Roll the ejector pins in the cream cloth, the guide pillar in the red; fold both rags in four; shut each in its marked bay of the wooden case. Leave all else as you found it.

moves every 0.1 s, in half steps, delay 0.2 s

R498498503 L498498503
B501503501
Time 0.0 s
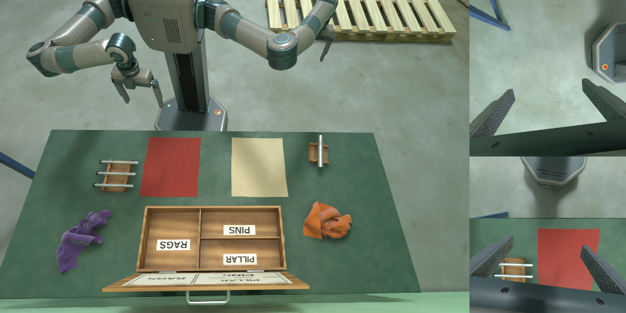C564 R415708412500600500599500487128e337670429 L596722499500600500401500513128e545655432

B502512504
B504524509
B505536513
B507546516
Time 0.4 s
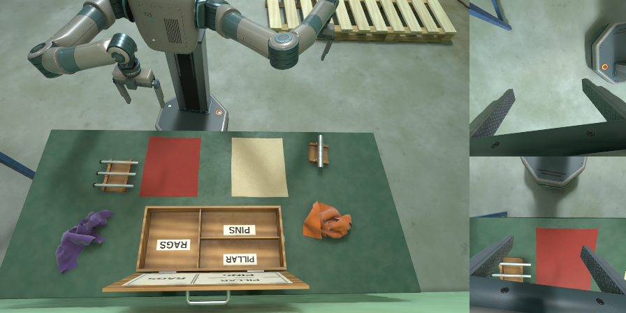C564 R420708410501600500599500488128e343670427 L600721500501600500401501512128e552655432

B508553519
B508557521
B508559521
B508558521
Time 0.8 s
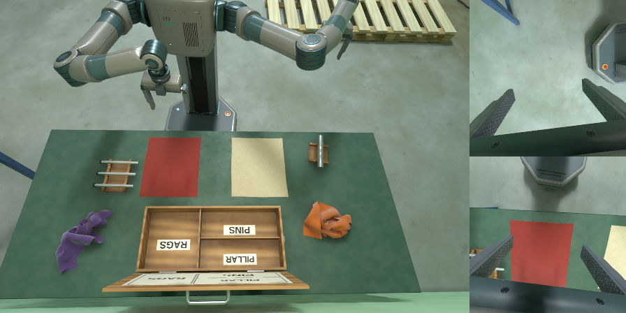C564 R454709403500600500600500494128e371670416 L628722504500600500400500505128e579655434

L496496502 B508555520
B507549518
B506541515
B505530511
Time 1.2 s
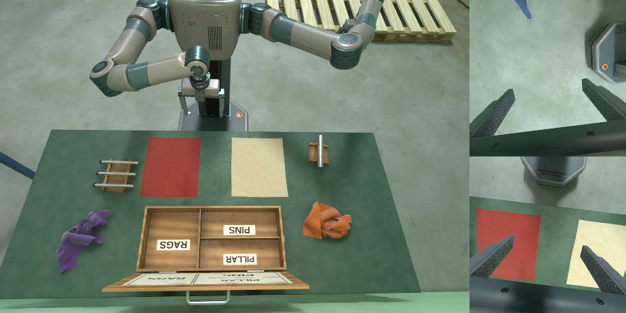C564 R485708399499600500600501500128e402669407 L653723510500600500400500500128e608655436

B503518507
R492498502 B501507503
hold
hold
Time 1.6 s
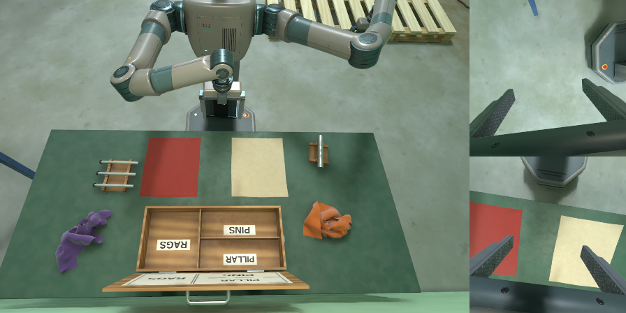C564 R494708398499600500600501502128e413670404 L660722512500600500400500498128e619655438

hold
hold
hold
hold
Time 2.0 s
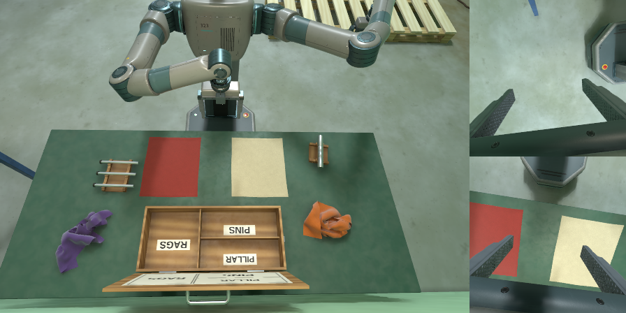C564 R493708398500600500600500502128e413670404 L659722512500600500400500498128e619655438

hold
hold
hold
hold
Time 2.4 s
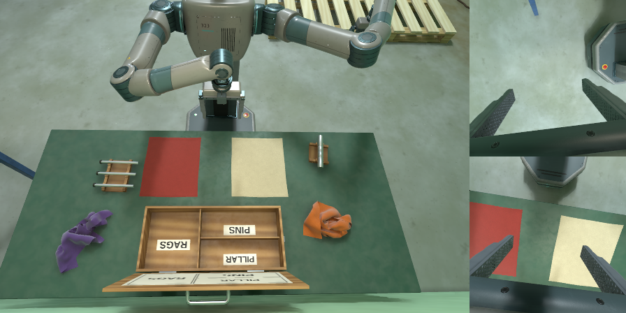C564 R493708398500600500600500502128e413670404 L659722512500600500400500498128e619655438

R495498501500502500496
R474500496500508500500e473478507
R445504490500518500492e439454517
R415506482500530500500e405432529
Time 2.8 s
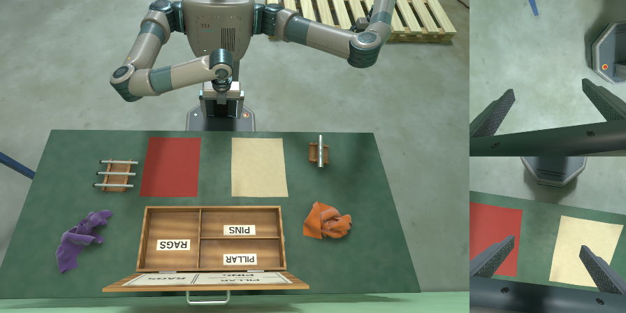C564 R492709398499600500600501500115e412669404 L659722512500600500400500498128e619655438

R392508475500540500493e385428540
R377510472499546497500e380450544
R369510473501548498492e382476545
R368512472501548498500
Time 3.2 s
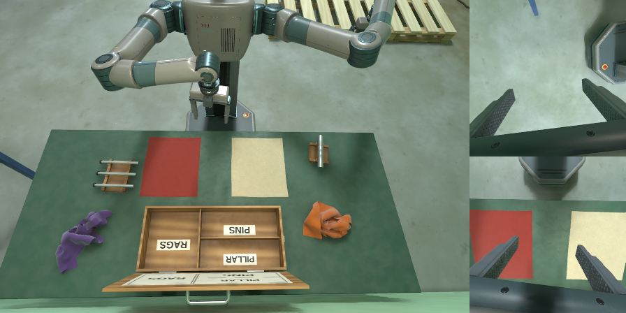C564 R478710394500600500598500482109e396659409 L659722512500600500400500498128e619655438

R368512472500548500493
R369514470500550500500
R369516470500550500492
R368520467500550500500
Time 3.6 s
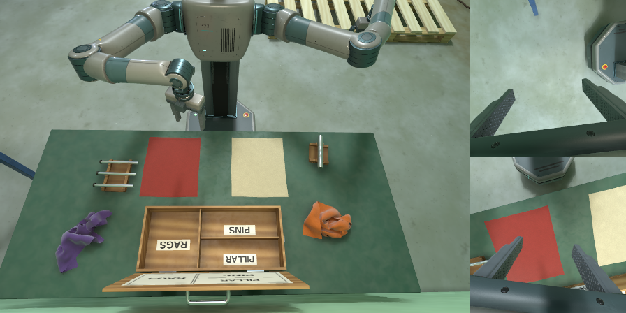C564 R457712389500600500590500457094e378659417 L659722512500600500400500498128e619655438

R368524467499548502493
R367528469499548502500e422520551
R369530470499548502492e426520553
R370534471500550500500e431524552
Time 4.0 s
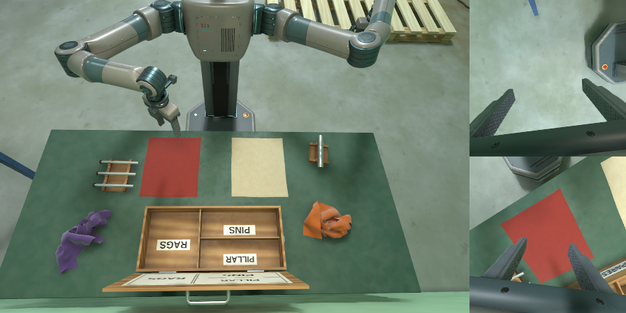C564 R434717383500600500573500432070e363663425 L659722512500600500400500498128e619655438

R370536471500548500493e437526551
R372540472500548500500e442526549
R375544471499548502492
R378548471499550502500
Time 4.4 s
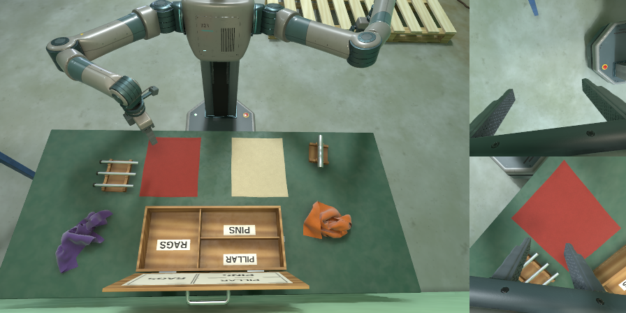C564 R417722379501600501555500417064e352667433 L659722512500600500400500498128e619655438

R378554471499550502493
R379562472500550500500
R385568473500548500494
R401568475499544502500
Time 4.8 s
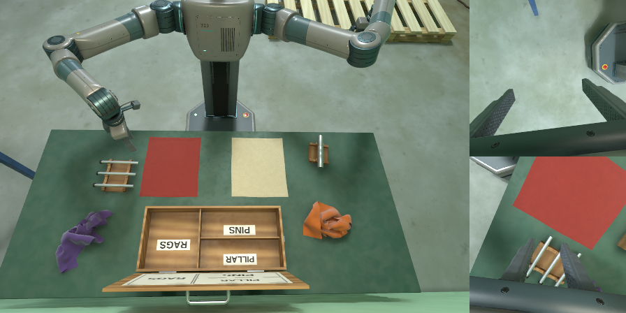C564 R398730374501600501530500405049e345672440 L659722512500600500400500498128e619655438

R415566479499540502497
R433558483497532501500
R449548488497526501500
R469530493
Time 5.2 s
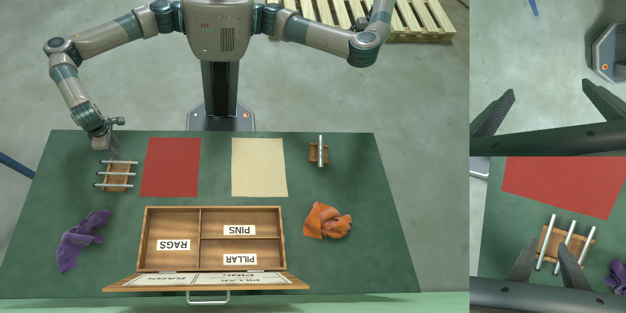C564 R383741370501600501508501400040e342677444 L659722512500600500400500498128e619655438

R485516498
R493504500500504500500
hold
hold
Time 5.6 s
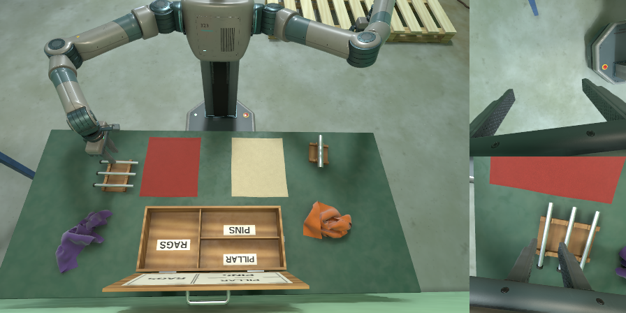C564 R379745368501600500501500400040e341679445 L659722512500600500400500498128e619655438

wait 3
R501498503
R500496504
hold
hold
R501498503
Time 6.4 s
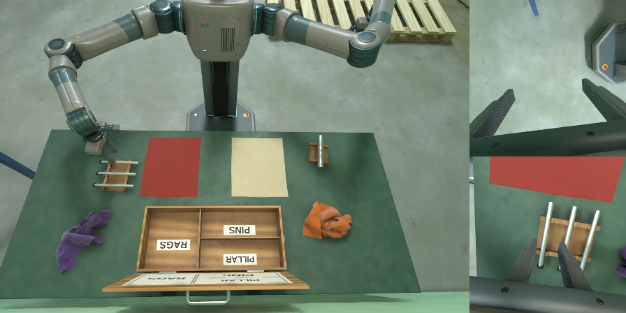C564 R379745369501600500501500400040e341679445 L659722512500600500400500498128e619655438

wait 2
R500520504500500500503
R498540508500500500496e500512500
R495556509500502500500e499516502
R496562507
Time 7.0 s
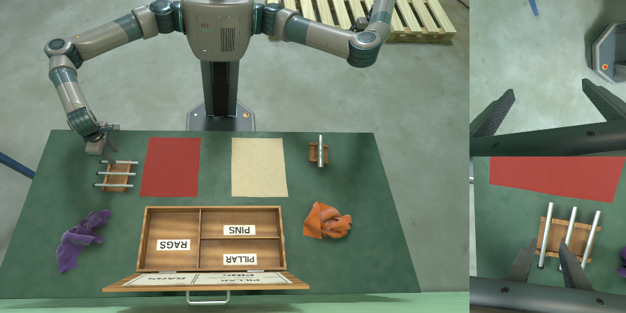C564 R379747369501600500501500400036e341679445 L659722512500600500400500498128e619655438

R495564504
R496564502500502500500
R497546501
R499526502497502501503
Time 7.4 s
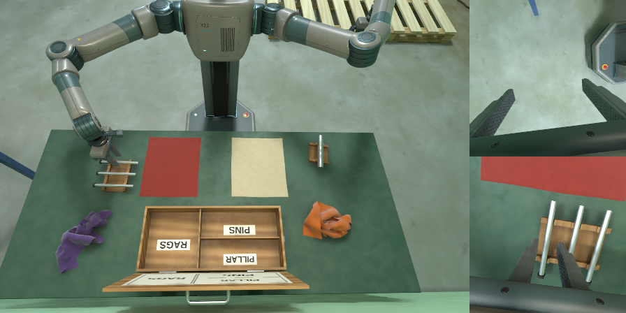C564 R379757370501600500500500400036e340683446 L659722512500600500400500498128e619655438

hold
R498500503500500500461
R499498502500500500500
hold
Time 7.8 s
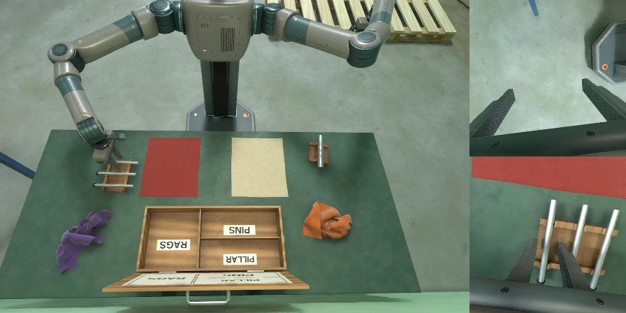C564 R378761370500600500499500400013e340684446 L659722512500600500400500498128e619655438

hold
hold
hold
hold
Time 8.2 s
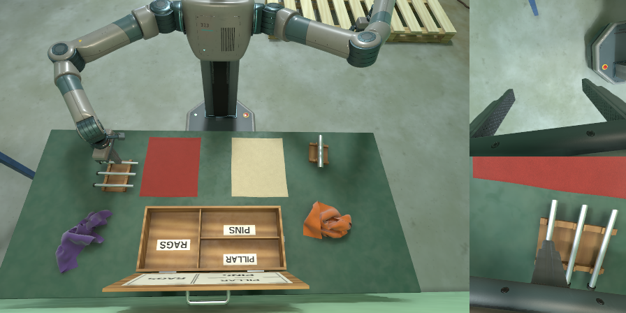C564 R379760369500600500499500400000e341684446 L659722512500600500400500498128e619655438

R499500502500500500532
R499496502
R499494502
R499492502
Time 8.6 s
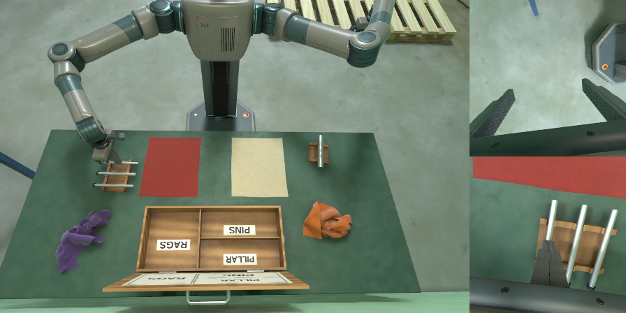C564 R379760369500600500499500400030e341684445 L659722512500600500400500498128e619655438

R502500501
R502512501
R500520500
R497524501
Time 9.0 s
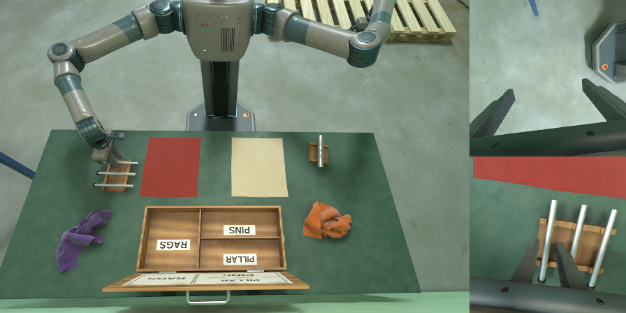C564 R379760369500600500499500400032e341684445 L659722512500600500400500498128e619655438

hold
R499510502
hold
hold
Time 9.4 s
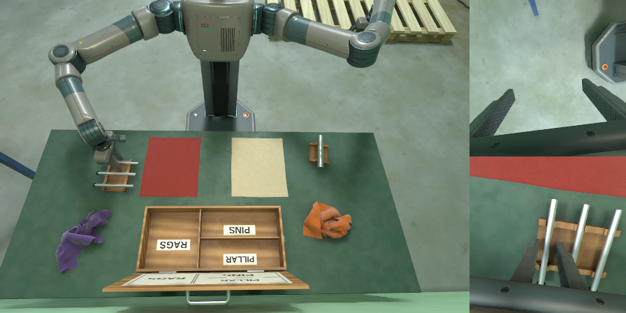C564 R378763369500600500499500400032e341685445 L659722512500600500400500498128e619655438

hold
R501498503500500500468
hold
hold
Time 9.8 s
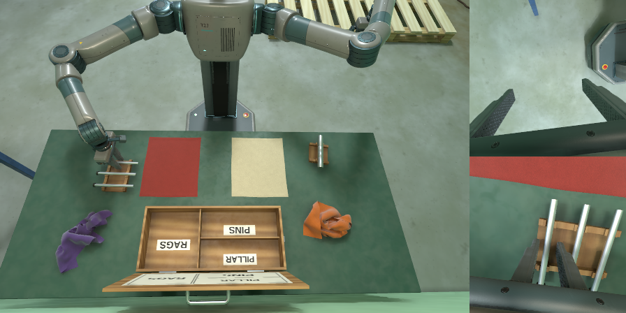C564 R379764369500600500499500400011e341685445 L659722512500600500400500498128e619655438

hold
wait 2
R509472501
R522446502
R552422506
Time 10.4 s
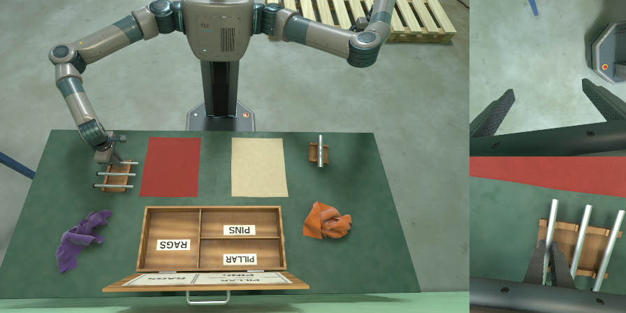C564 R379763369500600500499500400011e341685445 L659722512500600500400500498128e619655438

R583414510
R609420512e534464460
R626432512
R634444513
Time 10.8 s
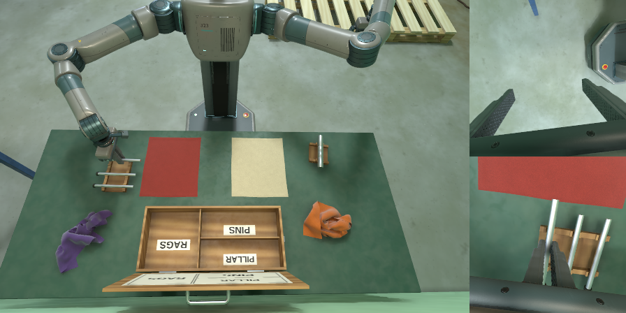C564 R387753370500600500499500400011e343681442 L659722512500600500400500498128e619655438

R639452514
R642460516
R645466515501498498500
R646472513e581480432
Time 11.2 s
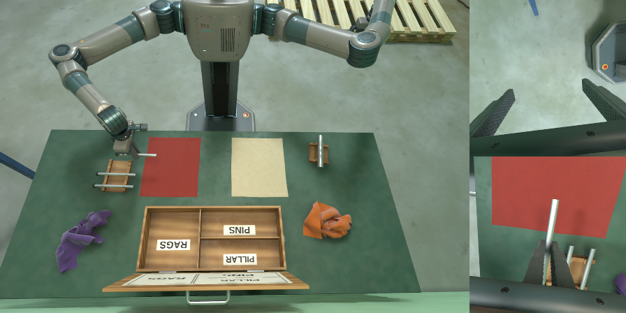C564 R411743372500600500499500400011e352677433 L659722512500600500400500498128e619655438

R647474511
R647480511
R648484514
R650488515
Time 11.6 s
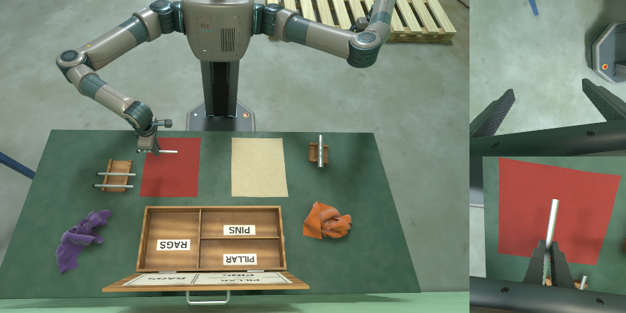C564 R435739373500600500500500400011e365674422 L659722512500600500400500498128e619655438

R648490517
R648494517498498499500
R647496516
R647500516e620494456
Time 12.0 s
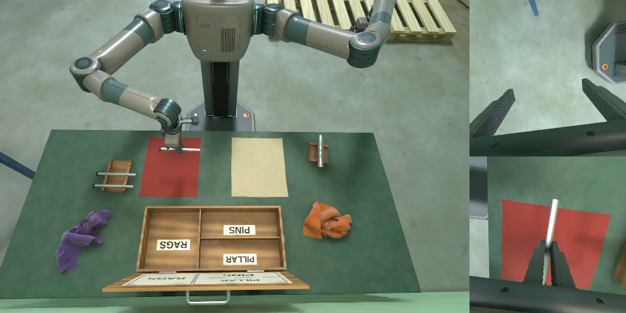C564 R458738376500600500500500400011e382673413 L659722512500600500400500498128e619655438

R645500515
R646502513
R645504510
R645510510
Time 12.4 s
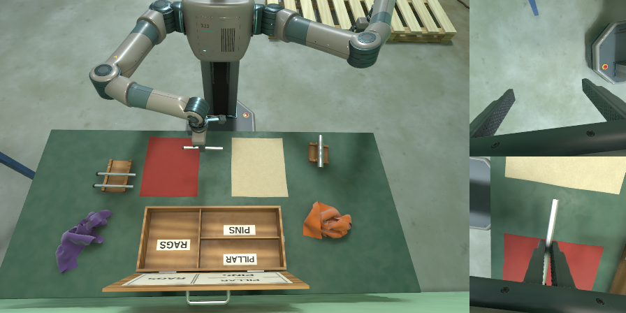C564 R482738378500600500500500400011e401672406 L659722512500600500400500498128e619655438

R646514513
R645518515
R645522515
R643528514
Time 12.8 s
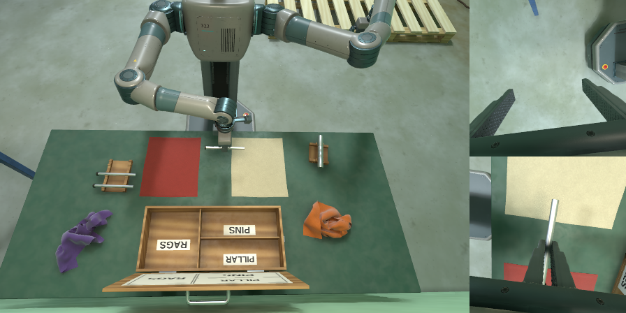C564 R502740379500600500500500400011e423673403 L659722512500600500400500498128e619655438

R641536515
R626548512
R603556511
R572558508
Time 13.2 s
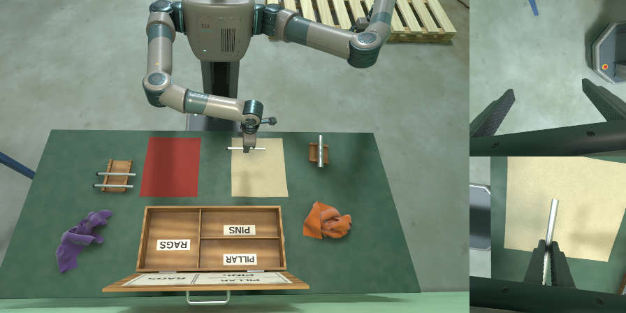C564 R528747381500600501500501400011e446677404 L659722512500600500400500498128e619655438

R543554507
R519536504
hold
hold
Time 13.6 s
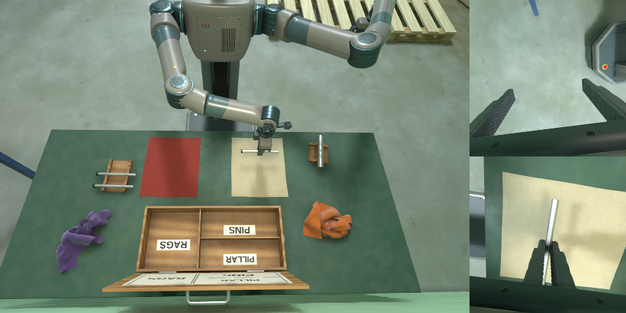C564 R537755382500600500500500400011e455682406 L659722512500600500400500498128e619655438

hold
R499498502
hold
R499500502
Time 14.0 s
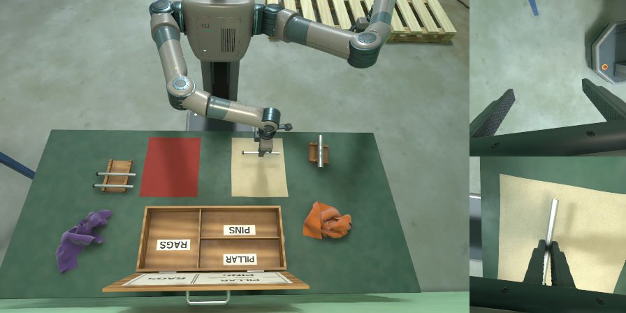C564 R538756382500600500500500400011e456683407 L659722512500600500400500498128e619655438

R496512502
R495528501
R495540504
R496544502
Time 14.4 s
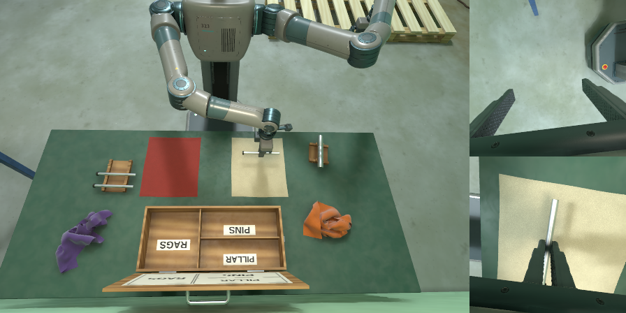C564 R538758382500600500500500400011e456684407 L659722512500600500400500498128e619655438

R498536503
R498526503
R498516503
R498512503
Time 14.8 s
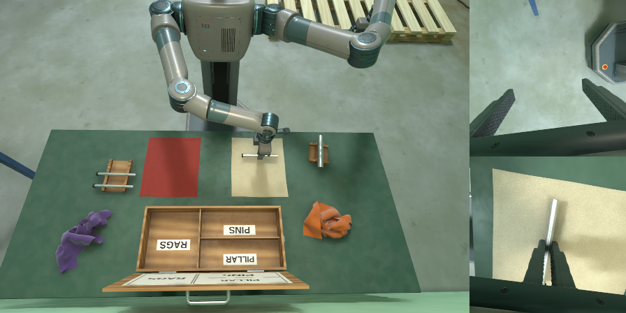C564 R537765382500600500500500400011e456688407 L659722512500600500400500498128e619655438

R498508503
hold
hold
hold
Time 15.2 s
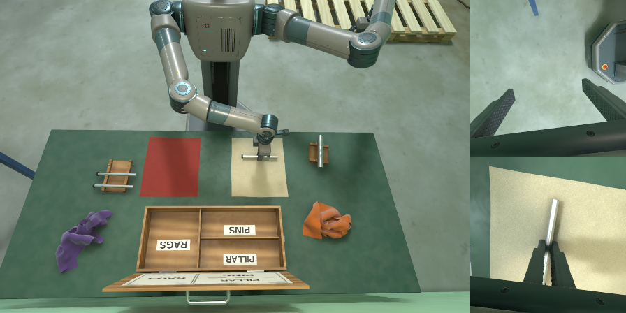C564 R537767382500600500500500400011e456689407 L659722512500600500400500498128e619655438

hold
hold
hold
R496496502
hold
hold
hold
R497500501
R497504501
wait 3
R498498503
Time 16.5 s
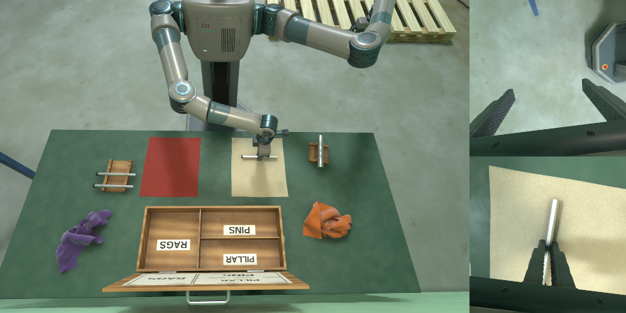C564 R537767382500600500500500400011e456689407 L659722512500600500400500498128e619655438

R498496503500500500515
R498494503500500500509
hold
hold
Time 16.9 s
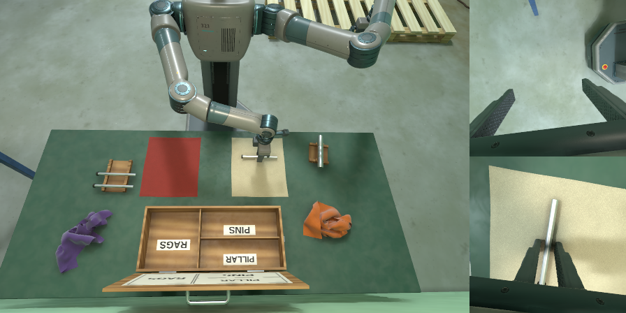C564 R537767382500600500500500400020e456689407 L659722512500600500400500498128e619655438

hold
hold
R488472500
R476446497
R449420492
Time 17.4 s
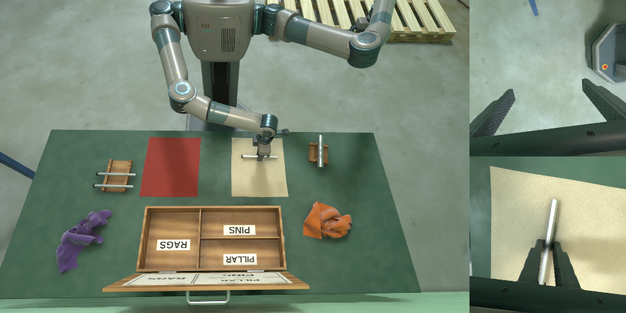C564 R537766382500600500500500400020e455689407 L659722512500600500400500498128e619655438

R420410489
R394412485
R377422484
R365438484
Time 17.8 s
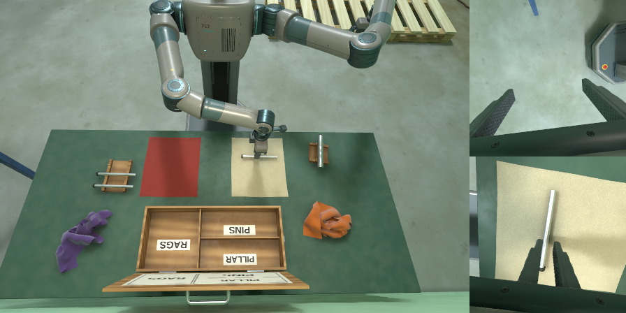C564 R527753380501600499500499400020e444681404 L659722512500600500400500498128e619655438

R359450483
R355462481
R353466477502500501503
R350470478
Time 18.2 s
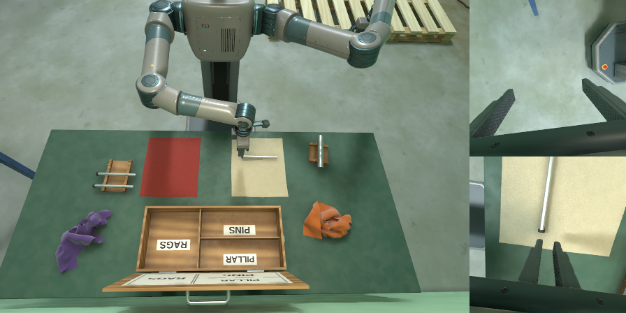C564 R509745378501600499500499400020e423676403 L659722512500600500400500498128e619655438

R351474480502500501503
R349478479
R350480478
R348486477e385492536
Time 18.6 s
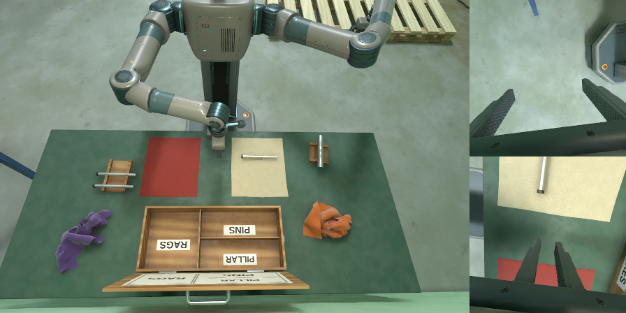C564 R485741374501600500500500400026e403674405 L659722512500600500400500498128e619655438

R347490478500502500505
R346492477
R347494475
R347496475
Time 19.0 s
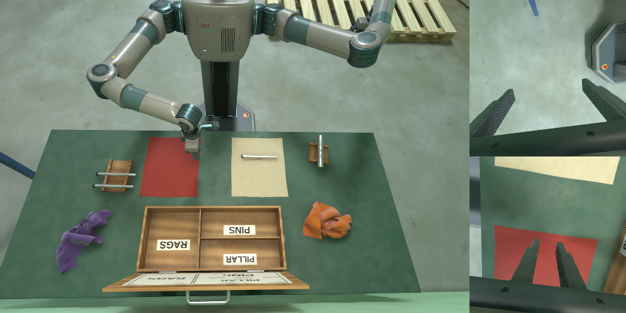C564 R462739370501600500500500400031e384673412 L659722512500600500400500498128e619655438

R347498478
R347502478
R346506477
R347512475e431508549
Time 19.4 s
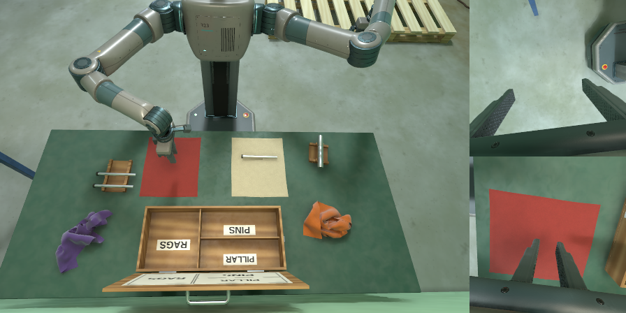C564 R438739365501600500500500400031e369674420 L659722512500600500400500498128e619655438

R348516477e440506546
R350522478
R354526480
R354532482
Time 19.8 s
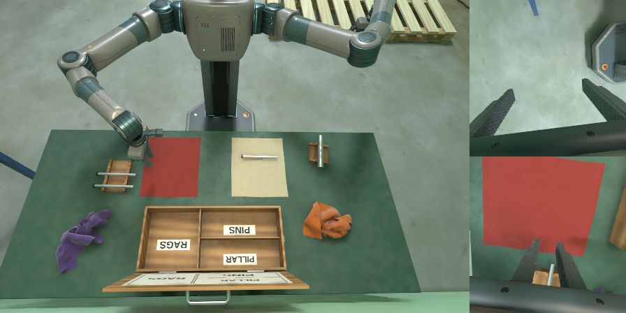C564 R411741361501600500500500400031e358675428 L659722512500600500400500498128e620655438

R356540483
R368550486
R391556488
R424558491
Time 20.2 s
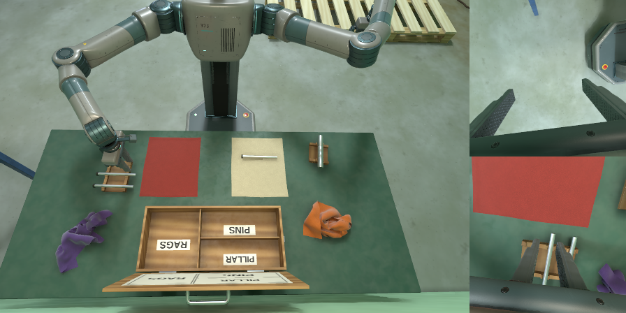C564 R391746358501600500500500400031e351679434 L659722512500600500400500498128e619655438

R452556494
R474548496
R488544500499502502500
R495540501
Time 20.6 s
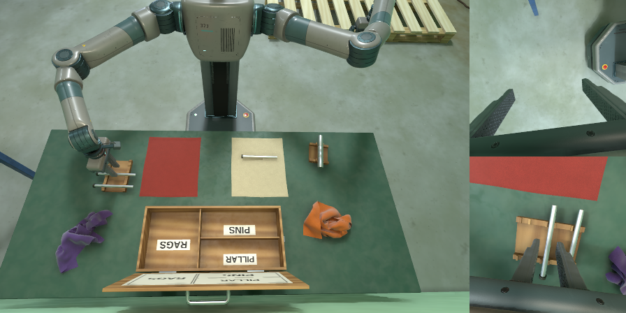C564 R379756356501600500500500400031e349683436 L659722512500600500400500498128e619655438

R499538502
R499526502
R501514503
hold
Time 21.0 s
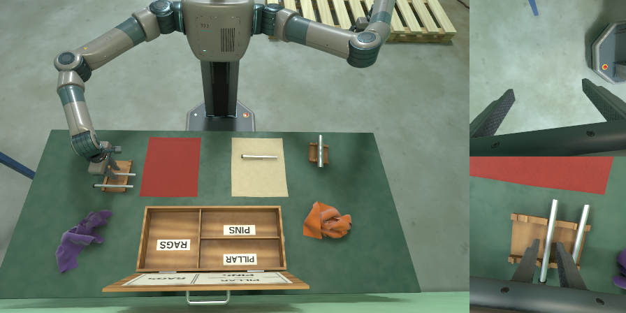C564 R378762356501600500499500400031e349686436 L659722512500600500400500498128e619655438

hold
hold
R499498502500500500469
hold
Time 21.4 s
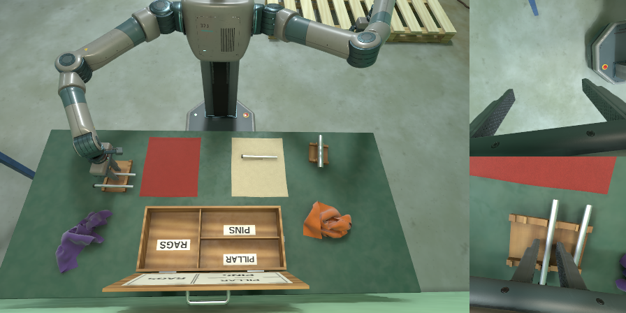C564 R378763356500600500499500400031e349686436 L659722512500600500400500498128e619655438

hold
hold
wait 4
R502498501
hold
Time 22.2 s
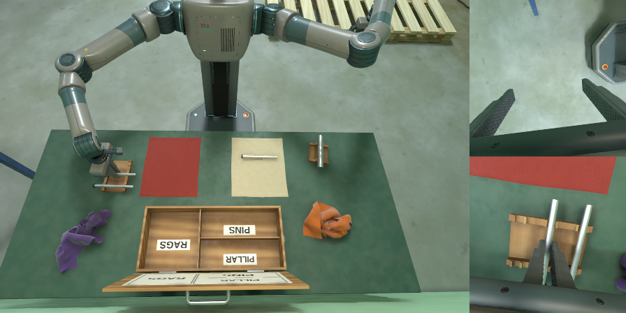C564 R378763356500600500499500400011e349686436 L659722512500600500400500498128e619655438

hold
R508474502
R523448504
R554424511e508464491
R584416520e515456486
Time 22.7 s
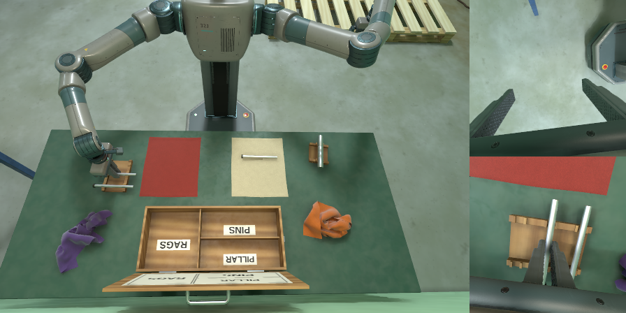C564 R380761356500600500499500400011e349685435 L659722512500600500400500498128e619655438

R610422527e524462475
R625430529e533470468
R631442530e537476466
R635452532e545478460
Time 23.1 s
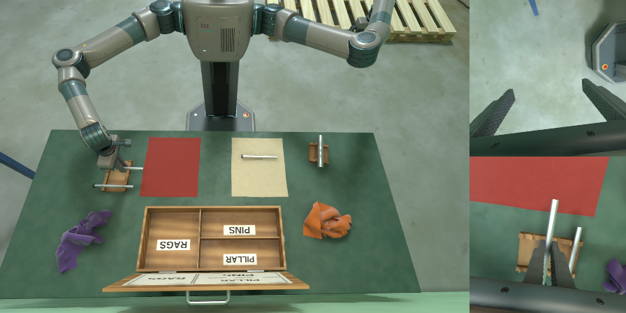C564 R395749359500600500499500400011e352679433 L659722512500600500400500498128e619655438

R636460533e548482459
R638464534e555484456
R643470534500498500500e565484450
R644476535e570488449
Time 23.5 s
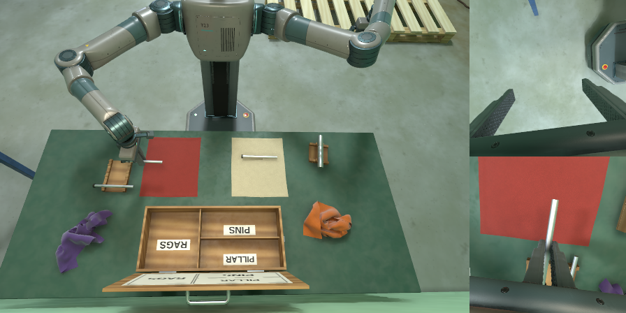C564 R419741364500600500499500400011e359675427 L659722512500600500400500498128e619655438

R647482535e579490447
R648486533e586490447
R648490533e593492446
R650492534e602492447
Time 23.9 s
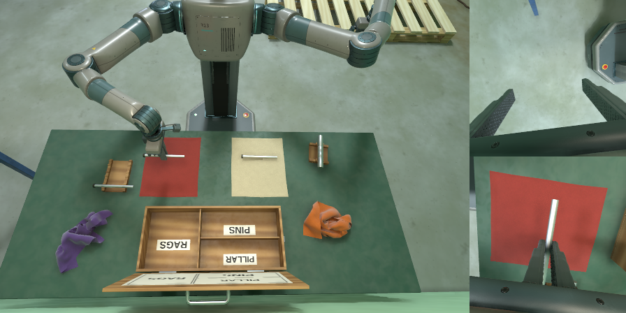C564 R440739369500600500499500400011e371673419 L659722512500600500400500498128e619655438

R649496536e604494451
R647500535499498497500
R647502535
R647504535
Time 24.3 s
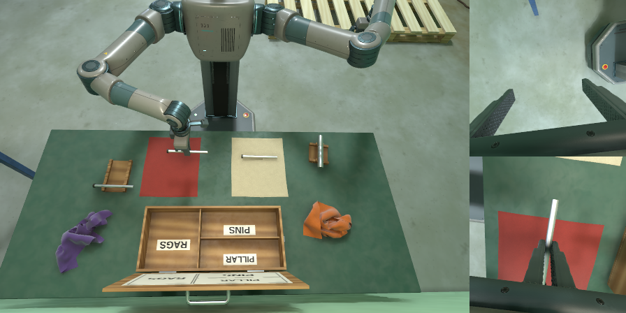C564 R463738374500600500500500400011e387672411 L659722512500600500400500498128e619655438

R645508534
R645510534
R644512533
R641514533
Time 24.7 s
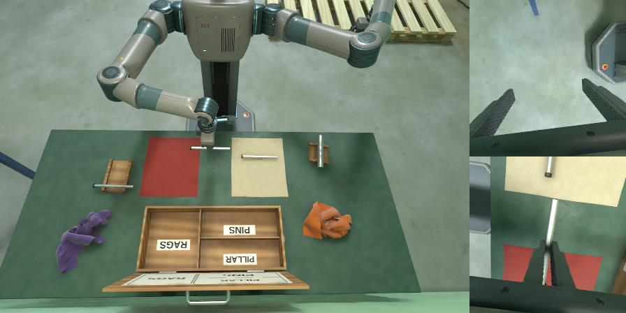C564 R487740379500600500500500400011e405673405 L659722512500600500400500498128e619655438

R639522532
R638530531
R635538532
R632546533
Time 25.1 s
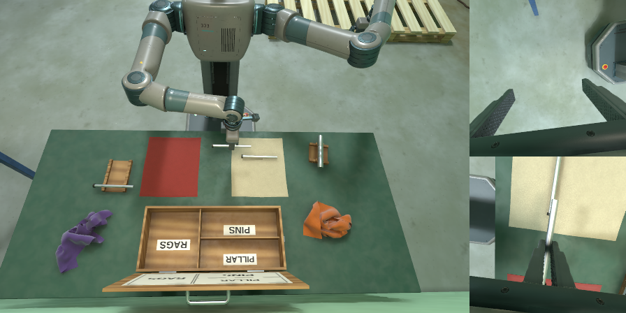C564 R512744384500600500500500400011e426675403 L659722512500600500400500498128e619655438

R618554529
R599562525
R570564516
R543558510
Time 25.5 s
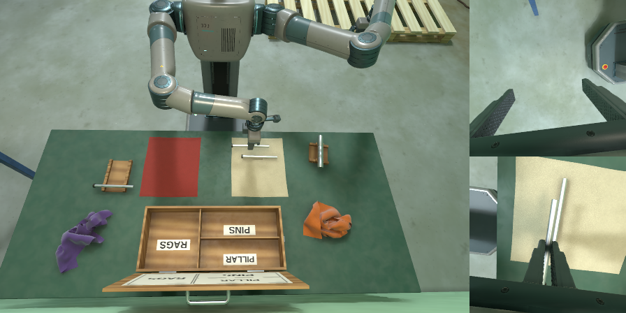C564 R531753388500600500500500400011e445680404 L659722512500600500400500498128e619655438

R520540505
hold
R501506503500498500500
hold
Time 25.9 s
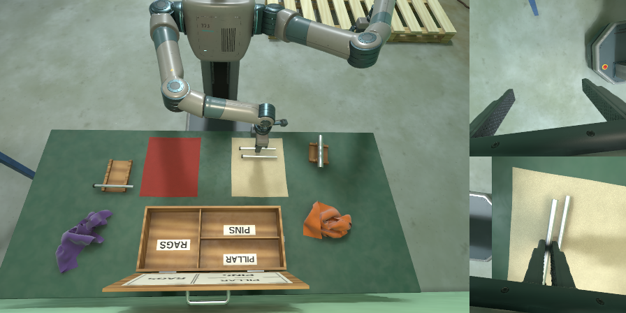C564 R535760389501600500500500400011e451685405 L659722512500600500400500498128e619655438

hold
hold
R499504502
R499512502
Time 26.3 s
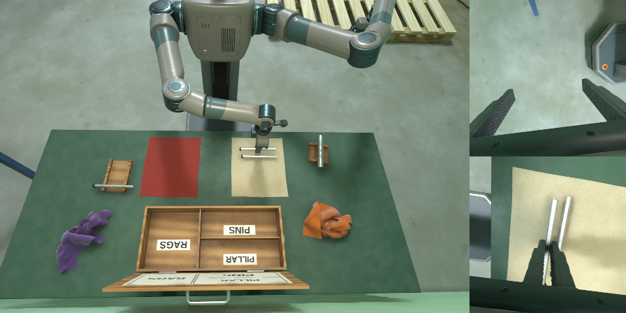C564 R535760389500600500501500400011e451685405 L659722512500600500400500498128e619655438

R497520501
R497524501
R496524502
R496522502
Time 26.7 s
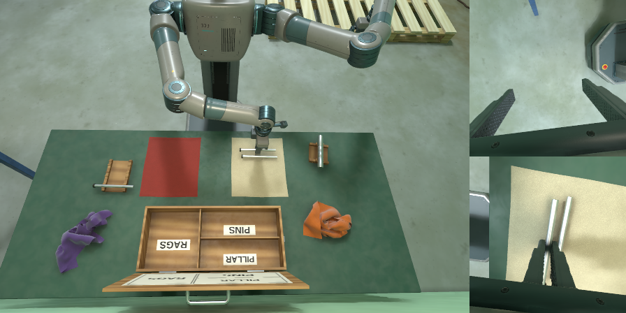C564 R535764389500600500501500400011e451687406 L659722512500600500400500498128e619655438

hold
R496508502500500500515
R497502501500500500508
hold
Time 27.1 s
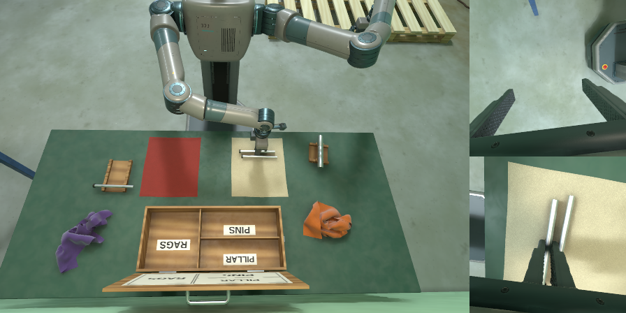C564 R535766389500600500501500400011e451689406 L659722512500600500400500498128e619655438

hold
R498498503
hold
hold
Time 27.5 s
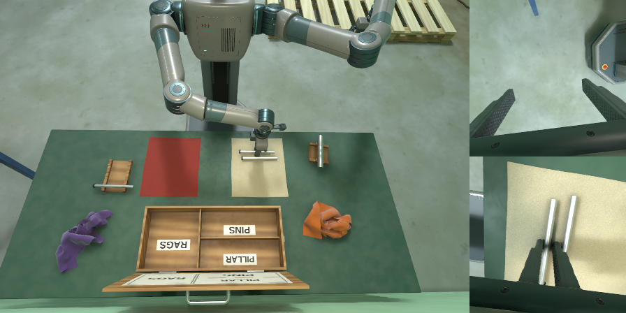C564 R535766389500600500501500400019e451689406 L659722512500600500400500498128e619655438

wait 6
R489474498
R479448497
R452422490
R428412484
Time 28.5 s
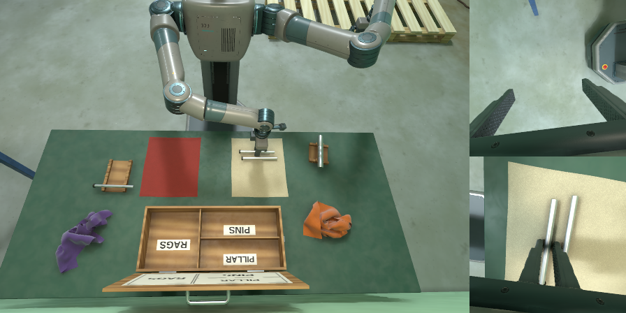C564 R534764388500600500501500400019e450687405 L659722512500600500400500498128e619655438

R403416475500502500500
R389426471
R378438466
R372446465
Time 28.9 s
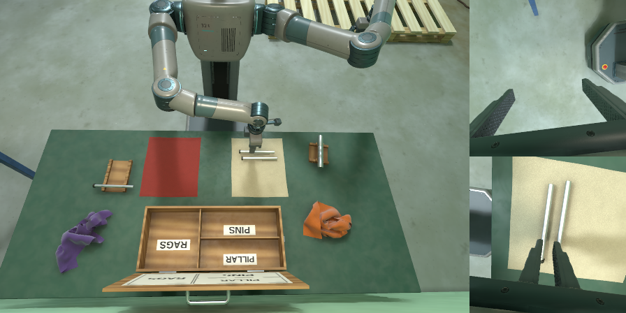C564 R521751385500600500501500400019e437679403 L659722512500600500400500498128e619655438

R366454466e386468504
R365460465500500500505
R363466464
R362474466
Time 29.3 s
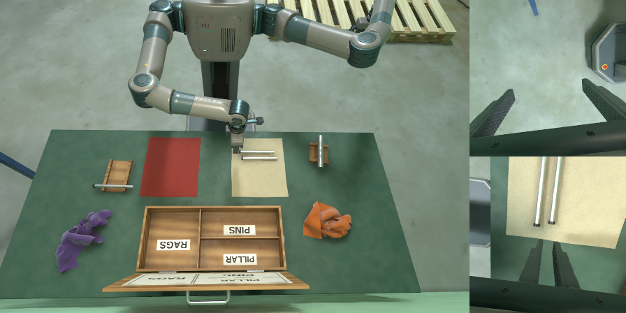C564 R503744380501600500500500400019e418674403 L659722512500600500400500498128e619655438

R363478464
R364480462502500501503
R363482460
R360486460
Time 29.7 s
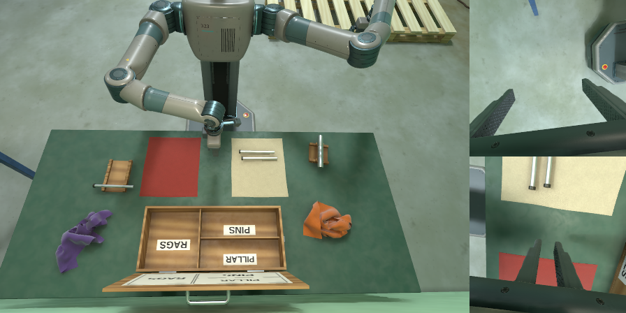C564 R482740374501600500500500400027e400672406 L659722512500600500400500498128e619655438

R359492459499502502500
R359496459499502502505
R360498460
R361498459
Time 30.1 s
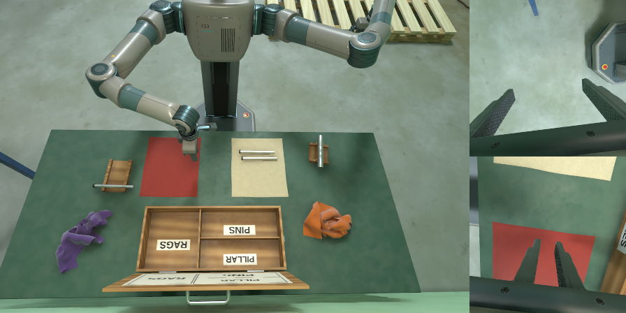C564 R458738366501600500500500400032e385673411 L659722512500600500400500498128e619655438

R362498461500500500500e433504534
R362500461e437504535
R361506463e443506533
R358510464e448506532
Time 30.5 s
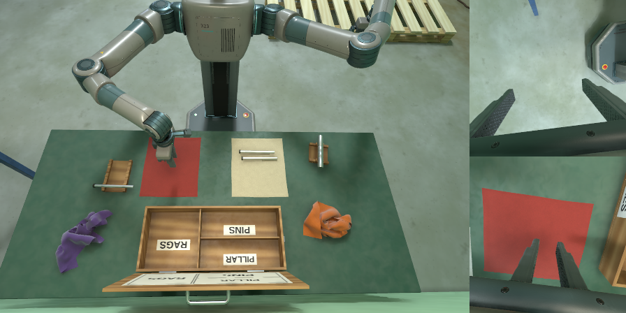C564 R439738360501600500500500400032e373673417 L659722512500600500400500498128e619655438

R359514462
R362516461
R362520461
R364526462
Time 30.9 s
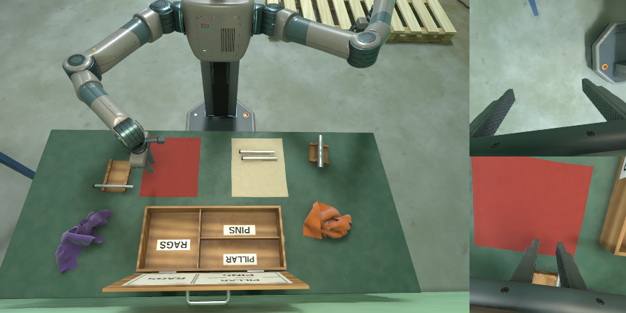C564 R414740353501600500500500400032e365675422 L659722512500600500400500498128e619655438

R365534461
R368542463
R381550466499502502500
R398556471
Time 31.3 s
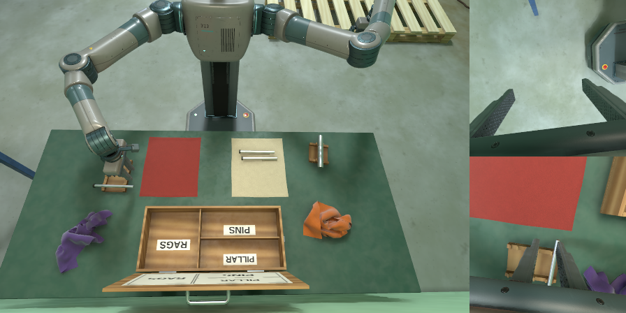C564 R393745346501600501500501400032e361678425 L659722512500600500400500498128e619655438

R427558482
R453556488
R477550496
R489544498
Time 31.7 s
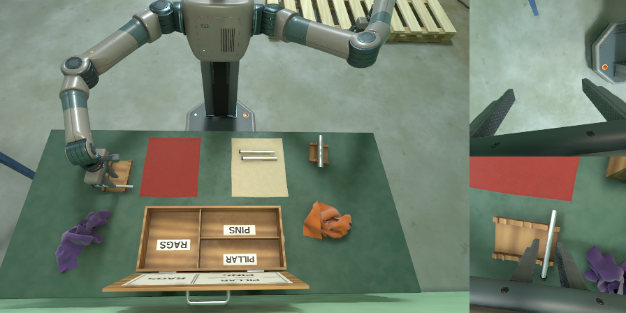C564 R380753342501600501499501400032e361682425 L659722512500600500400500498128e619655438

R496540500
R496538502
R498526503
R499514502
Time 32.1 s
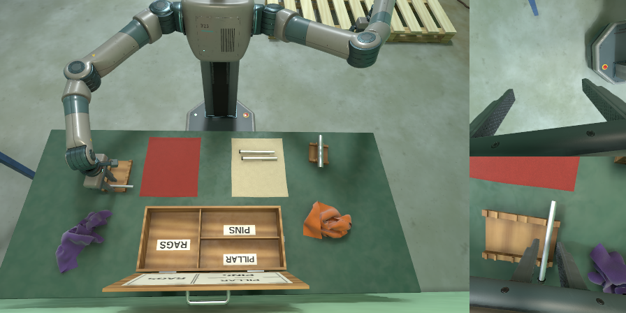C564 R378761341500600500499500400032e361686425 L659722512500600500400500498128e619655438

hold
hold
hold
R499498502500500500468
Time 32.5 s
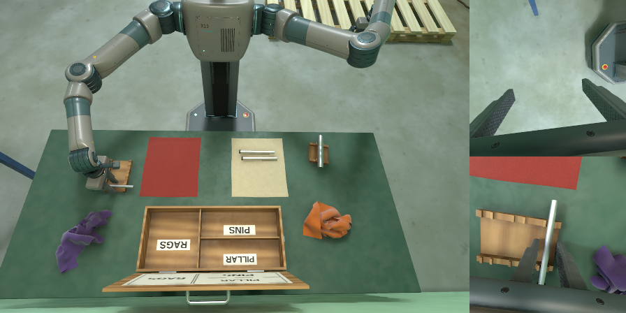C564 R378763341500600500499500400032e361687425 L659722512500600500400500498128e619655438

hold
hold
hold
hold
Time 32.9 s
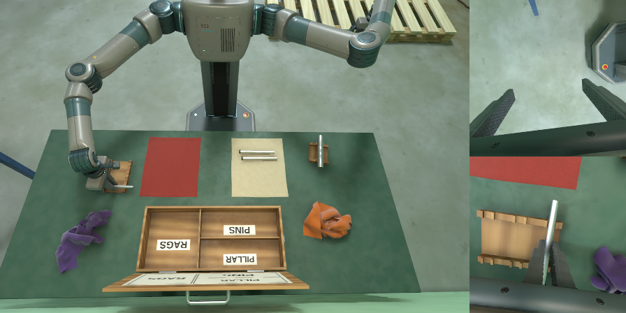C564 R378763341500600500499500400011e361687425 L659722512500600500400500498128e619655438

hold
R509474505
R522448511
R551424519
R581414528
R607420536e507456497
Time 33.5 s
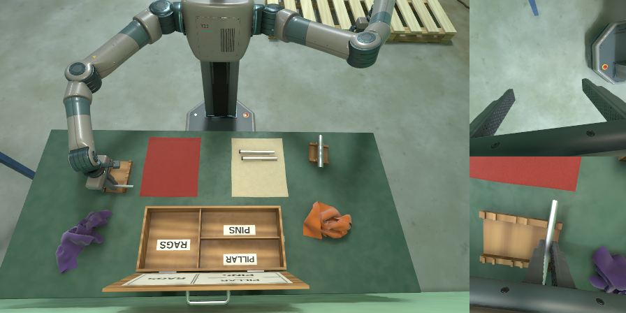C564 R381758342500600500499500400011e360684425 L659722512500600500400500498128e619655438

R620432542
R627448546
R633456547
R633462547
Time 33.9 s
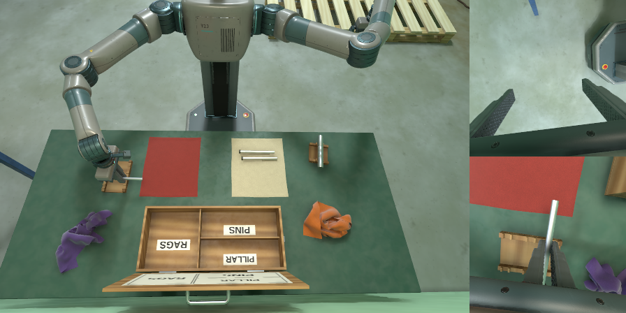C564 R399747348500600500499500400011e361678425 L659722512500600500400500498128e619655438

R632464549
R632468549
R633472550
R634478548501498498500
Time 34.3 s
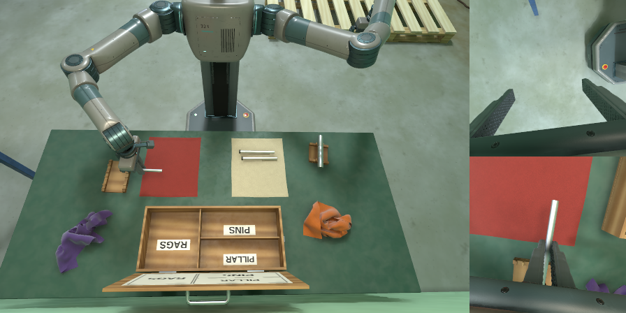C564 R420741355500600500499500400011e366675421 L659722512500600500400500498128e619655438

R635482546
R635486546e570490461
R637486547e574484463
R637490547
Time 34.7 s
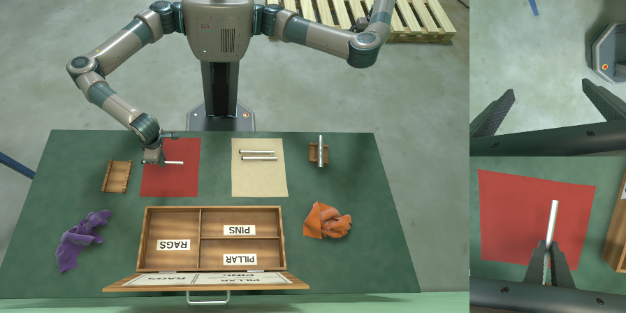C564 R439739361500600500500500400011e375673416 L659722512500600500400500498128e619655438

R639494549
R638498550
R640498551498498499500
R640500551
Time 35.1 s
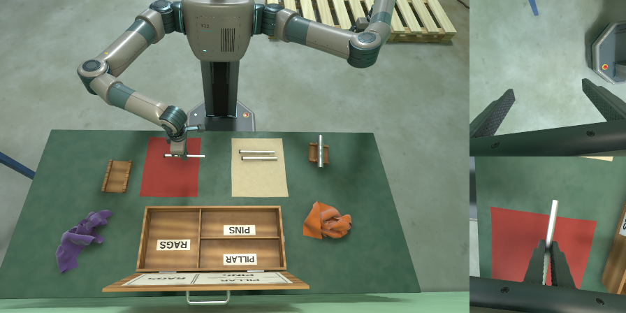C564 R461738369500600500500500400011e389671410 L659722512500600500400500498128e619655438

R640504551
R640508551
R638510550
R636516549
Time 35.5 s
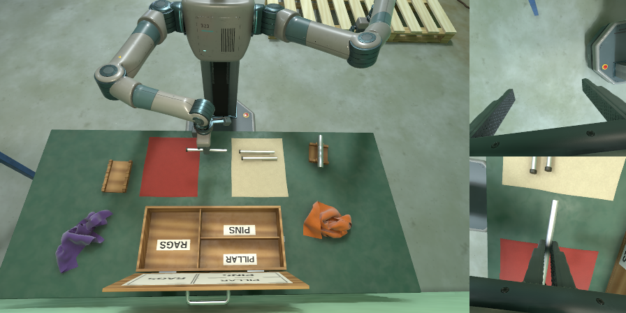C564 R483738376500600500500500400011e405671405 L659722512500600500400500498128e619655438

R633520550
R633526550
R633532547
R630538548
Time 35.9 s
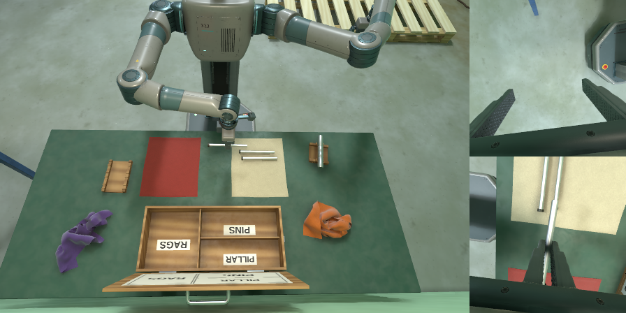C564 R505741384500600500500500400011e424673403 L659722512500600500400500498128e619655438

R625546547
R611554544
R594560538
R564562529
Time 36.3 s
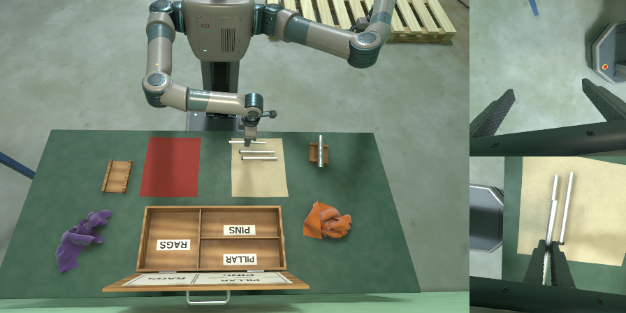C564 R526748391500600500500500400011e444678404 L659722512500600500400500498128e619655438

R540556519
R517538510
hold
hold
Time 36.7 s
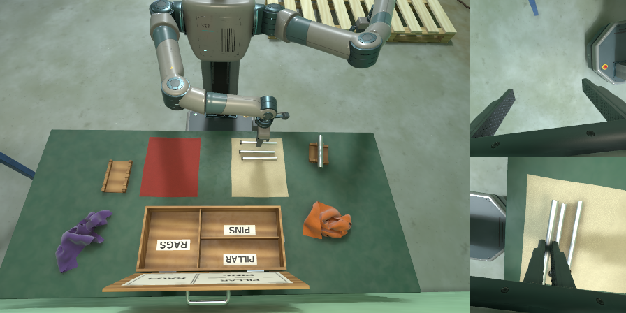C564 R536758395500600500500500400011e452684406 L659722512500600500400500498128e619655438

hold
hold
R498508503
R498516503
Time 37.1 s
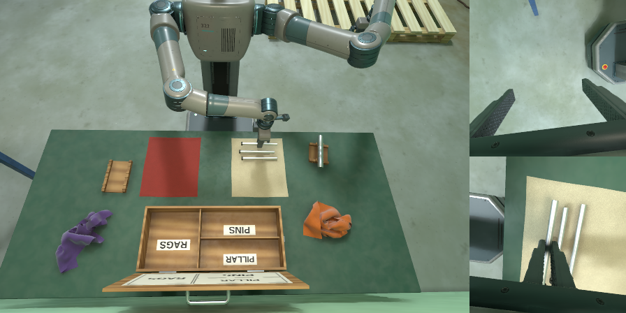C564 R537760396500600500500500400011e452684406 L659722512500600500400500498128e619655438

R498524503
R498526503
R496528502
R496526502
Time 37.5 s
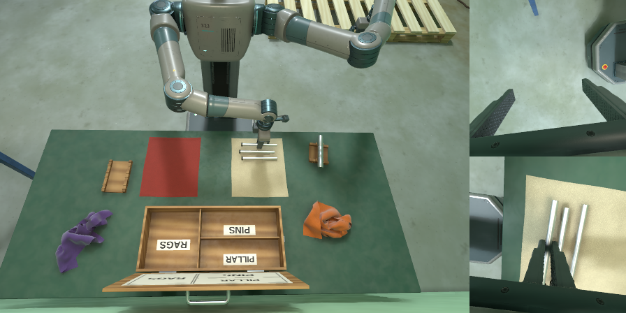C564 R537764396500600500500500400011e452686406 L659722512500600500400500498128e619655438

R496518502
R499510502500500500514
R499504502500500500508
hold
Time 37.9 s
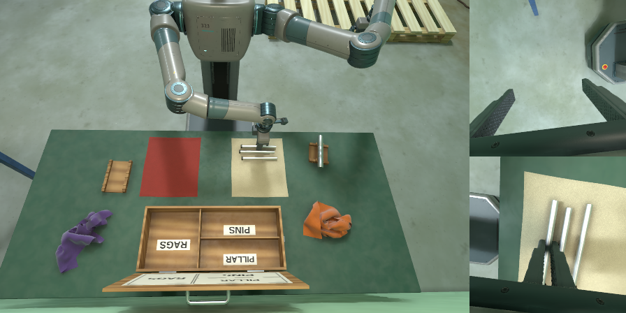C564 R537767396500600500500500400025e452688406 L659722512500600500400500498128e619655438

hold
hold
hold
hold
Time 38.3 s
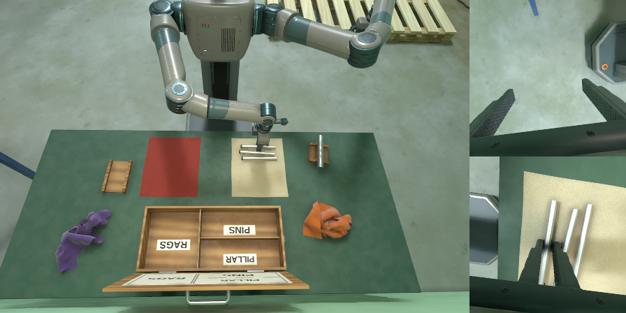C564 R537767396500600500500500400019e453689406 L659722512500600500400500498128e619655438

R498480503
R497464501500500500534
R495464490
R491476476500500500540
R490488466500500500536
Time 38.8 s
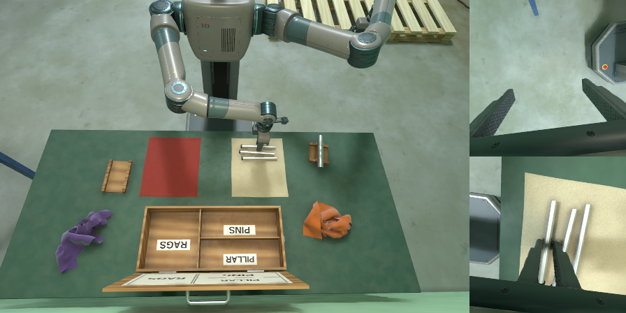C564 R537763395500600500501500400052e452686406 L659722512500600500400500498128e619655438

R490494462
R494496471
R496500484
R498506496
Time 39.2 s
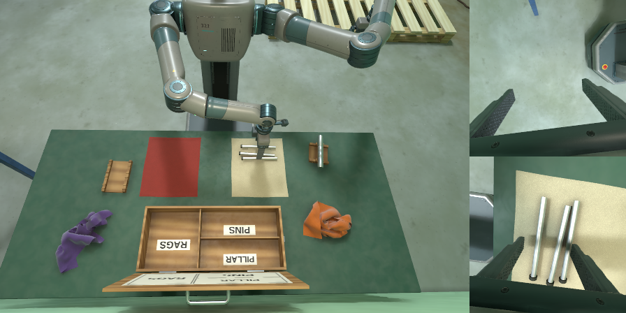C564 R536762389500600500500500400088e452686406 L659722512500600500400500498128e619655438

R497516501
R497522501
R497524501
R499518502
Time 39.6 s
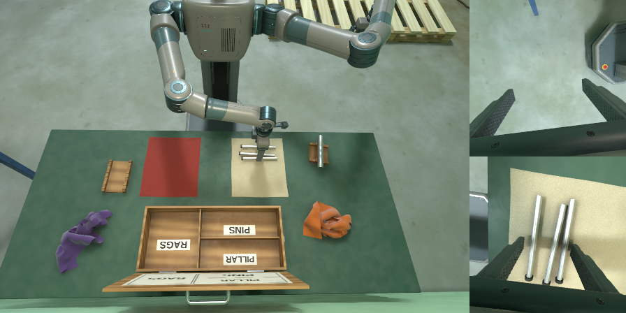C564 R536764389500600500501500400088e452687406 L659722512500600500400500498128e619655438

hold
hold
hold
R498498503500500500492
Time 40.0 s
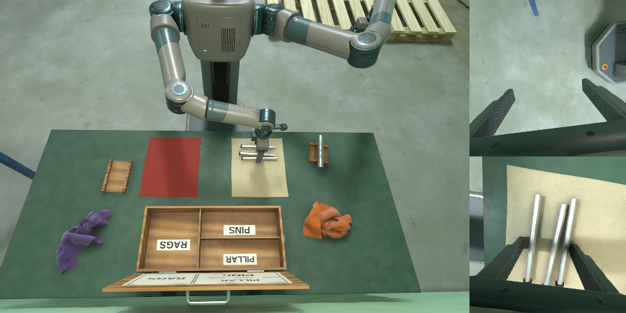C564 R536767389500600500500500400088e453689406 L659722512500600500400500498128e619655438

hold
hold
hold
R499498502500500500492
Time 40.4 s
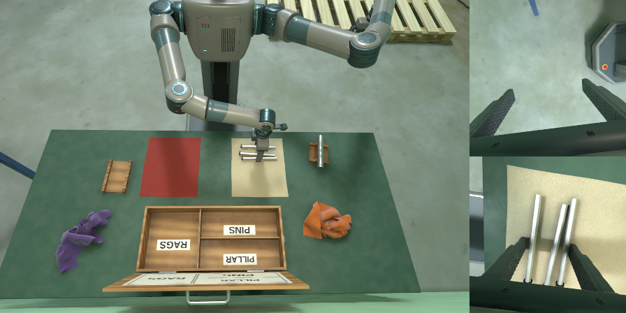C564 R536767389500600500501500400080e453689406 L659722512500600500400500498128e619655438

hold
R499498502501500498492
hold
R496498502498500499492
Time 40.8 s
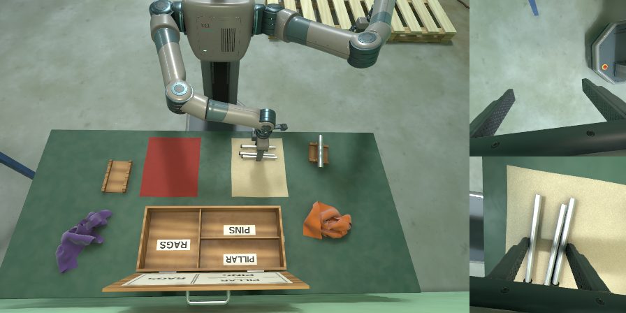C564 R536767389500600500501500400064e453689406 L659722512500600500400500498128e619655438

hold
hold
R497498501500500500500
hold
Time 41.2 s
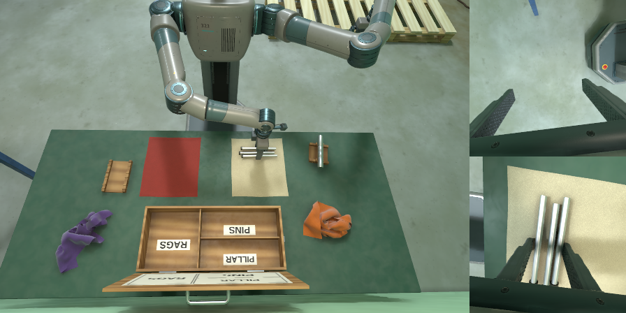C564 R536767389500600500501500400056e452689406 L659722512500600500400500498128e619655438

R499498502500500500492
hold
hold
hold
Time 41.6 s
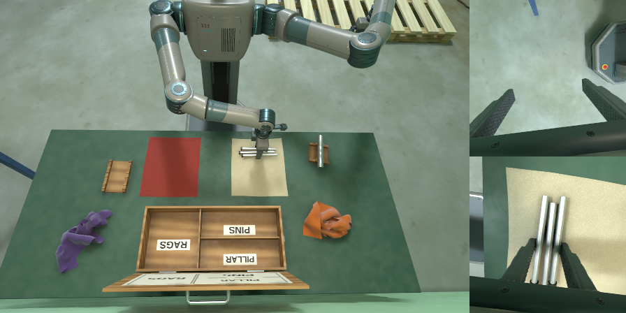C564 R536767389500600500501500400048e452689406 L659722512500600500400500498128e619655438

R498498503500500500492
hold
hold
R497498501
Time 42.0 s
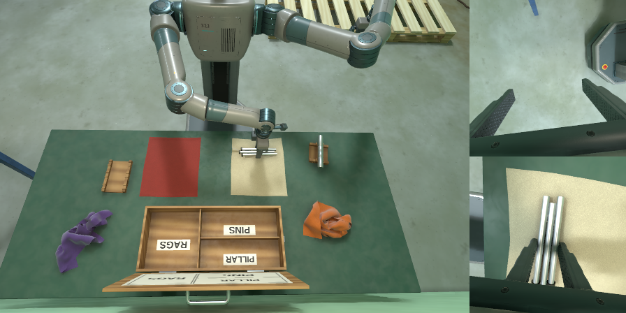C564 R536767389500600500501500400040e453689406 L659722512500600500400500498128e619655438

hold
hold
hold
hold
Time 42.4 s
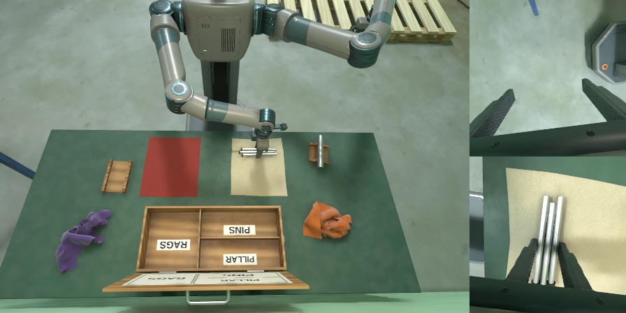C564 R536767389500600500501500400040e453689406 L659722512500600500400500498128e619655438

hold
hold
R498498503500500500507
hold
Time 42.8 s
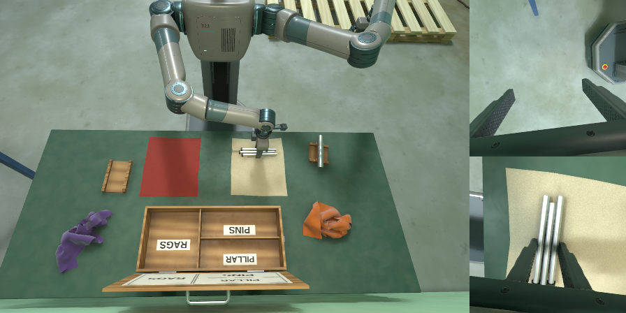C564 R536767389500600500501500400040e453689406 L659722512500600500400500498128e619655438

hold
hold
R492478505
R483446509
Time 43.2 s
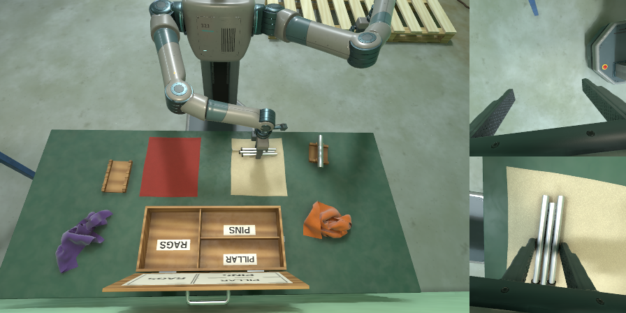C564 R536767389500600500501500400047e453689406 L659722512500600500400500498128e619655438

R464424518
R439420528
R416438543500500500494
R403460553
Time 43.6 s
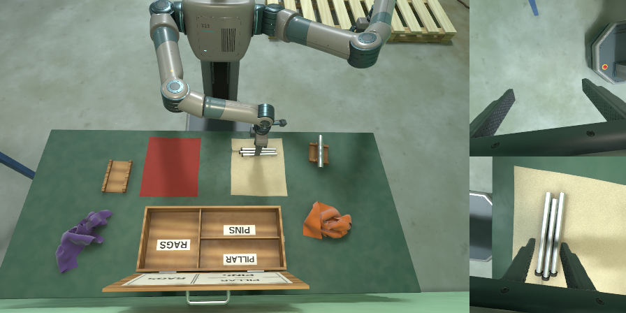C564 R531758391500600500501500400047e447683405 L659722512500600500400500498128e619655438

R397486562502500501495
R397508566e405496494
R414516558
R444514539
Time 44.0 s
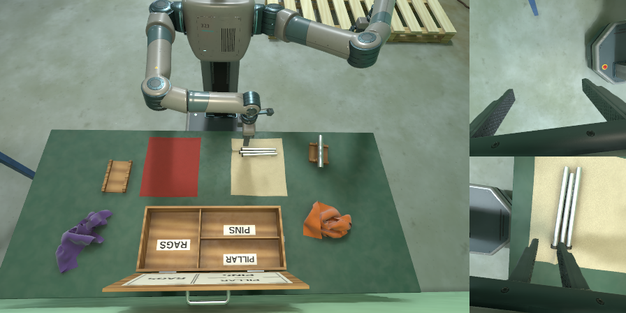C564 R516754399501600499501499400036e431680403 L659722512500600500400500498128e619655438

hold
hold
hold
hold
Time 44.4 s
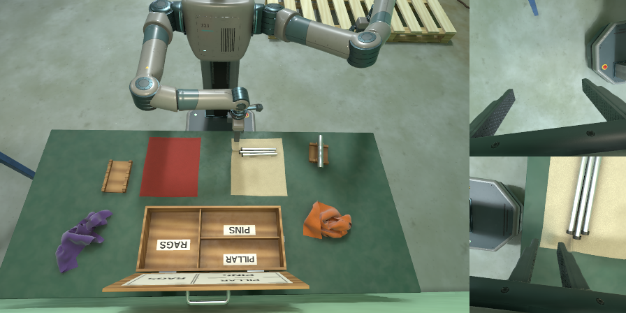C564 R510756404500600500501500400036e425680403 L659722512500600500400500498128e619655438

hold
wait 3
L500498504503502499500
L504500509505502496500e490500489
L506500513509504493500e487498487
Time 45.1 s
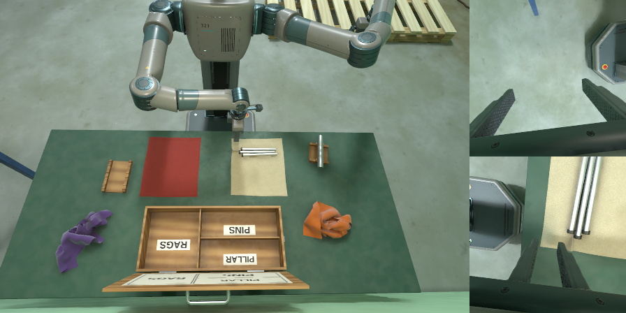C564 R510756404500600500501500400036e425680403 L659722512500600501400500498128e619655438

L510500518512506491500e483496485
L512498523518508490500e480496483
L516498528522510487500e474496477
L521496531524512487500e472494476
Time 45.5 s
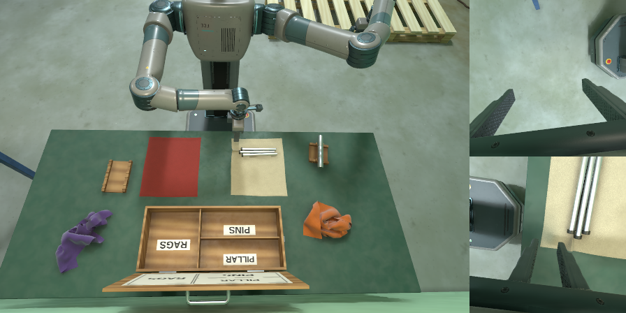C564 R510756404500600500501500400036e425680403 L661723514504600507400504501128e617654436

L524492533528514484500e467494473
L527486537534516483500e462494470
L528480538537516480500e459494471
L531472542540516480500e455494466
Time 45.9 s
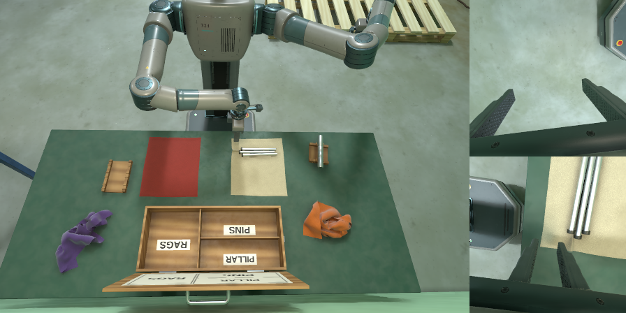C564 R510756404500600500501500400036e425680403 L665722519513597520401511510128e613653433

L532466540543516479500e452492467
L534456541547518477500e448492466
L532446540548518475500e444492464
L529434536550516474500e442494465
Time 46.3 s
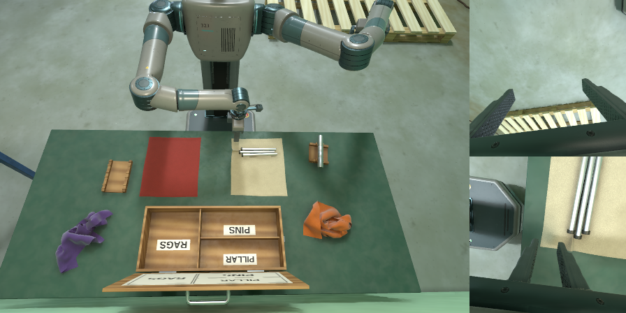C564 R510756404500600500501500400036e425680403 L671717526528586542405519524128e606650429

L527424533552516475500e441492467
L523414528555516475500e436494466
L520404521558514474500e433492467
L513394517558512474500e432496466
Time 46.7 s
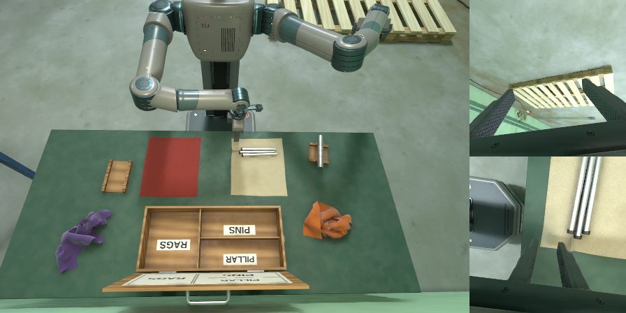C564 R510756404500600500501500400036e425680403 L675707530541570558410522536128e598648424

L507384509559512472500e431496468
L499378502559510472500e429500467
L490374494559508472500e430500472
L482370487557506471500e430502472
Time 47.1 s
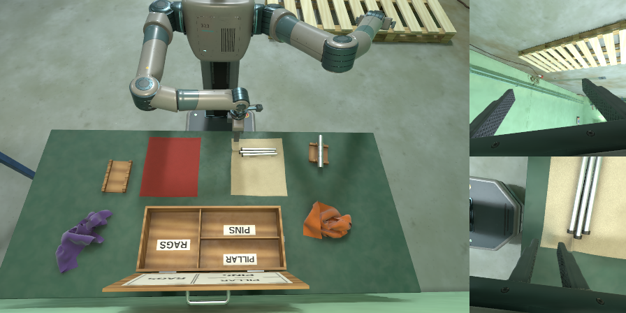C564 R510756404500600500501500400036e425680403 L677690532554542573416521550128e587645420

L475368480556506473500e432506473
L466370475556504473500e434512474
L458372470553502474500e434516474
L452378464551500473500e438512479
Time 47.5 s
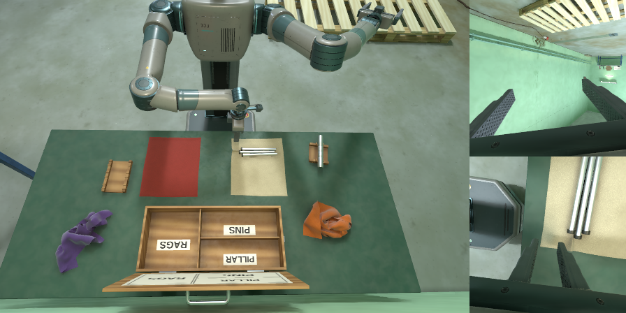C564 R510756404500600500501500400036e425680403 L674667528561506579421516559128e576642417

L447382461549498473500e440506483
L443388459546498474500e443502487
L440396457542496476500e445502490
L440404457539496477500e450502491
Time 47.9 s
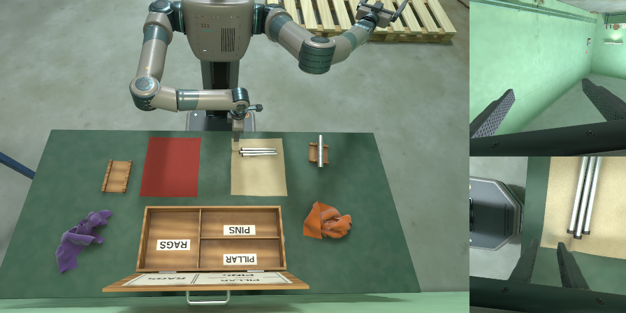C564 R510756404500600500501500400036e425680403 L666649521559477577423510562128e567642414

L440414457537496478500e454506491
L442426460533496480500e457504493
L447436464527496482500e464504494
L452444467524496484500e467502497
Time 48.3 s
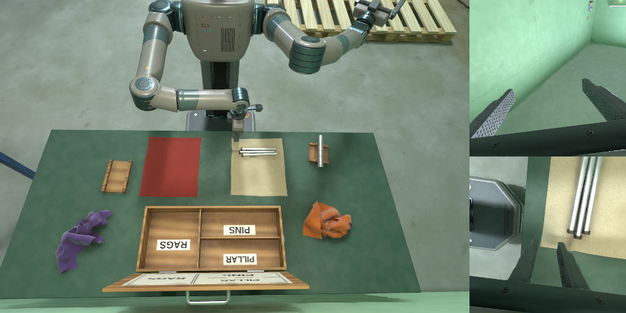C564 R510756404500600500501500400036e425680403 L658637514555459573422507563128e559641413

R498498503 L458454473520498486500e472500497
L466464479516498489500e477504496
L473472486512498491500e484506495
L482482491e489506496
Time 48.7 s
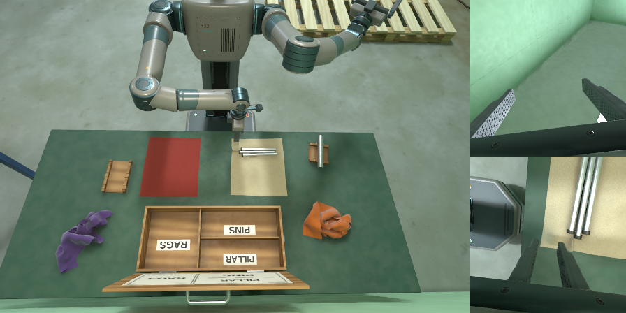C564 R510756404500600500501500400036e425680403 L651629509550446567422506562128e555641413

hold
hold
L496496502
hold
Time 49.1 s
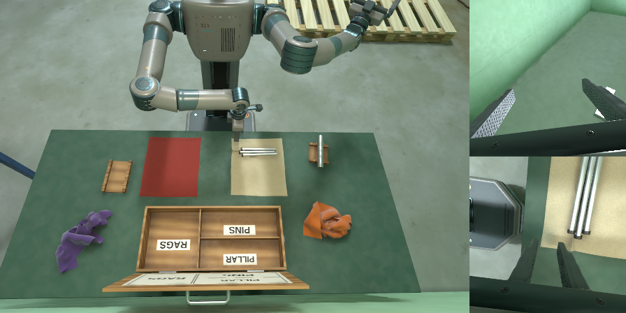C564 R510756404500600500501500400036e425680403 L649627508548443566422505562128e554641413

hold
hold
hold
L497496505
L494496506
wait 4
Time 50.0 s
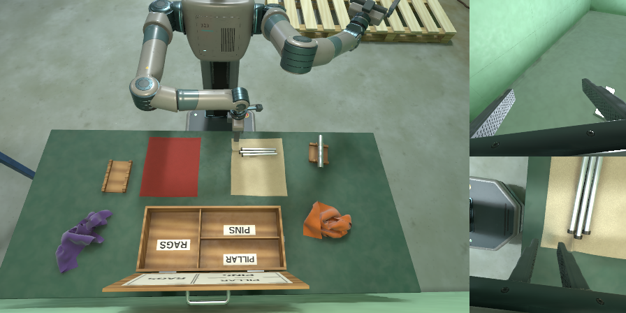C564 R510756404500600500501500400036e425680403 L649627508548443566422506562128e554641413

L498504485515498495495
L498510464530496490490
L502518445543494486500e547632465
L503520437547494484495
L501522436550494483500
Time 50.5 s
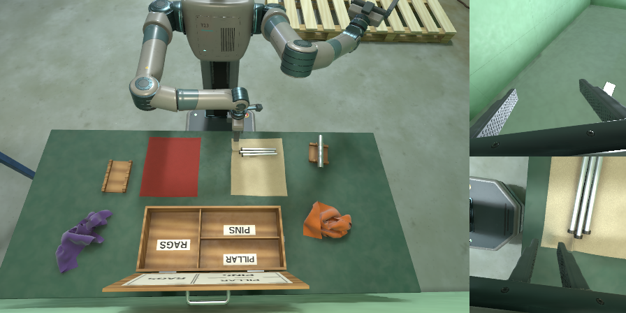C564 R509756404500600500501500400036e425680403 L649628505546436562421502561118e558652409

L499522436550494483495
L497522435550492483500e547644496
L495522434548492482494e542636504
L496524432548494482500e540628510
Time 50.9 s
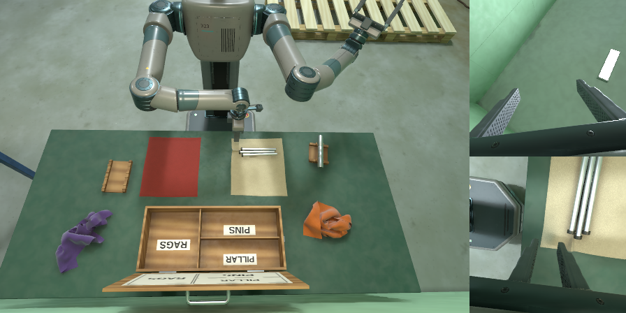C564 R510756404500600500501500400036e425680403 L650632493537416541418492557108e566675407

L497526431550494483495e539626517
L499528432550494483500e539624524
L500528430550494483495e540620531
L500530430550494483500e538612534
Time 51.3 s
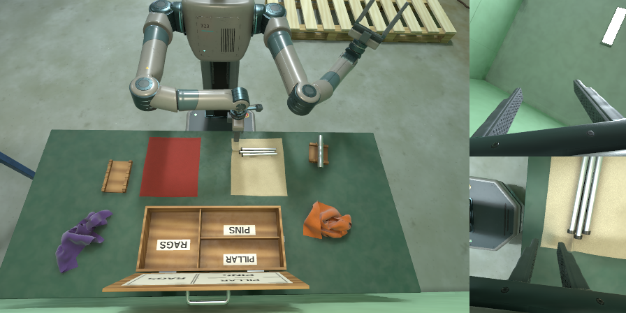C564 R510756404500600500501500400036e425680403 L650636483529406521416486552097e573695409

L500532430550494483495e537606539
L500532430550494483500e536600541
L500534430550494483495e536594545
L500534430550494483500e535588547
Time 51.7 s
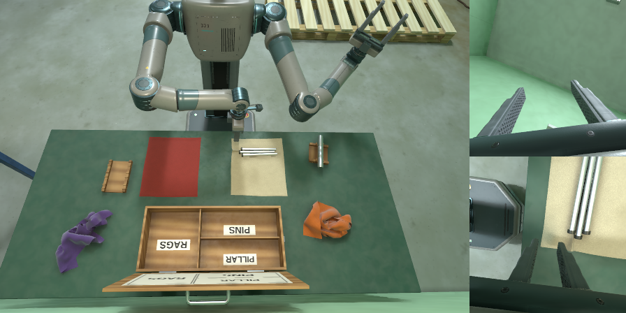C564 R510756404500600500501500400036e425680403 L650641471520402496412480544087e579712415

L500536430550492483495e534582548
L500538430550494483500e533576550
L500538430550494483495e533572550
L500538430550494483500e532566552
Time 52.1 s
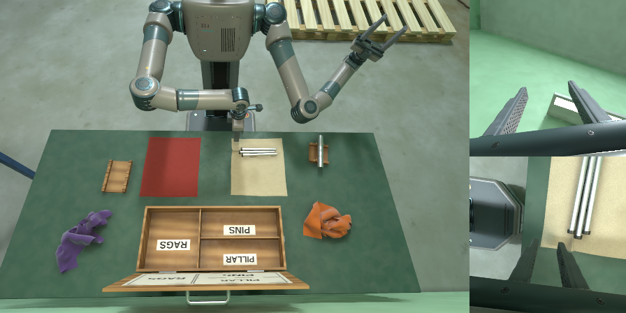C564 R510756404500600500501500400036e425680403 L651648458511406467409478534077e585725422

L499538432550494483495e532560552
L501538433550492483500e530566558
L498538433550494483495e528580573
L501542433550494483500e531578577
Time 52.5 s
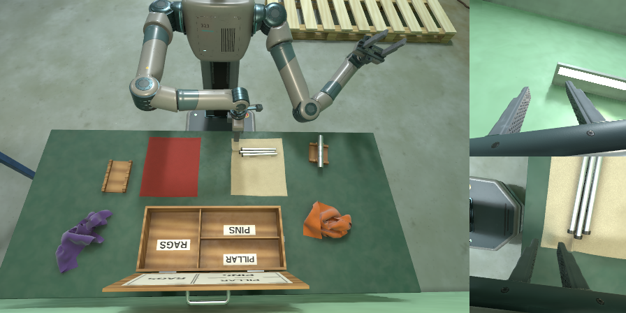C564 R510756404500600500501500400036e425680403 L651653448505416446406478526067e590735430

L502542434550494483494e532566575
L504544435550492483500e534566583
L503542437550492483495e536560587
L501544436550494483500e537548578
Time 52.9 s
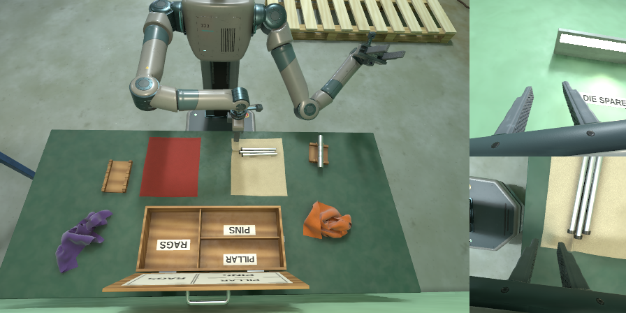C564 R510756404500600500501500400036e425680403 L652661436500436423403481516056e595746443

L502542438550494483495e538528565
L503544437550494483500e541524564
L503544437550492483495e545528581
L502548438550492483500e547522582
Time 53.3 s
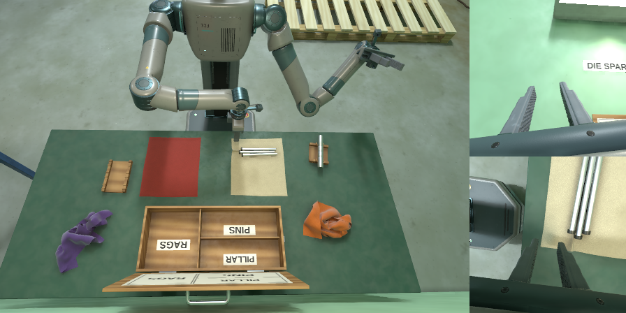C564 R510756404500600500501500400036e425680403 L653667427498456410401486509046e602753454

L503548441550492483495
L505546445548494482500
L506544448547494484500
L504532463534496490500
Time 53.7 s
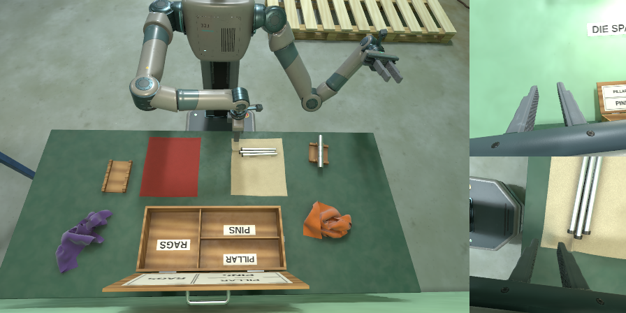C564 R510756404500600500501500400036e425680403 L654675415499485401400495501036e609755466

L501518482
L499506495508498498500
L497500501
hold
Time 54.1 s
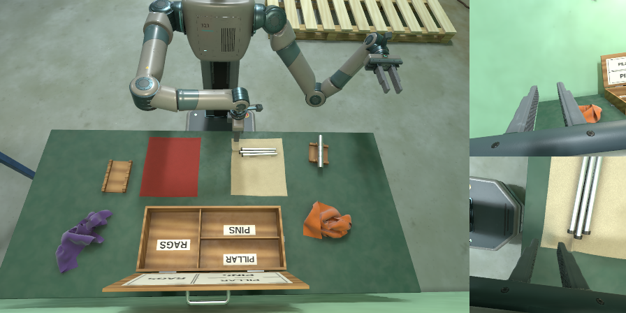C564 R510756404500600500501500400036e425680403 L655680411501500400400499499036e613753470

hold
L483504501504506493500e508506521
L466512498510512487500e519506546
L446520496519518481500e533504566
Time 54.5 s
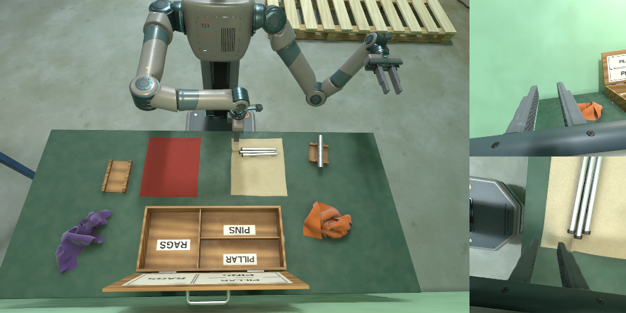C564 R510756404500600500501500400036e425680403 L654680410501501400400500500036e614753471

L432526496523524477500e543496584
L423532496527528474500e545490576
L420538494528530473500e542482562
L417540494529530471500e546476567
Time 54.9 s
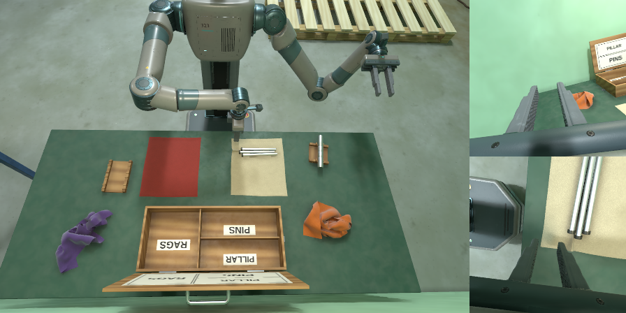C564 R510756404500600500501500400036e425680403 L644685409488515402402513513036e620753483

L417540494529530471500e548468564
L418542497529530471500
L419542498529530471500e546458551
L421544499529530471500e551448552
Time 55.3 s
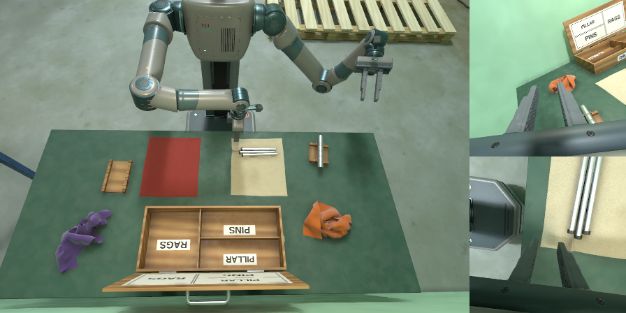C564 R510756404500600500501500400036e425680403 L633691408478531407407523529036e627749492

L421542499529530471500e551442543
L421542499529530471500
L422540502529530471500
L423542500529530471500
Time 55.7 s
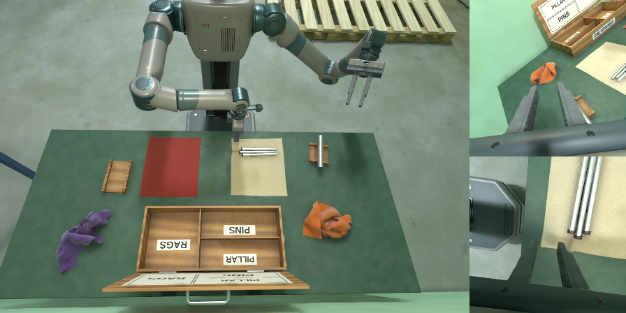C564 R510756404500600500501500400036e425680403 L619699407470551420419532550036e635741499

L426542500528530473500
L427542501528530473500
L431544503529530471500
L432546504529530471500
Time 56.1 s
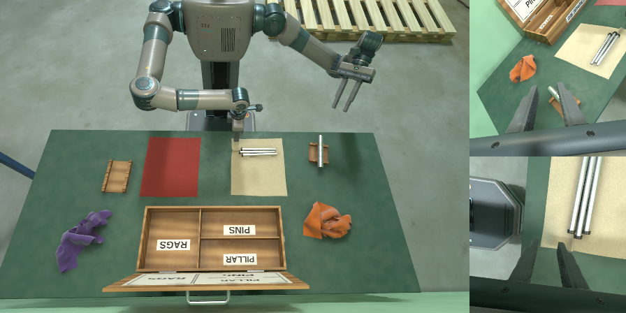C564 R510756404500600500501500400036e425680403 L609705406468566432432534565036e641730499

L434546505529530471500e534406478
L435548503528528473500
L437548504528528473500
L441546504527526474500e509434442
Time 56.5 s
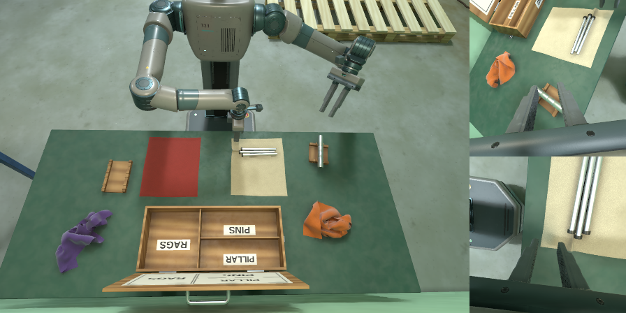C564 R510756404500600500501500400036e425680403 L597714406470583452452530582036e647715496

L446544505526526476500e490470419
L446544505526526476500e478494405
L447546503527528474500e472494399
L445548502526528472500e467490396
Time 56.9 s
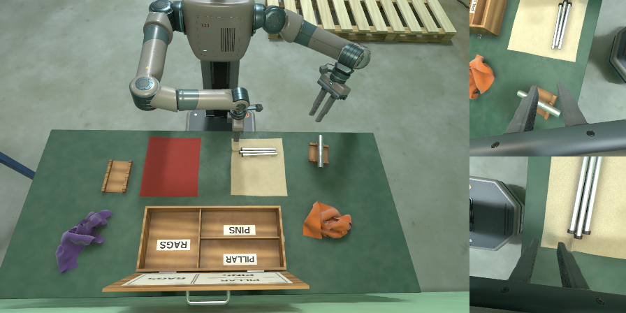C564 R510756404500600500501500400036e425680403 L588722407477592469468523592036e647707485

L443550501527530470500e462486393
L443550501527530470500e460482396
L443552501529530471500e456482399
L446552500525526473500e457478409
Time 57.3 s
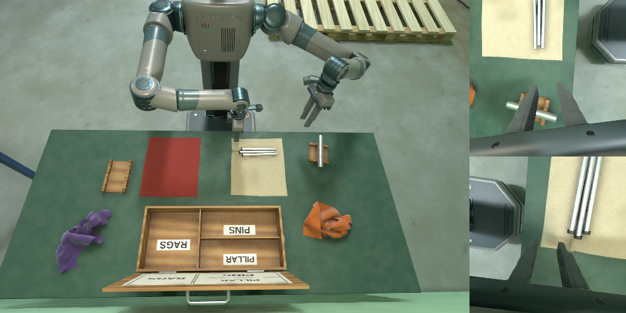C564 R510756404500600500501500400036e425680403 L580731407488598487486511598036e641705469

L449554500521522477500e460476422
L450556498514514485500e470474442
L451558496e480476463
L454558495e484478472
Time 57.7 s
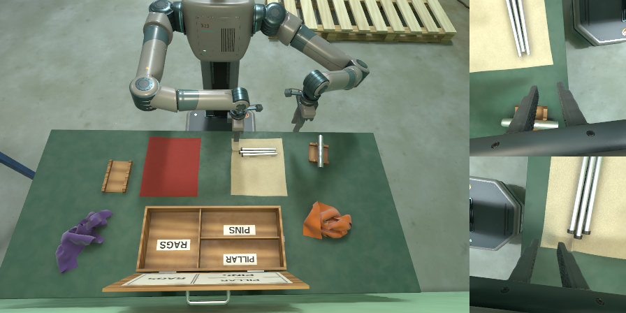C564 R510756404500600500501500400036e425680403 L572740406499600499498501600036e635701456

L459554494e488492481
L465548496e485502482
L472538497e487516487
L479526499e489516491
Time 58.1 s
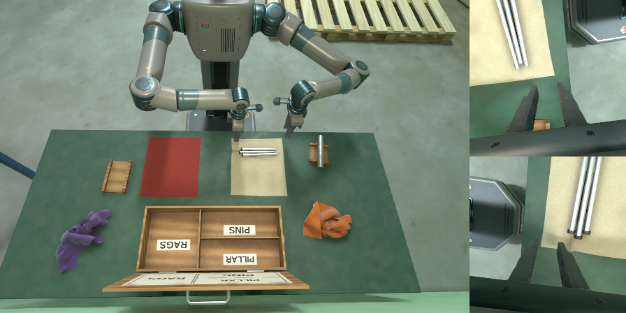C564 R510756404500600500501500400036e425680403 L566747405500600500499500600036e633699452

L488514500500500500500e494510494
L495504501
hold
hold
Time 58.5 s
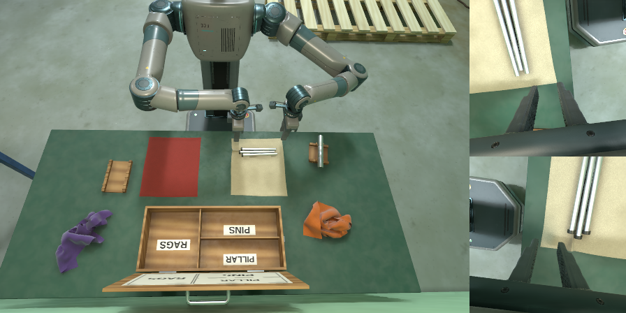C564 R510756404500600500501500400036e425680403 L564751404500600500499500600036e632701451

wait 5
R497510501 L499514502
R497522498 L499532502
R493532496 L497548501
R491536495 L497556501
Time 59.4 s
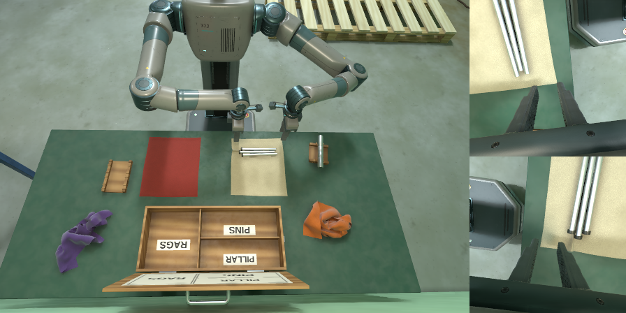C564 R509758404500600500501500400036e425681403 L564754404500600500499500600036e632702452

R490538497 L496558502
R492538498 L496556502
R494530499 L495544504
R496524500 L496530502
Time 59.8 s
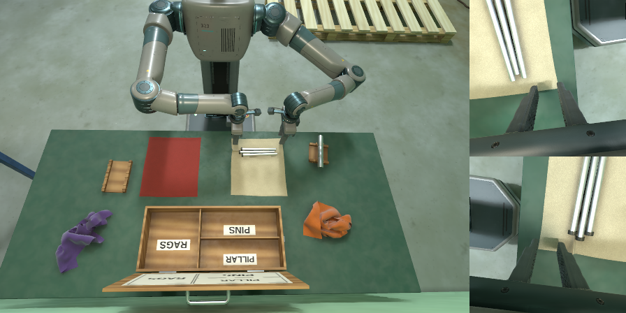C564 R508764403500600500501500400036e424685403 L564763404500600500499500600036e632706453

R496520502 L498520503
R498518503 L498514503
L498510503
R498508503
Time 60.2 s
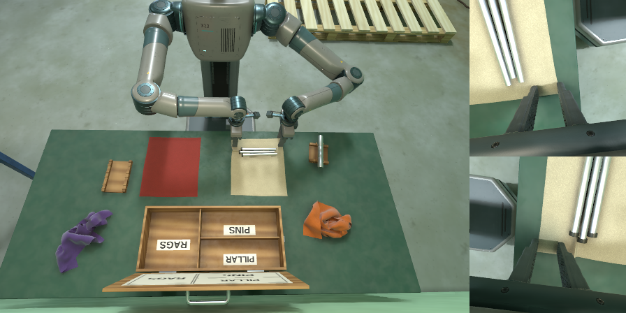C564 R508767403500600500500500400036e424687403 L564767405500600500499500600036e632708454

hold
hold
R498508503501500498495 L499504502500500500495
hold
hold
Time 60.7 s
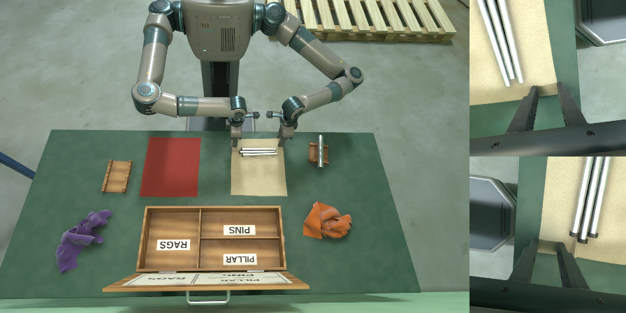C564 R508767403500600500500500400036e424687403 L563767405500600500499500600036e632708454

hold
R499508502500500500494 L499504502500500500494
hold
hold
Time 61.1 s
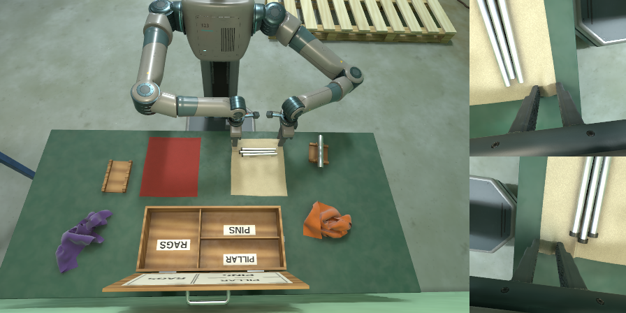C564 R508767403501600500500500400025e424687403 L564767405500600500499500600025e632708454

hold
R498508503500500500495 L499504502500500500495
hold
hold
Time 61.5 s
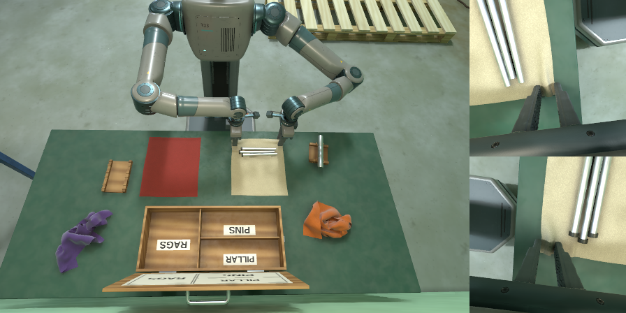C564 R508767403500600500500500400020e424687403 L564767405500600500499500600020e632708454

hold
R498508503500500500495 L499504502500500500495
hold
hold
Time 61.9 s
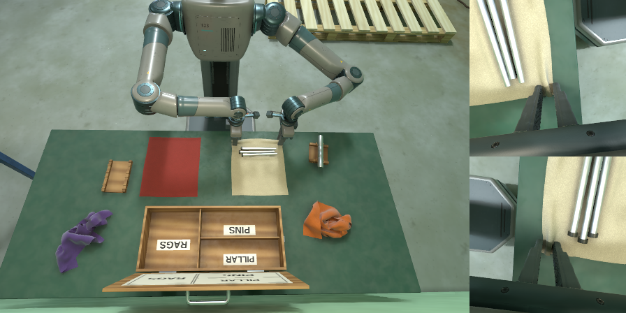C564 R508767403500600499500499400016e424687403 L564767405500600499499501600016e632708454

hold
R497508501502500501494 L498504503500500500495
hold
L499504502501500498497
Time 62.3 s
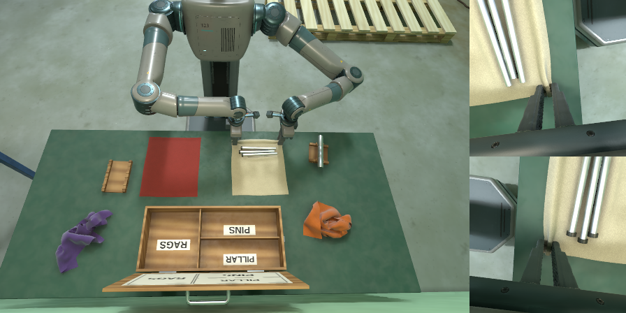C564 R508767403500600499501499400010e424687403 L563767405500600499499501600011e632708454

hold
R497508501500500500497 L499504502
hold
hold
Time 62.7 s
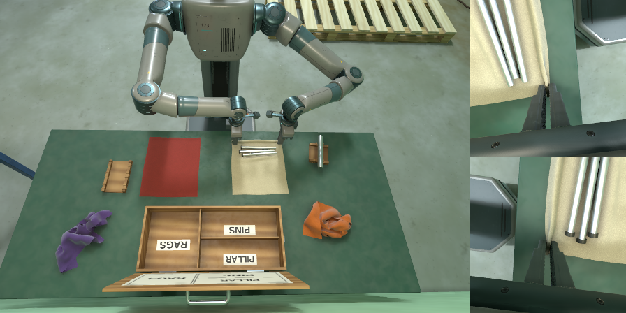C564 R508767403500600500500500400007e424687403 L563767405500600499499501600008e632708454

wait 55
R497498501 L499494502
R497488498 L498484499
R498474492 L500470493
R498462485 L498460487
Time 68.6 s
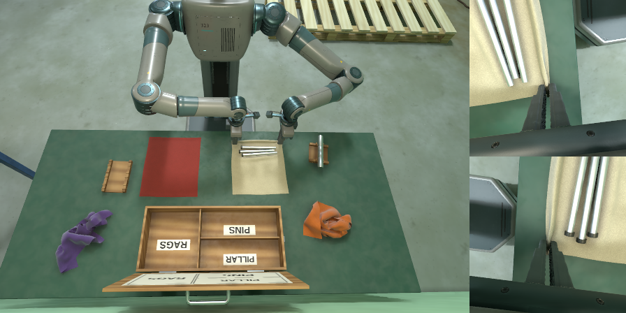C564 R508767403500600500500500400007e424687403 L564766404500600500499500600008e632708453

R499458478 L498456480
R499462471 L497462470
R499472462 L498470461
R500478458 L499478455
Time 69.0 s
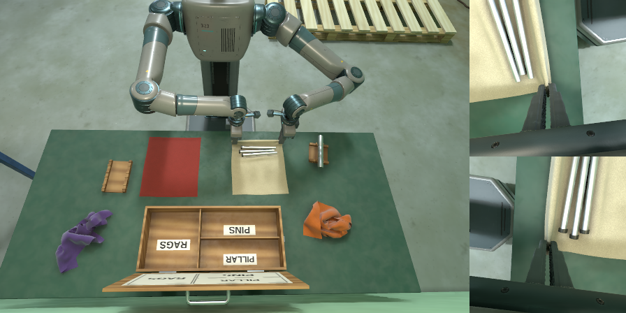C564 R508761399500600500500500400007e424683403 L563760401500600500499500600008e631706451

R499486455 L498484452
R497492454 L499490451
R497498451 L499496451
R497502451498500499500 L499500451
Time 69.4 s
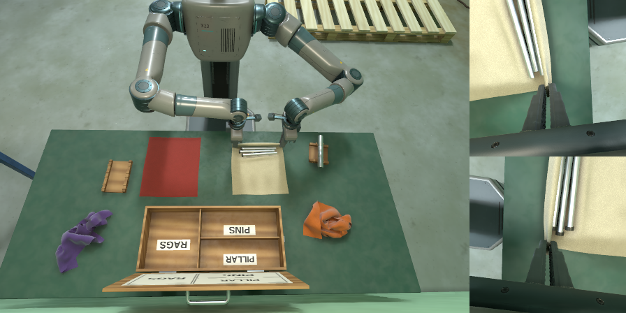C564 R508759392500600500501500400007e424682403 L564758394500600500499500600008e628705447

R497504451 L501504452
R497504451 L501506452
R497506451 L500508453
R497508451 L500508453
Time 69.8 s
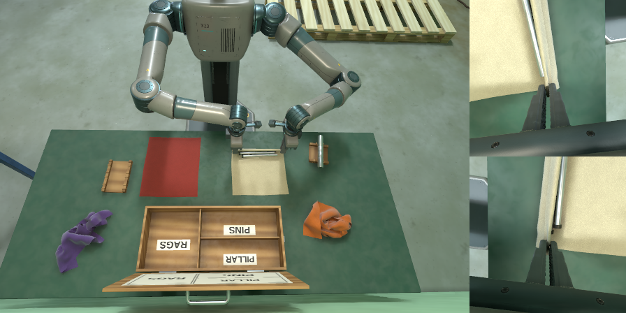C564 R508759384500600500501500400007e425683403 L564759386500600500499500600008e625705443

R497510454 L499508455
R497510458 L499508460
R497508466 L499508467
R498506476 L498504476
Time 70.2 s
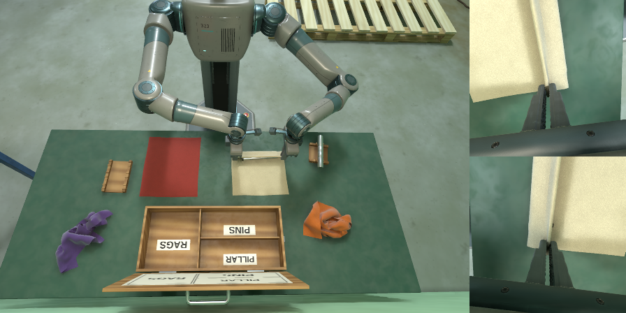C564 R508761376500600500501500400007e427684403 L564761378500600500499500600008e621705439

R498502485 L498502485
hold
hold
hold
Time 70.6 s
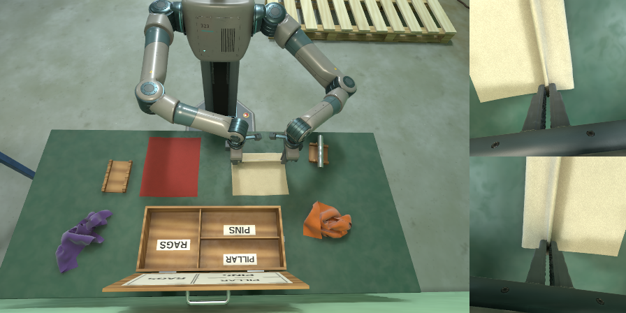C564 R508762373500600500501500400007e428685403 L564761375500600500499500600008e620706438

hold
hold
hold
R497502498 L499502497
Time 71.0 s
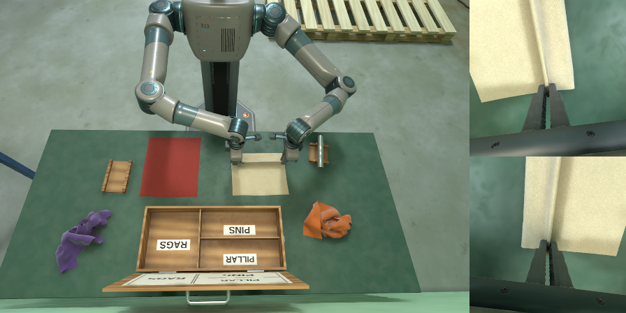C564 R508762373500600500501500400007e428685403 L564761375500600500499500600008e620706438

R498504492 L499506490
R497510489 L498510487
R497514489 L497514489
R497516493 L497518493
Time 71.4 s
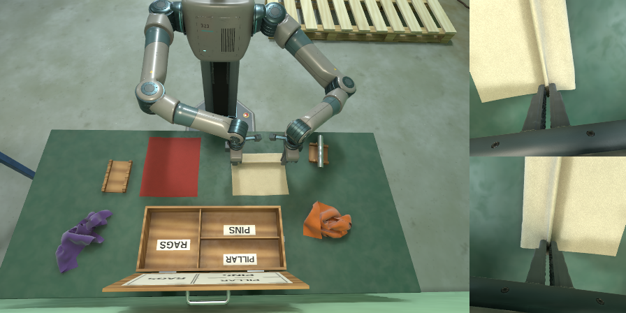C564 R508763372500600500501500400007e429685403 L564763373500600500499500600008e619706437

R498516496500500500517 L497518498500500500516
R498512499 L498512499
L497506501
hold
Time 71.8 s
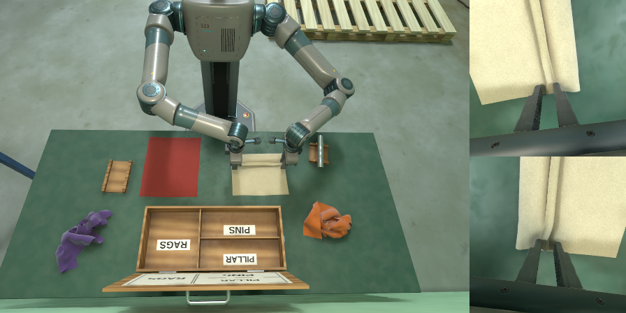C564 R508766371500600500501500400024e429687403 L564765372500600500499500600024e618707437

hold
hold
R499480502 L499480502
R498460499 L501460498
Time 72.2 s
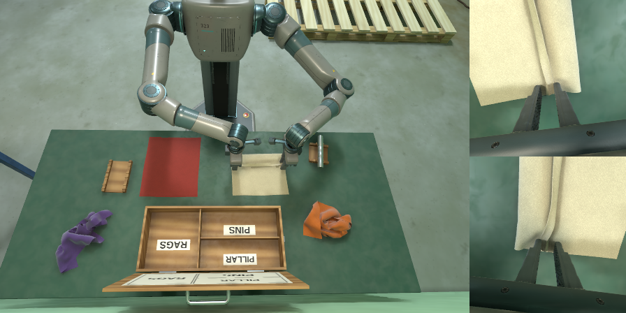C564 R508766371500600500500500400024e429687403 L564766372500600500499500600024e618708437

R497444498 L502446497
R494440499 L502440497e499470490
R492442498 L502440497e499468490
R492442498 L504440498
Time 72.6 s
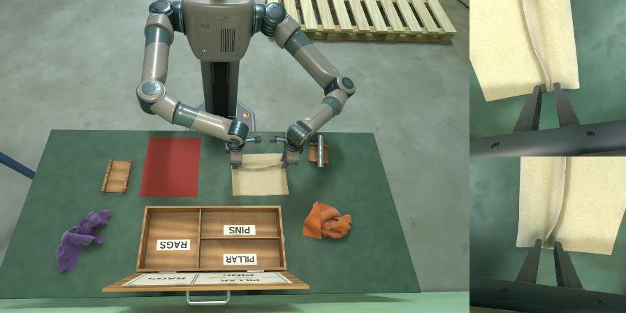C564 R508759370500600500501500400024e429683403 L564759372500600500499500600024e618705436

R495442497 L504440498
R494444499 L504442498500500500500e499464490
R496458500 L501456498e500470493
hold
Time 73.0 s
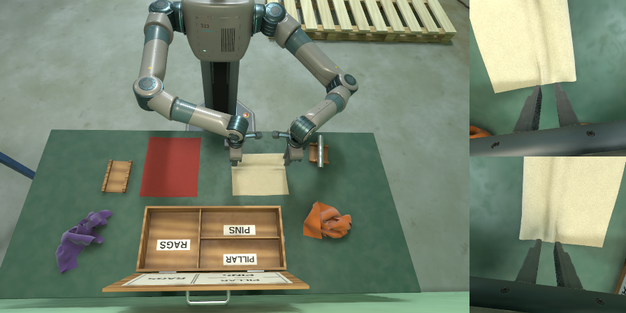C564 R507749369500600500501500400024e428678403 L565749371500600500499500600024e619699435

hold
hold
hold
R489496503499500490505 L494492499493500500505
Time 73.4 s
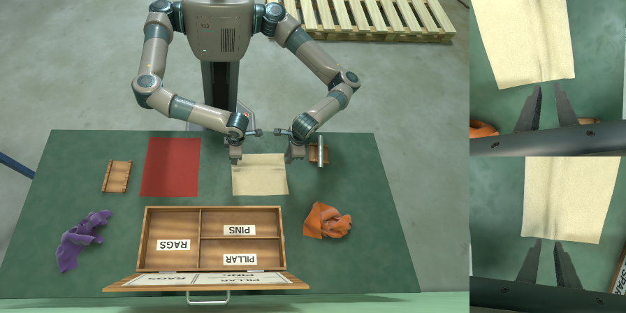C564 R507748369500600500501500400024e428677403 L566747371500600500499500600024e619697435

R478494501501500479514 L489486496484500500513
R462494501501500468500 L482482491472500500500
R451494501501500459509 L477478488463500499509
R446494500501500452500 L474476489459500499500
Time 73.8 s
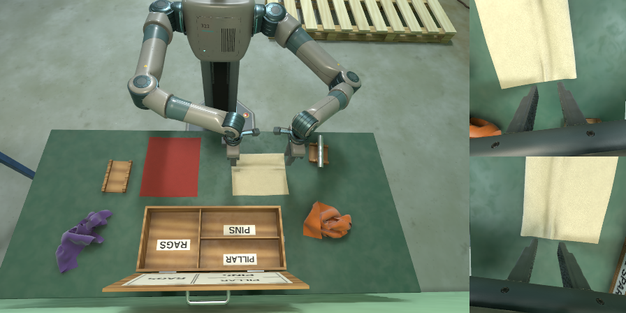C564 R505747369508600500501500400038e420678403 L564746370500600493499507600037e620697436

R445494498500500449508 L472476488458500500508
R447496499500500449500 L472478488458500500500
R447498499500500449509 L469480489458500500508
R446500500500500449500 L468482490458500500500
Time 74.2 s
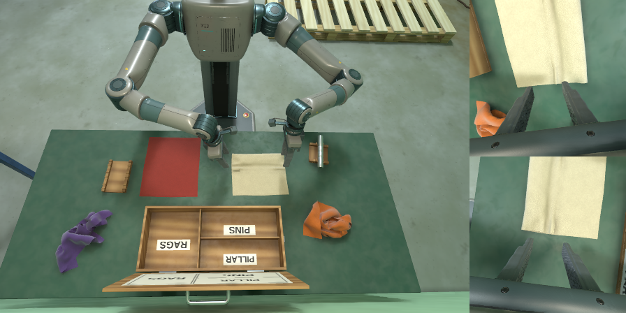C564 R496747368537593500501500400064e397687407 L560742367501595468499532595062e624698440

R444502499500500449509 L468482490456500499508
R444504499500500449500 L467484492455500501500
R445506498499500448508e406580567 L466484494455502501508
R445508498499500448500 L466490494458502500500
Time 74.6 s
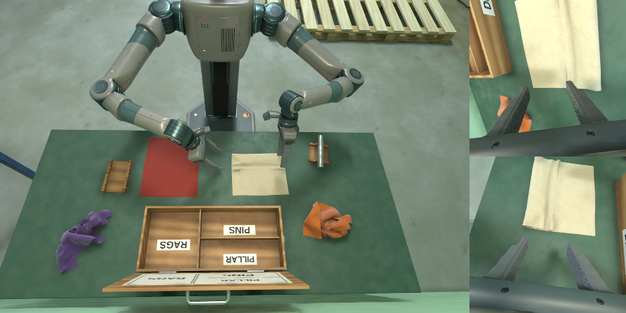C564 R487747368561579501501500400081e379699415 L555740365501584446499554584078e626700443

R445510498500500449509 L468490495458502500508
R446510496500500449500 L468494495458500500500
R448512497500500449507 L467492497456500499509
R450512498501500452500 L468494499455500501500
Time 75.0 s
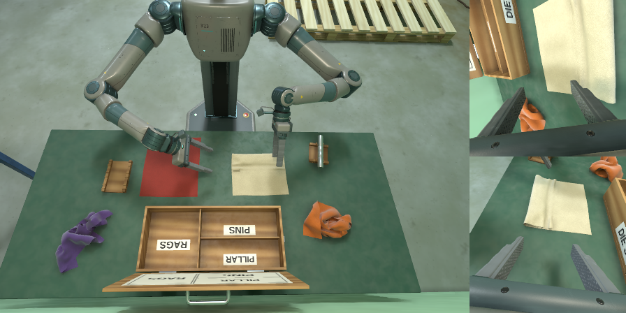C564 R479749367581559501501500400097e366711426 L550739364501570429499571570095e626706445

R453512497501502456503 L467496501455500501508e491548511
R461510500500502465500 L468496502455500501500
R471508501499502471500 L467496501456500499508
R482504503 L468498502456500499500
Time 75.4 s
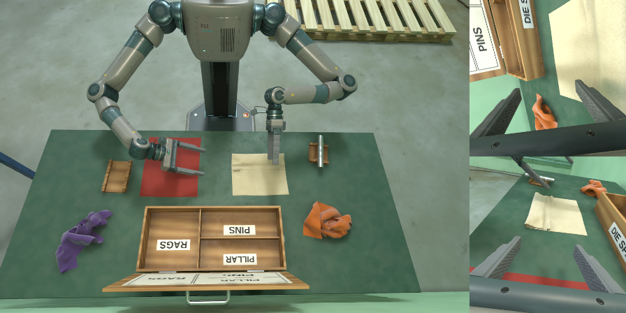C564 R472751367592539501501500400100e362724436 L545739364501551414499586551111e625713447

L468498502456500499508
L470498503456500499500
L472498504456502499506
L475498506461502500500
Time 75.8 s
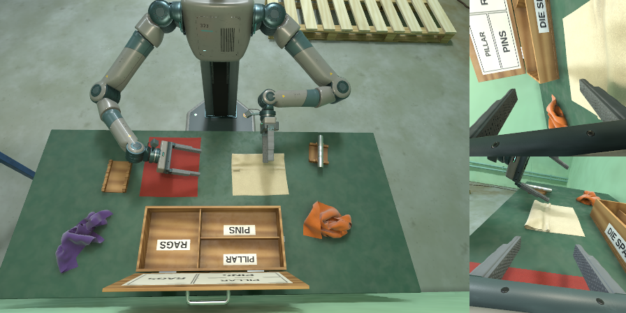C564 R470752367594534501501500400100e361728439 L541739363501532405500595532119e622723449

L478498505463500499503
L480498506469500500500
L485500505477500500500
L491498504484500500500
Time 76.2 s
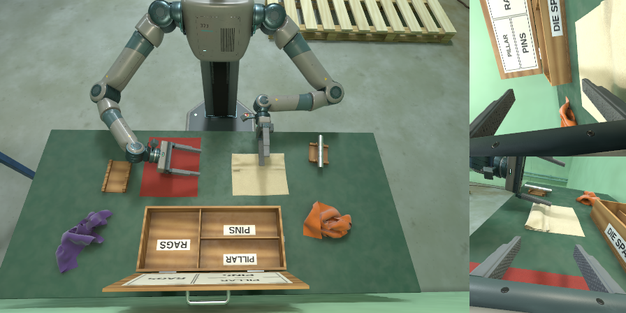C564 R470752367594534501501500400100e361728439 L537739364501510401500599510128e619732451

hold
L498498503
hold
hold
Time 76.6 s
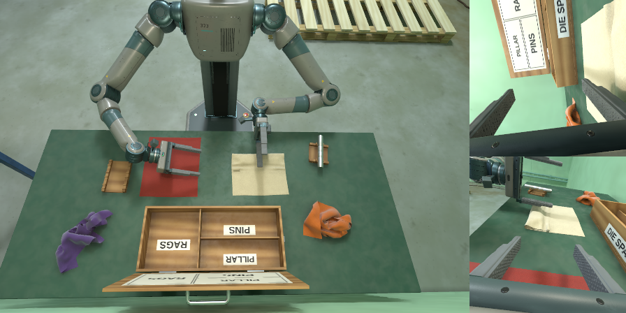C564 R470752367594534501501500400100e361728439 L536739364501505400500600505128e617735452

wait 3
R502498501 L502498501
L503498502
hold
hold
R501498503
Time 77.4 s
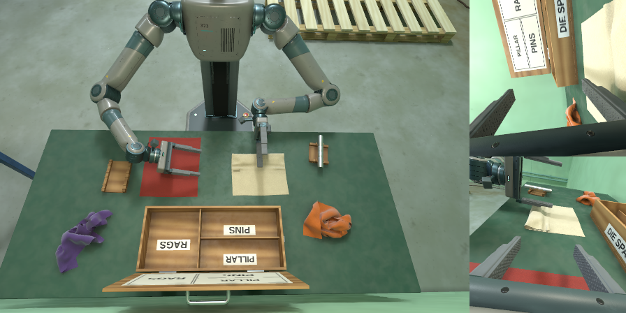C564 R470752367594534501501500400100e361728439 L536739364501505400500600505128e618735453

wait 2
L499506502
L499512502
L499516502
L500516500
L498514499
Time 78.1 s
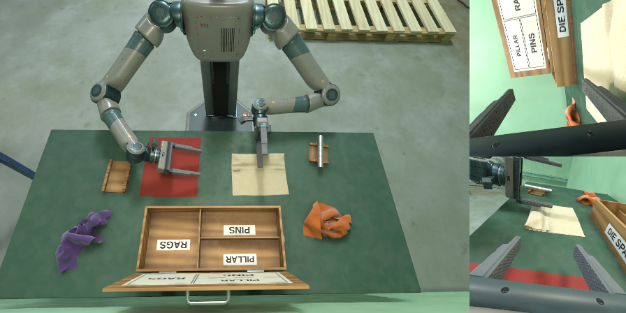C564 R470752367594534501501500400100e361728439 L536740364501505400500600505128e617736453

L498510499
L500508500
L500508500
Le500496496
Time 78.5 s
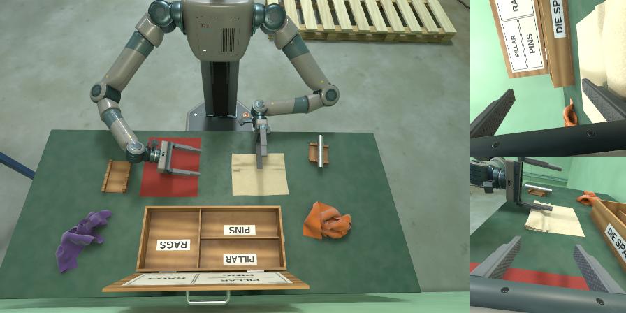C564 R470752367594534501501500400100e361728439 L536743364501505400500600505128e617737454

hold
hold
hold
L501498503
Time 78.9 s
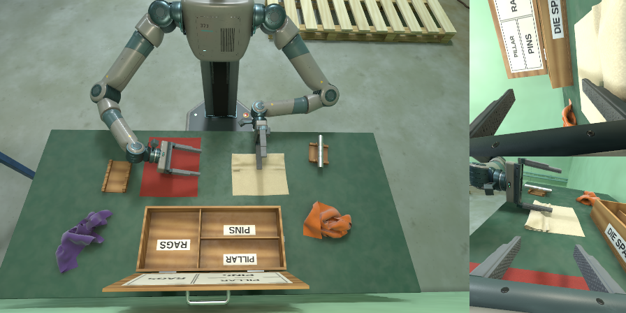C564 R470752367594534501501500400100e361728439 L536743364501505400500600505128e617736453

hold
hold
L501500503
L501502503
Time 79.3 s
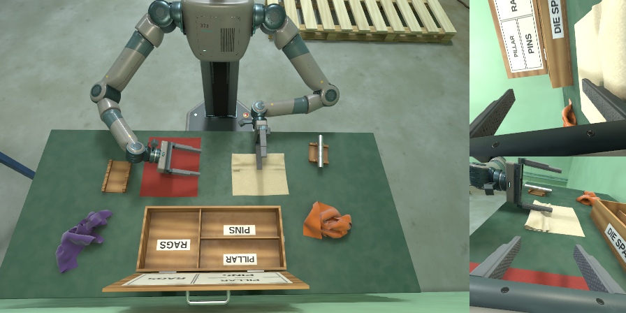C564 R470752367594534501501500400100e361728439 L536743364501505400500600505128e617736453

hold
hold
hold
L501500491
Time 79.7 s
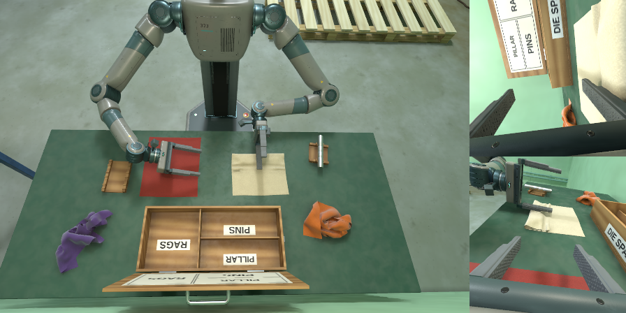C564 R470752367594534501501500400100e361728439 L536744364501505400500600505128e617736454

L501500482
L502500473
L501500471
L501500471
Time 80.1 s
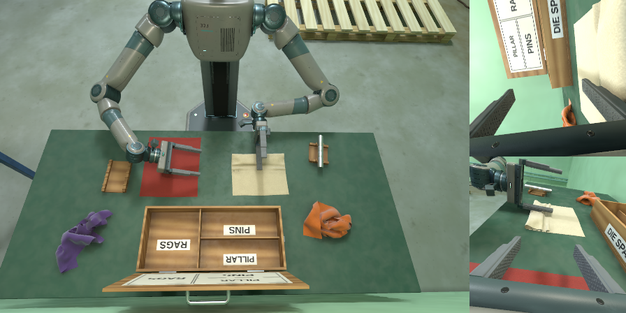C564 R470752367594534501501500400100e361728439 L536744362501505400500600505128e617736453

L500500472
L500500472
L500500472
L501500471
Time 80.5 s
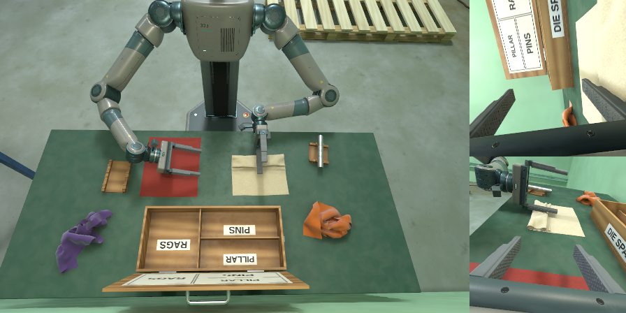C564 R470752367594534501501500400100e361728439 L537744357501505400500600505127e616735451

L500500472
L501500479
hold
hold
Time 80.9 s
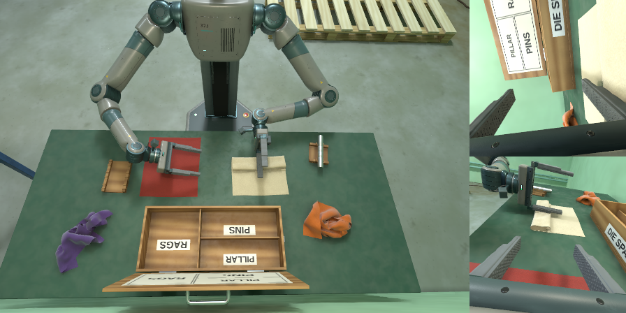C564 R470752367594534501501500400100e361728439 L537744352501506400500600506127e615735450

hold
L499498502
hold
L499498502
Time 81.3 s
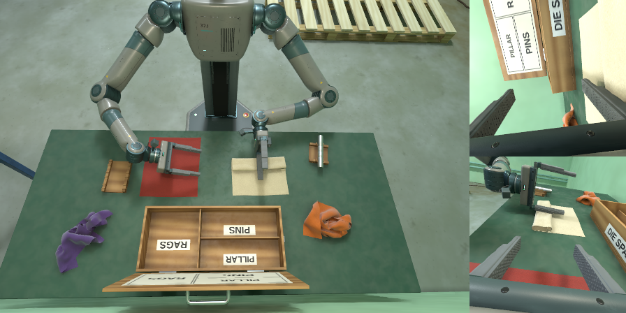C564 R470752367594534501501500400100e361728439 L537744351501506400500600506127e615735450

L499492497497500501500
L500486488495500501500e496494491
L499486474493500500500e490492485
L498490461493500500500
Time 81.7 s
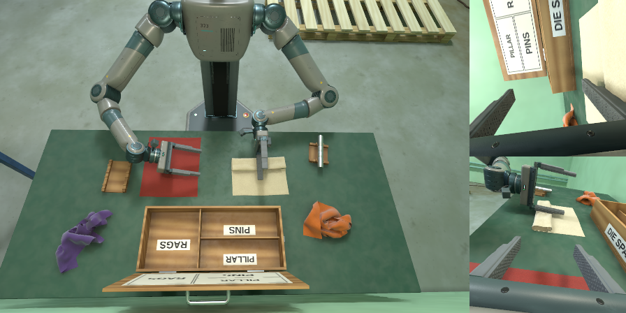C564 R470752367594534501501500400100e361728439 L537744351501505400500600505128e615735449

L499500467
L501506479
L501506494
L501504503
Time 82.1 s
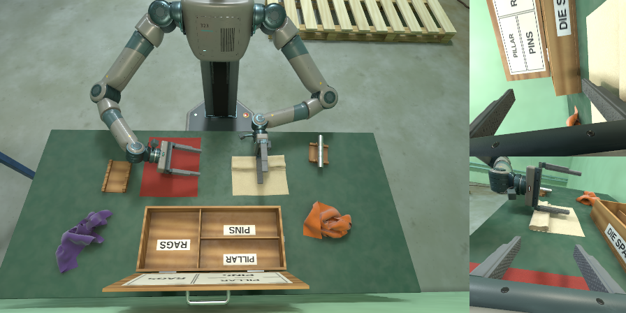C564 R470752367594534501501500400100e361728439 L537744345501502400500600502128e613734447

L501500514
L501500526
L500500535
L501500540
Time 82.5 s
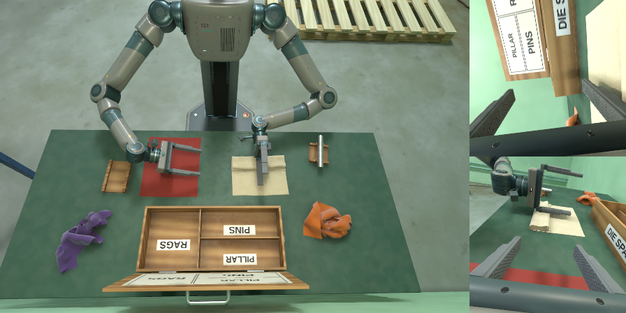C564 R470752367594534501501500400100e361728439 L537744346501502400500600502127e613735448

L500500542
L500498542
L498500543
L500500542e507506511
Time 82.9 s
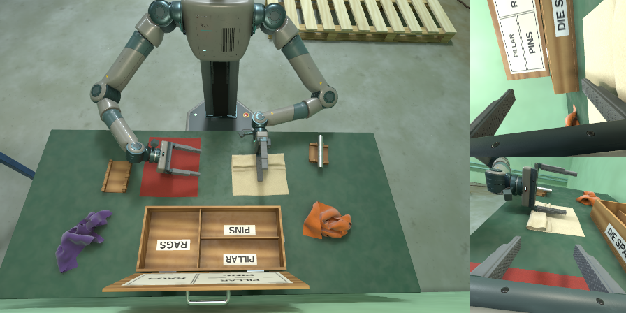C564 R470752367594534501501500400100e361728439 L536744352501502400500600502127e615736450

L500500542e507504511
L500500542e509504512
L500500542e508506514
L501500545e507508516
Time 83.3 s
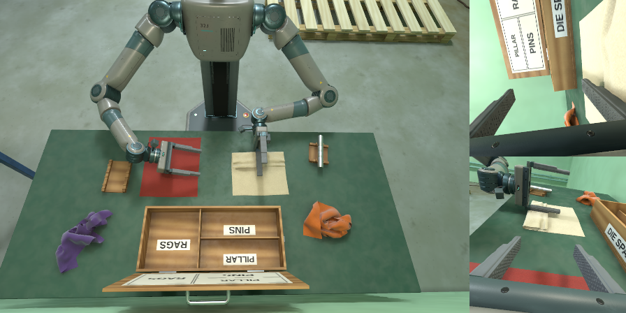C564 R470752367594534501501500400100e361728439 L536744358501502400500600502127e616736452

L501500545e507508516
L501500545e507508516
L501502545
L500502542
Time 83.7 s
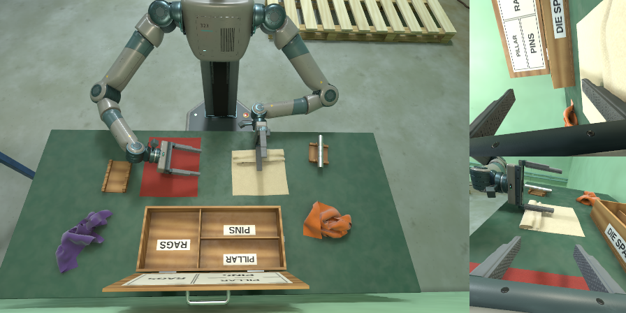C564 R470752367594534501501500400100e361728439 L536744364501502400500600502127e617738455

L502502532
hold
hold
hold
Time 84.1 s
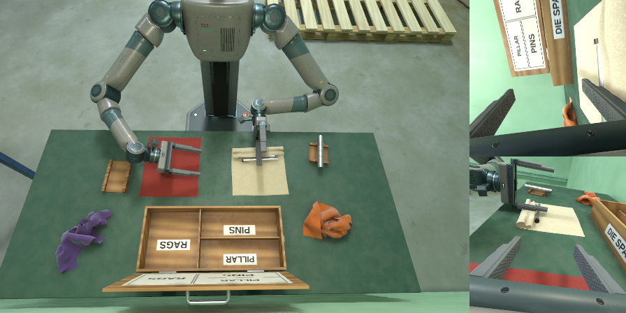C564 R470752367594534501501500400100e361728439 L536744370501502400500600502127e618739457

hold
hold
hold
L499494497
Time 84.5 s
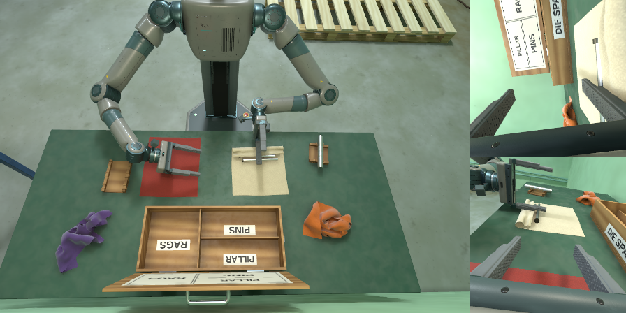C564 R470752367594534501501500400100e361728439 L536744370501502400500600502127e618739457

L498490487
L499488455
L500492430e489482468
L501500436
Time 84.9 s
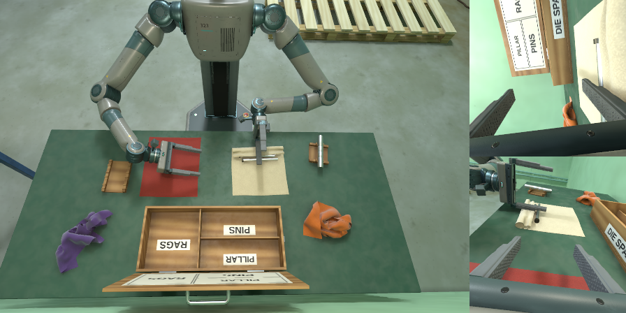C564 R470752367594534501501500400100e361728439 L536743368501502400500600502128e618738456

L501510459
L501510482
L501506498
L500502512
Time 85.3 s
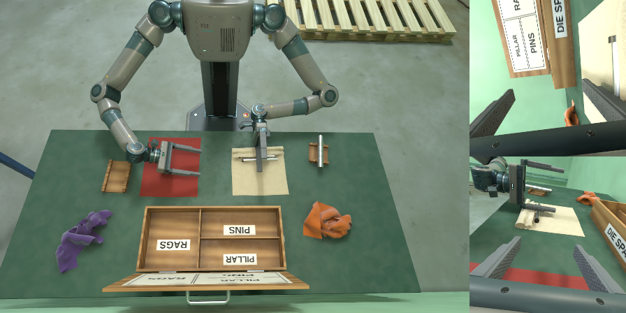C564 R470752367594534501501500400100e361728439 L536744360501502400500600502128e616737453

L500502523
L500502531
L502502536
L501502540
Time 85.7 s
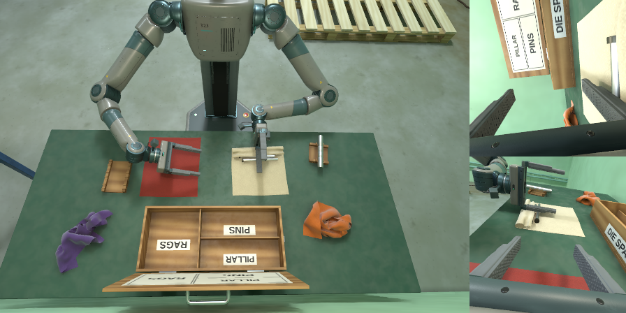C564 R470752367594534501501500400100e361728439 L536744361501502400500600502127e617737454

L501502540
L501502540
L500500539
L500500539e505504510
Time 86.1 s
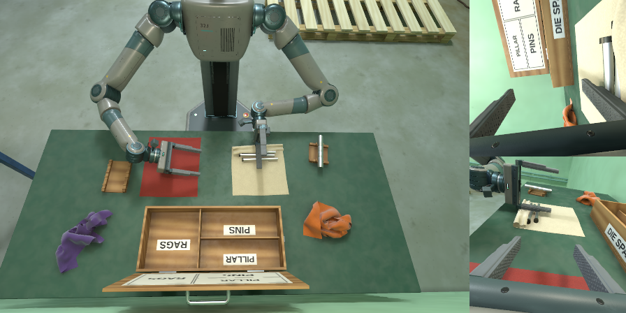C564 R470752367594534501501500400100e361728439 L536744367501503400500600503127e618739456

L501502538
L501502529
hold
hold
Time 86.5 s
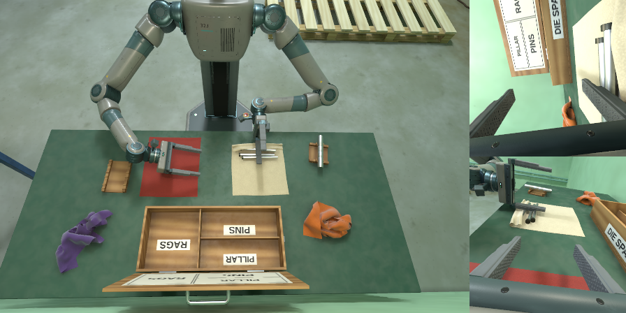C564 R470752367594534501501500400100e361728439 L536744373501502400500600502127e618739458

hold
hold
hold
hold
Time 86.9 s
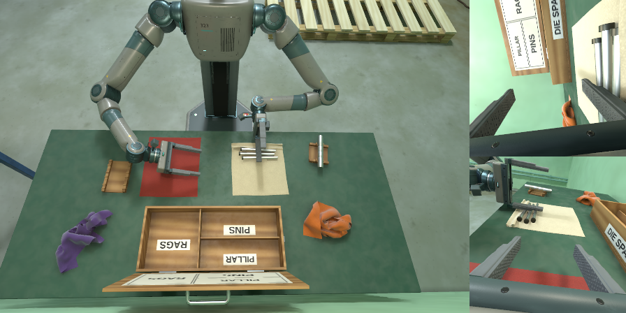C564 R470752367594534501501500400100e361728439 L536744374501502400500600502127e618739458

L502494501
L502488501
L501480498503500499500
L500474496507500500500
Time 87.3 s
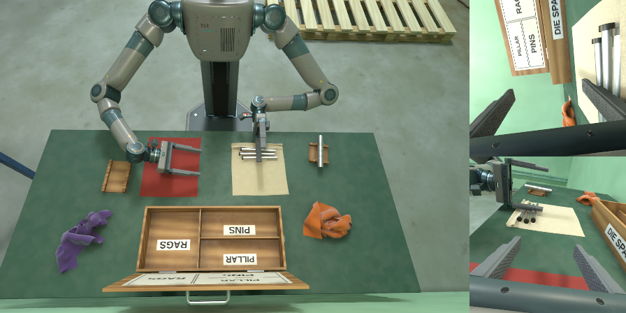C564 R470752367594534501501500400100e361728439 L536743373501502400500600502128e619739458

L500474493521500501500
L500478493535500500497
L501480491544500501500
L501484491549500499500e498436445
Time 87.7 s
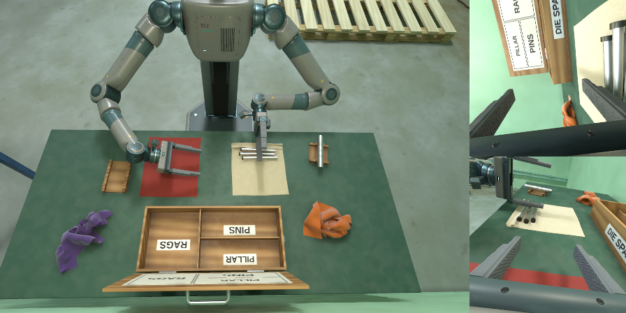C564 R470752367594534501501500400100e361728439 L536740372501511401500599511126e619736455

L500490488551500500497e499432443
L501494487551500500500
L502504485551500500497
L502512485551500500500
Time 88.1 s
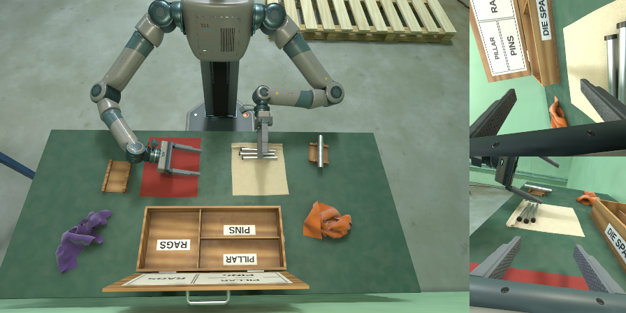C564 R470752367594534501501500400100e361728439 L537739370501537407499593537122e618726447

L502522489553502501497
L501528494553502501500
L502532497553500501497
L503534499551500500500
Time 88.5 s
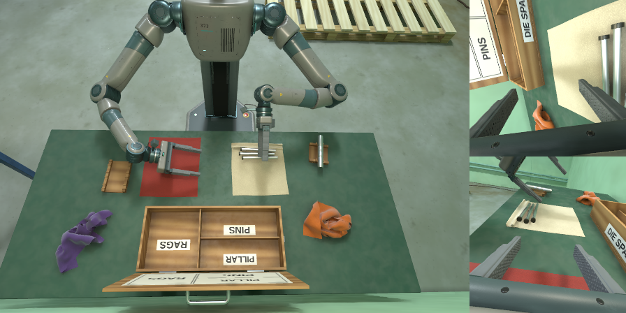C564 R470752367594534501501500400100e361728439 L537742367501562421499579562116e617718440

L501536503551500500497
L499538506551500500500
L499538509551500500497
L501536510551500500500
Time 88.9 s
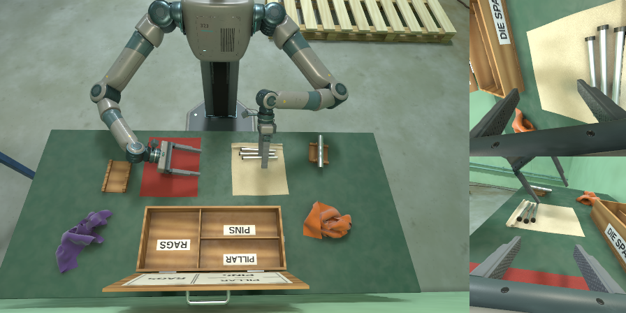C564 R470752367594534501501500400100e361728439 L538749367501583444499556583107e614714435

L500534512553500501497
L501534514551500500500
L500532516551500500497
L500532516551500500500
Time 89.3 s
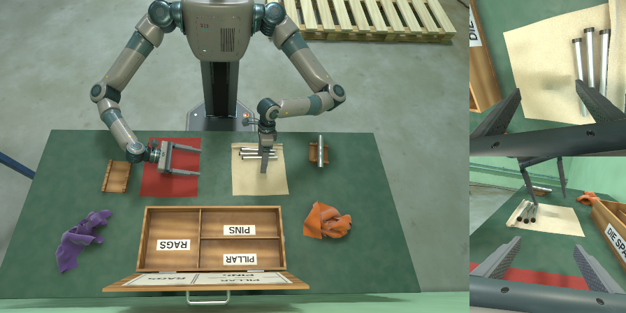C564 R470752367594534501501500400100e361728439 L538754368500594467499533594104e609712431

L500530516548500501497e463482468
L501530514541500501500e469472470
L500526512528500500497
L500522507
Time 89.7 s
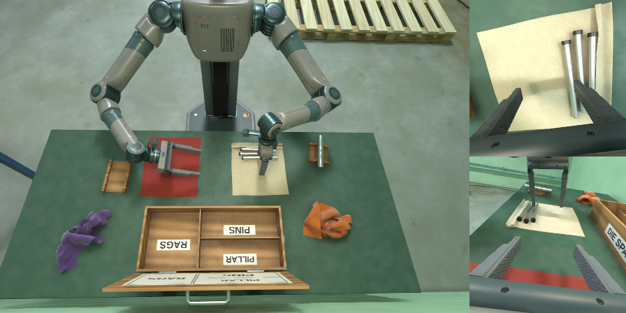C564 R470752367594534501501500400100e361728439 L537760371500600496499504600095e603709426

L501520505506500501497
L503516502
L502510501500500500497
hold
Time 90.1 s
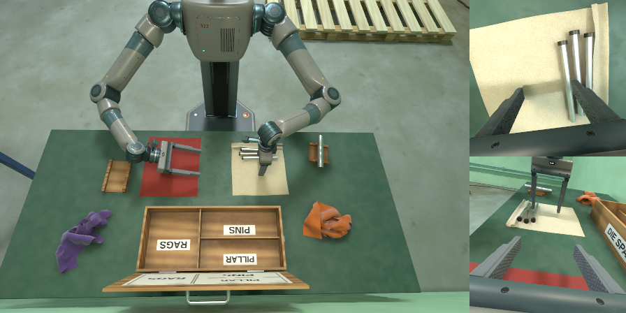C564 R470752367594534501501500400100e361728439 L538763371500600500499500600092e602709425

L499500502498500499497
hold
L501498503500500500497
hold
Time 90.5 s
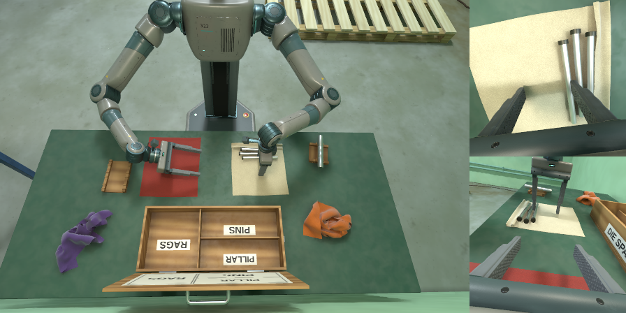C564 R470752367594534501501500400100e361728439 L538764371500600500499500600083e602709425

L502498501500500500497
hold
L499498502500500500497
hold
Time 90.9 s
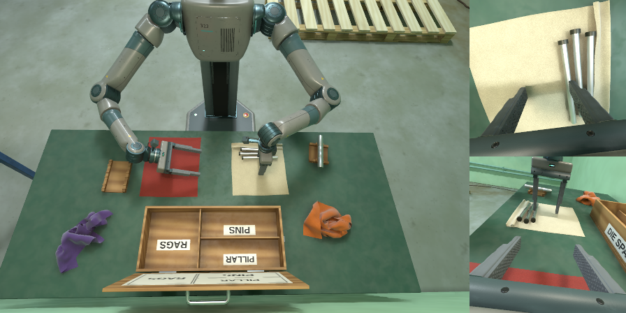C564 R470752367594534501501500400100e361728439 L538764371500600500499500600080e602709425

L501498503500500500497
hold
L501502503500500500497
L500506504
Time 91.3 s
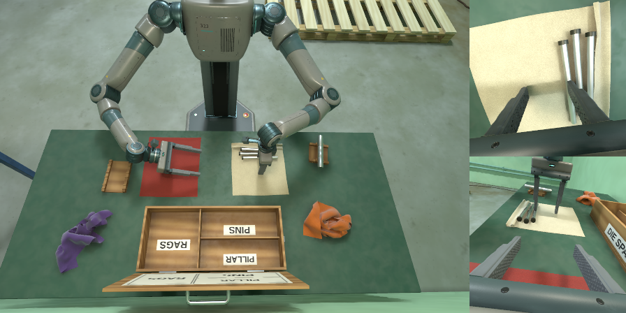C564 R470752367594534501501500400100e361728439 L538764371500600500499500600071e602709425

L499510506500500500497
L499514509
L499514513500500500497
L499514518
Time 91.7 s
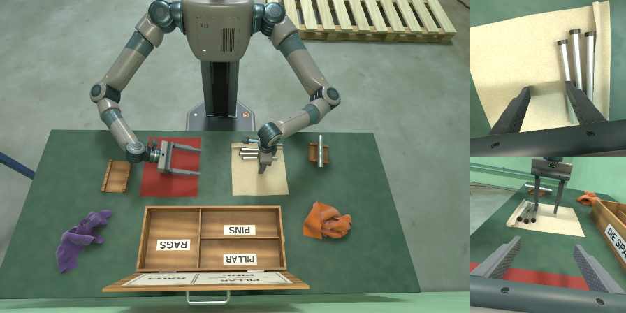C564 R470751367594534501501500400100e361728439 L538764372500600501499499600064e602709425

L500514523498500499497
R502498501 L501514526
L504514528498500499497
L504514528
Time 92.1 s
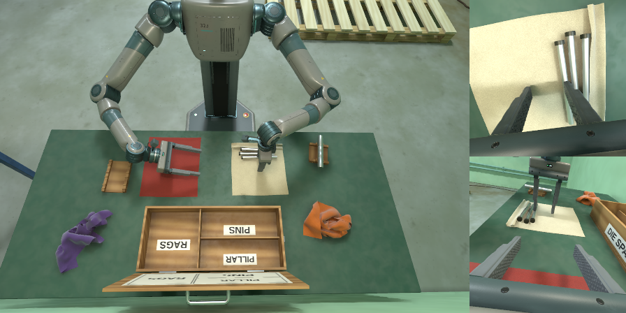C564 R470752367594534501501500400100e361728439 L537764375500600501499499600058e603710426

L503514523498500499497
L504514516
L504514509498500499497
hold
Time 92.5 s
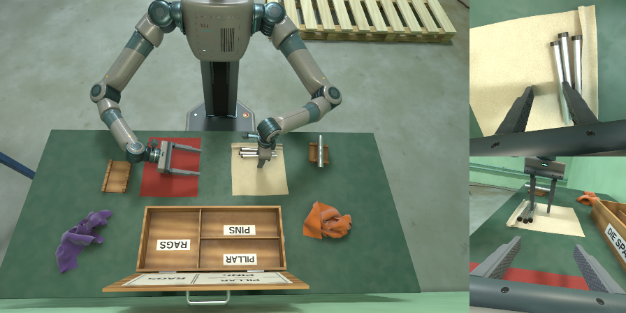C564 R470752367594534501501500400100e361728439 L537764378499600501499499600055e605711427

L502514504498500499497
hold
L503514502498500499497
hold
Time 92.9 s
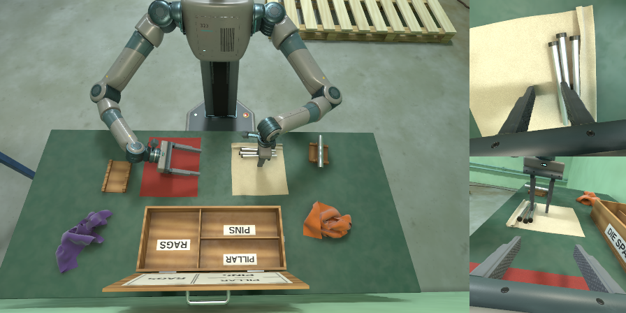C564 R470752367594534501501500400100e361728439 L537764378499600501499499600049e605711427

L503514502498500499497
hold
L502514504498500499497
hold
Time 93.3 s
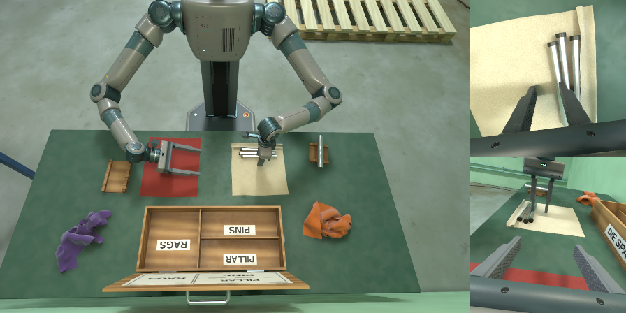C564 R470751367594534501501500400100e361728439 L537764378499600501499499600040e605711427

L502514504498500499497
hold
L502514504499500497497
hold
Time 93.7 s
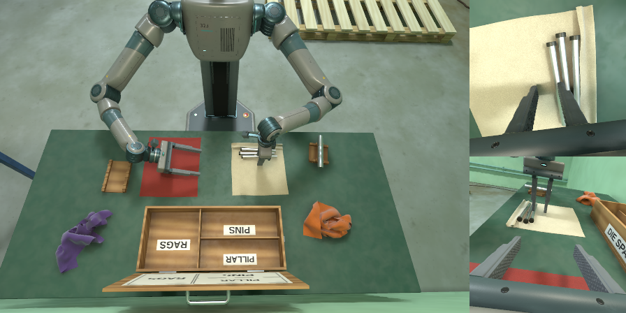C564 R470751367594534501501500400100e361728439 L537764378499600501499499600037e605711427

L503514502498500499497
hold
L503514502498500499497
R504492505500500507500 L504504500
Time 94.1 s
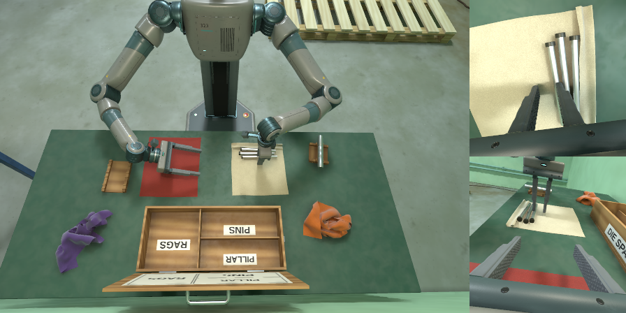C564 R470751367594534501501500400100e361728439 L537764378499600501499499600032e605711427

R507482509501500514500 L505494499498500499497
R516472516501500526500 L511478497
R522468525500498535497 L518462501e511466497
R530466532499498541500 L525450506e519456500
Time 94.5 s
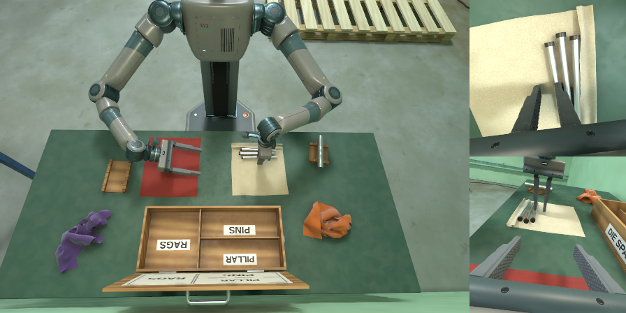C564 R472749368591542501501500400100e360724437 L538763377499600501499499600026e605710427

R535470535499500544486 L533450511498500499500
R537478536499500544500 L540458515e531458511
R541482536499500544487 L544464520e538456518
R543488537499500544500 L546472525e540458522
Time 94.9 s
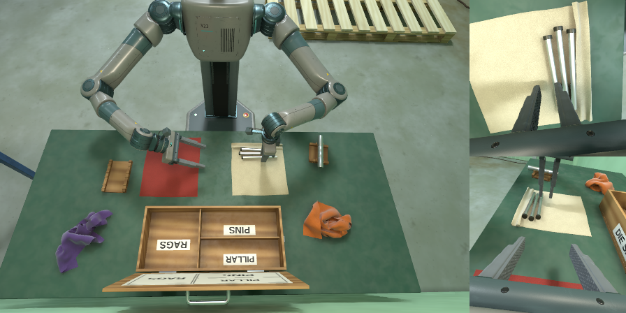C564 R476745373581559501501500400084e360711431 L542756378500600500499500600026e610704428

R544490540498500546487 L546478528e540472526
R544494540498500546500 L546484532
R544496540500500547488 L548488536
R544500540500500547500 L547494538
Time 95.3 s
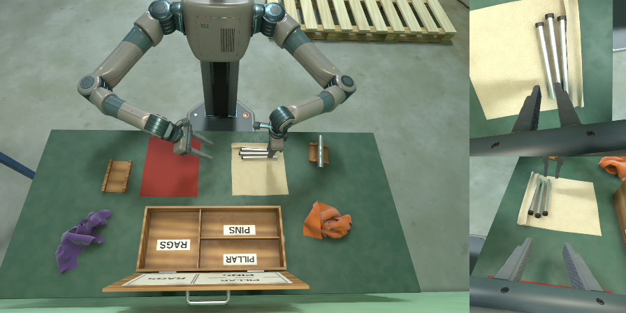C564 R483744379564577501501500400058e367699422 L549753382500600500499500600026e617698433

R544502540499500544487e593430442 L546500539
R543504537499500544500e600436446 L544506540
R542506535499500544492e614438447 L541512541
R542510535498500546500 L536516541
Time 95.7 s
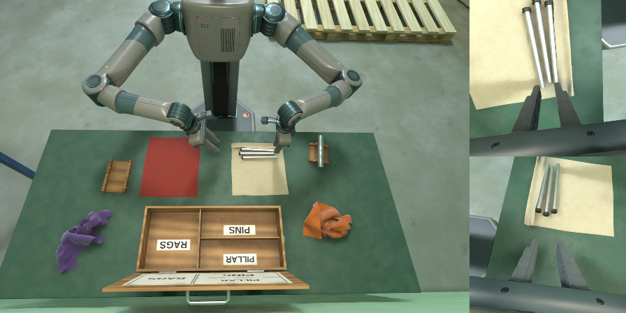C564 R490744385543590501501500400034e381689413 L557752388500600500499500600026e624697440

R540514534498500546500 L531518537
R540516534498500546500 L524516531
R539520533499500544500 L515514525
R540526531498500538500 L509510517
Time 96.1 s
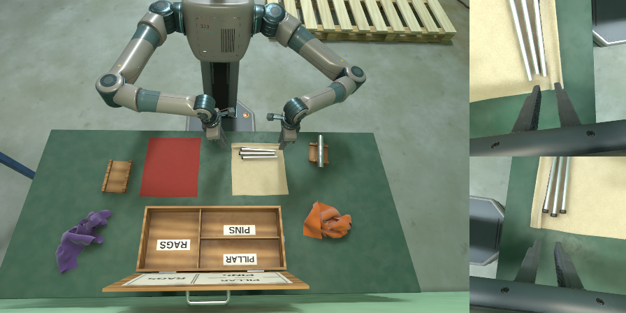C564 R497747390520598500501500400026e400680406 L562755394500600500499500600026e629699446

R539530528499500529500
R537534524500500519500
R534534521
R525532517
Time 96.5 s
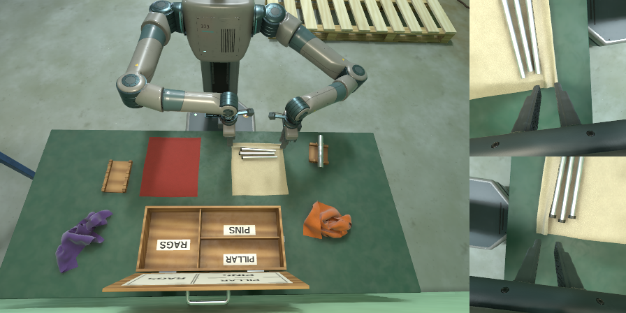C564 R505752394501600500501500400026e418677403 L564757395500600500499500600026e630699447

R519528511
R512520507
hold
hold
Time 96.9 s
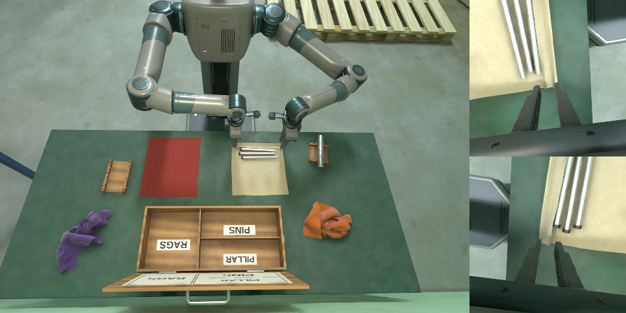C564 R508756396500600501501501400026e423680403 L564757396500600500499500600026e630699447

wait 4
R496498502 L496498502
hold
hold
R496498502
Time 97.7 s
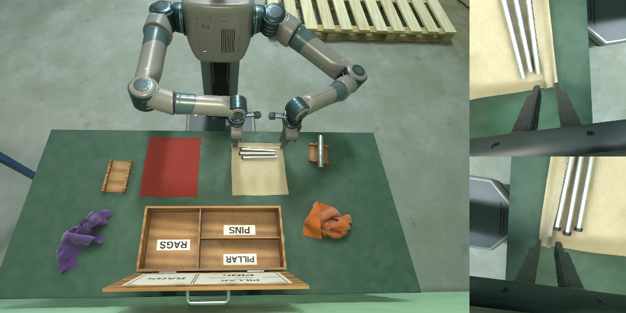C564 R508757396500600500501500400026e423681403 L563757396500600500499500600026e630699447

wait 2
R497514501 L497512501
R498530499 L498526499
R498542496 L497540498
R499546495 L497542498
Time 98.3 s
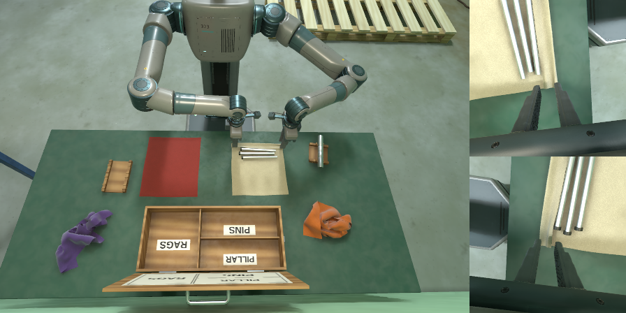C564 R508759396500600500501500400026e423682403 L563758395500600500499500600026e630700447

R500538496 L496536500
R501526498 L497526501
R499516502 L497518501
R496512502 L499514502
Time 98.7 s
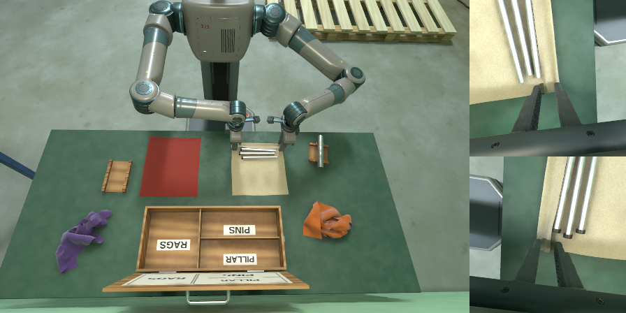C564 R508765395500600501501501400026e424686403 L563765395500600500499500600026e629703448

R496508502
R497504501498500499497
R497500501498500499509
L499498502500500500497
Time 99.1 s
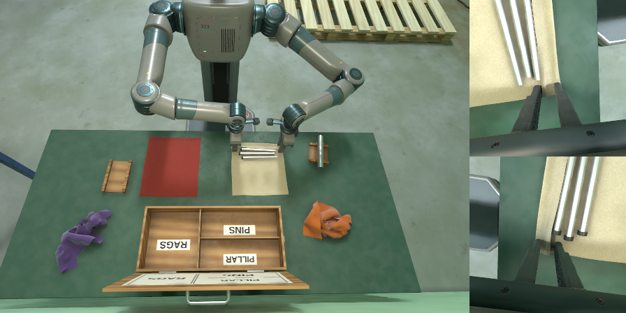C564 R508767395501600500501500400023e424687403 L563767395500600500499500600026e629704448

L497498501500500500496
hold
L496498502500500500503
hold
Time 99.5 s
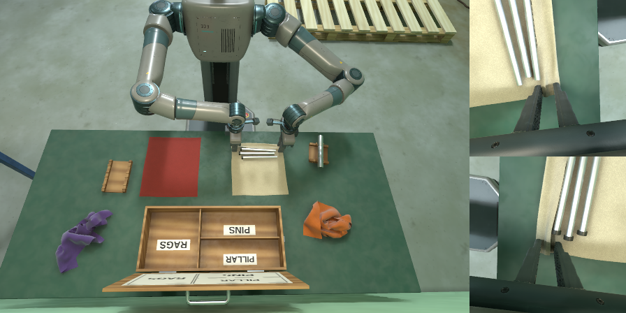C564 R508767395501600500501500400025e423687403 L563767395500600500499500600022e629704448

hold
L499498502
hold
hold
hold
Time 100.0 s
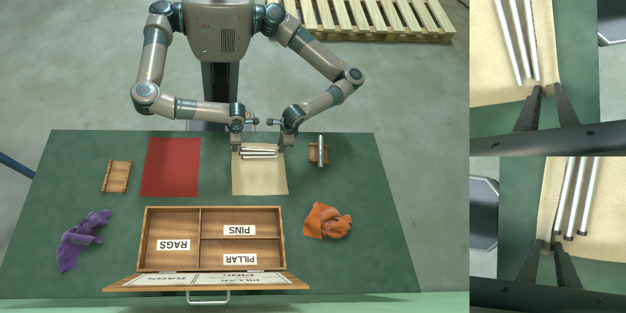C564 R508767395501600500501500400025e423687403 L563767395500600500499500600025e629704448

hold
R500500504 L498498503
R499500506500500500496 L499498506500500500495
hold
R499500506500500500495 L499498506500500500496
R499500506 L499498506
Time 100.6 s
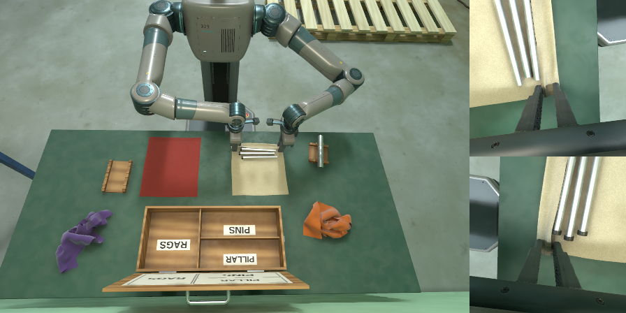C564 R508767395501600500501500400020e423687403 L563767395499600500499500600020e629704448

R499500509500500500495 L498498508498500499496
L498498508
R499500509500500500497 L498498508500500500497
R498500508 L499498506
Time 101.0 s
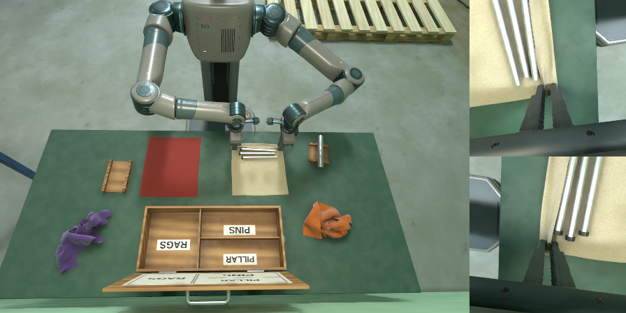C564 R508767396501600500501500400011e423687403 L563767396500600500499500600012e630704449

R498500508500500500497 L499498506500500500497
R498500508 L499498506
R498500508500500500504 L498498508500500500504
R498500508
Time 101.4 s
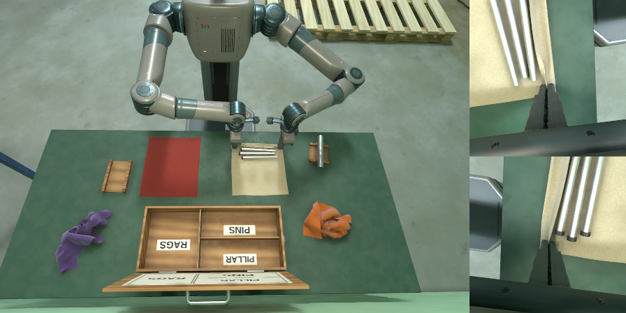C564 R508767397501600500501500400002e423687403 L563767397500600500499500600003e630704449

hold
L499498502500500500497
R498500503500500500495
hold
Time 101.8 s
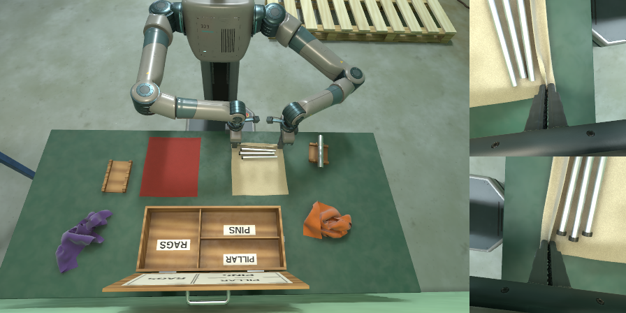C564 R508767397500600500501500400003e423687403 L563767397499600500499500600002e630704449

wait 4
R497492501 L497490501
R498482499 L498482499
R498472492 L499472495
R499466486 L497468489
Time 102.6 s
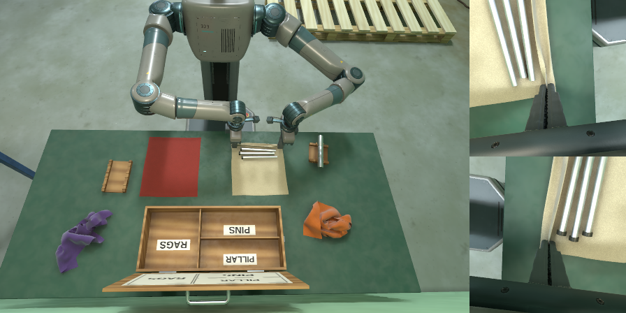C564 R508766397500600500501500400002e423686403 L563766397499600500499500600002e630704449

R498466476 L498468480
R500470469 L500470472
R498476464 L501478468
R499482460 L500484465
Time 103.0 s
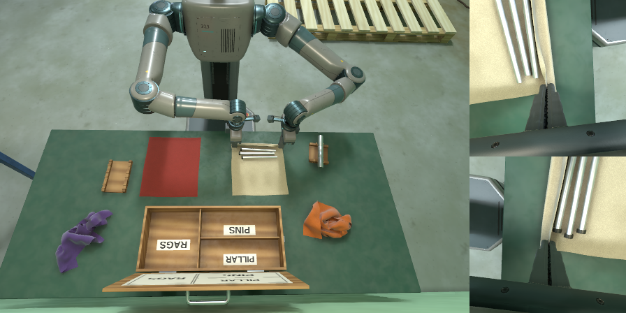C564 R508762395500600500501500400002e423684403 L563762395499600500499500600002e629702447

R497490458 L499492462
R497496458 L498498461
R499502460 L498502461e478494475
R499508460 L497506463e478500478
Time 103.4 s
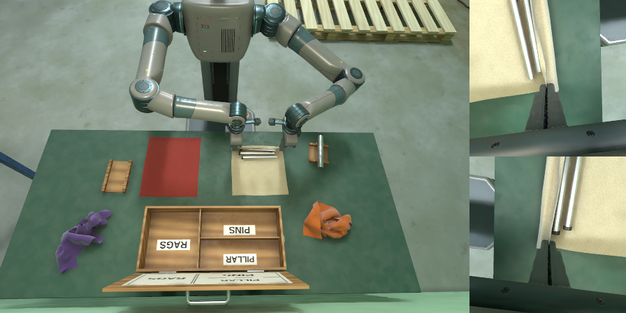C564 R508759387500600500501500400002e424683403 L563760388499600500499500600002e627701444

R499510462 L499508467e483502482
R498512468 L499512471e483504482
R498510476 L499512478e487506487
R497508482 L500510484
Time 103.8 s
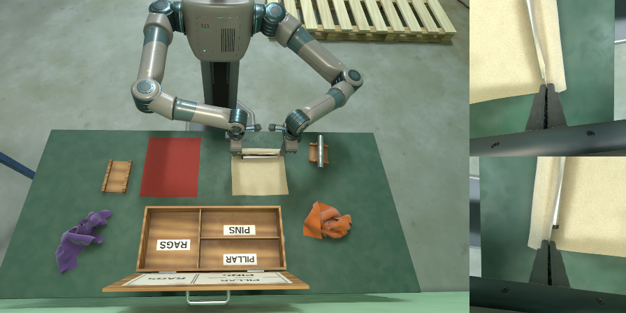C564 R508761381500600500501500400002e426684403 L563761383499600500499500600002e624701441

R497506489 L499504490
hold
R498500499
hold
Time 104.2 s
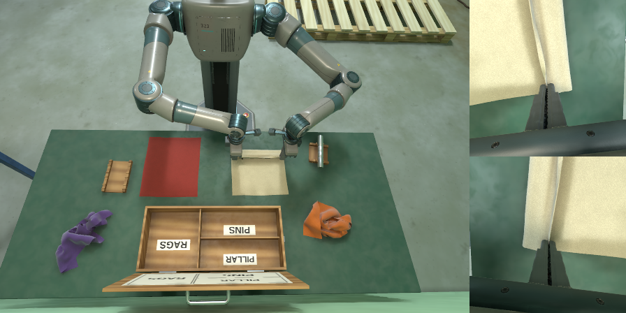C564 R508762378500600500501500400002e426684403 L564763380499600500499500600002e623702440

hold
hold
R499498497500500500514 L499498497501500498515
R498498492500500500522 L498498492501500498522
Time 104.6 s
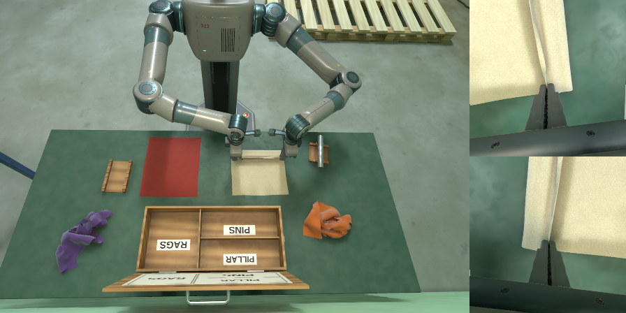C564 R508762378500600500501500400002e427684403 L563763380499600500499500600002e623702440

R498498487 L498498487
R498494485 L498494485
R499484483 L497482482
R498472480 L498472480
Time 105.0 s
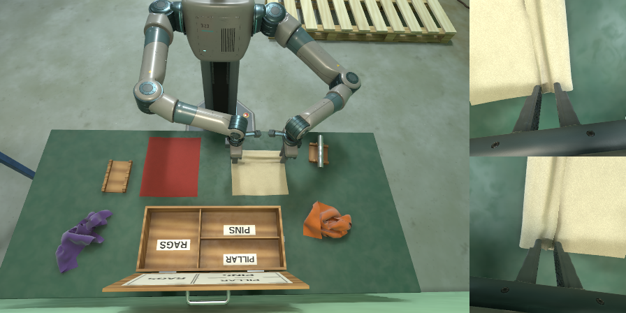C564 R508762377500600500501500400024e427685403 L563763378500600501499499600024e622702439

R498474485 L498472485
hold
hold
hold
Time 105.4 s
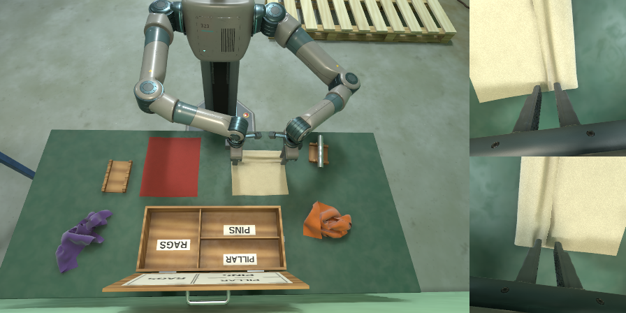C564 R508759374500600500501500400024e428683403 L563760375500600501499499600024e621700437

hold
R496488502 L499490502
R495478501 L499482502
R489468498499500497500 L497472501
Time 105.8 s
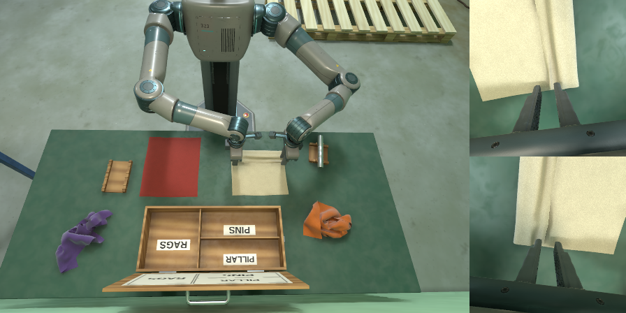C564 R508759373500600500501500400024e428683403 L563759375500600501499499600024e621700437

R485462498500500493500 L497464501497500501500
R479462497500500484500 L496460500493500500500
R474464496501500475506 L495458497488500500505
R468470495500500469500 L492460493478500498500
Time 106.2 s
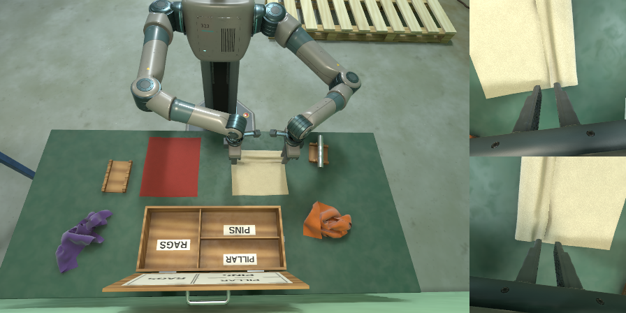C564 R506754373504600500501500400024e424680403 L563754375500600499499501600024e621698437

R466474494500500465506 L490458489468500499514
R462480493500500465500 L488458488461500500500
R462482493501500463507 L487456487456500499523
R461486495501500463500 L485458486456500499500
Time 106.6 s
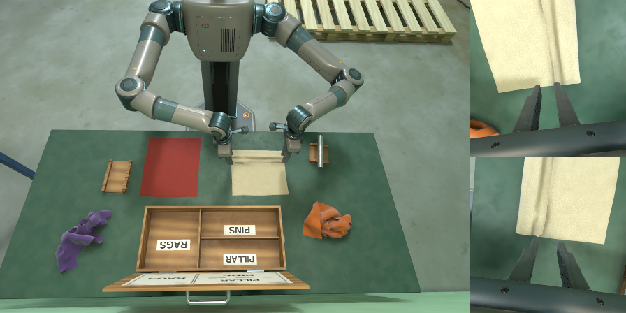C564 R501749371521598500501500400036e409683404 L562748373500599484499516599024e624696440

R460490497501500463507 L480458486455500501509
R460492497501500463500 L476460486455500501500
R460496497501500463507 L474462485455500501509
R461496495500500465500 L471464487456500499500
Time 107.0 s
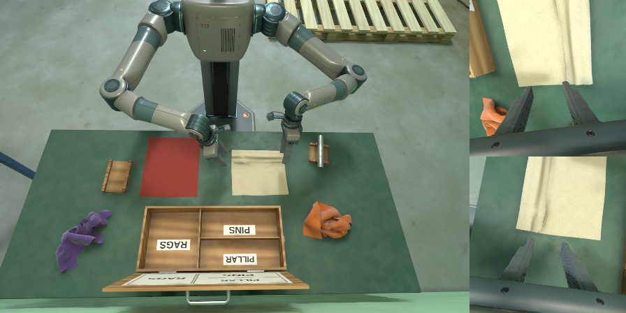C564 R496748370540592500501500400050e393689408 L560742371501592461499539592056e628696444

R459498494498502464507 L466466487456502499509
R460500497499500462500 L463472487456502499500
R460502497501500463507 L460480490455500501509
R462502498501500463500 L459486491455500501500e491534499
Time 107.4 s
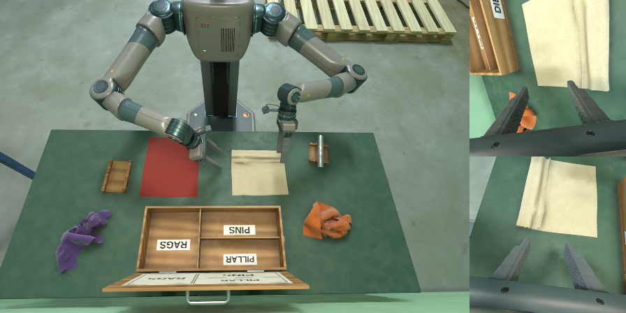C564 R489748369559581500501500400071e379698415 L554737368501578438499562578083e629698446

R462502498501500463507 L457492493455500501508e491538499
R459504499501500463500 L458496496456500499500e483550497
R459504499499500462507 L459500499456500499509e480556498
R459506499498500464500 L461502500453500500500
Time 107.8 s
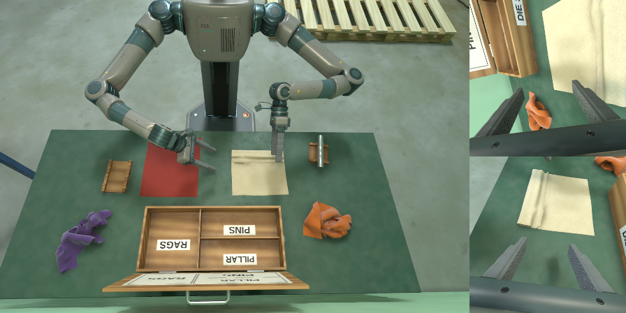C564 R483748369574568501501500400085e370707423 L548736366501561421499579561100e628704446

R462506498498500464507 L464504502453500500509
R462506498500500465500 L466506503453502500500
R463508496501500463505 L467508504455502501509
R463508496500502465500 L468510506455500501500
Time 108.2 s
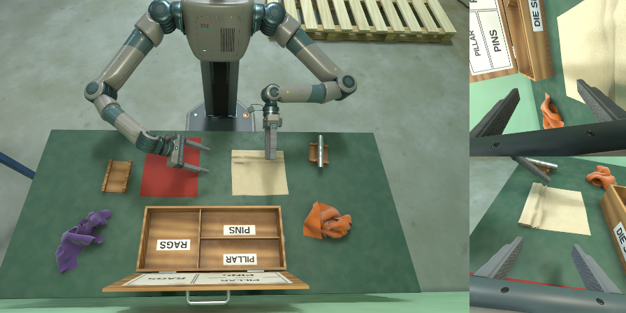C564 R477749368584554501501500400092e363717431 L543737366501542409499591542109e624715447

R466508498500502469503 L470510510456500499507
R472508500499502474500 L474510512459500499500
R477506500500500481500 L479508511461500500503
R486504501500500488500 L483508509468500499500
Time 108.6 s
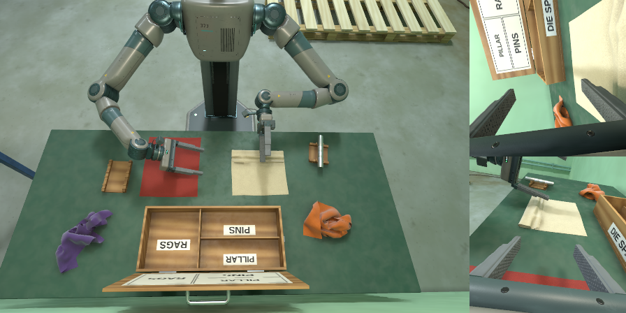C564 R472751367592539501501500400100e361726437 L538739367501520402500598520125e621726449

L487506506474500501500e486532508
Le491518504
L495500504491500499500
hold
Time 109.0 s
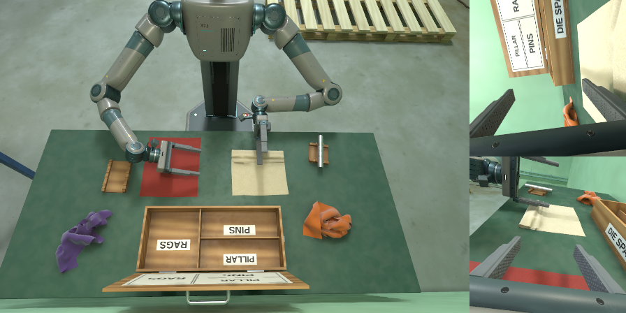C564 R470752367594534501501500400100e361728439 L536740367501505400500600505128e618733452

hold
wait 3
L501498503
R503498502 L502498504
hold
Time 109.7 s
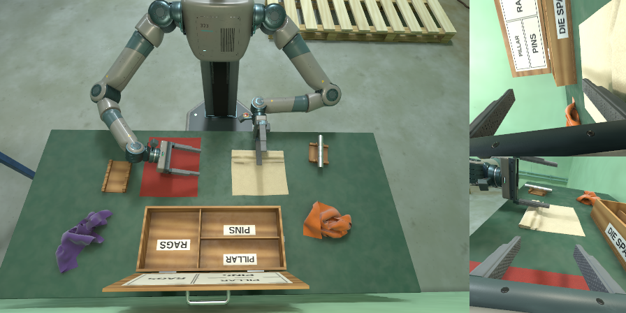C564 R470752367594534501501500400100e361728439 L536740368501503400500600503128e618733452

hold
L502498501
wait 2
L501508503
L502518504
L501524505
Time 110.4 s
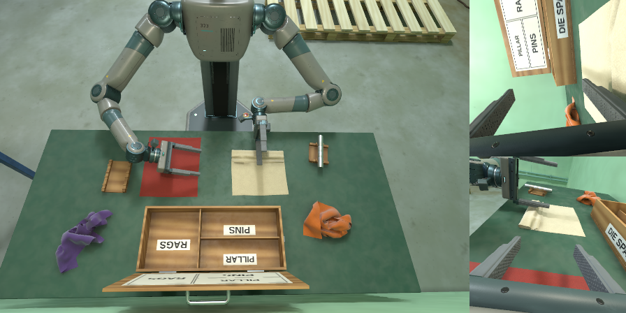C564 R470752367594534501501500400100e361728439 L536740368501503400500600503128e618733452

L502520504
L501512503
L500506500
L499502490
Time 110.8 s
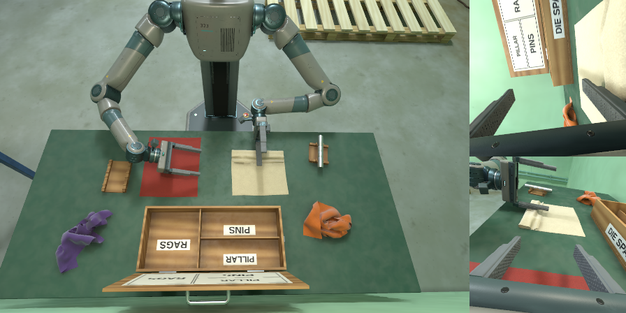C564 R470752367594534501501500400100e361728439 L536744368501503400500600503128e618735453

L500502477
L501500468
L501500463e494488483
L502500462
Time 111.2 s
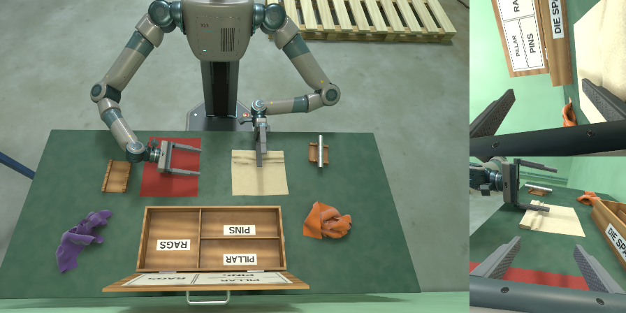C564 R470752367594534501501500400100e361728439 L536744366501503400500600503127e618735452

L500500461
L499500462
L499498462
L499498462
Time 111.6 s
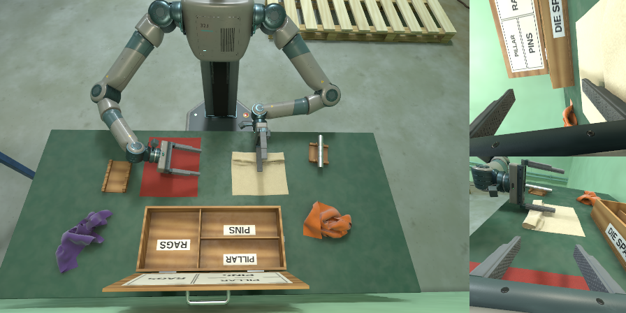C564 R470752367594534501501500400100e361728439 L537744360501504400500600504128e617733450

L499498462
L501498463
L500498465
L501498475
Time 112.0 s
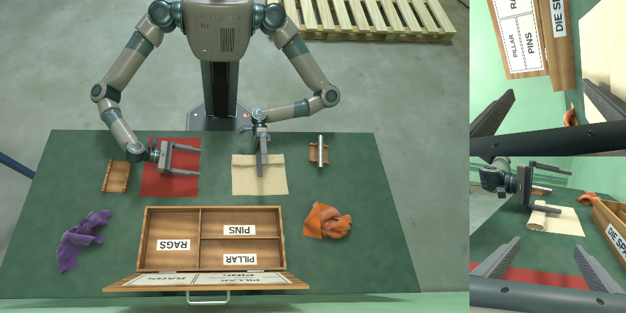C564 R470752367594534501501500400100e361728439 L536744353501504400500600504128e615732448

hold
hold
hold
L500498500
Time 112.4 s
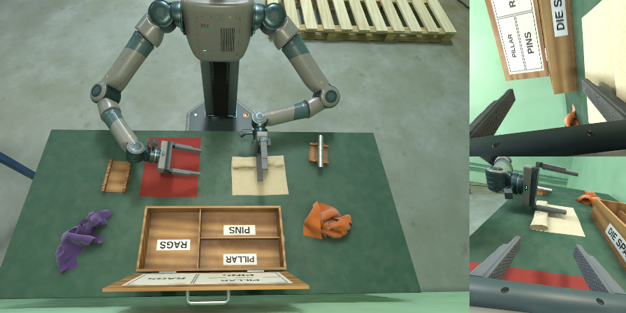C564 R470752367594534501501500400100e361728439 L537744349501504400500600504128e615732447

hold
L501498498
L502498489e496494491
L502498478
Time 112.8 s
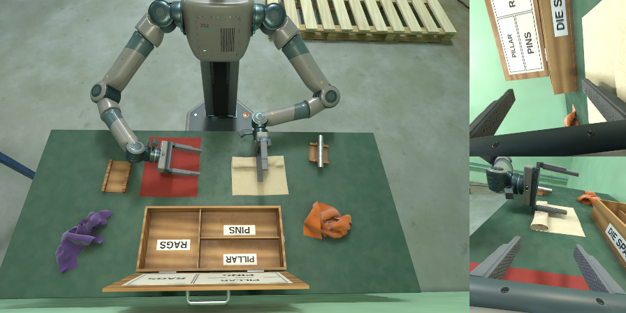C564 R470752367594534501501500400100e361728439 L537744349501504400500600504128e615732447

L500498469
L498498464
L498498464
L499498462
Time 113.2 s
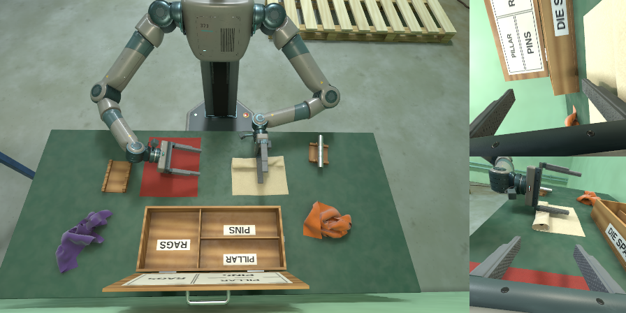C564 R470752367594534501501500400100e361728439 L537744345501504400500600504128e614730445

L499498462
L499496462
L501496463
L501496463
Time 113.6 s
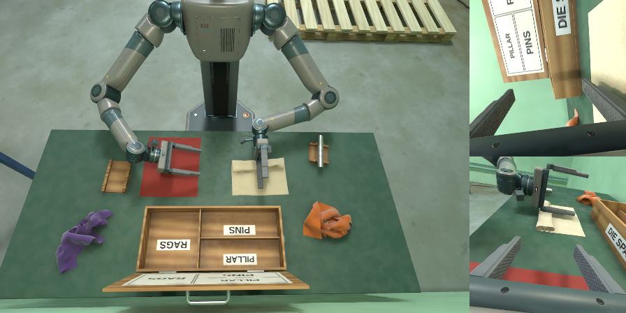C564 R470752367594534501501500400100e361728439 L536744339501504400500600504128e612730443

L501496463e487490483
L503496464
L501496475
hold
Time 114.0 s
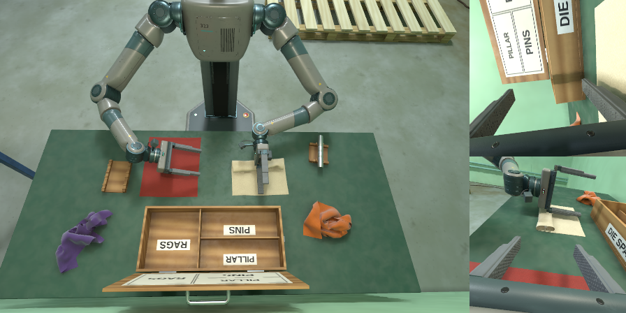C564 R470752367594534501501500400100e361728439 L537744333501503400500600503128e610729440

hold
hold
hold
hold
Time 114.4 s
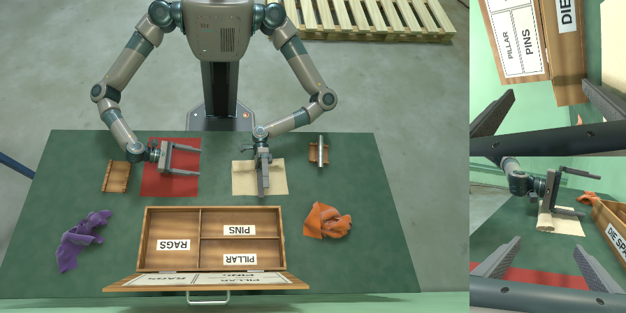C564 R470752367594534501501500400100e361728439 L537744331501503400500600503128e609729439

hold
hold
hold
hold
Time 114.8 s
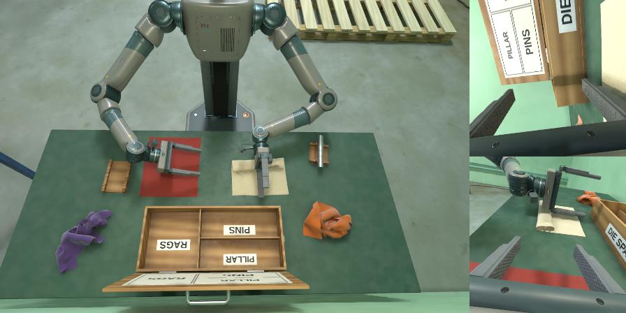C564 R470752367594534501501500400100e361728439 L537744331501503400500600503128e609729439

hold
hold
hold
L501496505
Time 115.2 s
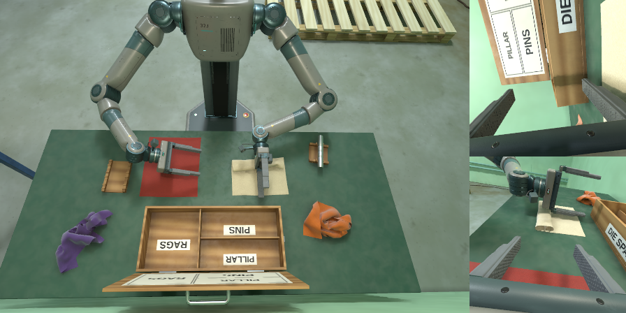C564 R470752367594534501501500400100e361728439 L537744331501503400500600503128e609729439

L504484521
L508472542
L514470562
L516476578497500501500e535496531
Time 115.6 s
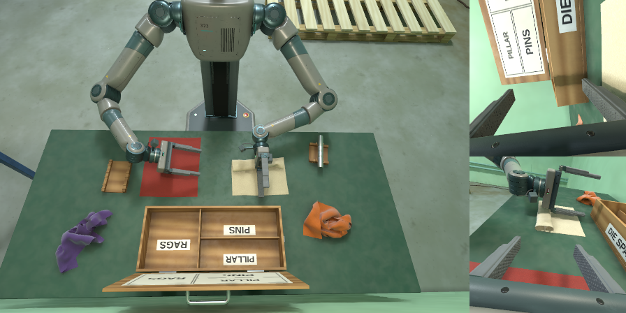C564 R470752367594534501501500400100e361728439 L537743332501503400500600503128e611728440

L518486583e537500536
L516494586e534504537
L517504585e530510539
L514516581e526516539
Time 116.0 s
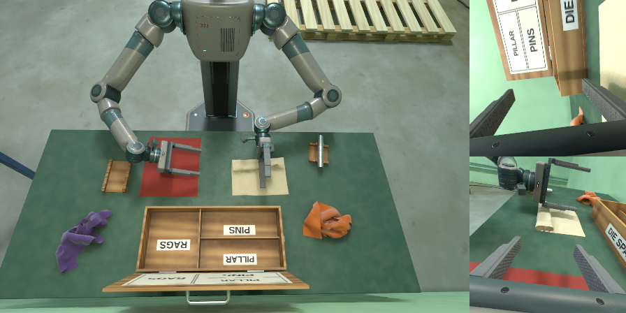C564 R470752367594534501501500400100e361728439 L539740344501503400500600503128e617728446

L510522562498500499500e516518531
L507522539e506516520
L503516518e501510510
L501508505
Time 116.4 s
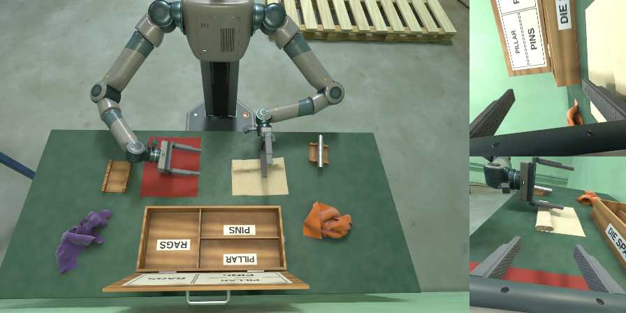C564 R470752367594534501501500400100e361728439 L541742355501502400500600502128e620730451

L499504490
R501498503 L498502476
L498502464
L498502457
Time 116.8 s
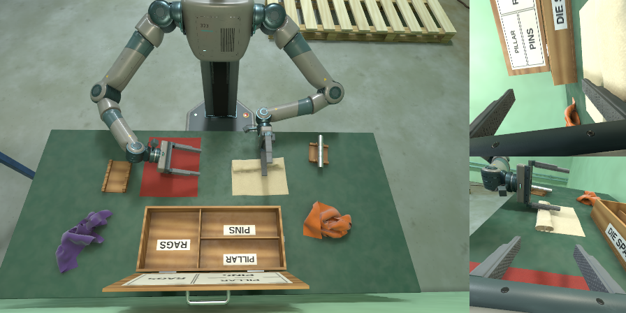C564 R470752367594534501501500400100e361728439 L542743356501502400500600502127e620730451

L501502456
L501502456
L501500456
L501500456e485494479
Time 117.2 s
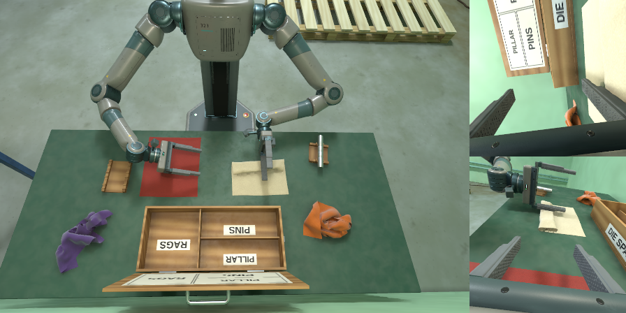C564 R470752367594534501501500400100e361728439 L542744348501502400500600502127e618730449

L501500456e485494479
L500500458e485494479
L499498471
L500498484
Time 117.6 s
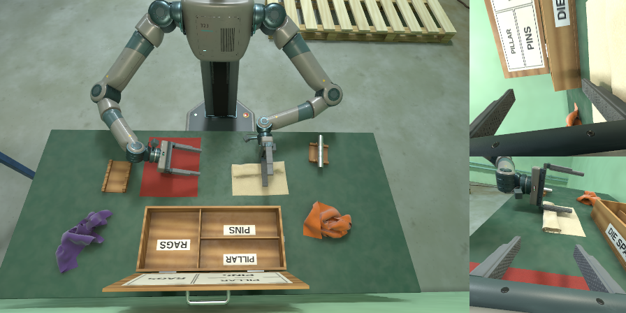C564 R470752367594534501501500400100e361728439 L542744341501503400500600503128e616729446

hold
hold
hold
L498498487
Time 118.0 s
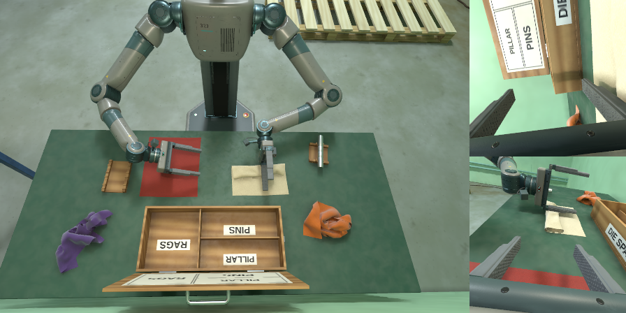C564 R470752367594534501501500400100e361728439 L542744339501503400500600503128e616728445

L499498474
L500498465
L500498461
L500498461
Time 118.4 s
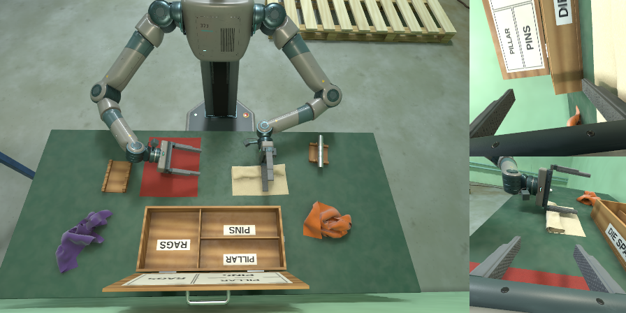C564 R470752367594534501501500400100e361728439 L542744336501503400500600503128e614728444

L500498461
L500498461
L501498459e480496479
L501498459e480494479
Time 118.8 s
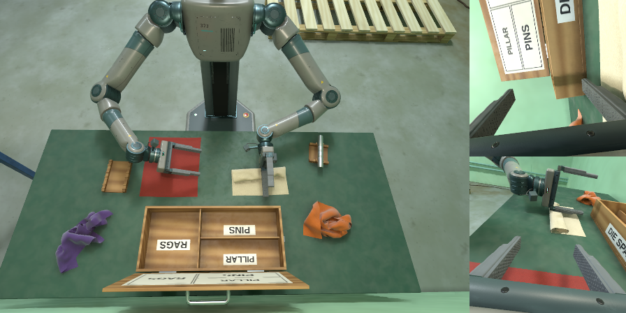C564 R470752367594534501501500400100e361728439 L542744329501503400500600503128e612728441

L500498461
L500498472
hold
hold
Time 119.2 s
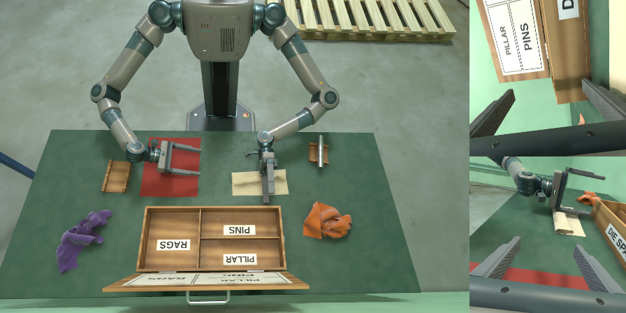C564 R470752367594534501501500400100e361728439 L542744323501503400500600503128e610726439

hold
hold
hold
L501484522
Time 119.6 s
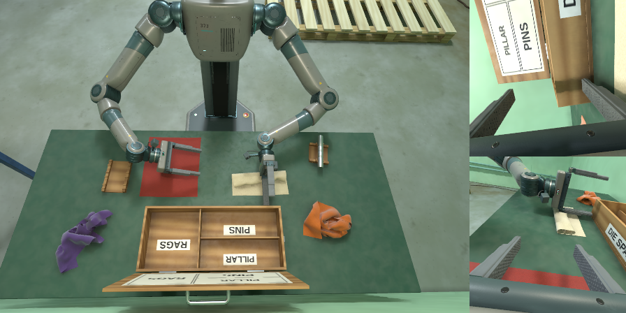C564 R470752367594534501501500400100e361728439 L542744322501503400500600503128e610726438

L504470544
L506468567
L507476581e534498530
L507496586e532504533
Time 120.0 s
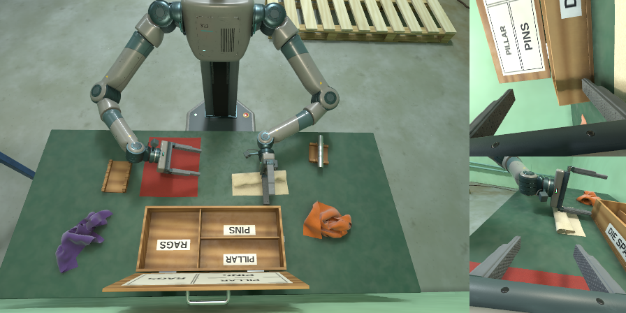C564 R470752367594534501501500400100e361728439 L542742326501503400500600503128e612726440

L504512582
L502520562
L501522540
hold
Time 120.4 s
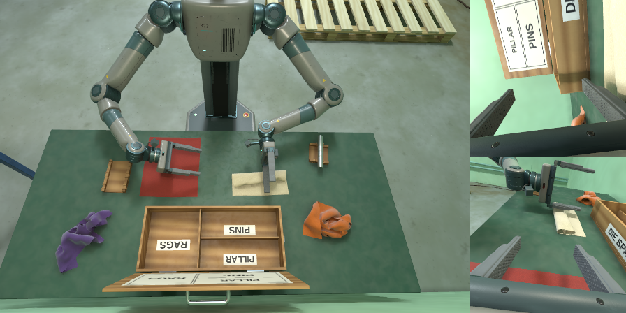C564 R470752367594534501501500400100e361728439 L543741339501502400500600502128e617727446

L500508507
L501504491
L501504475
L501502463
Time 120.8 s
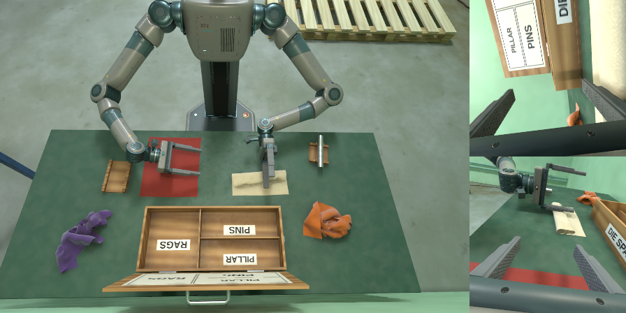C564 R470752367594534501501500400100e361728439 L543743342501502400500600502127e617728447

L499502460
L500502458
L499502460
L500502458e483494478
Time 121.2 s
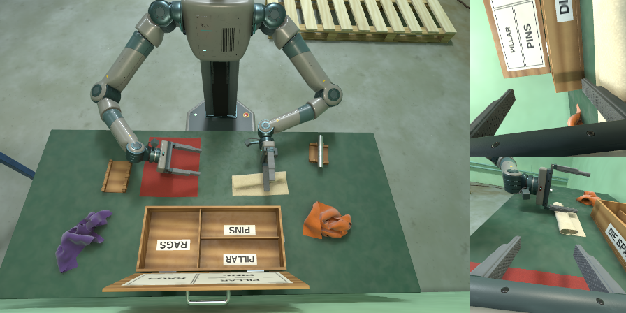C564 R470752367594534501501500400100e361728439 L543743336501502400500600502127e615728445

L500502458
L501500456
L501500456
L500498458
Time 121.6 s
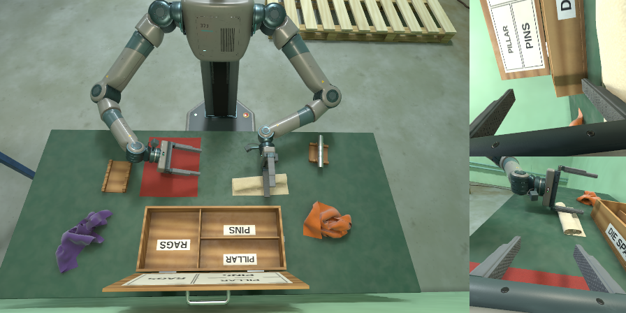C564 R470752367594534501501500400100e361728439 L543744329501502400500600502127e613727441

L499498460
L499498471
hold
hold
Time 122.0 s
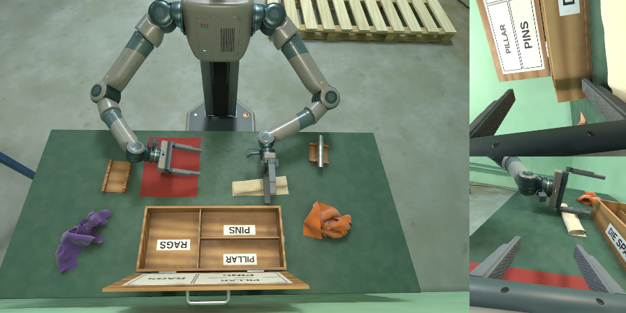C564 R470752367594534501501500400100e361728439 L543743322501503400500600503128e610726439

L499500497
hold
hold
hold
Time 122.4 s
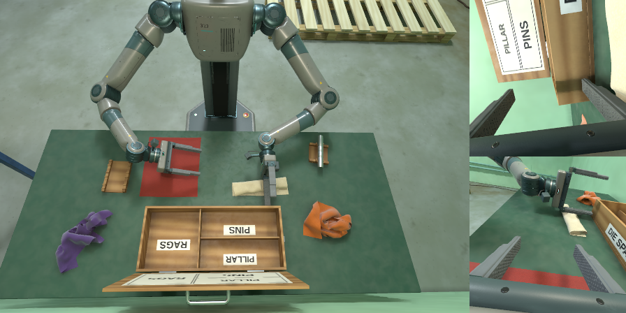C564 R470752367594534501501500400100e361728439 L543743322501503400500600503128e610726439

hold
hold
L501484522
L503472542
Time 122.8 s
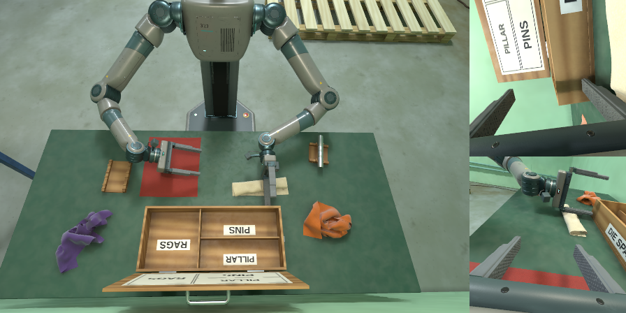C564 R470752367594534501501500400100e361728439 L543743322501503400500600503128e610726439

L504476563e527494521
L506492571e527502528
L504510559e519508523
L503516537e509512517
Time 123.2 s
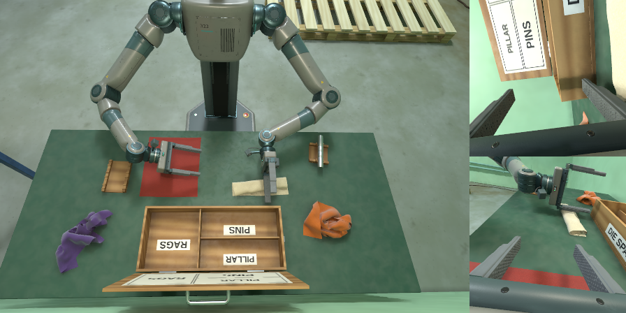C564 R470752367594534501501500400100e361728439 L543741329501502400500600502128e614725442

L501512517e500508507
L501508505
L502502492
L501502482
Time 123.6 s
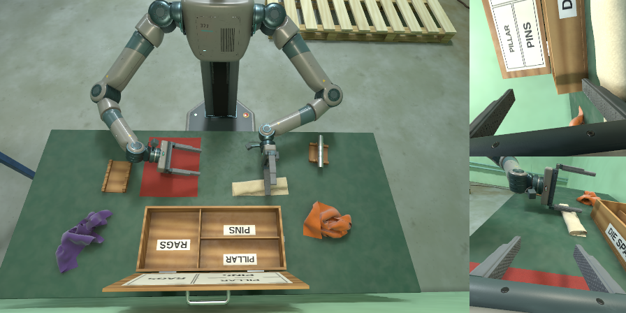C564 R470752367594534501501500400100e361728439 L544743333501502400500600502128e615727444

L501500471
L500502465
L501502463
L500504465
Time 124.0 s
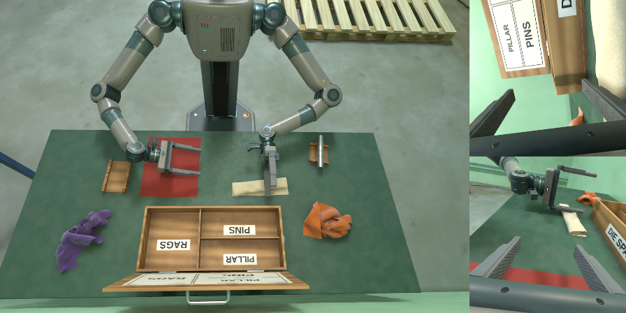C564 R470752367594534501501500400100e361728439 L544743330501502400500600502127e614726443

L500504465
L500502465
L500502465
L501502468e483498482
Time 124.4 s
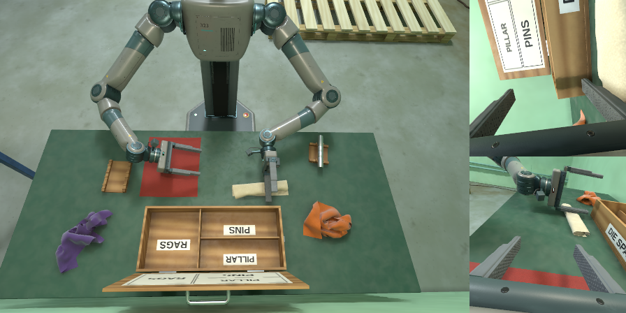C564 R470752367594534501501500400100e361728439 L545743325501502400500600502127e612726440

L500500477e486498485
Le490498489
hold
hold
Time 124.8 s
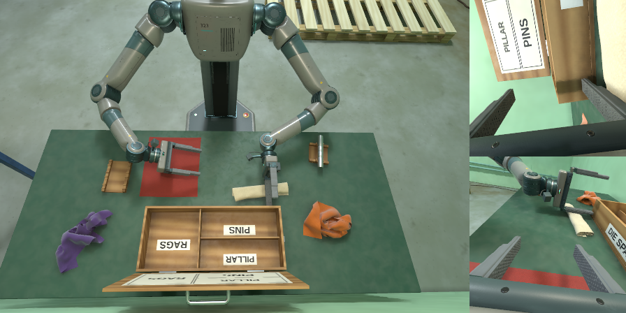C564 R470752367594534501501500400100e361728439 L545743320501503400501600503127e610725438

hold
L498488503
L499476506
L499464509
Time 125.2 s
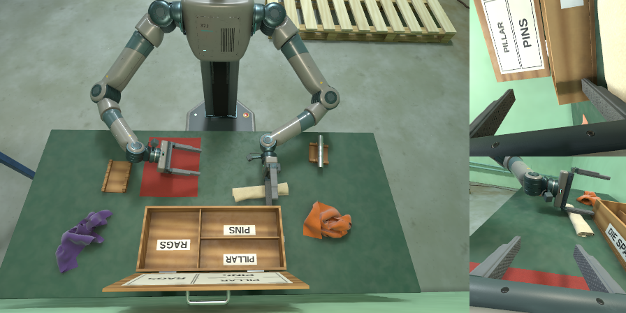C564 R470752367594534501501500400100e361728439 L544743320501503400501600503128e610725438

L499458509
L499468509
hold
hold
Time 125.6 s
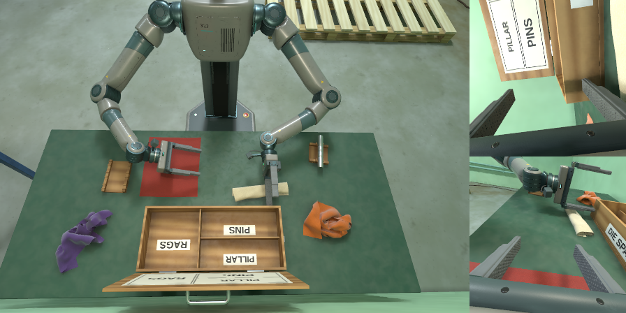C564 R470752367594534501501500400100e361728439 L544738321501502400500600502128e611723438

hold
hold
R488490504500500504496 L510492511504496505500
R473480510500500512490 L521484520510490511493
R451472515501500522500 L533476531517484518500
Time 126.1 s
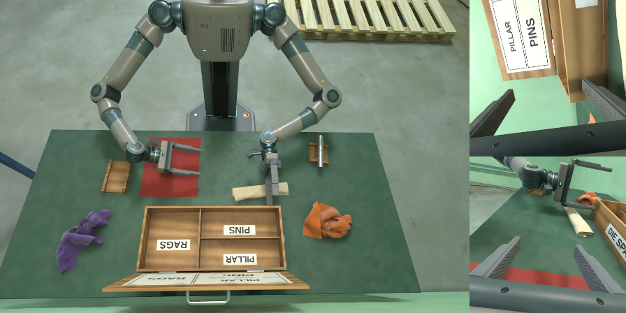C564 R470752367594534501501500400096e361728439 L544737321501503400500600503128e612723438

R437468520499500529495e454426503 L541472541523478521493
R425470525499500532500 L548474548528476524500
R419472526500500535494 L553478551529474525496e521464501
R417478529500500535500 L554482554529474525500
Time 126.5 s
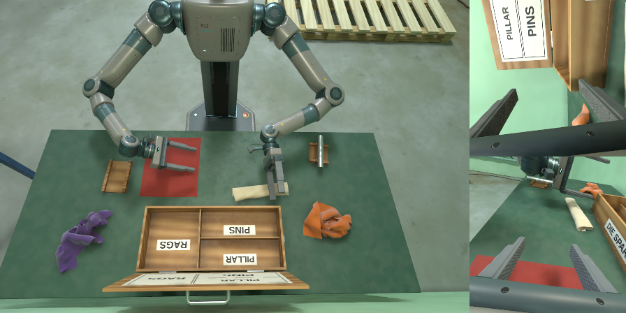C564 R460747370587549500500500400079e354718440 L551733327512516402487598514112e615719439

R415482533500498535494 L553486555529474525496
R413486536500498535500 L556486555529474525500
R410488537500500535494 L556490555529474525496
R410490537502500536500 L558490556529474525500
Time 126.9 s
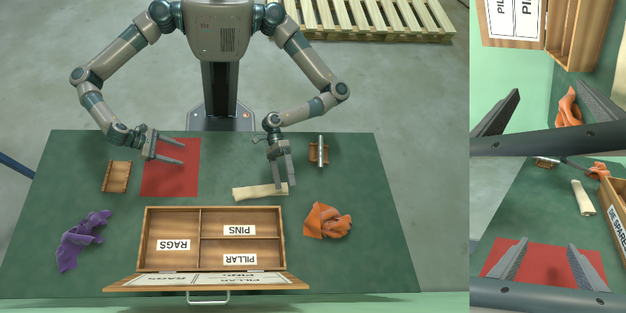C564 R446744375577564500501500400067e346708444 L560731336522534408470592527104e618714440

R409492539502500536494 L558492556529474525495
R412496538502498536500 L557492557529474525500
R410498537500500535495 L557494557529474525496
R413502536500500535500 L558494558529474525500e520468510
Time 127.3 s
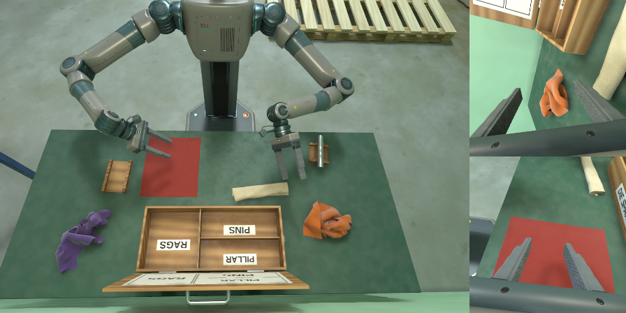C564 R434743380565576500501500400061e340700449 L568730343527549417456583534099e622710442

R410504537499500537494e478464524 L558496558529474525496
R412506538499500537500e477464526 L558498558529474525500
R412508538502498536494 L558502558529474525495
R411508540502500536500 L558502558529474525500
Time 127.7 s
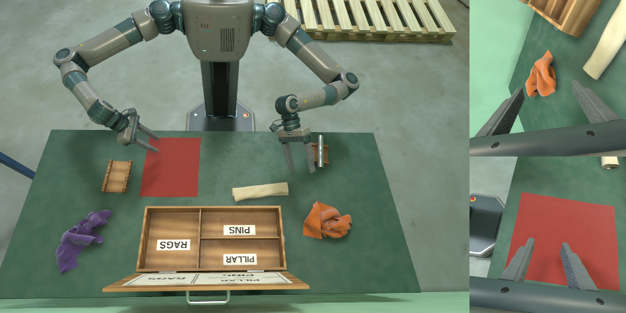C564 R419744385549587500501499400050e336694454 L577730352530565430440570539091e626706444

R412506541500500535494 L560502559529472525496
R411508542500500535500 L559504561529474525500
R414506542500500535494 L556506562529474525496
R412508541502500536500 L555508564529474525500
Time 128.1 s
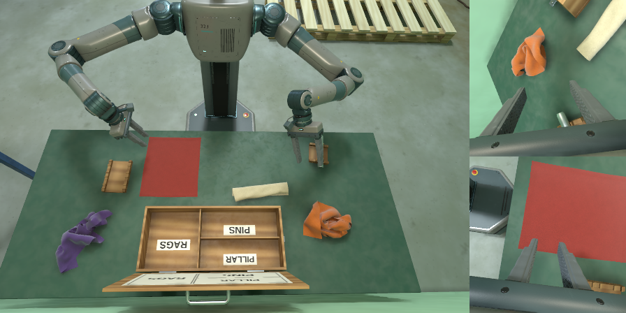C564 R405746391532595500501500400038e332690459 L586731361529579446426554540082e630703448

R412508541500500535496 L552510561528474526495e525474529
R418508539501500533500 L553514560528474526500e525474532
R426506537500500531500 L553514560528474526496e528472535
R439506531501500526500 L554516558529474525500e526478534
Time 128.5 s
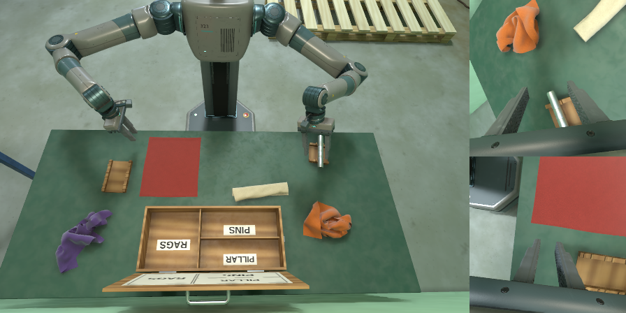C564 R390747398511599500501500400028e330688464 L596733372522591465413535535069e634700454

R453506523500500519500 L554518558529474525496
R470504515500500512500 L550522556529474525500
R484502507500500507503 L549526555529474525496
L542530551528476524500
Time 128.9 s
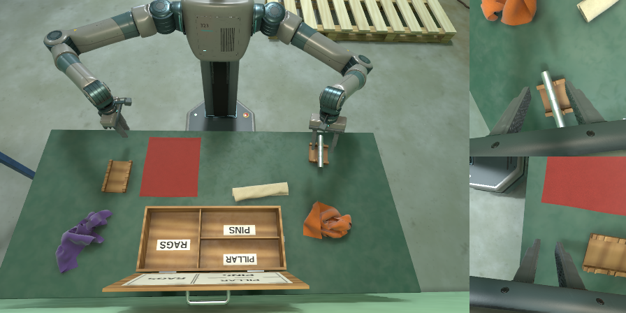C564 R383748401502600500501500400028e328687467 L603736379514597481406519527065e638697459

R499498502501500503495 L535532542524478522500
R501498503500500500500 L524528533520482517500
L516524524515486514500
L509516517
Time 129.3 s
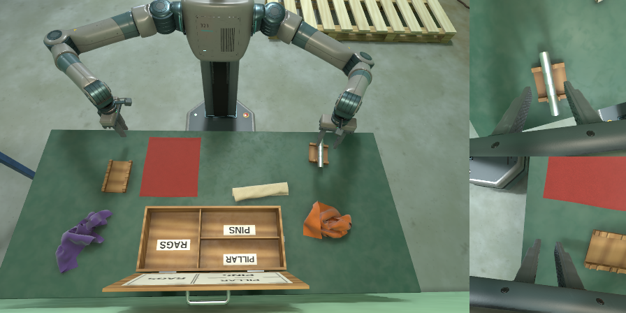C564 R383749401500600500501500400026e328687467 L609741387503600497401503516061e640697463

R499498502 L505508510504496505503
hold
hold
L499498502500500500496
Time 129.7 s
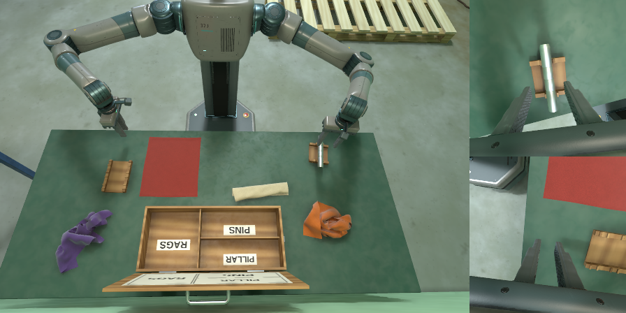C564 R383748401501600500501500400026e328687467 L610743388500600500401500513064e641698465

hold
L499498502
hold
hold
L499528502500502500493
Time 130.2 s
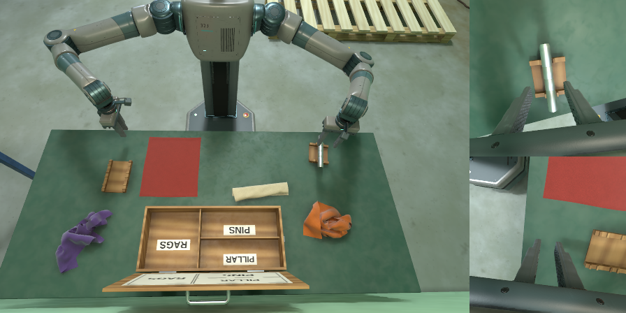C564 R382748401501600500501500400026e328687467 L610743388500600500401500513060e641698464

L496556502500502500486
L493580503
L492584505500502500500
L495570504
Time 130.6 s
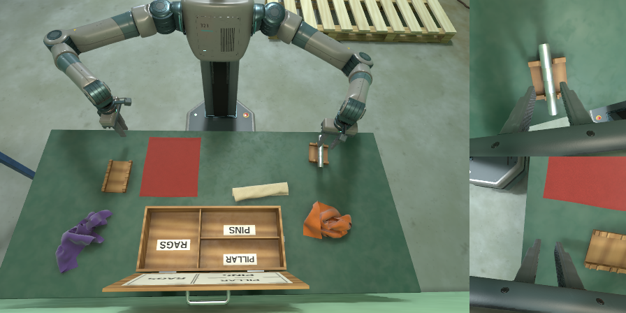C564 R382748401501600500501500400026e328687467 L609751388500600500401500514046e641700465

L498552503
L498538503
L499530502
L499522502
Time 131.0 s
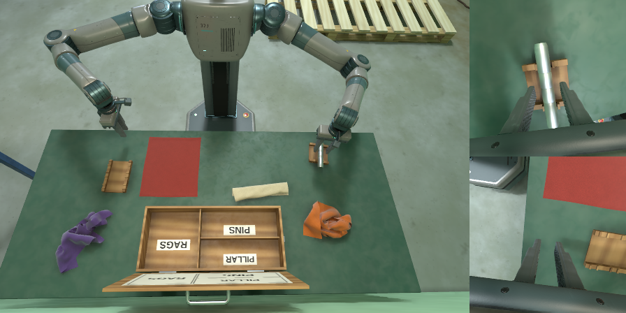C564 R383748401501600500501500400026e328687467 L609760388500600500401500515046e641704467

hold
hold
hold
L501498503500502500460
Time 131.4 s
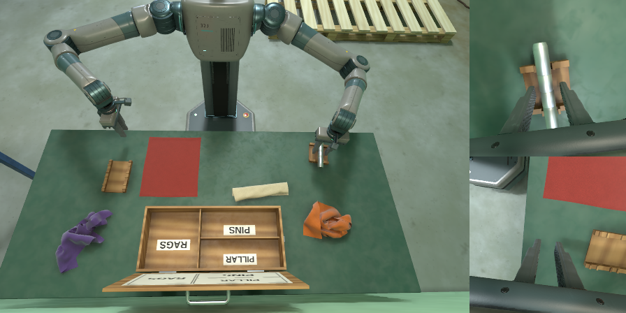C564 R383748401501600500501500400026e328687467 L609763388500600500401500515046e641705467

L501498503500502500460
L499498502500500500460
L499498502500500500490
L499498502500500500490
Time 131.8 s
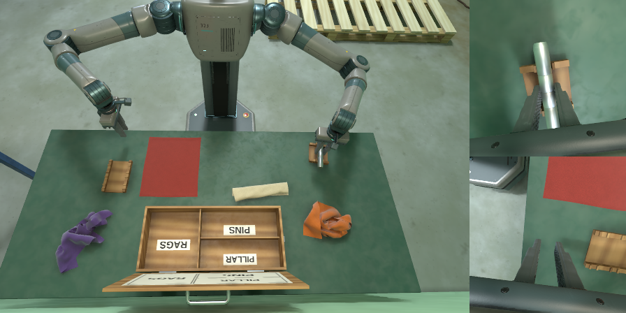C564 R383748401501600500501500400026e328687467 L609763388500600500401500515025e641705467

L499498502500500500490
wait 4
L489474503
L475450503
L446426505
L418412504
L393418503e472478441
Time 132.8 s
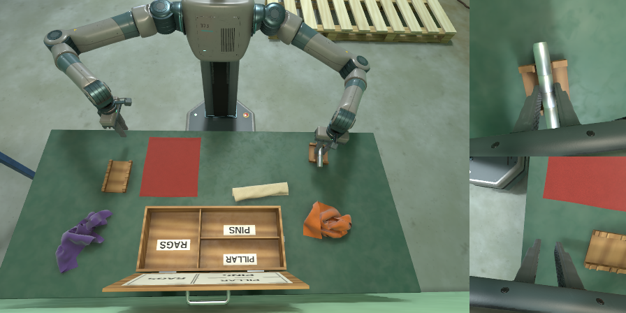C564 R383748401500600500501500400026e328687467 L607759388500600500401499515025e640704465

L378428501e469460432
R499500502 L371442502500504500500e464452427
L368450502500510500500e463450429
L364458505500522500500e453456423
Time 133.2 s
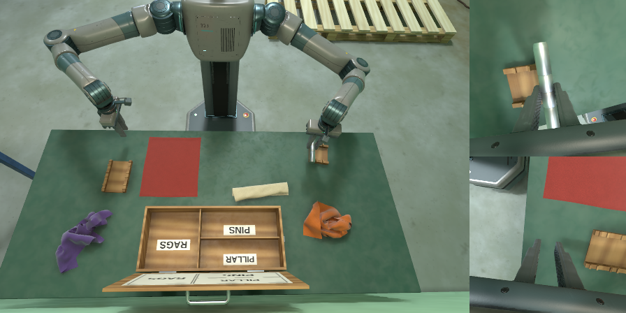C564 R383748401500600500501500400026e328687467 L591748388500600500401500515025e636699456

L363462506500532500500e449454422
L360468507500540500500e441464420
L360472507499544502500e434472420
L359478506499546502500e424464417
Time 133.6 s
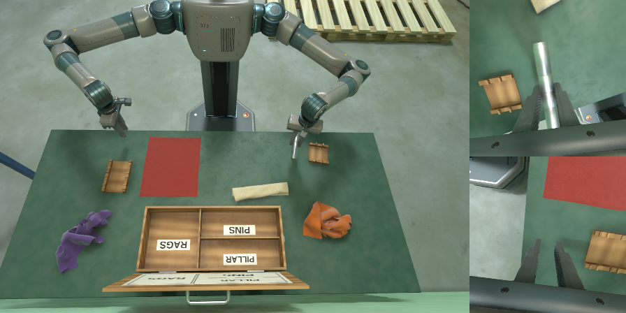C564 R382749401500600500501500400026e328687467 L569742389500600500404500527025e628692444

L359480506500548500500e420470419
L359484506500548500500e410474418
L361486505500546500500e401486420
L361490505500546500500e396496424
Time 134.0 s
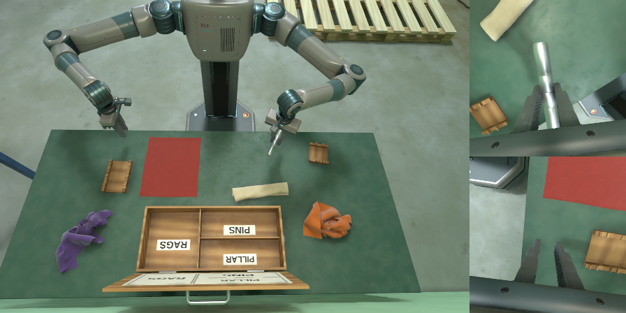C564 R382749401501600500501500400026e328686467 L547739389500600500413500550025e616688431

L361492503499546502500e393498429
L359496502499546502500e389498433
L358498503499546502500
L358496503499548502500
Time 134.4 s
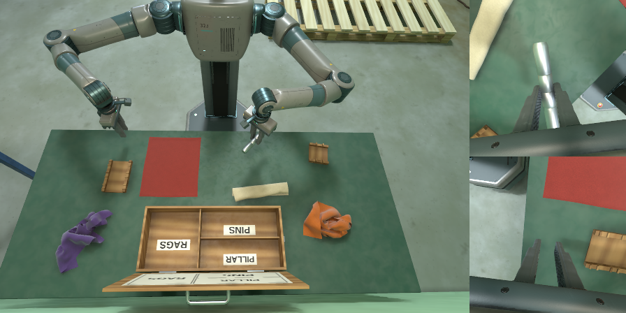C564 R382749401501600500501500400026e328687467 L525739389500600500429500570025e600687419

L359496506499548502500
L361498505499546502500
L363502506500546500500
L363506506500546500500
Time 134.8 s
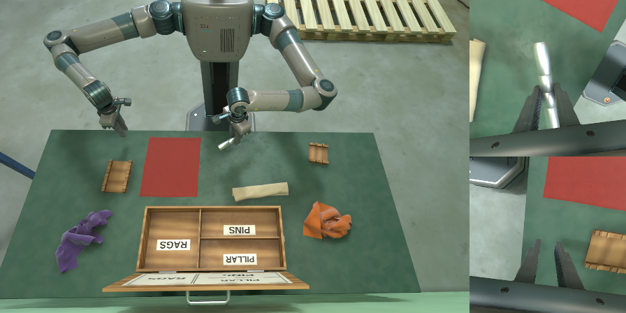C564 R382749401501600500501500400026e328687467 L499739389500600500452500588025e580687410

L360508507499546502500
L362512508499546502500
L362516508499546502500e369502489
L365520507499542502500e368502495
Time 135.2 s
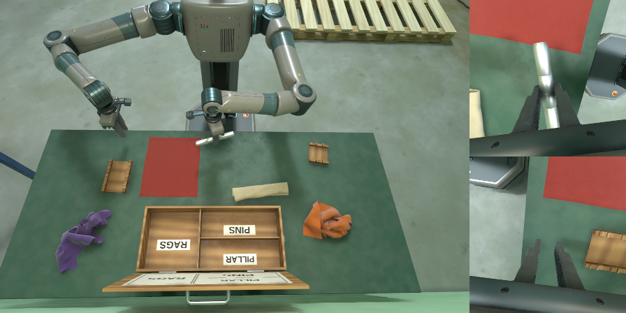C564 R382749401501600500501500400026e328687467 L477741390500600501476499597024e559687406

L365524507499536502500e368508502
L368532507499524502500e367512508
L371540504e370516515
L386550504
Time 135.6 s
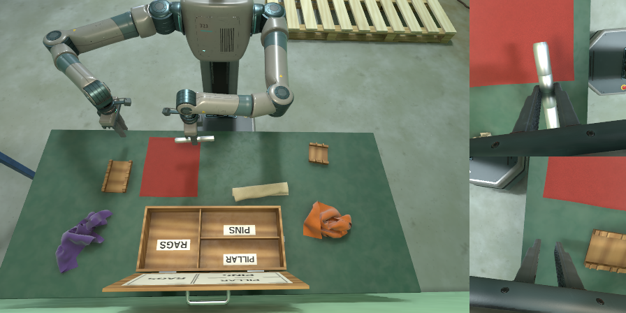C564 R382749401501600500501500400026e328687467 L455746390500600501497499600025e538688405

L406556504
L435556503
L461550502
L481532500
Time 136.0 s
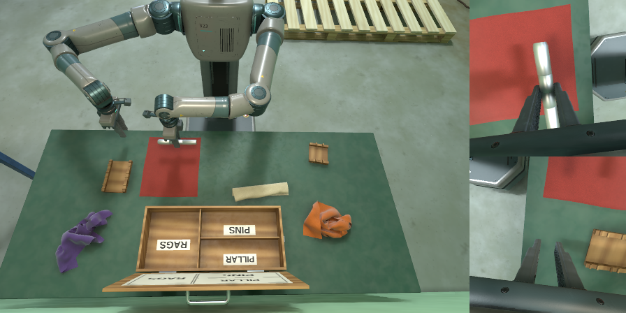C564 R382749401501600500501500400026e328687467 L440754390500600501499499600025e522692408

L495516501
hold
hold
hold
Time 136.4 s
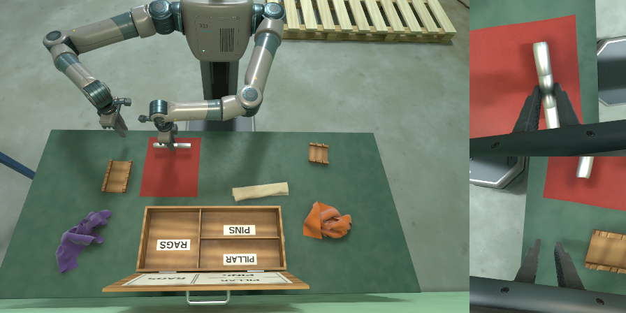C564 R382749401501600500501500400026e328687467 L436760390500600501499499600025e519695409

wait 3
L503494502
hold
hold
L505502503
L505510503
L506520501
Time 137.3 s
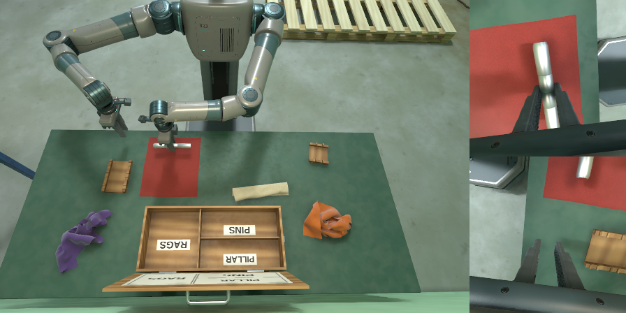C564 R382749401501600500501500400026e328687467 L436760390500600501499499600025e519695409

L504522500
L503518502
L503512502
L502508504
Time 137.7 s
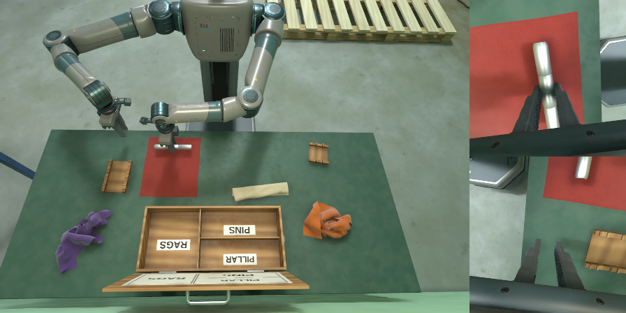C564 R382749401501600500501500400026e328687467 L437764390500600501499499600025e520698409

L502508504
hold
L502504501500500500515
L502500501500500500512
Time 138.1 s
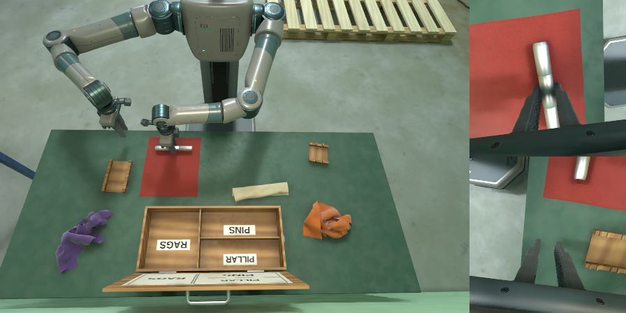C564 R382749401501600500501500400026e328687467 L437766390500600501499499600025e520699410

hold
hold
hold
L502498504
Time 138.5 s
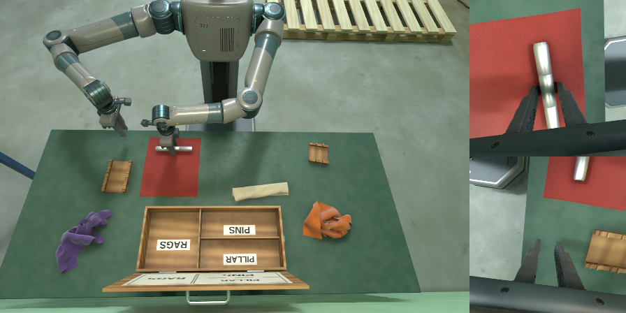C564 R382749401501600500501500400026e328687467 L437766390500600501499499600037e520699410

hold
hold
hold
hold
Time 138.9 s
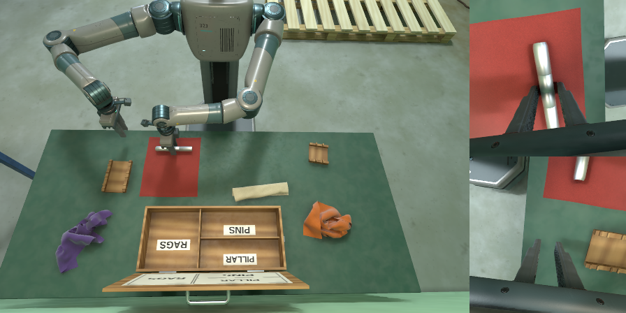C564 R382749401501600500501500400026e328687467 L437767390500600501499499600036e520699410

hold
L503482502
L505466503
L514450508
L525442513e522468490
L537440520e533466487
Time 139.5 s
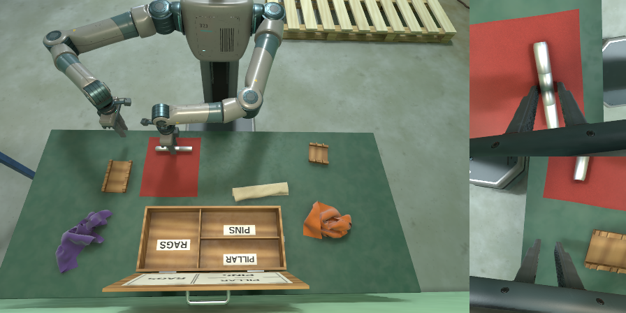C564 R382749401501600500501500400026e328687467 L438762391500600501499499600036e521698409

R505498503 L546444525500500500503
R515502502 L554454530500500500500
R528506503 L560464532500500500493
R546512505 L565476535
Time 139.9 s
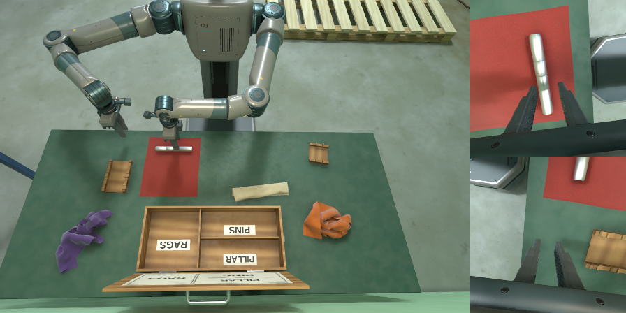C564 R383749401501600500501500400026e328687467 L443754394500600500499500600039e528693407

R561516507 L567486536500500500490
R570518507 L569496537
R573520507 L567504536
R573520507 L561514534
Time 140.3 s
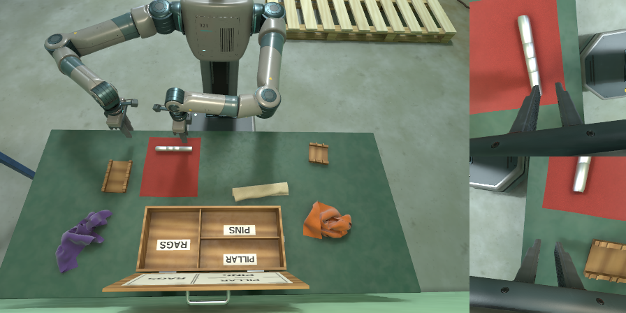C564 R391751402501600500501500400026e331689462 L453752399499600499499501600029e538693406

R571520506 L554520530501500498497
R567518505 L540524522501500498507
R560516506 L527522516
R548514506 L515516509
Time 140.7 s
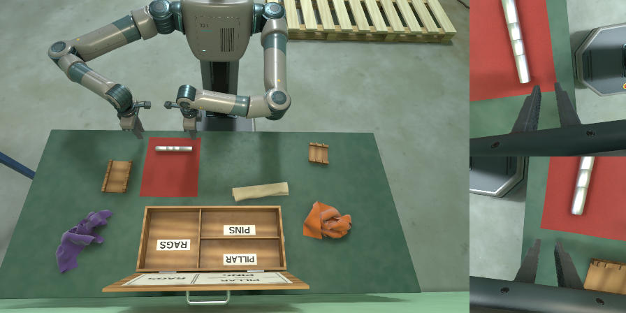C564 R403755403500600500501500400026e335692455 L463755404500600500499500600026e547695406

R539510505
R526506504
hold
hold
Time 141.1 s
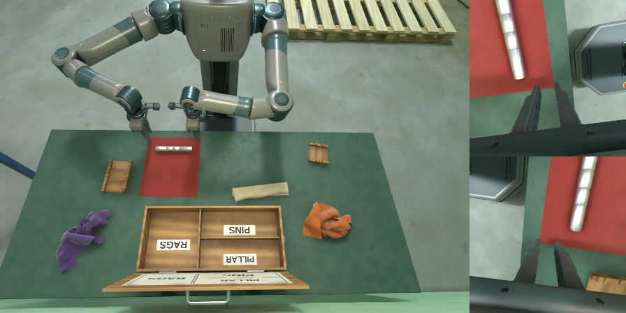C564 R409757403501600500501500400026e338694451 L464757404500600500499500600026e548697406

hold
hold
R500508500 L502510501
R498520499 L500520500
R498528499 L500530500
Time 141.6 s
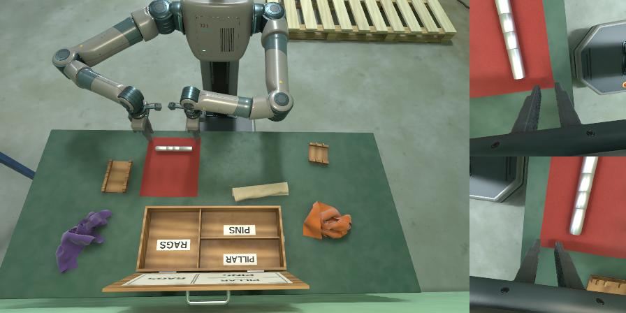C564 R409758403501600500501500400026e338694450 L464757404500600500499500600026e548697406

R499530497e500506500 L498534499
R499530497 L499536502
R498530496 L499534502
R498526499 L502528501
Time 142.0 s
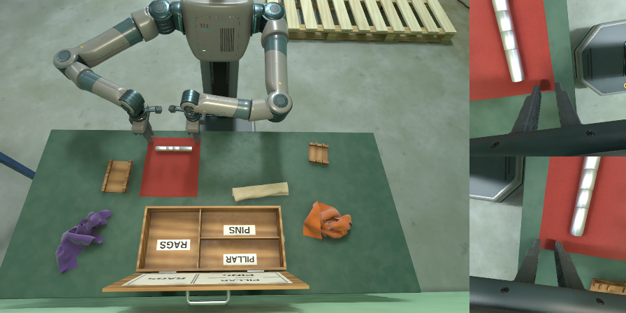C564 R409763402501600500501500400026e338695450 L463762404500600500499500600026e548700407

R500520500 L502522501
R502516501 L502516501
R502514501 L502514501
hold
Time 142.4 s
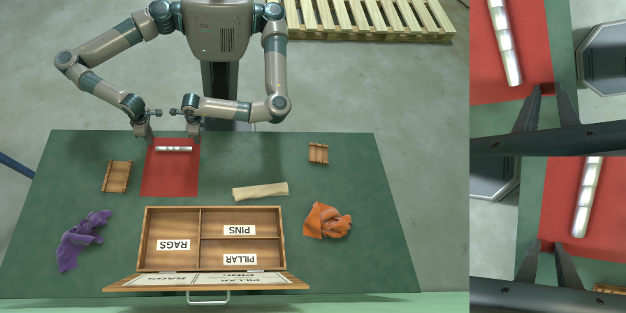C564 R408767402501600500501500400026e338697451 L463767404500600500499500600026e548703407

hold
hold
R502506501500500500496 L502506501502500501496
R503506499500500500492 L503506499500500500491
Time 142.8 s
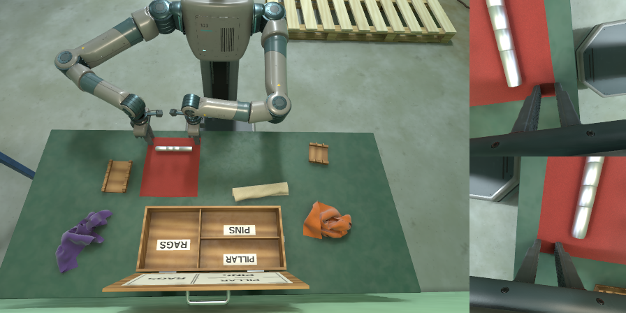C564 R408767402501600500501500400026e338697451 L463767404500600500499500600026e548703407

L501506498
R502504497500500500496 L502506497500500500497
hold
R500504496500500500496 L502506497500500500496
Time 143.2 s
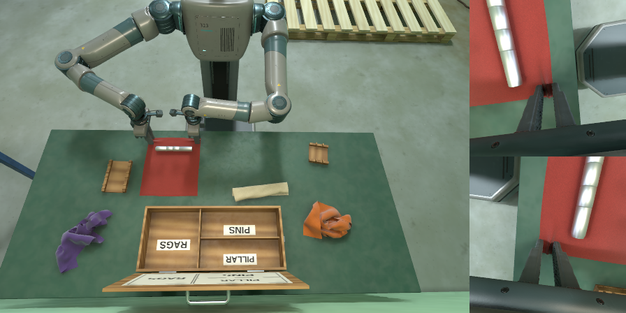C564 R408767402501600500501500400014e339697450 L463767404500600500499500600015e548703407

hold
R500504496500500500497 L502506497500500500497
hold
R500506496500500500497 L502506497500500500497
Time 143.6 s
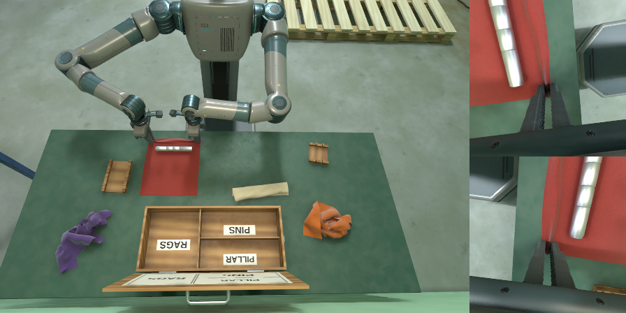C564 R408767401501600500501500400006e339697450 L463767403500600500499500600006e548703407

L502506497
R501504498 L502506497
R501504498
hold
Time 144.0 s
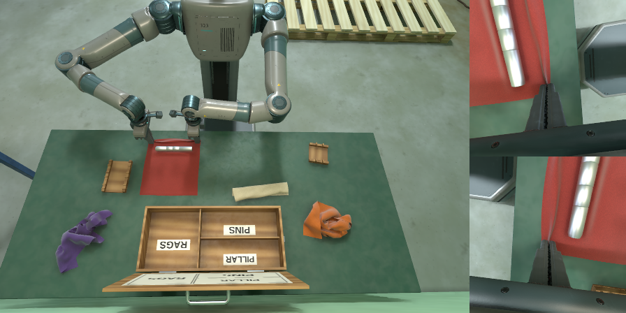C564 R408767400501600500501500400002e339697450 L463767402500600500499500600002e548703407

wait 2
R502496501 L503498499
R503488499 L503490499
R502476497 L503478495e502480497
R502466492 L502466492
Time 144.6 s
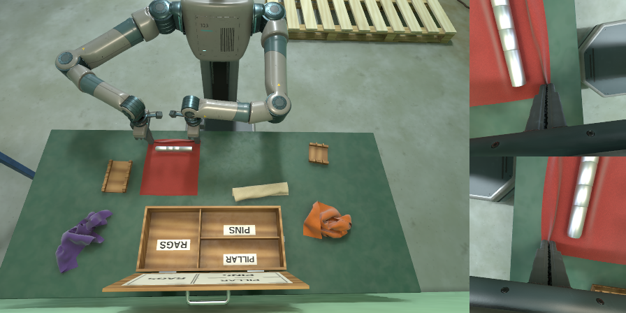C564 R408767400501600500501500400002e339697449 L463767402500600500499500600002e548703407

R502462485 L504462486
R500466477 L503466479
R501474468 L503474472
R500482465 L503482464
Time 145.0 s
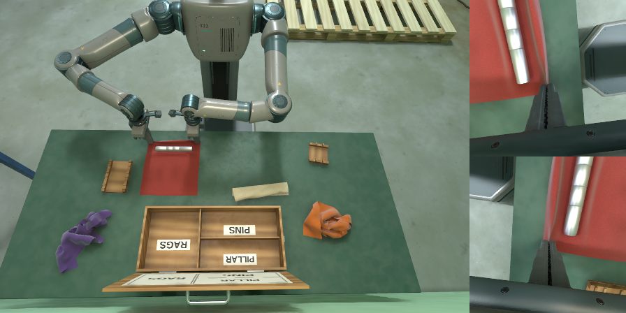C564 R408762398501600500501500400002e340695448 L463762400500600500499500600002e548699406

R501490463 L500490461
R500496461 L500494461
R502498462 L501498463
R502500466 L502500466
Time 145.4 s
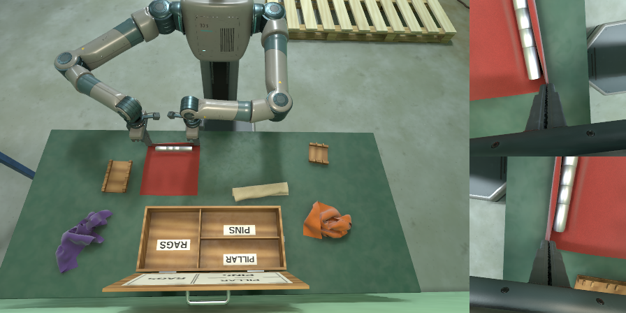C564 R408760392501600501501501400002e342694445 L463760394500600500499500600002e547697406

R502500473 L503502472
R502500480497500501500 L504502477
R503500488
hold
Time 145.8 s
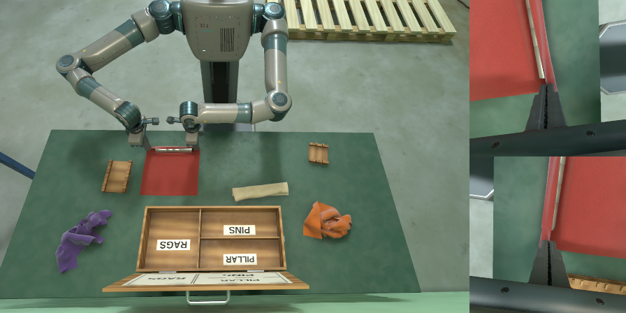C564 R408760387501600500501500400002e344695443 L464760388500600500499500600002e547697406

L503500499
hold
hold
L502498501
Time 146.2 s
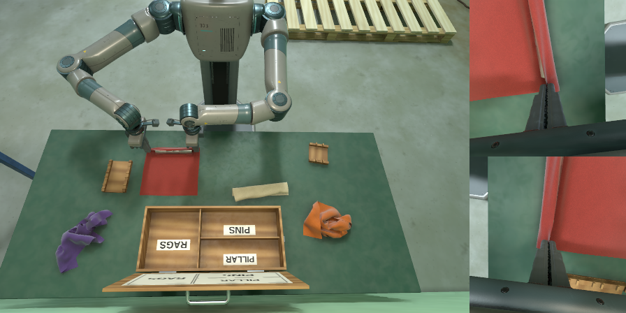C564 R408760386501600500501500400002e344695442 L464760388500600500499500600002e547697406

R502498501 L502498501
R501502498 L501502498
R501506494 L501508494
R501510491 L502512489
R500512488500500500515 L503512488500500500514
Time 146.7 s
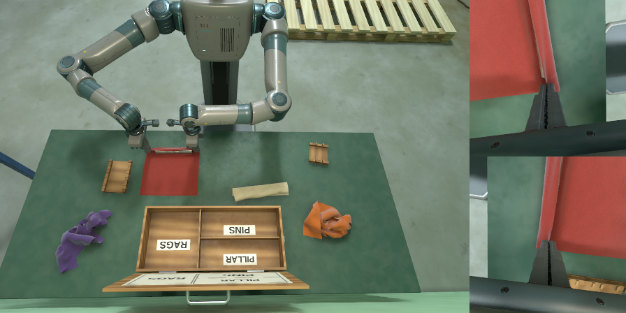C564 R408761385501600500501500400002e345695442 L464761387500600500499500600002e546697406

R500508488500500500507 L503508488500500500507
R501504491 L502504489500500500513
R502500492 L501500491
R502496492499500502510 L501496491
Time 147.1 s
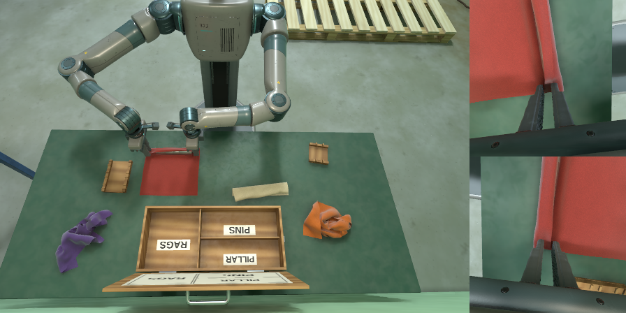C564 R408763383501600500501500400008e345696441 L464763385500600500499500600017e546698406

R502484489 L502484489
R503472488 L501474487
R502472489500500500500 L502474489
hold
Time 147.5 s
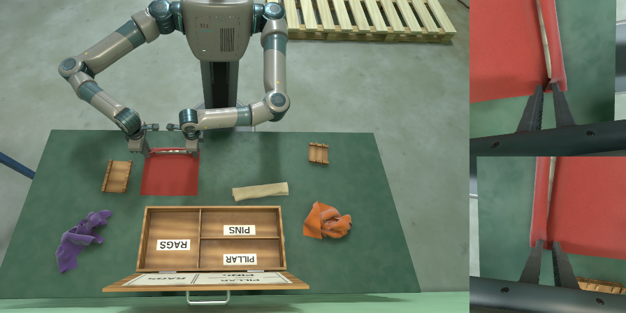C564 R408761381500600500501500400018e346695440 L464761382500600500499500600018e545697406

hold
hold
hold
hold
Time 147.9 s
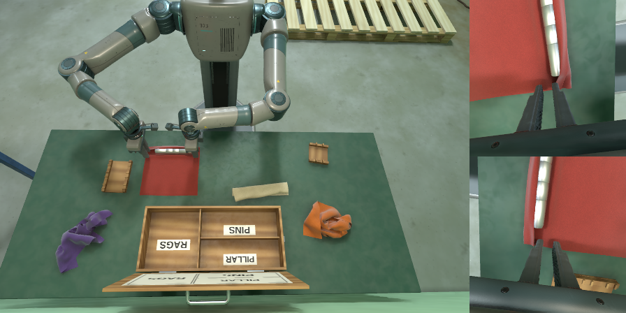C564 R408759380501600500501500400018e347695439 L464760382500600500499500600018e545696406

R502498504
R502498504500500500505 L502498504500500500503
R502494513 L503492511
R501490522 L503486518
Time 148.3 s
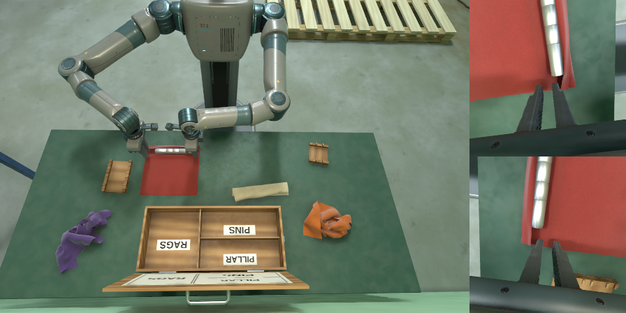C564 R408759380501600500501500400023e347695439 L464760382500600500499500600021e545696406

R503488530 L502486527
R504490533 L504488533499500502505
R503496534 L505494534
R503500534500500500505 L505500534
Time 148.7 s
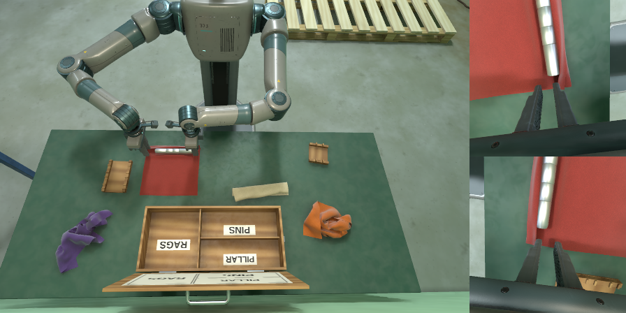C564 R408758385501600500501500400023e345694441 L464758386500600500499500600026e546695406

R503508530 L504510528
R503516525 L502516524
R503520518 L502520515
R503522511 L501522510500500500505
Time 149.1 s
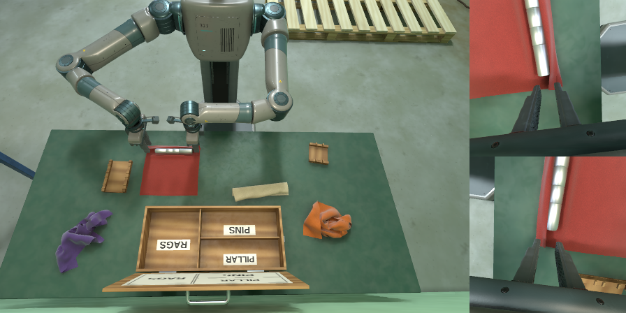C564 R409759389501600500501500400028e343695444 L464759390499600500499500600026e548697406

R501522505 L501522505
R502522504 L501520503500500500497
R501520503 L501520503
R502518501 L501518503
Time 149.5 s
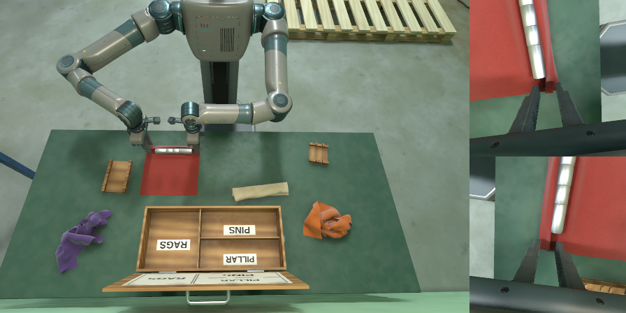C564 R409763390501600500501500400028e343696444 L464763391500600500499500600028e548699406

R502512501 L501514503
hold
hold
hold
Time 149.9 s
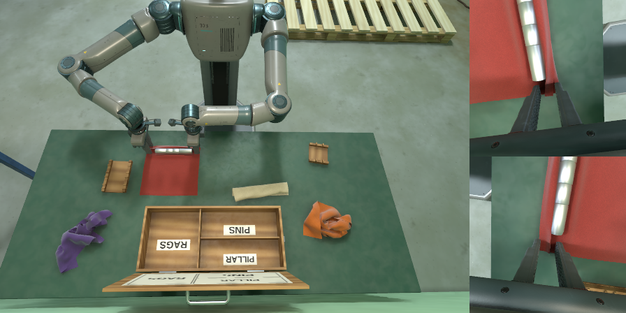C564 R409766390501600500501500400028e343698444 L464765391500600500499500600028e548701407

hold
R501498505 L502498504
R501498505500500500495 L501498505500500500495e498494499
R502498508 L503498507
R502498508500500500491 L503496507500500500495
R502498508 L502498508
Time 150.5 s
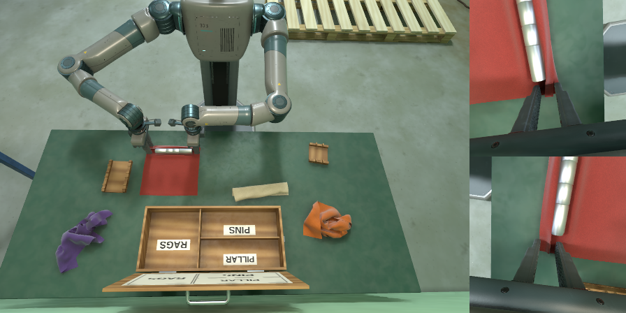C564 R409766390501600500501500400023e343698445 L464766391500600500499500600023e548700407

R500498507500500500495 L500498507500500500495
L500500507
R501498505500500500496 L502498508500500500496
R503498507
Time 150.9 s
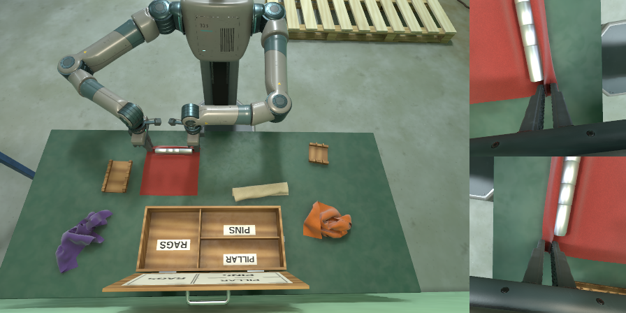C564 R409766391501600500501500400013e342698445 L464765392500600500499500600013e548700407

R504498509499500502497 L503498507500500500497
L503498507
R502496508500500500504 L502498508500500500504
hold
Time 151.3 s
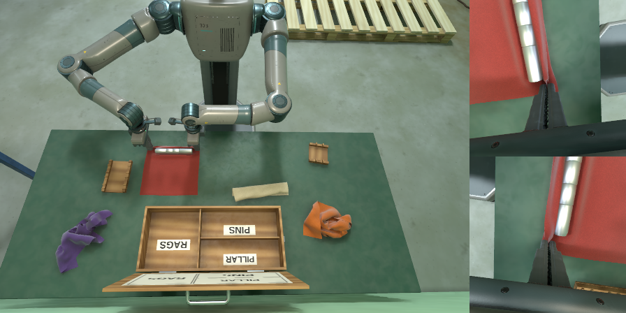C564 R409766392501600500501500400002e342698445 L464765392500600500499500600003e548700407

L502498504500500500497
hold
R502498501500500500495
hold
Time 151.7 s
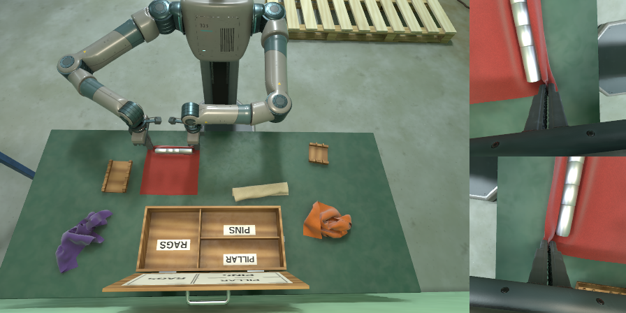C564 R409766392501600500501500400003e342698446 L464765393500600500499500600003e548700407

hold
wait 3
R502490501 L502492501
R503484499 L500484500
R502474497 L500476496
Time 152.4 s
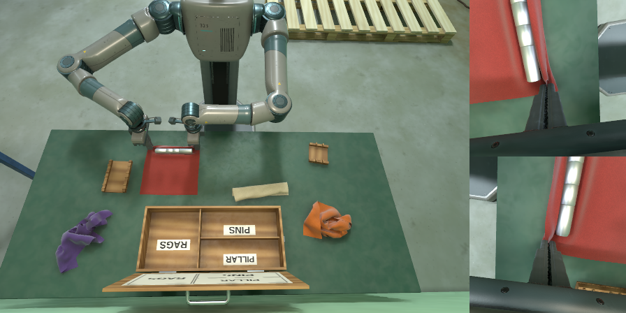C564 R409766392501600500501500400002e342698446 L464765393500600500499500600003e548700407

R501470491 L501472491
R500470484e509482485 L502472485
R500472477 L501472479
R503478472 L501476475
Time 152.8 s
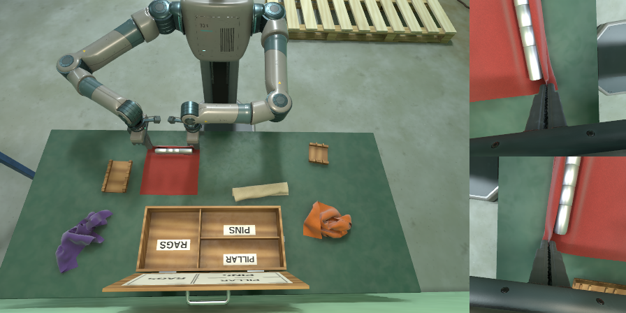C564 R409761390501600500501500400002e342696445 L464761391500600500499500600003e548698406

R502484469 L500482472
R502490466499500502500 L502490469
R500494465 L503496467
R502500466 L503502467
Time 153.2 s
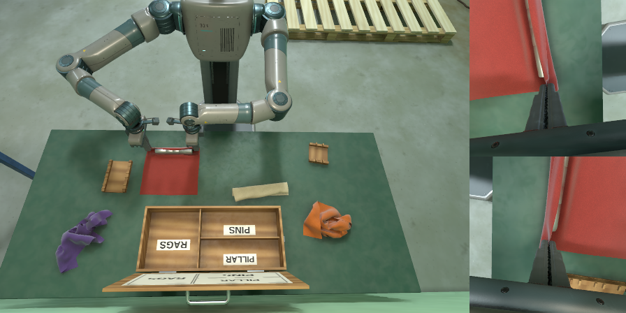C564 R409759385501600500501500400002e344694442 L464759386500600501499499600003e547696406

R502506466 L505506468
R501512468 L503512472
R500518472 L504518474
R501522479 L502522480
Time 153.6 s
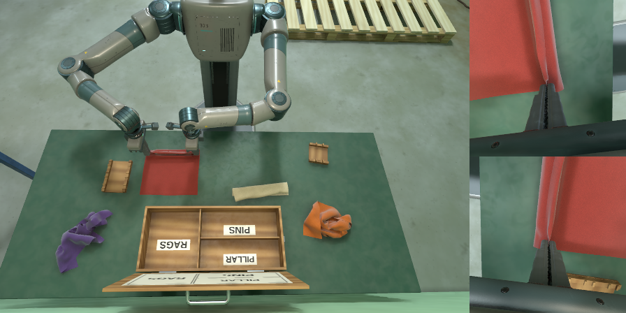C564 R409760380501600500501500400002e347695439 L464760382500600501499499600003e546696406

R501522487 L503524488
R502520492 L501520494
R502514497 L501516498
R503508499
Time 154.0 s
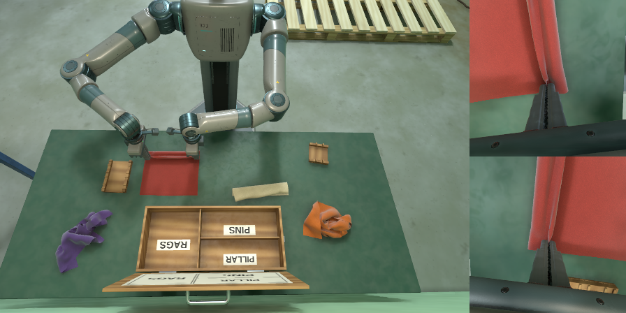C564 R409764377501600500501500400002e348696438 L464764379500600501499499600003e545698406

R502504501
hold
hold
hold
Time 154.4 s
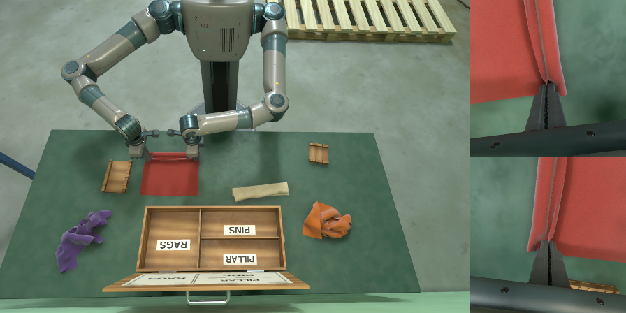C564 R409765377501600500501500400002e349697438 L464765379500600500499500600003e545699406

R502500501 L501502503
R502502501500500500514 L502504501500500500515
R501502498500500500507 L501504498500500500507
R502500497500500500508 L500500496500500500507
R501500494 L501498494
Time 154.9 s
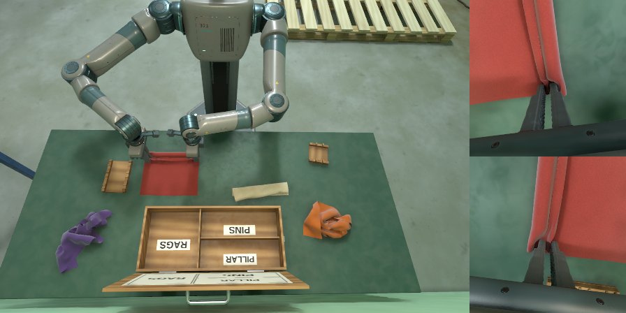C564 R408766376501600500501500400008e349697438 L464766378500600500499500600014e544699406

R501496494 L502496492
R500484496 L501484494
R502470497 L500472496
R502460497 L500460496
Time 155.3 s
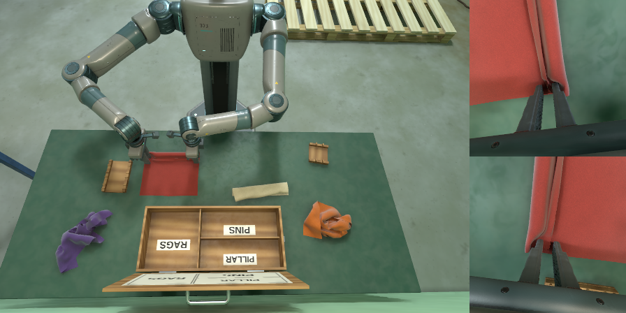C564 R408765375501600500501500400018e349697437 L464765377500600501499499600018e544699406

R502456497 L502456497
R502454497 L502454497
R502456497 L503456499
R503466499 L502466501
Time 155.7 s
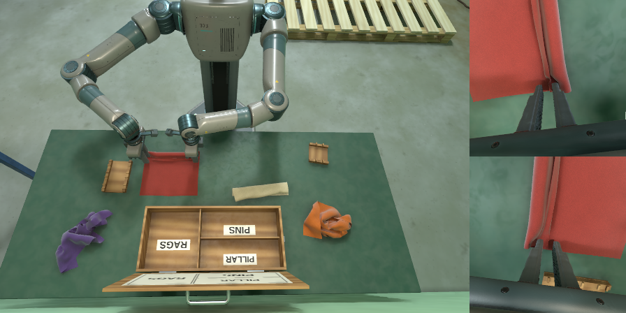C564 R408760374501600500501500400018e349695436 L464759376500600500499500600018e544695406

hold
hold
hold
hold
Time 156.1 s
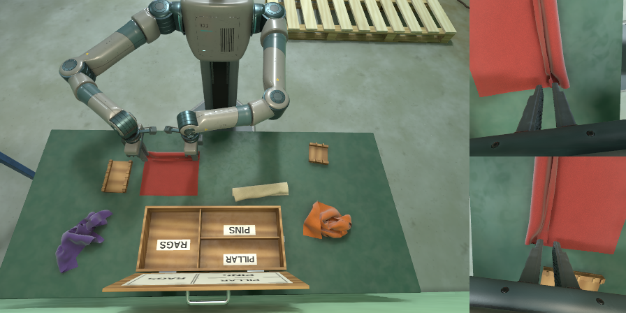C564 R409756374501600500501500400018e350693436 L464755376500600500499500600018e544693406

R500490500 L501490503
R497482501 L501482503e498484499
R493472500501500498500 L501472503
R487466499500500496500 L499466502
R482464499501500487500 L497462501495500501500
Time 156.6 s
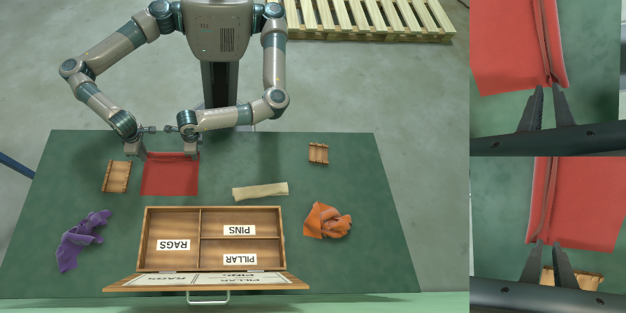C564 R408754374501600500501500400018e349692436 L464753376500600500499500600018e544691405

R479466497499500478506 L497460498487500502506
R476470497500500472500 L496462495477500500500
R474476496500500469507 L495460492467500501510
R474478496500500469500 L492460490459500499500
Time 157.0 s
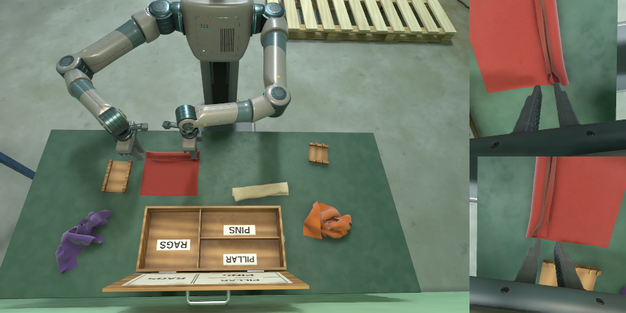C564 R405749373510599500501500400024e346691440 L463748375500600495499505600024e544687405

R473482495500500469507 L491460488456500499509
R471482494498500468500 L487460487456500499500
R468484495499500467508 L484460488455500501509
R468486495499500467500 L479462488455500501500
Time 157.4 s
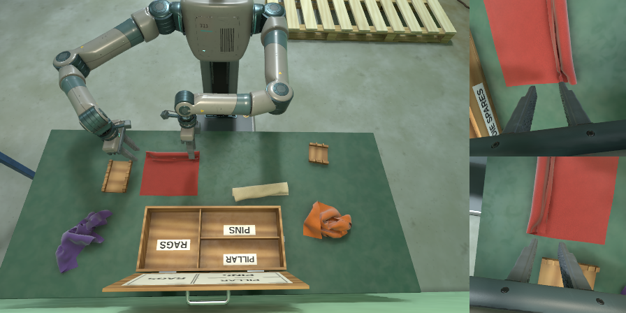C564 R400746372527596500501500400039e341692446 L461742373500596472499528596043e545682405

R468490495501500468507 L477464488455500501510
R469490493500500469500 L473468491455500501500
R469494493500502469508 L469470493456500499509
R469494493500502469500 L467474492454500498500
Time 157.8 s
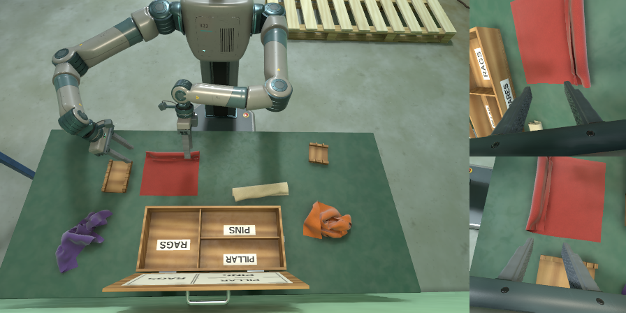C564 R395745371544590501501500400054e338694451 L458736371500586450499550586062e542679405

R468498495500500469507 L465480493454500498509
R468500495500500469500 L464486494453500500500e450494505
R470504496499500467508e501518503 L465492496455500501510
R471504494499500467500 L466494494455500501500
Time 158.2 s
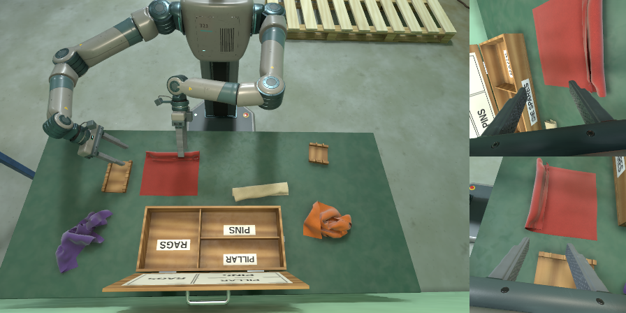C564 R389744369560580501501500400077e337696453 L451733369501569428499572569090e535677406

R471506494498500468507 L465498496456500499509
R471508494500500469500 L467500497454500498500
R471510494500500469507 L468504499453500500509
R473512495500500469500 L469506500453500500500
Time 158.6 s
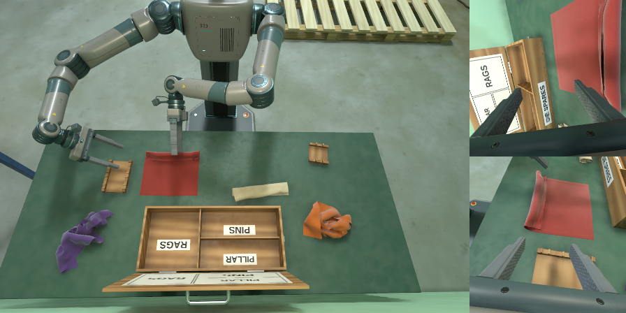C564 R384746368573568501501500400091e337699453 L446733368502549413499587549108e526678407

R475514494500500469506 L470508503455502501510
R478514494500500472500 L472508504456502499500
R483514497501500475503 L472506504456500499507
R487512499501500479500 L475508506458500500500
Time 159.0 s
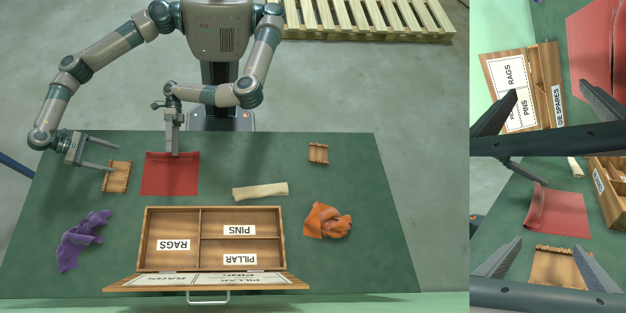C564 R380748367583556501501500400097e340704450 L441735368501530404500596530118e516683409

R490510501499502483500 L480510506462500501503
L486508508469500500500e464550518
L490506508477500500500e481548512
R503498502501500498500 L494504506484500500500
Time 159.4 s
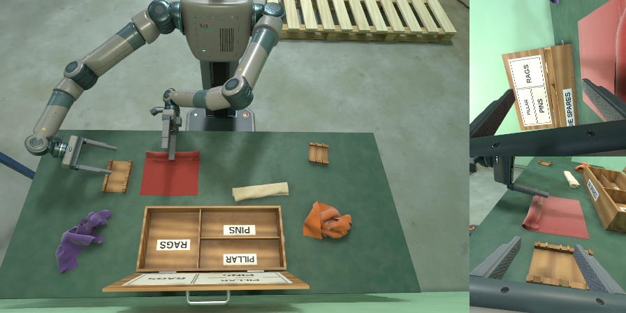C564 R377750367588547500501500400100e343708448 L437736368501507400500600507128e507689412

hold
L501498503
hold
hold
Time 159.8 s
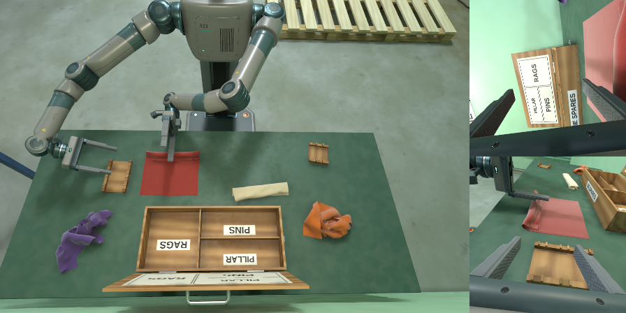C564 R378750366589546501501500400100e343708447 L437737369502502400500600502128e506694413

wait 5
L501506503
L501514503e506524501
L501520503e508536502
L503518502e512542503
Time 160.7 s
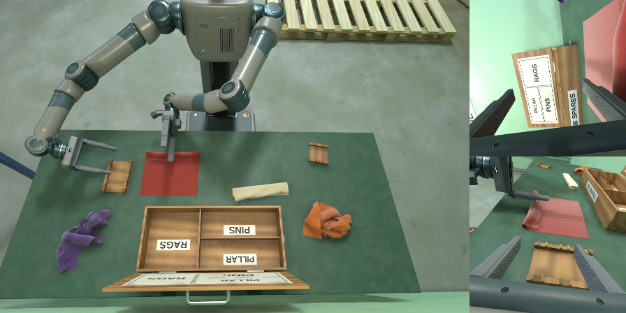C564 R378750366589546501501500400100e344708447 L436738369501502400500600502128e506695414

L504512500
L503506499
L502500489e513516498
R502496504 L502498478e520528498
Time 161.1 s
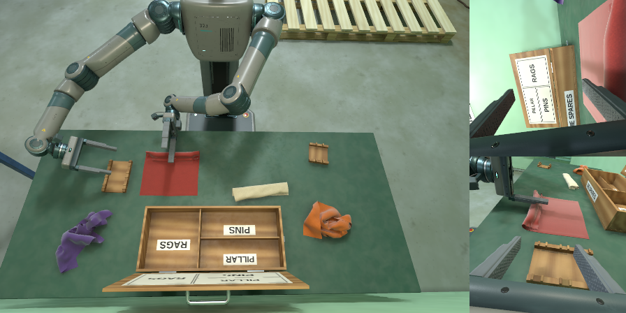C564 R378750366589546501501500400100e344708447 L437740369502502400500600502128e507700414

L502496466e527536498
L503496460e527534498
L503496460e524528498
L503496460e515514498
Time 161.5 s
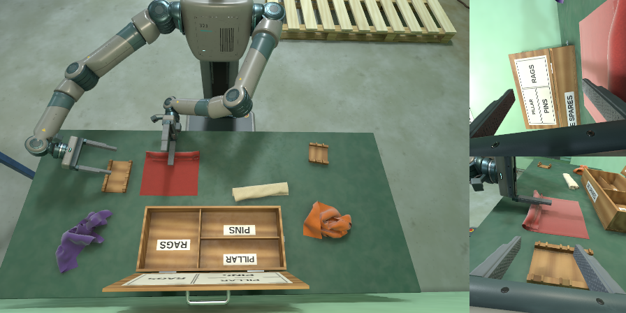C564 R378750366589546501501500400100e344708447 L437741363502502400500600502128e511704414

L500496461
L501498459
L502498457
L504498458
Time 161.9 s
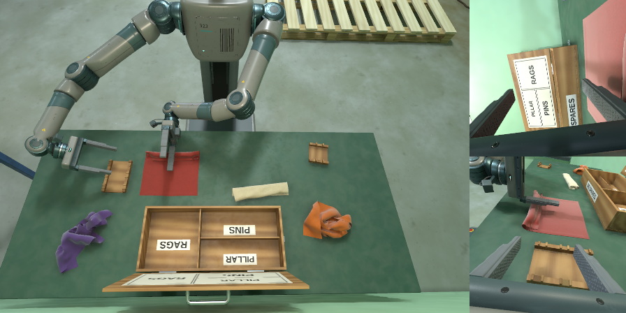C564 R378750366589546501501500400100e343708447 L436740356502502400500600502128e513706413

L506498459
L505498461
L505496473
hold
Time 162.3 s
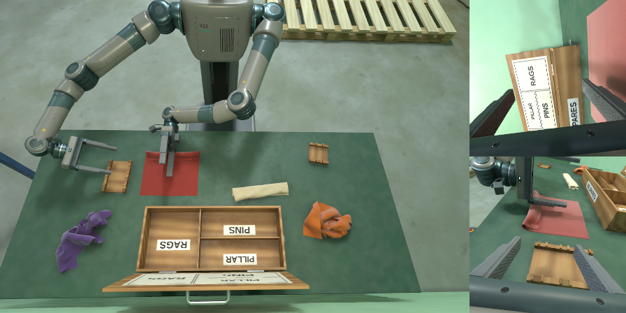C564 R378750366589546501501500400100e343708447 L437741350502502400500600502128e514706413

hold
hold
hold
L499492521
L499486541e495494501
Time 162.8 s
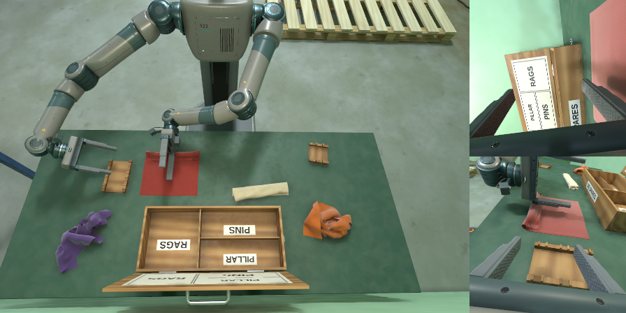C564 R378750366589546501501500400100e343708447 L437740348502502400500600502128e514705413

L495484558e489492503
L497486563e486494503
L498492566500500500500
L500498566
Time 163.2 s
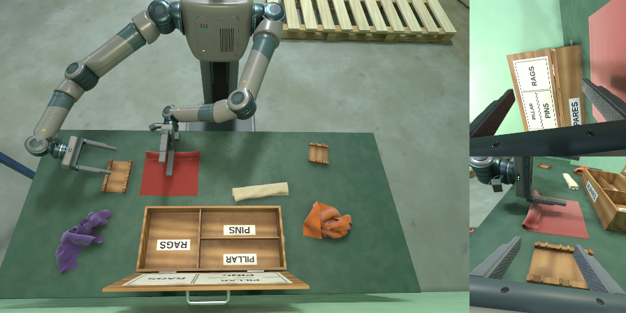C564 R378750366589546501501500400100e343708447 L436739357501502400500600502128e513704413

L503506565e494530510
L504510563e497542512
L503512546e502548513
L502510527e504544512
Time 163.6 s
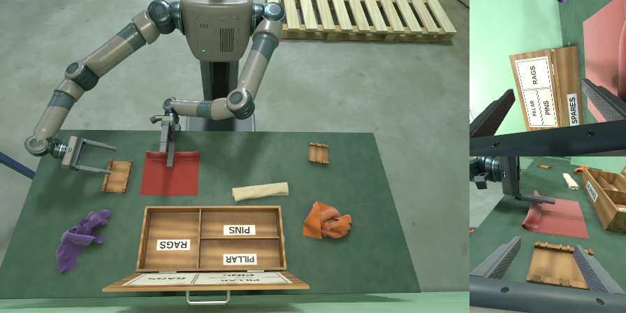C564 R378750366589546501501500400100e343708447 L436739365501502400500600502128e513707414

L503510511e505538510
L502506504e507532509
L503506502
hold
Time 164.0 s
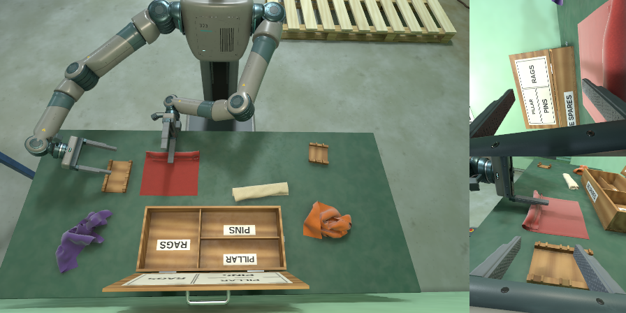C564 R378750366589546501501500400100e344708447 L436741368501502400500600502127e513713415

hold
R503498502
hold
hold
L503504490
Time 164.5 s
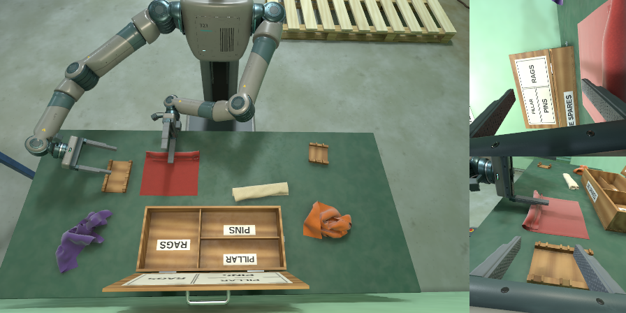C564 R378750366589546501501500400100e344708447 L436741368501502400500600502126e514714415

L503504479
L504502470
L504502465
L503502464
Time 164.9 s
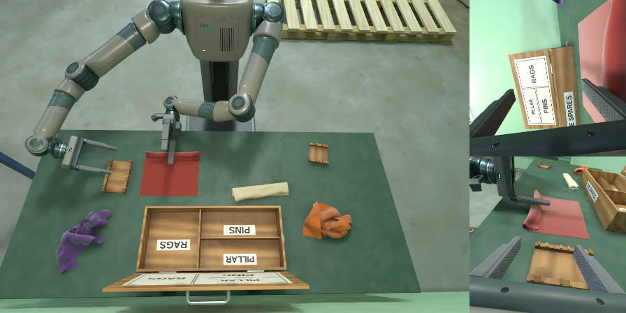C564 R378750367589546501501500400100e344708447 L436741366501502400500600502126e515714415

L503502464
L503502464
L501500463
L502500462
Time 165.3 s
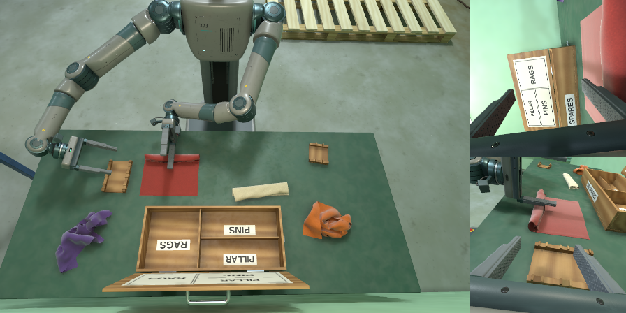C564 R378750366589546501501500400100e344708447 L436741360501502400500600502127e516714415

L502500462
L504500463
L504500463e499492497
L504500463
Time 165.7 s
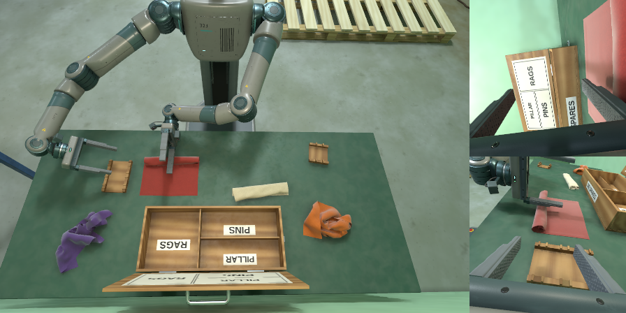C564 R378750366589546501501500400100e344708447 L436741353501503400500600503127e516713414

L503502460
L501502459
L501502459
L502500462
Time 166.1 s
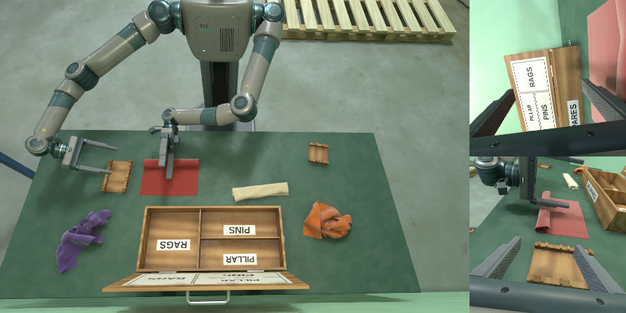C564 R378750366589546501501500400100e343708447 L436741348501503400500600503127e516712414

L501500463
L501500463
L501500463
L501498463
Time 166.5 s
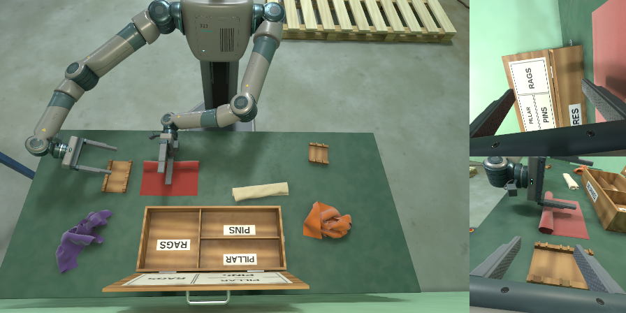C564 R378750366589546501501500400100e343708447 L436741341501503400500600503127e516712414

L502496462e489494503
L502496462e489494503
L504496463e489494503
L504498474
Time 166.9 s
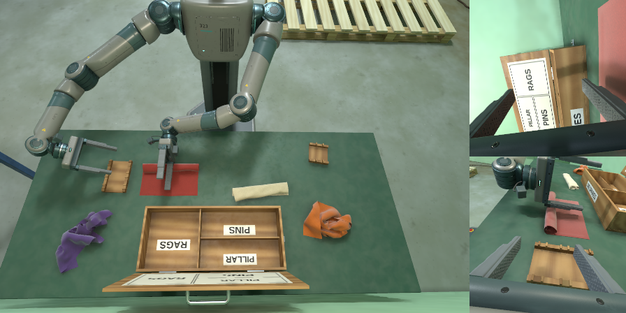C564 R378750366589546501501500400100e343708447 L436741335501502400500600502127e515711414

hold
hold
hold
L502498501
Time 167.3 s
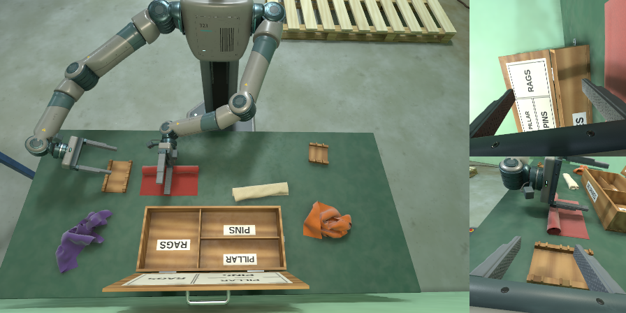C564 R378750366589546501501500400100e343708447 L437741332501503400500600503127e515710414

hold
L501496505
L502484524
L503472546
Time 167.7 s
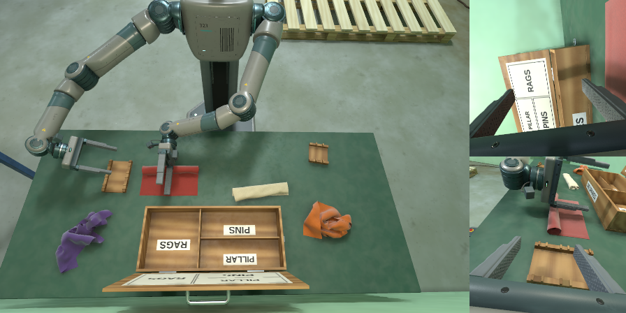C564 R378750366589546501501500400100e343708447 L437741332501503400500600503127e515710414

L502470567
L502480578
L500496582e496506502
L499508579
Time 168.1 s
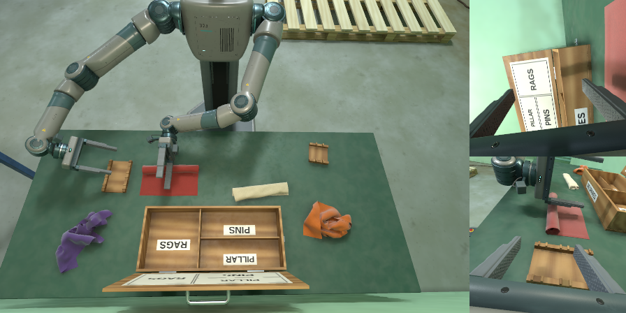C564 R378750366589546501501500400100e343708447 L437738342501502400500600502128e517709413

L500516558
L500518535
L502514515
L502508504
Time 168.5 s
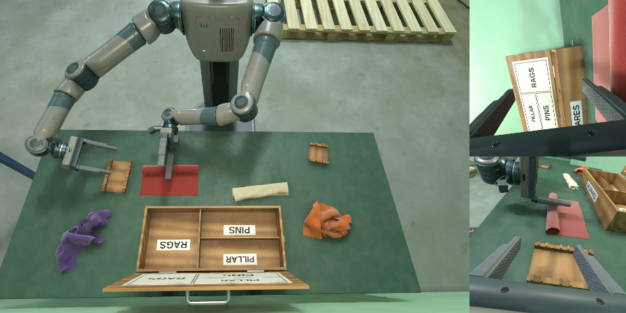C564 R378750366589546501501500400100e343708447 L436740350501502400500600502128e516711414

L503502490
L503502476
L503502464
L504502458
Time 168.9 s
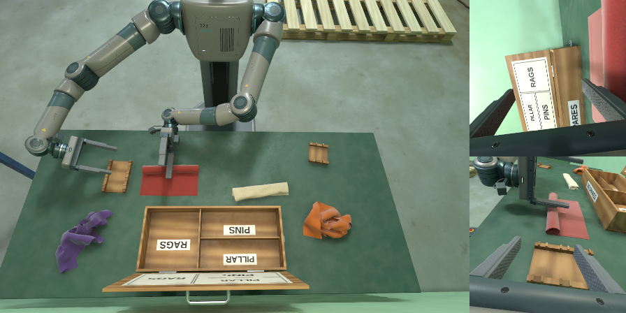C564 R378750367589546501501500400100e343708447 L436741348501502400500600502127e516712414

L503502455
L505500456
L505500456e493494500
L504500458
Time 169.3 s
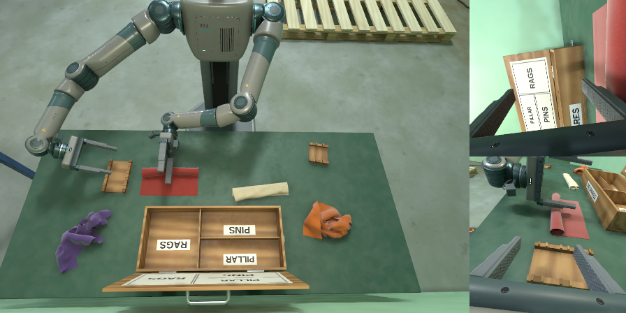C564 R378750366589546501501500400100e344708447 L436740341501502400500600502127e516711414

L504500458
L504500458
L504500458
L504500458
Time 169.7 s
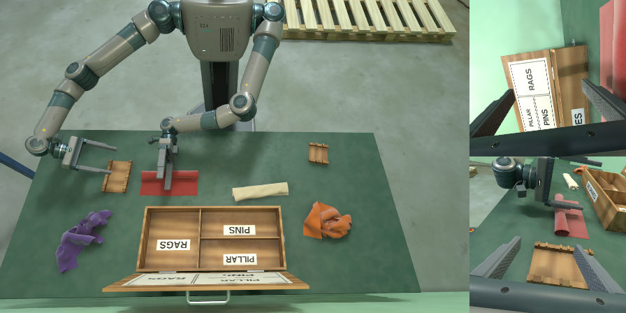C564 R378750366589546501501500400100e344708447 L437741335501502400500600502127e515710414

L503500460
L503500460
L503500460
L501498459
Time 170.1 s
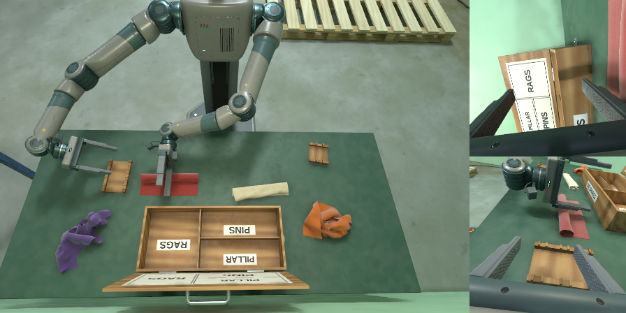C564 R378750366589546501501500400100e343708447 L437741328502502400500600502127e514710414

L501498459
L503496464
L503482499e497488498
L502470539e508482491
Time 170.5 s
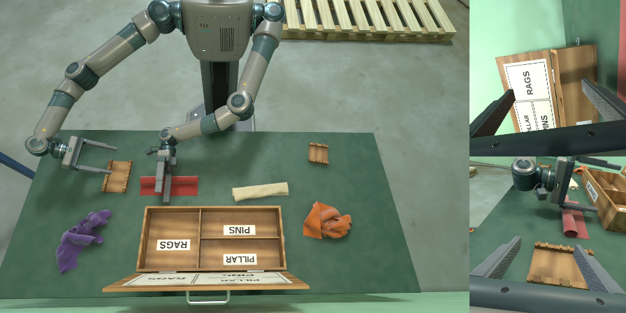C564 R378750366589546501501500400100e343708447 L437741322501503400500600503127e512710415

L501474575e515488490
L500490589e514502497
L501508573e505516503
L502518543e496518507
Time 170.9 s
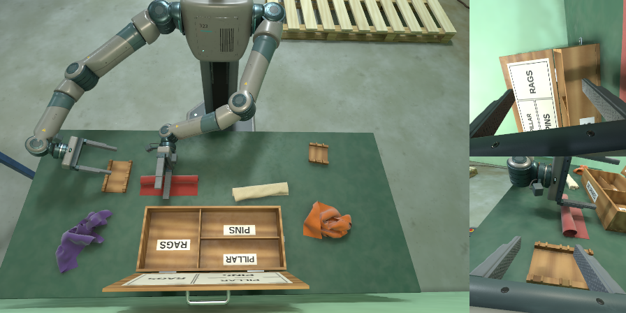C564 R378750366589546501501500400100e343708447 L436738331501502400500600502128e515708413

hold
L501508505
L502500492
L502498480
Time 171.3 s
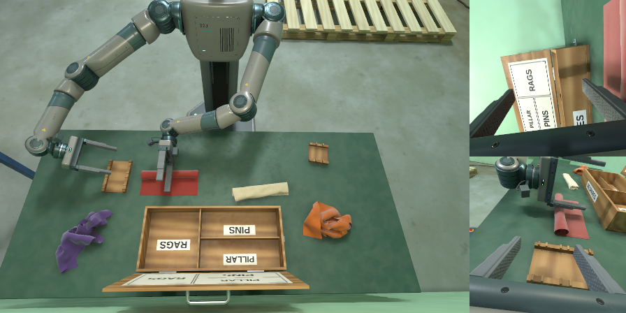C564 R378750366589546501501500400100e343708447 L437740335501502400500600502128e515710414

L502498469
L503498464
L504496463
L503496464
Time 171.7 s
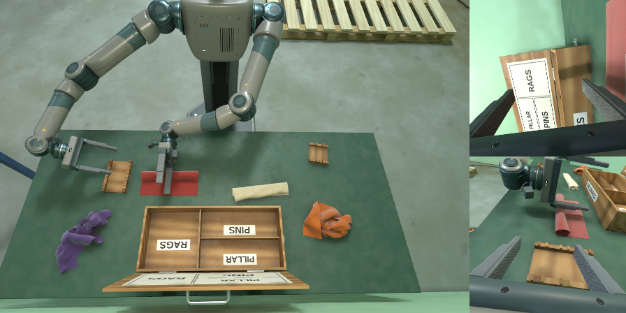C564 R378750366589546501501500400100e343708447 L437741330501502400500600502128e515710414

L503496464
L504496465
L503498464
L503498467
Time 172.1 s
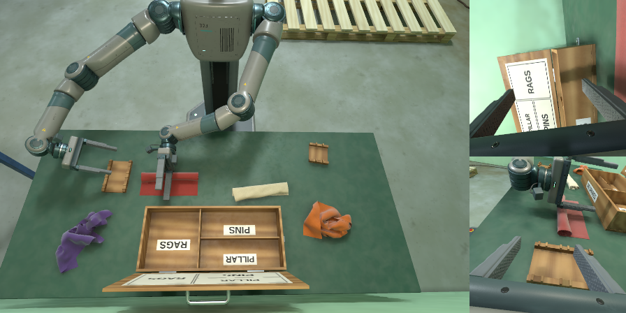C564 R378750366589546501501500400100e343708447 L437740324501502400500600502128e513710414

L503498476
hold
hold
hold
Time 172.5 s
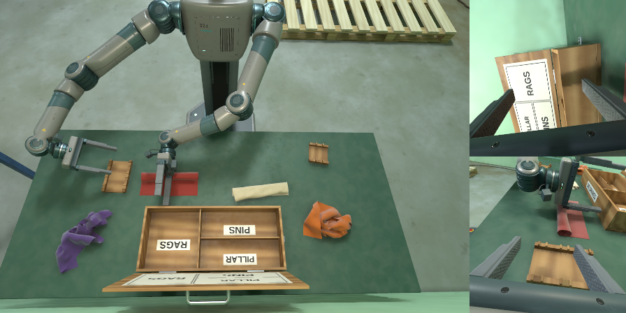C564 R378750366589546501501500400100e343708447 L437740320501502400500600502128e512710415

hold
L501484529e503490495
L501474557e515484490
L501472584e521484489
L502482597e519494492
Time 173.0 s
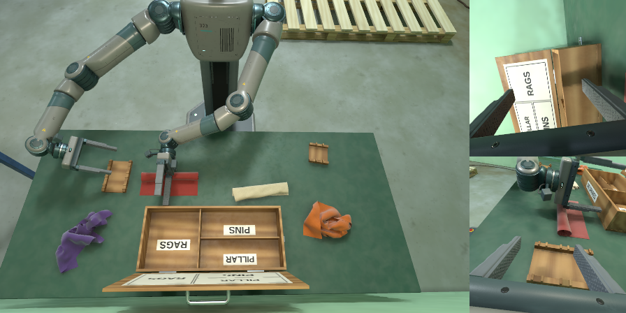C564 R378750366589546501501500400100e343708447 L437739323501502400500600502128e513709414

L502498602e513506498
L501510596e502516504
L503516569
L503516542
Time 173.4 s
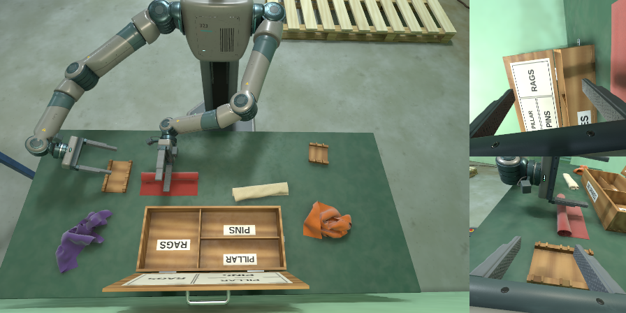C564 R378750366589546501501500400100e343708447 L436738337501502400500600502128e516708413

L503516518
L502514508
hold
hold
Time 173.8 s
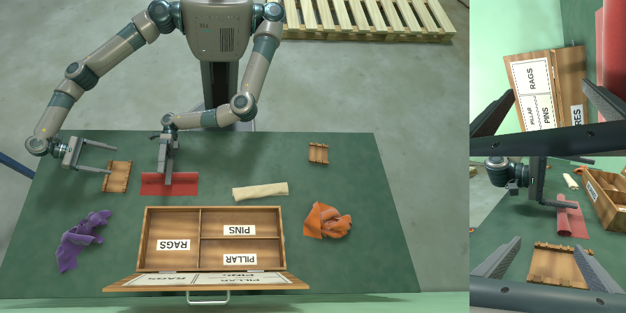C564 R378750366589546501501500400100e343708447 L436741342501502400500600502127e516711414

hold
hold
L503504488
L502504473
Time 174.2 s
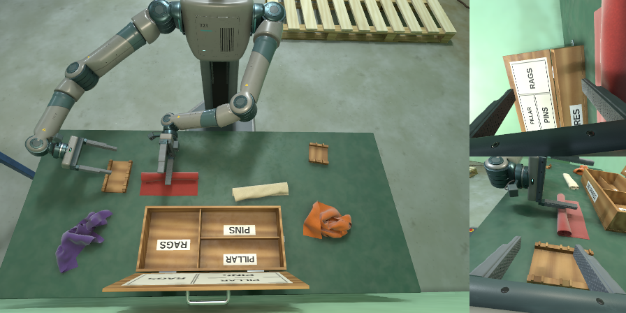C564 R378750367589546501501500400100e344708447 L436741342501502400500600502126e516711414

L503504464
L503504460
L503504460
L503504460
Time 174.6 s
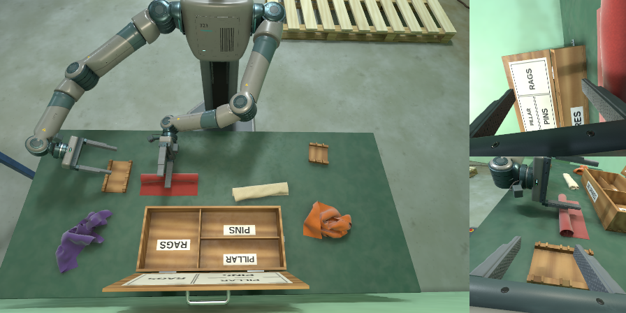C564 R378750367589546501501500400100e344708447 L436741338501502400500600502126e516711414

L503504460
L503506460
L503506460e485500505
L502508462
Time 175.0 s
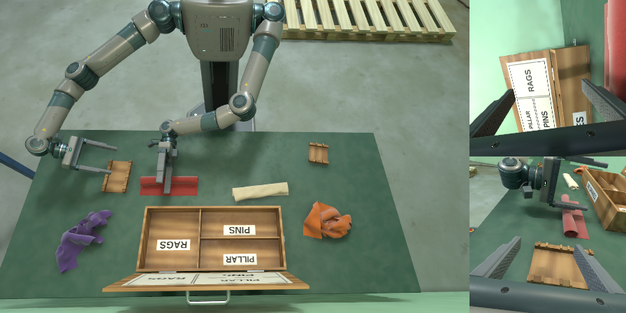C564 R378750367589546501501500400100e344708447 L437741331501503400500600503126e515711414

L502508462
L503508460
L503506460
L504506463
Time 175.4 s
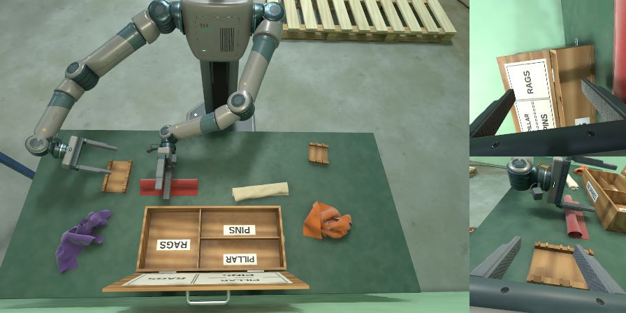C564 R378750367589546501501500400100e344708447 L437741324501503400500600503126e513710414

L502504473
hold
L502504497
hold
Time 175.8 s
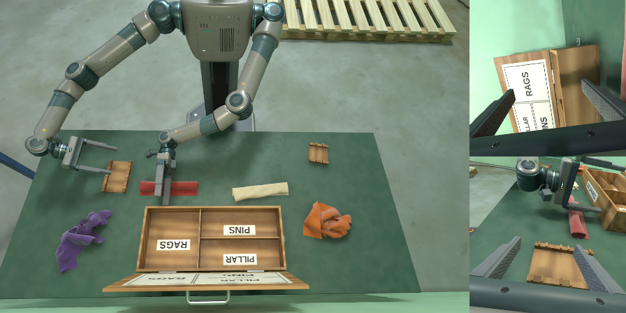C564 R378750366589546501501500400100e344708447 L437741319501503400500600503126e511710415

hold
L503486523
L502472543
L501476564e517488491
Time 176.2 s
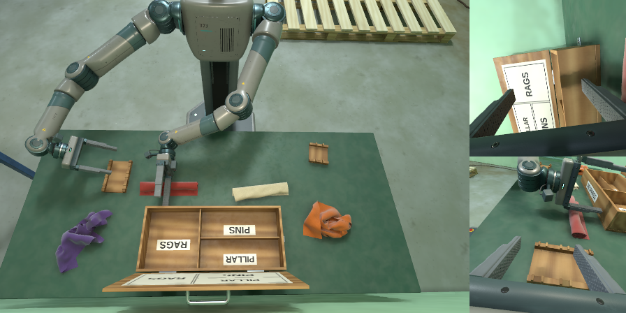C564 R378750366589546501501500400100e343708447 L437741320501503400500600503127e512710415

L504488570
L505508557
L503520537
L501518517
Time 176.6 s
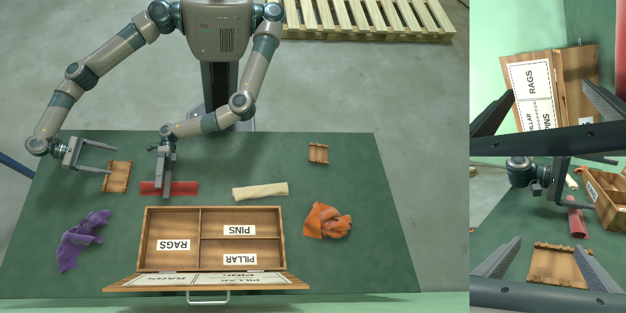C564 R378750367589546501501500400100e343708447 L437739330501502400500600502128e515709413

L501510505
L502508492
L501508479
L500508469
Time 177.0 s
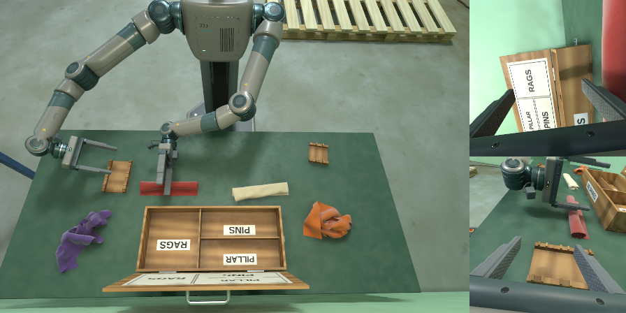C564 R378750367589546501501500400100e343708447 L437740331501502400500600502126e515710414

L500506465
L501506463
L501506463
L501506463
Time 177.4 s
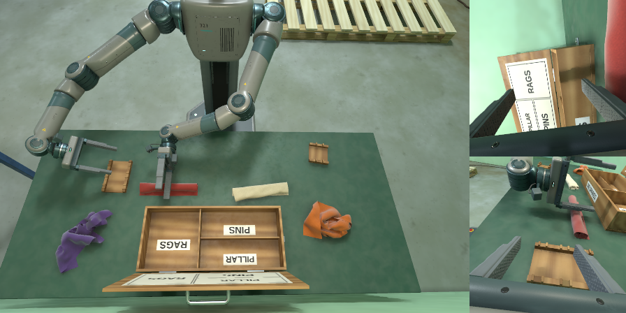C564 R378750367589546501501500400100e344708447 L437741325501502400500600502126e513710414

L502506466
L503506476
hold
hold
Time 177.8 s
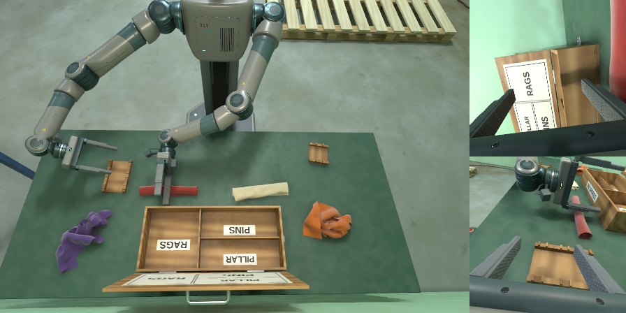C564 R378750367589546501501500400100e344708447 L437741319501503400500600503126e511710415

hold
hold
L502490520e501492498
L503476542
L501472564
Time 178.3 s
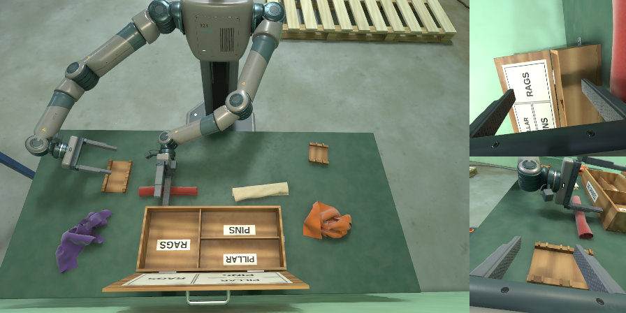C564 R378750367589546501501500400100e344708447 L437740320501503400500600503127e512710415

L502476578
L503494584
L504510579e508514502
L505520557e500516504
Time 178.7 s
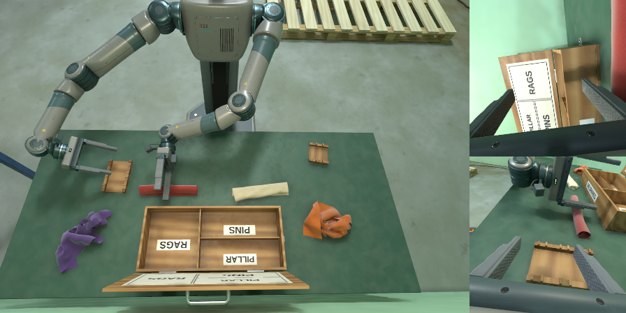C564 R378750366589546501501500400100e343708447 L436738330501502400500600502128e515708413

L504520533
L503518514
L501514505
L502510504
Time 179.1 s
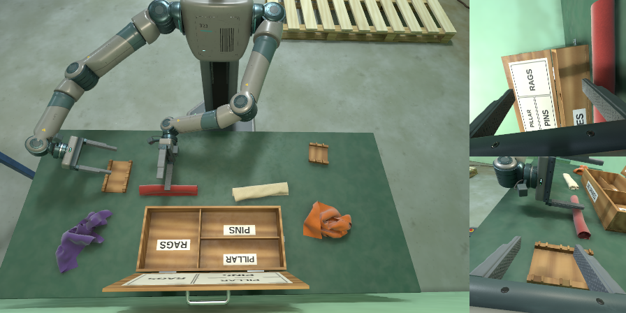C564 R378750366589546501501500400100e343708447 L437741337501502400500600502128e516710413

L502510501
L502510489
L502510478
L501510471
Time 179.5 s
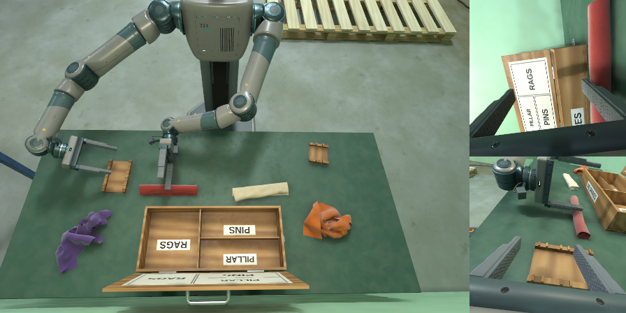C564 R378750367589546501501500400100e344708447 L437741337501501400500600501126e515711414

L502510466
L502510466
L503512464
L503512464
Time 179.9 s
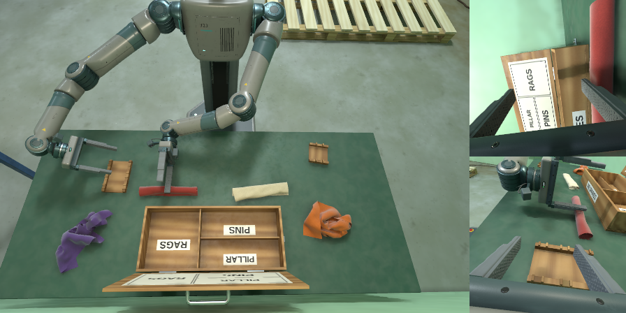C564 R378750367589546501501500400100e344708447 L437741332501501400500600501125e514711414

L503512464
L503514464
L503514467
L503514476
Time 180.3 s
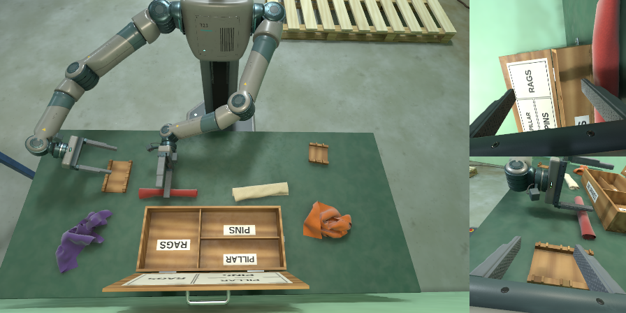C564 R378750367589546501501500400100e344708447 L437740327501501400500600501125e513711414

L503514488
hold
hold
hold
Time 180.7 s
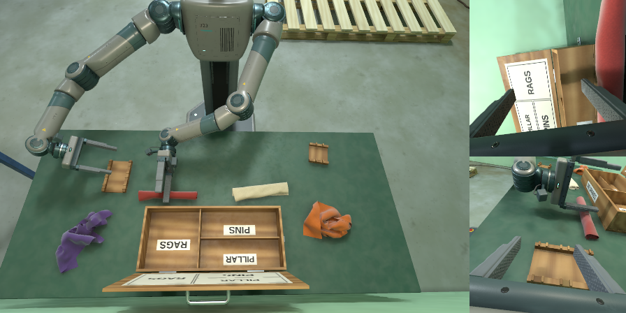C564 R378750367589546501501500400100e344708447 L437741323501501400500600501125e512711415

L502502504e493496500
L502490504
L501478503
L501470503
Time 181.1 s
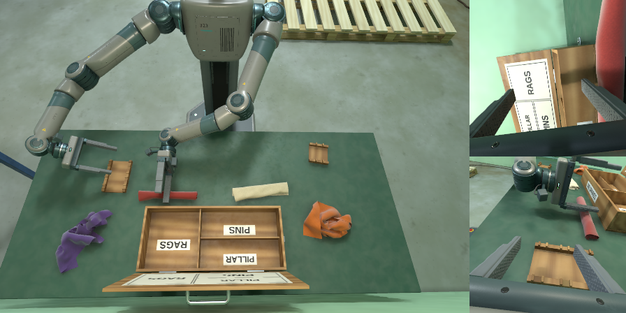C564 R378750366589546501501500400100e344708447 L437740323501502400500600502127e512710414

L502470504
hold
hold
L502494501
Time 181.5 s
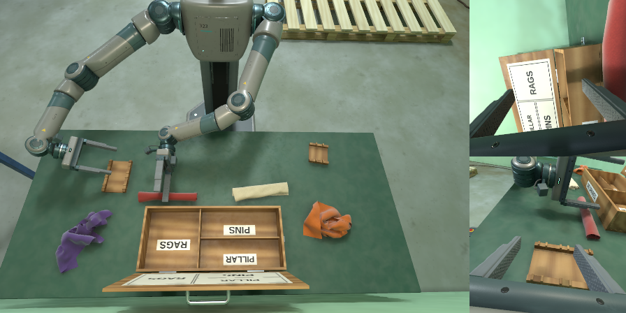C564 R378750367589546501501500400100e343708447 L437737323501502400500600502128e514707413

hold
hold
hold
hold
R502492501496498507497 L507492509507500500496
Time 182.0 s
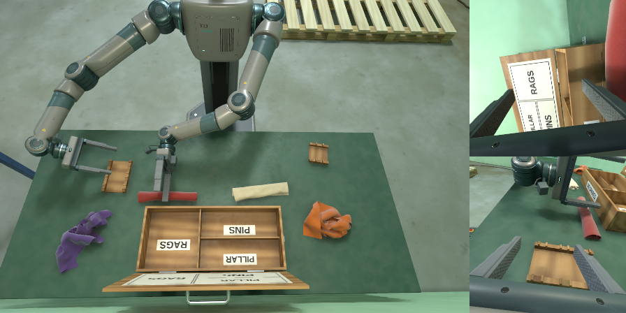C564 R378750366589546501501500400100e343708447 L437736323501502400500600502128e514707413

R500484500493498515492 L511488516516500500489
R499474497489498522500 L517480522525500501500
R499468497488496528495 L520474528532500501493
R498462492486496531500 L524472533537500501500e540452480
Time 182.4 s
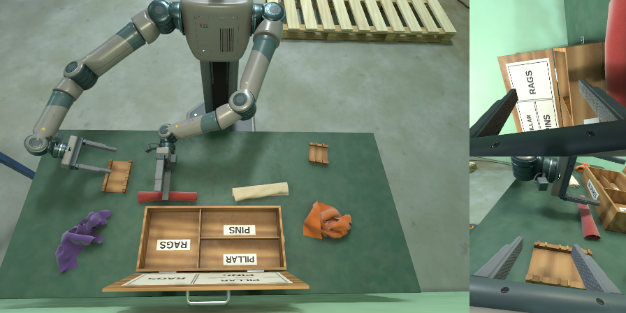C564 R378749366586551500502498400092e342706449 L438735324501509400500600509117e516705412

R498460487485496533495 L526472539541500501493
R498460485484496535500 L529474541541500501500
R499460483486496536495 L530476544542500500493
R500460481486496536500 L532478545542500500500
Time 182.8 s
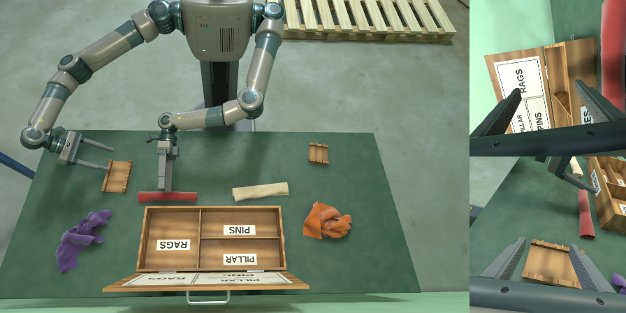C564 R377742364574567497506489401077e339700450 L442731330501532405499595532095e524697408

R501462479486496536495 L534478544542500500492
R499462478484496535500 L534482544541500501500
R500464477484496535494 L534482544539500500493
R501464475484496535500 L532484547539500500500
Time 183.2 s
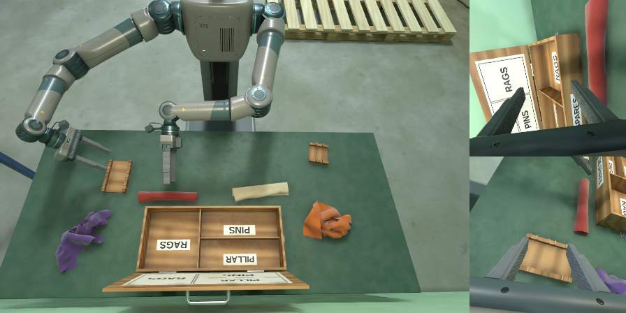C564 R377738361562578493510484402072e338694450 L446728336501550414499586550088e530691407

R502464473484496535495 L534486548540500499493
R502464473486496536500 L536488549542500500500
R501464471487496534495 L537488550542500500493e521476496
R502466469487496534500 L536490552541500501500e521476496
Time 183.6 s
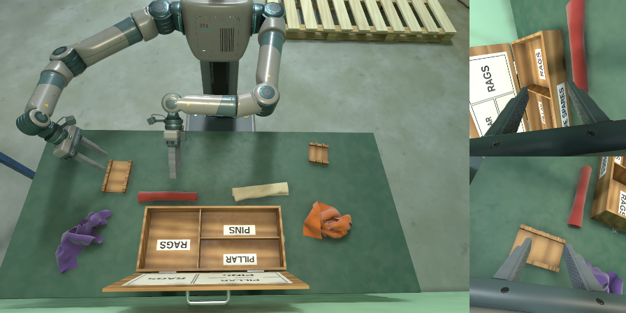C564 R376732356544589487517478404056e339689448 L452726344501570429499571570066e535688406

R502466469484496535495e517470475 L536490552541500501493e521484496
R502468469484496535500 L536492552541500501500e515486498
R500466469484496535495 L537490550542500500493e514494499
R501468468484496535500 L539492551542500500500e513488498
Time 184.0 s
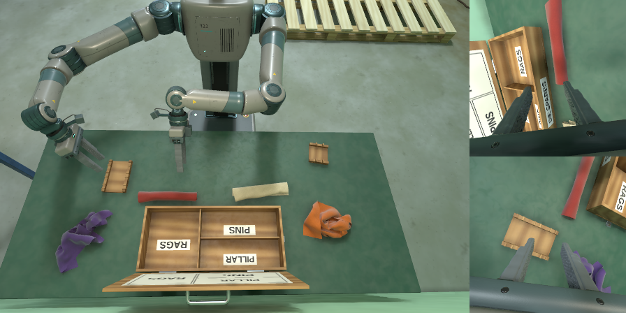C564 R376728351529594481522474406051e341684445 L457725351500583444499556583060e539684405

R502468466486496536496 L539494551542500500493e517482499
R503470467488496532500e519488476 L538494553541500501500e522470499
R502472469487496529500e525484471 L540492554541500501493e522460499
R503478476490496524500e521486477 L541492555542500500500e523462500
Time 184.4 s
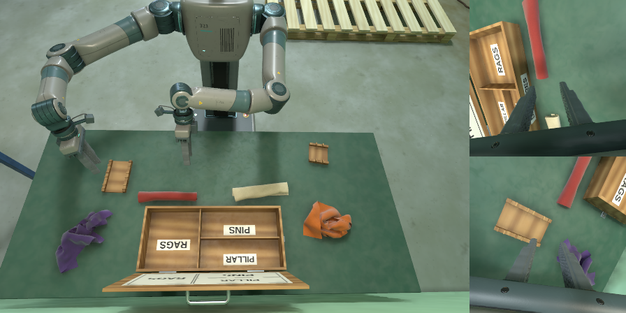C564 R376722345510596473530471409042e344681442 L463724360500594466499534594038e542682405

R501482482491498518500 L541494555540500499494e521460501
R500488488494498513500 L537494550538500499500e518460501
R501490494497500505503 L533492546535500500497e521462503
L526492539529500501500e511474502
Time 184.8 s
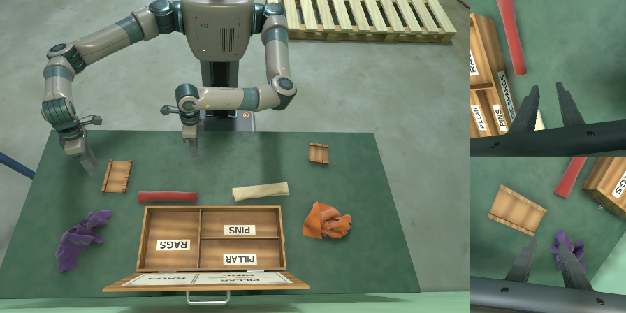C564 R376720341501595469535471411042e346679439 L469724368500599487499513599030e547675405

R503496502499500502495 L521494531522500502500
L514496520
L509498512507500500500
R502498504500500500500
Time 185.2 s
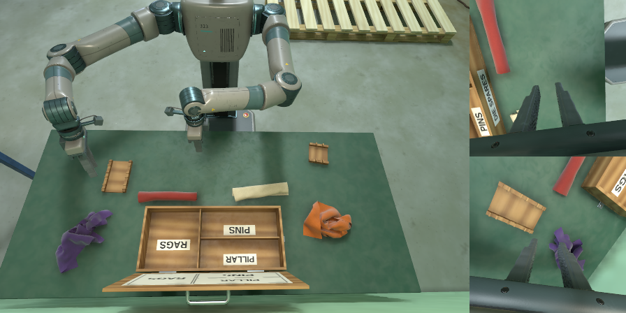C564 R376720341501595469535471411040e346678439 L472723372500600499499501600030e549672405

hold
hold
hold
hold
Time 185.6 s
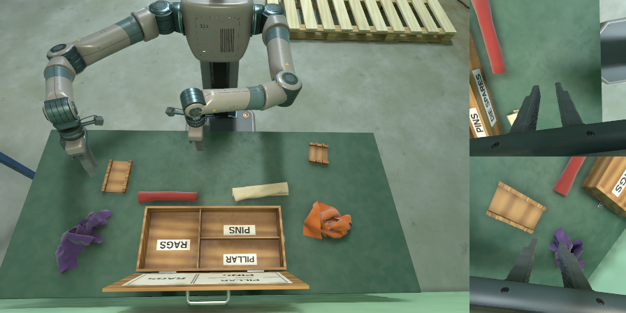C564 R376720341501595469535471411040e346678439 L472723373500600500499500600030e549672405

hold
B501498500
B503493500
B506486500
B510478499
B514471499
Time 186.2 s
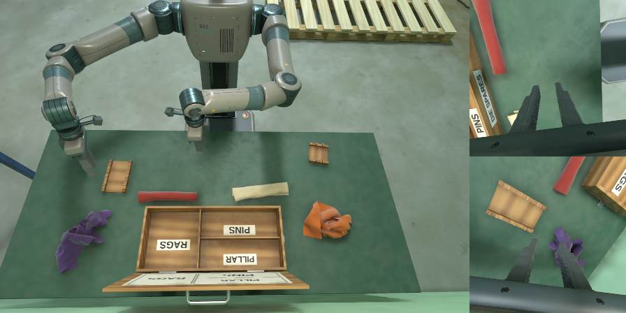C564 R374720340500595469535471411040e343679438 L470723372500600500499500600030e546672404

B517464499
B519458499
B521453499
R501496503 B524448499
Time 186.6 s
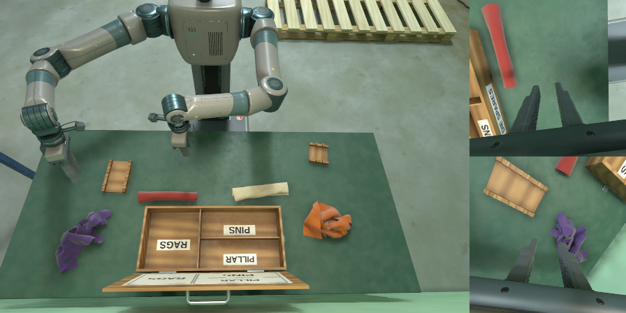C564 R356720332501595469535471411040e328679431 L451723363500600500500500600030e531672397

B526443499
B527440499
B528438499
B529436499
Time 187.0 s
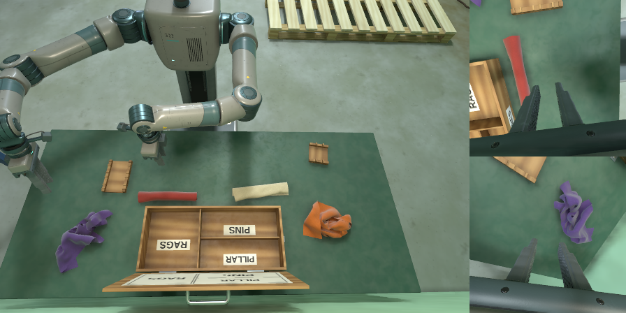C564 R334720322501595469534471411040e304679420 L429723353500600500500500600030e507672385

B530436499
B530436499
B529437499
B527439499
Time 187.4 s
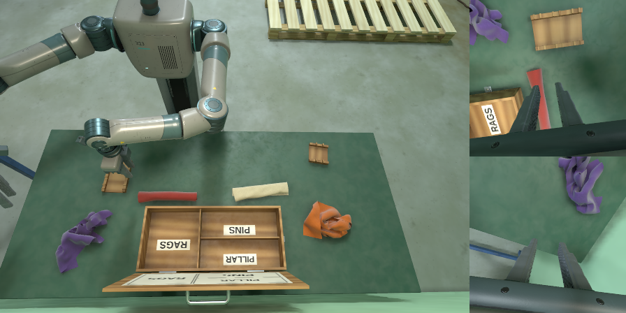C564 R302720307500595469534471411040e276678407 L398723338500600500500500600030e479672372

B526442498
B525446499
B523451499
B520456499
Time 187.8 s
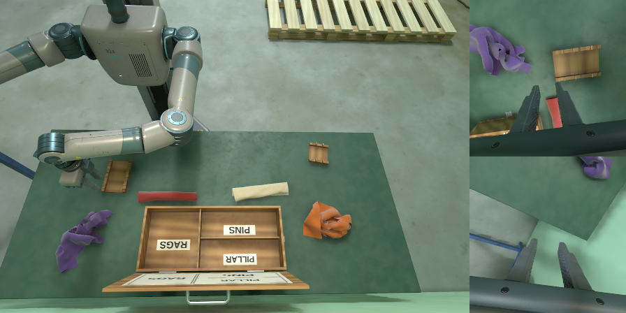C564 R276720296501595469534471410040e250678396 L373723327500600500500500600030e453672360

B517461499
B515468500
B512475500
B508483499
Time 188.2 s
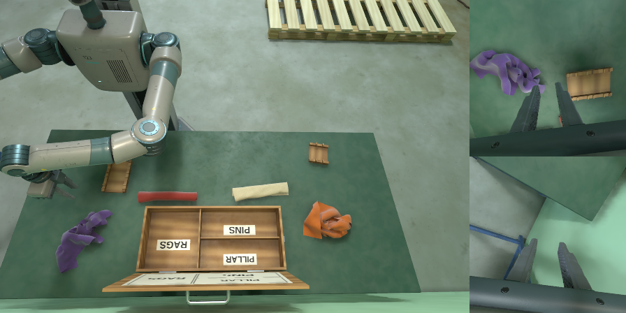C564 R262720290501595469533471410040e233678388 L358723320500600500501500600030e436672352

B504490499
hold
hold
hold
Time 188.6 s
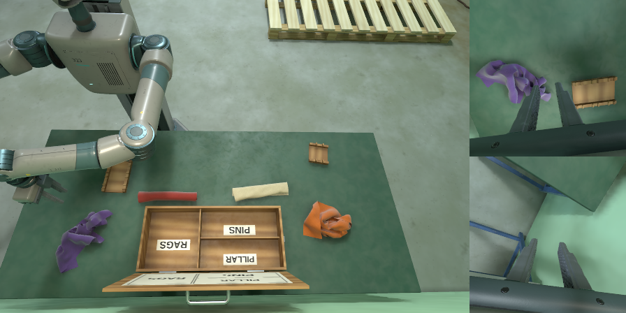C564 R257720288500595469533471410040e228678386 L353723318500600500501500600030e431672349

hold
hold
R525502513504514498500 L521498496500502500500
R552502526508530495503 L548498494500506500500
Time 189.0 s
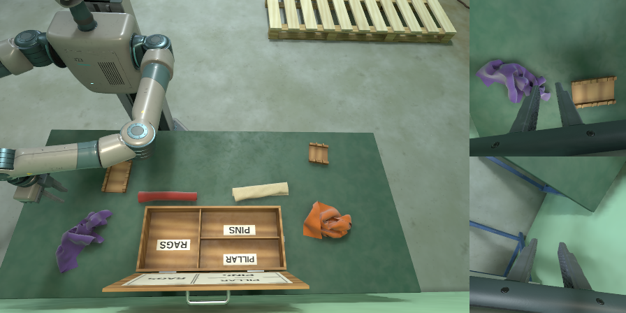C564 R257720288500595469533471410040e228678386 L353723318500600500501500600030e431672349

R574504535509542493500 L579500489500508500500
R582504538510546495497 L602502486500512500503
R582506538511548493500 L612502481500512500500e592498511
R581508540511548493496 L616500479500514500495e596484516
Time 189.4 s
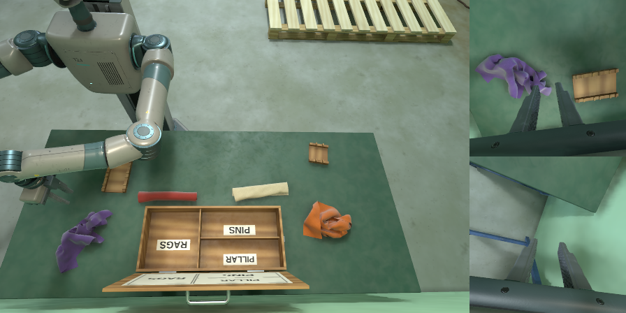C564 R267721293497596474512474404040e230679384 L365723316500600500506500600033e439673350

R582508542512548491500 L617498477500514500500e594480519
R583506545512548491500 L617500477500514500500e588490520
R583506545512548491500 L617502477500514500500e583498522
R581504544511548493500 L617502477500514500500
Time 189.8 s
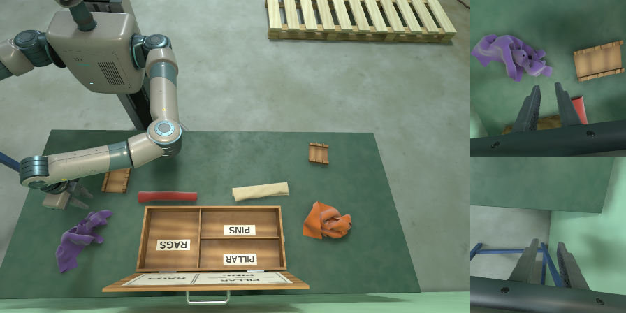C564 R280723299496598481485481403036e234679379 L383724312500600500513500599028e455671352

R585506542511548493503 L617504477500514500500
R585506542511548493497 L617504477500514500503
R587508541512548491500e537486469 L617504477500512500500
R587508541512548491500e535470472 L617502477500512500494
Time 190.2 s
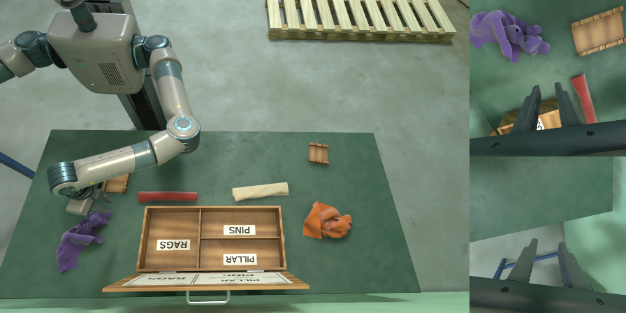C564 R293724305496599488460488409033e240680374 L401725308500600500521500598031e468672357

R586506543511548493500e534470474 L617502477500514500500
R586504543511548493497e538484472 L617504477498514499500
R585504542511548493500e542498469 L610504480498512499500
R583504536510546492500e541502471 L598504480499512497500
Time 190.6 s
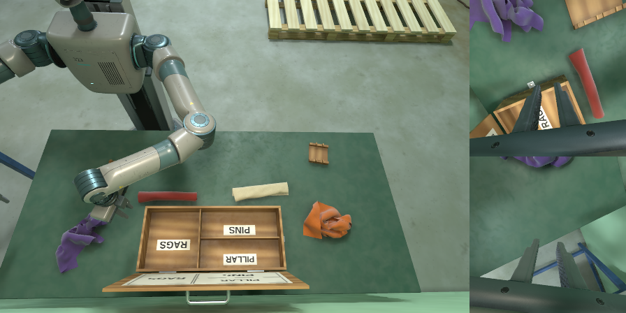C564 R307725312497600495437495423030e245676370 L419725304499600500528500596025e479672361

R574504528509542493500 L581502486
R565504516505538496500 L563500489500508500500
R565504509502538497500 L538500495500504500500
R571504506501542498503 L520500498
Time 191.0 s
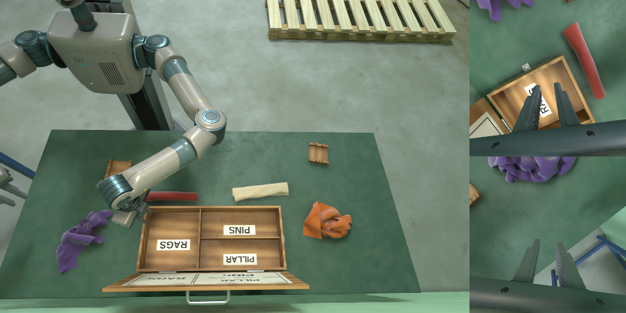C564 R318726315500600500420500439030e251676366 L432726301500600500533500594025e486673365

R577504504501546498500
R581506505500548500495
R581508502500550500500 L501498503
R579510501500550500500
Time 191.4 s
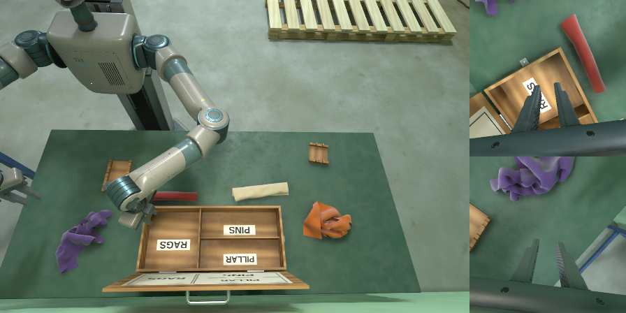C564 R329727316500600500409500458027e258676362 L433726301500600500533500594025e487674366

R577512500498550499500
R577516500498548499500
R578518498498548499500
R578522498500548500503
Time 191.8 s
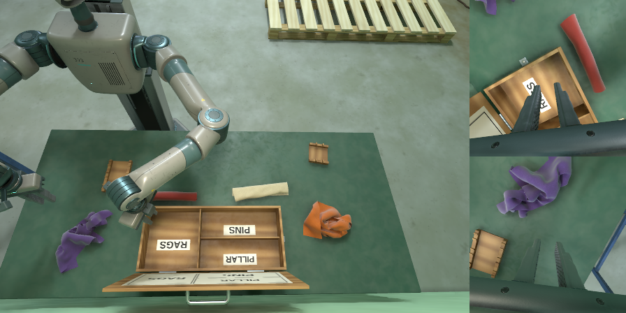C564 R343730315500600500401500487027e268676357 L434726301500600500533500594025e487674366

R575524499500550500500
R574526500500550500493
R570528500500550500500
R568532499498550499500
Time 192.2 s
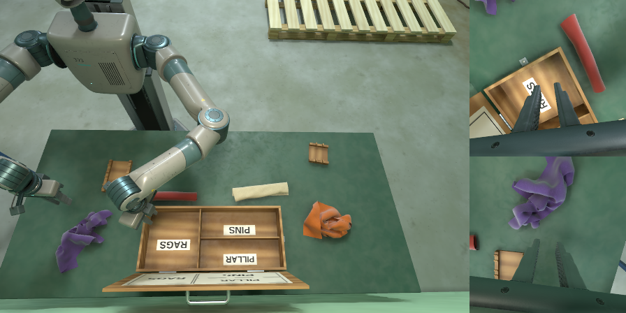C564 R355734315500600500401500515024e278678353 L434726301500600500533500594025e487674366

R568536496498548499500
R568542496498548499500
R566548495500548500500
R561552495500548500500
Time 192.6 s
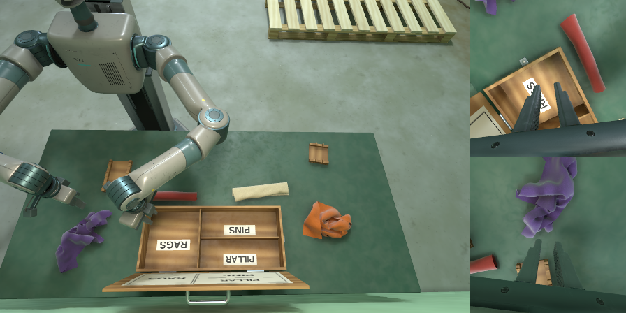C564 R365739314500600500407500537024e288681351 L434726301500600500533500594025e487674366

R554552495498546499503
R545546495498542499500
R534540497498534499495
R523532497498526499500
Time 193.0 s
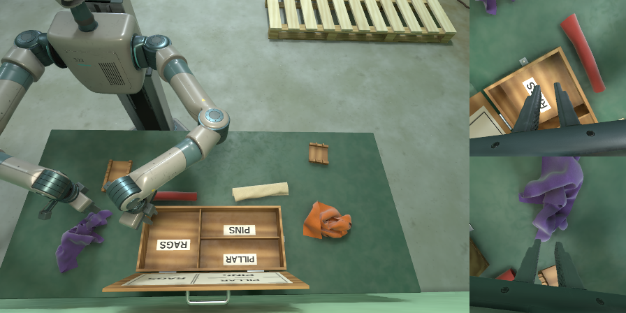C564 R374747313500600500420500560027e297685349 L434726301500600500533500594025e487674366

R513520501498516499500
hold
hold
R499500502
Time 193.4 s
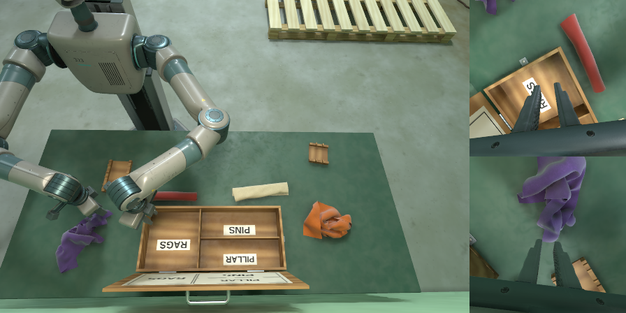C564 R377752313500600500427500569022e300688349 L434726301500600500533500594025e487674366

hold
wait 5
R495498501 L493498503
hold
hold
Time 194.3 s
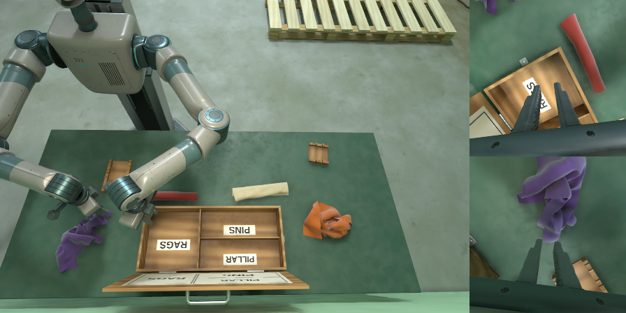C564 R377752313500600499427501569022e300688349 L434726301500600500533500594025e487674366

R496498502
R496498502
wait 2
R496514502501502498500
R495532504501504498503
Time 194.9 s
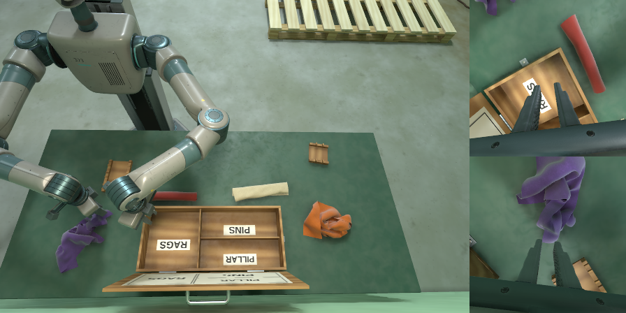C564 R377752312500600499427501569022e299688349 L433726301500600500533500594025e487674366

R493546503
R495550504500504500495
R495550504500504500500
R494550506
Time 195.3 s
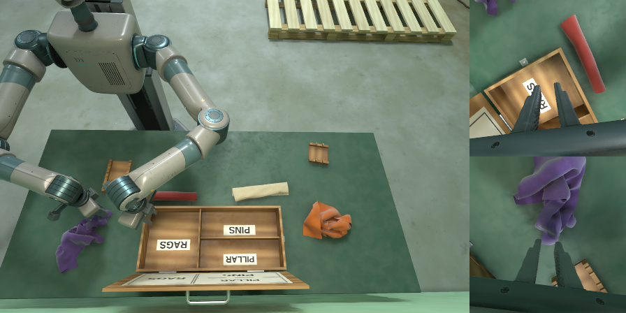C564 R376757313501600500428501570024e299691349 L433726301500600500533500594025e487674366

R495540504
R495532504500502500500
R498522503
R498518503
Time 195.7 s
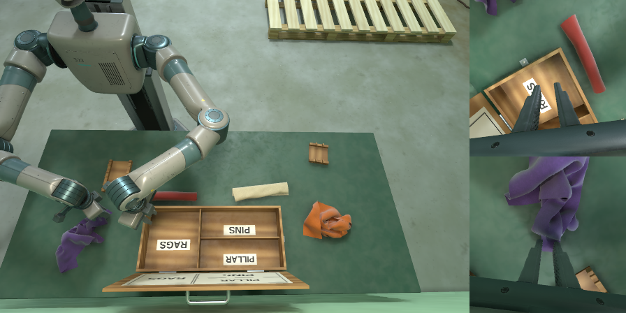C564 R376764313501600500430500571020e298696350 L433726301500600500533500594025e487674366

hold
hold
hold
hold
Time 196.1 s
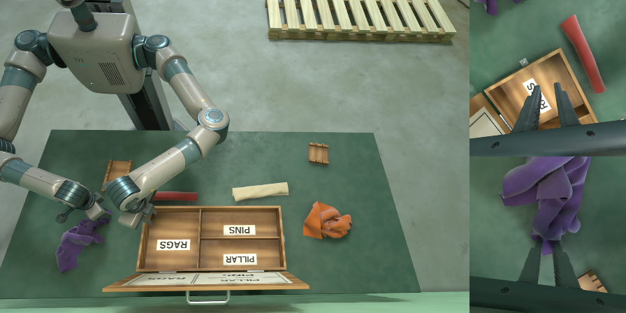C564 R376767313500600500430500571020e298697350 L433726301500600500533500594025e487674366

R498506503500500500496
hold
hold
hold
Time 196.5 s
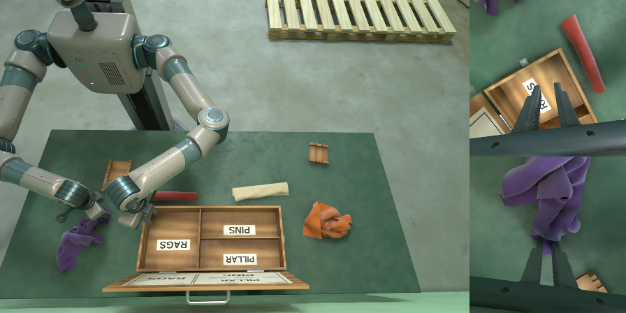C564 R376767313500600500430500571016e298697350 L433726301500600500533500594025e487674366

R498506503500500500497
hold
R496504502501500498497
hold
R496504502501500498497
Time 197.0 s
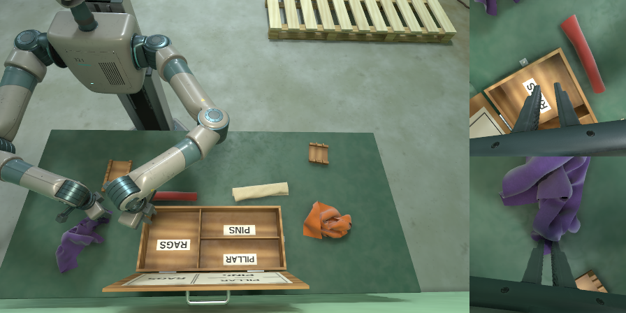C564 R375767313500600500430500571011e298697350 L433726301500600500533500594025e487674366

hold
R497504505500500500497
hold
R497504505
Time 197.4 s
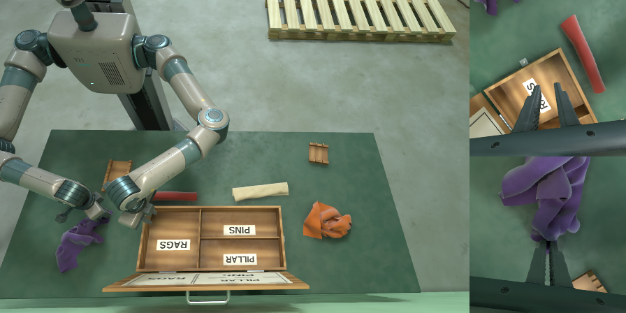C564 R375767313500600500430500571002e298697350 L433726301500600500533500594025e487674366

R495506504
hold
hold
hold
R497506505
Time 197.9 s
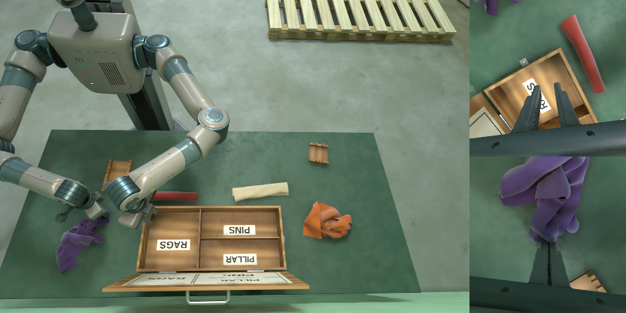C564 R375767313500600500430501571002e298697350 L433726301500600500533500594025e487674366

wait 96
R495496504
R494486506
R491472507
R489460507
R485452510500496500500
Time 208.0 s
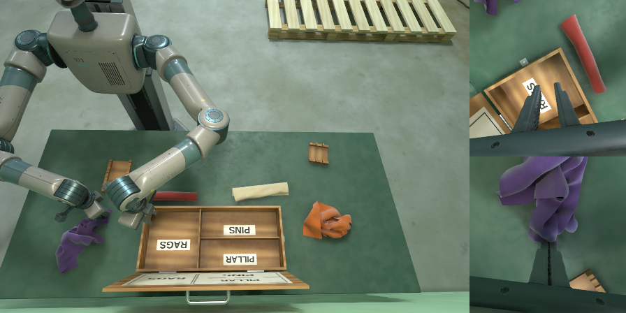C564 R374765314500600500430500571002e297696350 L433727301500600500533500594025e487674366

R481452512500490500500
R476454513500478500500
R471456513500464500500
R468458514500454500500
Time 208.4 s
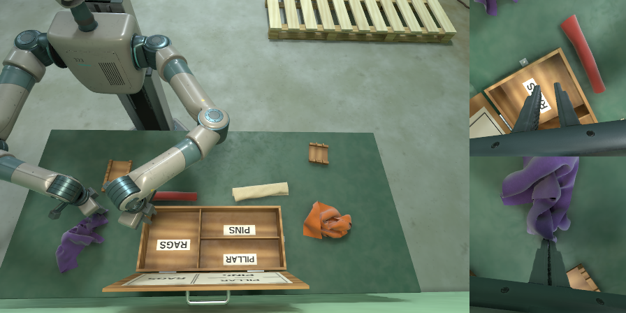C564 R372758315500600500427500568002e294692350 L433726301500600500533500594025e487674366

R467462515500450500500 L495498501
R464466518500450500500 L479496499500502500500
R461468518500450500500 L461496495500506500500
R458472519500450500500 L437498492500510500500
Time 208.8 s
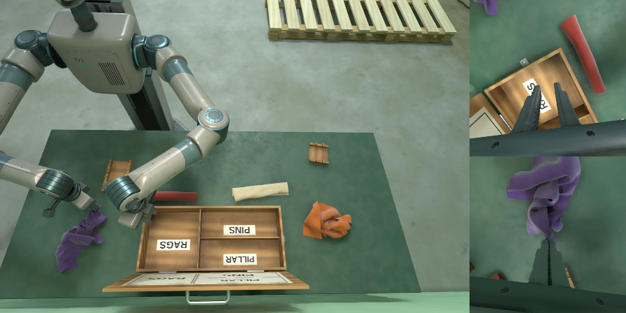C564 R367752317500600500412501547002e289688351 L433726301500600500533500594025e486674365

R457476521500448500500 L418502488498512499500
R454480522500448500500 L406506485498512499500
R453482523500448500500e458486512 L403510483498512499500e419500460
R453484523500450500500 L404514482500512500500e418498465
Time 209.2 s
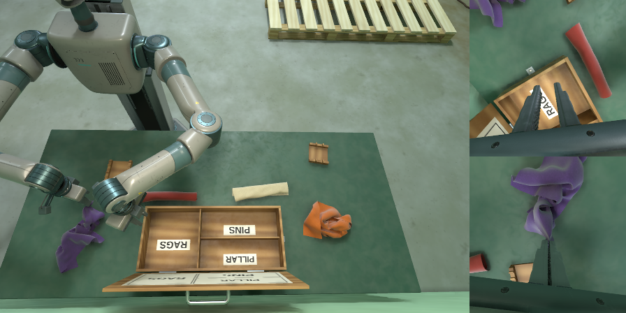C564 R361748320501600500402501521002e282686352 L422727299500600500539500592025e478674361

R453484521500450500500 L404516482500512500500e414504465
R454486522502450501500 L405520483500514500500e413512466
R456488523502448501500 L407524484499514502500e417512471
R456490523502448501500 L410530483497514501500e416516473
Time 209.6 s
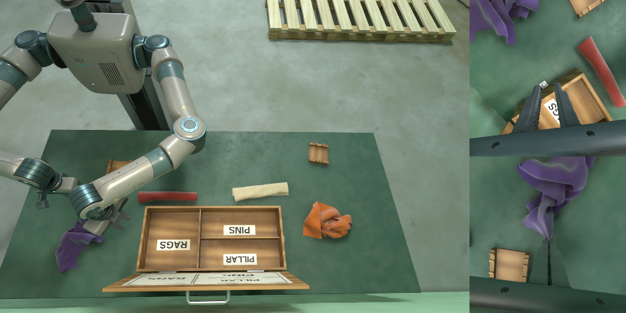C564 R354746323501600499400501493002e274684354 L406729295500600501545500589025e465674355

R454492522500450500500 L414536483497512501500
R455490520500454500500 L412538484498512499500
R458494519500458500500 L413544485500512500500
R466498517500464500500 L419546487500512500500
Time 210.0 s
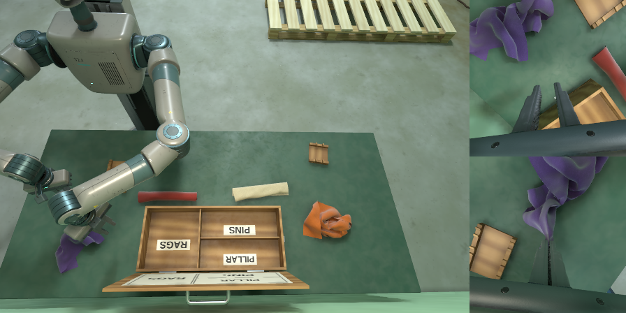C564 R346745326501600500407500463002e267683357 L391736292500600500552500585025e453676352

R476498513500472500500 L432544489499512502500
L447538491
R494498506 L463530496497506501500
L478520498
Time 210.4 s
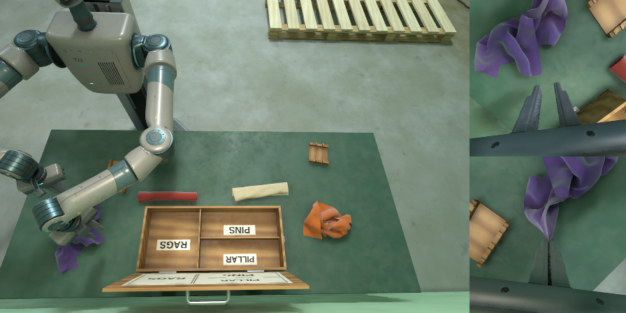C564 R342745328501600500413501450002e263683359 L380743290500600501557500582025e441680350

hold
L496502502500502500500
hold
L501498503
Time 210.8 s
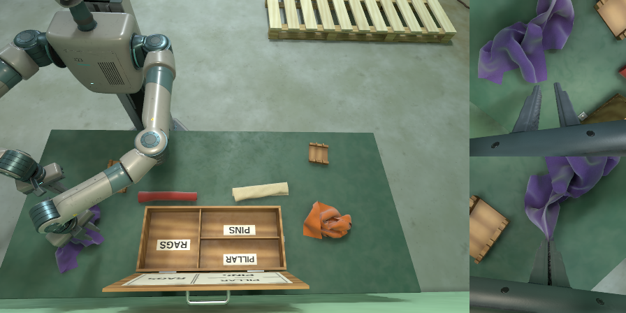C564 R341745328501600500414501450002e262683359 L378745289500600500558500582025e439682349

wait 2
R501498503500498500500
L503498502
L505498503
hold
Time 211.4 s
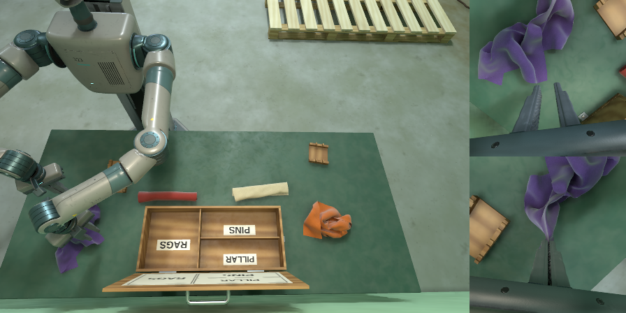C564 R341745328501600500414501449002e262683359 L378745289500600500558500581025e438682349

hold
hold
hold
hold
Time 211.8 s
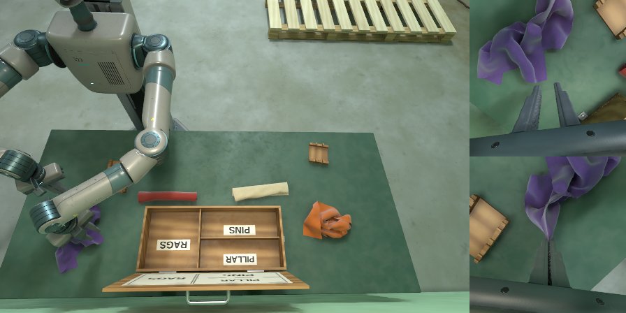C564 R341745328501600500414501449002e262683359 L378745289500600500558500581025e439682349

L499520502500502500503
L496542502500506500497
L493562503500508500500
R502498501 L493568500499508502500e487534499
L495570501497508501500
L495568501497508501500
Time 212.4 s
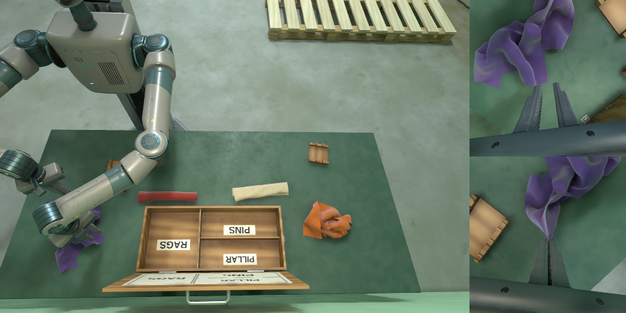C564 R341745328501600500414501449002e262683359 L377753289500600500561500579022e438686349

L498558503
L498544503500504500503
L501532503
L501526503500500500495
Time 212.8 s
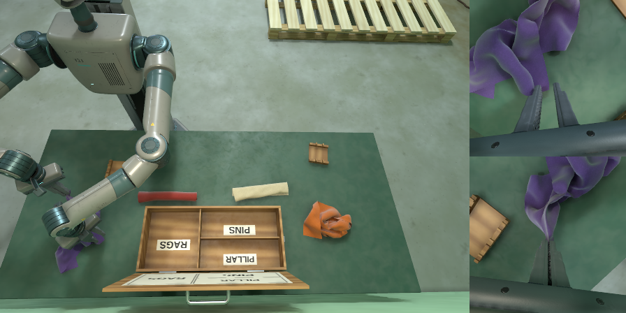C564 R341745328501600500414501449002e262684359 L376762289500600500564500577022e437691349

L498516499
L495508492
L492500490
L490500489
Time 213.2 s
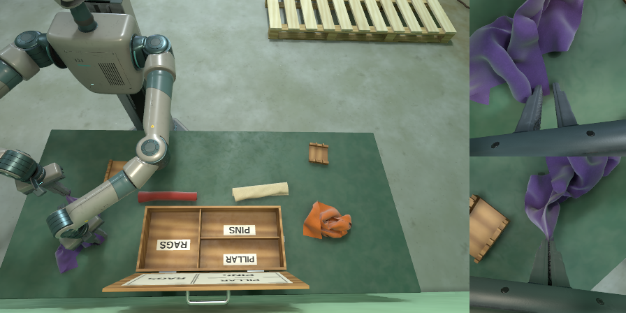C564 R341745328501600500414501449002e262684359 L376766289500600500564500577020e436693350

L492504493
L495508497
L500508500
hold
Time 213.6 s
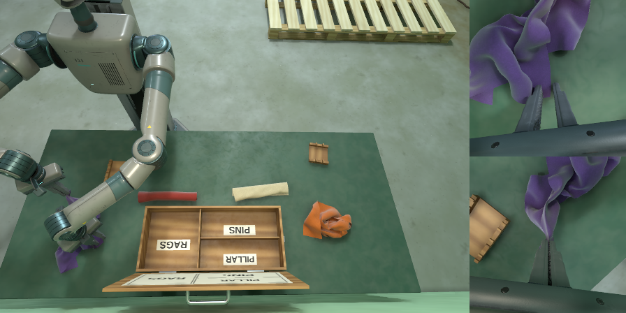C564 R341745328501600500414501449002e262684359 L374767287500600500564500577020e433694349

hold
hold
hold
hold
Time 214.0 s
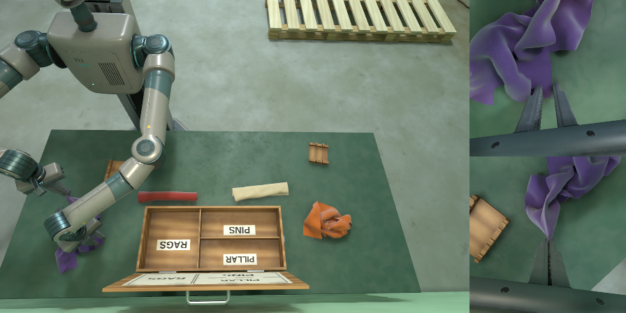C564 R341745328501600500414501449002e262684359 L374767287500600500564500577020e433694349

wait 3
L502504501500500500496
L500504500500500500490
L500506500
L500506500500500500497
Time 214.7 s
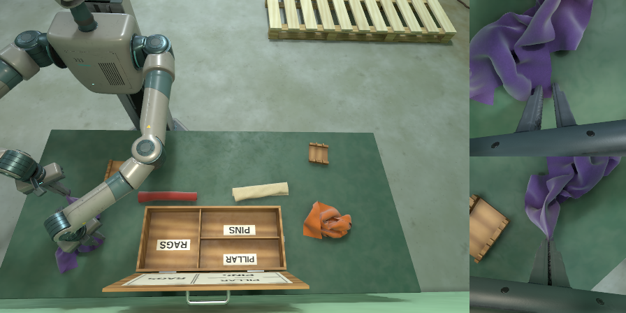C564 R341745328501600500414501449002e262684359 L374767287500600499564501577011e433694349

L498506499
L498506499500500500495
hold
L498506499
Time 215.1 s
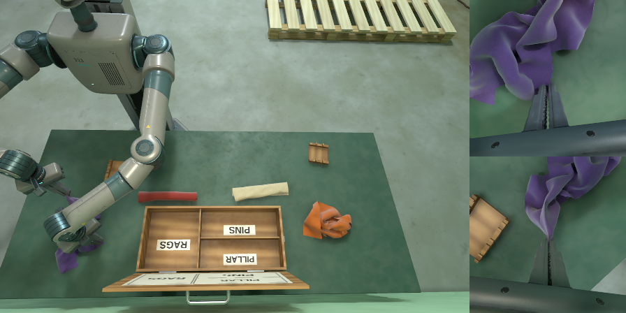C564 R341745328501600500414501449002e262684359 L374767286500600500564501577000e432694349

hold
hold
hold
L501496503
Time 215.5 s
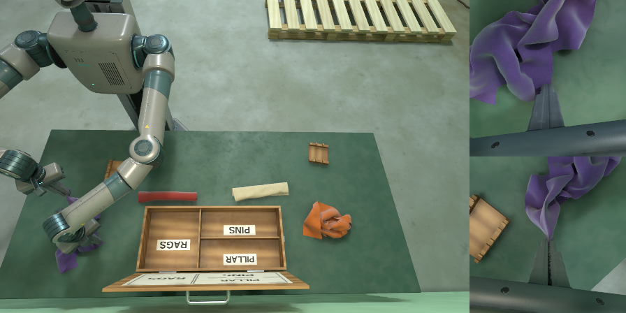C564 R341745328501600500414501449002e262684359 L374767286500600500564500577000e431694349

L501488503500500500514
L501486498
L500488493500500500527
L498490487
L497494486
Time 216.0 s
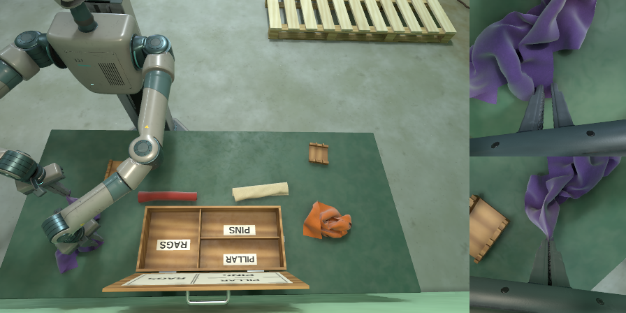C564 R341745328501600500414501449002e262684359 L373766285500600500564500577027e430693349

hold
hold
L502502501
L503508502
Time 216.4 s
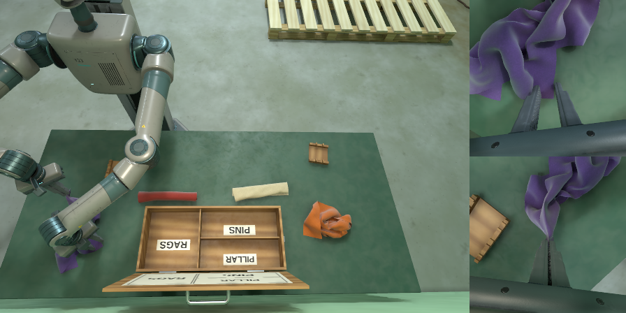C564 R341745328501600500414501449002e262684359 L373765283500600500564500577027e427693349

L503512502
L502514501
hold
hold
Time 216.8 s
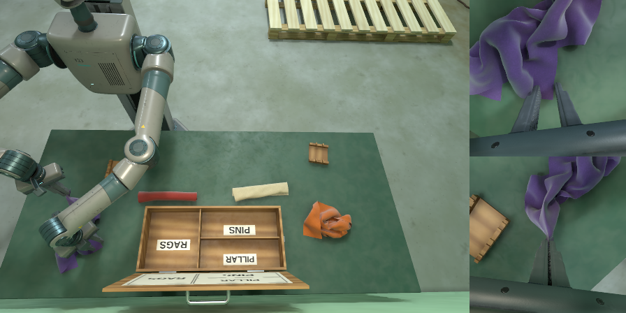C564 R341745328501600500414501449002e262684359 L373767283500600500564500577027e427694349

hold
hold
L501506503500500500494
L499506502500500500490
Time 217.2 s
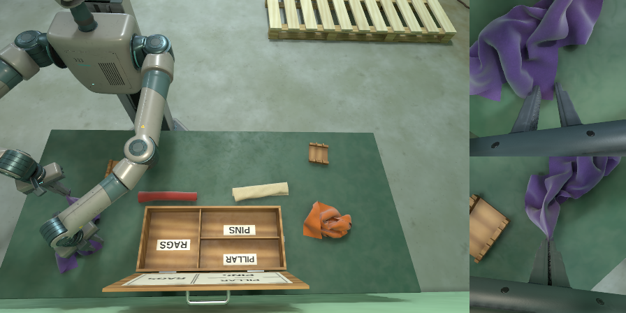C564 R341745328501600500414501449002e262684359 L373767283500600500564500577027e427694349

L499506502500500500493
L498506499500500500491
hold
L498506499500500500495
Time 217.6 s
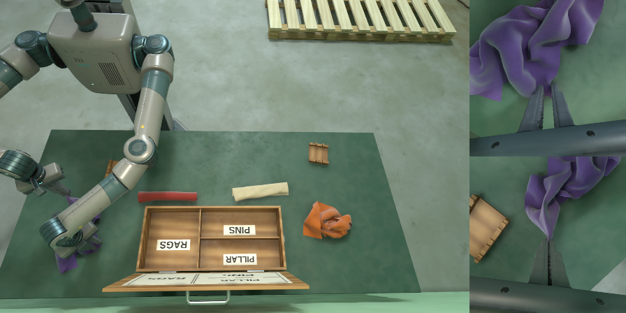C564 R341745328501600500414501449002e262684359 L373767282500600499564500577007e426694349

hold
L497506501
hold
hold
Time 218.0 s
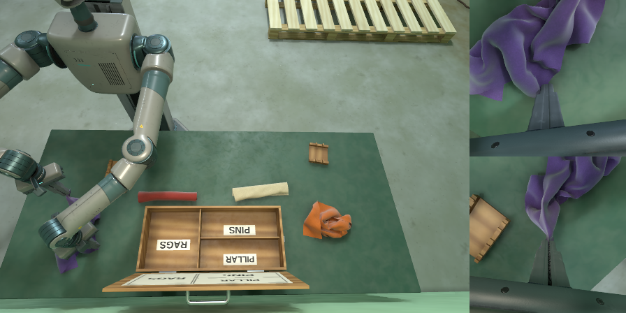C564 R341745328501600500414501449002e262684359 L372767282500600500564500577000e425694350

hold
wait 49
L502498504
L503488507
L505478508
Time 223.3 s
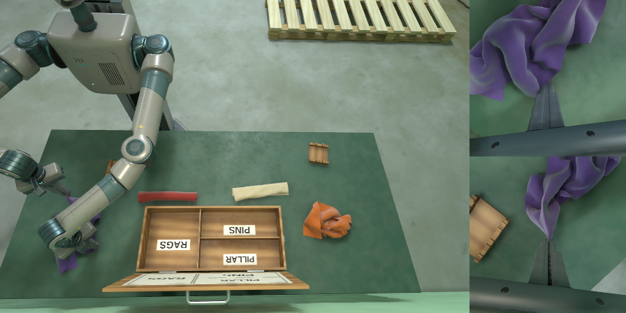C564 R341745328501600500414501449002e262684359 L372767282500600499564500577000e424694350

L507468509
L508462507
L509462508
L508464507e501480498
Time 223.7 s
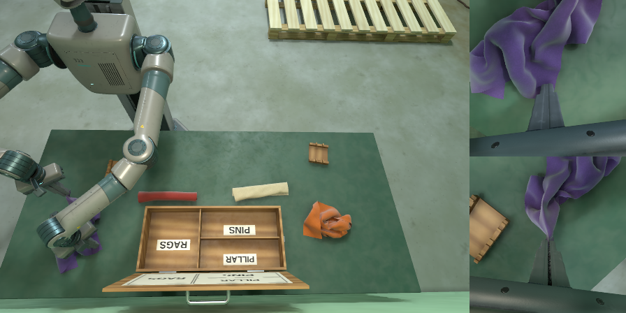C564 R341745328501600500414501449002e262684359 L373762282500600499564500577000e427692349

L508466507e501480498
L506474506e497482498
hold
hold
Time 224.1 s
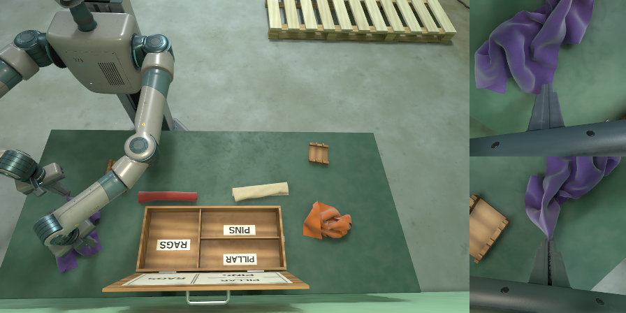C564 R341745328501600500414501449002e262683359 L374758283500600499564500577000e429688349

hold
hold
L499506495500506500512
L497514489500510500524
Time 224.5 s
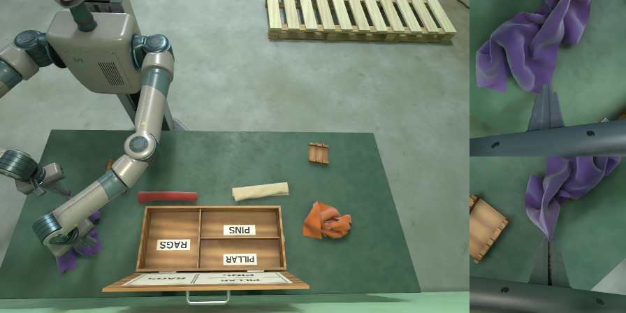C564 R341745328501600500414501449002e262683359 L374757283500600500564500577000e429688349

L494520483500514500500
L494522480500516500512
L493522477500516500500
L494522480500516500500
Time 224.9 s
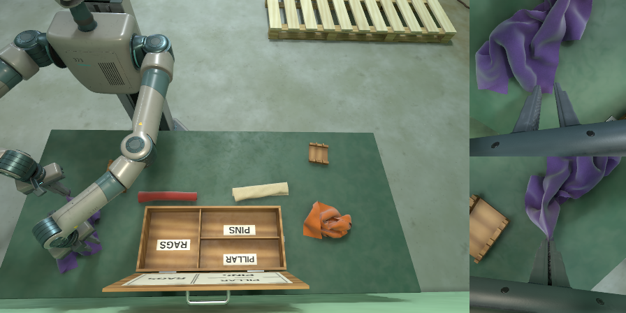C564 R341745328501600500414501449002e262683359 L373761280500600500569500572036e424689349

L497520486
L500520493
L500518500
L502518504
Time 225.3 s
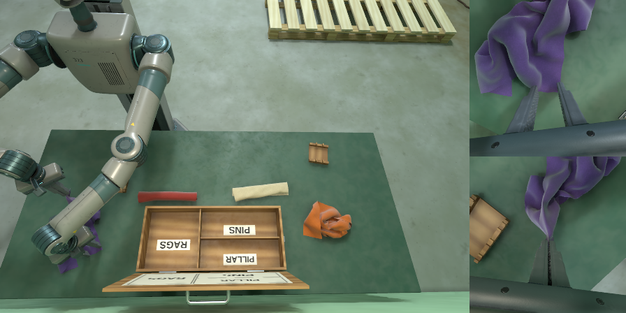C564 R341745328501600500414501449002e262683359 L372764277500600501573500568036e417691350

L502516504
L502516504
hold
hold
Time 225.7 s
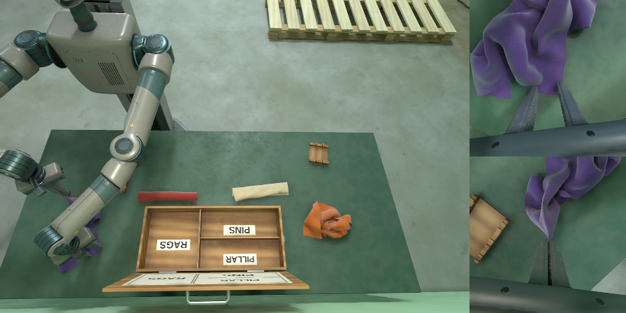C564 R341745328501600500414501449002e262683359 L372767277500600500574500568036e416692350

hold
hold
L502506504500500500497
hold
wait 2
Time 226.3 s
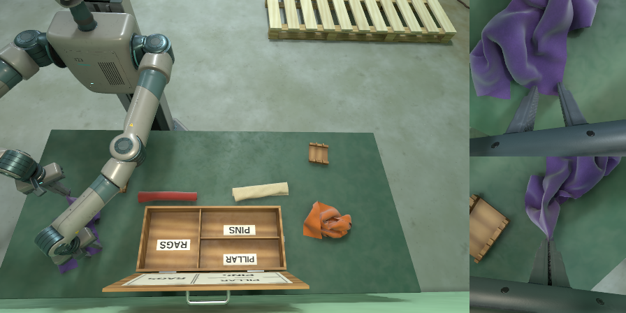C564 R341745328501600500414501449002e262683359 L372767277500600500574500568036e415693350

L501506505500500500497
hold
L501506505500500500497
hold
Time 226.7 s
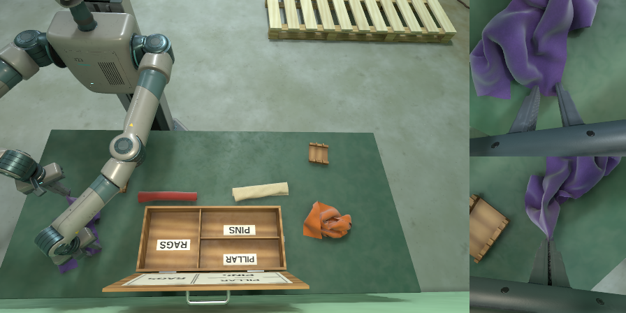C564 R341745328501600500414501449002e262683359 L372767277500600500574500568031e415693350

L502506504500500500497
hold
L504506505500500500497
hold
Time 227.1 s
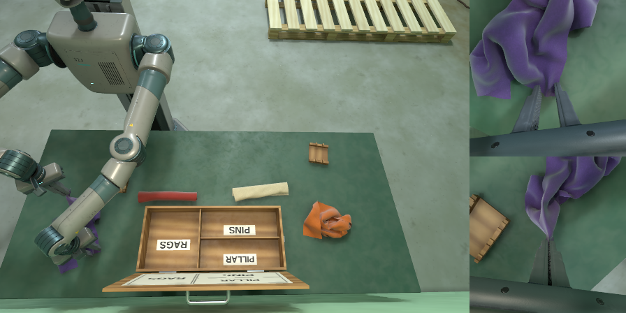C564 R341745328501600500414501449002e262683359 L372767277500600500574500568022e415693350

L503506507500500500497
hold
L501506505500500500497
hold
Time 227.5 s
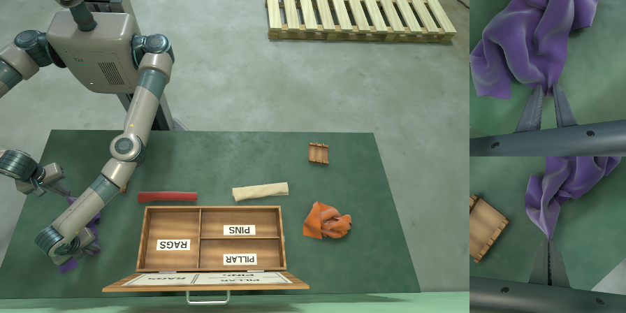C564 R341745328501600500414501449002e262683359 L372767277500600500574500567019e416693350

L502506504500500500497
hold
L502506504500500500497
hold
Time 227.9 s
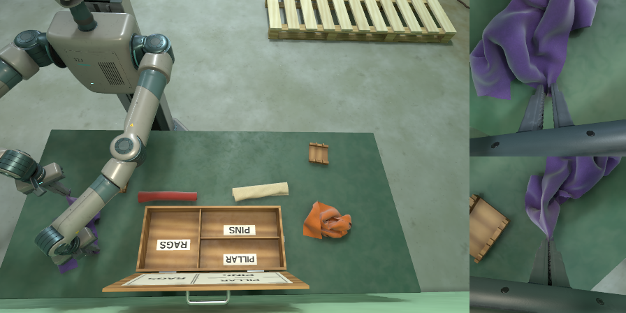C564 R341745328501600500414501449002e262683359 L372767277500600500574500567011e416693350

L501506505500500500497
hold
L501506505498500499497
hold
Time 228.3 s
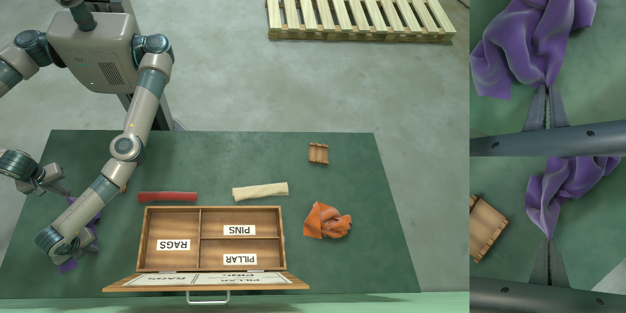C564 R341745328501600500414501449002e262683359 L372767277500600500574500567003e416693350

hold
hold
hold
hold
R499490502500496500497 L505490508502496501500
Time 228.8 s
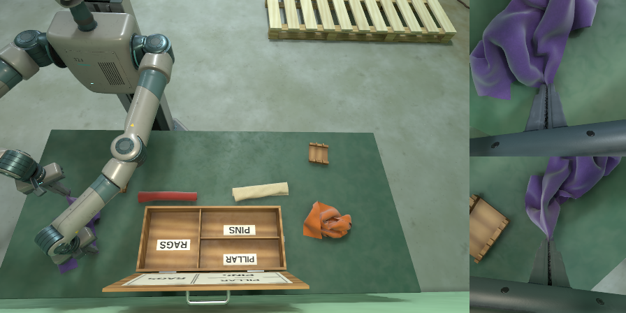C564 R341745328501600500414501449002e262683359 L372767277500600499574500567003e416693350

R497478501500490500500 L507472511502492501500
R496464500500484500500 L510446515500486500497
R494452499500480500504 L515422518500482500500
R494446499499476502500 L516412524500480500500
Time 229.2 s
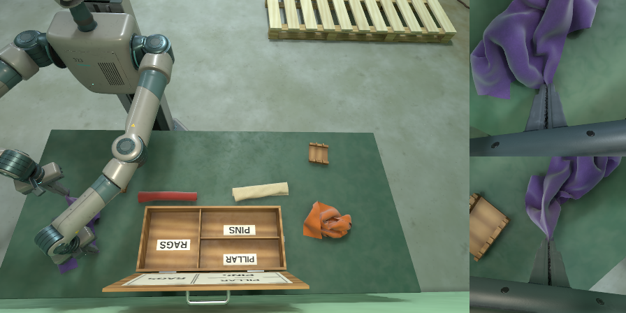C564 R341742328501600500416501446001e262682360 L372764277500600500572500570002e419691350

R493444496499474502500 L518414527500480500504e543454495
R493446496500474500500 L518416532500480500500
R493444496500474500500 L521418536502480501500
R494444499500474500500 L524420538502480501500
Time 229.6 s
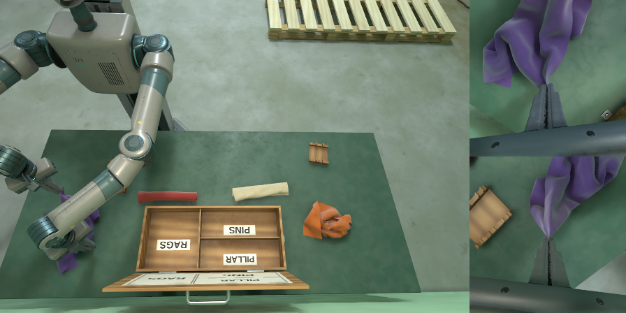C564 R340734327500600500424500435001e262678360 L375751281500600499564501577003e428684349

R496446500500474500500 L524420538502480501500
R496446500499474502500 L526422539502478501500
R496448500500474500500e504468500 L526422542500478500500
R496448500500474500500e502454504 L527422544500480500500
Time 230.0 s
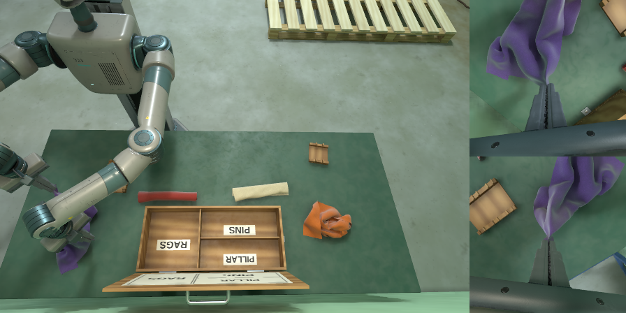C564 R338725327501600500435500424001e262674360 L379737287500600499553501585003e437678349

R496446500500474500500e500444507 L529424545503480499500
R495448501500474500500 L529424545503480499500
R493446500500476500500 L529426545503480499500
R493446500500474500500 L528428547500480500500
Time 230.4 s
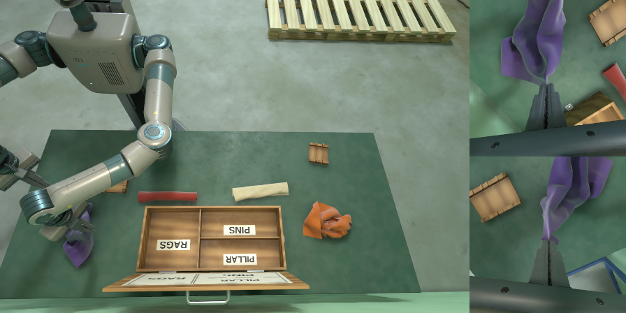C564 R337717326501600500447500415001e261666361 L383725294500600500543500590003e445672350

R495446501500474500500e503460507 L527430549500480500500
R495444501499474502500e504448509 L528430550500478500500e538456514
R495444501499474502500e504450509 L528428550502478501500e537436520
R493444503500474500500e504460509 L528430550502478501500e537438520
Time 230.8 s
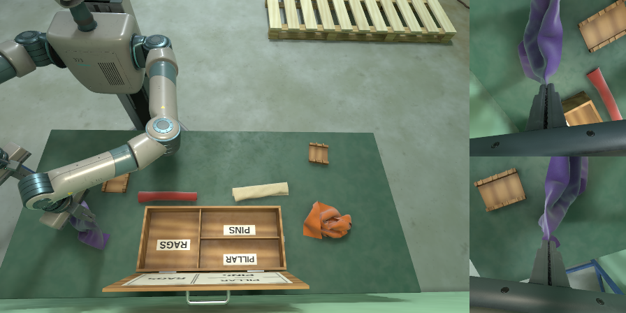C564 R336709326501600500458501409001e261659362 L386716300500600499534501594003e452666352

R493444503500474500500e504460509 L527432551502480501500e534444521
R495446501500474500500e504454512 L526434553503480499500e534440525
R496446500500474500500e507456511 L528432554501480498500e533438527
R497446501500474500500e509462508 L530432555500480500500e533444527
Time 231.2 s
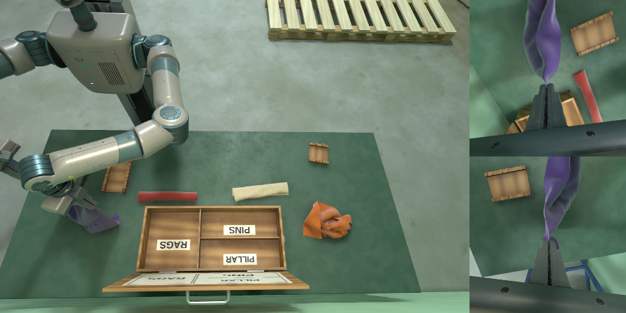C564 R335701326501600500471500404001e262652364 L391705308500600499523501597003e459656356

R498446503500474500500e510460511 L530432555500480500500e535452528
R498444503498476499500e511456513 L529434557502480501500e534442532
R496446502499476502500e511456513 L528436559502480501500e530440535
R495448501500476500500e510456515 L524440557502480501500e527446533
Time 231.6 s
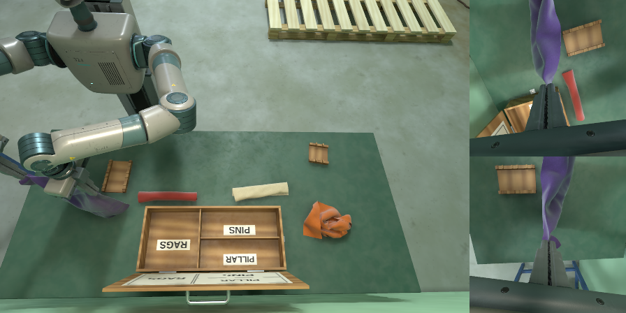C564 R335693326501600500485500401001e262645367 L395694316500600499512501599003e465647361

R495454501500478500500e510456515 L523446551500482500500
R495462501500482500500e507468511 L519456542501486498500
R496470502498486499500e508478507 L514468534503488499500
R499480502 L510480522
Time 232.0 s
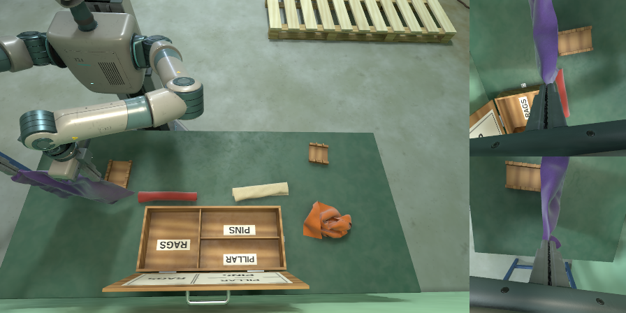C564 R334685326501600500498500400001e263638369 L399685325500600499502501600003e470639367

hold
hold
L500496504
hold
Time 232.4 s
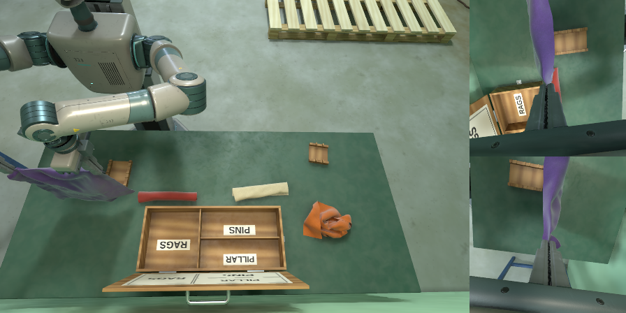C564 R334683326501600500501500400001e264636370 L400684326500600500499500600003e471637368

hold
hold
hold
L499498502
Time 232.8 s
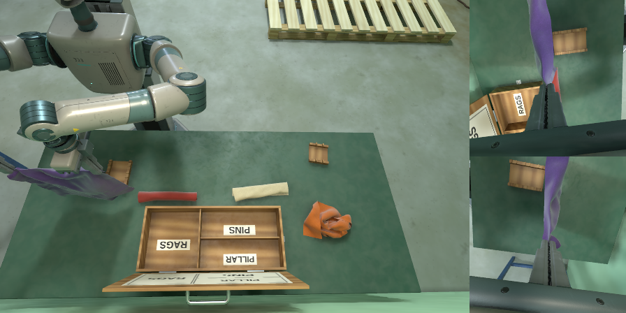C564 R334683326501600500501500400001e264636370 L400683326500600500499500600003e471637368

R502498504
hold
hold
R501498503
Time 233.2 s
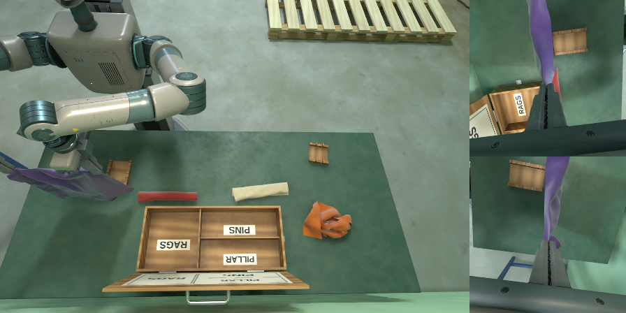C564 R334683326501600500501500400001e264636370 L400683326500600500499500600003e471637368

hold
hold
hold
hold
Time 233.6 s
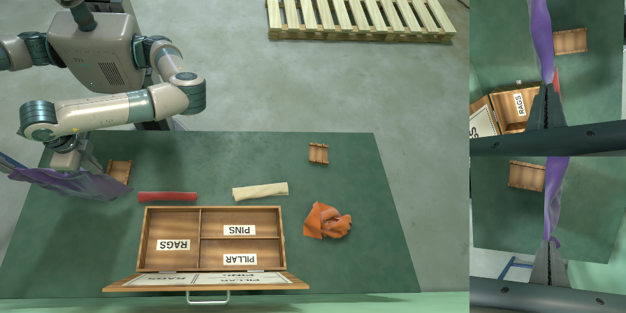C564 R334683326501600500501500400001e264636370 L400683326500600500499500600003e471637368

hold
hold
hold
hold
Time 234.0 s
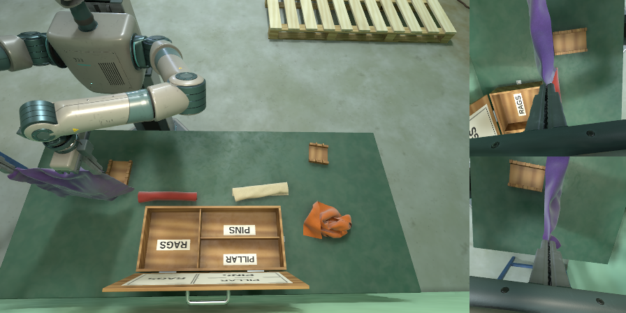C564 R334683326501600500501500400001e264636370 L400683326500600500499500600003e471637368

hold
hold
hold
hold
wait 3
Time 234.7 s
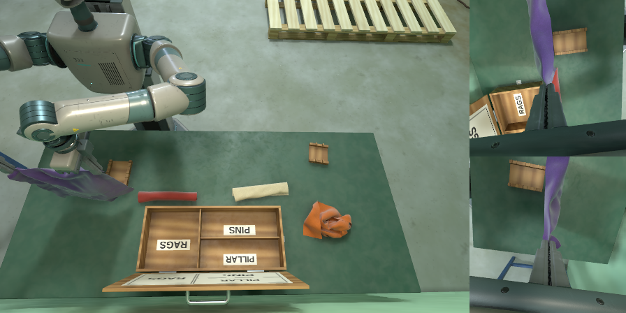C564 R334683326501600500501500400001e264636370 L400683326500600500499500600003e471637368

hold
B498503500
B494510500
B488518500
B482527500
B477535501
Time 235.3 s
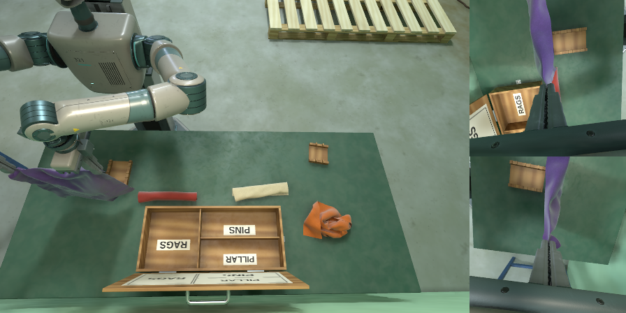C564 R337684328501600500501500400001e267636373 L402684328501600501499499600003e475637370

B472542501
B469547501
B466551501
L499500502 B464554501
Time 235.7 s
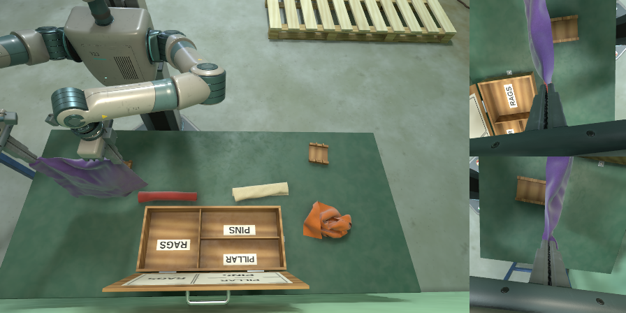C564 R356683340501600500501500400001e285636384 L421683341500600500499500600003e493637382

B463556501
B463556501
B463555501
B465553501
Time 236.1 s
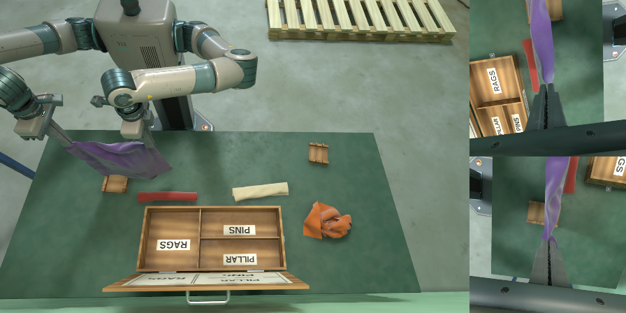C564 R377683354501600500501500400001e309636400 L442683355500600500499500600003e516637398

B468549501
B471544500
B475537500
B480530501
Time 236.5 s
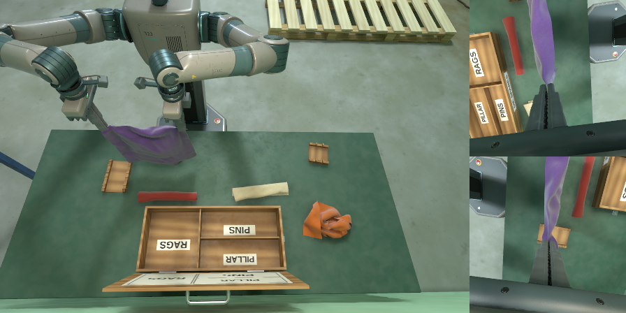C564 R400683369501600500502500400001e331636414 L466683370500600500498500600003e538637413

B485522501
B491514500
hold
hold
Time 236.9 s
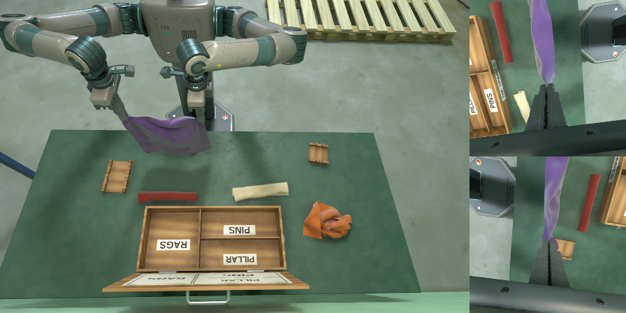C564 R413683377501600500502500400001e341636421 L478683379500600500498500600003e548637420

hold
hold
hold
hold
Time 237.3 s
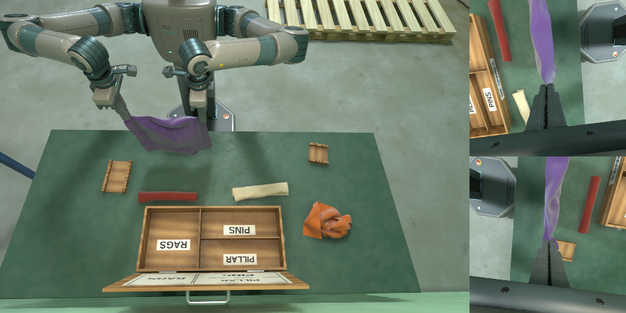C564 R412683376501600500502500400001e341636421 L477684378500600501498499600003e548637420

hold
hold
hold
hold
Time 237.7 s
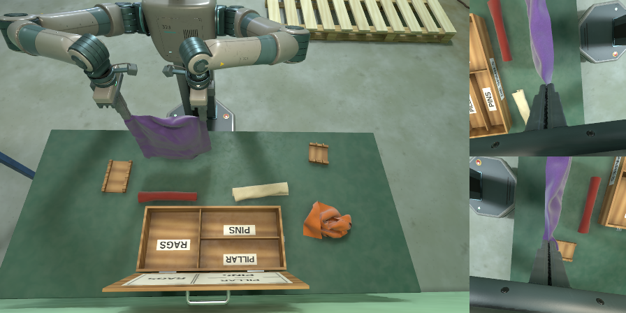C564 R412683377501600500502500400001e341636421 L478683378500600500498500600003e548637420

hold
hold
hold
hold
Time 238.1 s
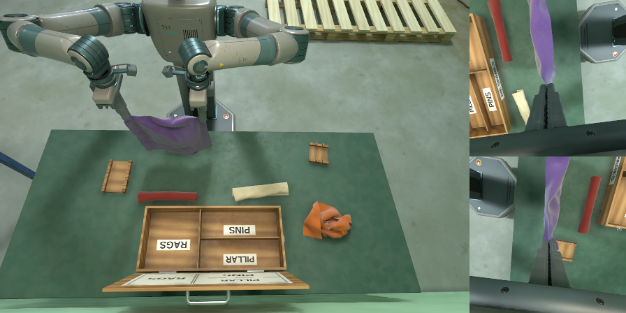C564 R412683377501600500502500400001e341636421 L477684378500600500498500600003e548637420

hold
hold
hold
hold
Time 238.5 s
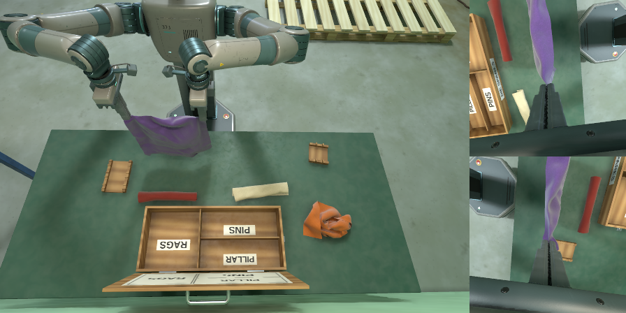C564 R412683377501600500502500400001e341636421 L478684378500600500498500600003e548637420

hold
hold
hold
hold
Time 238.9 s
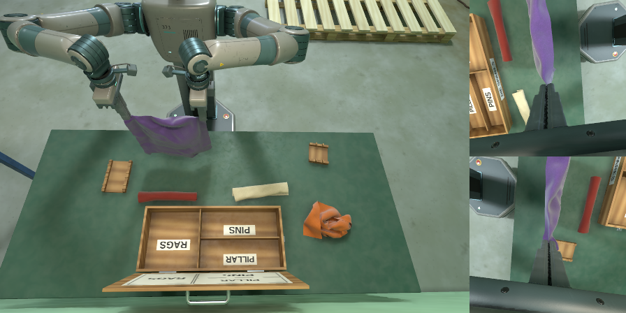C564 R412683377501600500502500400001e341636421 L478684378500600500498500600003e548637420

hold
hold
hold
hold
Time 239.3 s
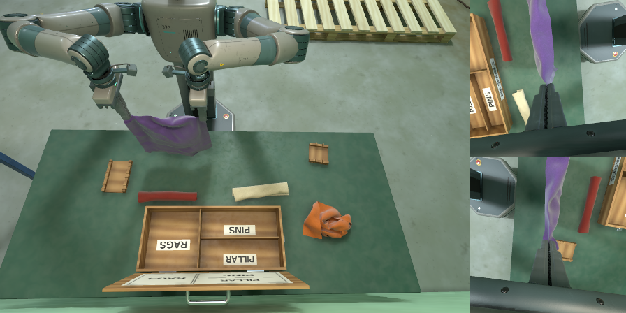C564 R412683377501600500502500400001e341636421 L478684378500600500498500600003e548637420

hold
hold
hold
hold
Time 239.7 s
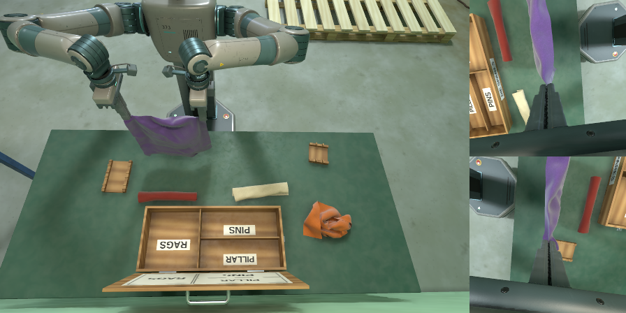C564 R412683377501600500502500400001e341636421 L478684378500600500498500600003e548637420

hold
hold
hold
hold
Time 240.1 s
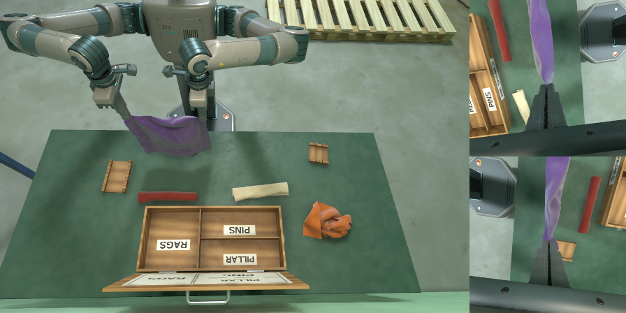C564 R412683377501600500502500400001e341636421 L478684378500600500498500600003e548637420

R501496526 L503496525
R502494550 L507494551
R504492582 L510492581
R505492604 L514490602
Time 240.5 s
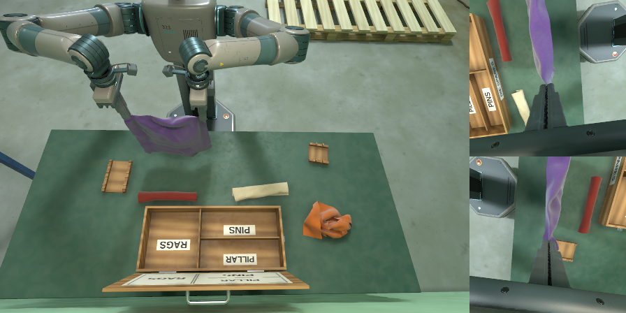C564 R412683379501600500502500400001e340636422 L478683381500600500498500600003e550637421

R507498616 L514494616e546488532
R507502621 L514498620e545486534
R507508621 L514506620e543488533
R506516622 L515514619e540494531
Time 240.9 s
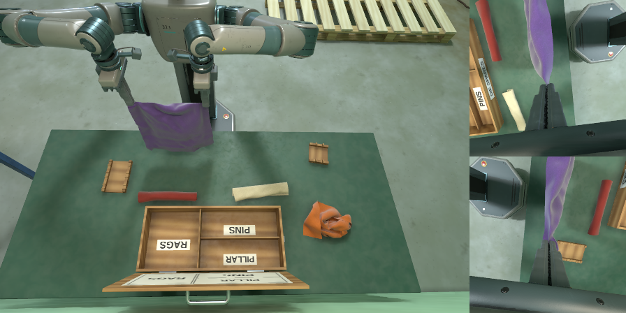C564 R413682398501600499502499400001e335634426 L480683399500600499498501600003e557635426

R507528621e479490523 L514526616e538500525
R508542615503502499500e482494517 L513540610e536508522
R507560600 L511562598503502499500e531518511
R506578583 L511582583e527530502
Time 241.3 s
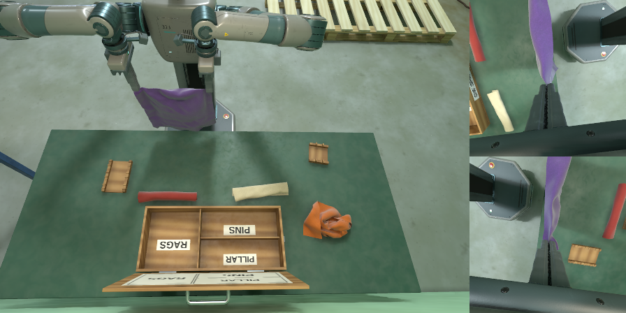C564 R414687417501600499501499400001e331631430 L482687417500600499498501600003e564634431

R506596560 L510598562e521540492
R505606538 L508604542e518550485
R504604524 L504602524e511550481
R503594514 L502596513
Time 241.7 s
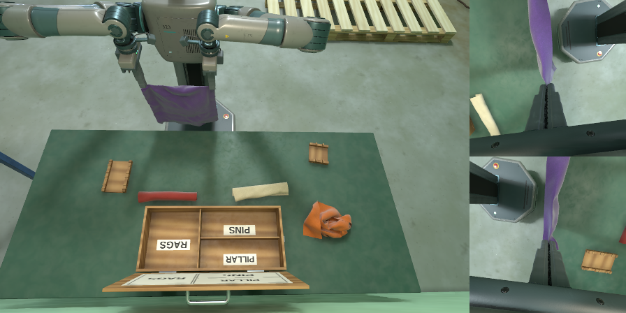C564 R415702425501600500501500400001e330635428 L483702426501600500499500600003e567639431

R503578507 L500580504
R502562501 L499562502
R503544488 L498542487
R500528472 L499526471
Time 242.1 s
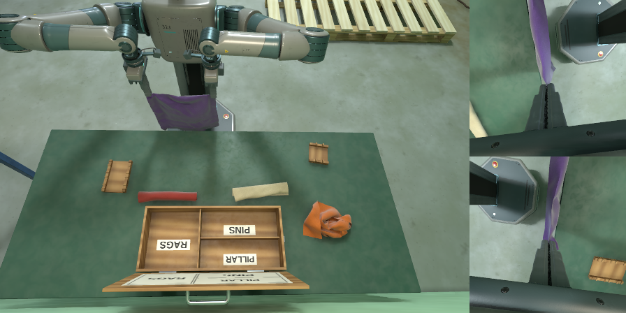C564 R416715426501600500501500400001e331641424 L483715427500600501499499600003e568646428

R500520453 L500518453
R499518439 L501518440
R500518430 L502518431
R499518427e506524487 L502516427
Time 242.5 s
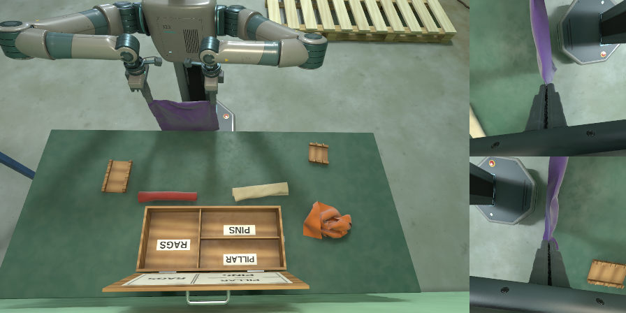C564 R416718420501600500501500400001e331646422 L483718421500600501499499600003e568650426

R499518427e507520488 L500516426
R500518426 L500516426
R500518426 L499518427
R500520426 L498520426e486516485
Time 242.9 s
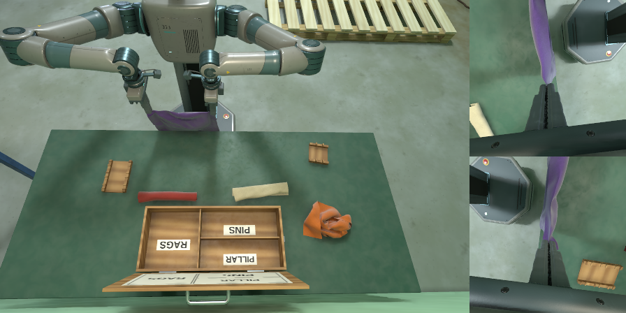C564 R416722407501600501501501400001e332650420 L484722407500600501499499600003e567654424

R500520426 L497520428
R499522427 L498520429
R499524427 L498522429
R498526426 L500522430
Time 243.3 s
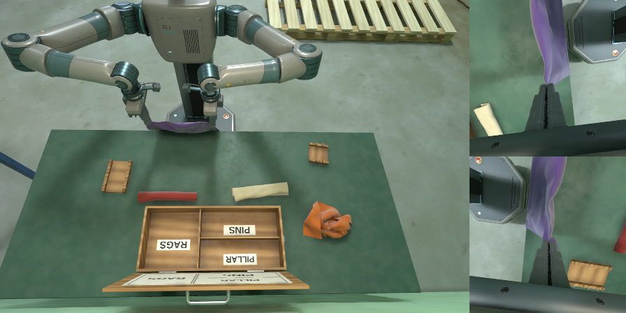C564 R416725395501600501501501400002e334653418 L483725395500600501499499600003e564657421

R499526427 L500526430
R501524428e526520480 L501528428
R500524430e525518482 L503528429
R500524430 L503528429
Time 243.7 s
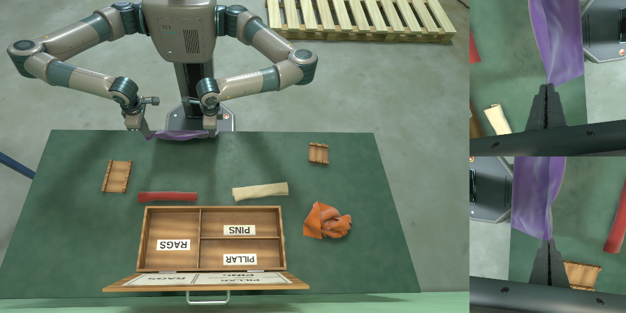C564 R416730383501600501501501400002e336657415 L483729384500600501499499600003e561660419

R500524430 L502530431
R499526432 L500532430
R499526436 L500530434e472522481
R497524442 L499528443e473516484
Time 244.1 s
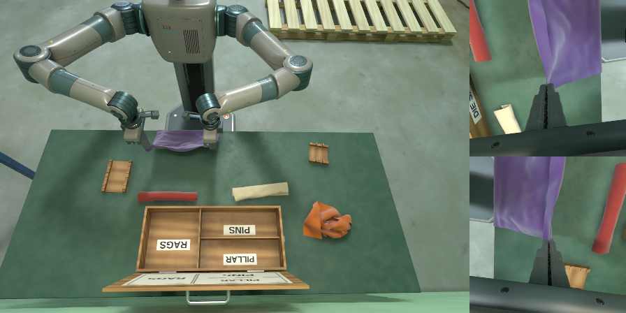C564 R416734372501600501501501400002e340660412 L484734372500600501499499600003e557664416

R499520455 L499522455
R501516468 L499514467
R502510480 L499508478
hold
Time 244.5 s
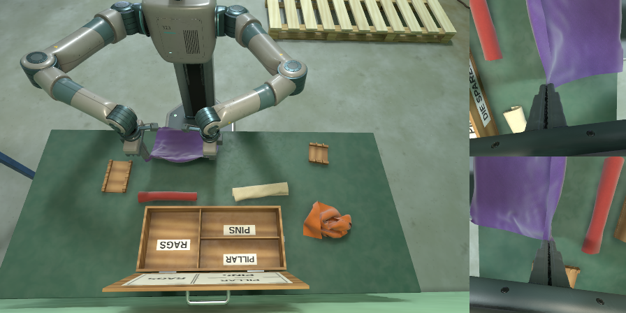C564 R416737365501600500501500400002e344663410 L484738366500600501499499600003e554666413

hold
hold
hold
hold
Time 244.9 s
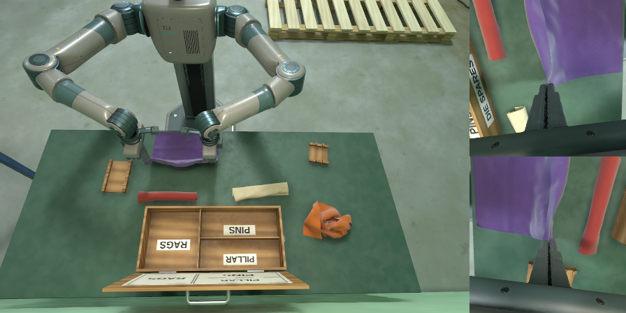C564 R416738363501600500501500400002e344664410 L484739364500600501499499600003e553667413

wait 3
R500500496 L500498493
R500500488 L500500484
R501502482 L500500477
R501502479 L502502473
R501504479 L502502473
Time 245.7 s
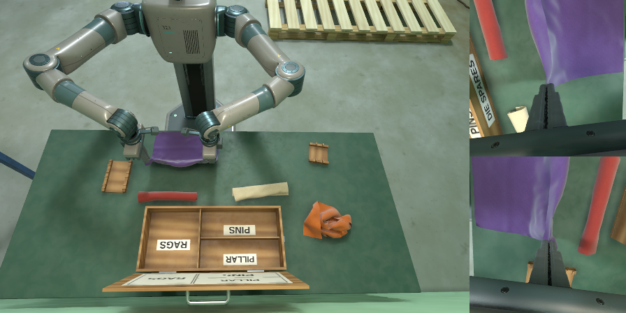C564 R416738361501600500501500400002e345664409 L484739362500600501499499600003e552667412

R500504484 L502502478
R502504504 L503502499
R503504525 L503502525
R505502543 L504502544
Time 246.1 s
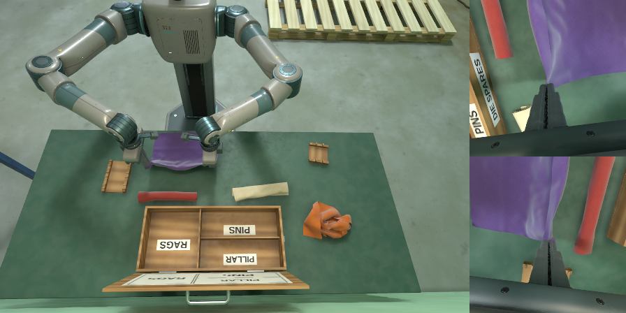C564 R417739359501600500501500400002e347665409 L484739358500600501499499600003e550668411

R504500551 L505500554
R503500553e487492506 L504500556
R501502552 L504500556
R501506549 L501504552
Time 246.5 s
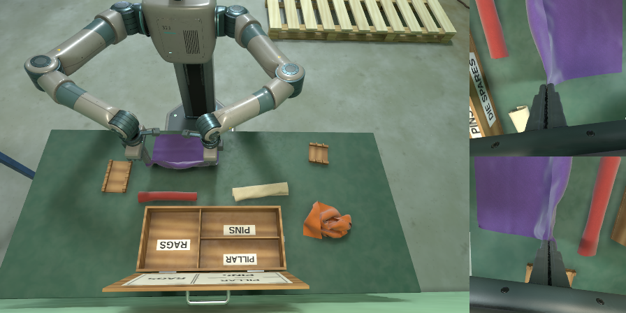C564 R417740365501600499501499400002e344665410 L485740365500600500499500600003e554668413

R502510548 L501510549
R501516552 L501516552e522506511
R500522558 L502520559e523508512
R500526563 L500524566e523510512
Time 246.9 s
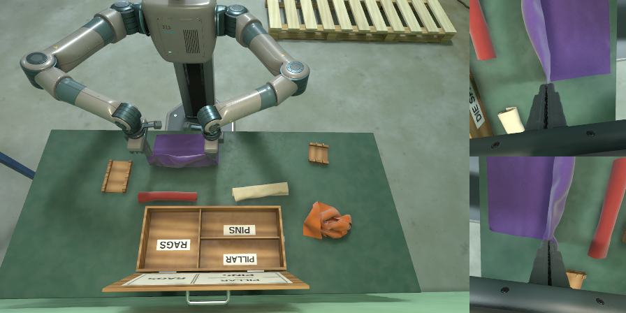C564 R418741373501600500501500400002e341664411 L485741373500600500499500600003e558668415

R500528566 L499526567e522514511
R500532566 L498530569e520514510
R499534567 L496532568e516516508
R499536567 L498534566e515518507
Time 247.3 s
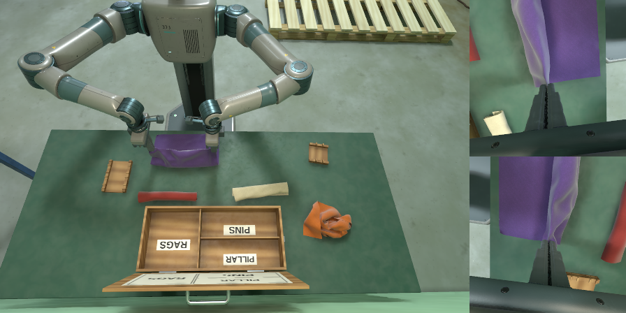C564 R418746383501600500501500400002e338666412 L485746383500600500499500600003e562670417

R500534566 L500536566e516518508
R502534559 L499536560
R501530552 L498532555
R500526542 L499526544
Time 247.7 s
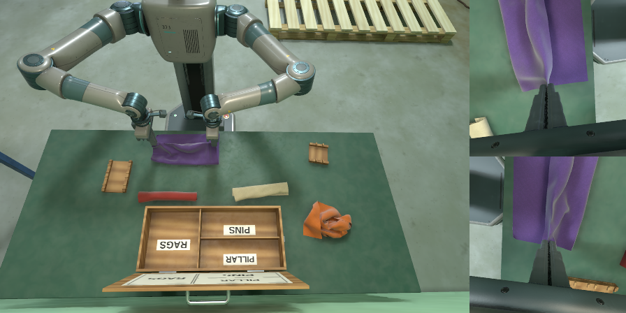C564 R417752392501600500501500400002e336668413 L485752393500600500499500600003e564672419

R502520532 L500520535
R501512522 L501512522
hold
hold
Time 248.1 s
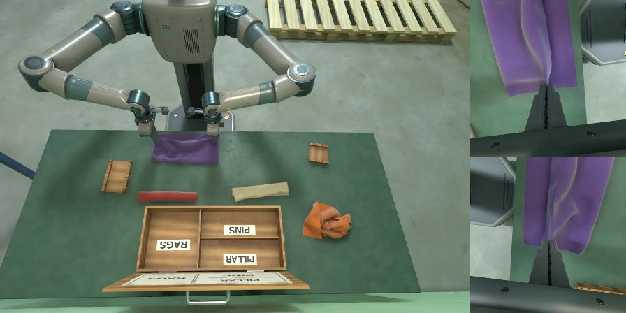C564 R418756398501600500501500400002e335671413 L484755399500600500499500600003e565674419

hold
hold
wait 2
R498502511 L501500514
R498504520 L502504527
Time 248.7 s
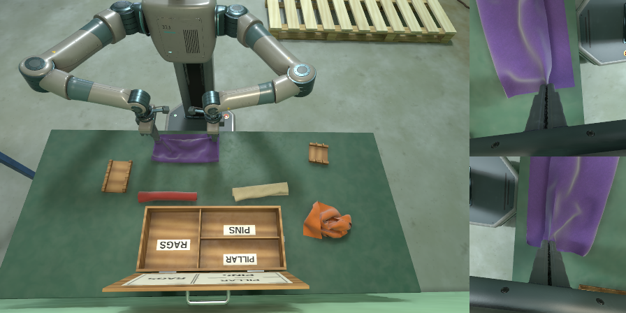C564 R418756399501600500501500400002e335671413 L485756399500600501499499600003e566674419

R498508527 L502508539
R499508529 L503510542
R499512529 L503512542
R500514528 L501514540
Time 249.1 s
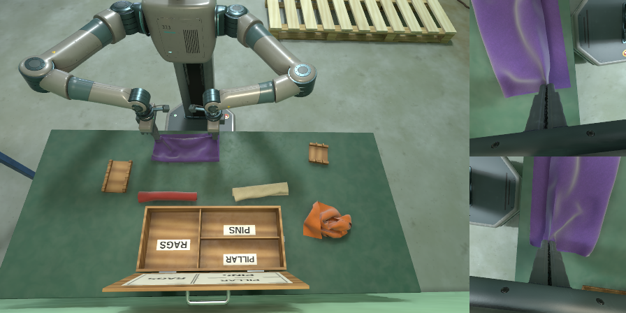C564 R417757402501600500501500400002e335671413 L485757404500600500499500600003e567675420

R501518526 L501518538
R500520523 L501522533
R500520516 L501522522
R500520507 L501520510
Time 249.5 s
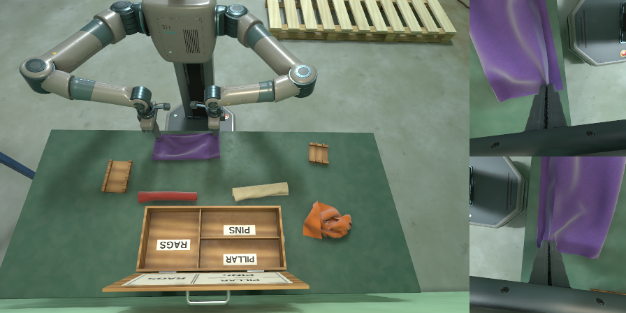C564 R417760406501600500501500400002e334673413 L485760410500600500499500600003e568677420

R501518498 L500518500
R500518496 L501518494
R500518496 L500518493
R500516496 L499516495
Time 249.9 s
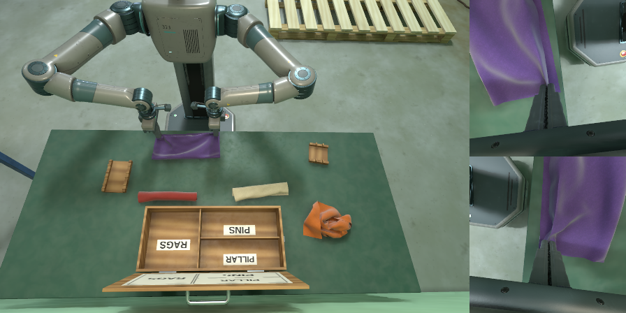C564 R417764406501600500501500400002e335676413 L485764410500600501499499600003e568680420

L499512497
hold
R500502500
hold
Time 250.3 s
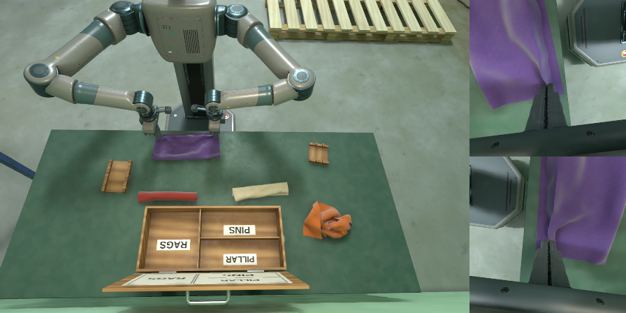C564 R418765405501600500501500400002e335677413 L485766409500600501499499600003e567681420

hold
hold
R499498506500500500514e503494499 L500498504500500500514
R498498511500500500518 L499498509500500500517
R499496513 L499498513
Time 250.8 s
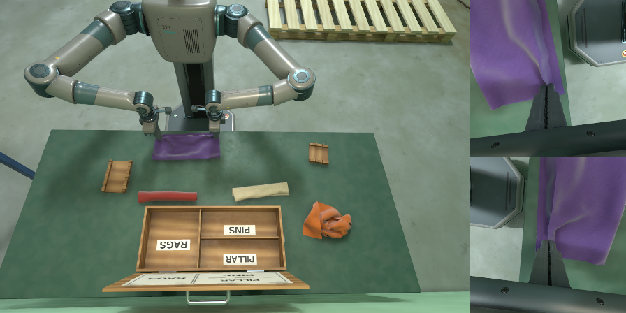C564 R418766405501600500501500400016e335677413 L485766409500600501499499600017e567681420

R498496515500500500510 L500498516499500502510
R501498514 L500498516
R501494514 L500494516500500500500
R500476512 L501474514e502480501
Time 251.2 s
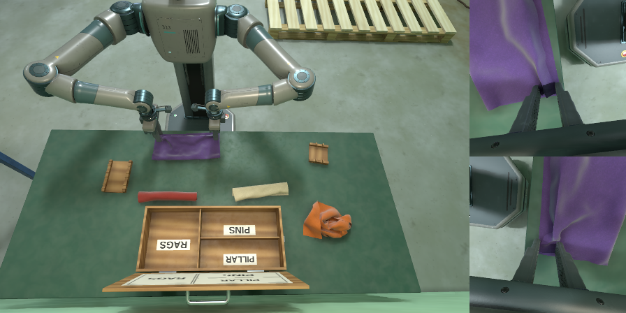C564 R417765407501600500501500400030e335676413 L485766411500600500499500600030e568682420

R498452508 L501448510e503462502
R497432505 L500430507e502452504
R497424505 L500424504
R498420503 L499424502
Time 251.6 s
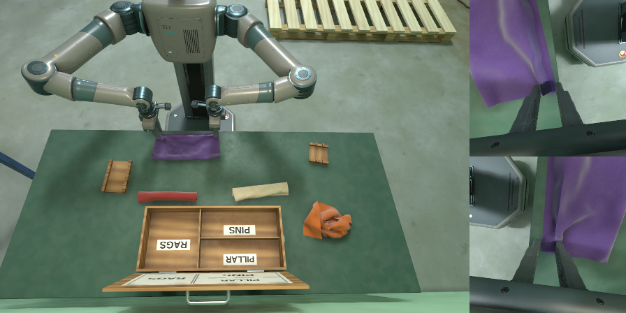C564 R417758408501600500501500400030e334672413 L485758413500600500499500600030e568677421

R498424503 L497426501
R499444502 L499446502
hold
hold
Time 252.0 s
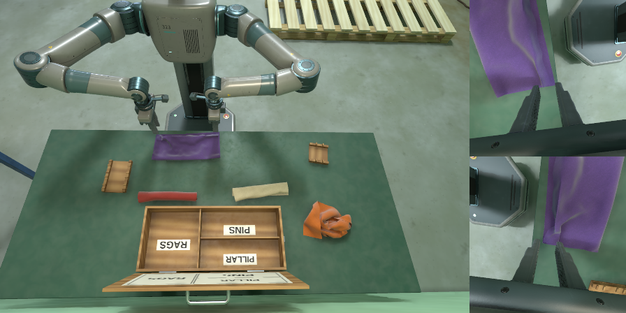C564 R417748408501600500501500400030e333666415 L485749412500600500499500600030e569670422

L499494502
hold
hold
R485496498500500500504 L499500497500490500500
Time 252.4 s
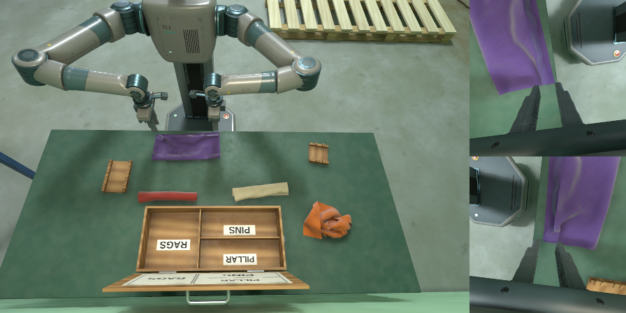C564 R417747408501600500501500400030e333665415 L485747413500600501499499600030e569669422

R468496495 L500502493500480500505
R446494489 L497506486500466500500
R430494484e441502539 L496506484500458500500
R419494484e434504547 L494506483500452500500
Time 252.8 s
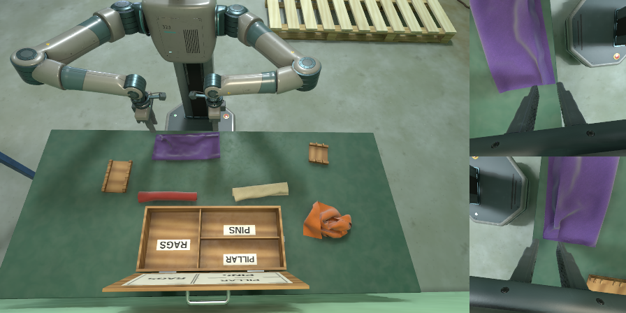C564 R413747407501600500501500400034e329665417 L485747411500600501491499600035e568670422

R413496482e431504552 L495506481498448499500
R413498482e429506555 L495506481498446499500
R413498482499500502505 L496508479500446500500
R413498482 L496508479500446500500
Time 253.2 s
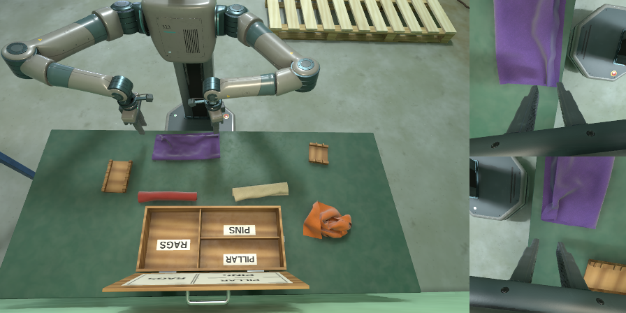C564 R400746404501600500501500400034e318666426 L484749408500600500464500593035e567670421

R414496481 L496508479500448500500e490498494
R414494481 L495506481500448500500e488498493
R414494483 L495506481498448499505
R415494486 L495506481498448499500
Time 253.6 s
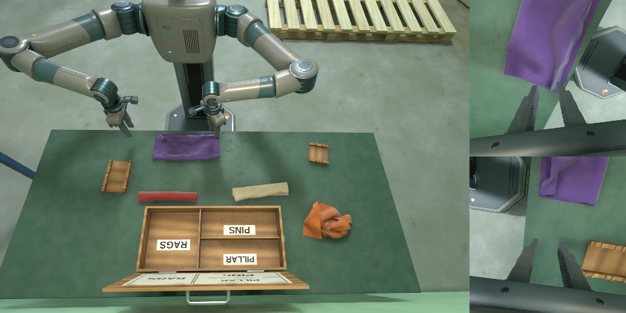C564 R386746401501600500501500400039e309667434 L484750405500600501439499579035e566670420

R417494487 L498508480498448499500
R416494484 L498508480500446500500
R419496484 L498508480500446500500
R423496484e470504542 L498508480499446502500
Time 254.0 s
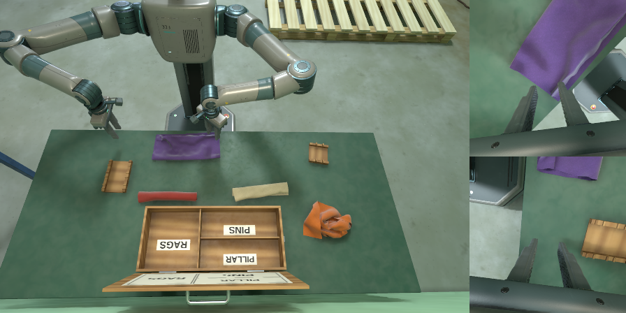C564 R371745398501600500501500400039e301669443 L483752401500600501416500555040e565671419

R429496486 L496508479499448502500
R442496488 L498508480500448500500
R456496492 L498508480500448500500
L497506482500452500500
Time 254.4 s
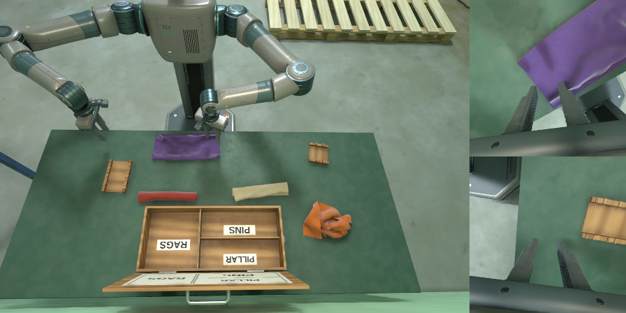C564 R361745395501600500501500400039e296670450 L482753398500600501405500532040e564672418

R487498499 L499504483498456499500
L498502487498464499500e490500494
L499502490500472500500e493498496
L501500494499482502500
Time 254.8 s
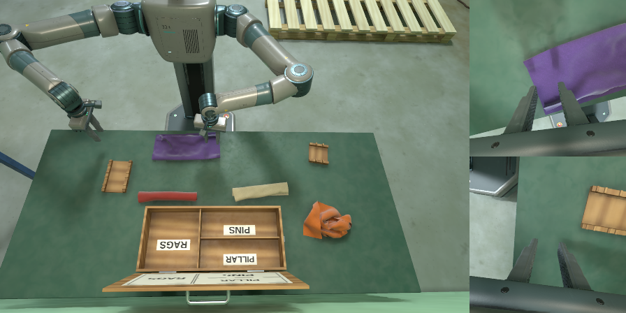C564 R358745394501600500501500400039e295670452 L482754395500600501400500507040e562673417

L501500498
hold
hold
L502498501
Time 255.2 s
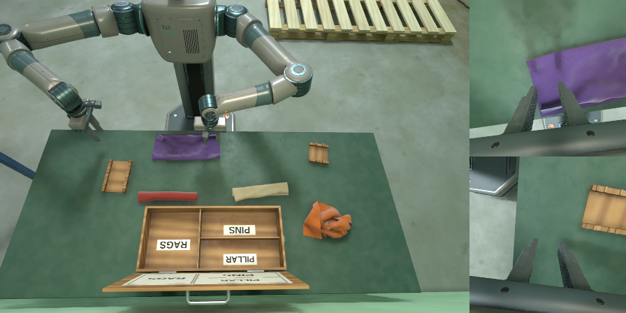C564 R358745394501600500501500400039e295670452 L482754394500600500400500499040e562673417

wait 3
R503496502
L502498501
hold
hold
R502498501
hold
hold
L504512505
L505524508
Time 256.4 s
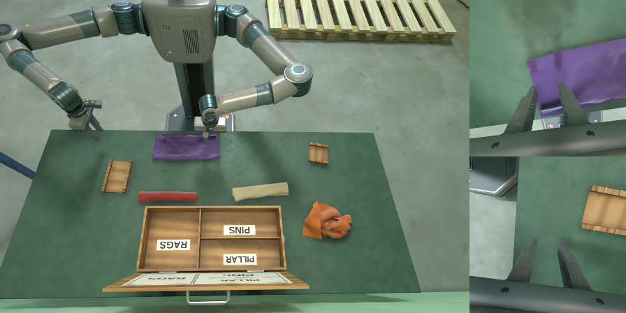C564 R358745394501600500501500400039e295670452 L482754394500600500400500500040e562673417

L504536512
L504540512
L503542514
L503540511
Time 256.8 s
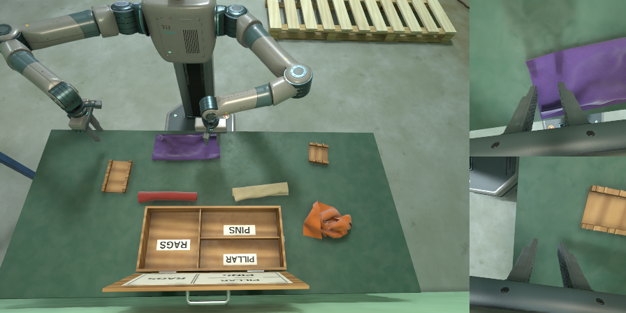C564 R358745394501600500501500400039e295670452 L482760395500600500400500500040e563676417

L504534509
L504526505
L503520502
L503518502
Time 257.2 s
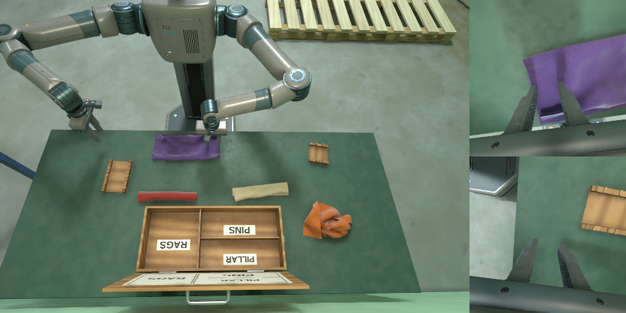C564 R358745394501600500501500400039e295670452 L483765396500600500400500499040e563679417

hold
L501506503
hold
hold
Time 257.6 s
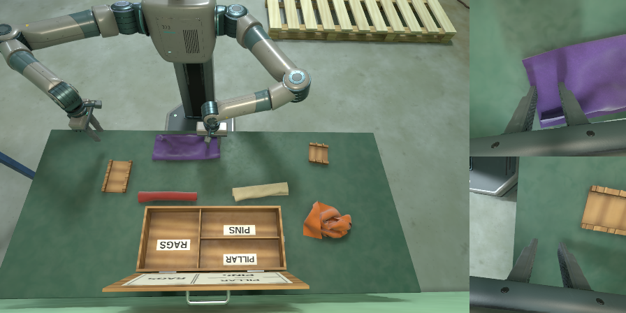C564 R358745394501600500501500400039e295670452 L483767396500600500400500499040e563680417

L501504503500500500497
hold
hold
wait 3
L501504503502500501497
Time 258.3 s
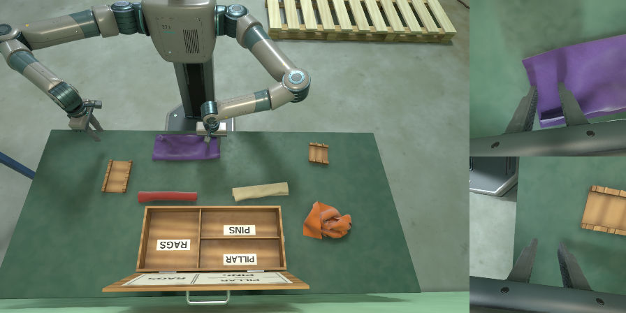C564 R358745394501600500501500400039e295670452 L483767396500600500400500499037e563680417

hold
L501504503500500500497
hold
L501504503500500500497
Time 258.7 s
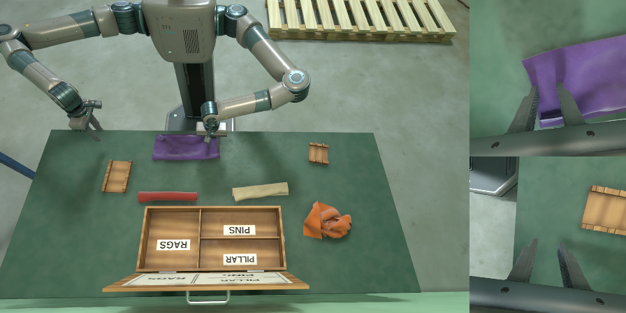C564 R358745394501600500501500400039e295670452 L483767396500600500400500499031e563680417

hold
L501504503502500501497
hold
L501504503499500502497
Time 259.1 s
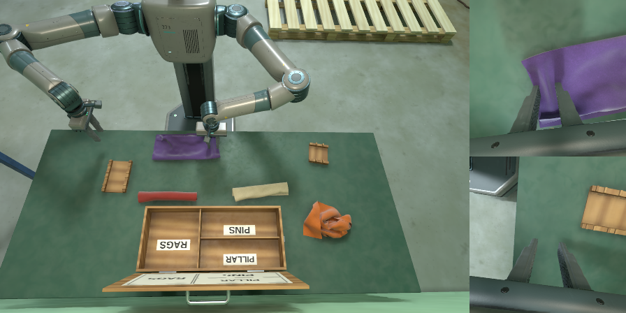C564 R358745394501600500501500400039e295670452 L483767396501600500400501499026e562680417

hold
L503504502499500502497
hold
L501504503502500501497
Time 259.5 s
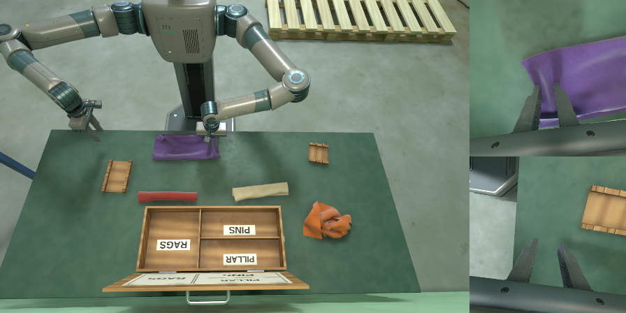C564 R358745394501600500501500400039e295670452 L483767396500600500400500499021e563680417

hold
L501504503500500500497
hold
L501504503500500500497
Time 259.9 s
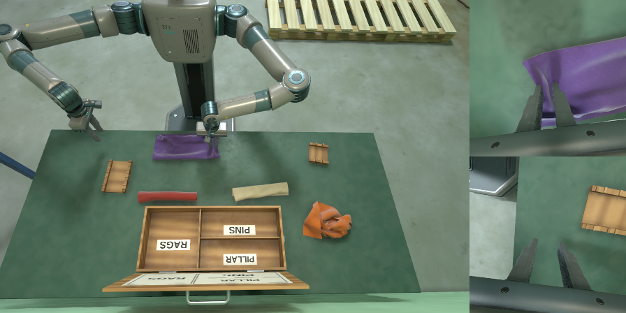C564 R358745394501600500501500400039e295670452 L483767396500600500400500499015e563681417

hold
L501504503500500500497
hold
L501504503500500500497
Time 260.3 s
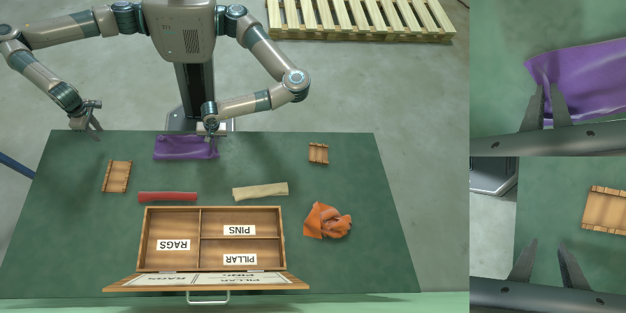C564 R358745394501600500501500400039e295670452 L483767396501600500400501499010e563680417

hold
L501504503502500501497
hold
hold
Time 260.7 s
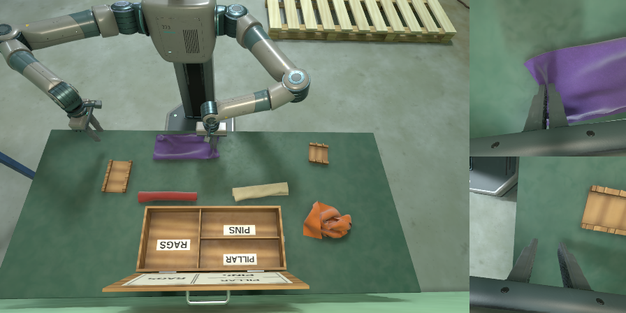C564 R358745394501600500501500400039e295670452 L482767396501600500400501499002e562680417

hold
L496492502
L492478502500500500504e491482495
L486466503
L485456502
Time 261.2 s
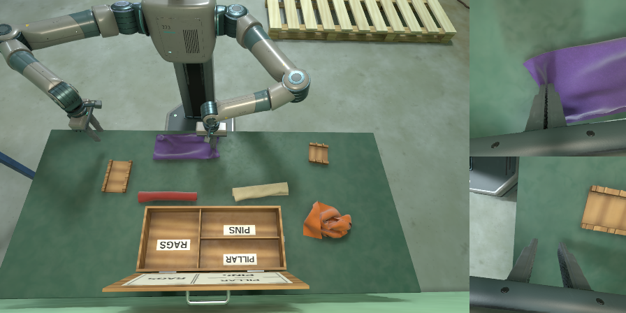C564 R358745394501600500501500400039e295670452 L482766396500600501400500499002e562680417

L485454502
L483452501
L483454501
L486456501
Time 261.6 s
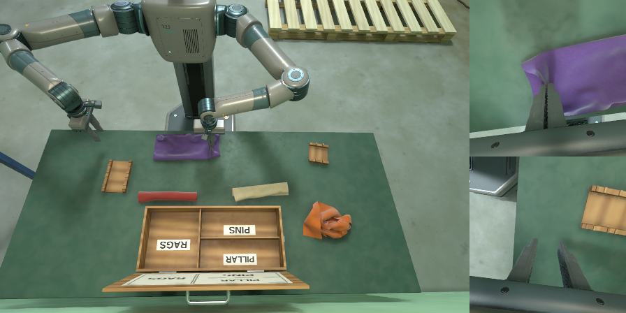C564 R358745394501600500501500400039e295670452 L479759396500600500400500499002e560675416

L490468501
hold
hold
hold
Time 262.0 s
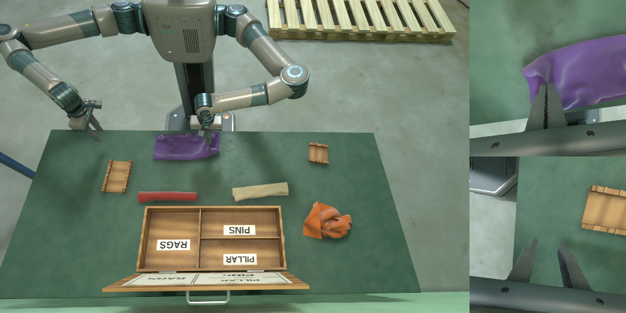C564 R358745394501600500501500400039e295670452 L477754396500600501400500499002e559672415

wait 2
L507508504499500502490
L513518506
L521526508
L524530507
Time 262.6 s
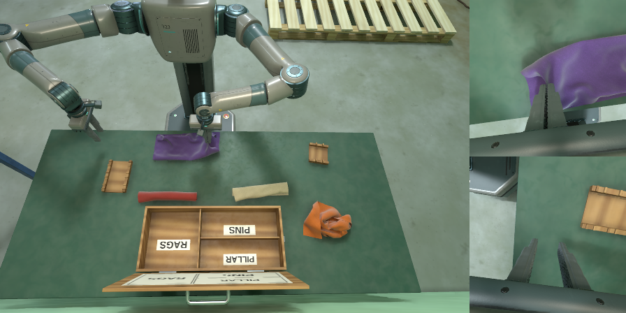C564 R358745394501600500501500400039e295670452 L478755396500600500400500499002e559673415

L524530510
L523530509
L520528510
L518528509
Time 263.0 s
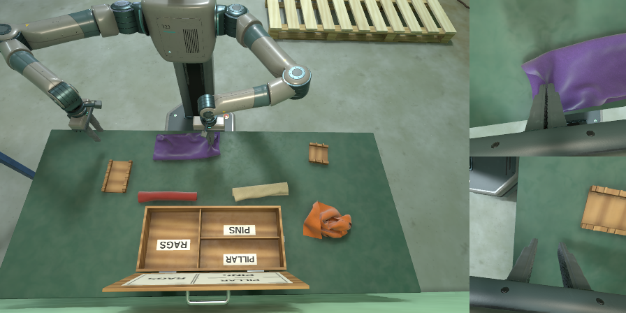C564 R358745394501600500501500400039e295670452 L481760397500600500400500499002e562676417

L513526506
L507524500
L501522498
L498520496e490506494
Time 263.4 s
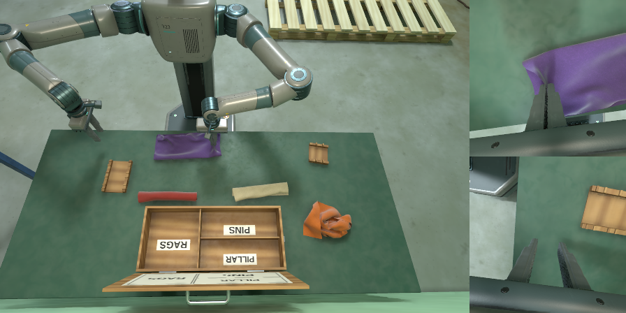C564 R358745394501600500501500400039e295670452 L483764398500600500400500499002e564679418

Le491502495
L498506499500500500540
hold
hold
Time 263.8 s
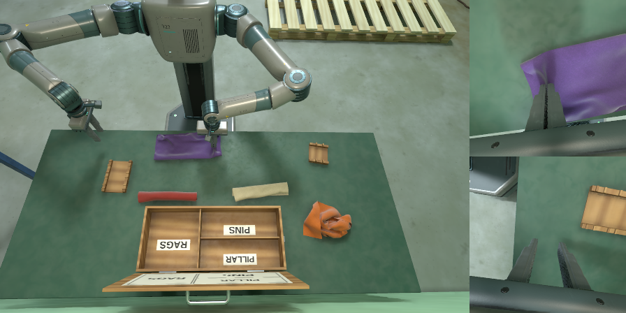C564 R358745394501600500501500400039e295670452 L483767397500600500400500499004e563680417

L502500501
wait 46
L501496503
L502480501
L502460501
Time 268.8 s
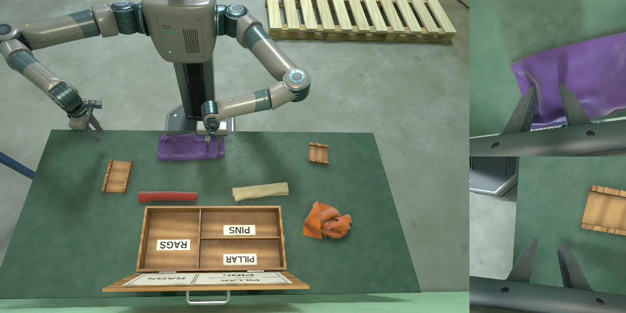C564 R358745394501600500501500400039e295670452 L483767397500600501400500499042e563680417

L503442499
L502432501
L502430501
L499434502
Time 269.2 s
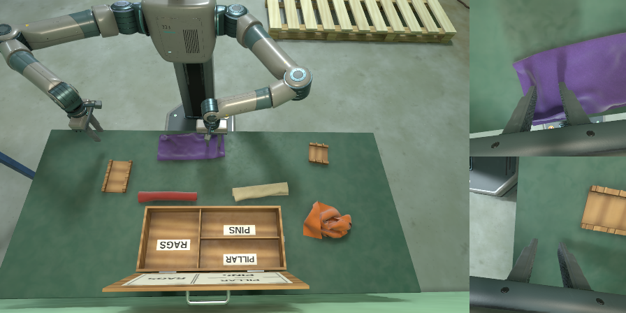C564 R358745394501600500501500400039e295670452 L483759397500600500400500499042e564676418

L499452502
hold
hold
hold
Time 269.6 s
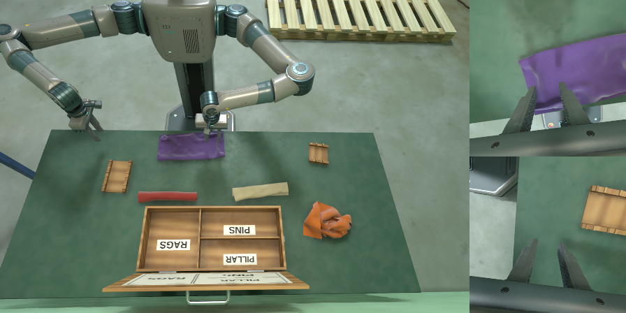C564 R358745394501600500501500400039e295670452 L483751396500600500400500499042e564671418

hold
L503498499500516500500
L505498496500532500503
L507496492500544500500
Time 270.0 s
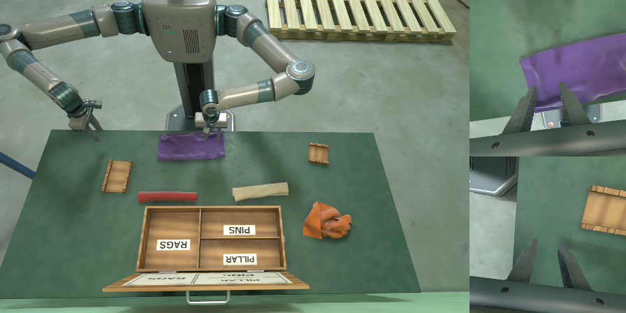C564 R358745394501600500501500400039e295670452 L483751396500600501400500503044e564671418

L508496491500550500496e502498501
L508494491500552500500e502496501
L508494491500552500500
L507494492500552500500
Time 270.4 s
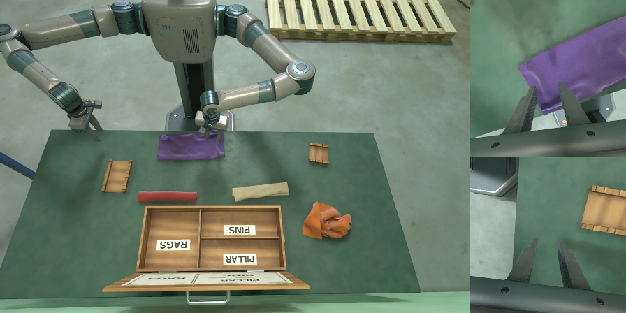C564 R358745394501600500501500400039e295670452 L484750395500600501405500530041e564671419

L507494492500552500500
L508494491499552502500
L506494490499550502503
L506494490499550502500
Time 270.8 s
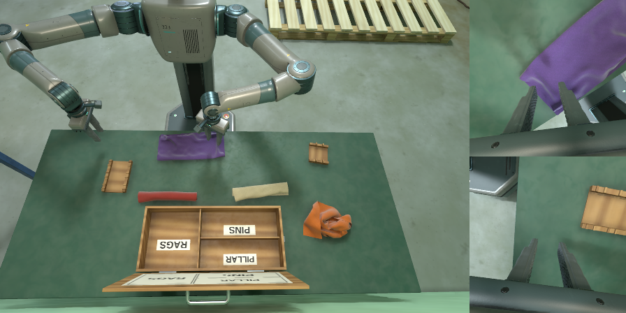C564 R358745394501600500501500400039e295670452 L484750393500600501415500553041e565671419

L506494490498552499495
L508496491498552499500e498500499
L508496491500552500500e500498500
L508496491500552500500e500498500
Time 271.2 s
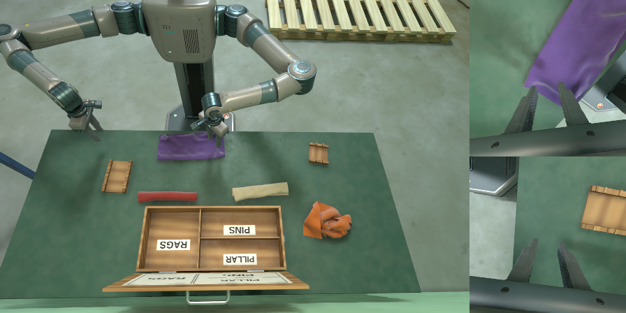C564 R358745394501600500501500400039e295670452 L485749391500600500433500574040e565671419

R505498503 L508496491500552500500
R520496510498494499500 L508496491500552500500
R538492518497486501500 L507496492500550500503
R560488529496476502500 L507496492500550500500
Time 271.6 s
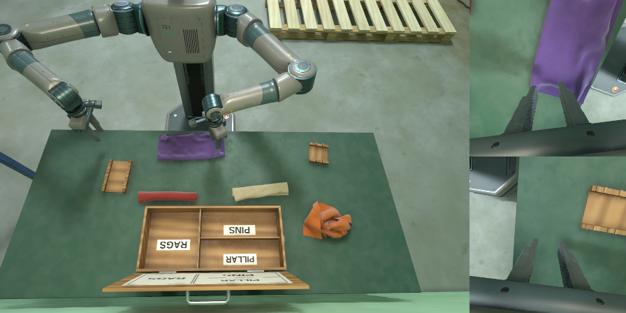C564 R359745395501600500502500400039e295670452 L486749389500600501460499592042e565671419

R579486536495468504500 L505494491499550502496
R592484541495464504500e537478450 L506494490499552502500
R597482540496462502500 L506494490499550502500
R600482539498462503500 L507496492500546500500
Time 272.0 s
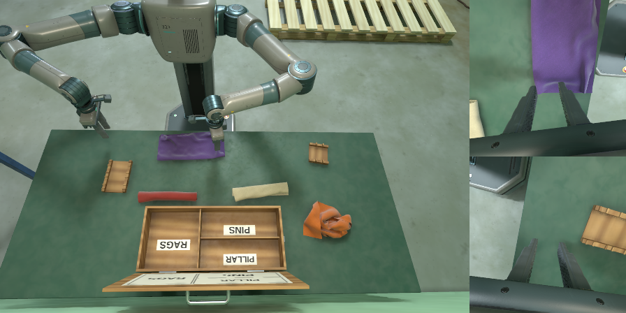C564 R371743400499600497519497402039e298668447 L487748388500600501487499599039e566672419

R603484539498462503500 L505500496501540503500
R607488536498462503500 L504502498502540504500
R609490535496462502500e576476424 L504506498504542505500e502506501
R608492534496462502500 L504506498504546505500
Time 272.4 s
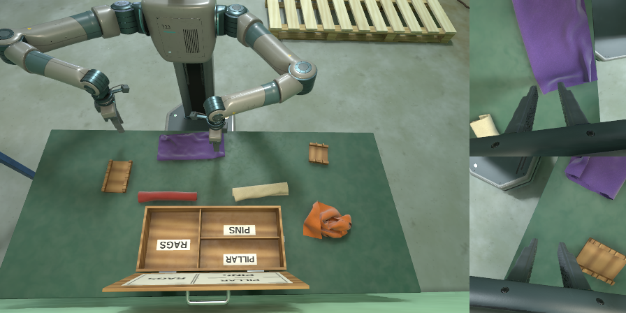C564 R385741405498600495537496407039e307665436 L488748387499600501508499600039e566673420

R605492531496462502500 L504508498504548505500
R605496528496462502500 L504506498505548508500
R607498524496462502500 L504506498505550508500
R609498524496462502500e607484431 L504506498505550508500
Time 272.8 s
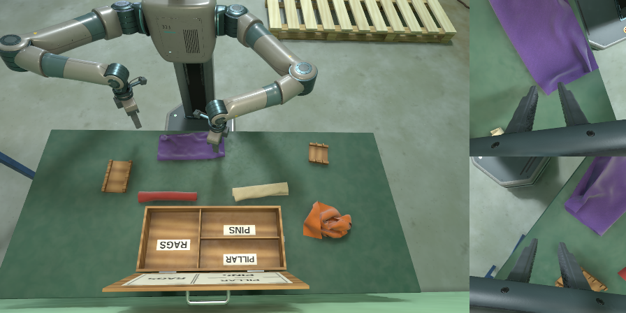C564 R402740410497600493555495417039e321661425 L488749386497600505533497594039e566674420

R610498522495462504500 L505506499504550505500
R610498522495462504500 L505506499504548505500
R611500520496462502500 L504504498506548506500
R610502519496462502500 L502506497506550506500
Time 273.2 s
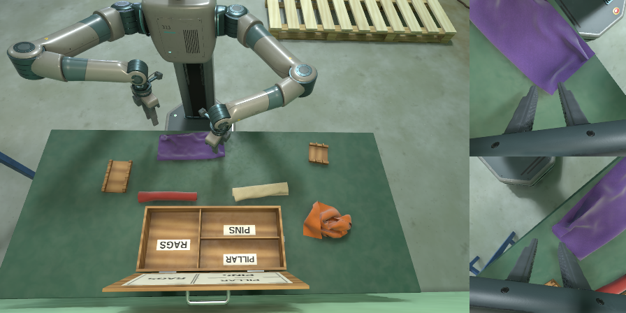C564 R421740413496599489573495432039e338658414 L489751385495599509560496580039e567676420

R609506517496462502500e617500456 L502506497505550508500e492508493
R607506516496462502500e618498463 L504506498503550507500
R608506514495462501500e616498470 L504506498503548507500
R610508510495462501500 L504506498504548505500
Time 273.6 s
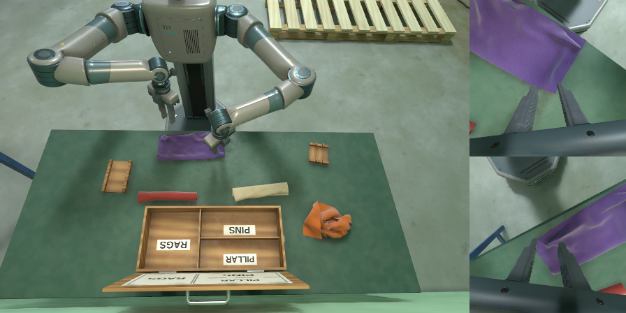C564 R437741415497599487584496447039e358657406 L490752384495599513578496563039e566678419

R610510508495460501500 L504506498506548506500
R609514505496462502500 L504506498506550506500
R607514504496462502500 L504508498506550506500
R608516502496462502500 L503506499504546505500
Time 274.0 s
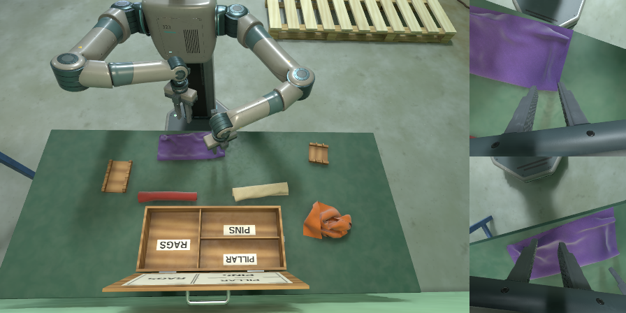C564 R454742416498599484594496466039e376658403 L491753384495598517592497540039e565679418

R607518501495462501500 L502504501504540505500
R604524497495462501500e599518501 L501502503502534504500
R601528495495462501500 L501502503502526504500
R594532491495464501500
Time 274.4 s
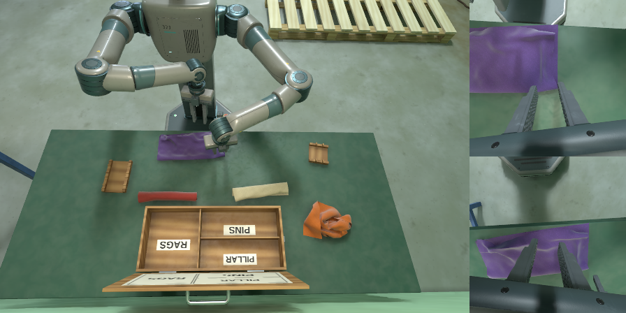C564 R471745416500598482599498486039e393661402 L491754383497598521598499517039e563681417

R583534489495468501500 L497500501500508500500
R564532487496474502500 L497498501
R546528490497478501500
R526520492
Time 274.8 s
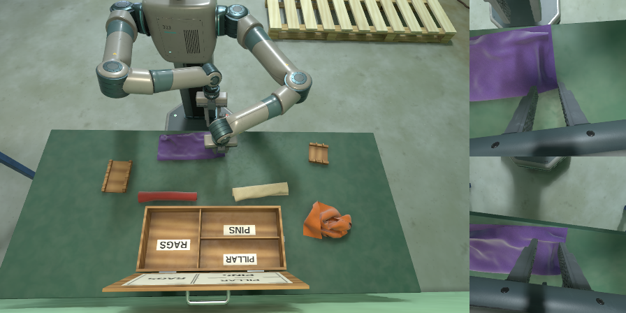C564 R485751414502598480600499504039e406664403 L491755383498598521599500510039e563682417

hold
hold
hold
hold
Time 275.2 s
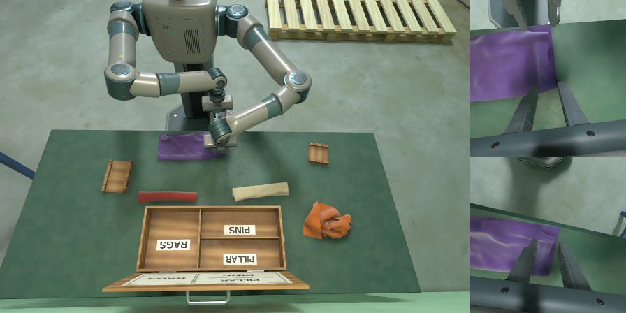C564 R489754413503598480599499510039e409666403 L491755383498598521599500510039e563681417

hold
hold
R496498502
R493498503 L496498502
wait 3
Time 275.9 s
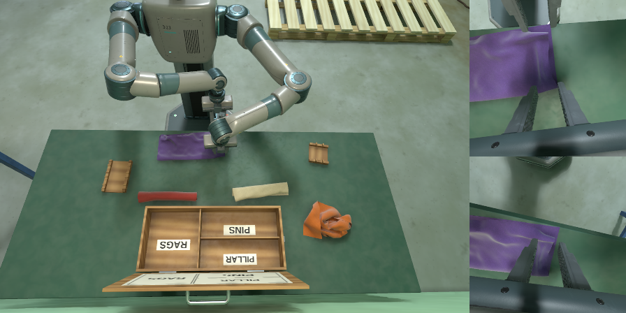C564 R488754413503598479599499510039e408666403 L491755383498598521599500510039e562682417

hold
R499510502500506500503 L497510505500498500503
R500522500500512500500 L495520509500496500500
R500534500500518500495 L495530509500494500495
R500536500500518500500 L495532509500492500500e498512499
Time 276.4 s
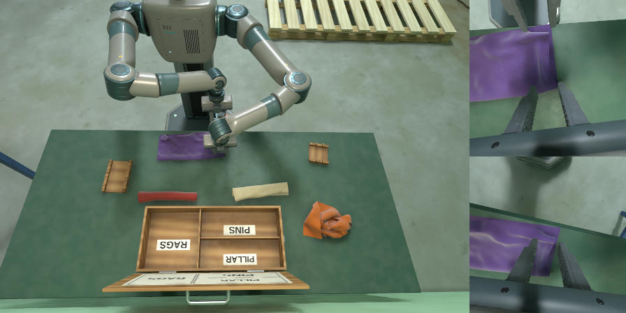C564 R488754413503598479600499509042e409667403 L491755383498598521599500511042e562682417

R500538500498520499500e508522498 L497532510500492500500e500514500
R500538500498518499500e512526500 L497532510
R499532502500514500500e512528500 L497530510500496500500
R496528502500508500500e507526500 L499528506
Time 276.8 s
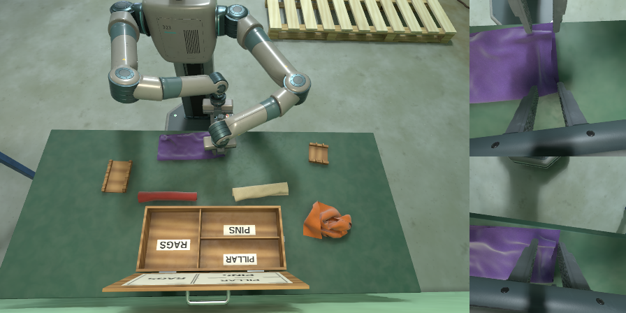C564 R489760413500598479600499498037e411671403 L491761385497598521599500514037e563684417

R497522501 L498522503500498500500
R497522501 L499520502
hold
hold
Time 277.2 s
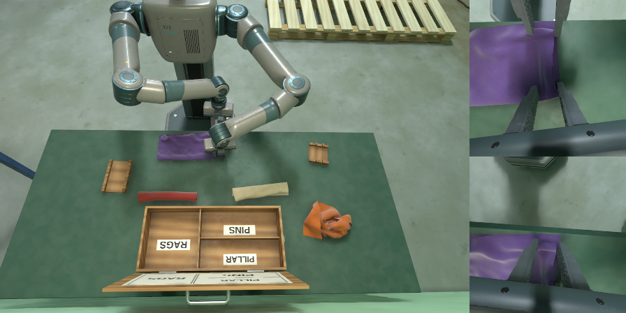C564 R488765413499598479600499494037e412674403 L490765385497598522599500516037e563687417

L499504502
hold
hold
hold
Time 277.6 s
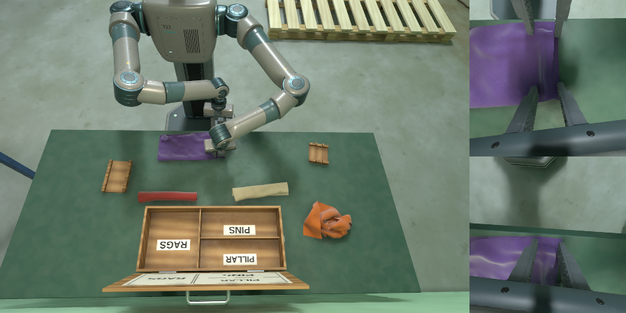C564 R488766413499598479600500494037e412675403 L490766385497598521599500516036e563687417

R496504502500500500495 L496504502500500500496
L495504501
R493504503500500500494 L492504502500500500496
R493504503501500498494
R492504502 L492504502500500500496
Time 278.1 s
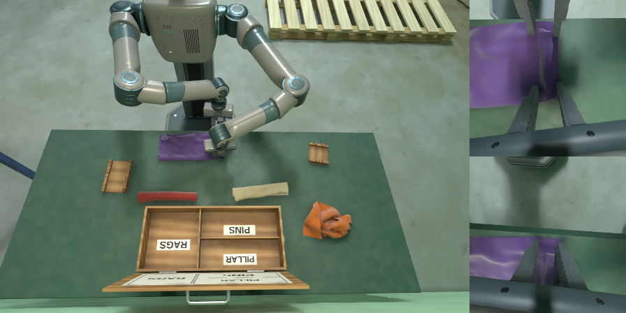C564 R488766413499598479600500494026e412675403 L490766385497598521599500516029e562687417

R492504502501500498495 L492504502
R492504502 L492504502500500500496
R492504502500500500497 L492504502
R492504502 L493504500499500502496
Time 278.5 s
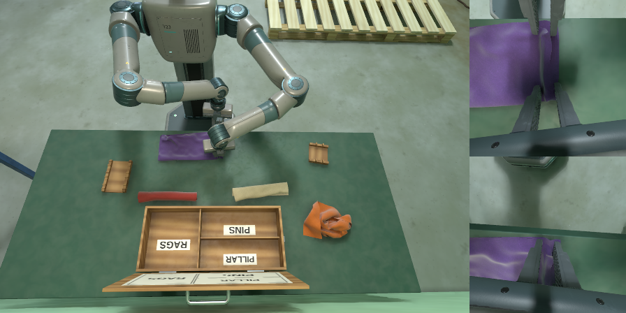C564 R487766413499598479600500494018e411675403 L489766385497598521599499516021e562687417

R492504502500500500496 L491502499
R490504501 L491502499499500502496
R491504504500500500496 L491504499
R491504504 L491504499500500500496
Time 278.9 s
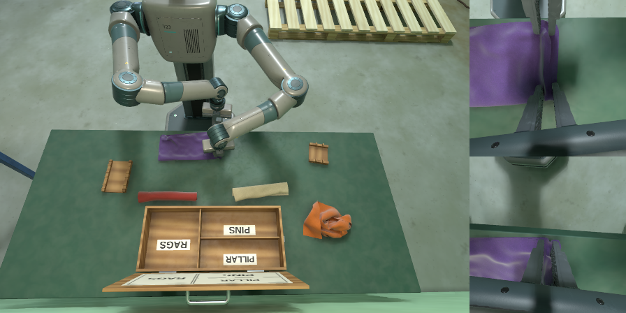C564 R487766413499598479600500493014e410674402 L489766385497598521599500516014e561688416

R491504504500500500497 L490504501
R491504504 L492504502500500500497
R491504504501500498497 L492504502
R491504504 L492504502500500500497
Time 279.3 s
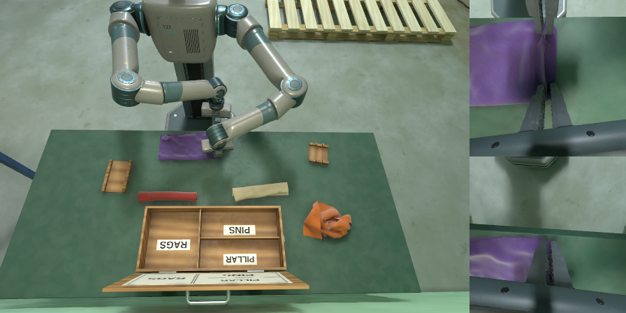C564 R486766413499598479600500493006e410674402 L488766385497598521599500516007e560688416

R491504504500500500504 L492504502
L493504500500500500503
R493504503502498501497
L497504501500500500497
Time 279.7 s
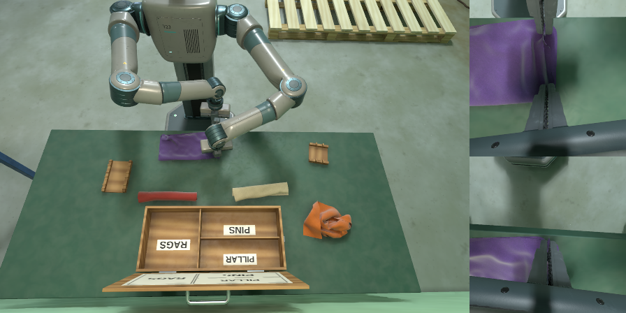C564 R485766413499598478600499493003e409674402 L487766385497598521599500517004e560688415

hold
hold
R498504503500500500500 L497504501500502500504
R498504503500500500504
hold
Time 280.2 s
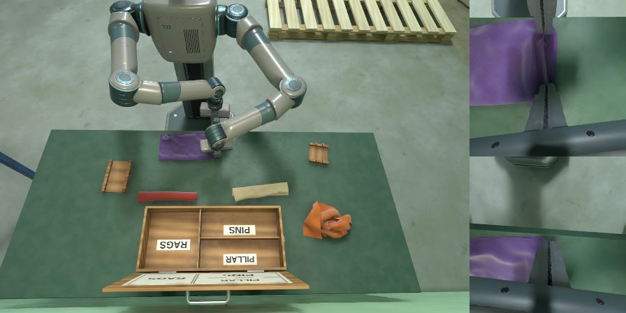C564 R485766413499598479600499494002e408674402 L487766385497598521599500516003e560688415

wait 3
R493492503501498498500 L495492501
R489478503501496498500 L490478501
R482460503500492500500 L481460500499502502500
R476444504500490500500 L475444499500504500500
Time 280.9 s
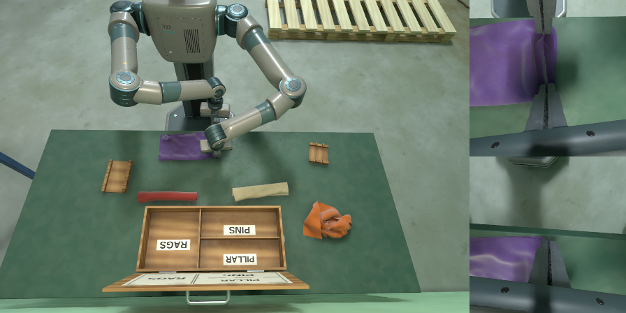C564 R484766413499598479600499494002e408674402 L486766384497598521599500516003e559687415

R470438503500488500500 L471438499500506500500e476466486
R466440503502488501500 L466438498e473466484
R458444500502488501500 L460442497500504500500
R455446501502488501500 L455446497500504500500
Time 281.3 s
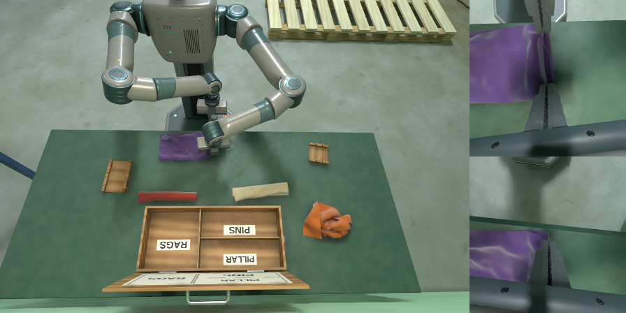C564 R481758413501598478600499500002e402667402 L483758384497598521599500514003e556683413

R453454500500488500500 L454452495500504500500
R455458501500488500500 L455458497500504500500
R461468502 L461466495
R468476502502494501500 L469474498498504499500
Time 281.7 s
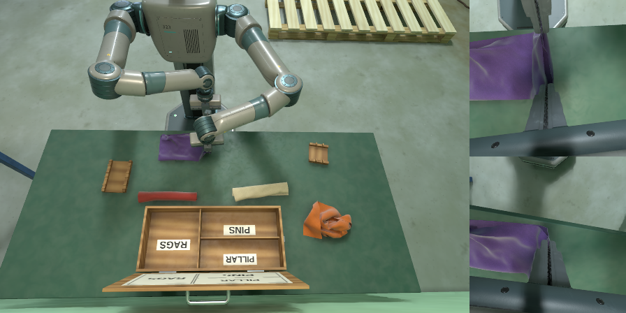C564 R474749412503598479600499507002e394662402 L476749383497598522599500511003e551679411

L480484498
R489492503
R495496504500498500500
hold
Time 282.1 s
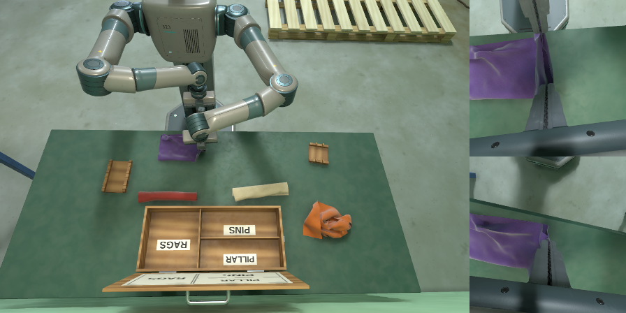C564 R470746412503598479600499510002e390660402 L472746383498598522600500510003e548677409

L498498499
hold
hold
R489498503 L488496497
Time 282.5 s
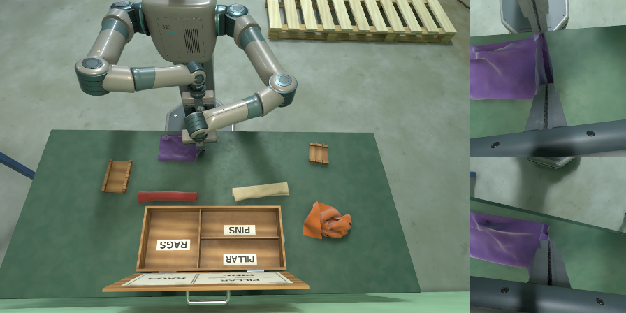C564 R469746412503598479599499510002e389660402 L472746383498598522600500510003e547677409

R477496500 L474494496
R461496500 L458492496e462492486
R448496497 L445494495
R441498497 L436496494
R438500495 L430498495
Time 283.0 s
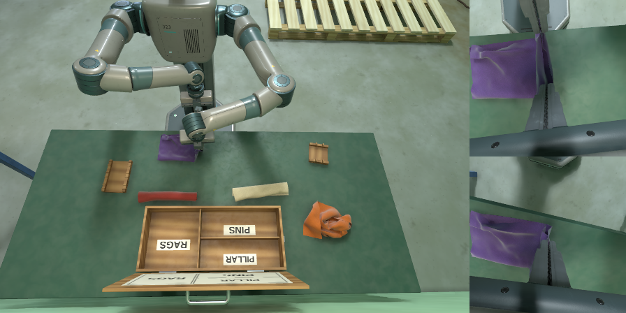C564 R466746411503598478599499510002e384659402 L468746383498598522600500510003e543676408

R436504494e436500506 L430502495
R435508491 L432506496
R436512490 L432510496
R436514490 L434512498
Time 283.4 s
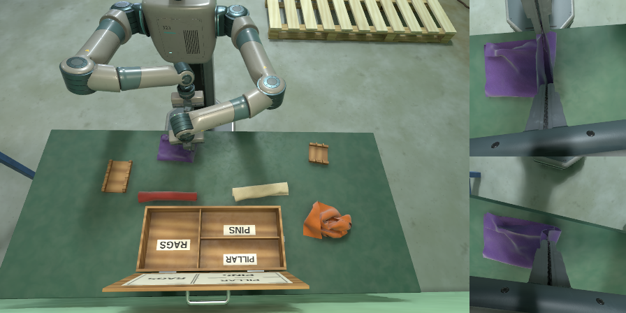C564 R455746410503598479599499510002e374659403 L456746381498598522600499510003e533677405

R438518491 L435516496499500502500
R439520493 L435518496e441510490
R440522494 L437522497
R440524494 L437524500
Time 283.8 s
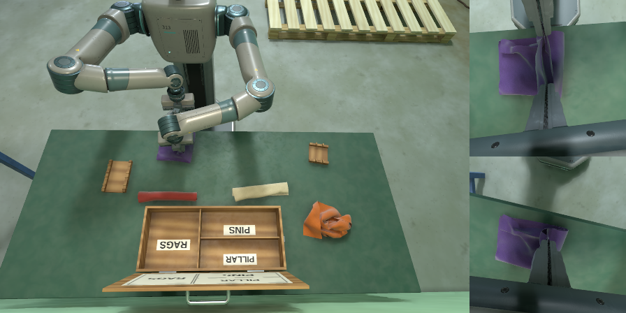C564 R445749408503598479599499510002e363661404 L446748380498598522600500510003e524679402

R443528494 L439526501
R443530494 L440528499
R445532495 L443530498
R449530495 L445532498
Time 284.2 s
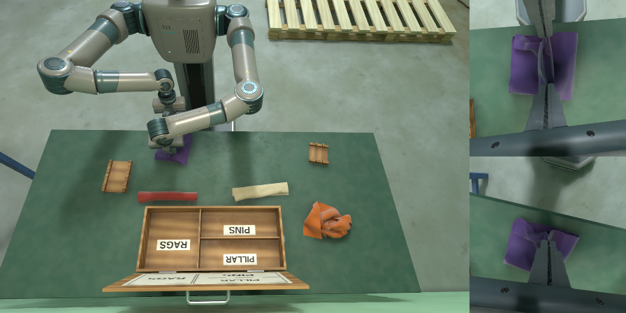C564 R436753407503598479599499510002e354665406 L436753380498598522600500510003e514681401

R454530495 L449532500
R460528497 L456528499
R466524498e469514512 L466522498
R475518499 L475518499
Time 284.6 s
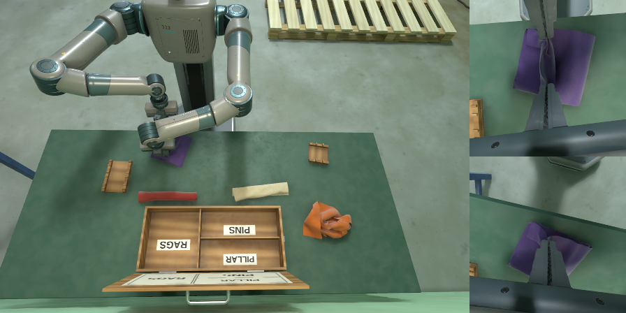C564 R428758405503598479599499510002e346669408 L427758379498598522600500510003e506685401

R484510500 L486510501
hold
hold
hold
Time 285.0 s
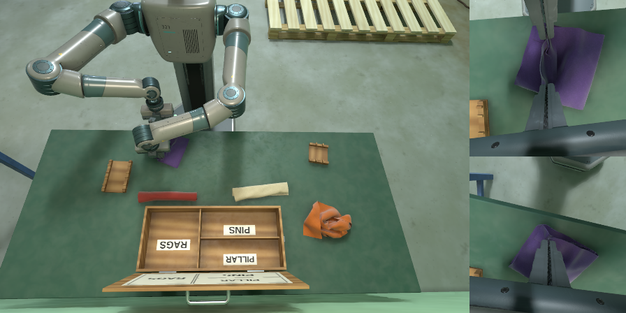C564 R425761405503598479599499510002e342670410 L424760379498598521600500510003e502686401

hold
hold
R503498502
R506498501 L503498502
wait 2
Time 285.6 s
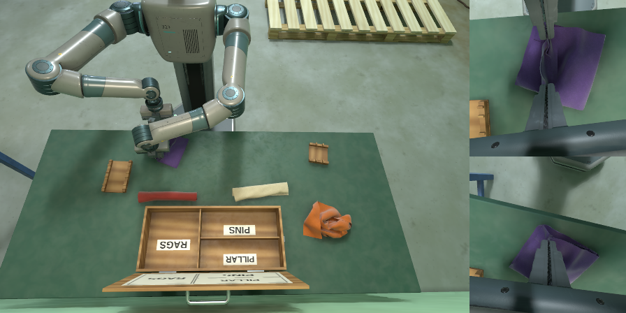C564 R425761405503598479599499510002e343670410 L424760379498598521600500510003e502686401

L503498502
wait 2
R501500503500506500500 L497500505500506500500
R498502503500514500500 L491500507500514500500
R498502503500522500500 L485502510500522500500
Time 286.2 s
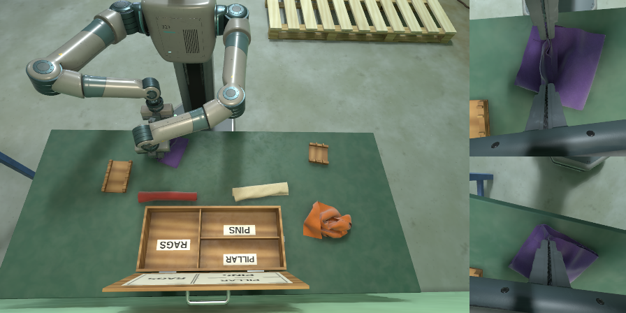C564 R425761405503598479599499510002e343670409 L424760379498598521600500510003e502686401

R495504504500528500500 L479502511500528500500
R495502504500532500500 L477504512500532500500e460500504
R495504504500534500500 L474504512500534500500
R495504504502536501500 L474504512500536500500
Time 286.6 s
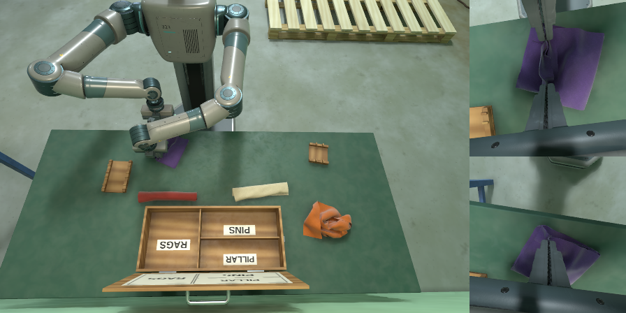C564 R424762405500598479600499496002e344671409 L421761380501598522600500496003e498687401

R495504504502536501500 L474504512499536502500
R497504505500534500500 L477506512497532501500
R497502505499530502500 L478506510499530502500
R497502505499524502500 L483504509500524500500
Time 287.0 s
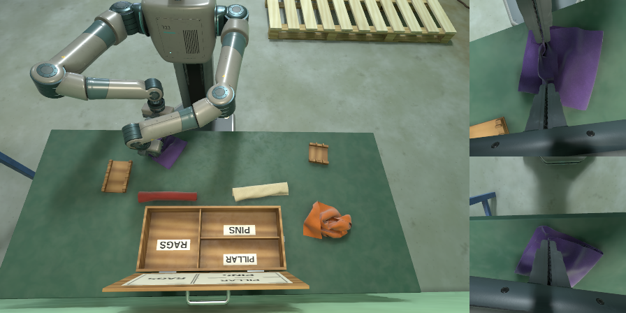C564 R423762406496598480597499477002e346673408 L417762382505598521597500477003e491687402

R498500503499518502500 L489502507500518500500
R498500503500512500500 L494500506500512500500
hold
hold
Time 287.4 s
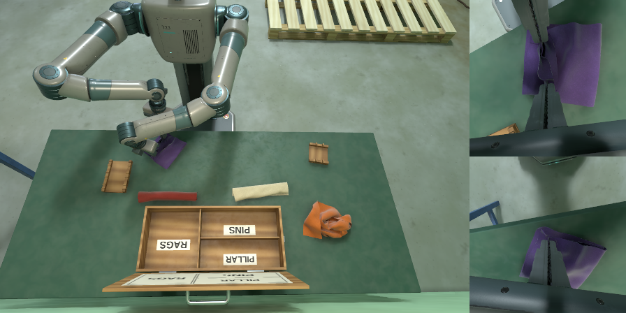C564 R423763406494598480594499466002e347674407 L414763383507598520594500466003e487687403

hold
hold
R502504501 L501504503
R502508501 L501510503
R502512501e501504498 L501514503
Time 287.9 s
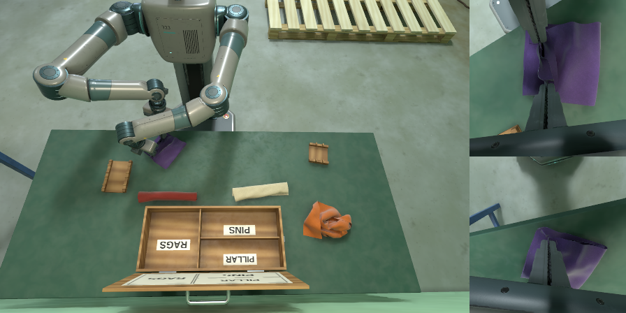C564 R422763406494598480594499465002e347674407 L414763383507598520594500465003e487687403

R501514503 L501516503
L501514503
hold
L498508503
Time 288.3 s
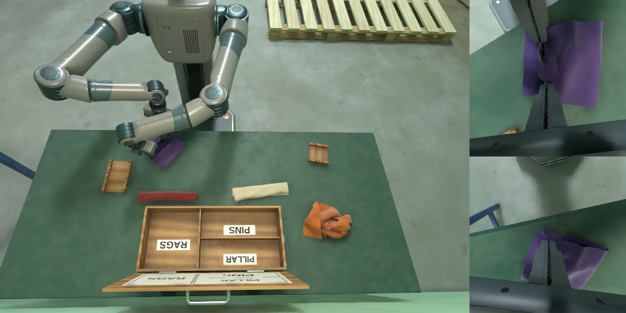C564 R422765406493598480594499465002e347674407 L414765383507598520594500465003e486688403

R498502503 L494508506
L489508507
R495502504 L486508508
L485508510
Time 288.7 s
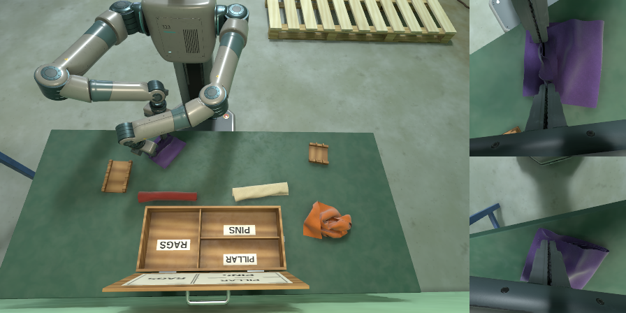C564 R422765406494598480594499465002e347674407 L413765383508598520594500465003e486689403

L486508512
L486508512
L486508512
L486506512
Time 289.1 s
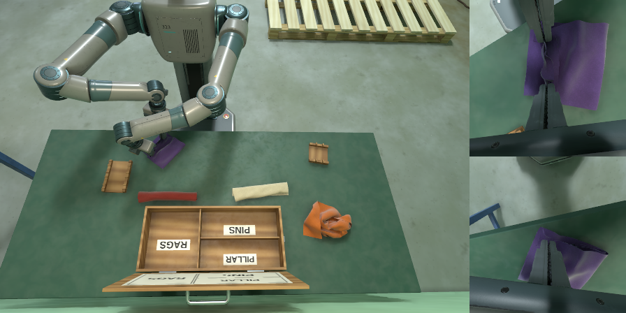C564 R422765406494598480594499465002e346675408 L411765384508598520594500465003e484689404

L486506512
hold
hold
hold
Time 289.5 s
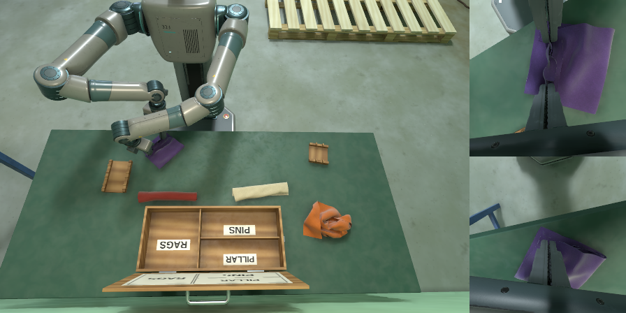C564 R422765406494598480594499465002e346675408 L409765385508598520594500465003e482689404

hold
L496492507
L489480510e492488502
L483474513e486482503
L481474516
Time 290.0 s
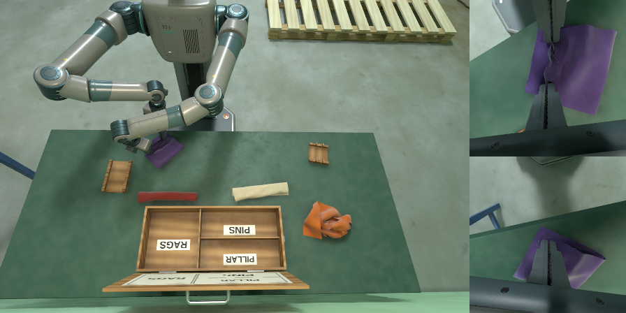C564 R422765406494598480594499465002e346675408 L408764386507598520594500465003e481689404

L480484518
L480494518500500500515
L483502513500500500506
L487506511500500500505
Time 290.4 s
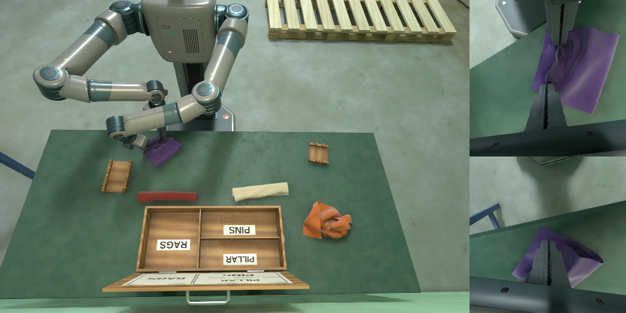C564 R422765406494598480594499465002e346674408 L404761389507598520594500465018e479686405

L491508507
L493508508499500502503
L493508508
L490508508500500500504
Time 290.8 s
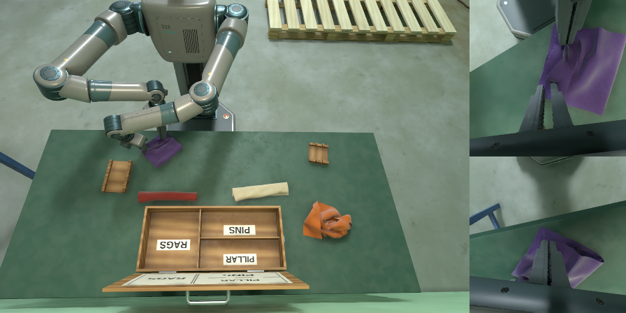C564 R422765406494598480594499465002e346674407 L402763389507598520594500465016e477687405

L489508510
L487508511
L484506516
L480504518
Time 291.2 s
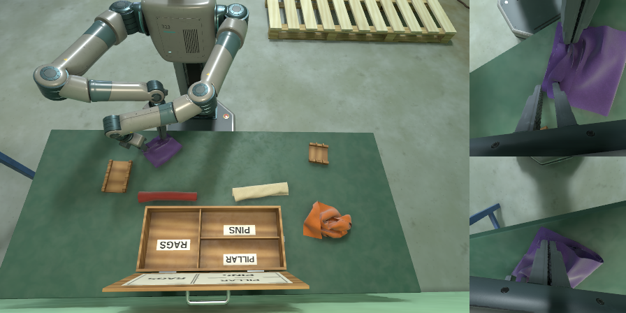C564 R422765406494598480594499465002e346674407 L400764391508598520594500465020e475688406

L477502519
L476500521
L476500521
L477498519
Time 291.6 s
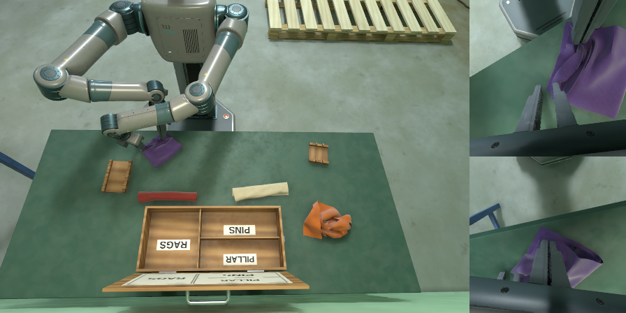C564 R422765406494598480594499465002e346674407 L396765393508598520594500465020e472689407

L480486514
L483472509
L486462503
L488458500499500502500e486474503
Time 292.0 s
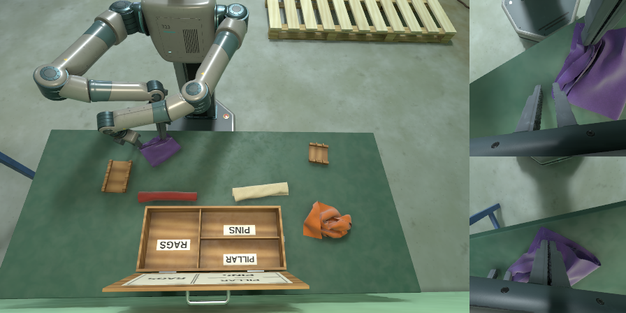C564 R421765406493598480593499464002e346674407 L393763395508598520594500465020e468689408

L488456500
L491458499
L495468501
hold
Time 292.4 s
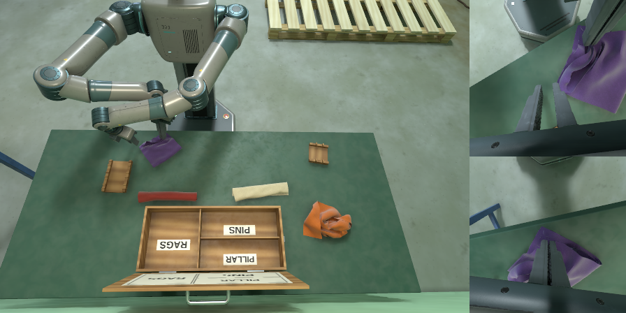C564 R422765406494598480594499465002e346675407 L391757395507598520594500465020e467685408

hold
hold
hold
R502494504500500500514 L507490492500502500500
R501488503500500500511 L515482483500506500504
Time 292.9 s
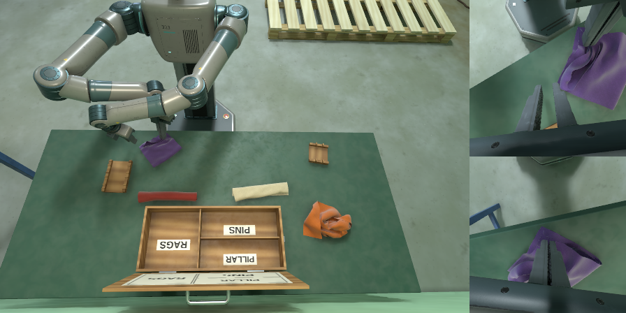C564 R422765406494598480594499465002e346675407 L390755395507598520594500465020e466683409

R501486503 L522474471500508500500
R498488503500500500509 L529470464500510500497
R498490503 L531466456500512500500
R497488505 L533464452500514500500
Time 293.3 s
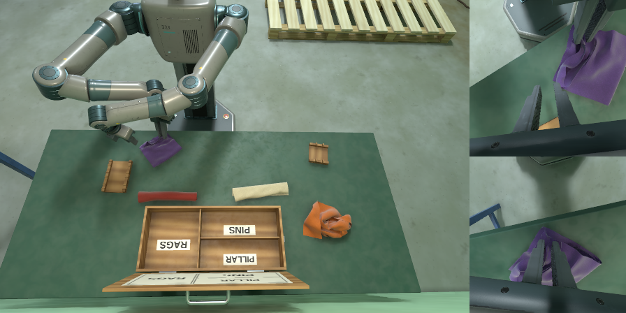C564 R421764407494598480594499465013e346674408 L393752391508598520592500461021e467682408

R497474505 L533462452500514500500
R496456507 L535462453498514499500
R492444509502506501500 L536460452497512501500
R490440513503514499500 L538460453499512502505e501474498
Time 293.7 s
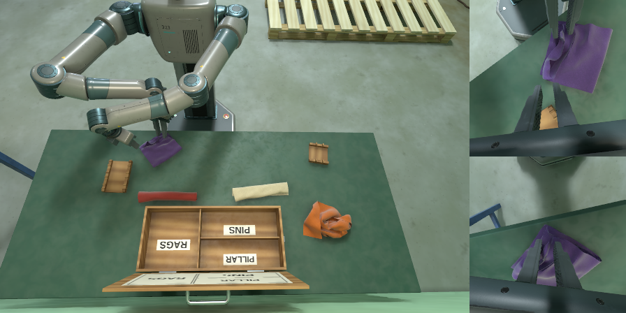C564 R420761407494598480594499465022e345671408 L398747383509598520589500455021e468679408

R487442513505520499500 L538462453500512500500
R486444515507522497500 L537462454500514500497
R486444515507522497500 L533466457498512499500
R486444515507522497505 L530468462500512500500
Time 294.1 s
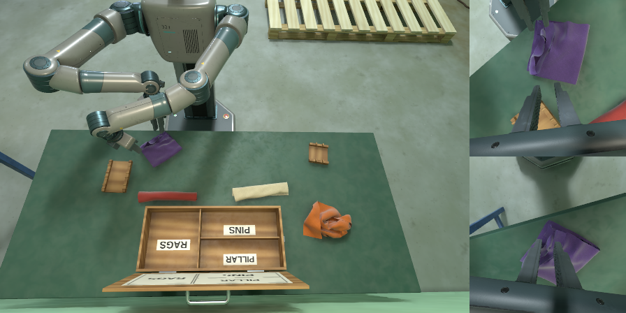C564 R418751409493598484589499455022e342665410 L404740374511598519585501448023e469675408

R486446515507522497500e479462520 L524474468
R487450513505520499500e480464518 L519478476500508500500
R491464511504514498497e482478515 L514486485
R496478507503508499500
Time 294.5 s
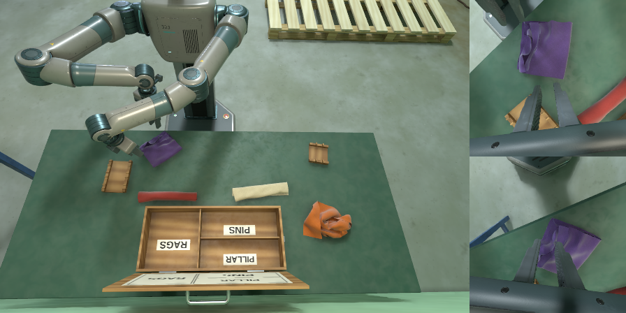C564 R416742411493599487584499445027e339660413 L407736369512598518583501444023e468673408

hold
L503498502
hold
hold
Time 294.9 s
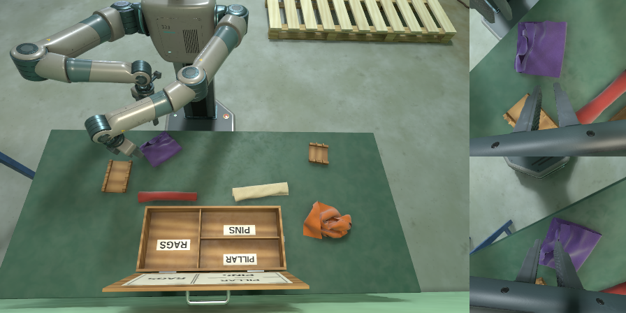C564 R415741411493599489582499443024e337658414 L408736368512598518582501443023e468672409

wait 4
L504498505
hold
hold
hold
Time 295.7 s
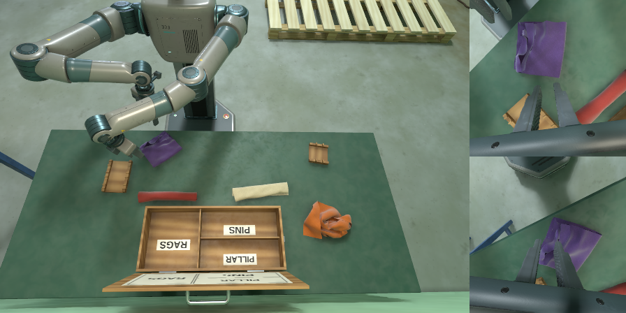C564 R415741411493599489582499443024e337658414 L408736368512598518582500443023e468672408

R507506497499504502503 L504508509500502500503
R513514489498508503494 L506520517500506500496
R521524480497512505494 L508532526502510501500
R528530473497514505500 L511540532502514501494
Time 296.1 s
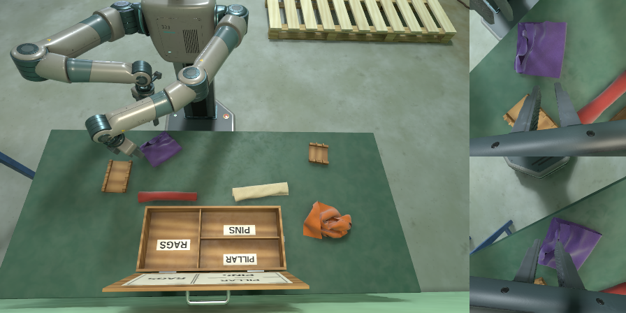C564 R416742411492599488582500442018e339658414 L408737369512598518581500442022e469673408

R532534470497514505497 L512544535503516502500
R533536468497516505500 L511548537504516500497
R535536470496516507500 L510548538504516500500e522530495
R535538470496516507494 L509550540504516500497e518526490
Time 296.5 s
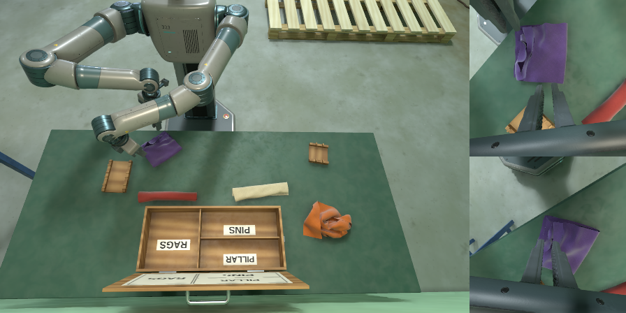C564 R421748405488599488576501435015e346661409 L410745375513597518576502435013e474677406

R534538471496516507500 L512550542503516502500
R534538471496516507500 L512550542503516502500
R533536473497514505500 L511546537502516501500
R529530475497514505500 L509538531503514499500
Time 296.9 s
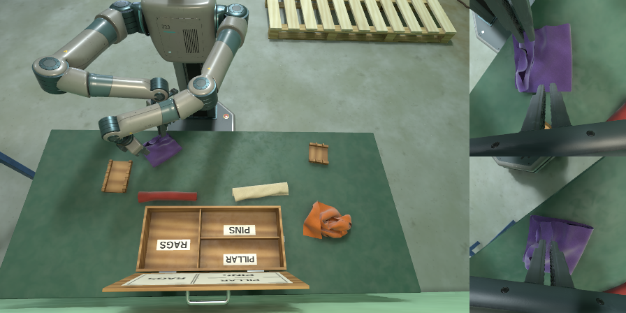C564 R425753401483598488571503429009e355665405 L411752380514597519571503429009e478681405

R520520482e530518490 L505524522e503506499
Re515508495 L503512514502504501503e498488499
Re505502499 L503504507502502501503e495472501
R504502498497502501503 L503502507502502501496e495478501
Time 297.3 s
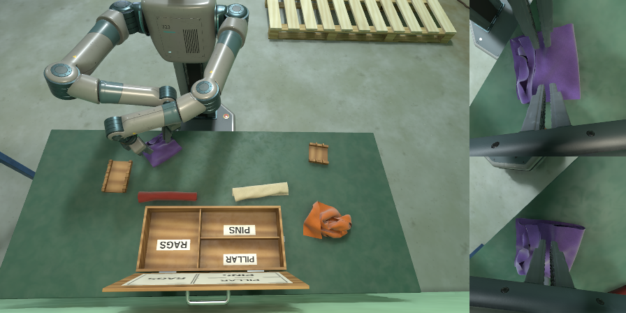C564 R429758397480597488566504425009e361668403 L412758384516597519566504425013e479683404

R508506495499502502503 L504508509502504501500e496500500
R509506493499504502496 L504510509
hold
R505502499
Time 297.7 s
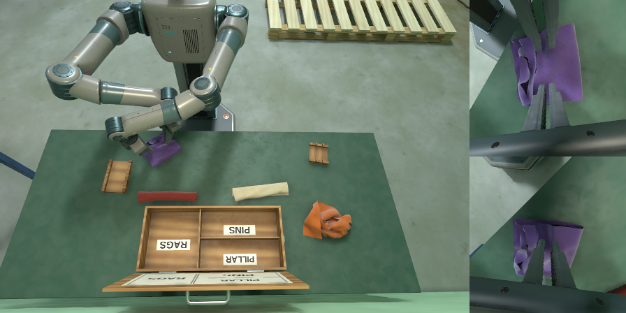C564 R429758397480597488565504424006e362668403 L412759385516597520565505424007e479681404

hold
hold
hold
hold
hold
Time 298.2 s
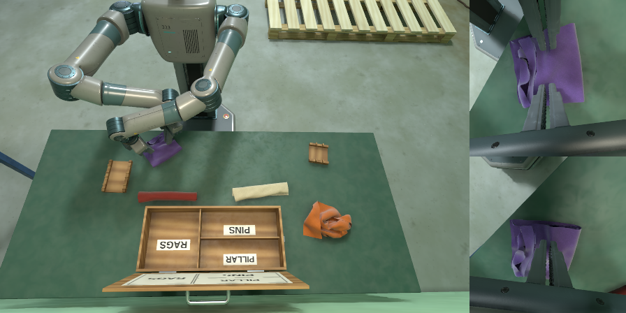C564 R430759396479597488564504424006e363668403 L412759385515597520565505424007e479681404

hold
R499504502 L501504503
R499510502 L500510504
R499516502 L500516504
R499518502 L500518504
R498520503 L501520503
R500522504 L501520503
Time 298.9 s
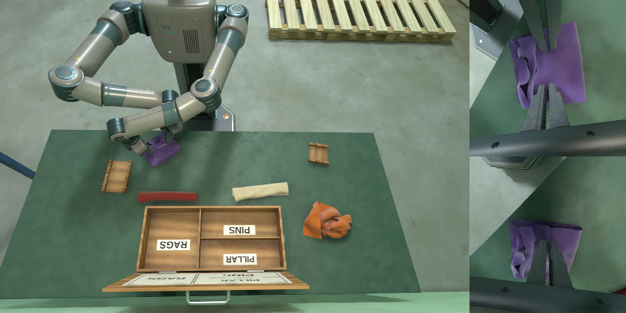C564 R429762396479597488564504424006e363670403 L412762385516597520565505424007e479683404

R498522503 L501520503
R499520502 L501518503
L501512503498500499497
R501506503500500500505 L501506503498500499504
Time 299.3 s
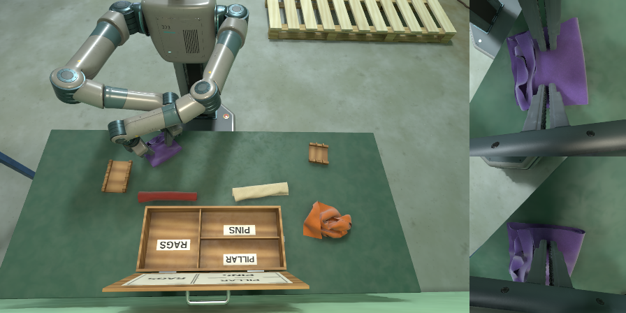C564 R429765396479597488564504424006e363672403 L411765385516597520565505424007e478685405

R500502504 L500502504
R499500506500500500509 L499500506500500500519
R498500508 L498500508
R495500509500500500509 L496498511500500500528
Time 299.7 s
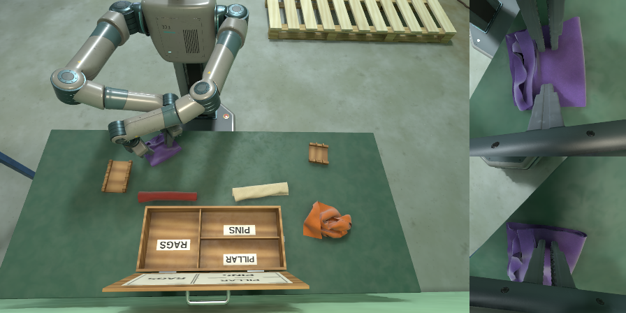C564 R429766396479597488564504424018e363673403 L411766385516597519565504424000e478685405

R493500512 L494498513
R493500512500500500510 L494498513500500500525
R492500514 L492500514
R492500514498500499509 L492500514500500500509
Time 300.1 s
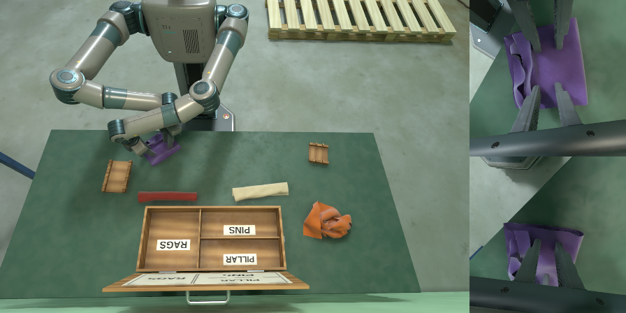C564 R428765398480597487564504424037e361673403 L410766387516597519565504424037e477685405

R492500514 L492500514
R492500514498500499509 L492502514498500499510
R492500514 L491500515
R490500513 L492500514
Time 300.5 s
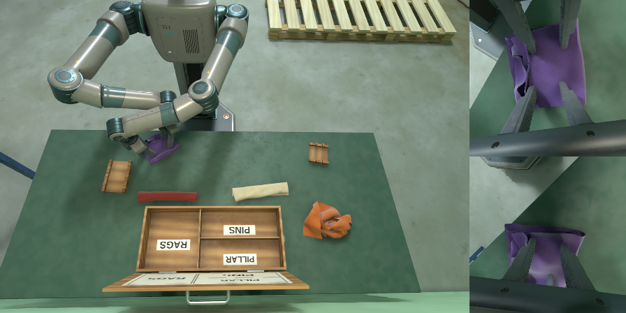C564 R426765399480597487564502424054e360673403 L409766388517597519565504424055e476685405

L496500511
L498500508
hold
hold
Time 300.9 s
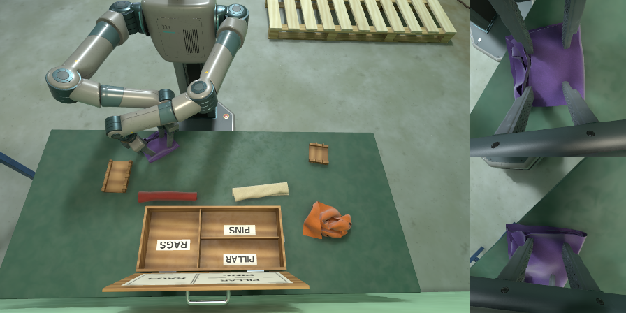C564 R425766401481597486564502424054e358673404 L408766390517597518565503424055e475685405

hold
R501502503502500504500 L501502503504500505500
R501502503506500506500 L502504501508500507500
hold
R501502503505500503505 L502504501504500505505
L500504504
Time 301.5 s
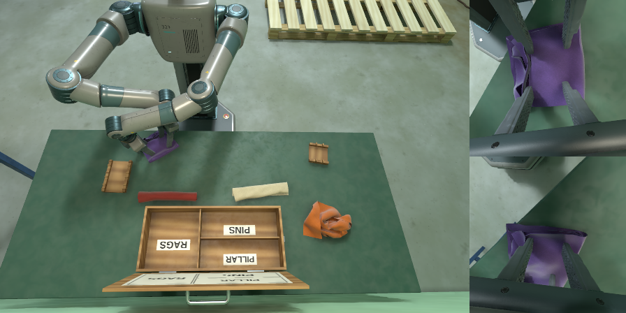C564 R425765401479597488564505424055e359673403 L408765390515597520565506424055e476686405

R498504503502498501508 L499506506502500501507
R496504507 L496506507
R495504509500500500507 L495506509500500500507
R494504510 L494506510
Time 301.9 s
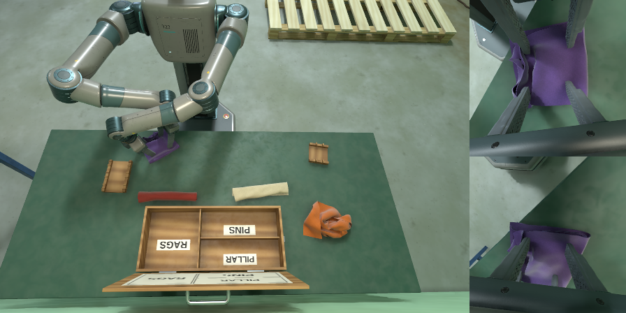C564 R425765401479597489565505424067e359673403 L407765390515597520565506424067e476686405

R494506510500500500507 L494506510500502500507
R493504512 L494506513
R491504511499500502507 L494506513502500501507
R491504511 L493506515
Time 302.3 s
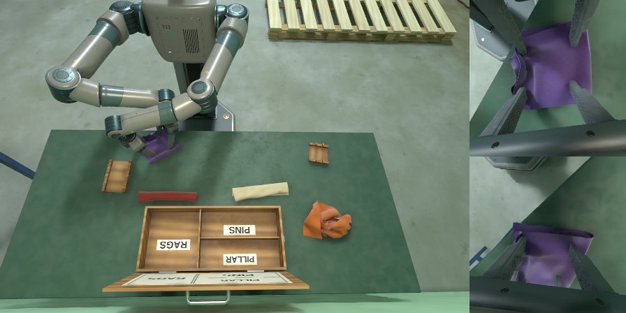C564 R424765402480597488565504424081e358673404 L406765391516597519565504424081e475686406

R492504509500500500500 L494506513
R495504509
L497506510
hold
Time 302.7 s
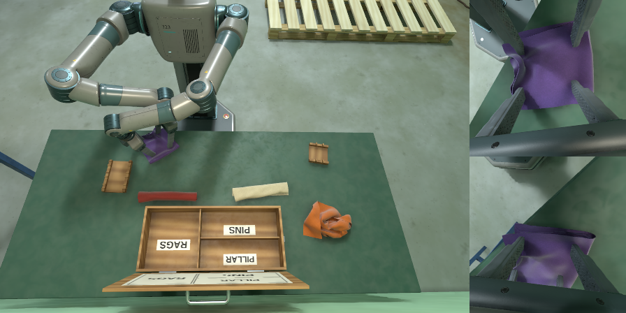C564 R423765403480597487565503424088e357673404 L406766392516597518565503424089e474686406

hold
hold
R497504505502500501507 L497506510503500502506
R495504509500500500515 L496504511502500501515
R493504512 L494506513e496502502
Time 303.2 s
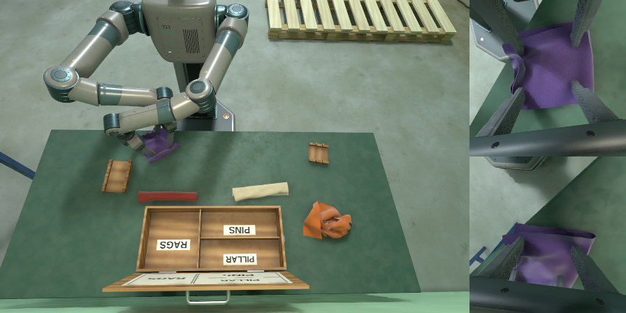C564 R422765404480597487565503424094e356673404 L405765393516597519565504424094e474686406

R493504512500500500508 L494506513502500501507e492500502
R493502512 L492504514
R493502512501500503507 L492504514503502502507
R493502512 L492504514
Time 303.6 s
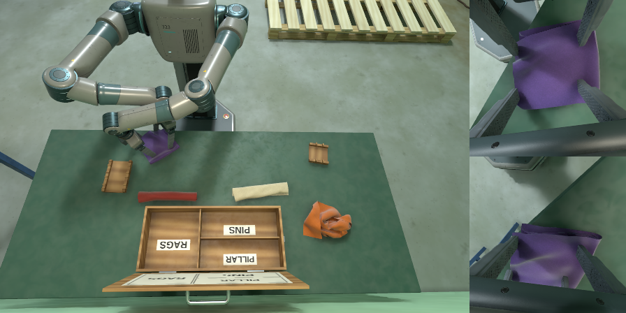C564 R421766405481597486565502424111e355673405 L404766394517597518565502424111e472685406

R493502512 L494504513
L496504511502500504500
R496500507
R497490505 L498492508
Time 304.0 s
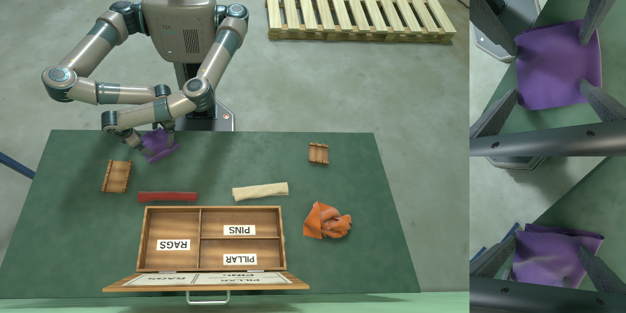C564 R420765406481597486564502424118e354673405 L403766395517597518565502424118e471685407

R496478502 L500480507
R499468502 L501468505503500502500
R501460503500498500494 L504458498502500501494
R504452505e490466505 L508448479500498500500
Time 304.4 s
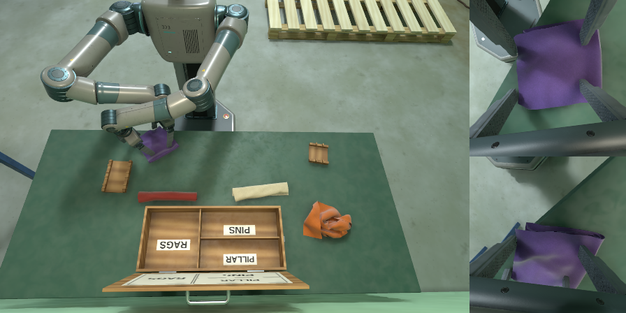C564 R420763406480597487564503424118e354671405 L402764396516597518565503424118e472684406

R505444508499496497494e488460509 L510440457500494500494
R506440506500494496500e488456512 L512434437498492499500
R507438509500492496494 L513432428498492499494
R509438508500492496500 L512430426497492498500
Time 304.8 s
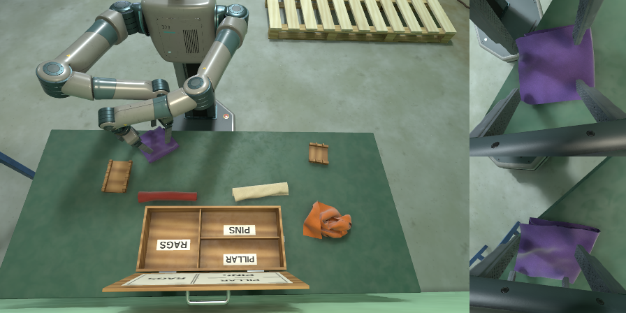C564 R420756407481597486566502425105e352665406 L403756392516597519566503425106e472679406

R511438509500492496494 L513430424497492498494
R511438509499492497500 L515430425498492496500
R509442508499492497497 L516434430498494496496
R506458506 L513450452
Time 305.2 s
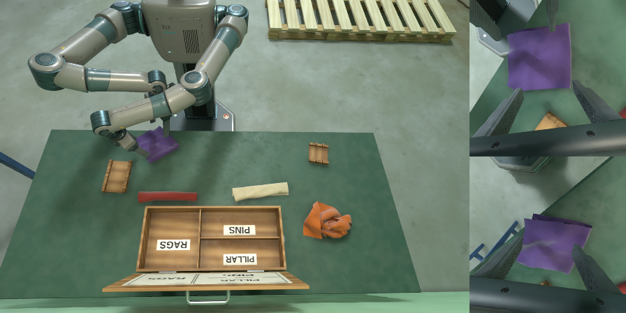C564 R421747408484598486569500428093e351659408 L405746379516597518569502428094e468674408

R504476505 L508470475
hold
hold
hold
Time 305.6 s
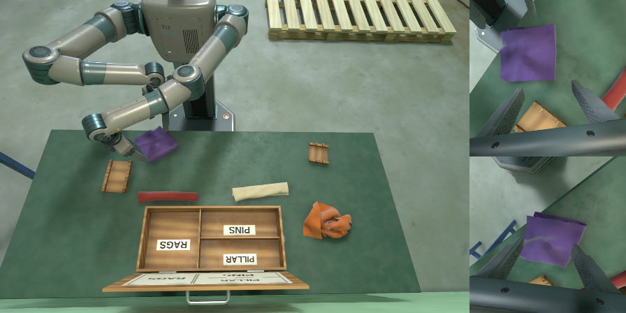C564 R422741409486598485571499430090e350656409 L406738372517597518571501429090e464672410

hold
R493496503501498498503 L511498502497492501503
R482496503501496498496 L523496500495484501494e534492486
R473496502501496498500 L538494499495474501494e555486479
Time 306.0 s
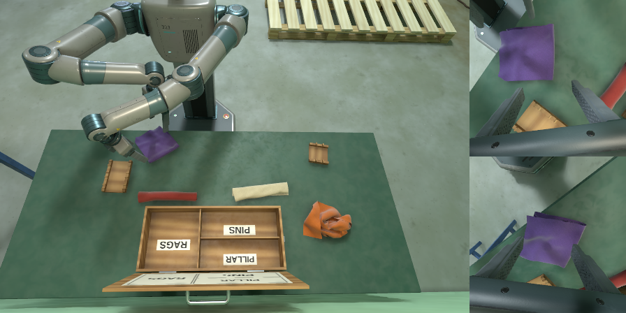C564 R421740409486598485571499430093e350656409 L407738371517597518572500431093e464672410

R467496501503494499495 L549492499495466501495
R463494499504494498500 L556492501495462501500
R461494495504492498500 L560492501493460500495
R459494491504492498500 L561492499492460502500
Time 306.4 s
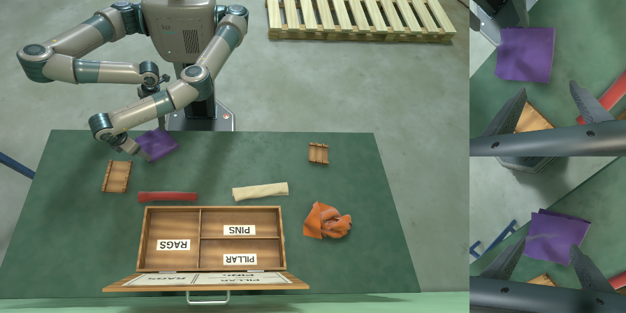C564 R417740408488598486573499432084e343656412 L413738371514598517582498442080e475669406

R458494489504492498495 L559492498492460502496
R456492483504492498500 L560494497492460502500
R458492477504490498496e446506531 L560494497493458500496e573488490
R456492471504490498500 L560494497493458500500e572490492
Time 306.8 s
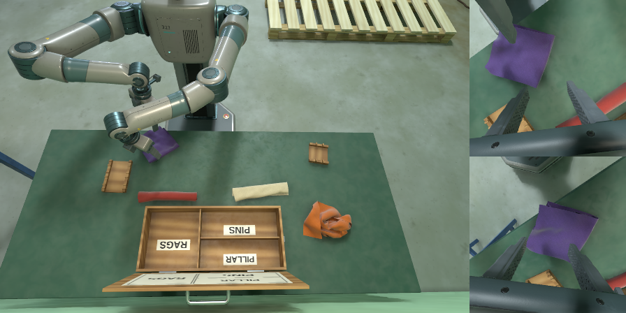C564 R409739406490599488577500436074e333658417 L423737370509599514593496464068e489667403

R458490465504490498497 L559494496493460500496e572488497
R462490458504490498500 L560494497493460500500e571488498
R466492452505490496497 L560492497493460500496
R469494446505490496500 L562492498495460501500
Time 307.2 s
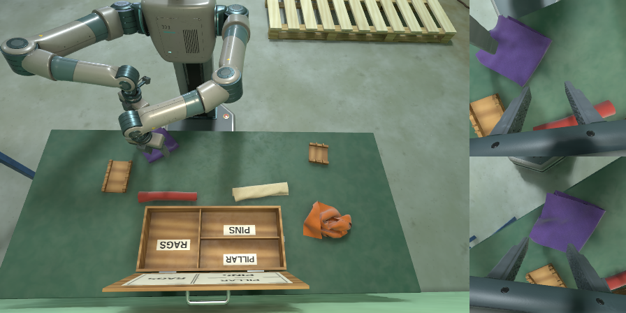C564 R402738400493599490580500440068e326659421 L432736369506599512599495486060e501665402

R473494440505490496496 L560492497493460503496
R476494434504490498500 L561492499492460502500
R482492429504490498497 L561492499492460502496
R489492426504490498500 L561492499493460500500e562484509
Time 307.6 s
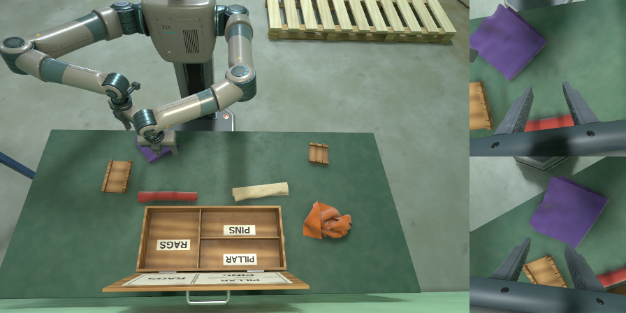C564 R398737390495600493583500445061e322661424 L442735368503600509600497509052e513663403

R493492423504490498497 L560494497493460500496
R499494420504490498500 L561494495493460500500
R503494418504490498497e534504474 L561492495493460500497
R509494415504490498500 L557492495493462500500
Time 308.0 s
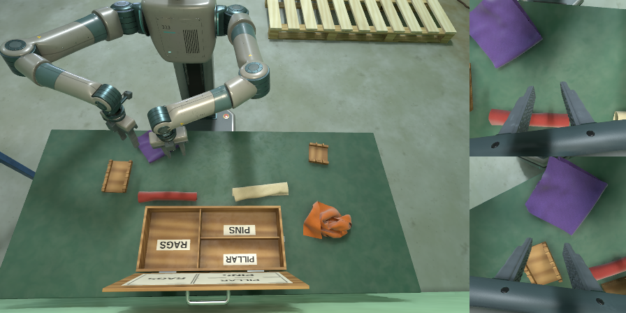C564 R396736378497600496586500450055e323662422 L451735367501600505595498530045e524660405

R514494415502490497500 L551492496493466500500
R519496418502490497500 L542494497495472501500
R522496420501492498496 L532496498496478500500
R525498424501492498500 L522496499
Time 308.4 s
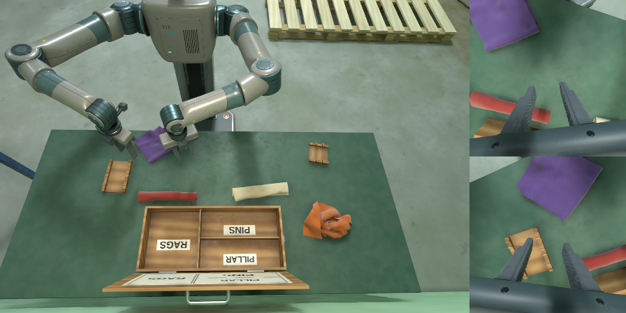C564 R398736365499600498589500454056e330663417 L458734367500600501589499546045e532659407

R527498428501494498500 L512498500500494500503
R528498435501494498500 L506498501500498500500
R525498443501494498500 L503498502500500500495
R518498462
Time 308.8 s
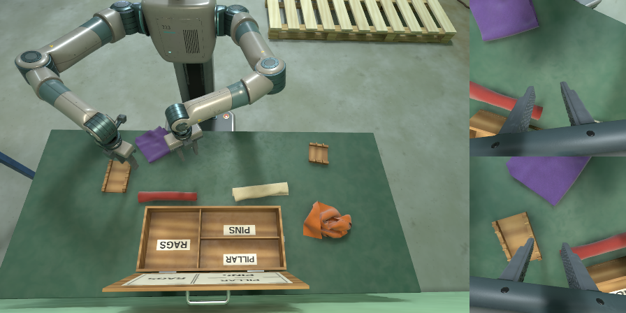C564 R402736353500600500590499457052e339665412 L460734366500600501586500551048e534658407

R511498478498498499503
R504496493
R503496499497500501495
hold
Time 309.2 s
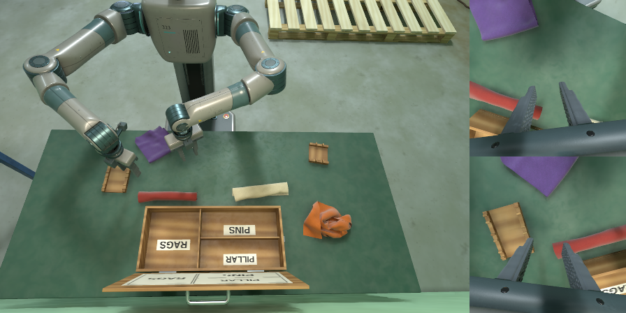C564 R404736348501600500591499459055e344666410 L461734366500600501586500551044e535658407

R501498503500500500500
R501498503
hold
hold
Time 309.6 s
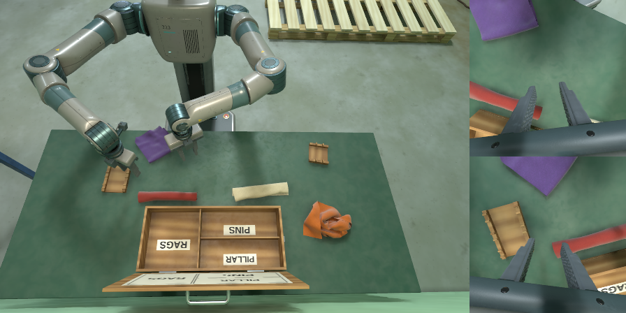C564 R404736348501600500591499459049e344666410 L461733366500600501586500551044e535658407

hold
hold
L499498502
hold
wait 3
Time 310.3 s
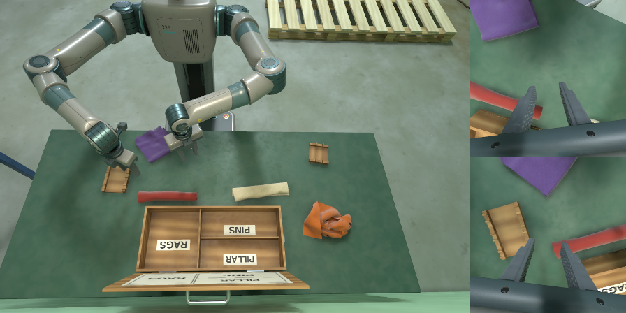C564 R404736348501600500591499459049e344666410 L460733366500600501586500551044e534658407

B502503501
B504509503
B508516504
B511523506
B514530508
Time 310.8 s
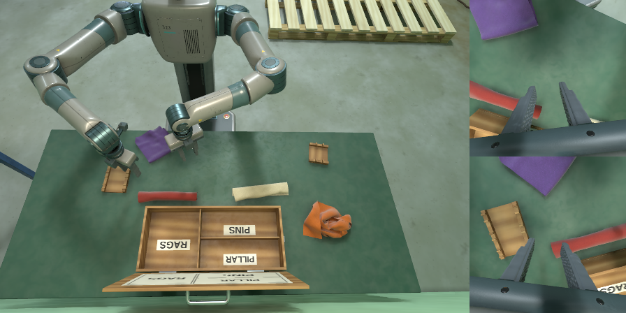C564 R407736347501600500591499459049e348666407 L463733365501600500586499551044e539658406

B517535510
B520540511
B522546512
B523551513
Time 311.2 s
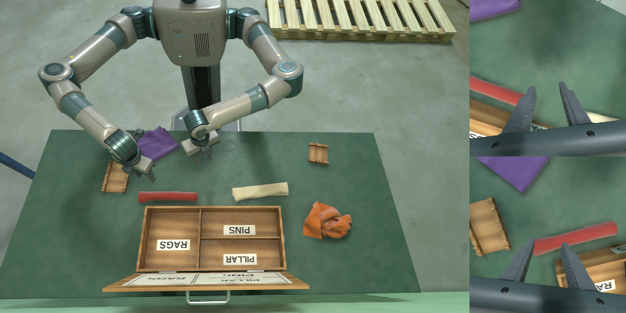C564 R429736338501600500593499462049e367666397 L484733358500600501584499554044e557658402

B525554515
B527558516
B529561517
B530563517
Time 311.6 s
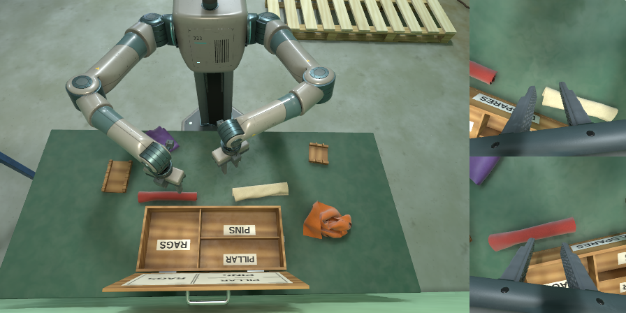C564 R461736328501600500594499466049e396666384 L515733350500600501582499557044e586658397

B530564518
B531565518
B531565518
B530565517
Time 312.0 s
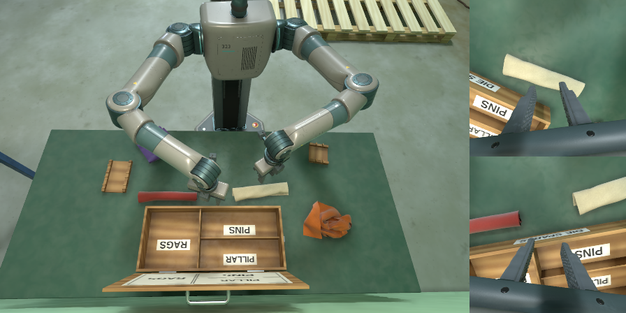C564 R499736316501600500596499471049e431666369 L553734341500600501579499562044e621658392

B529564517
B529561517
B528558516
B526555515
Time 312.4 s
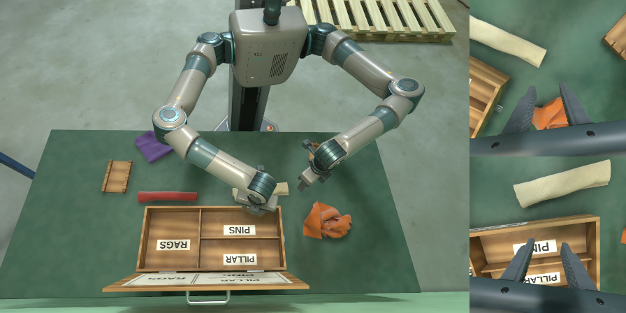C564 R539736307501600500597499476049e468666356 L590733334500600501575500566044e655658389

B524551514
B522547513
B520542512
B517536510
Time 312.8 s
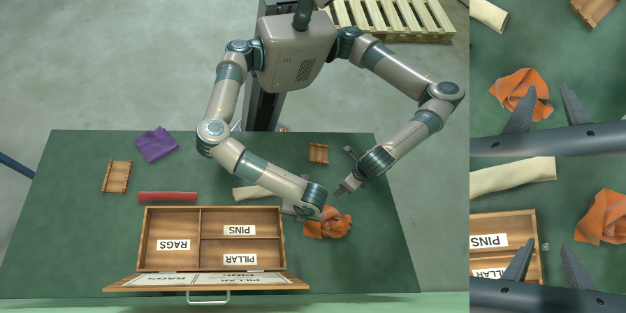C564 R567736301501600500598499480049e497666347 L618734331500600501573500569044e684658388

L496498502 B515530508
B512524506
B508517505
B505511503
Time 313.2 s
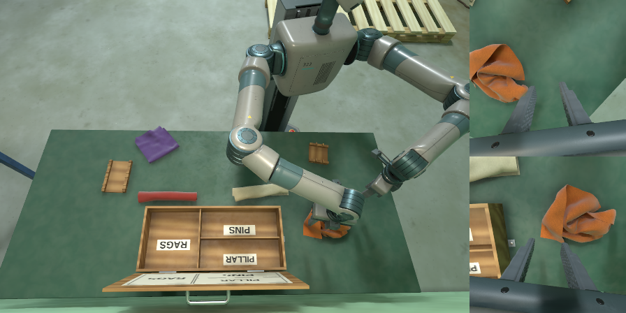C564 R589736298501600500599499483049e516665342 L639734329500600501571500571044e701658387

hold
hold
hold
R500502500497508501500 L504498509
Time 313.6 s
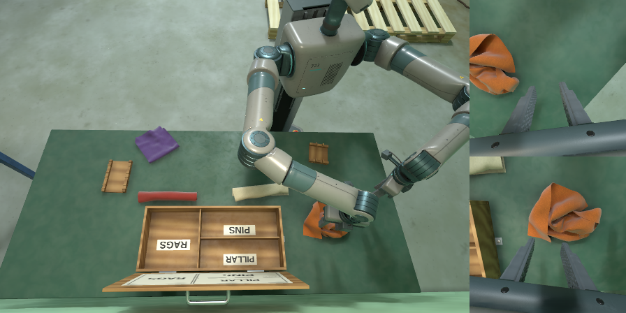C564 R594736297501600500599499484049e520665341 L644734329500600501570500571044e704658388

R503504499493518503503 L516500516
R507508497491530507500 L525502524
R507508497489538507494 L531502530
R506512494486542508500 L532502536500502500500
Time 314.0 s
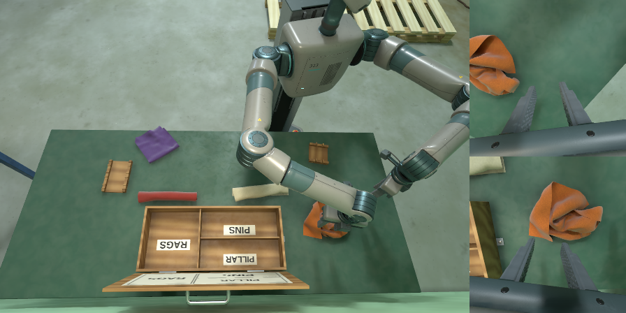C564 R594737297500600498597500476052e520665341 L645734330500600501570500571044e706658389

R504512493486544508500 L534502537
R504514493486546508497 L534504537
R503514495486546508495 L535504535
R505514496486546508500 L534506537
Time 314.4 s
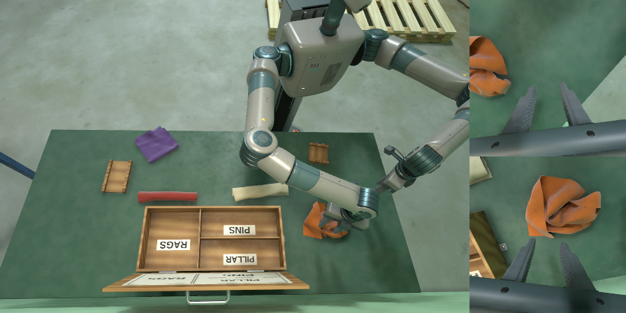C564 R595738296495600492590501457043e523665341 L649734335500600500571500571044e713659393

R505512496484546507500 L536506538e536500529
R505512496484546507500 L532504536500502500500
R503512495486546508497 L530502532
R503512495486546508507 L522500525
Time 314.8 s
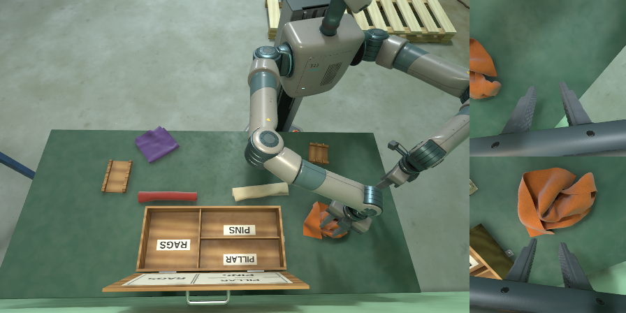C564 R596741294487598486574500433041e528664340 L656736341500600500571500570044e719659397

R501512494486546508500 L518500520
R500514496486546508500
R502512497486546508496
R502512497484546507500
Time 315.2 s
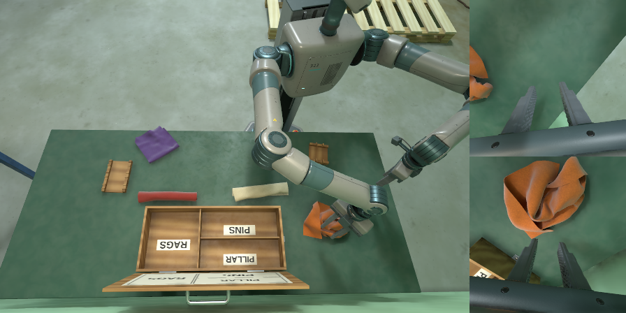C564 R596743293480597483557498418038e534665340 L659736344500600500572500570044e722659401

R502512497484546507500
R502512497486546508500e553508501
R504512498486546508497 L499498502
R504512498486546508500
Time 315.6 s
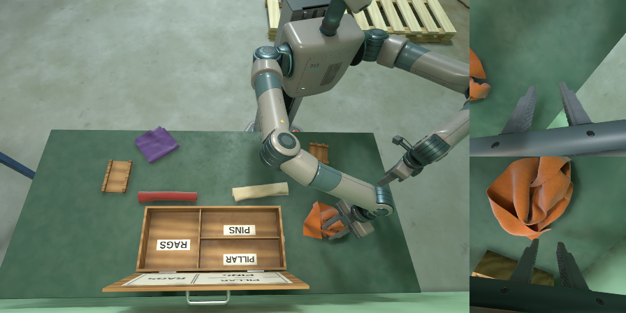C564 R597746292470594482532492406034e540666340 L659736344500600500572500570044e722659401

R504510498486546508500
R503512499486546508500
R503512499486546508496
R503514499485546510500
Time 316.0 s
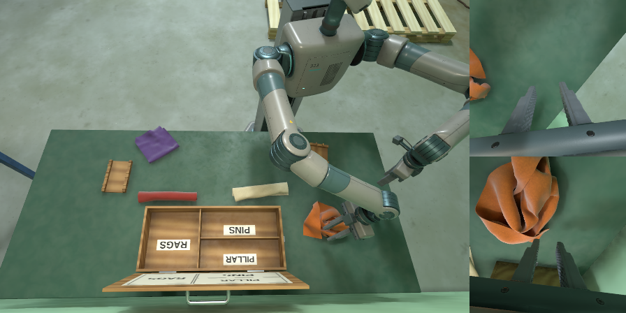C564 R597748292463592484511487401031e549667340 L659736344500600500572500570044e722659401

R503512499483546509500
R504512500483546509500
R503512499484546507497
R503512499486544508507
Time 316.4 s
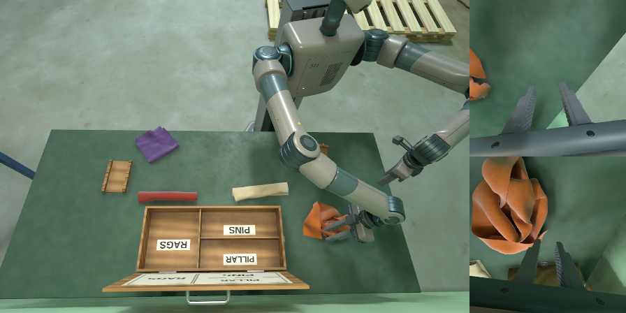C564 R598750291455588487486479403027e557671341 L659736344500600500572500570044e722659401

R502512501486544508500
R502510501486542508500
R503510502487538506500
R501508503490532505500
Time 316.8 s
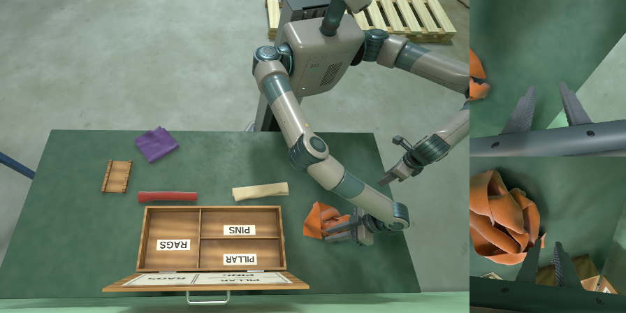C564 R599752291448585493461470413024e565675343 L659736344500600500572500570044e722659401

R501506503492524505503
hold
R498502503497508501495
hold
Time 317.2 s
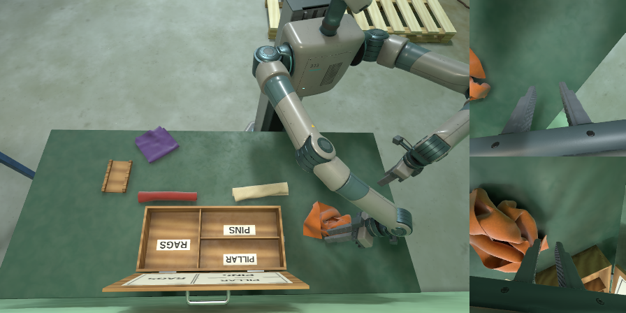C564 R599754291445584498450465421027e571679344 L659736344500600500572500570044e722659401

R496498502
hold
hold
hold
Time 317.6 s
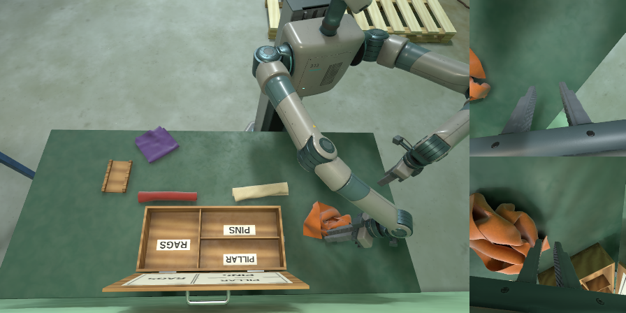C564 R599754291445584498448464422022e571679344 L659736344500600500572500570044e722659401

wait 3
R496498502
hold
hold
R489506503
R484516504
R479524504
R477528503
R478528501
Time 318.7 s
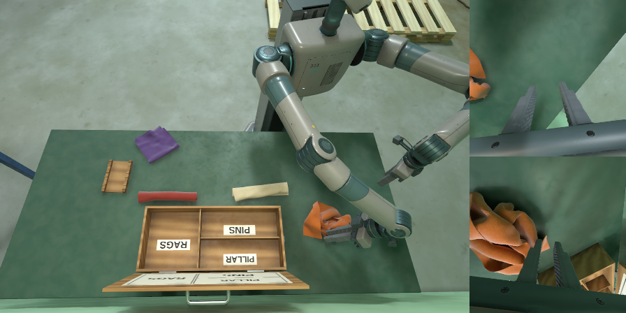C564 R598755291445584498449464422022e569679344 L659736344500600500572500570044e722659401

R477528503
R477528503
R477528503
R483520501
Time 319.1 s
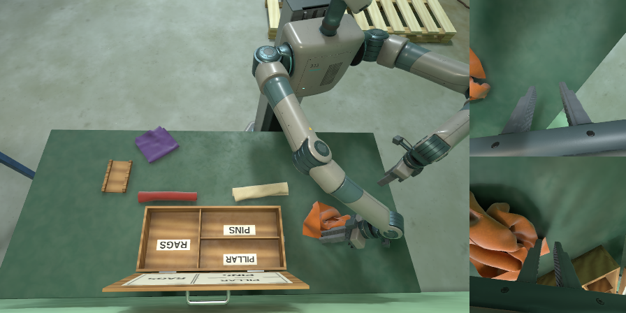C564 R594761291445584498448464422022e566682343 L659736344500600500572500570044e722659401

hold
hold
hold
hold
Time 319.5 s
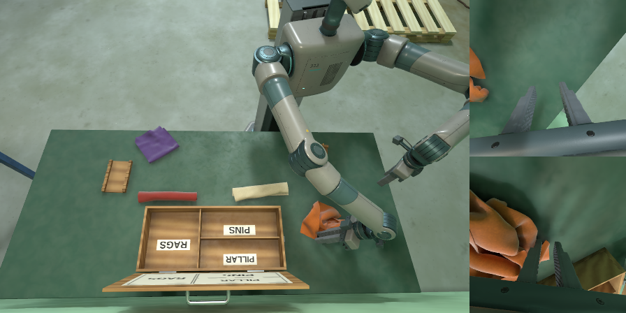C564 R593763290445584498448464422022e564683342 L659736344500600500572500570044e722659401

R501492503
R505484503
R510478503
R513476506
R513480506
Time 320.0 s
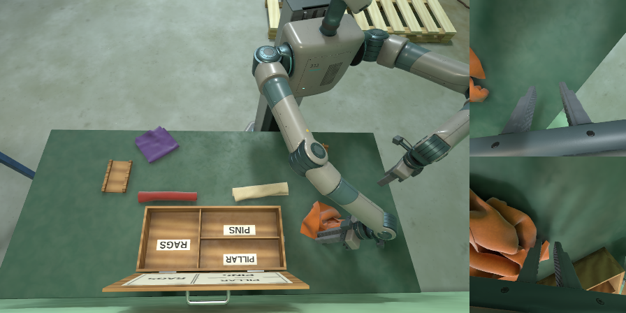C564 R594761290445584498448464422022e565682343 L659736344500600500572500570044e722659401

R514484508
R511488509
R510490511
hold
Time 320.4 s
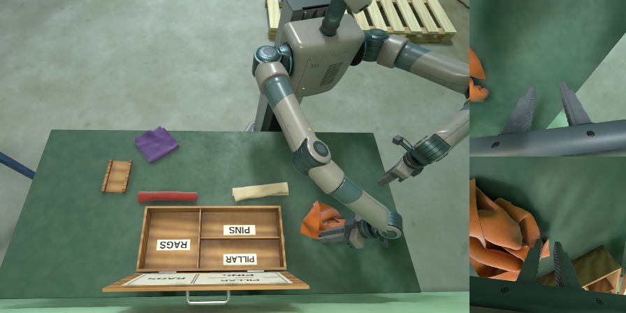C564 R596759291445584498448464422022e567681343 L659736344500600500572500570044e722659401

hold
hold
hold
R492504502
R487510502
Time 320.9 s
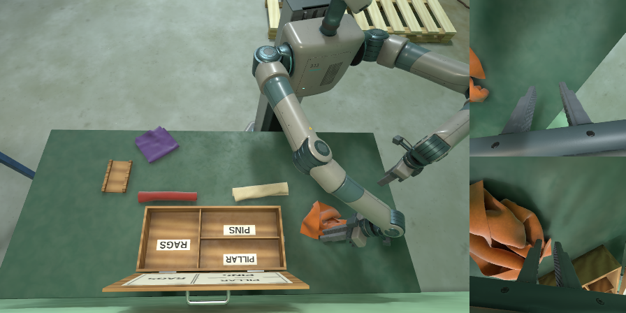C564 R597759292445584498449464422022e567680343 L659736344500600500572500570044e722659401

R483514501
R483512501
R483512501
R486510501
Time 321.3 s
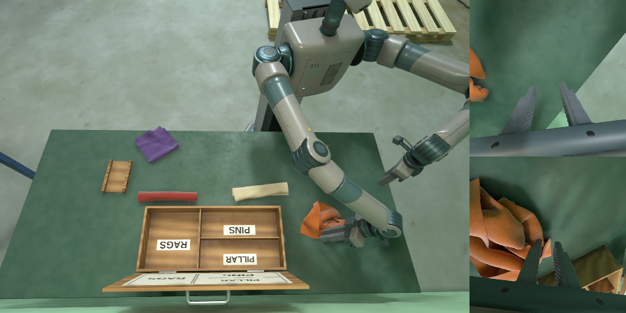C564 R595761292445584498449464422022e566681343 L659736344500600500572500570044e722659401

R487508502
hold
hold
hold
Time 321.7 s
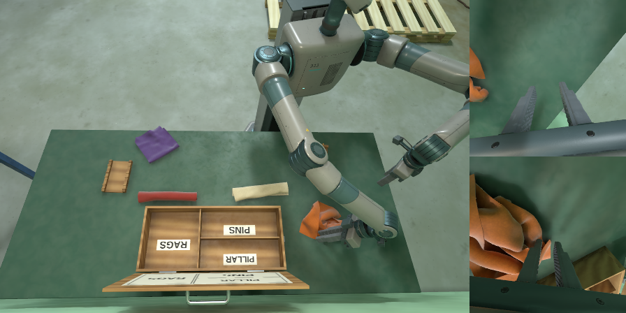C564 R593762292445584498448464422022e564682342 L659736344500600500572500570044e722659401

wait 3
R505486503
R511476502
R517466503
R519464504500498500500
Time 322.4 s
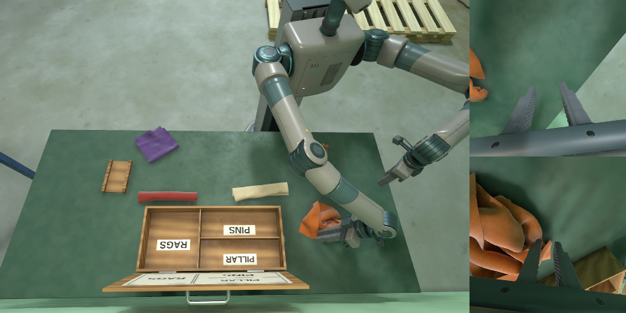C564 R593762292445584498448464422022e565681342 L659736344500600500572500570044e722659401

R515470502504488498500
R507478500508476495505
R501484498510466492500
R498488499511462493500
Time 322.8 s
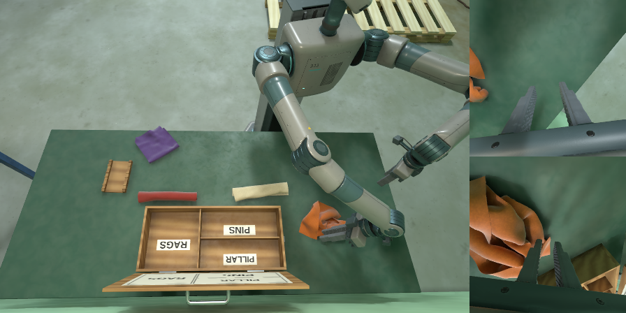C564 R597757292446584497451465420022e566678343 L659736344500600500572500570044e722659401

R497488501512460491500
R497488501512458491500
R497488501513456489500
R497488501513456489500
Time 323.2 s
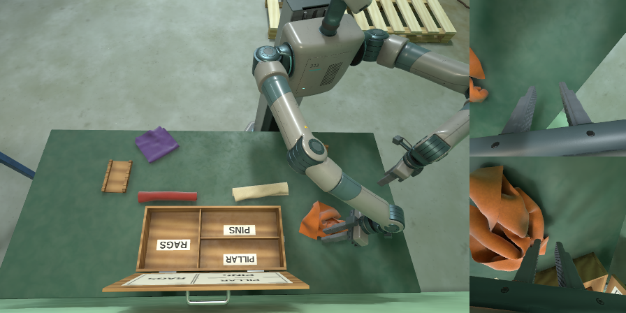C564 R597755291451587491470473409027e559675341 L659736344500600500572500570044e722659401

R495488501513456489504
R495486501513456489500
R493486500513454489500
R495486501515454490500
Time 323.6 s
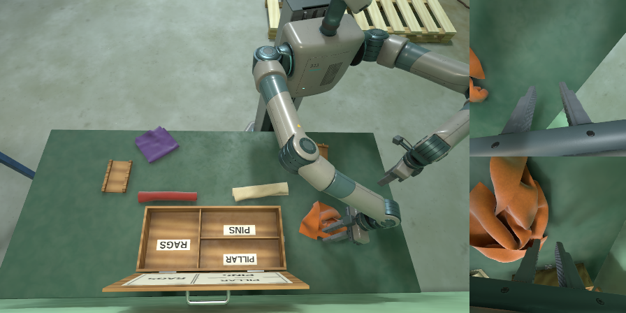C564 R596753291458590487489480403031e551672340 L659736344500600500572500570044e722659401

R492488502515454490500
R491490504515454490500
R491490504513452489504
R489490503513452489503
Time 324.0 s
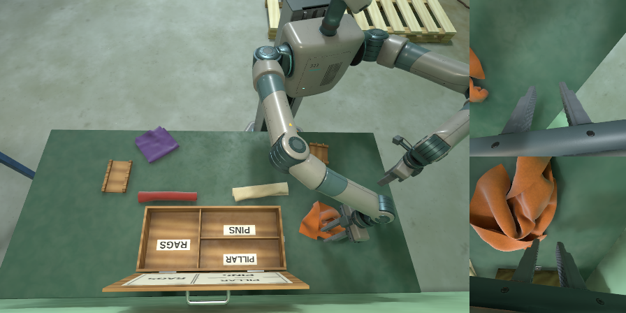C564 R595752291467593484516489402031e543670339 L659736344500600500572500570044e722659401

R489492503513452489500e453494500
R486492503515454490500
R485494505515454490500
R484496507515454490500
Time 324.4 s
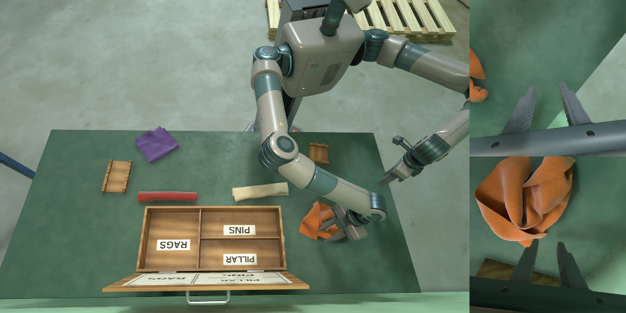C564 R594751291476596484538494408034e534668339 L659736344500600500572500570044e722659401

R484498507513454489500
R484498507513454489504
R484498507513454489500
R484498507515456490500
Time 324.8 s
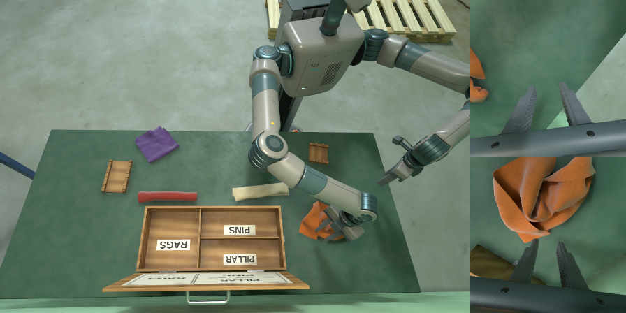C564 R592750291485598486560498420034e526669340 L659736344500600500572500570044e722659401

R486498508515456490500
R484500507512458491500
R484500507512458491500
R484500507512458491503
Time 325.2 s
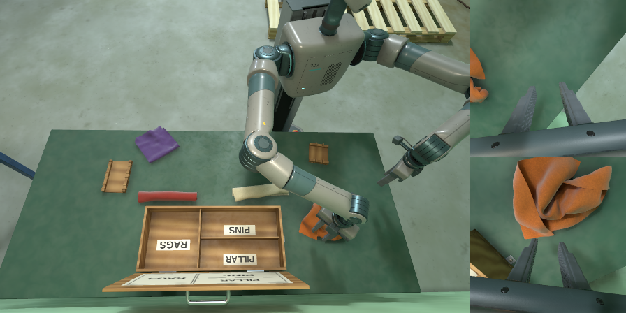C564 R589750292493599491578500437038e520670340 L659736344500600500572500570044e722659401

R484500507512460491500
R486502508511462493500
R490500505508472495500
hold
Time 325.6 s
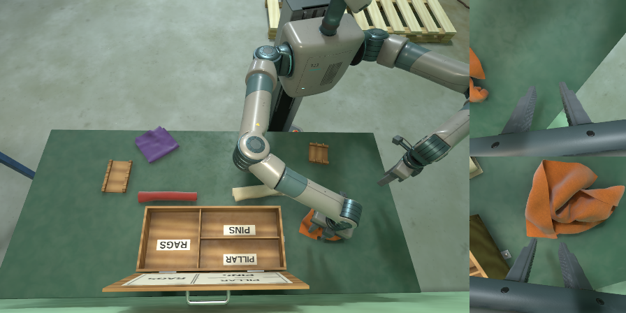C564 R587751293499600497590500456041e516673341 L659736344500600500572500570044e722659401

hold
L501498503
hold
hold
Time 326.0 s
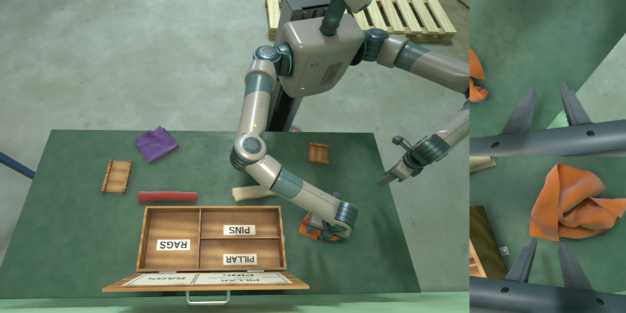C564 R586751293501600500594499465041e515673341 L659736344500600500572500570044e722659401

hold
hold
hold
R501498503
R503498502
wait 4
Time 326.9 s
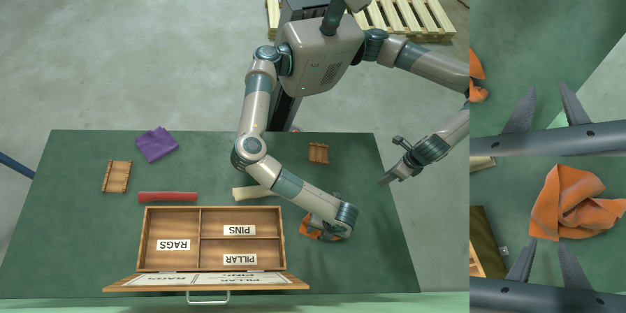C564 R586751293500600500594499465041e515673341 L659736344500600500572500570044e722659401

R505512503
R510526503
R511538504
R513542506
R514542504
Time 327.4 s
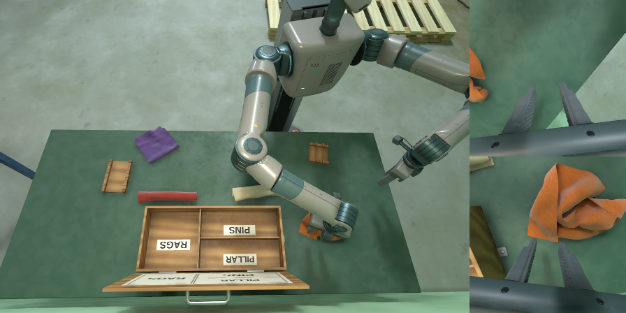C564 R587753293500600500594500465041e517675340 L659736344500600500572500570044e722659401

R514542504
R510538503
R506530501
R503524502
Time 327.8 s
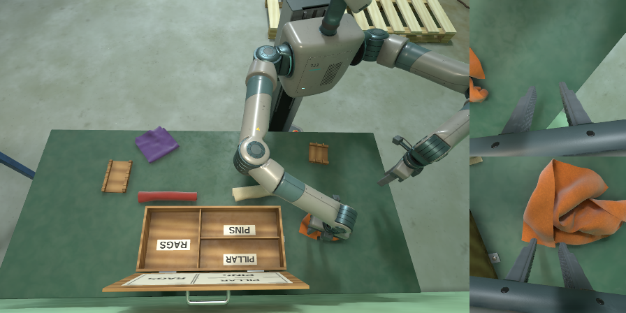C564 R590761294500600500594500465041e519679340 L659736344500600500572500570044e722659401

R502522501
R501520503
R499518502
R499512502
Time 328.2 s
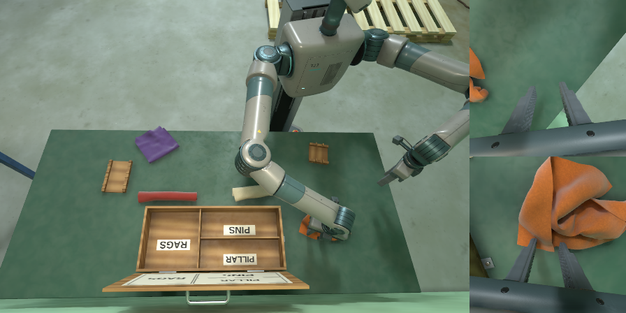C564 R590765294500600500594500465041e519681340 L659736344500600500572500570044e722659401

hold
hold
hold
R499502502497500493500
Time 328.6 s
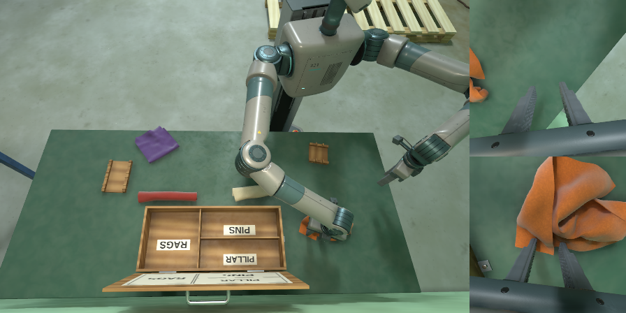C564 R590766294501600500594499465041e519682340 L659736344500600500572500570044e722659401

R499502502497500486500e471502506
R498500503494500483500
R498500503494500480500
R497502498
R494504494
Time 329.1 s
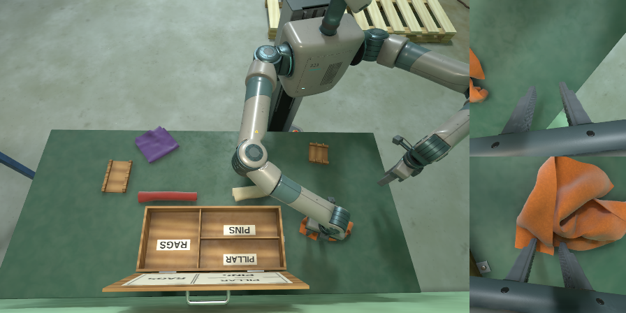C564 R590766294507600498594493465041e514682341 L659736344500600500572500570044e722659401

R495504490
R494506487
R494506487
R493506489
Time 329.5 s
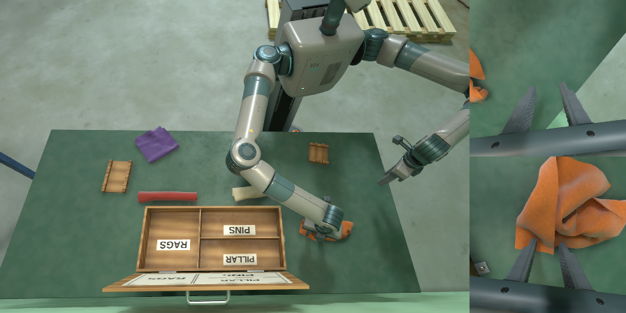C564 R590766292512599496593488465041e512682341 L659736344500600500572500570044e722659401

R495508492500500504500
R496508495502500508500
R498510499505500515500
R500510500505500515500
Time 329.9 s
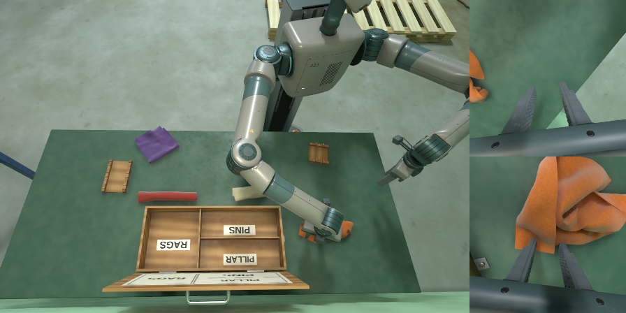C564 R589766291511599497593489465041e514682341 L659736344500600500572500570044e722659401

R499508502504500512500
hold
hold
hold
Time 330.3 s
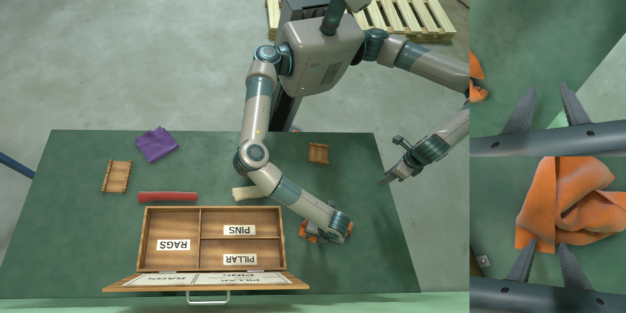C564 R589766290503600500594497465041e519682340 L659736344500600500572500570044e722659401

hold
R498506499500500504497
R499506495502500508494
R500506496502500508500
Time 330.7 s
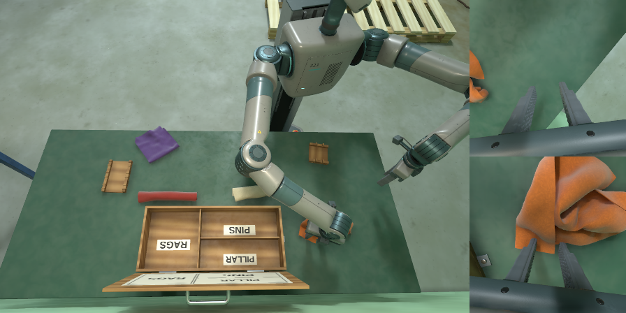C564 R589767290501600500594499465036e520682340 L659736344500600500572500570044e722659401

R502506497503500507494
R504504498
R505504499501500503495
hold
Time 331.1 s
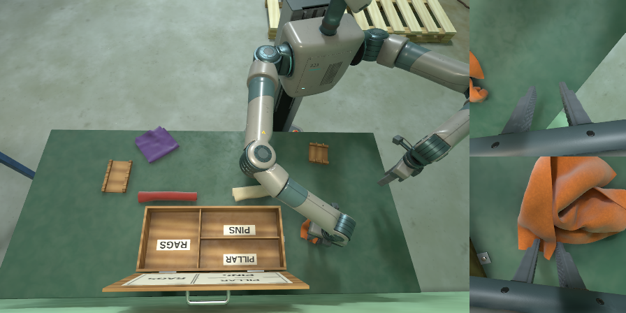C564 R589767289498600502594502465029e524682339 L659736344500600500572500570044e722659401

R505506499501500503495
R507506500
R507506500501500503500
hold
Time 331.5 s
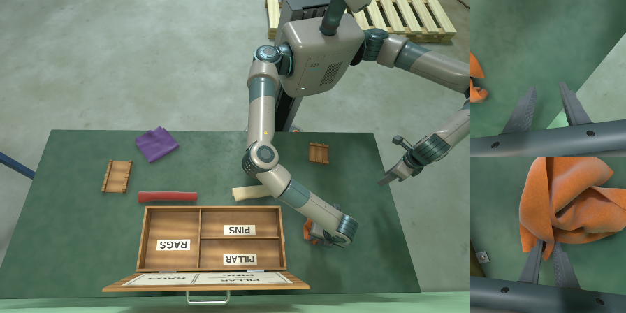C564 R591767289497600502594504465019e526682339 L659736344500600500572500570044e722659401

R502506501499500502500
hold
hold
R502506501499500502494
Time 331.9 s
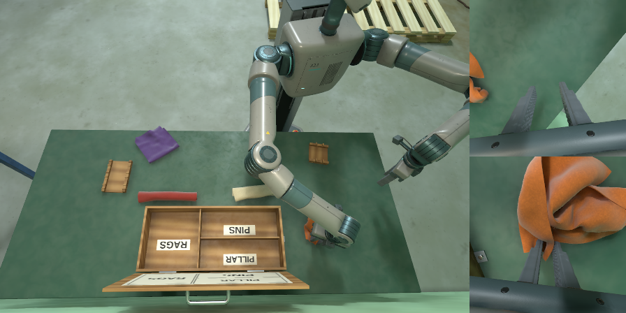C564 R591767289496600502594504465019e527682339 L659736344500600500572500570044e722659401

R504504498
R505504499500500500495
R507504497
R508504498500500500497
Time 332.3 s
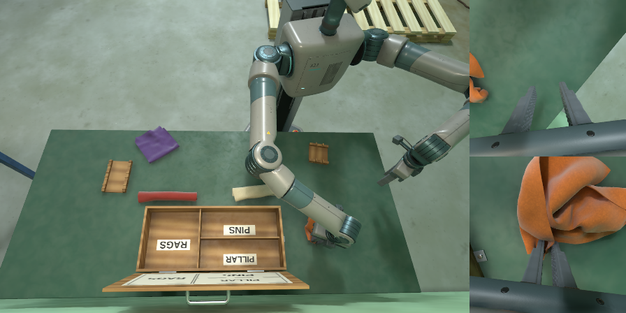C564 R592767288496600502594505465009e528682339 L659736344500600500572500570044e722659401

R508504495
R507506497500500500497
hold
hold
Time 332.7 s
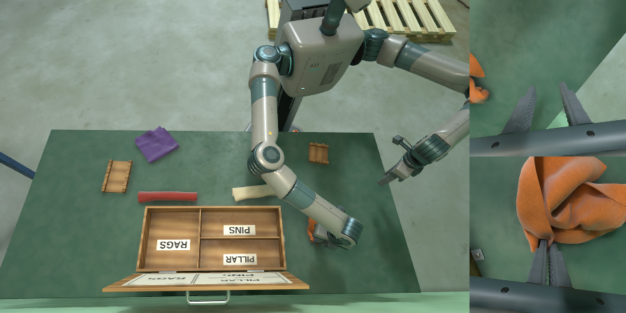C564 R593766287496600502594505465003e530682339 L659736344500600500572500570044e722659401

hold
hold
R499506502497500501504
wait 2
R498506503500500500500
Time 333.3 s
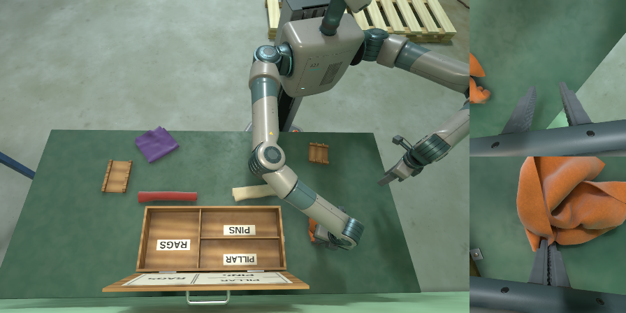C564 R593766287496600502594504465003e531682339 L659736344500600500572500570044e722659401

hold
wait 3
R496494502498508499500 L493500496
R496484502498516499500 L486502489
R493470503498522499500 L476504481
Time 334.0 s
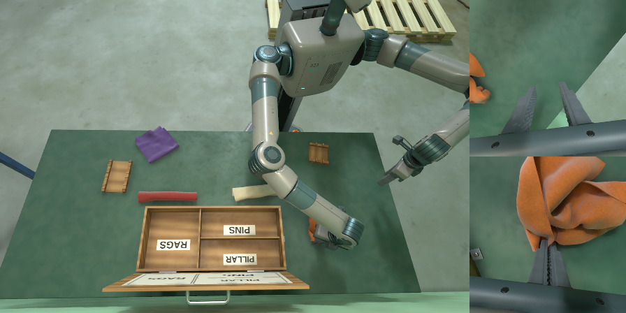C564 R593766287496600502593504465003e530682339 L659736344500600500572500570044e722659401

R491458507499526497500 L472504476
R488448512499526497500 L469506474
R487444518499528497500 L467508473
R483440520499528497500 L466510470
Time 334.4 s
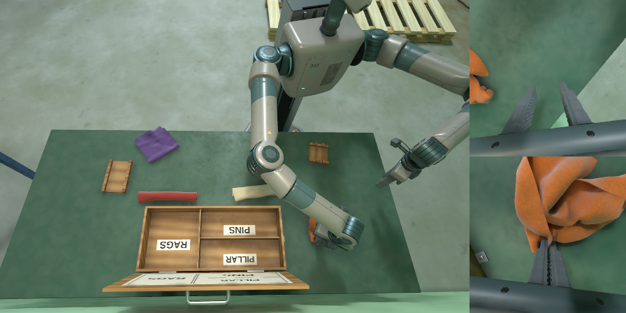C564 R592762287497600501589503454003e527679339 L656737341500600501572500570044e718660397

R478438524499530497500 L465510469
R474442528499530497500 L466510468
R470444531499530497500 L466510468
R468448534499528497500 L468508471e459508471
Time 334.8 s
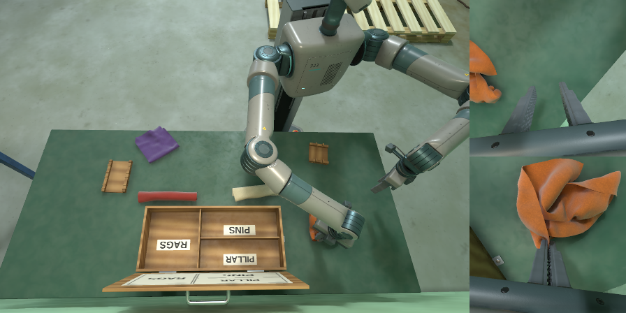C564 R590753290499600501581502441003e521674340 L651738336500600501572499570044e713661392

R467452536499528497500 L471506475e463504476
R468458534498526499500 L477504479
R473464530500524500500 L481502484
R482476522500518500500
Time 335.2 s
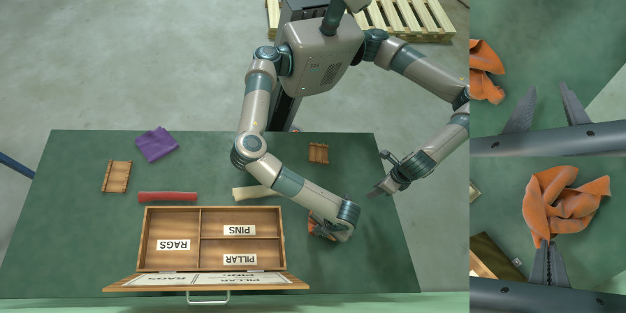C564 R584745296501600500569499428003e512669342 L645740331500600501572499570044e707662388

R490486513
L498500499
hold
hold
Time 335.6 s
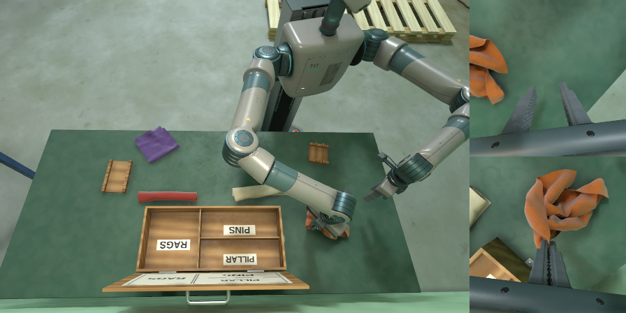C564 R582742298501600500564499423003e509667343 L644740329500600501572500570044e706662387

L501498503
hold
hold
L502498504
L503498502
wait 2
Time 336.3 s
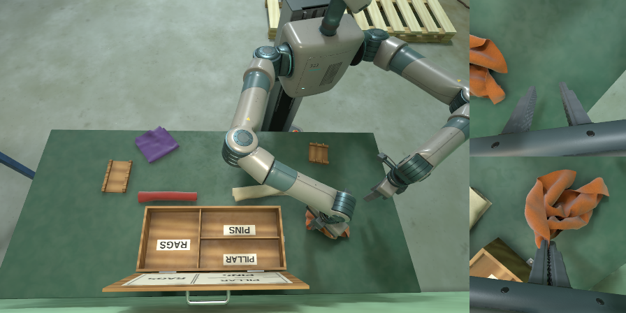C564 R581742298501600500563499423003e508667343 L644740329500600500572500570044e706662387

hold
R494496510500510500500 L495502501
R487492518500520500500 L488506497500498500500
R476490528500530500500 L476512493
R470488531501534498500e468490511 L468514488500498500500
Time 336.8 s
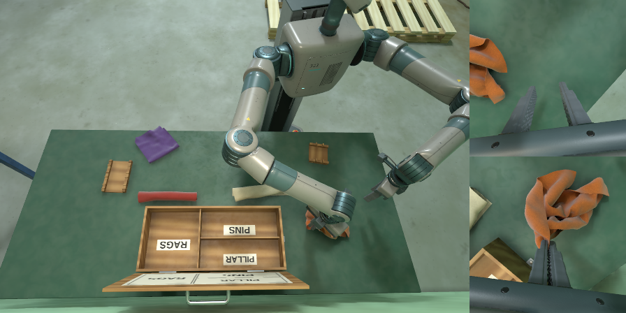C564 R581742299501600500562500421003e507667343 L644741329500600500571500570044e705662387

R467488536501536498500e464486513 L463516487500498500500
R467488536503536499500 L462518486500496500500
R466488538502538501500 L463518487
R465488535502538501500 L462518486
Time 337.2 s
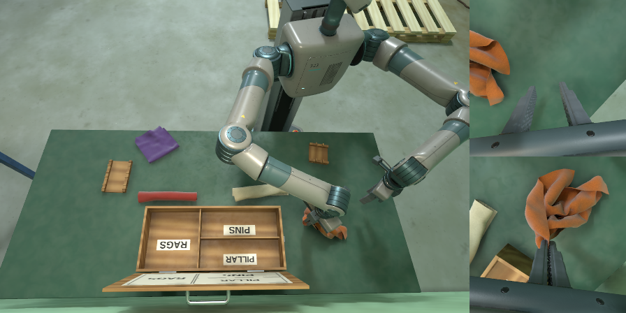C564 R576740304501600500544499410003e501665346 L638744327500600501570499571044e700664384

R467488532500536500500 L462518486500496500500
R472490527500532500500 L461518488
R481492519500524500500 L462516489
L466514491497498501500
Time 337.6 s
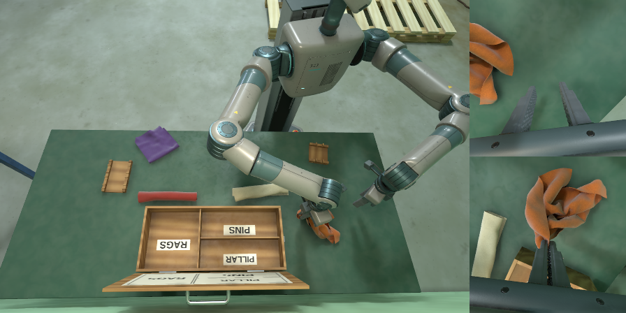C564 R571739308501600500528500404003e494664348 L633746325500600501569499572044e694667381

L475510492e472506488
L483508494497498501500
L490504497
hold
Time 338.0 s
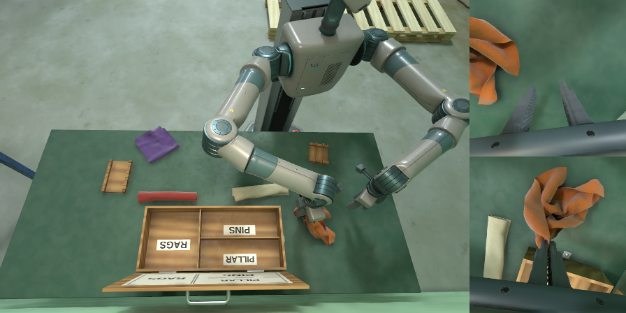C564 R569738310501600500520500402003e493663349 L627749322500600501568500573044e690668379

hold
hold
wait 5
L490496494502490504503
L478494482505482510495
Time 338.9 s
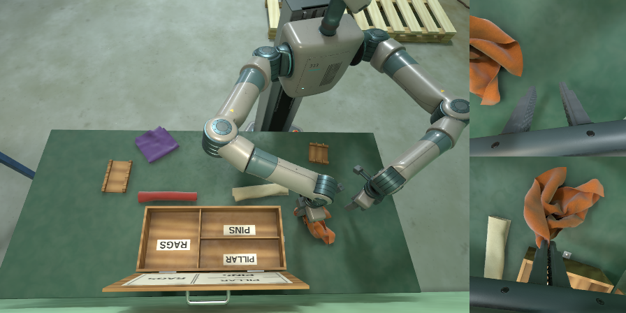C564 R569738310501600500520500402003e493663349 L627749322500600500568500573044e689668378

L466492470506474513494
L459492464507470516496
L452494459507468516500
L447498456507466516497
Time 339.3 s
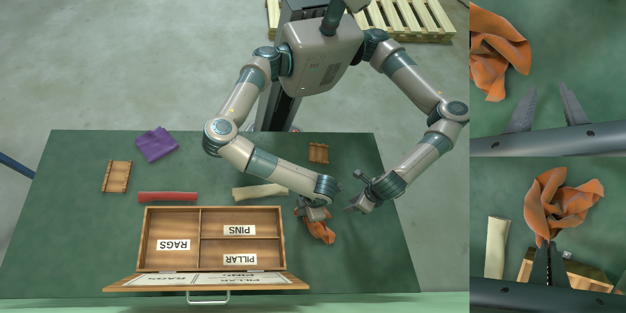C564 R569738310501600500520500402003e493663349 L621748317493600503557501582035e685670377

L443502454506466517500
L442508453508466519496e436532482
L440514452508464519500
R503498502 L439518454506464517497
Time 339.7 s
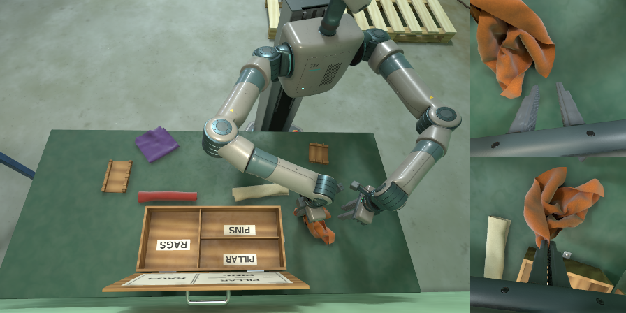C564 R569738310501600500520500402003e493663349 L613749310484599506543502590028e677675374

L437524457506464517500
L440528459506464517497
L446534463506466517500
L451538468505468515500
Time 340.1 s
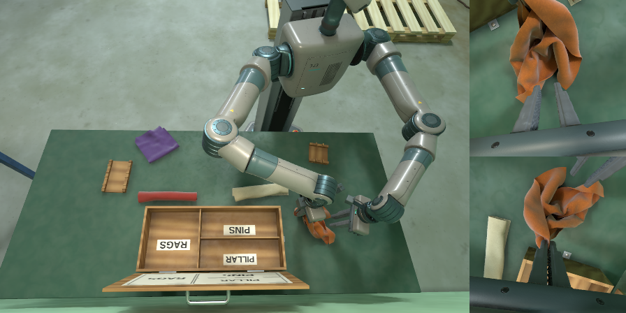C564 R569738310501600500520500402003e493663349 L604753303474596506524501597022e667681372

L456540476504478512500
L462540482
L471540487
L476538490
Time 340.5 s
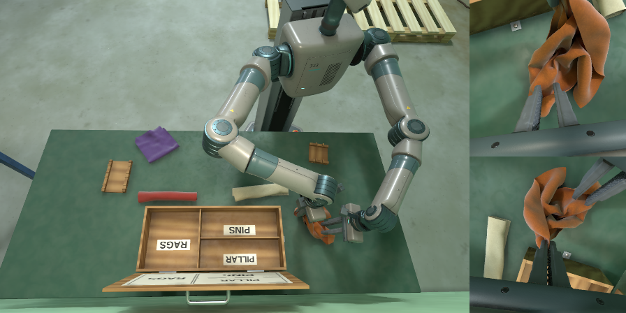C564 R569738310501600500520500402003e493663349 L595760297466594505510499599022e658687371

L484536495
L488528500
L492518502
L498510503
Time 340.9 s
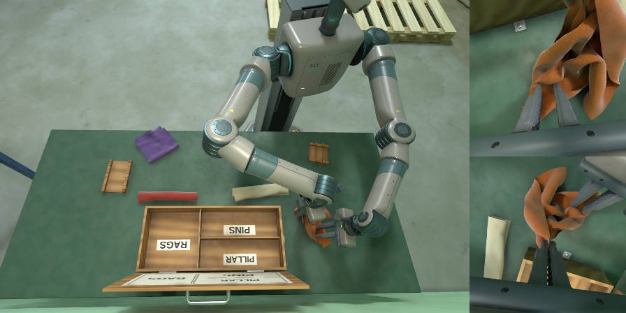C564 R569738310501600500520500402003e493663349 L593765296466594505510499599022e650692371

R501498503
hold
hold
R499490506500500500509
R494478513 L501508505500500500500
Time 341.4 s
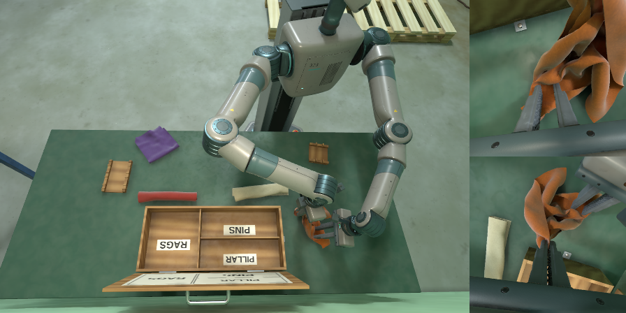C564 R569738310501600500520500402003e493663349 L592765296466594504510499600022e649692371

R492466521
R489456526
R487452529
R487450529
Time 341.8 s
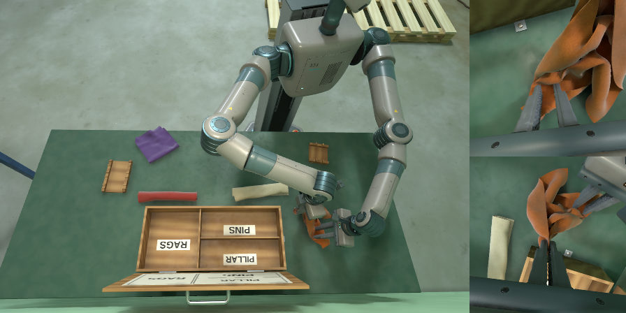C564 R568733313501600500520499402003e491662350 L592765296466594504510500600022e650692371

R486448531
R488448532502500501509
R490448532 L501508505
R491454530
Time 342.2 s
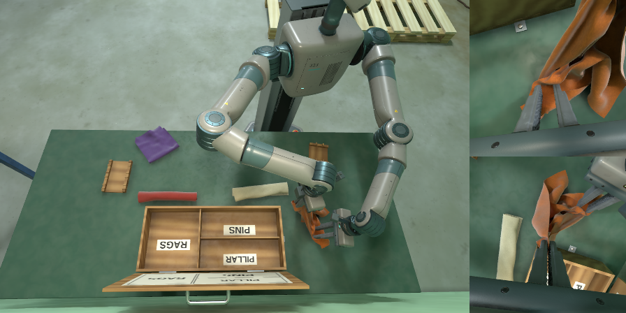C564 R566726317501600499520499402004e488658353 L592765296465594504510500599022e650692371

R494462525
R496472519502500501497
R497482512
hold
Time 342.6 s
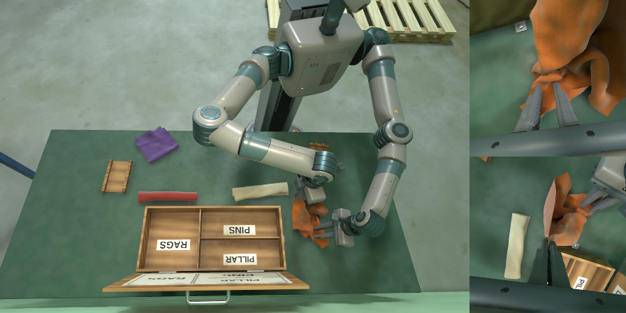C564 R564720321501600500520500402002e486655354 L592765296465594503510500600022e650692371

R501494503500500500509
hold
R502498501
hold
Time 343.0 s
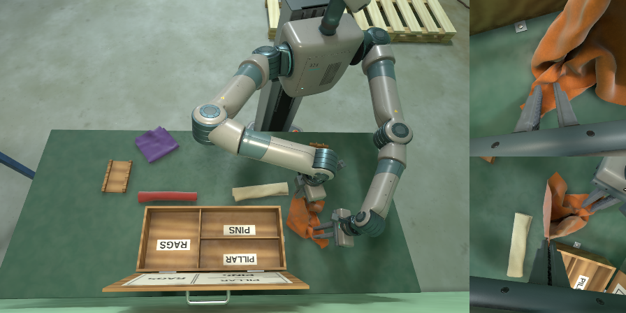C564 R564719321501600500520500402002e486655355 L592765296465594504510500600022e650692371

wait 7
R501498503500500500504 L509494505500504496505
L515482507498508492503
L521468512497512489500
L524456519497512489500e518462497
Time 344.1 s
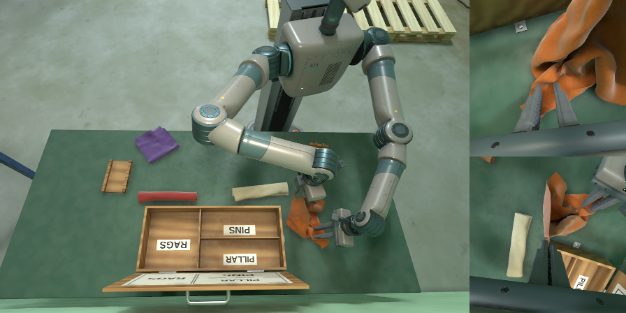C564 R564720321501600500520500402002e486655355 L592765296466594504511500599026e649692371

R499500506e500496500 L531448526497514489500e535454496
R496504507500502500500 L536446533496514488503
R490510508500506500500 L537450543496516488500
R486516508500508500500 L539456551497516486500
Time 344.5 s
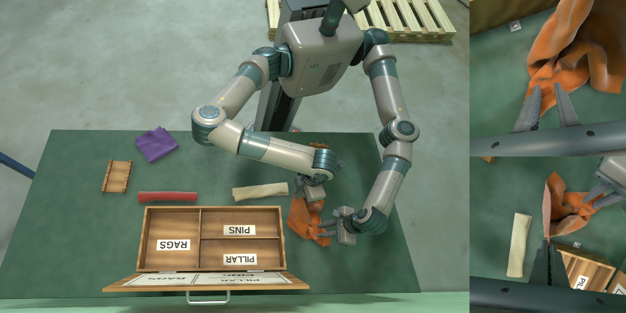C564 R564720321501600500520500402002e485655355 L597758298473596504519501598028e656684371

R483518509500510500500 L538462560498516487500
R483516509500510500500 L536468568498514487504
R484516511500510500500 L533476573497514489500
R485516510500508500500 L527482575496516488500e554466511
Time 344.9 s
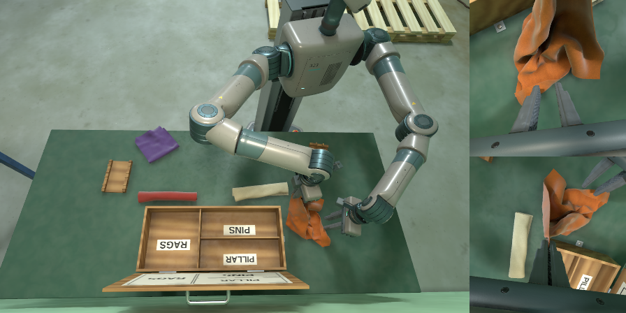C564 R562722322501600500515500401002e483656356 L602752305480598504526502597032e667677372

R486516508500508500500 L521492573497516486500e539466512
R489516507500508500500 L514500569498516487503
R489514507 L507508565498516487500
R493510508500506500500 L500514558498516487500
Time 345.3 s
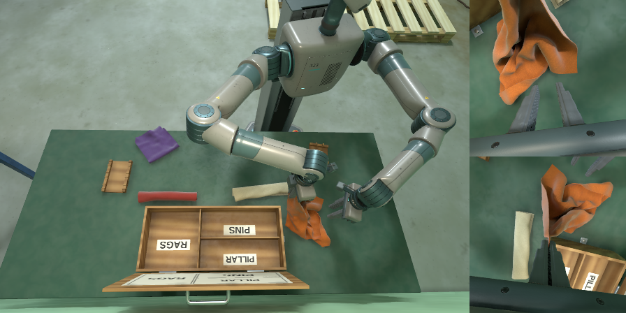C564 R559725323501600500510500401002e480658357 L606750318488599502535502594035e676671374

L493520550497514489500
L489524542497514489503
L486526536497514489500
L485524528497514489500
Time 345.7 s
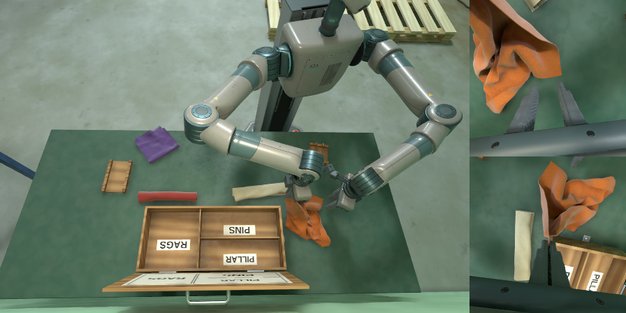C564 R558727324501600500508500400002e479659358 L605753325494600502542501591038e677670374

L489518519
hold
hold
hold
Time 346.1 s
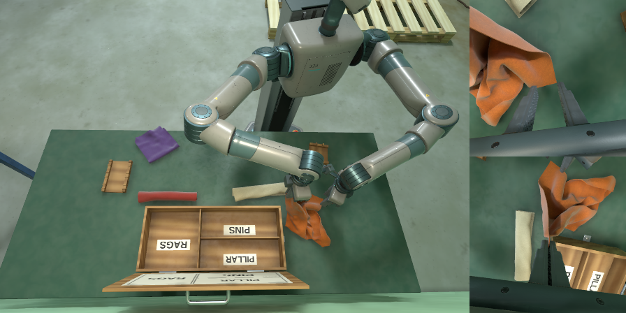C564 R558727324501600500508500400002e479659358 L603757329499600501548500588038e674670373

hold
hold
hold
hold
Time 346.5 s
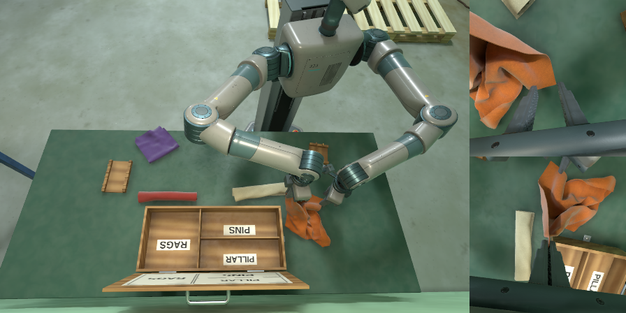C564 R558727324501600500508500400002e479659358 L603757329500600501548500588038e673671373

hold
L500512504497494501500
L498526508497488501500
L497538510495484501500e501520498
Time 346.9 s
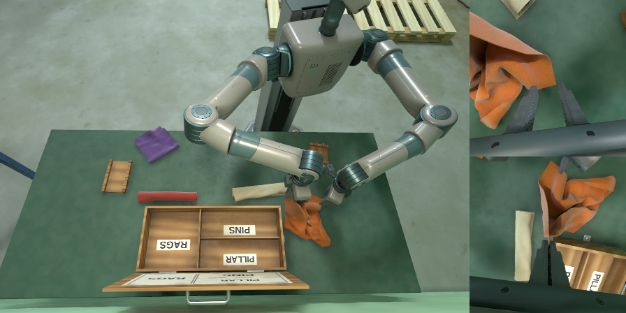C564 R558727324501600500508500400002e479659358 L603757329500600500547500588038e673671373

L497540510496484502500e501520498
L498534508496488502500e497514498
R501498503 L499528506e497516498
L500524504
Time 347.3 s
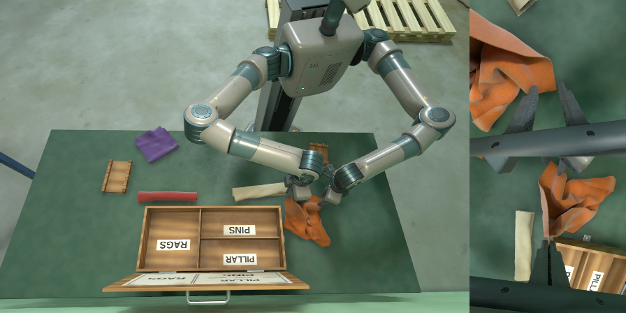C564 R558727324501600500508500400002e479658358 L602764330499600498540502592038e674673373

L500520504
hold
L502508504500500500497
hold
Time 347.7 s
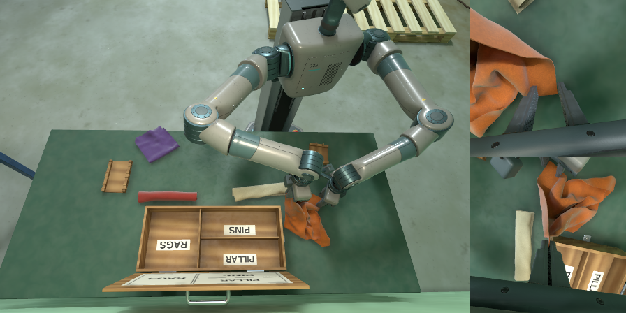C564 R558727324501600500508500400002e479658358 L602767330498600498539503592038e674675373

L503504507500500500495
hold
L504504509500500500495
L505504510
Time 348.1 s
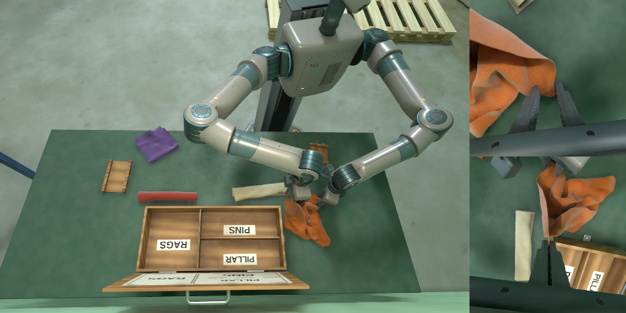C564 R558727324501600500508500400002e479658358 L602767331498600497539503592025e674675373

L506504513500500500494
L506504513
L504504512
L504504509500500500500
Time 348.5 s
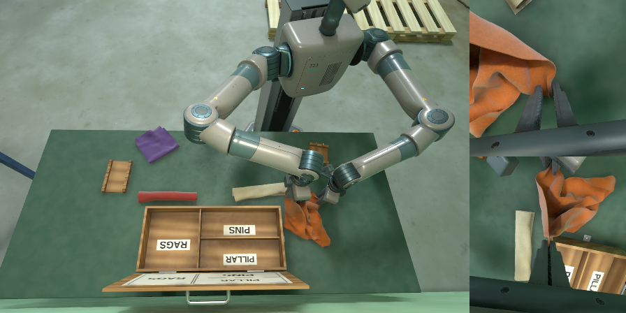C564 R558727324501600500508500400002e479659358 L602767332498600497539504592020e675675373

hold
hold
hold
L504504509501500498494
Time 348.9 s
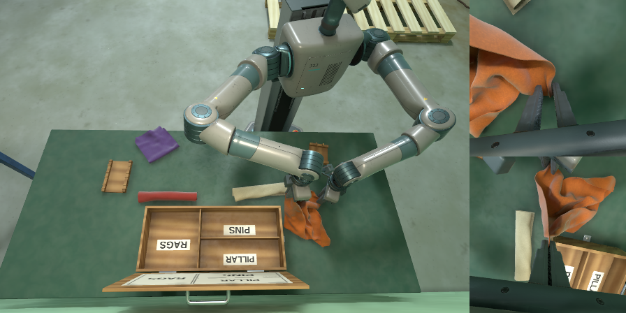C564 R558727324501600500508500400002e479659358 L602767332498600496539504592020e676675374

L504504512
L506504513501500498496
L506504513
L506504513502500501497
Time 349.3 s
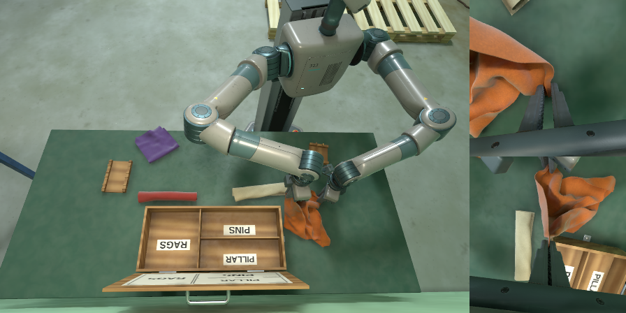C564 R558727324501600500508500400002e479659358 L603767333498600496539504592010e676674374

L506506513
L504506512502500501497
hold
hold
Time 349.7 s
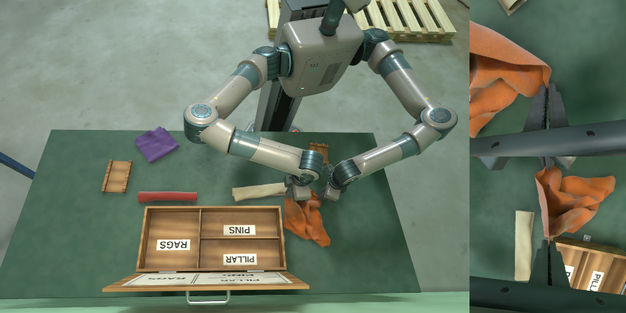C564 R558727324501600500508500400002e479658358 L603767334498600496539504592003e677674374

hold
hold
L504506505501500498504
hold
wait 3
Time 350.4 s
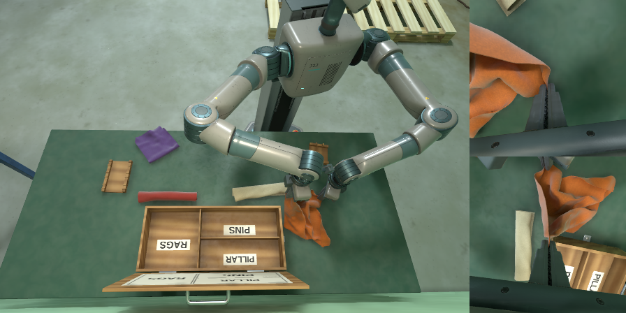C564 R558727324501600500508500400002e479659358 L603767335498600496539504592003e677674374

R503494502497498501500 L505492503500496500500
R504492500496498500500 L508480502497492501500
R506486501493496500500 L511464502495488501500
R510482503491496499500 L513450501493486500500
R512478503491496499500 L517440503493486500500
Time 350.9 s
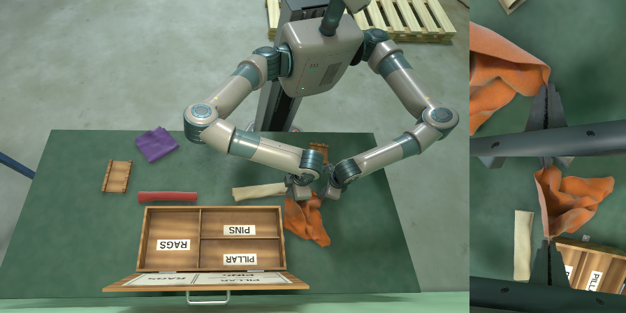C564 R558726323501600499509499400002e479658358 L604765334498600495535505593003e678673374

R513474501492496498500 L521432503493486500500e519452511
R515468502492496498500 L526428504493486500500e524448514
R519464504492496498500 L530422504493486500500e531446519
R522458506491496499500 L535416507495484501500e532444521
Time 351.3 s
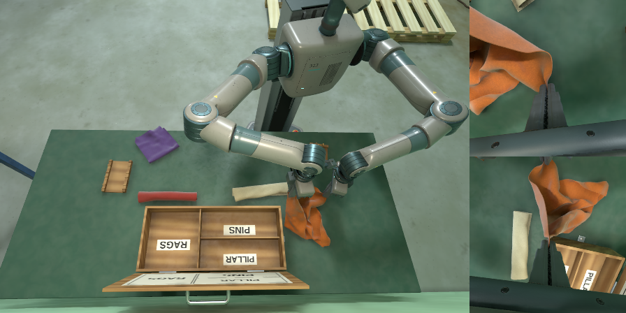C564 R560722323502600494511493401002e479656358 L608754335499600490527510596003e682665376

R524456507493496500500 L541410509495484501500
R526450507493496500500 L546402509493484500500
R530446509492496498500 L549398511493484500500
R533442508492496498500 L556394512494484499500
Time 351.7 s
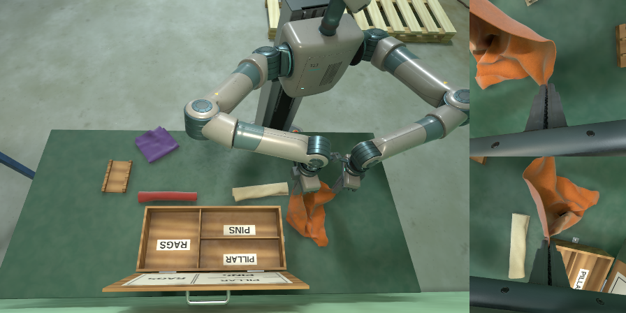C564 R564715324503599490514489401002e481653358 L614740335499599486519514597003e688655381

R536440510491494499500e524464498 L560392513494484499500
R538436511491494499500e529460499 L563388515493484500500e548436548
R541434513491496499500 L564390518493484500500e549438550
R543432514492496498500 L566388519493484500500e549438555
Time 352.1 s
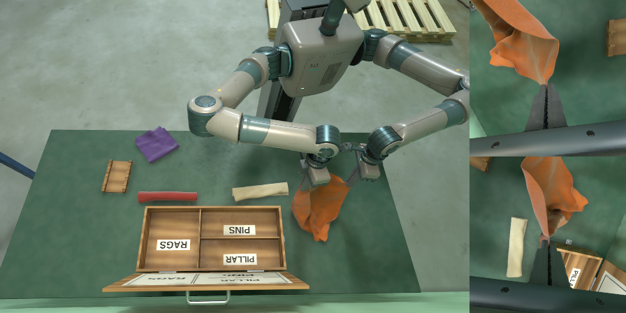C564 R568707325504599486516485402002e484647358 L622725337500599483511517598003e696645387

R544432512491496499500 L566388519493484500500e546442556
R544432512491496499500 L568392520493484500500
R546434513491494499500 L568394522493484500500
R546434513490494497500 L567398524493484500500
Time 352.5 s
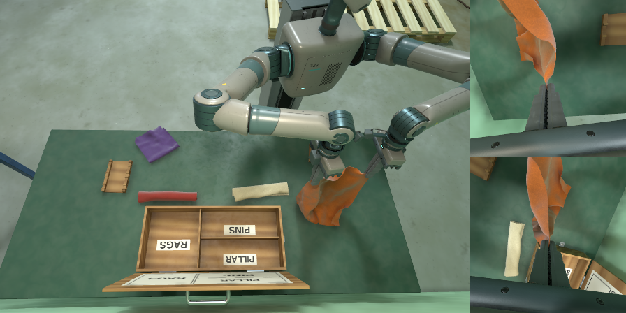C564 R576696327505598481518480404002e489641358 L633706340502598478502522598003e704635397

R546436513490494497500 L567400524494484499500
R541436513492496498500 L563406524494484499500e534460556
R538440514491496499500 L558412523493484500500e530462555
R537442513491496499500 L557418522493484500500
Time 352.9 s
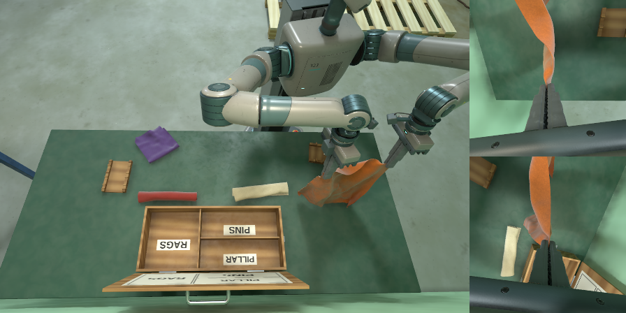C564 R582687328507597477520476405002e495635358 L642692343503597475494525597003e711629406

R537444513491496499500 L554426523493484500500
R535448512492496498500 L548434522493484500500
R532454512492496498500 L543440521493486500500
R527458509492496498500 L537448520494486499500
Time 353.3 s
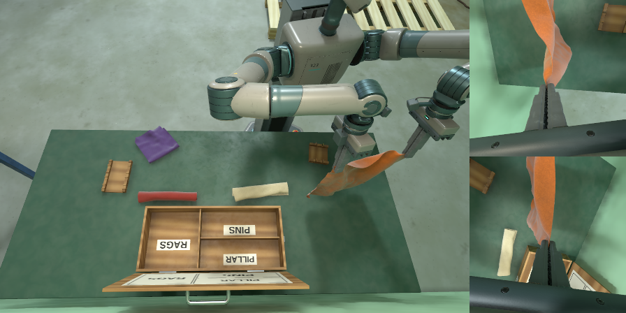C564 R588677330508596472523471407002e500630359 L652679346505596471485529594003e716624415

R523462509492496498500e521474508 L535454519494486499500
R521468508491496499500 L529462518494486499500
R518472509 L525468517493486500500
R512480507494496499500 L518478513
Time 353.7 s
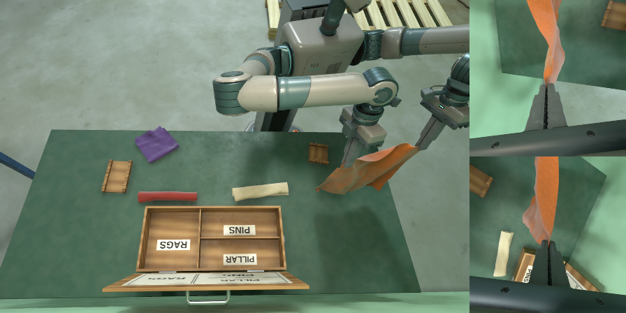C564 R592672331510595469524468408002e503626360 L657672349508595469479532592003e718621420

hold
R502496504498498499500 L502494504500498500500
R499498502
hold
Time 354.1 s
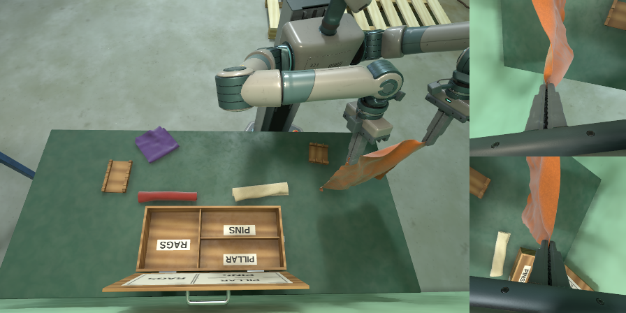C564 R594670332510594467525465410002e504624361 L659670350509594467475534591003e720620423

hold
hold
hold
hold
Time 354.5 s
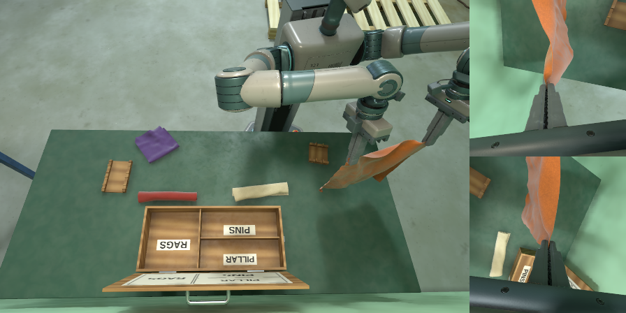C564 R593670332510594467525465410002e504624361 L659670350509594468475534591003e719620423

hold
R498498503
hold
L498498503
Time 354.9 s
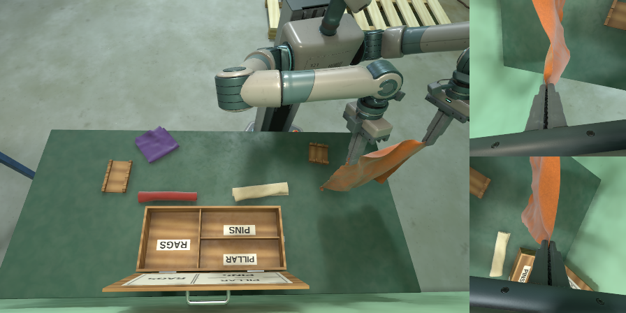C564 R593670332510594467525465410002e504624361 L659670350509594468475534591003e719620423

hold
hold
L499498502
hold
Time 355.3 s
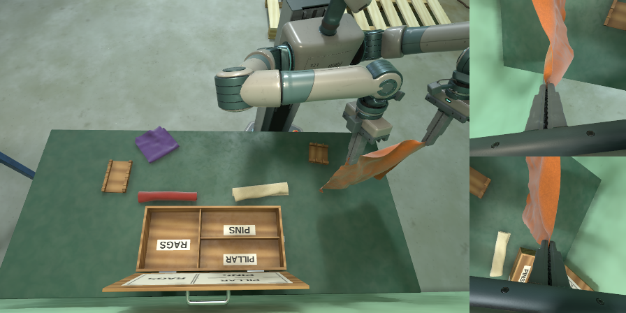C564 R593670332510594467525465410002e504624361 L659670350509594468475534591003e719620422

hold
hold
hold
hold
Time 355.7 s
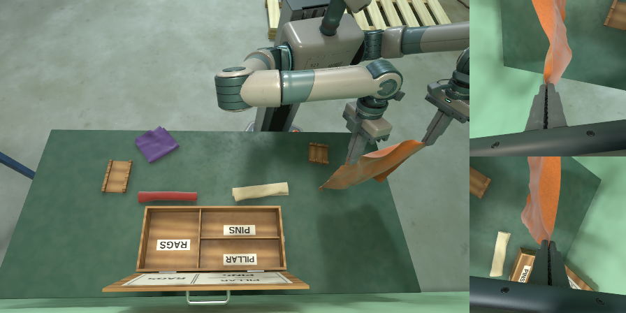C564 R593670332510594467525465410002e504624361 L659670350509594468475534591003e719620422

hold
hold
hold
hold
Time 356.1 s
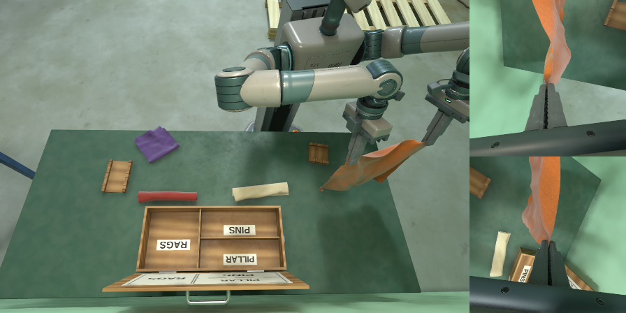C564 R593670332510594467525465410002e504624361 L659670350509594468475534591003e719620422

hold
hold
hold
hold
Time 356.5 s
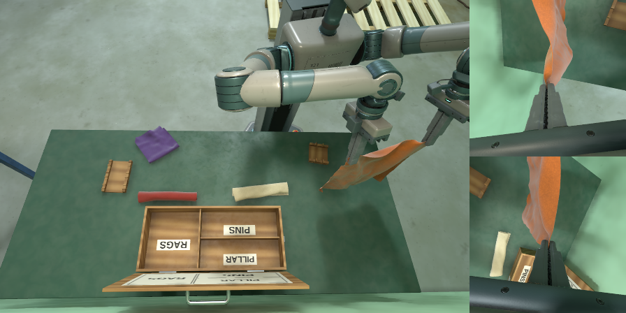C564 R593670332510594467525465410002e504624361 L659670350509594468475534591003e719620422

hold
hold
hold
hold
hold
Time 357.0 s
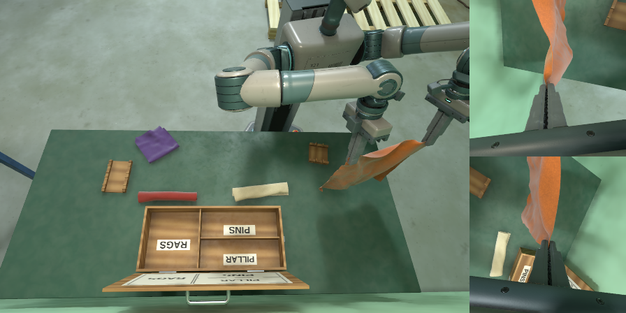C564 R593670332510594467525465410002e504624361 L659670350509594468475534591003e719620422

hold
hold
hold
hold
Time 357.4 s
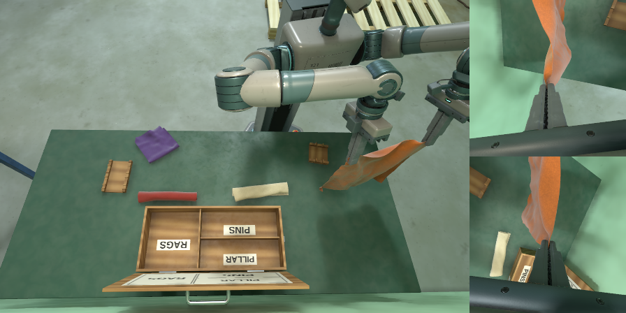C564 R593670332510594467525465410002e504624361 L659670350509594468475534591003e719620422

B499500499
B493496495
B483489488
B472482480
B462477473
B454473468
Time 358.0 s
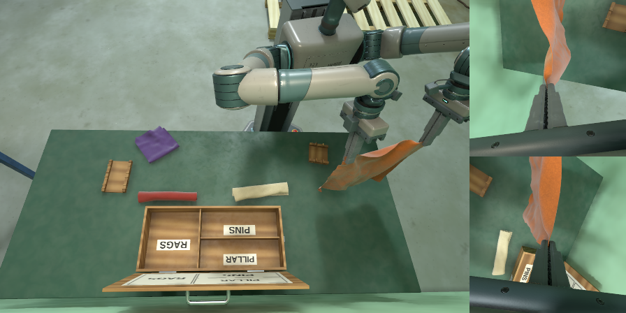C564 R587670335509594467523466409002e494624370 L653671351507594468477533592003e712620424

B448469464
B446468462
B446468461
B447469462
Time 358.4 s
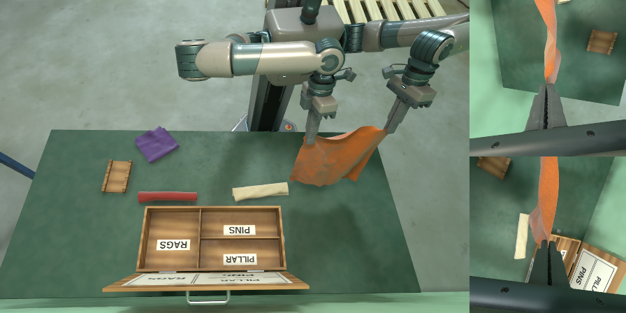C564 R550670357506594466513465407002e465624398 L617670365505594467488534593003e687620429

B451471465
B458475470
B467479476
B477485483
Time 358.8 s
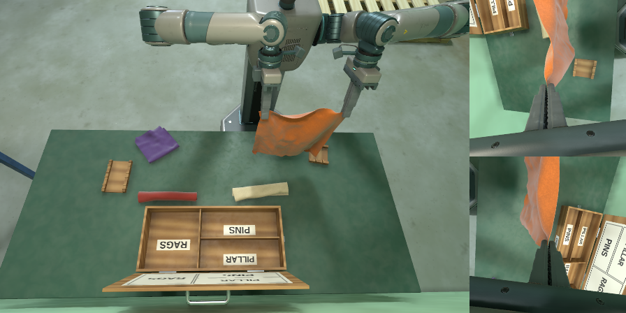C564 R522670377503594465504465406002e440624429 L590670379502594466497534594003e664620436

B487492491
hold
hold
hold
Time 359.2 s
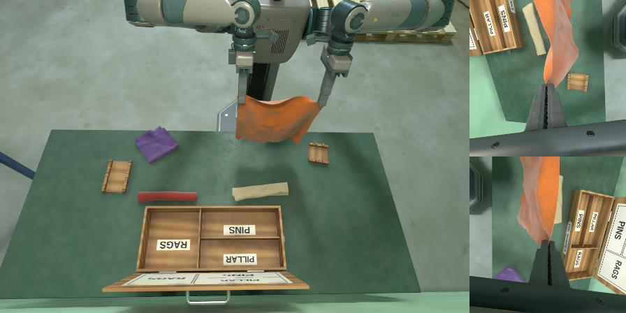C564 R510670386501594465500465406002e433625439 L578670386500594466501534594003e657620439

hold
hold
hold
hold
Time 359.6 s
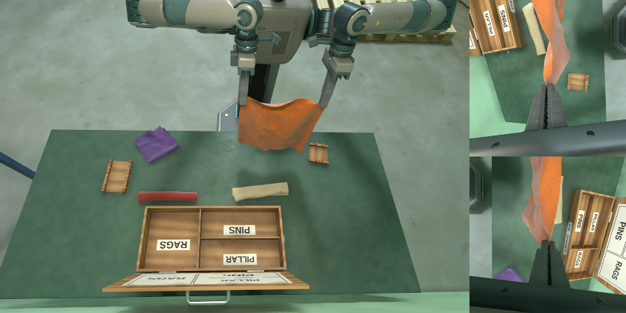C564 R511670386501594466500466406002e433624439 L579670385500594467501533594003e657620439

hold
hold
hold
L500496504
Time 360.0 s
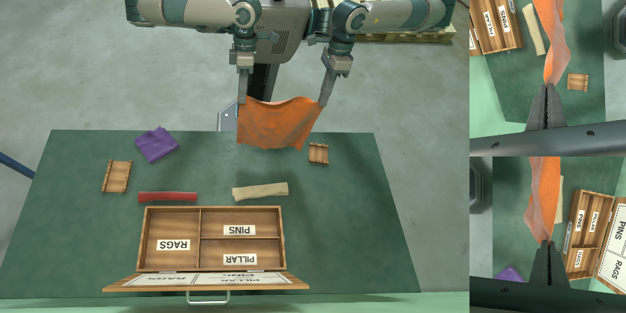C564 R511670386501594465500465406002e433624439 L579670385500594466501534594003e657620439

hold
hold
hold
hold
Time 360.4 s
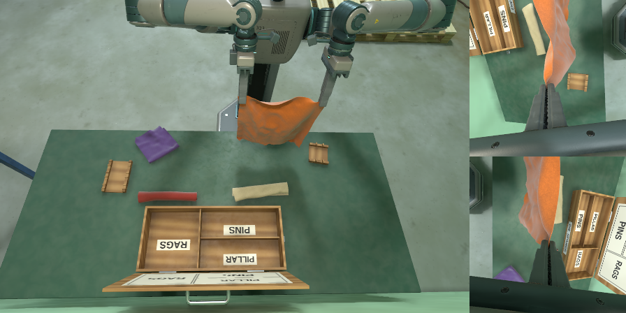C564 R511670386501594465500465406002e433624439 L579670386500594466501534594003e657620439

hold
hold
hold
hold
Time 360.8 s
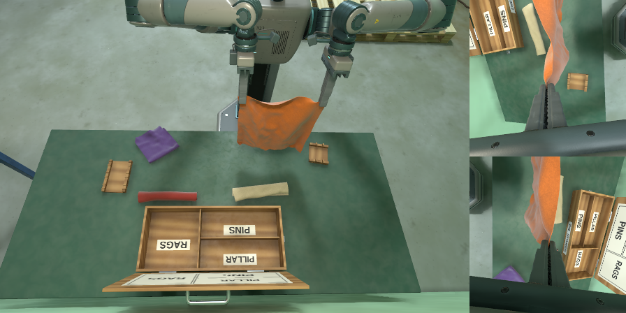C564 R511670386501594465500465406002e433624439 L579670385500594466501534594003e657620439

hold
hold
hold
hold
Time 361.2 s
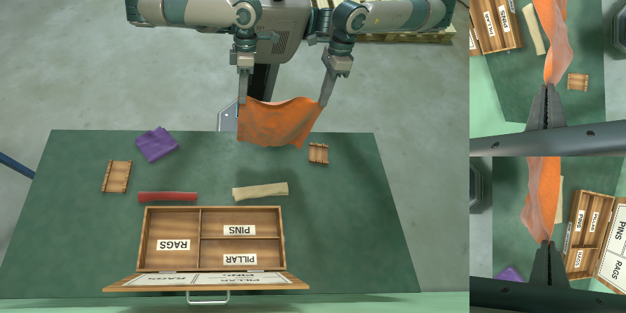C564 R511670386501594465500465406002e433624439 L579670385500594466501534594003e657620439

hold
hold
hold
hold
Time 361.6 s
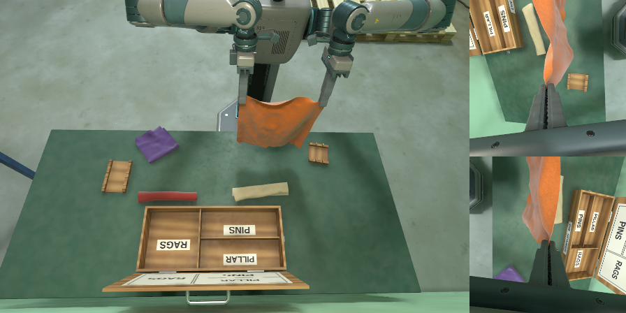C564 R511670386501594465500465406002e433624439 L579670385500594466501534594003e657620439

hold
hold
hold
hold
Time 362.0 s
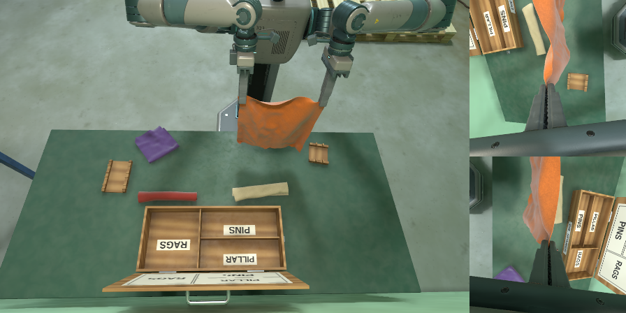C564 R511670386501594465500465406002e433624439 L579670385500594466501534594003e657620439

hold
hold
hold
hold
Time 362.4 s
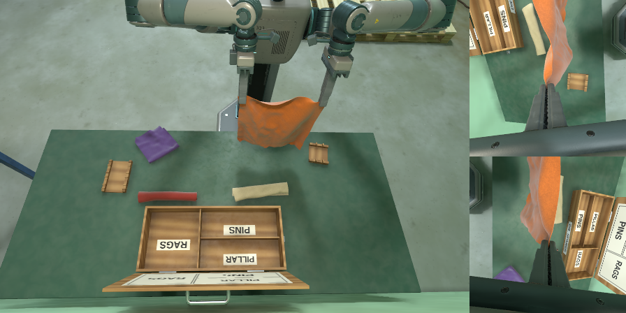C564 R511670386501594465500465406002e433624439 L579670385500594466501534594003e657620439

hold
hold
hold
hold
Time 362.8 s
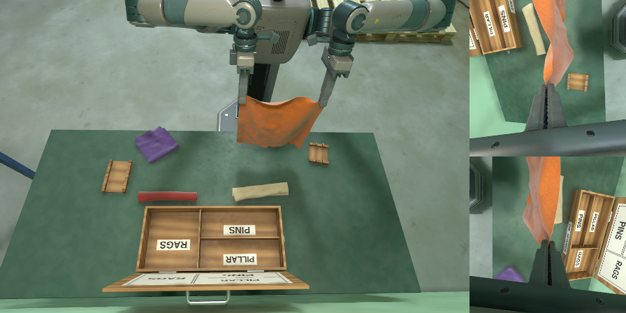C564 R511670386501594465500465406002e433624439 L579670385500594466501534594003e657620439

hold
hold
hold
hold
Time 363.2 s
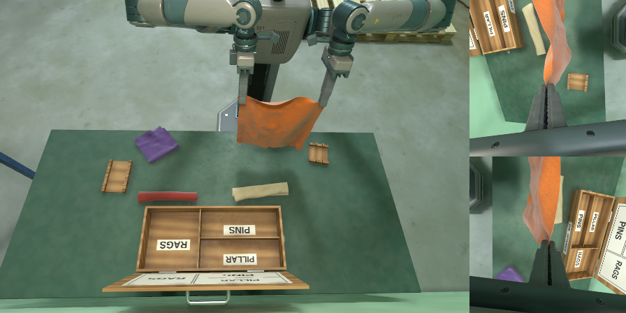C564 R511670386501594465500465406002e433624439 L579670385500594466501534594003e657620439

hold
hold
hold
hold
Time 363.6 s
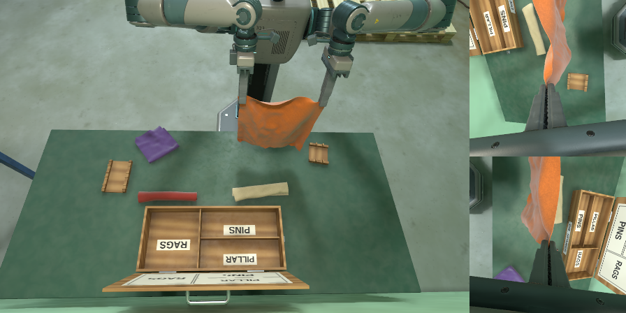C564 R511670386501594465500465406002e433624439 L579670385500594466501534594003e657620439

hold
R499498525503500499500 L499500525503500499500
R499500548505500499500 L499502548505500499500
R497502571509500501500 L500502570509500501500
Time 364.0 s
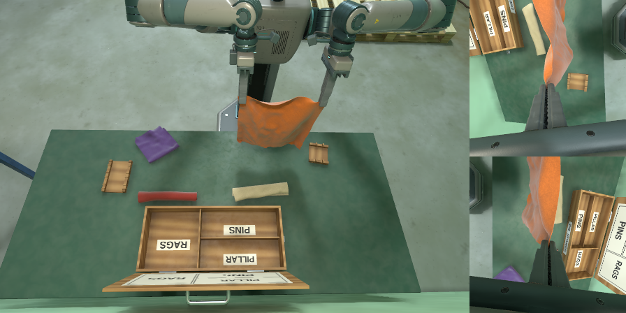C564 R511670387501594466500466406002e433624439 L579670386500594467501533594003e657620439

R496504584512500500500 L502504583512500500500
R498508590512500500500 L505506589512500500500e515492518
R500516593512500500500 L505512592512500500500e516492519
R501524596513500501500 L504518594512500500500e516494519
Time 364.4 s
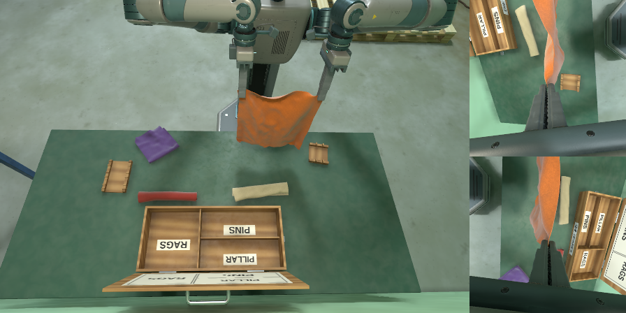C564 R510671398501595470500470405002e430624441 L579671397500596471501529596003e659619441

R501530596513500501500 L503526595514500499500e515498514
R498536592514500499500 L504536594514500499500e515502509
R498542585514500499500 L505546589514500499500e514506504
R498552578514500499500 L503554581514500499500e514512499
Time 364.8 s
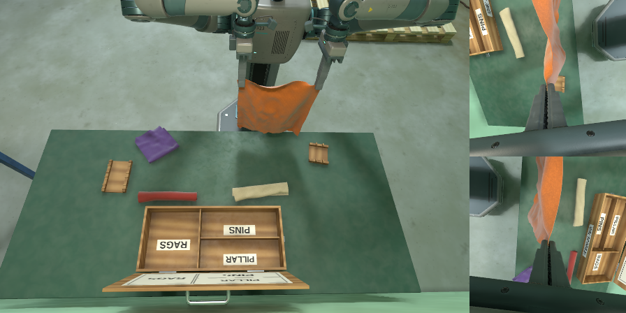C564 R511674411501597475500475403002e428623444 L579674410500597476500524597003e662618444

R500560570513500501500 L502562574513500501500e510518495
R502570562513500501500 L503570565513500501500e509522489
R502576555513500501500 L504576556513500501500
R500582547514500499500e494530483 L502580548514500499500
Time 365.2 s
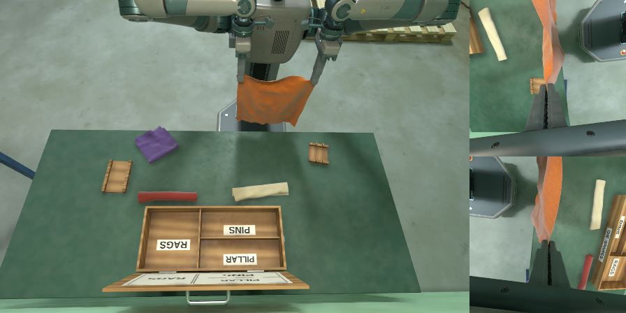C564 R510683423501598482500482402002e426625444 L580683422500599483500517599003e664619445

R499586537513500498500e494536480 L501584538514500499500
R500588528513500498500e495540474 L500586531512500500500
R500588519513500498500e498546468 L501588522512500500500
R502586513512500500500 L502588515512500500500
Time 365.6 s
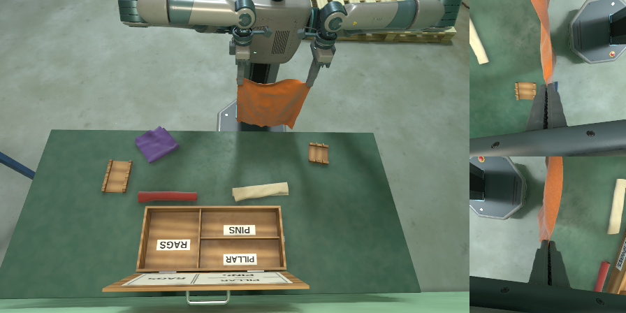C564 R510698430501599490500490401002e425630441 L580697430500600491500509600003e664624440

R502582508512500500500 L504586509512500500500
R501576505512498500500 L502578504512500500500
R500568500510500499500 L503568499511500502500
R499548490 L500548488
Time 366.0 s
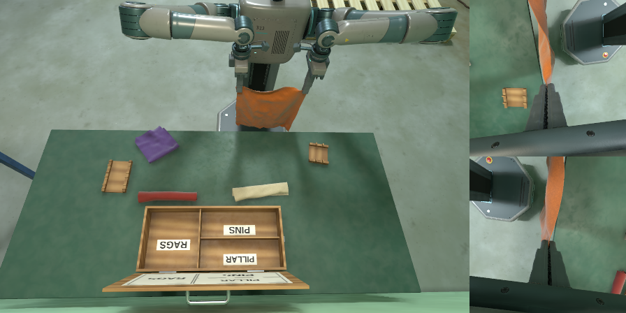C564 R511711431501600497500497400002e426637435 L580711431500600497500503600003e664632435

R497528477 L500528477e501524487
R498514464 L500512465
R499508455 L501508456
R500508446e503516490 L499506448
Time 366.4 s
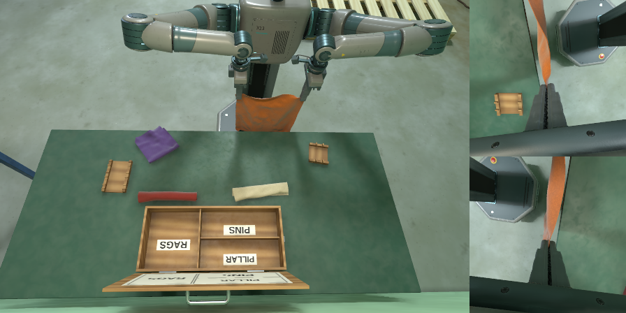C564 R510718428501600500500500400002e425642433 L580718428500600501500499600003e664637432

R500510437e507516488 L498508441
R498512429e508518486 L498510433
R499514425e510522483 L501514428
R499516420e511524481 L500518423
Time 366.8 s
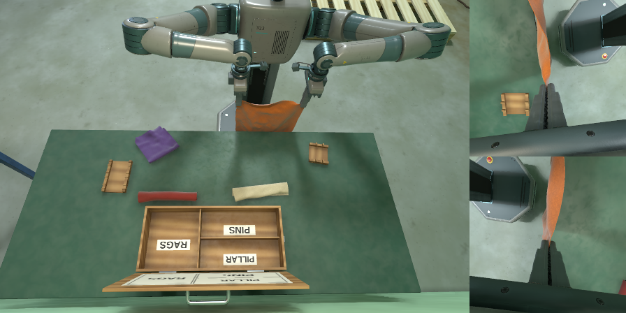C564 R510720418501600500500500400002e426645431 L580719419500600501500499600003e664639430

R499520416e515526479 L500518418
R501524412e519526476 L499522413
R501526409 L500526411
R502528408 L499530408
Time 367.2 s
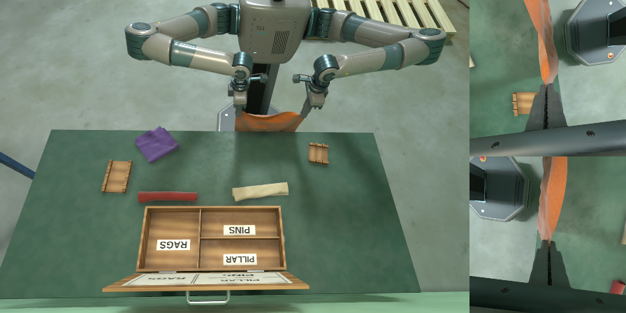C564 R510722407501600500500500400002e428649428 L580722408500600501500499600003e662643427

R500532407 L497534407498500499500
R500534407 L496534406e467530469
R500536407 L496536406e465528469
R500536411 L497536407
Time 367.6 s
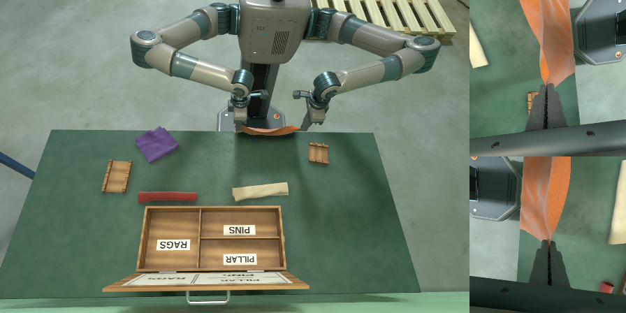C564 R511727392501600500500500400002e432653424 L580727393500600501500499600003e658649422

R502536415 L500536411
R502532419 L503534418
R500530426 L502532422
R498526433 L502530431
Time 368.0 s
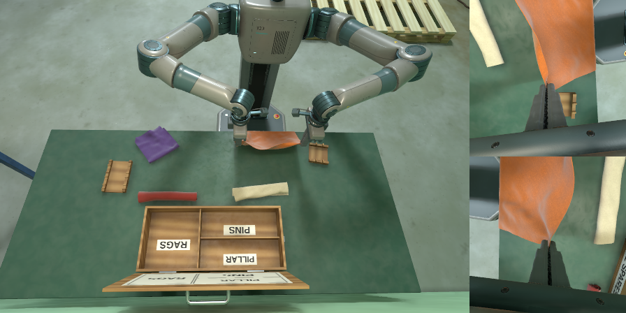C564 R511733378501600500500500400002e437658419 L580733378500600502500498600003e653653418

R497524442 L502526443
R498516461 L499518462
Le486508492
hold
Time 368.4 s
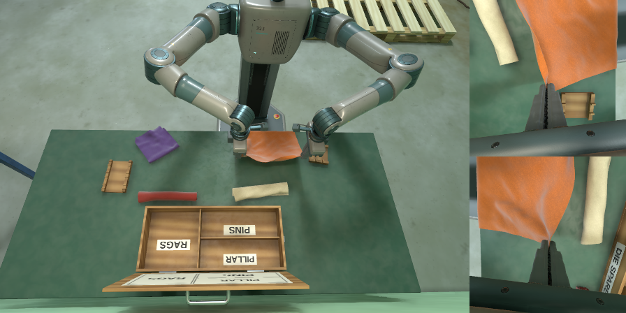C564 R511738367501600500500500400002e441662416 L580738367500600501500499600003e649658415

hold
R501500503
hold
hold
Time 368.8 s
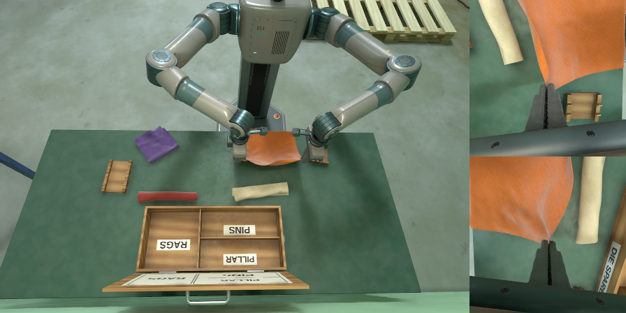C564 R511738365501600499500499400002e441662416 L580738366500600500500500600003e648658415

L501498503
hold
R498498503 L498498503
hold
hold
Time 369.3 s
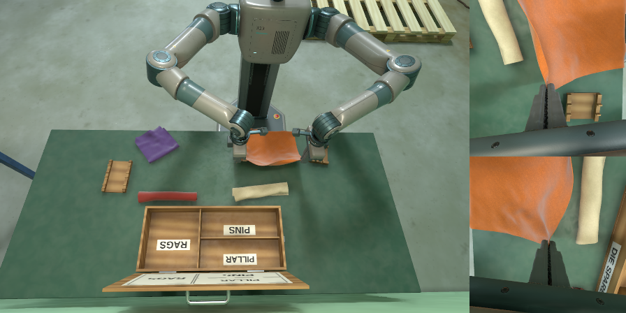C564 R511739365501600499500499400002e441662416 L580738366500600501500499600003e648657415

R499498502
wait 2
R500496496 L501498494
R499496486 L500498484
R498498476 L499498474
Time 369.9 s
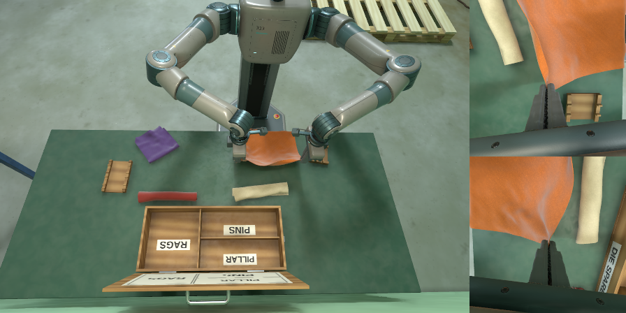C564 R510739365501600499500499400002e441662416 L580739365500600501500499600003e648658414

R499500467e526502488 L500500465
R498500461 L500502461
R499498460 L502502462
R498498464 L503500464
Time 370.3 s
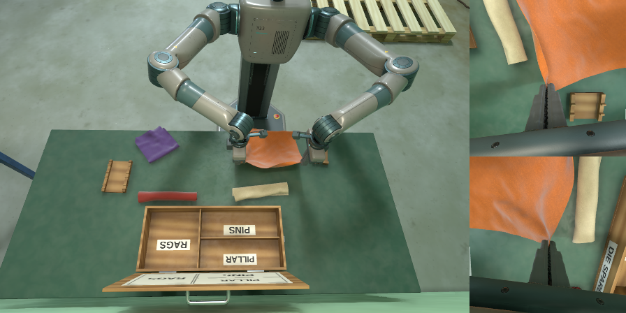C564 R510739360501600500500500400002e444663415 L580739360500600501500499600003e645659413

R498498468 L501500468
R499498474 L501498475
R498498480 L500500481
R500498488 L499498490
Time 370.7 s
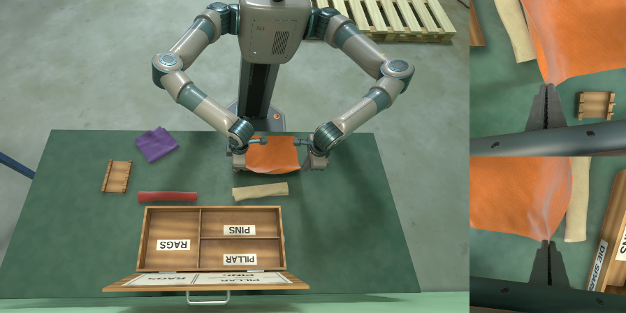C564 R510739354501600500500500400002e447663413 L580739354500600501500499600003e642661412

hold
hold
hold
hold
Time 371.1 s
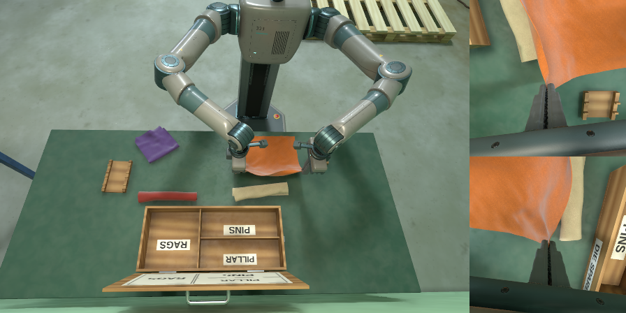C564 R510739352501600499500499400002e448663413 L580739353500600501500499600003e641661411

hold
R499492513 L501494514e501492503
R498488527 L501488529
R496482542 L501484545
R496480554 L499482556
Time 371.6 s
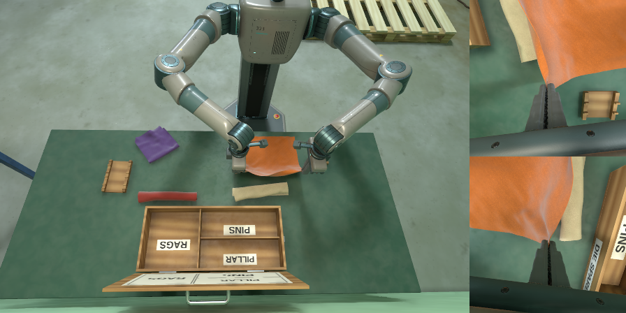C564 R510738354501600499500499400002e447663413 L580739355500600500500500600003e642660412

R496482561 L499484560
R499488564 L499486564
R498494569 L500490570
R496498572 L502494578e534488518
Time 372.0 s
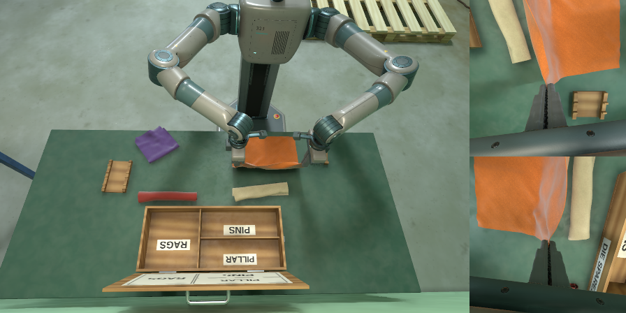C564 R509736362501600499500499400002e442661416 L580736363500600500500500600003e647657414

R496502577 L503500584e534490518
R496506580 L504506586e532492517
R496514580 L502514585e527498514
R497522575 L500522582e522502511
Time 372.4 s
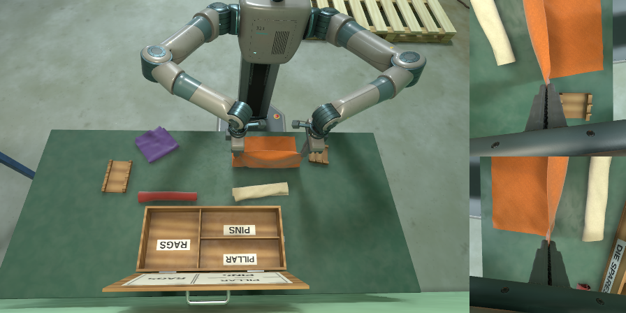C564 R509736373501600499500499400002e436660419 L580736375500600500500500600003e653655417

R499530572 L502530578
R498538569 L501536575
R499544567e484514507 L502542571
R500548563 L500546566
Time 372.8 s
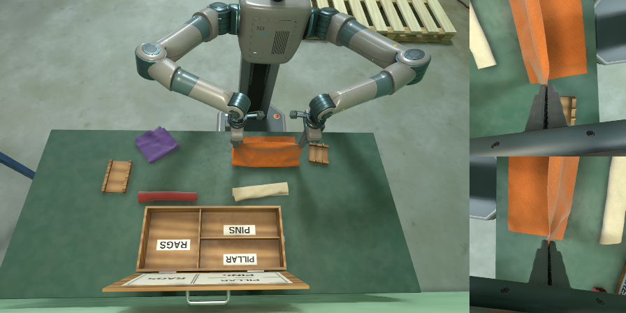C564 R508741386501600499500499400002e431661422 L580742389500600500500500600003e657655419

R501550557 L500550558
R501554549 L500554554
R502556543 L501556545
R502556536 L501556540
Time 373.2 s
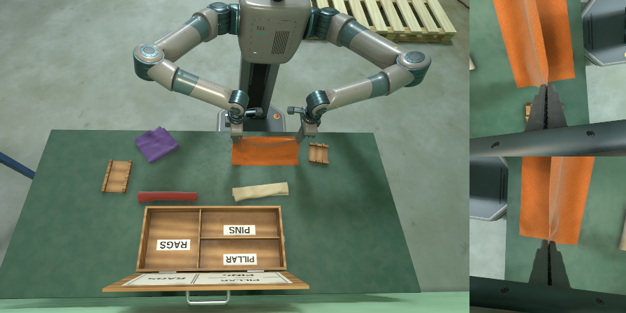C564 R508749394501600499500499400002e429664423 L580749397500600500500500600003e659659420

R500554531 L499552532e500528493
R500546523 L501546526e497524493
R500532516 L499530518
hold
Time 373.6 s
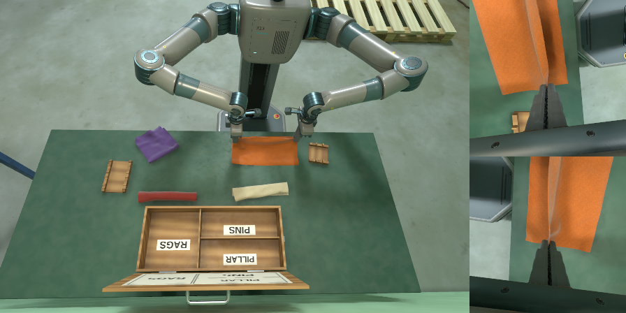C564 R508758399501600499500499400002e429669422 L580758402500600500500500600003e659663419

hold
hold
L501500503
hold
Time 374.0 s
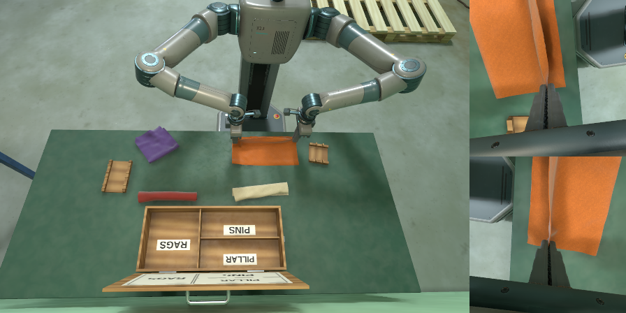C564 R508760399501600499500499400002e428670422 L580759403500600501500499600003e659664418

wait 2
R500506504 L501504503
R501512505 L501512505
R500518507 L500518507
R500520507 L500520507
R499520509 L499520506
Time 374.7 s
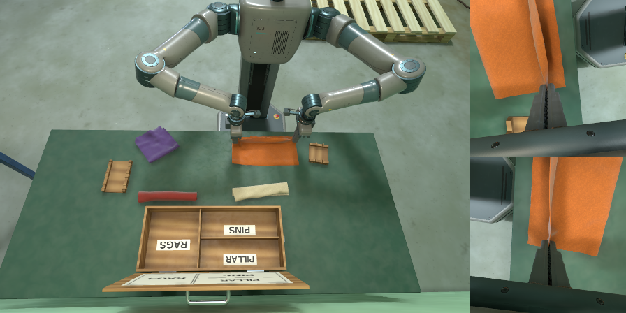C564 R508761400501600499500499400002e429671422 L580761403500600501500499600003e659665418

R500520512500500500515 L499520506500500500515
R500514512500500500510 L499516506500500500510
R501508514 L500512504500500500505
R501504517 L500504504
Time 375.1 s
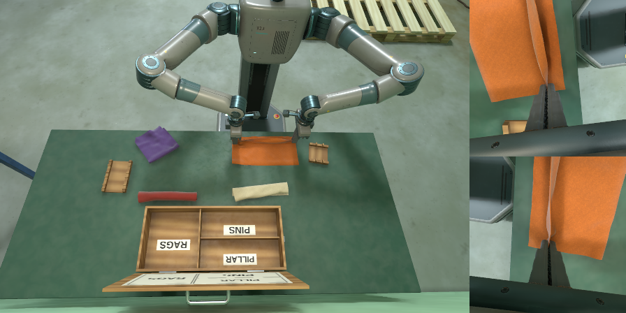C564 R508764401501600499500499400017e428674422 L580764404500600501500499600017e658668418

R501502522 L500500504500500500507
R501502526 L499498506
R500502531500500500514 L500496507
R499500532500500500506e496498502 L500486507
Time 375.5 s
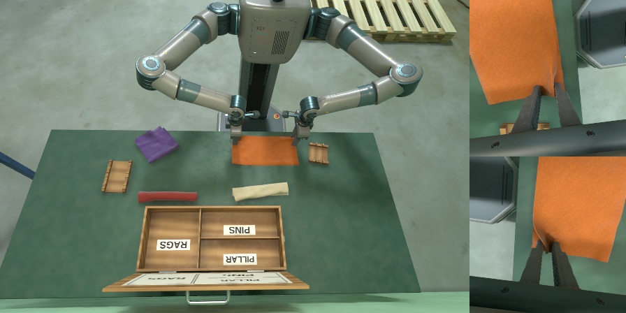C564 R508765403501600499500499400015e428674422 L580765405500600501500499600026e658668417

R501500538e496496502 L501476505
R500498539 L501468505
R500496542500502500503 L501466505499498502505
R500484531501512503500 L500468507499488502500
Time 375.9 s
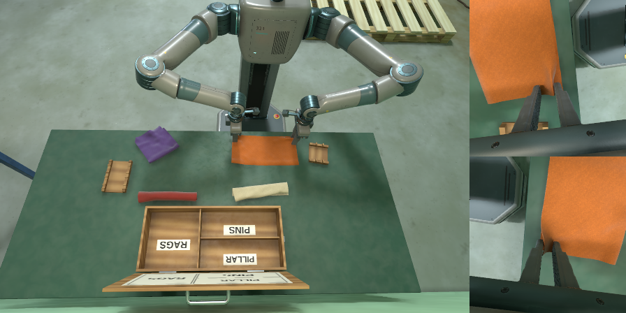C564 R508766409501600499500499400018e427674422 L580763405500600501500499600026e659667418

R500472516502526504504 L497470505498474503500
R503458502503538507500 L493470508497462505500e508480507
R508448491505544508504 L489468507498456508500
R514444476505548508500 L484466507497452510500
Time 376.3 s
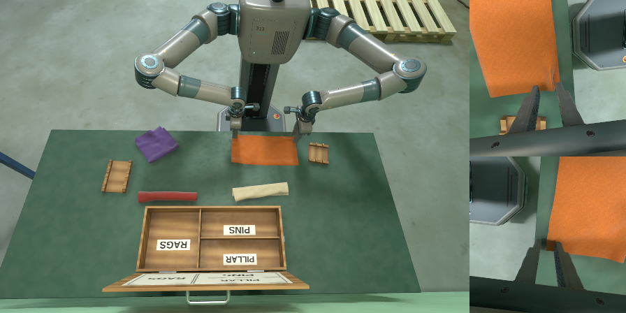C564 R508763412500600500489500401025e428672422 L580758406498600500489500599031e660664419

R520442463505548508504 L477464507497450510504
R527444451504550509500 L470466508497450510500
R532446440504550509503 L463466508498450508500
R537452431504550509500 L455470508498450508503
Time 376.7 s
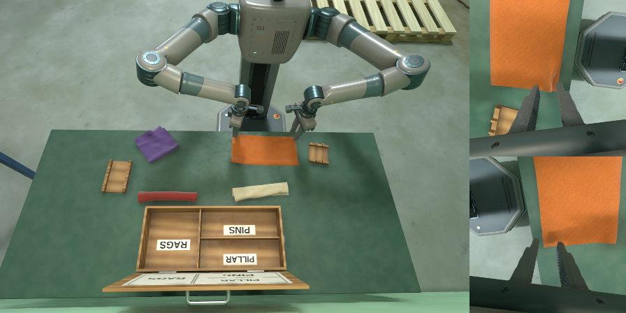C564 R511754407496600503464501407033e433666420 L576753407494600497463501593035e661661420

R541458424505548508504e570476470 L453474509498452508505
R541464424503546507500e571478471 L454478510496454507500
R538470432503542507500 L460482509496458507500
R528480454501532505500 L472488509497470505500
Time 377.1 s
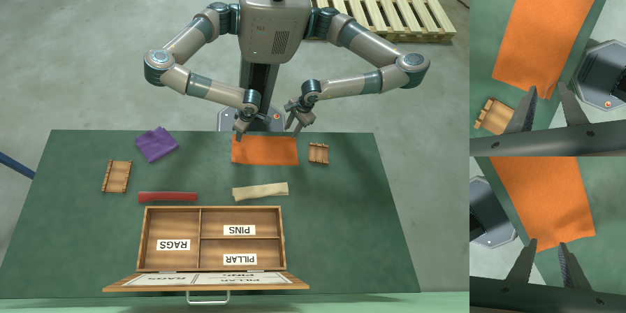C564 R517747396492599508440502420040e443662415 L569749408491599493440500580040e657658418

R515488474 L485492505500482504500
L493496503
hold
hold
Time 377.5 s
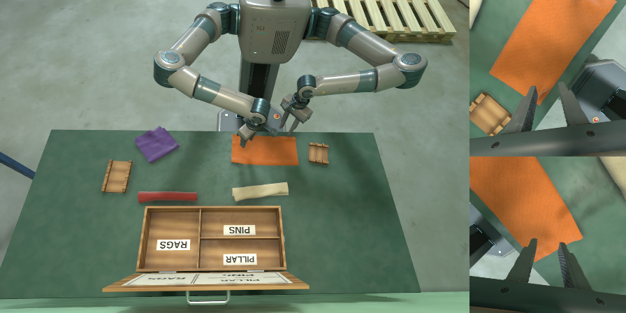C564 R521745389491599510429501429040e449660413 L566747408490599491430500571040e654657417

hold
hold
R511502493500510500504 L487502502498490499504
R524504484500522500509 L473506502498478499509e461494483
R536510475500532500500 L461510502500468500500
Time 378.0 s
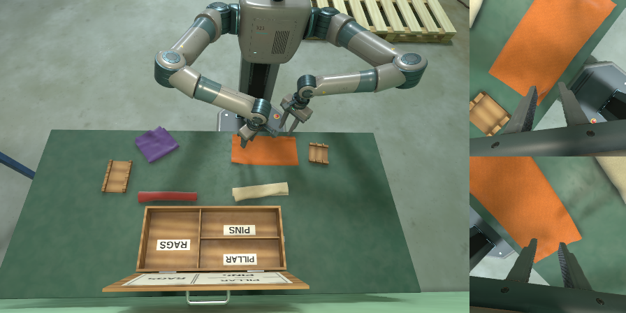C564 R521745389491599510429501429041e449660413 L566747408490599491429499571040e654658417

R541514471500536500505 L454512503500464500506
R547516468500538500500 L450516502500462500500
R550518467498540499506 L447518503500460500505
R550520467498540499500 L447520503500458500500
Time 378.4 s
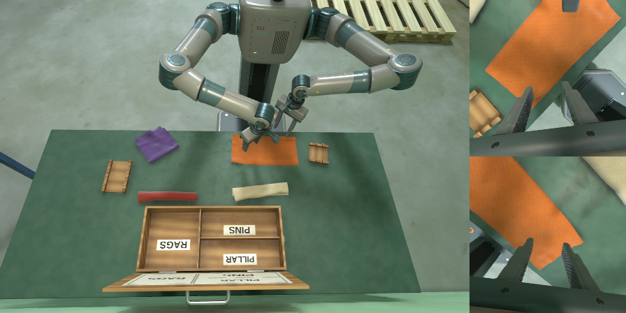C564 R527747385493599512417501444054e456662411 L559749408492599489417500556055e645657413

R549524469498542499505 L449522504500458500505
R546528474500542500500 L451526503500458500500
R543530479500542500505 L457528502500458500505
R540532484500542500500 L463528499498458499500
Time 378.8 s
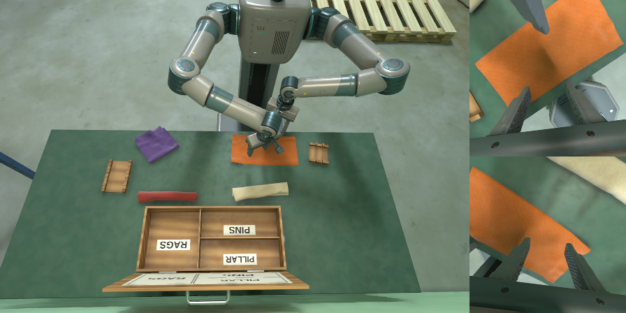C564 R535751379496599513407501464065e463665408 L551753409495599488407500536065e634659409

R535534488498542499505 L469526500498458499505
R530534492498540499500 L477526500499460502500
R526532495498538499500 L482524503499462502500e470516491
R520528498500528500500 L487522502499472502500
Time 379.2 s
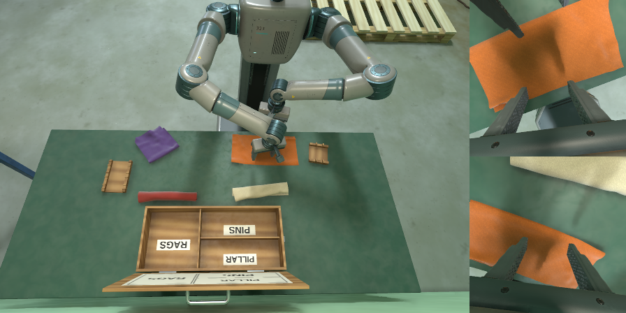C564 R540756377499599514401501484075e468669406 L546757408498599487401501516075e626663407

R516524500500518500500 L490520501
R510518503 L496514500500492500500
hold
hold
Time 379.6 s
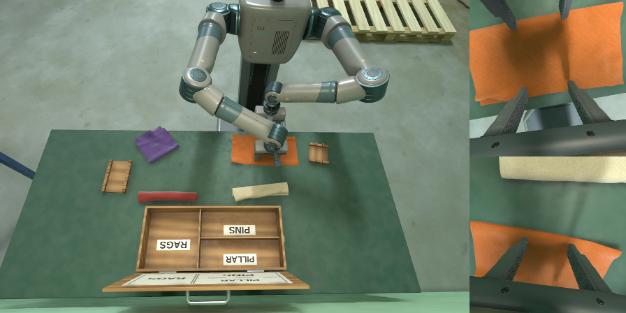C564 R544761376501599514400501499075e470671406 L544761408500599487400500501075e622664406

hold
hold
R499504502 L501504503
R501512503 L501512503
R500518504 L501518503
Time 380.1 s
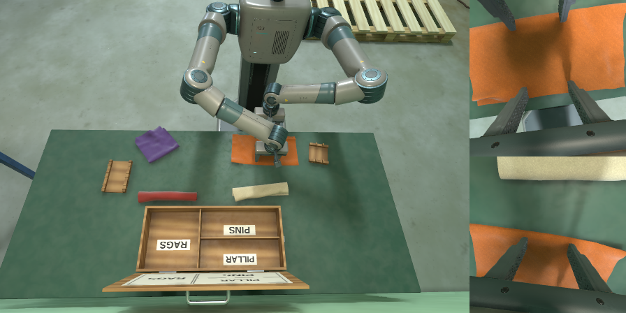C564 R544761377501599514400501500075e470672406 L544762408500599487400500500075e622665406

R500522504 L501520503
R499522506 L501520503
R499520506 L500520504
R500514504 L500516504
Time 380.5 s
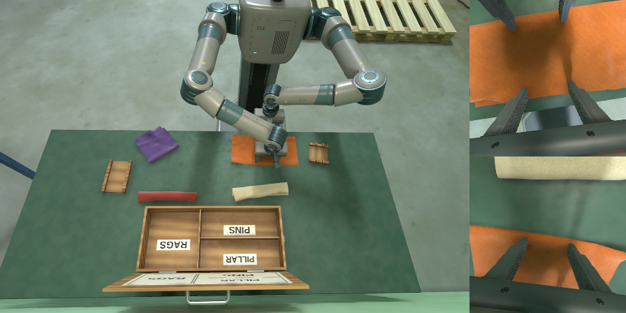C564 R544764377501599514400501500075e471674406 L544764408500599487400500501075e622667405

hold
R499502502
R499502502500500500494 L501504503500500500494
L501502503
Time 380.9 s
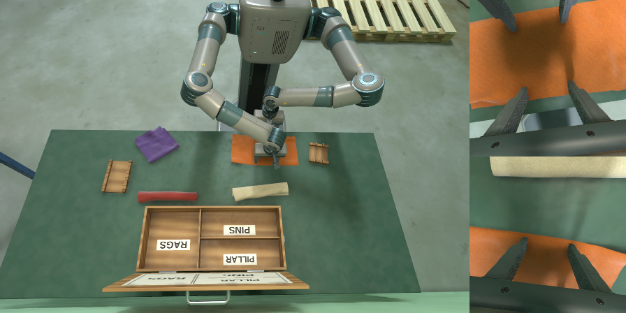C564 R544766377501599514400501500075e471675405 L544766408500599487400500500075e622668405

R499500502500500500497 L501502503500500500497
hold
hold
hold
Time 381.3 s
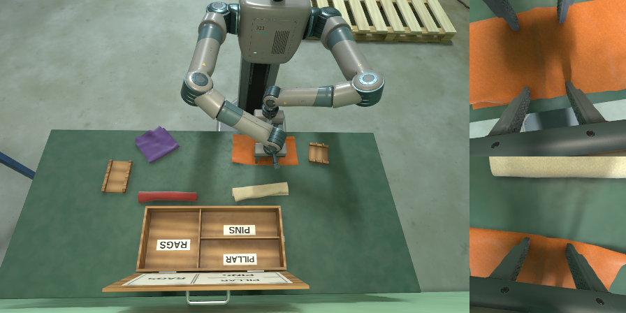C564 R544766377500599514400500500068e471675405 L544766408500599487400500500066e622668405

R501500503498500499494 L501502503500500500494
L501504503
R502502501501500498494 L501504503500500500494
R502500501501500498500
R502498501501500498494 L499502502500500500494
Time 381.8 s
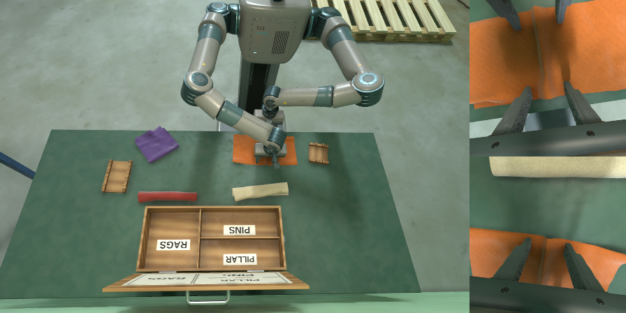C564 R544766377501599513400501500056e471675406 L544766408500599487400500500055e622668405

R502500501 L499504502
R499502502500500500494 L500504500500500500494
R499502502
R499502502500500500496 L500504500500500500497
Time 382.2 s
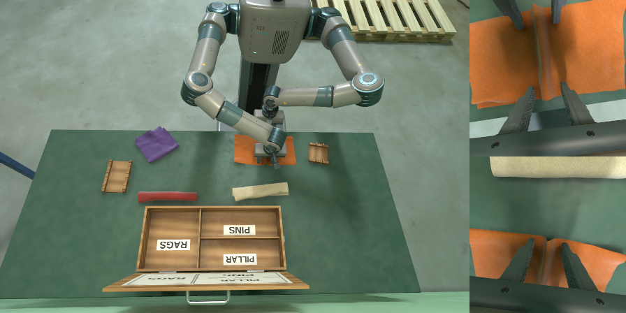C564 R544766377501599513400501500044e471675405 L544766408500599487400500500043e622669405

hold
hold
R501500503500500500494 L502504501500500500494
L502502501
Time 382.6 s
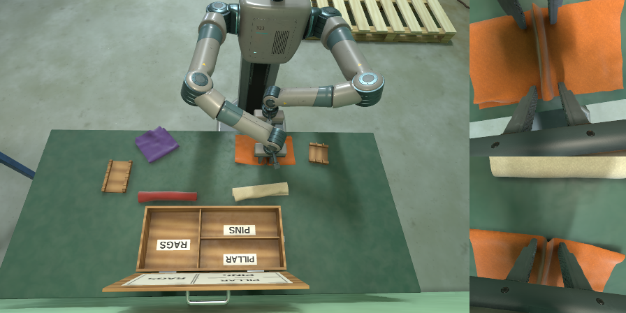C564 R544766377501599513400501500040e471675405 L544766408500599487400500500040e622669405

R501500503500500500494 L502504501498500499494
hold
R501498503500500500494 L502504501498500499494
L502502501
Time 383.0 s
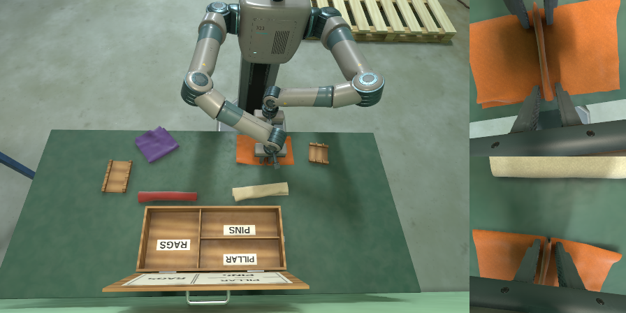C564 R544766377500599513400500500028e471675405 L544766408500599487400500500028e622669405

R499498502500500500494 L502504501500500500494
hold
R499500502501500498494 L500504500500500500494
hold
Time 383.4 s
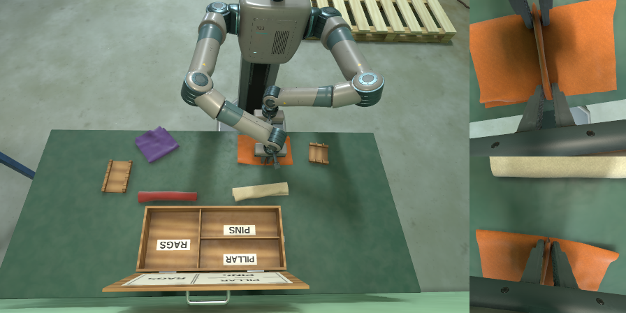C564 R544766377500599513400500500016e471675405 L544766408500599487400500500017e622669405

R499500502500500500497 L499504502500500500497
hold
R499500502500500500497 L502504501500500500497
hold
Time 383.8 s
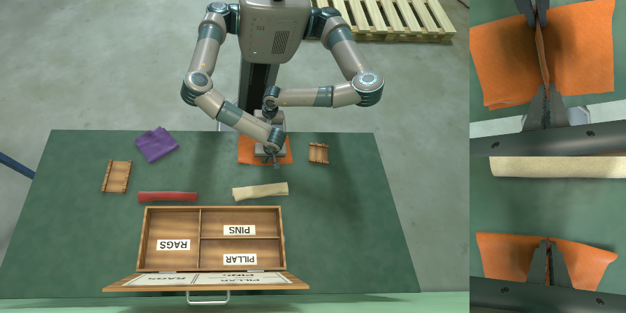C564 R544766377501599514400501500006e471675405 L544766408500599487400500500008e622669405

hold
hold
hold
R502492501500500500504 L499498502
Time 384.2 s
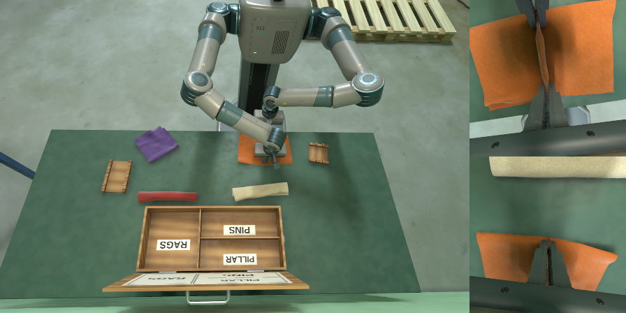C564 R544766377501599514400501500004e470675406 L544766408500599487400500501005e622669405

R502484501 L499490502
R500470500500502500500 L499476502500502500500
R497456501498504499500e499472502 L500458500500504500500
R496442502498506499500 L502442501500506500500
R495432504500506500500 L503432502500506500500e513452510
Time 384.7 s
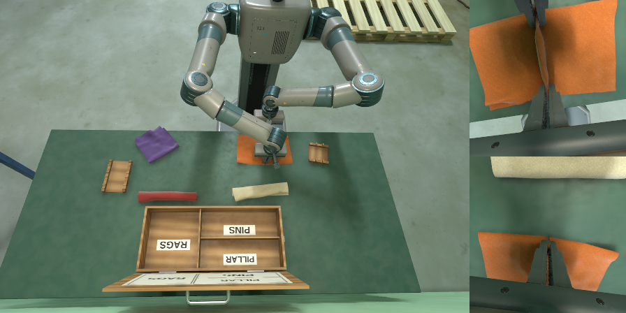C564 R544763377501599514400501501005e470673406 L544764408500599487400500501005e622667405

R495424504500508500500 L503426502500508500500
R493422503500508500500 L504422500500508500500
R493422503500508500500 L507422500500510500500
R493424503500510500500 L507422500500510500500
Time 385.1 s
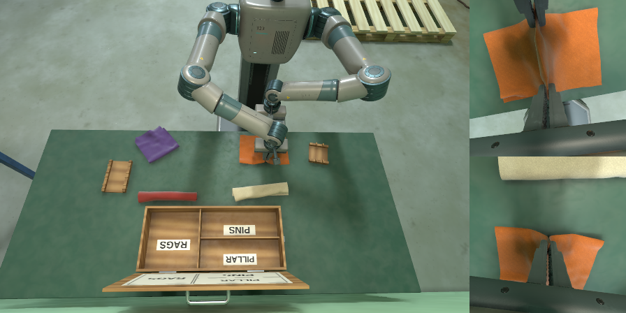C564 R543752377502599513400501504005e468665407 L544753408499599487400500505005e625659407

R496428502502510501500 L505428499500510500500
R495432501502512501500 L504434500498510499500
R493440500500514500500 L503440499498512499500
R488446500500516500500 L504446498499516497500
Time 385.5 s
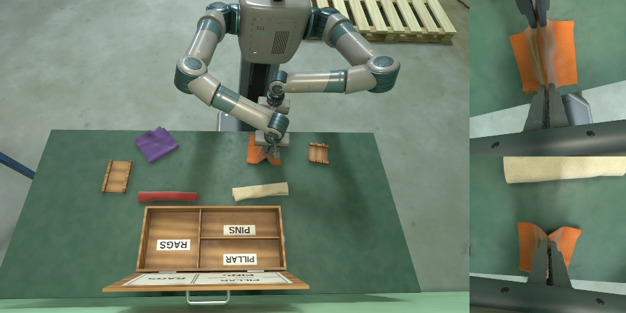C564 R542741377502599513400501510005e467659408 L545741407498599487401500511005e628652410

R484450500500520500500 L505450496501520498500
R480452498501524498500 L506454494501524498500
R477454496501528498500 L509454489500530500500e522480513
R474454496499532497500 L513454487499532497500e523482512
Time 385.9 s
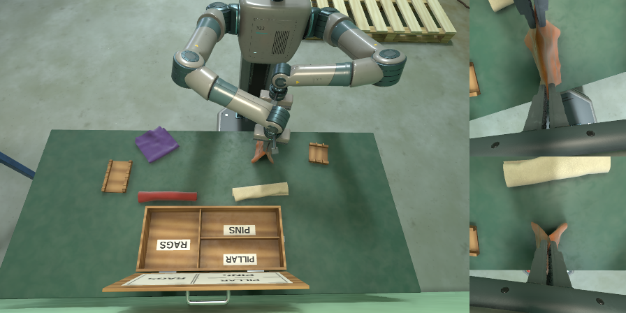C564 R540734377504599513402501518005e464654410 L546734407498599487402500519005e630648411

R472456497499536497500 L512454484499536497500e523486512
R470456496499540497500 L511454481498540496500
R470458496499542497500 L510454476498544496500
R468460495499544497500 L512456472498546496500
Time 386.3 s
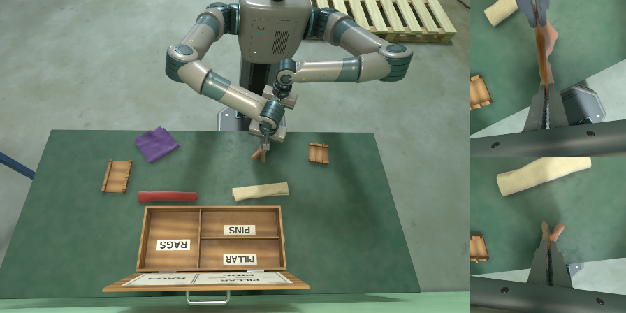C564 R536726376508599512408503538005e458650413 L548726404496599487408502539005e634645413

R467460497498546496500 L512460468498546496500
R466462498498548496500 L511462467497548498500
R468462499498550496500 L509464466495548497500
R469464498498550496500e463472527 L507466462495548497500
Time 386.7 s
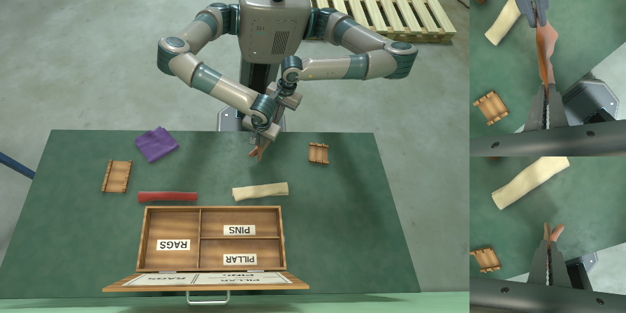C564 R531720375512599509418505557005e451646417 L549720400495599487419503558005e637644415

R469464498498548496500 L503466460495548497500
R472466497498548496500 L501468459495548497500
R472468497498546496500 L501468459495546497500
R475470499497546498500 L500470458495546497500e501504498
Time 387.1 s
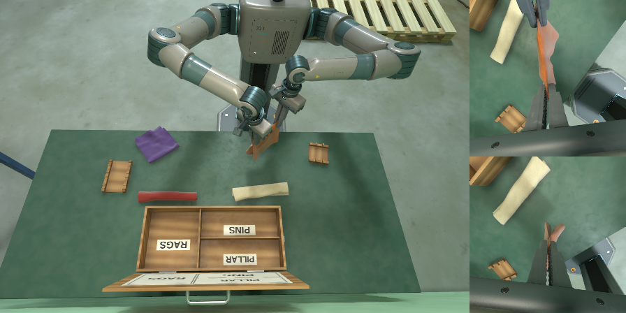C564 R526715374516599504436507577004e445642421 L550715393493599487437506577005e639645415

R476472497495542497500 L500474458495542497500e495504497
R477474500494540499500 L497476458495542497500e493504496
R478478498494540499500 L495480457494540499500
R477480496494540499500 L492480455492540498500
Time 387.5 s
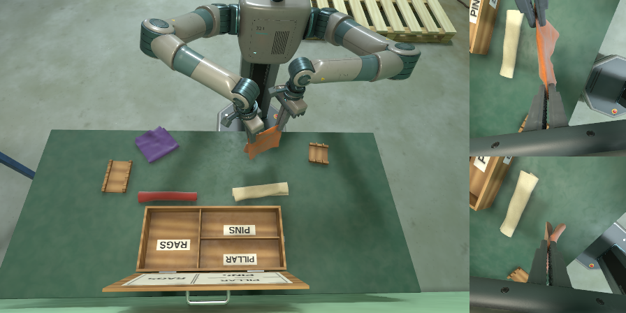C564 R521710373518598497459510591004e440638425 L550710385491599487460509591005e639646415

R478482494495540497500 L489482452492540498500
R477482491494540499500 L486482450491540499500
R479484492494538499500 L485486451491538499500
R481486493493536500500 L486486454491534499500
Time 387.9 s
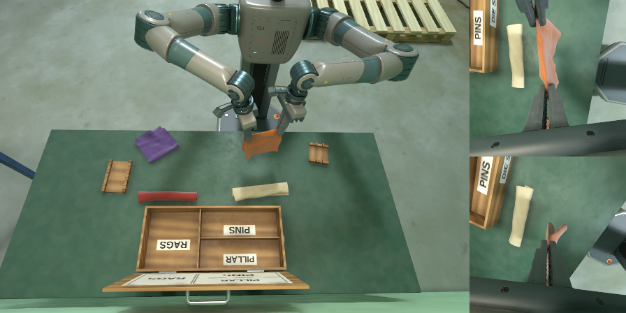C564 R518707372517598490480514597004e437634429 L548708378489598485481512597005e636647413

R484488495494528499500 L489488463493528500500
R488490497496522500500 L492490474493520500500
L495494485496512500500
hold
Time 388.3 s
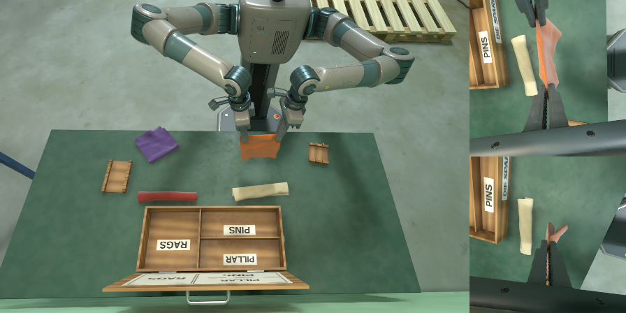C564 R515706371516597484496517598004e436632432 L546706372487598484497516599005e634649412

hold
hold
hold
hold
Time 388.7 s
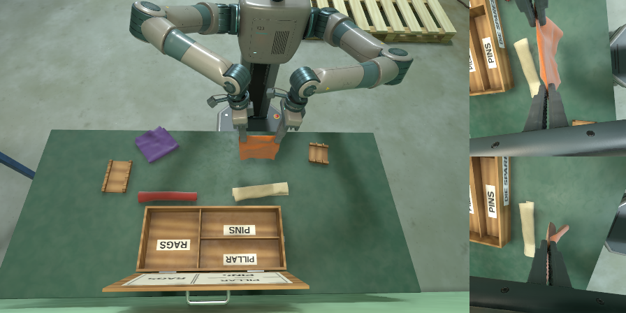C564 R514705370515597483500517598004e436631432 L546706370486598483500517599005e634649412

hold
hold
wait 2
B503495500
B509487500
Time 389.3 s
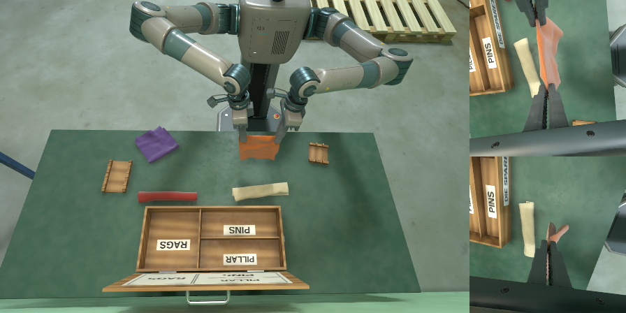C564 R514705370515597483500517598004e436631432 L546706370486598483500517599005e634649412

B515478500
B521470500
B527463500
B531456499
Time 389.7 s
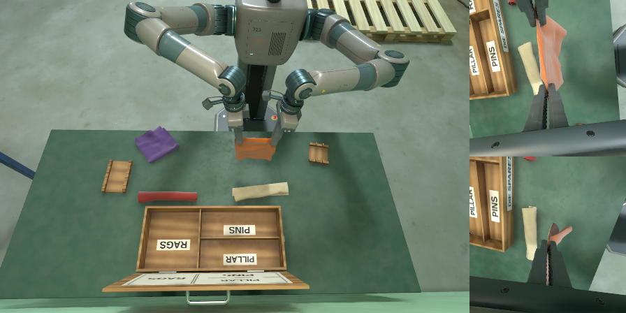C564 R504705363515597483500517598004e427631426 L536706363486598483500517599005e625649406

B534451499
B536448500
B538446500
B538445500
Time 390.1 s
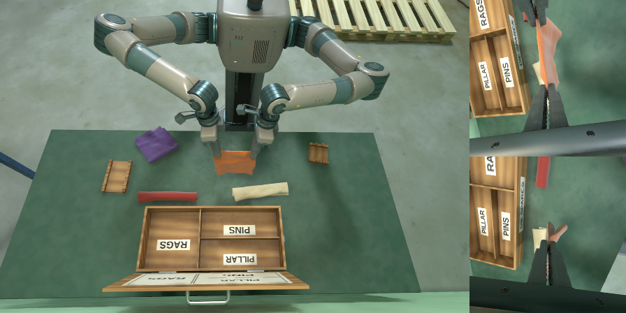C564 R485705350515597483500517598004e406631412 L516706350486598483500517599005e604649392

B538447500
B536449500
B533453499
B529459499
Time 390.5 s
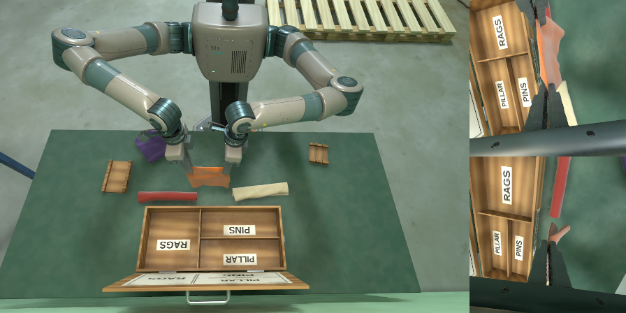C564 R461706334515597483500517598004e383631396 L493706333487598483500517599005e581649376

B524466500
B519473500
B513481500
B506491500
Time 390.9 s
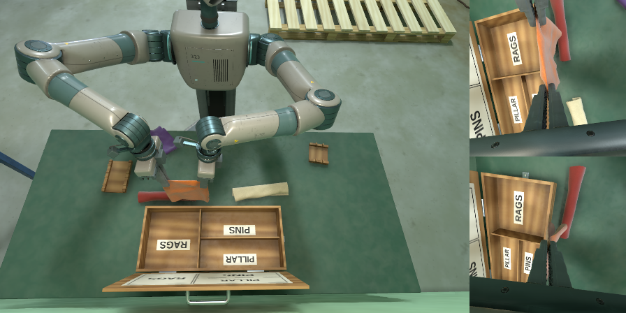C564 R445706323515597483500517598004e367631385 L477706323487598483500517599005e566649365

hold
hold
hold
hold
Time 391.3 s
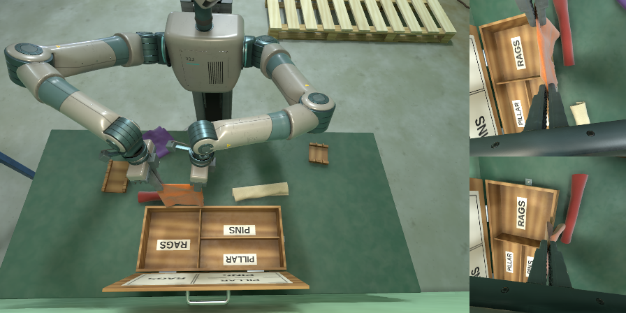C564 R444705322515597483500518598004e365631384 L475705322486598483500517598005e563649363

hold
hold
hold
R502496504
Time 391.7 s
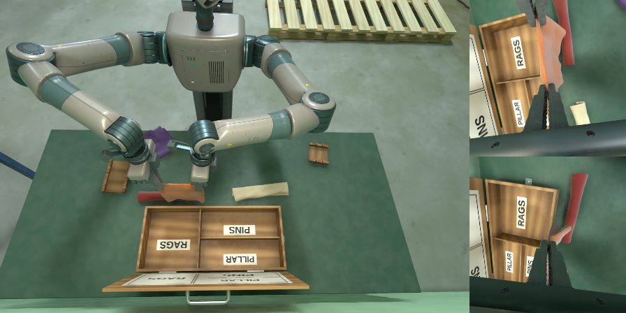C564 R443706322515597483500517598004e365631384 L475706321486598483500517599005e563649363

hold
hold
hold
hold
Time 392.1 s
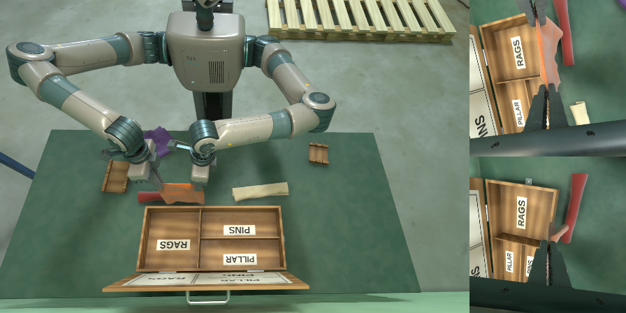C564 R444705322515597483500517598004e365631384 L475706322486598483500517599005e563649363

hold
hold
hold
hold
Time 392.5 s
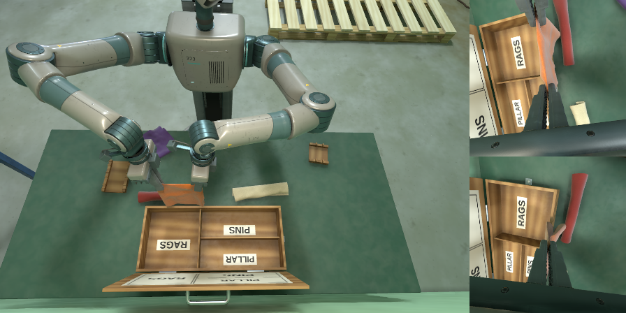C564 R444705322515597483500517598004e365631384 L475706321486598483500517599005e563649363

hold
hold
hold
hold
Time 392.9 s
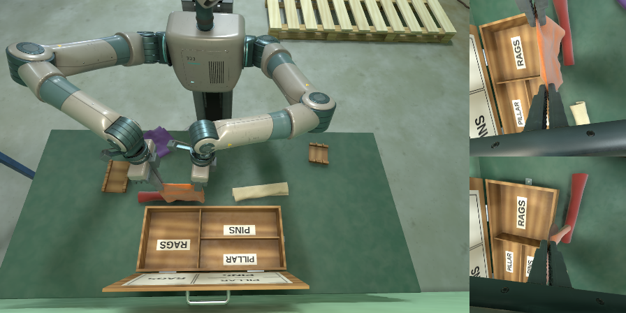C564 R444705322515597483500517598004e365631384 L475706321486598483500517599005e563649363

hold
hold
hold
hold
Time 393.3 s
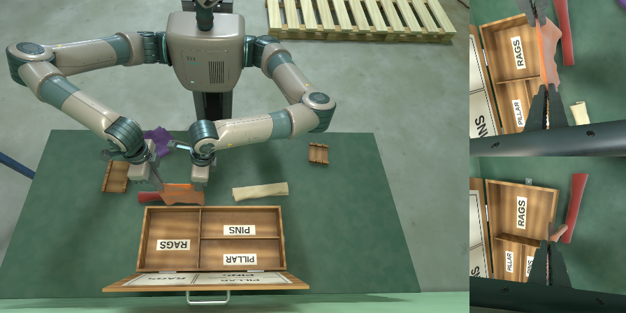C564 R444705322515597483500517598004e365631384 L475706321486598483500517599005e563649363

hold
hold
hold
hold
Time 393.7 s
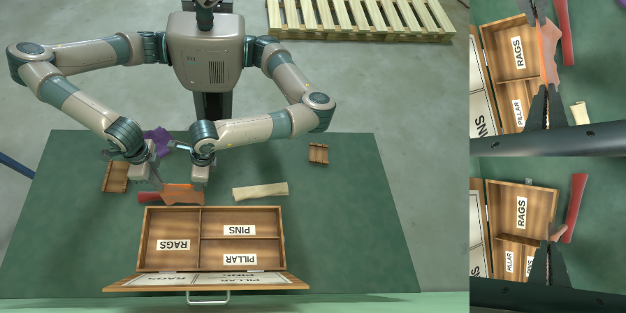C564 R444705322515597483500517598004e365631384 L475706321486598483500517599005e563649363

hold
hold
hold
R498504503 L498502503
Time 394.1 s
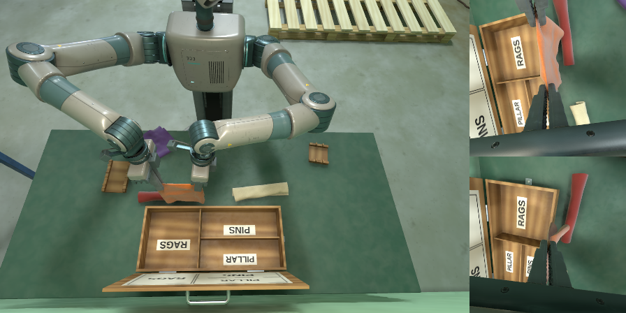C564 R444705322515597483500517598004e365631384 L475706321486598483500517599005e563649363

R495510504 L493506503
R489520503 L486516503
R482528503 L479526504
R476538502500498500500 L473536502500498500500
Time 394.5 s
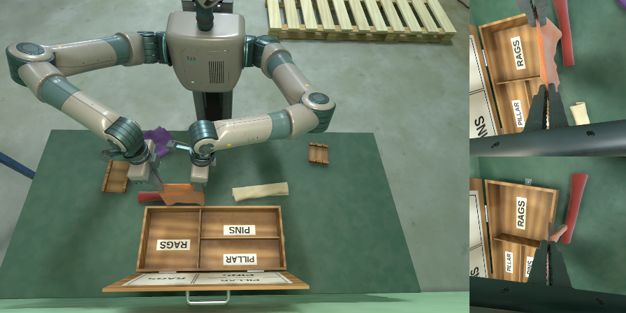C564 R443707322515597483500517598004e364632384 L474707322486598483500517599005e562649363

R470544503 L470542503
R468546502 L469544505
R471548501500498500500 L470546503
R476546502 L475546503499498502500
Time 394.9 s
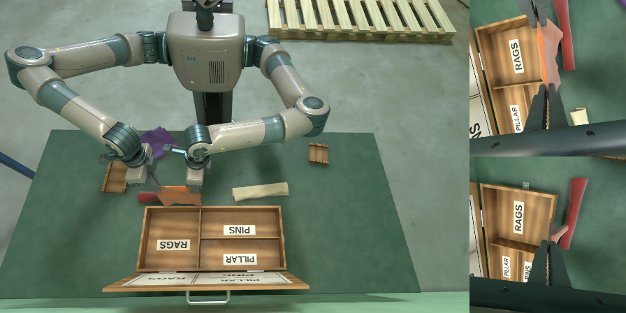C564 R438714322515597483499517598004e361636384 L469713322487598483500517599005e559653361

R481544500 L482544503
R488538493 L490540494
R494534483 L494536483
R497530463 L497532463e482522491
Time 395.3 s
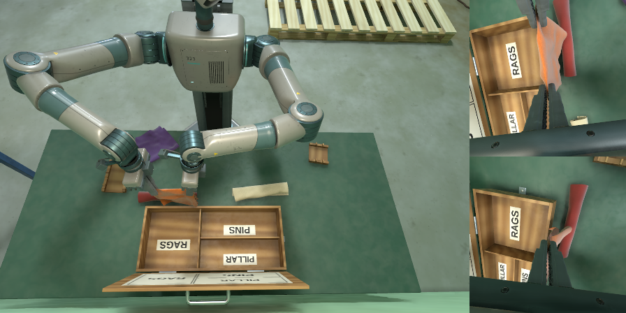C564 R435722321515597483498517599004e358640383 L466721321487598483499517599005e556657359

R498530445500498500500 L498532445500500500500
R500530430 L496532430
R501528421 L495532420500500500500
R502528419500500500500 L497532419500498500500
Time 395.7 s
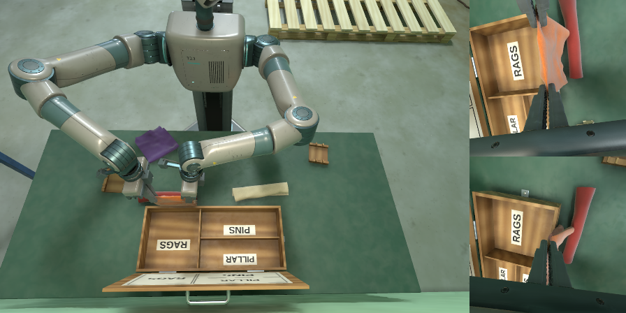C564 R434727312515598484497516599004e360644379 L465727312487598484499516599005e553660358

R501530424 L499532425
R502532431500500500500 L504532432500500500500
R500536437502500501500 L504532439502500501500
R500538442 L504534446
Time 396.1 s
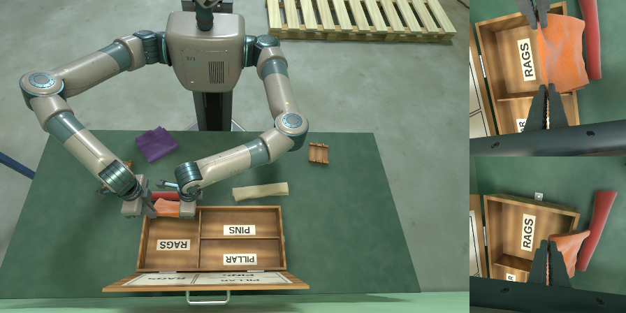C564 R434732300516598485497515599004e367650373 L464732300487598485498515599005e546666356

R502540443 L503536448502500501500e456532492
R501542447502502501500 L502540450e452528494
R502542450e550542467 L502540450503500499500e446532496
R501540456503502499500e549542469 L502540454e445536498
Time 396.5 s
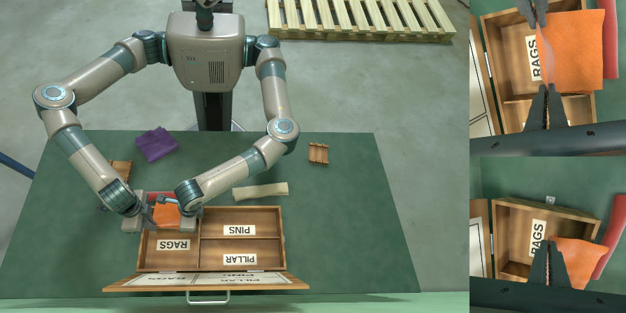C564 R434738292515598487497514599004e373656368 L465738292486598487498513599005e541671355

R500538461 L502540457e445534498
R500538465502500501500 L503540464500500500500e450534498
R500538469502500501500 L502538469500500500500
R502534473 L502536473502500501500
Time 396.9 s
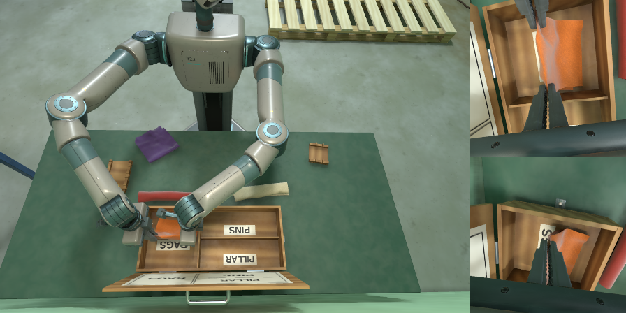C564 R434745285515598488498512599004e379662364 L465744285487598488498512599005e533675355

R503536479502500501500 L503536476
R503530483 L501530482
R503522488 L503524488
R502512492500500500500 L503512495500500500500
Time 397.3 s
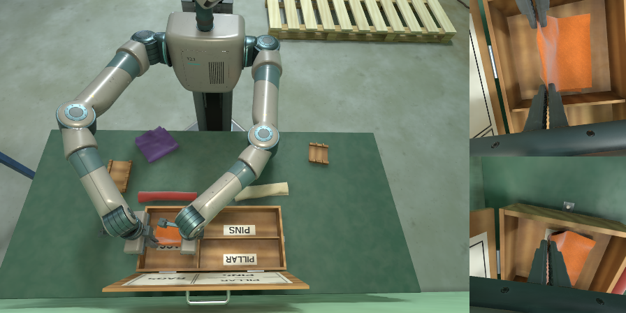C564 R434751280515598490497511599004e384667362 L465751280486598489498510599005e527680355

L503504499
hold
hold
hold
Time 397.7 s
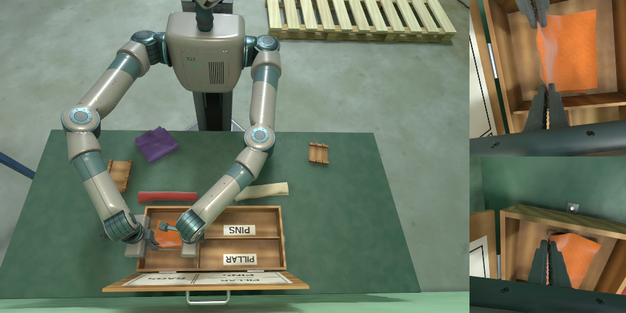C564 R434752279515598490497511599004e386669361 L465752279486599490498510599005e526681355

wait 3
R502496504
hold
hold
R500506496 L502506497
R501516487 L502514489
R501524482 L500522484
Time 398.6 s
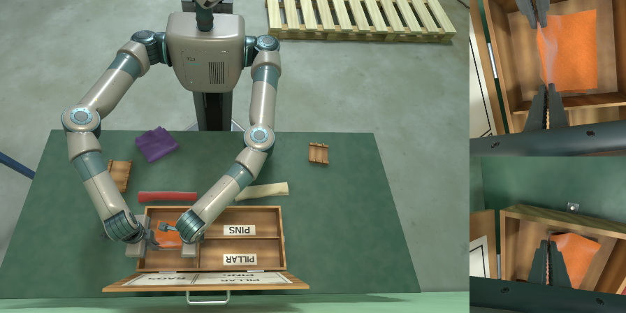C564 R434753279515598490497511599004e386669361 L465753279486599490498510599005e525681355

R502524480500500500514 L499524483498500499515
R500518484496500500509 L500518484496500500509
R499510486491500499512 L501510487491500499518
R500504484486500501500 L503502488487500499500
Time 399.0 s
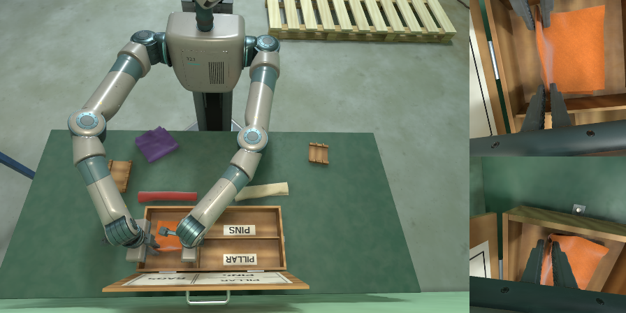C564 R435757275515598490497511599013e390673359 L465757275486598489498511599014e519684356

R500498481483500501515 L502496485482500499514
R501488479481500500500 L504486481481500500500
R500476481481500500500 L503476483481500500500
R499458490 L503458490
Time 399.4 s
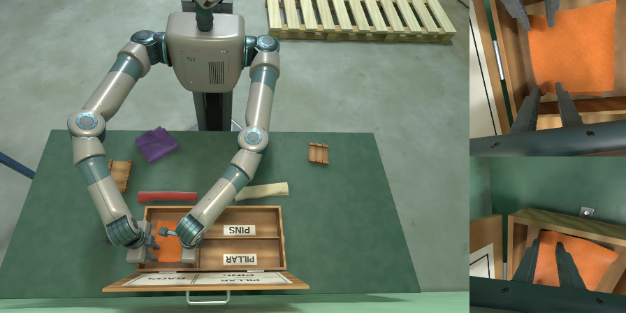C564 R434757272515597482497519598030e388672360 L464756273487597482498518598030e522684355

R501440503 L501438503
R499420521498500499500 L499420521e515456498
R501410538503500499500 L502410539502500501500e524442498
R500404554504500500500 L502404555504500500500e534436502
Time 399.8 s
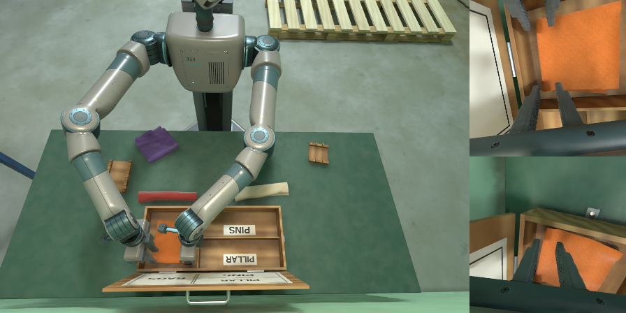C564 R434747272515596477497524597030e384667362 L465747272487596476498524597030e527679355

R500408566507500500500 L503410569507500500500e538446502
R499418567 L504422570507500500500e540456503
R500434563507500500500 L502438567509500501500e528464503
R500456551507500500500 L503458553
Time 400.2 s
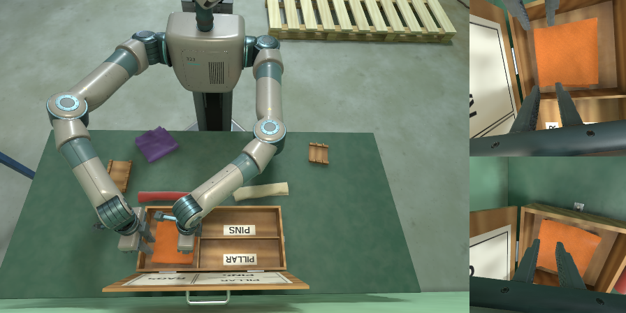C564 R434735280516596479497522598030e378656366 L465735281487597478498522598030e535669355

R501472538507500500500 L502474539509500501500
R500486523506500501500 L502484524
hold
L502496508
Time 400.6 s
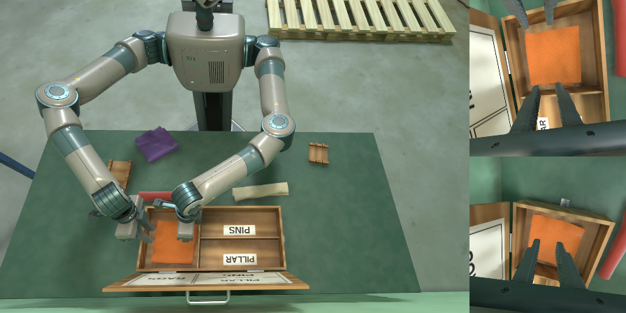C564 R433729287515597482498518598030e375652369 L465729288487598482498518598030e538665356

R502496504
R502496504
hold
R501498505500500500522 L502498504500500500522
R502498513500498500500 L500498512500498500500
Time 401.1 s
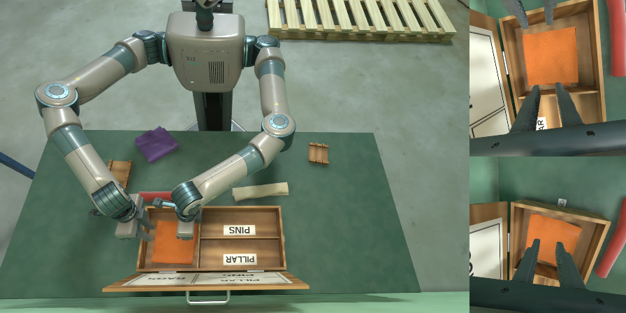C564 R434729287515597483497517598035e375652369 L465729288487598483498517599030e538665356

R501500522 L498500522500496500500
R498500538503494499500 L495500544502494501500
R494502557503490499500 L490500564503492499500
R490502575504488500500 L487502588504488500500
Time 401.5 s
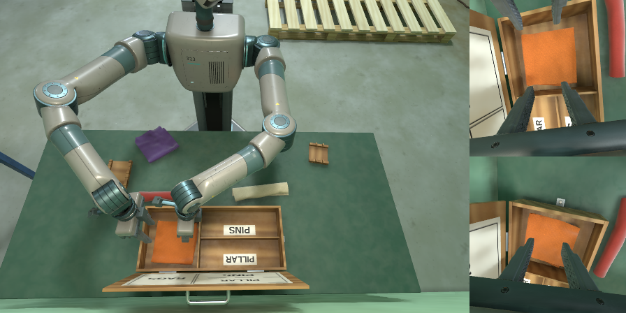C564 R433729290515597484496517598052e373651370 L464729291487598483497517599052e540665356

R486504590504486500500 L482504608504486500500e524486503
R482506604506482501500 L481508621506482501500
R480506611507480500500 L478508629508482502500
R480508619509480501500e440494541 L477510635509480501500
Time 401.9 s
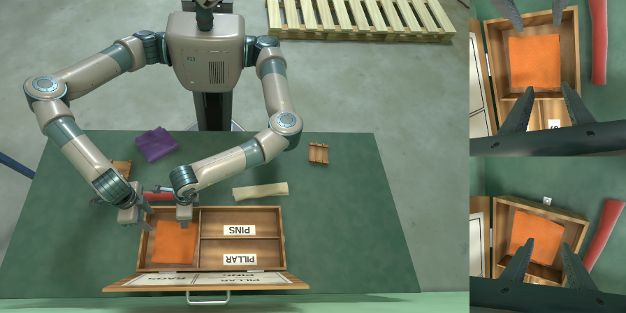C564 R431730302516598487489515598052e364650375 L461730305488598484489515598052e545663357

R479510620509480501500e445494541 L477512640509480501500
R479510620508478502500 L475512642509480501500
R477512619508478502500 L478512641509480501500e495490501
R478510610508480502500 L477512631508480502500e486490501
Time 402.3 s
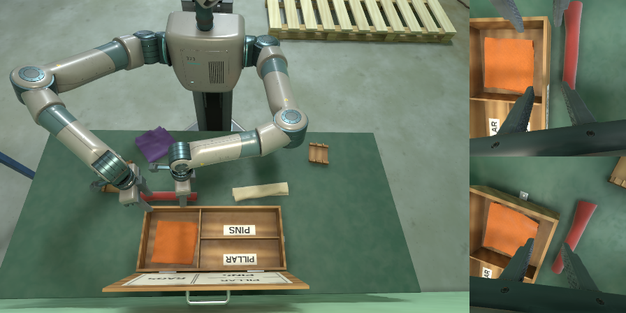C564 R428732320517598492478512597052e354648382 L457732327489598486478511597052e547661357

R480512603508482502500 L478514622508482502500e481490500
R481516594508482502500 L477518612506482501500
R482520587506484501500 L477520605506484501500
R481524586506484501500 L475524604506484501500
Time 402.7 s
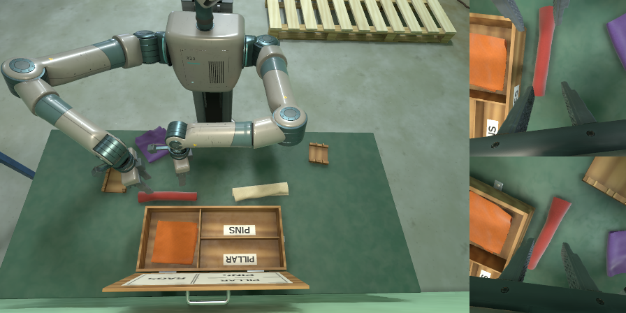C564 R424734337516599497468508594052e346649389 L453734346489599488468508594052e545658357

R479530585506484501500 L474530606506484501500
R476534586505482503500 L471536606506484501500
R476540586503482502500 L468540607506484501500
R475546588503482502500 L469542605505482503500e440514499
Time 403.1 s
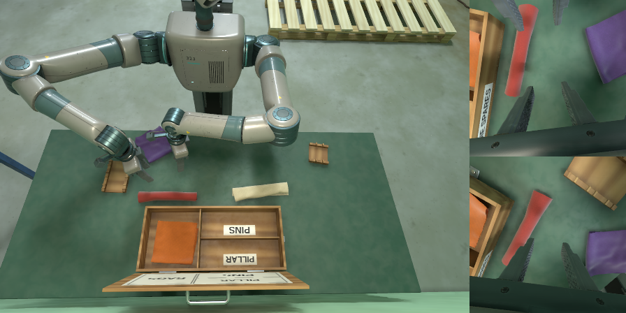C564 R420740352515599501458505591052e340651394 L448740364490599490459505591052e538659357

R475550585503484502500e466526529 L471542602503482502500e437518500
R476550583503484502500e471526525 L472544597503484502500e439524501
R478548580503484502500e474526524 L473546591503486502500e436528501
R481546575503486502500 L473546587503486502500
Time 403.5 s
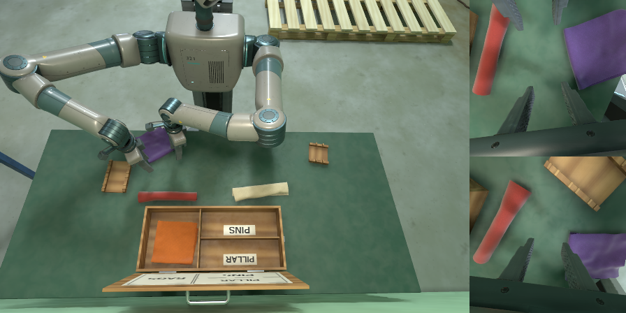C564 R416747363514599504451504587052e334656399 L443746378490599491451503587052e528662357

R483542567503486502500 L473542580503488502500
R484536558503488502500 L478538571503490502500
R487532548503490502500 L481532559503490502500
R492524537 L488524544
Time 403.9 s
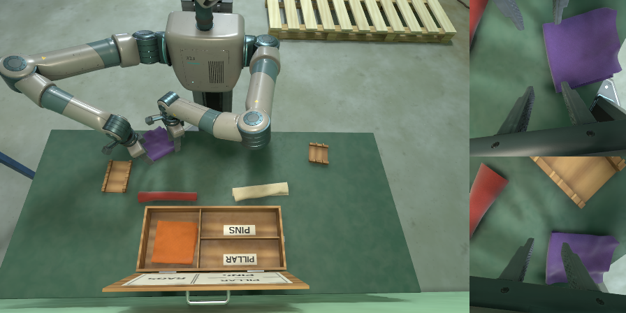C564 R412754375513599507444502583052e331660402 L438754392489599492444501583052e518666357

R495516527502496501500 L490516532
L496508519
R499504509500498500500 L500504512500498500500
L501500505
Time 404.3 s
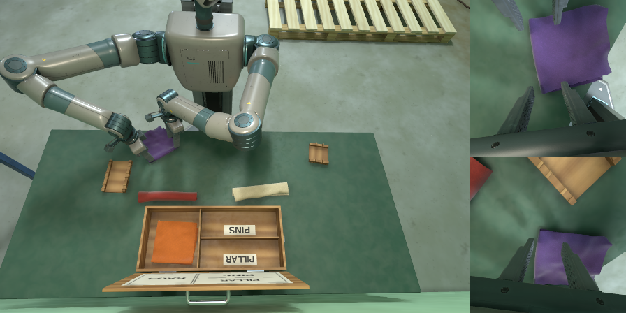C564 R411757379512599508442501581052e329662404 L436757397489599492442500582052e513669358

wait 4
L502498501
L503498499
hold
hold
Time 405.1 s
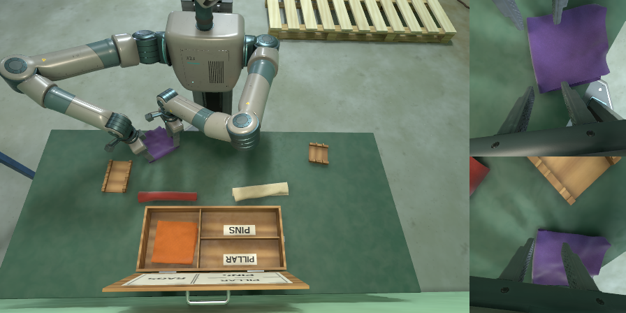C564 R411758379512599508442501581052e329662404 L436757397489599492442500581052e513669358

hold
R505506503502500501500 L500508500502500501500
R508514502 L500518500502500504504
R508522502503500502500 L499526497
R509526501502500504500 L499528497502502504500
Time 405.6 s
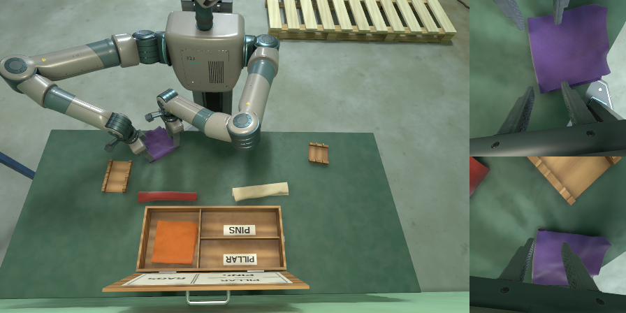C564 R411758379512599508442500581052e329663403 L436757396489599493442500581053e513670358

R508526502504500505500e509524477 L499528497503502502500
R508526502502500504505e507530481 L501530498503502502500
R506526501503500502500 L499530497503500502500
R506526501503502502497 L499528497502500504503
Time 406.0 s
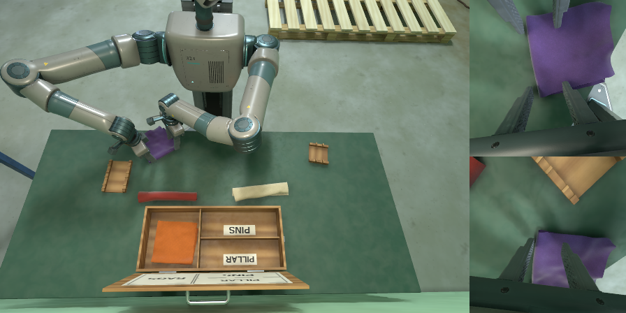C564 R412763379510599511442497581057e331666400 L436763396488599495442497582056e515674357

L501518498
R503510502502500501494 L502510501502500501494
R500502504 L501502503
R499500506500500500496 L497500505500500500494
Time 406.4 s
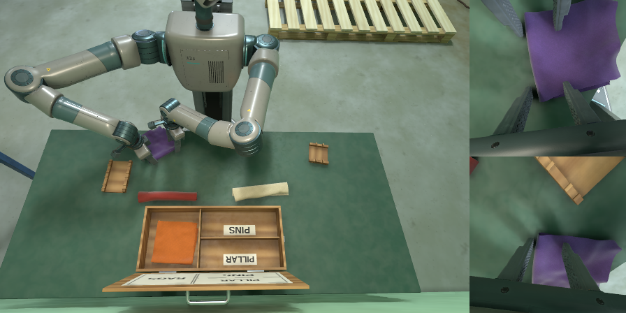C564 R413766379510599512442496581048e332668398 L436766395486599496443495582052e516678357

R496498507498500499500 L497500505498500499500
R496498507495500497497 L497500505495500497496
R498496508488500493500 L499498506488500493500
R499494506481500489497 L499498506481500489497
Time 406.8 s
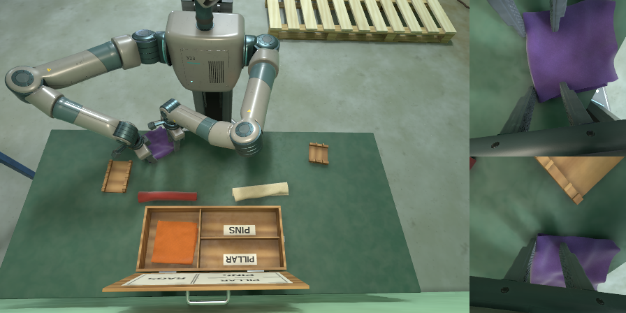C564 R412766380510599512442496581041e331669399 L435766396487599496442495582042e515678357

R499492506477500484500 L499496506477500484500
R499492506475500483497 L499496506474500482497
R499494506475500483500 L499496506474500482500
R499494506479500485496 L499498506476500486495
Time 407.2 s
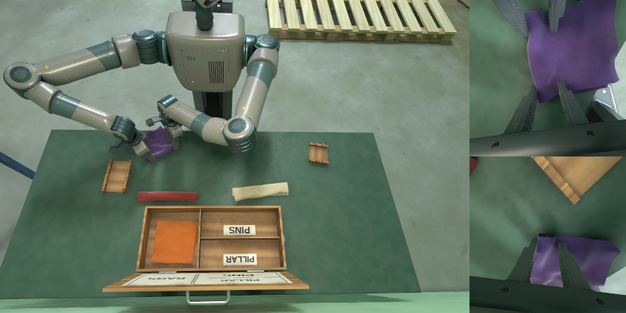C564 R412765380517599501442509581035e325671408 L435765396494599486443508582036e505673360

R498496508486500489500 L498500508483500490500
R498498508 L499502506
hold
hold
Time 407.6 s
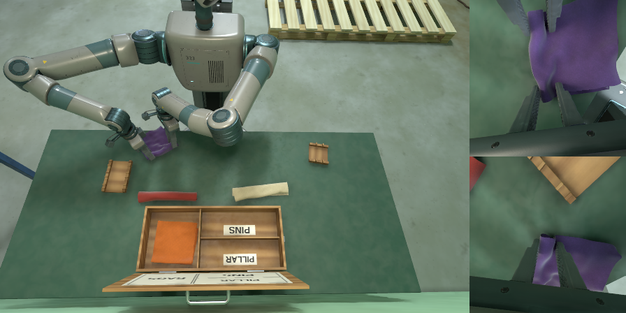C564 R411765381523597492443520580031e320674416 L434765397500597477444519580031e496670363

hold
R502498501491500495505
R503498499486500489512
R504498498486500489500
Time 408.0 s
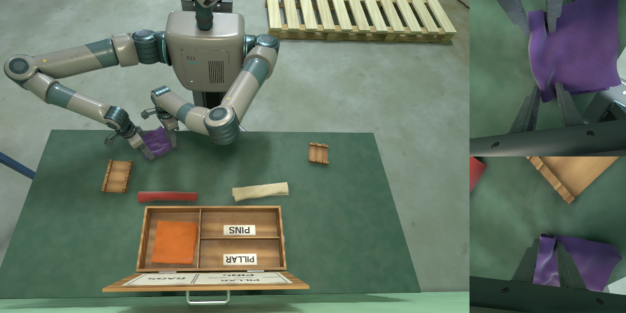C564 R411765381525596491443522579036e319675418 L434765397500597476444520580031e495670363

R505500496
R505502496498500499497
R507504497506500506500
R505506499516500512500e528478442
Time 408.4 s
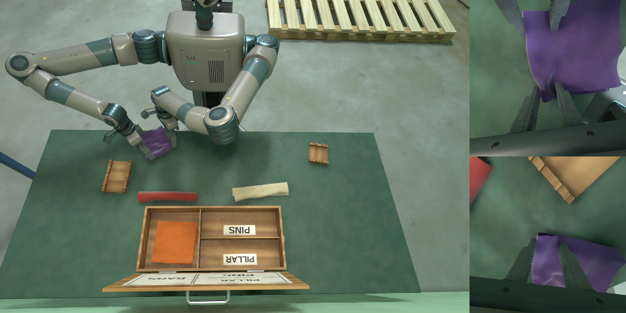C564 R411764381529595485444529578042e317676422 L434765397500597475444521580031e495670363

R504508500525500517500
R504510500533500522500
R504510500536500526500
R504506500528500519504
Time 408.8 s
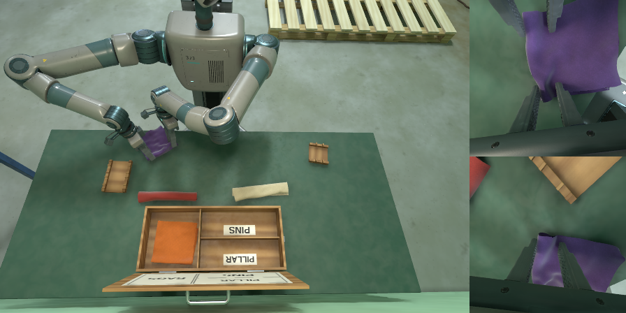C564 R411765381521598496443516580039e322673412 L434765397500597476444520580031e495670363

R503502502516500512500
R501500503507500504497 L502504504
hold
hold
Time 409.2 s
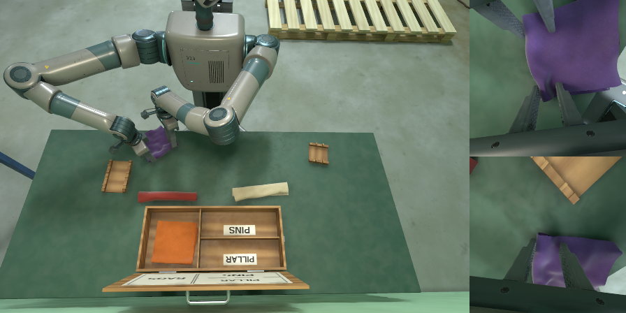C564 R412766380513599507442501581043e329670402 L434765397500597476444520580031e495670363

hold
hold
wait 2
R504500500502500504504 L505504499502500501511
R504500500504500505500 L509506493507500504517
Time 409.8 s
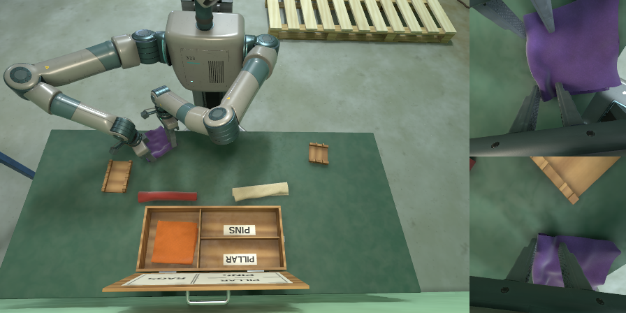C564 R412766380513599508442501581040e329670402 L434765397500597475444520580031e495670363

R504502500506500506500 L510510492517500510500
R503500499507500504497 L511512490525500517500
R502500501505500503500 L510512492530500520500
R502500501503500502504 L506512494529500522494
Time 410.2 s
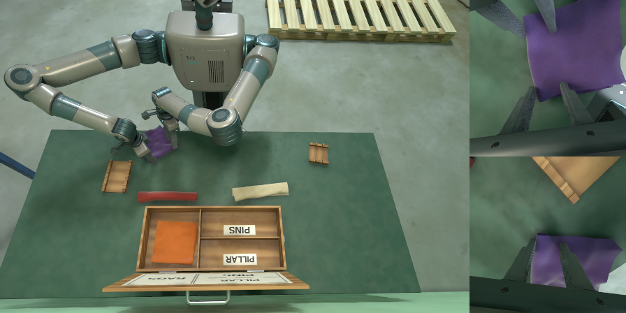C564 R412766380511599510442498581044e331669400 L434765397497598481443514581048e503672360

R501500503502500501506 L502510501521500515500
R499500506502500501504 L499506506513500510494
R497500510502500501504 L495504509
R496500511502500504504 L494504510503500502494e497504501
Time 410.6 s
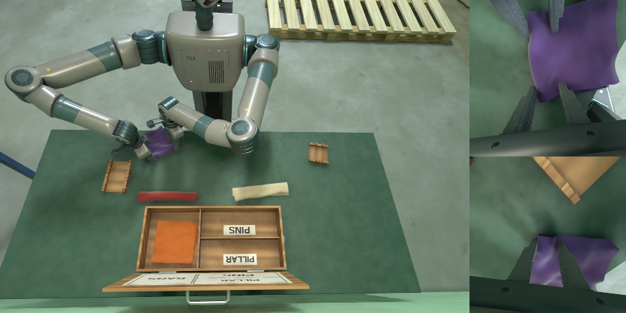C564 R412766380509599512442495581033e331669399 L435766396486599496442495582038e515678357

R496498511502500504504 L494504513503500502500
R496498511504500505504 L494502513503500502494
R497500510505500503504 L496502511504500505500
R497500510505500503507 L498502511504500505495
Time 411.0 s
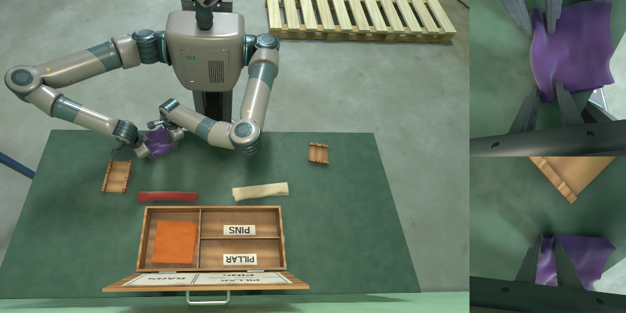C564 R411766382508599514442493581020e331669399 L434766397485599498443493582025e515679357

L499502509
R499500506502500501515 L500502507502500501497
hold
R501500503500500500494 L501502503
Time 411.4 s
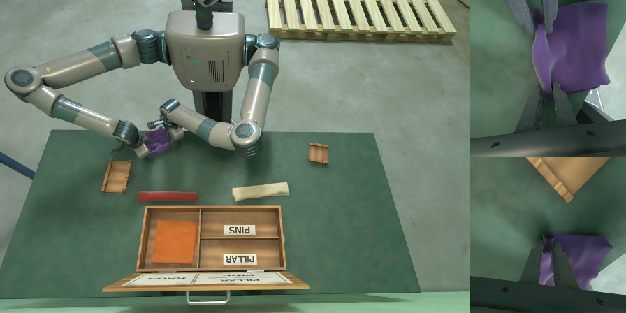C564 R410766383507598516442491581018e332669398 L433766398483599500443490581019e516680357

R503500499500500500494
R502500501500500500497
R503500499500500500494
L502502501500500500505
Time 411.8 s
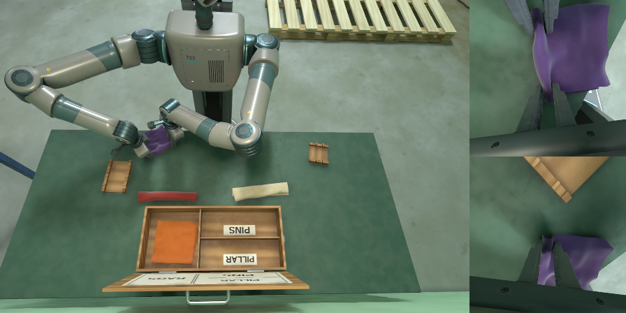C564 R410766383507598516442491581022e332669398 L433766398483599501443490581018e516680357

R502498501500500500496
L501502503500500500496
hold
hold
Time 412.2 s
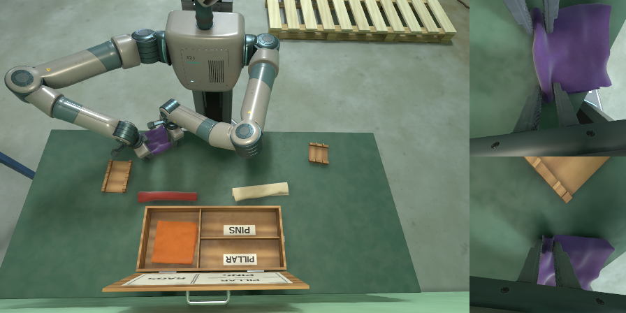C564 R410766383507598516442490581018e332669398 L433766398483599501443489581020e516680357

L503502502
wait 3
R502500501
hold
hold
R501500503500500500497 L501502503498500499497
R500498504500500500496 L499500506498500499496
R498498508 L498500508
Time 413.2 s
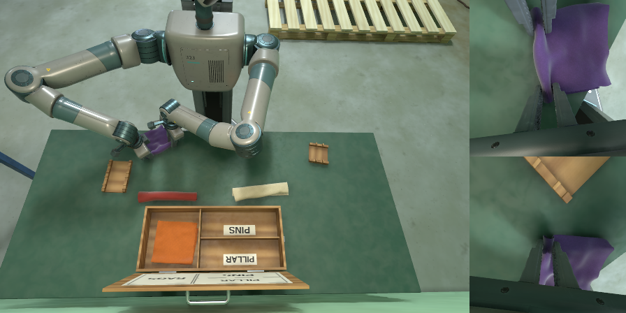C564 R410766383507598516442490581015e332669398 L433766398483599501443489581017e516680357

R497498510 L497500510500500500497
R498498508499500502497
R500498504499500502496 L499502506500500500497
hold
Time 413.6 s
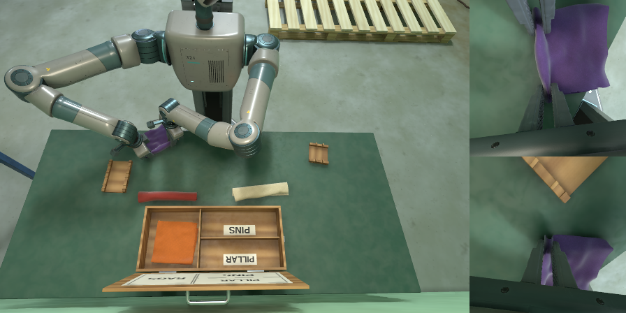C564 R409766383507598516442490581012e331669399 L432766399483599501443490581015e515680357

R502500501500500500497
hold
hold
hold
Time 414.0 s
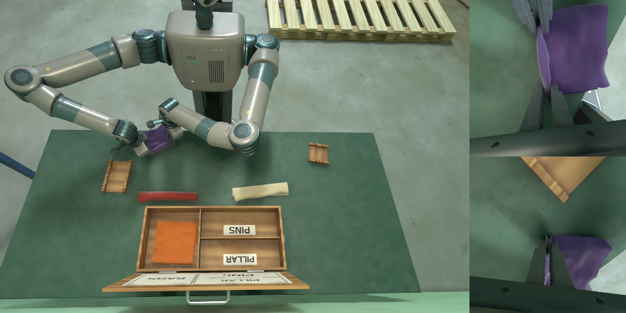C564 R409766384506598516442490581008e331669399 L432766399483599501443490581013e514680357

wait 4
R502498501 L502500504
R503496502 L503496502
R503494502 L503494502
R503492502 L503494502
R503492499500500500497 L504494500500500500497
R504492498 L504494500498500499500
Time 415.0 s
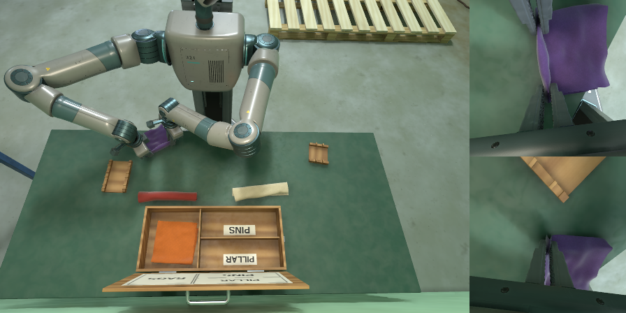C564 R410766384506598516442490581008e331668399 L432766399483599501443490581012e514679357

R504494498498500499500 L504494498
R505492496497500498500 L504492498497500498497
R506488494 L506488494
R507480492495500497508e499486506 L507480492497502498500
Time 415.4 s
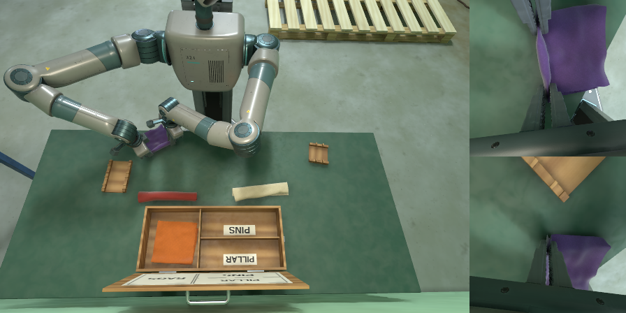C564 R410765383507598516442491581006e331668399 L433765399484599500443490581008e514678357

R510470487495502497500 L511470486495504497500
R512460484495504497500 L514458480495504497500
R512450479495506497500 L517448475495504497500
R513442478495506497500 L519442472495506497500
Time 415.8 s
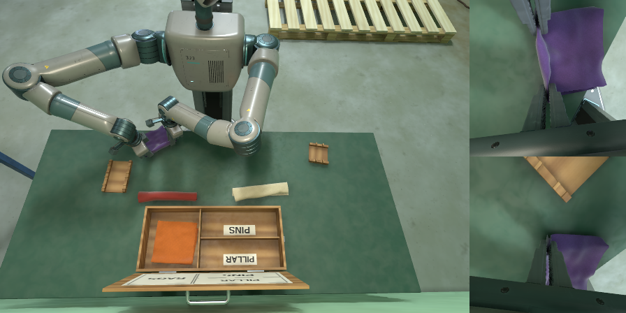C564 R411762381509599514443494582006e331666400 L434762397485599498444493582008e515675357

R515438474495508497508 L521440466493508496500
R516436473495508497500 L520438463493508496500
R516436470495508497500 L522438460493508496500
R517438468495510497500 L523440458495510497500
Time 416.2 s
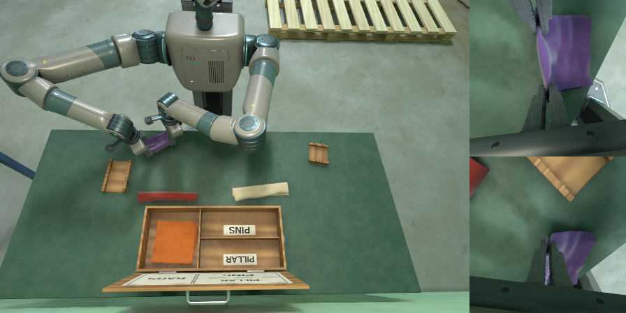C564 R413752377511599510446497584007e331662402 L437752391487599495447497585008e519667357

R519440465493512496500e509468501 L525442454495512497500
R521440461493514496500 L528444449493514496500
R523438453492518498500 L533438438493518496500e548456506
R527436447492520498500 L535436430493520496500
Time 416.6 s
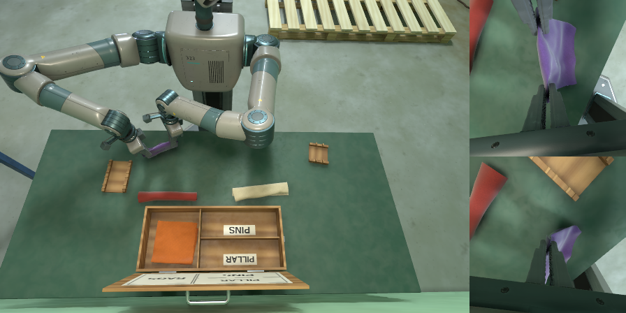C564 R415743371514599506451501587007e332657402 L440743384488599493452500588008e525661357

R531436441492524498500 L537434422492524498500
R532438440492524498500 L541438420492524498500
R529444445492524498500 L539444423492524498500
R526450453492522498500 L533452429492522498500
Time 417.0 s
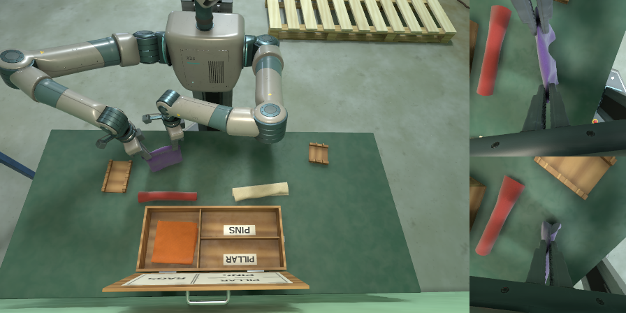C564 R420733362515599501462505592007e335651400 L446733372489599491463505593008e535655358

R521462466495518497500 L526464445495518497500
R515470474497514498500 L519472460497512498500
R509482485
L506490490497504501500
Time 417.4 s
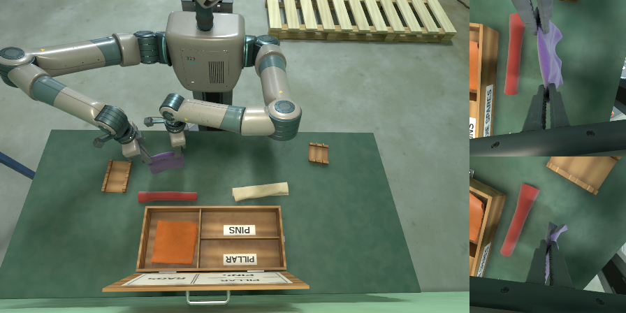C564 R423726355517599496472508596007e338648398 L450727362489599489473508596007e541653359

hold
hold
hold
hold
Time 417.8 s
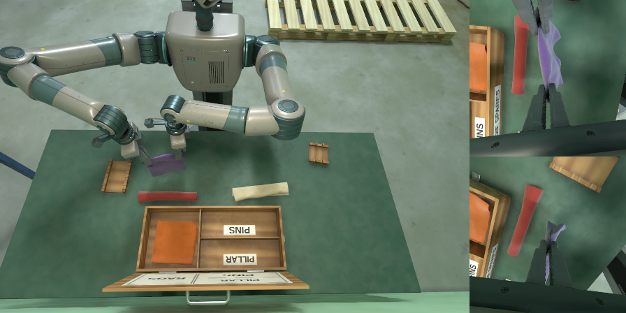C564 R424725354517598496474509596007e338648398 L451726361489599488474508596007e542652359

hold
hold
hold
hold
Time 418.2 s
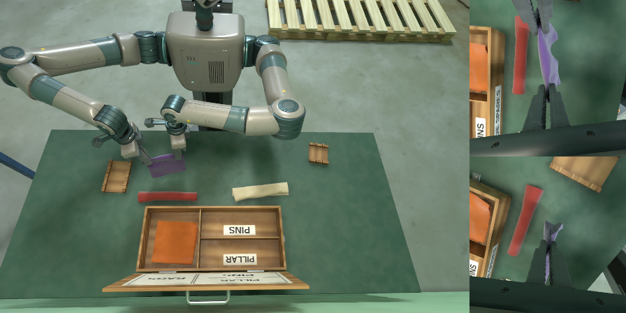C564 R424725354517598495474509596007e338647398 L451726361489599488474509596007e542652359

hold
hold
hold
hold
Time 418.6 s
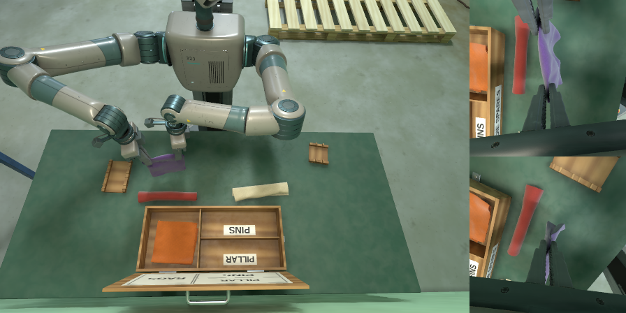C564 R424725354517598495474509596007e338647398 L451726361489599488474509596007e542652359

hold
hold
hold
hold
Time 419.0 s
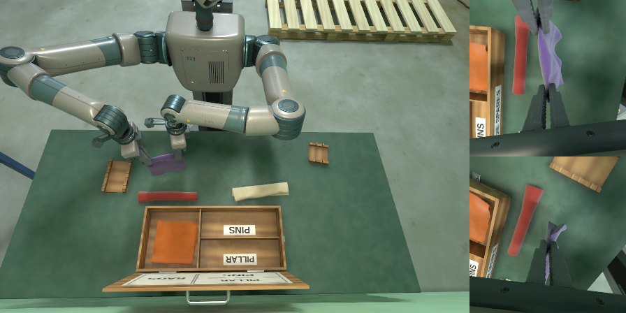C564 R424725354517598495474509596007e338648398 L451726361489599488474509596007e542652359

hold
hold
hold
hold
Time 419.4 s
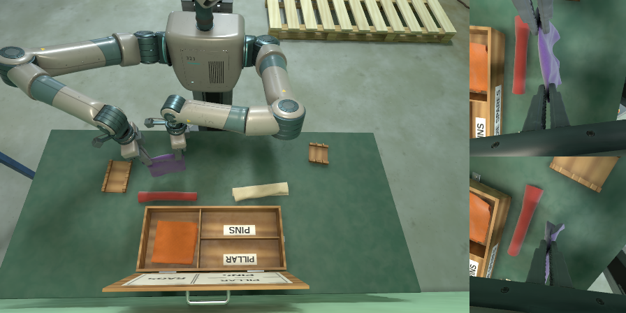C564 R424725354517598495474509596007e338648398 L451726361489599488474509596007e542652359

hold
hold
hold
R499500509 L500500512
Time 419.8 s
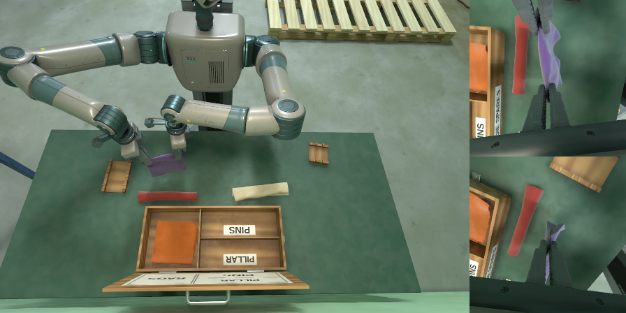C564 R424725354517598495474509596007e338648398 L451726361489599488474509596007e542652359

R494504517500502500500 L498502522
R488510535502502501500e485502517 L493508538503502499500
R483516551502504501500 L487512553503504499500
R480520565503504502500 L482518564504506500500
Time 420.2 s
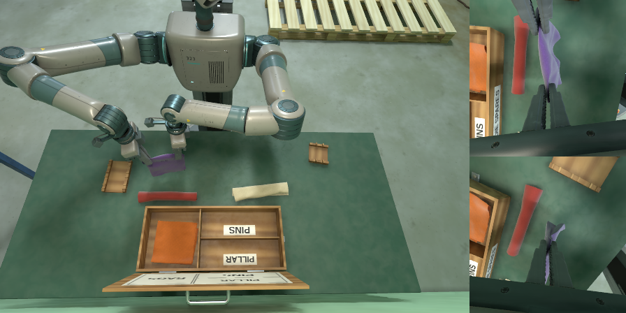C564 R423726355517598495474509596007e337648399 L450726362489599488474509596007e541652359

R477524573503506502500 L479522569504506500500e464508497
R477528573506506501500 L479524569504506500500e467508497
R478528568 L481526566504506500500
R482528557506504501500 L486528555506504501500
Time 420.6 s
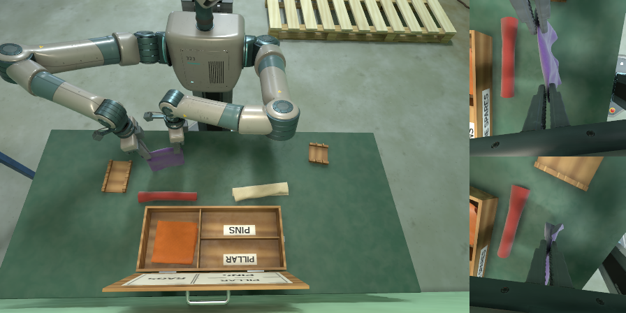C564 R420729365516599496477507597007e333650404 L447729372488599491477507597007e536653358

R488528544 L490530540
R494528522505502503500 L497530521506502501500
R500528504505500503500 L501530505
R506528487505500503500 L504530489504500500500
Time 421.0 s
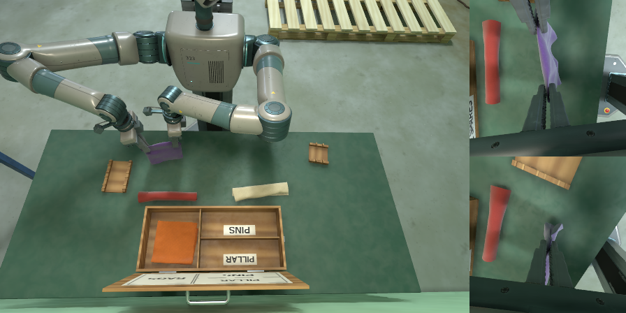C564 R416735374516599499479504598007e329653407 L444734380488599494479504598007e532656358

R507530476506500501500 L509532477504500500500
R509532470 L510534471504500500500
R509534466 L511534467503500502500
R510534464 L509534466
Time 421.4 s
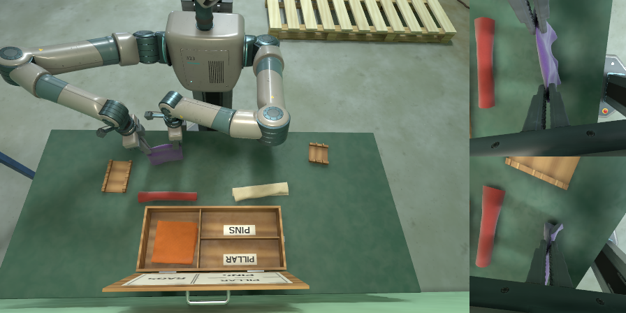C564 R417740371515599503478501598007e332655403 L445740377487599496479501598007e534661357

R510534464e521510468 L512536465
R511538462 L512538465
R511540462 L512540465
R511540462 L511540462
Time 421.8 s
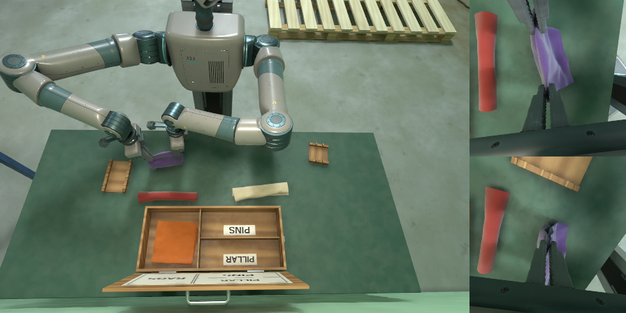C564 R418746365515599503478500598007e335657398 L446746371487599497479500598007e537666356

R510540464 L509542461
R509538466 L509540461
R508538467 L509538466
R508538472 L510536468
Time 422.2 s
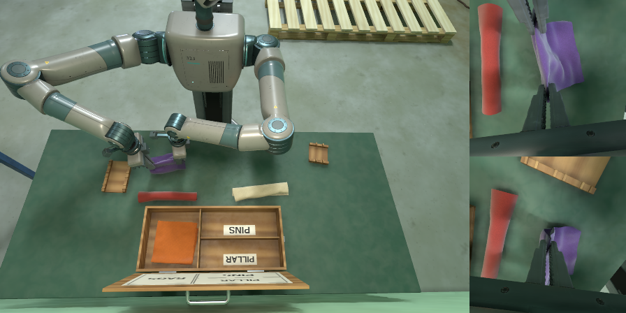C564 R420752359515599503478500598007e338660393 L447752366487599498479500598007e539671355

R508538475 L509538473
R507536476 L508536475e505524499
R507536476 L507536476e503518499
R508532479e521514477 L506532478e502520497
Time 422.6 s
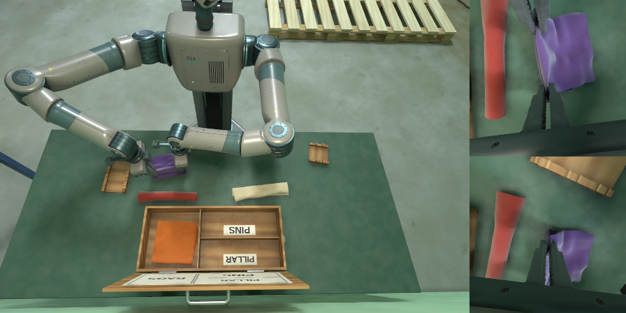C564 R421758355515599503479500598007e340663390 L448758360487599497479500598007e541676355

R507530481 L507530481
R507522485 L506522487
R503516490 L504518493
L502510497
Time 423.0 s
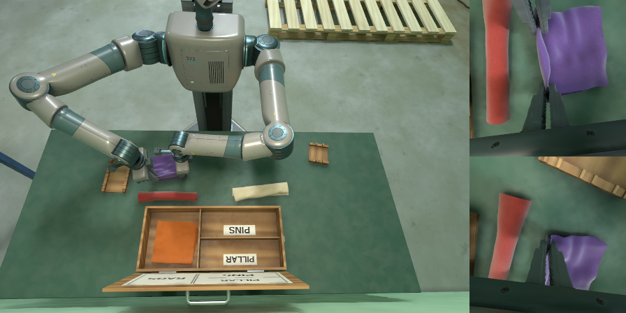C564 R422764351515599503479500598007e343665387 L449764356487599497479500598007e541679355

hold
hold
hold
L502500501
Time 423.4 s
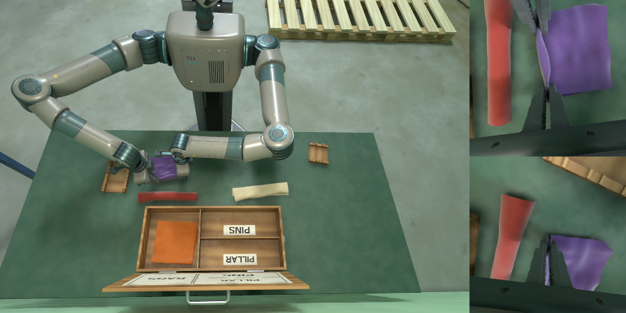C564 R422765350515599503479501598007e343666386 L449765356487599497479500598007e541680355

hold
R502500501500500500515 L503500502500500500509
R502500497500500500509 L504500498
R504500493502500501511 L503500495500500500511
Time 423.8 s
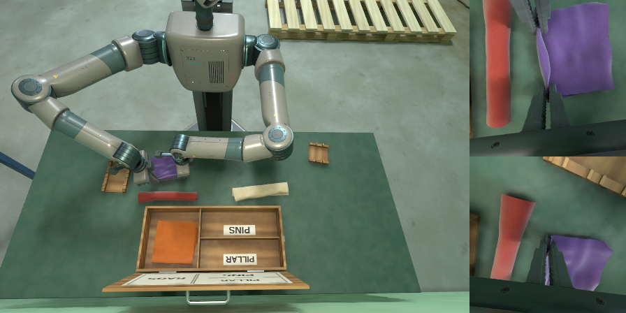C564 R422765350515599503479501598015e343666386 L449765356487599497479500598015e541680355

R506498490 L503498490
R506496487 L506496487
R506494483 L507494485
R507490481 L506490483
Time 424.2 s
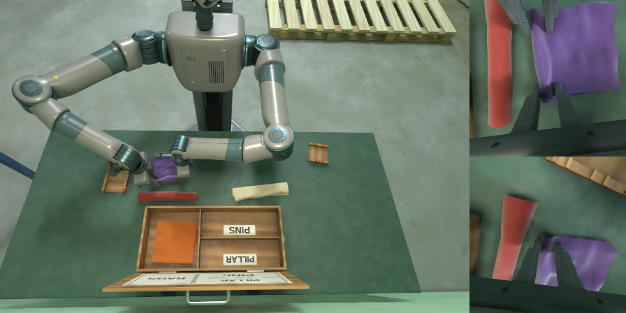C564 R422765348515599503479500598026e344666385 L450765354487599497479500598026e542680355

R506482483 L506482483
R505472484497498501503 L505474484500502500505
R503466490497490501500 L505466491
R503464499496478502500 L505460499499504502497
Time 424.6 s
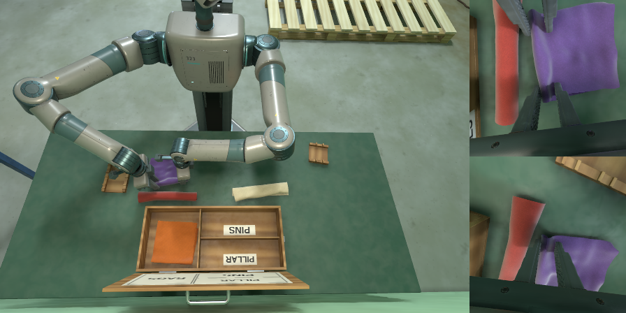C564 R423763345514599503478500598029e345665384 L450763351487599498479500598031e542679355

R501462505496470502500 L511456502499506502500
R501460510496464502503 L517454506499508502500
R501458514496462502500 L525452508501508503500
R502458520496460502500 L535452512501508503500e543468507
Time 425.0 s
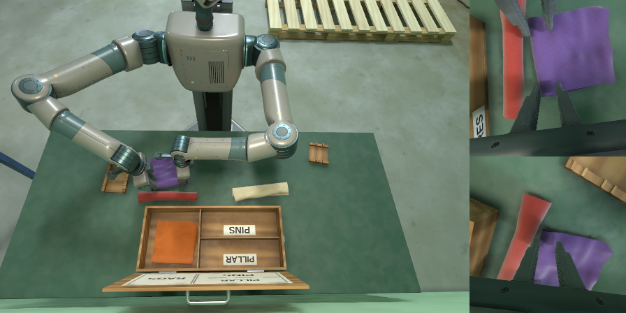C564 R423757345513599503463502593032e345663385 L452756351486599498483500598028e545675355

R503458525495458504500e502476504 L547454514501508503500e552470510
R506460532495458504500e505474503 L557456518501508503500
R511462539497458505500 L564462525501508503500
R513466545498458503504 L571466529501508503500
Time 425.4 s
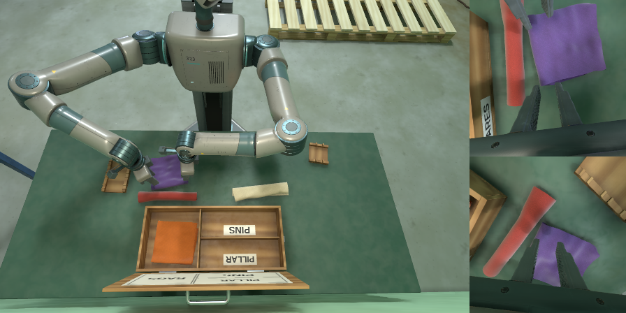C564 R423751348511599503445503584032e345659386 L458750353484599498486500599028e552670356

R516470551498456503500 L574472535499508502500
R517476557496456502505 L577476539499508502504
R519482561496456502500 L574482544499508502500
R520486563495456504500 L573488546501508503497
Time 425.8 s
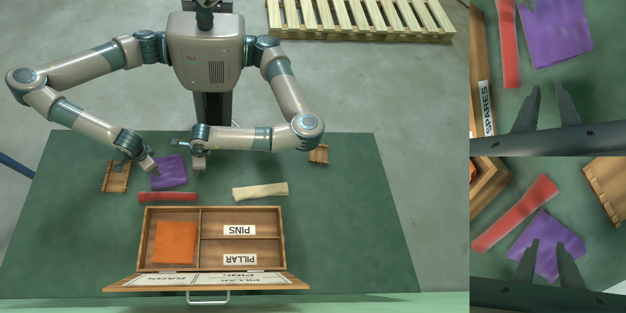C564 R425747356508600504427503568037e345656387 L469745357483598498491500600032e565668359

R522492565495456504500 L565492546501508503500
R524496566496456502503 L557496548501508503500
R525502567498456503500e521492485 L547498549501508503500
R526506565498458503500e520494482 L538500549501508503500
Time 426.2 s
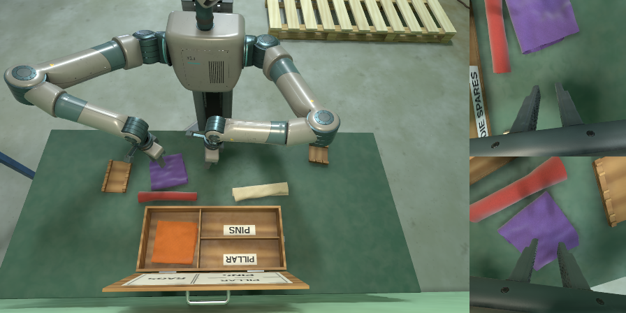C564 R428745365505600503413503548040e346654386 L479744364481598499495500600029e576668363

R526508562496458502500e528494480 L529500545
R528510559496458502503e531496476 L520502540502506501500
R526510553496460502500 L511502528
R527512549498460503500 L505502515500504500500
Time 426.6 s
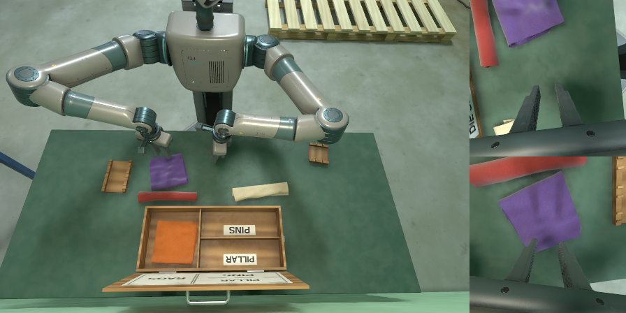C564 R433747376503600501403502524043e350653384 L485744372480598500499500600029e582668366

R524512542498462503500 L503500507
R521512536498464503500
R515508525497474501500 L501498503
R509504517498486499504
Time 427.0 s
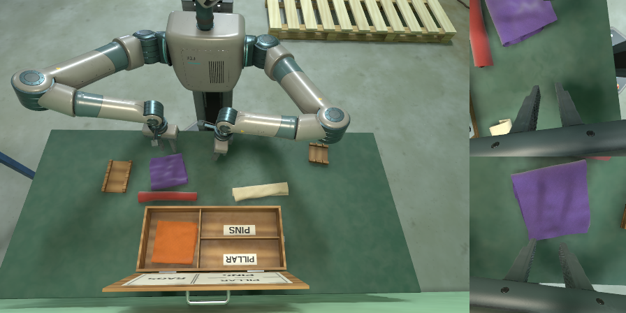C564 R436749382501600500400501506043e356653379 L485744373480598500500500600029e583669366

hold
R501500503500498500497
hold
hold
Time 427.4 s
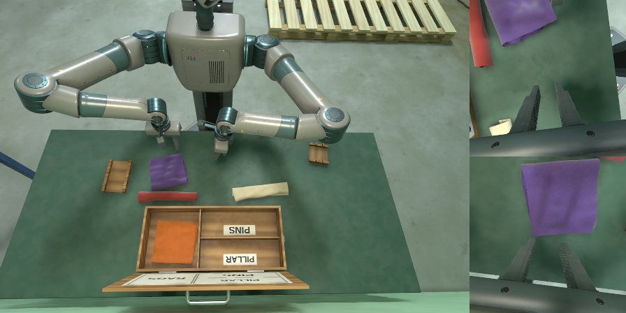C564 R437749384501600500400501499045e357654378 L485744373480598500500500600029e583669366

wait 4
R498498503 L499500502
hold
hold
hold
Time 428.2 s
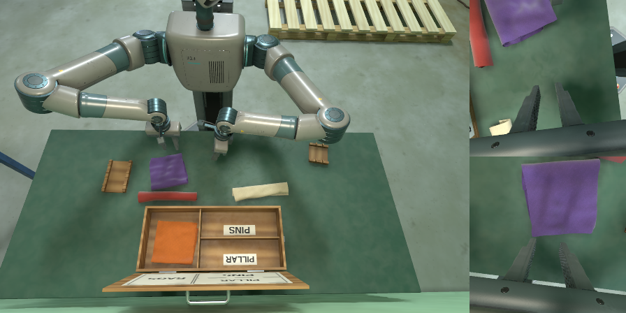C564 R437749384501600500400501499044e357654378 L485744373480598500500500600029e583669366

hold
R510514499500494500500 L501498503
R518528497500488500504
R525546494500482500500e535528470
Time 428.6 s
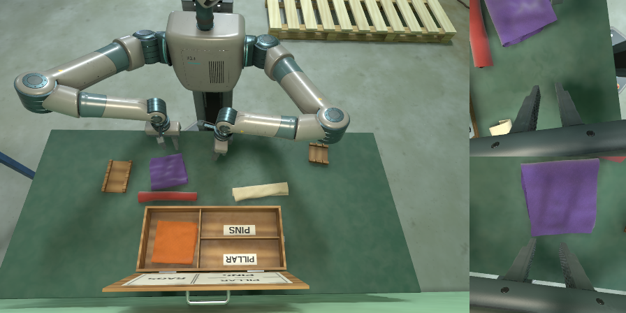C564 R437750384501600500400501499044e357654378 L485744373480598500500500600029e583669366

R527556493500478500500
R525560494498478499497
R519558495498476499500
R514550497498478499500
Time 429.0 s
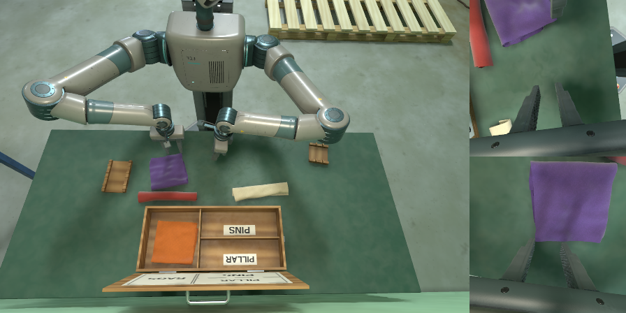C564 R441758382501600500401501488045e362659373 L485744373480598500500500600029e583669366

R508542498500480500500
R506532501500486500500
R503524502
R503516502500496500504
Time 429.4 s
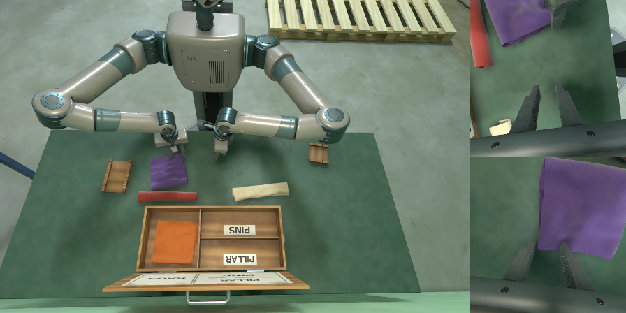C564 R443766382501600500403501476045e365665370 L485744373480598500500500600029e583669366

R502510501498498499496
R499508502
R496508500500500500494
R493508500
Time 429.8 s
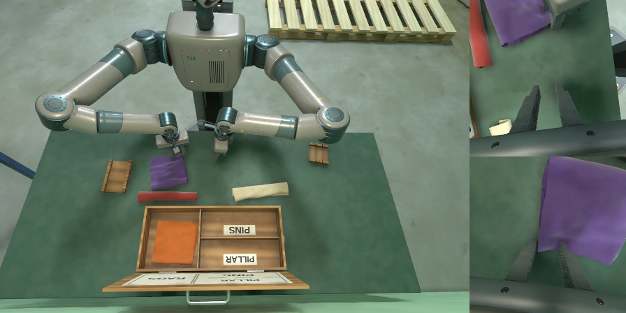C564 R443767381500600499403500475035e366666370 L485744373480598500500500600029e583669366

R493508500501500498494
R491508499
R491508499501500498494
R489506498
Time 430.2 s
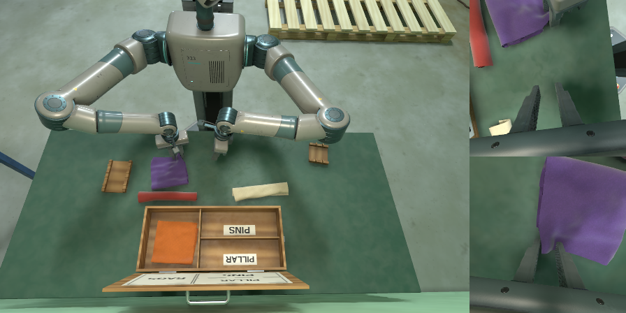C564 R442767381501600499403500475028e365666370 L485744373480598500500500600029e583669366

R489506498
hold
hold
hold
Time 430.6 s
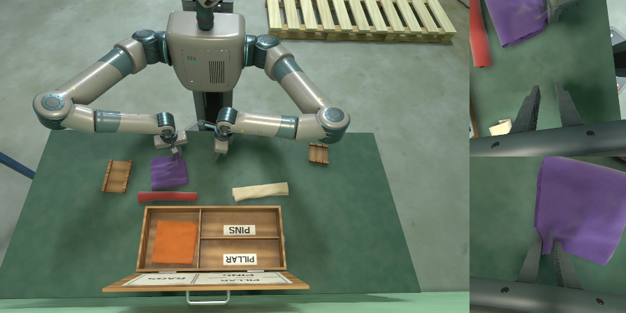C564 R441767381501600499403501475022e363666371 L485744373480598500500500600029e583669366

hold
R501504503502502501510
R506502506502502501519e509498493
R510498506e514494492
R512492507
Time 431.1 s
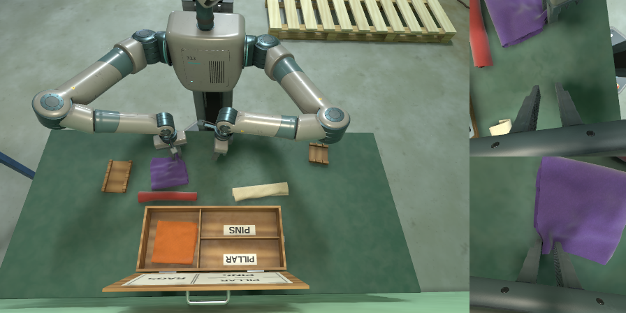C564 R441767381501600499403501475041e363666371 L485744373480598500500500600029e583669366

R510484506501500498500
R508478507
R504474509
R501476510500500500504
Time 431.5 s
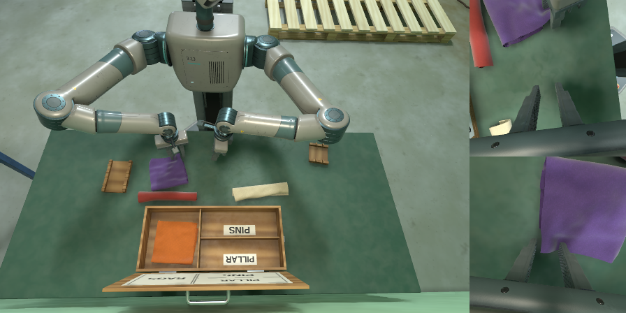C564 R442765381501600500403501475041e365664371 L485744373480598500500500600029e583669366

R500482512
R499490513
R501500514
R501510514
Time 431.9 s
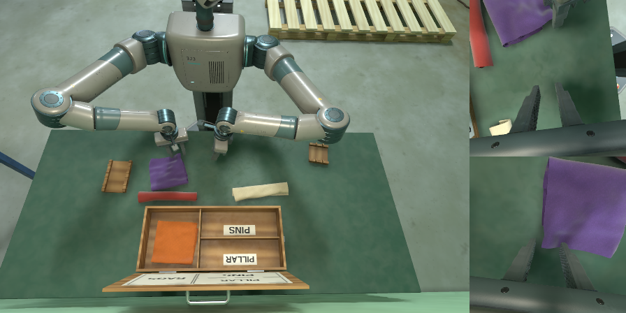C564 R443762383501600500403501475045e365662371 L485744373480598500500500600029e583669366

R500518512
R499522509500500500503
R500522504
R501520503500500500495e503512495
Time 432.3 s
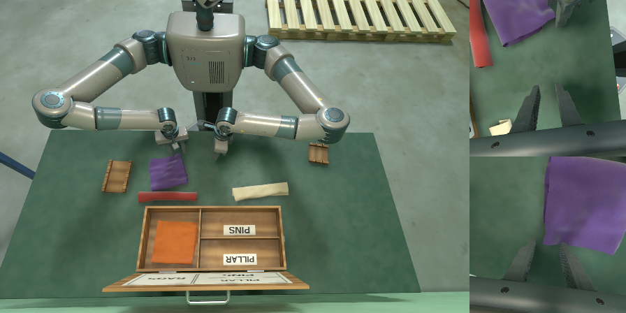C564 R443764384501600500403501475045e365664370 L485744373480598500500500600029e583669366

R502514501
R500510500500500500494
R499506502500500500496
R497506501500500500494
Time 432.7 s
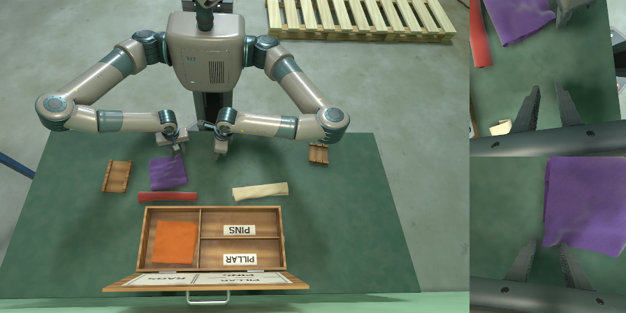C564 R442767384501600500403501475042e366666370 L485744373480598500500500600029e583669366

R495506501500500500494
R493506500501500498494
R490504501501500498494
R490504501501500498494
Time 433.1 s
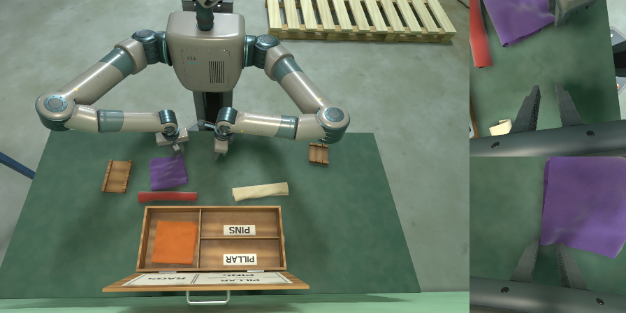C564 R442767384500600499403500475030e366666370 L485744373480598500500500600029e583669366

R490504501501500498495
R493504500
R495504501
hold
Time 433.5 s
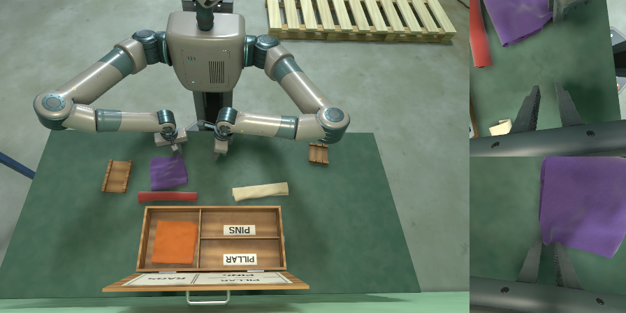C564 R441767384501600499403501475022e363666371 L485744373480598500500500600029e583669366

hold
hold
hold
R496504500500500500494
R494504499500500500490
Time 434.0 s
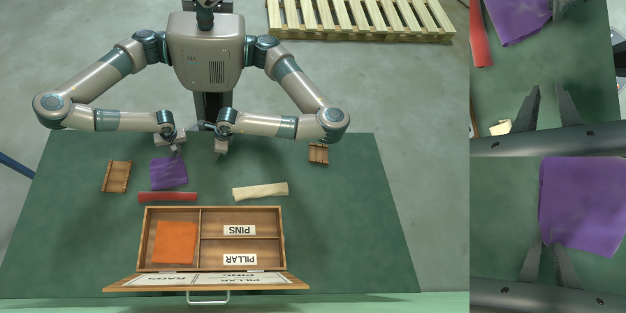C564 R440767384501600500403501475022e363666371 L485744373480598500500500600029e583669366

R492504498
R492504498500500500495
R492504498
R492504498
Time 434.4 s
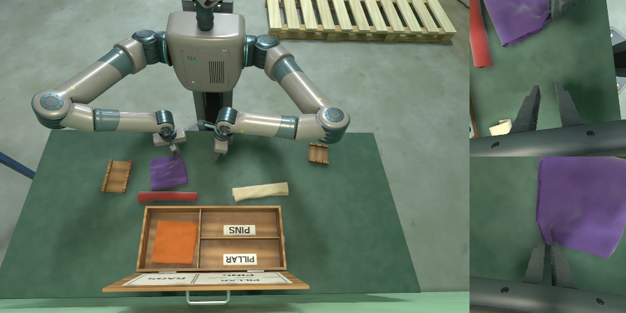C564 R440767383501600499403501475004e362666372 L485744373480598500500500600029e583669366

R494504499502500501495
hold
R497504501
hold
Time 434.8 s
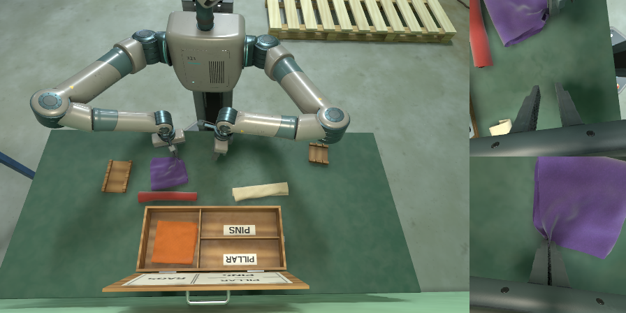C564 R439767383501600500403501475002e361666372 L485744373480598500500500600029e583669366

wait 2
R497502501
R497494498
R496482495
R497470493
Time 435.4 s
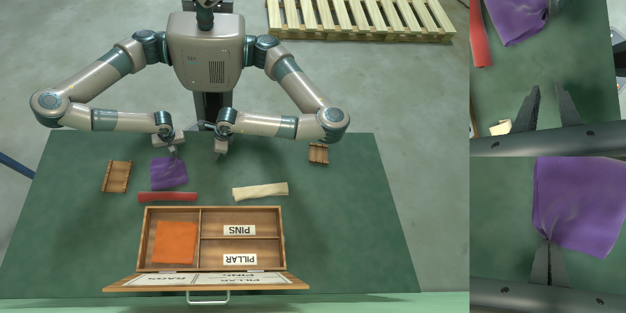C564 R438766382501600500403501475002e361666373 L485744373480598500500500600029e583669366

R498462492
R497460493e488468512
R497464493e488470512
R498474496e493478508
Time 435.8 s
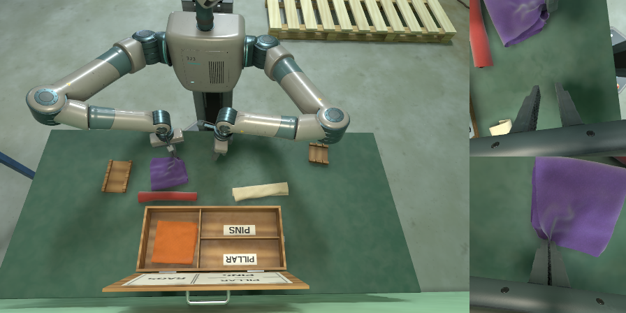C564 R438761381501600500403501475002e359662374 L485744373480598500500500600029e583669366

Re495490504
R500492500
hold
hold
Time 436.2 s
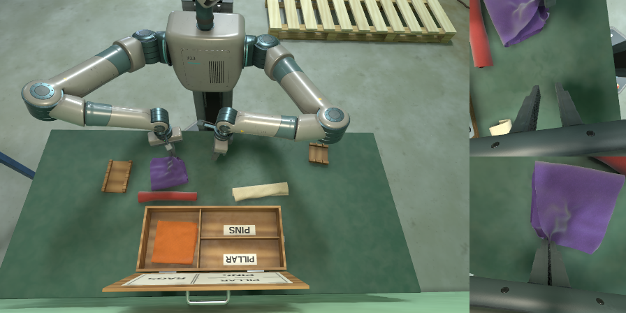C564 R437759380501600500403501475002e359659375 L485744373480598500500500600029e583669366

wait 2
R499492497501508498500
R496482491504518498500
R495474485507524497500
R492468481508528498500
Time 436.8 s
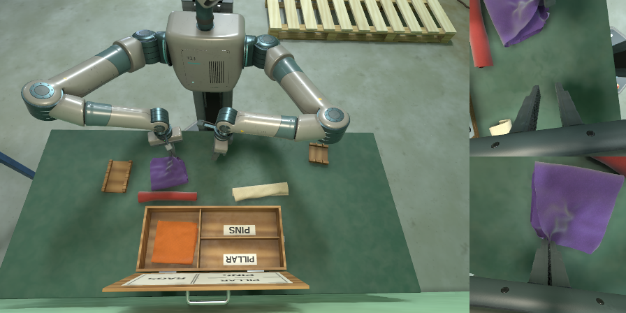C564 R437758380501600500403501477002e358659376 L485744373480598500500500600029e583669366

R491466476509530496500
R489464472509530496500e477480523
R487462467509530496500e477482523
R485462463508532498500
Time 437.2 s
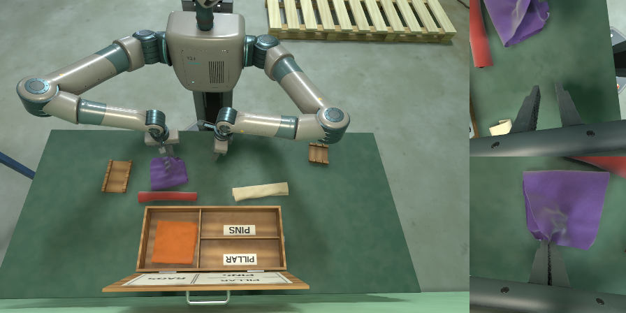C564 R436753377503600505400503492002e354657379 L485744373480598500500500600029e583669366

R484464460508532498500
R482470456508532498500 L498498503500500500505
R479474453509532496500 L489498507500496500500
R478480452509532496500 L478500513501494498500e475496487
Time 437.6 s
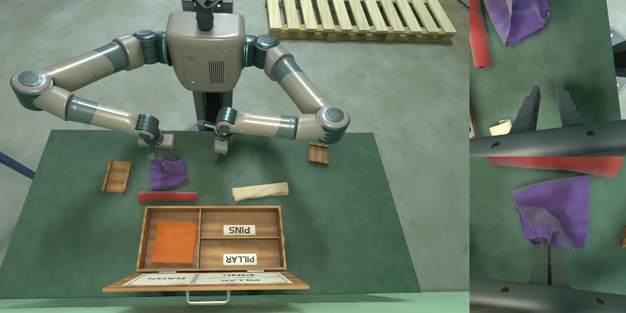C564 R434748370506599509401505509002e351654383 L485744373480598500500500600029e583669366

R477488453509532496500 L466500517501492498500e459492482
R479496457509532496500 L458502519501490498500e450492479
R482502461508532498500 L450504521501490498500
R482506464507532497500 L447506522503490499505
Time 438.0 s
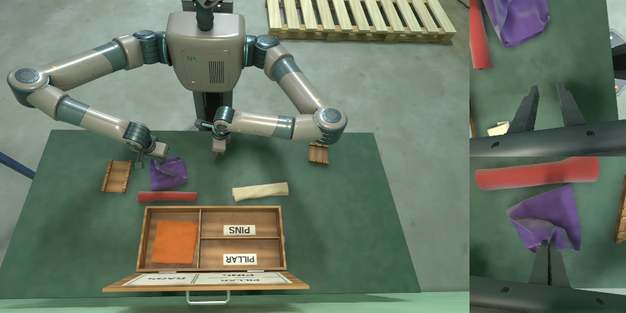C564 R430745363510599513404506527002e347656385 L481744375480598500497499600034e577668364

R484510469507532497500 L442510523504490498500
R483514474507530497500 L439512524504488498500
R486516477508530498500 L439512524501488498500
R487516483508526498500 L442512523501488498500
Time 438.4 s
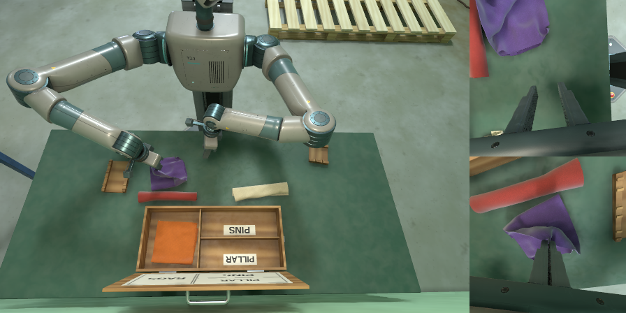C564 R427746357514598515410506543002e346658386 L473746378481598500491498600039e566668360

R493510489505520499500 L446512519501490498500
L455510517501492498500
L469506512
L484502507500496500500
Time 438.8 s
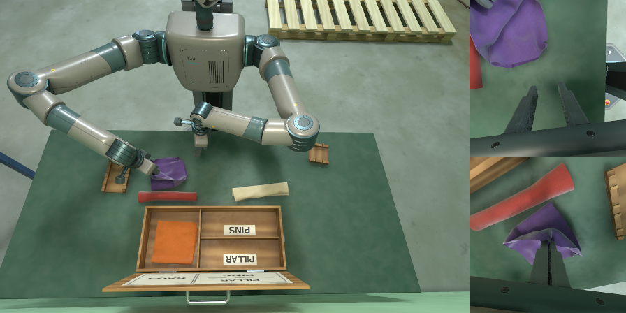C564 R425749354517597517417505555002e344660386 L463748381483599500485497599039e554669357

hold
L501500503
hold
hold
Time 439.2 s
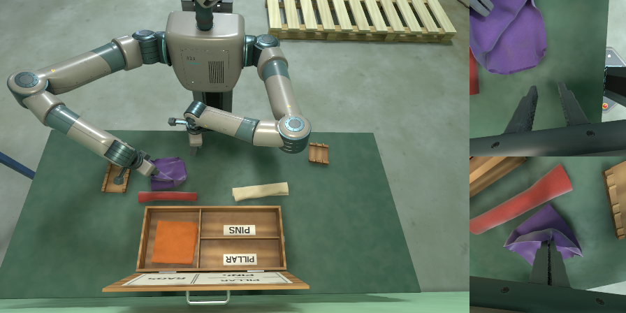C564 R425749354518597517417505556002e344660386 L460749382483599500483497598039e551669356

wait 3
L503498502
hold
hold
L488502500498510499503
L473506498498520496496
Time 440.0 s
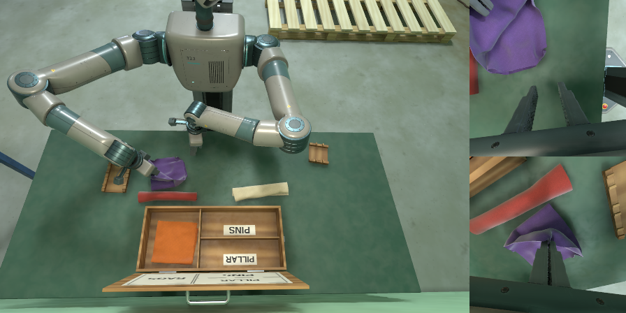C564 R425749354518597517417505556002e344660386 L460749382483599500483497599039e551669356

L459512499497530493500
L450516498497534493497
L447520499495536492500
L451524496495536492500
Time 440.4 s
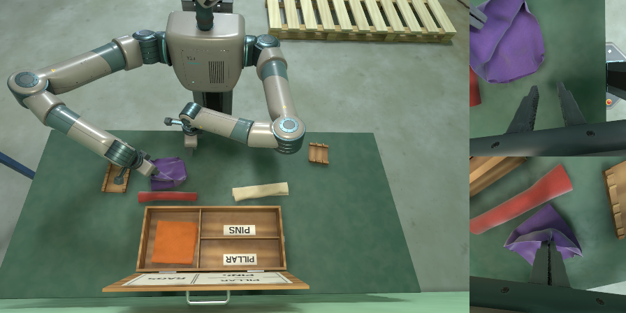C564 R425749354518597517417505556002e344660386 L454751381487599501498499600032e544670356

L455526497495538492500e433506499
L461530495495538492495e436508501
L466534494495538492500e443516501
L473536495495536492500
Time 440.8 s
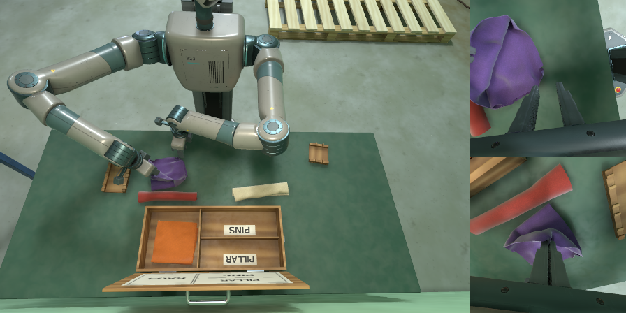C564 R425749354518597517417505556002e344660386 L447755380491600501517500599027e533671355

L480538498496528495500
L487538499498518496500
L493534500
L495528501
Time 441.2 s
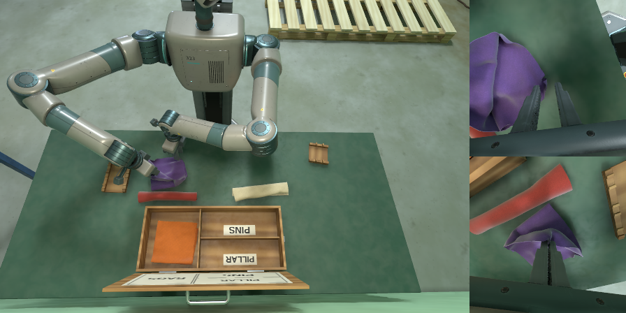C564 R425749354518597517417505556002e344660386 L443761379495600501533501594027e526674355

L499522502
L501516503
hold
hold
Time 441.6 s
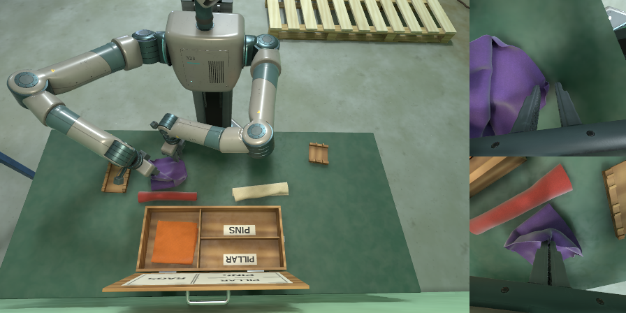C564 R425749354518597517417505556002e345660386 L443765379495600501534501594027e525677355

hold
hold
L502500501500500500494
hold
hold
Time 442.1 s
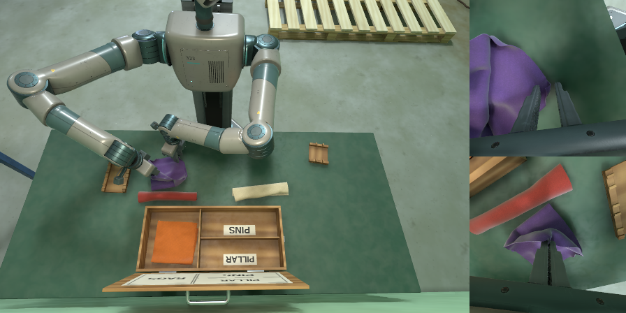C564 R425749354518597517417505556002e344660386 L443766379495600501534501594022e525678355

hold
L502498501499500502493
hold
hold
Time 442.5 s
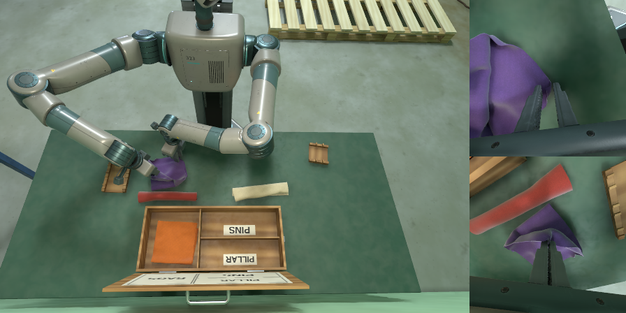C564 R425749354518597517417505556002e344660386 L443766379495600501534501594015e525678355

L502498501500500500500
hold
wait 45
L502498501500500500494
hold
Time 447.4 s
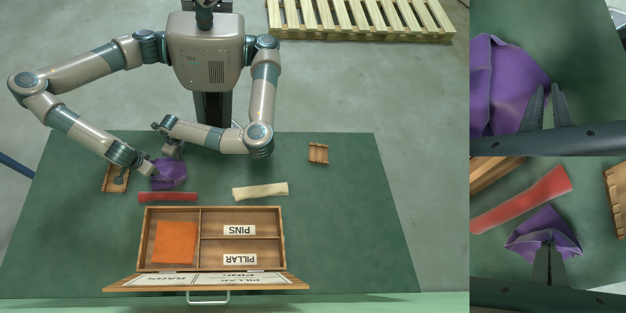C564 R425749354518597517417505556002e344660386 L443766379495600500534501594014e525678355

hold
hold
L502498504500500500495
L501498503
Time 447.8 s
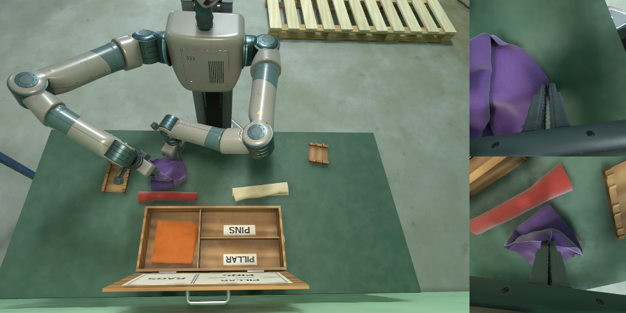C564 R425749354518597517417505556002e344660386 L443766379495600501534501594002e525678355

hold
hold
L502500501
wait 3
L503492499
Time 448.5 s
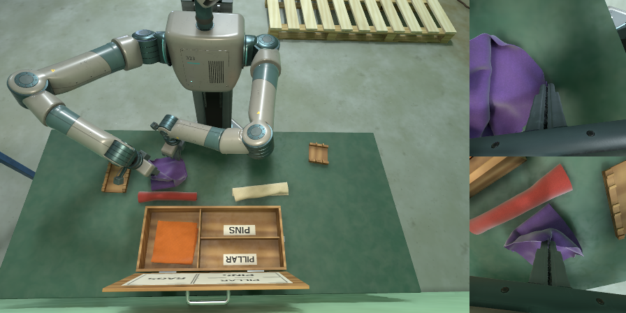C564 R425749354518597517417505556002e344660386 L442766379495600501534501594002e525678355

L504480498
L505468496
L506460494
L506458494
L506458494
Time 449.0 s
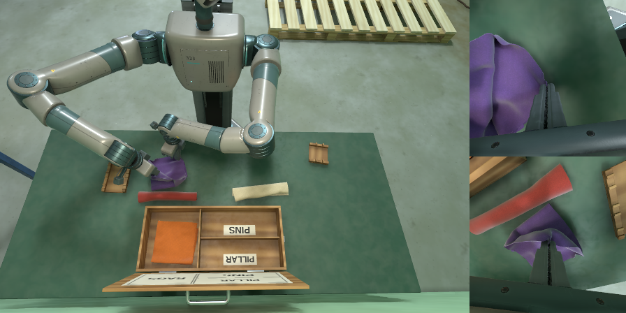C564 R425749354518597517417505556002e344660386 L443762378495600501534501594002e526676355

L505466496
L504478498
hold
hold
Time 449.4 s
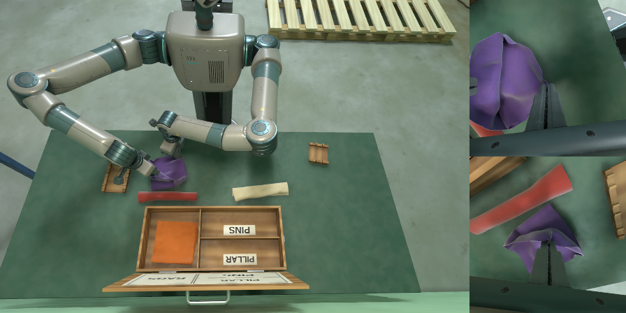C564 R425749354518597517417505556002e344660386 L443757377495600501534501594002e527672355

hold
hold
R501490503501506498500 L503488502499498502500
R500480504502510497500 L506478501500496504500
R496470507502516497500 L510466499500494507500
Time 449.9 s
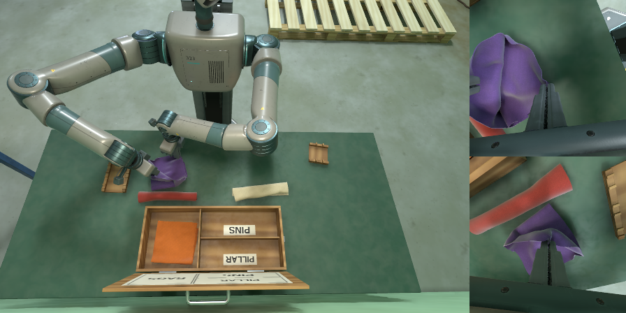C564 R425748354518597517418505557002e344660386 L443756377495600500534501594002e527672355

R495464509502518497500 L513460498502494508500e535482500
R494458510502518497500 L518454497502492508500e544474501
R496452511502518497500 L523448497504492509500
R496446514502520497500e481478528 L529442499504492509500
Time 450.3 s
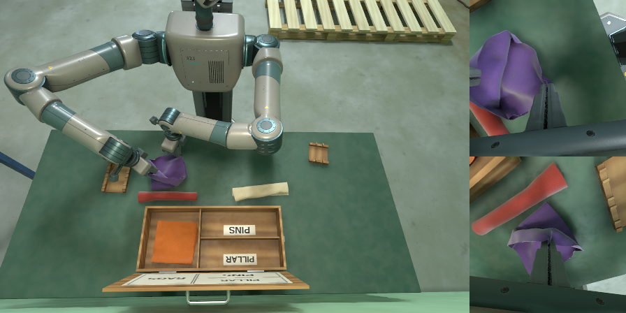C564 R424743355522596516424506565002e341659390 L445750376490600501530502595002e532669355

R498442515502520497500e484476527 L534436497502492508500
R502436515503520495500e484474527 L542430497501492510500
R503432518503520495500 L548426498501492510500
R505428519503522495500 L554422495504492509500
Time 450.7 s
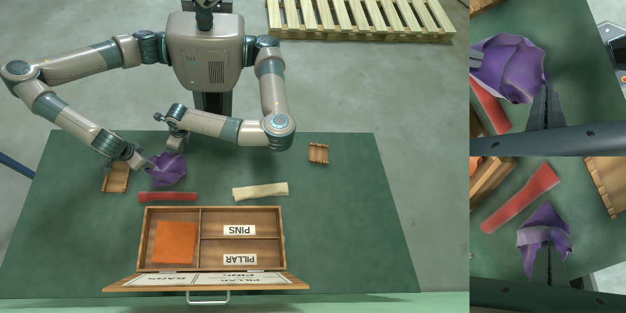C564 R423734357526595515432507573002e338655395 L451740376485599501526503597002e541664356

R508426521502522497500 L560420497504490509500
R510424522505522496500 L565416493504490509500
R514420523505520496500 L568414492502490508500
R517414522503520495500 L573410490502492508500
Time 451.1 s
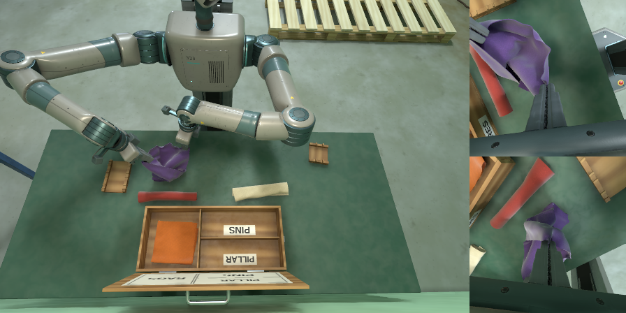C564 R424723360530595513441508580002e336651400 L460727374479598502521502598002e555658359

R520412521502522497500 L575406492502492508500
R522410522502522497500e503458523 L578406491504492509500
R523412523503522495500e503458523 L578406491504492509500e600470546
R522414522503520495500 L578406491503490511500
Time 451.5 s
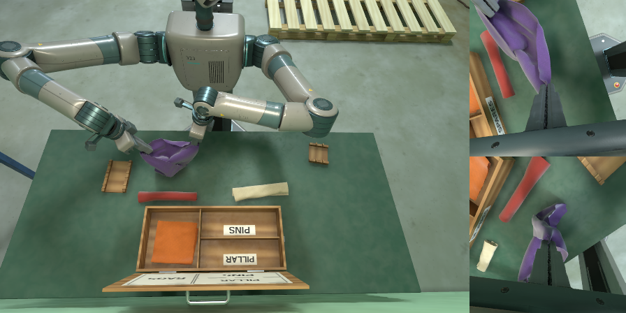C564 R427709363533594510451508587002e335645404 L471713373474597502516502599002e571653364

R520416521503520495500 L575404492501490510500
R521418520503520495500 L572408492502490508500
R524420519503522495500 L570412493502492508500
R525424517503520495500 L566416491502492508500
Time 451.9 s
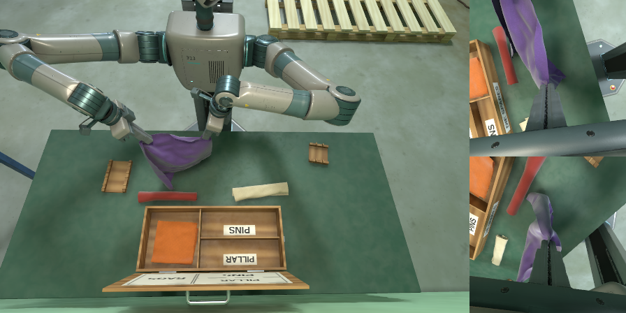C564 R430696366537593508461508592002e335639408 L483698371469595502511502599002e586649372

R526428515502520497500 L563420491502492508500
R525432513502520497500 L556422492504492509500
R525434513502520497500 L551428493502492508500
R524440510503520495500 L543432495502492508500e539488535
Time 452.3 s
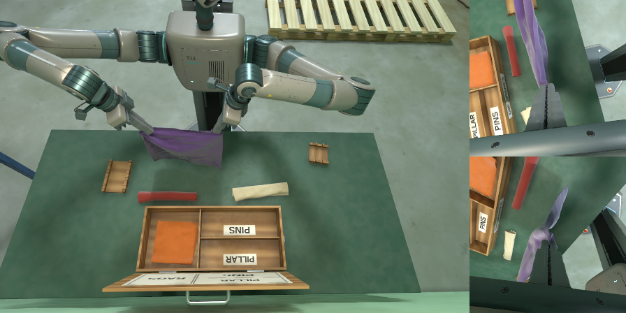C564 R434685368540592504472507596002e336634410 L492686369464593501506501600002e596647380

R522444506503520495500 L537440497502492508500
R519450504503518495500e513472510 L532446498502492508500
R515456502502516497500 L529454499502492508500
R511470502501512498500 L521468501
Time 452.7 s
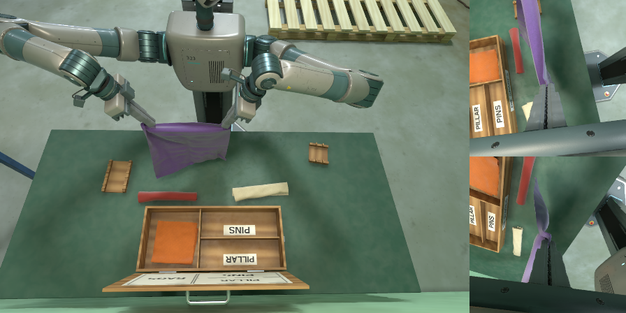C564 R437677368542591502481506598002e338630412 L498677368460592501503500600002e602646385

hold
hold
hold
hold
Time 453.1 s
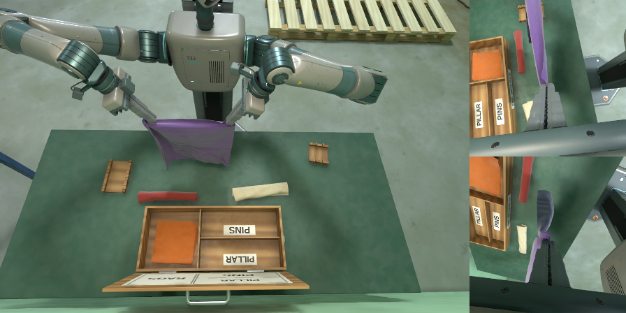C564 R438674368543590500487506599002e339627413 L500673368458591501500499600002e604645387

hold
hold
hold
hold
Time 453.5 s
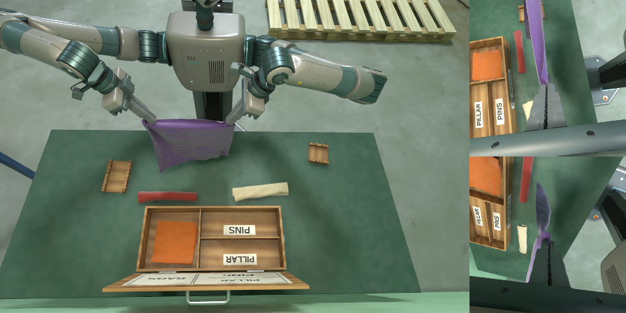C564 R438674368543590500487506599002e339627413 L500673368458591501500499600002e604645387

hold
hold
hold
hold
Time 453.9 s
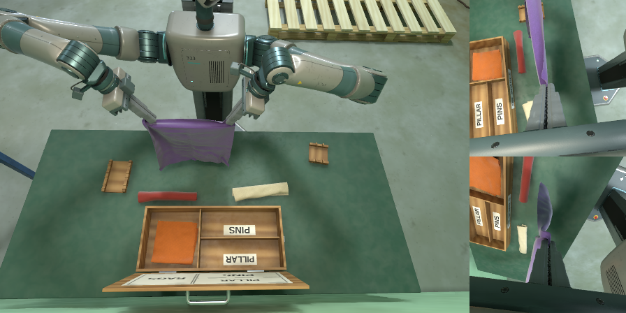C564 R438674368543590500487506599002e339627413 L500673368458591501500499600002e604645387

hold
hold
hold
hold
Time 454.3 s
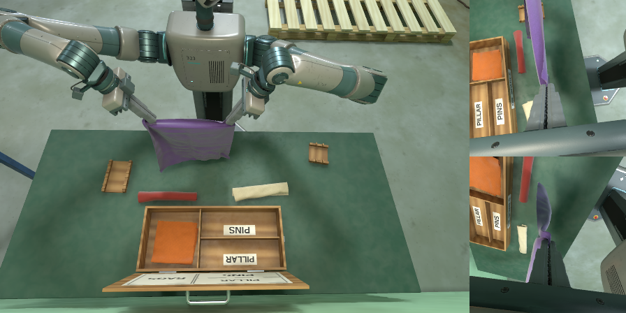C564 R438674368543590500487506599002e339627413 L500673368458591501500499600002e604645387

hold
hold
hold
hold
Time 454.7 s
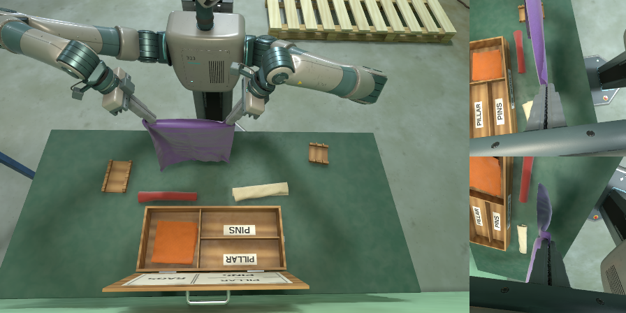C564 R438674368543590500487506599002e339627413 L500673368458591501500499600002e604645387

hold
hold
hold
hold
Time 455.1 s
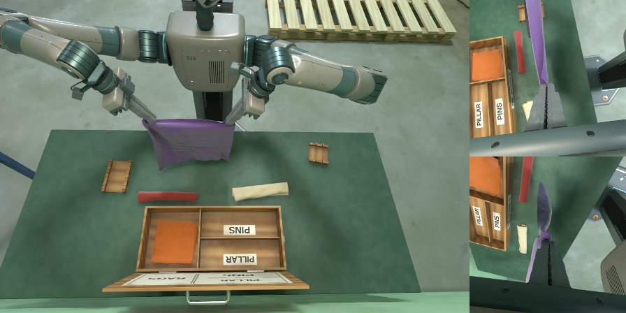C564 R438674368543590500487506599002e339627413 L500673368458591501500499600002e604645387

hold
hold
hold
hold
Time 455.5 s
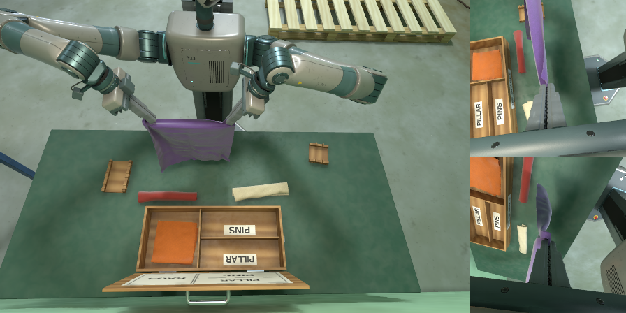C564 R438674368543590500487506599002e339627413 L500673368458591501500499600002e604645387

hold
hold
hold
hold
hold
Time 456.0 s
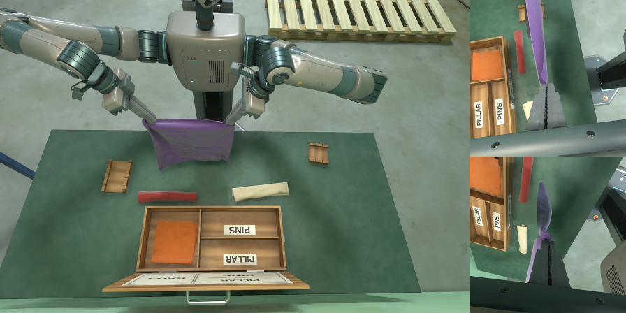C564 R438674368543590500487506599002e339627413 L500673368458591501500499600002e604645387

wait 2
R499500509 L501500510
R500502519 L501504517
R498508534 L502510532
R499512548 L501514545
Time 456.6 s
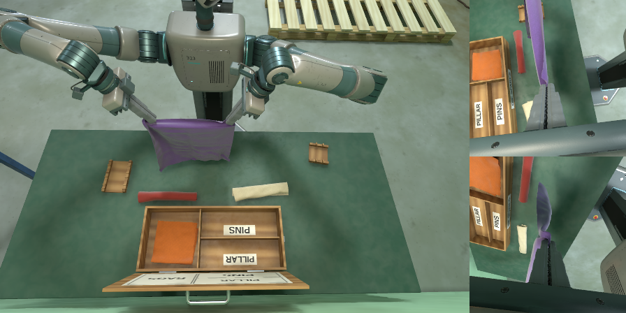C564 R438674369543590500487506599002e338627414 L500674369458591501500499600002e604645387

R497518563 L503518560
R496522572 L504522570
R495526581 L505526580e523498523
R493530585 L510530585
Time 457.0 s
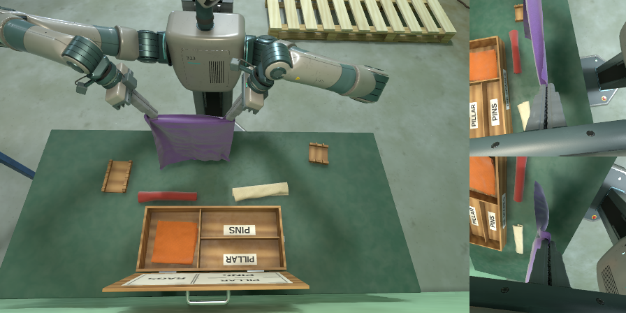C564 R438677379543590500487507599002e335628418 L500677378458591500500500600002e607646389

R493532585 L510532585
R493536582 L510536585
R494536576 L507538577
R495536567e482512526 L505538569
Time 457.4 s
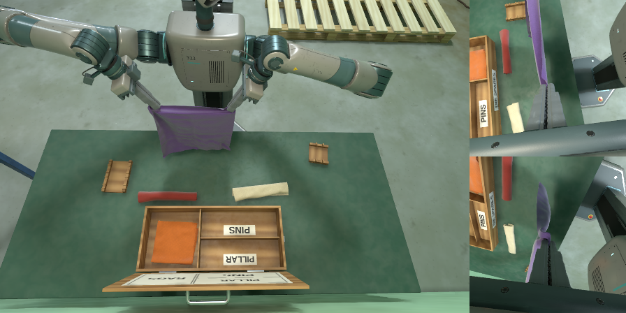C564 R437683392543590500487507599002e330631423 L501682391457590500500500600002e610645393

R497534552 L505536554
R496534537 L505536538
R496532514 L505534515
R497530493 L507532492
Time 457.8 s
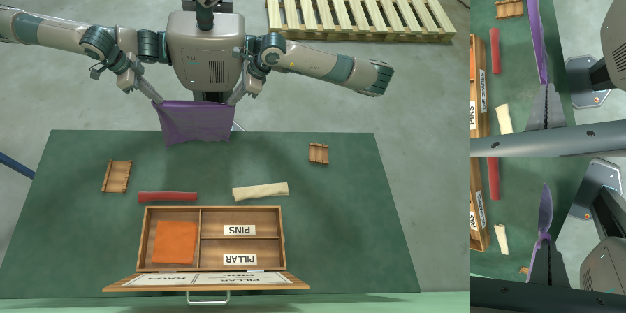C564 R437687399544590500487507599002e328633427 L501687399457590500500500600002e612646395

R496530472 L506530471
R496532456 L506530455
R496534441 L506532440e501532487
R496536430 L506534429e499532486
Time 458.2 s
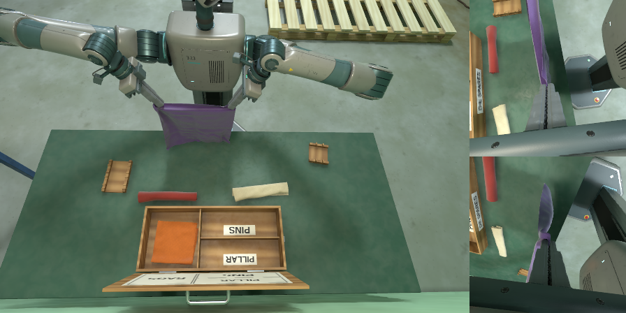C564 R437692396544590501486506599002e328636424 L502692396457590501501499600002e613650394

R496538421 L504538420
R496538414 L504540416
R498542415 L502544415
R497546419e520510456 L504550416
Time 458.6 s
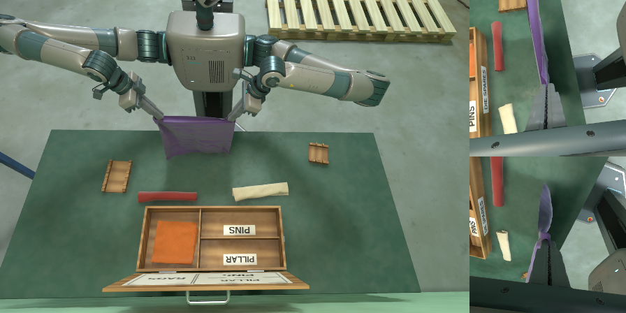C564 R437699383544590501486506599002e329638418 L502699382457590501501499600002e613656391

R497552424 L504554420
R497556428 L505556426
R497558431 L505556433
R497558435 L506556436e494530487
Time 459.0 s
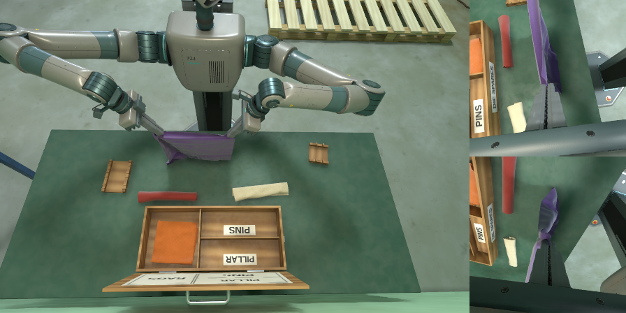C564 R437706372544590501486506599002e332640411 L502706371457590501501499600002e611663388

R498558438 L505558438e494530487
R497558440 L506560440
R497560440 L504562439
R497564440 L501562440
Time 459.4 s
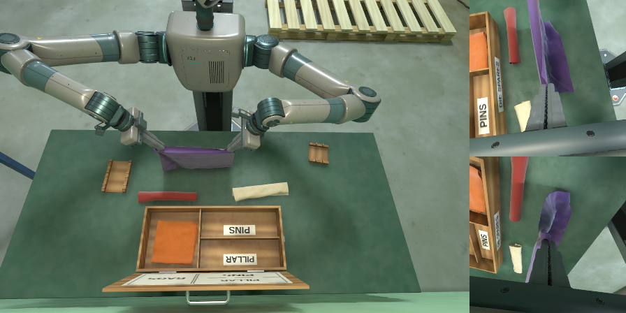C564 R437716361544590501486506599002e335644404 L502716360457590501501499600002e610668386

R497562442 L502562443
R497556447 L503558448
R498544457 L503546460
R498532468 L503534472
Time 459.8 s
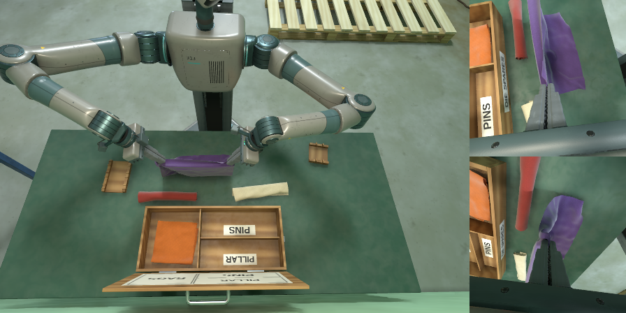C564 R437726352544590501486506599002e338648398 L502726351457590501501499600002e609674383

R497520482 L502520485
L502510492
hold
hold
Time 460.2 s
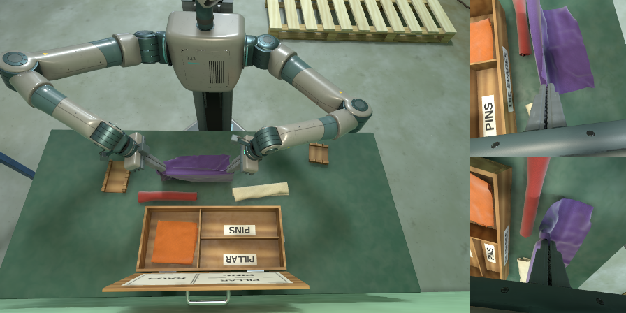C564 R437729349543590500487506599002e339650396 L502729348457590501500499600002e608677382

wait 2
R498490508501502503500 L503490507
R497476517 L504476516499500497500
R495456532502506504500 L504456533
R495438546502508504500 L504438547499500495500
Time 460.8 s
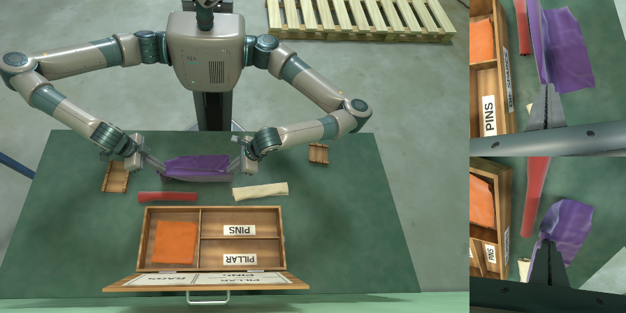C564 R437728349543590500487506599002e339650396 L502728349457591501500499600002e608676382

R494422560504510505500e492450537 L502422562500500493500e499446509
R494412571505510508500 L503412572501500491500e498434508
R496408577507510509500 L503410576501500491500
R495410581507510509500 L505412580501500491500
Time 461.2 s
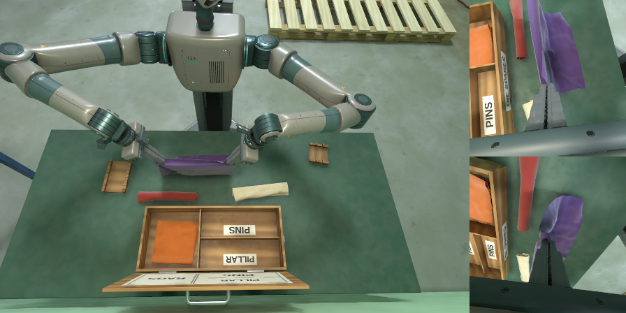C564 R437716359541591499492504600002e337643402 L501716359460592500500500600002e608669384

R496410584507512509500 L506412583501500491500
R495412586507514511500 L507414586502500489500
R493410594506514513500 L505414592503500488500
R491412597508514514500 L506418595502500485500
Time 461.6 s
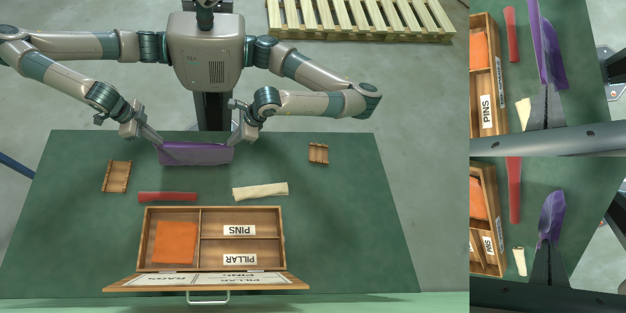C564 R437702371538593500499501600002e336635410 L502702371463593500500501600002e608659386

R491422597506514513500 L506424595502500485500e480418514
R493436594506514513500 L507436593501500487500
R494452587504512512500 L507450586500500488500
R495466581505508510500e507462539 L507464581502500489500
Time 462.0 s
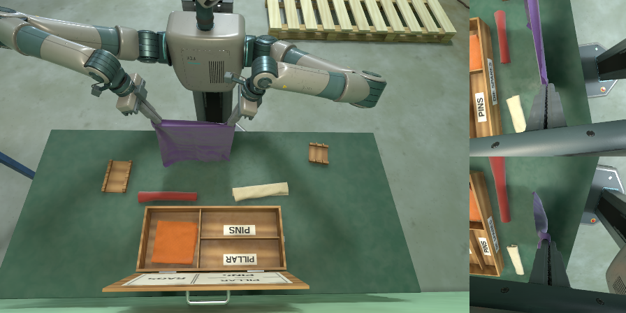C564 R436690386533595499507499600002e336627418 L501691386469595500500500600002e605646388

R496476577504506509500 L507474577
R495482574505506508500 L508480575502500492500
R494486569503506507500e503474537 L507482570
R493486561503504507500e505468543 L509486563501502494500
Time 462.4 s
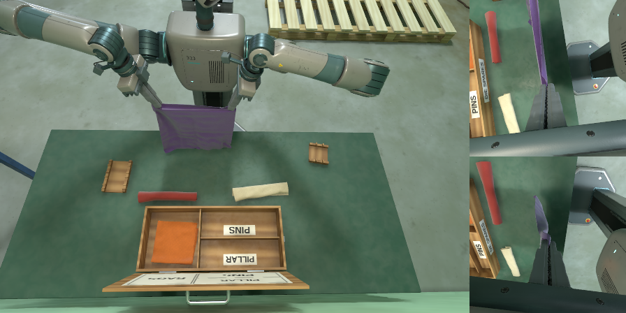C564 R436686398530596500511497599002e336622425 L502686397471596500500500600002e604639390

R493490550503504507500e509468540 L507488551501502494500
R495492539e509472531 L508492537
hold
L507496511500500496500
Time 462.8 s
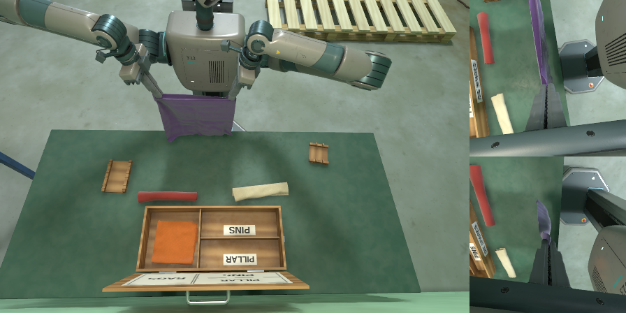C564 R436685405529596500513496599002e336618431 L502685404473596500500500600002e602635392

hold
hold
hold
hold
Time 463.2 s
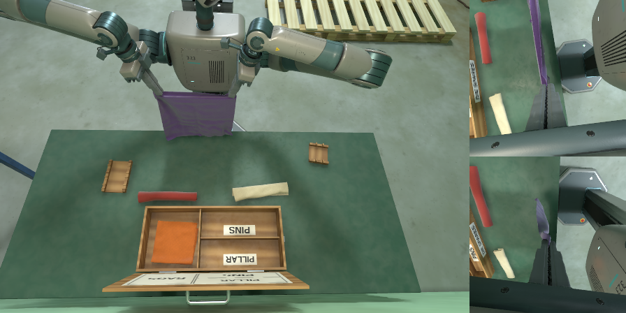C564 R436685406528596500513496599002e336617432 L502685405473596500501500600002e602634392

hold
hold
hold
hold
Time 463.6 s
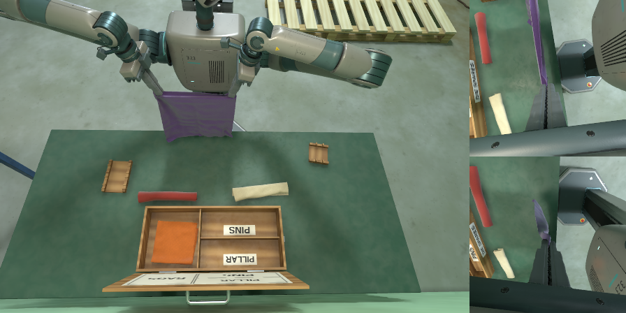C564 R436685406528596500513496599002e336617432 L502684406473596500501500600002e602634392

hold
hold
hold
hold
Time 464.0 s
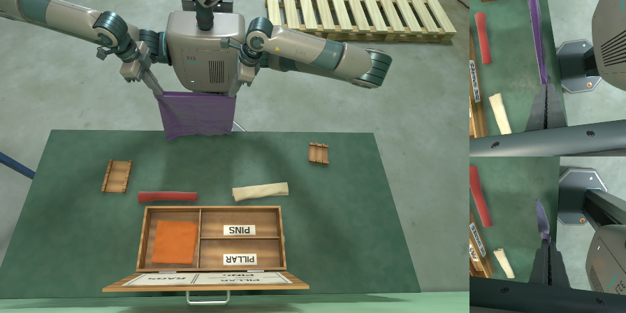C564 R436685406528596500513496599002e336617432 L502684406473596500501500600002e602634392

hold
hold
hold
hold
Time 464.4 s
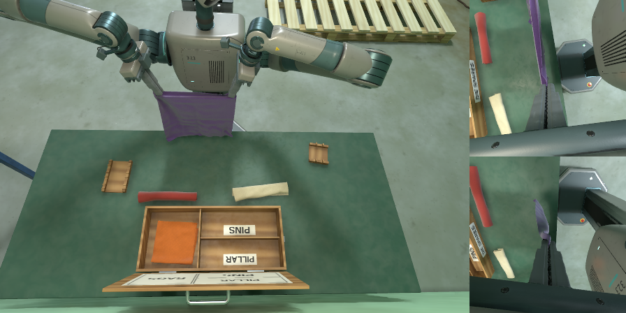C564 R436685406528596500513496599002e336617432 L502684406473596500501500600002e602634392

hold
hold
hold
hold
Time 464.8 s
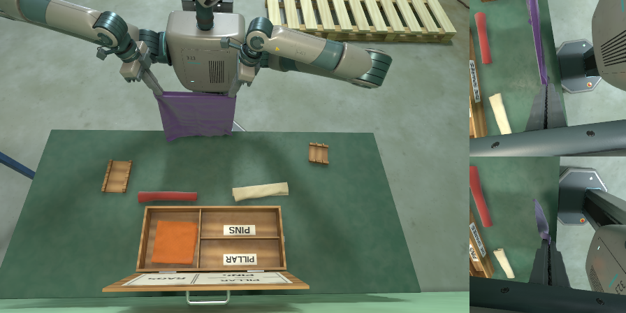C564 R436685406528596500513496599002e336617432 L502684406473596500501500600002e602634392

hold
hold
R496506507502496504500 L508506507505500496500
R494514513507490504500 L507516511509502496500
R496528519514484504500 L508528519516504496500
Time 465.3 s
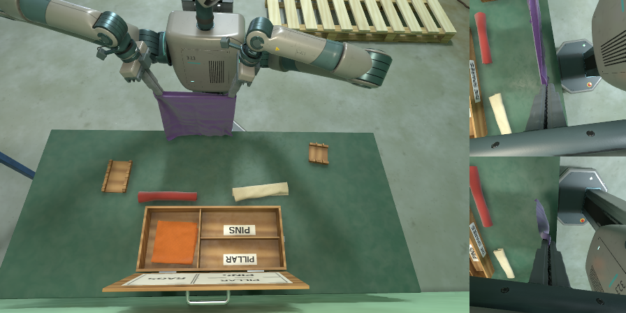C564 R436685406528596501512495599002e336617432 L502685406473596501501499600002e602634392

R495538520520480502500 L510538522521506496500
R495544520520480502500 L510546522524506496500
R496546519518482501500 L508548519521506496500
R496544511512488503500 L507544511516504496500
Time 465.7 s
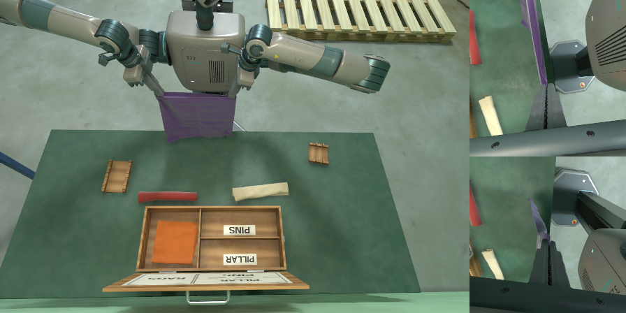C564 R436691409528595512502486599002e337620427 L502691409473596512503488599002e603639389

R495540501510492503500 L506538501511504497500e501530487
R496532488 L506532490507502497500
R496526476 L506528475
R496518453 L506522452
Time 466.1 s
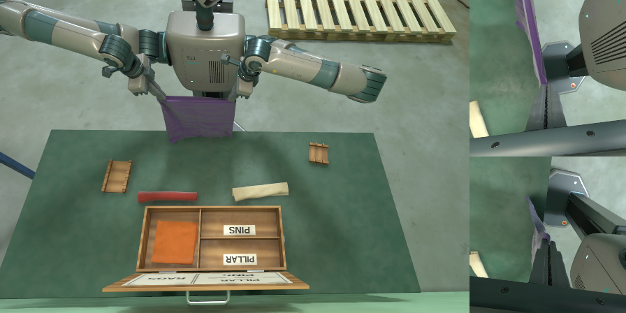C564 R436697409528594518498481598002e337623421 L502696409473595518505482598002e603645387

R495514431500502504500 L506516429
R495512408500506504500e525502459 L505512407498500496500
R494514394 L504510393
R495510392500506504500 L505508391
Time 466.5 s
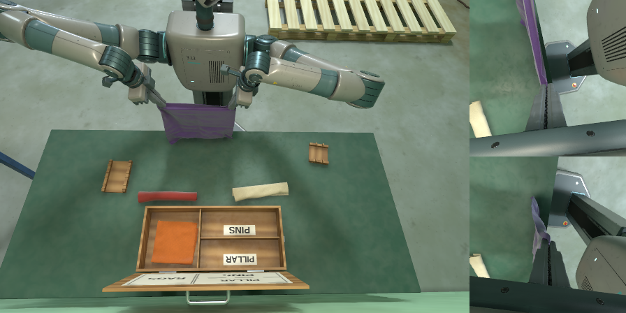C564 R436699400528594519499481598002e339624416 L502699399473594519505481598002e603650384

R494508394 L506506394e489518484
R495506396 L504504397e485516482
R495506399498502503500 L504504400
R496504406498502503500 L505504407
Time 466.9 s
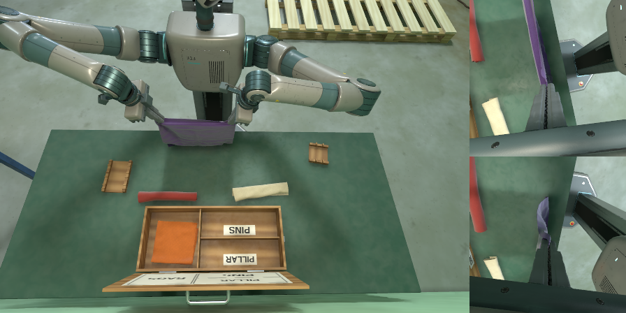C564 R436701381528594519502480598002e343625409 L502700380474595519505482598002e602654382

R495504415 L506504417
R495502434500502504500 L505502433
R496500453 L506502452
R496498472 L506500471
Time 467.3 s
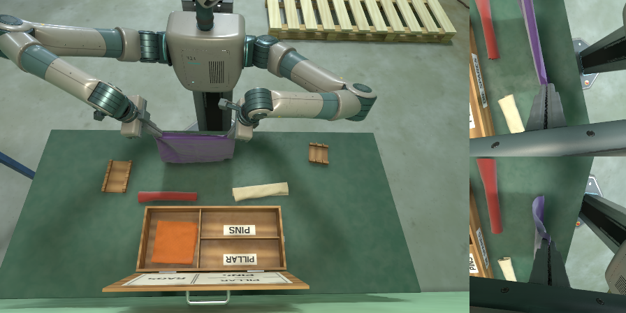C564 R437702368528594518503480598002e347627403 L502701368474595519505482598002e599656379

hold
hold
hold
L504500500499500497500
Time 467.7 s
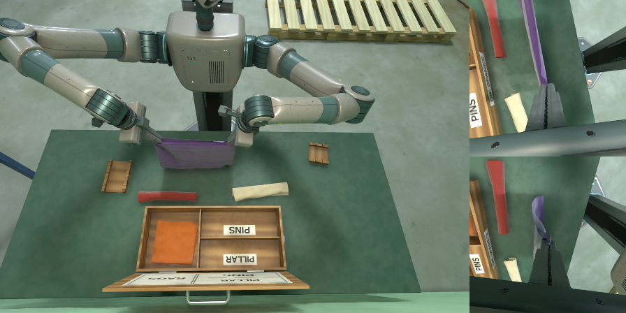C564 R437701365527595518503481598002e348627401 L502701365474595518505483598002e598657378

hold
R495500501
hold
R495500501 L504500500
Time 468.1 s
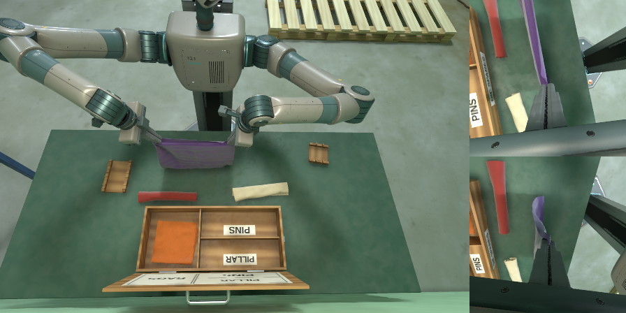C564 R437701365527595518503481598002e348627401 L502701365474595518505483598002e598657378

R495506497 L505506496
R496512488 L504512489
R496524476 L505524480
R495534466 L505536468
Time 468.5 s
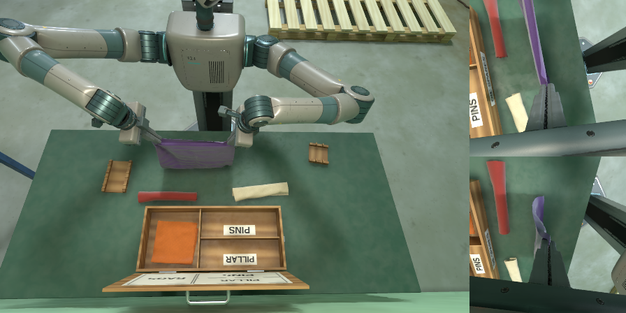C564 R436702365527595518503481598002e348627401 L502702364474595518505483598002e598657378

R495544462 L505546461e493522489
R494550459 L504552458
R495560457498500503500 L506558455
R495568455496500502500 L506564455498500496500
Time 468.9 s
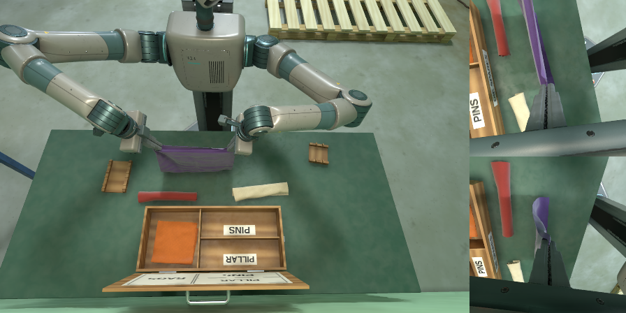C564 R436709358527594518503480598002e350630396 L502709358474595518505483598002e597661376

R495572455 L505570456497498498500
R494572456496502502500 L506570459495498497500
R492562463496502502500 L504564465
R492554470e514520476 L505556473
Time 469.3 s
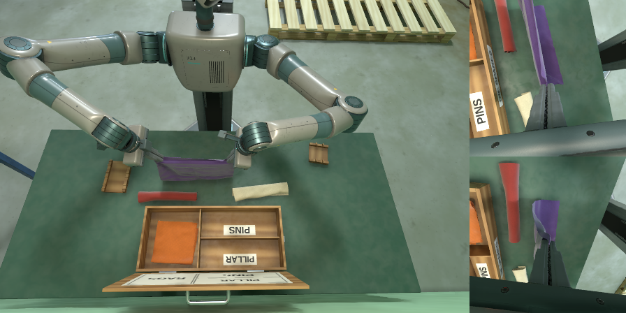C564 R436719352527595517503481598002e352636391 L502718352474595517504484599002e596667374

R492546479496500502500 L505548480497500498500
R492540481 L505542484497500498500
R494532487496500502500 L506534487
R493524491 L503524490e493504496
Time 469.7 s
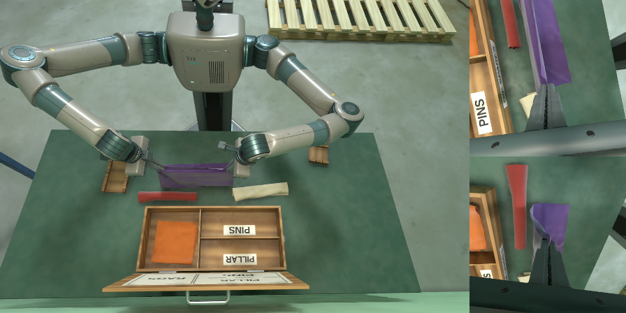C564 R436727348528595515504483598002e353639388 L502727348474595515504485599002e596672373

R493516496498500503500 L505516496e493500496
Le497496498
hold
hold
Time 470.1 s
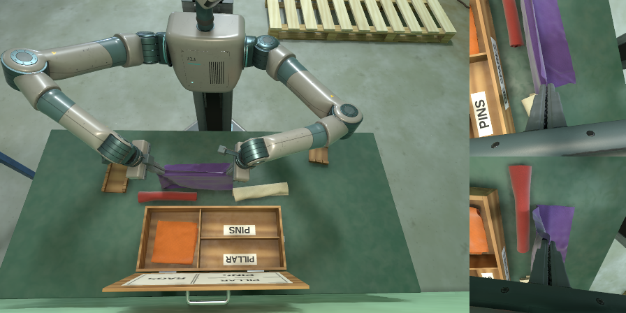C564 R436730346528595514504484599002e353640387 L501730347474595515504486599002e596672373

hold
hold
hold
hold
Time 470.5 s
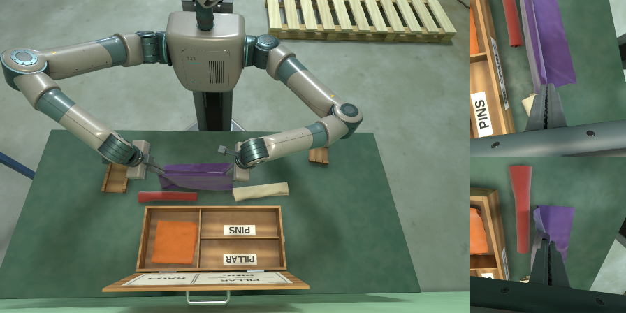C564 R436730346528595514504484599002e353640387 L501730347473595515504486599002e596672373

hold
hold
R495502504493490503500 L506504506495502497500
R496508511489480503500 L505508510491506495500
R497514521485470502500 L505516519487510494500
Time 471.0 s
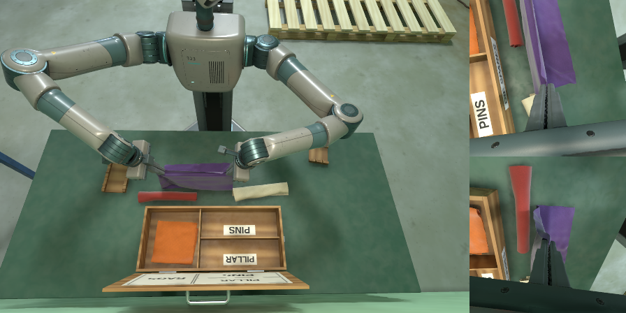C564 R436730347527595514503485599002e353640387 L501730347473595514504486599002e596672373

R497522528485466502500 L506522529487512494500
R494528534482464503500 L504528535486512496500
R494532536482464503500 L504532540486512496500
R494534536482466503500 L506534541486512496500
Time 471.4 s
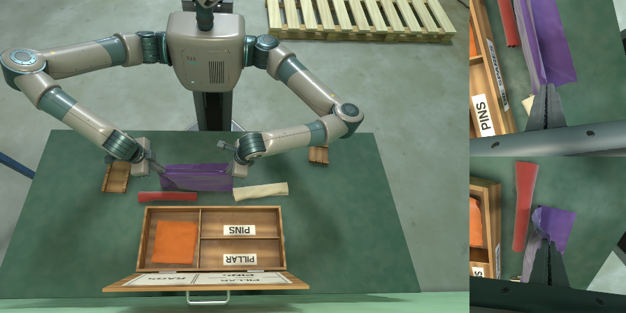C564 R436734351525596509484495599002e351641388 L501734351476597508511494599002e597673374

R494538536483464501500 L506536541487512494500
R494540536483464501500 L507540539487512494500
R493544538483464501500 L507544539487512494500
R494544536482464503500 L508546537486512496500
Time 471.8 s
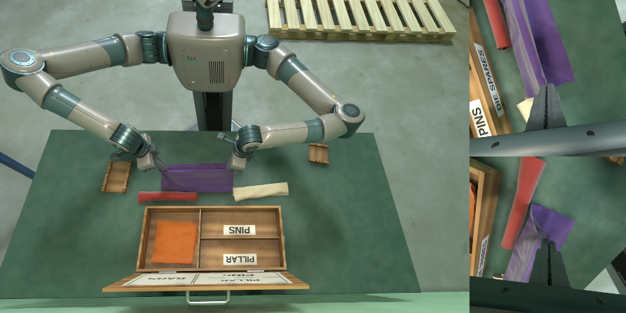C564 R436739356524597505468503595002e349643389 L501739356477597503516501599002e599675375

R494544536482466503500e488528497 L507546539486512496500
R497544533482466503500e485542493 L507546539486512496500
R497548533482466503500e486546492 L505548538487512494500
R496550530482464503500 L504550535487512494500
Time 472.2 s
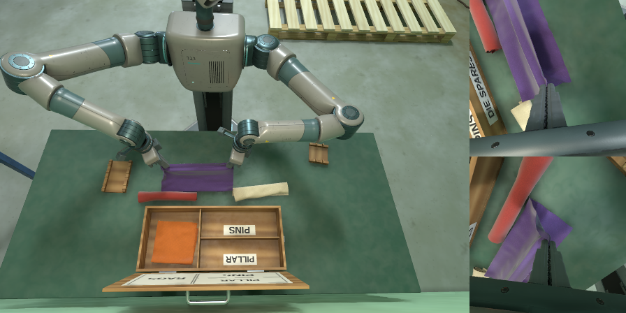C564 R436746361523597500451512586002e347647389 L502746362478597497523508597002e600679376

R495550527483464501500 L504550533487512494500
R496546526483464501500e489546496 L505548531486514496500
R497544524483466501500e483556497 L507544527488512497500
R497540521482466503500e482552499 L506540525486512496500
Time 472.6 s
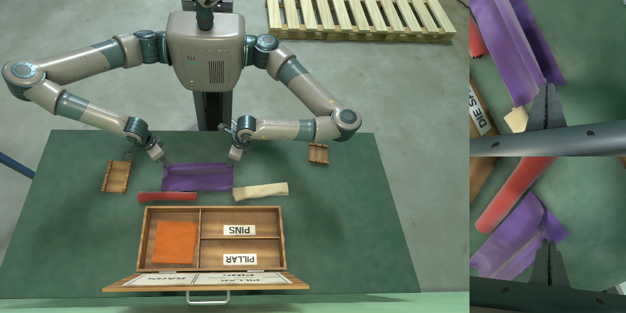C564 R436755366524597495433520572002e345654388 L502755368479597491530515594002e600683376

R496536519482466503500e487542499 L505536519486512496500
R495532516482464503500e491532499 L504534516486512496500
R496530514482464503500e491526499 L505530515486512496500
R496524511483464501500e491520504 L504524512486512496500
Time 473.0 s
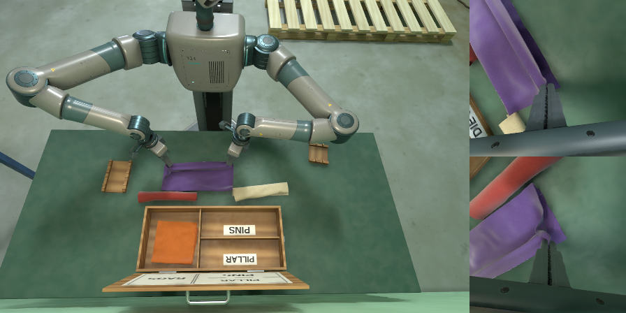C564 R436760368525596491423525558002e342661388 L502760370479597486535521591002e600687376

R497518510483468501500e493514503 L504518509486512496500
R495510504487476502500e492512505
R496506502e497506501 L504506505
Re501500498
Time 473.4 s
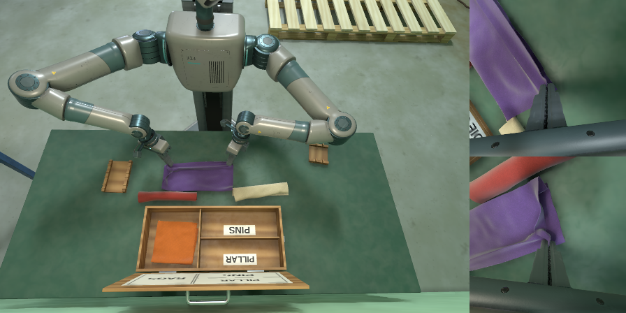C564 R435763370527595487413530540002e341664389 L502763372479596480542527587002e600690376

hold
hold
R497498501499500502500
R497498501498500503514 L503500502499500497504
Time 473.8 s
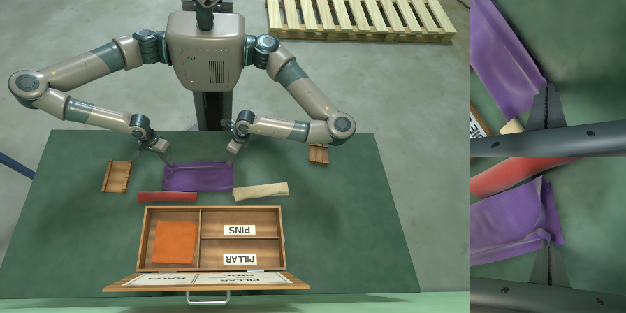C564 R435763370527595487413530538002e341664389 L502763372479596479542528586002e600691376

R491498499500494507511e502508497
R485500498503488514523e505508491
R480502498505484519500e518502483
R479504499507480523511
R478504498506478525500
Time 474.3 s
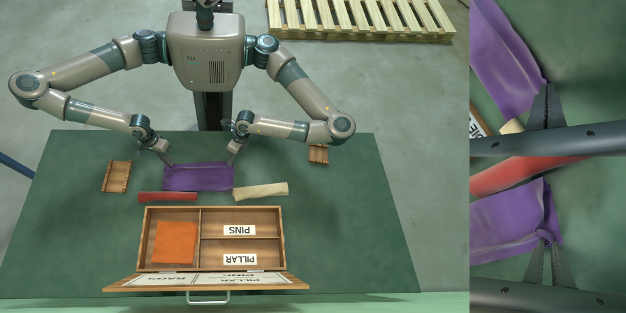C564 R434763369524596488410526535028e341664388 L502763372480596479542528586002e599690375

R475504499508478526500
R469502500506482520500
R465502500506486517500 L501498503502500501515
R460502501503490511500 L503498507509502501512
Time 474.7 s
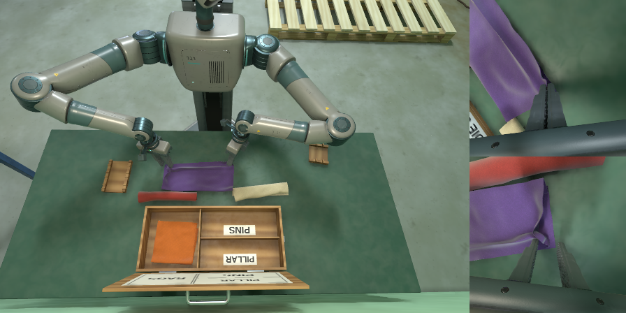C564 R430764369512599494404513525035e346661384 L502763372480596479542528586002e599690375

R460500501 L504496512516504500520
R461494500e466508529 L508494519523502497500
R465486500500500500505 L508490521525498497500
R472470500500500500500 L505484519520498498500
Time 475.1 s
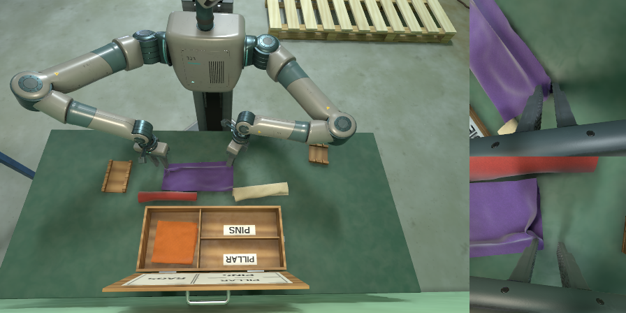C564 R423765369506600496402507520035e344661387 L503763373480597486543521588030e600689376

R481452500500500500505 L503478511513496498500
R494436499 L500474507507488500500
R503426495500500500504 L500472504505478499505
R511426493e513454506 L496468502505468499500
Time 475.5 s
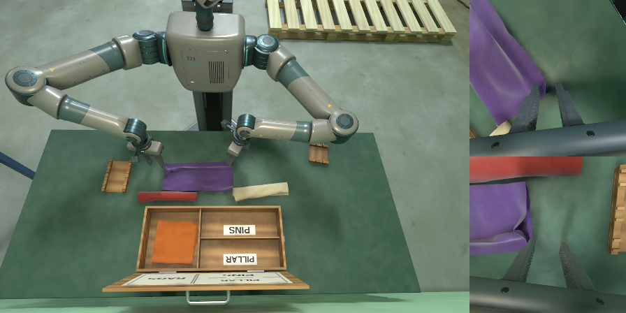C564 R420759368507600496402507520046e340659392 L504761375481598494541513590030e601687376

R517434491e513456501 L494466499505462499503
R515454495e516468496 L490466497507458497500
Re512484496 L488466497507454497504
R504488500 L481466496507454497500
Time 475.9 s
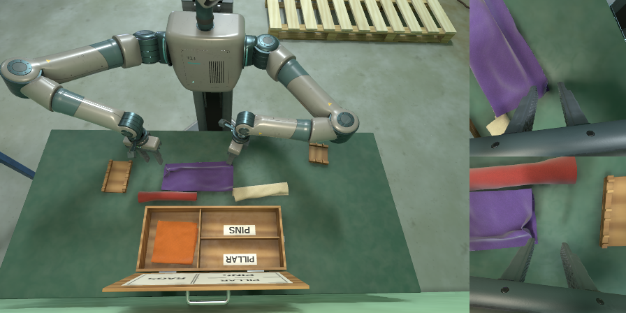C564 R421749367507600496402507520050e341652393 L503756375483598494526510596038e598684374

L475466494507452497503
L471468494507452497500e455470473
L469470493507452497503
L466472491505452496500
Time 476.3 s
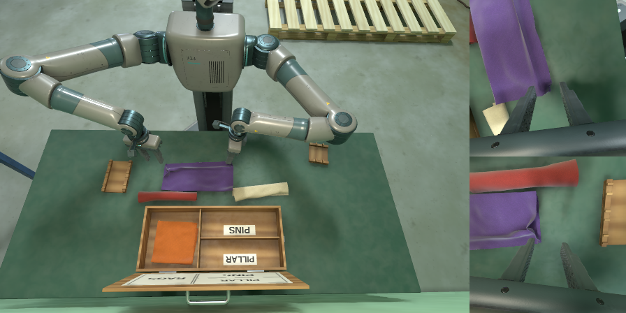C564 R422747367507600496402507520050e341651393 L500751374486599494501506600045e593680371

L463476492507452497503
L460478492505452499500
L462482493505454499503
L459486494505454499500
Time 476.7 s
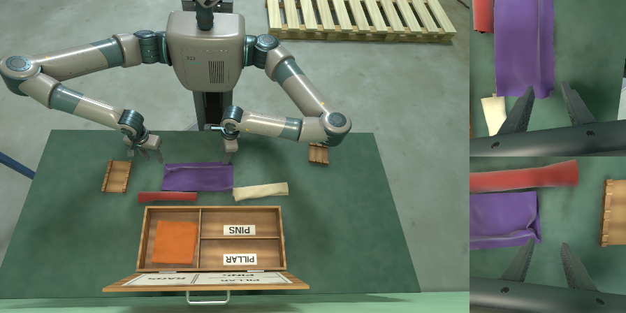C564 R422747367507600496402507520050e341651393 L494747372489599494475503597051e584676366

L459490494507456497503
L461492495507456497500
L463492496505456496503
L466494498504458498500
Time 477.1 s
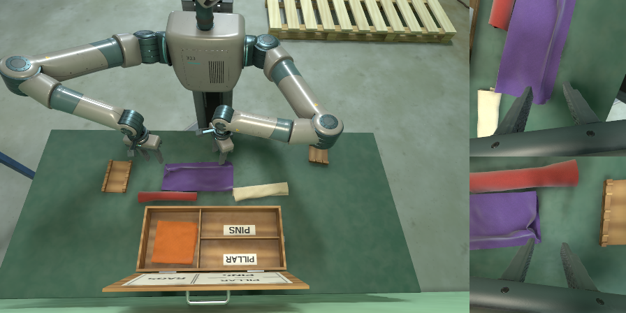C564 R422747367507600496402507520050e341651393 L488745371492600495451500587057e576674362

L472496500504460498500
L481498500503472499500
hold
hold
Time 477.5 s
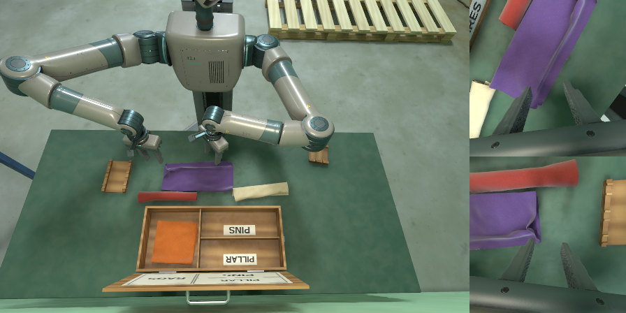C564 R422747367507600496402507520050e341651393 L483744370495600496433499574060e569673360

hold
hold
hold
hold
R509496477502496501504 L493498503500488500505
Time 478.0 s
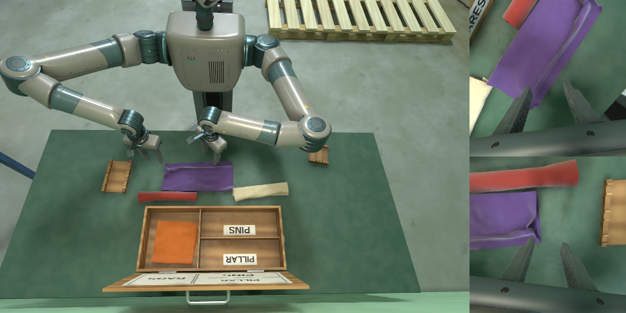C564 R422747367507600496402507520050e341651393 L482744370495600497430499571060e569673360

R519494453505494503507 L485500502497474501500
R537492431507490504500 L476500502497464501500
R554490423508488502504 L473504502495458501500
R571488424508488502500 L470506503495456501500
R587488429508488502504 L467508504495454501504
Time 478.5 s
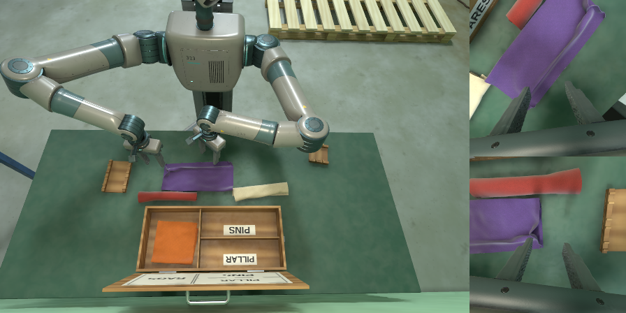C564 R425746359505600499402505517061e348651386 L479745370496600495421500561065e564673359

R603492438508486502500 L467512504496454502500
R611498448506486501504e617504426 L470516503496452502503e457504490
R615504460506486501500e618508431 L473522502495452501500
R614510470506486501504e616514439 L476526502495452501503
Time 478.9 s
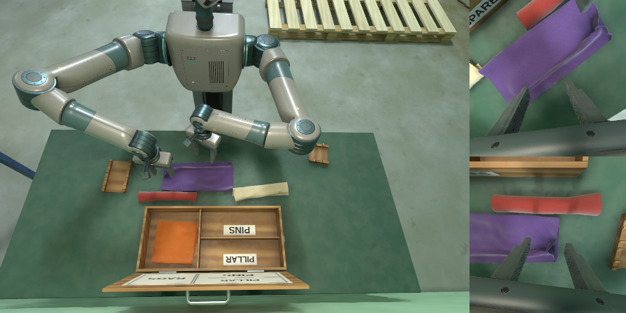C564 R439745348504600505401503510069e364651375 L474746370497600491408501539072e557674357

R605518481508486502500e609520447 L479530504495452501500
R595528489508486502503 L484532504495454501500
R580536495508488502500 L486536503496460502500
R567542498507488500500 L489538503496470502500
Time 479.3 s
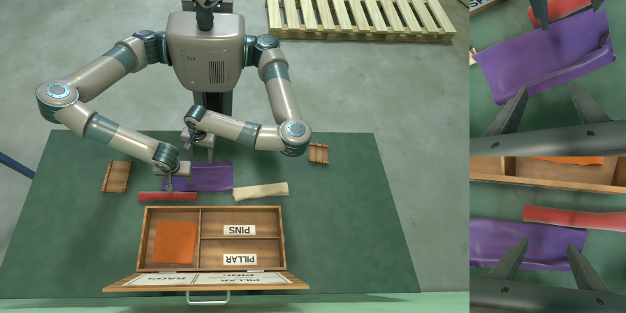C564 R456747343502599510400501502076e382653366 L470751370499599488401501514075e551675356

R550546502504492500500 L492540502497482501500
R535550504 L493540500
R523552504 L495540501
R514552504 L496538502
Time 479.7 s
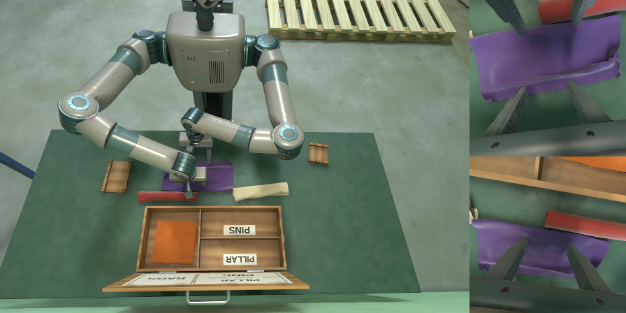C564 R466754342500599514400501496076e392659361 L468757370501599486400500498075e548680355

R510546503 L498534503
R505540503 L498530503
R502530504 L501524503
R501522503 L501518503
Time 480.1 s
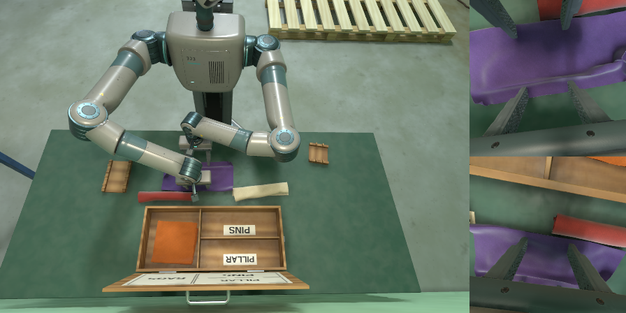C564 R469763343500599514400501496076e394664360 L468764370501599486400500497075e547685355

R499514502 L501512503
R499510502 L501510503
hold
hold
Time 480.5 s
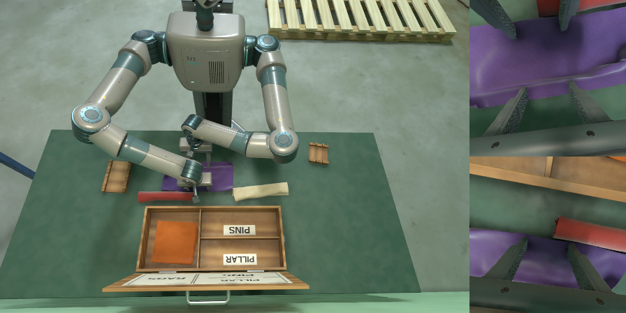C564 R469766343500599514400501496076e395665359 L468766371501599486400500497075e547687355

hold
R501500503
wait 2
R499500502500500500494 L501504503500500500494
hold
R500502500 L501504503500500500497
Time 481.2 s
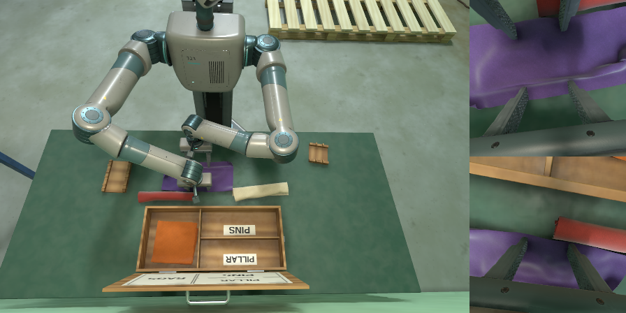C564 R469766343500599514400501496076e395666359 L468766371501599486400500497075e547687355

R500502500500500500497
hold
hold
R501500503500500500494 L500504500500500500494
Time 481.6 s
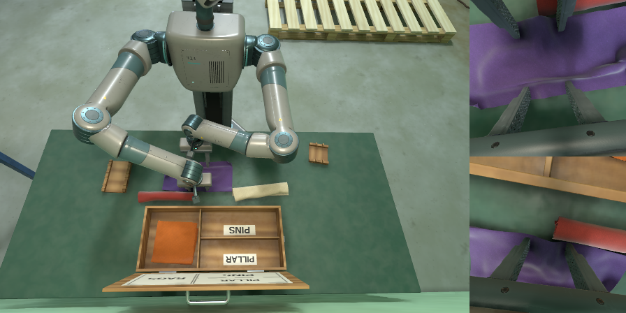C564 R469766343500599514400500496067e395666359 L467766371501599486400500497066e547687355

hold
R501500503500500500497 L500504500500500500497
hold
R499502502500500500494 L501504503500500500494
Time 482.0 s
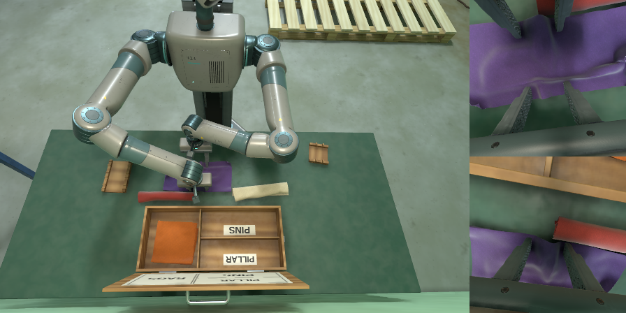C564 R469766343500599514400500496058e395666359 L467766371501599486400500497057e547687355

hold
R499500502500500500497 L501504503500500500497
hold
R500500500500500500494 L502504501500500500494
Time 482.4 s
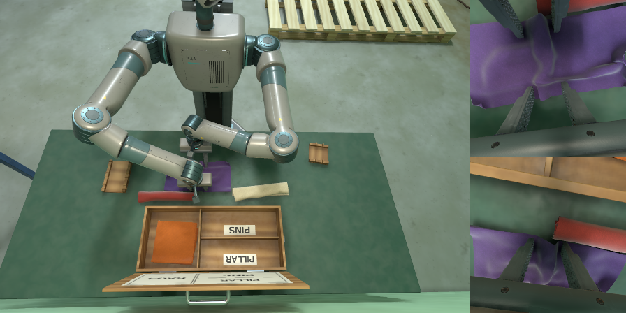C564 R469766343500599514400501496049e395666359 L467766371501599486400500497049e547687355

hold
R502502501500500500497 L502504501500500500497
hold
R501500503500500500494 L501504503500500500494
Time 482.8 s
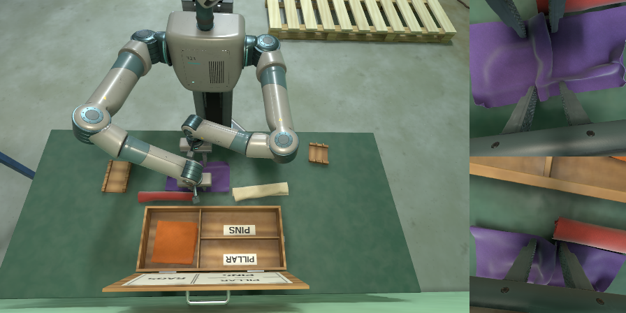C564 R469766343500599514400501496040e395666359 L467766370501599486400500497040e547687355

hold
R499500502500500500497 L501504503500500500497
hold
hold
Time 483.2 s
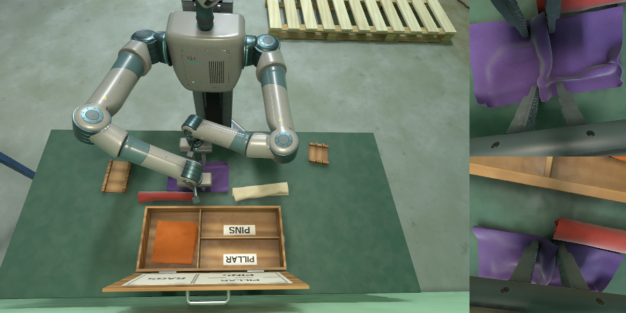C564 R469766343500599514400501496031e395666359 L467766371501599486400500497031e547687355

hold
R499502502500500500497 L501504503500500500497
hold
R501500503500500500497 L502504501500500500497
hold
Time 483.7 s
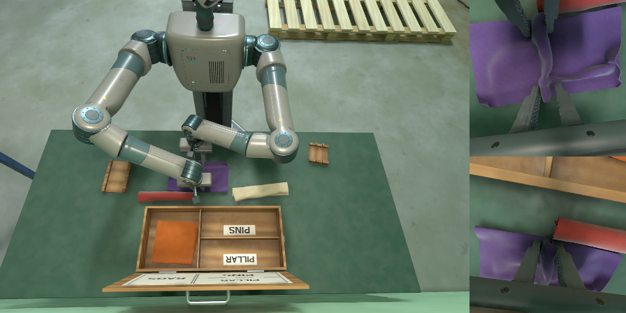C564 R469766343500599514400501496028e395666359 L467766371501599486400500497029e547687355

L502504501500500500497
hold
hold
hold
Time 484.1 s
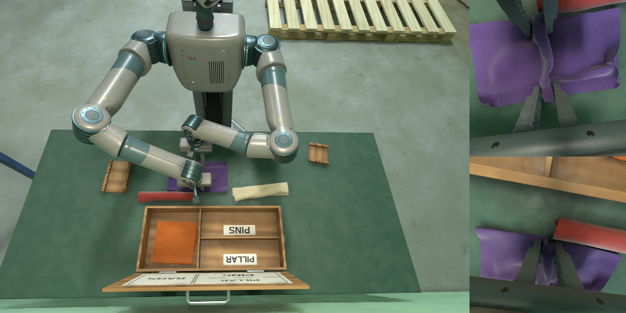C564 R469766343500599514400501496025e395666359 L468766371501599486400500497023e547687355

hold
hold
L501504503500500500505
hold
L501504503500500500497
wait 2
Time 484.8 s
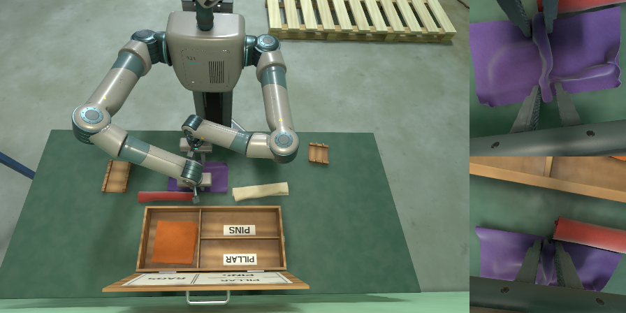C564 R469766343500599514400501496025e395666359 L467766371501599486400500497028e547687355

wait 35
R499500502500500500497 L499504502500500500497
hold
L499502502500500500497
R502500501500500500497
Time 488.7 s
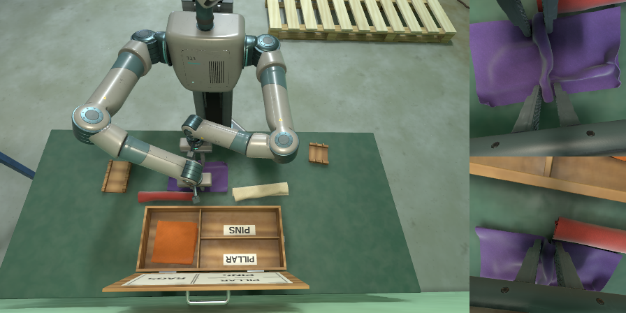C564 R469766343500599514400501496022e395666359 L467766371501599486400500497023e547687355

L501502503500500500497
R501500503500500500497
hold
hold
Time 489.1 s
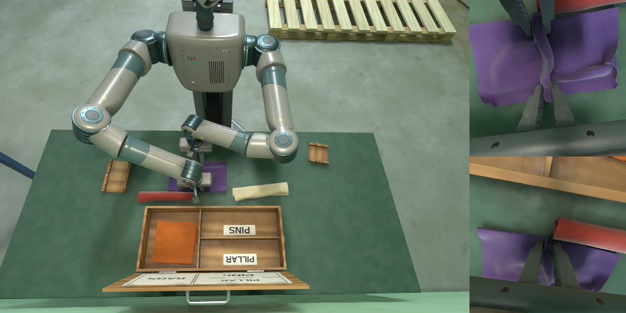C564 R469766343500599514400501496016e395666359 L467766371501599486400500497017e547687355

R499498502500500500497 L501502503500500500497
hold
R499498502500500500497 L501500503500500500497
hold
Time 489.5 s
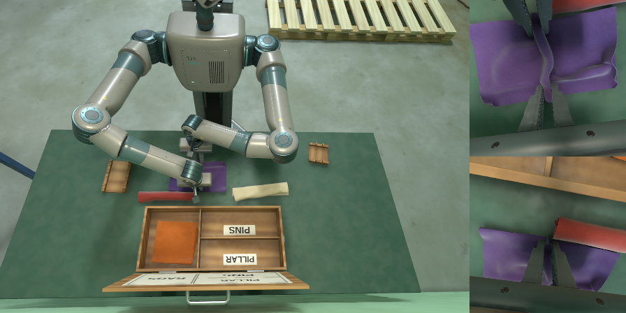C564 R469766343500599514400501496013e394666359 L467766371501599486400500497015e547687355

R502498501500500500497 L501500503500500500497
hold
L501500503500500500497
R501498503
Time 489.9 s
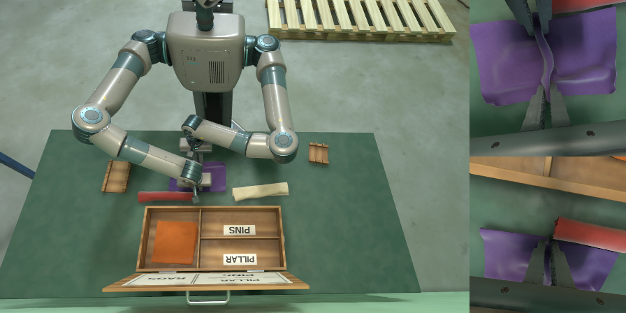C564 R469766343500599514400501496011e395666359 L467766371501599486400500497010e547687355

hold
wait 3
R501492503 L500494504
R501484505 L500486507
R500472507 L499474509
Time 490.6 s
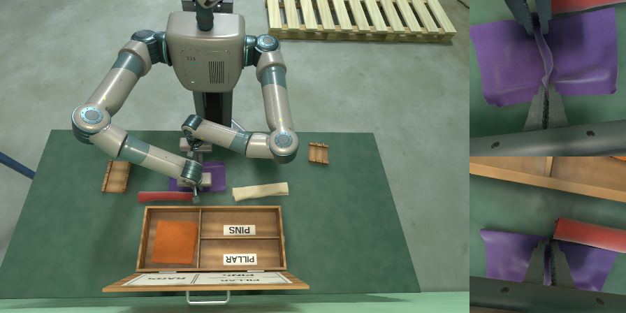C564 R469766343500599514400501496011e395666359 L467766371501599486400500497005e547687355

R500462507 L499462509
R499452506 L500454507
R500448504e495482504 L500448507e503460499
R501444503e499470506 L501444505
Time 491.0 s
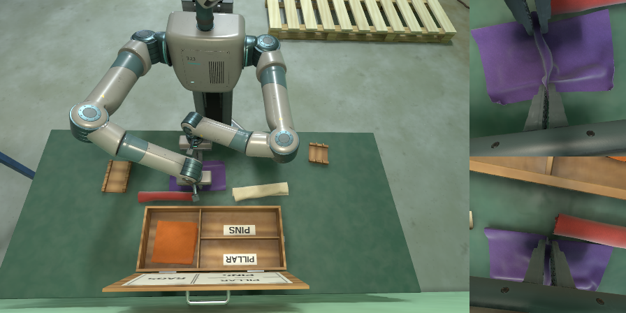C564 R469760344500599514400501496011e394663360 L467761372501599486400500497005e546684355

R501442505500502500500e498466508 L500440504500502500500
R499438506500504500500e497462510 L501436505500504500500
R498434508500506500500e493460512 L503434507500506500500
R494434506500506500500 L504432505500508500500
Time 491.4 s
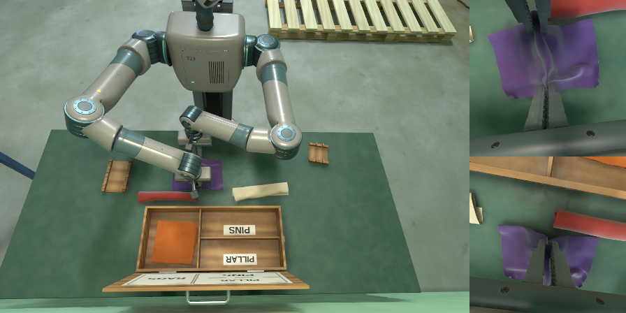C564 R468751344501599514400501497011e393657361 L467751372500599486400500498005e547676355

R492434505500508500500 L502434504500508500500
R489436503502512501500 L504438500500512500500
R486440501502518501500 L505440499500518500500
R481442500500526500500 L509444496500526500500
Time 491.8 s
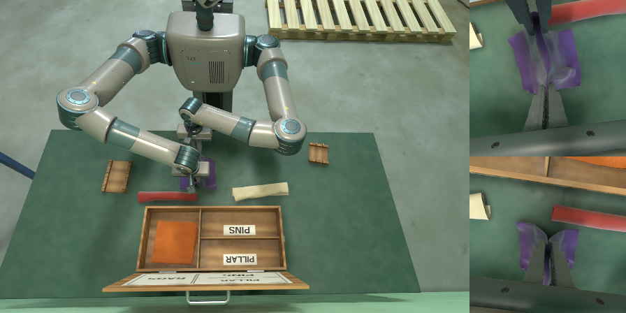C564 R467742344501599513400501501011e390650364 L468742373500599486400500502005e548669356

R478444501500532500500 L510446495501532498500
R475448503500538500500 L512448491501538498500
R471450501500542500500 L513450489500542500500
R471454501502544501500 L512456488500544500500
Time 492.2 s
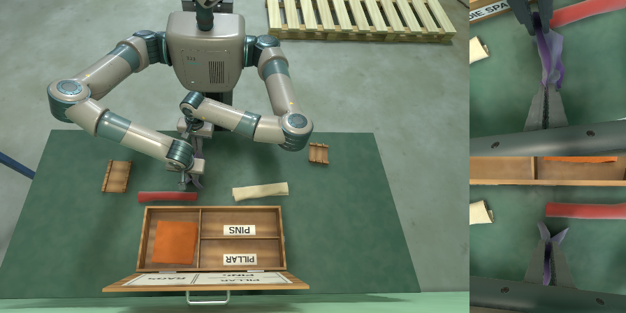C564 R464733344504599513402501520011e386645367 L469733371497599487402500521005e552664357

R471458499502544501500 L513460487500544500500
R472464500502544501500 L510464483500544500500
R471468499500544500500 L510468480498544499500
R471472499500544500496 L506472478498544499500
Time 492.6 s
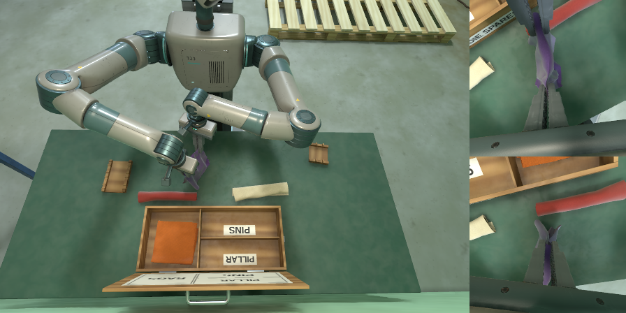C564 R459726344507599513410501543011e380641371 L471727369494599488410500544005e557662358

R469474498499544497508 L504474477498544499500
R469476498499544497508 L505476473498544499500
R469478498499546497508 L504478470498546499500
R469480498498546499500 L502478466497546498500
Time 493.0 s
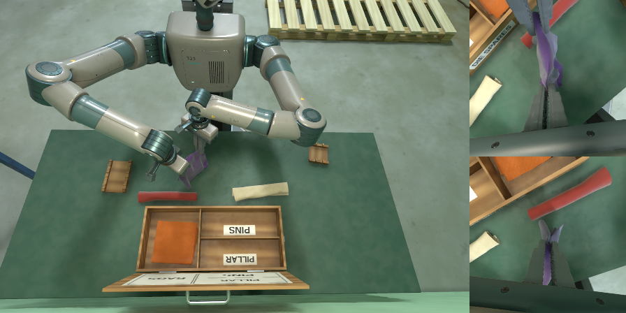C564 R454722343511599510423502564011e374637375 L472723364492599489423501564005e560662359

R471482499498546499500e469478528 L500482465497546498500
R471484499497544498500 L498484464497544498500
R472486500497542498500 L498488464497542498500
R471490501497542498500 L496490465497542498500
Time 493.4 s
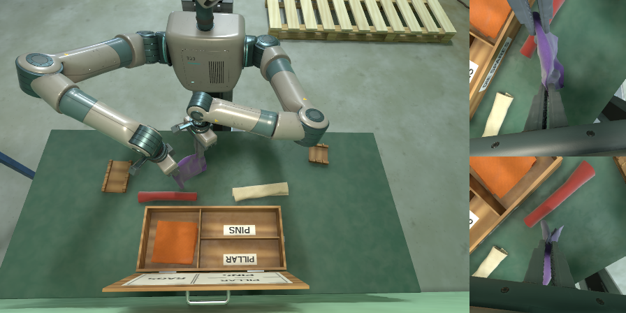C564 R449720342514599506441503581011e369634380 L472720358490599490442502581005e562663359

R473492502498544499500 L494492464497544498500
R473494502498546499500 L490492462494546499500
R475494503497546498500 L490492459494546499500
R475494503496546500500 L487492460494546499500
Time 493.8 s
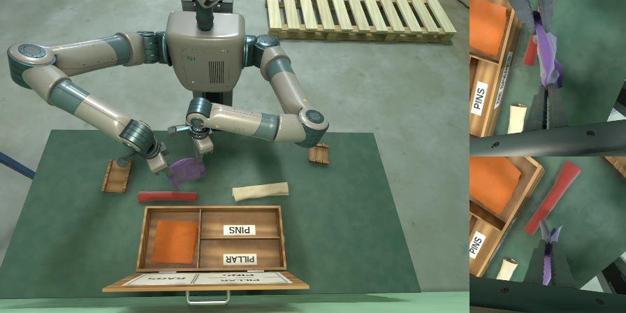C564 R445719342515599502459505591011e364631384 L471719353489599491460504592005e562664359

R476494502496544500500 L488494462494544499500
R477496503496542500500 L487496464496540500500
R480496502496536500500 L489496468496536500500
R487496502496528500500 L489496475496528500500e492504498
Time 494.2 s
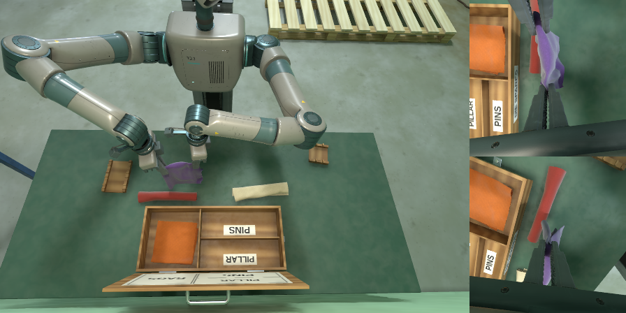C564 R441718342516599495486507599011e361628388 L469718346488599491486507599005e560666359

R492496502497520501500 L493496484497520501500e494500499
L496498491497512501500
R498498503500506500500
hold
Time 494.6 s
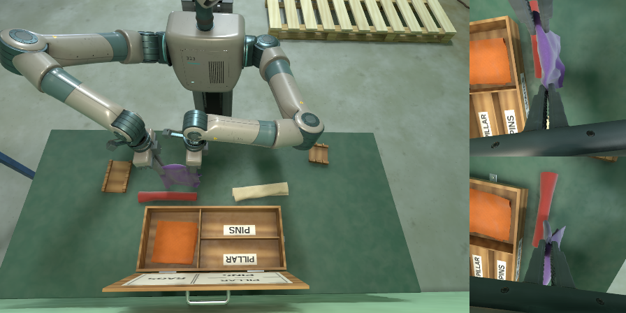C564 R439718342515599492496509600011e360626391 L467718343487599491497508600005e559666358

R501498503500502500508
hold
hold
hold
hold
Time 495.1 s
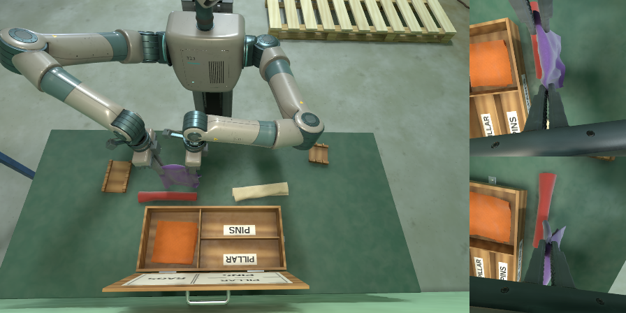C564 R439718342515599492498509600010e360626391 L467718343487599491498509600005e559666358

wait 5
R500500493498500499500 L500498493
R499500483496500500500 L499500483497500501500
R496504465494500499500 L496502465493500500500
R494506448491500499500 L493504449491500499500
R494508433490500501500e515514479 L493506435488500500500
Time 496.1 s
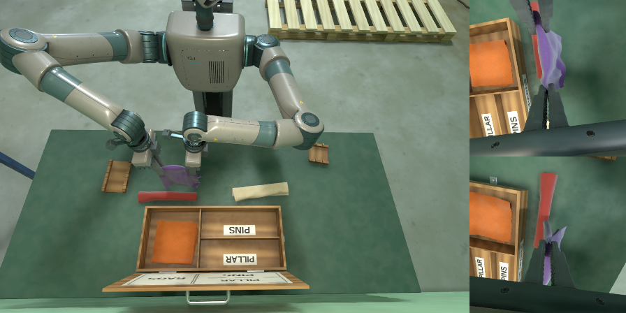C564 R439718340515598490497510599010e360627390 L467718340486599490498510599005e559666358

R494510421488500500500e520516475 L493510426490500501500
R493512419490500501500 L494510421490500501500
R494514421491500499500 L495510422493500500500
R495514427 L493512426
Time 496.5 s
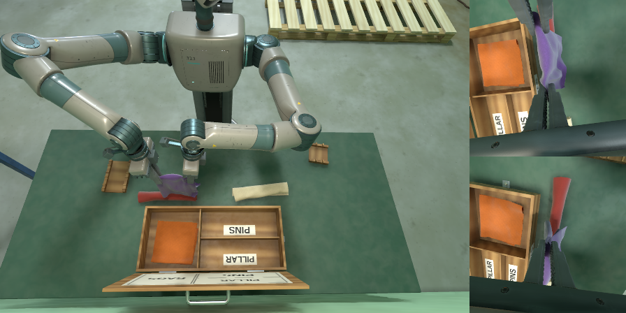C564 R437720328515598486497515599010e362629387 L466720329487598485498515599005e556667357

R496514432 L494516429
R499516436 L495520431
R501520436499500502500 L499524432
R502524434 L502526434
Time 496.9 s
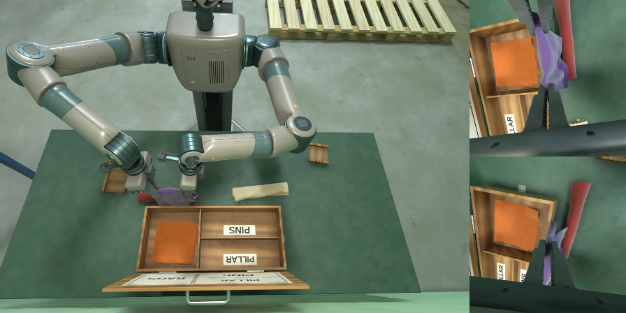C564 R437723317516597484497517599010e365633382 L464722317487598484498516599005e552670356

R502528434502500501500 L504528435500500500500e473516495
R500530434 L503530437
R499532436 L502532438500500500500
R499530439500500500500 L500534442500500500500
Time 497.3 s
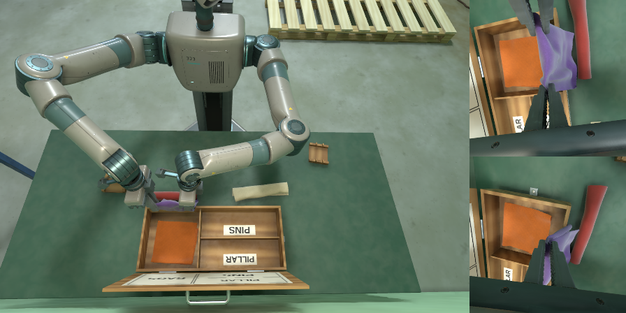C564 R437727307515598485497516599010e370639376 L464727308487598484498516599005e548672356

R501532440500500500500 L501536444
R502534443502500501500 L502536445502500501500
R502538445502500501500 L501538447
R502540450502500501500 L502538450502500501500
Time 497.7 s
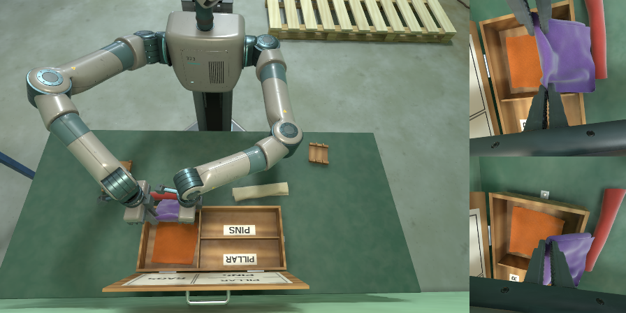C564 R437733296515598486497515599010e375646371 L464733297487598485498514599005e543676355

R503542453503500499500 L501540452502500501500
R502540457 L501538456503500499500
R504536463 L500536461
R503534467502500501500 L499536467
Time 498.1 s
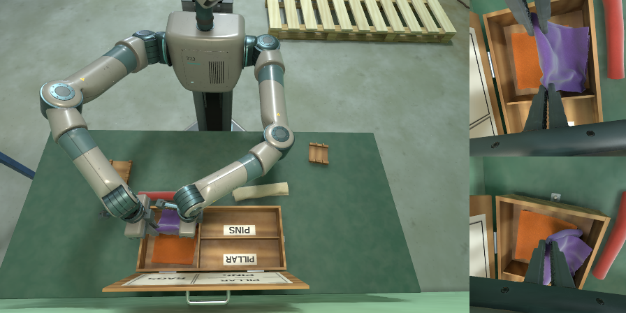C564 R437739289515598488497513599010e381653366 L464739289486598487498513599005e537680355

R501532471 L501534471500500500500
R501530475 L502532473502500501500
R501530479502500501500 L503530476
R501528482 L502528480
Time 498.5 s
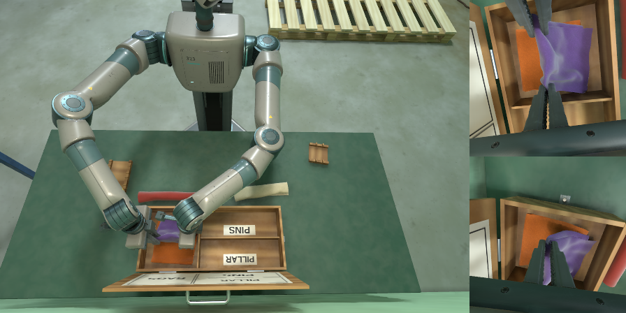C564 R437745283515598489497511599010e386659363 L464745283487598489498511599005e530683355

R503528483 L503526483
R501526482 L502526485
R503526483 L501524487
R502524485 L501524487
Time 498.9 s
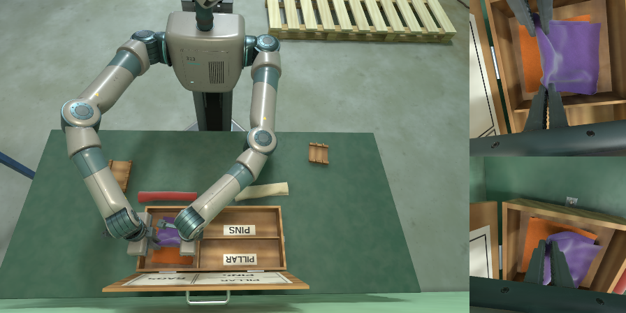C564 R437749279515598490497511599010e389664361 L464750280486598490498510599005e525685355

R501520487 L500522488
R500516488 L501520491
R501512491 L501514494
R500506496 L501508498
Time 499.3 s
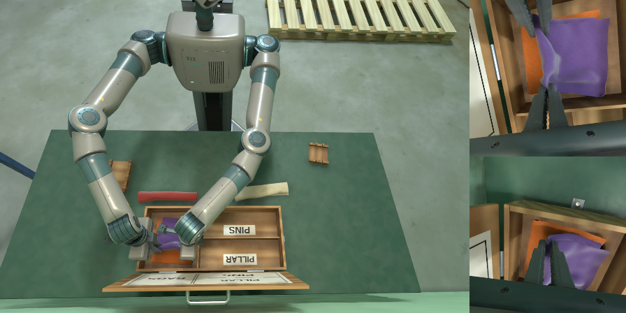C564 R437754277515598490497510599010e392668359 L464754277486598490498510599005e520687356

hold
hold
hold
hold
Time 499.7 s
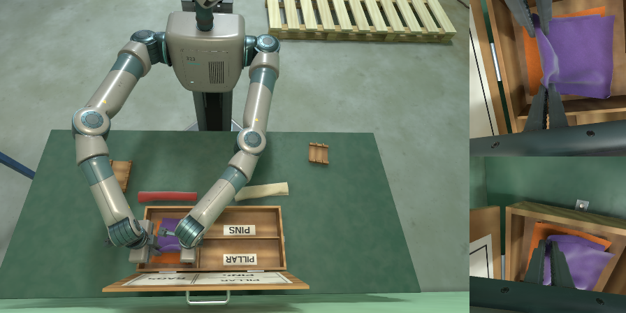C564 R437755275515598490497511599010e393669359 L464756276486598489498511599005e518688356

hold
hold
L502496508
hold
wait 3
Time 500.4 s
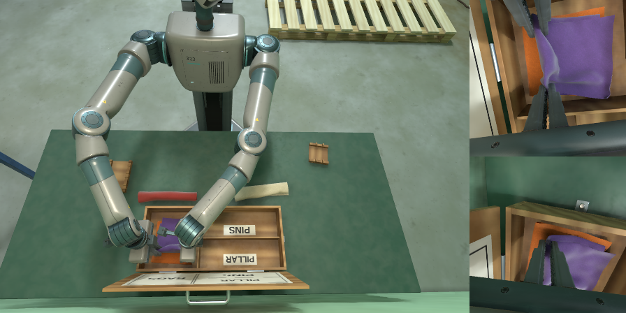C564 R437755275515598490497511599010e393669359 L464755276486598489498511599005e519688356

R501502494496500500504 L503500495496500500497
R502506485488500500514 L502504485488500500513
R502506478484502500513 L503504479484500500500
R501502475482502499514 L503502476482500499511
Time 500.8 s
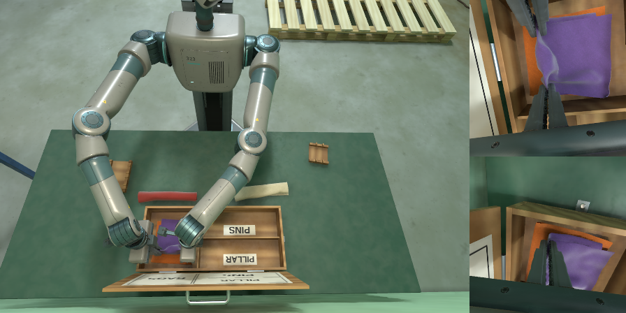C564 R437756274515598488497513599014e393669359 L464756275486598487498512599018e519688356

R501494475482500499500 L502494478484500500500
R502486478484500500506 L501488479486500501500
R501474482 L502476485488500500500e497484498
R500464488 L503464488493500500504e484480500
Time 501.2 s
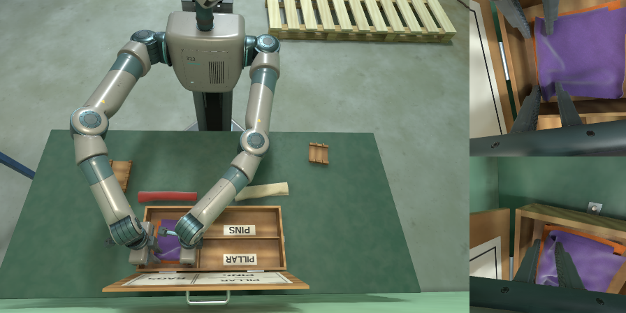C564 R437755269516596478497523597029e391669360 L464756270487597478498522598029e522688356

R499456497499494502500 L504454498498500499500e478472501
R498452508502488504500 L502450508504500498503
R496452519504484505500 L502446520507500497500
R493450524503482507505 L499442529507500497504
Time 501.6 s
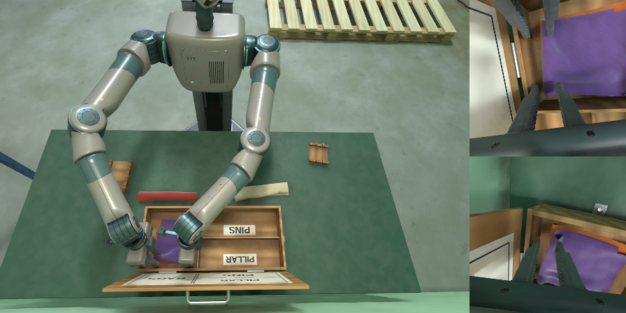C564 R437749269515596478494523597029e391666360 L464749269488597477498523597036e521684356

R489446531503480507500 L497442540508500495500
R485444537503480507500 L494442548508500495504
R477442547506480506500 L490444559509500496500
R471442555506480506500e471456517 L487448569509500496504
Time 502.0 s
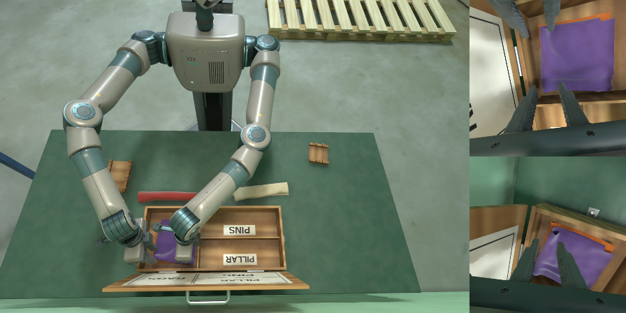C564 R435742272514597481484522596034e388661362 L463741274490598481499519598044e522679356

R465444563506478506500e459454525 L482454580509500496500
R462446571505478508500e451454531 L476462591509500496504
R456448581505478508500 L473470598510500495500
R451450589507478509500 L471478606510500495504e512486500
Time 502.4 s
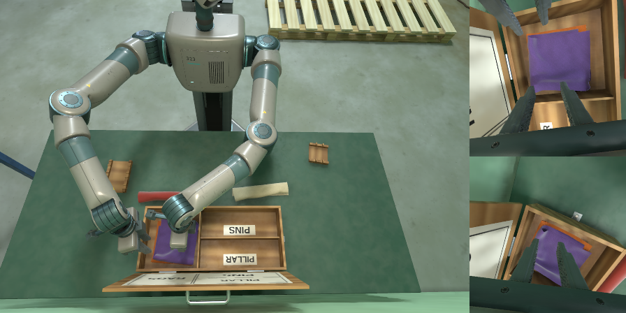C564 R429733282513598485471518594034e381652366 L460734287492599485499515599052e527675355

R445454600508478507500 L468486611510500495500e509490501
R439456606508478507505 L469494614510500495504e509494501
R437460612506478506500 L469500614510500495500
R435462615506478506500 L468506611509502496504
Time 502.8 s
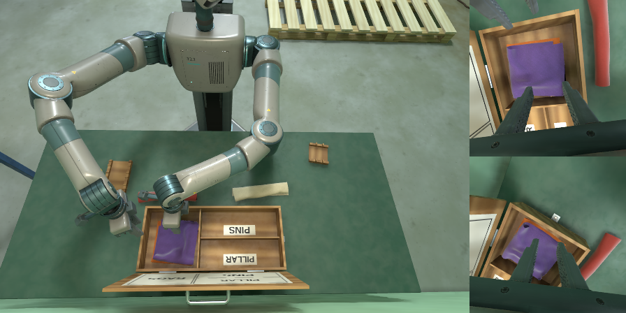C564 R420726297510599489459514590039e368645374 L454732304495599490499510599060e530672355

R436468622508478507500 L467514606509502496500
R436474625508478507500 L466518599509500496503
R439478624507478509500 L468522588509500496500
R440482623507478509500 L469522579510500495504
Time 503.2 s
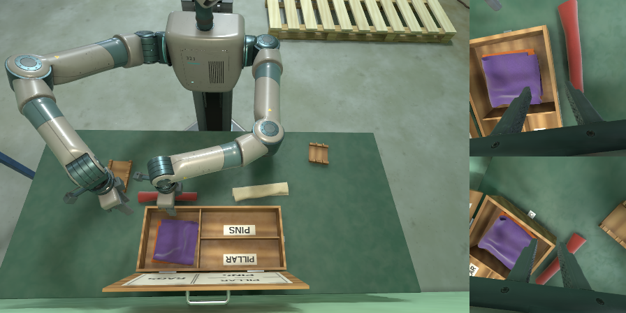C564 R411721314508599492450511586039e354640386 L449733318497600494500506600067e530673355

R442482619508478507500e432494574 L471520567509500496500e468512502
R442484617508480507500e437498574 L474518555509500496500e471508501
R444486609508480507500e441502572 L483512536
R446486601506480506500e446508566
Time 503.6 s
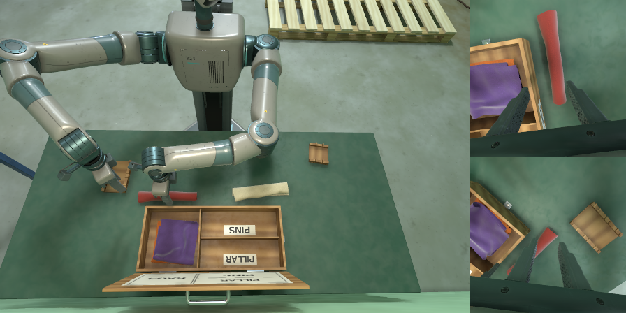C564 R401719332505600496439507579039e342639399 L444737329500600499500501600071e526675355

R451488589506480506500
R458492577506482506500
R471494555 L502498504
hold
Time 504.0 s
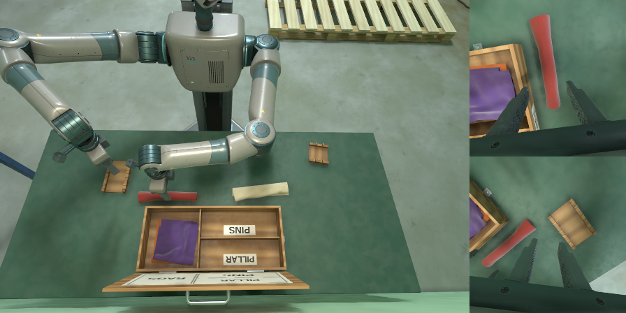C564 R392717347503600498431503573039e333640410 L443738331500600500500500600071e525676355

hold
R501498505502498501500
R502498504
hold
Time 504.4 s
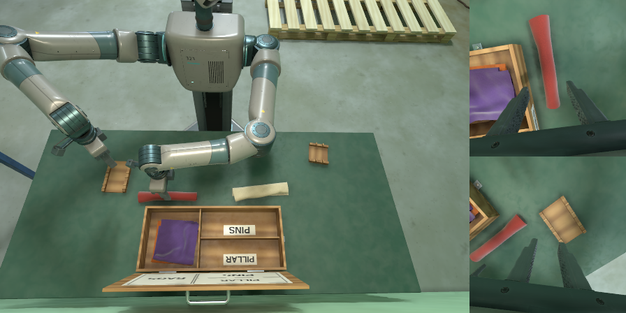C564 R390717350501600500429501570039e331641412 L443738331500600500500500600071e525676355

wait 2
L502498501
R505496503
hold
L502498501
hold
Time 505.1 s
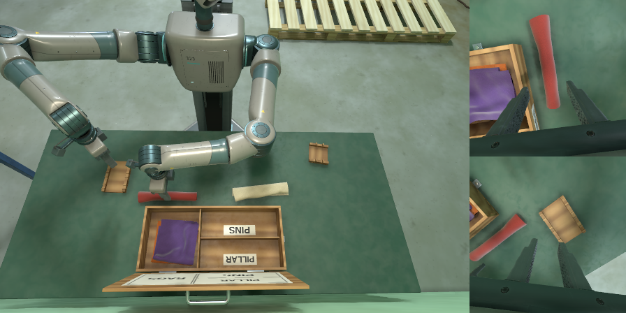C564 R391717350501600500429501570039e331641412 L443738331500600500500500600071e525676355

hold
L496506502500500500503
L492516505500500500496
L487528506
L484536507500500500492
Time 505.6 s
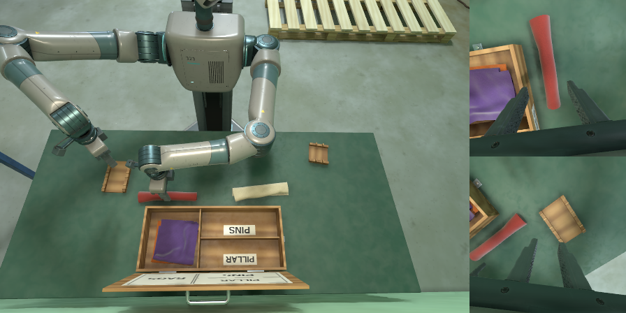C564 R391717351501600500429501570039e331641412 L442739331500600500500500600066e524676355

L484544507
L487550506
L488556504
L490562505499498502496
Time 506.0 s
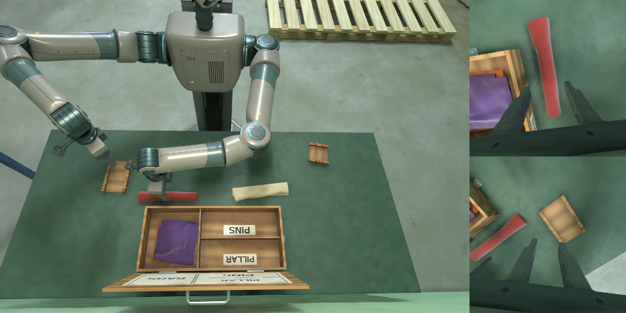C564 R391717351501600500429501570039e331641412 L439747332500600501500499600064e521680356

L491564507
L494562506
L497560505
L501554503500500500496
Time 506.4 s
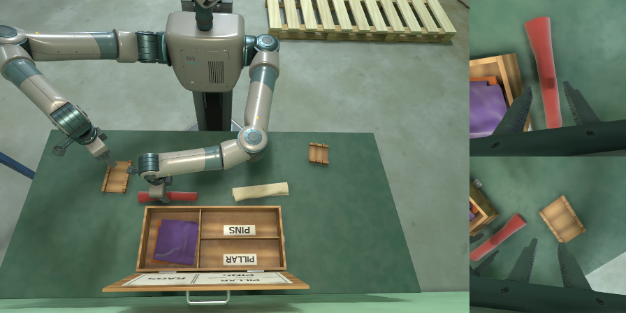C564 R391717350501600500429501570039e331641412 L438757333500600500499500600060e520687356

L502548504
L503540502e492518502
L502528501e496510502
Le495506501
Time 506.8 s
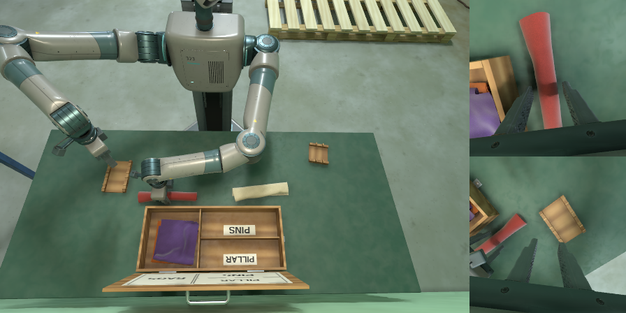C564 R391717350501600500429501570039e331641412 L438765333500600501499499600056e519692356

hold
L502500501498500499488
hold
hold
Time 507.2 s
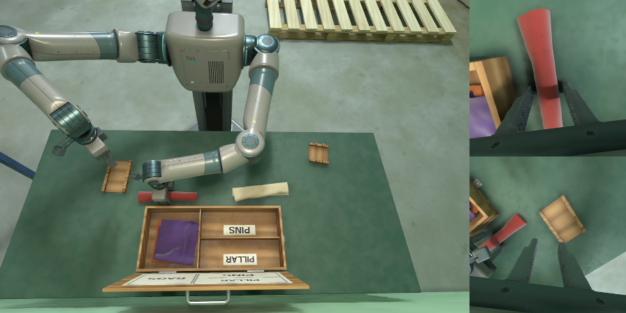C564 R391717351501600500429501570039e331641412 L438766333500600501499499600054e519692356

L502496504
L502496504499500502486
hold
hold
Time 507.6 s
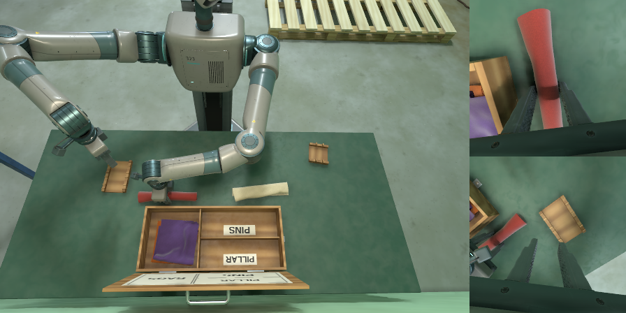C564 R391717350501600500429501570039e331641412 L438766333501600500499500600031e519692356

hold
hold
L502498501500500500490
L502498501500500500490
L503498502500500500490
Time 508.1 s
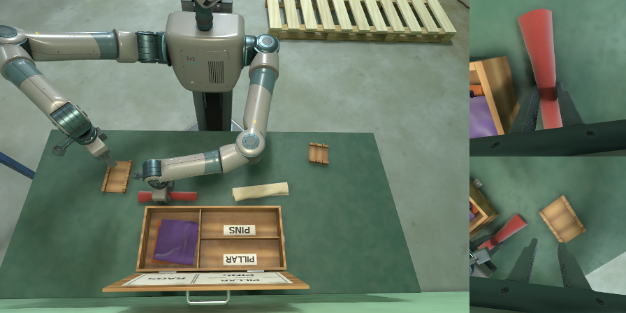C564 R391717350501600500429501570039e331641412 L438766333500600500499500600029e519692356

L503498502500500500490
L503498502500500500490
hold
L501496503
L501490503
L501484503
L501480503
L501476503
L502476504
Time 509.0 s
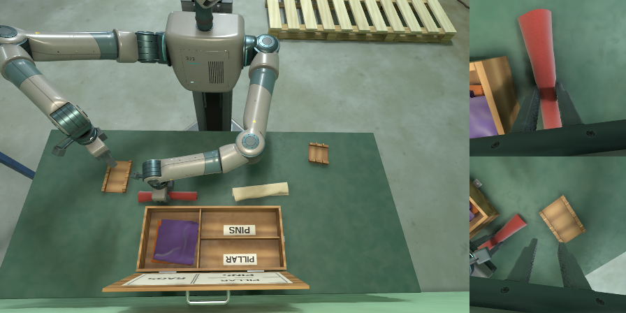C564 R391717350501600500429501570039e331641412 L438766333500600500499500600029e519692356

L503478502
L503480502
hold
hold
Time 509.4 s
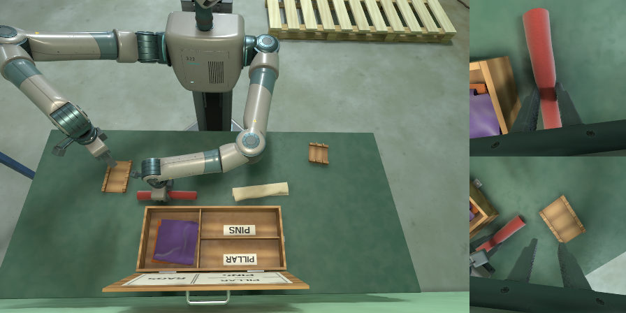C564 R391717350501600500429501570039e331641412 L438763333500600500499500600029e520690356

hold
hold
L503478502
L503462502
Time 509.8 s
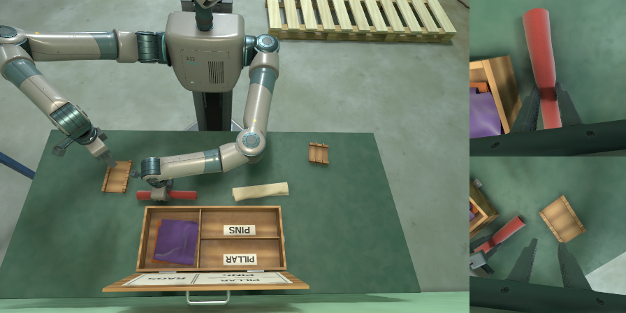C564 R391717350501600500429501570039e331641412 L438762333500600500499500600029e520690356

L506442501
L507432500497500501500
L511426497
L515424495
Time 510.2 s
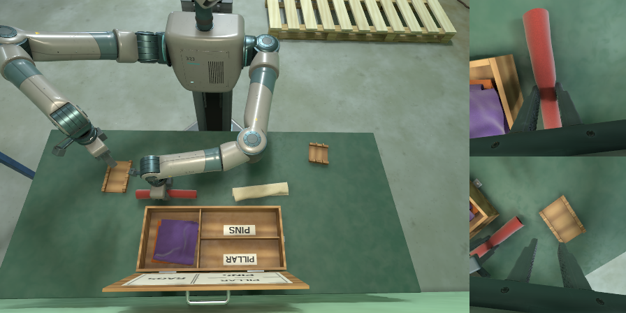C564 R391717350501600500429501570039e331641412 L438754332500600499499501600029e520686356

L519424492
L522428490498500499500
L525434489e516458500
L526442488497500501500
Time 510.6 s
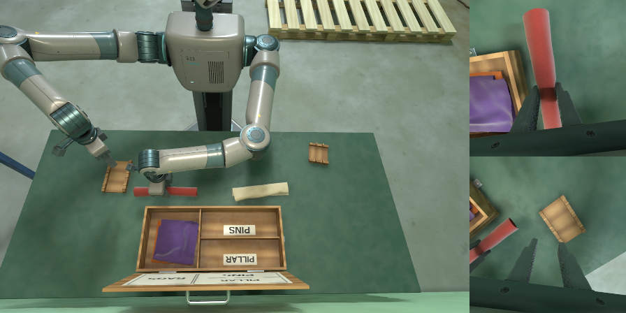C564 R391717350501600500429501570039e331641412 L440745331500600499499501600029e522680355

L526450488497500501500
L525460489497500501500
L519472492
R501498503
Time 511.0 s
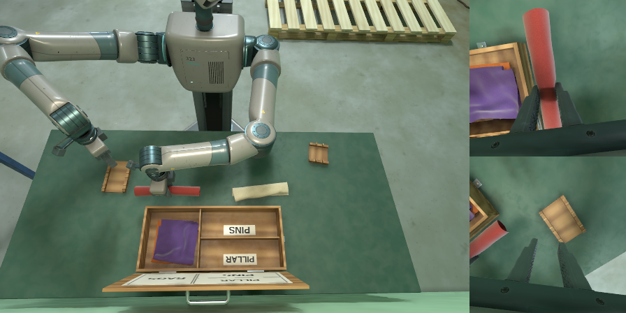C564 R391717350501600500429501570039e331641412 L444737329500600497499503600029e526675355

hold
hold
hold
hold
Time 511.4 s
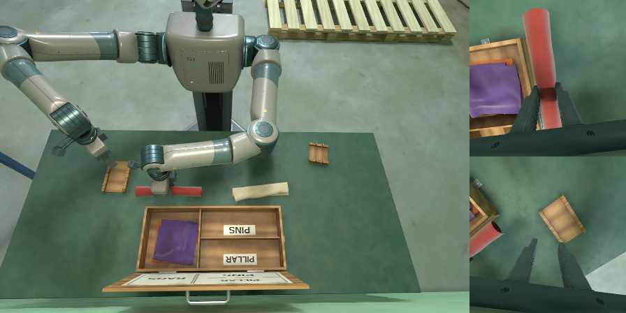C564 R390717350501600500429501570039e331641412 L445736328500600497499503600029e527674355

L516490496
L530488490497500501500
L545486480
L555486475496498500500
L566486467
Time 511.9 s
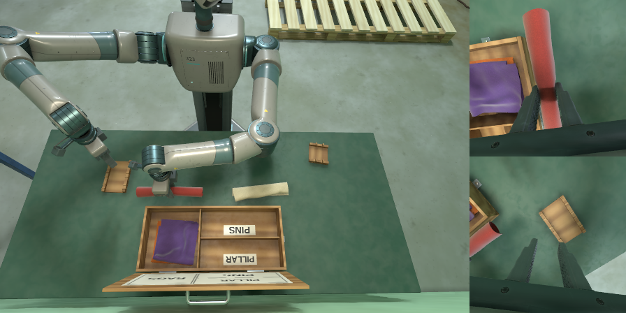C564 R390717350501600500429501570039e331641412 L448736327500600496499504600029e530674355

L571486463496500500500
L580486452
L587486445497500501500e557494502
L595488438497500501500e559492503
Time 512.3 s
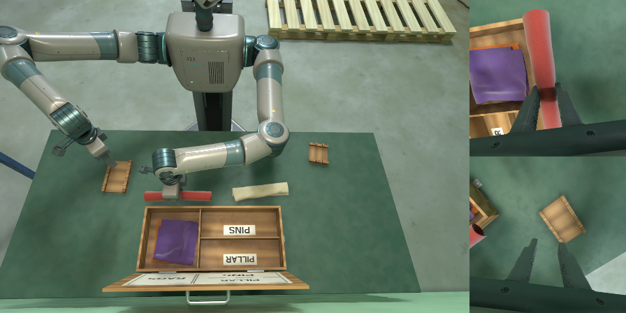C564 R390717350501600500429501570039e331641412 L457734321500600494499506600029e538674355

L600488432496500500500
L602490428
L601490425496498500500
L605492423496498500500
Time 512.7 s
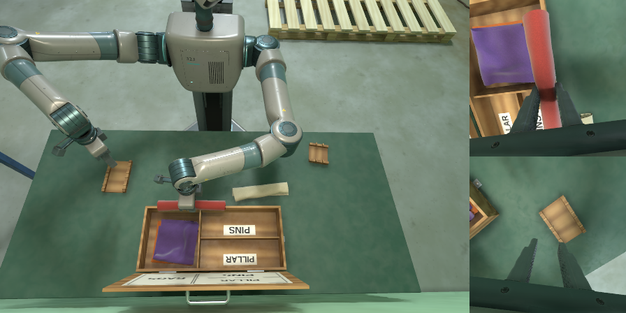C564 R391717350501600500429501570039e331641412 L472733311500600493499507600029e549673356

L606494421494498499500
L602496424
L596496425496500500500e528502508
L591498431496500500500e520504502
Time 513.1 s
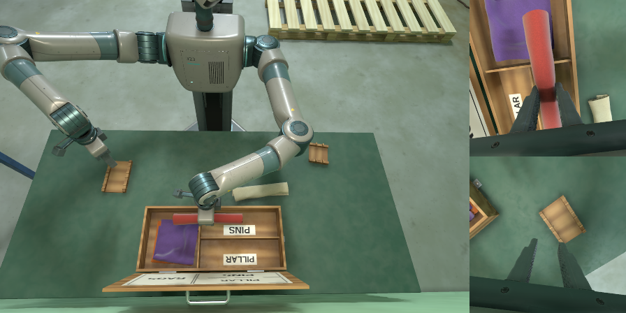C564 R391717350501600500429501570039e331641412 L490733297500600491498509600029e556674357

L584500434496500500500e516502505
L573502441494500499500e510504503
L567506447e500506500
L554504453496500500500e496508500
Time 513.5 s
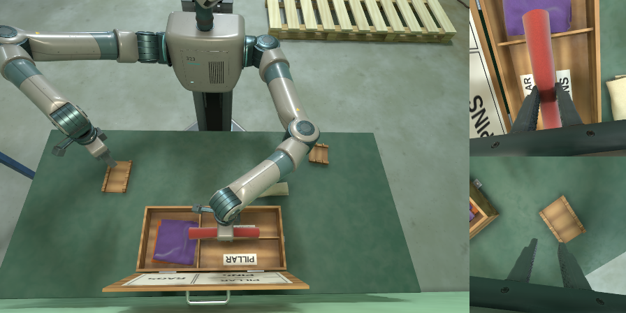C564 R391717350501600500429501570039e331641412 L502734287500599489498511599029e560674357

L545504460496500500500e490510497
L535506465495500501500e490506497
L528504473
L521504480496500500500
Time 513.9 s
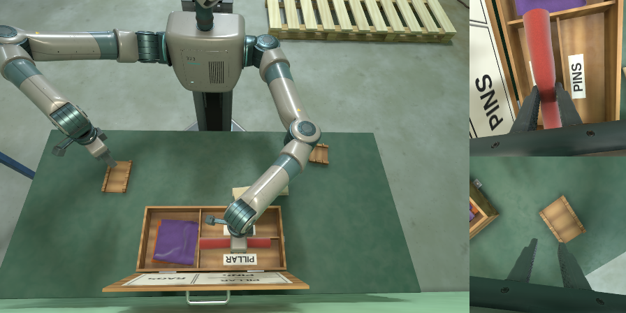C564 R391717350501600500429501570039e331641412 L510736279500599487499513599029e560675357

L514502488496498500500
hold
hold
hold
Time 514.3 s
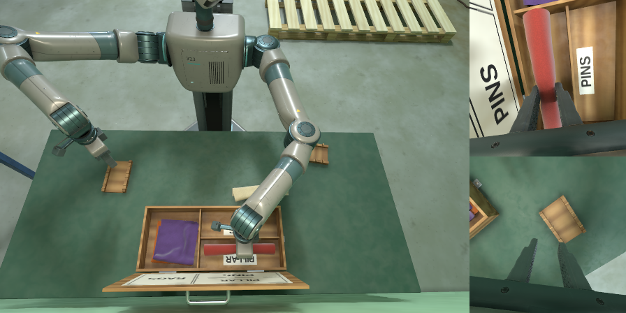C564 R391717350501600500429501570039e331641412 L513738275500599485498515599029e560676357

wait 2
L502502501
L503510499
L505522499
L505530499
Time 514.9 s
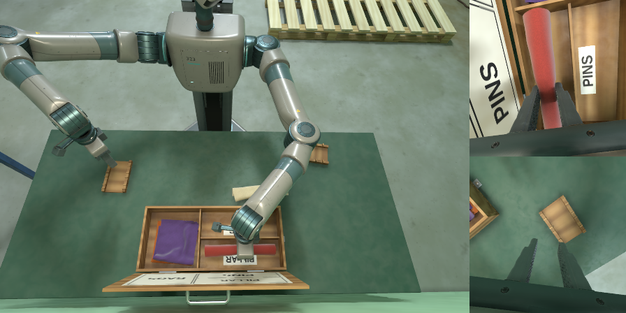C564 R391717350501600500429501570039e331641412 L514739275501599485498516599029e560677357

L505540499
L505546499
L505550499
L505552499
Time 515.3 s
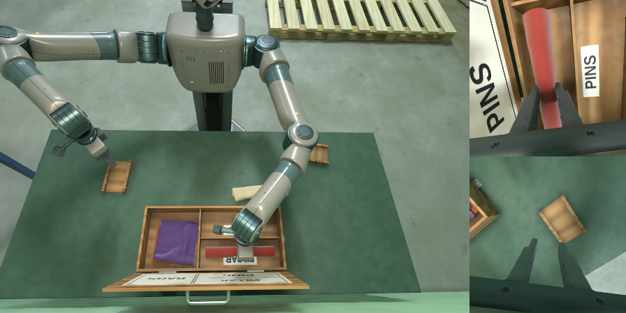C564 R391717350501600500429501570039e331641412 L514747274501599485498515599029e560680357

L505554499
L504552500
L502548501
L501542503
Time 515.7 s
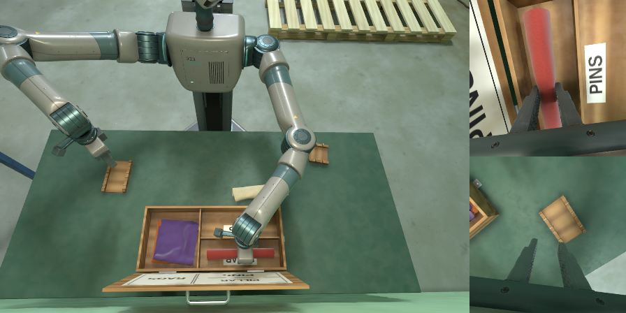C564 R391717350501600500429501570039e331641412 L515755273500599485498515599029e559686357

L501534503
L500526504
L502516504
hold
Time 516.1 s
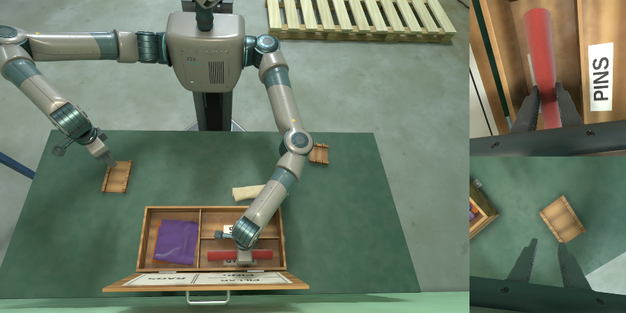C564 R391717350501600500429501570039e331641412 L515762273501599484498516599029e559690357

L502500504
L502500504500500500515
L501498503500502500507
hold
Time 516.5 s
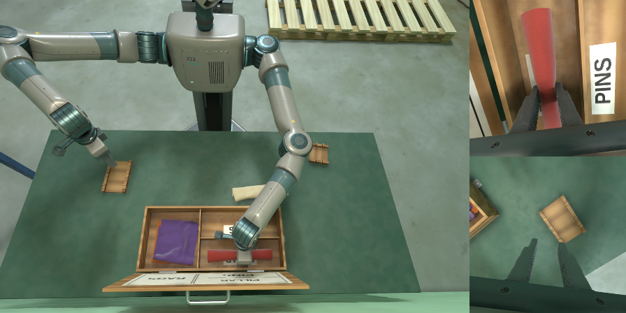C564 R391717351501600500429501570039e331641412 L515763273500599484498516599040e559691357

hold
L502500504500500500512
L502498504
L502494504
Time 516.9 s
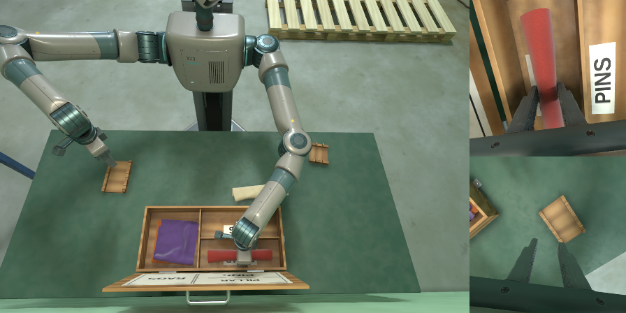C564 R390717350501600500429501570039e331641412 L515763273500599485498515599049e558691357

hold
hold
hold
hold
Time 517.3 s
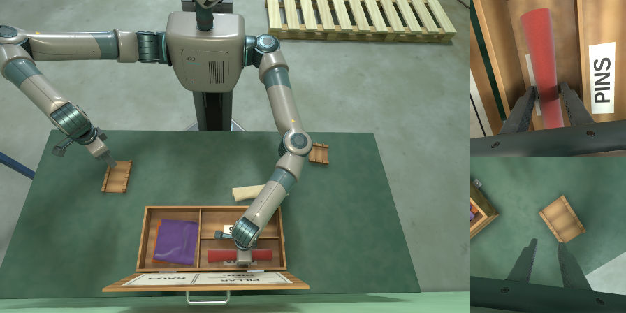C564 R390717351501600500429501570039e331641412 L515763273501599484498516599048e558691357

L501486505e497488501
L502470508
L503444511
L503426514
L503424514
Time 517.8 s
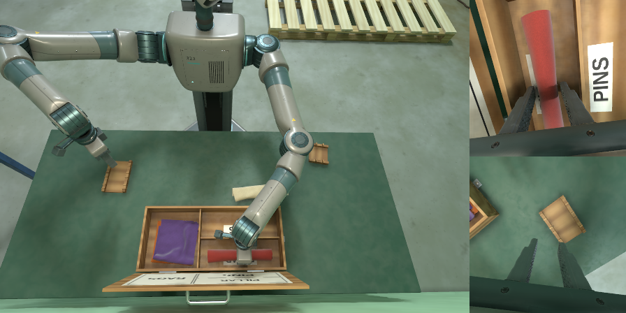C564 R390717351501600500429501570039e331641412 L515758274501599484498516599048e560688357

L504432516502500501504
L506438520
L511440528502498501504
L519438542504498500500
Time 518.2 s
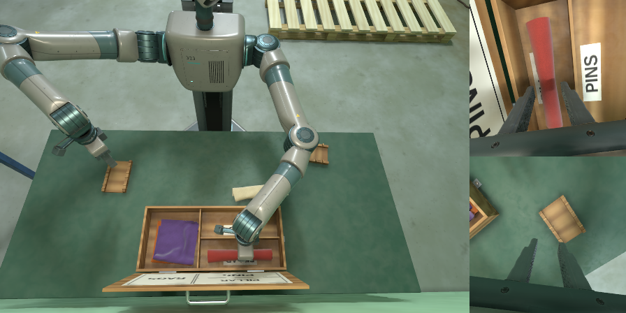C564 R390717351501600500429501570039e331641412 L515749276500599485498515599052e562682358

L527438556504496500505e549468515
L534444572506496501500e564468522
L541450583507496500504
L547456596509496501500
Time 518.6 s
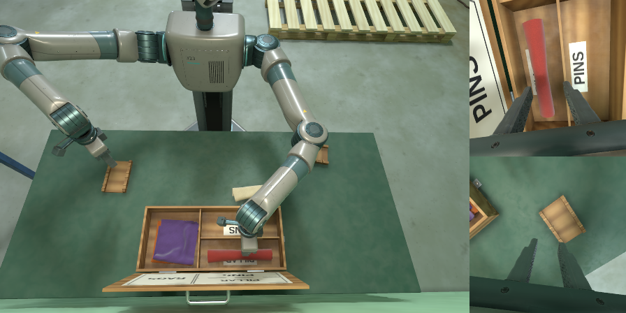C564 R390717350501600500429501570039e331641412 L518739283501599486496514599059e571677360

L554464607509496501505
L558470617509496501500
L560478625509494501504
L561486628509494501500e596494558
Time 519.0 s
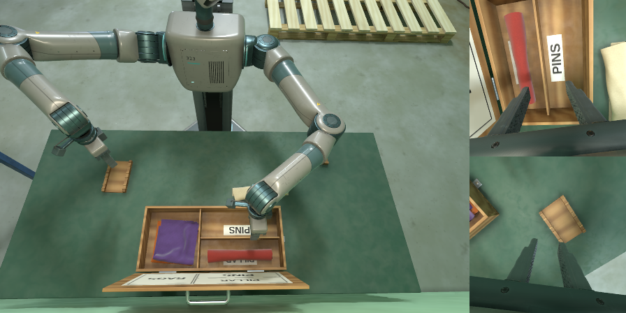C564 R391717350501600500429501570039e331641412 L526733299501599490494510599068e585674367

L560494629511494502505
L557502623511496502500
L552510615511496502504
L547516605509496501500
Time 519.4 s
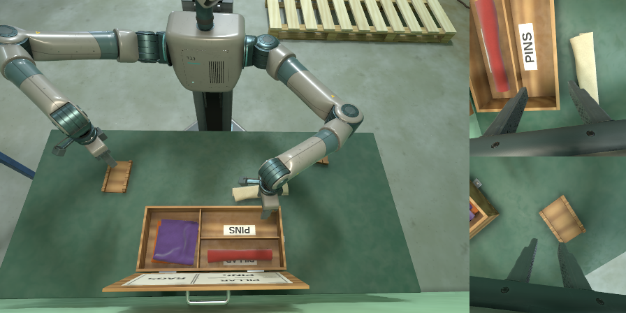C564 R391717351501600500429501570039e331641412 L535732318500600493491507599077e601674376

L540520596509496501503
L532520582509496501500
L526520569507496500500
L516514547
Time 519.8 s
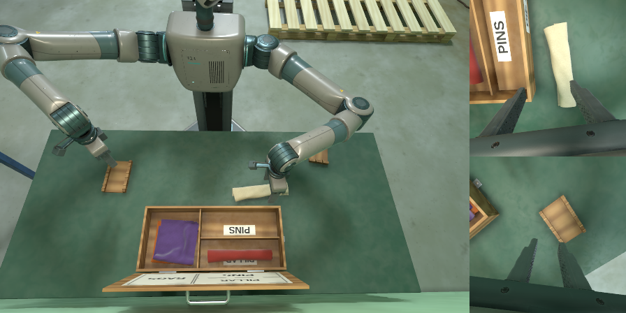C564 R391717351501600500429501570039e331641412 L542735335500600498489502599084e611676385

L510508527504498500500
hold
L501500505503500499500
hold
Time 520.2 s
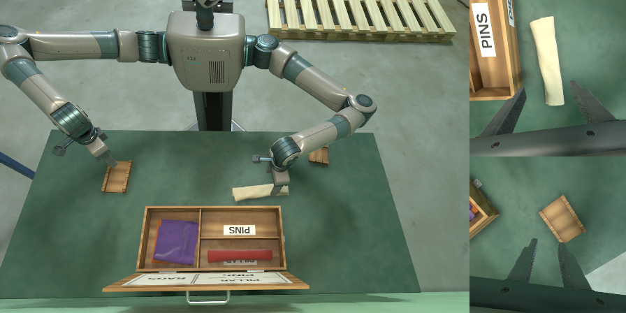C564 R391717351501600500429501570039e331641412 L544736339500600500488500599084e614677388

hold
L493506503500500500503
L485516505500500500497
L480530506500498500500e490506489
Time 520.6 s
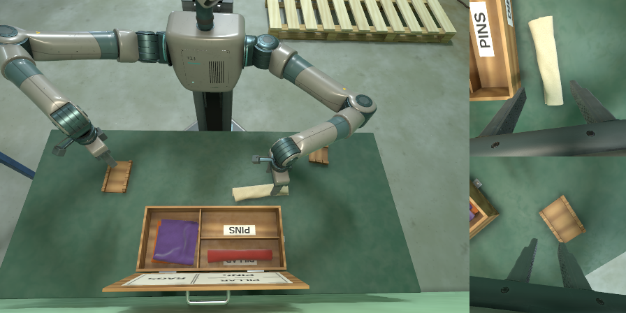C564 R391717351501600500429501570039e331641412 L543737339500600500488500599087e613677387

L475540506500498500492e488516486
L476550504e486520489
L479556504
L485564502500498500500
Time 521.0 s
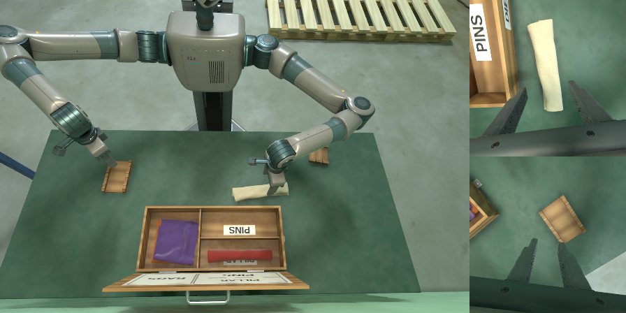C564 R391717351501600500429501570039e331640412 L540744340500600500487500599079e611679385

L489564503500498500497
L492566502499498502507
L495566504499498502500
L496560502
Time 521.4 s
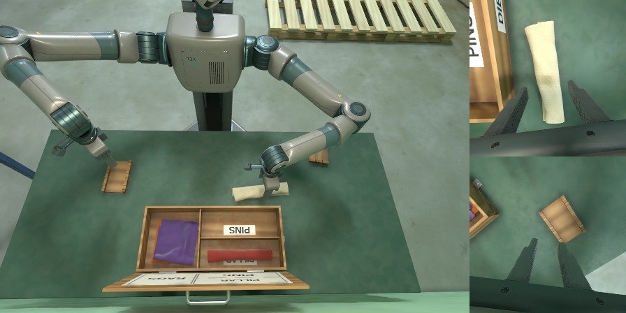C564 R391717350501600500429501570039e331642412 L538753340500600501486499599076e610684384

L498556503498498499496
L499550502
L501542503500498500500
L501530503
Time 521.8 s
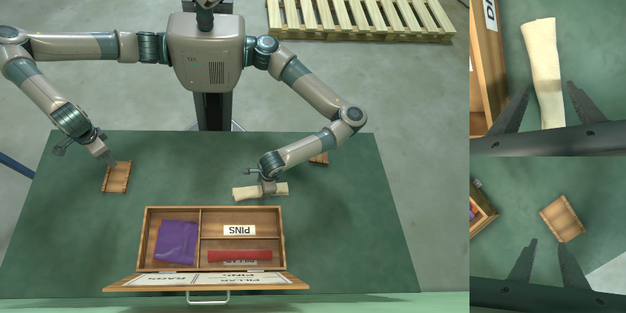C564 R391717350501600500429501570039e331642412 L537763340500600500485500599072e610689384

L501518503
hold
hold
hold
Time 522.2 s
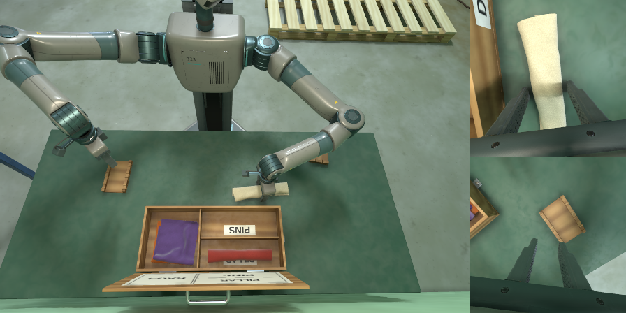C564 R391717351501600500429501570039e331642412 L537766340500600501484499599072e610692384

L500498500498500499492
hold
hold
L501498503
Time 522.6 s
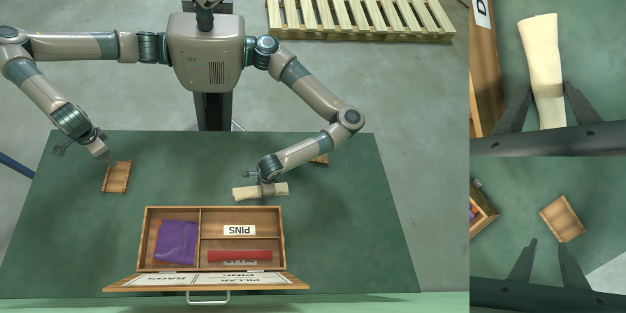C564 R391717351501600500429501570039e331642412 L537767340500600500484500599064e609692384

L501498503500500500492
hold
L501498503500500500492
hold
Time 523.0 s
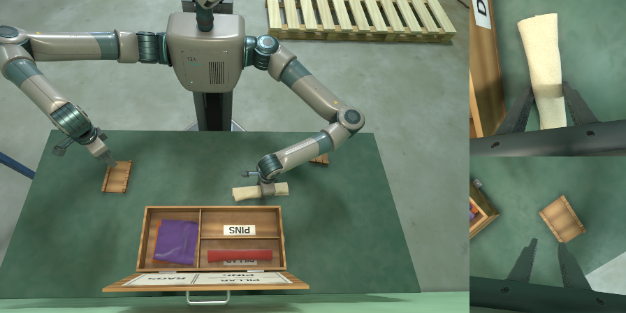C564 R391717351501600500429501570039e331642412 L537766340501600500484500599048e609692384

L502498501500500500497
hold
L502498501499500502492
hold
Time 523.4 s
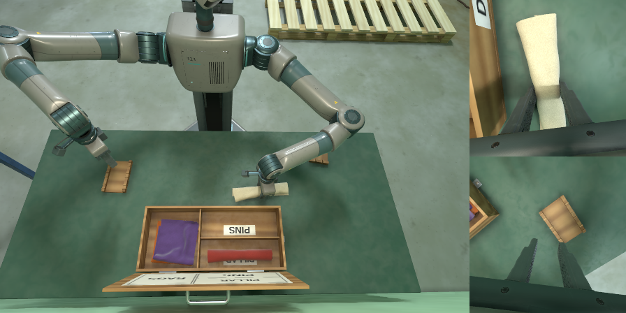C564 R391717351501600500429501570039e331642412 L537766340501600500484500599042e609692384

hold
L499498502500500500500
hold
hold
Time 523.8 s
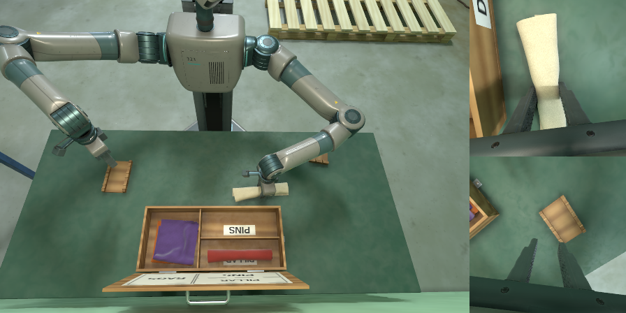C564 R391717351501600500429501570039e331642412 L537766340500600500484500599042e610692384

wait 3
L499498502
hold
hold
L499498502500500500514
L499500502500500500506
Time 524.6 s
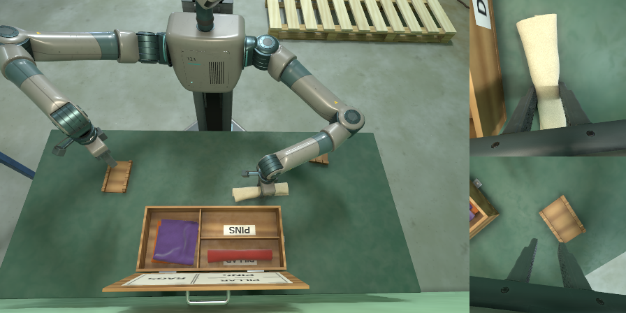C564 R391717350501600500429501570039e331642412 L537767340500600500484500599042e610692384

hold
hold
hold
L499502502
L499504502
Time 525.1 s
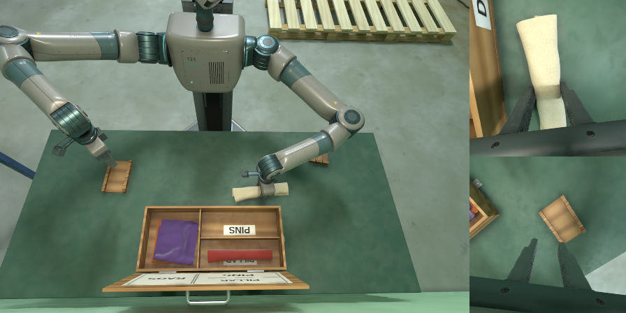C564 R391717351501600500429501570039e331642412 L537767340500600500484500599048e609692384

hold
hold
hold
L501500503500500500492
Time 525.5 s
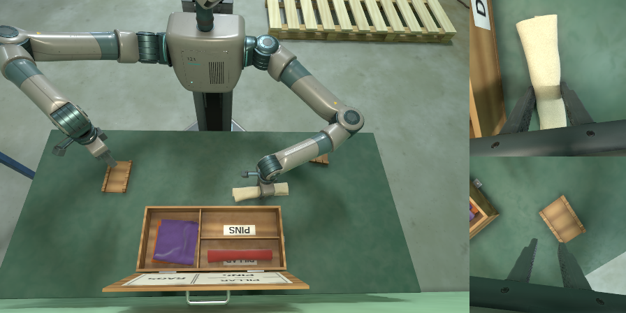C564 R391717351501600500429501570039e331642412 L537767340500600500484500599048e609692384

hold
hold
hold
L501498503500500500492
hold
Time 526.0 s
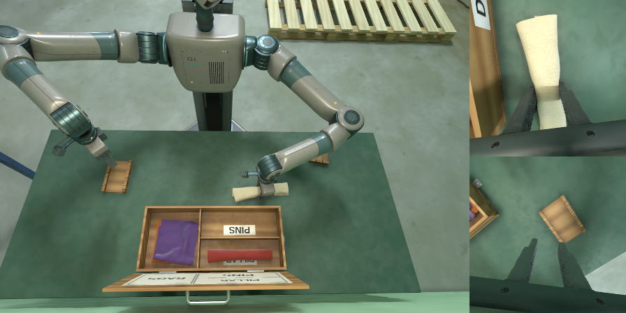C564 R391717351501600500429501570039e331642412 L537767340500600500484500599042e609692384

L501498503500500500492
hold
hold
L502500501500500500492
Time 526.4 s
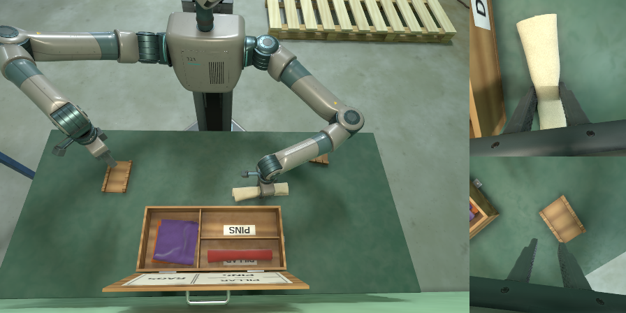C564 R391717350501600500429501570039e331642412 L537767340500600500484500599035e609692384

hold
L502500501500500500492
hold
L501500503500500500492
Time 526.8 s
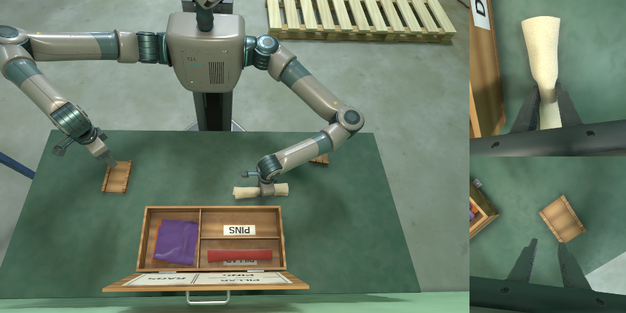C564 R391717351501600500429501570039e331642412 L537767340500600500484500599028e609692384

hold
L501496503
L499492502
L499488502
L499484502
L499480502
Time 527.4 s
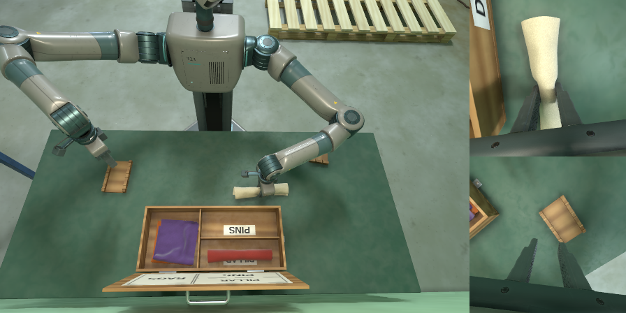C564 R391717350501600500429501570039e331642412 L537767340500600501484500599028e609692384

L501478503
L501480503
L501480503
L499482502500500500492
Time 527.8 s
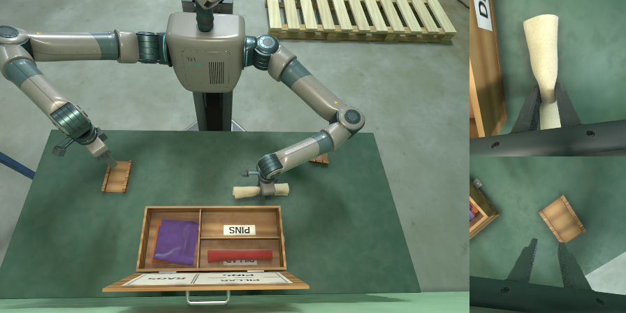C564 R391717350501600500429501570039e331642412 L537765340500600500484500599027e609691384

R501498503
hold
hold
hold
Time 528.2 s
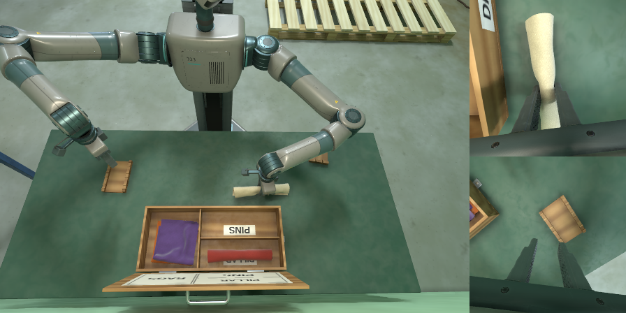C564 R391717350501600500429501570039e331642412 L537763340500600501484499599026e609690384

hold
hold
Re502492492 L501482503
L501468503
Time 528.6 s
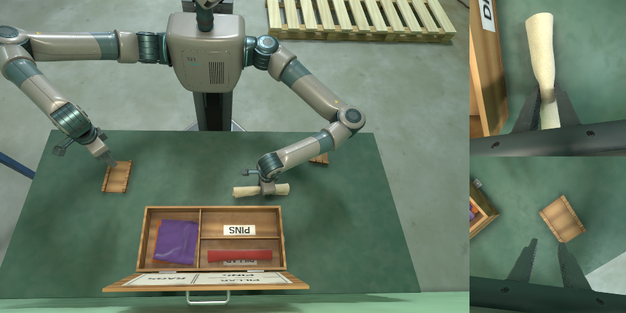C564 R391717350501600500429501570039e331642412 L537763340500600501484499599026e609690384

L499454502499502502491
L499448502
L497440501500502500496
L496434500500502500500
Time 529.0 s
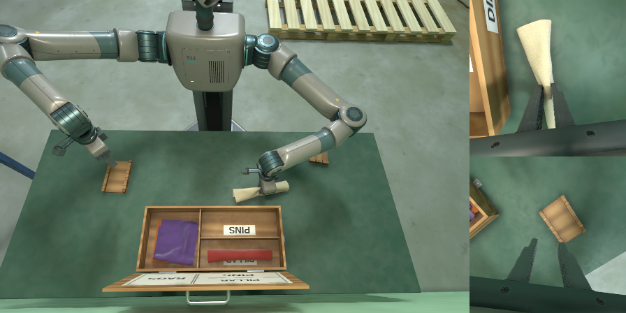C564 R391717351501600500429501570039e331640412 L537758340500600500485500599010e610687384

L496432500500502500497
L495434497500504500500
L492434493
L489438491
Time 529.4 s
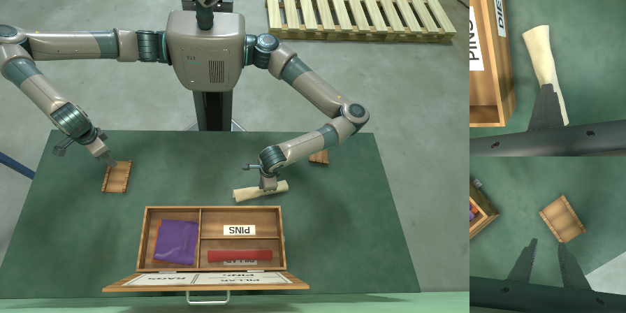C564 R391717351501600500429501570039e331640412 L536748340500600500486500599000e609682383

L489442491500502500500
L488446493500504500500
L488450493e484468488
L488454493e484470488
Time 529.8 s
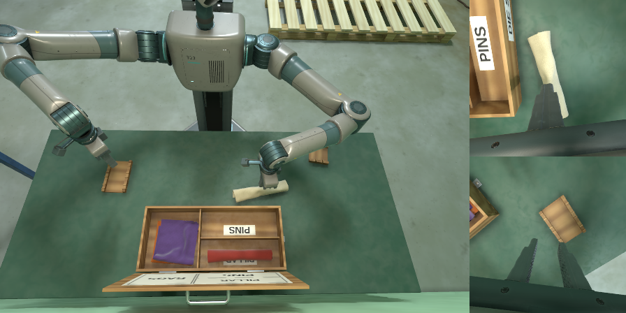C564 R391717351501600500429501570039e331640412 L534739338500600500488500599000e607678381

L488462493500502500500e482476487
L488468493
L490480497
L496488500
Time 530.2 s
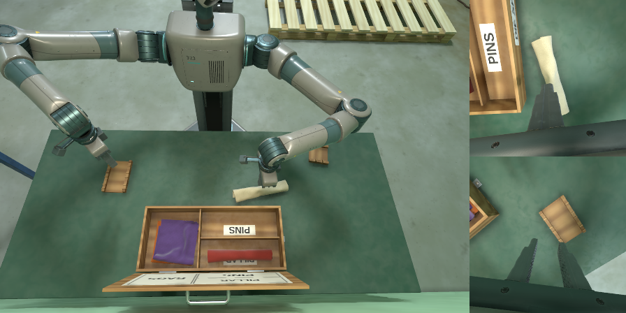C564 R391717351501600500429501570039e331641412 L532732337500600500489500599000e605674380

hold
hold
hold
R526498499500504500503 L517500506500500500514
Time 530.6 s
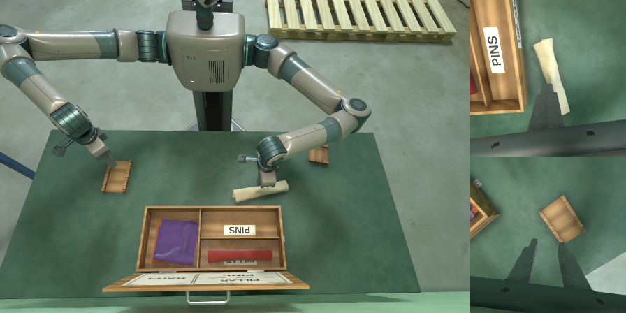C564 R391717351501600500429501570039e331641412 L532730336500600500489500599000e604673379

R552498499500506500506 L535504512500498500519
R578498498499510502500 L553508516500496500500
R593500497499510502500 L566512519500496500510
R603500496500510500500e566466437 L573514523500494500500
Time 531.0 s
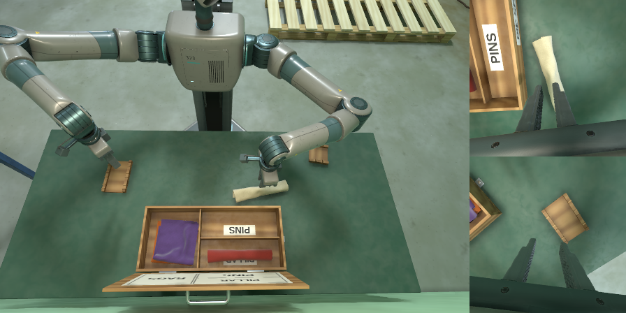C564 R398717350501600500431501573045e335638408 L537731338500600500488500599029e607674382

R608502495500510500505e574464435 L574516524500494500511
R616502493500512500500e584464429 L572520524500494500500
R625504491500512500500e594468426 L570526523500494500511
R633506489501512498500e602472424 L568530522
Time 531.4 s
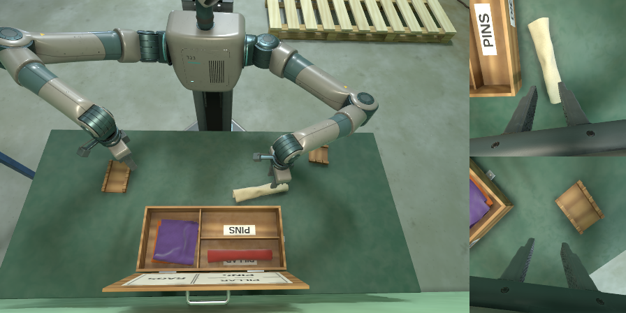C564 R413717349500600500435500576050e346633399 L547733341500600500485500599040e616676390

R637508486499512497505e610476426 L564532522501494498510
R639508486499512497500 L558536521500494500500
R637508486498512499503 L550538521500494500510
R637510486498512499500 L543538519500494500500
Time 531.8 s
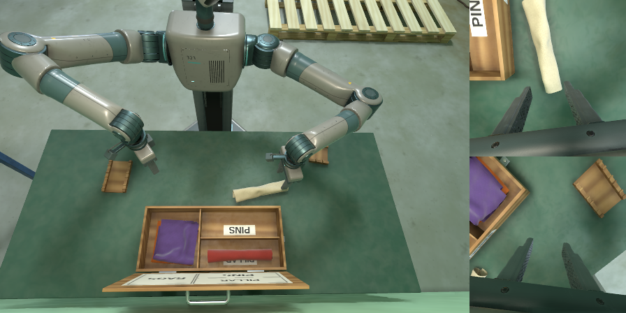C564 R437719346500600500441500581058e363628387 L558740344500600500482500598071e622678398

R637514486499512497500 L535536516498494499509
R636516484499514497500 L525534513
R632518482501514498505 L519530511500496500500
R628520481498512499500 L512518507
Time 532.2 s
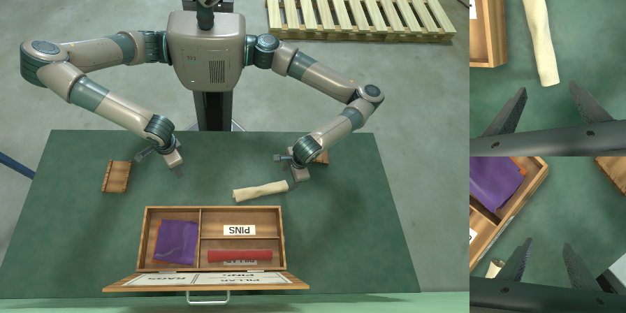C564 R456721344500600500446500584058e382627377 L564745346500600500480500598080e626681404

R622524483498512499503 L506510506
R614528485498512499500
R607530485499514497503e611522471
R600530485499512497500e606526475
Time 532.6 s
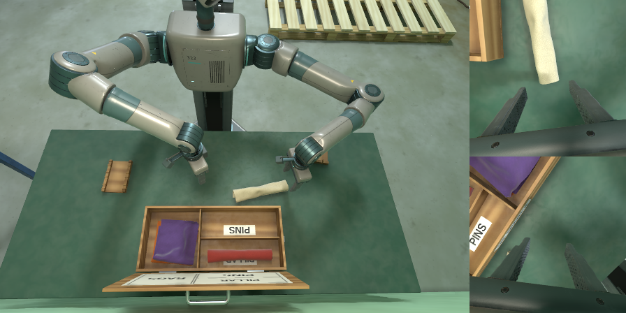C564 R479725341500600500453500588069e401629371 L565748347500600500478500598080e627682405

R595532485498512499500
R589536488498512499500
R581536490498512499505
R571538494498512499500
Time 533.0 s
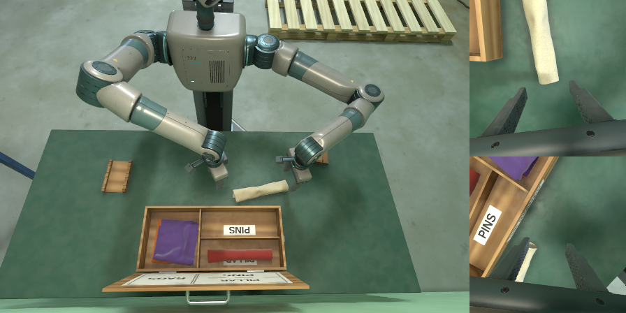C564 R492730338500600500458500591069e417632368 L565748347500600500478500598080e627682405

R563538496498512499503
R554540495498512499500
R548540494499512497500
R541540494499512497500
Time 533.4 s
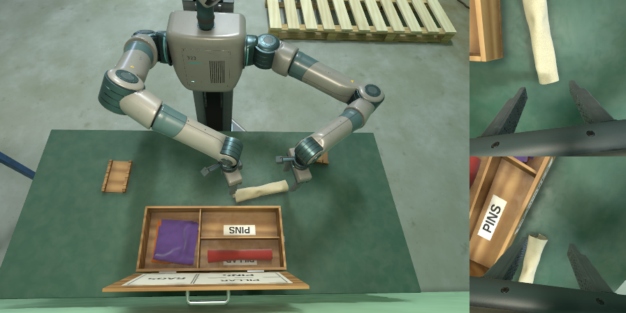C564 R503736337500600500465500594077e428637366 L565748347500600500478500598080e627682405

R534538497500512500505
R527536498500512500500
R522532499500512500500
R516530500498512499500
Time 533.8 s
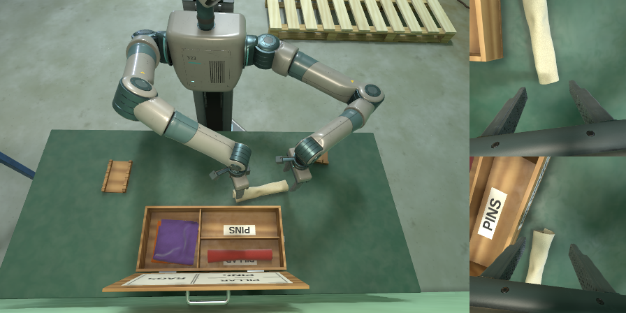C564 R510743336500600500472500596082e435642365 L565748347500600500478500598080e627682405

R512526503498510499500
R508518502
R503508502500504500505
hold
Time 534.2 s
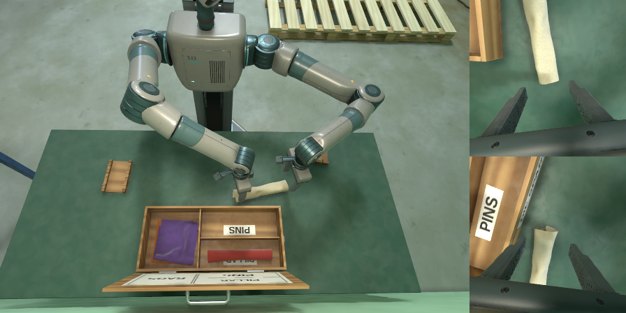C564 R512747336501600500476500597082e438645364 L565748347500600500478500598080e627682405

R498500503500500500496
hold
hold
hold
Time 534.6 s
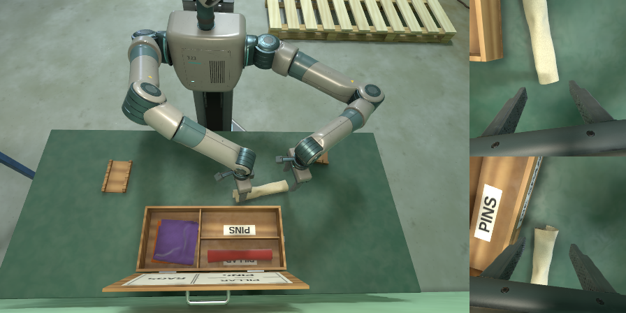C564 R512748336501600500477500597083e439645364 L565748347500600500478500598080e627682405

hold
hold
hold
R495498501 L496496502
R493498500
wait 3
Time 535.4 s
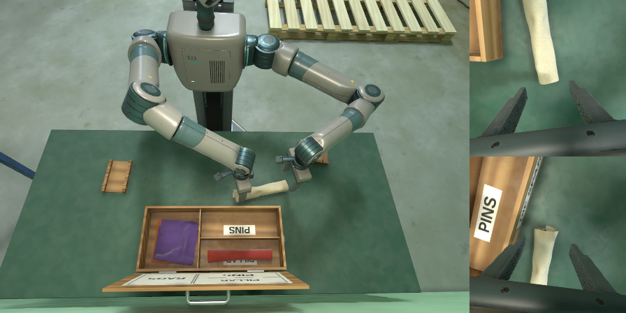C564 R512748336501600500477500597083e438645364 L565748347500600500478500598080e627682405

hold
R499508502500500500503 L496510502500498500503
R500520500500500500497 L493522503500498500496
R503534499 L492536505
R504542498500498500500 L493544503498498499500
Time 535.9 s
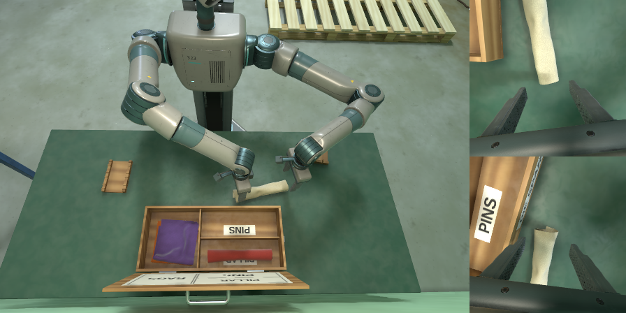C564 R512749336500600500477500597080e439646364 L565749347500600500478500598076e627683405

R504548498 L493550503
R503552499498498499495 L492552505500498500496e496516495
R503552499498498499500 L493550503500498500500
R503550499 L493550503
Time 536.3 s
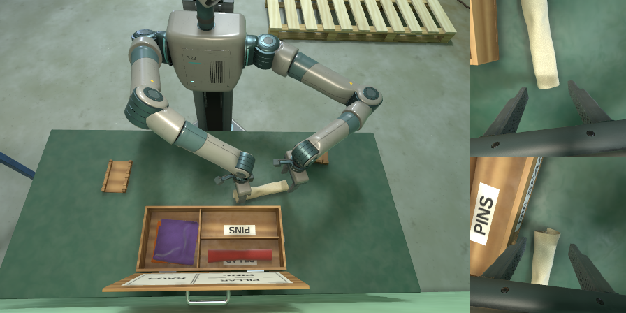C564 R512755335500600500476500597075e441651363 L564756347500600500477500597072e627686404

R502546501 L495544501
R501538503500498500500 L496538502498498499500
R498528503 L498528503
R498518503500498500503 L498516503500498500503
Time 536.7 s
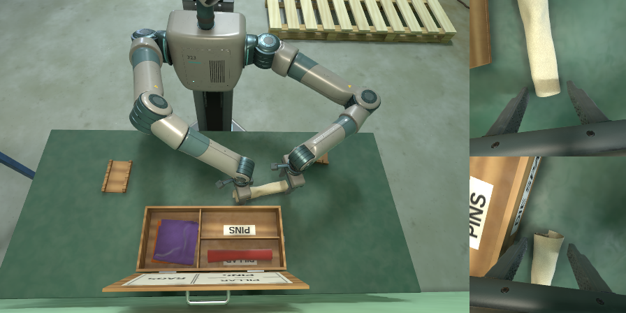C564 R513763335501600500476500597075e442656362 L563764347500600500476500597072e626688404

L496508502500500500500
R497502501498500499495 L496502502500500500495
hold
R499498502500500500484 L499498502500500500488
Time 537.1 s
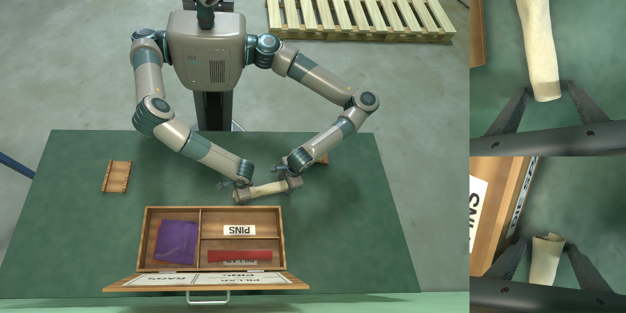C564 R513767335500600500475500597076e443657362 L563767347500600500476500597073e626690404

hold
R498498503500500500490 L499498502500500500488
R498498503500500500490
R496498502500500500497
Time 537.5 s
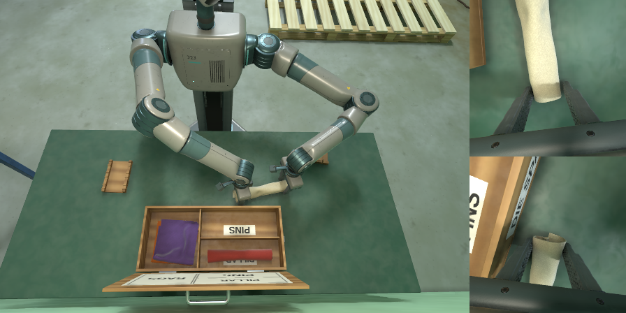C564 R513767335500600500475500597047e443657362 L563767347500600500476500597046e626690404

hold
R499498502500500500490 L499498502500500500490
L499498502500500500490
R499498502498500499497 L499498502500500500497
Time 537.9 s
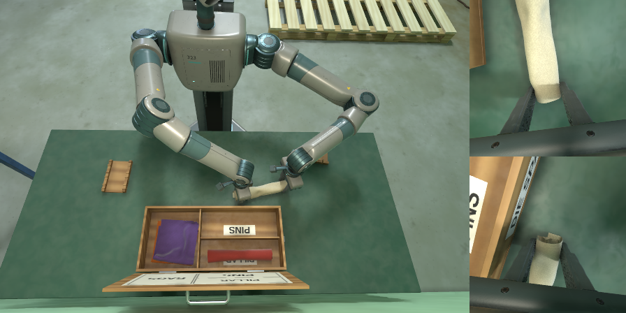C564 R513767335500600500475500597035e443657362 L563767347500600500476500597036e626690404

hold
hold
hold
hold
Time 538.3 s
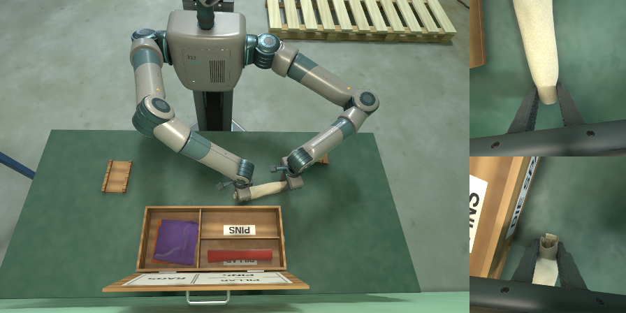C564 R513767335501600499475501597032e443657362 L563767347500600500476499597033e626690404

R498496503500500500490 L497496501498500499490
hold
L498498503500500500497
L498498503500500500500
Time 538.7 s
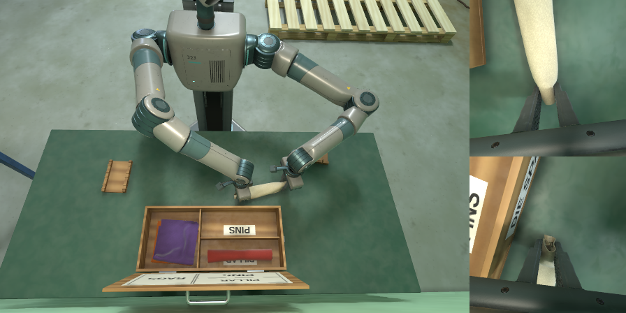C564 R513767335501600500475501597022e443657362 L563767347500600500476500597021e626690404

R499498502500500500490 L498498503500500500490
R499498502500500500490 L498498503500500500490
R499498502500500500491 L499498502500500500494
R497498501500500500491 L497498501500500500494
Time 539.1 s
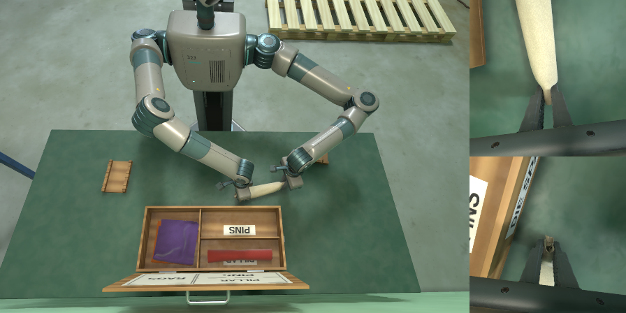C564 R513767335501600500475501597017e443657362 L563767347500600500476500597013e626690404

R497498501501500498492 L497498501500500500495
hold
hold
R498498503500500500500
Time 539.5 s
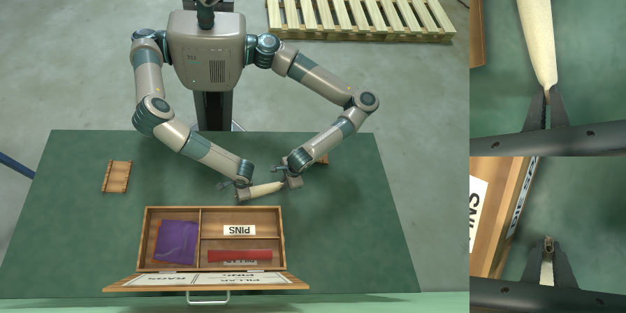C564 R513767335501600500475500597017e442657361 L563767347500600500476500597008e626690404

hold
hold
hold
hold
R497494501 L499494502
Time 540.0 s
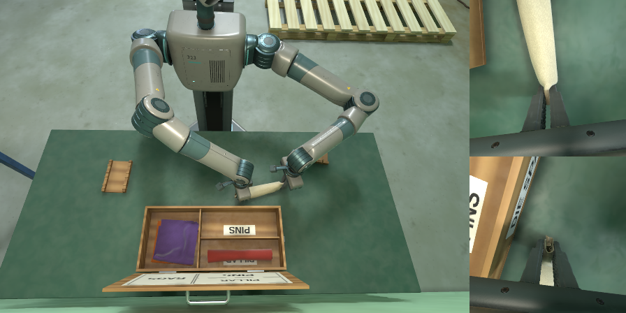C564 R513767335501600500475500597017e442657361 L563767347500600500476500597008e626690404

R497490501 L497490501
R496486500 L497488501
R497484501 L497484501
R497484501 L497484501
R498484499 L499484502
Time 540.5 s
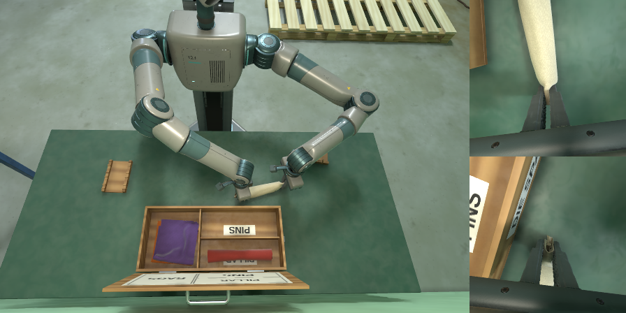C564 R513765334501600500475500597017e442657362 L563766347500600500476500597008e626689404

R498486499 L499486502
R498486499 L499486502
R497488501 L499488502
L499490502
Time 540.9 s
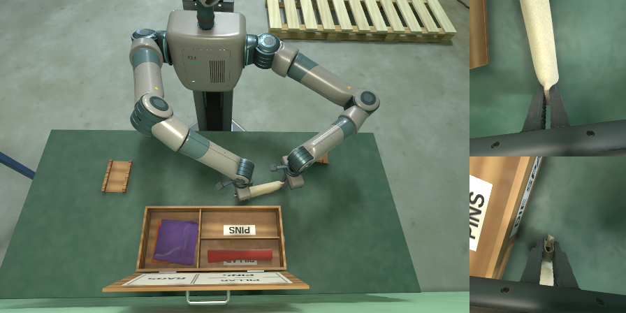C564 R513763334501600500474500597017e442656362 L563764347500600500476500597008e626689404

hold
hold
hold
R496490502 L497488501
R496484502 L497482501
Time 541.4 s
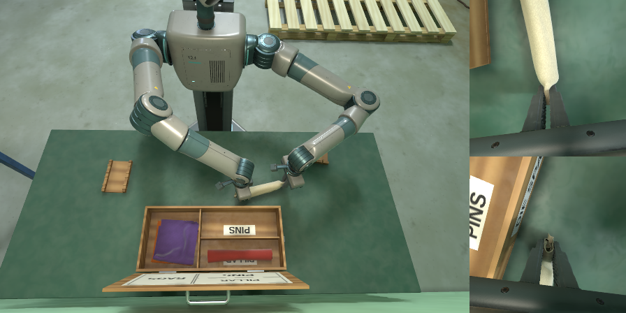C564 R513763334501600500475500597017e442655362 L563764347500600500476500597008e626688404

R496480502 L497476501
R496478502 L498474503
R496476502 L498474503
R498476503 L498476503
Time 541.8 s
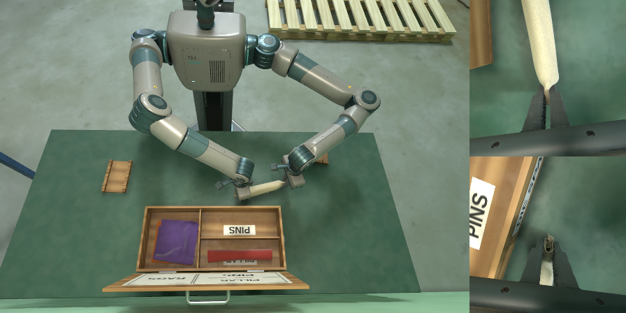C564 R512760334501600500475500597017e441654362 L563760347500600500476500597008e626687404

R499476502 L498476503
R499478502 L498476503
L498480503
hold
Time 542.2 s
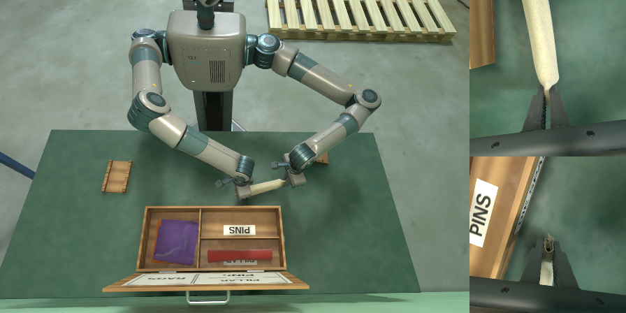C564 R513758334501600500474500597017e441652362 L563758347500600500476500597008e626686404

hold
hold
hold
R496488502 L497490501
R496478502500502500500 L497480501
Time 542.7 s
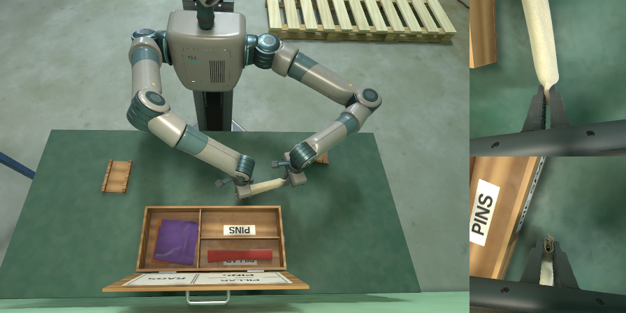C564 R513757334501600500474500597017e440651363 L563757347500600500476500597008e626686404

R495464501 L497466498500502500500
R492454502500504500500 L495454497
R490446501 L491446495500504500500
R488442500500504500500 L490440494
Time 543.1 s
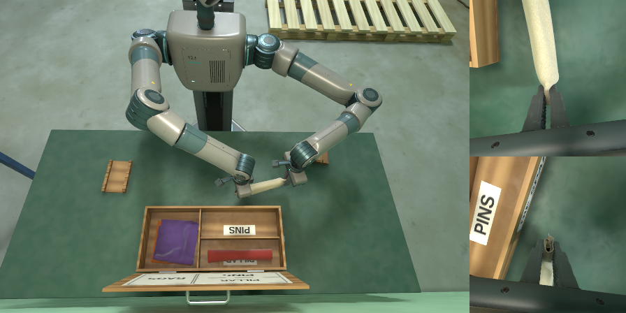C564 R512752334501600500476500597017e440649363 L563752346500600500476500597008e626685403

R487444499500504500500 L489442491500504500500e491474483
R485446498500506500500 L487446490500504500500
R483454494 L486452485500506500500
R479458488500506500500 L482460480500506500500
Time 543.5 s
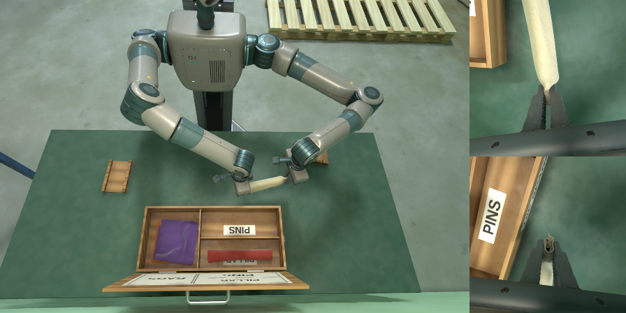C564 R510744333501600500478500598017e437644364 L561744345500600500478500598008e625681401

R476464481500508500500 L479462469500508500500
R472466474500508500500 L475464459500508500500
R467468466498510499500 L472466450498510499500
R463470461498510499500 L469470444498510499500
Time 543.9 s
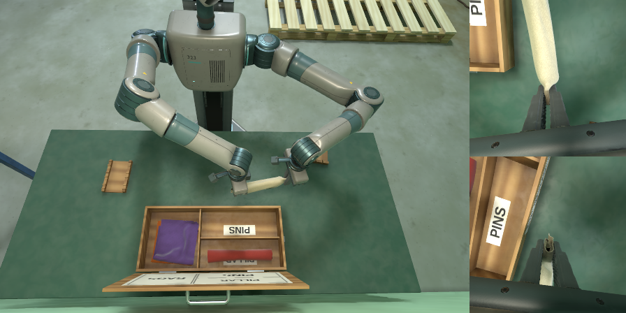C564 R507739331501600500481500598017e434641365 L559739340500600501482499598008e622678397

R462476458500510500500 L467476443498510499500
R461482456500510500500 L468480441498510499500
R462488454500510500500 L468488441500510500500
R461492453500510500500 L464494439500510500500e450494451
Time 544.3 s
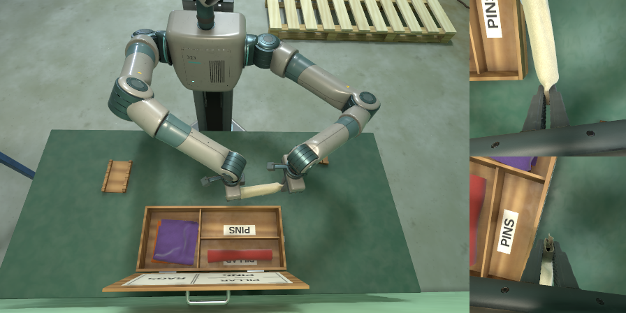C564 R501735323501600500487500599017e431641364 L554735330500600500488500599008e615677389

R461496453499510502500 L462498435500510500500
R461500449497510501500 L460500431498510499500
R461500449498510499500 L461500430498510499500
R464502448498510499500 L462502431497510501500
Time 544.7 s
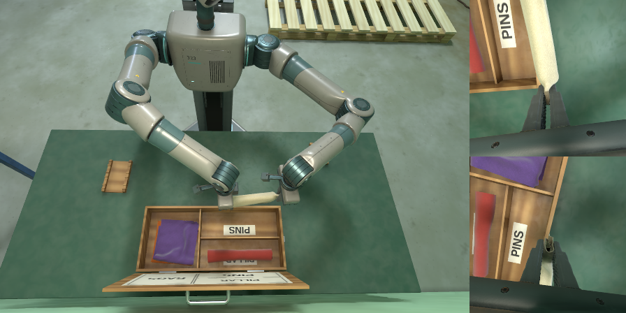C564 R496735316501600500491500600017e428643363 L549735320500600501492499600008e607676381

R466502452 L468502437497508501500
R470504456500506500500 L471502443497506501500
R476508462 L478506452498504499500
R482512468500504500500 L482512461498504499500
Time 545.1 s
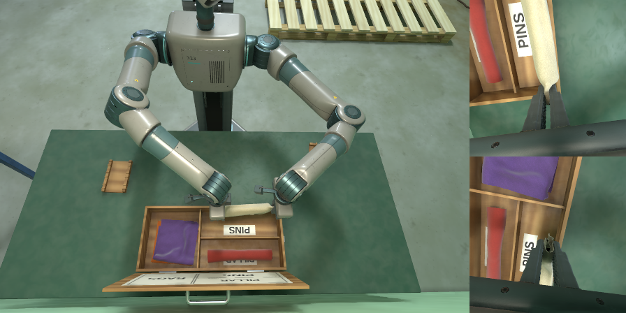C564 R491736307501600500496500600017e427647362 L543736308500600501497499600007e598677374

R487522471 L485522467
R488530474497502501500 L489530472
R489536479497502501500 L490536478
R492540486 L493538484e479516488
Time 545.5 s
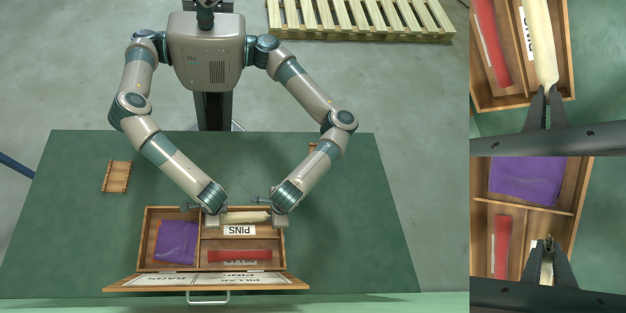C564 R489740302501600500497500600017e428652360 L541740303500600501499499600007e593678371

R494544494 L493542491
R496548500 L494546499
R495552504 L493552503
R496552507 L495552504
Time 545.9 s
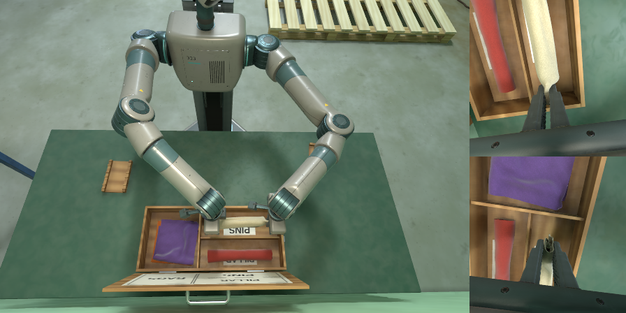C564 R488747300501600500498500600017e429657359 L540747301500600500499500600007e591681370

R497546505 L495544504
R499536506 L497534505
R498520503 L498518503
L498508503
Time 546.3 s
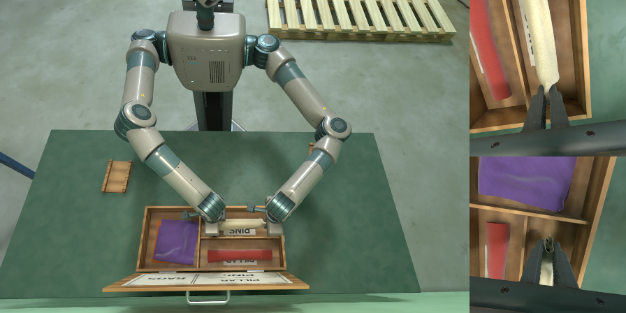C564 R488756300500600500498500600017e429661358 L540755301500600500499500600007e591685370

hold
hold
R498496503501500498500
hold
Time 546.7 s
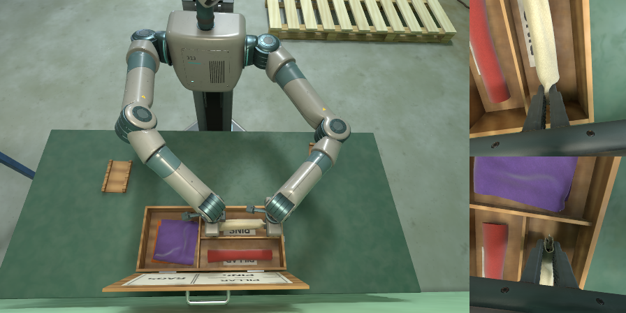C564 R488757300500600499498501600017e429662358 L540756301500600500499500600007e591686370

hold
R498504503 L497504505
R499512506 L497512505
R498520508 L498522508
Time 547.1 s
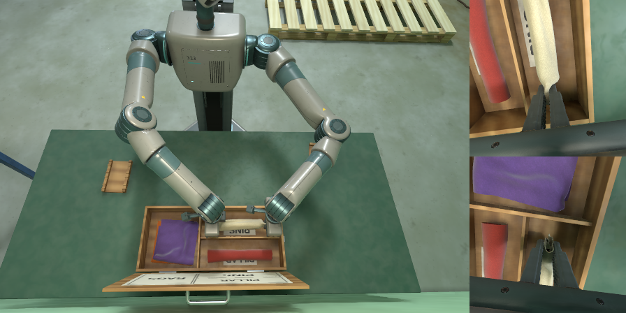C564 R488757300501600500498500600017e429662358 L540756301500600500499500600007e591686370

R498524508 L498524508
R498522508 L498522508
R498520508 L498518508
R498516508 L498514508
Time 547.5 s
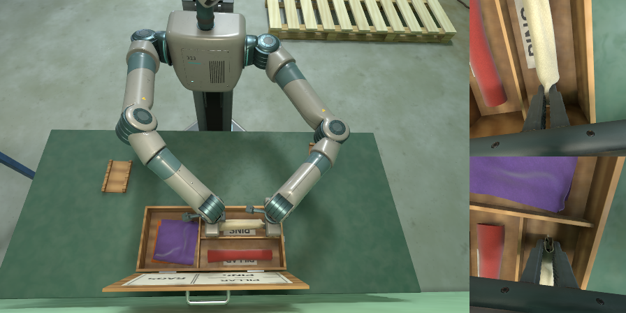C564 R488761301501600500498500600017e429664358 L540761302500600500499500600007e591689370

R498514508 L499512509
R498512508 L499508506
R498512508500500500515 L499506506500500500521
R498512508502500501511
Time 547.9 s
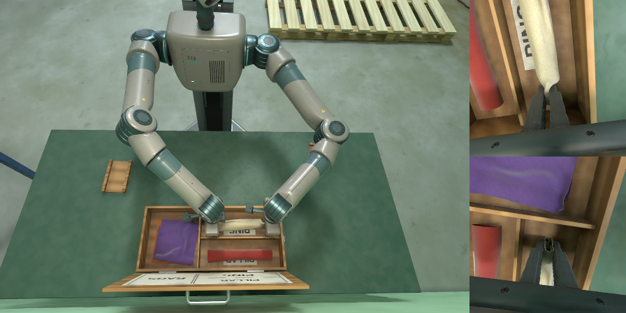C564 R488762301501600500498501600017e429665358 L540763303500600500499500600007e592690370

hold
R498498503
R498496503
hold
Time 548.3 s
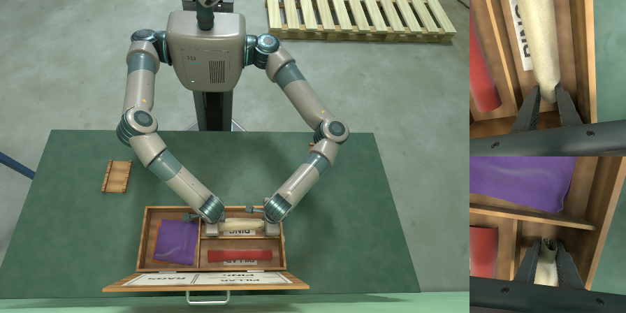C564 R488764302501600500498500600028e429666357 L540764303500600500499500600028e592690371

R498498503
L499498502
hold
hold
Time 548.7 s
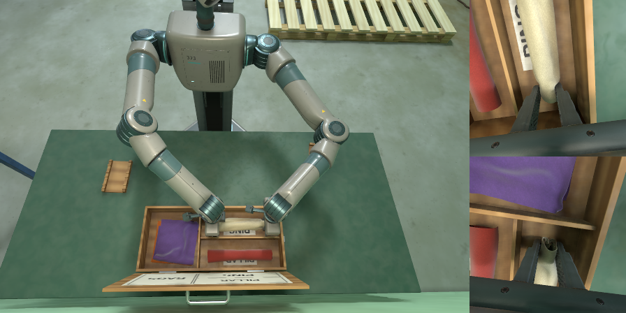C564 R488764302501600500499500600028e429666357 L540764303500600500499500600028e592690371

hold
hold
hold
hold
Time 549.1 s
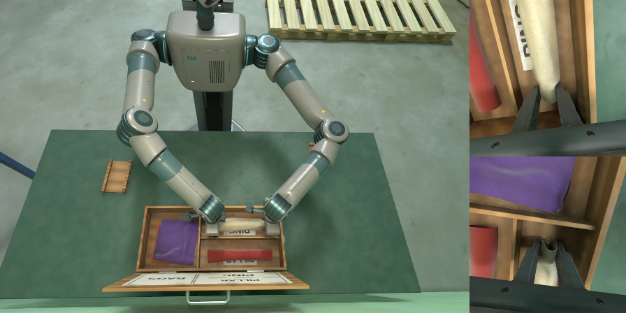C564 R488764302501600500498500600028e429666357 L540764303500600500499500600028e592691371

hold
hold
hold
hold
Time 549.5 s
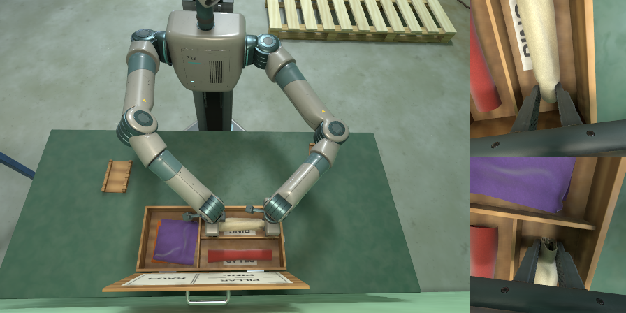C564 R488764302501600500498500600028e429666357 L540764303500600500499500600028e592691371

hold
hold
hold
hold
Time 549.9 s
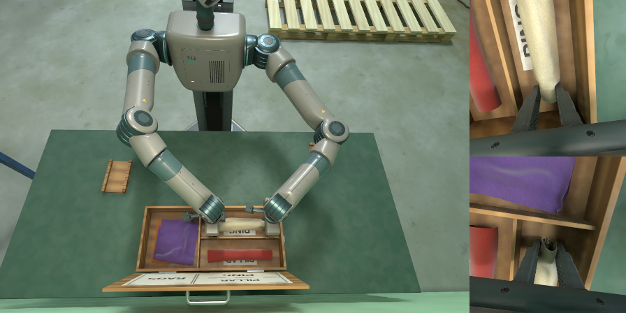C564 R488764302501600500498500600028e429666357 L540764303500600500499500600028e592691371

hold
hold
hold
hold
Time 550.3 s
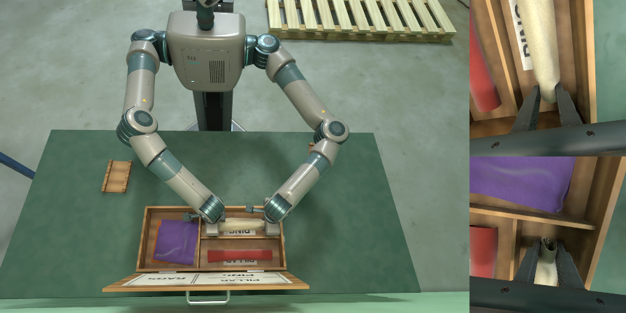C564 R488764302501600500498500600028e429666357 L540764303500600500499500600028e592691371

hold
hold
hold
hold
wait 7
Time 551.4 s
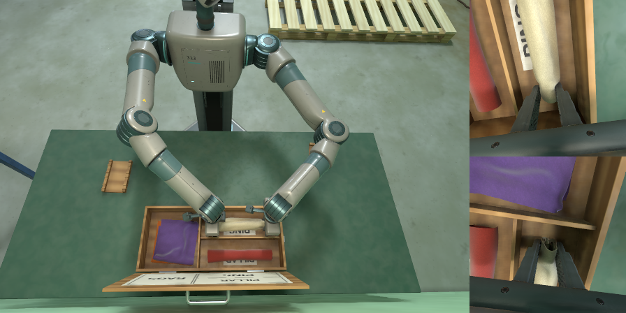C564 R488764302501600500498500600028e429666357 L540764303500600500499500600028e592691371

hold
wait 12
R498498503500500500522 L498498503500500500522
R498496503 L499496502
hold
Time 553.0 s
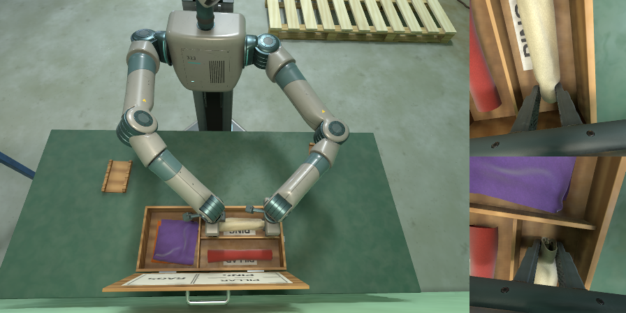C564 R488764302501600500498500600050e429666357 L540764303500600500499500600050e592691371

L499494502
hold
hold
hold
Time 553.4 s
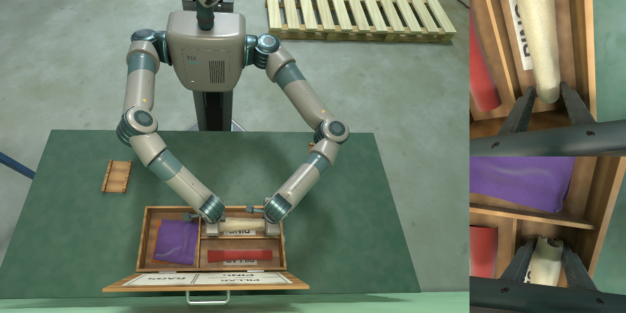C564 R488764302501600500498500600050e429666357 L540764303500600500499500600050e592690371

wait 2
R498482503 L499484502
R498466503 L499466502
R496436502 L497438501e496466495
R496418502 L496418502
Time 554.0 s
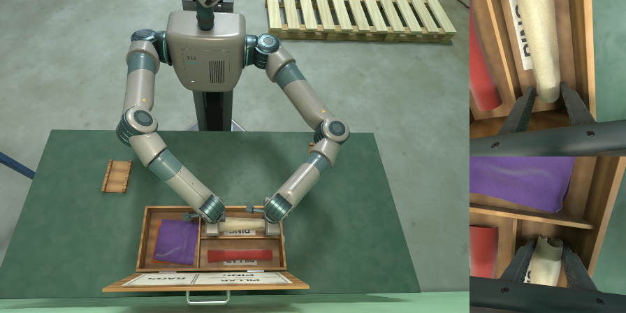C564 R488762302501600500498500600050e429665358 L540762303500600500499500600050e592690371

R495414501 L496418502
R493422503 L496428502
R495428504497500501500 L497438498498500499500
R497428505496500500503 L496436495496500500500
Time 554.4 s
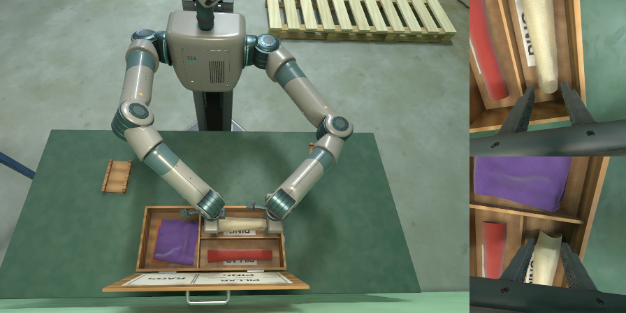C564 R487749302501600500498500600050e427657359 L540749303500600500499500600050e592683370

R498422511491500499500 L495430490490500501500
R498416515487500499495 L494420487484500500503
R499408521482498499500 L494412483482500499500
R498404522481498500500 L494402480479500499496e499452502
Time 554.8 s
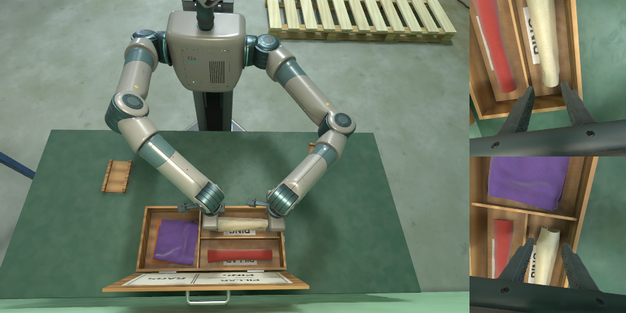C564 R487737303501600495498505600048e425648361 L539738301500600494499506600053e593678371

R497402524479500499500 L491394472479500499500e495450501
R498402527481500500500 L490386466479500499500e488444500
R498404531479500499500e482416541 L490384459479500499500
R496406535481500500503e483420544 L487382452479500499500
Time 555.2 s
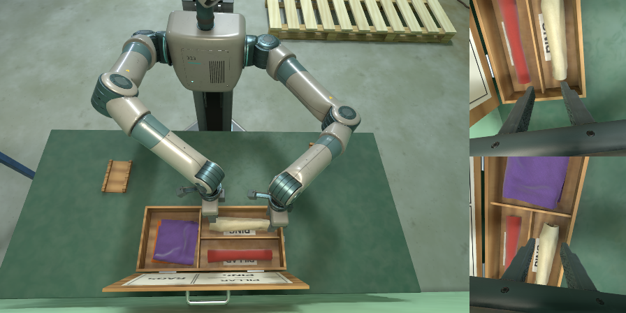C564 R487722307501599484498516599048e420634366 L538722296500599483499517599050e593670371

R495410539481500500500e484420546 L484384446479500499500
R495414539482500499496e484428546 L482386440477500500503
R493422538482498499500 L484392434477500500500
R494428536482498499500 L485400432477498500495
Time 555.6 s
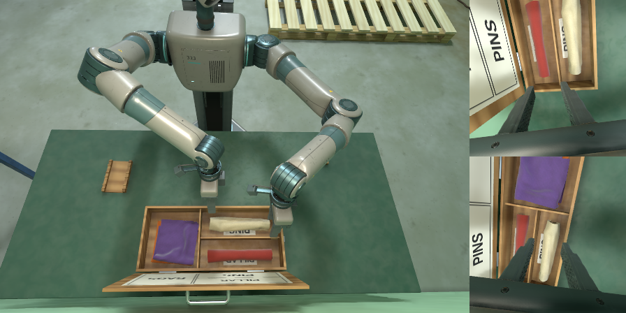C564 R487708312501596473498527596046e417620374 L536704287500596472499528596053e588661370

R497438533481498500500 L485408428478498498500
R500444531482500499500 L485418423478498498500
R498452527482500499500 L486428422478500498500
R498460522484500500500 L488440423479500499500
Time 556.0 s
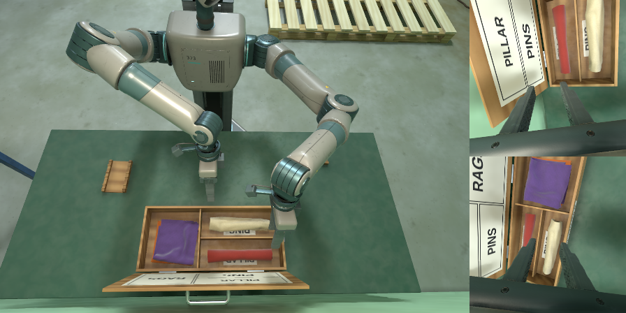C564 R487699317502593464497536593045e415611382 L535691277501593463498537593047e581655368

R498474515488500500503 L490450424479500499500
L492460425479500499500
R497494505498500499495 L494468429479500499503
R498498503 L493476438479500499500
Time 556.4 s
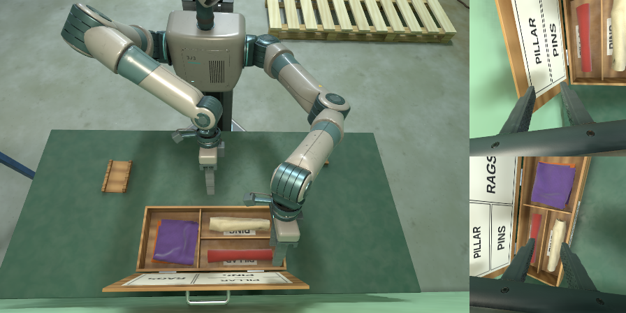C564 R487694319502591458498543590048e414605387 L533682263501588453498547588047e573652365

L495484457484498500495
hold
hold
L498496499498500499500
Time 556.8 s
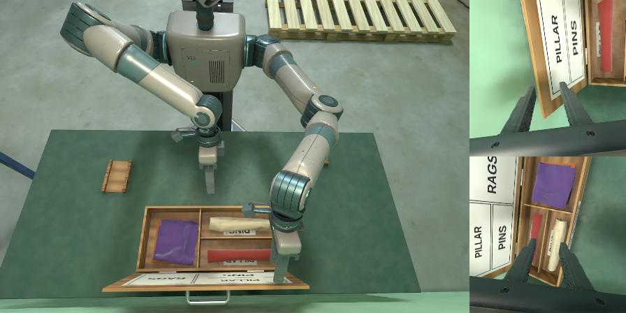C564 R487694319502591458498542591043e414605387 L533680256501584446498554584046e569652364

hold
hold
hold
hold
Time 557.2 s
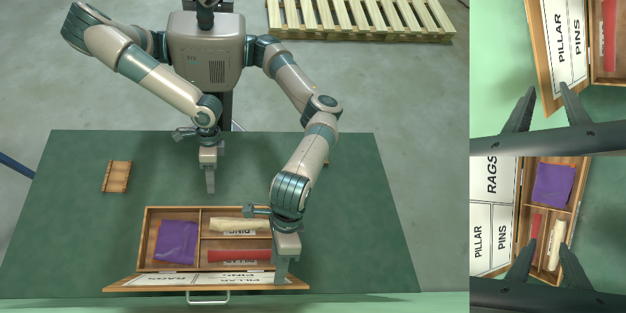C564 R487694319502591458498542591043e414605387 L533680255502584446498554584046e568652364

hold
hold
L498496503
L497496505
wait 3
L499502497
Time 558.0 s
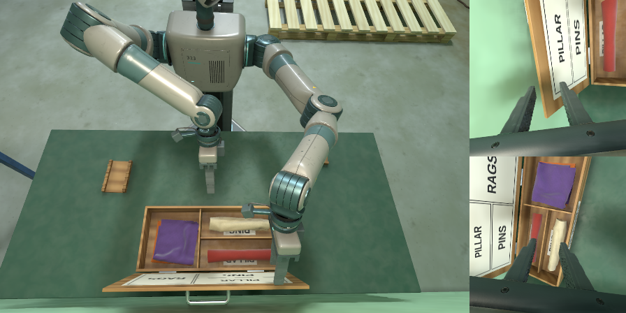C564 R487694319502591458498542591043e414605387 L533680255502584446498554584046e568652364

L499510490500500500503
L499516483
L496522479500500500495
L497526477
L498528476
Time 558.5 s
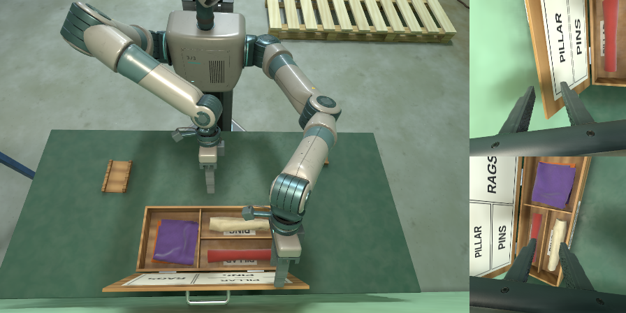C564 R487694319502591458498542591043e414605387 L533682253501584446498554584049e566653363

L500530477
L499528478
L499526483e473514491
L499522486498500499503e476508493
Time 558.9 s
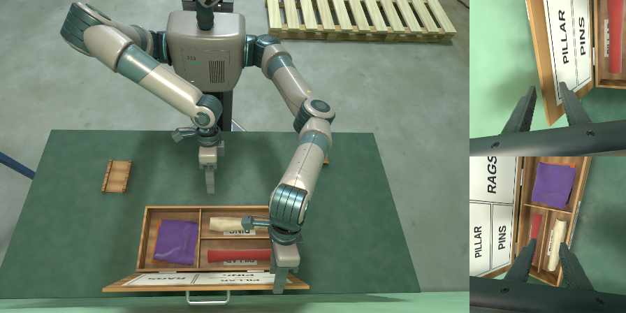C564 R487694319502591458498542591043e414605387 L533687249501584446498554584044e562656361

hold
L499506497498500499495
L497500501
hold
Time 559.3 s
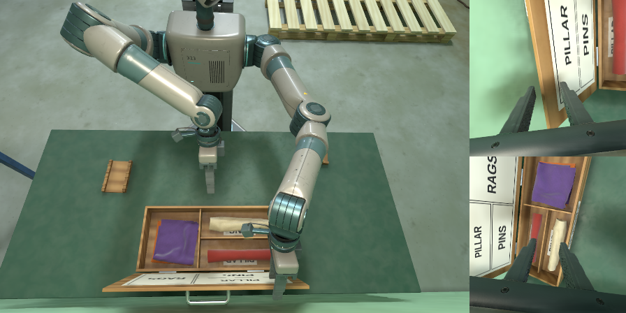C564 R487694319502591458498542591043e414605387 L533690246502584446498554584047e561656360

L497498505500500500505
hold
hold
hold
L498498503
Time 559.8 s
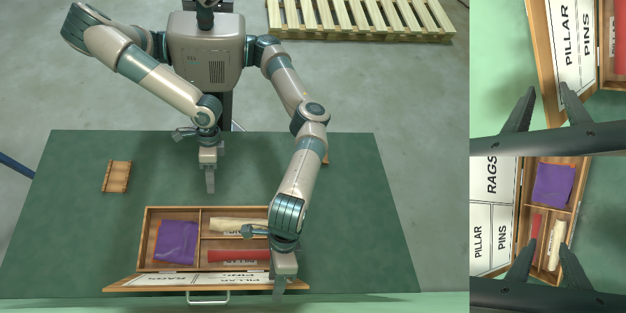C564 R487694319502591458498542591043e414605387 L533691246502584446498554584042e561656360

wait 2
L498500503500500500496
L497504505
L497502510500500500496
L497500517
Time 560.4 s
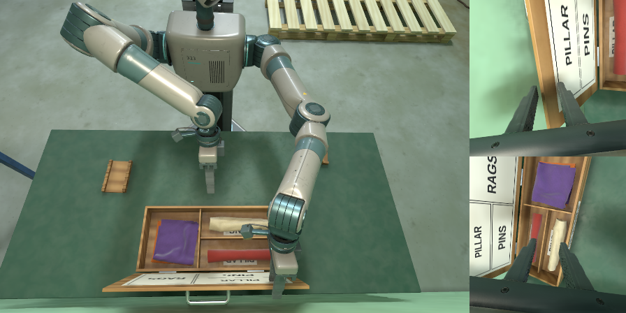C564 R487694319502591458498542591043e414605387 L533691246502584446498554584038e560656360

L497494528500500500496
L498490538
L498490550500500500497
L497490556
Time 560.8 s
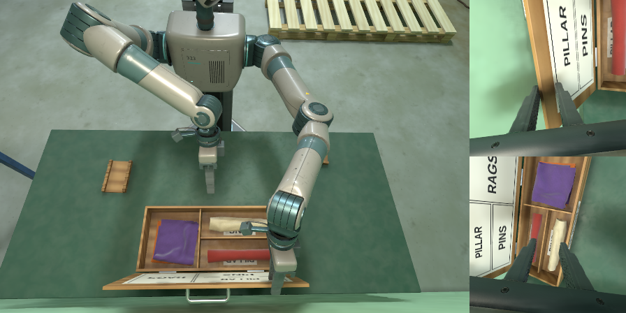C564 R487694319502591458498542591043e414605387 L533690250502584445498555584027e565657361

L497492563502500501496
L497494571
L496498577
L495500581502500501495
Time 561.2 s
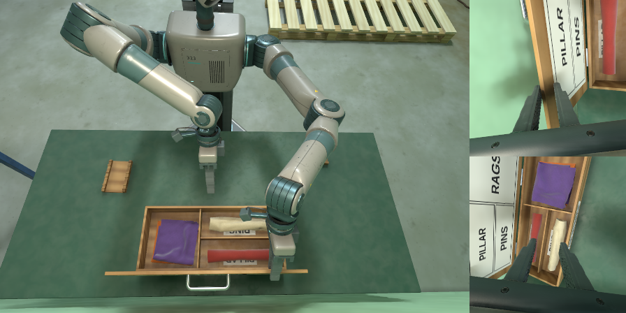C564 R487694319502591458498542591043e414605387 L532689260502584445498555584024e574657365

L496504584e557504525
L497508587e556504527
L499514588e555504529
L497520587500502500496
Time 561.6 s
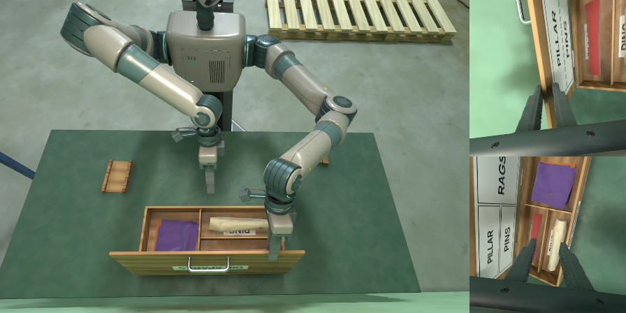C564 R487694319502591458498542591043e414605387 L532690271502584445498555584019e585657369

L497524582
L497526575
L496526565503500499500
L497524556
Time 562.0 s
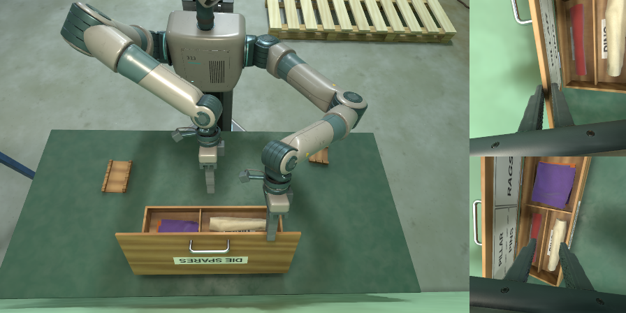C564 R487694319502591458498542591043e414606387 L532694283501583445498555583015e594659374

L497522545498500499500
L497516533493500500503
L498510522
L497504512497500501496
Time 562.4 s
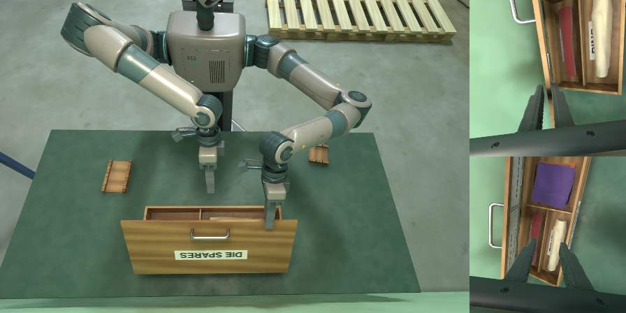C564 R487694319502591458498542591043e414606387 L532698291502582443498557582018e598661377

hold
L499498502500500500500
hold
hold
hold
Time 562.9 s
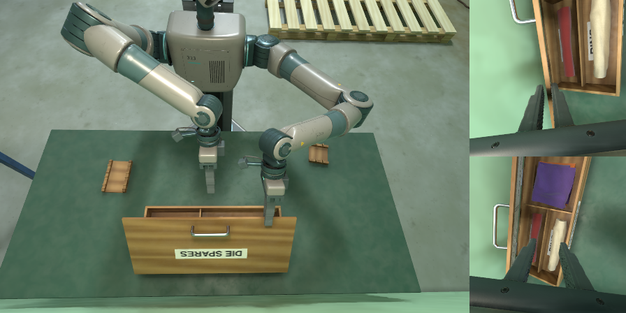C564 R487694319502591458498542591043e414606387 L532699292501582443498557582015e599662377

hold
R497500501504500500500 L499504506496500500500
R497500501509500501503 L499510513491500499500
R498502499513500501500 L497520524484500500500
R498504499514500499494 L496526535479500499500
R499506497516500500500 L494534541475500499500
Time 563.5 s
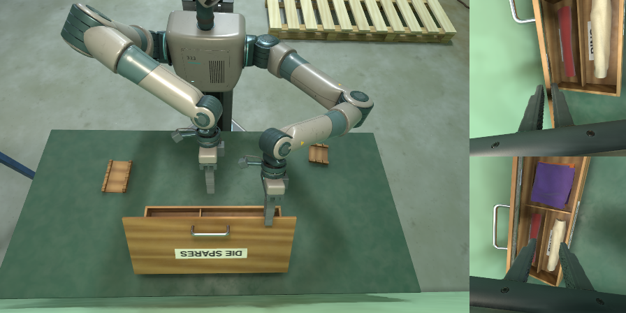C564 R487694319502592461498539592046e414607385 L532700294502580440498560580015e601663379

R498508496516500500500 L495540546472500500500e535534523
R497510493516500500500 L493546550468500499500
R496512491516500500500 L494550552465500500500
R497516489516500500500 L496556554463500499500
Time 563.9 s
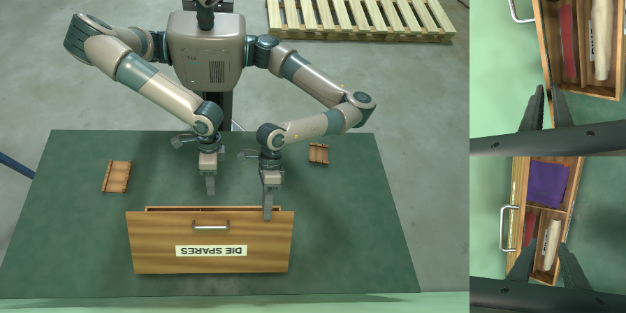C564 R487695318502595469497531595041e414611382 L532705299502572430498570571015e607668382

R498516487516500500496 L495556551463500499500
R498520487518500501500 L497556547465502500500
R499522486518500501500 L497554540467502501500
R498526487519500500500 L497550536469502500500
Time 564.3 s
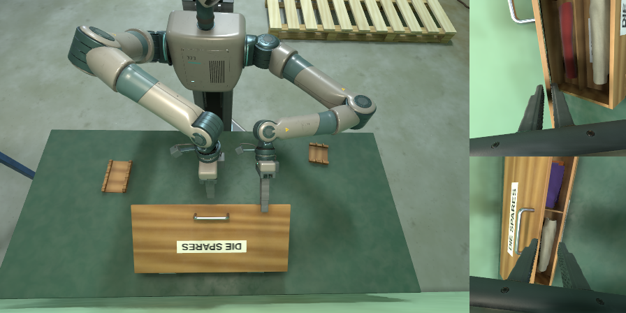C564 R487698316501597477497523597037e416617377 L531715307503556417499583556015e611678385

R497528486517500499500 L497546528472500500500
R495528485516500500500 L496538523477500500500
R495530485516500500497 L496532519481500500500
R497530486516500500507 L497522512487500499500
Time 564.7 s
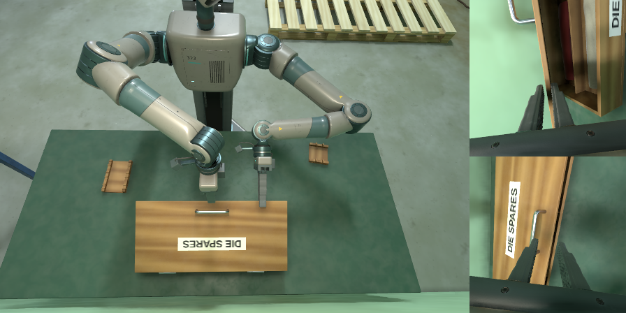C564 R487703313501599489497511599037e419623373 L531724312502540409499591540015e613689387

R496532488516500500500 L497514510491500499500
R496530488516500500500
R495528490516500500500
R493526491516500500500
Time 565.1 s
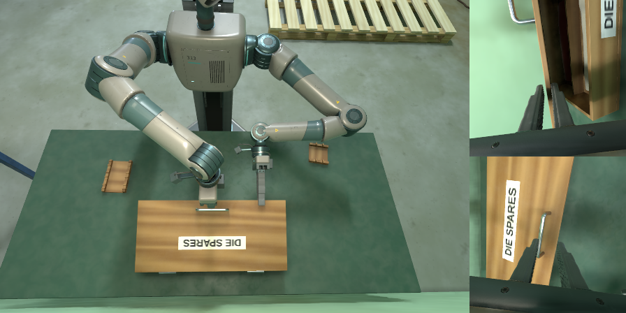C564 R487707311501600497497503600034e422631368 L531727314502535406499594535015e613694388

R495522497514498499503
R496516500
R495508501504500500495
hold
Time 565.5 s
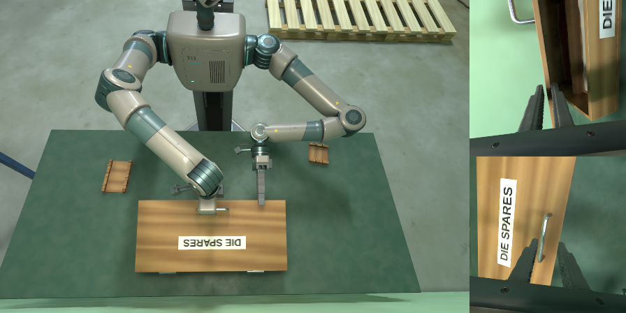C564 R486712309501600506497494600037e425637366 L531727314502535406499594535015e613694388

hold
R498498503
hold
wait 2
R498500499
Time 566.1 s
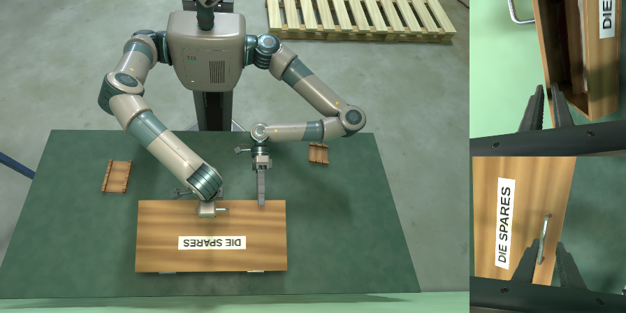C564 R486713309500600507497493600032e425638365 L531727314502535406499594535015e613694388

R499504495
R500510493
R500516493
R500522493
R499526495500500500503
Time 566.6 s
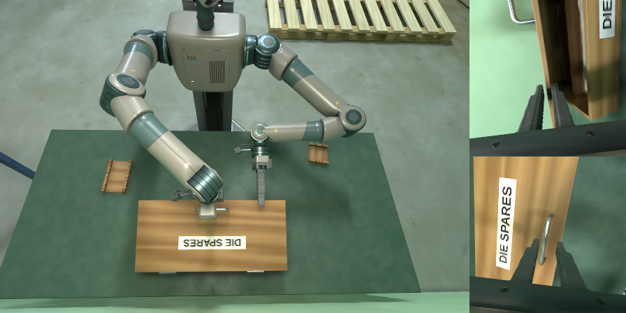C564 R486714308500600507497493600032e427639365 L531727314502535406499594535015e613694388

R499530497
R497532501498500499495
R498534503
R498532503
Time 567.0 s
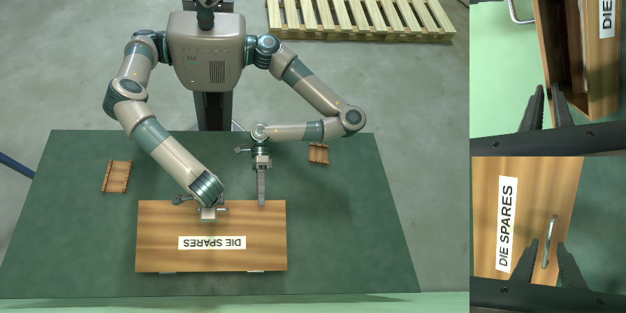C564 R487719307500600507497493600033e427642364 L531727314502535406499594535015e613694388

R498522503500500500500
hold
hold
R498498503500500500491
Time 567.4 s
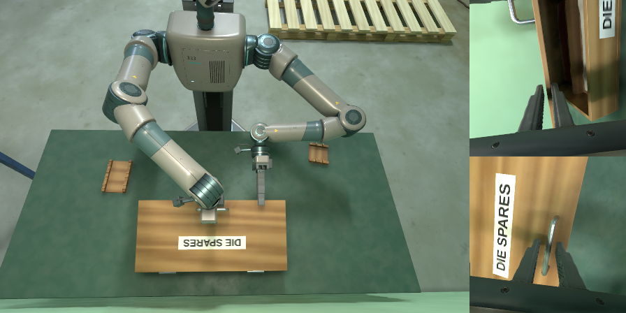C564 R487723307500600507497493600030e427644363 L531727314502535406499594535015e613694388

hold
hold
R498498503500500500491
hold
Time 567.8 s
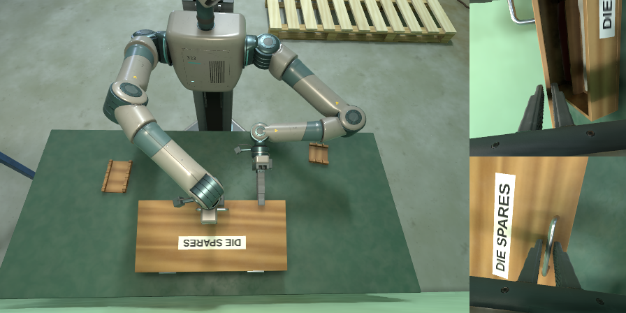C564 R487723307500600507497493600021e427644363 L531727314502535406499594535015e613694388

R496498502500500500495
hold
R497498501
R497498501498498499500
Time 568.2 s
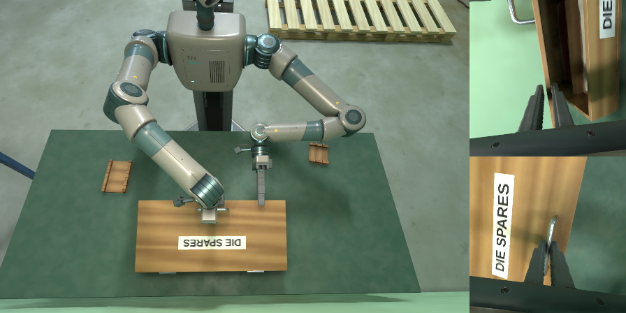C564 R487723307500600507498493600010e427644363 L531727314502535406499594535015e613694388

R497498501498498499496
hold
hold
L499498502500500500513
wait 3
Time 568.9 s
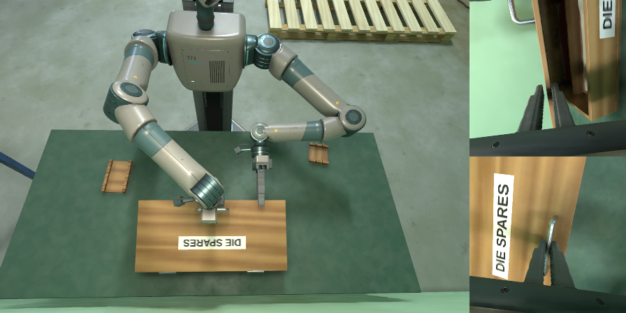C564 R487723307500600507498493600010e427644363 L531727314502535406499594535028e613694388

L498496508503500499500
L498492520507500500500e501482498
L498486531516500500504
L496482542523500500500
L498482543526500499504
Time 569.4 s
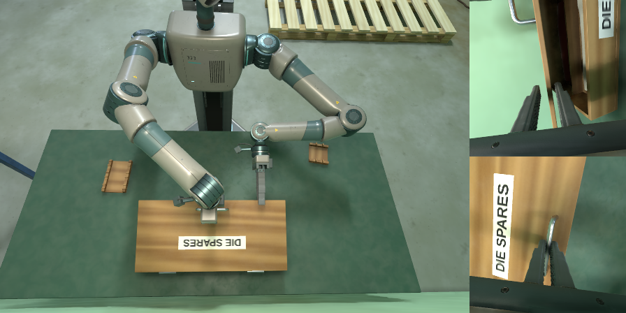C564 R487723307500600507498493600010e427644363 L531727316502538407499593538032e613692388

L500486535528500500500
R497498501 L503488530528500500504
R496502502496496500500 L505486526527500502500
R497508505491496499500 L507484527528500500504
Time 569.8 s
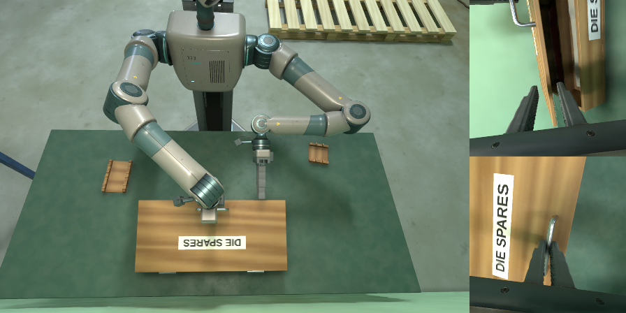C564 R487723307500600507498493600010e427644363 L531725321502549413499587549040e614686388

R498516508487496499500 L510478530528500500500
R497522510484496500500 L514474532528500500504
R497530512482498499500 L517468534528500500500
R498534515480498498500 L519462535529500501504
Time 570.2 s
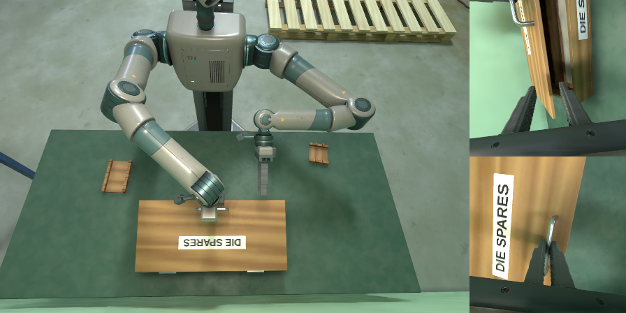C564 R487726308500600502498498600010e424642364 L533722326502563422499578563048e615679390

R498536515478496498500 L521458536531500500500
R499536513478496498500 L521454536531500500504
R498534511479496499500 L522452537528500500500
R498530508482496499500 L521452536528500500504e509454520
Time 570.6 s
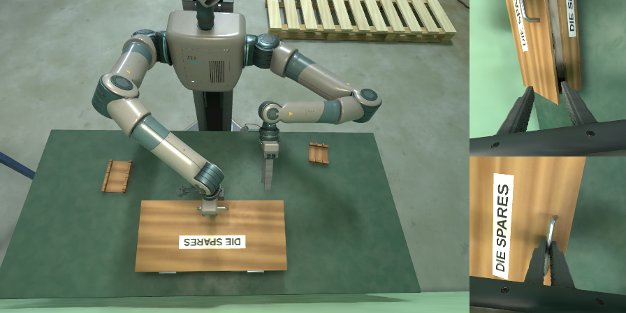C564 R487732310501599490498510599010e420638365 L537716331502575434499567575056e618672393

R499526506484498500500 L519456535525500501500
R500524504484498500500 L514464527521500501500
R498520503487496499500
R498516503488496500500e510492503 L502488508507500500500
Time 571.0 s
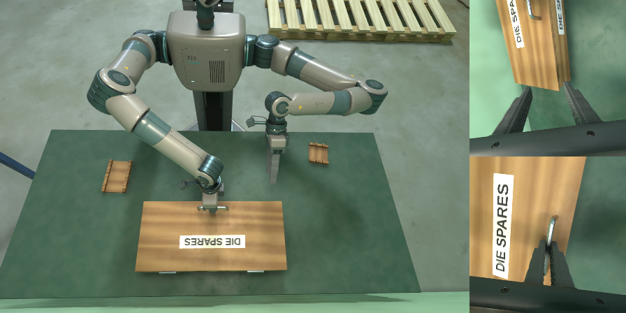C564 R487737312501598480498520598010e420635366 L540709336501583444498556583060e620666396

R496512502e510494503
R497508501493498500500e508496502
R497506501e506500501
R497506501495498501500
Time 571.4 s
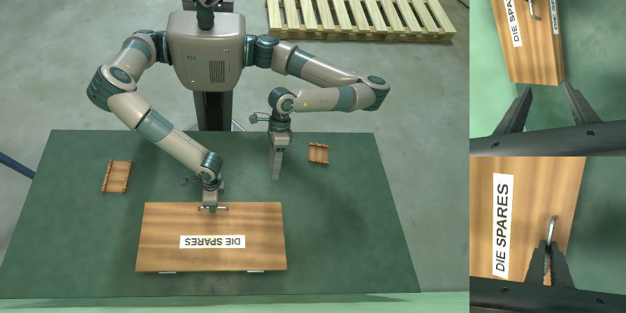C564 R487740312502597476498524597010e421633367 L541708337501585447498553585060e620664396

R497506501496498500500
R497508501
hold
hold
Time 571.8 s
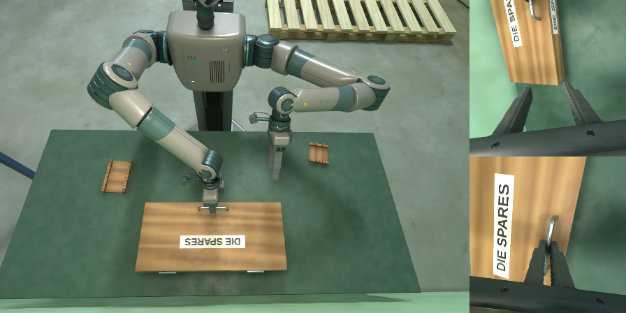C564 R487740312501596473498527596010e422632368 L541708337501585447498553585060e620664396

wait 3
L498500499
hold
hold
L498498499
hold
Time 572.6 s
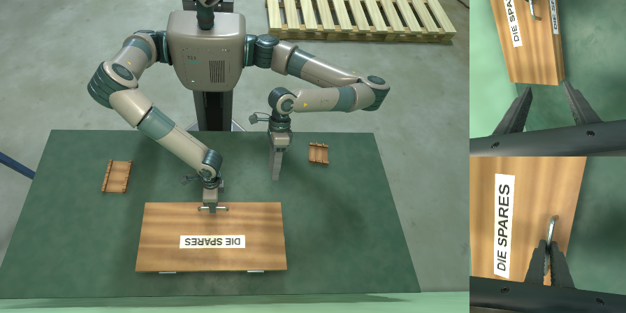C564 R487740312501596473498527596010e422632368 L541708337501585447498553585060e619665396

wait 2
R497506501500496500520
R498504503500496500532
R497494505
R498474511
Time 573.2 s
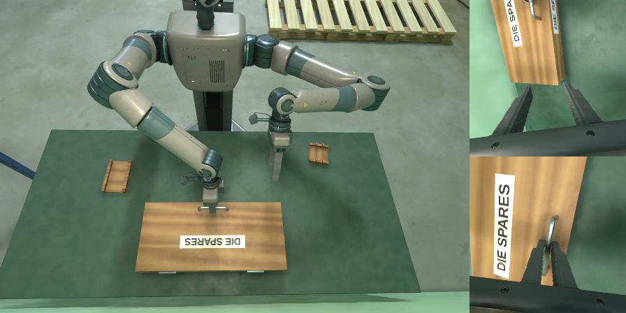C564 R486741312502596473498527596042e422633367 L541708336501585447498553585060e619665396

R495458516
R493452519500500500503
R489446522499496502500
R483440525501492503504
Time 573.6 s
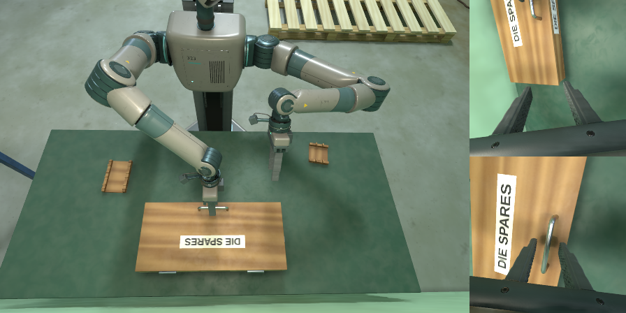C564 R486736314502596473497527596045e420629369 L541708337501585447498553585060e620665396

R473432530500486504500
R461424537501482505505
R450422545501480505500
R441424551500478507504
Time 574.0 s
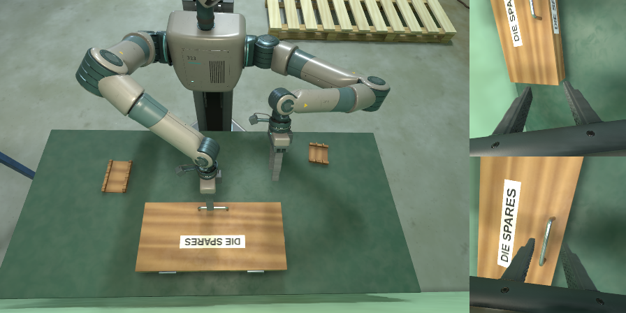C564 R483726317502596473490527596054e415623373 L541708336501585447498553585060e620665396

R434428556500478507500
R426432561500478507504
R421440562501478505500
R416450562501478505505
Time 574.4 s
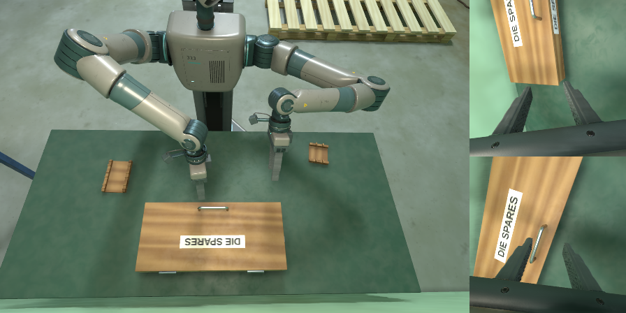C564 R473715326501596473478527594062e403615380 L541708336501585447498553585060e620665396

R416462559500478507500
R419470557502478508503
R427478552502480508500
R438484545501482505500
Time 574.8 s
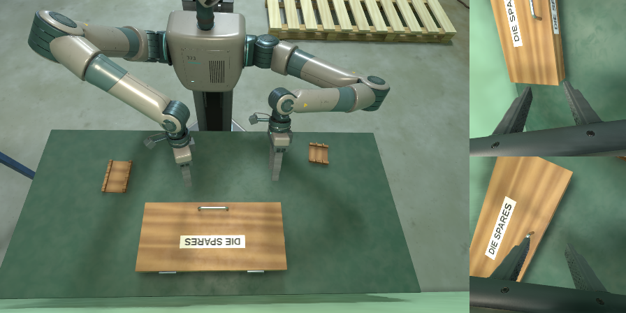C564 R460708335501596473466526590070e389610388 L540708336501585447498553585060e620665396

R457490533
R475494518501492503500
hold
hold
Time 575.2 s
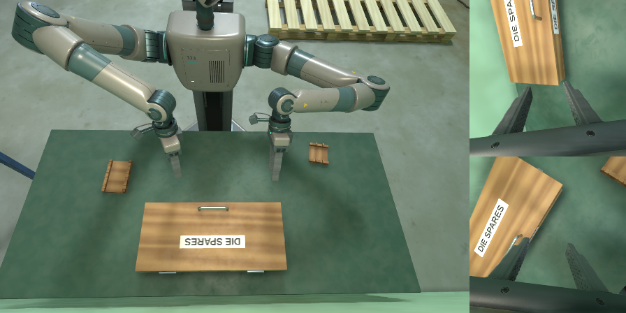C564 R453706340501596473458525587070e380609392 L540708336501585447498553585060e620665396

hold
hold
hold
hold
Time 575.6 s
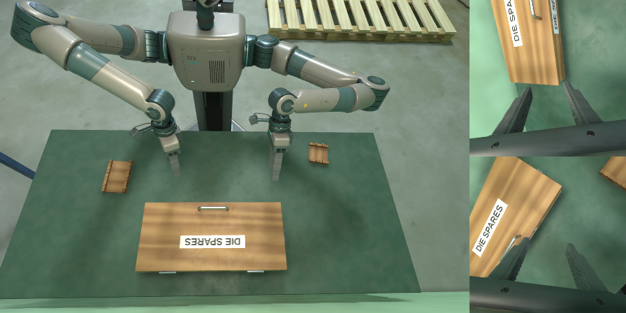C564 R452706340501597474457524587070e380609392 L541708336501585447498553585060e620665396

hold
hold
hold
hold
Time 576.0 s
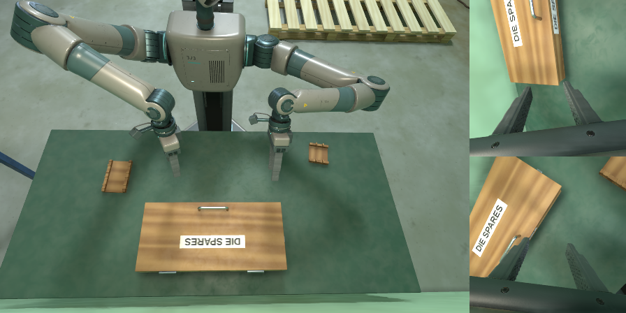C564 R452706340501597474457524587070e380609392 L541708336501585447498553585060e620665396

hold
hold
hold
hold
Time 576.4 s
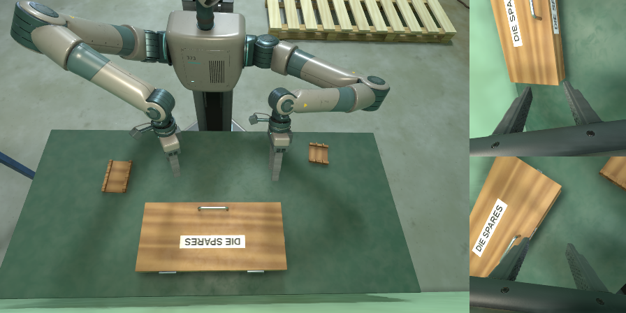C564 R452706340501597474457524587070e380609392 L541708336501585447498553585060e620665396

done
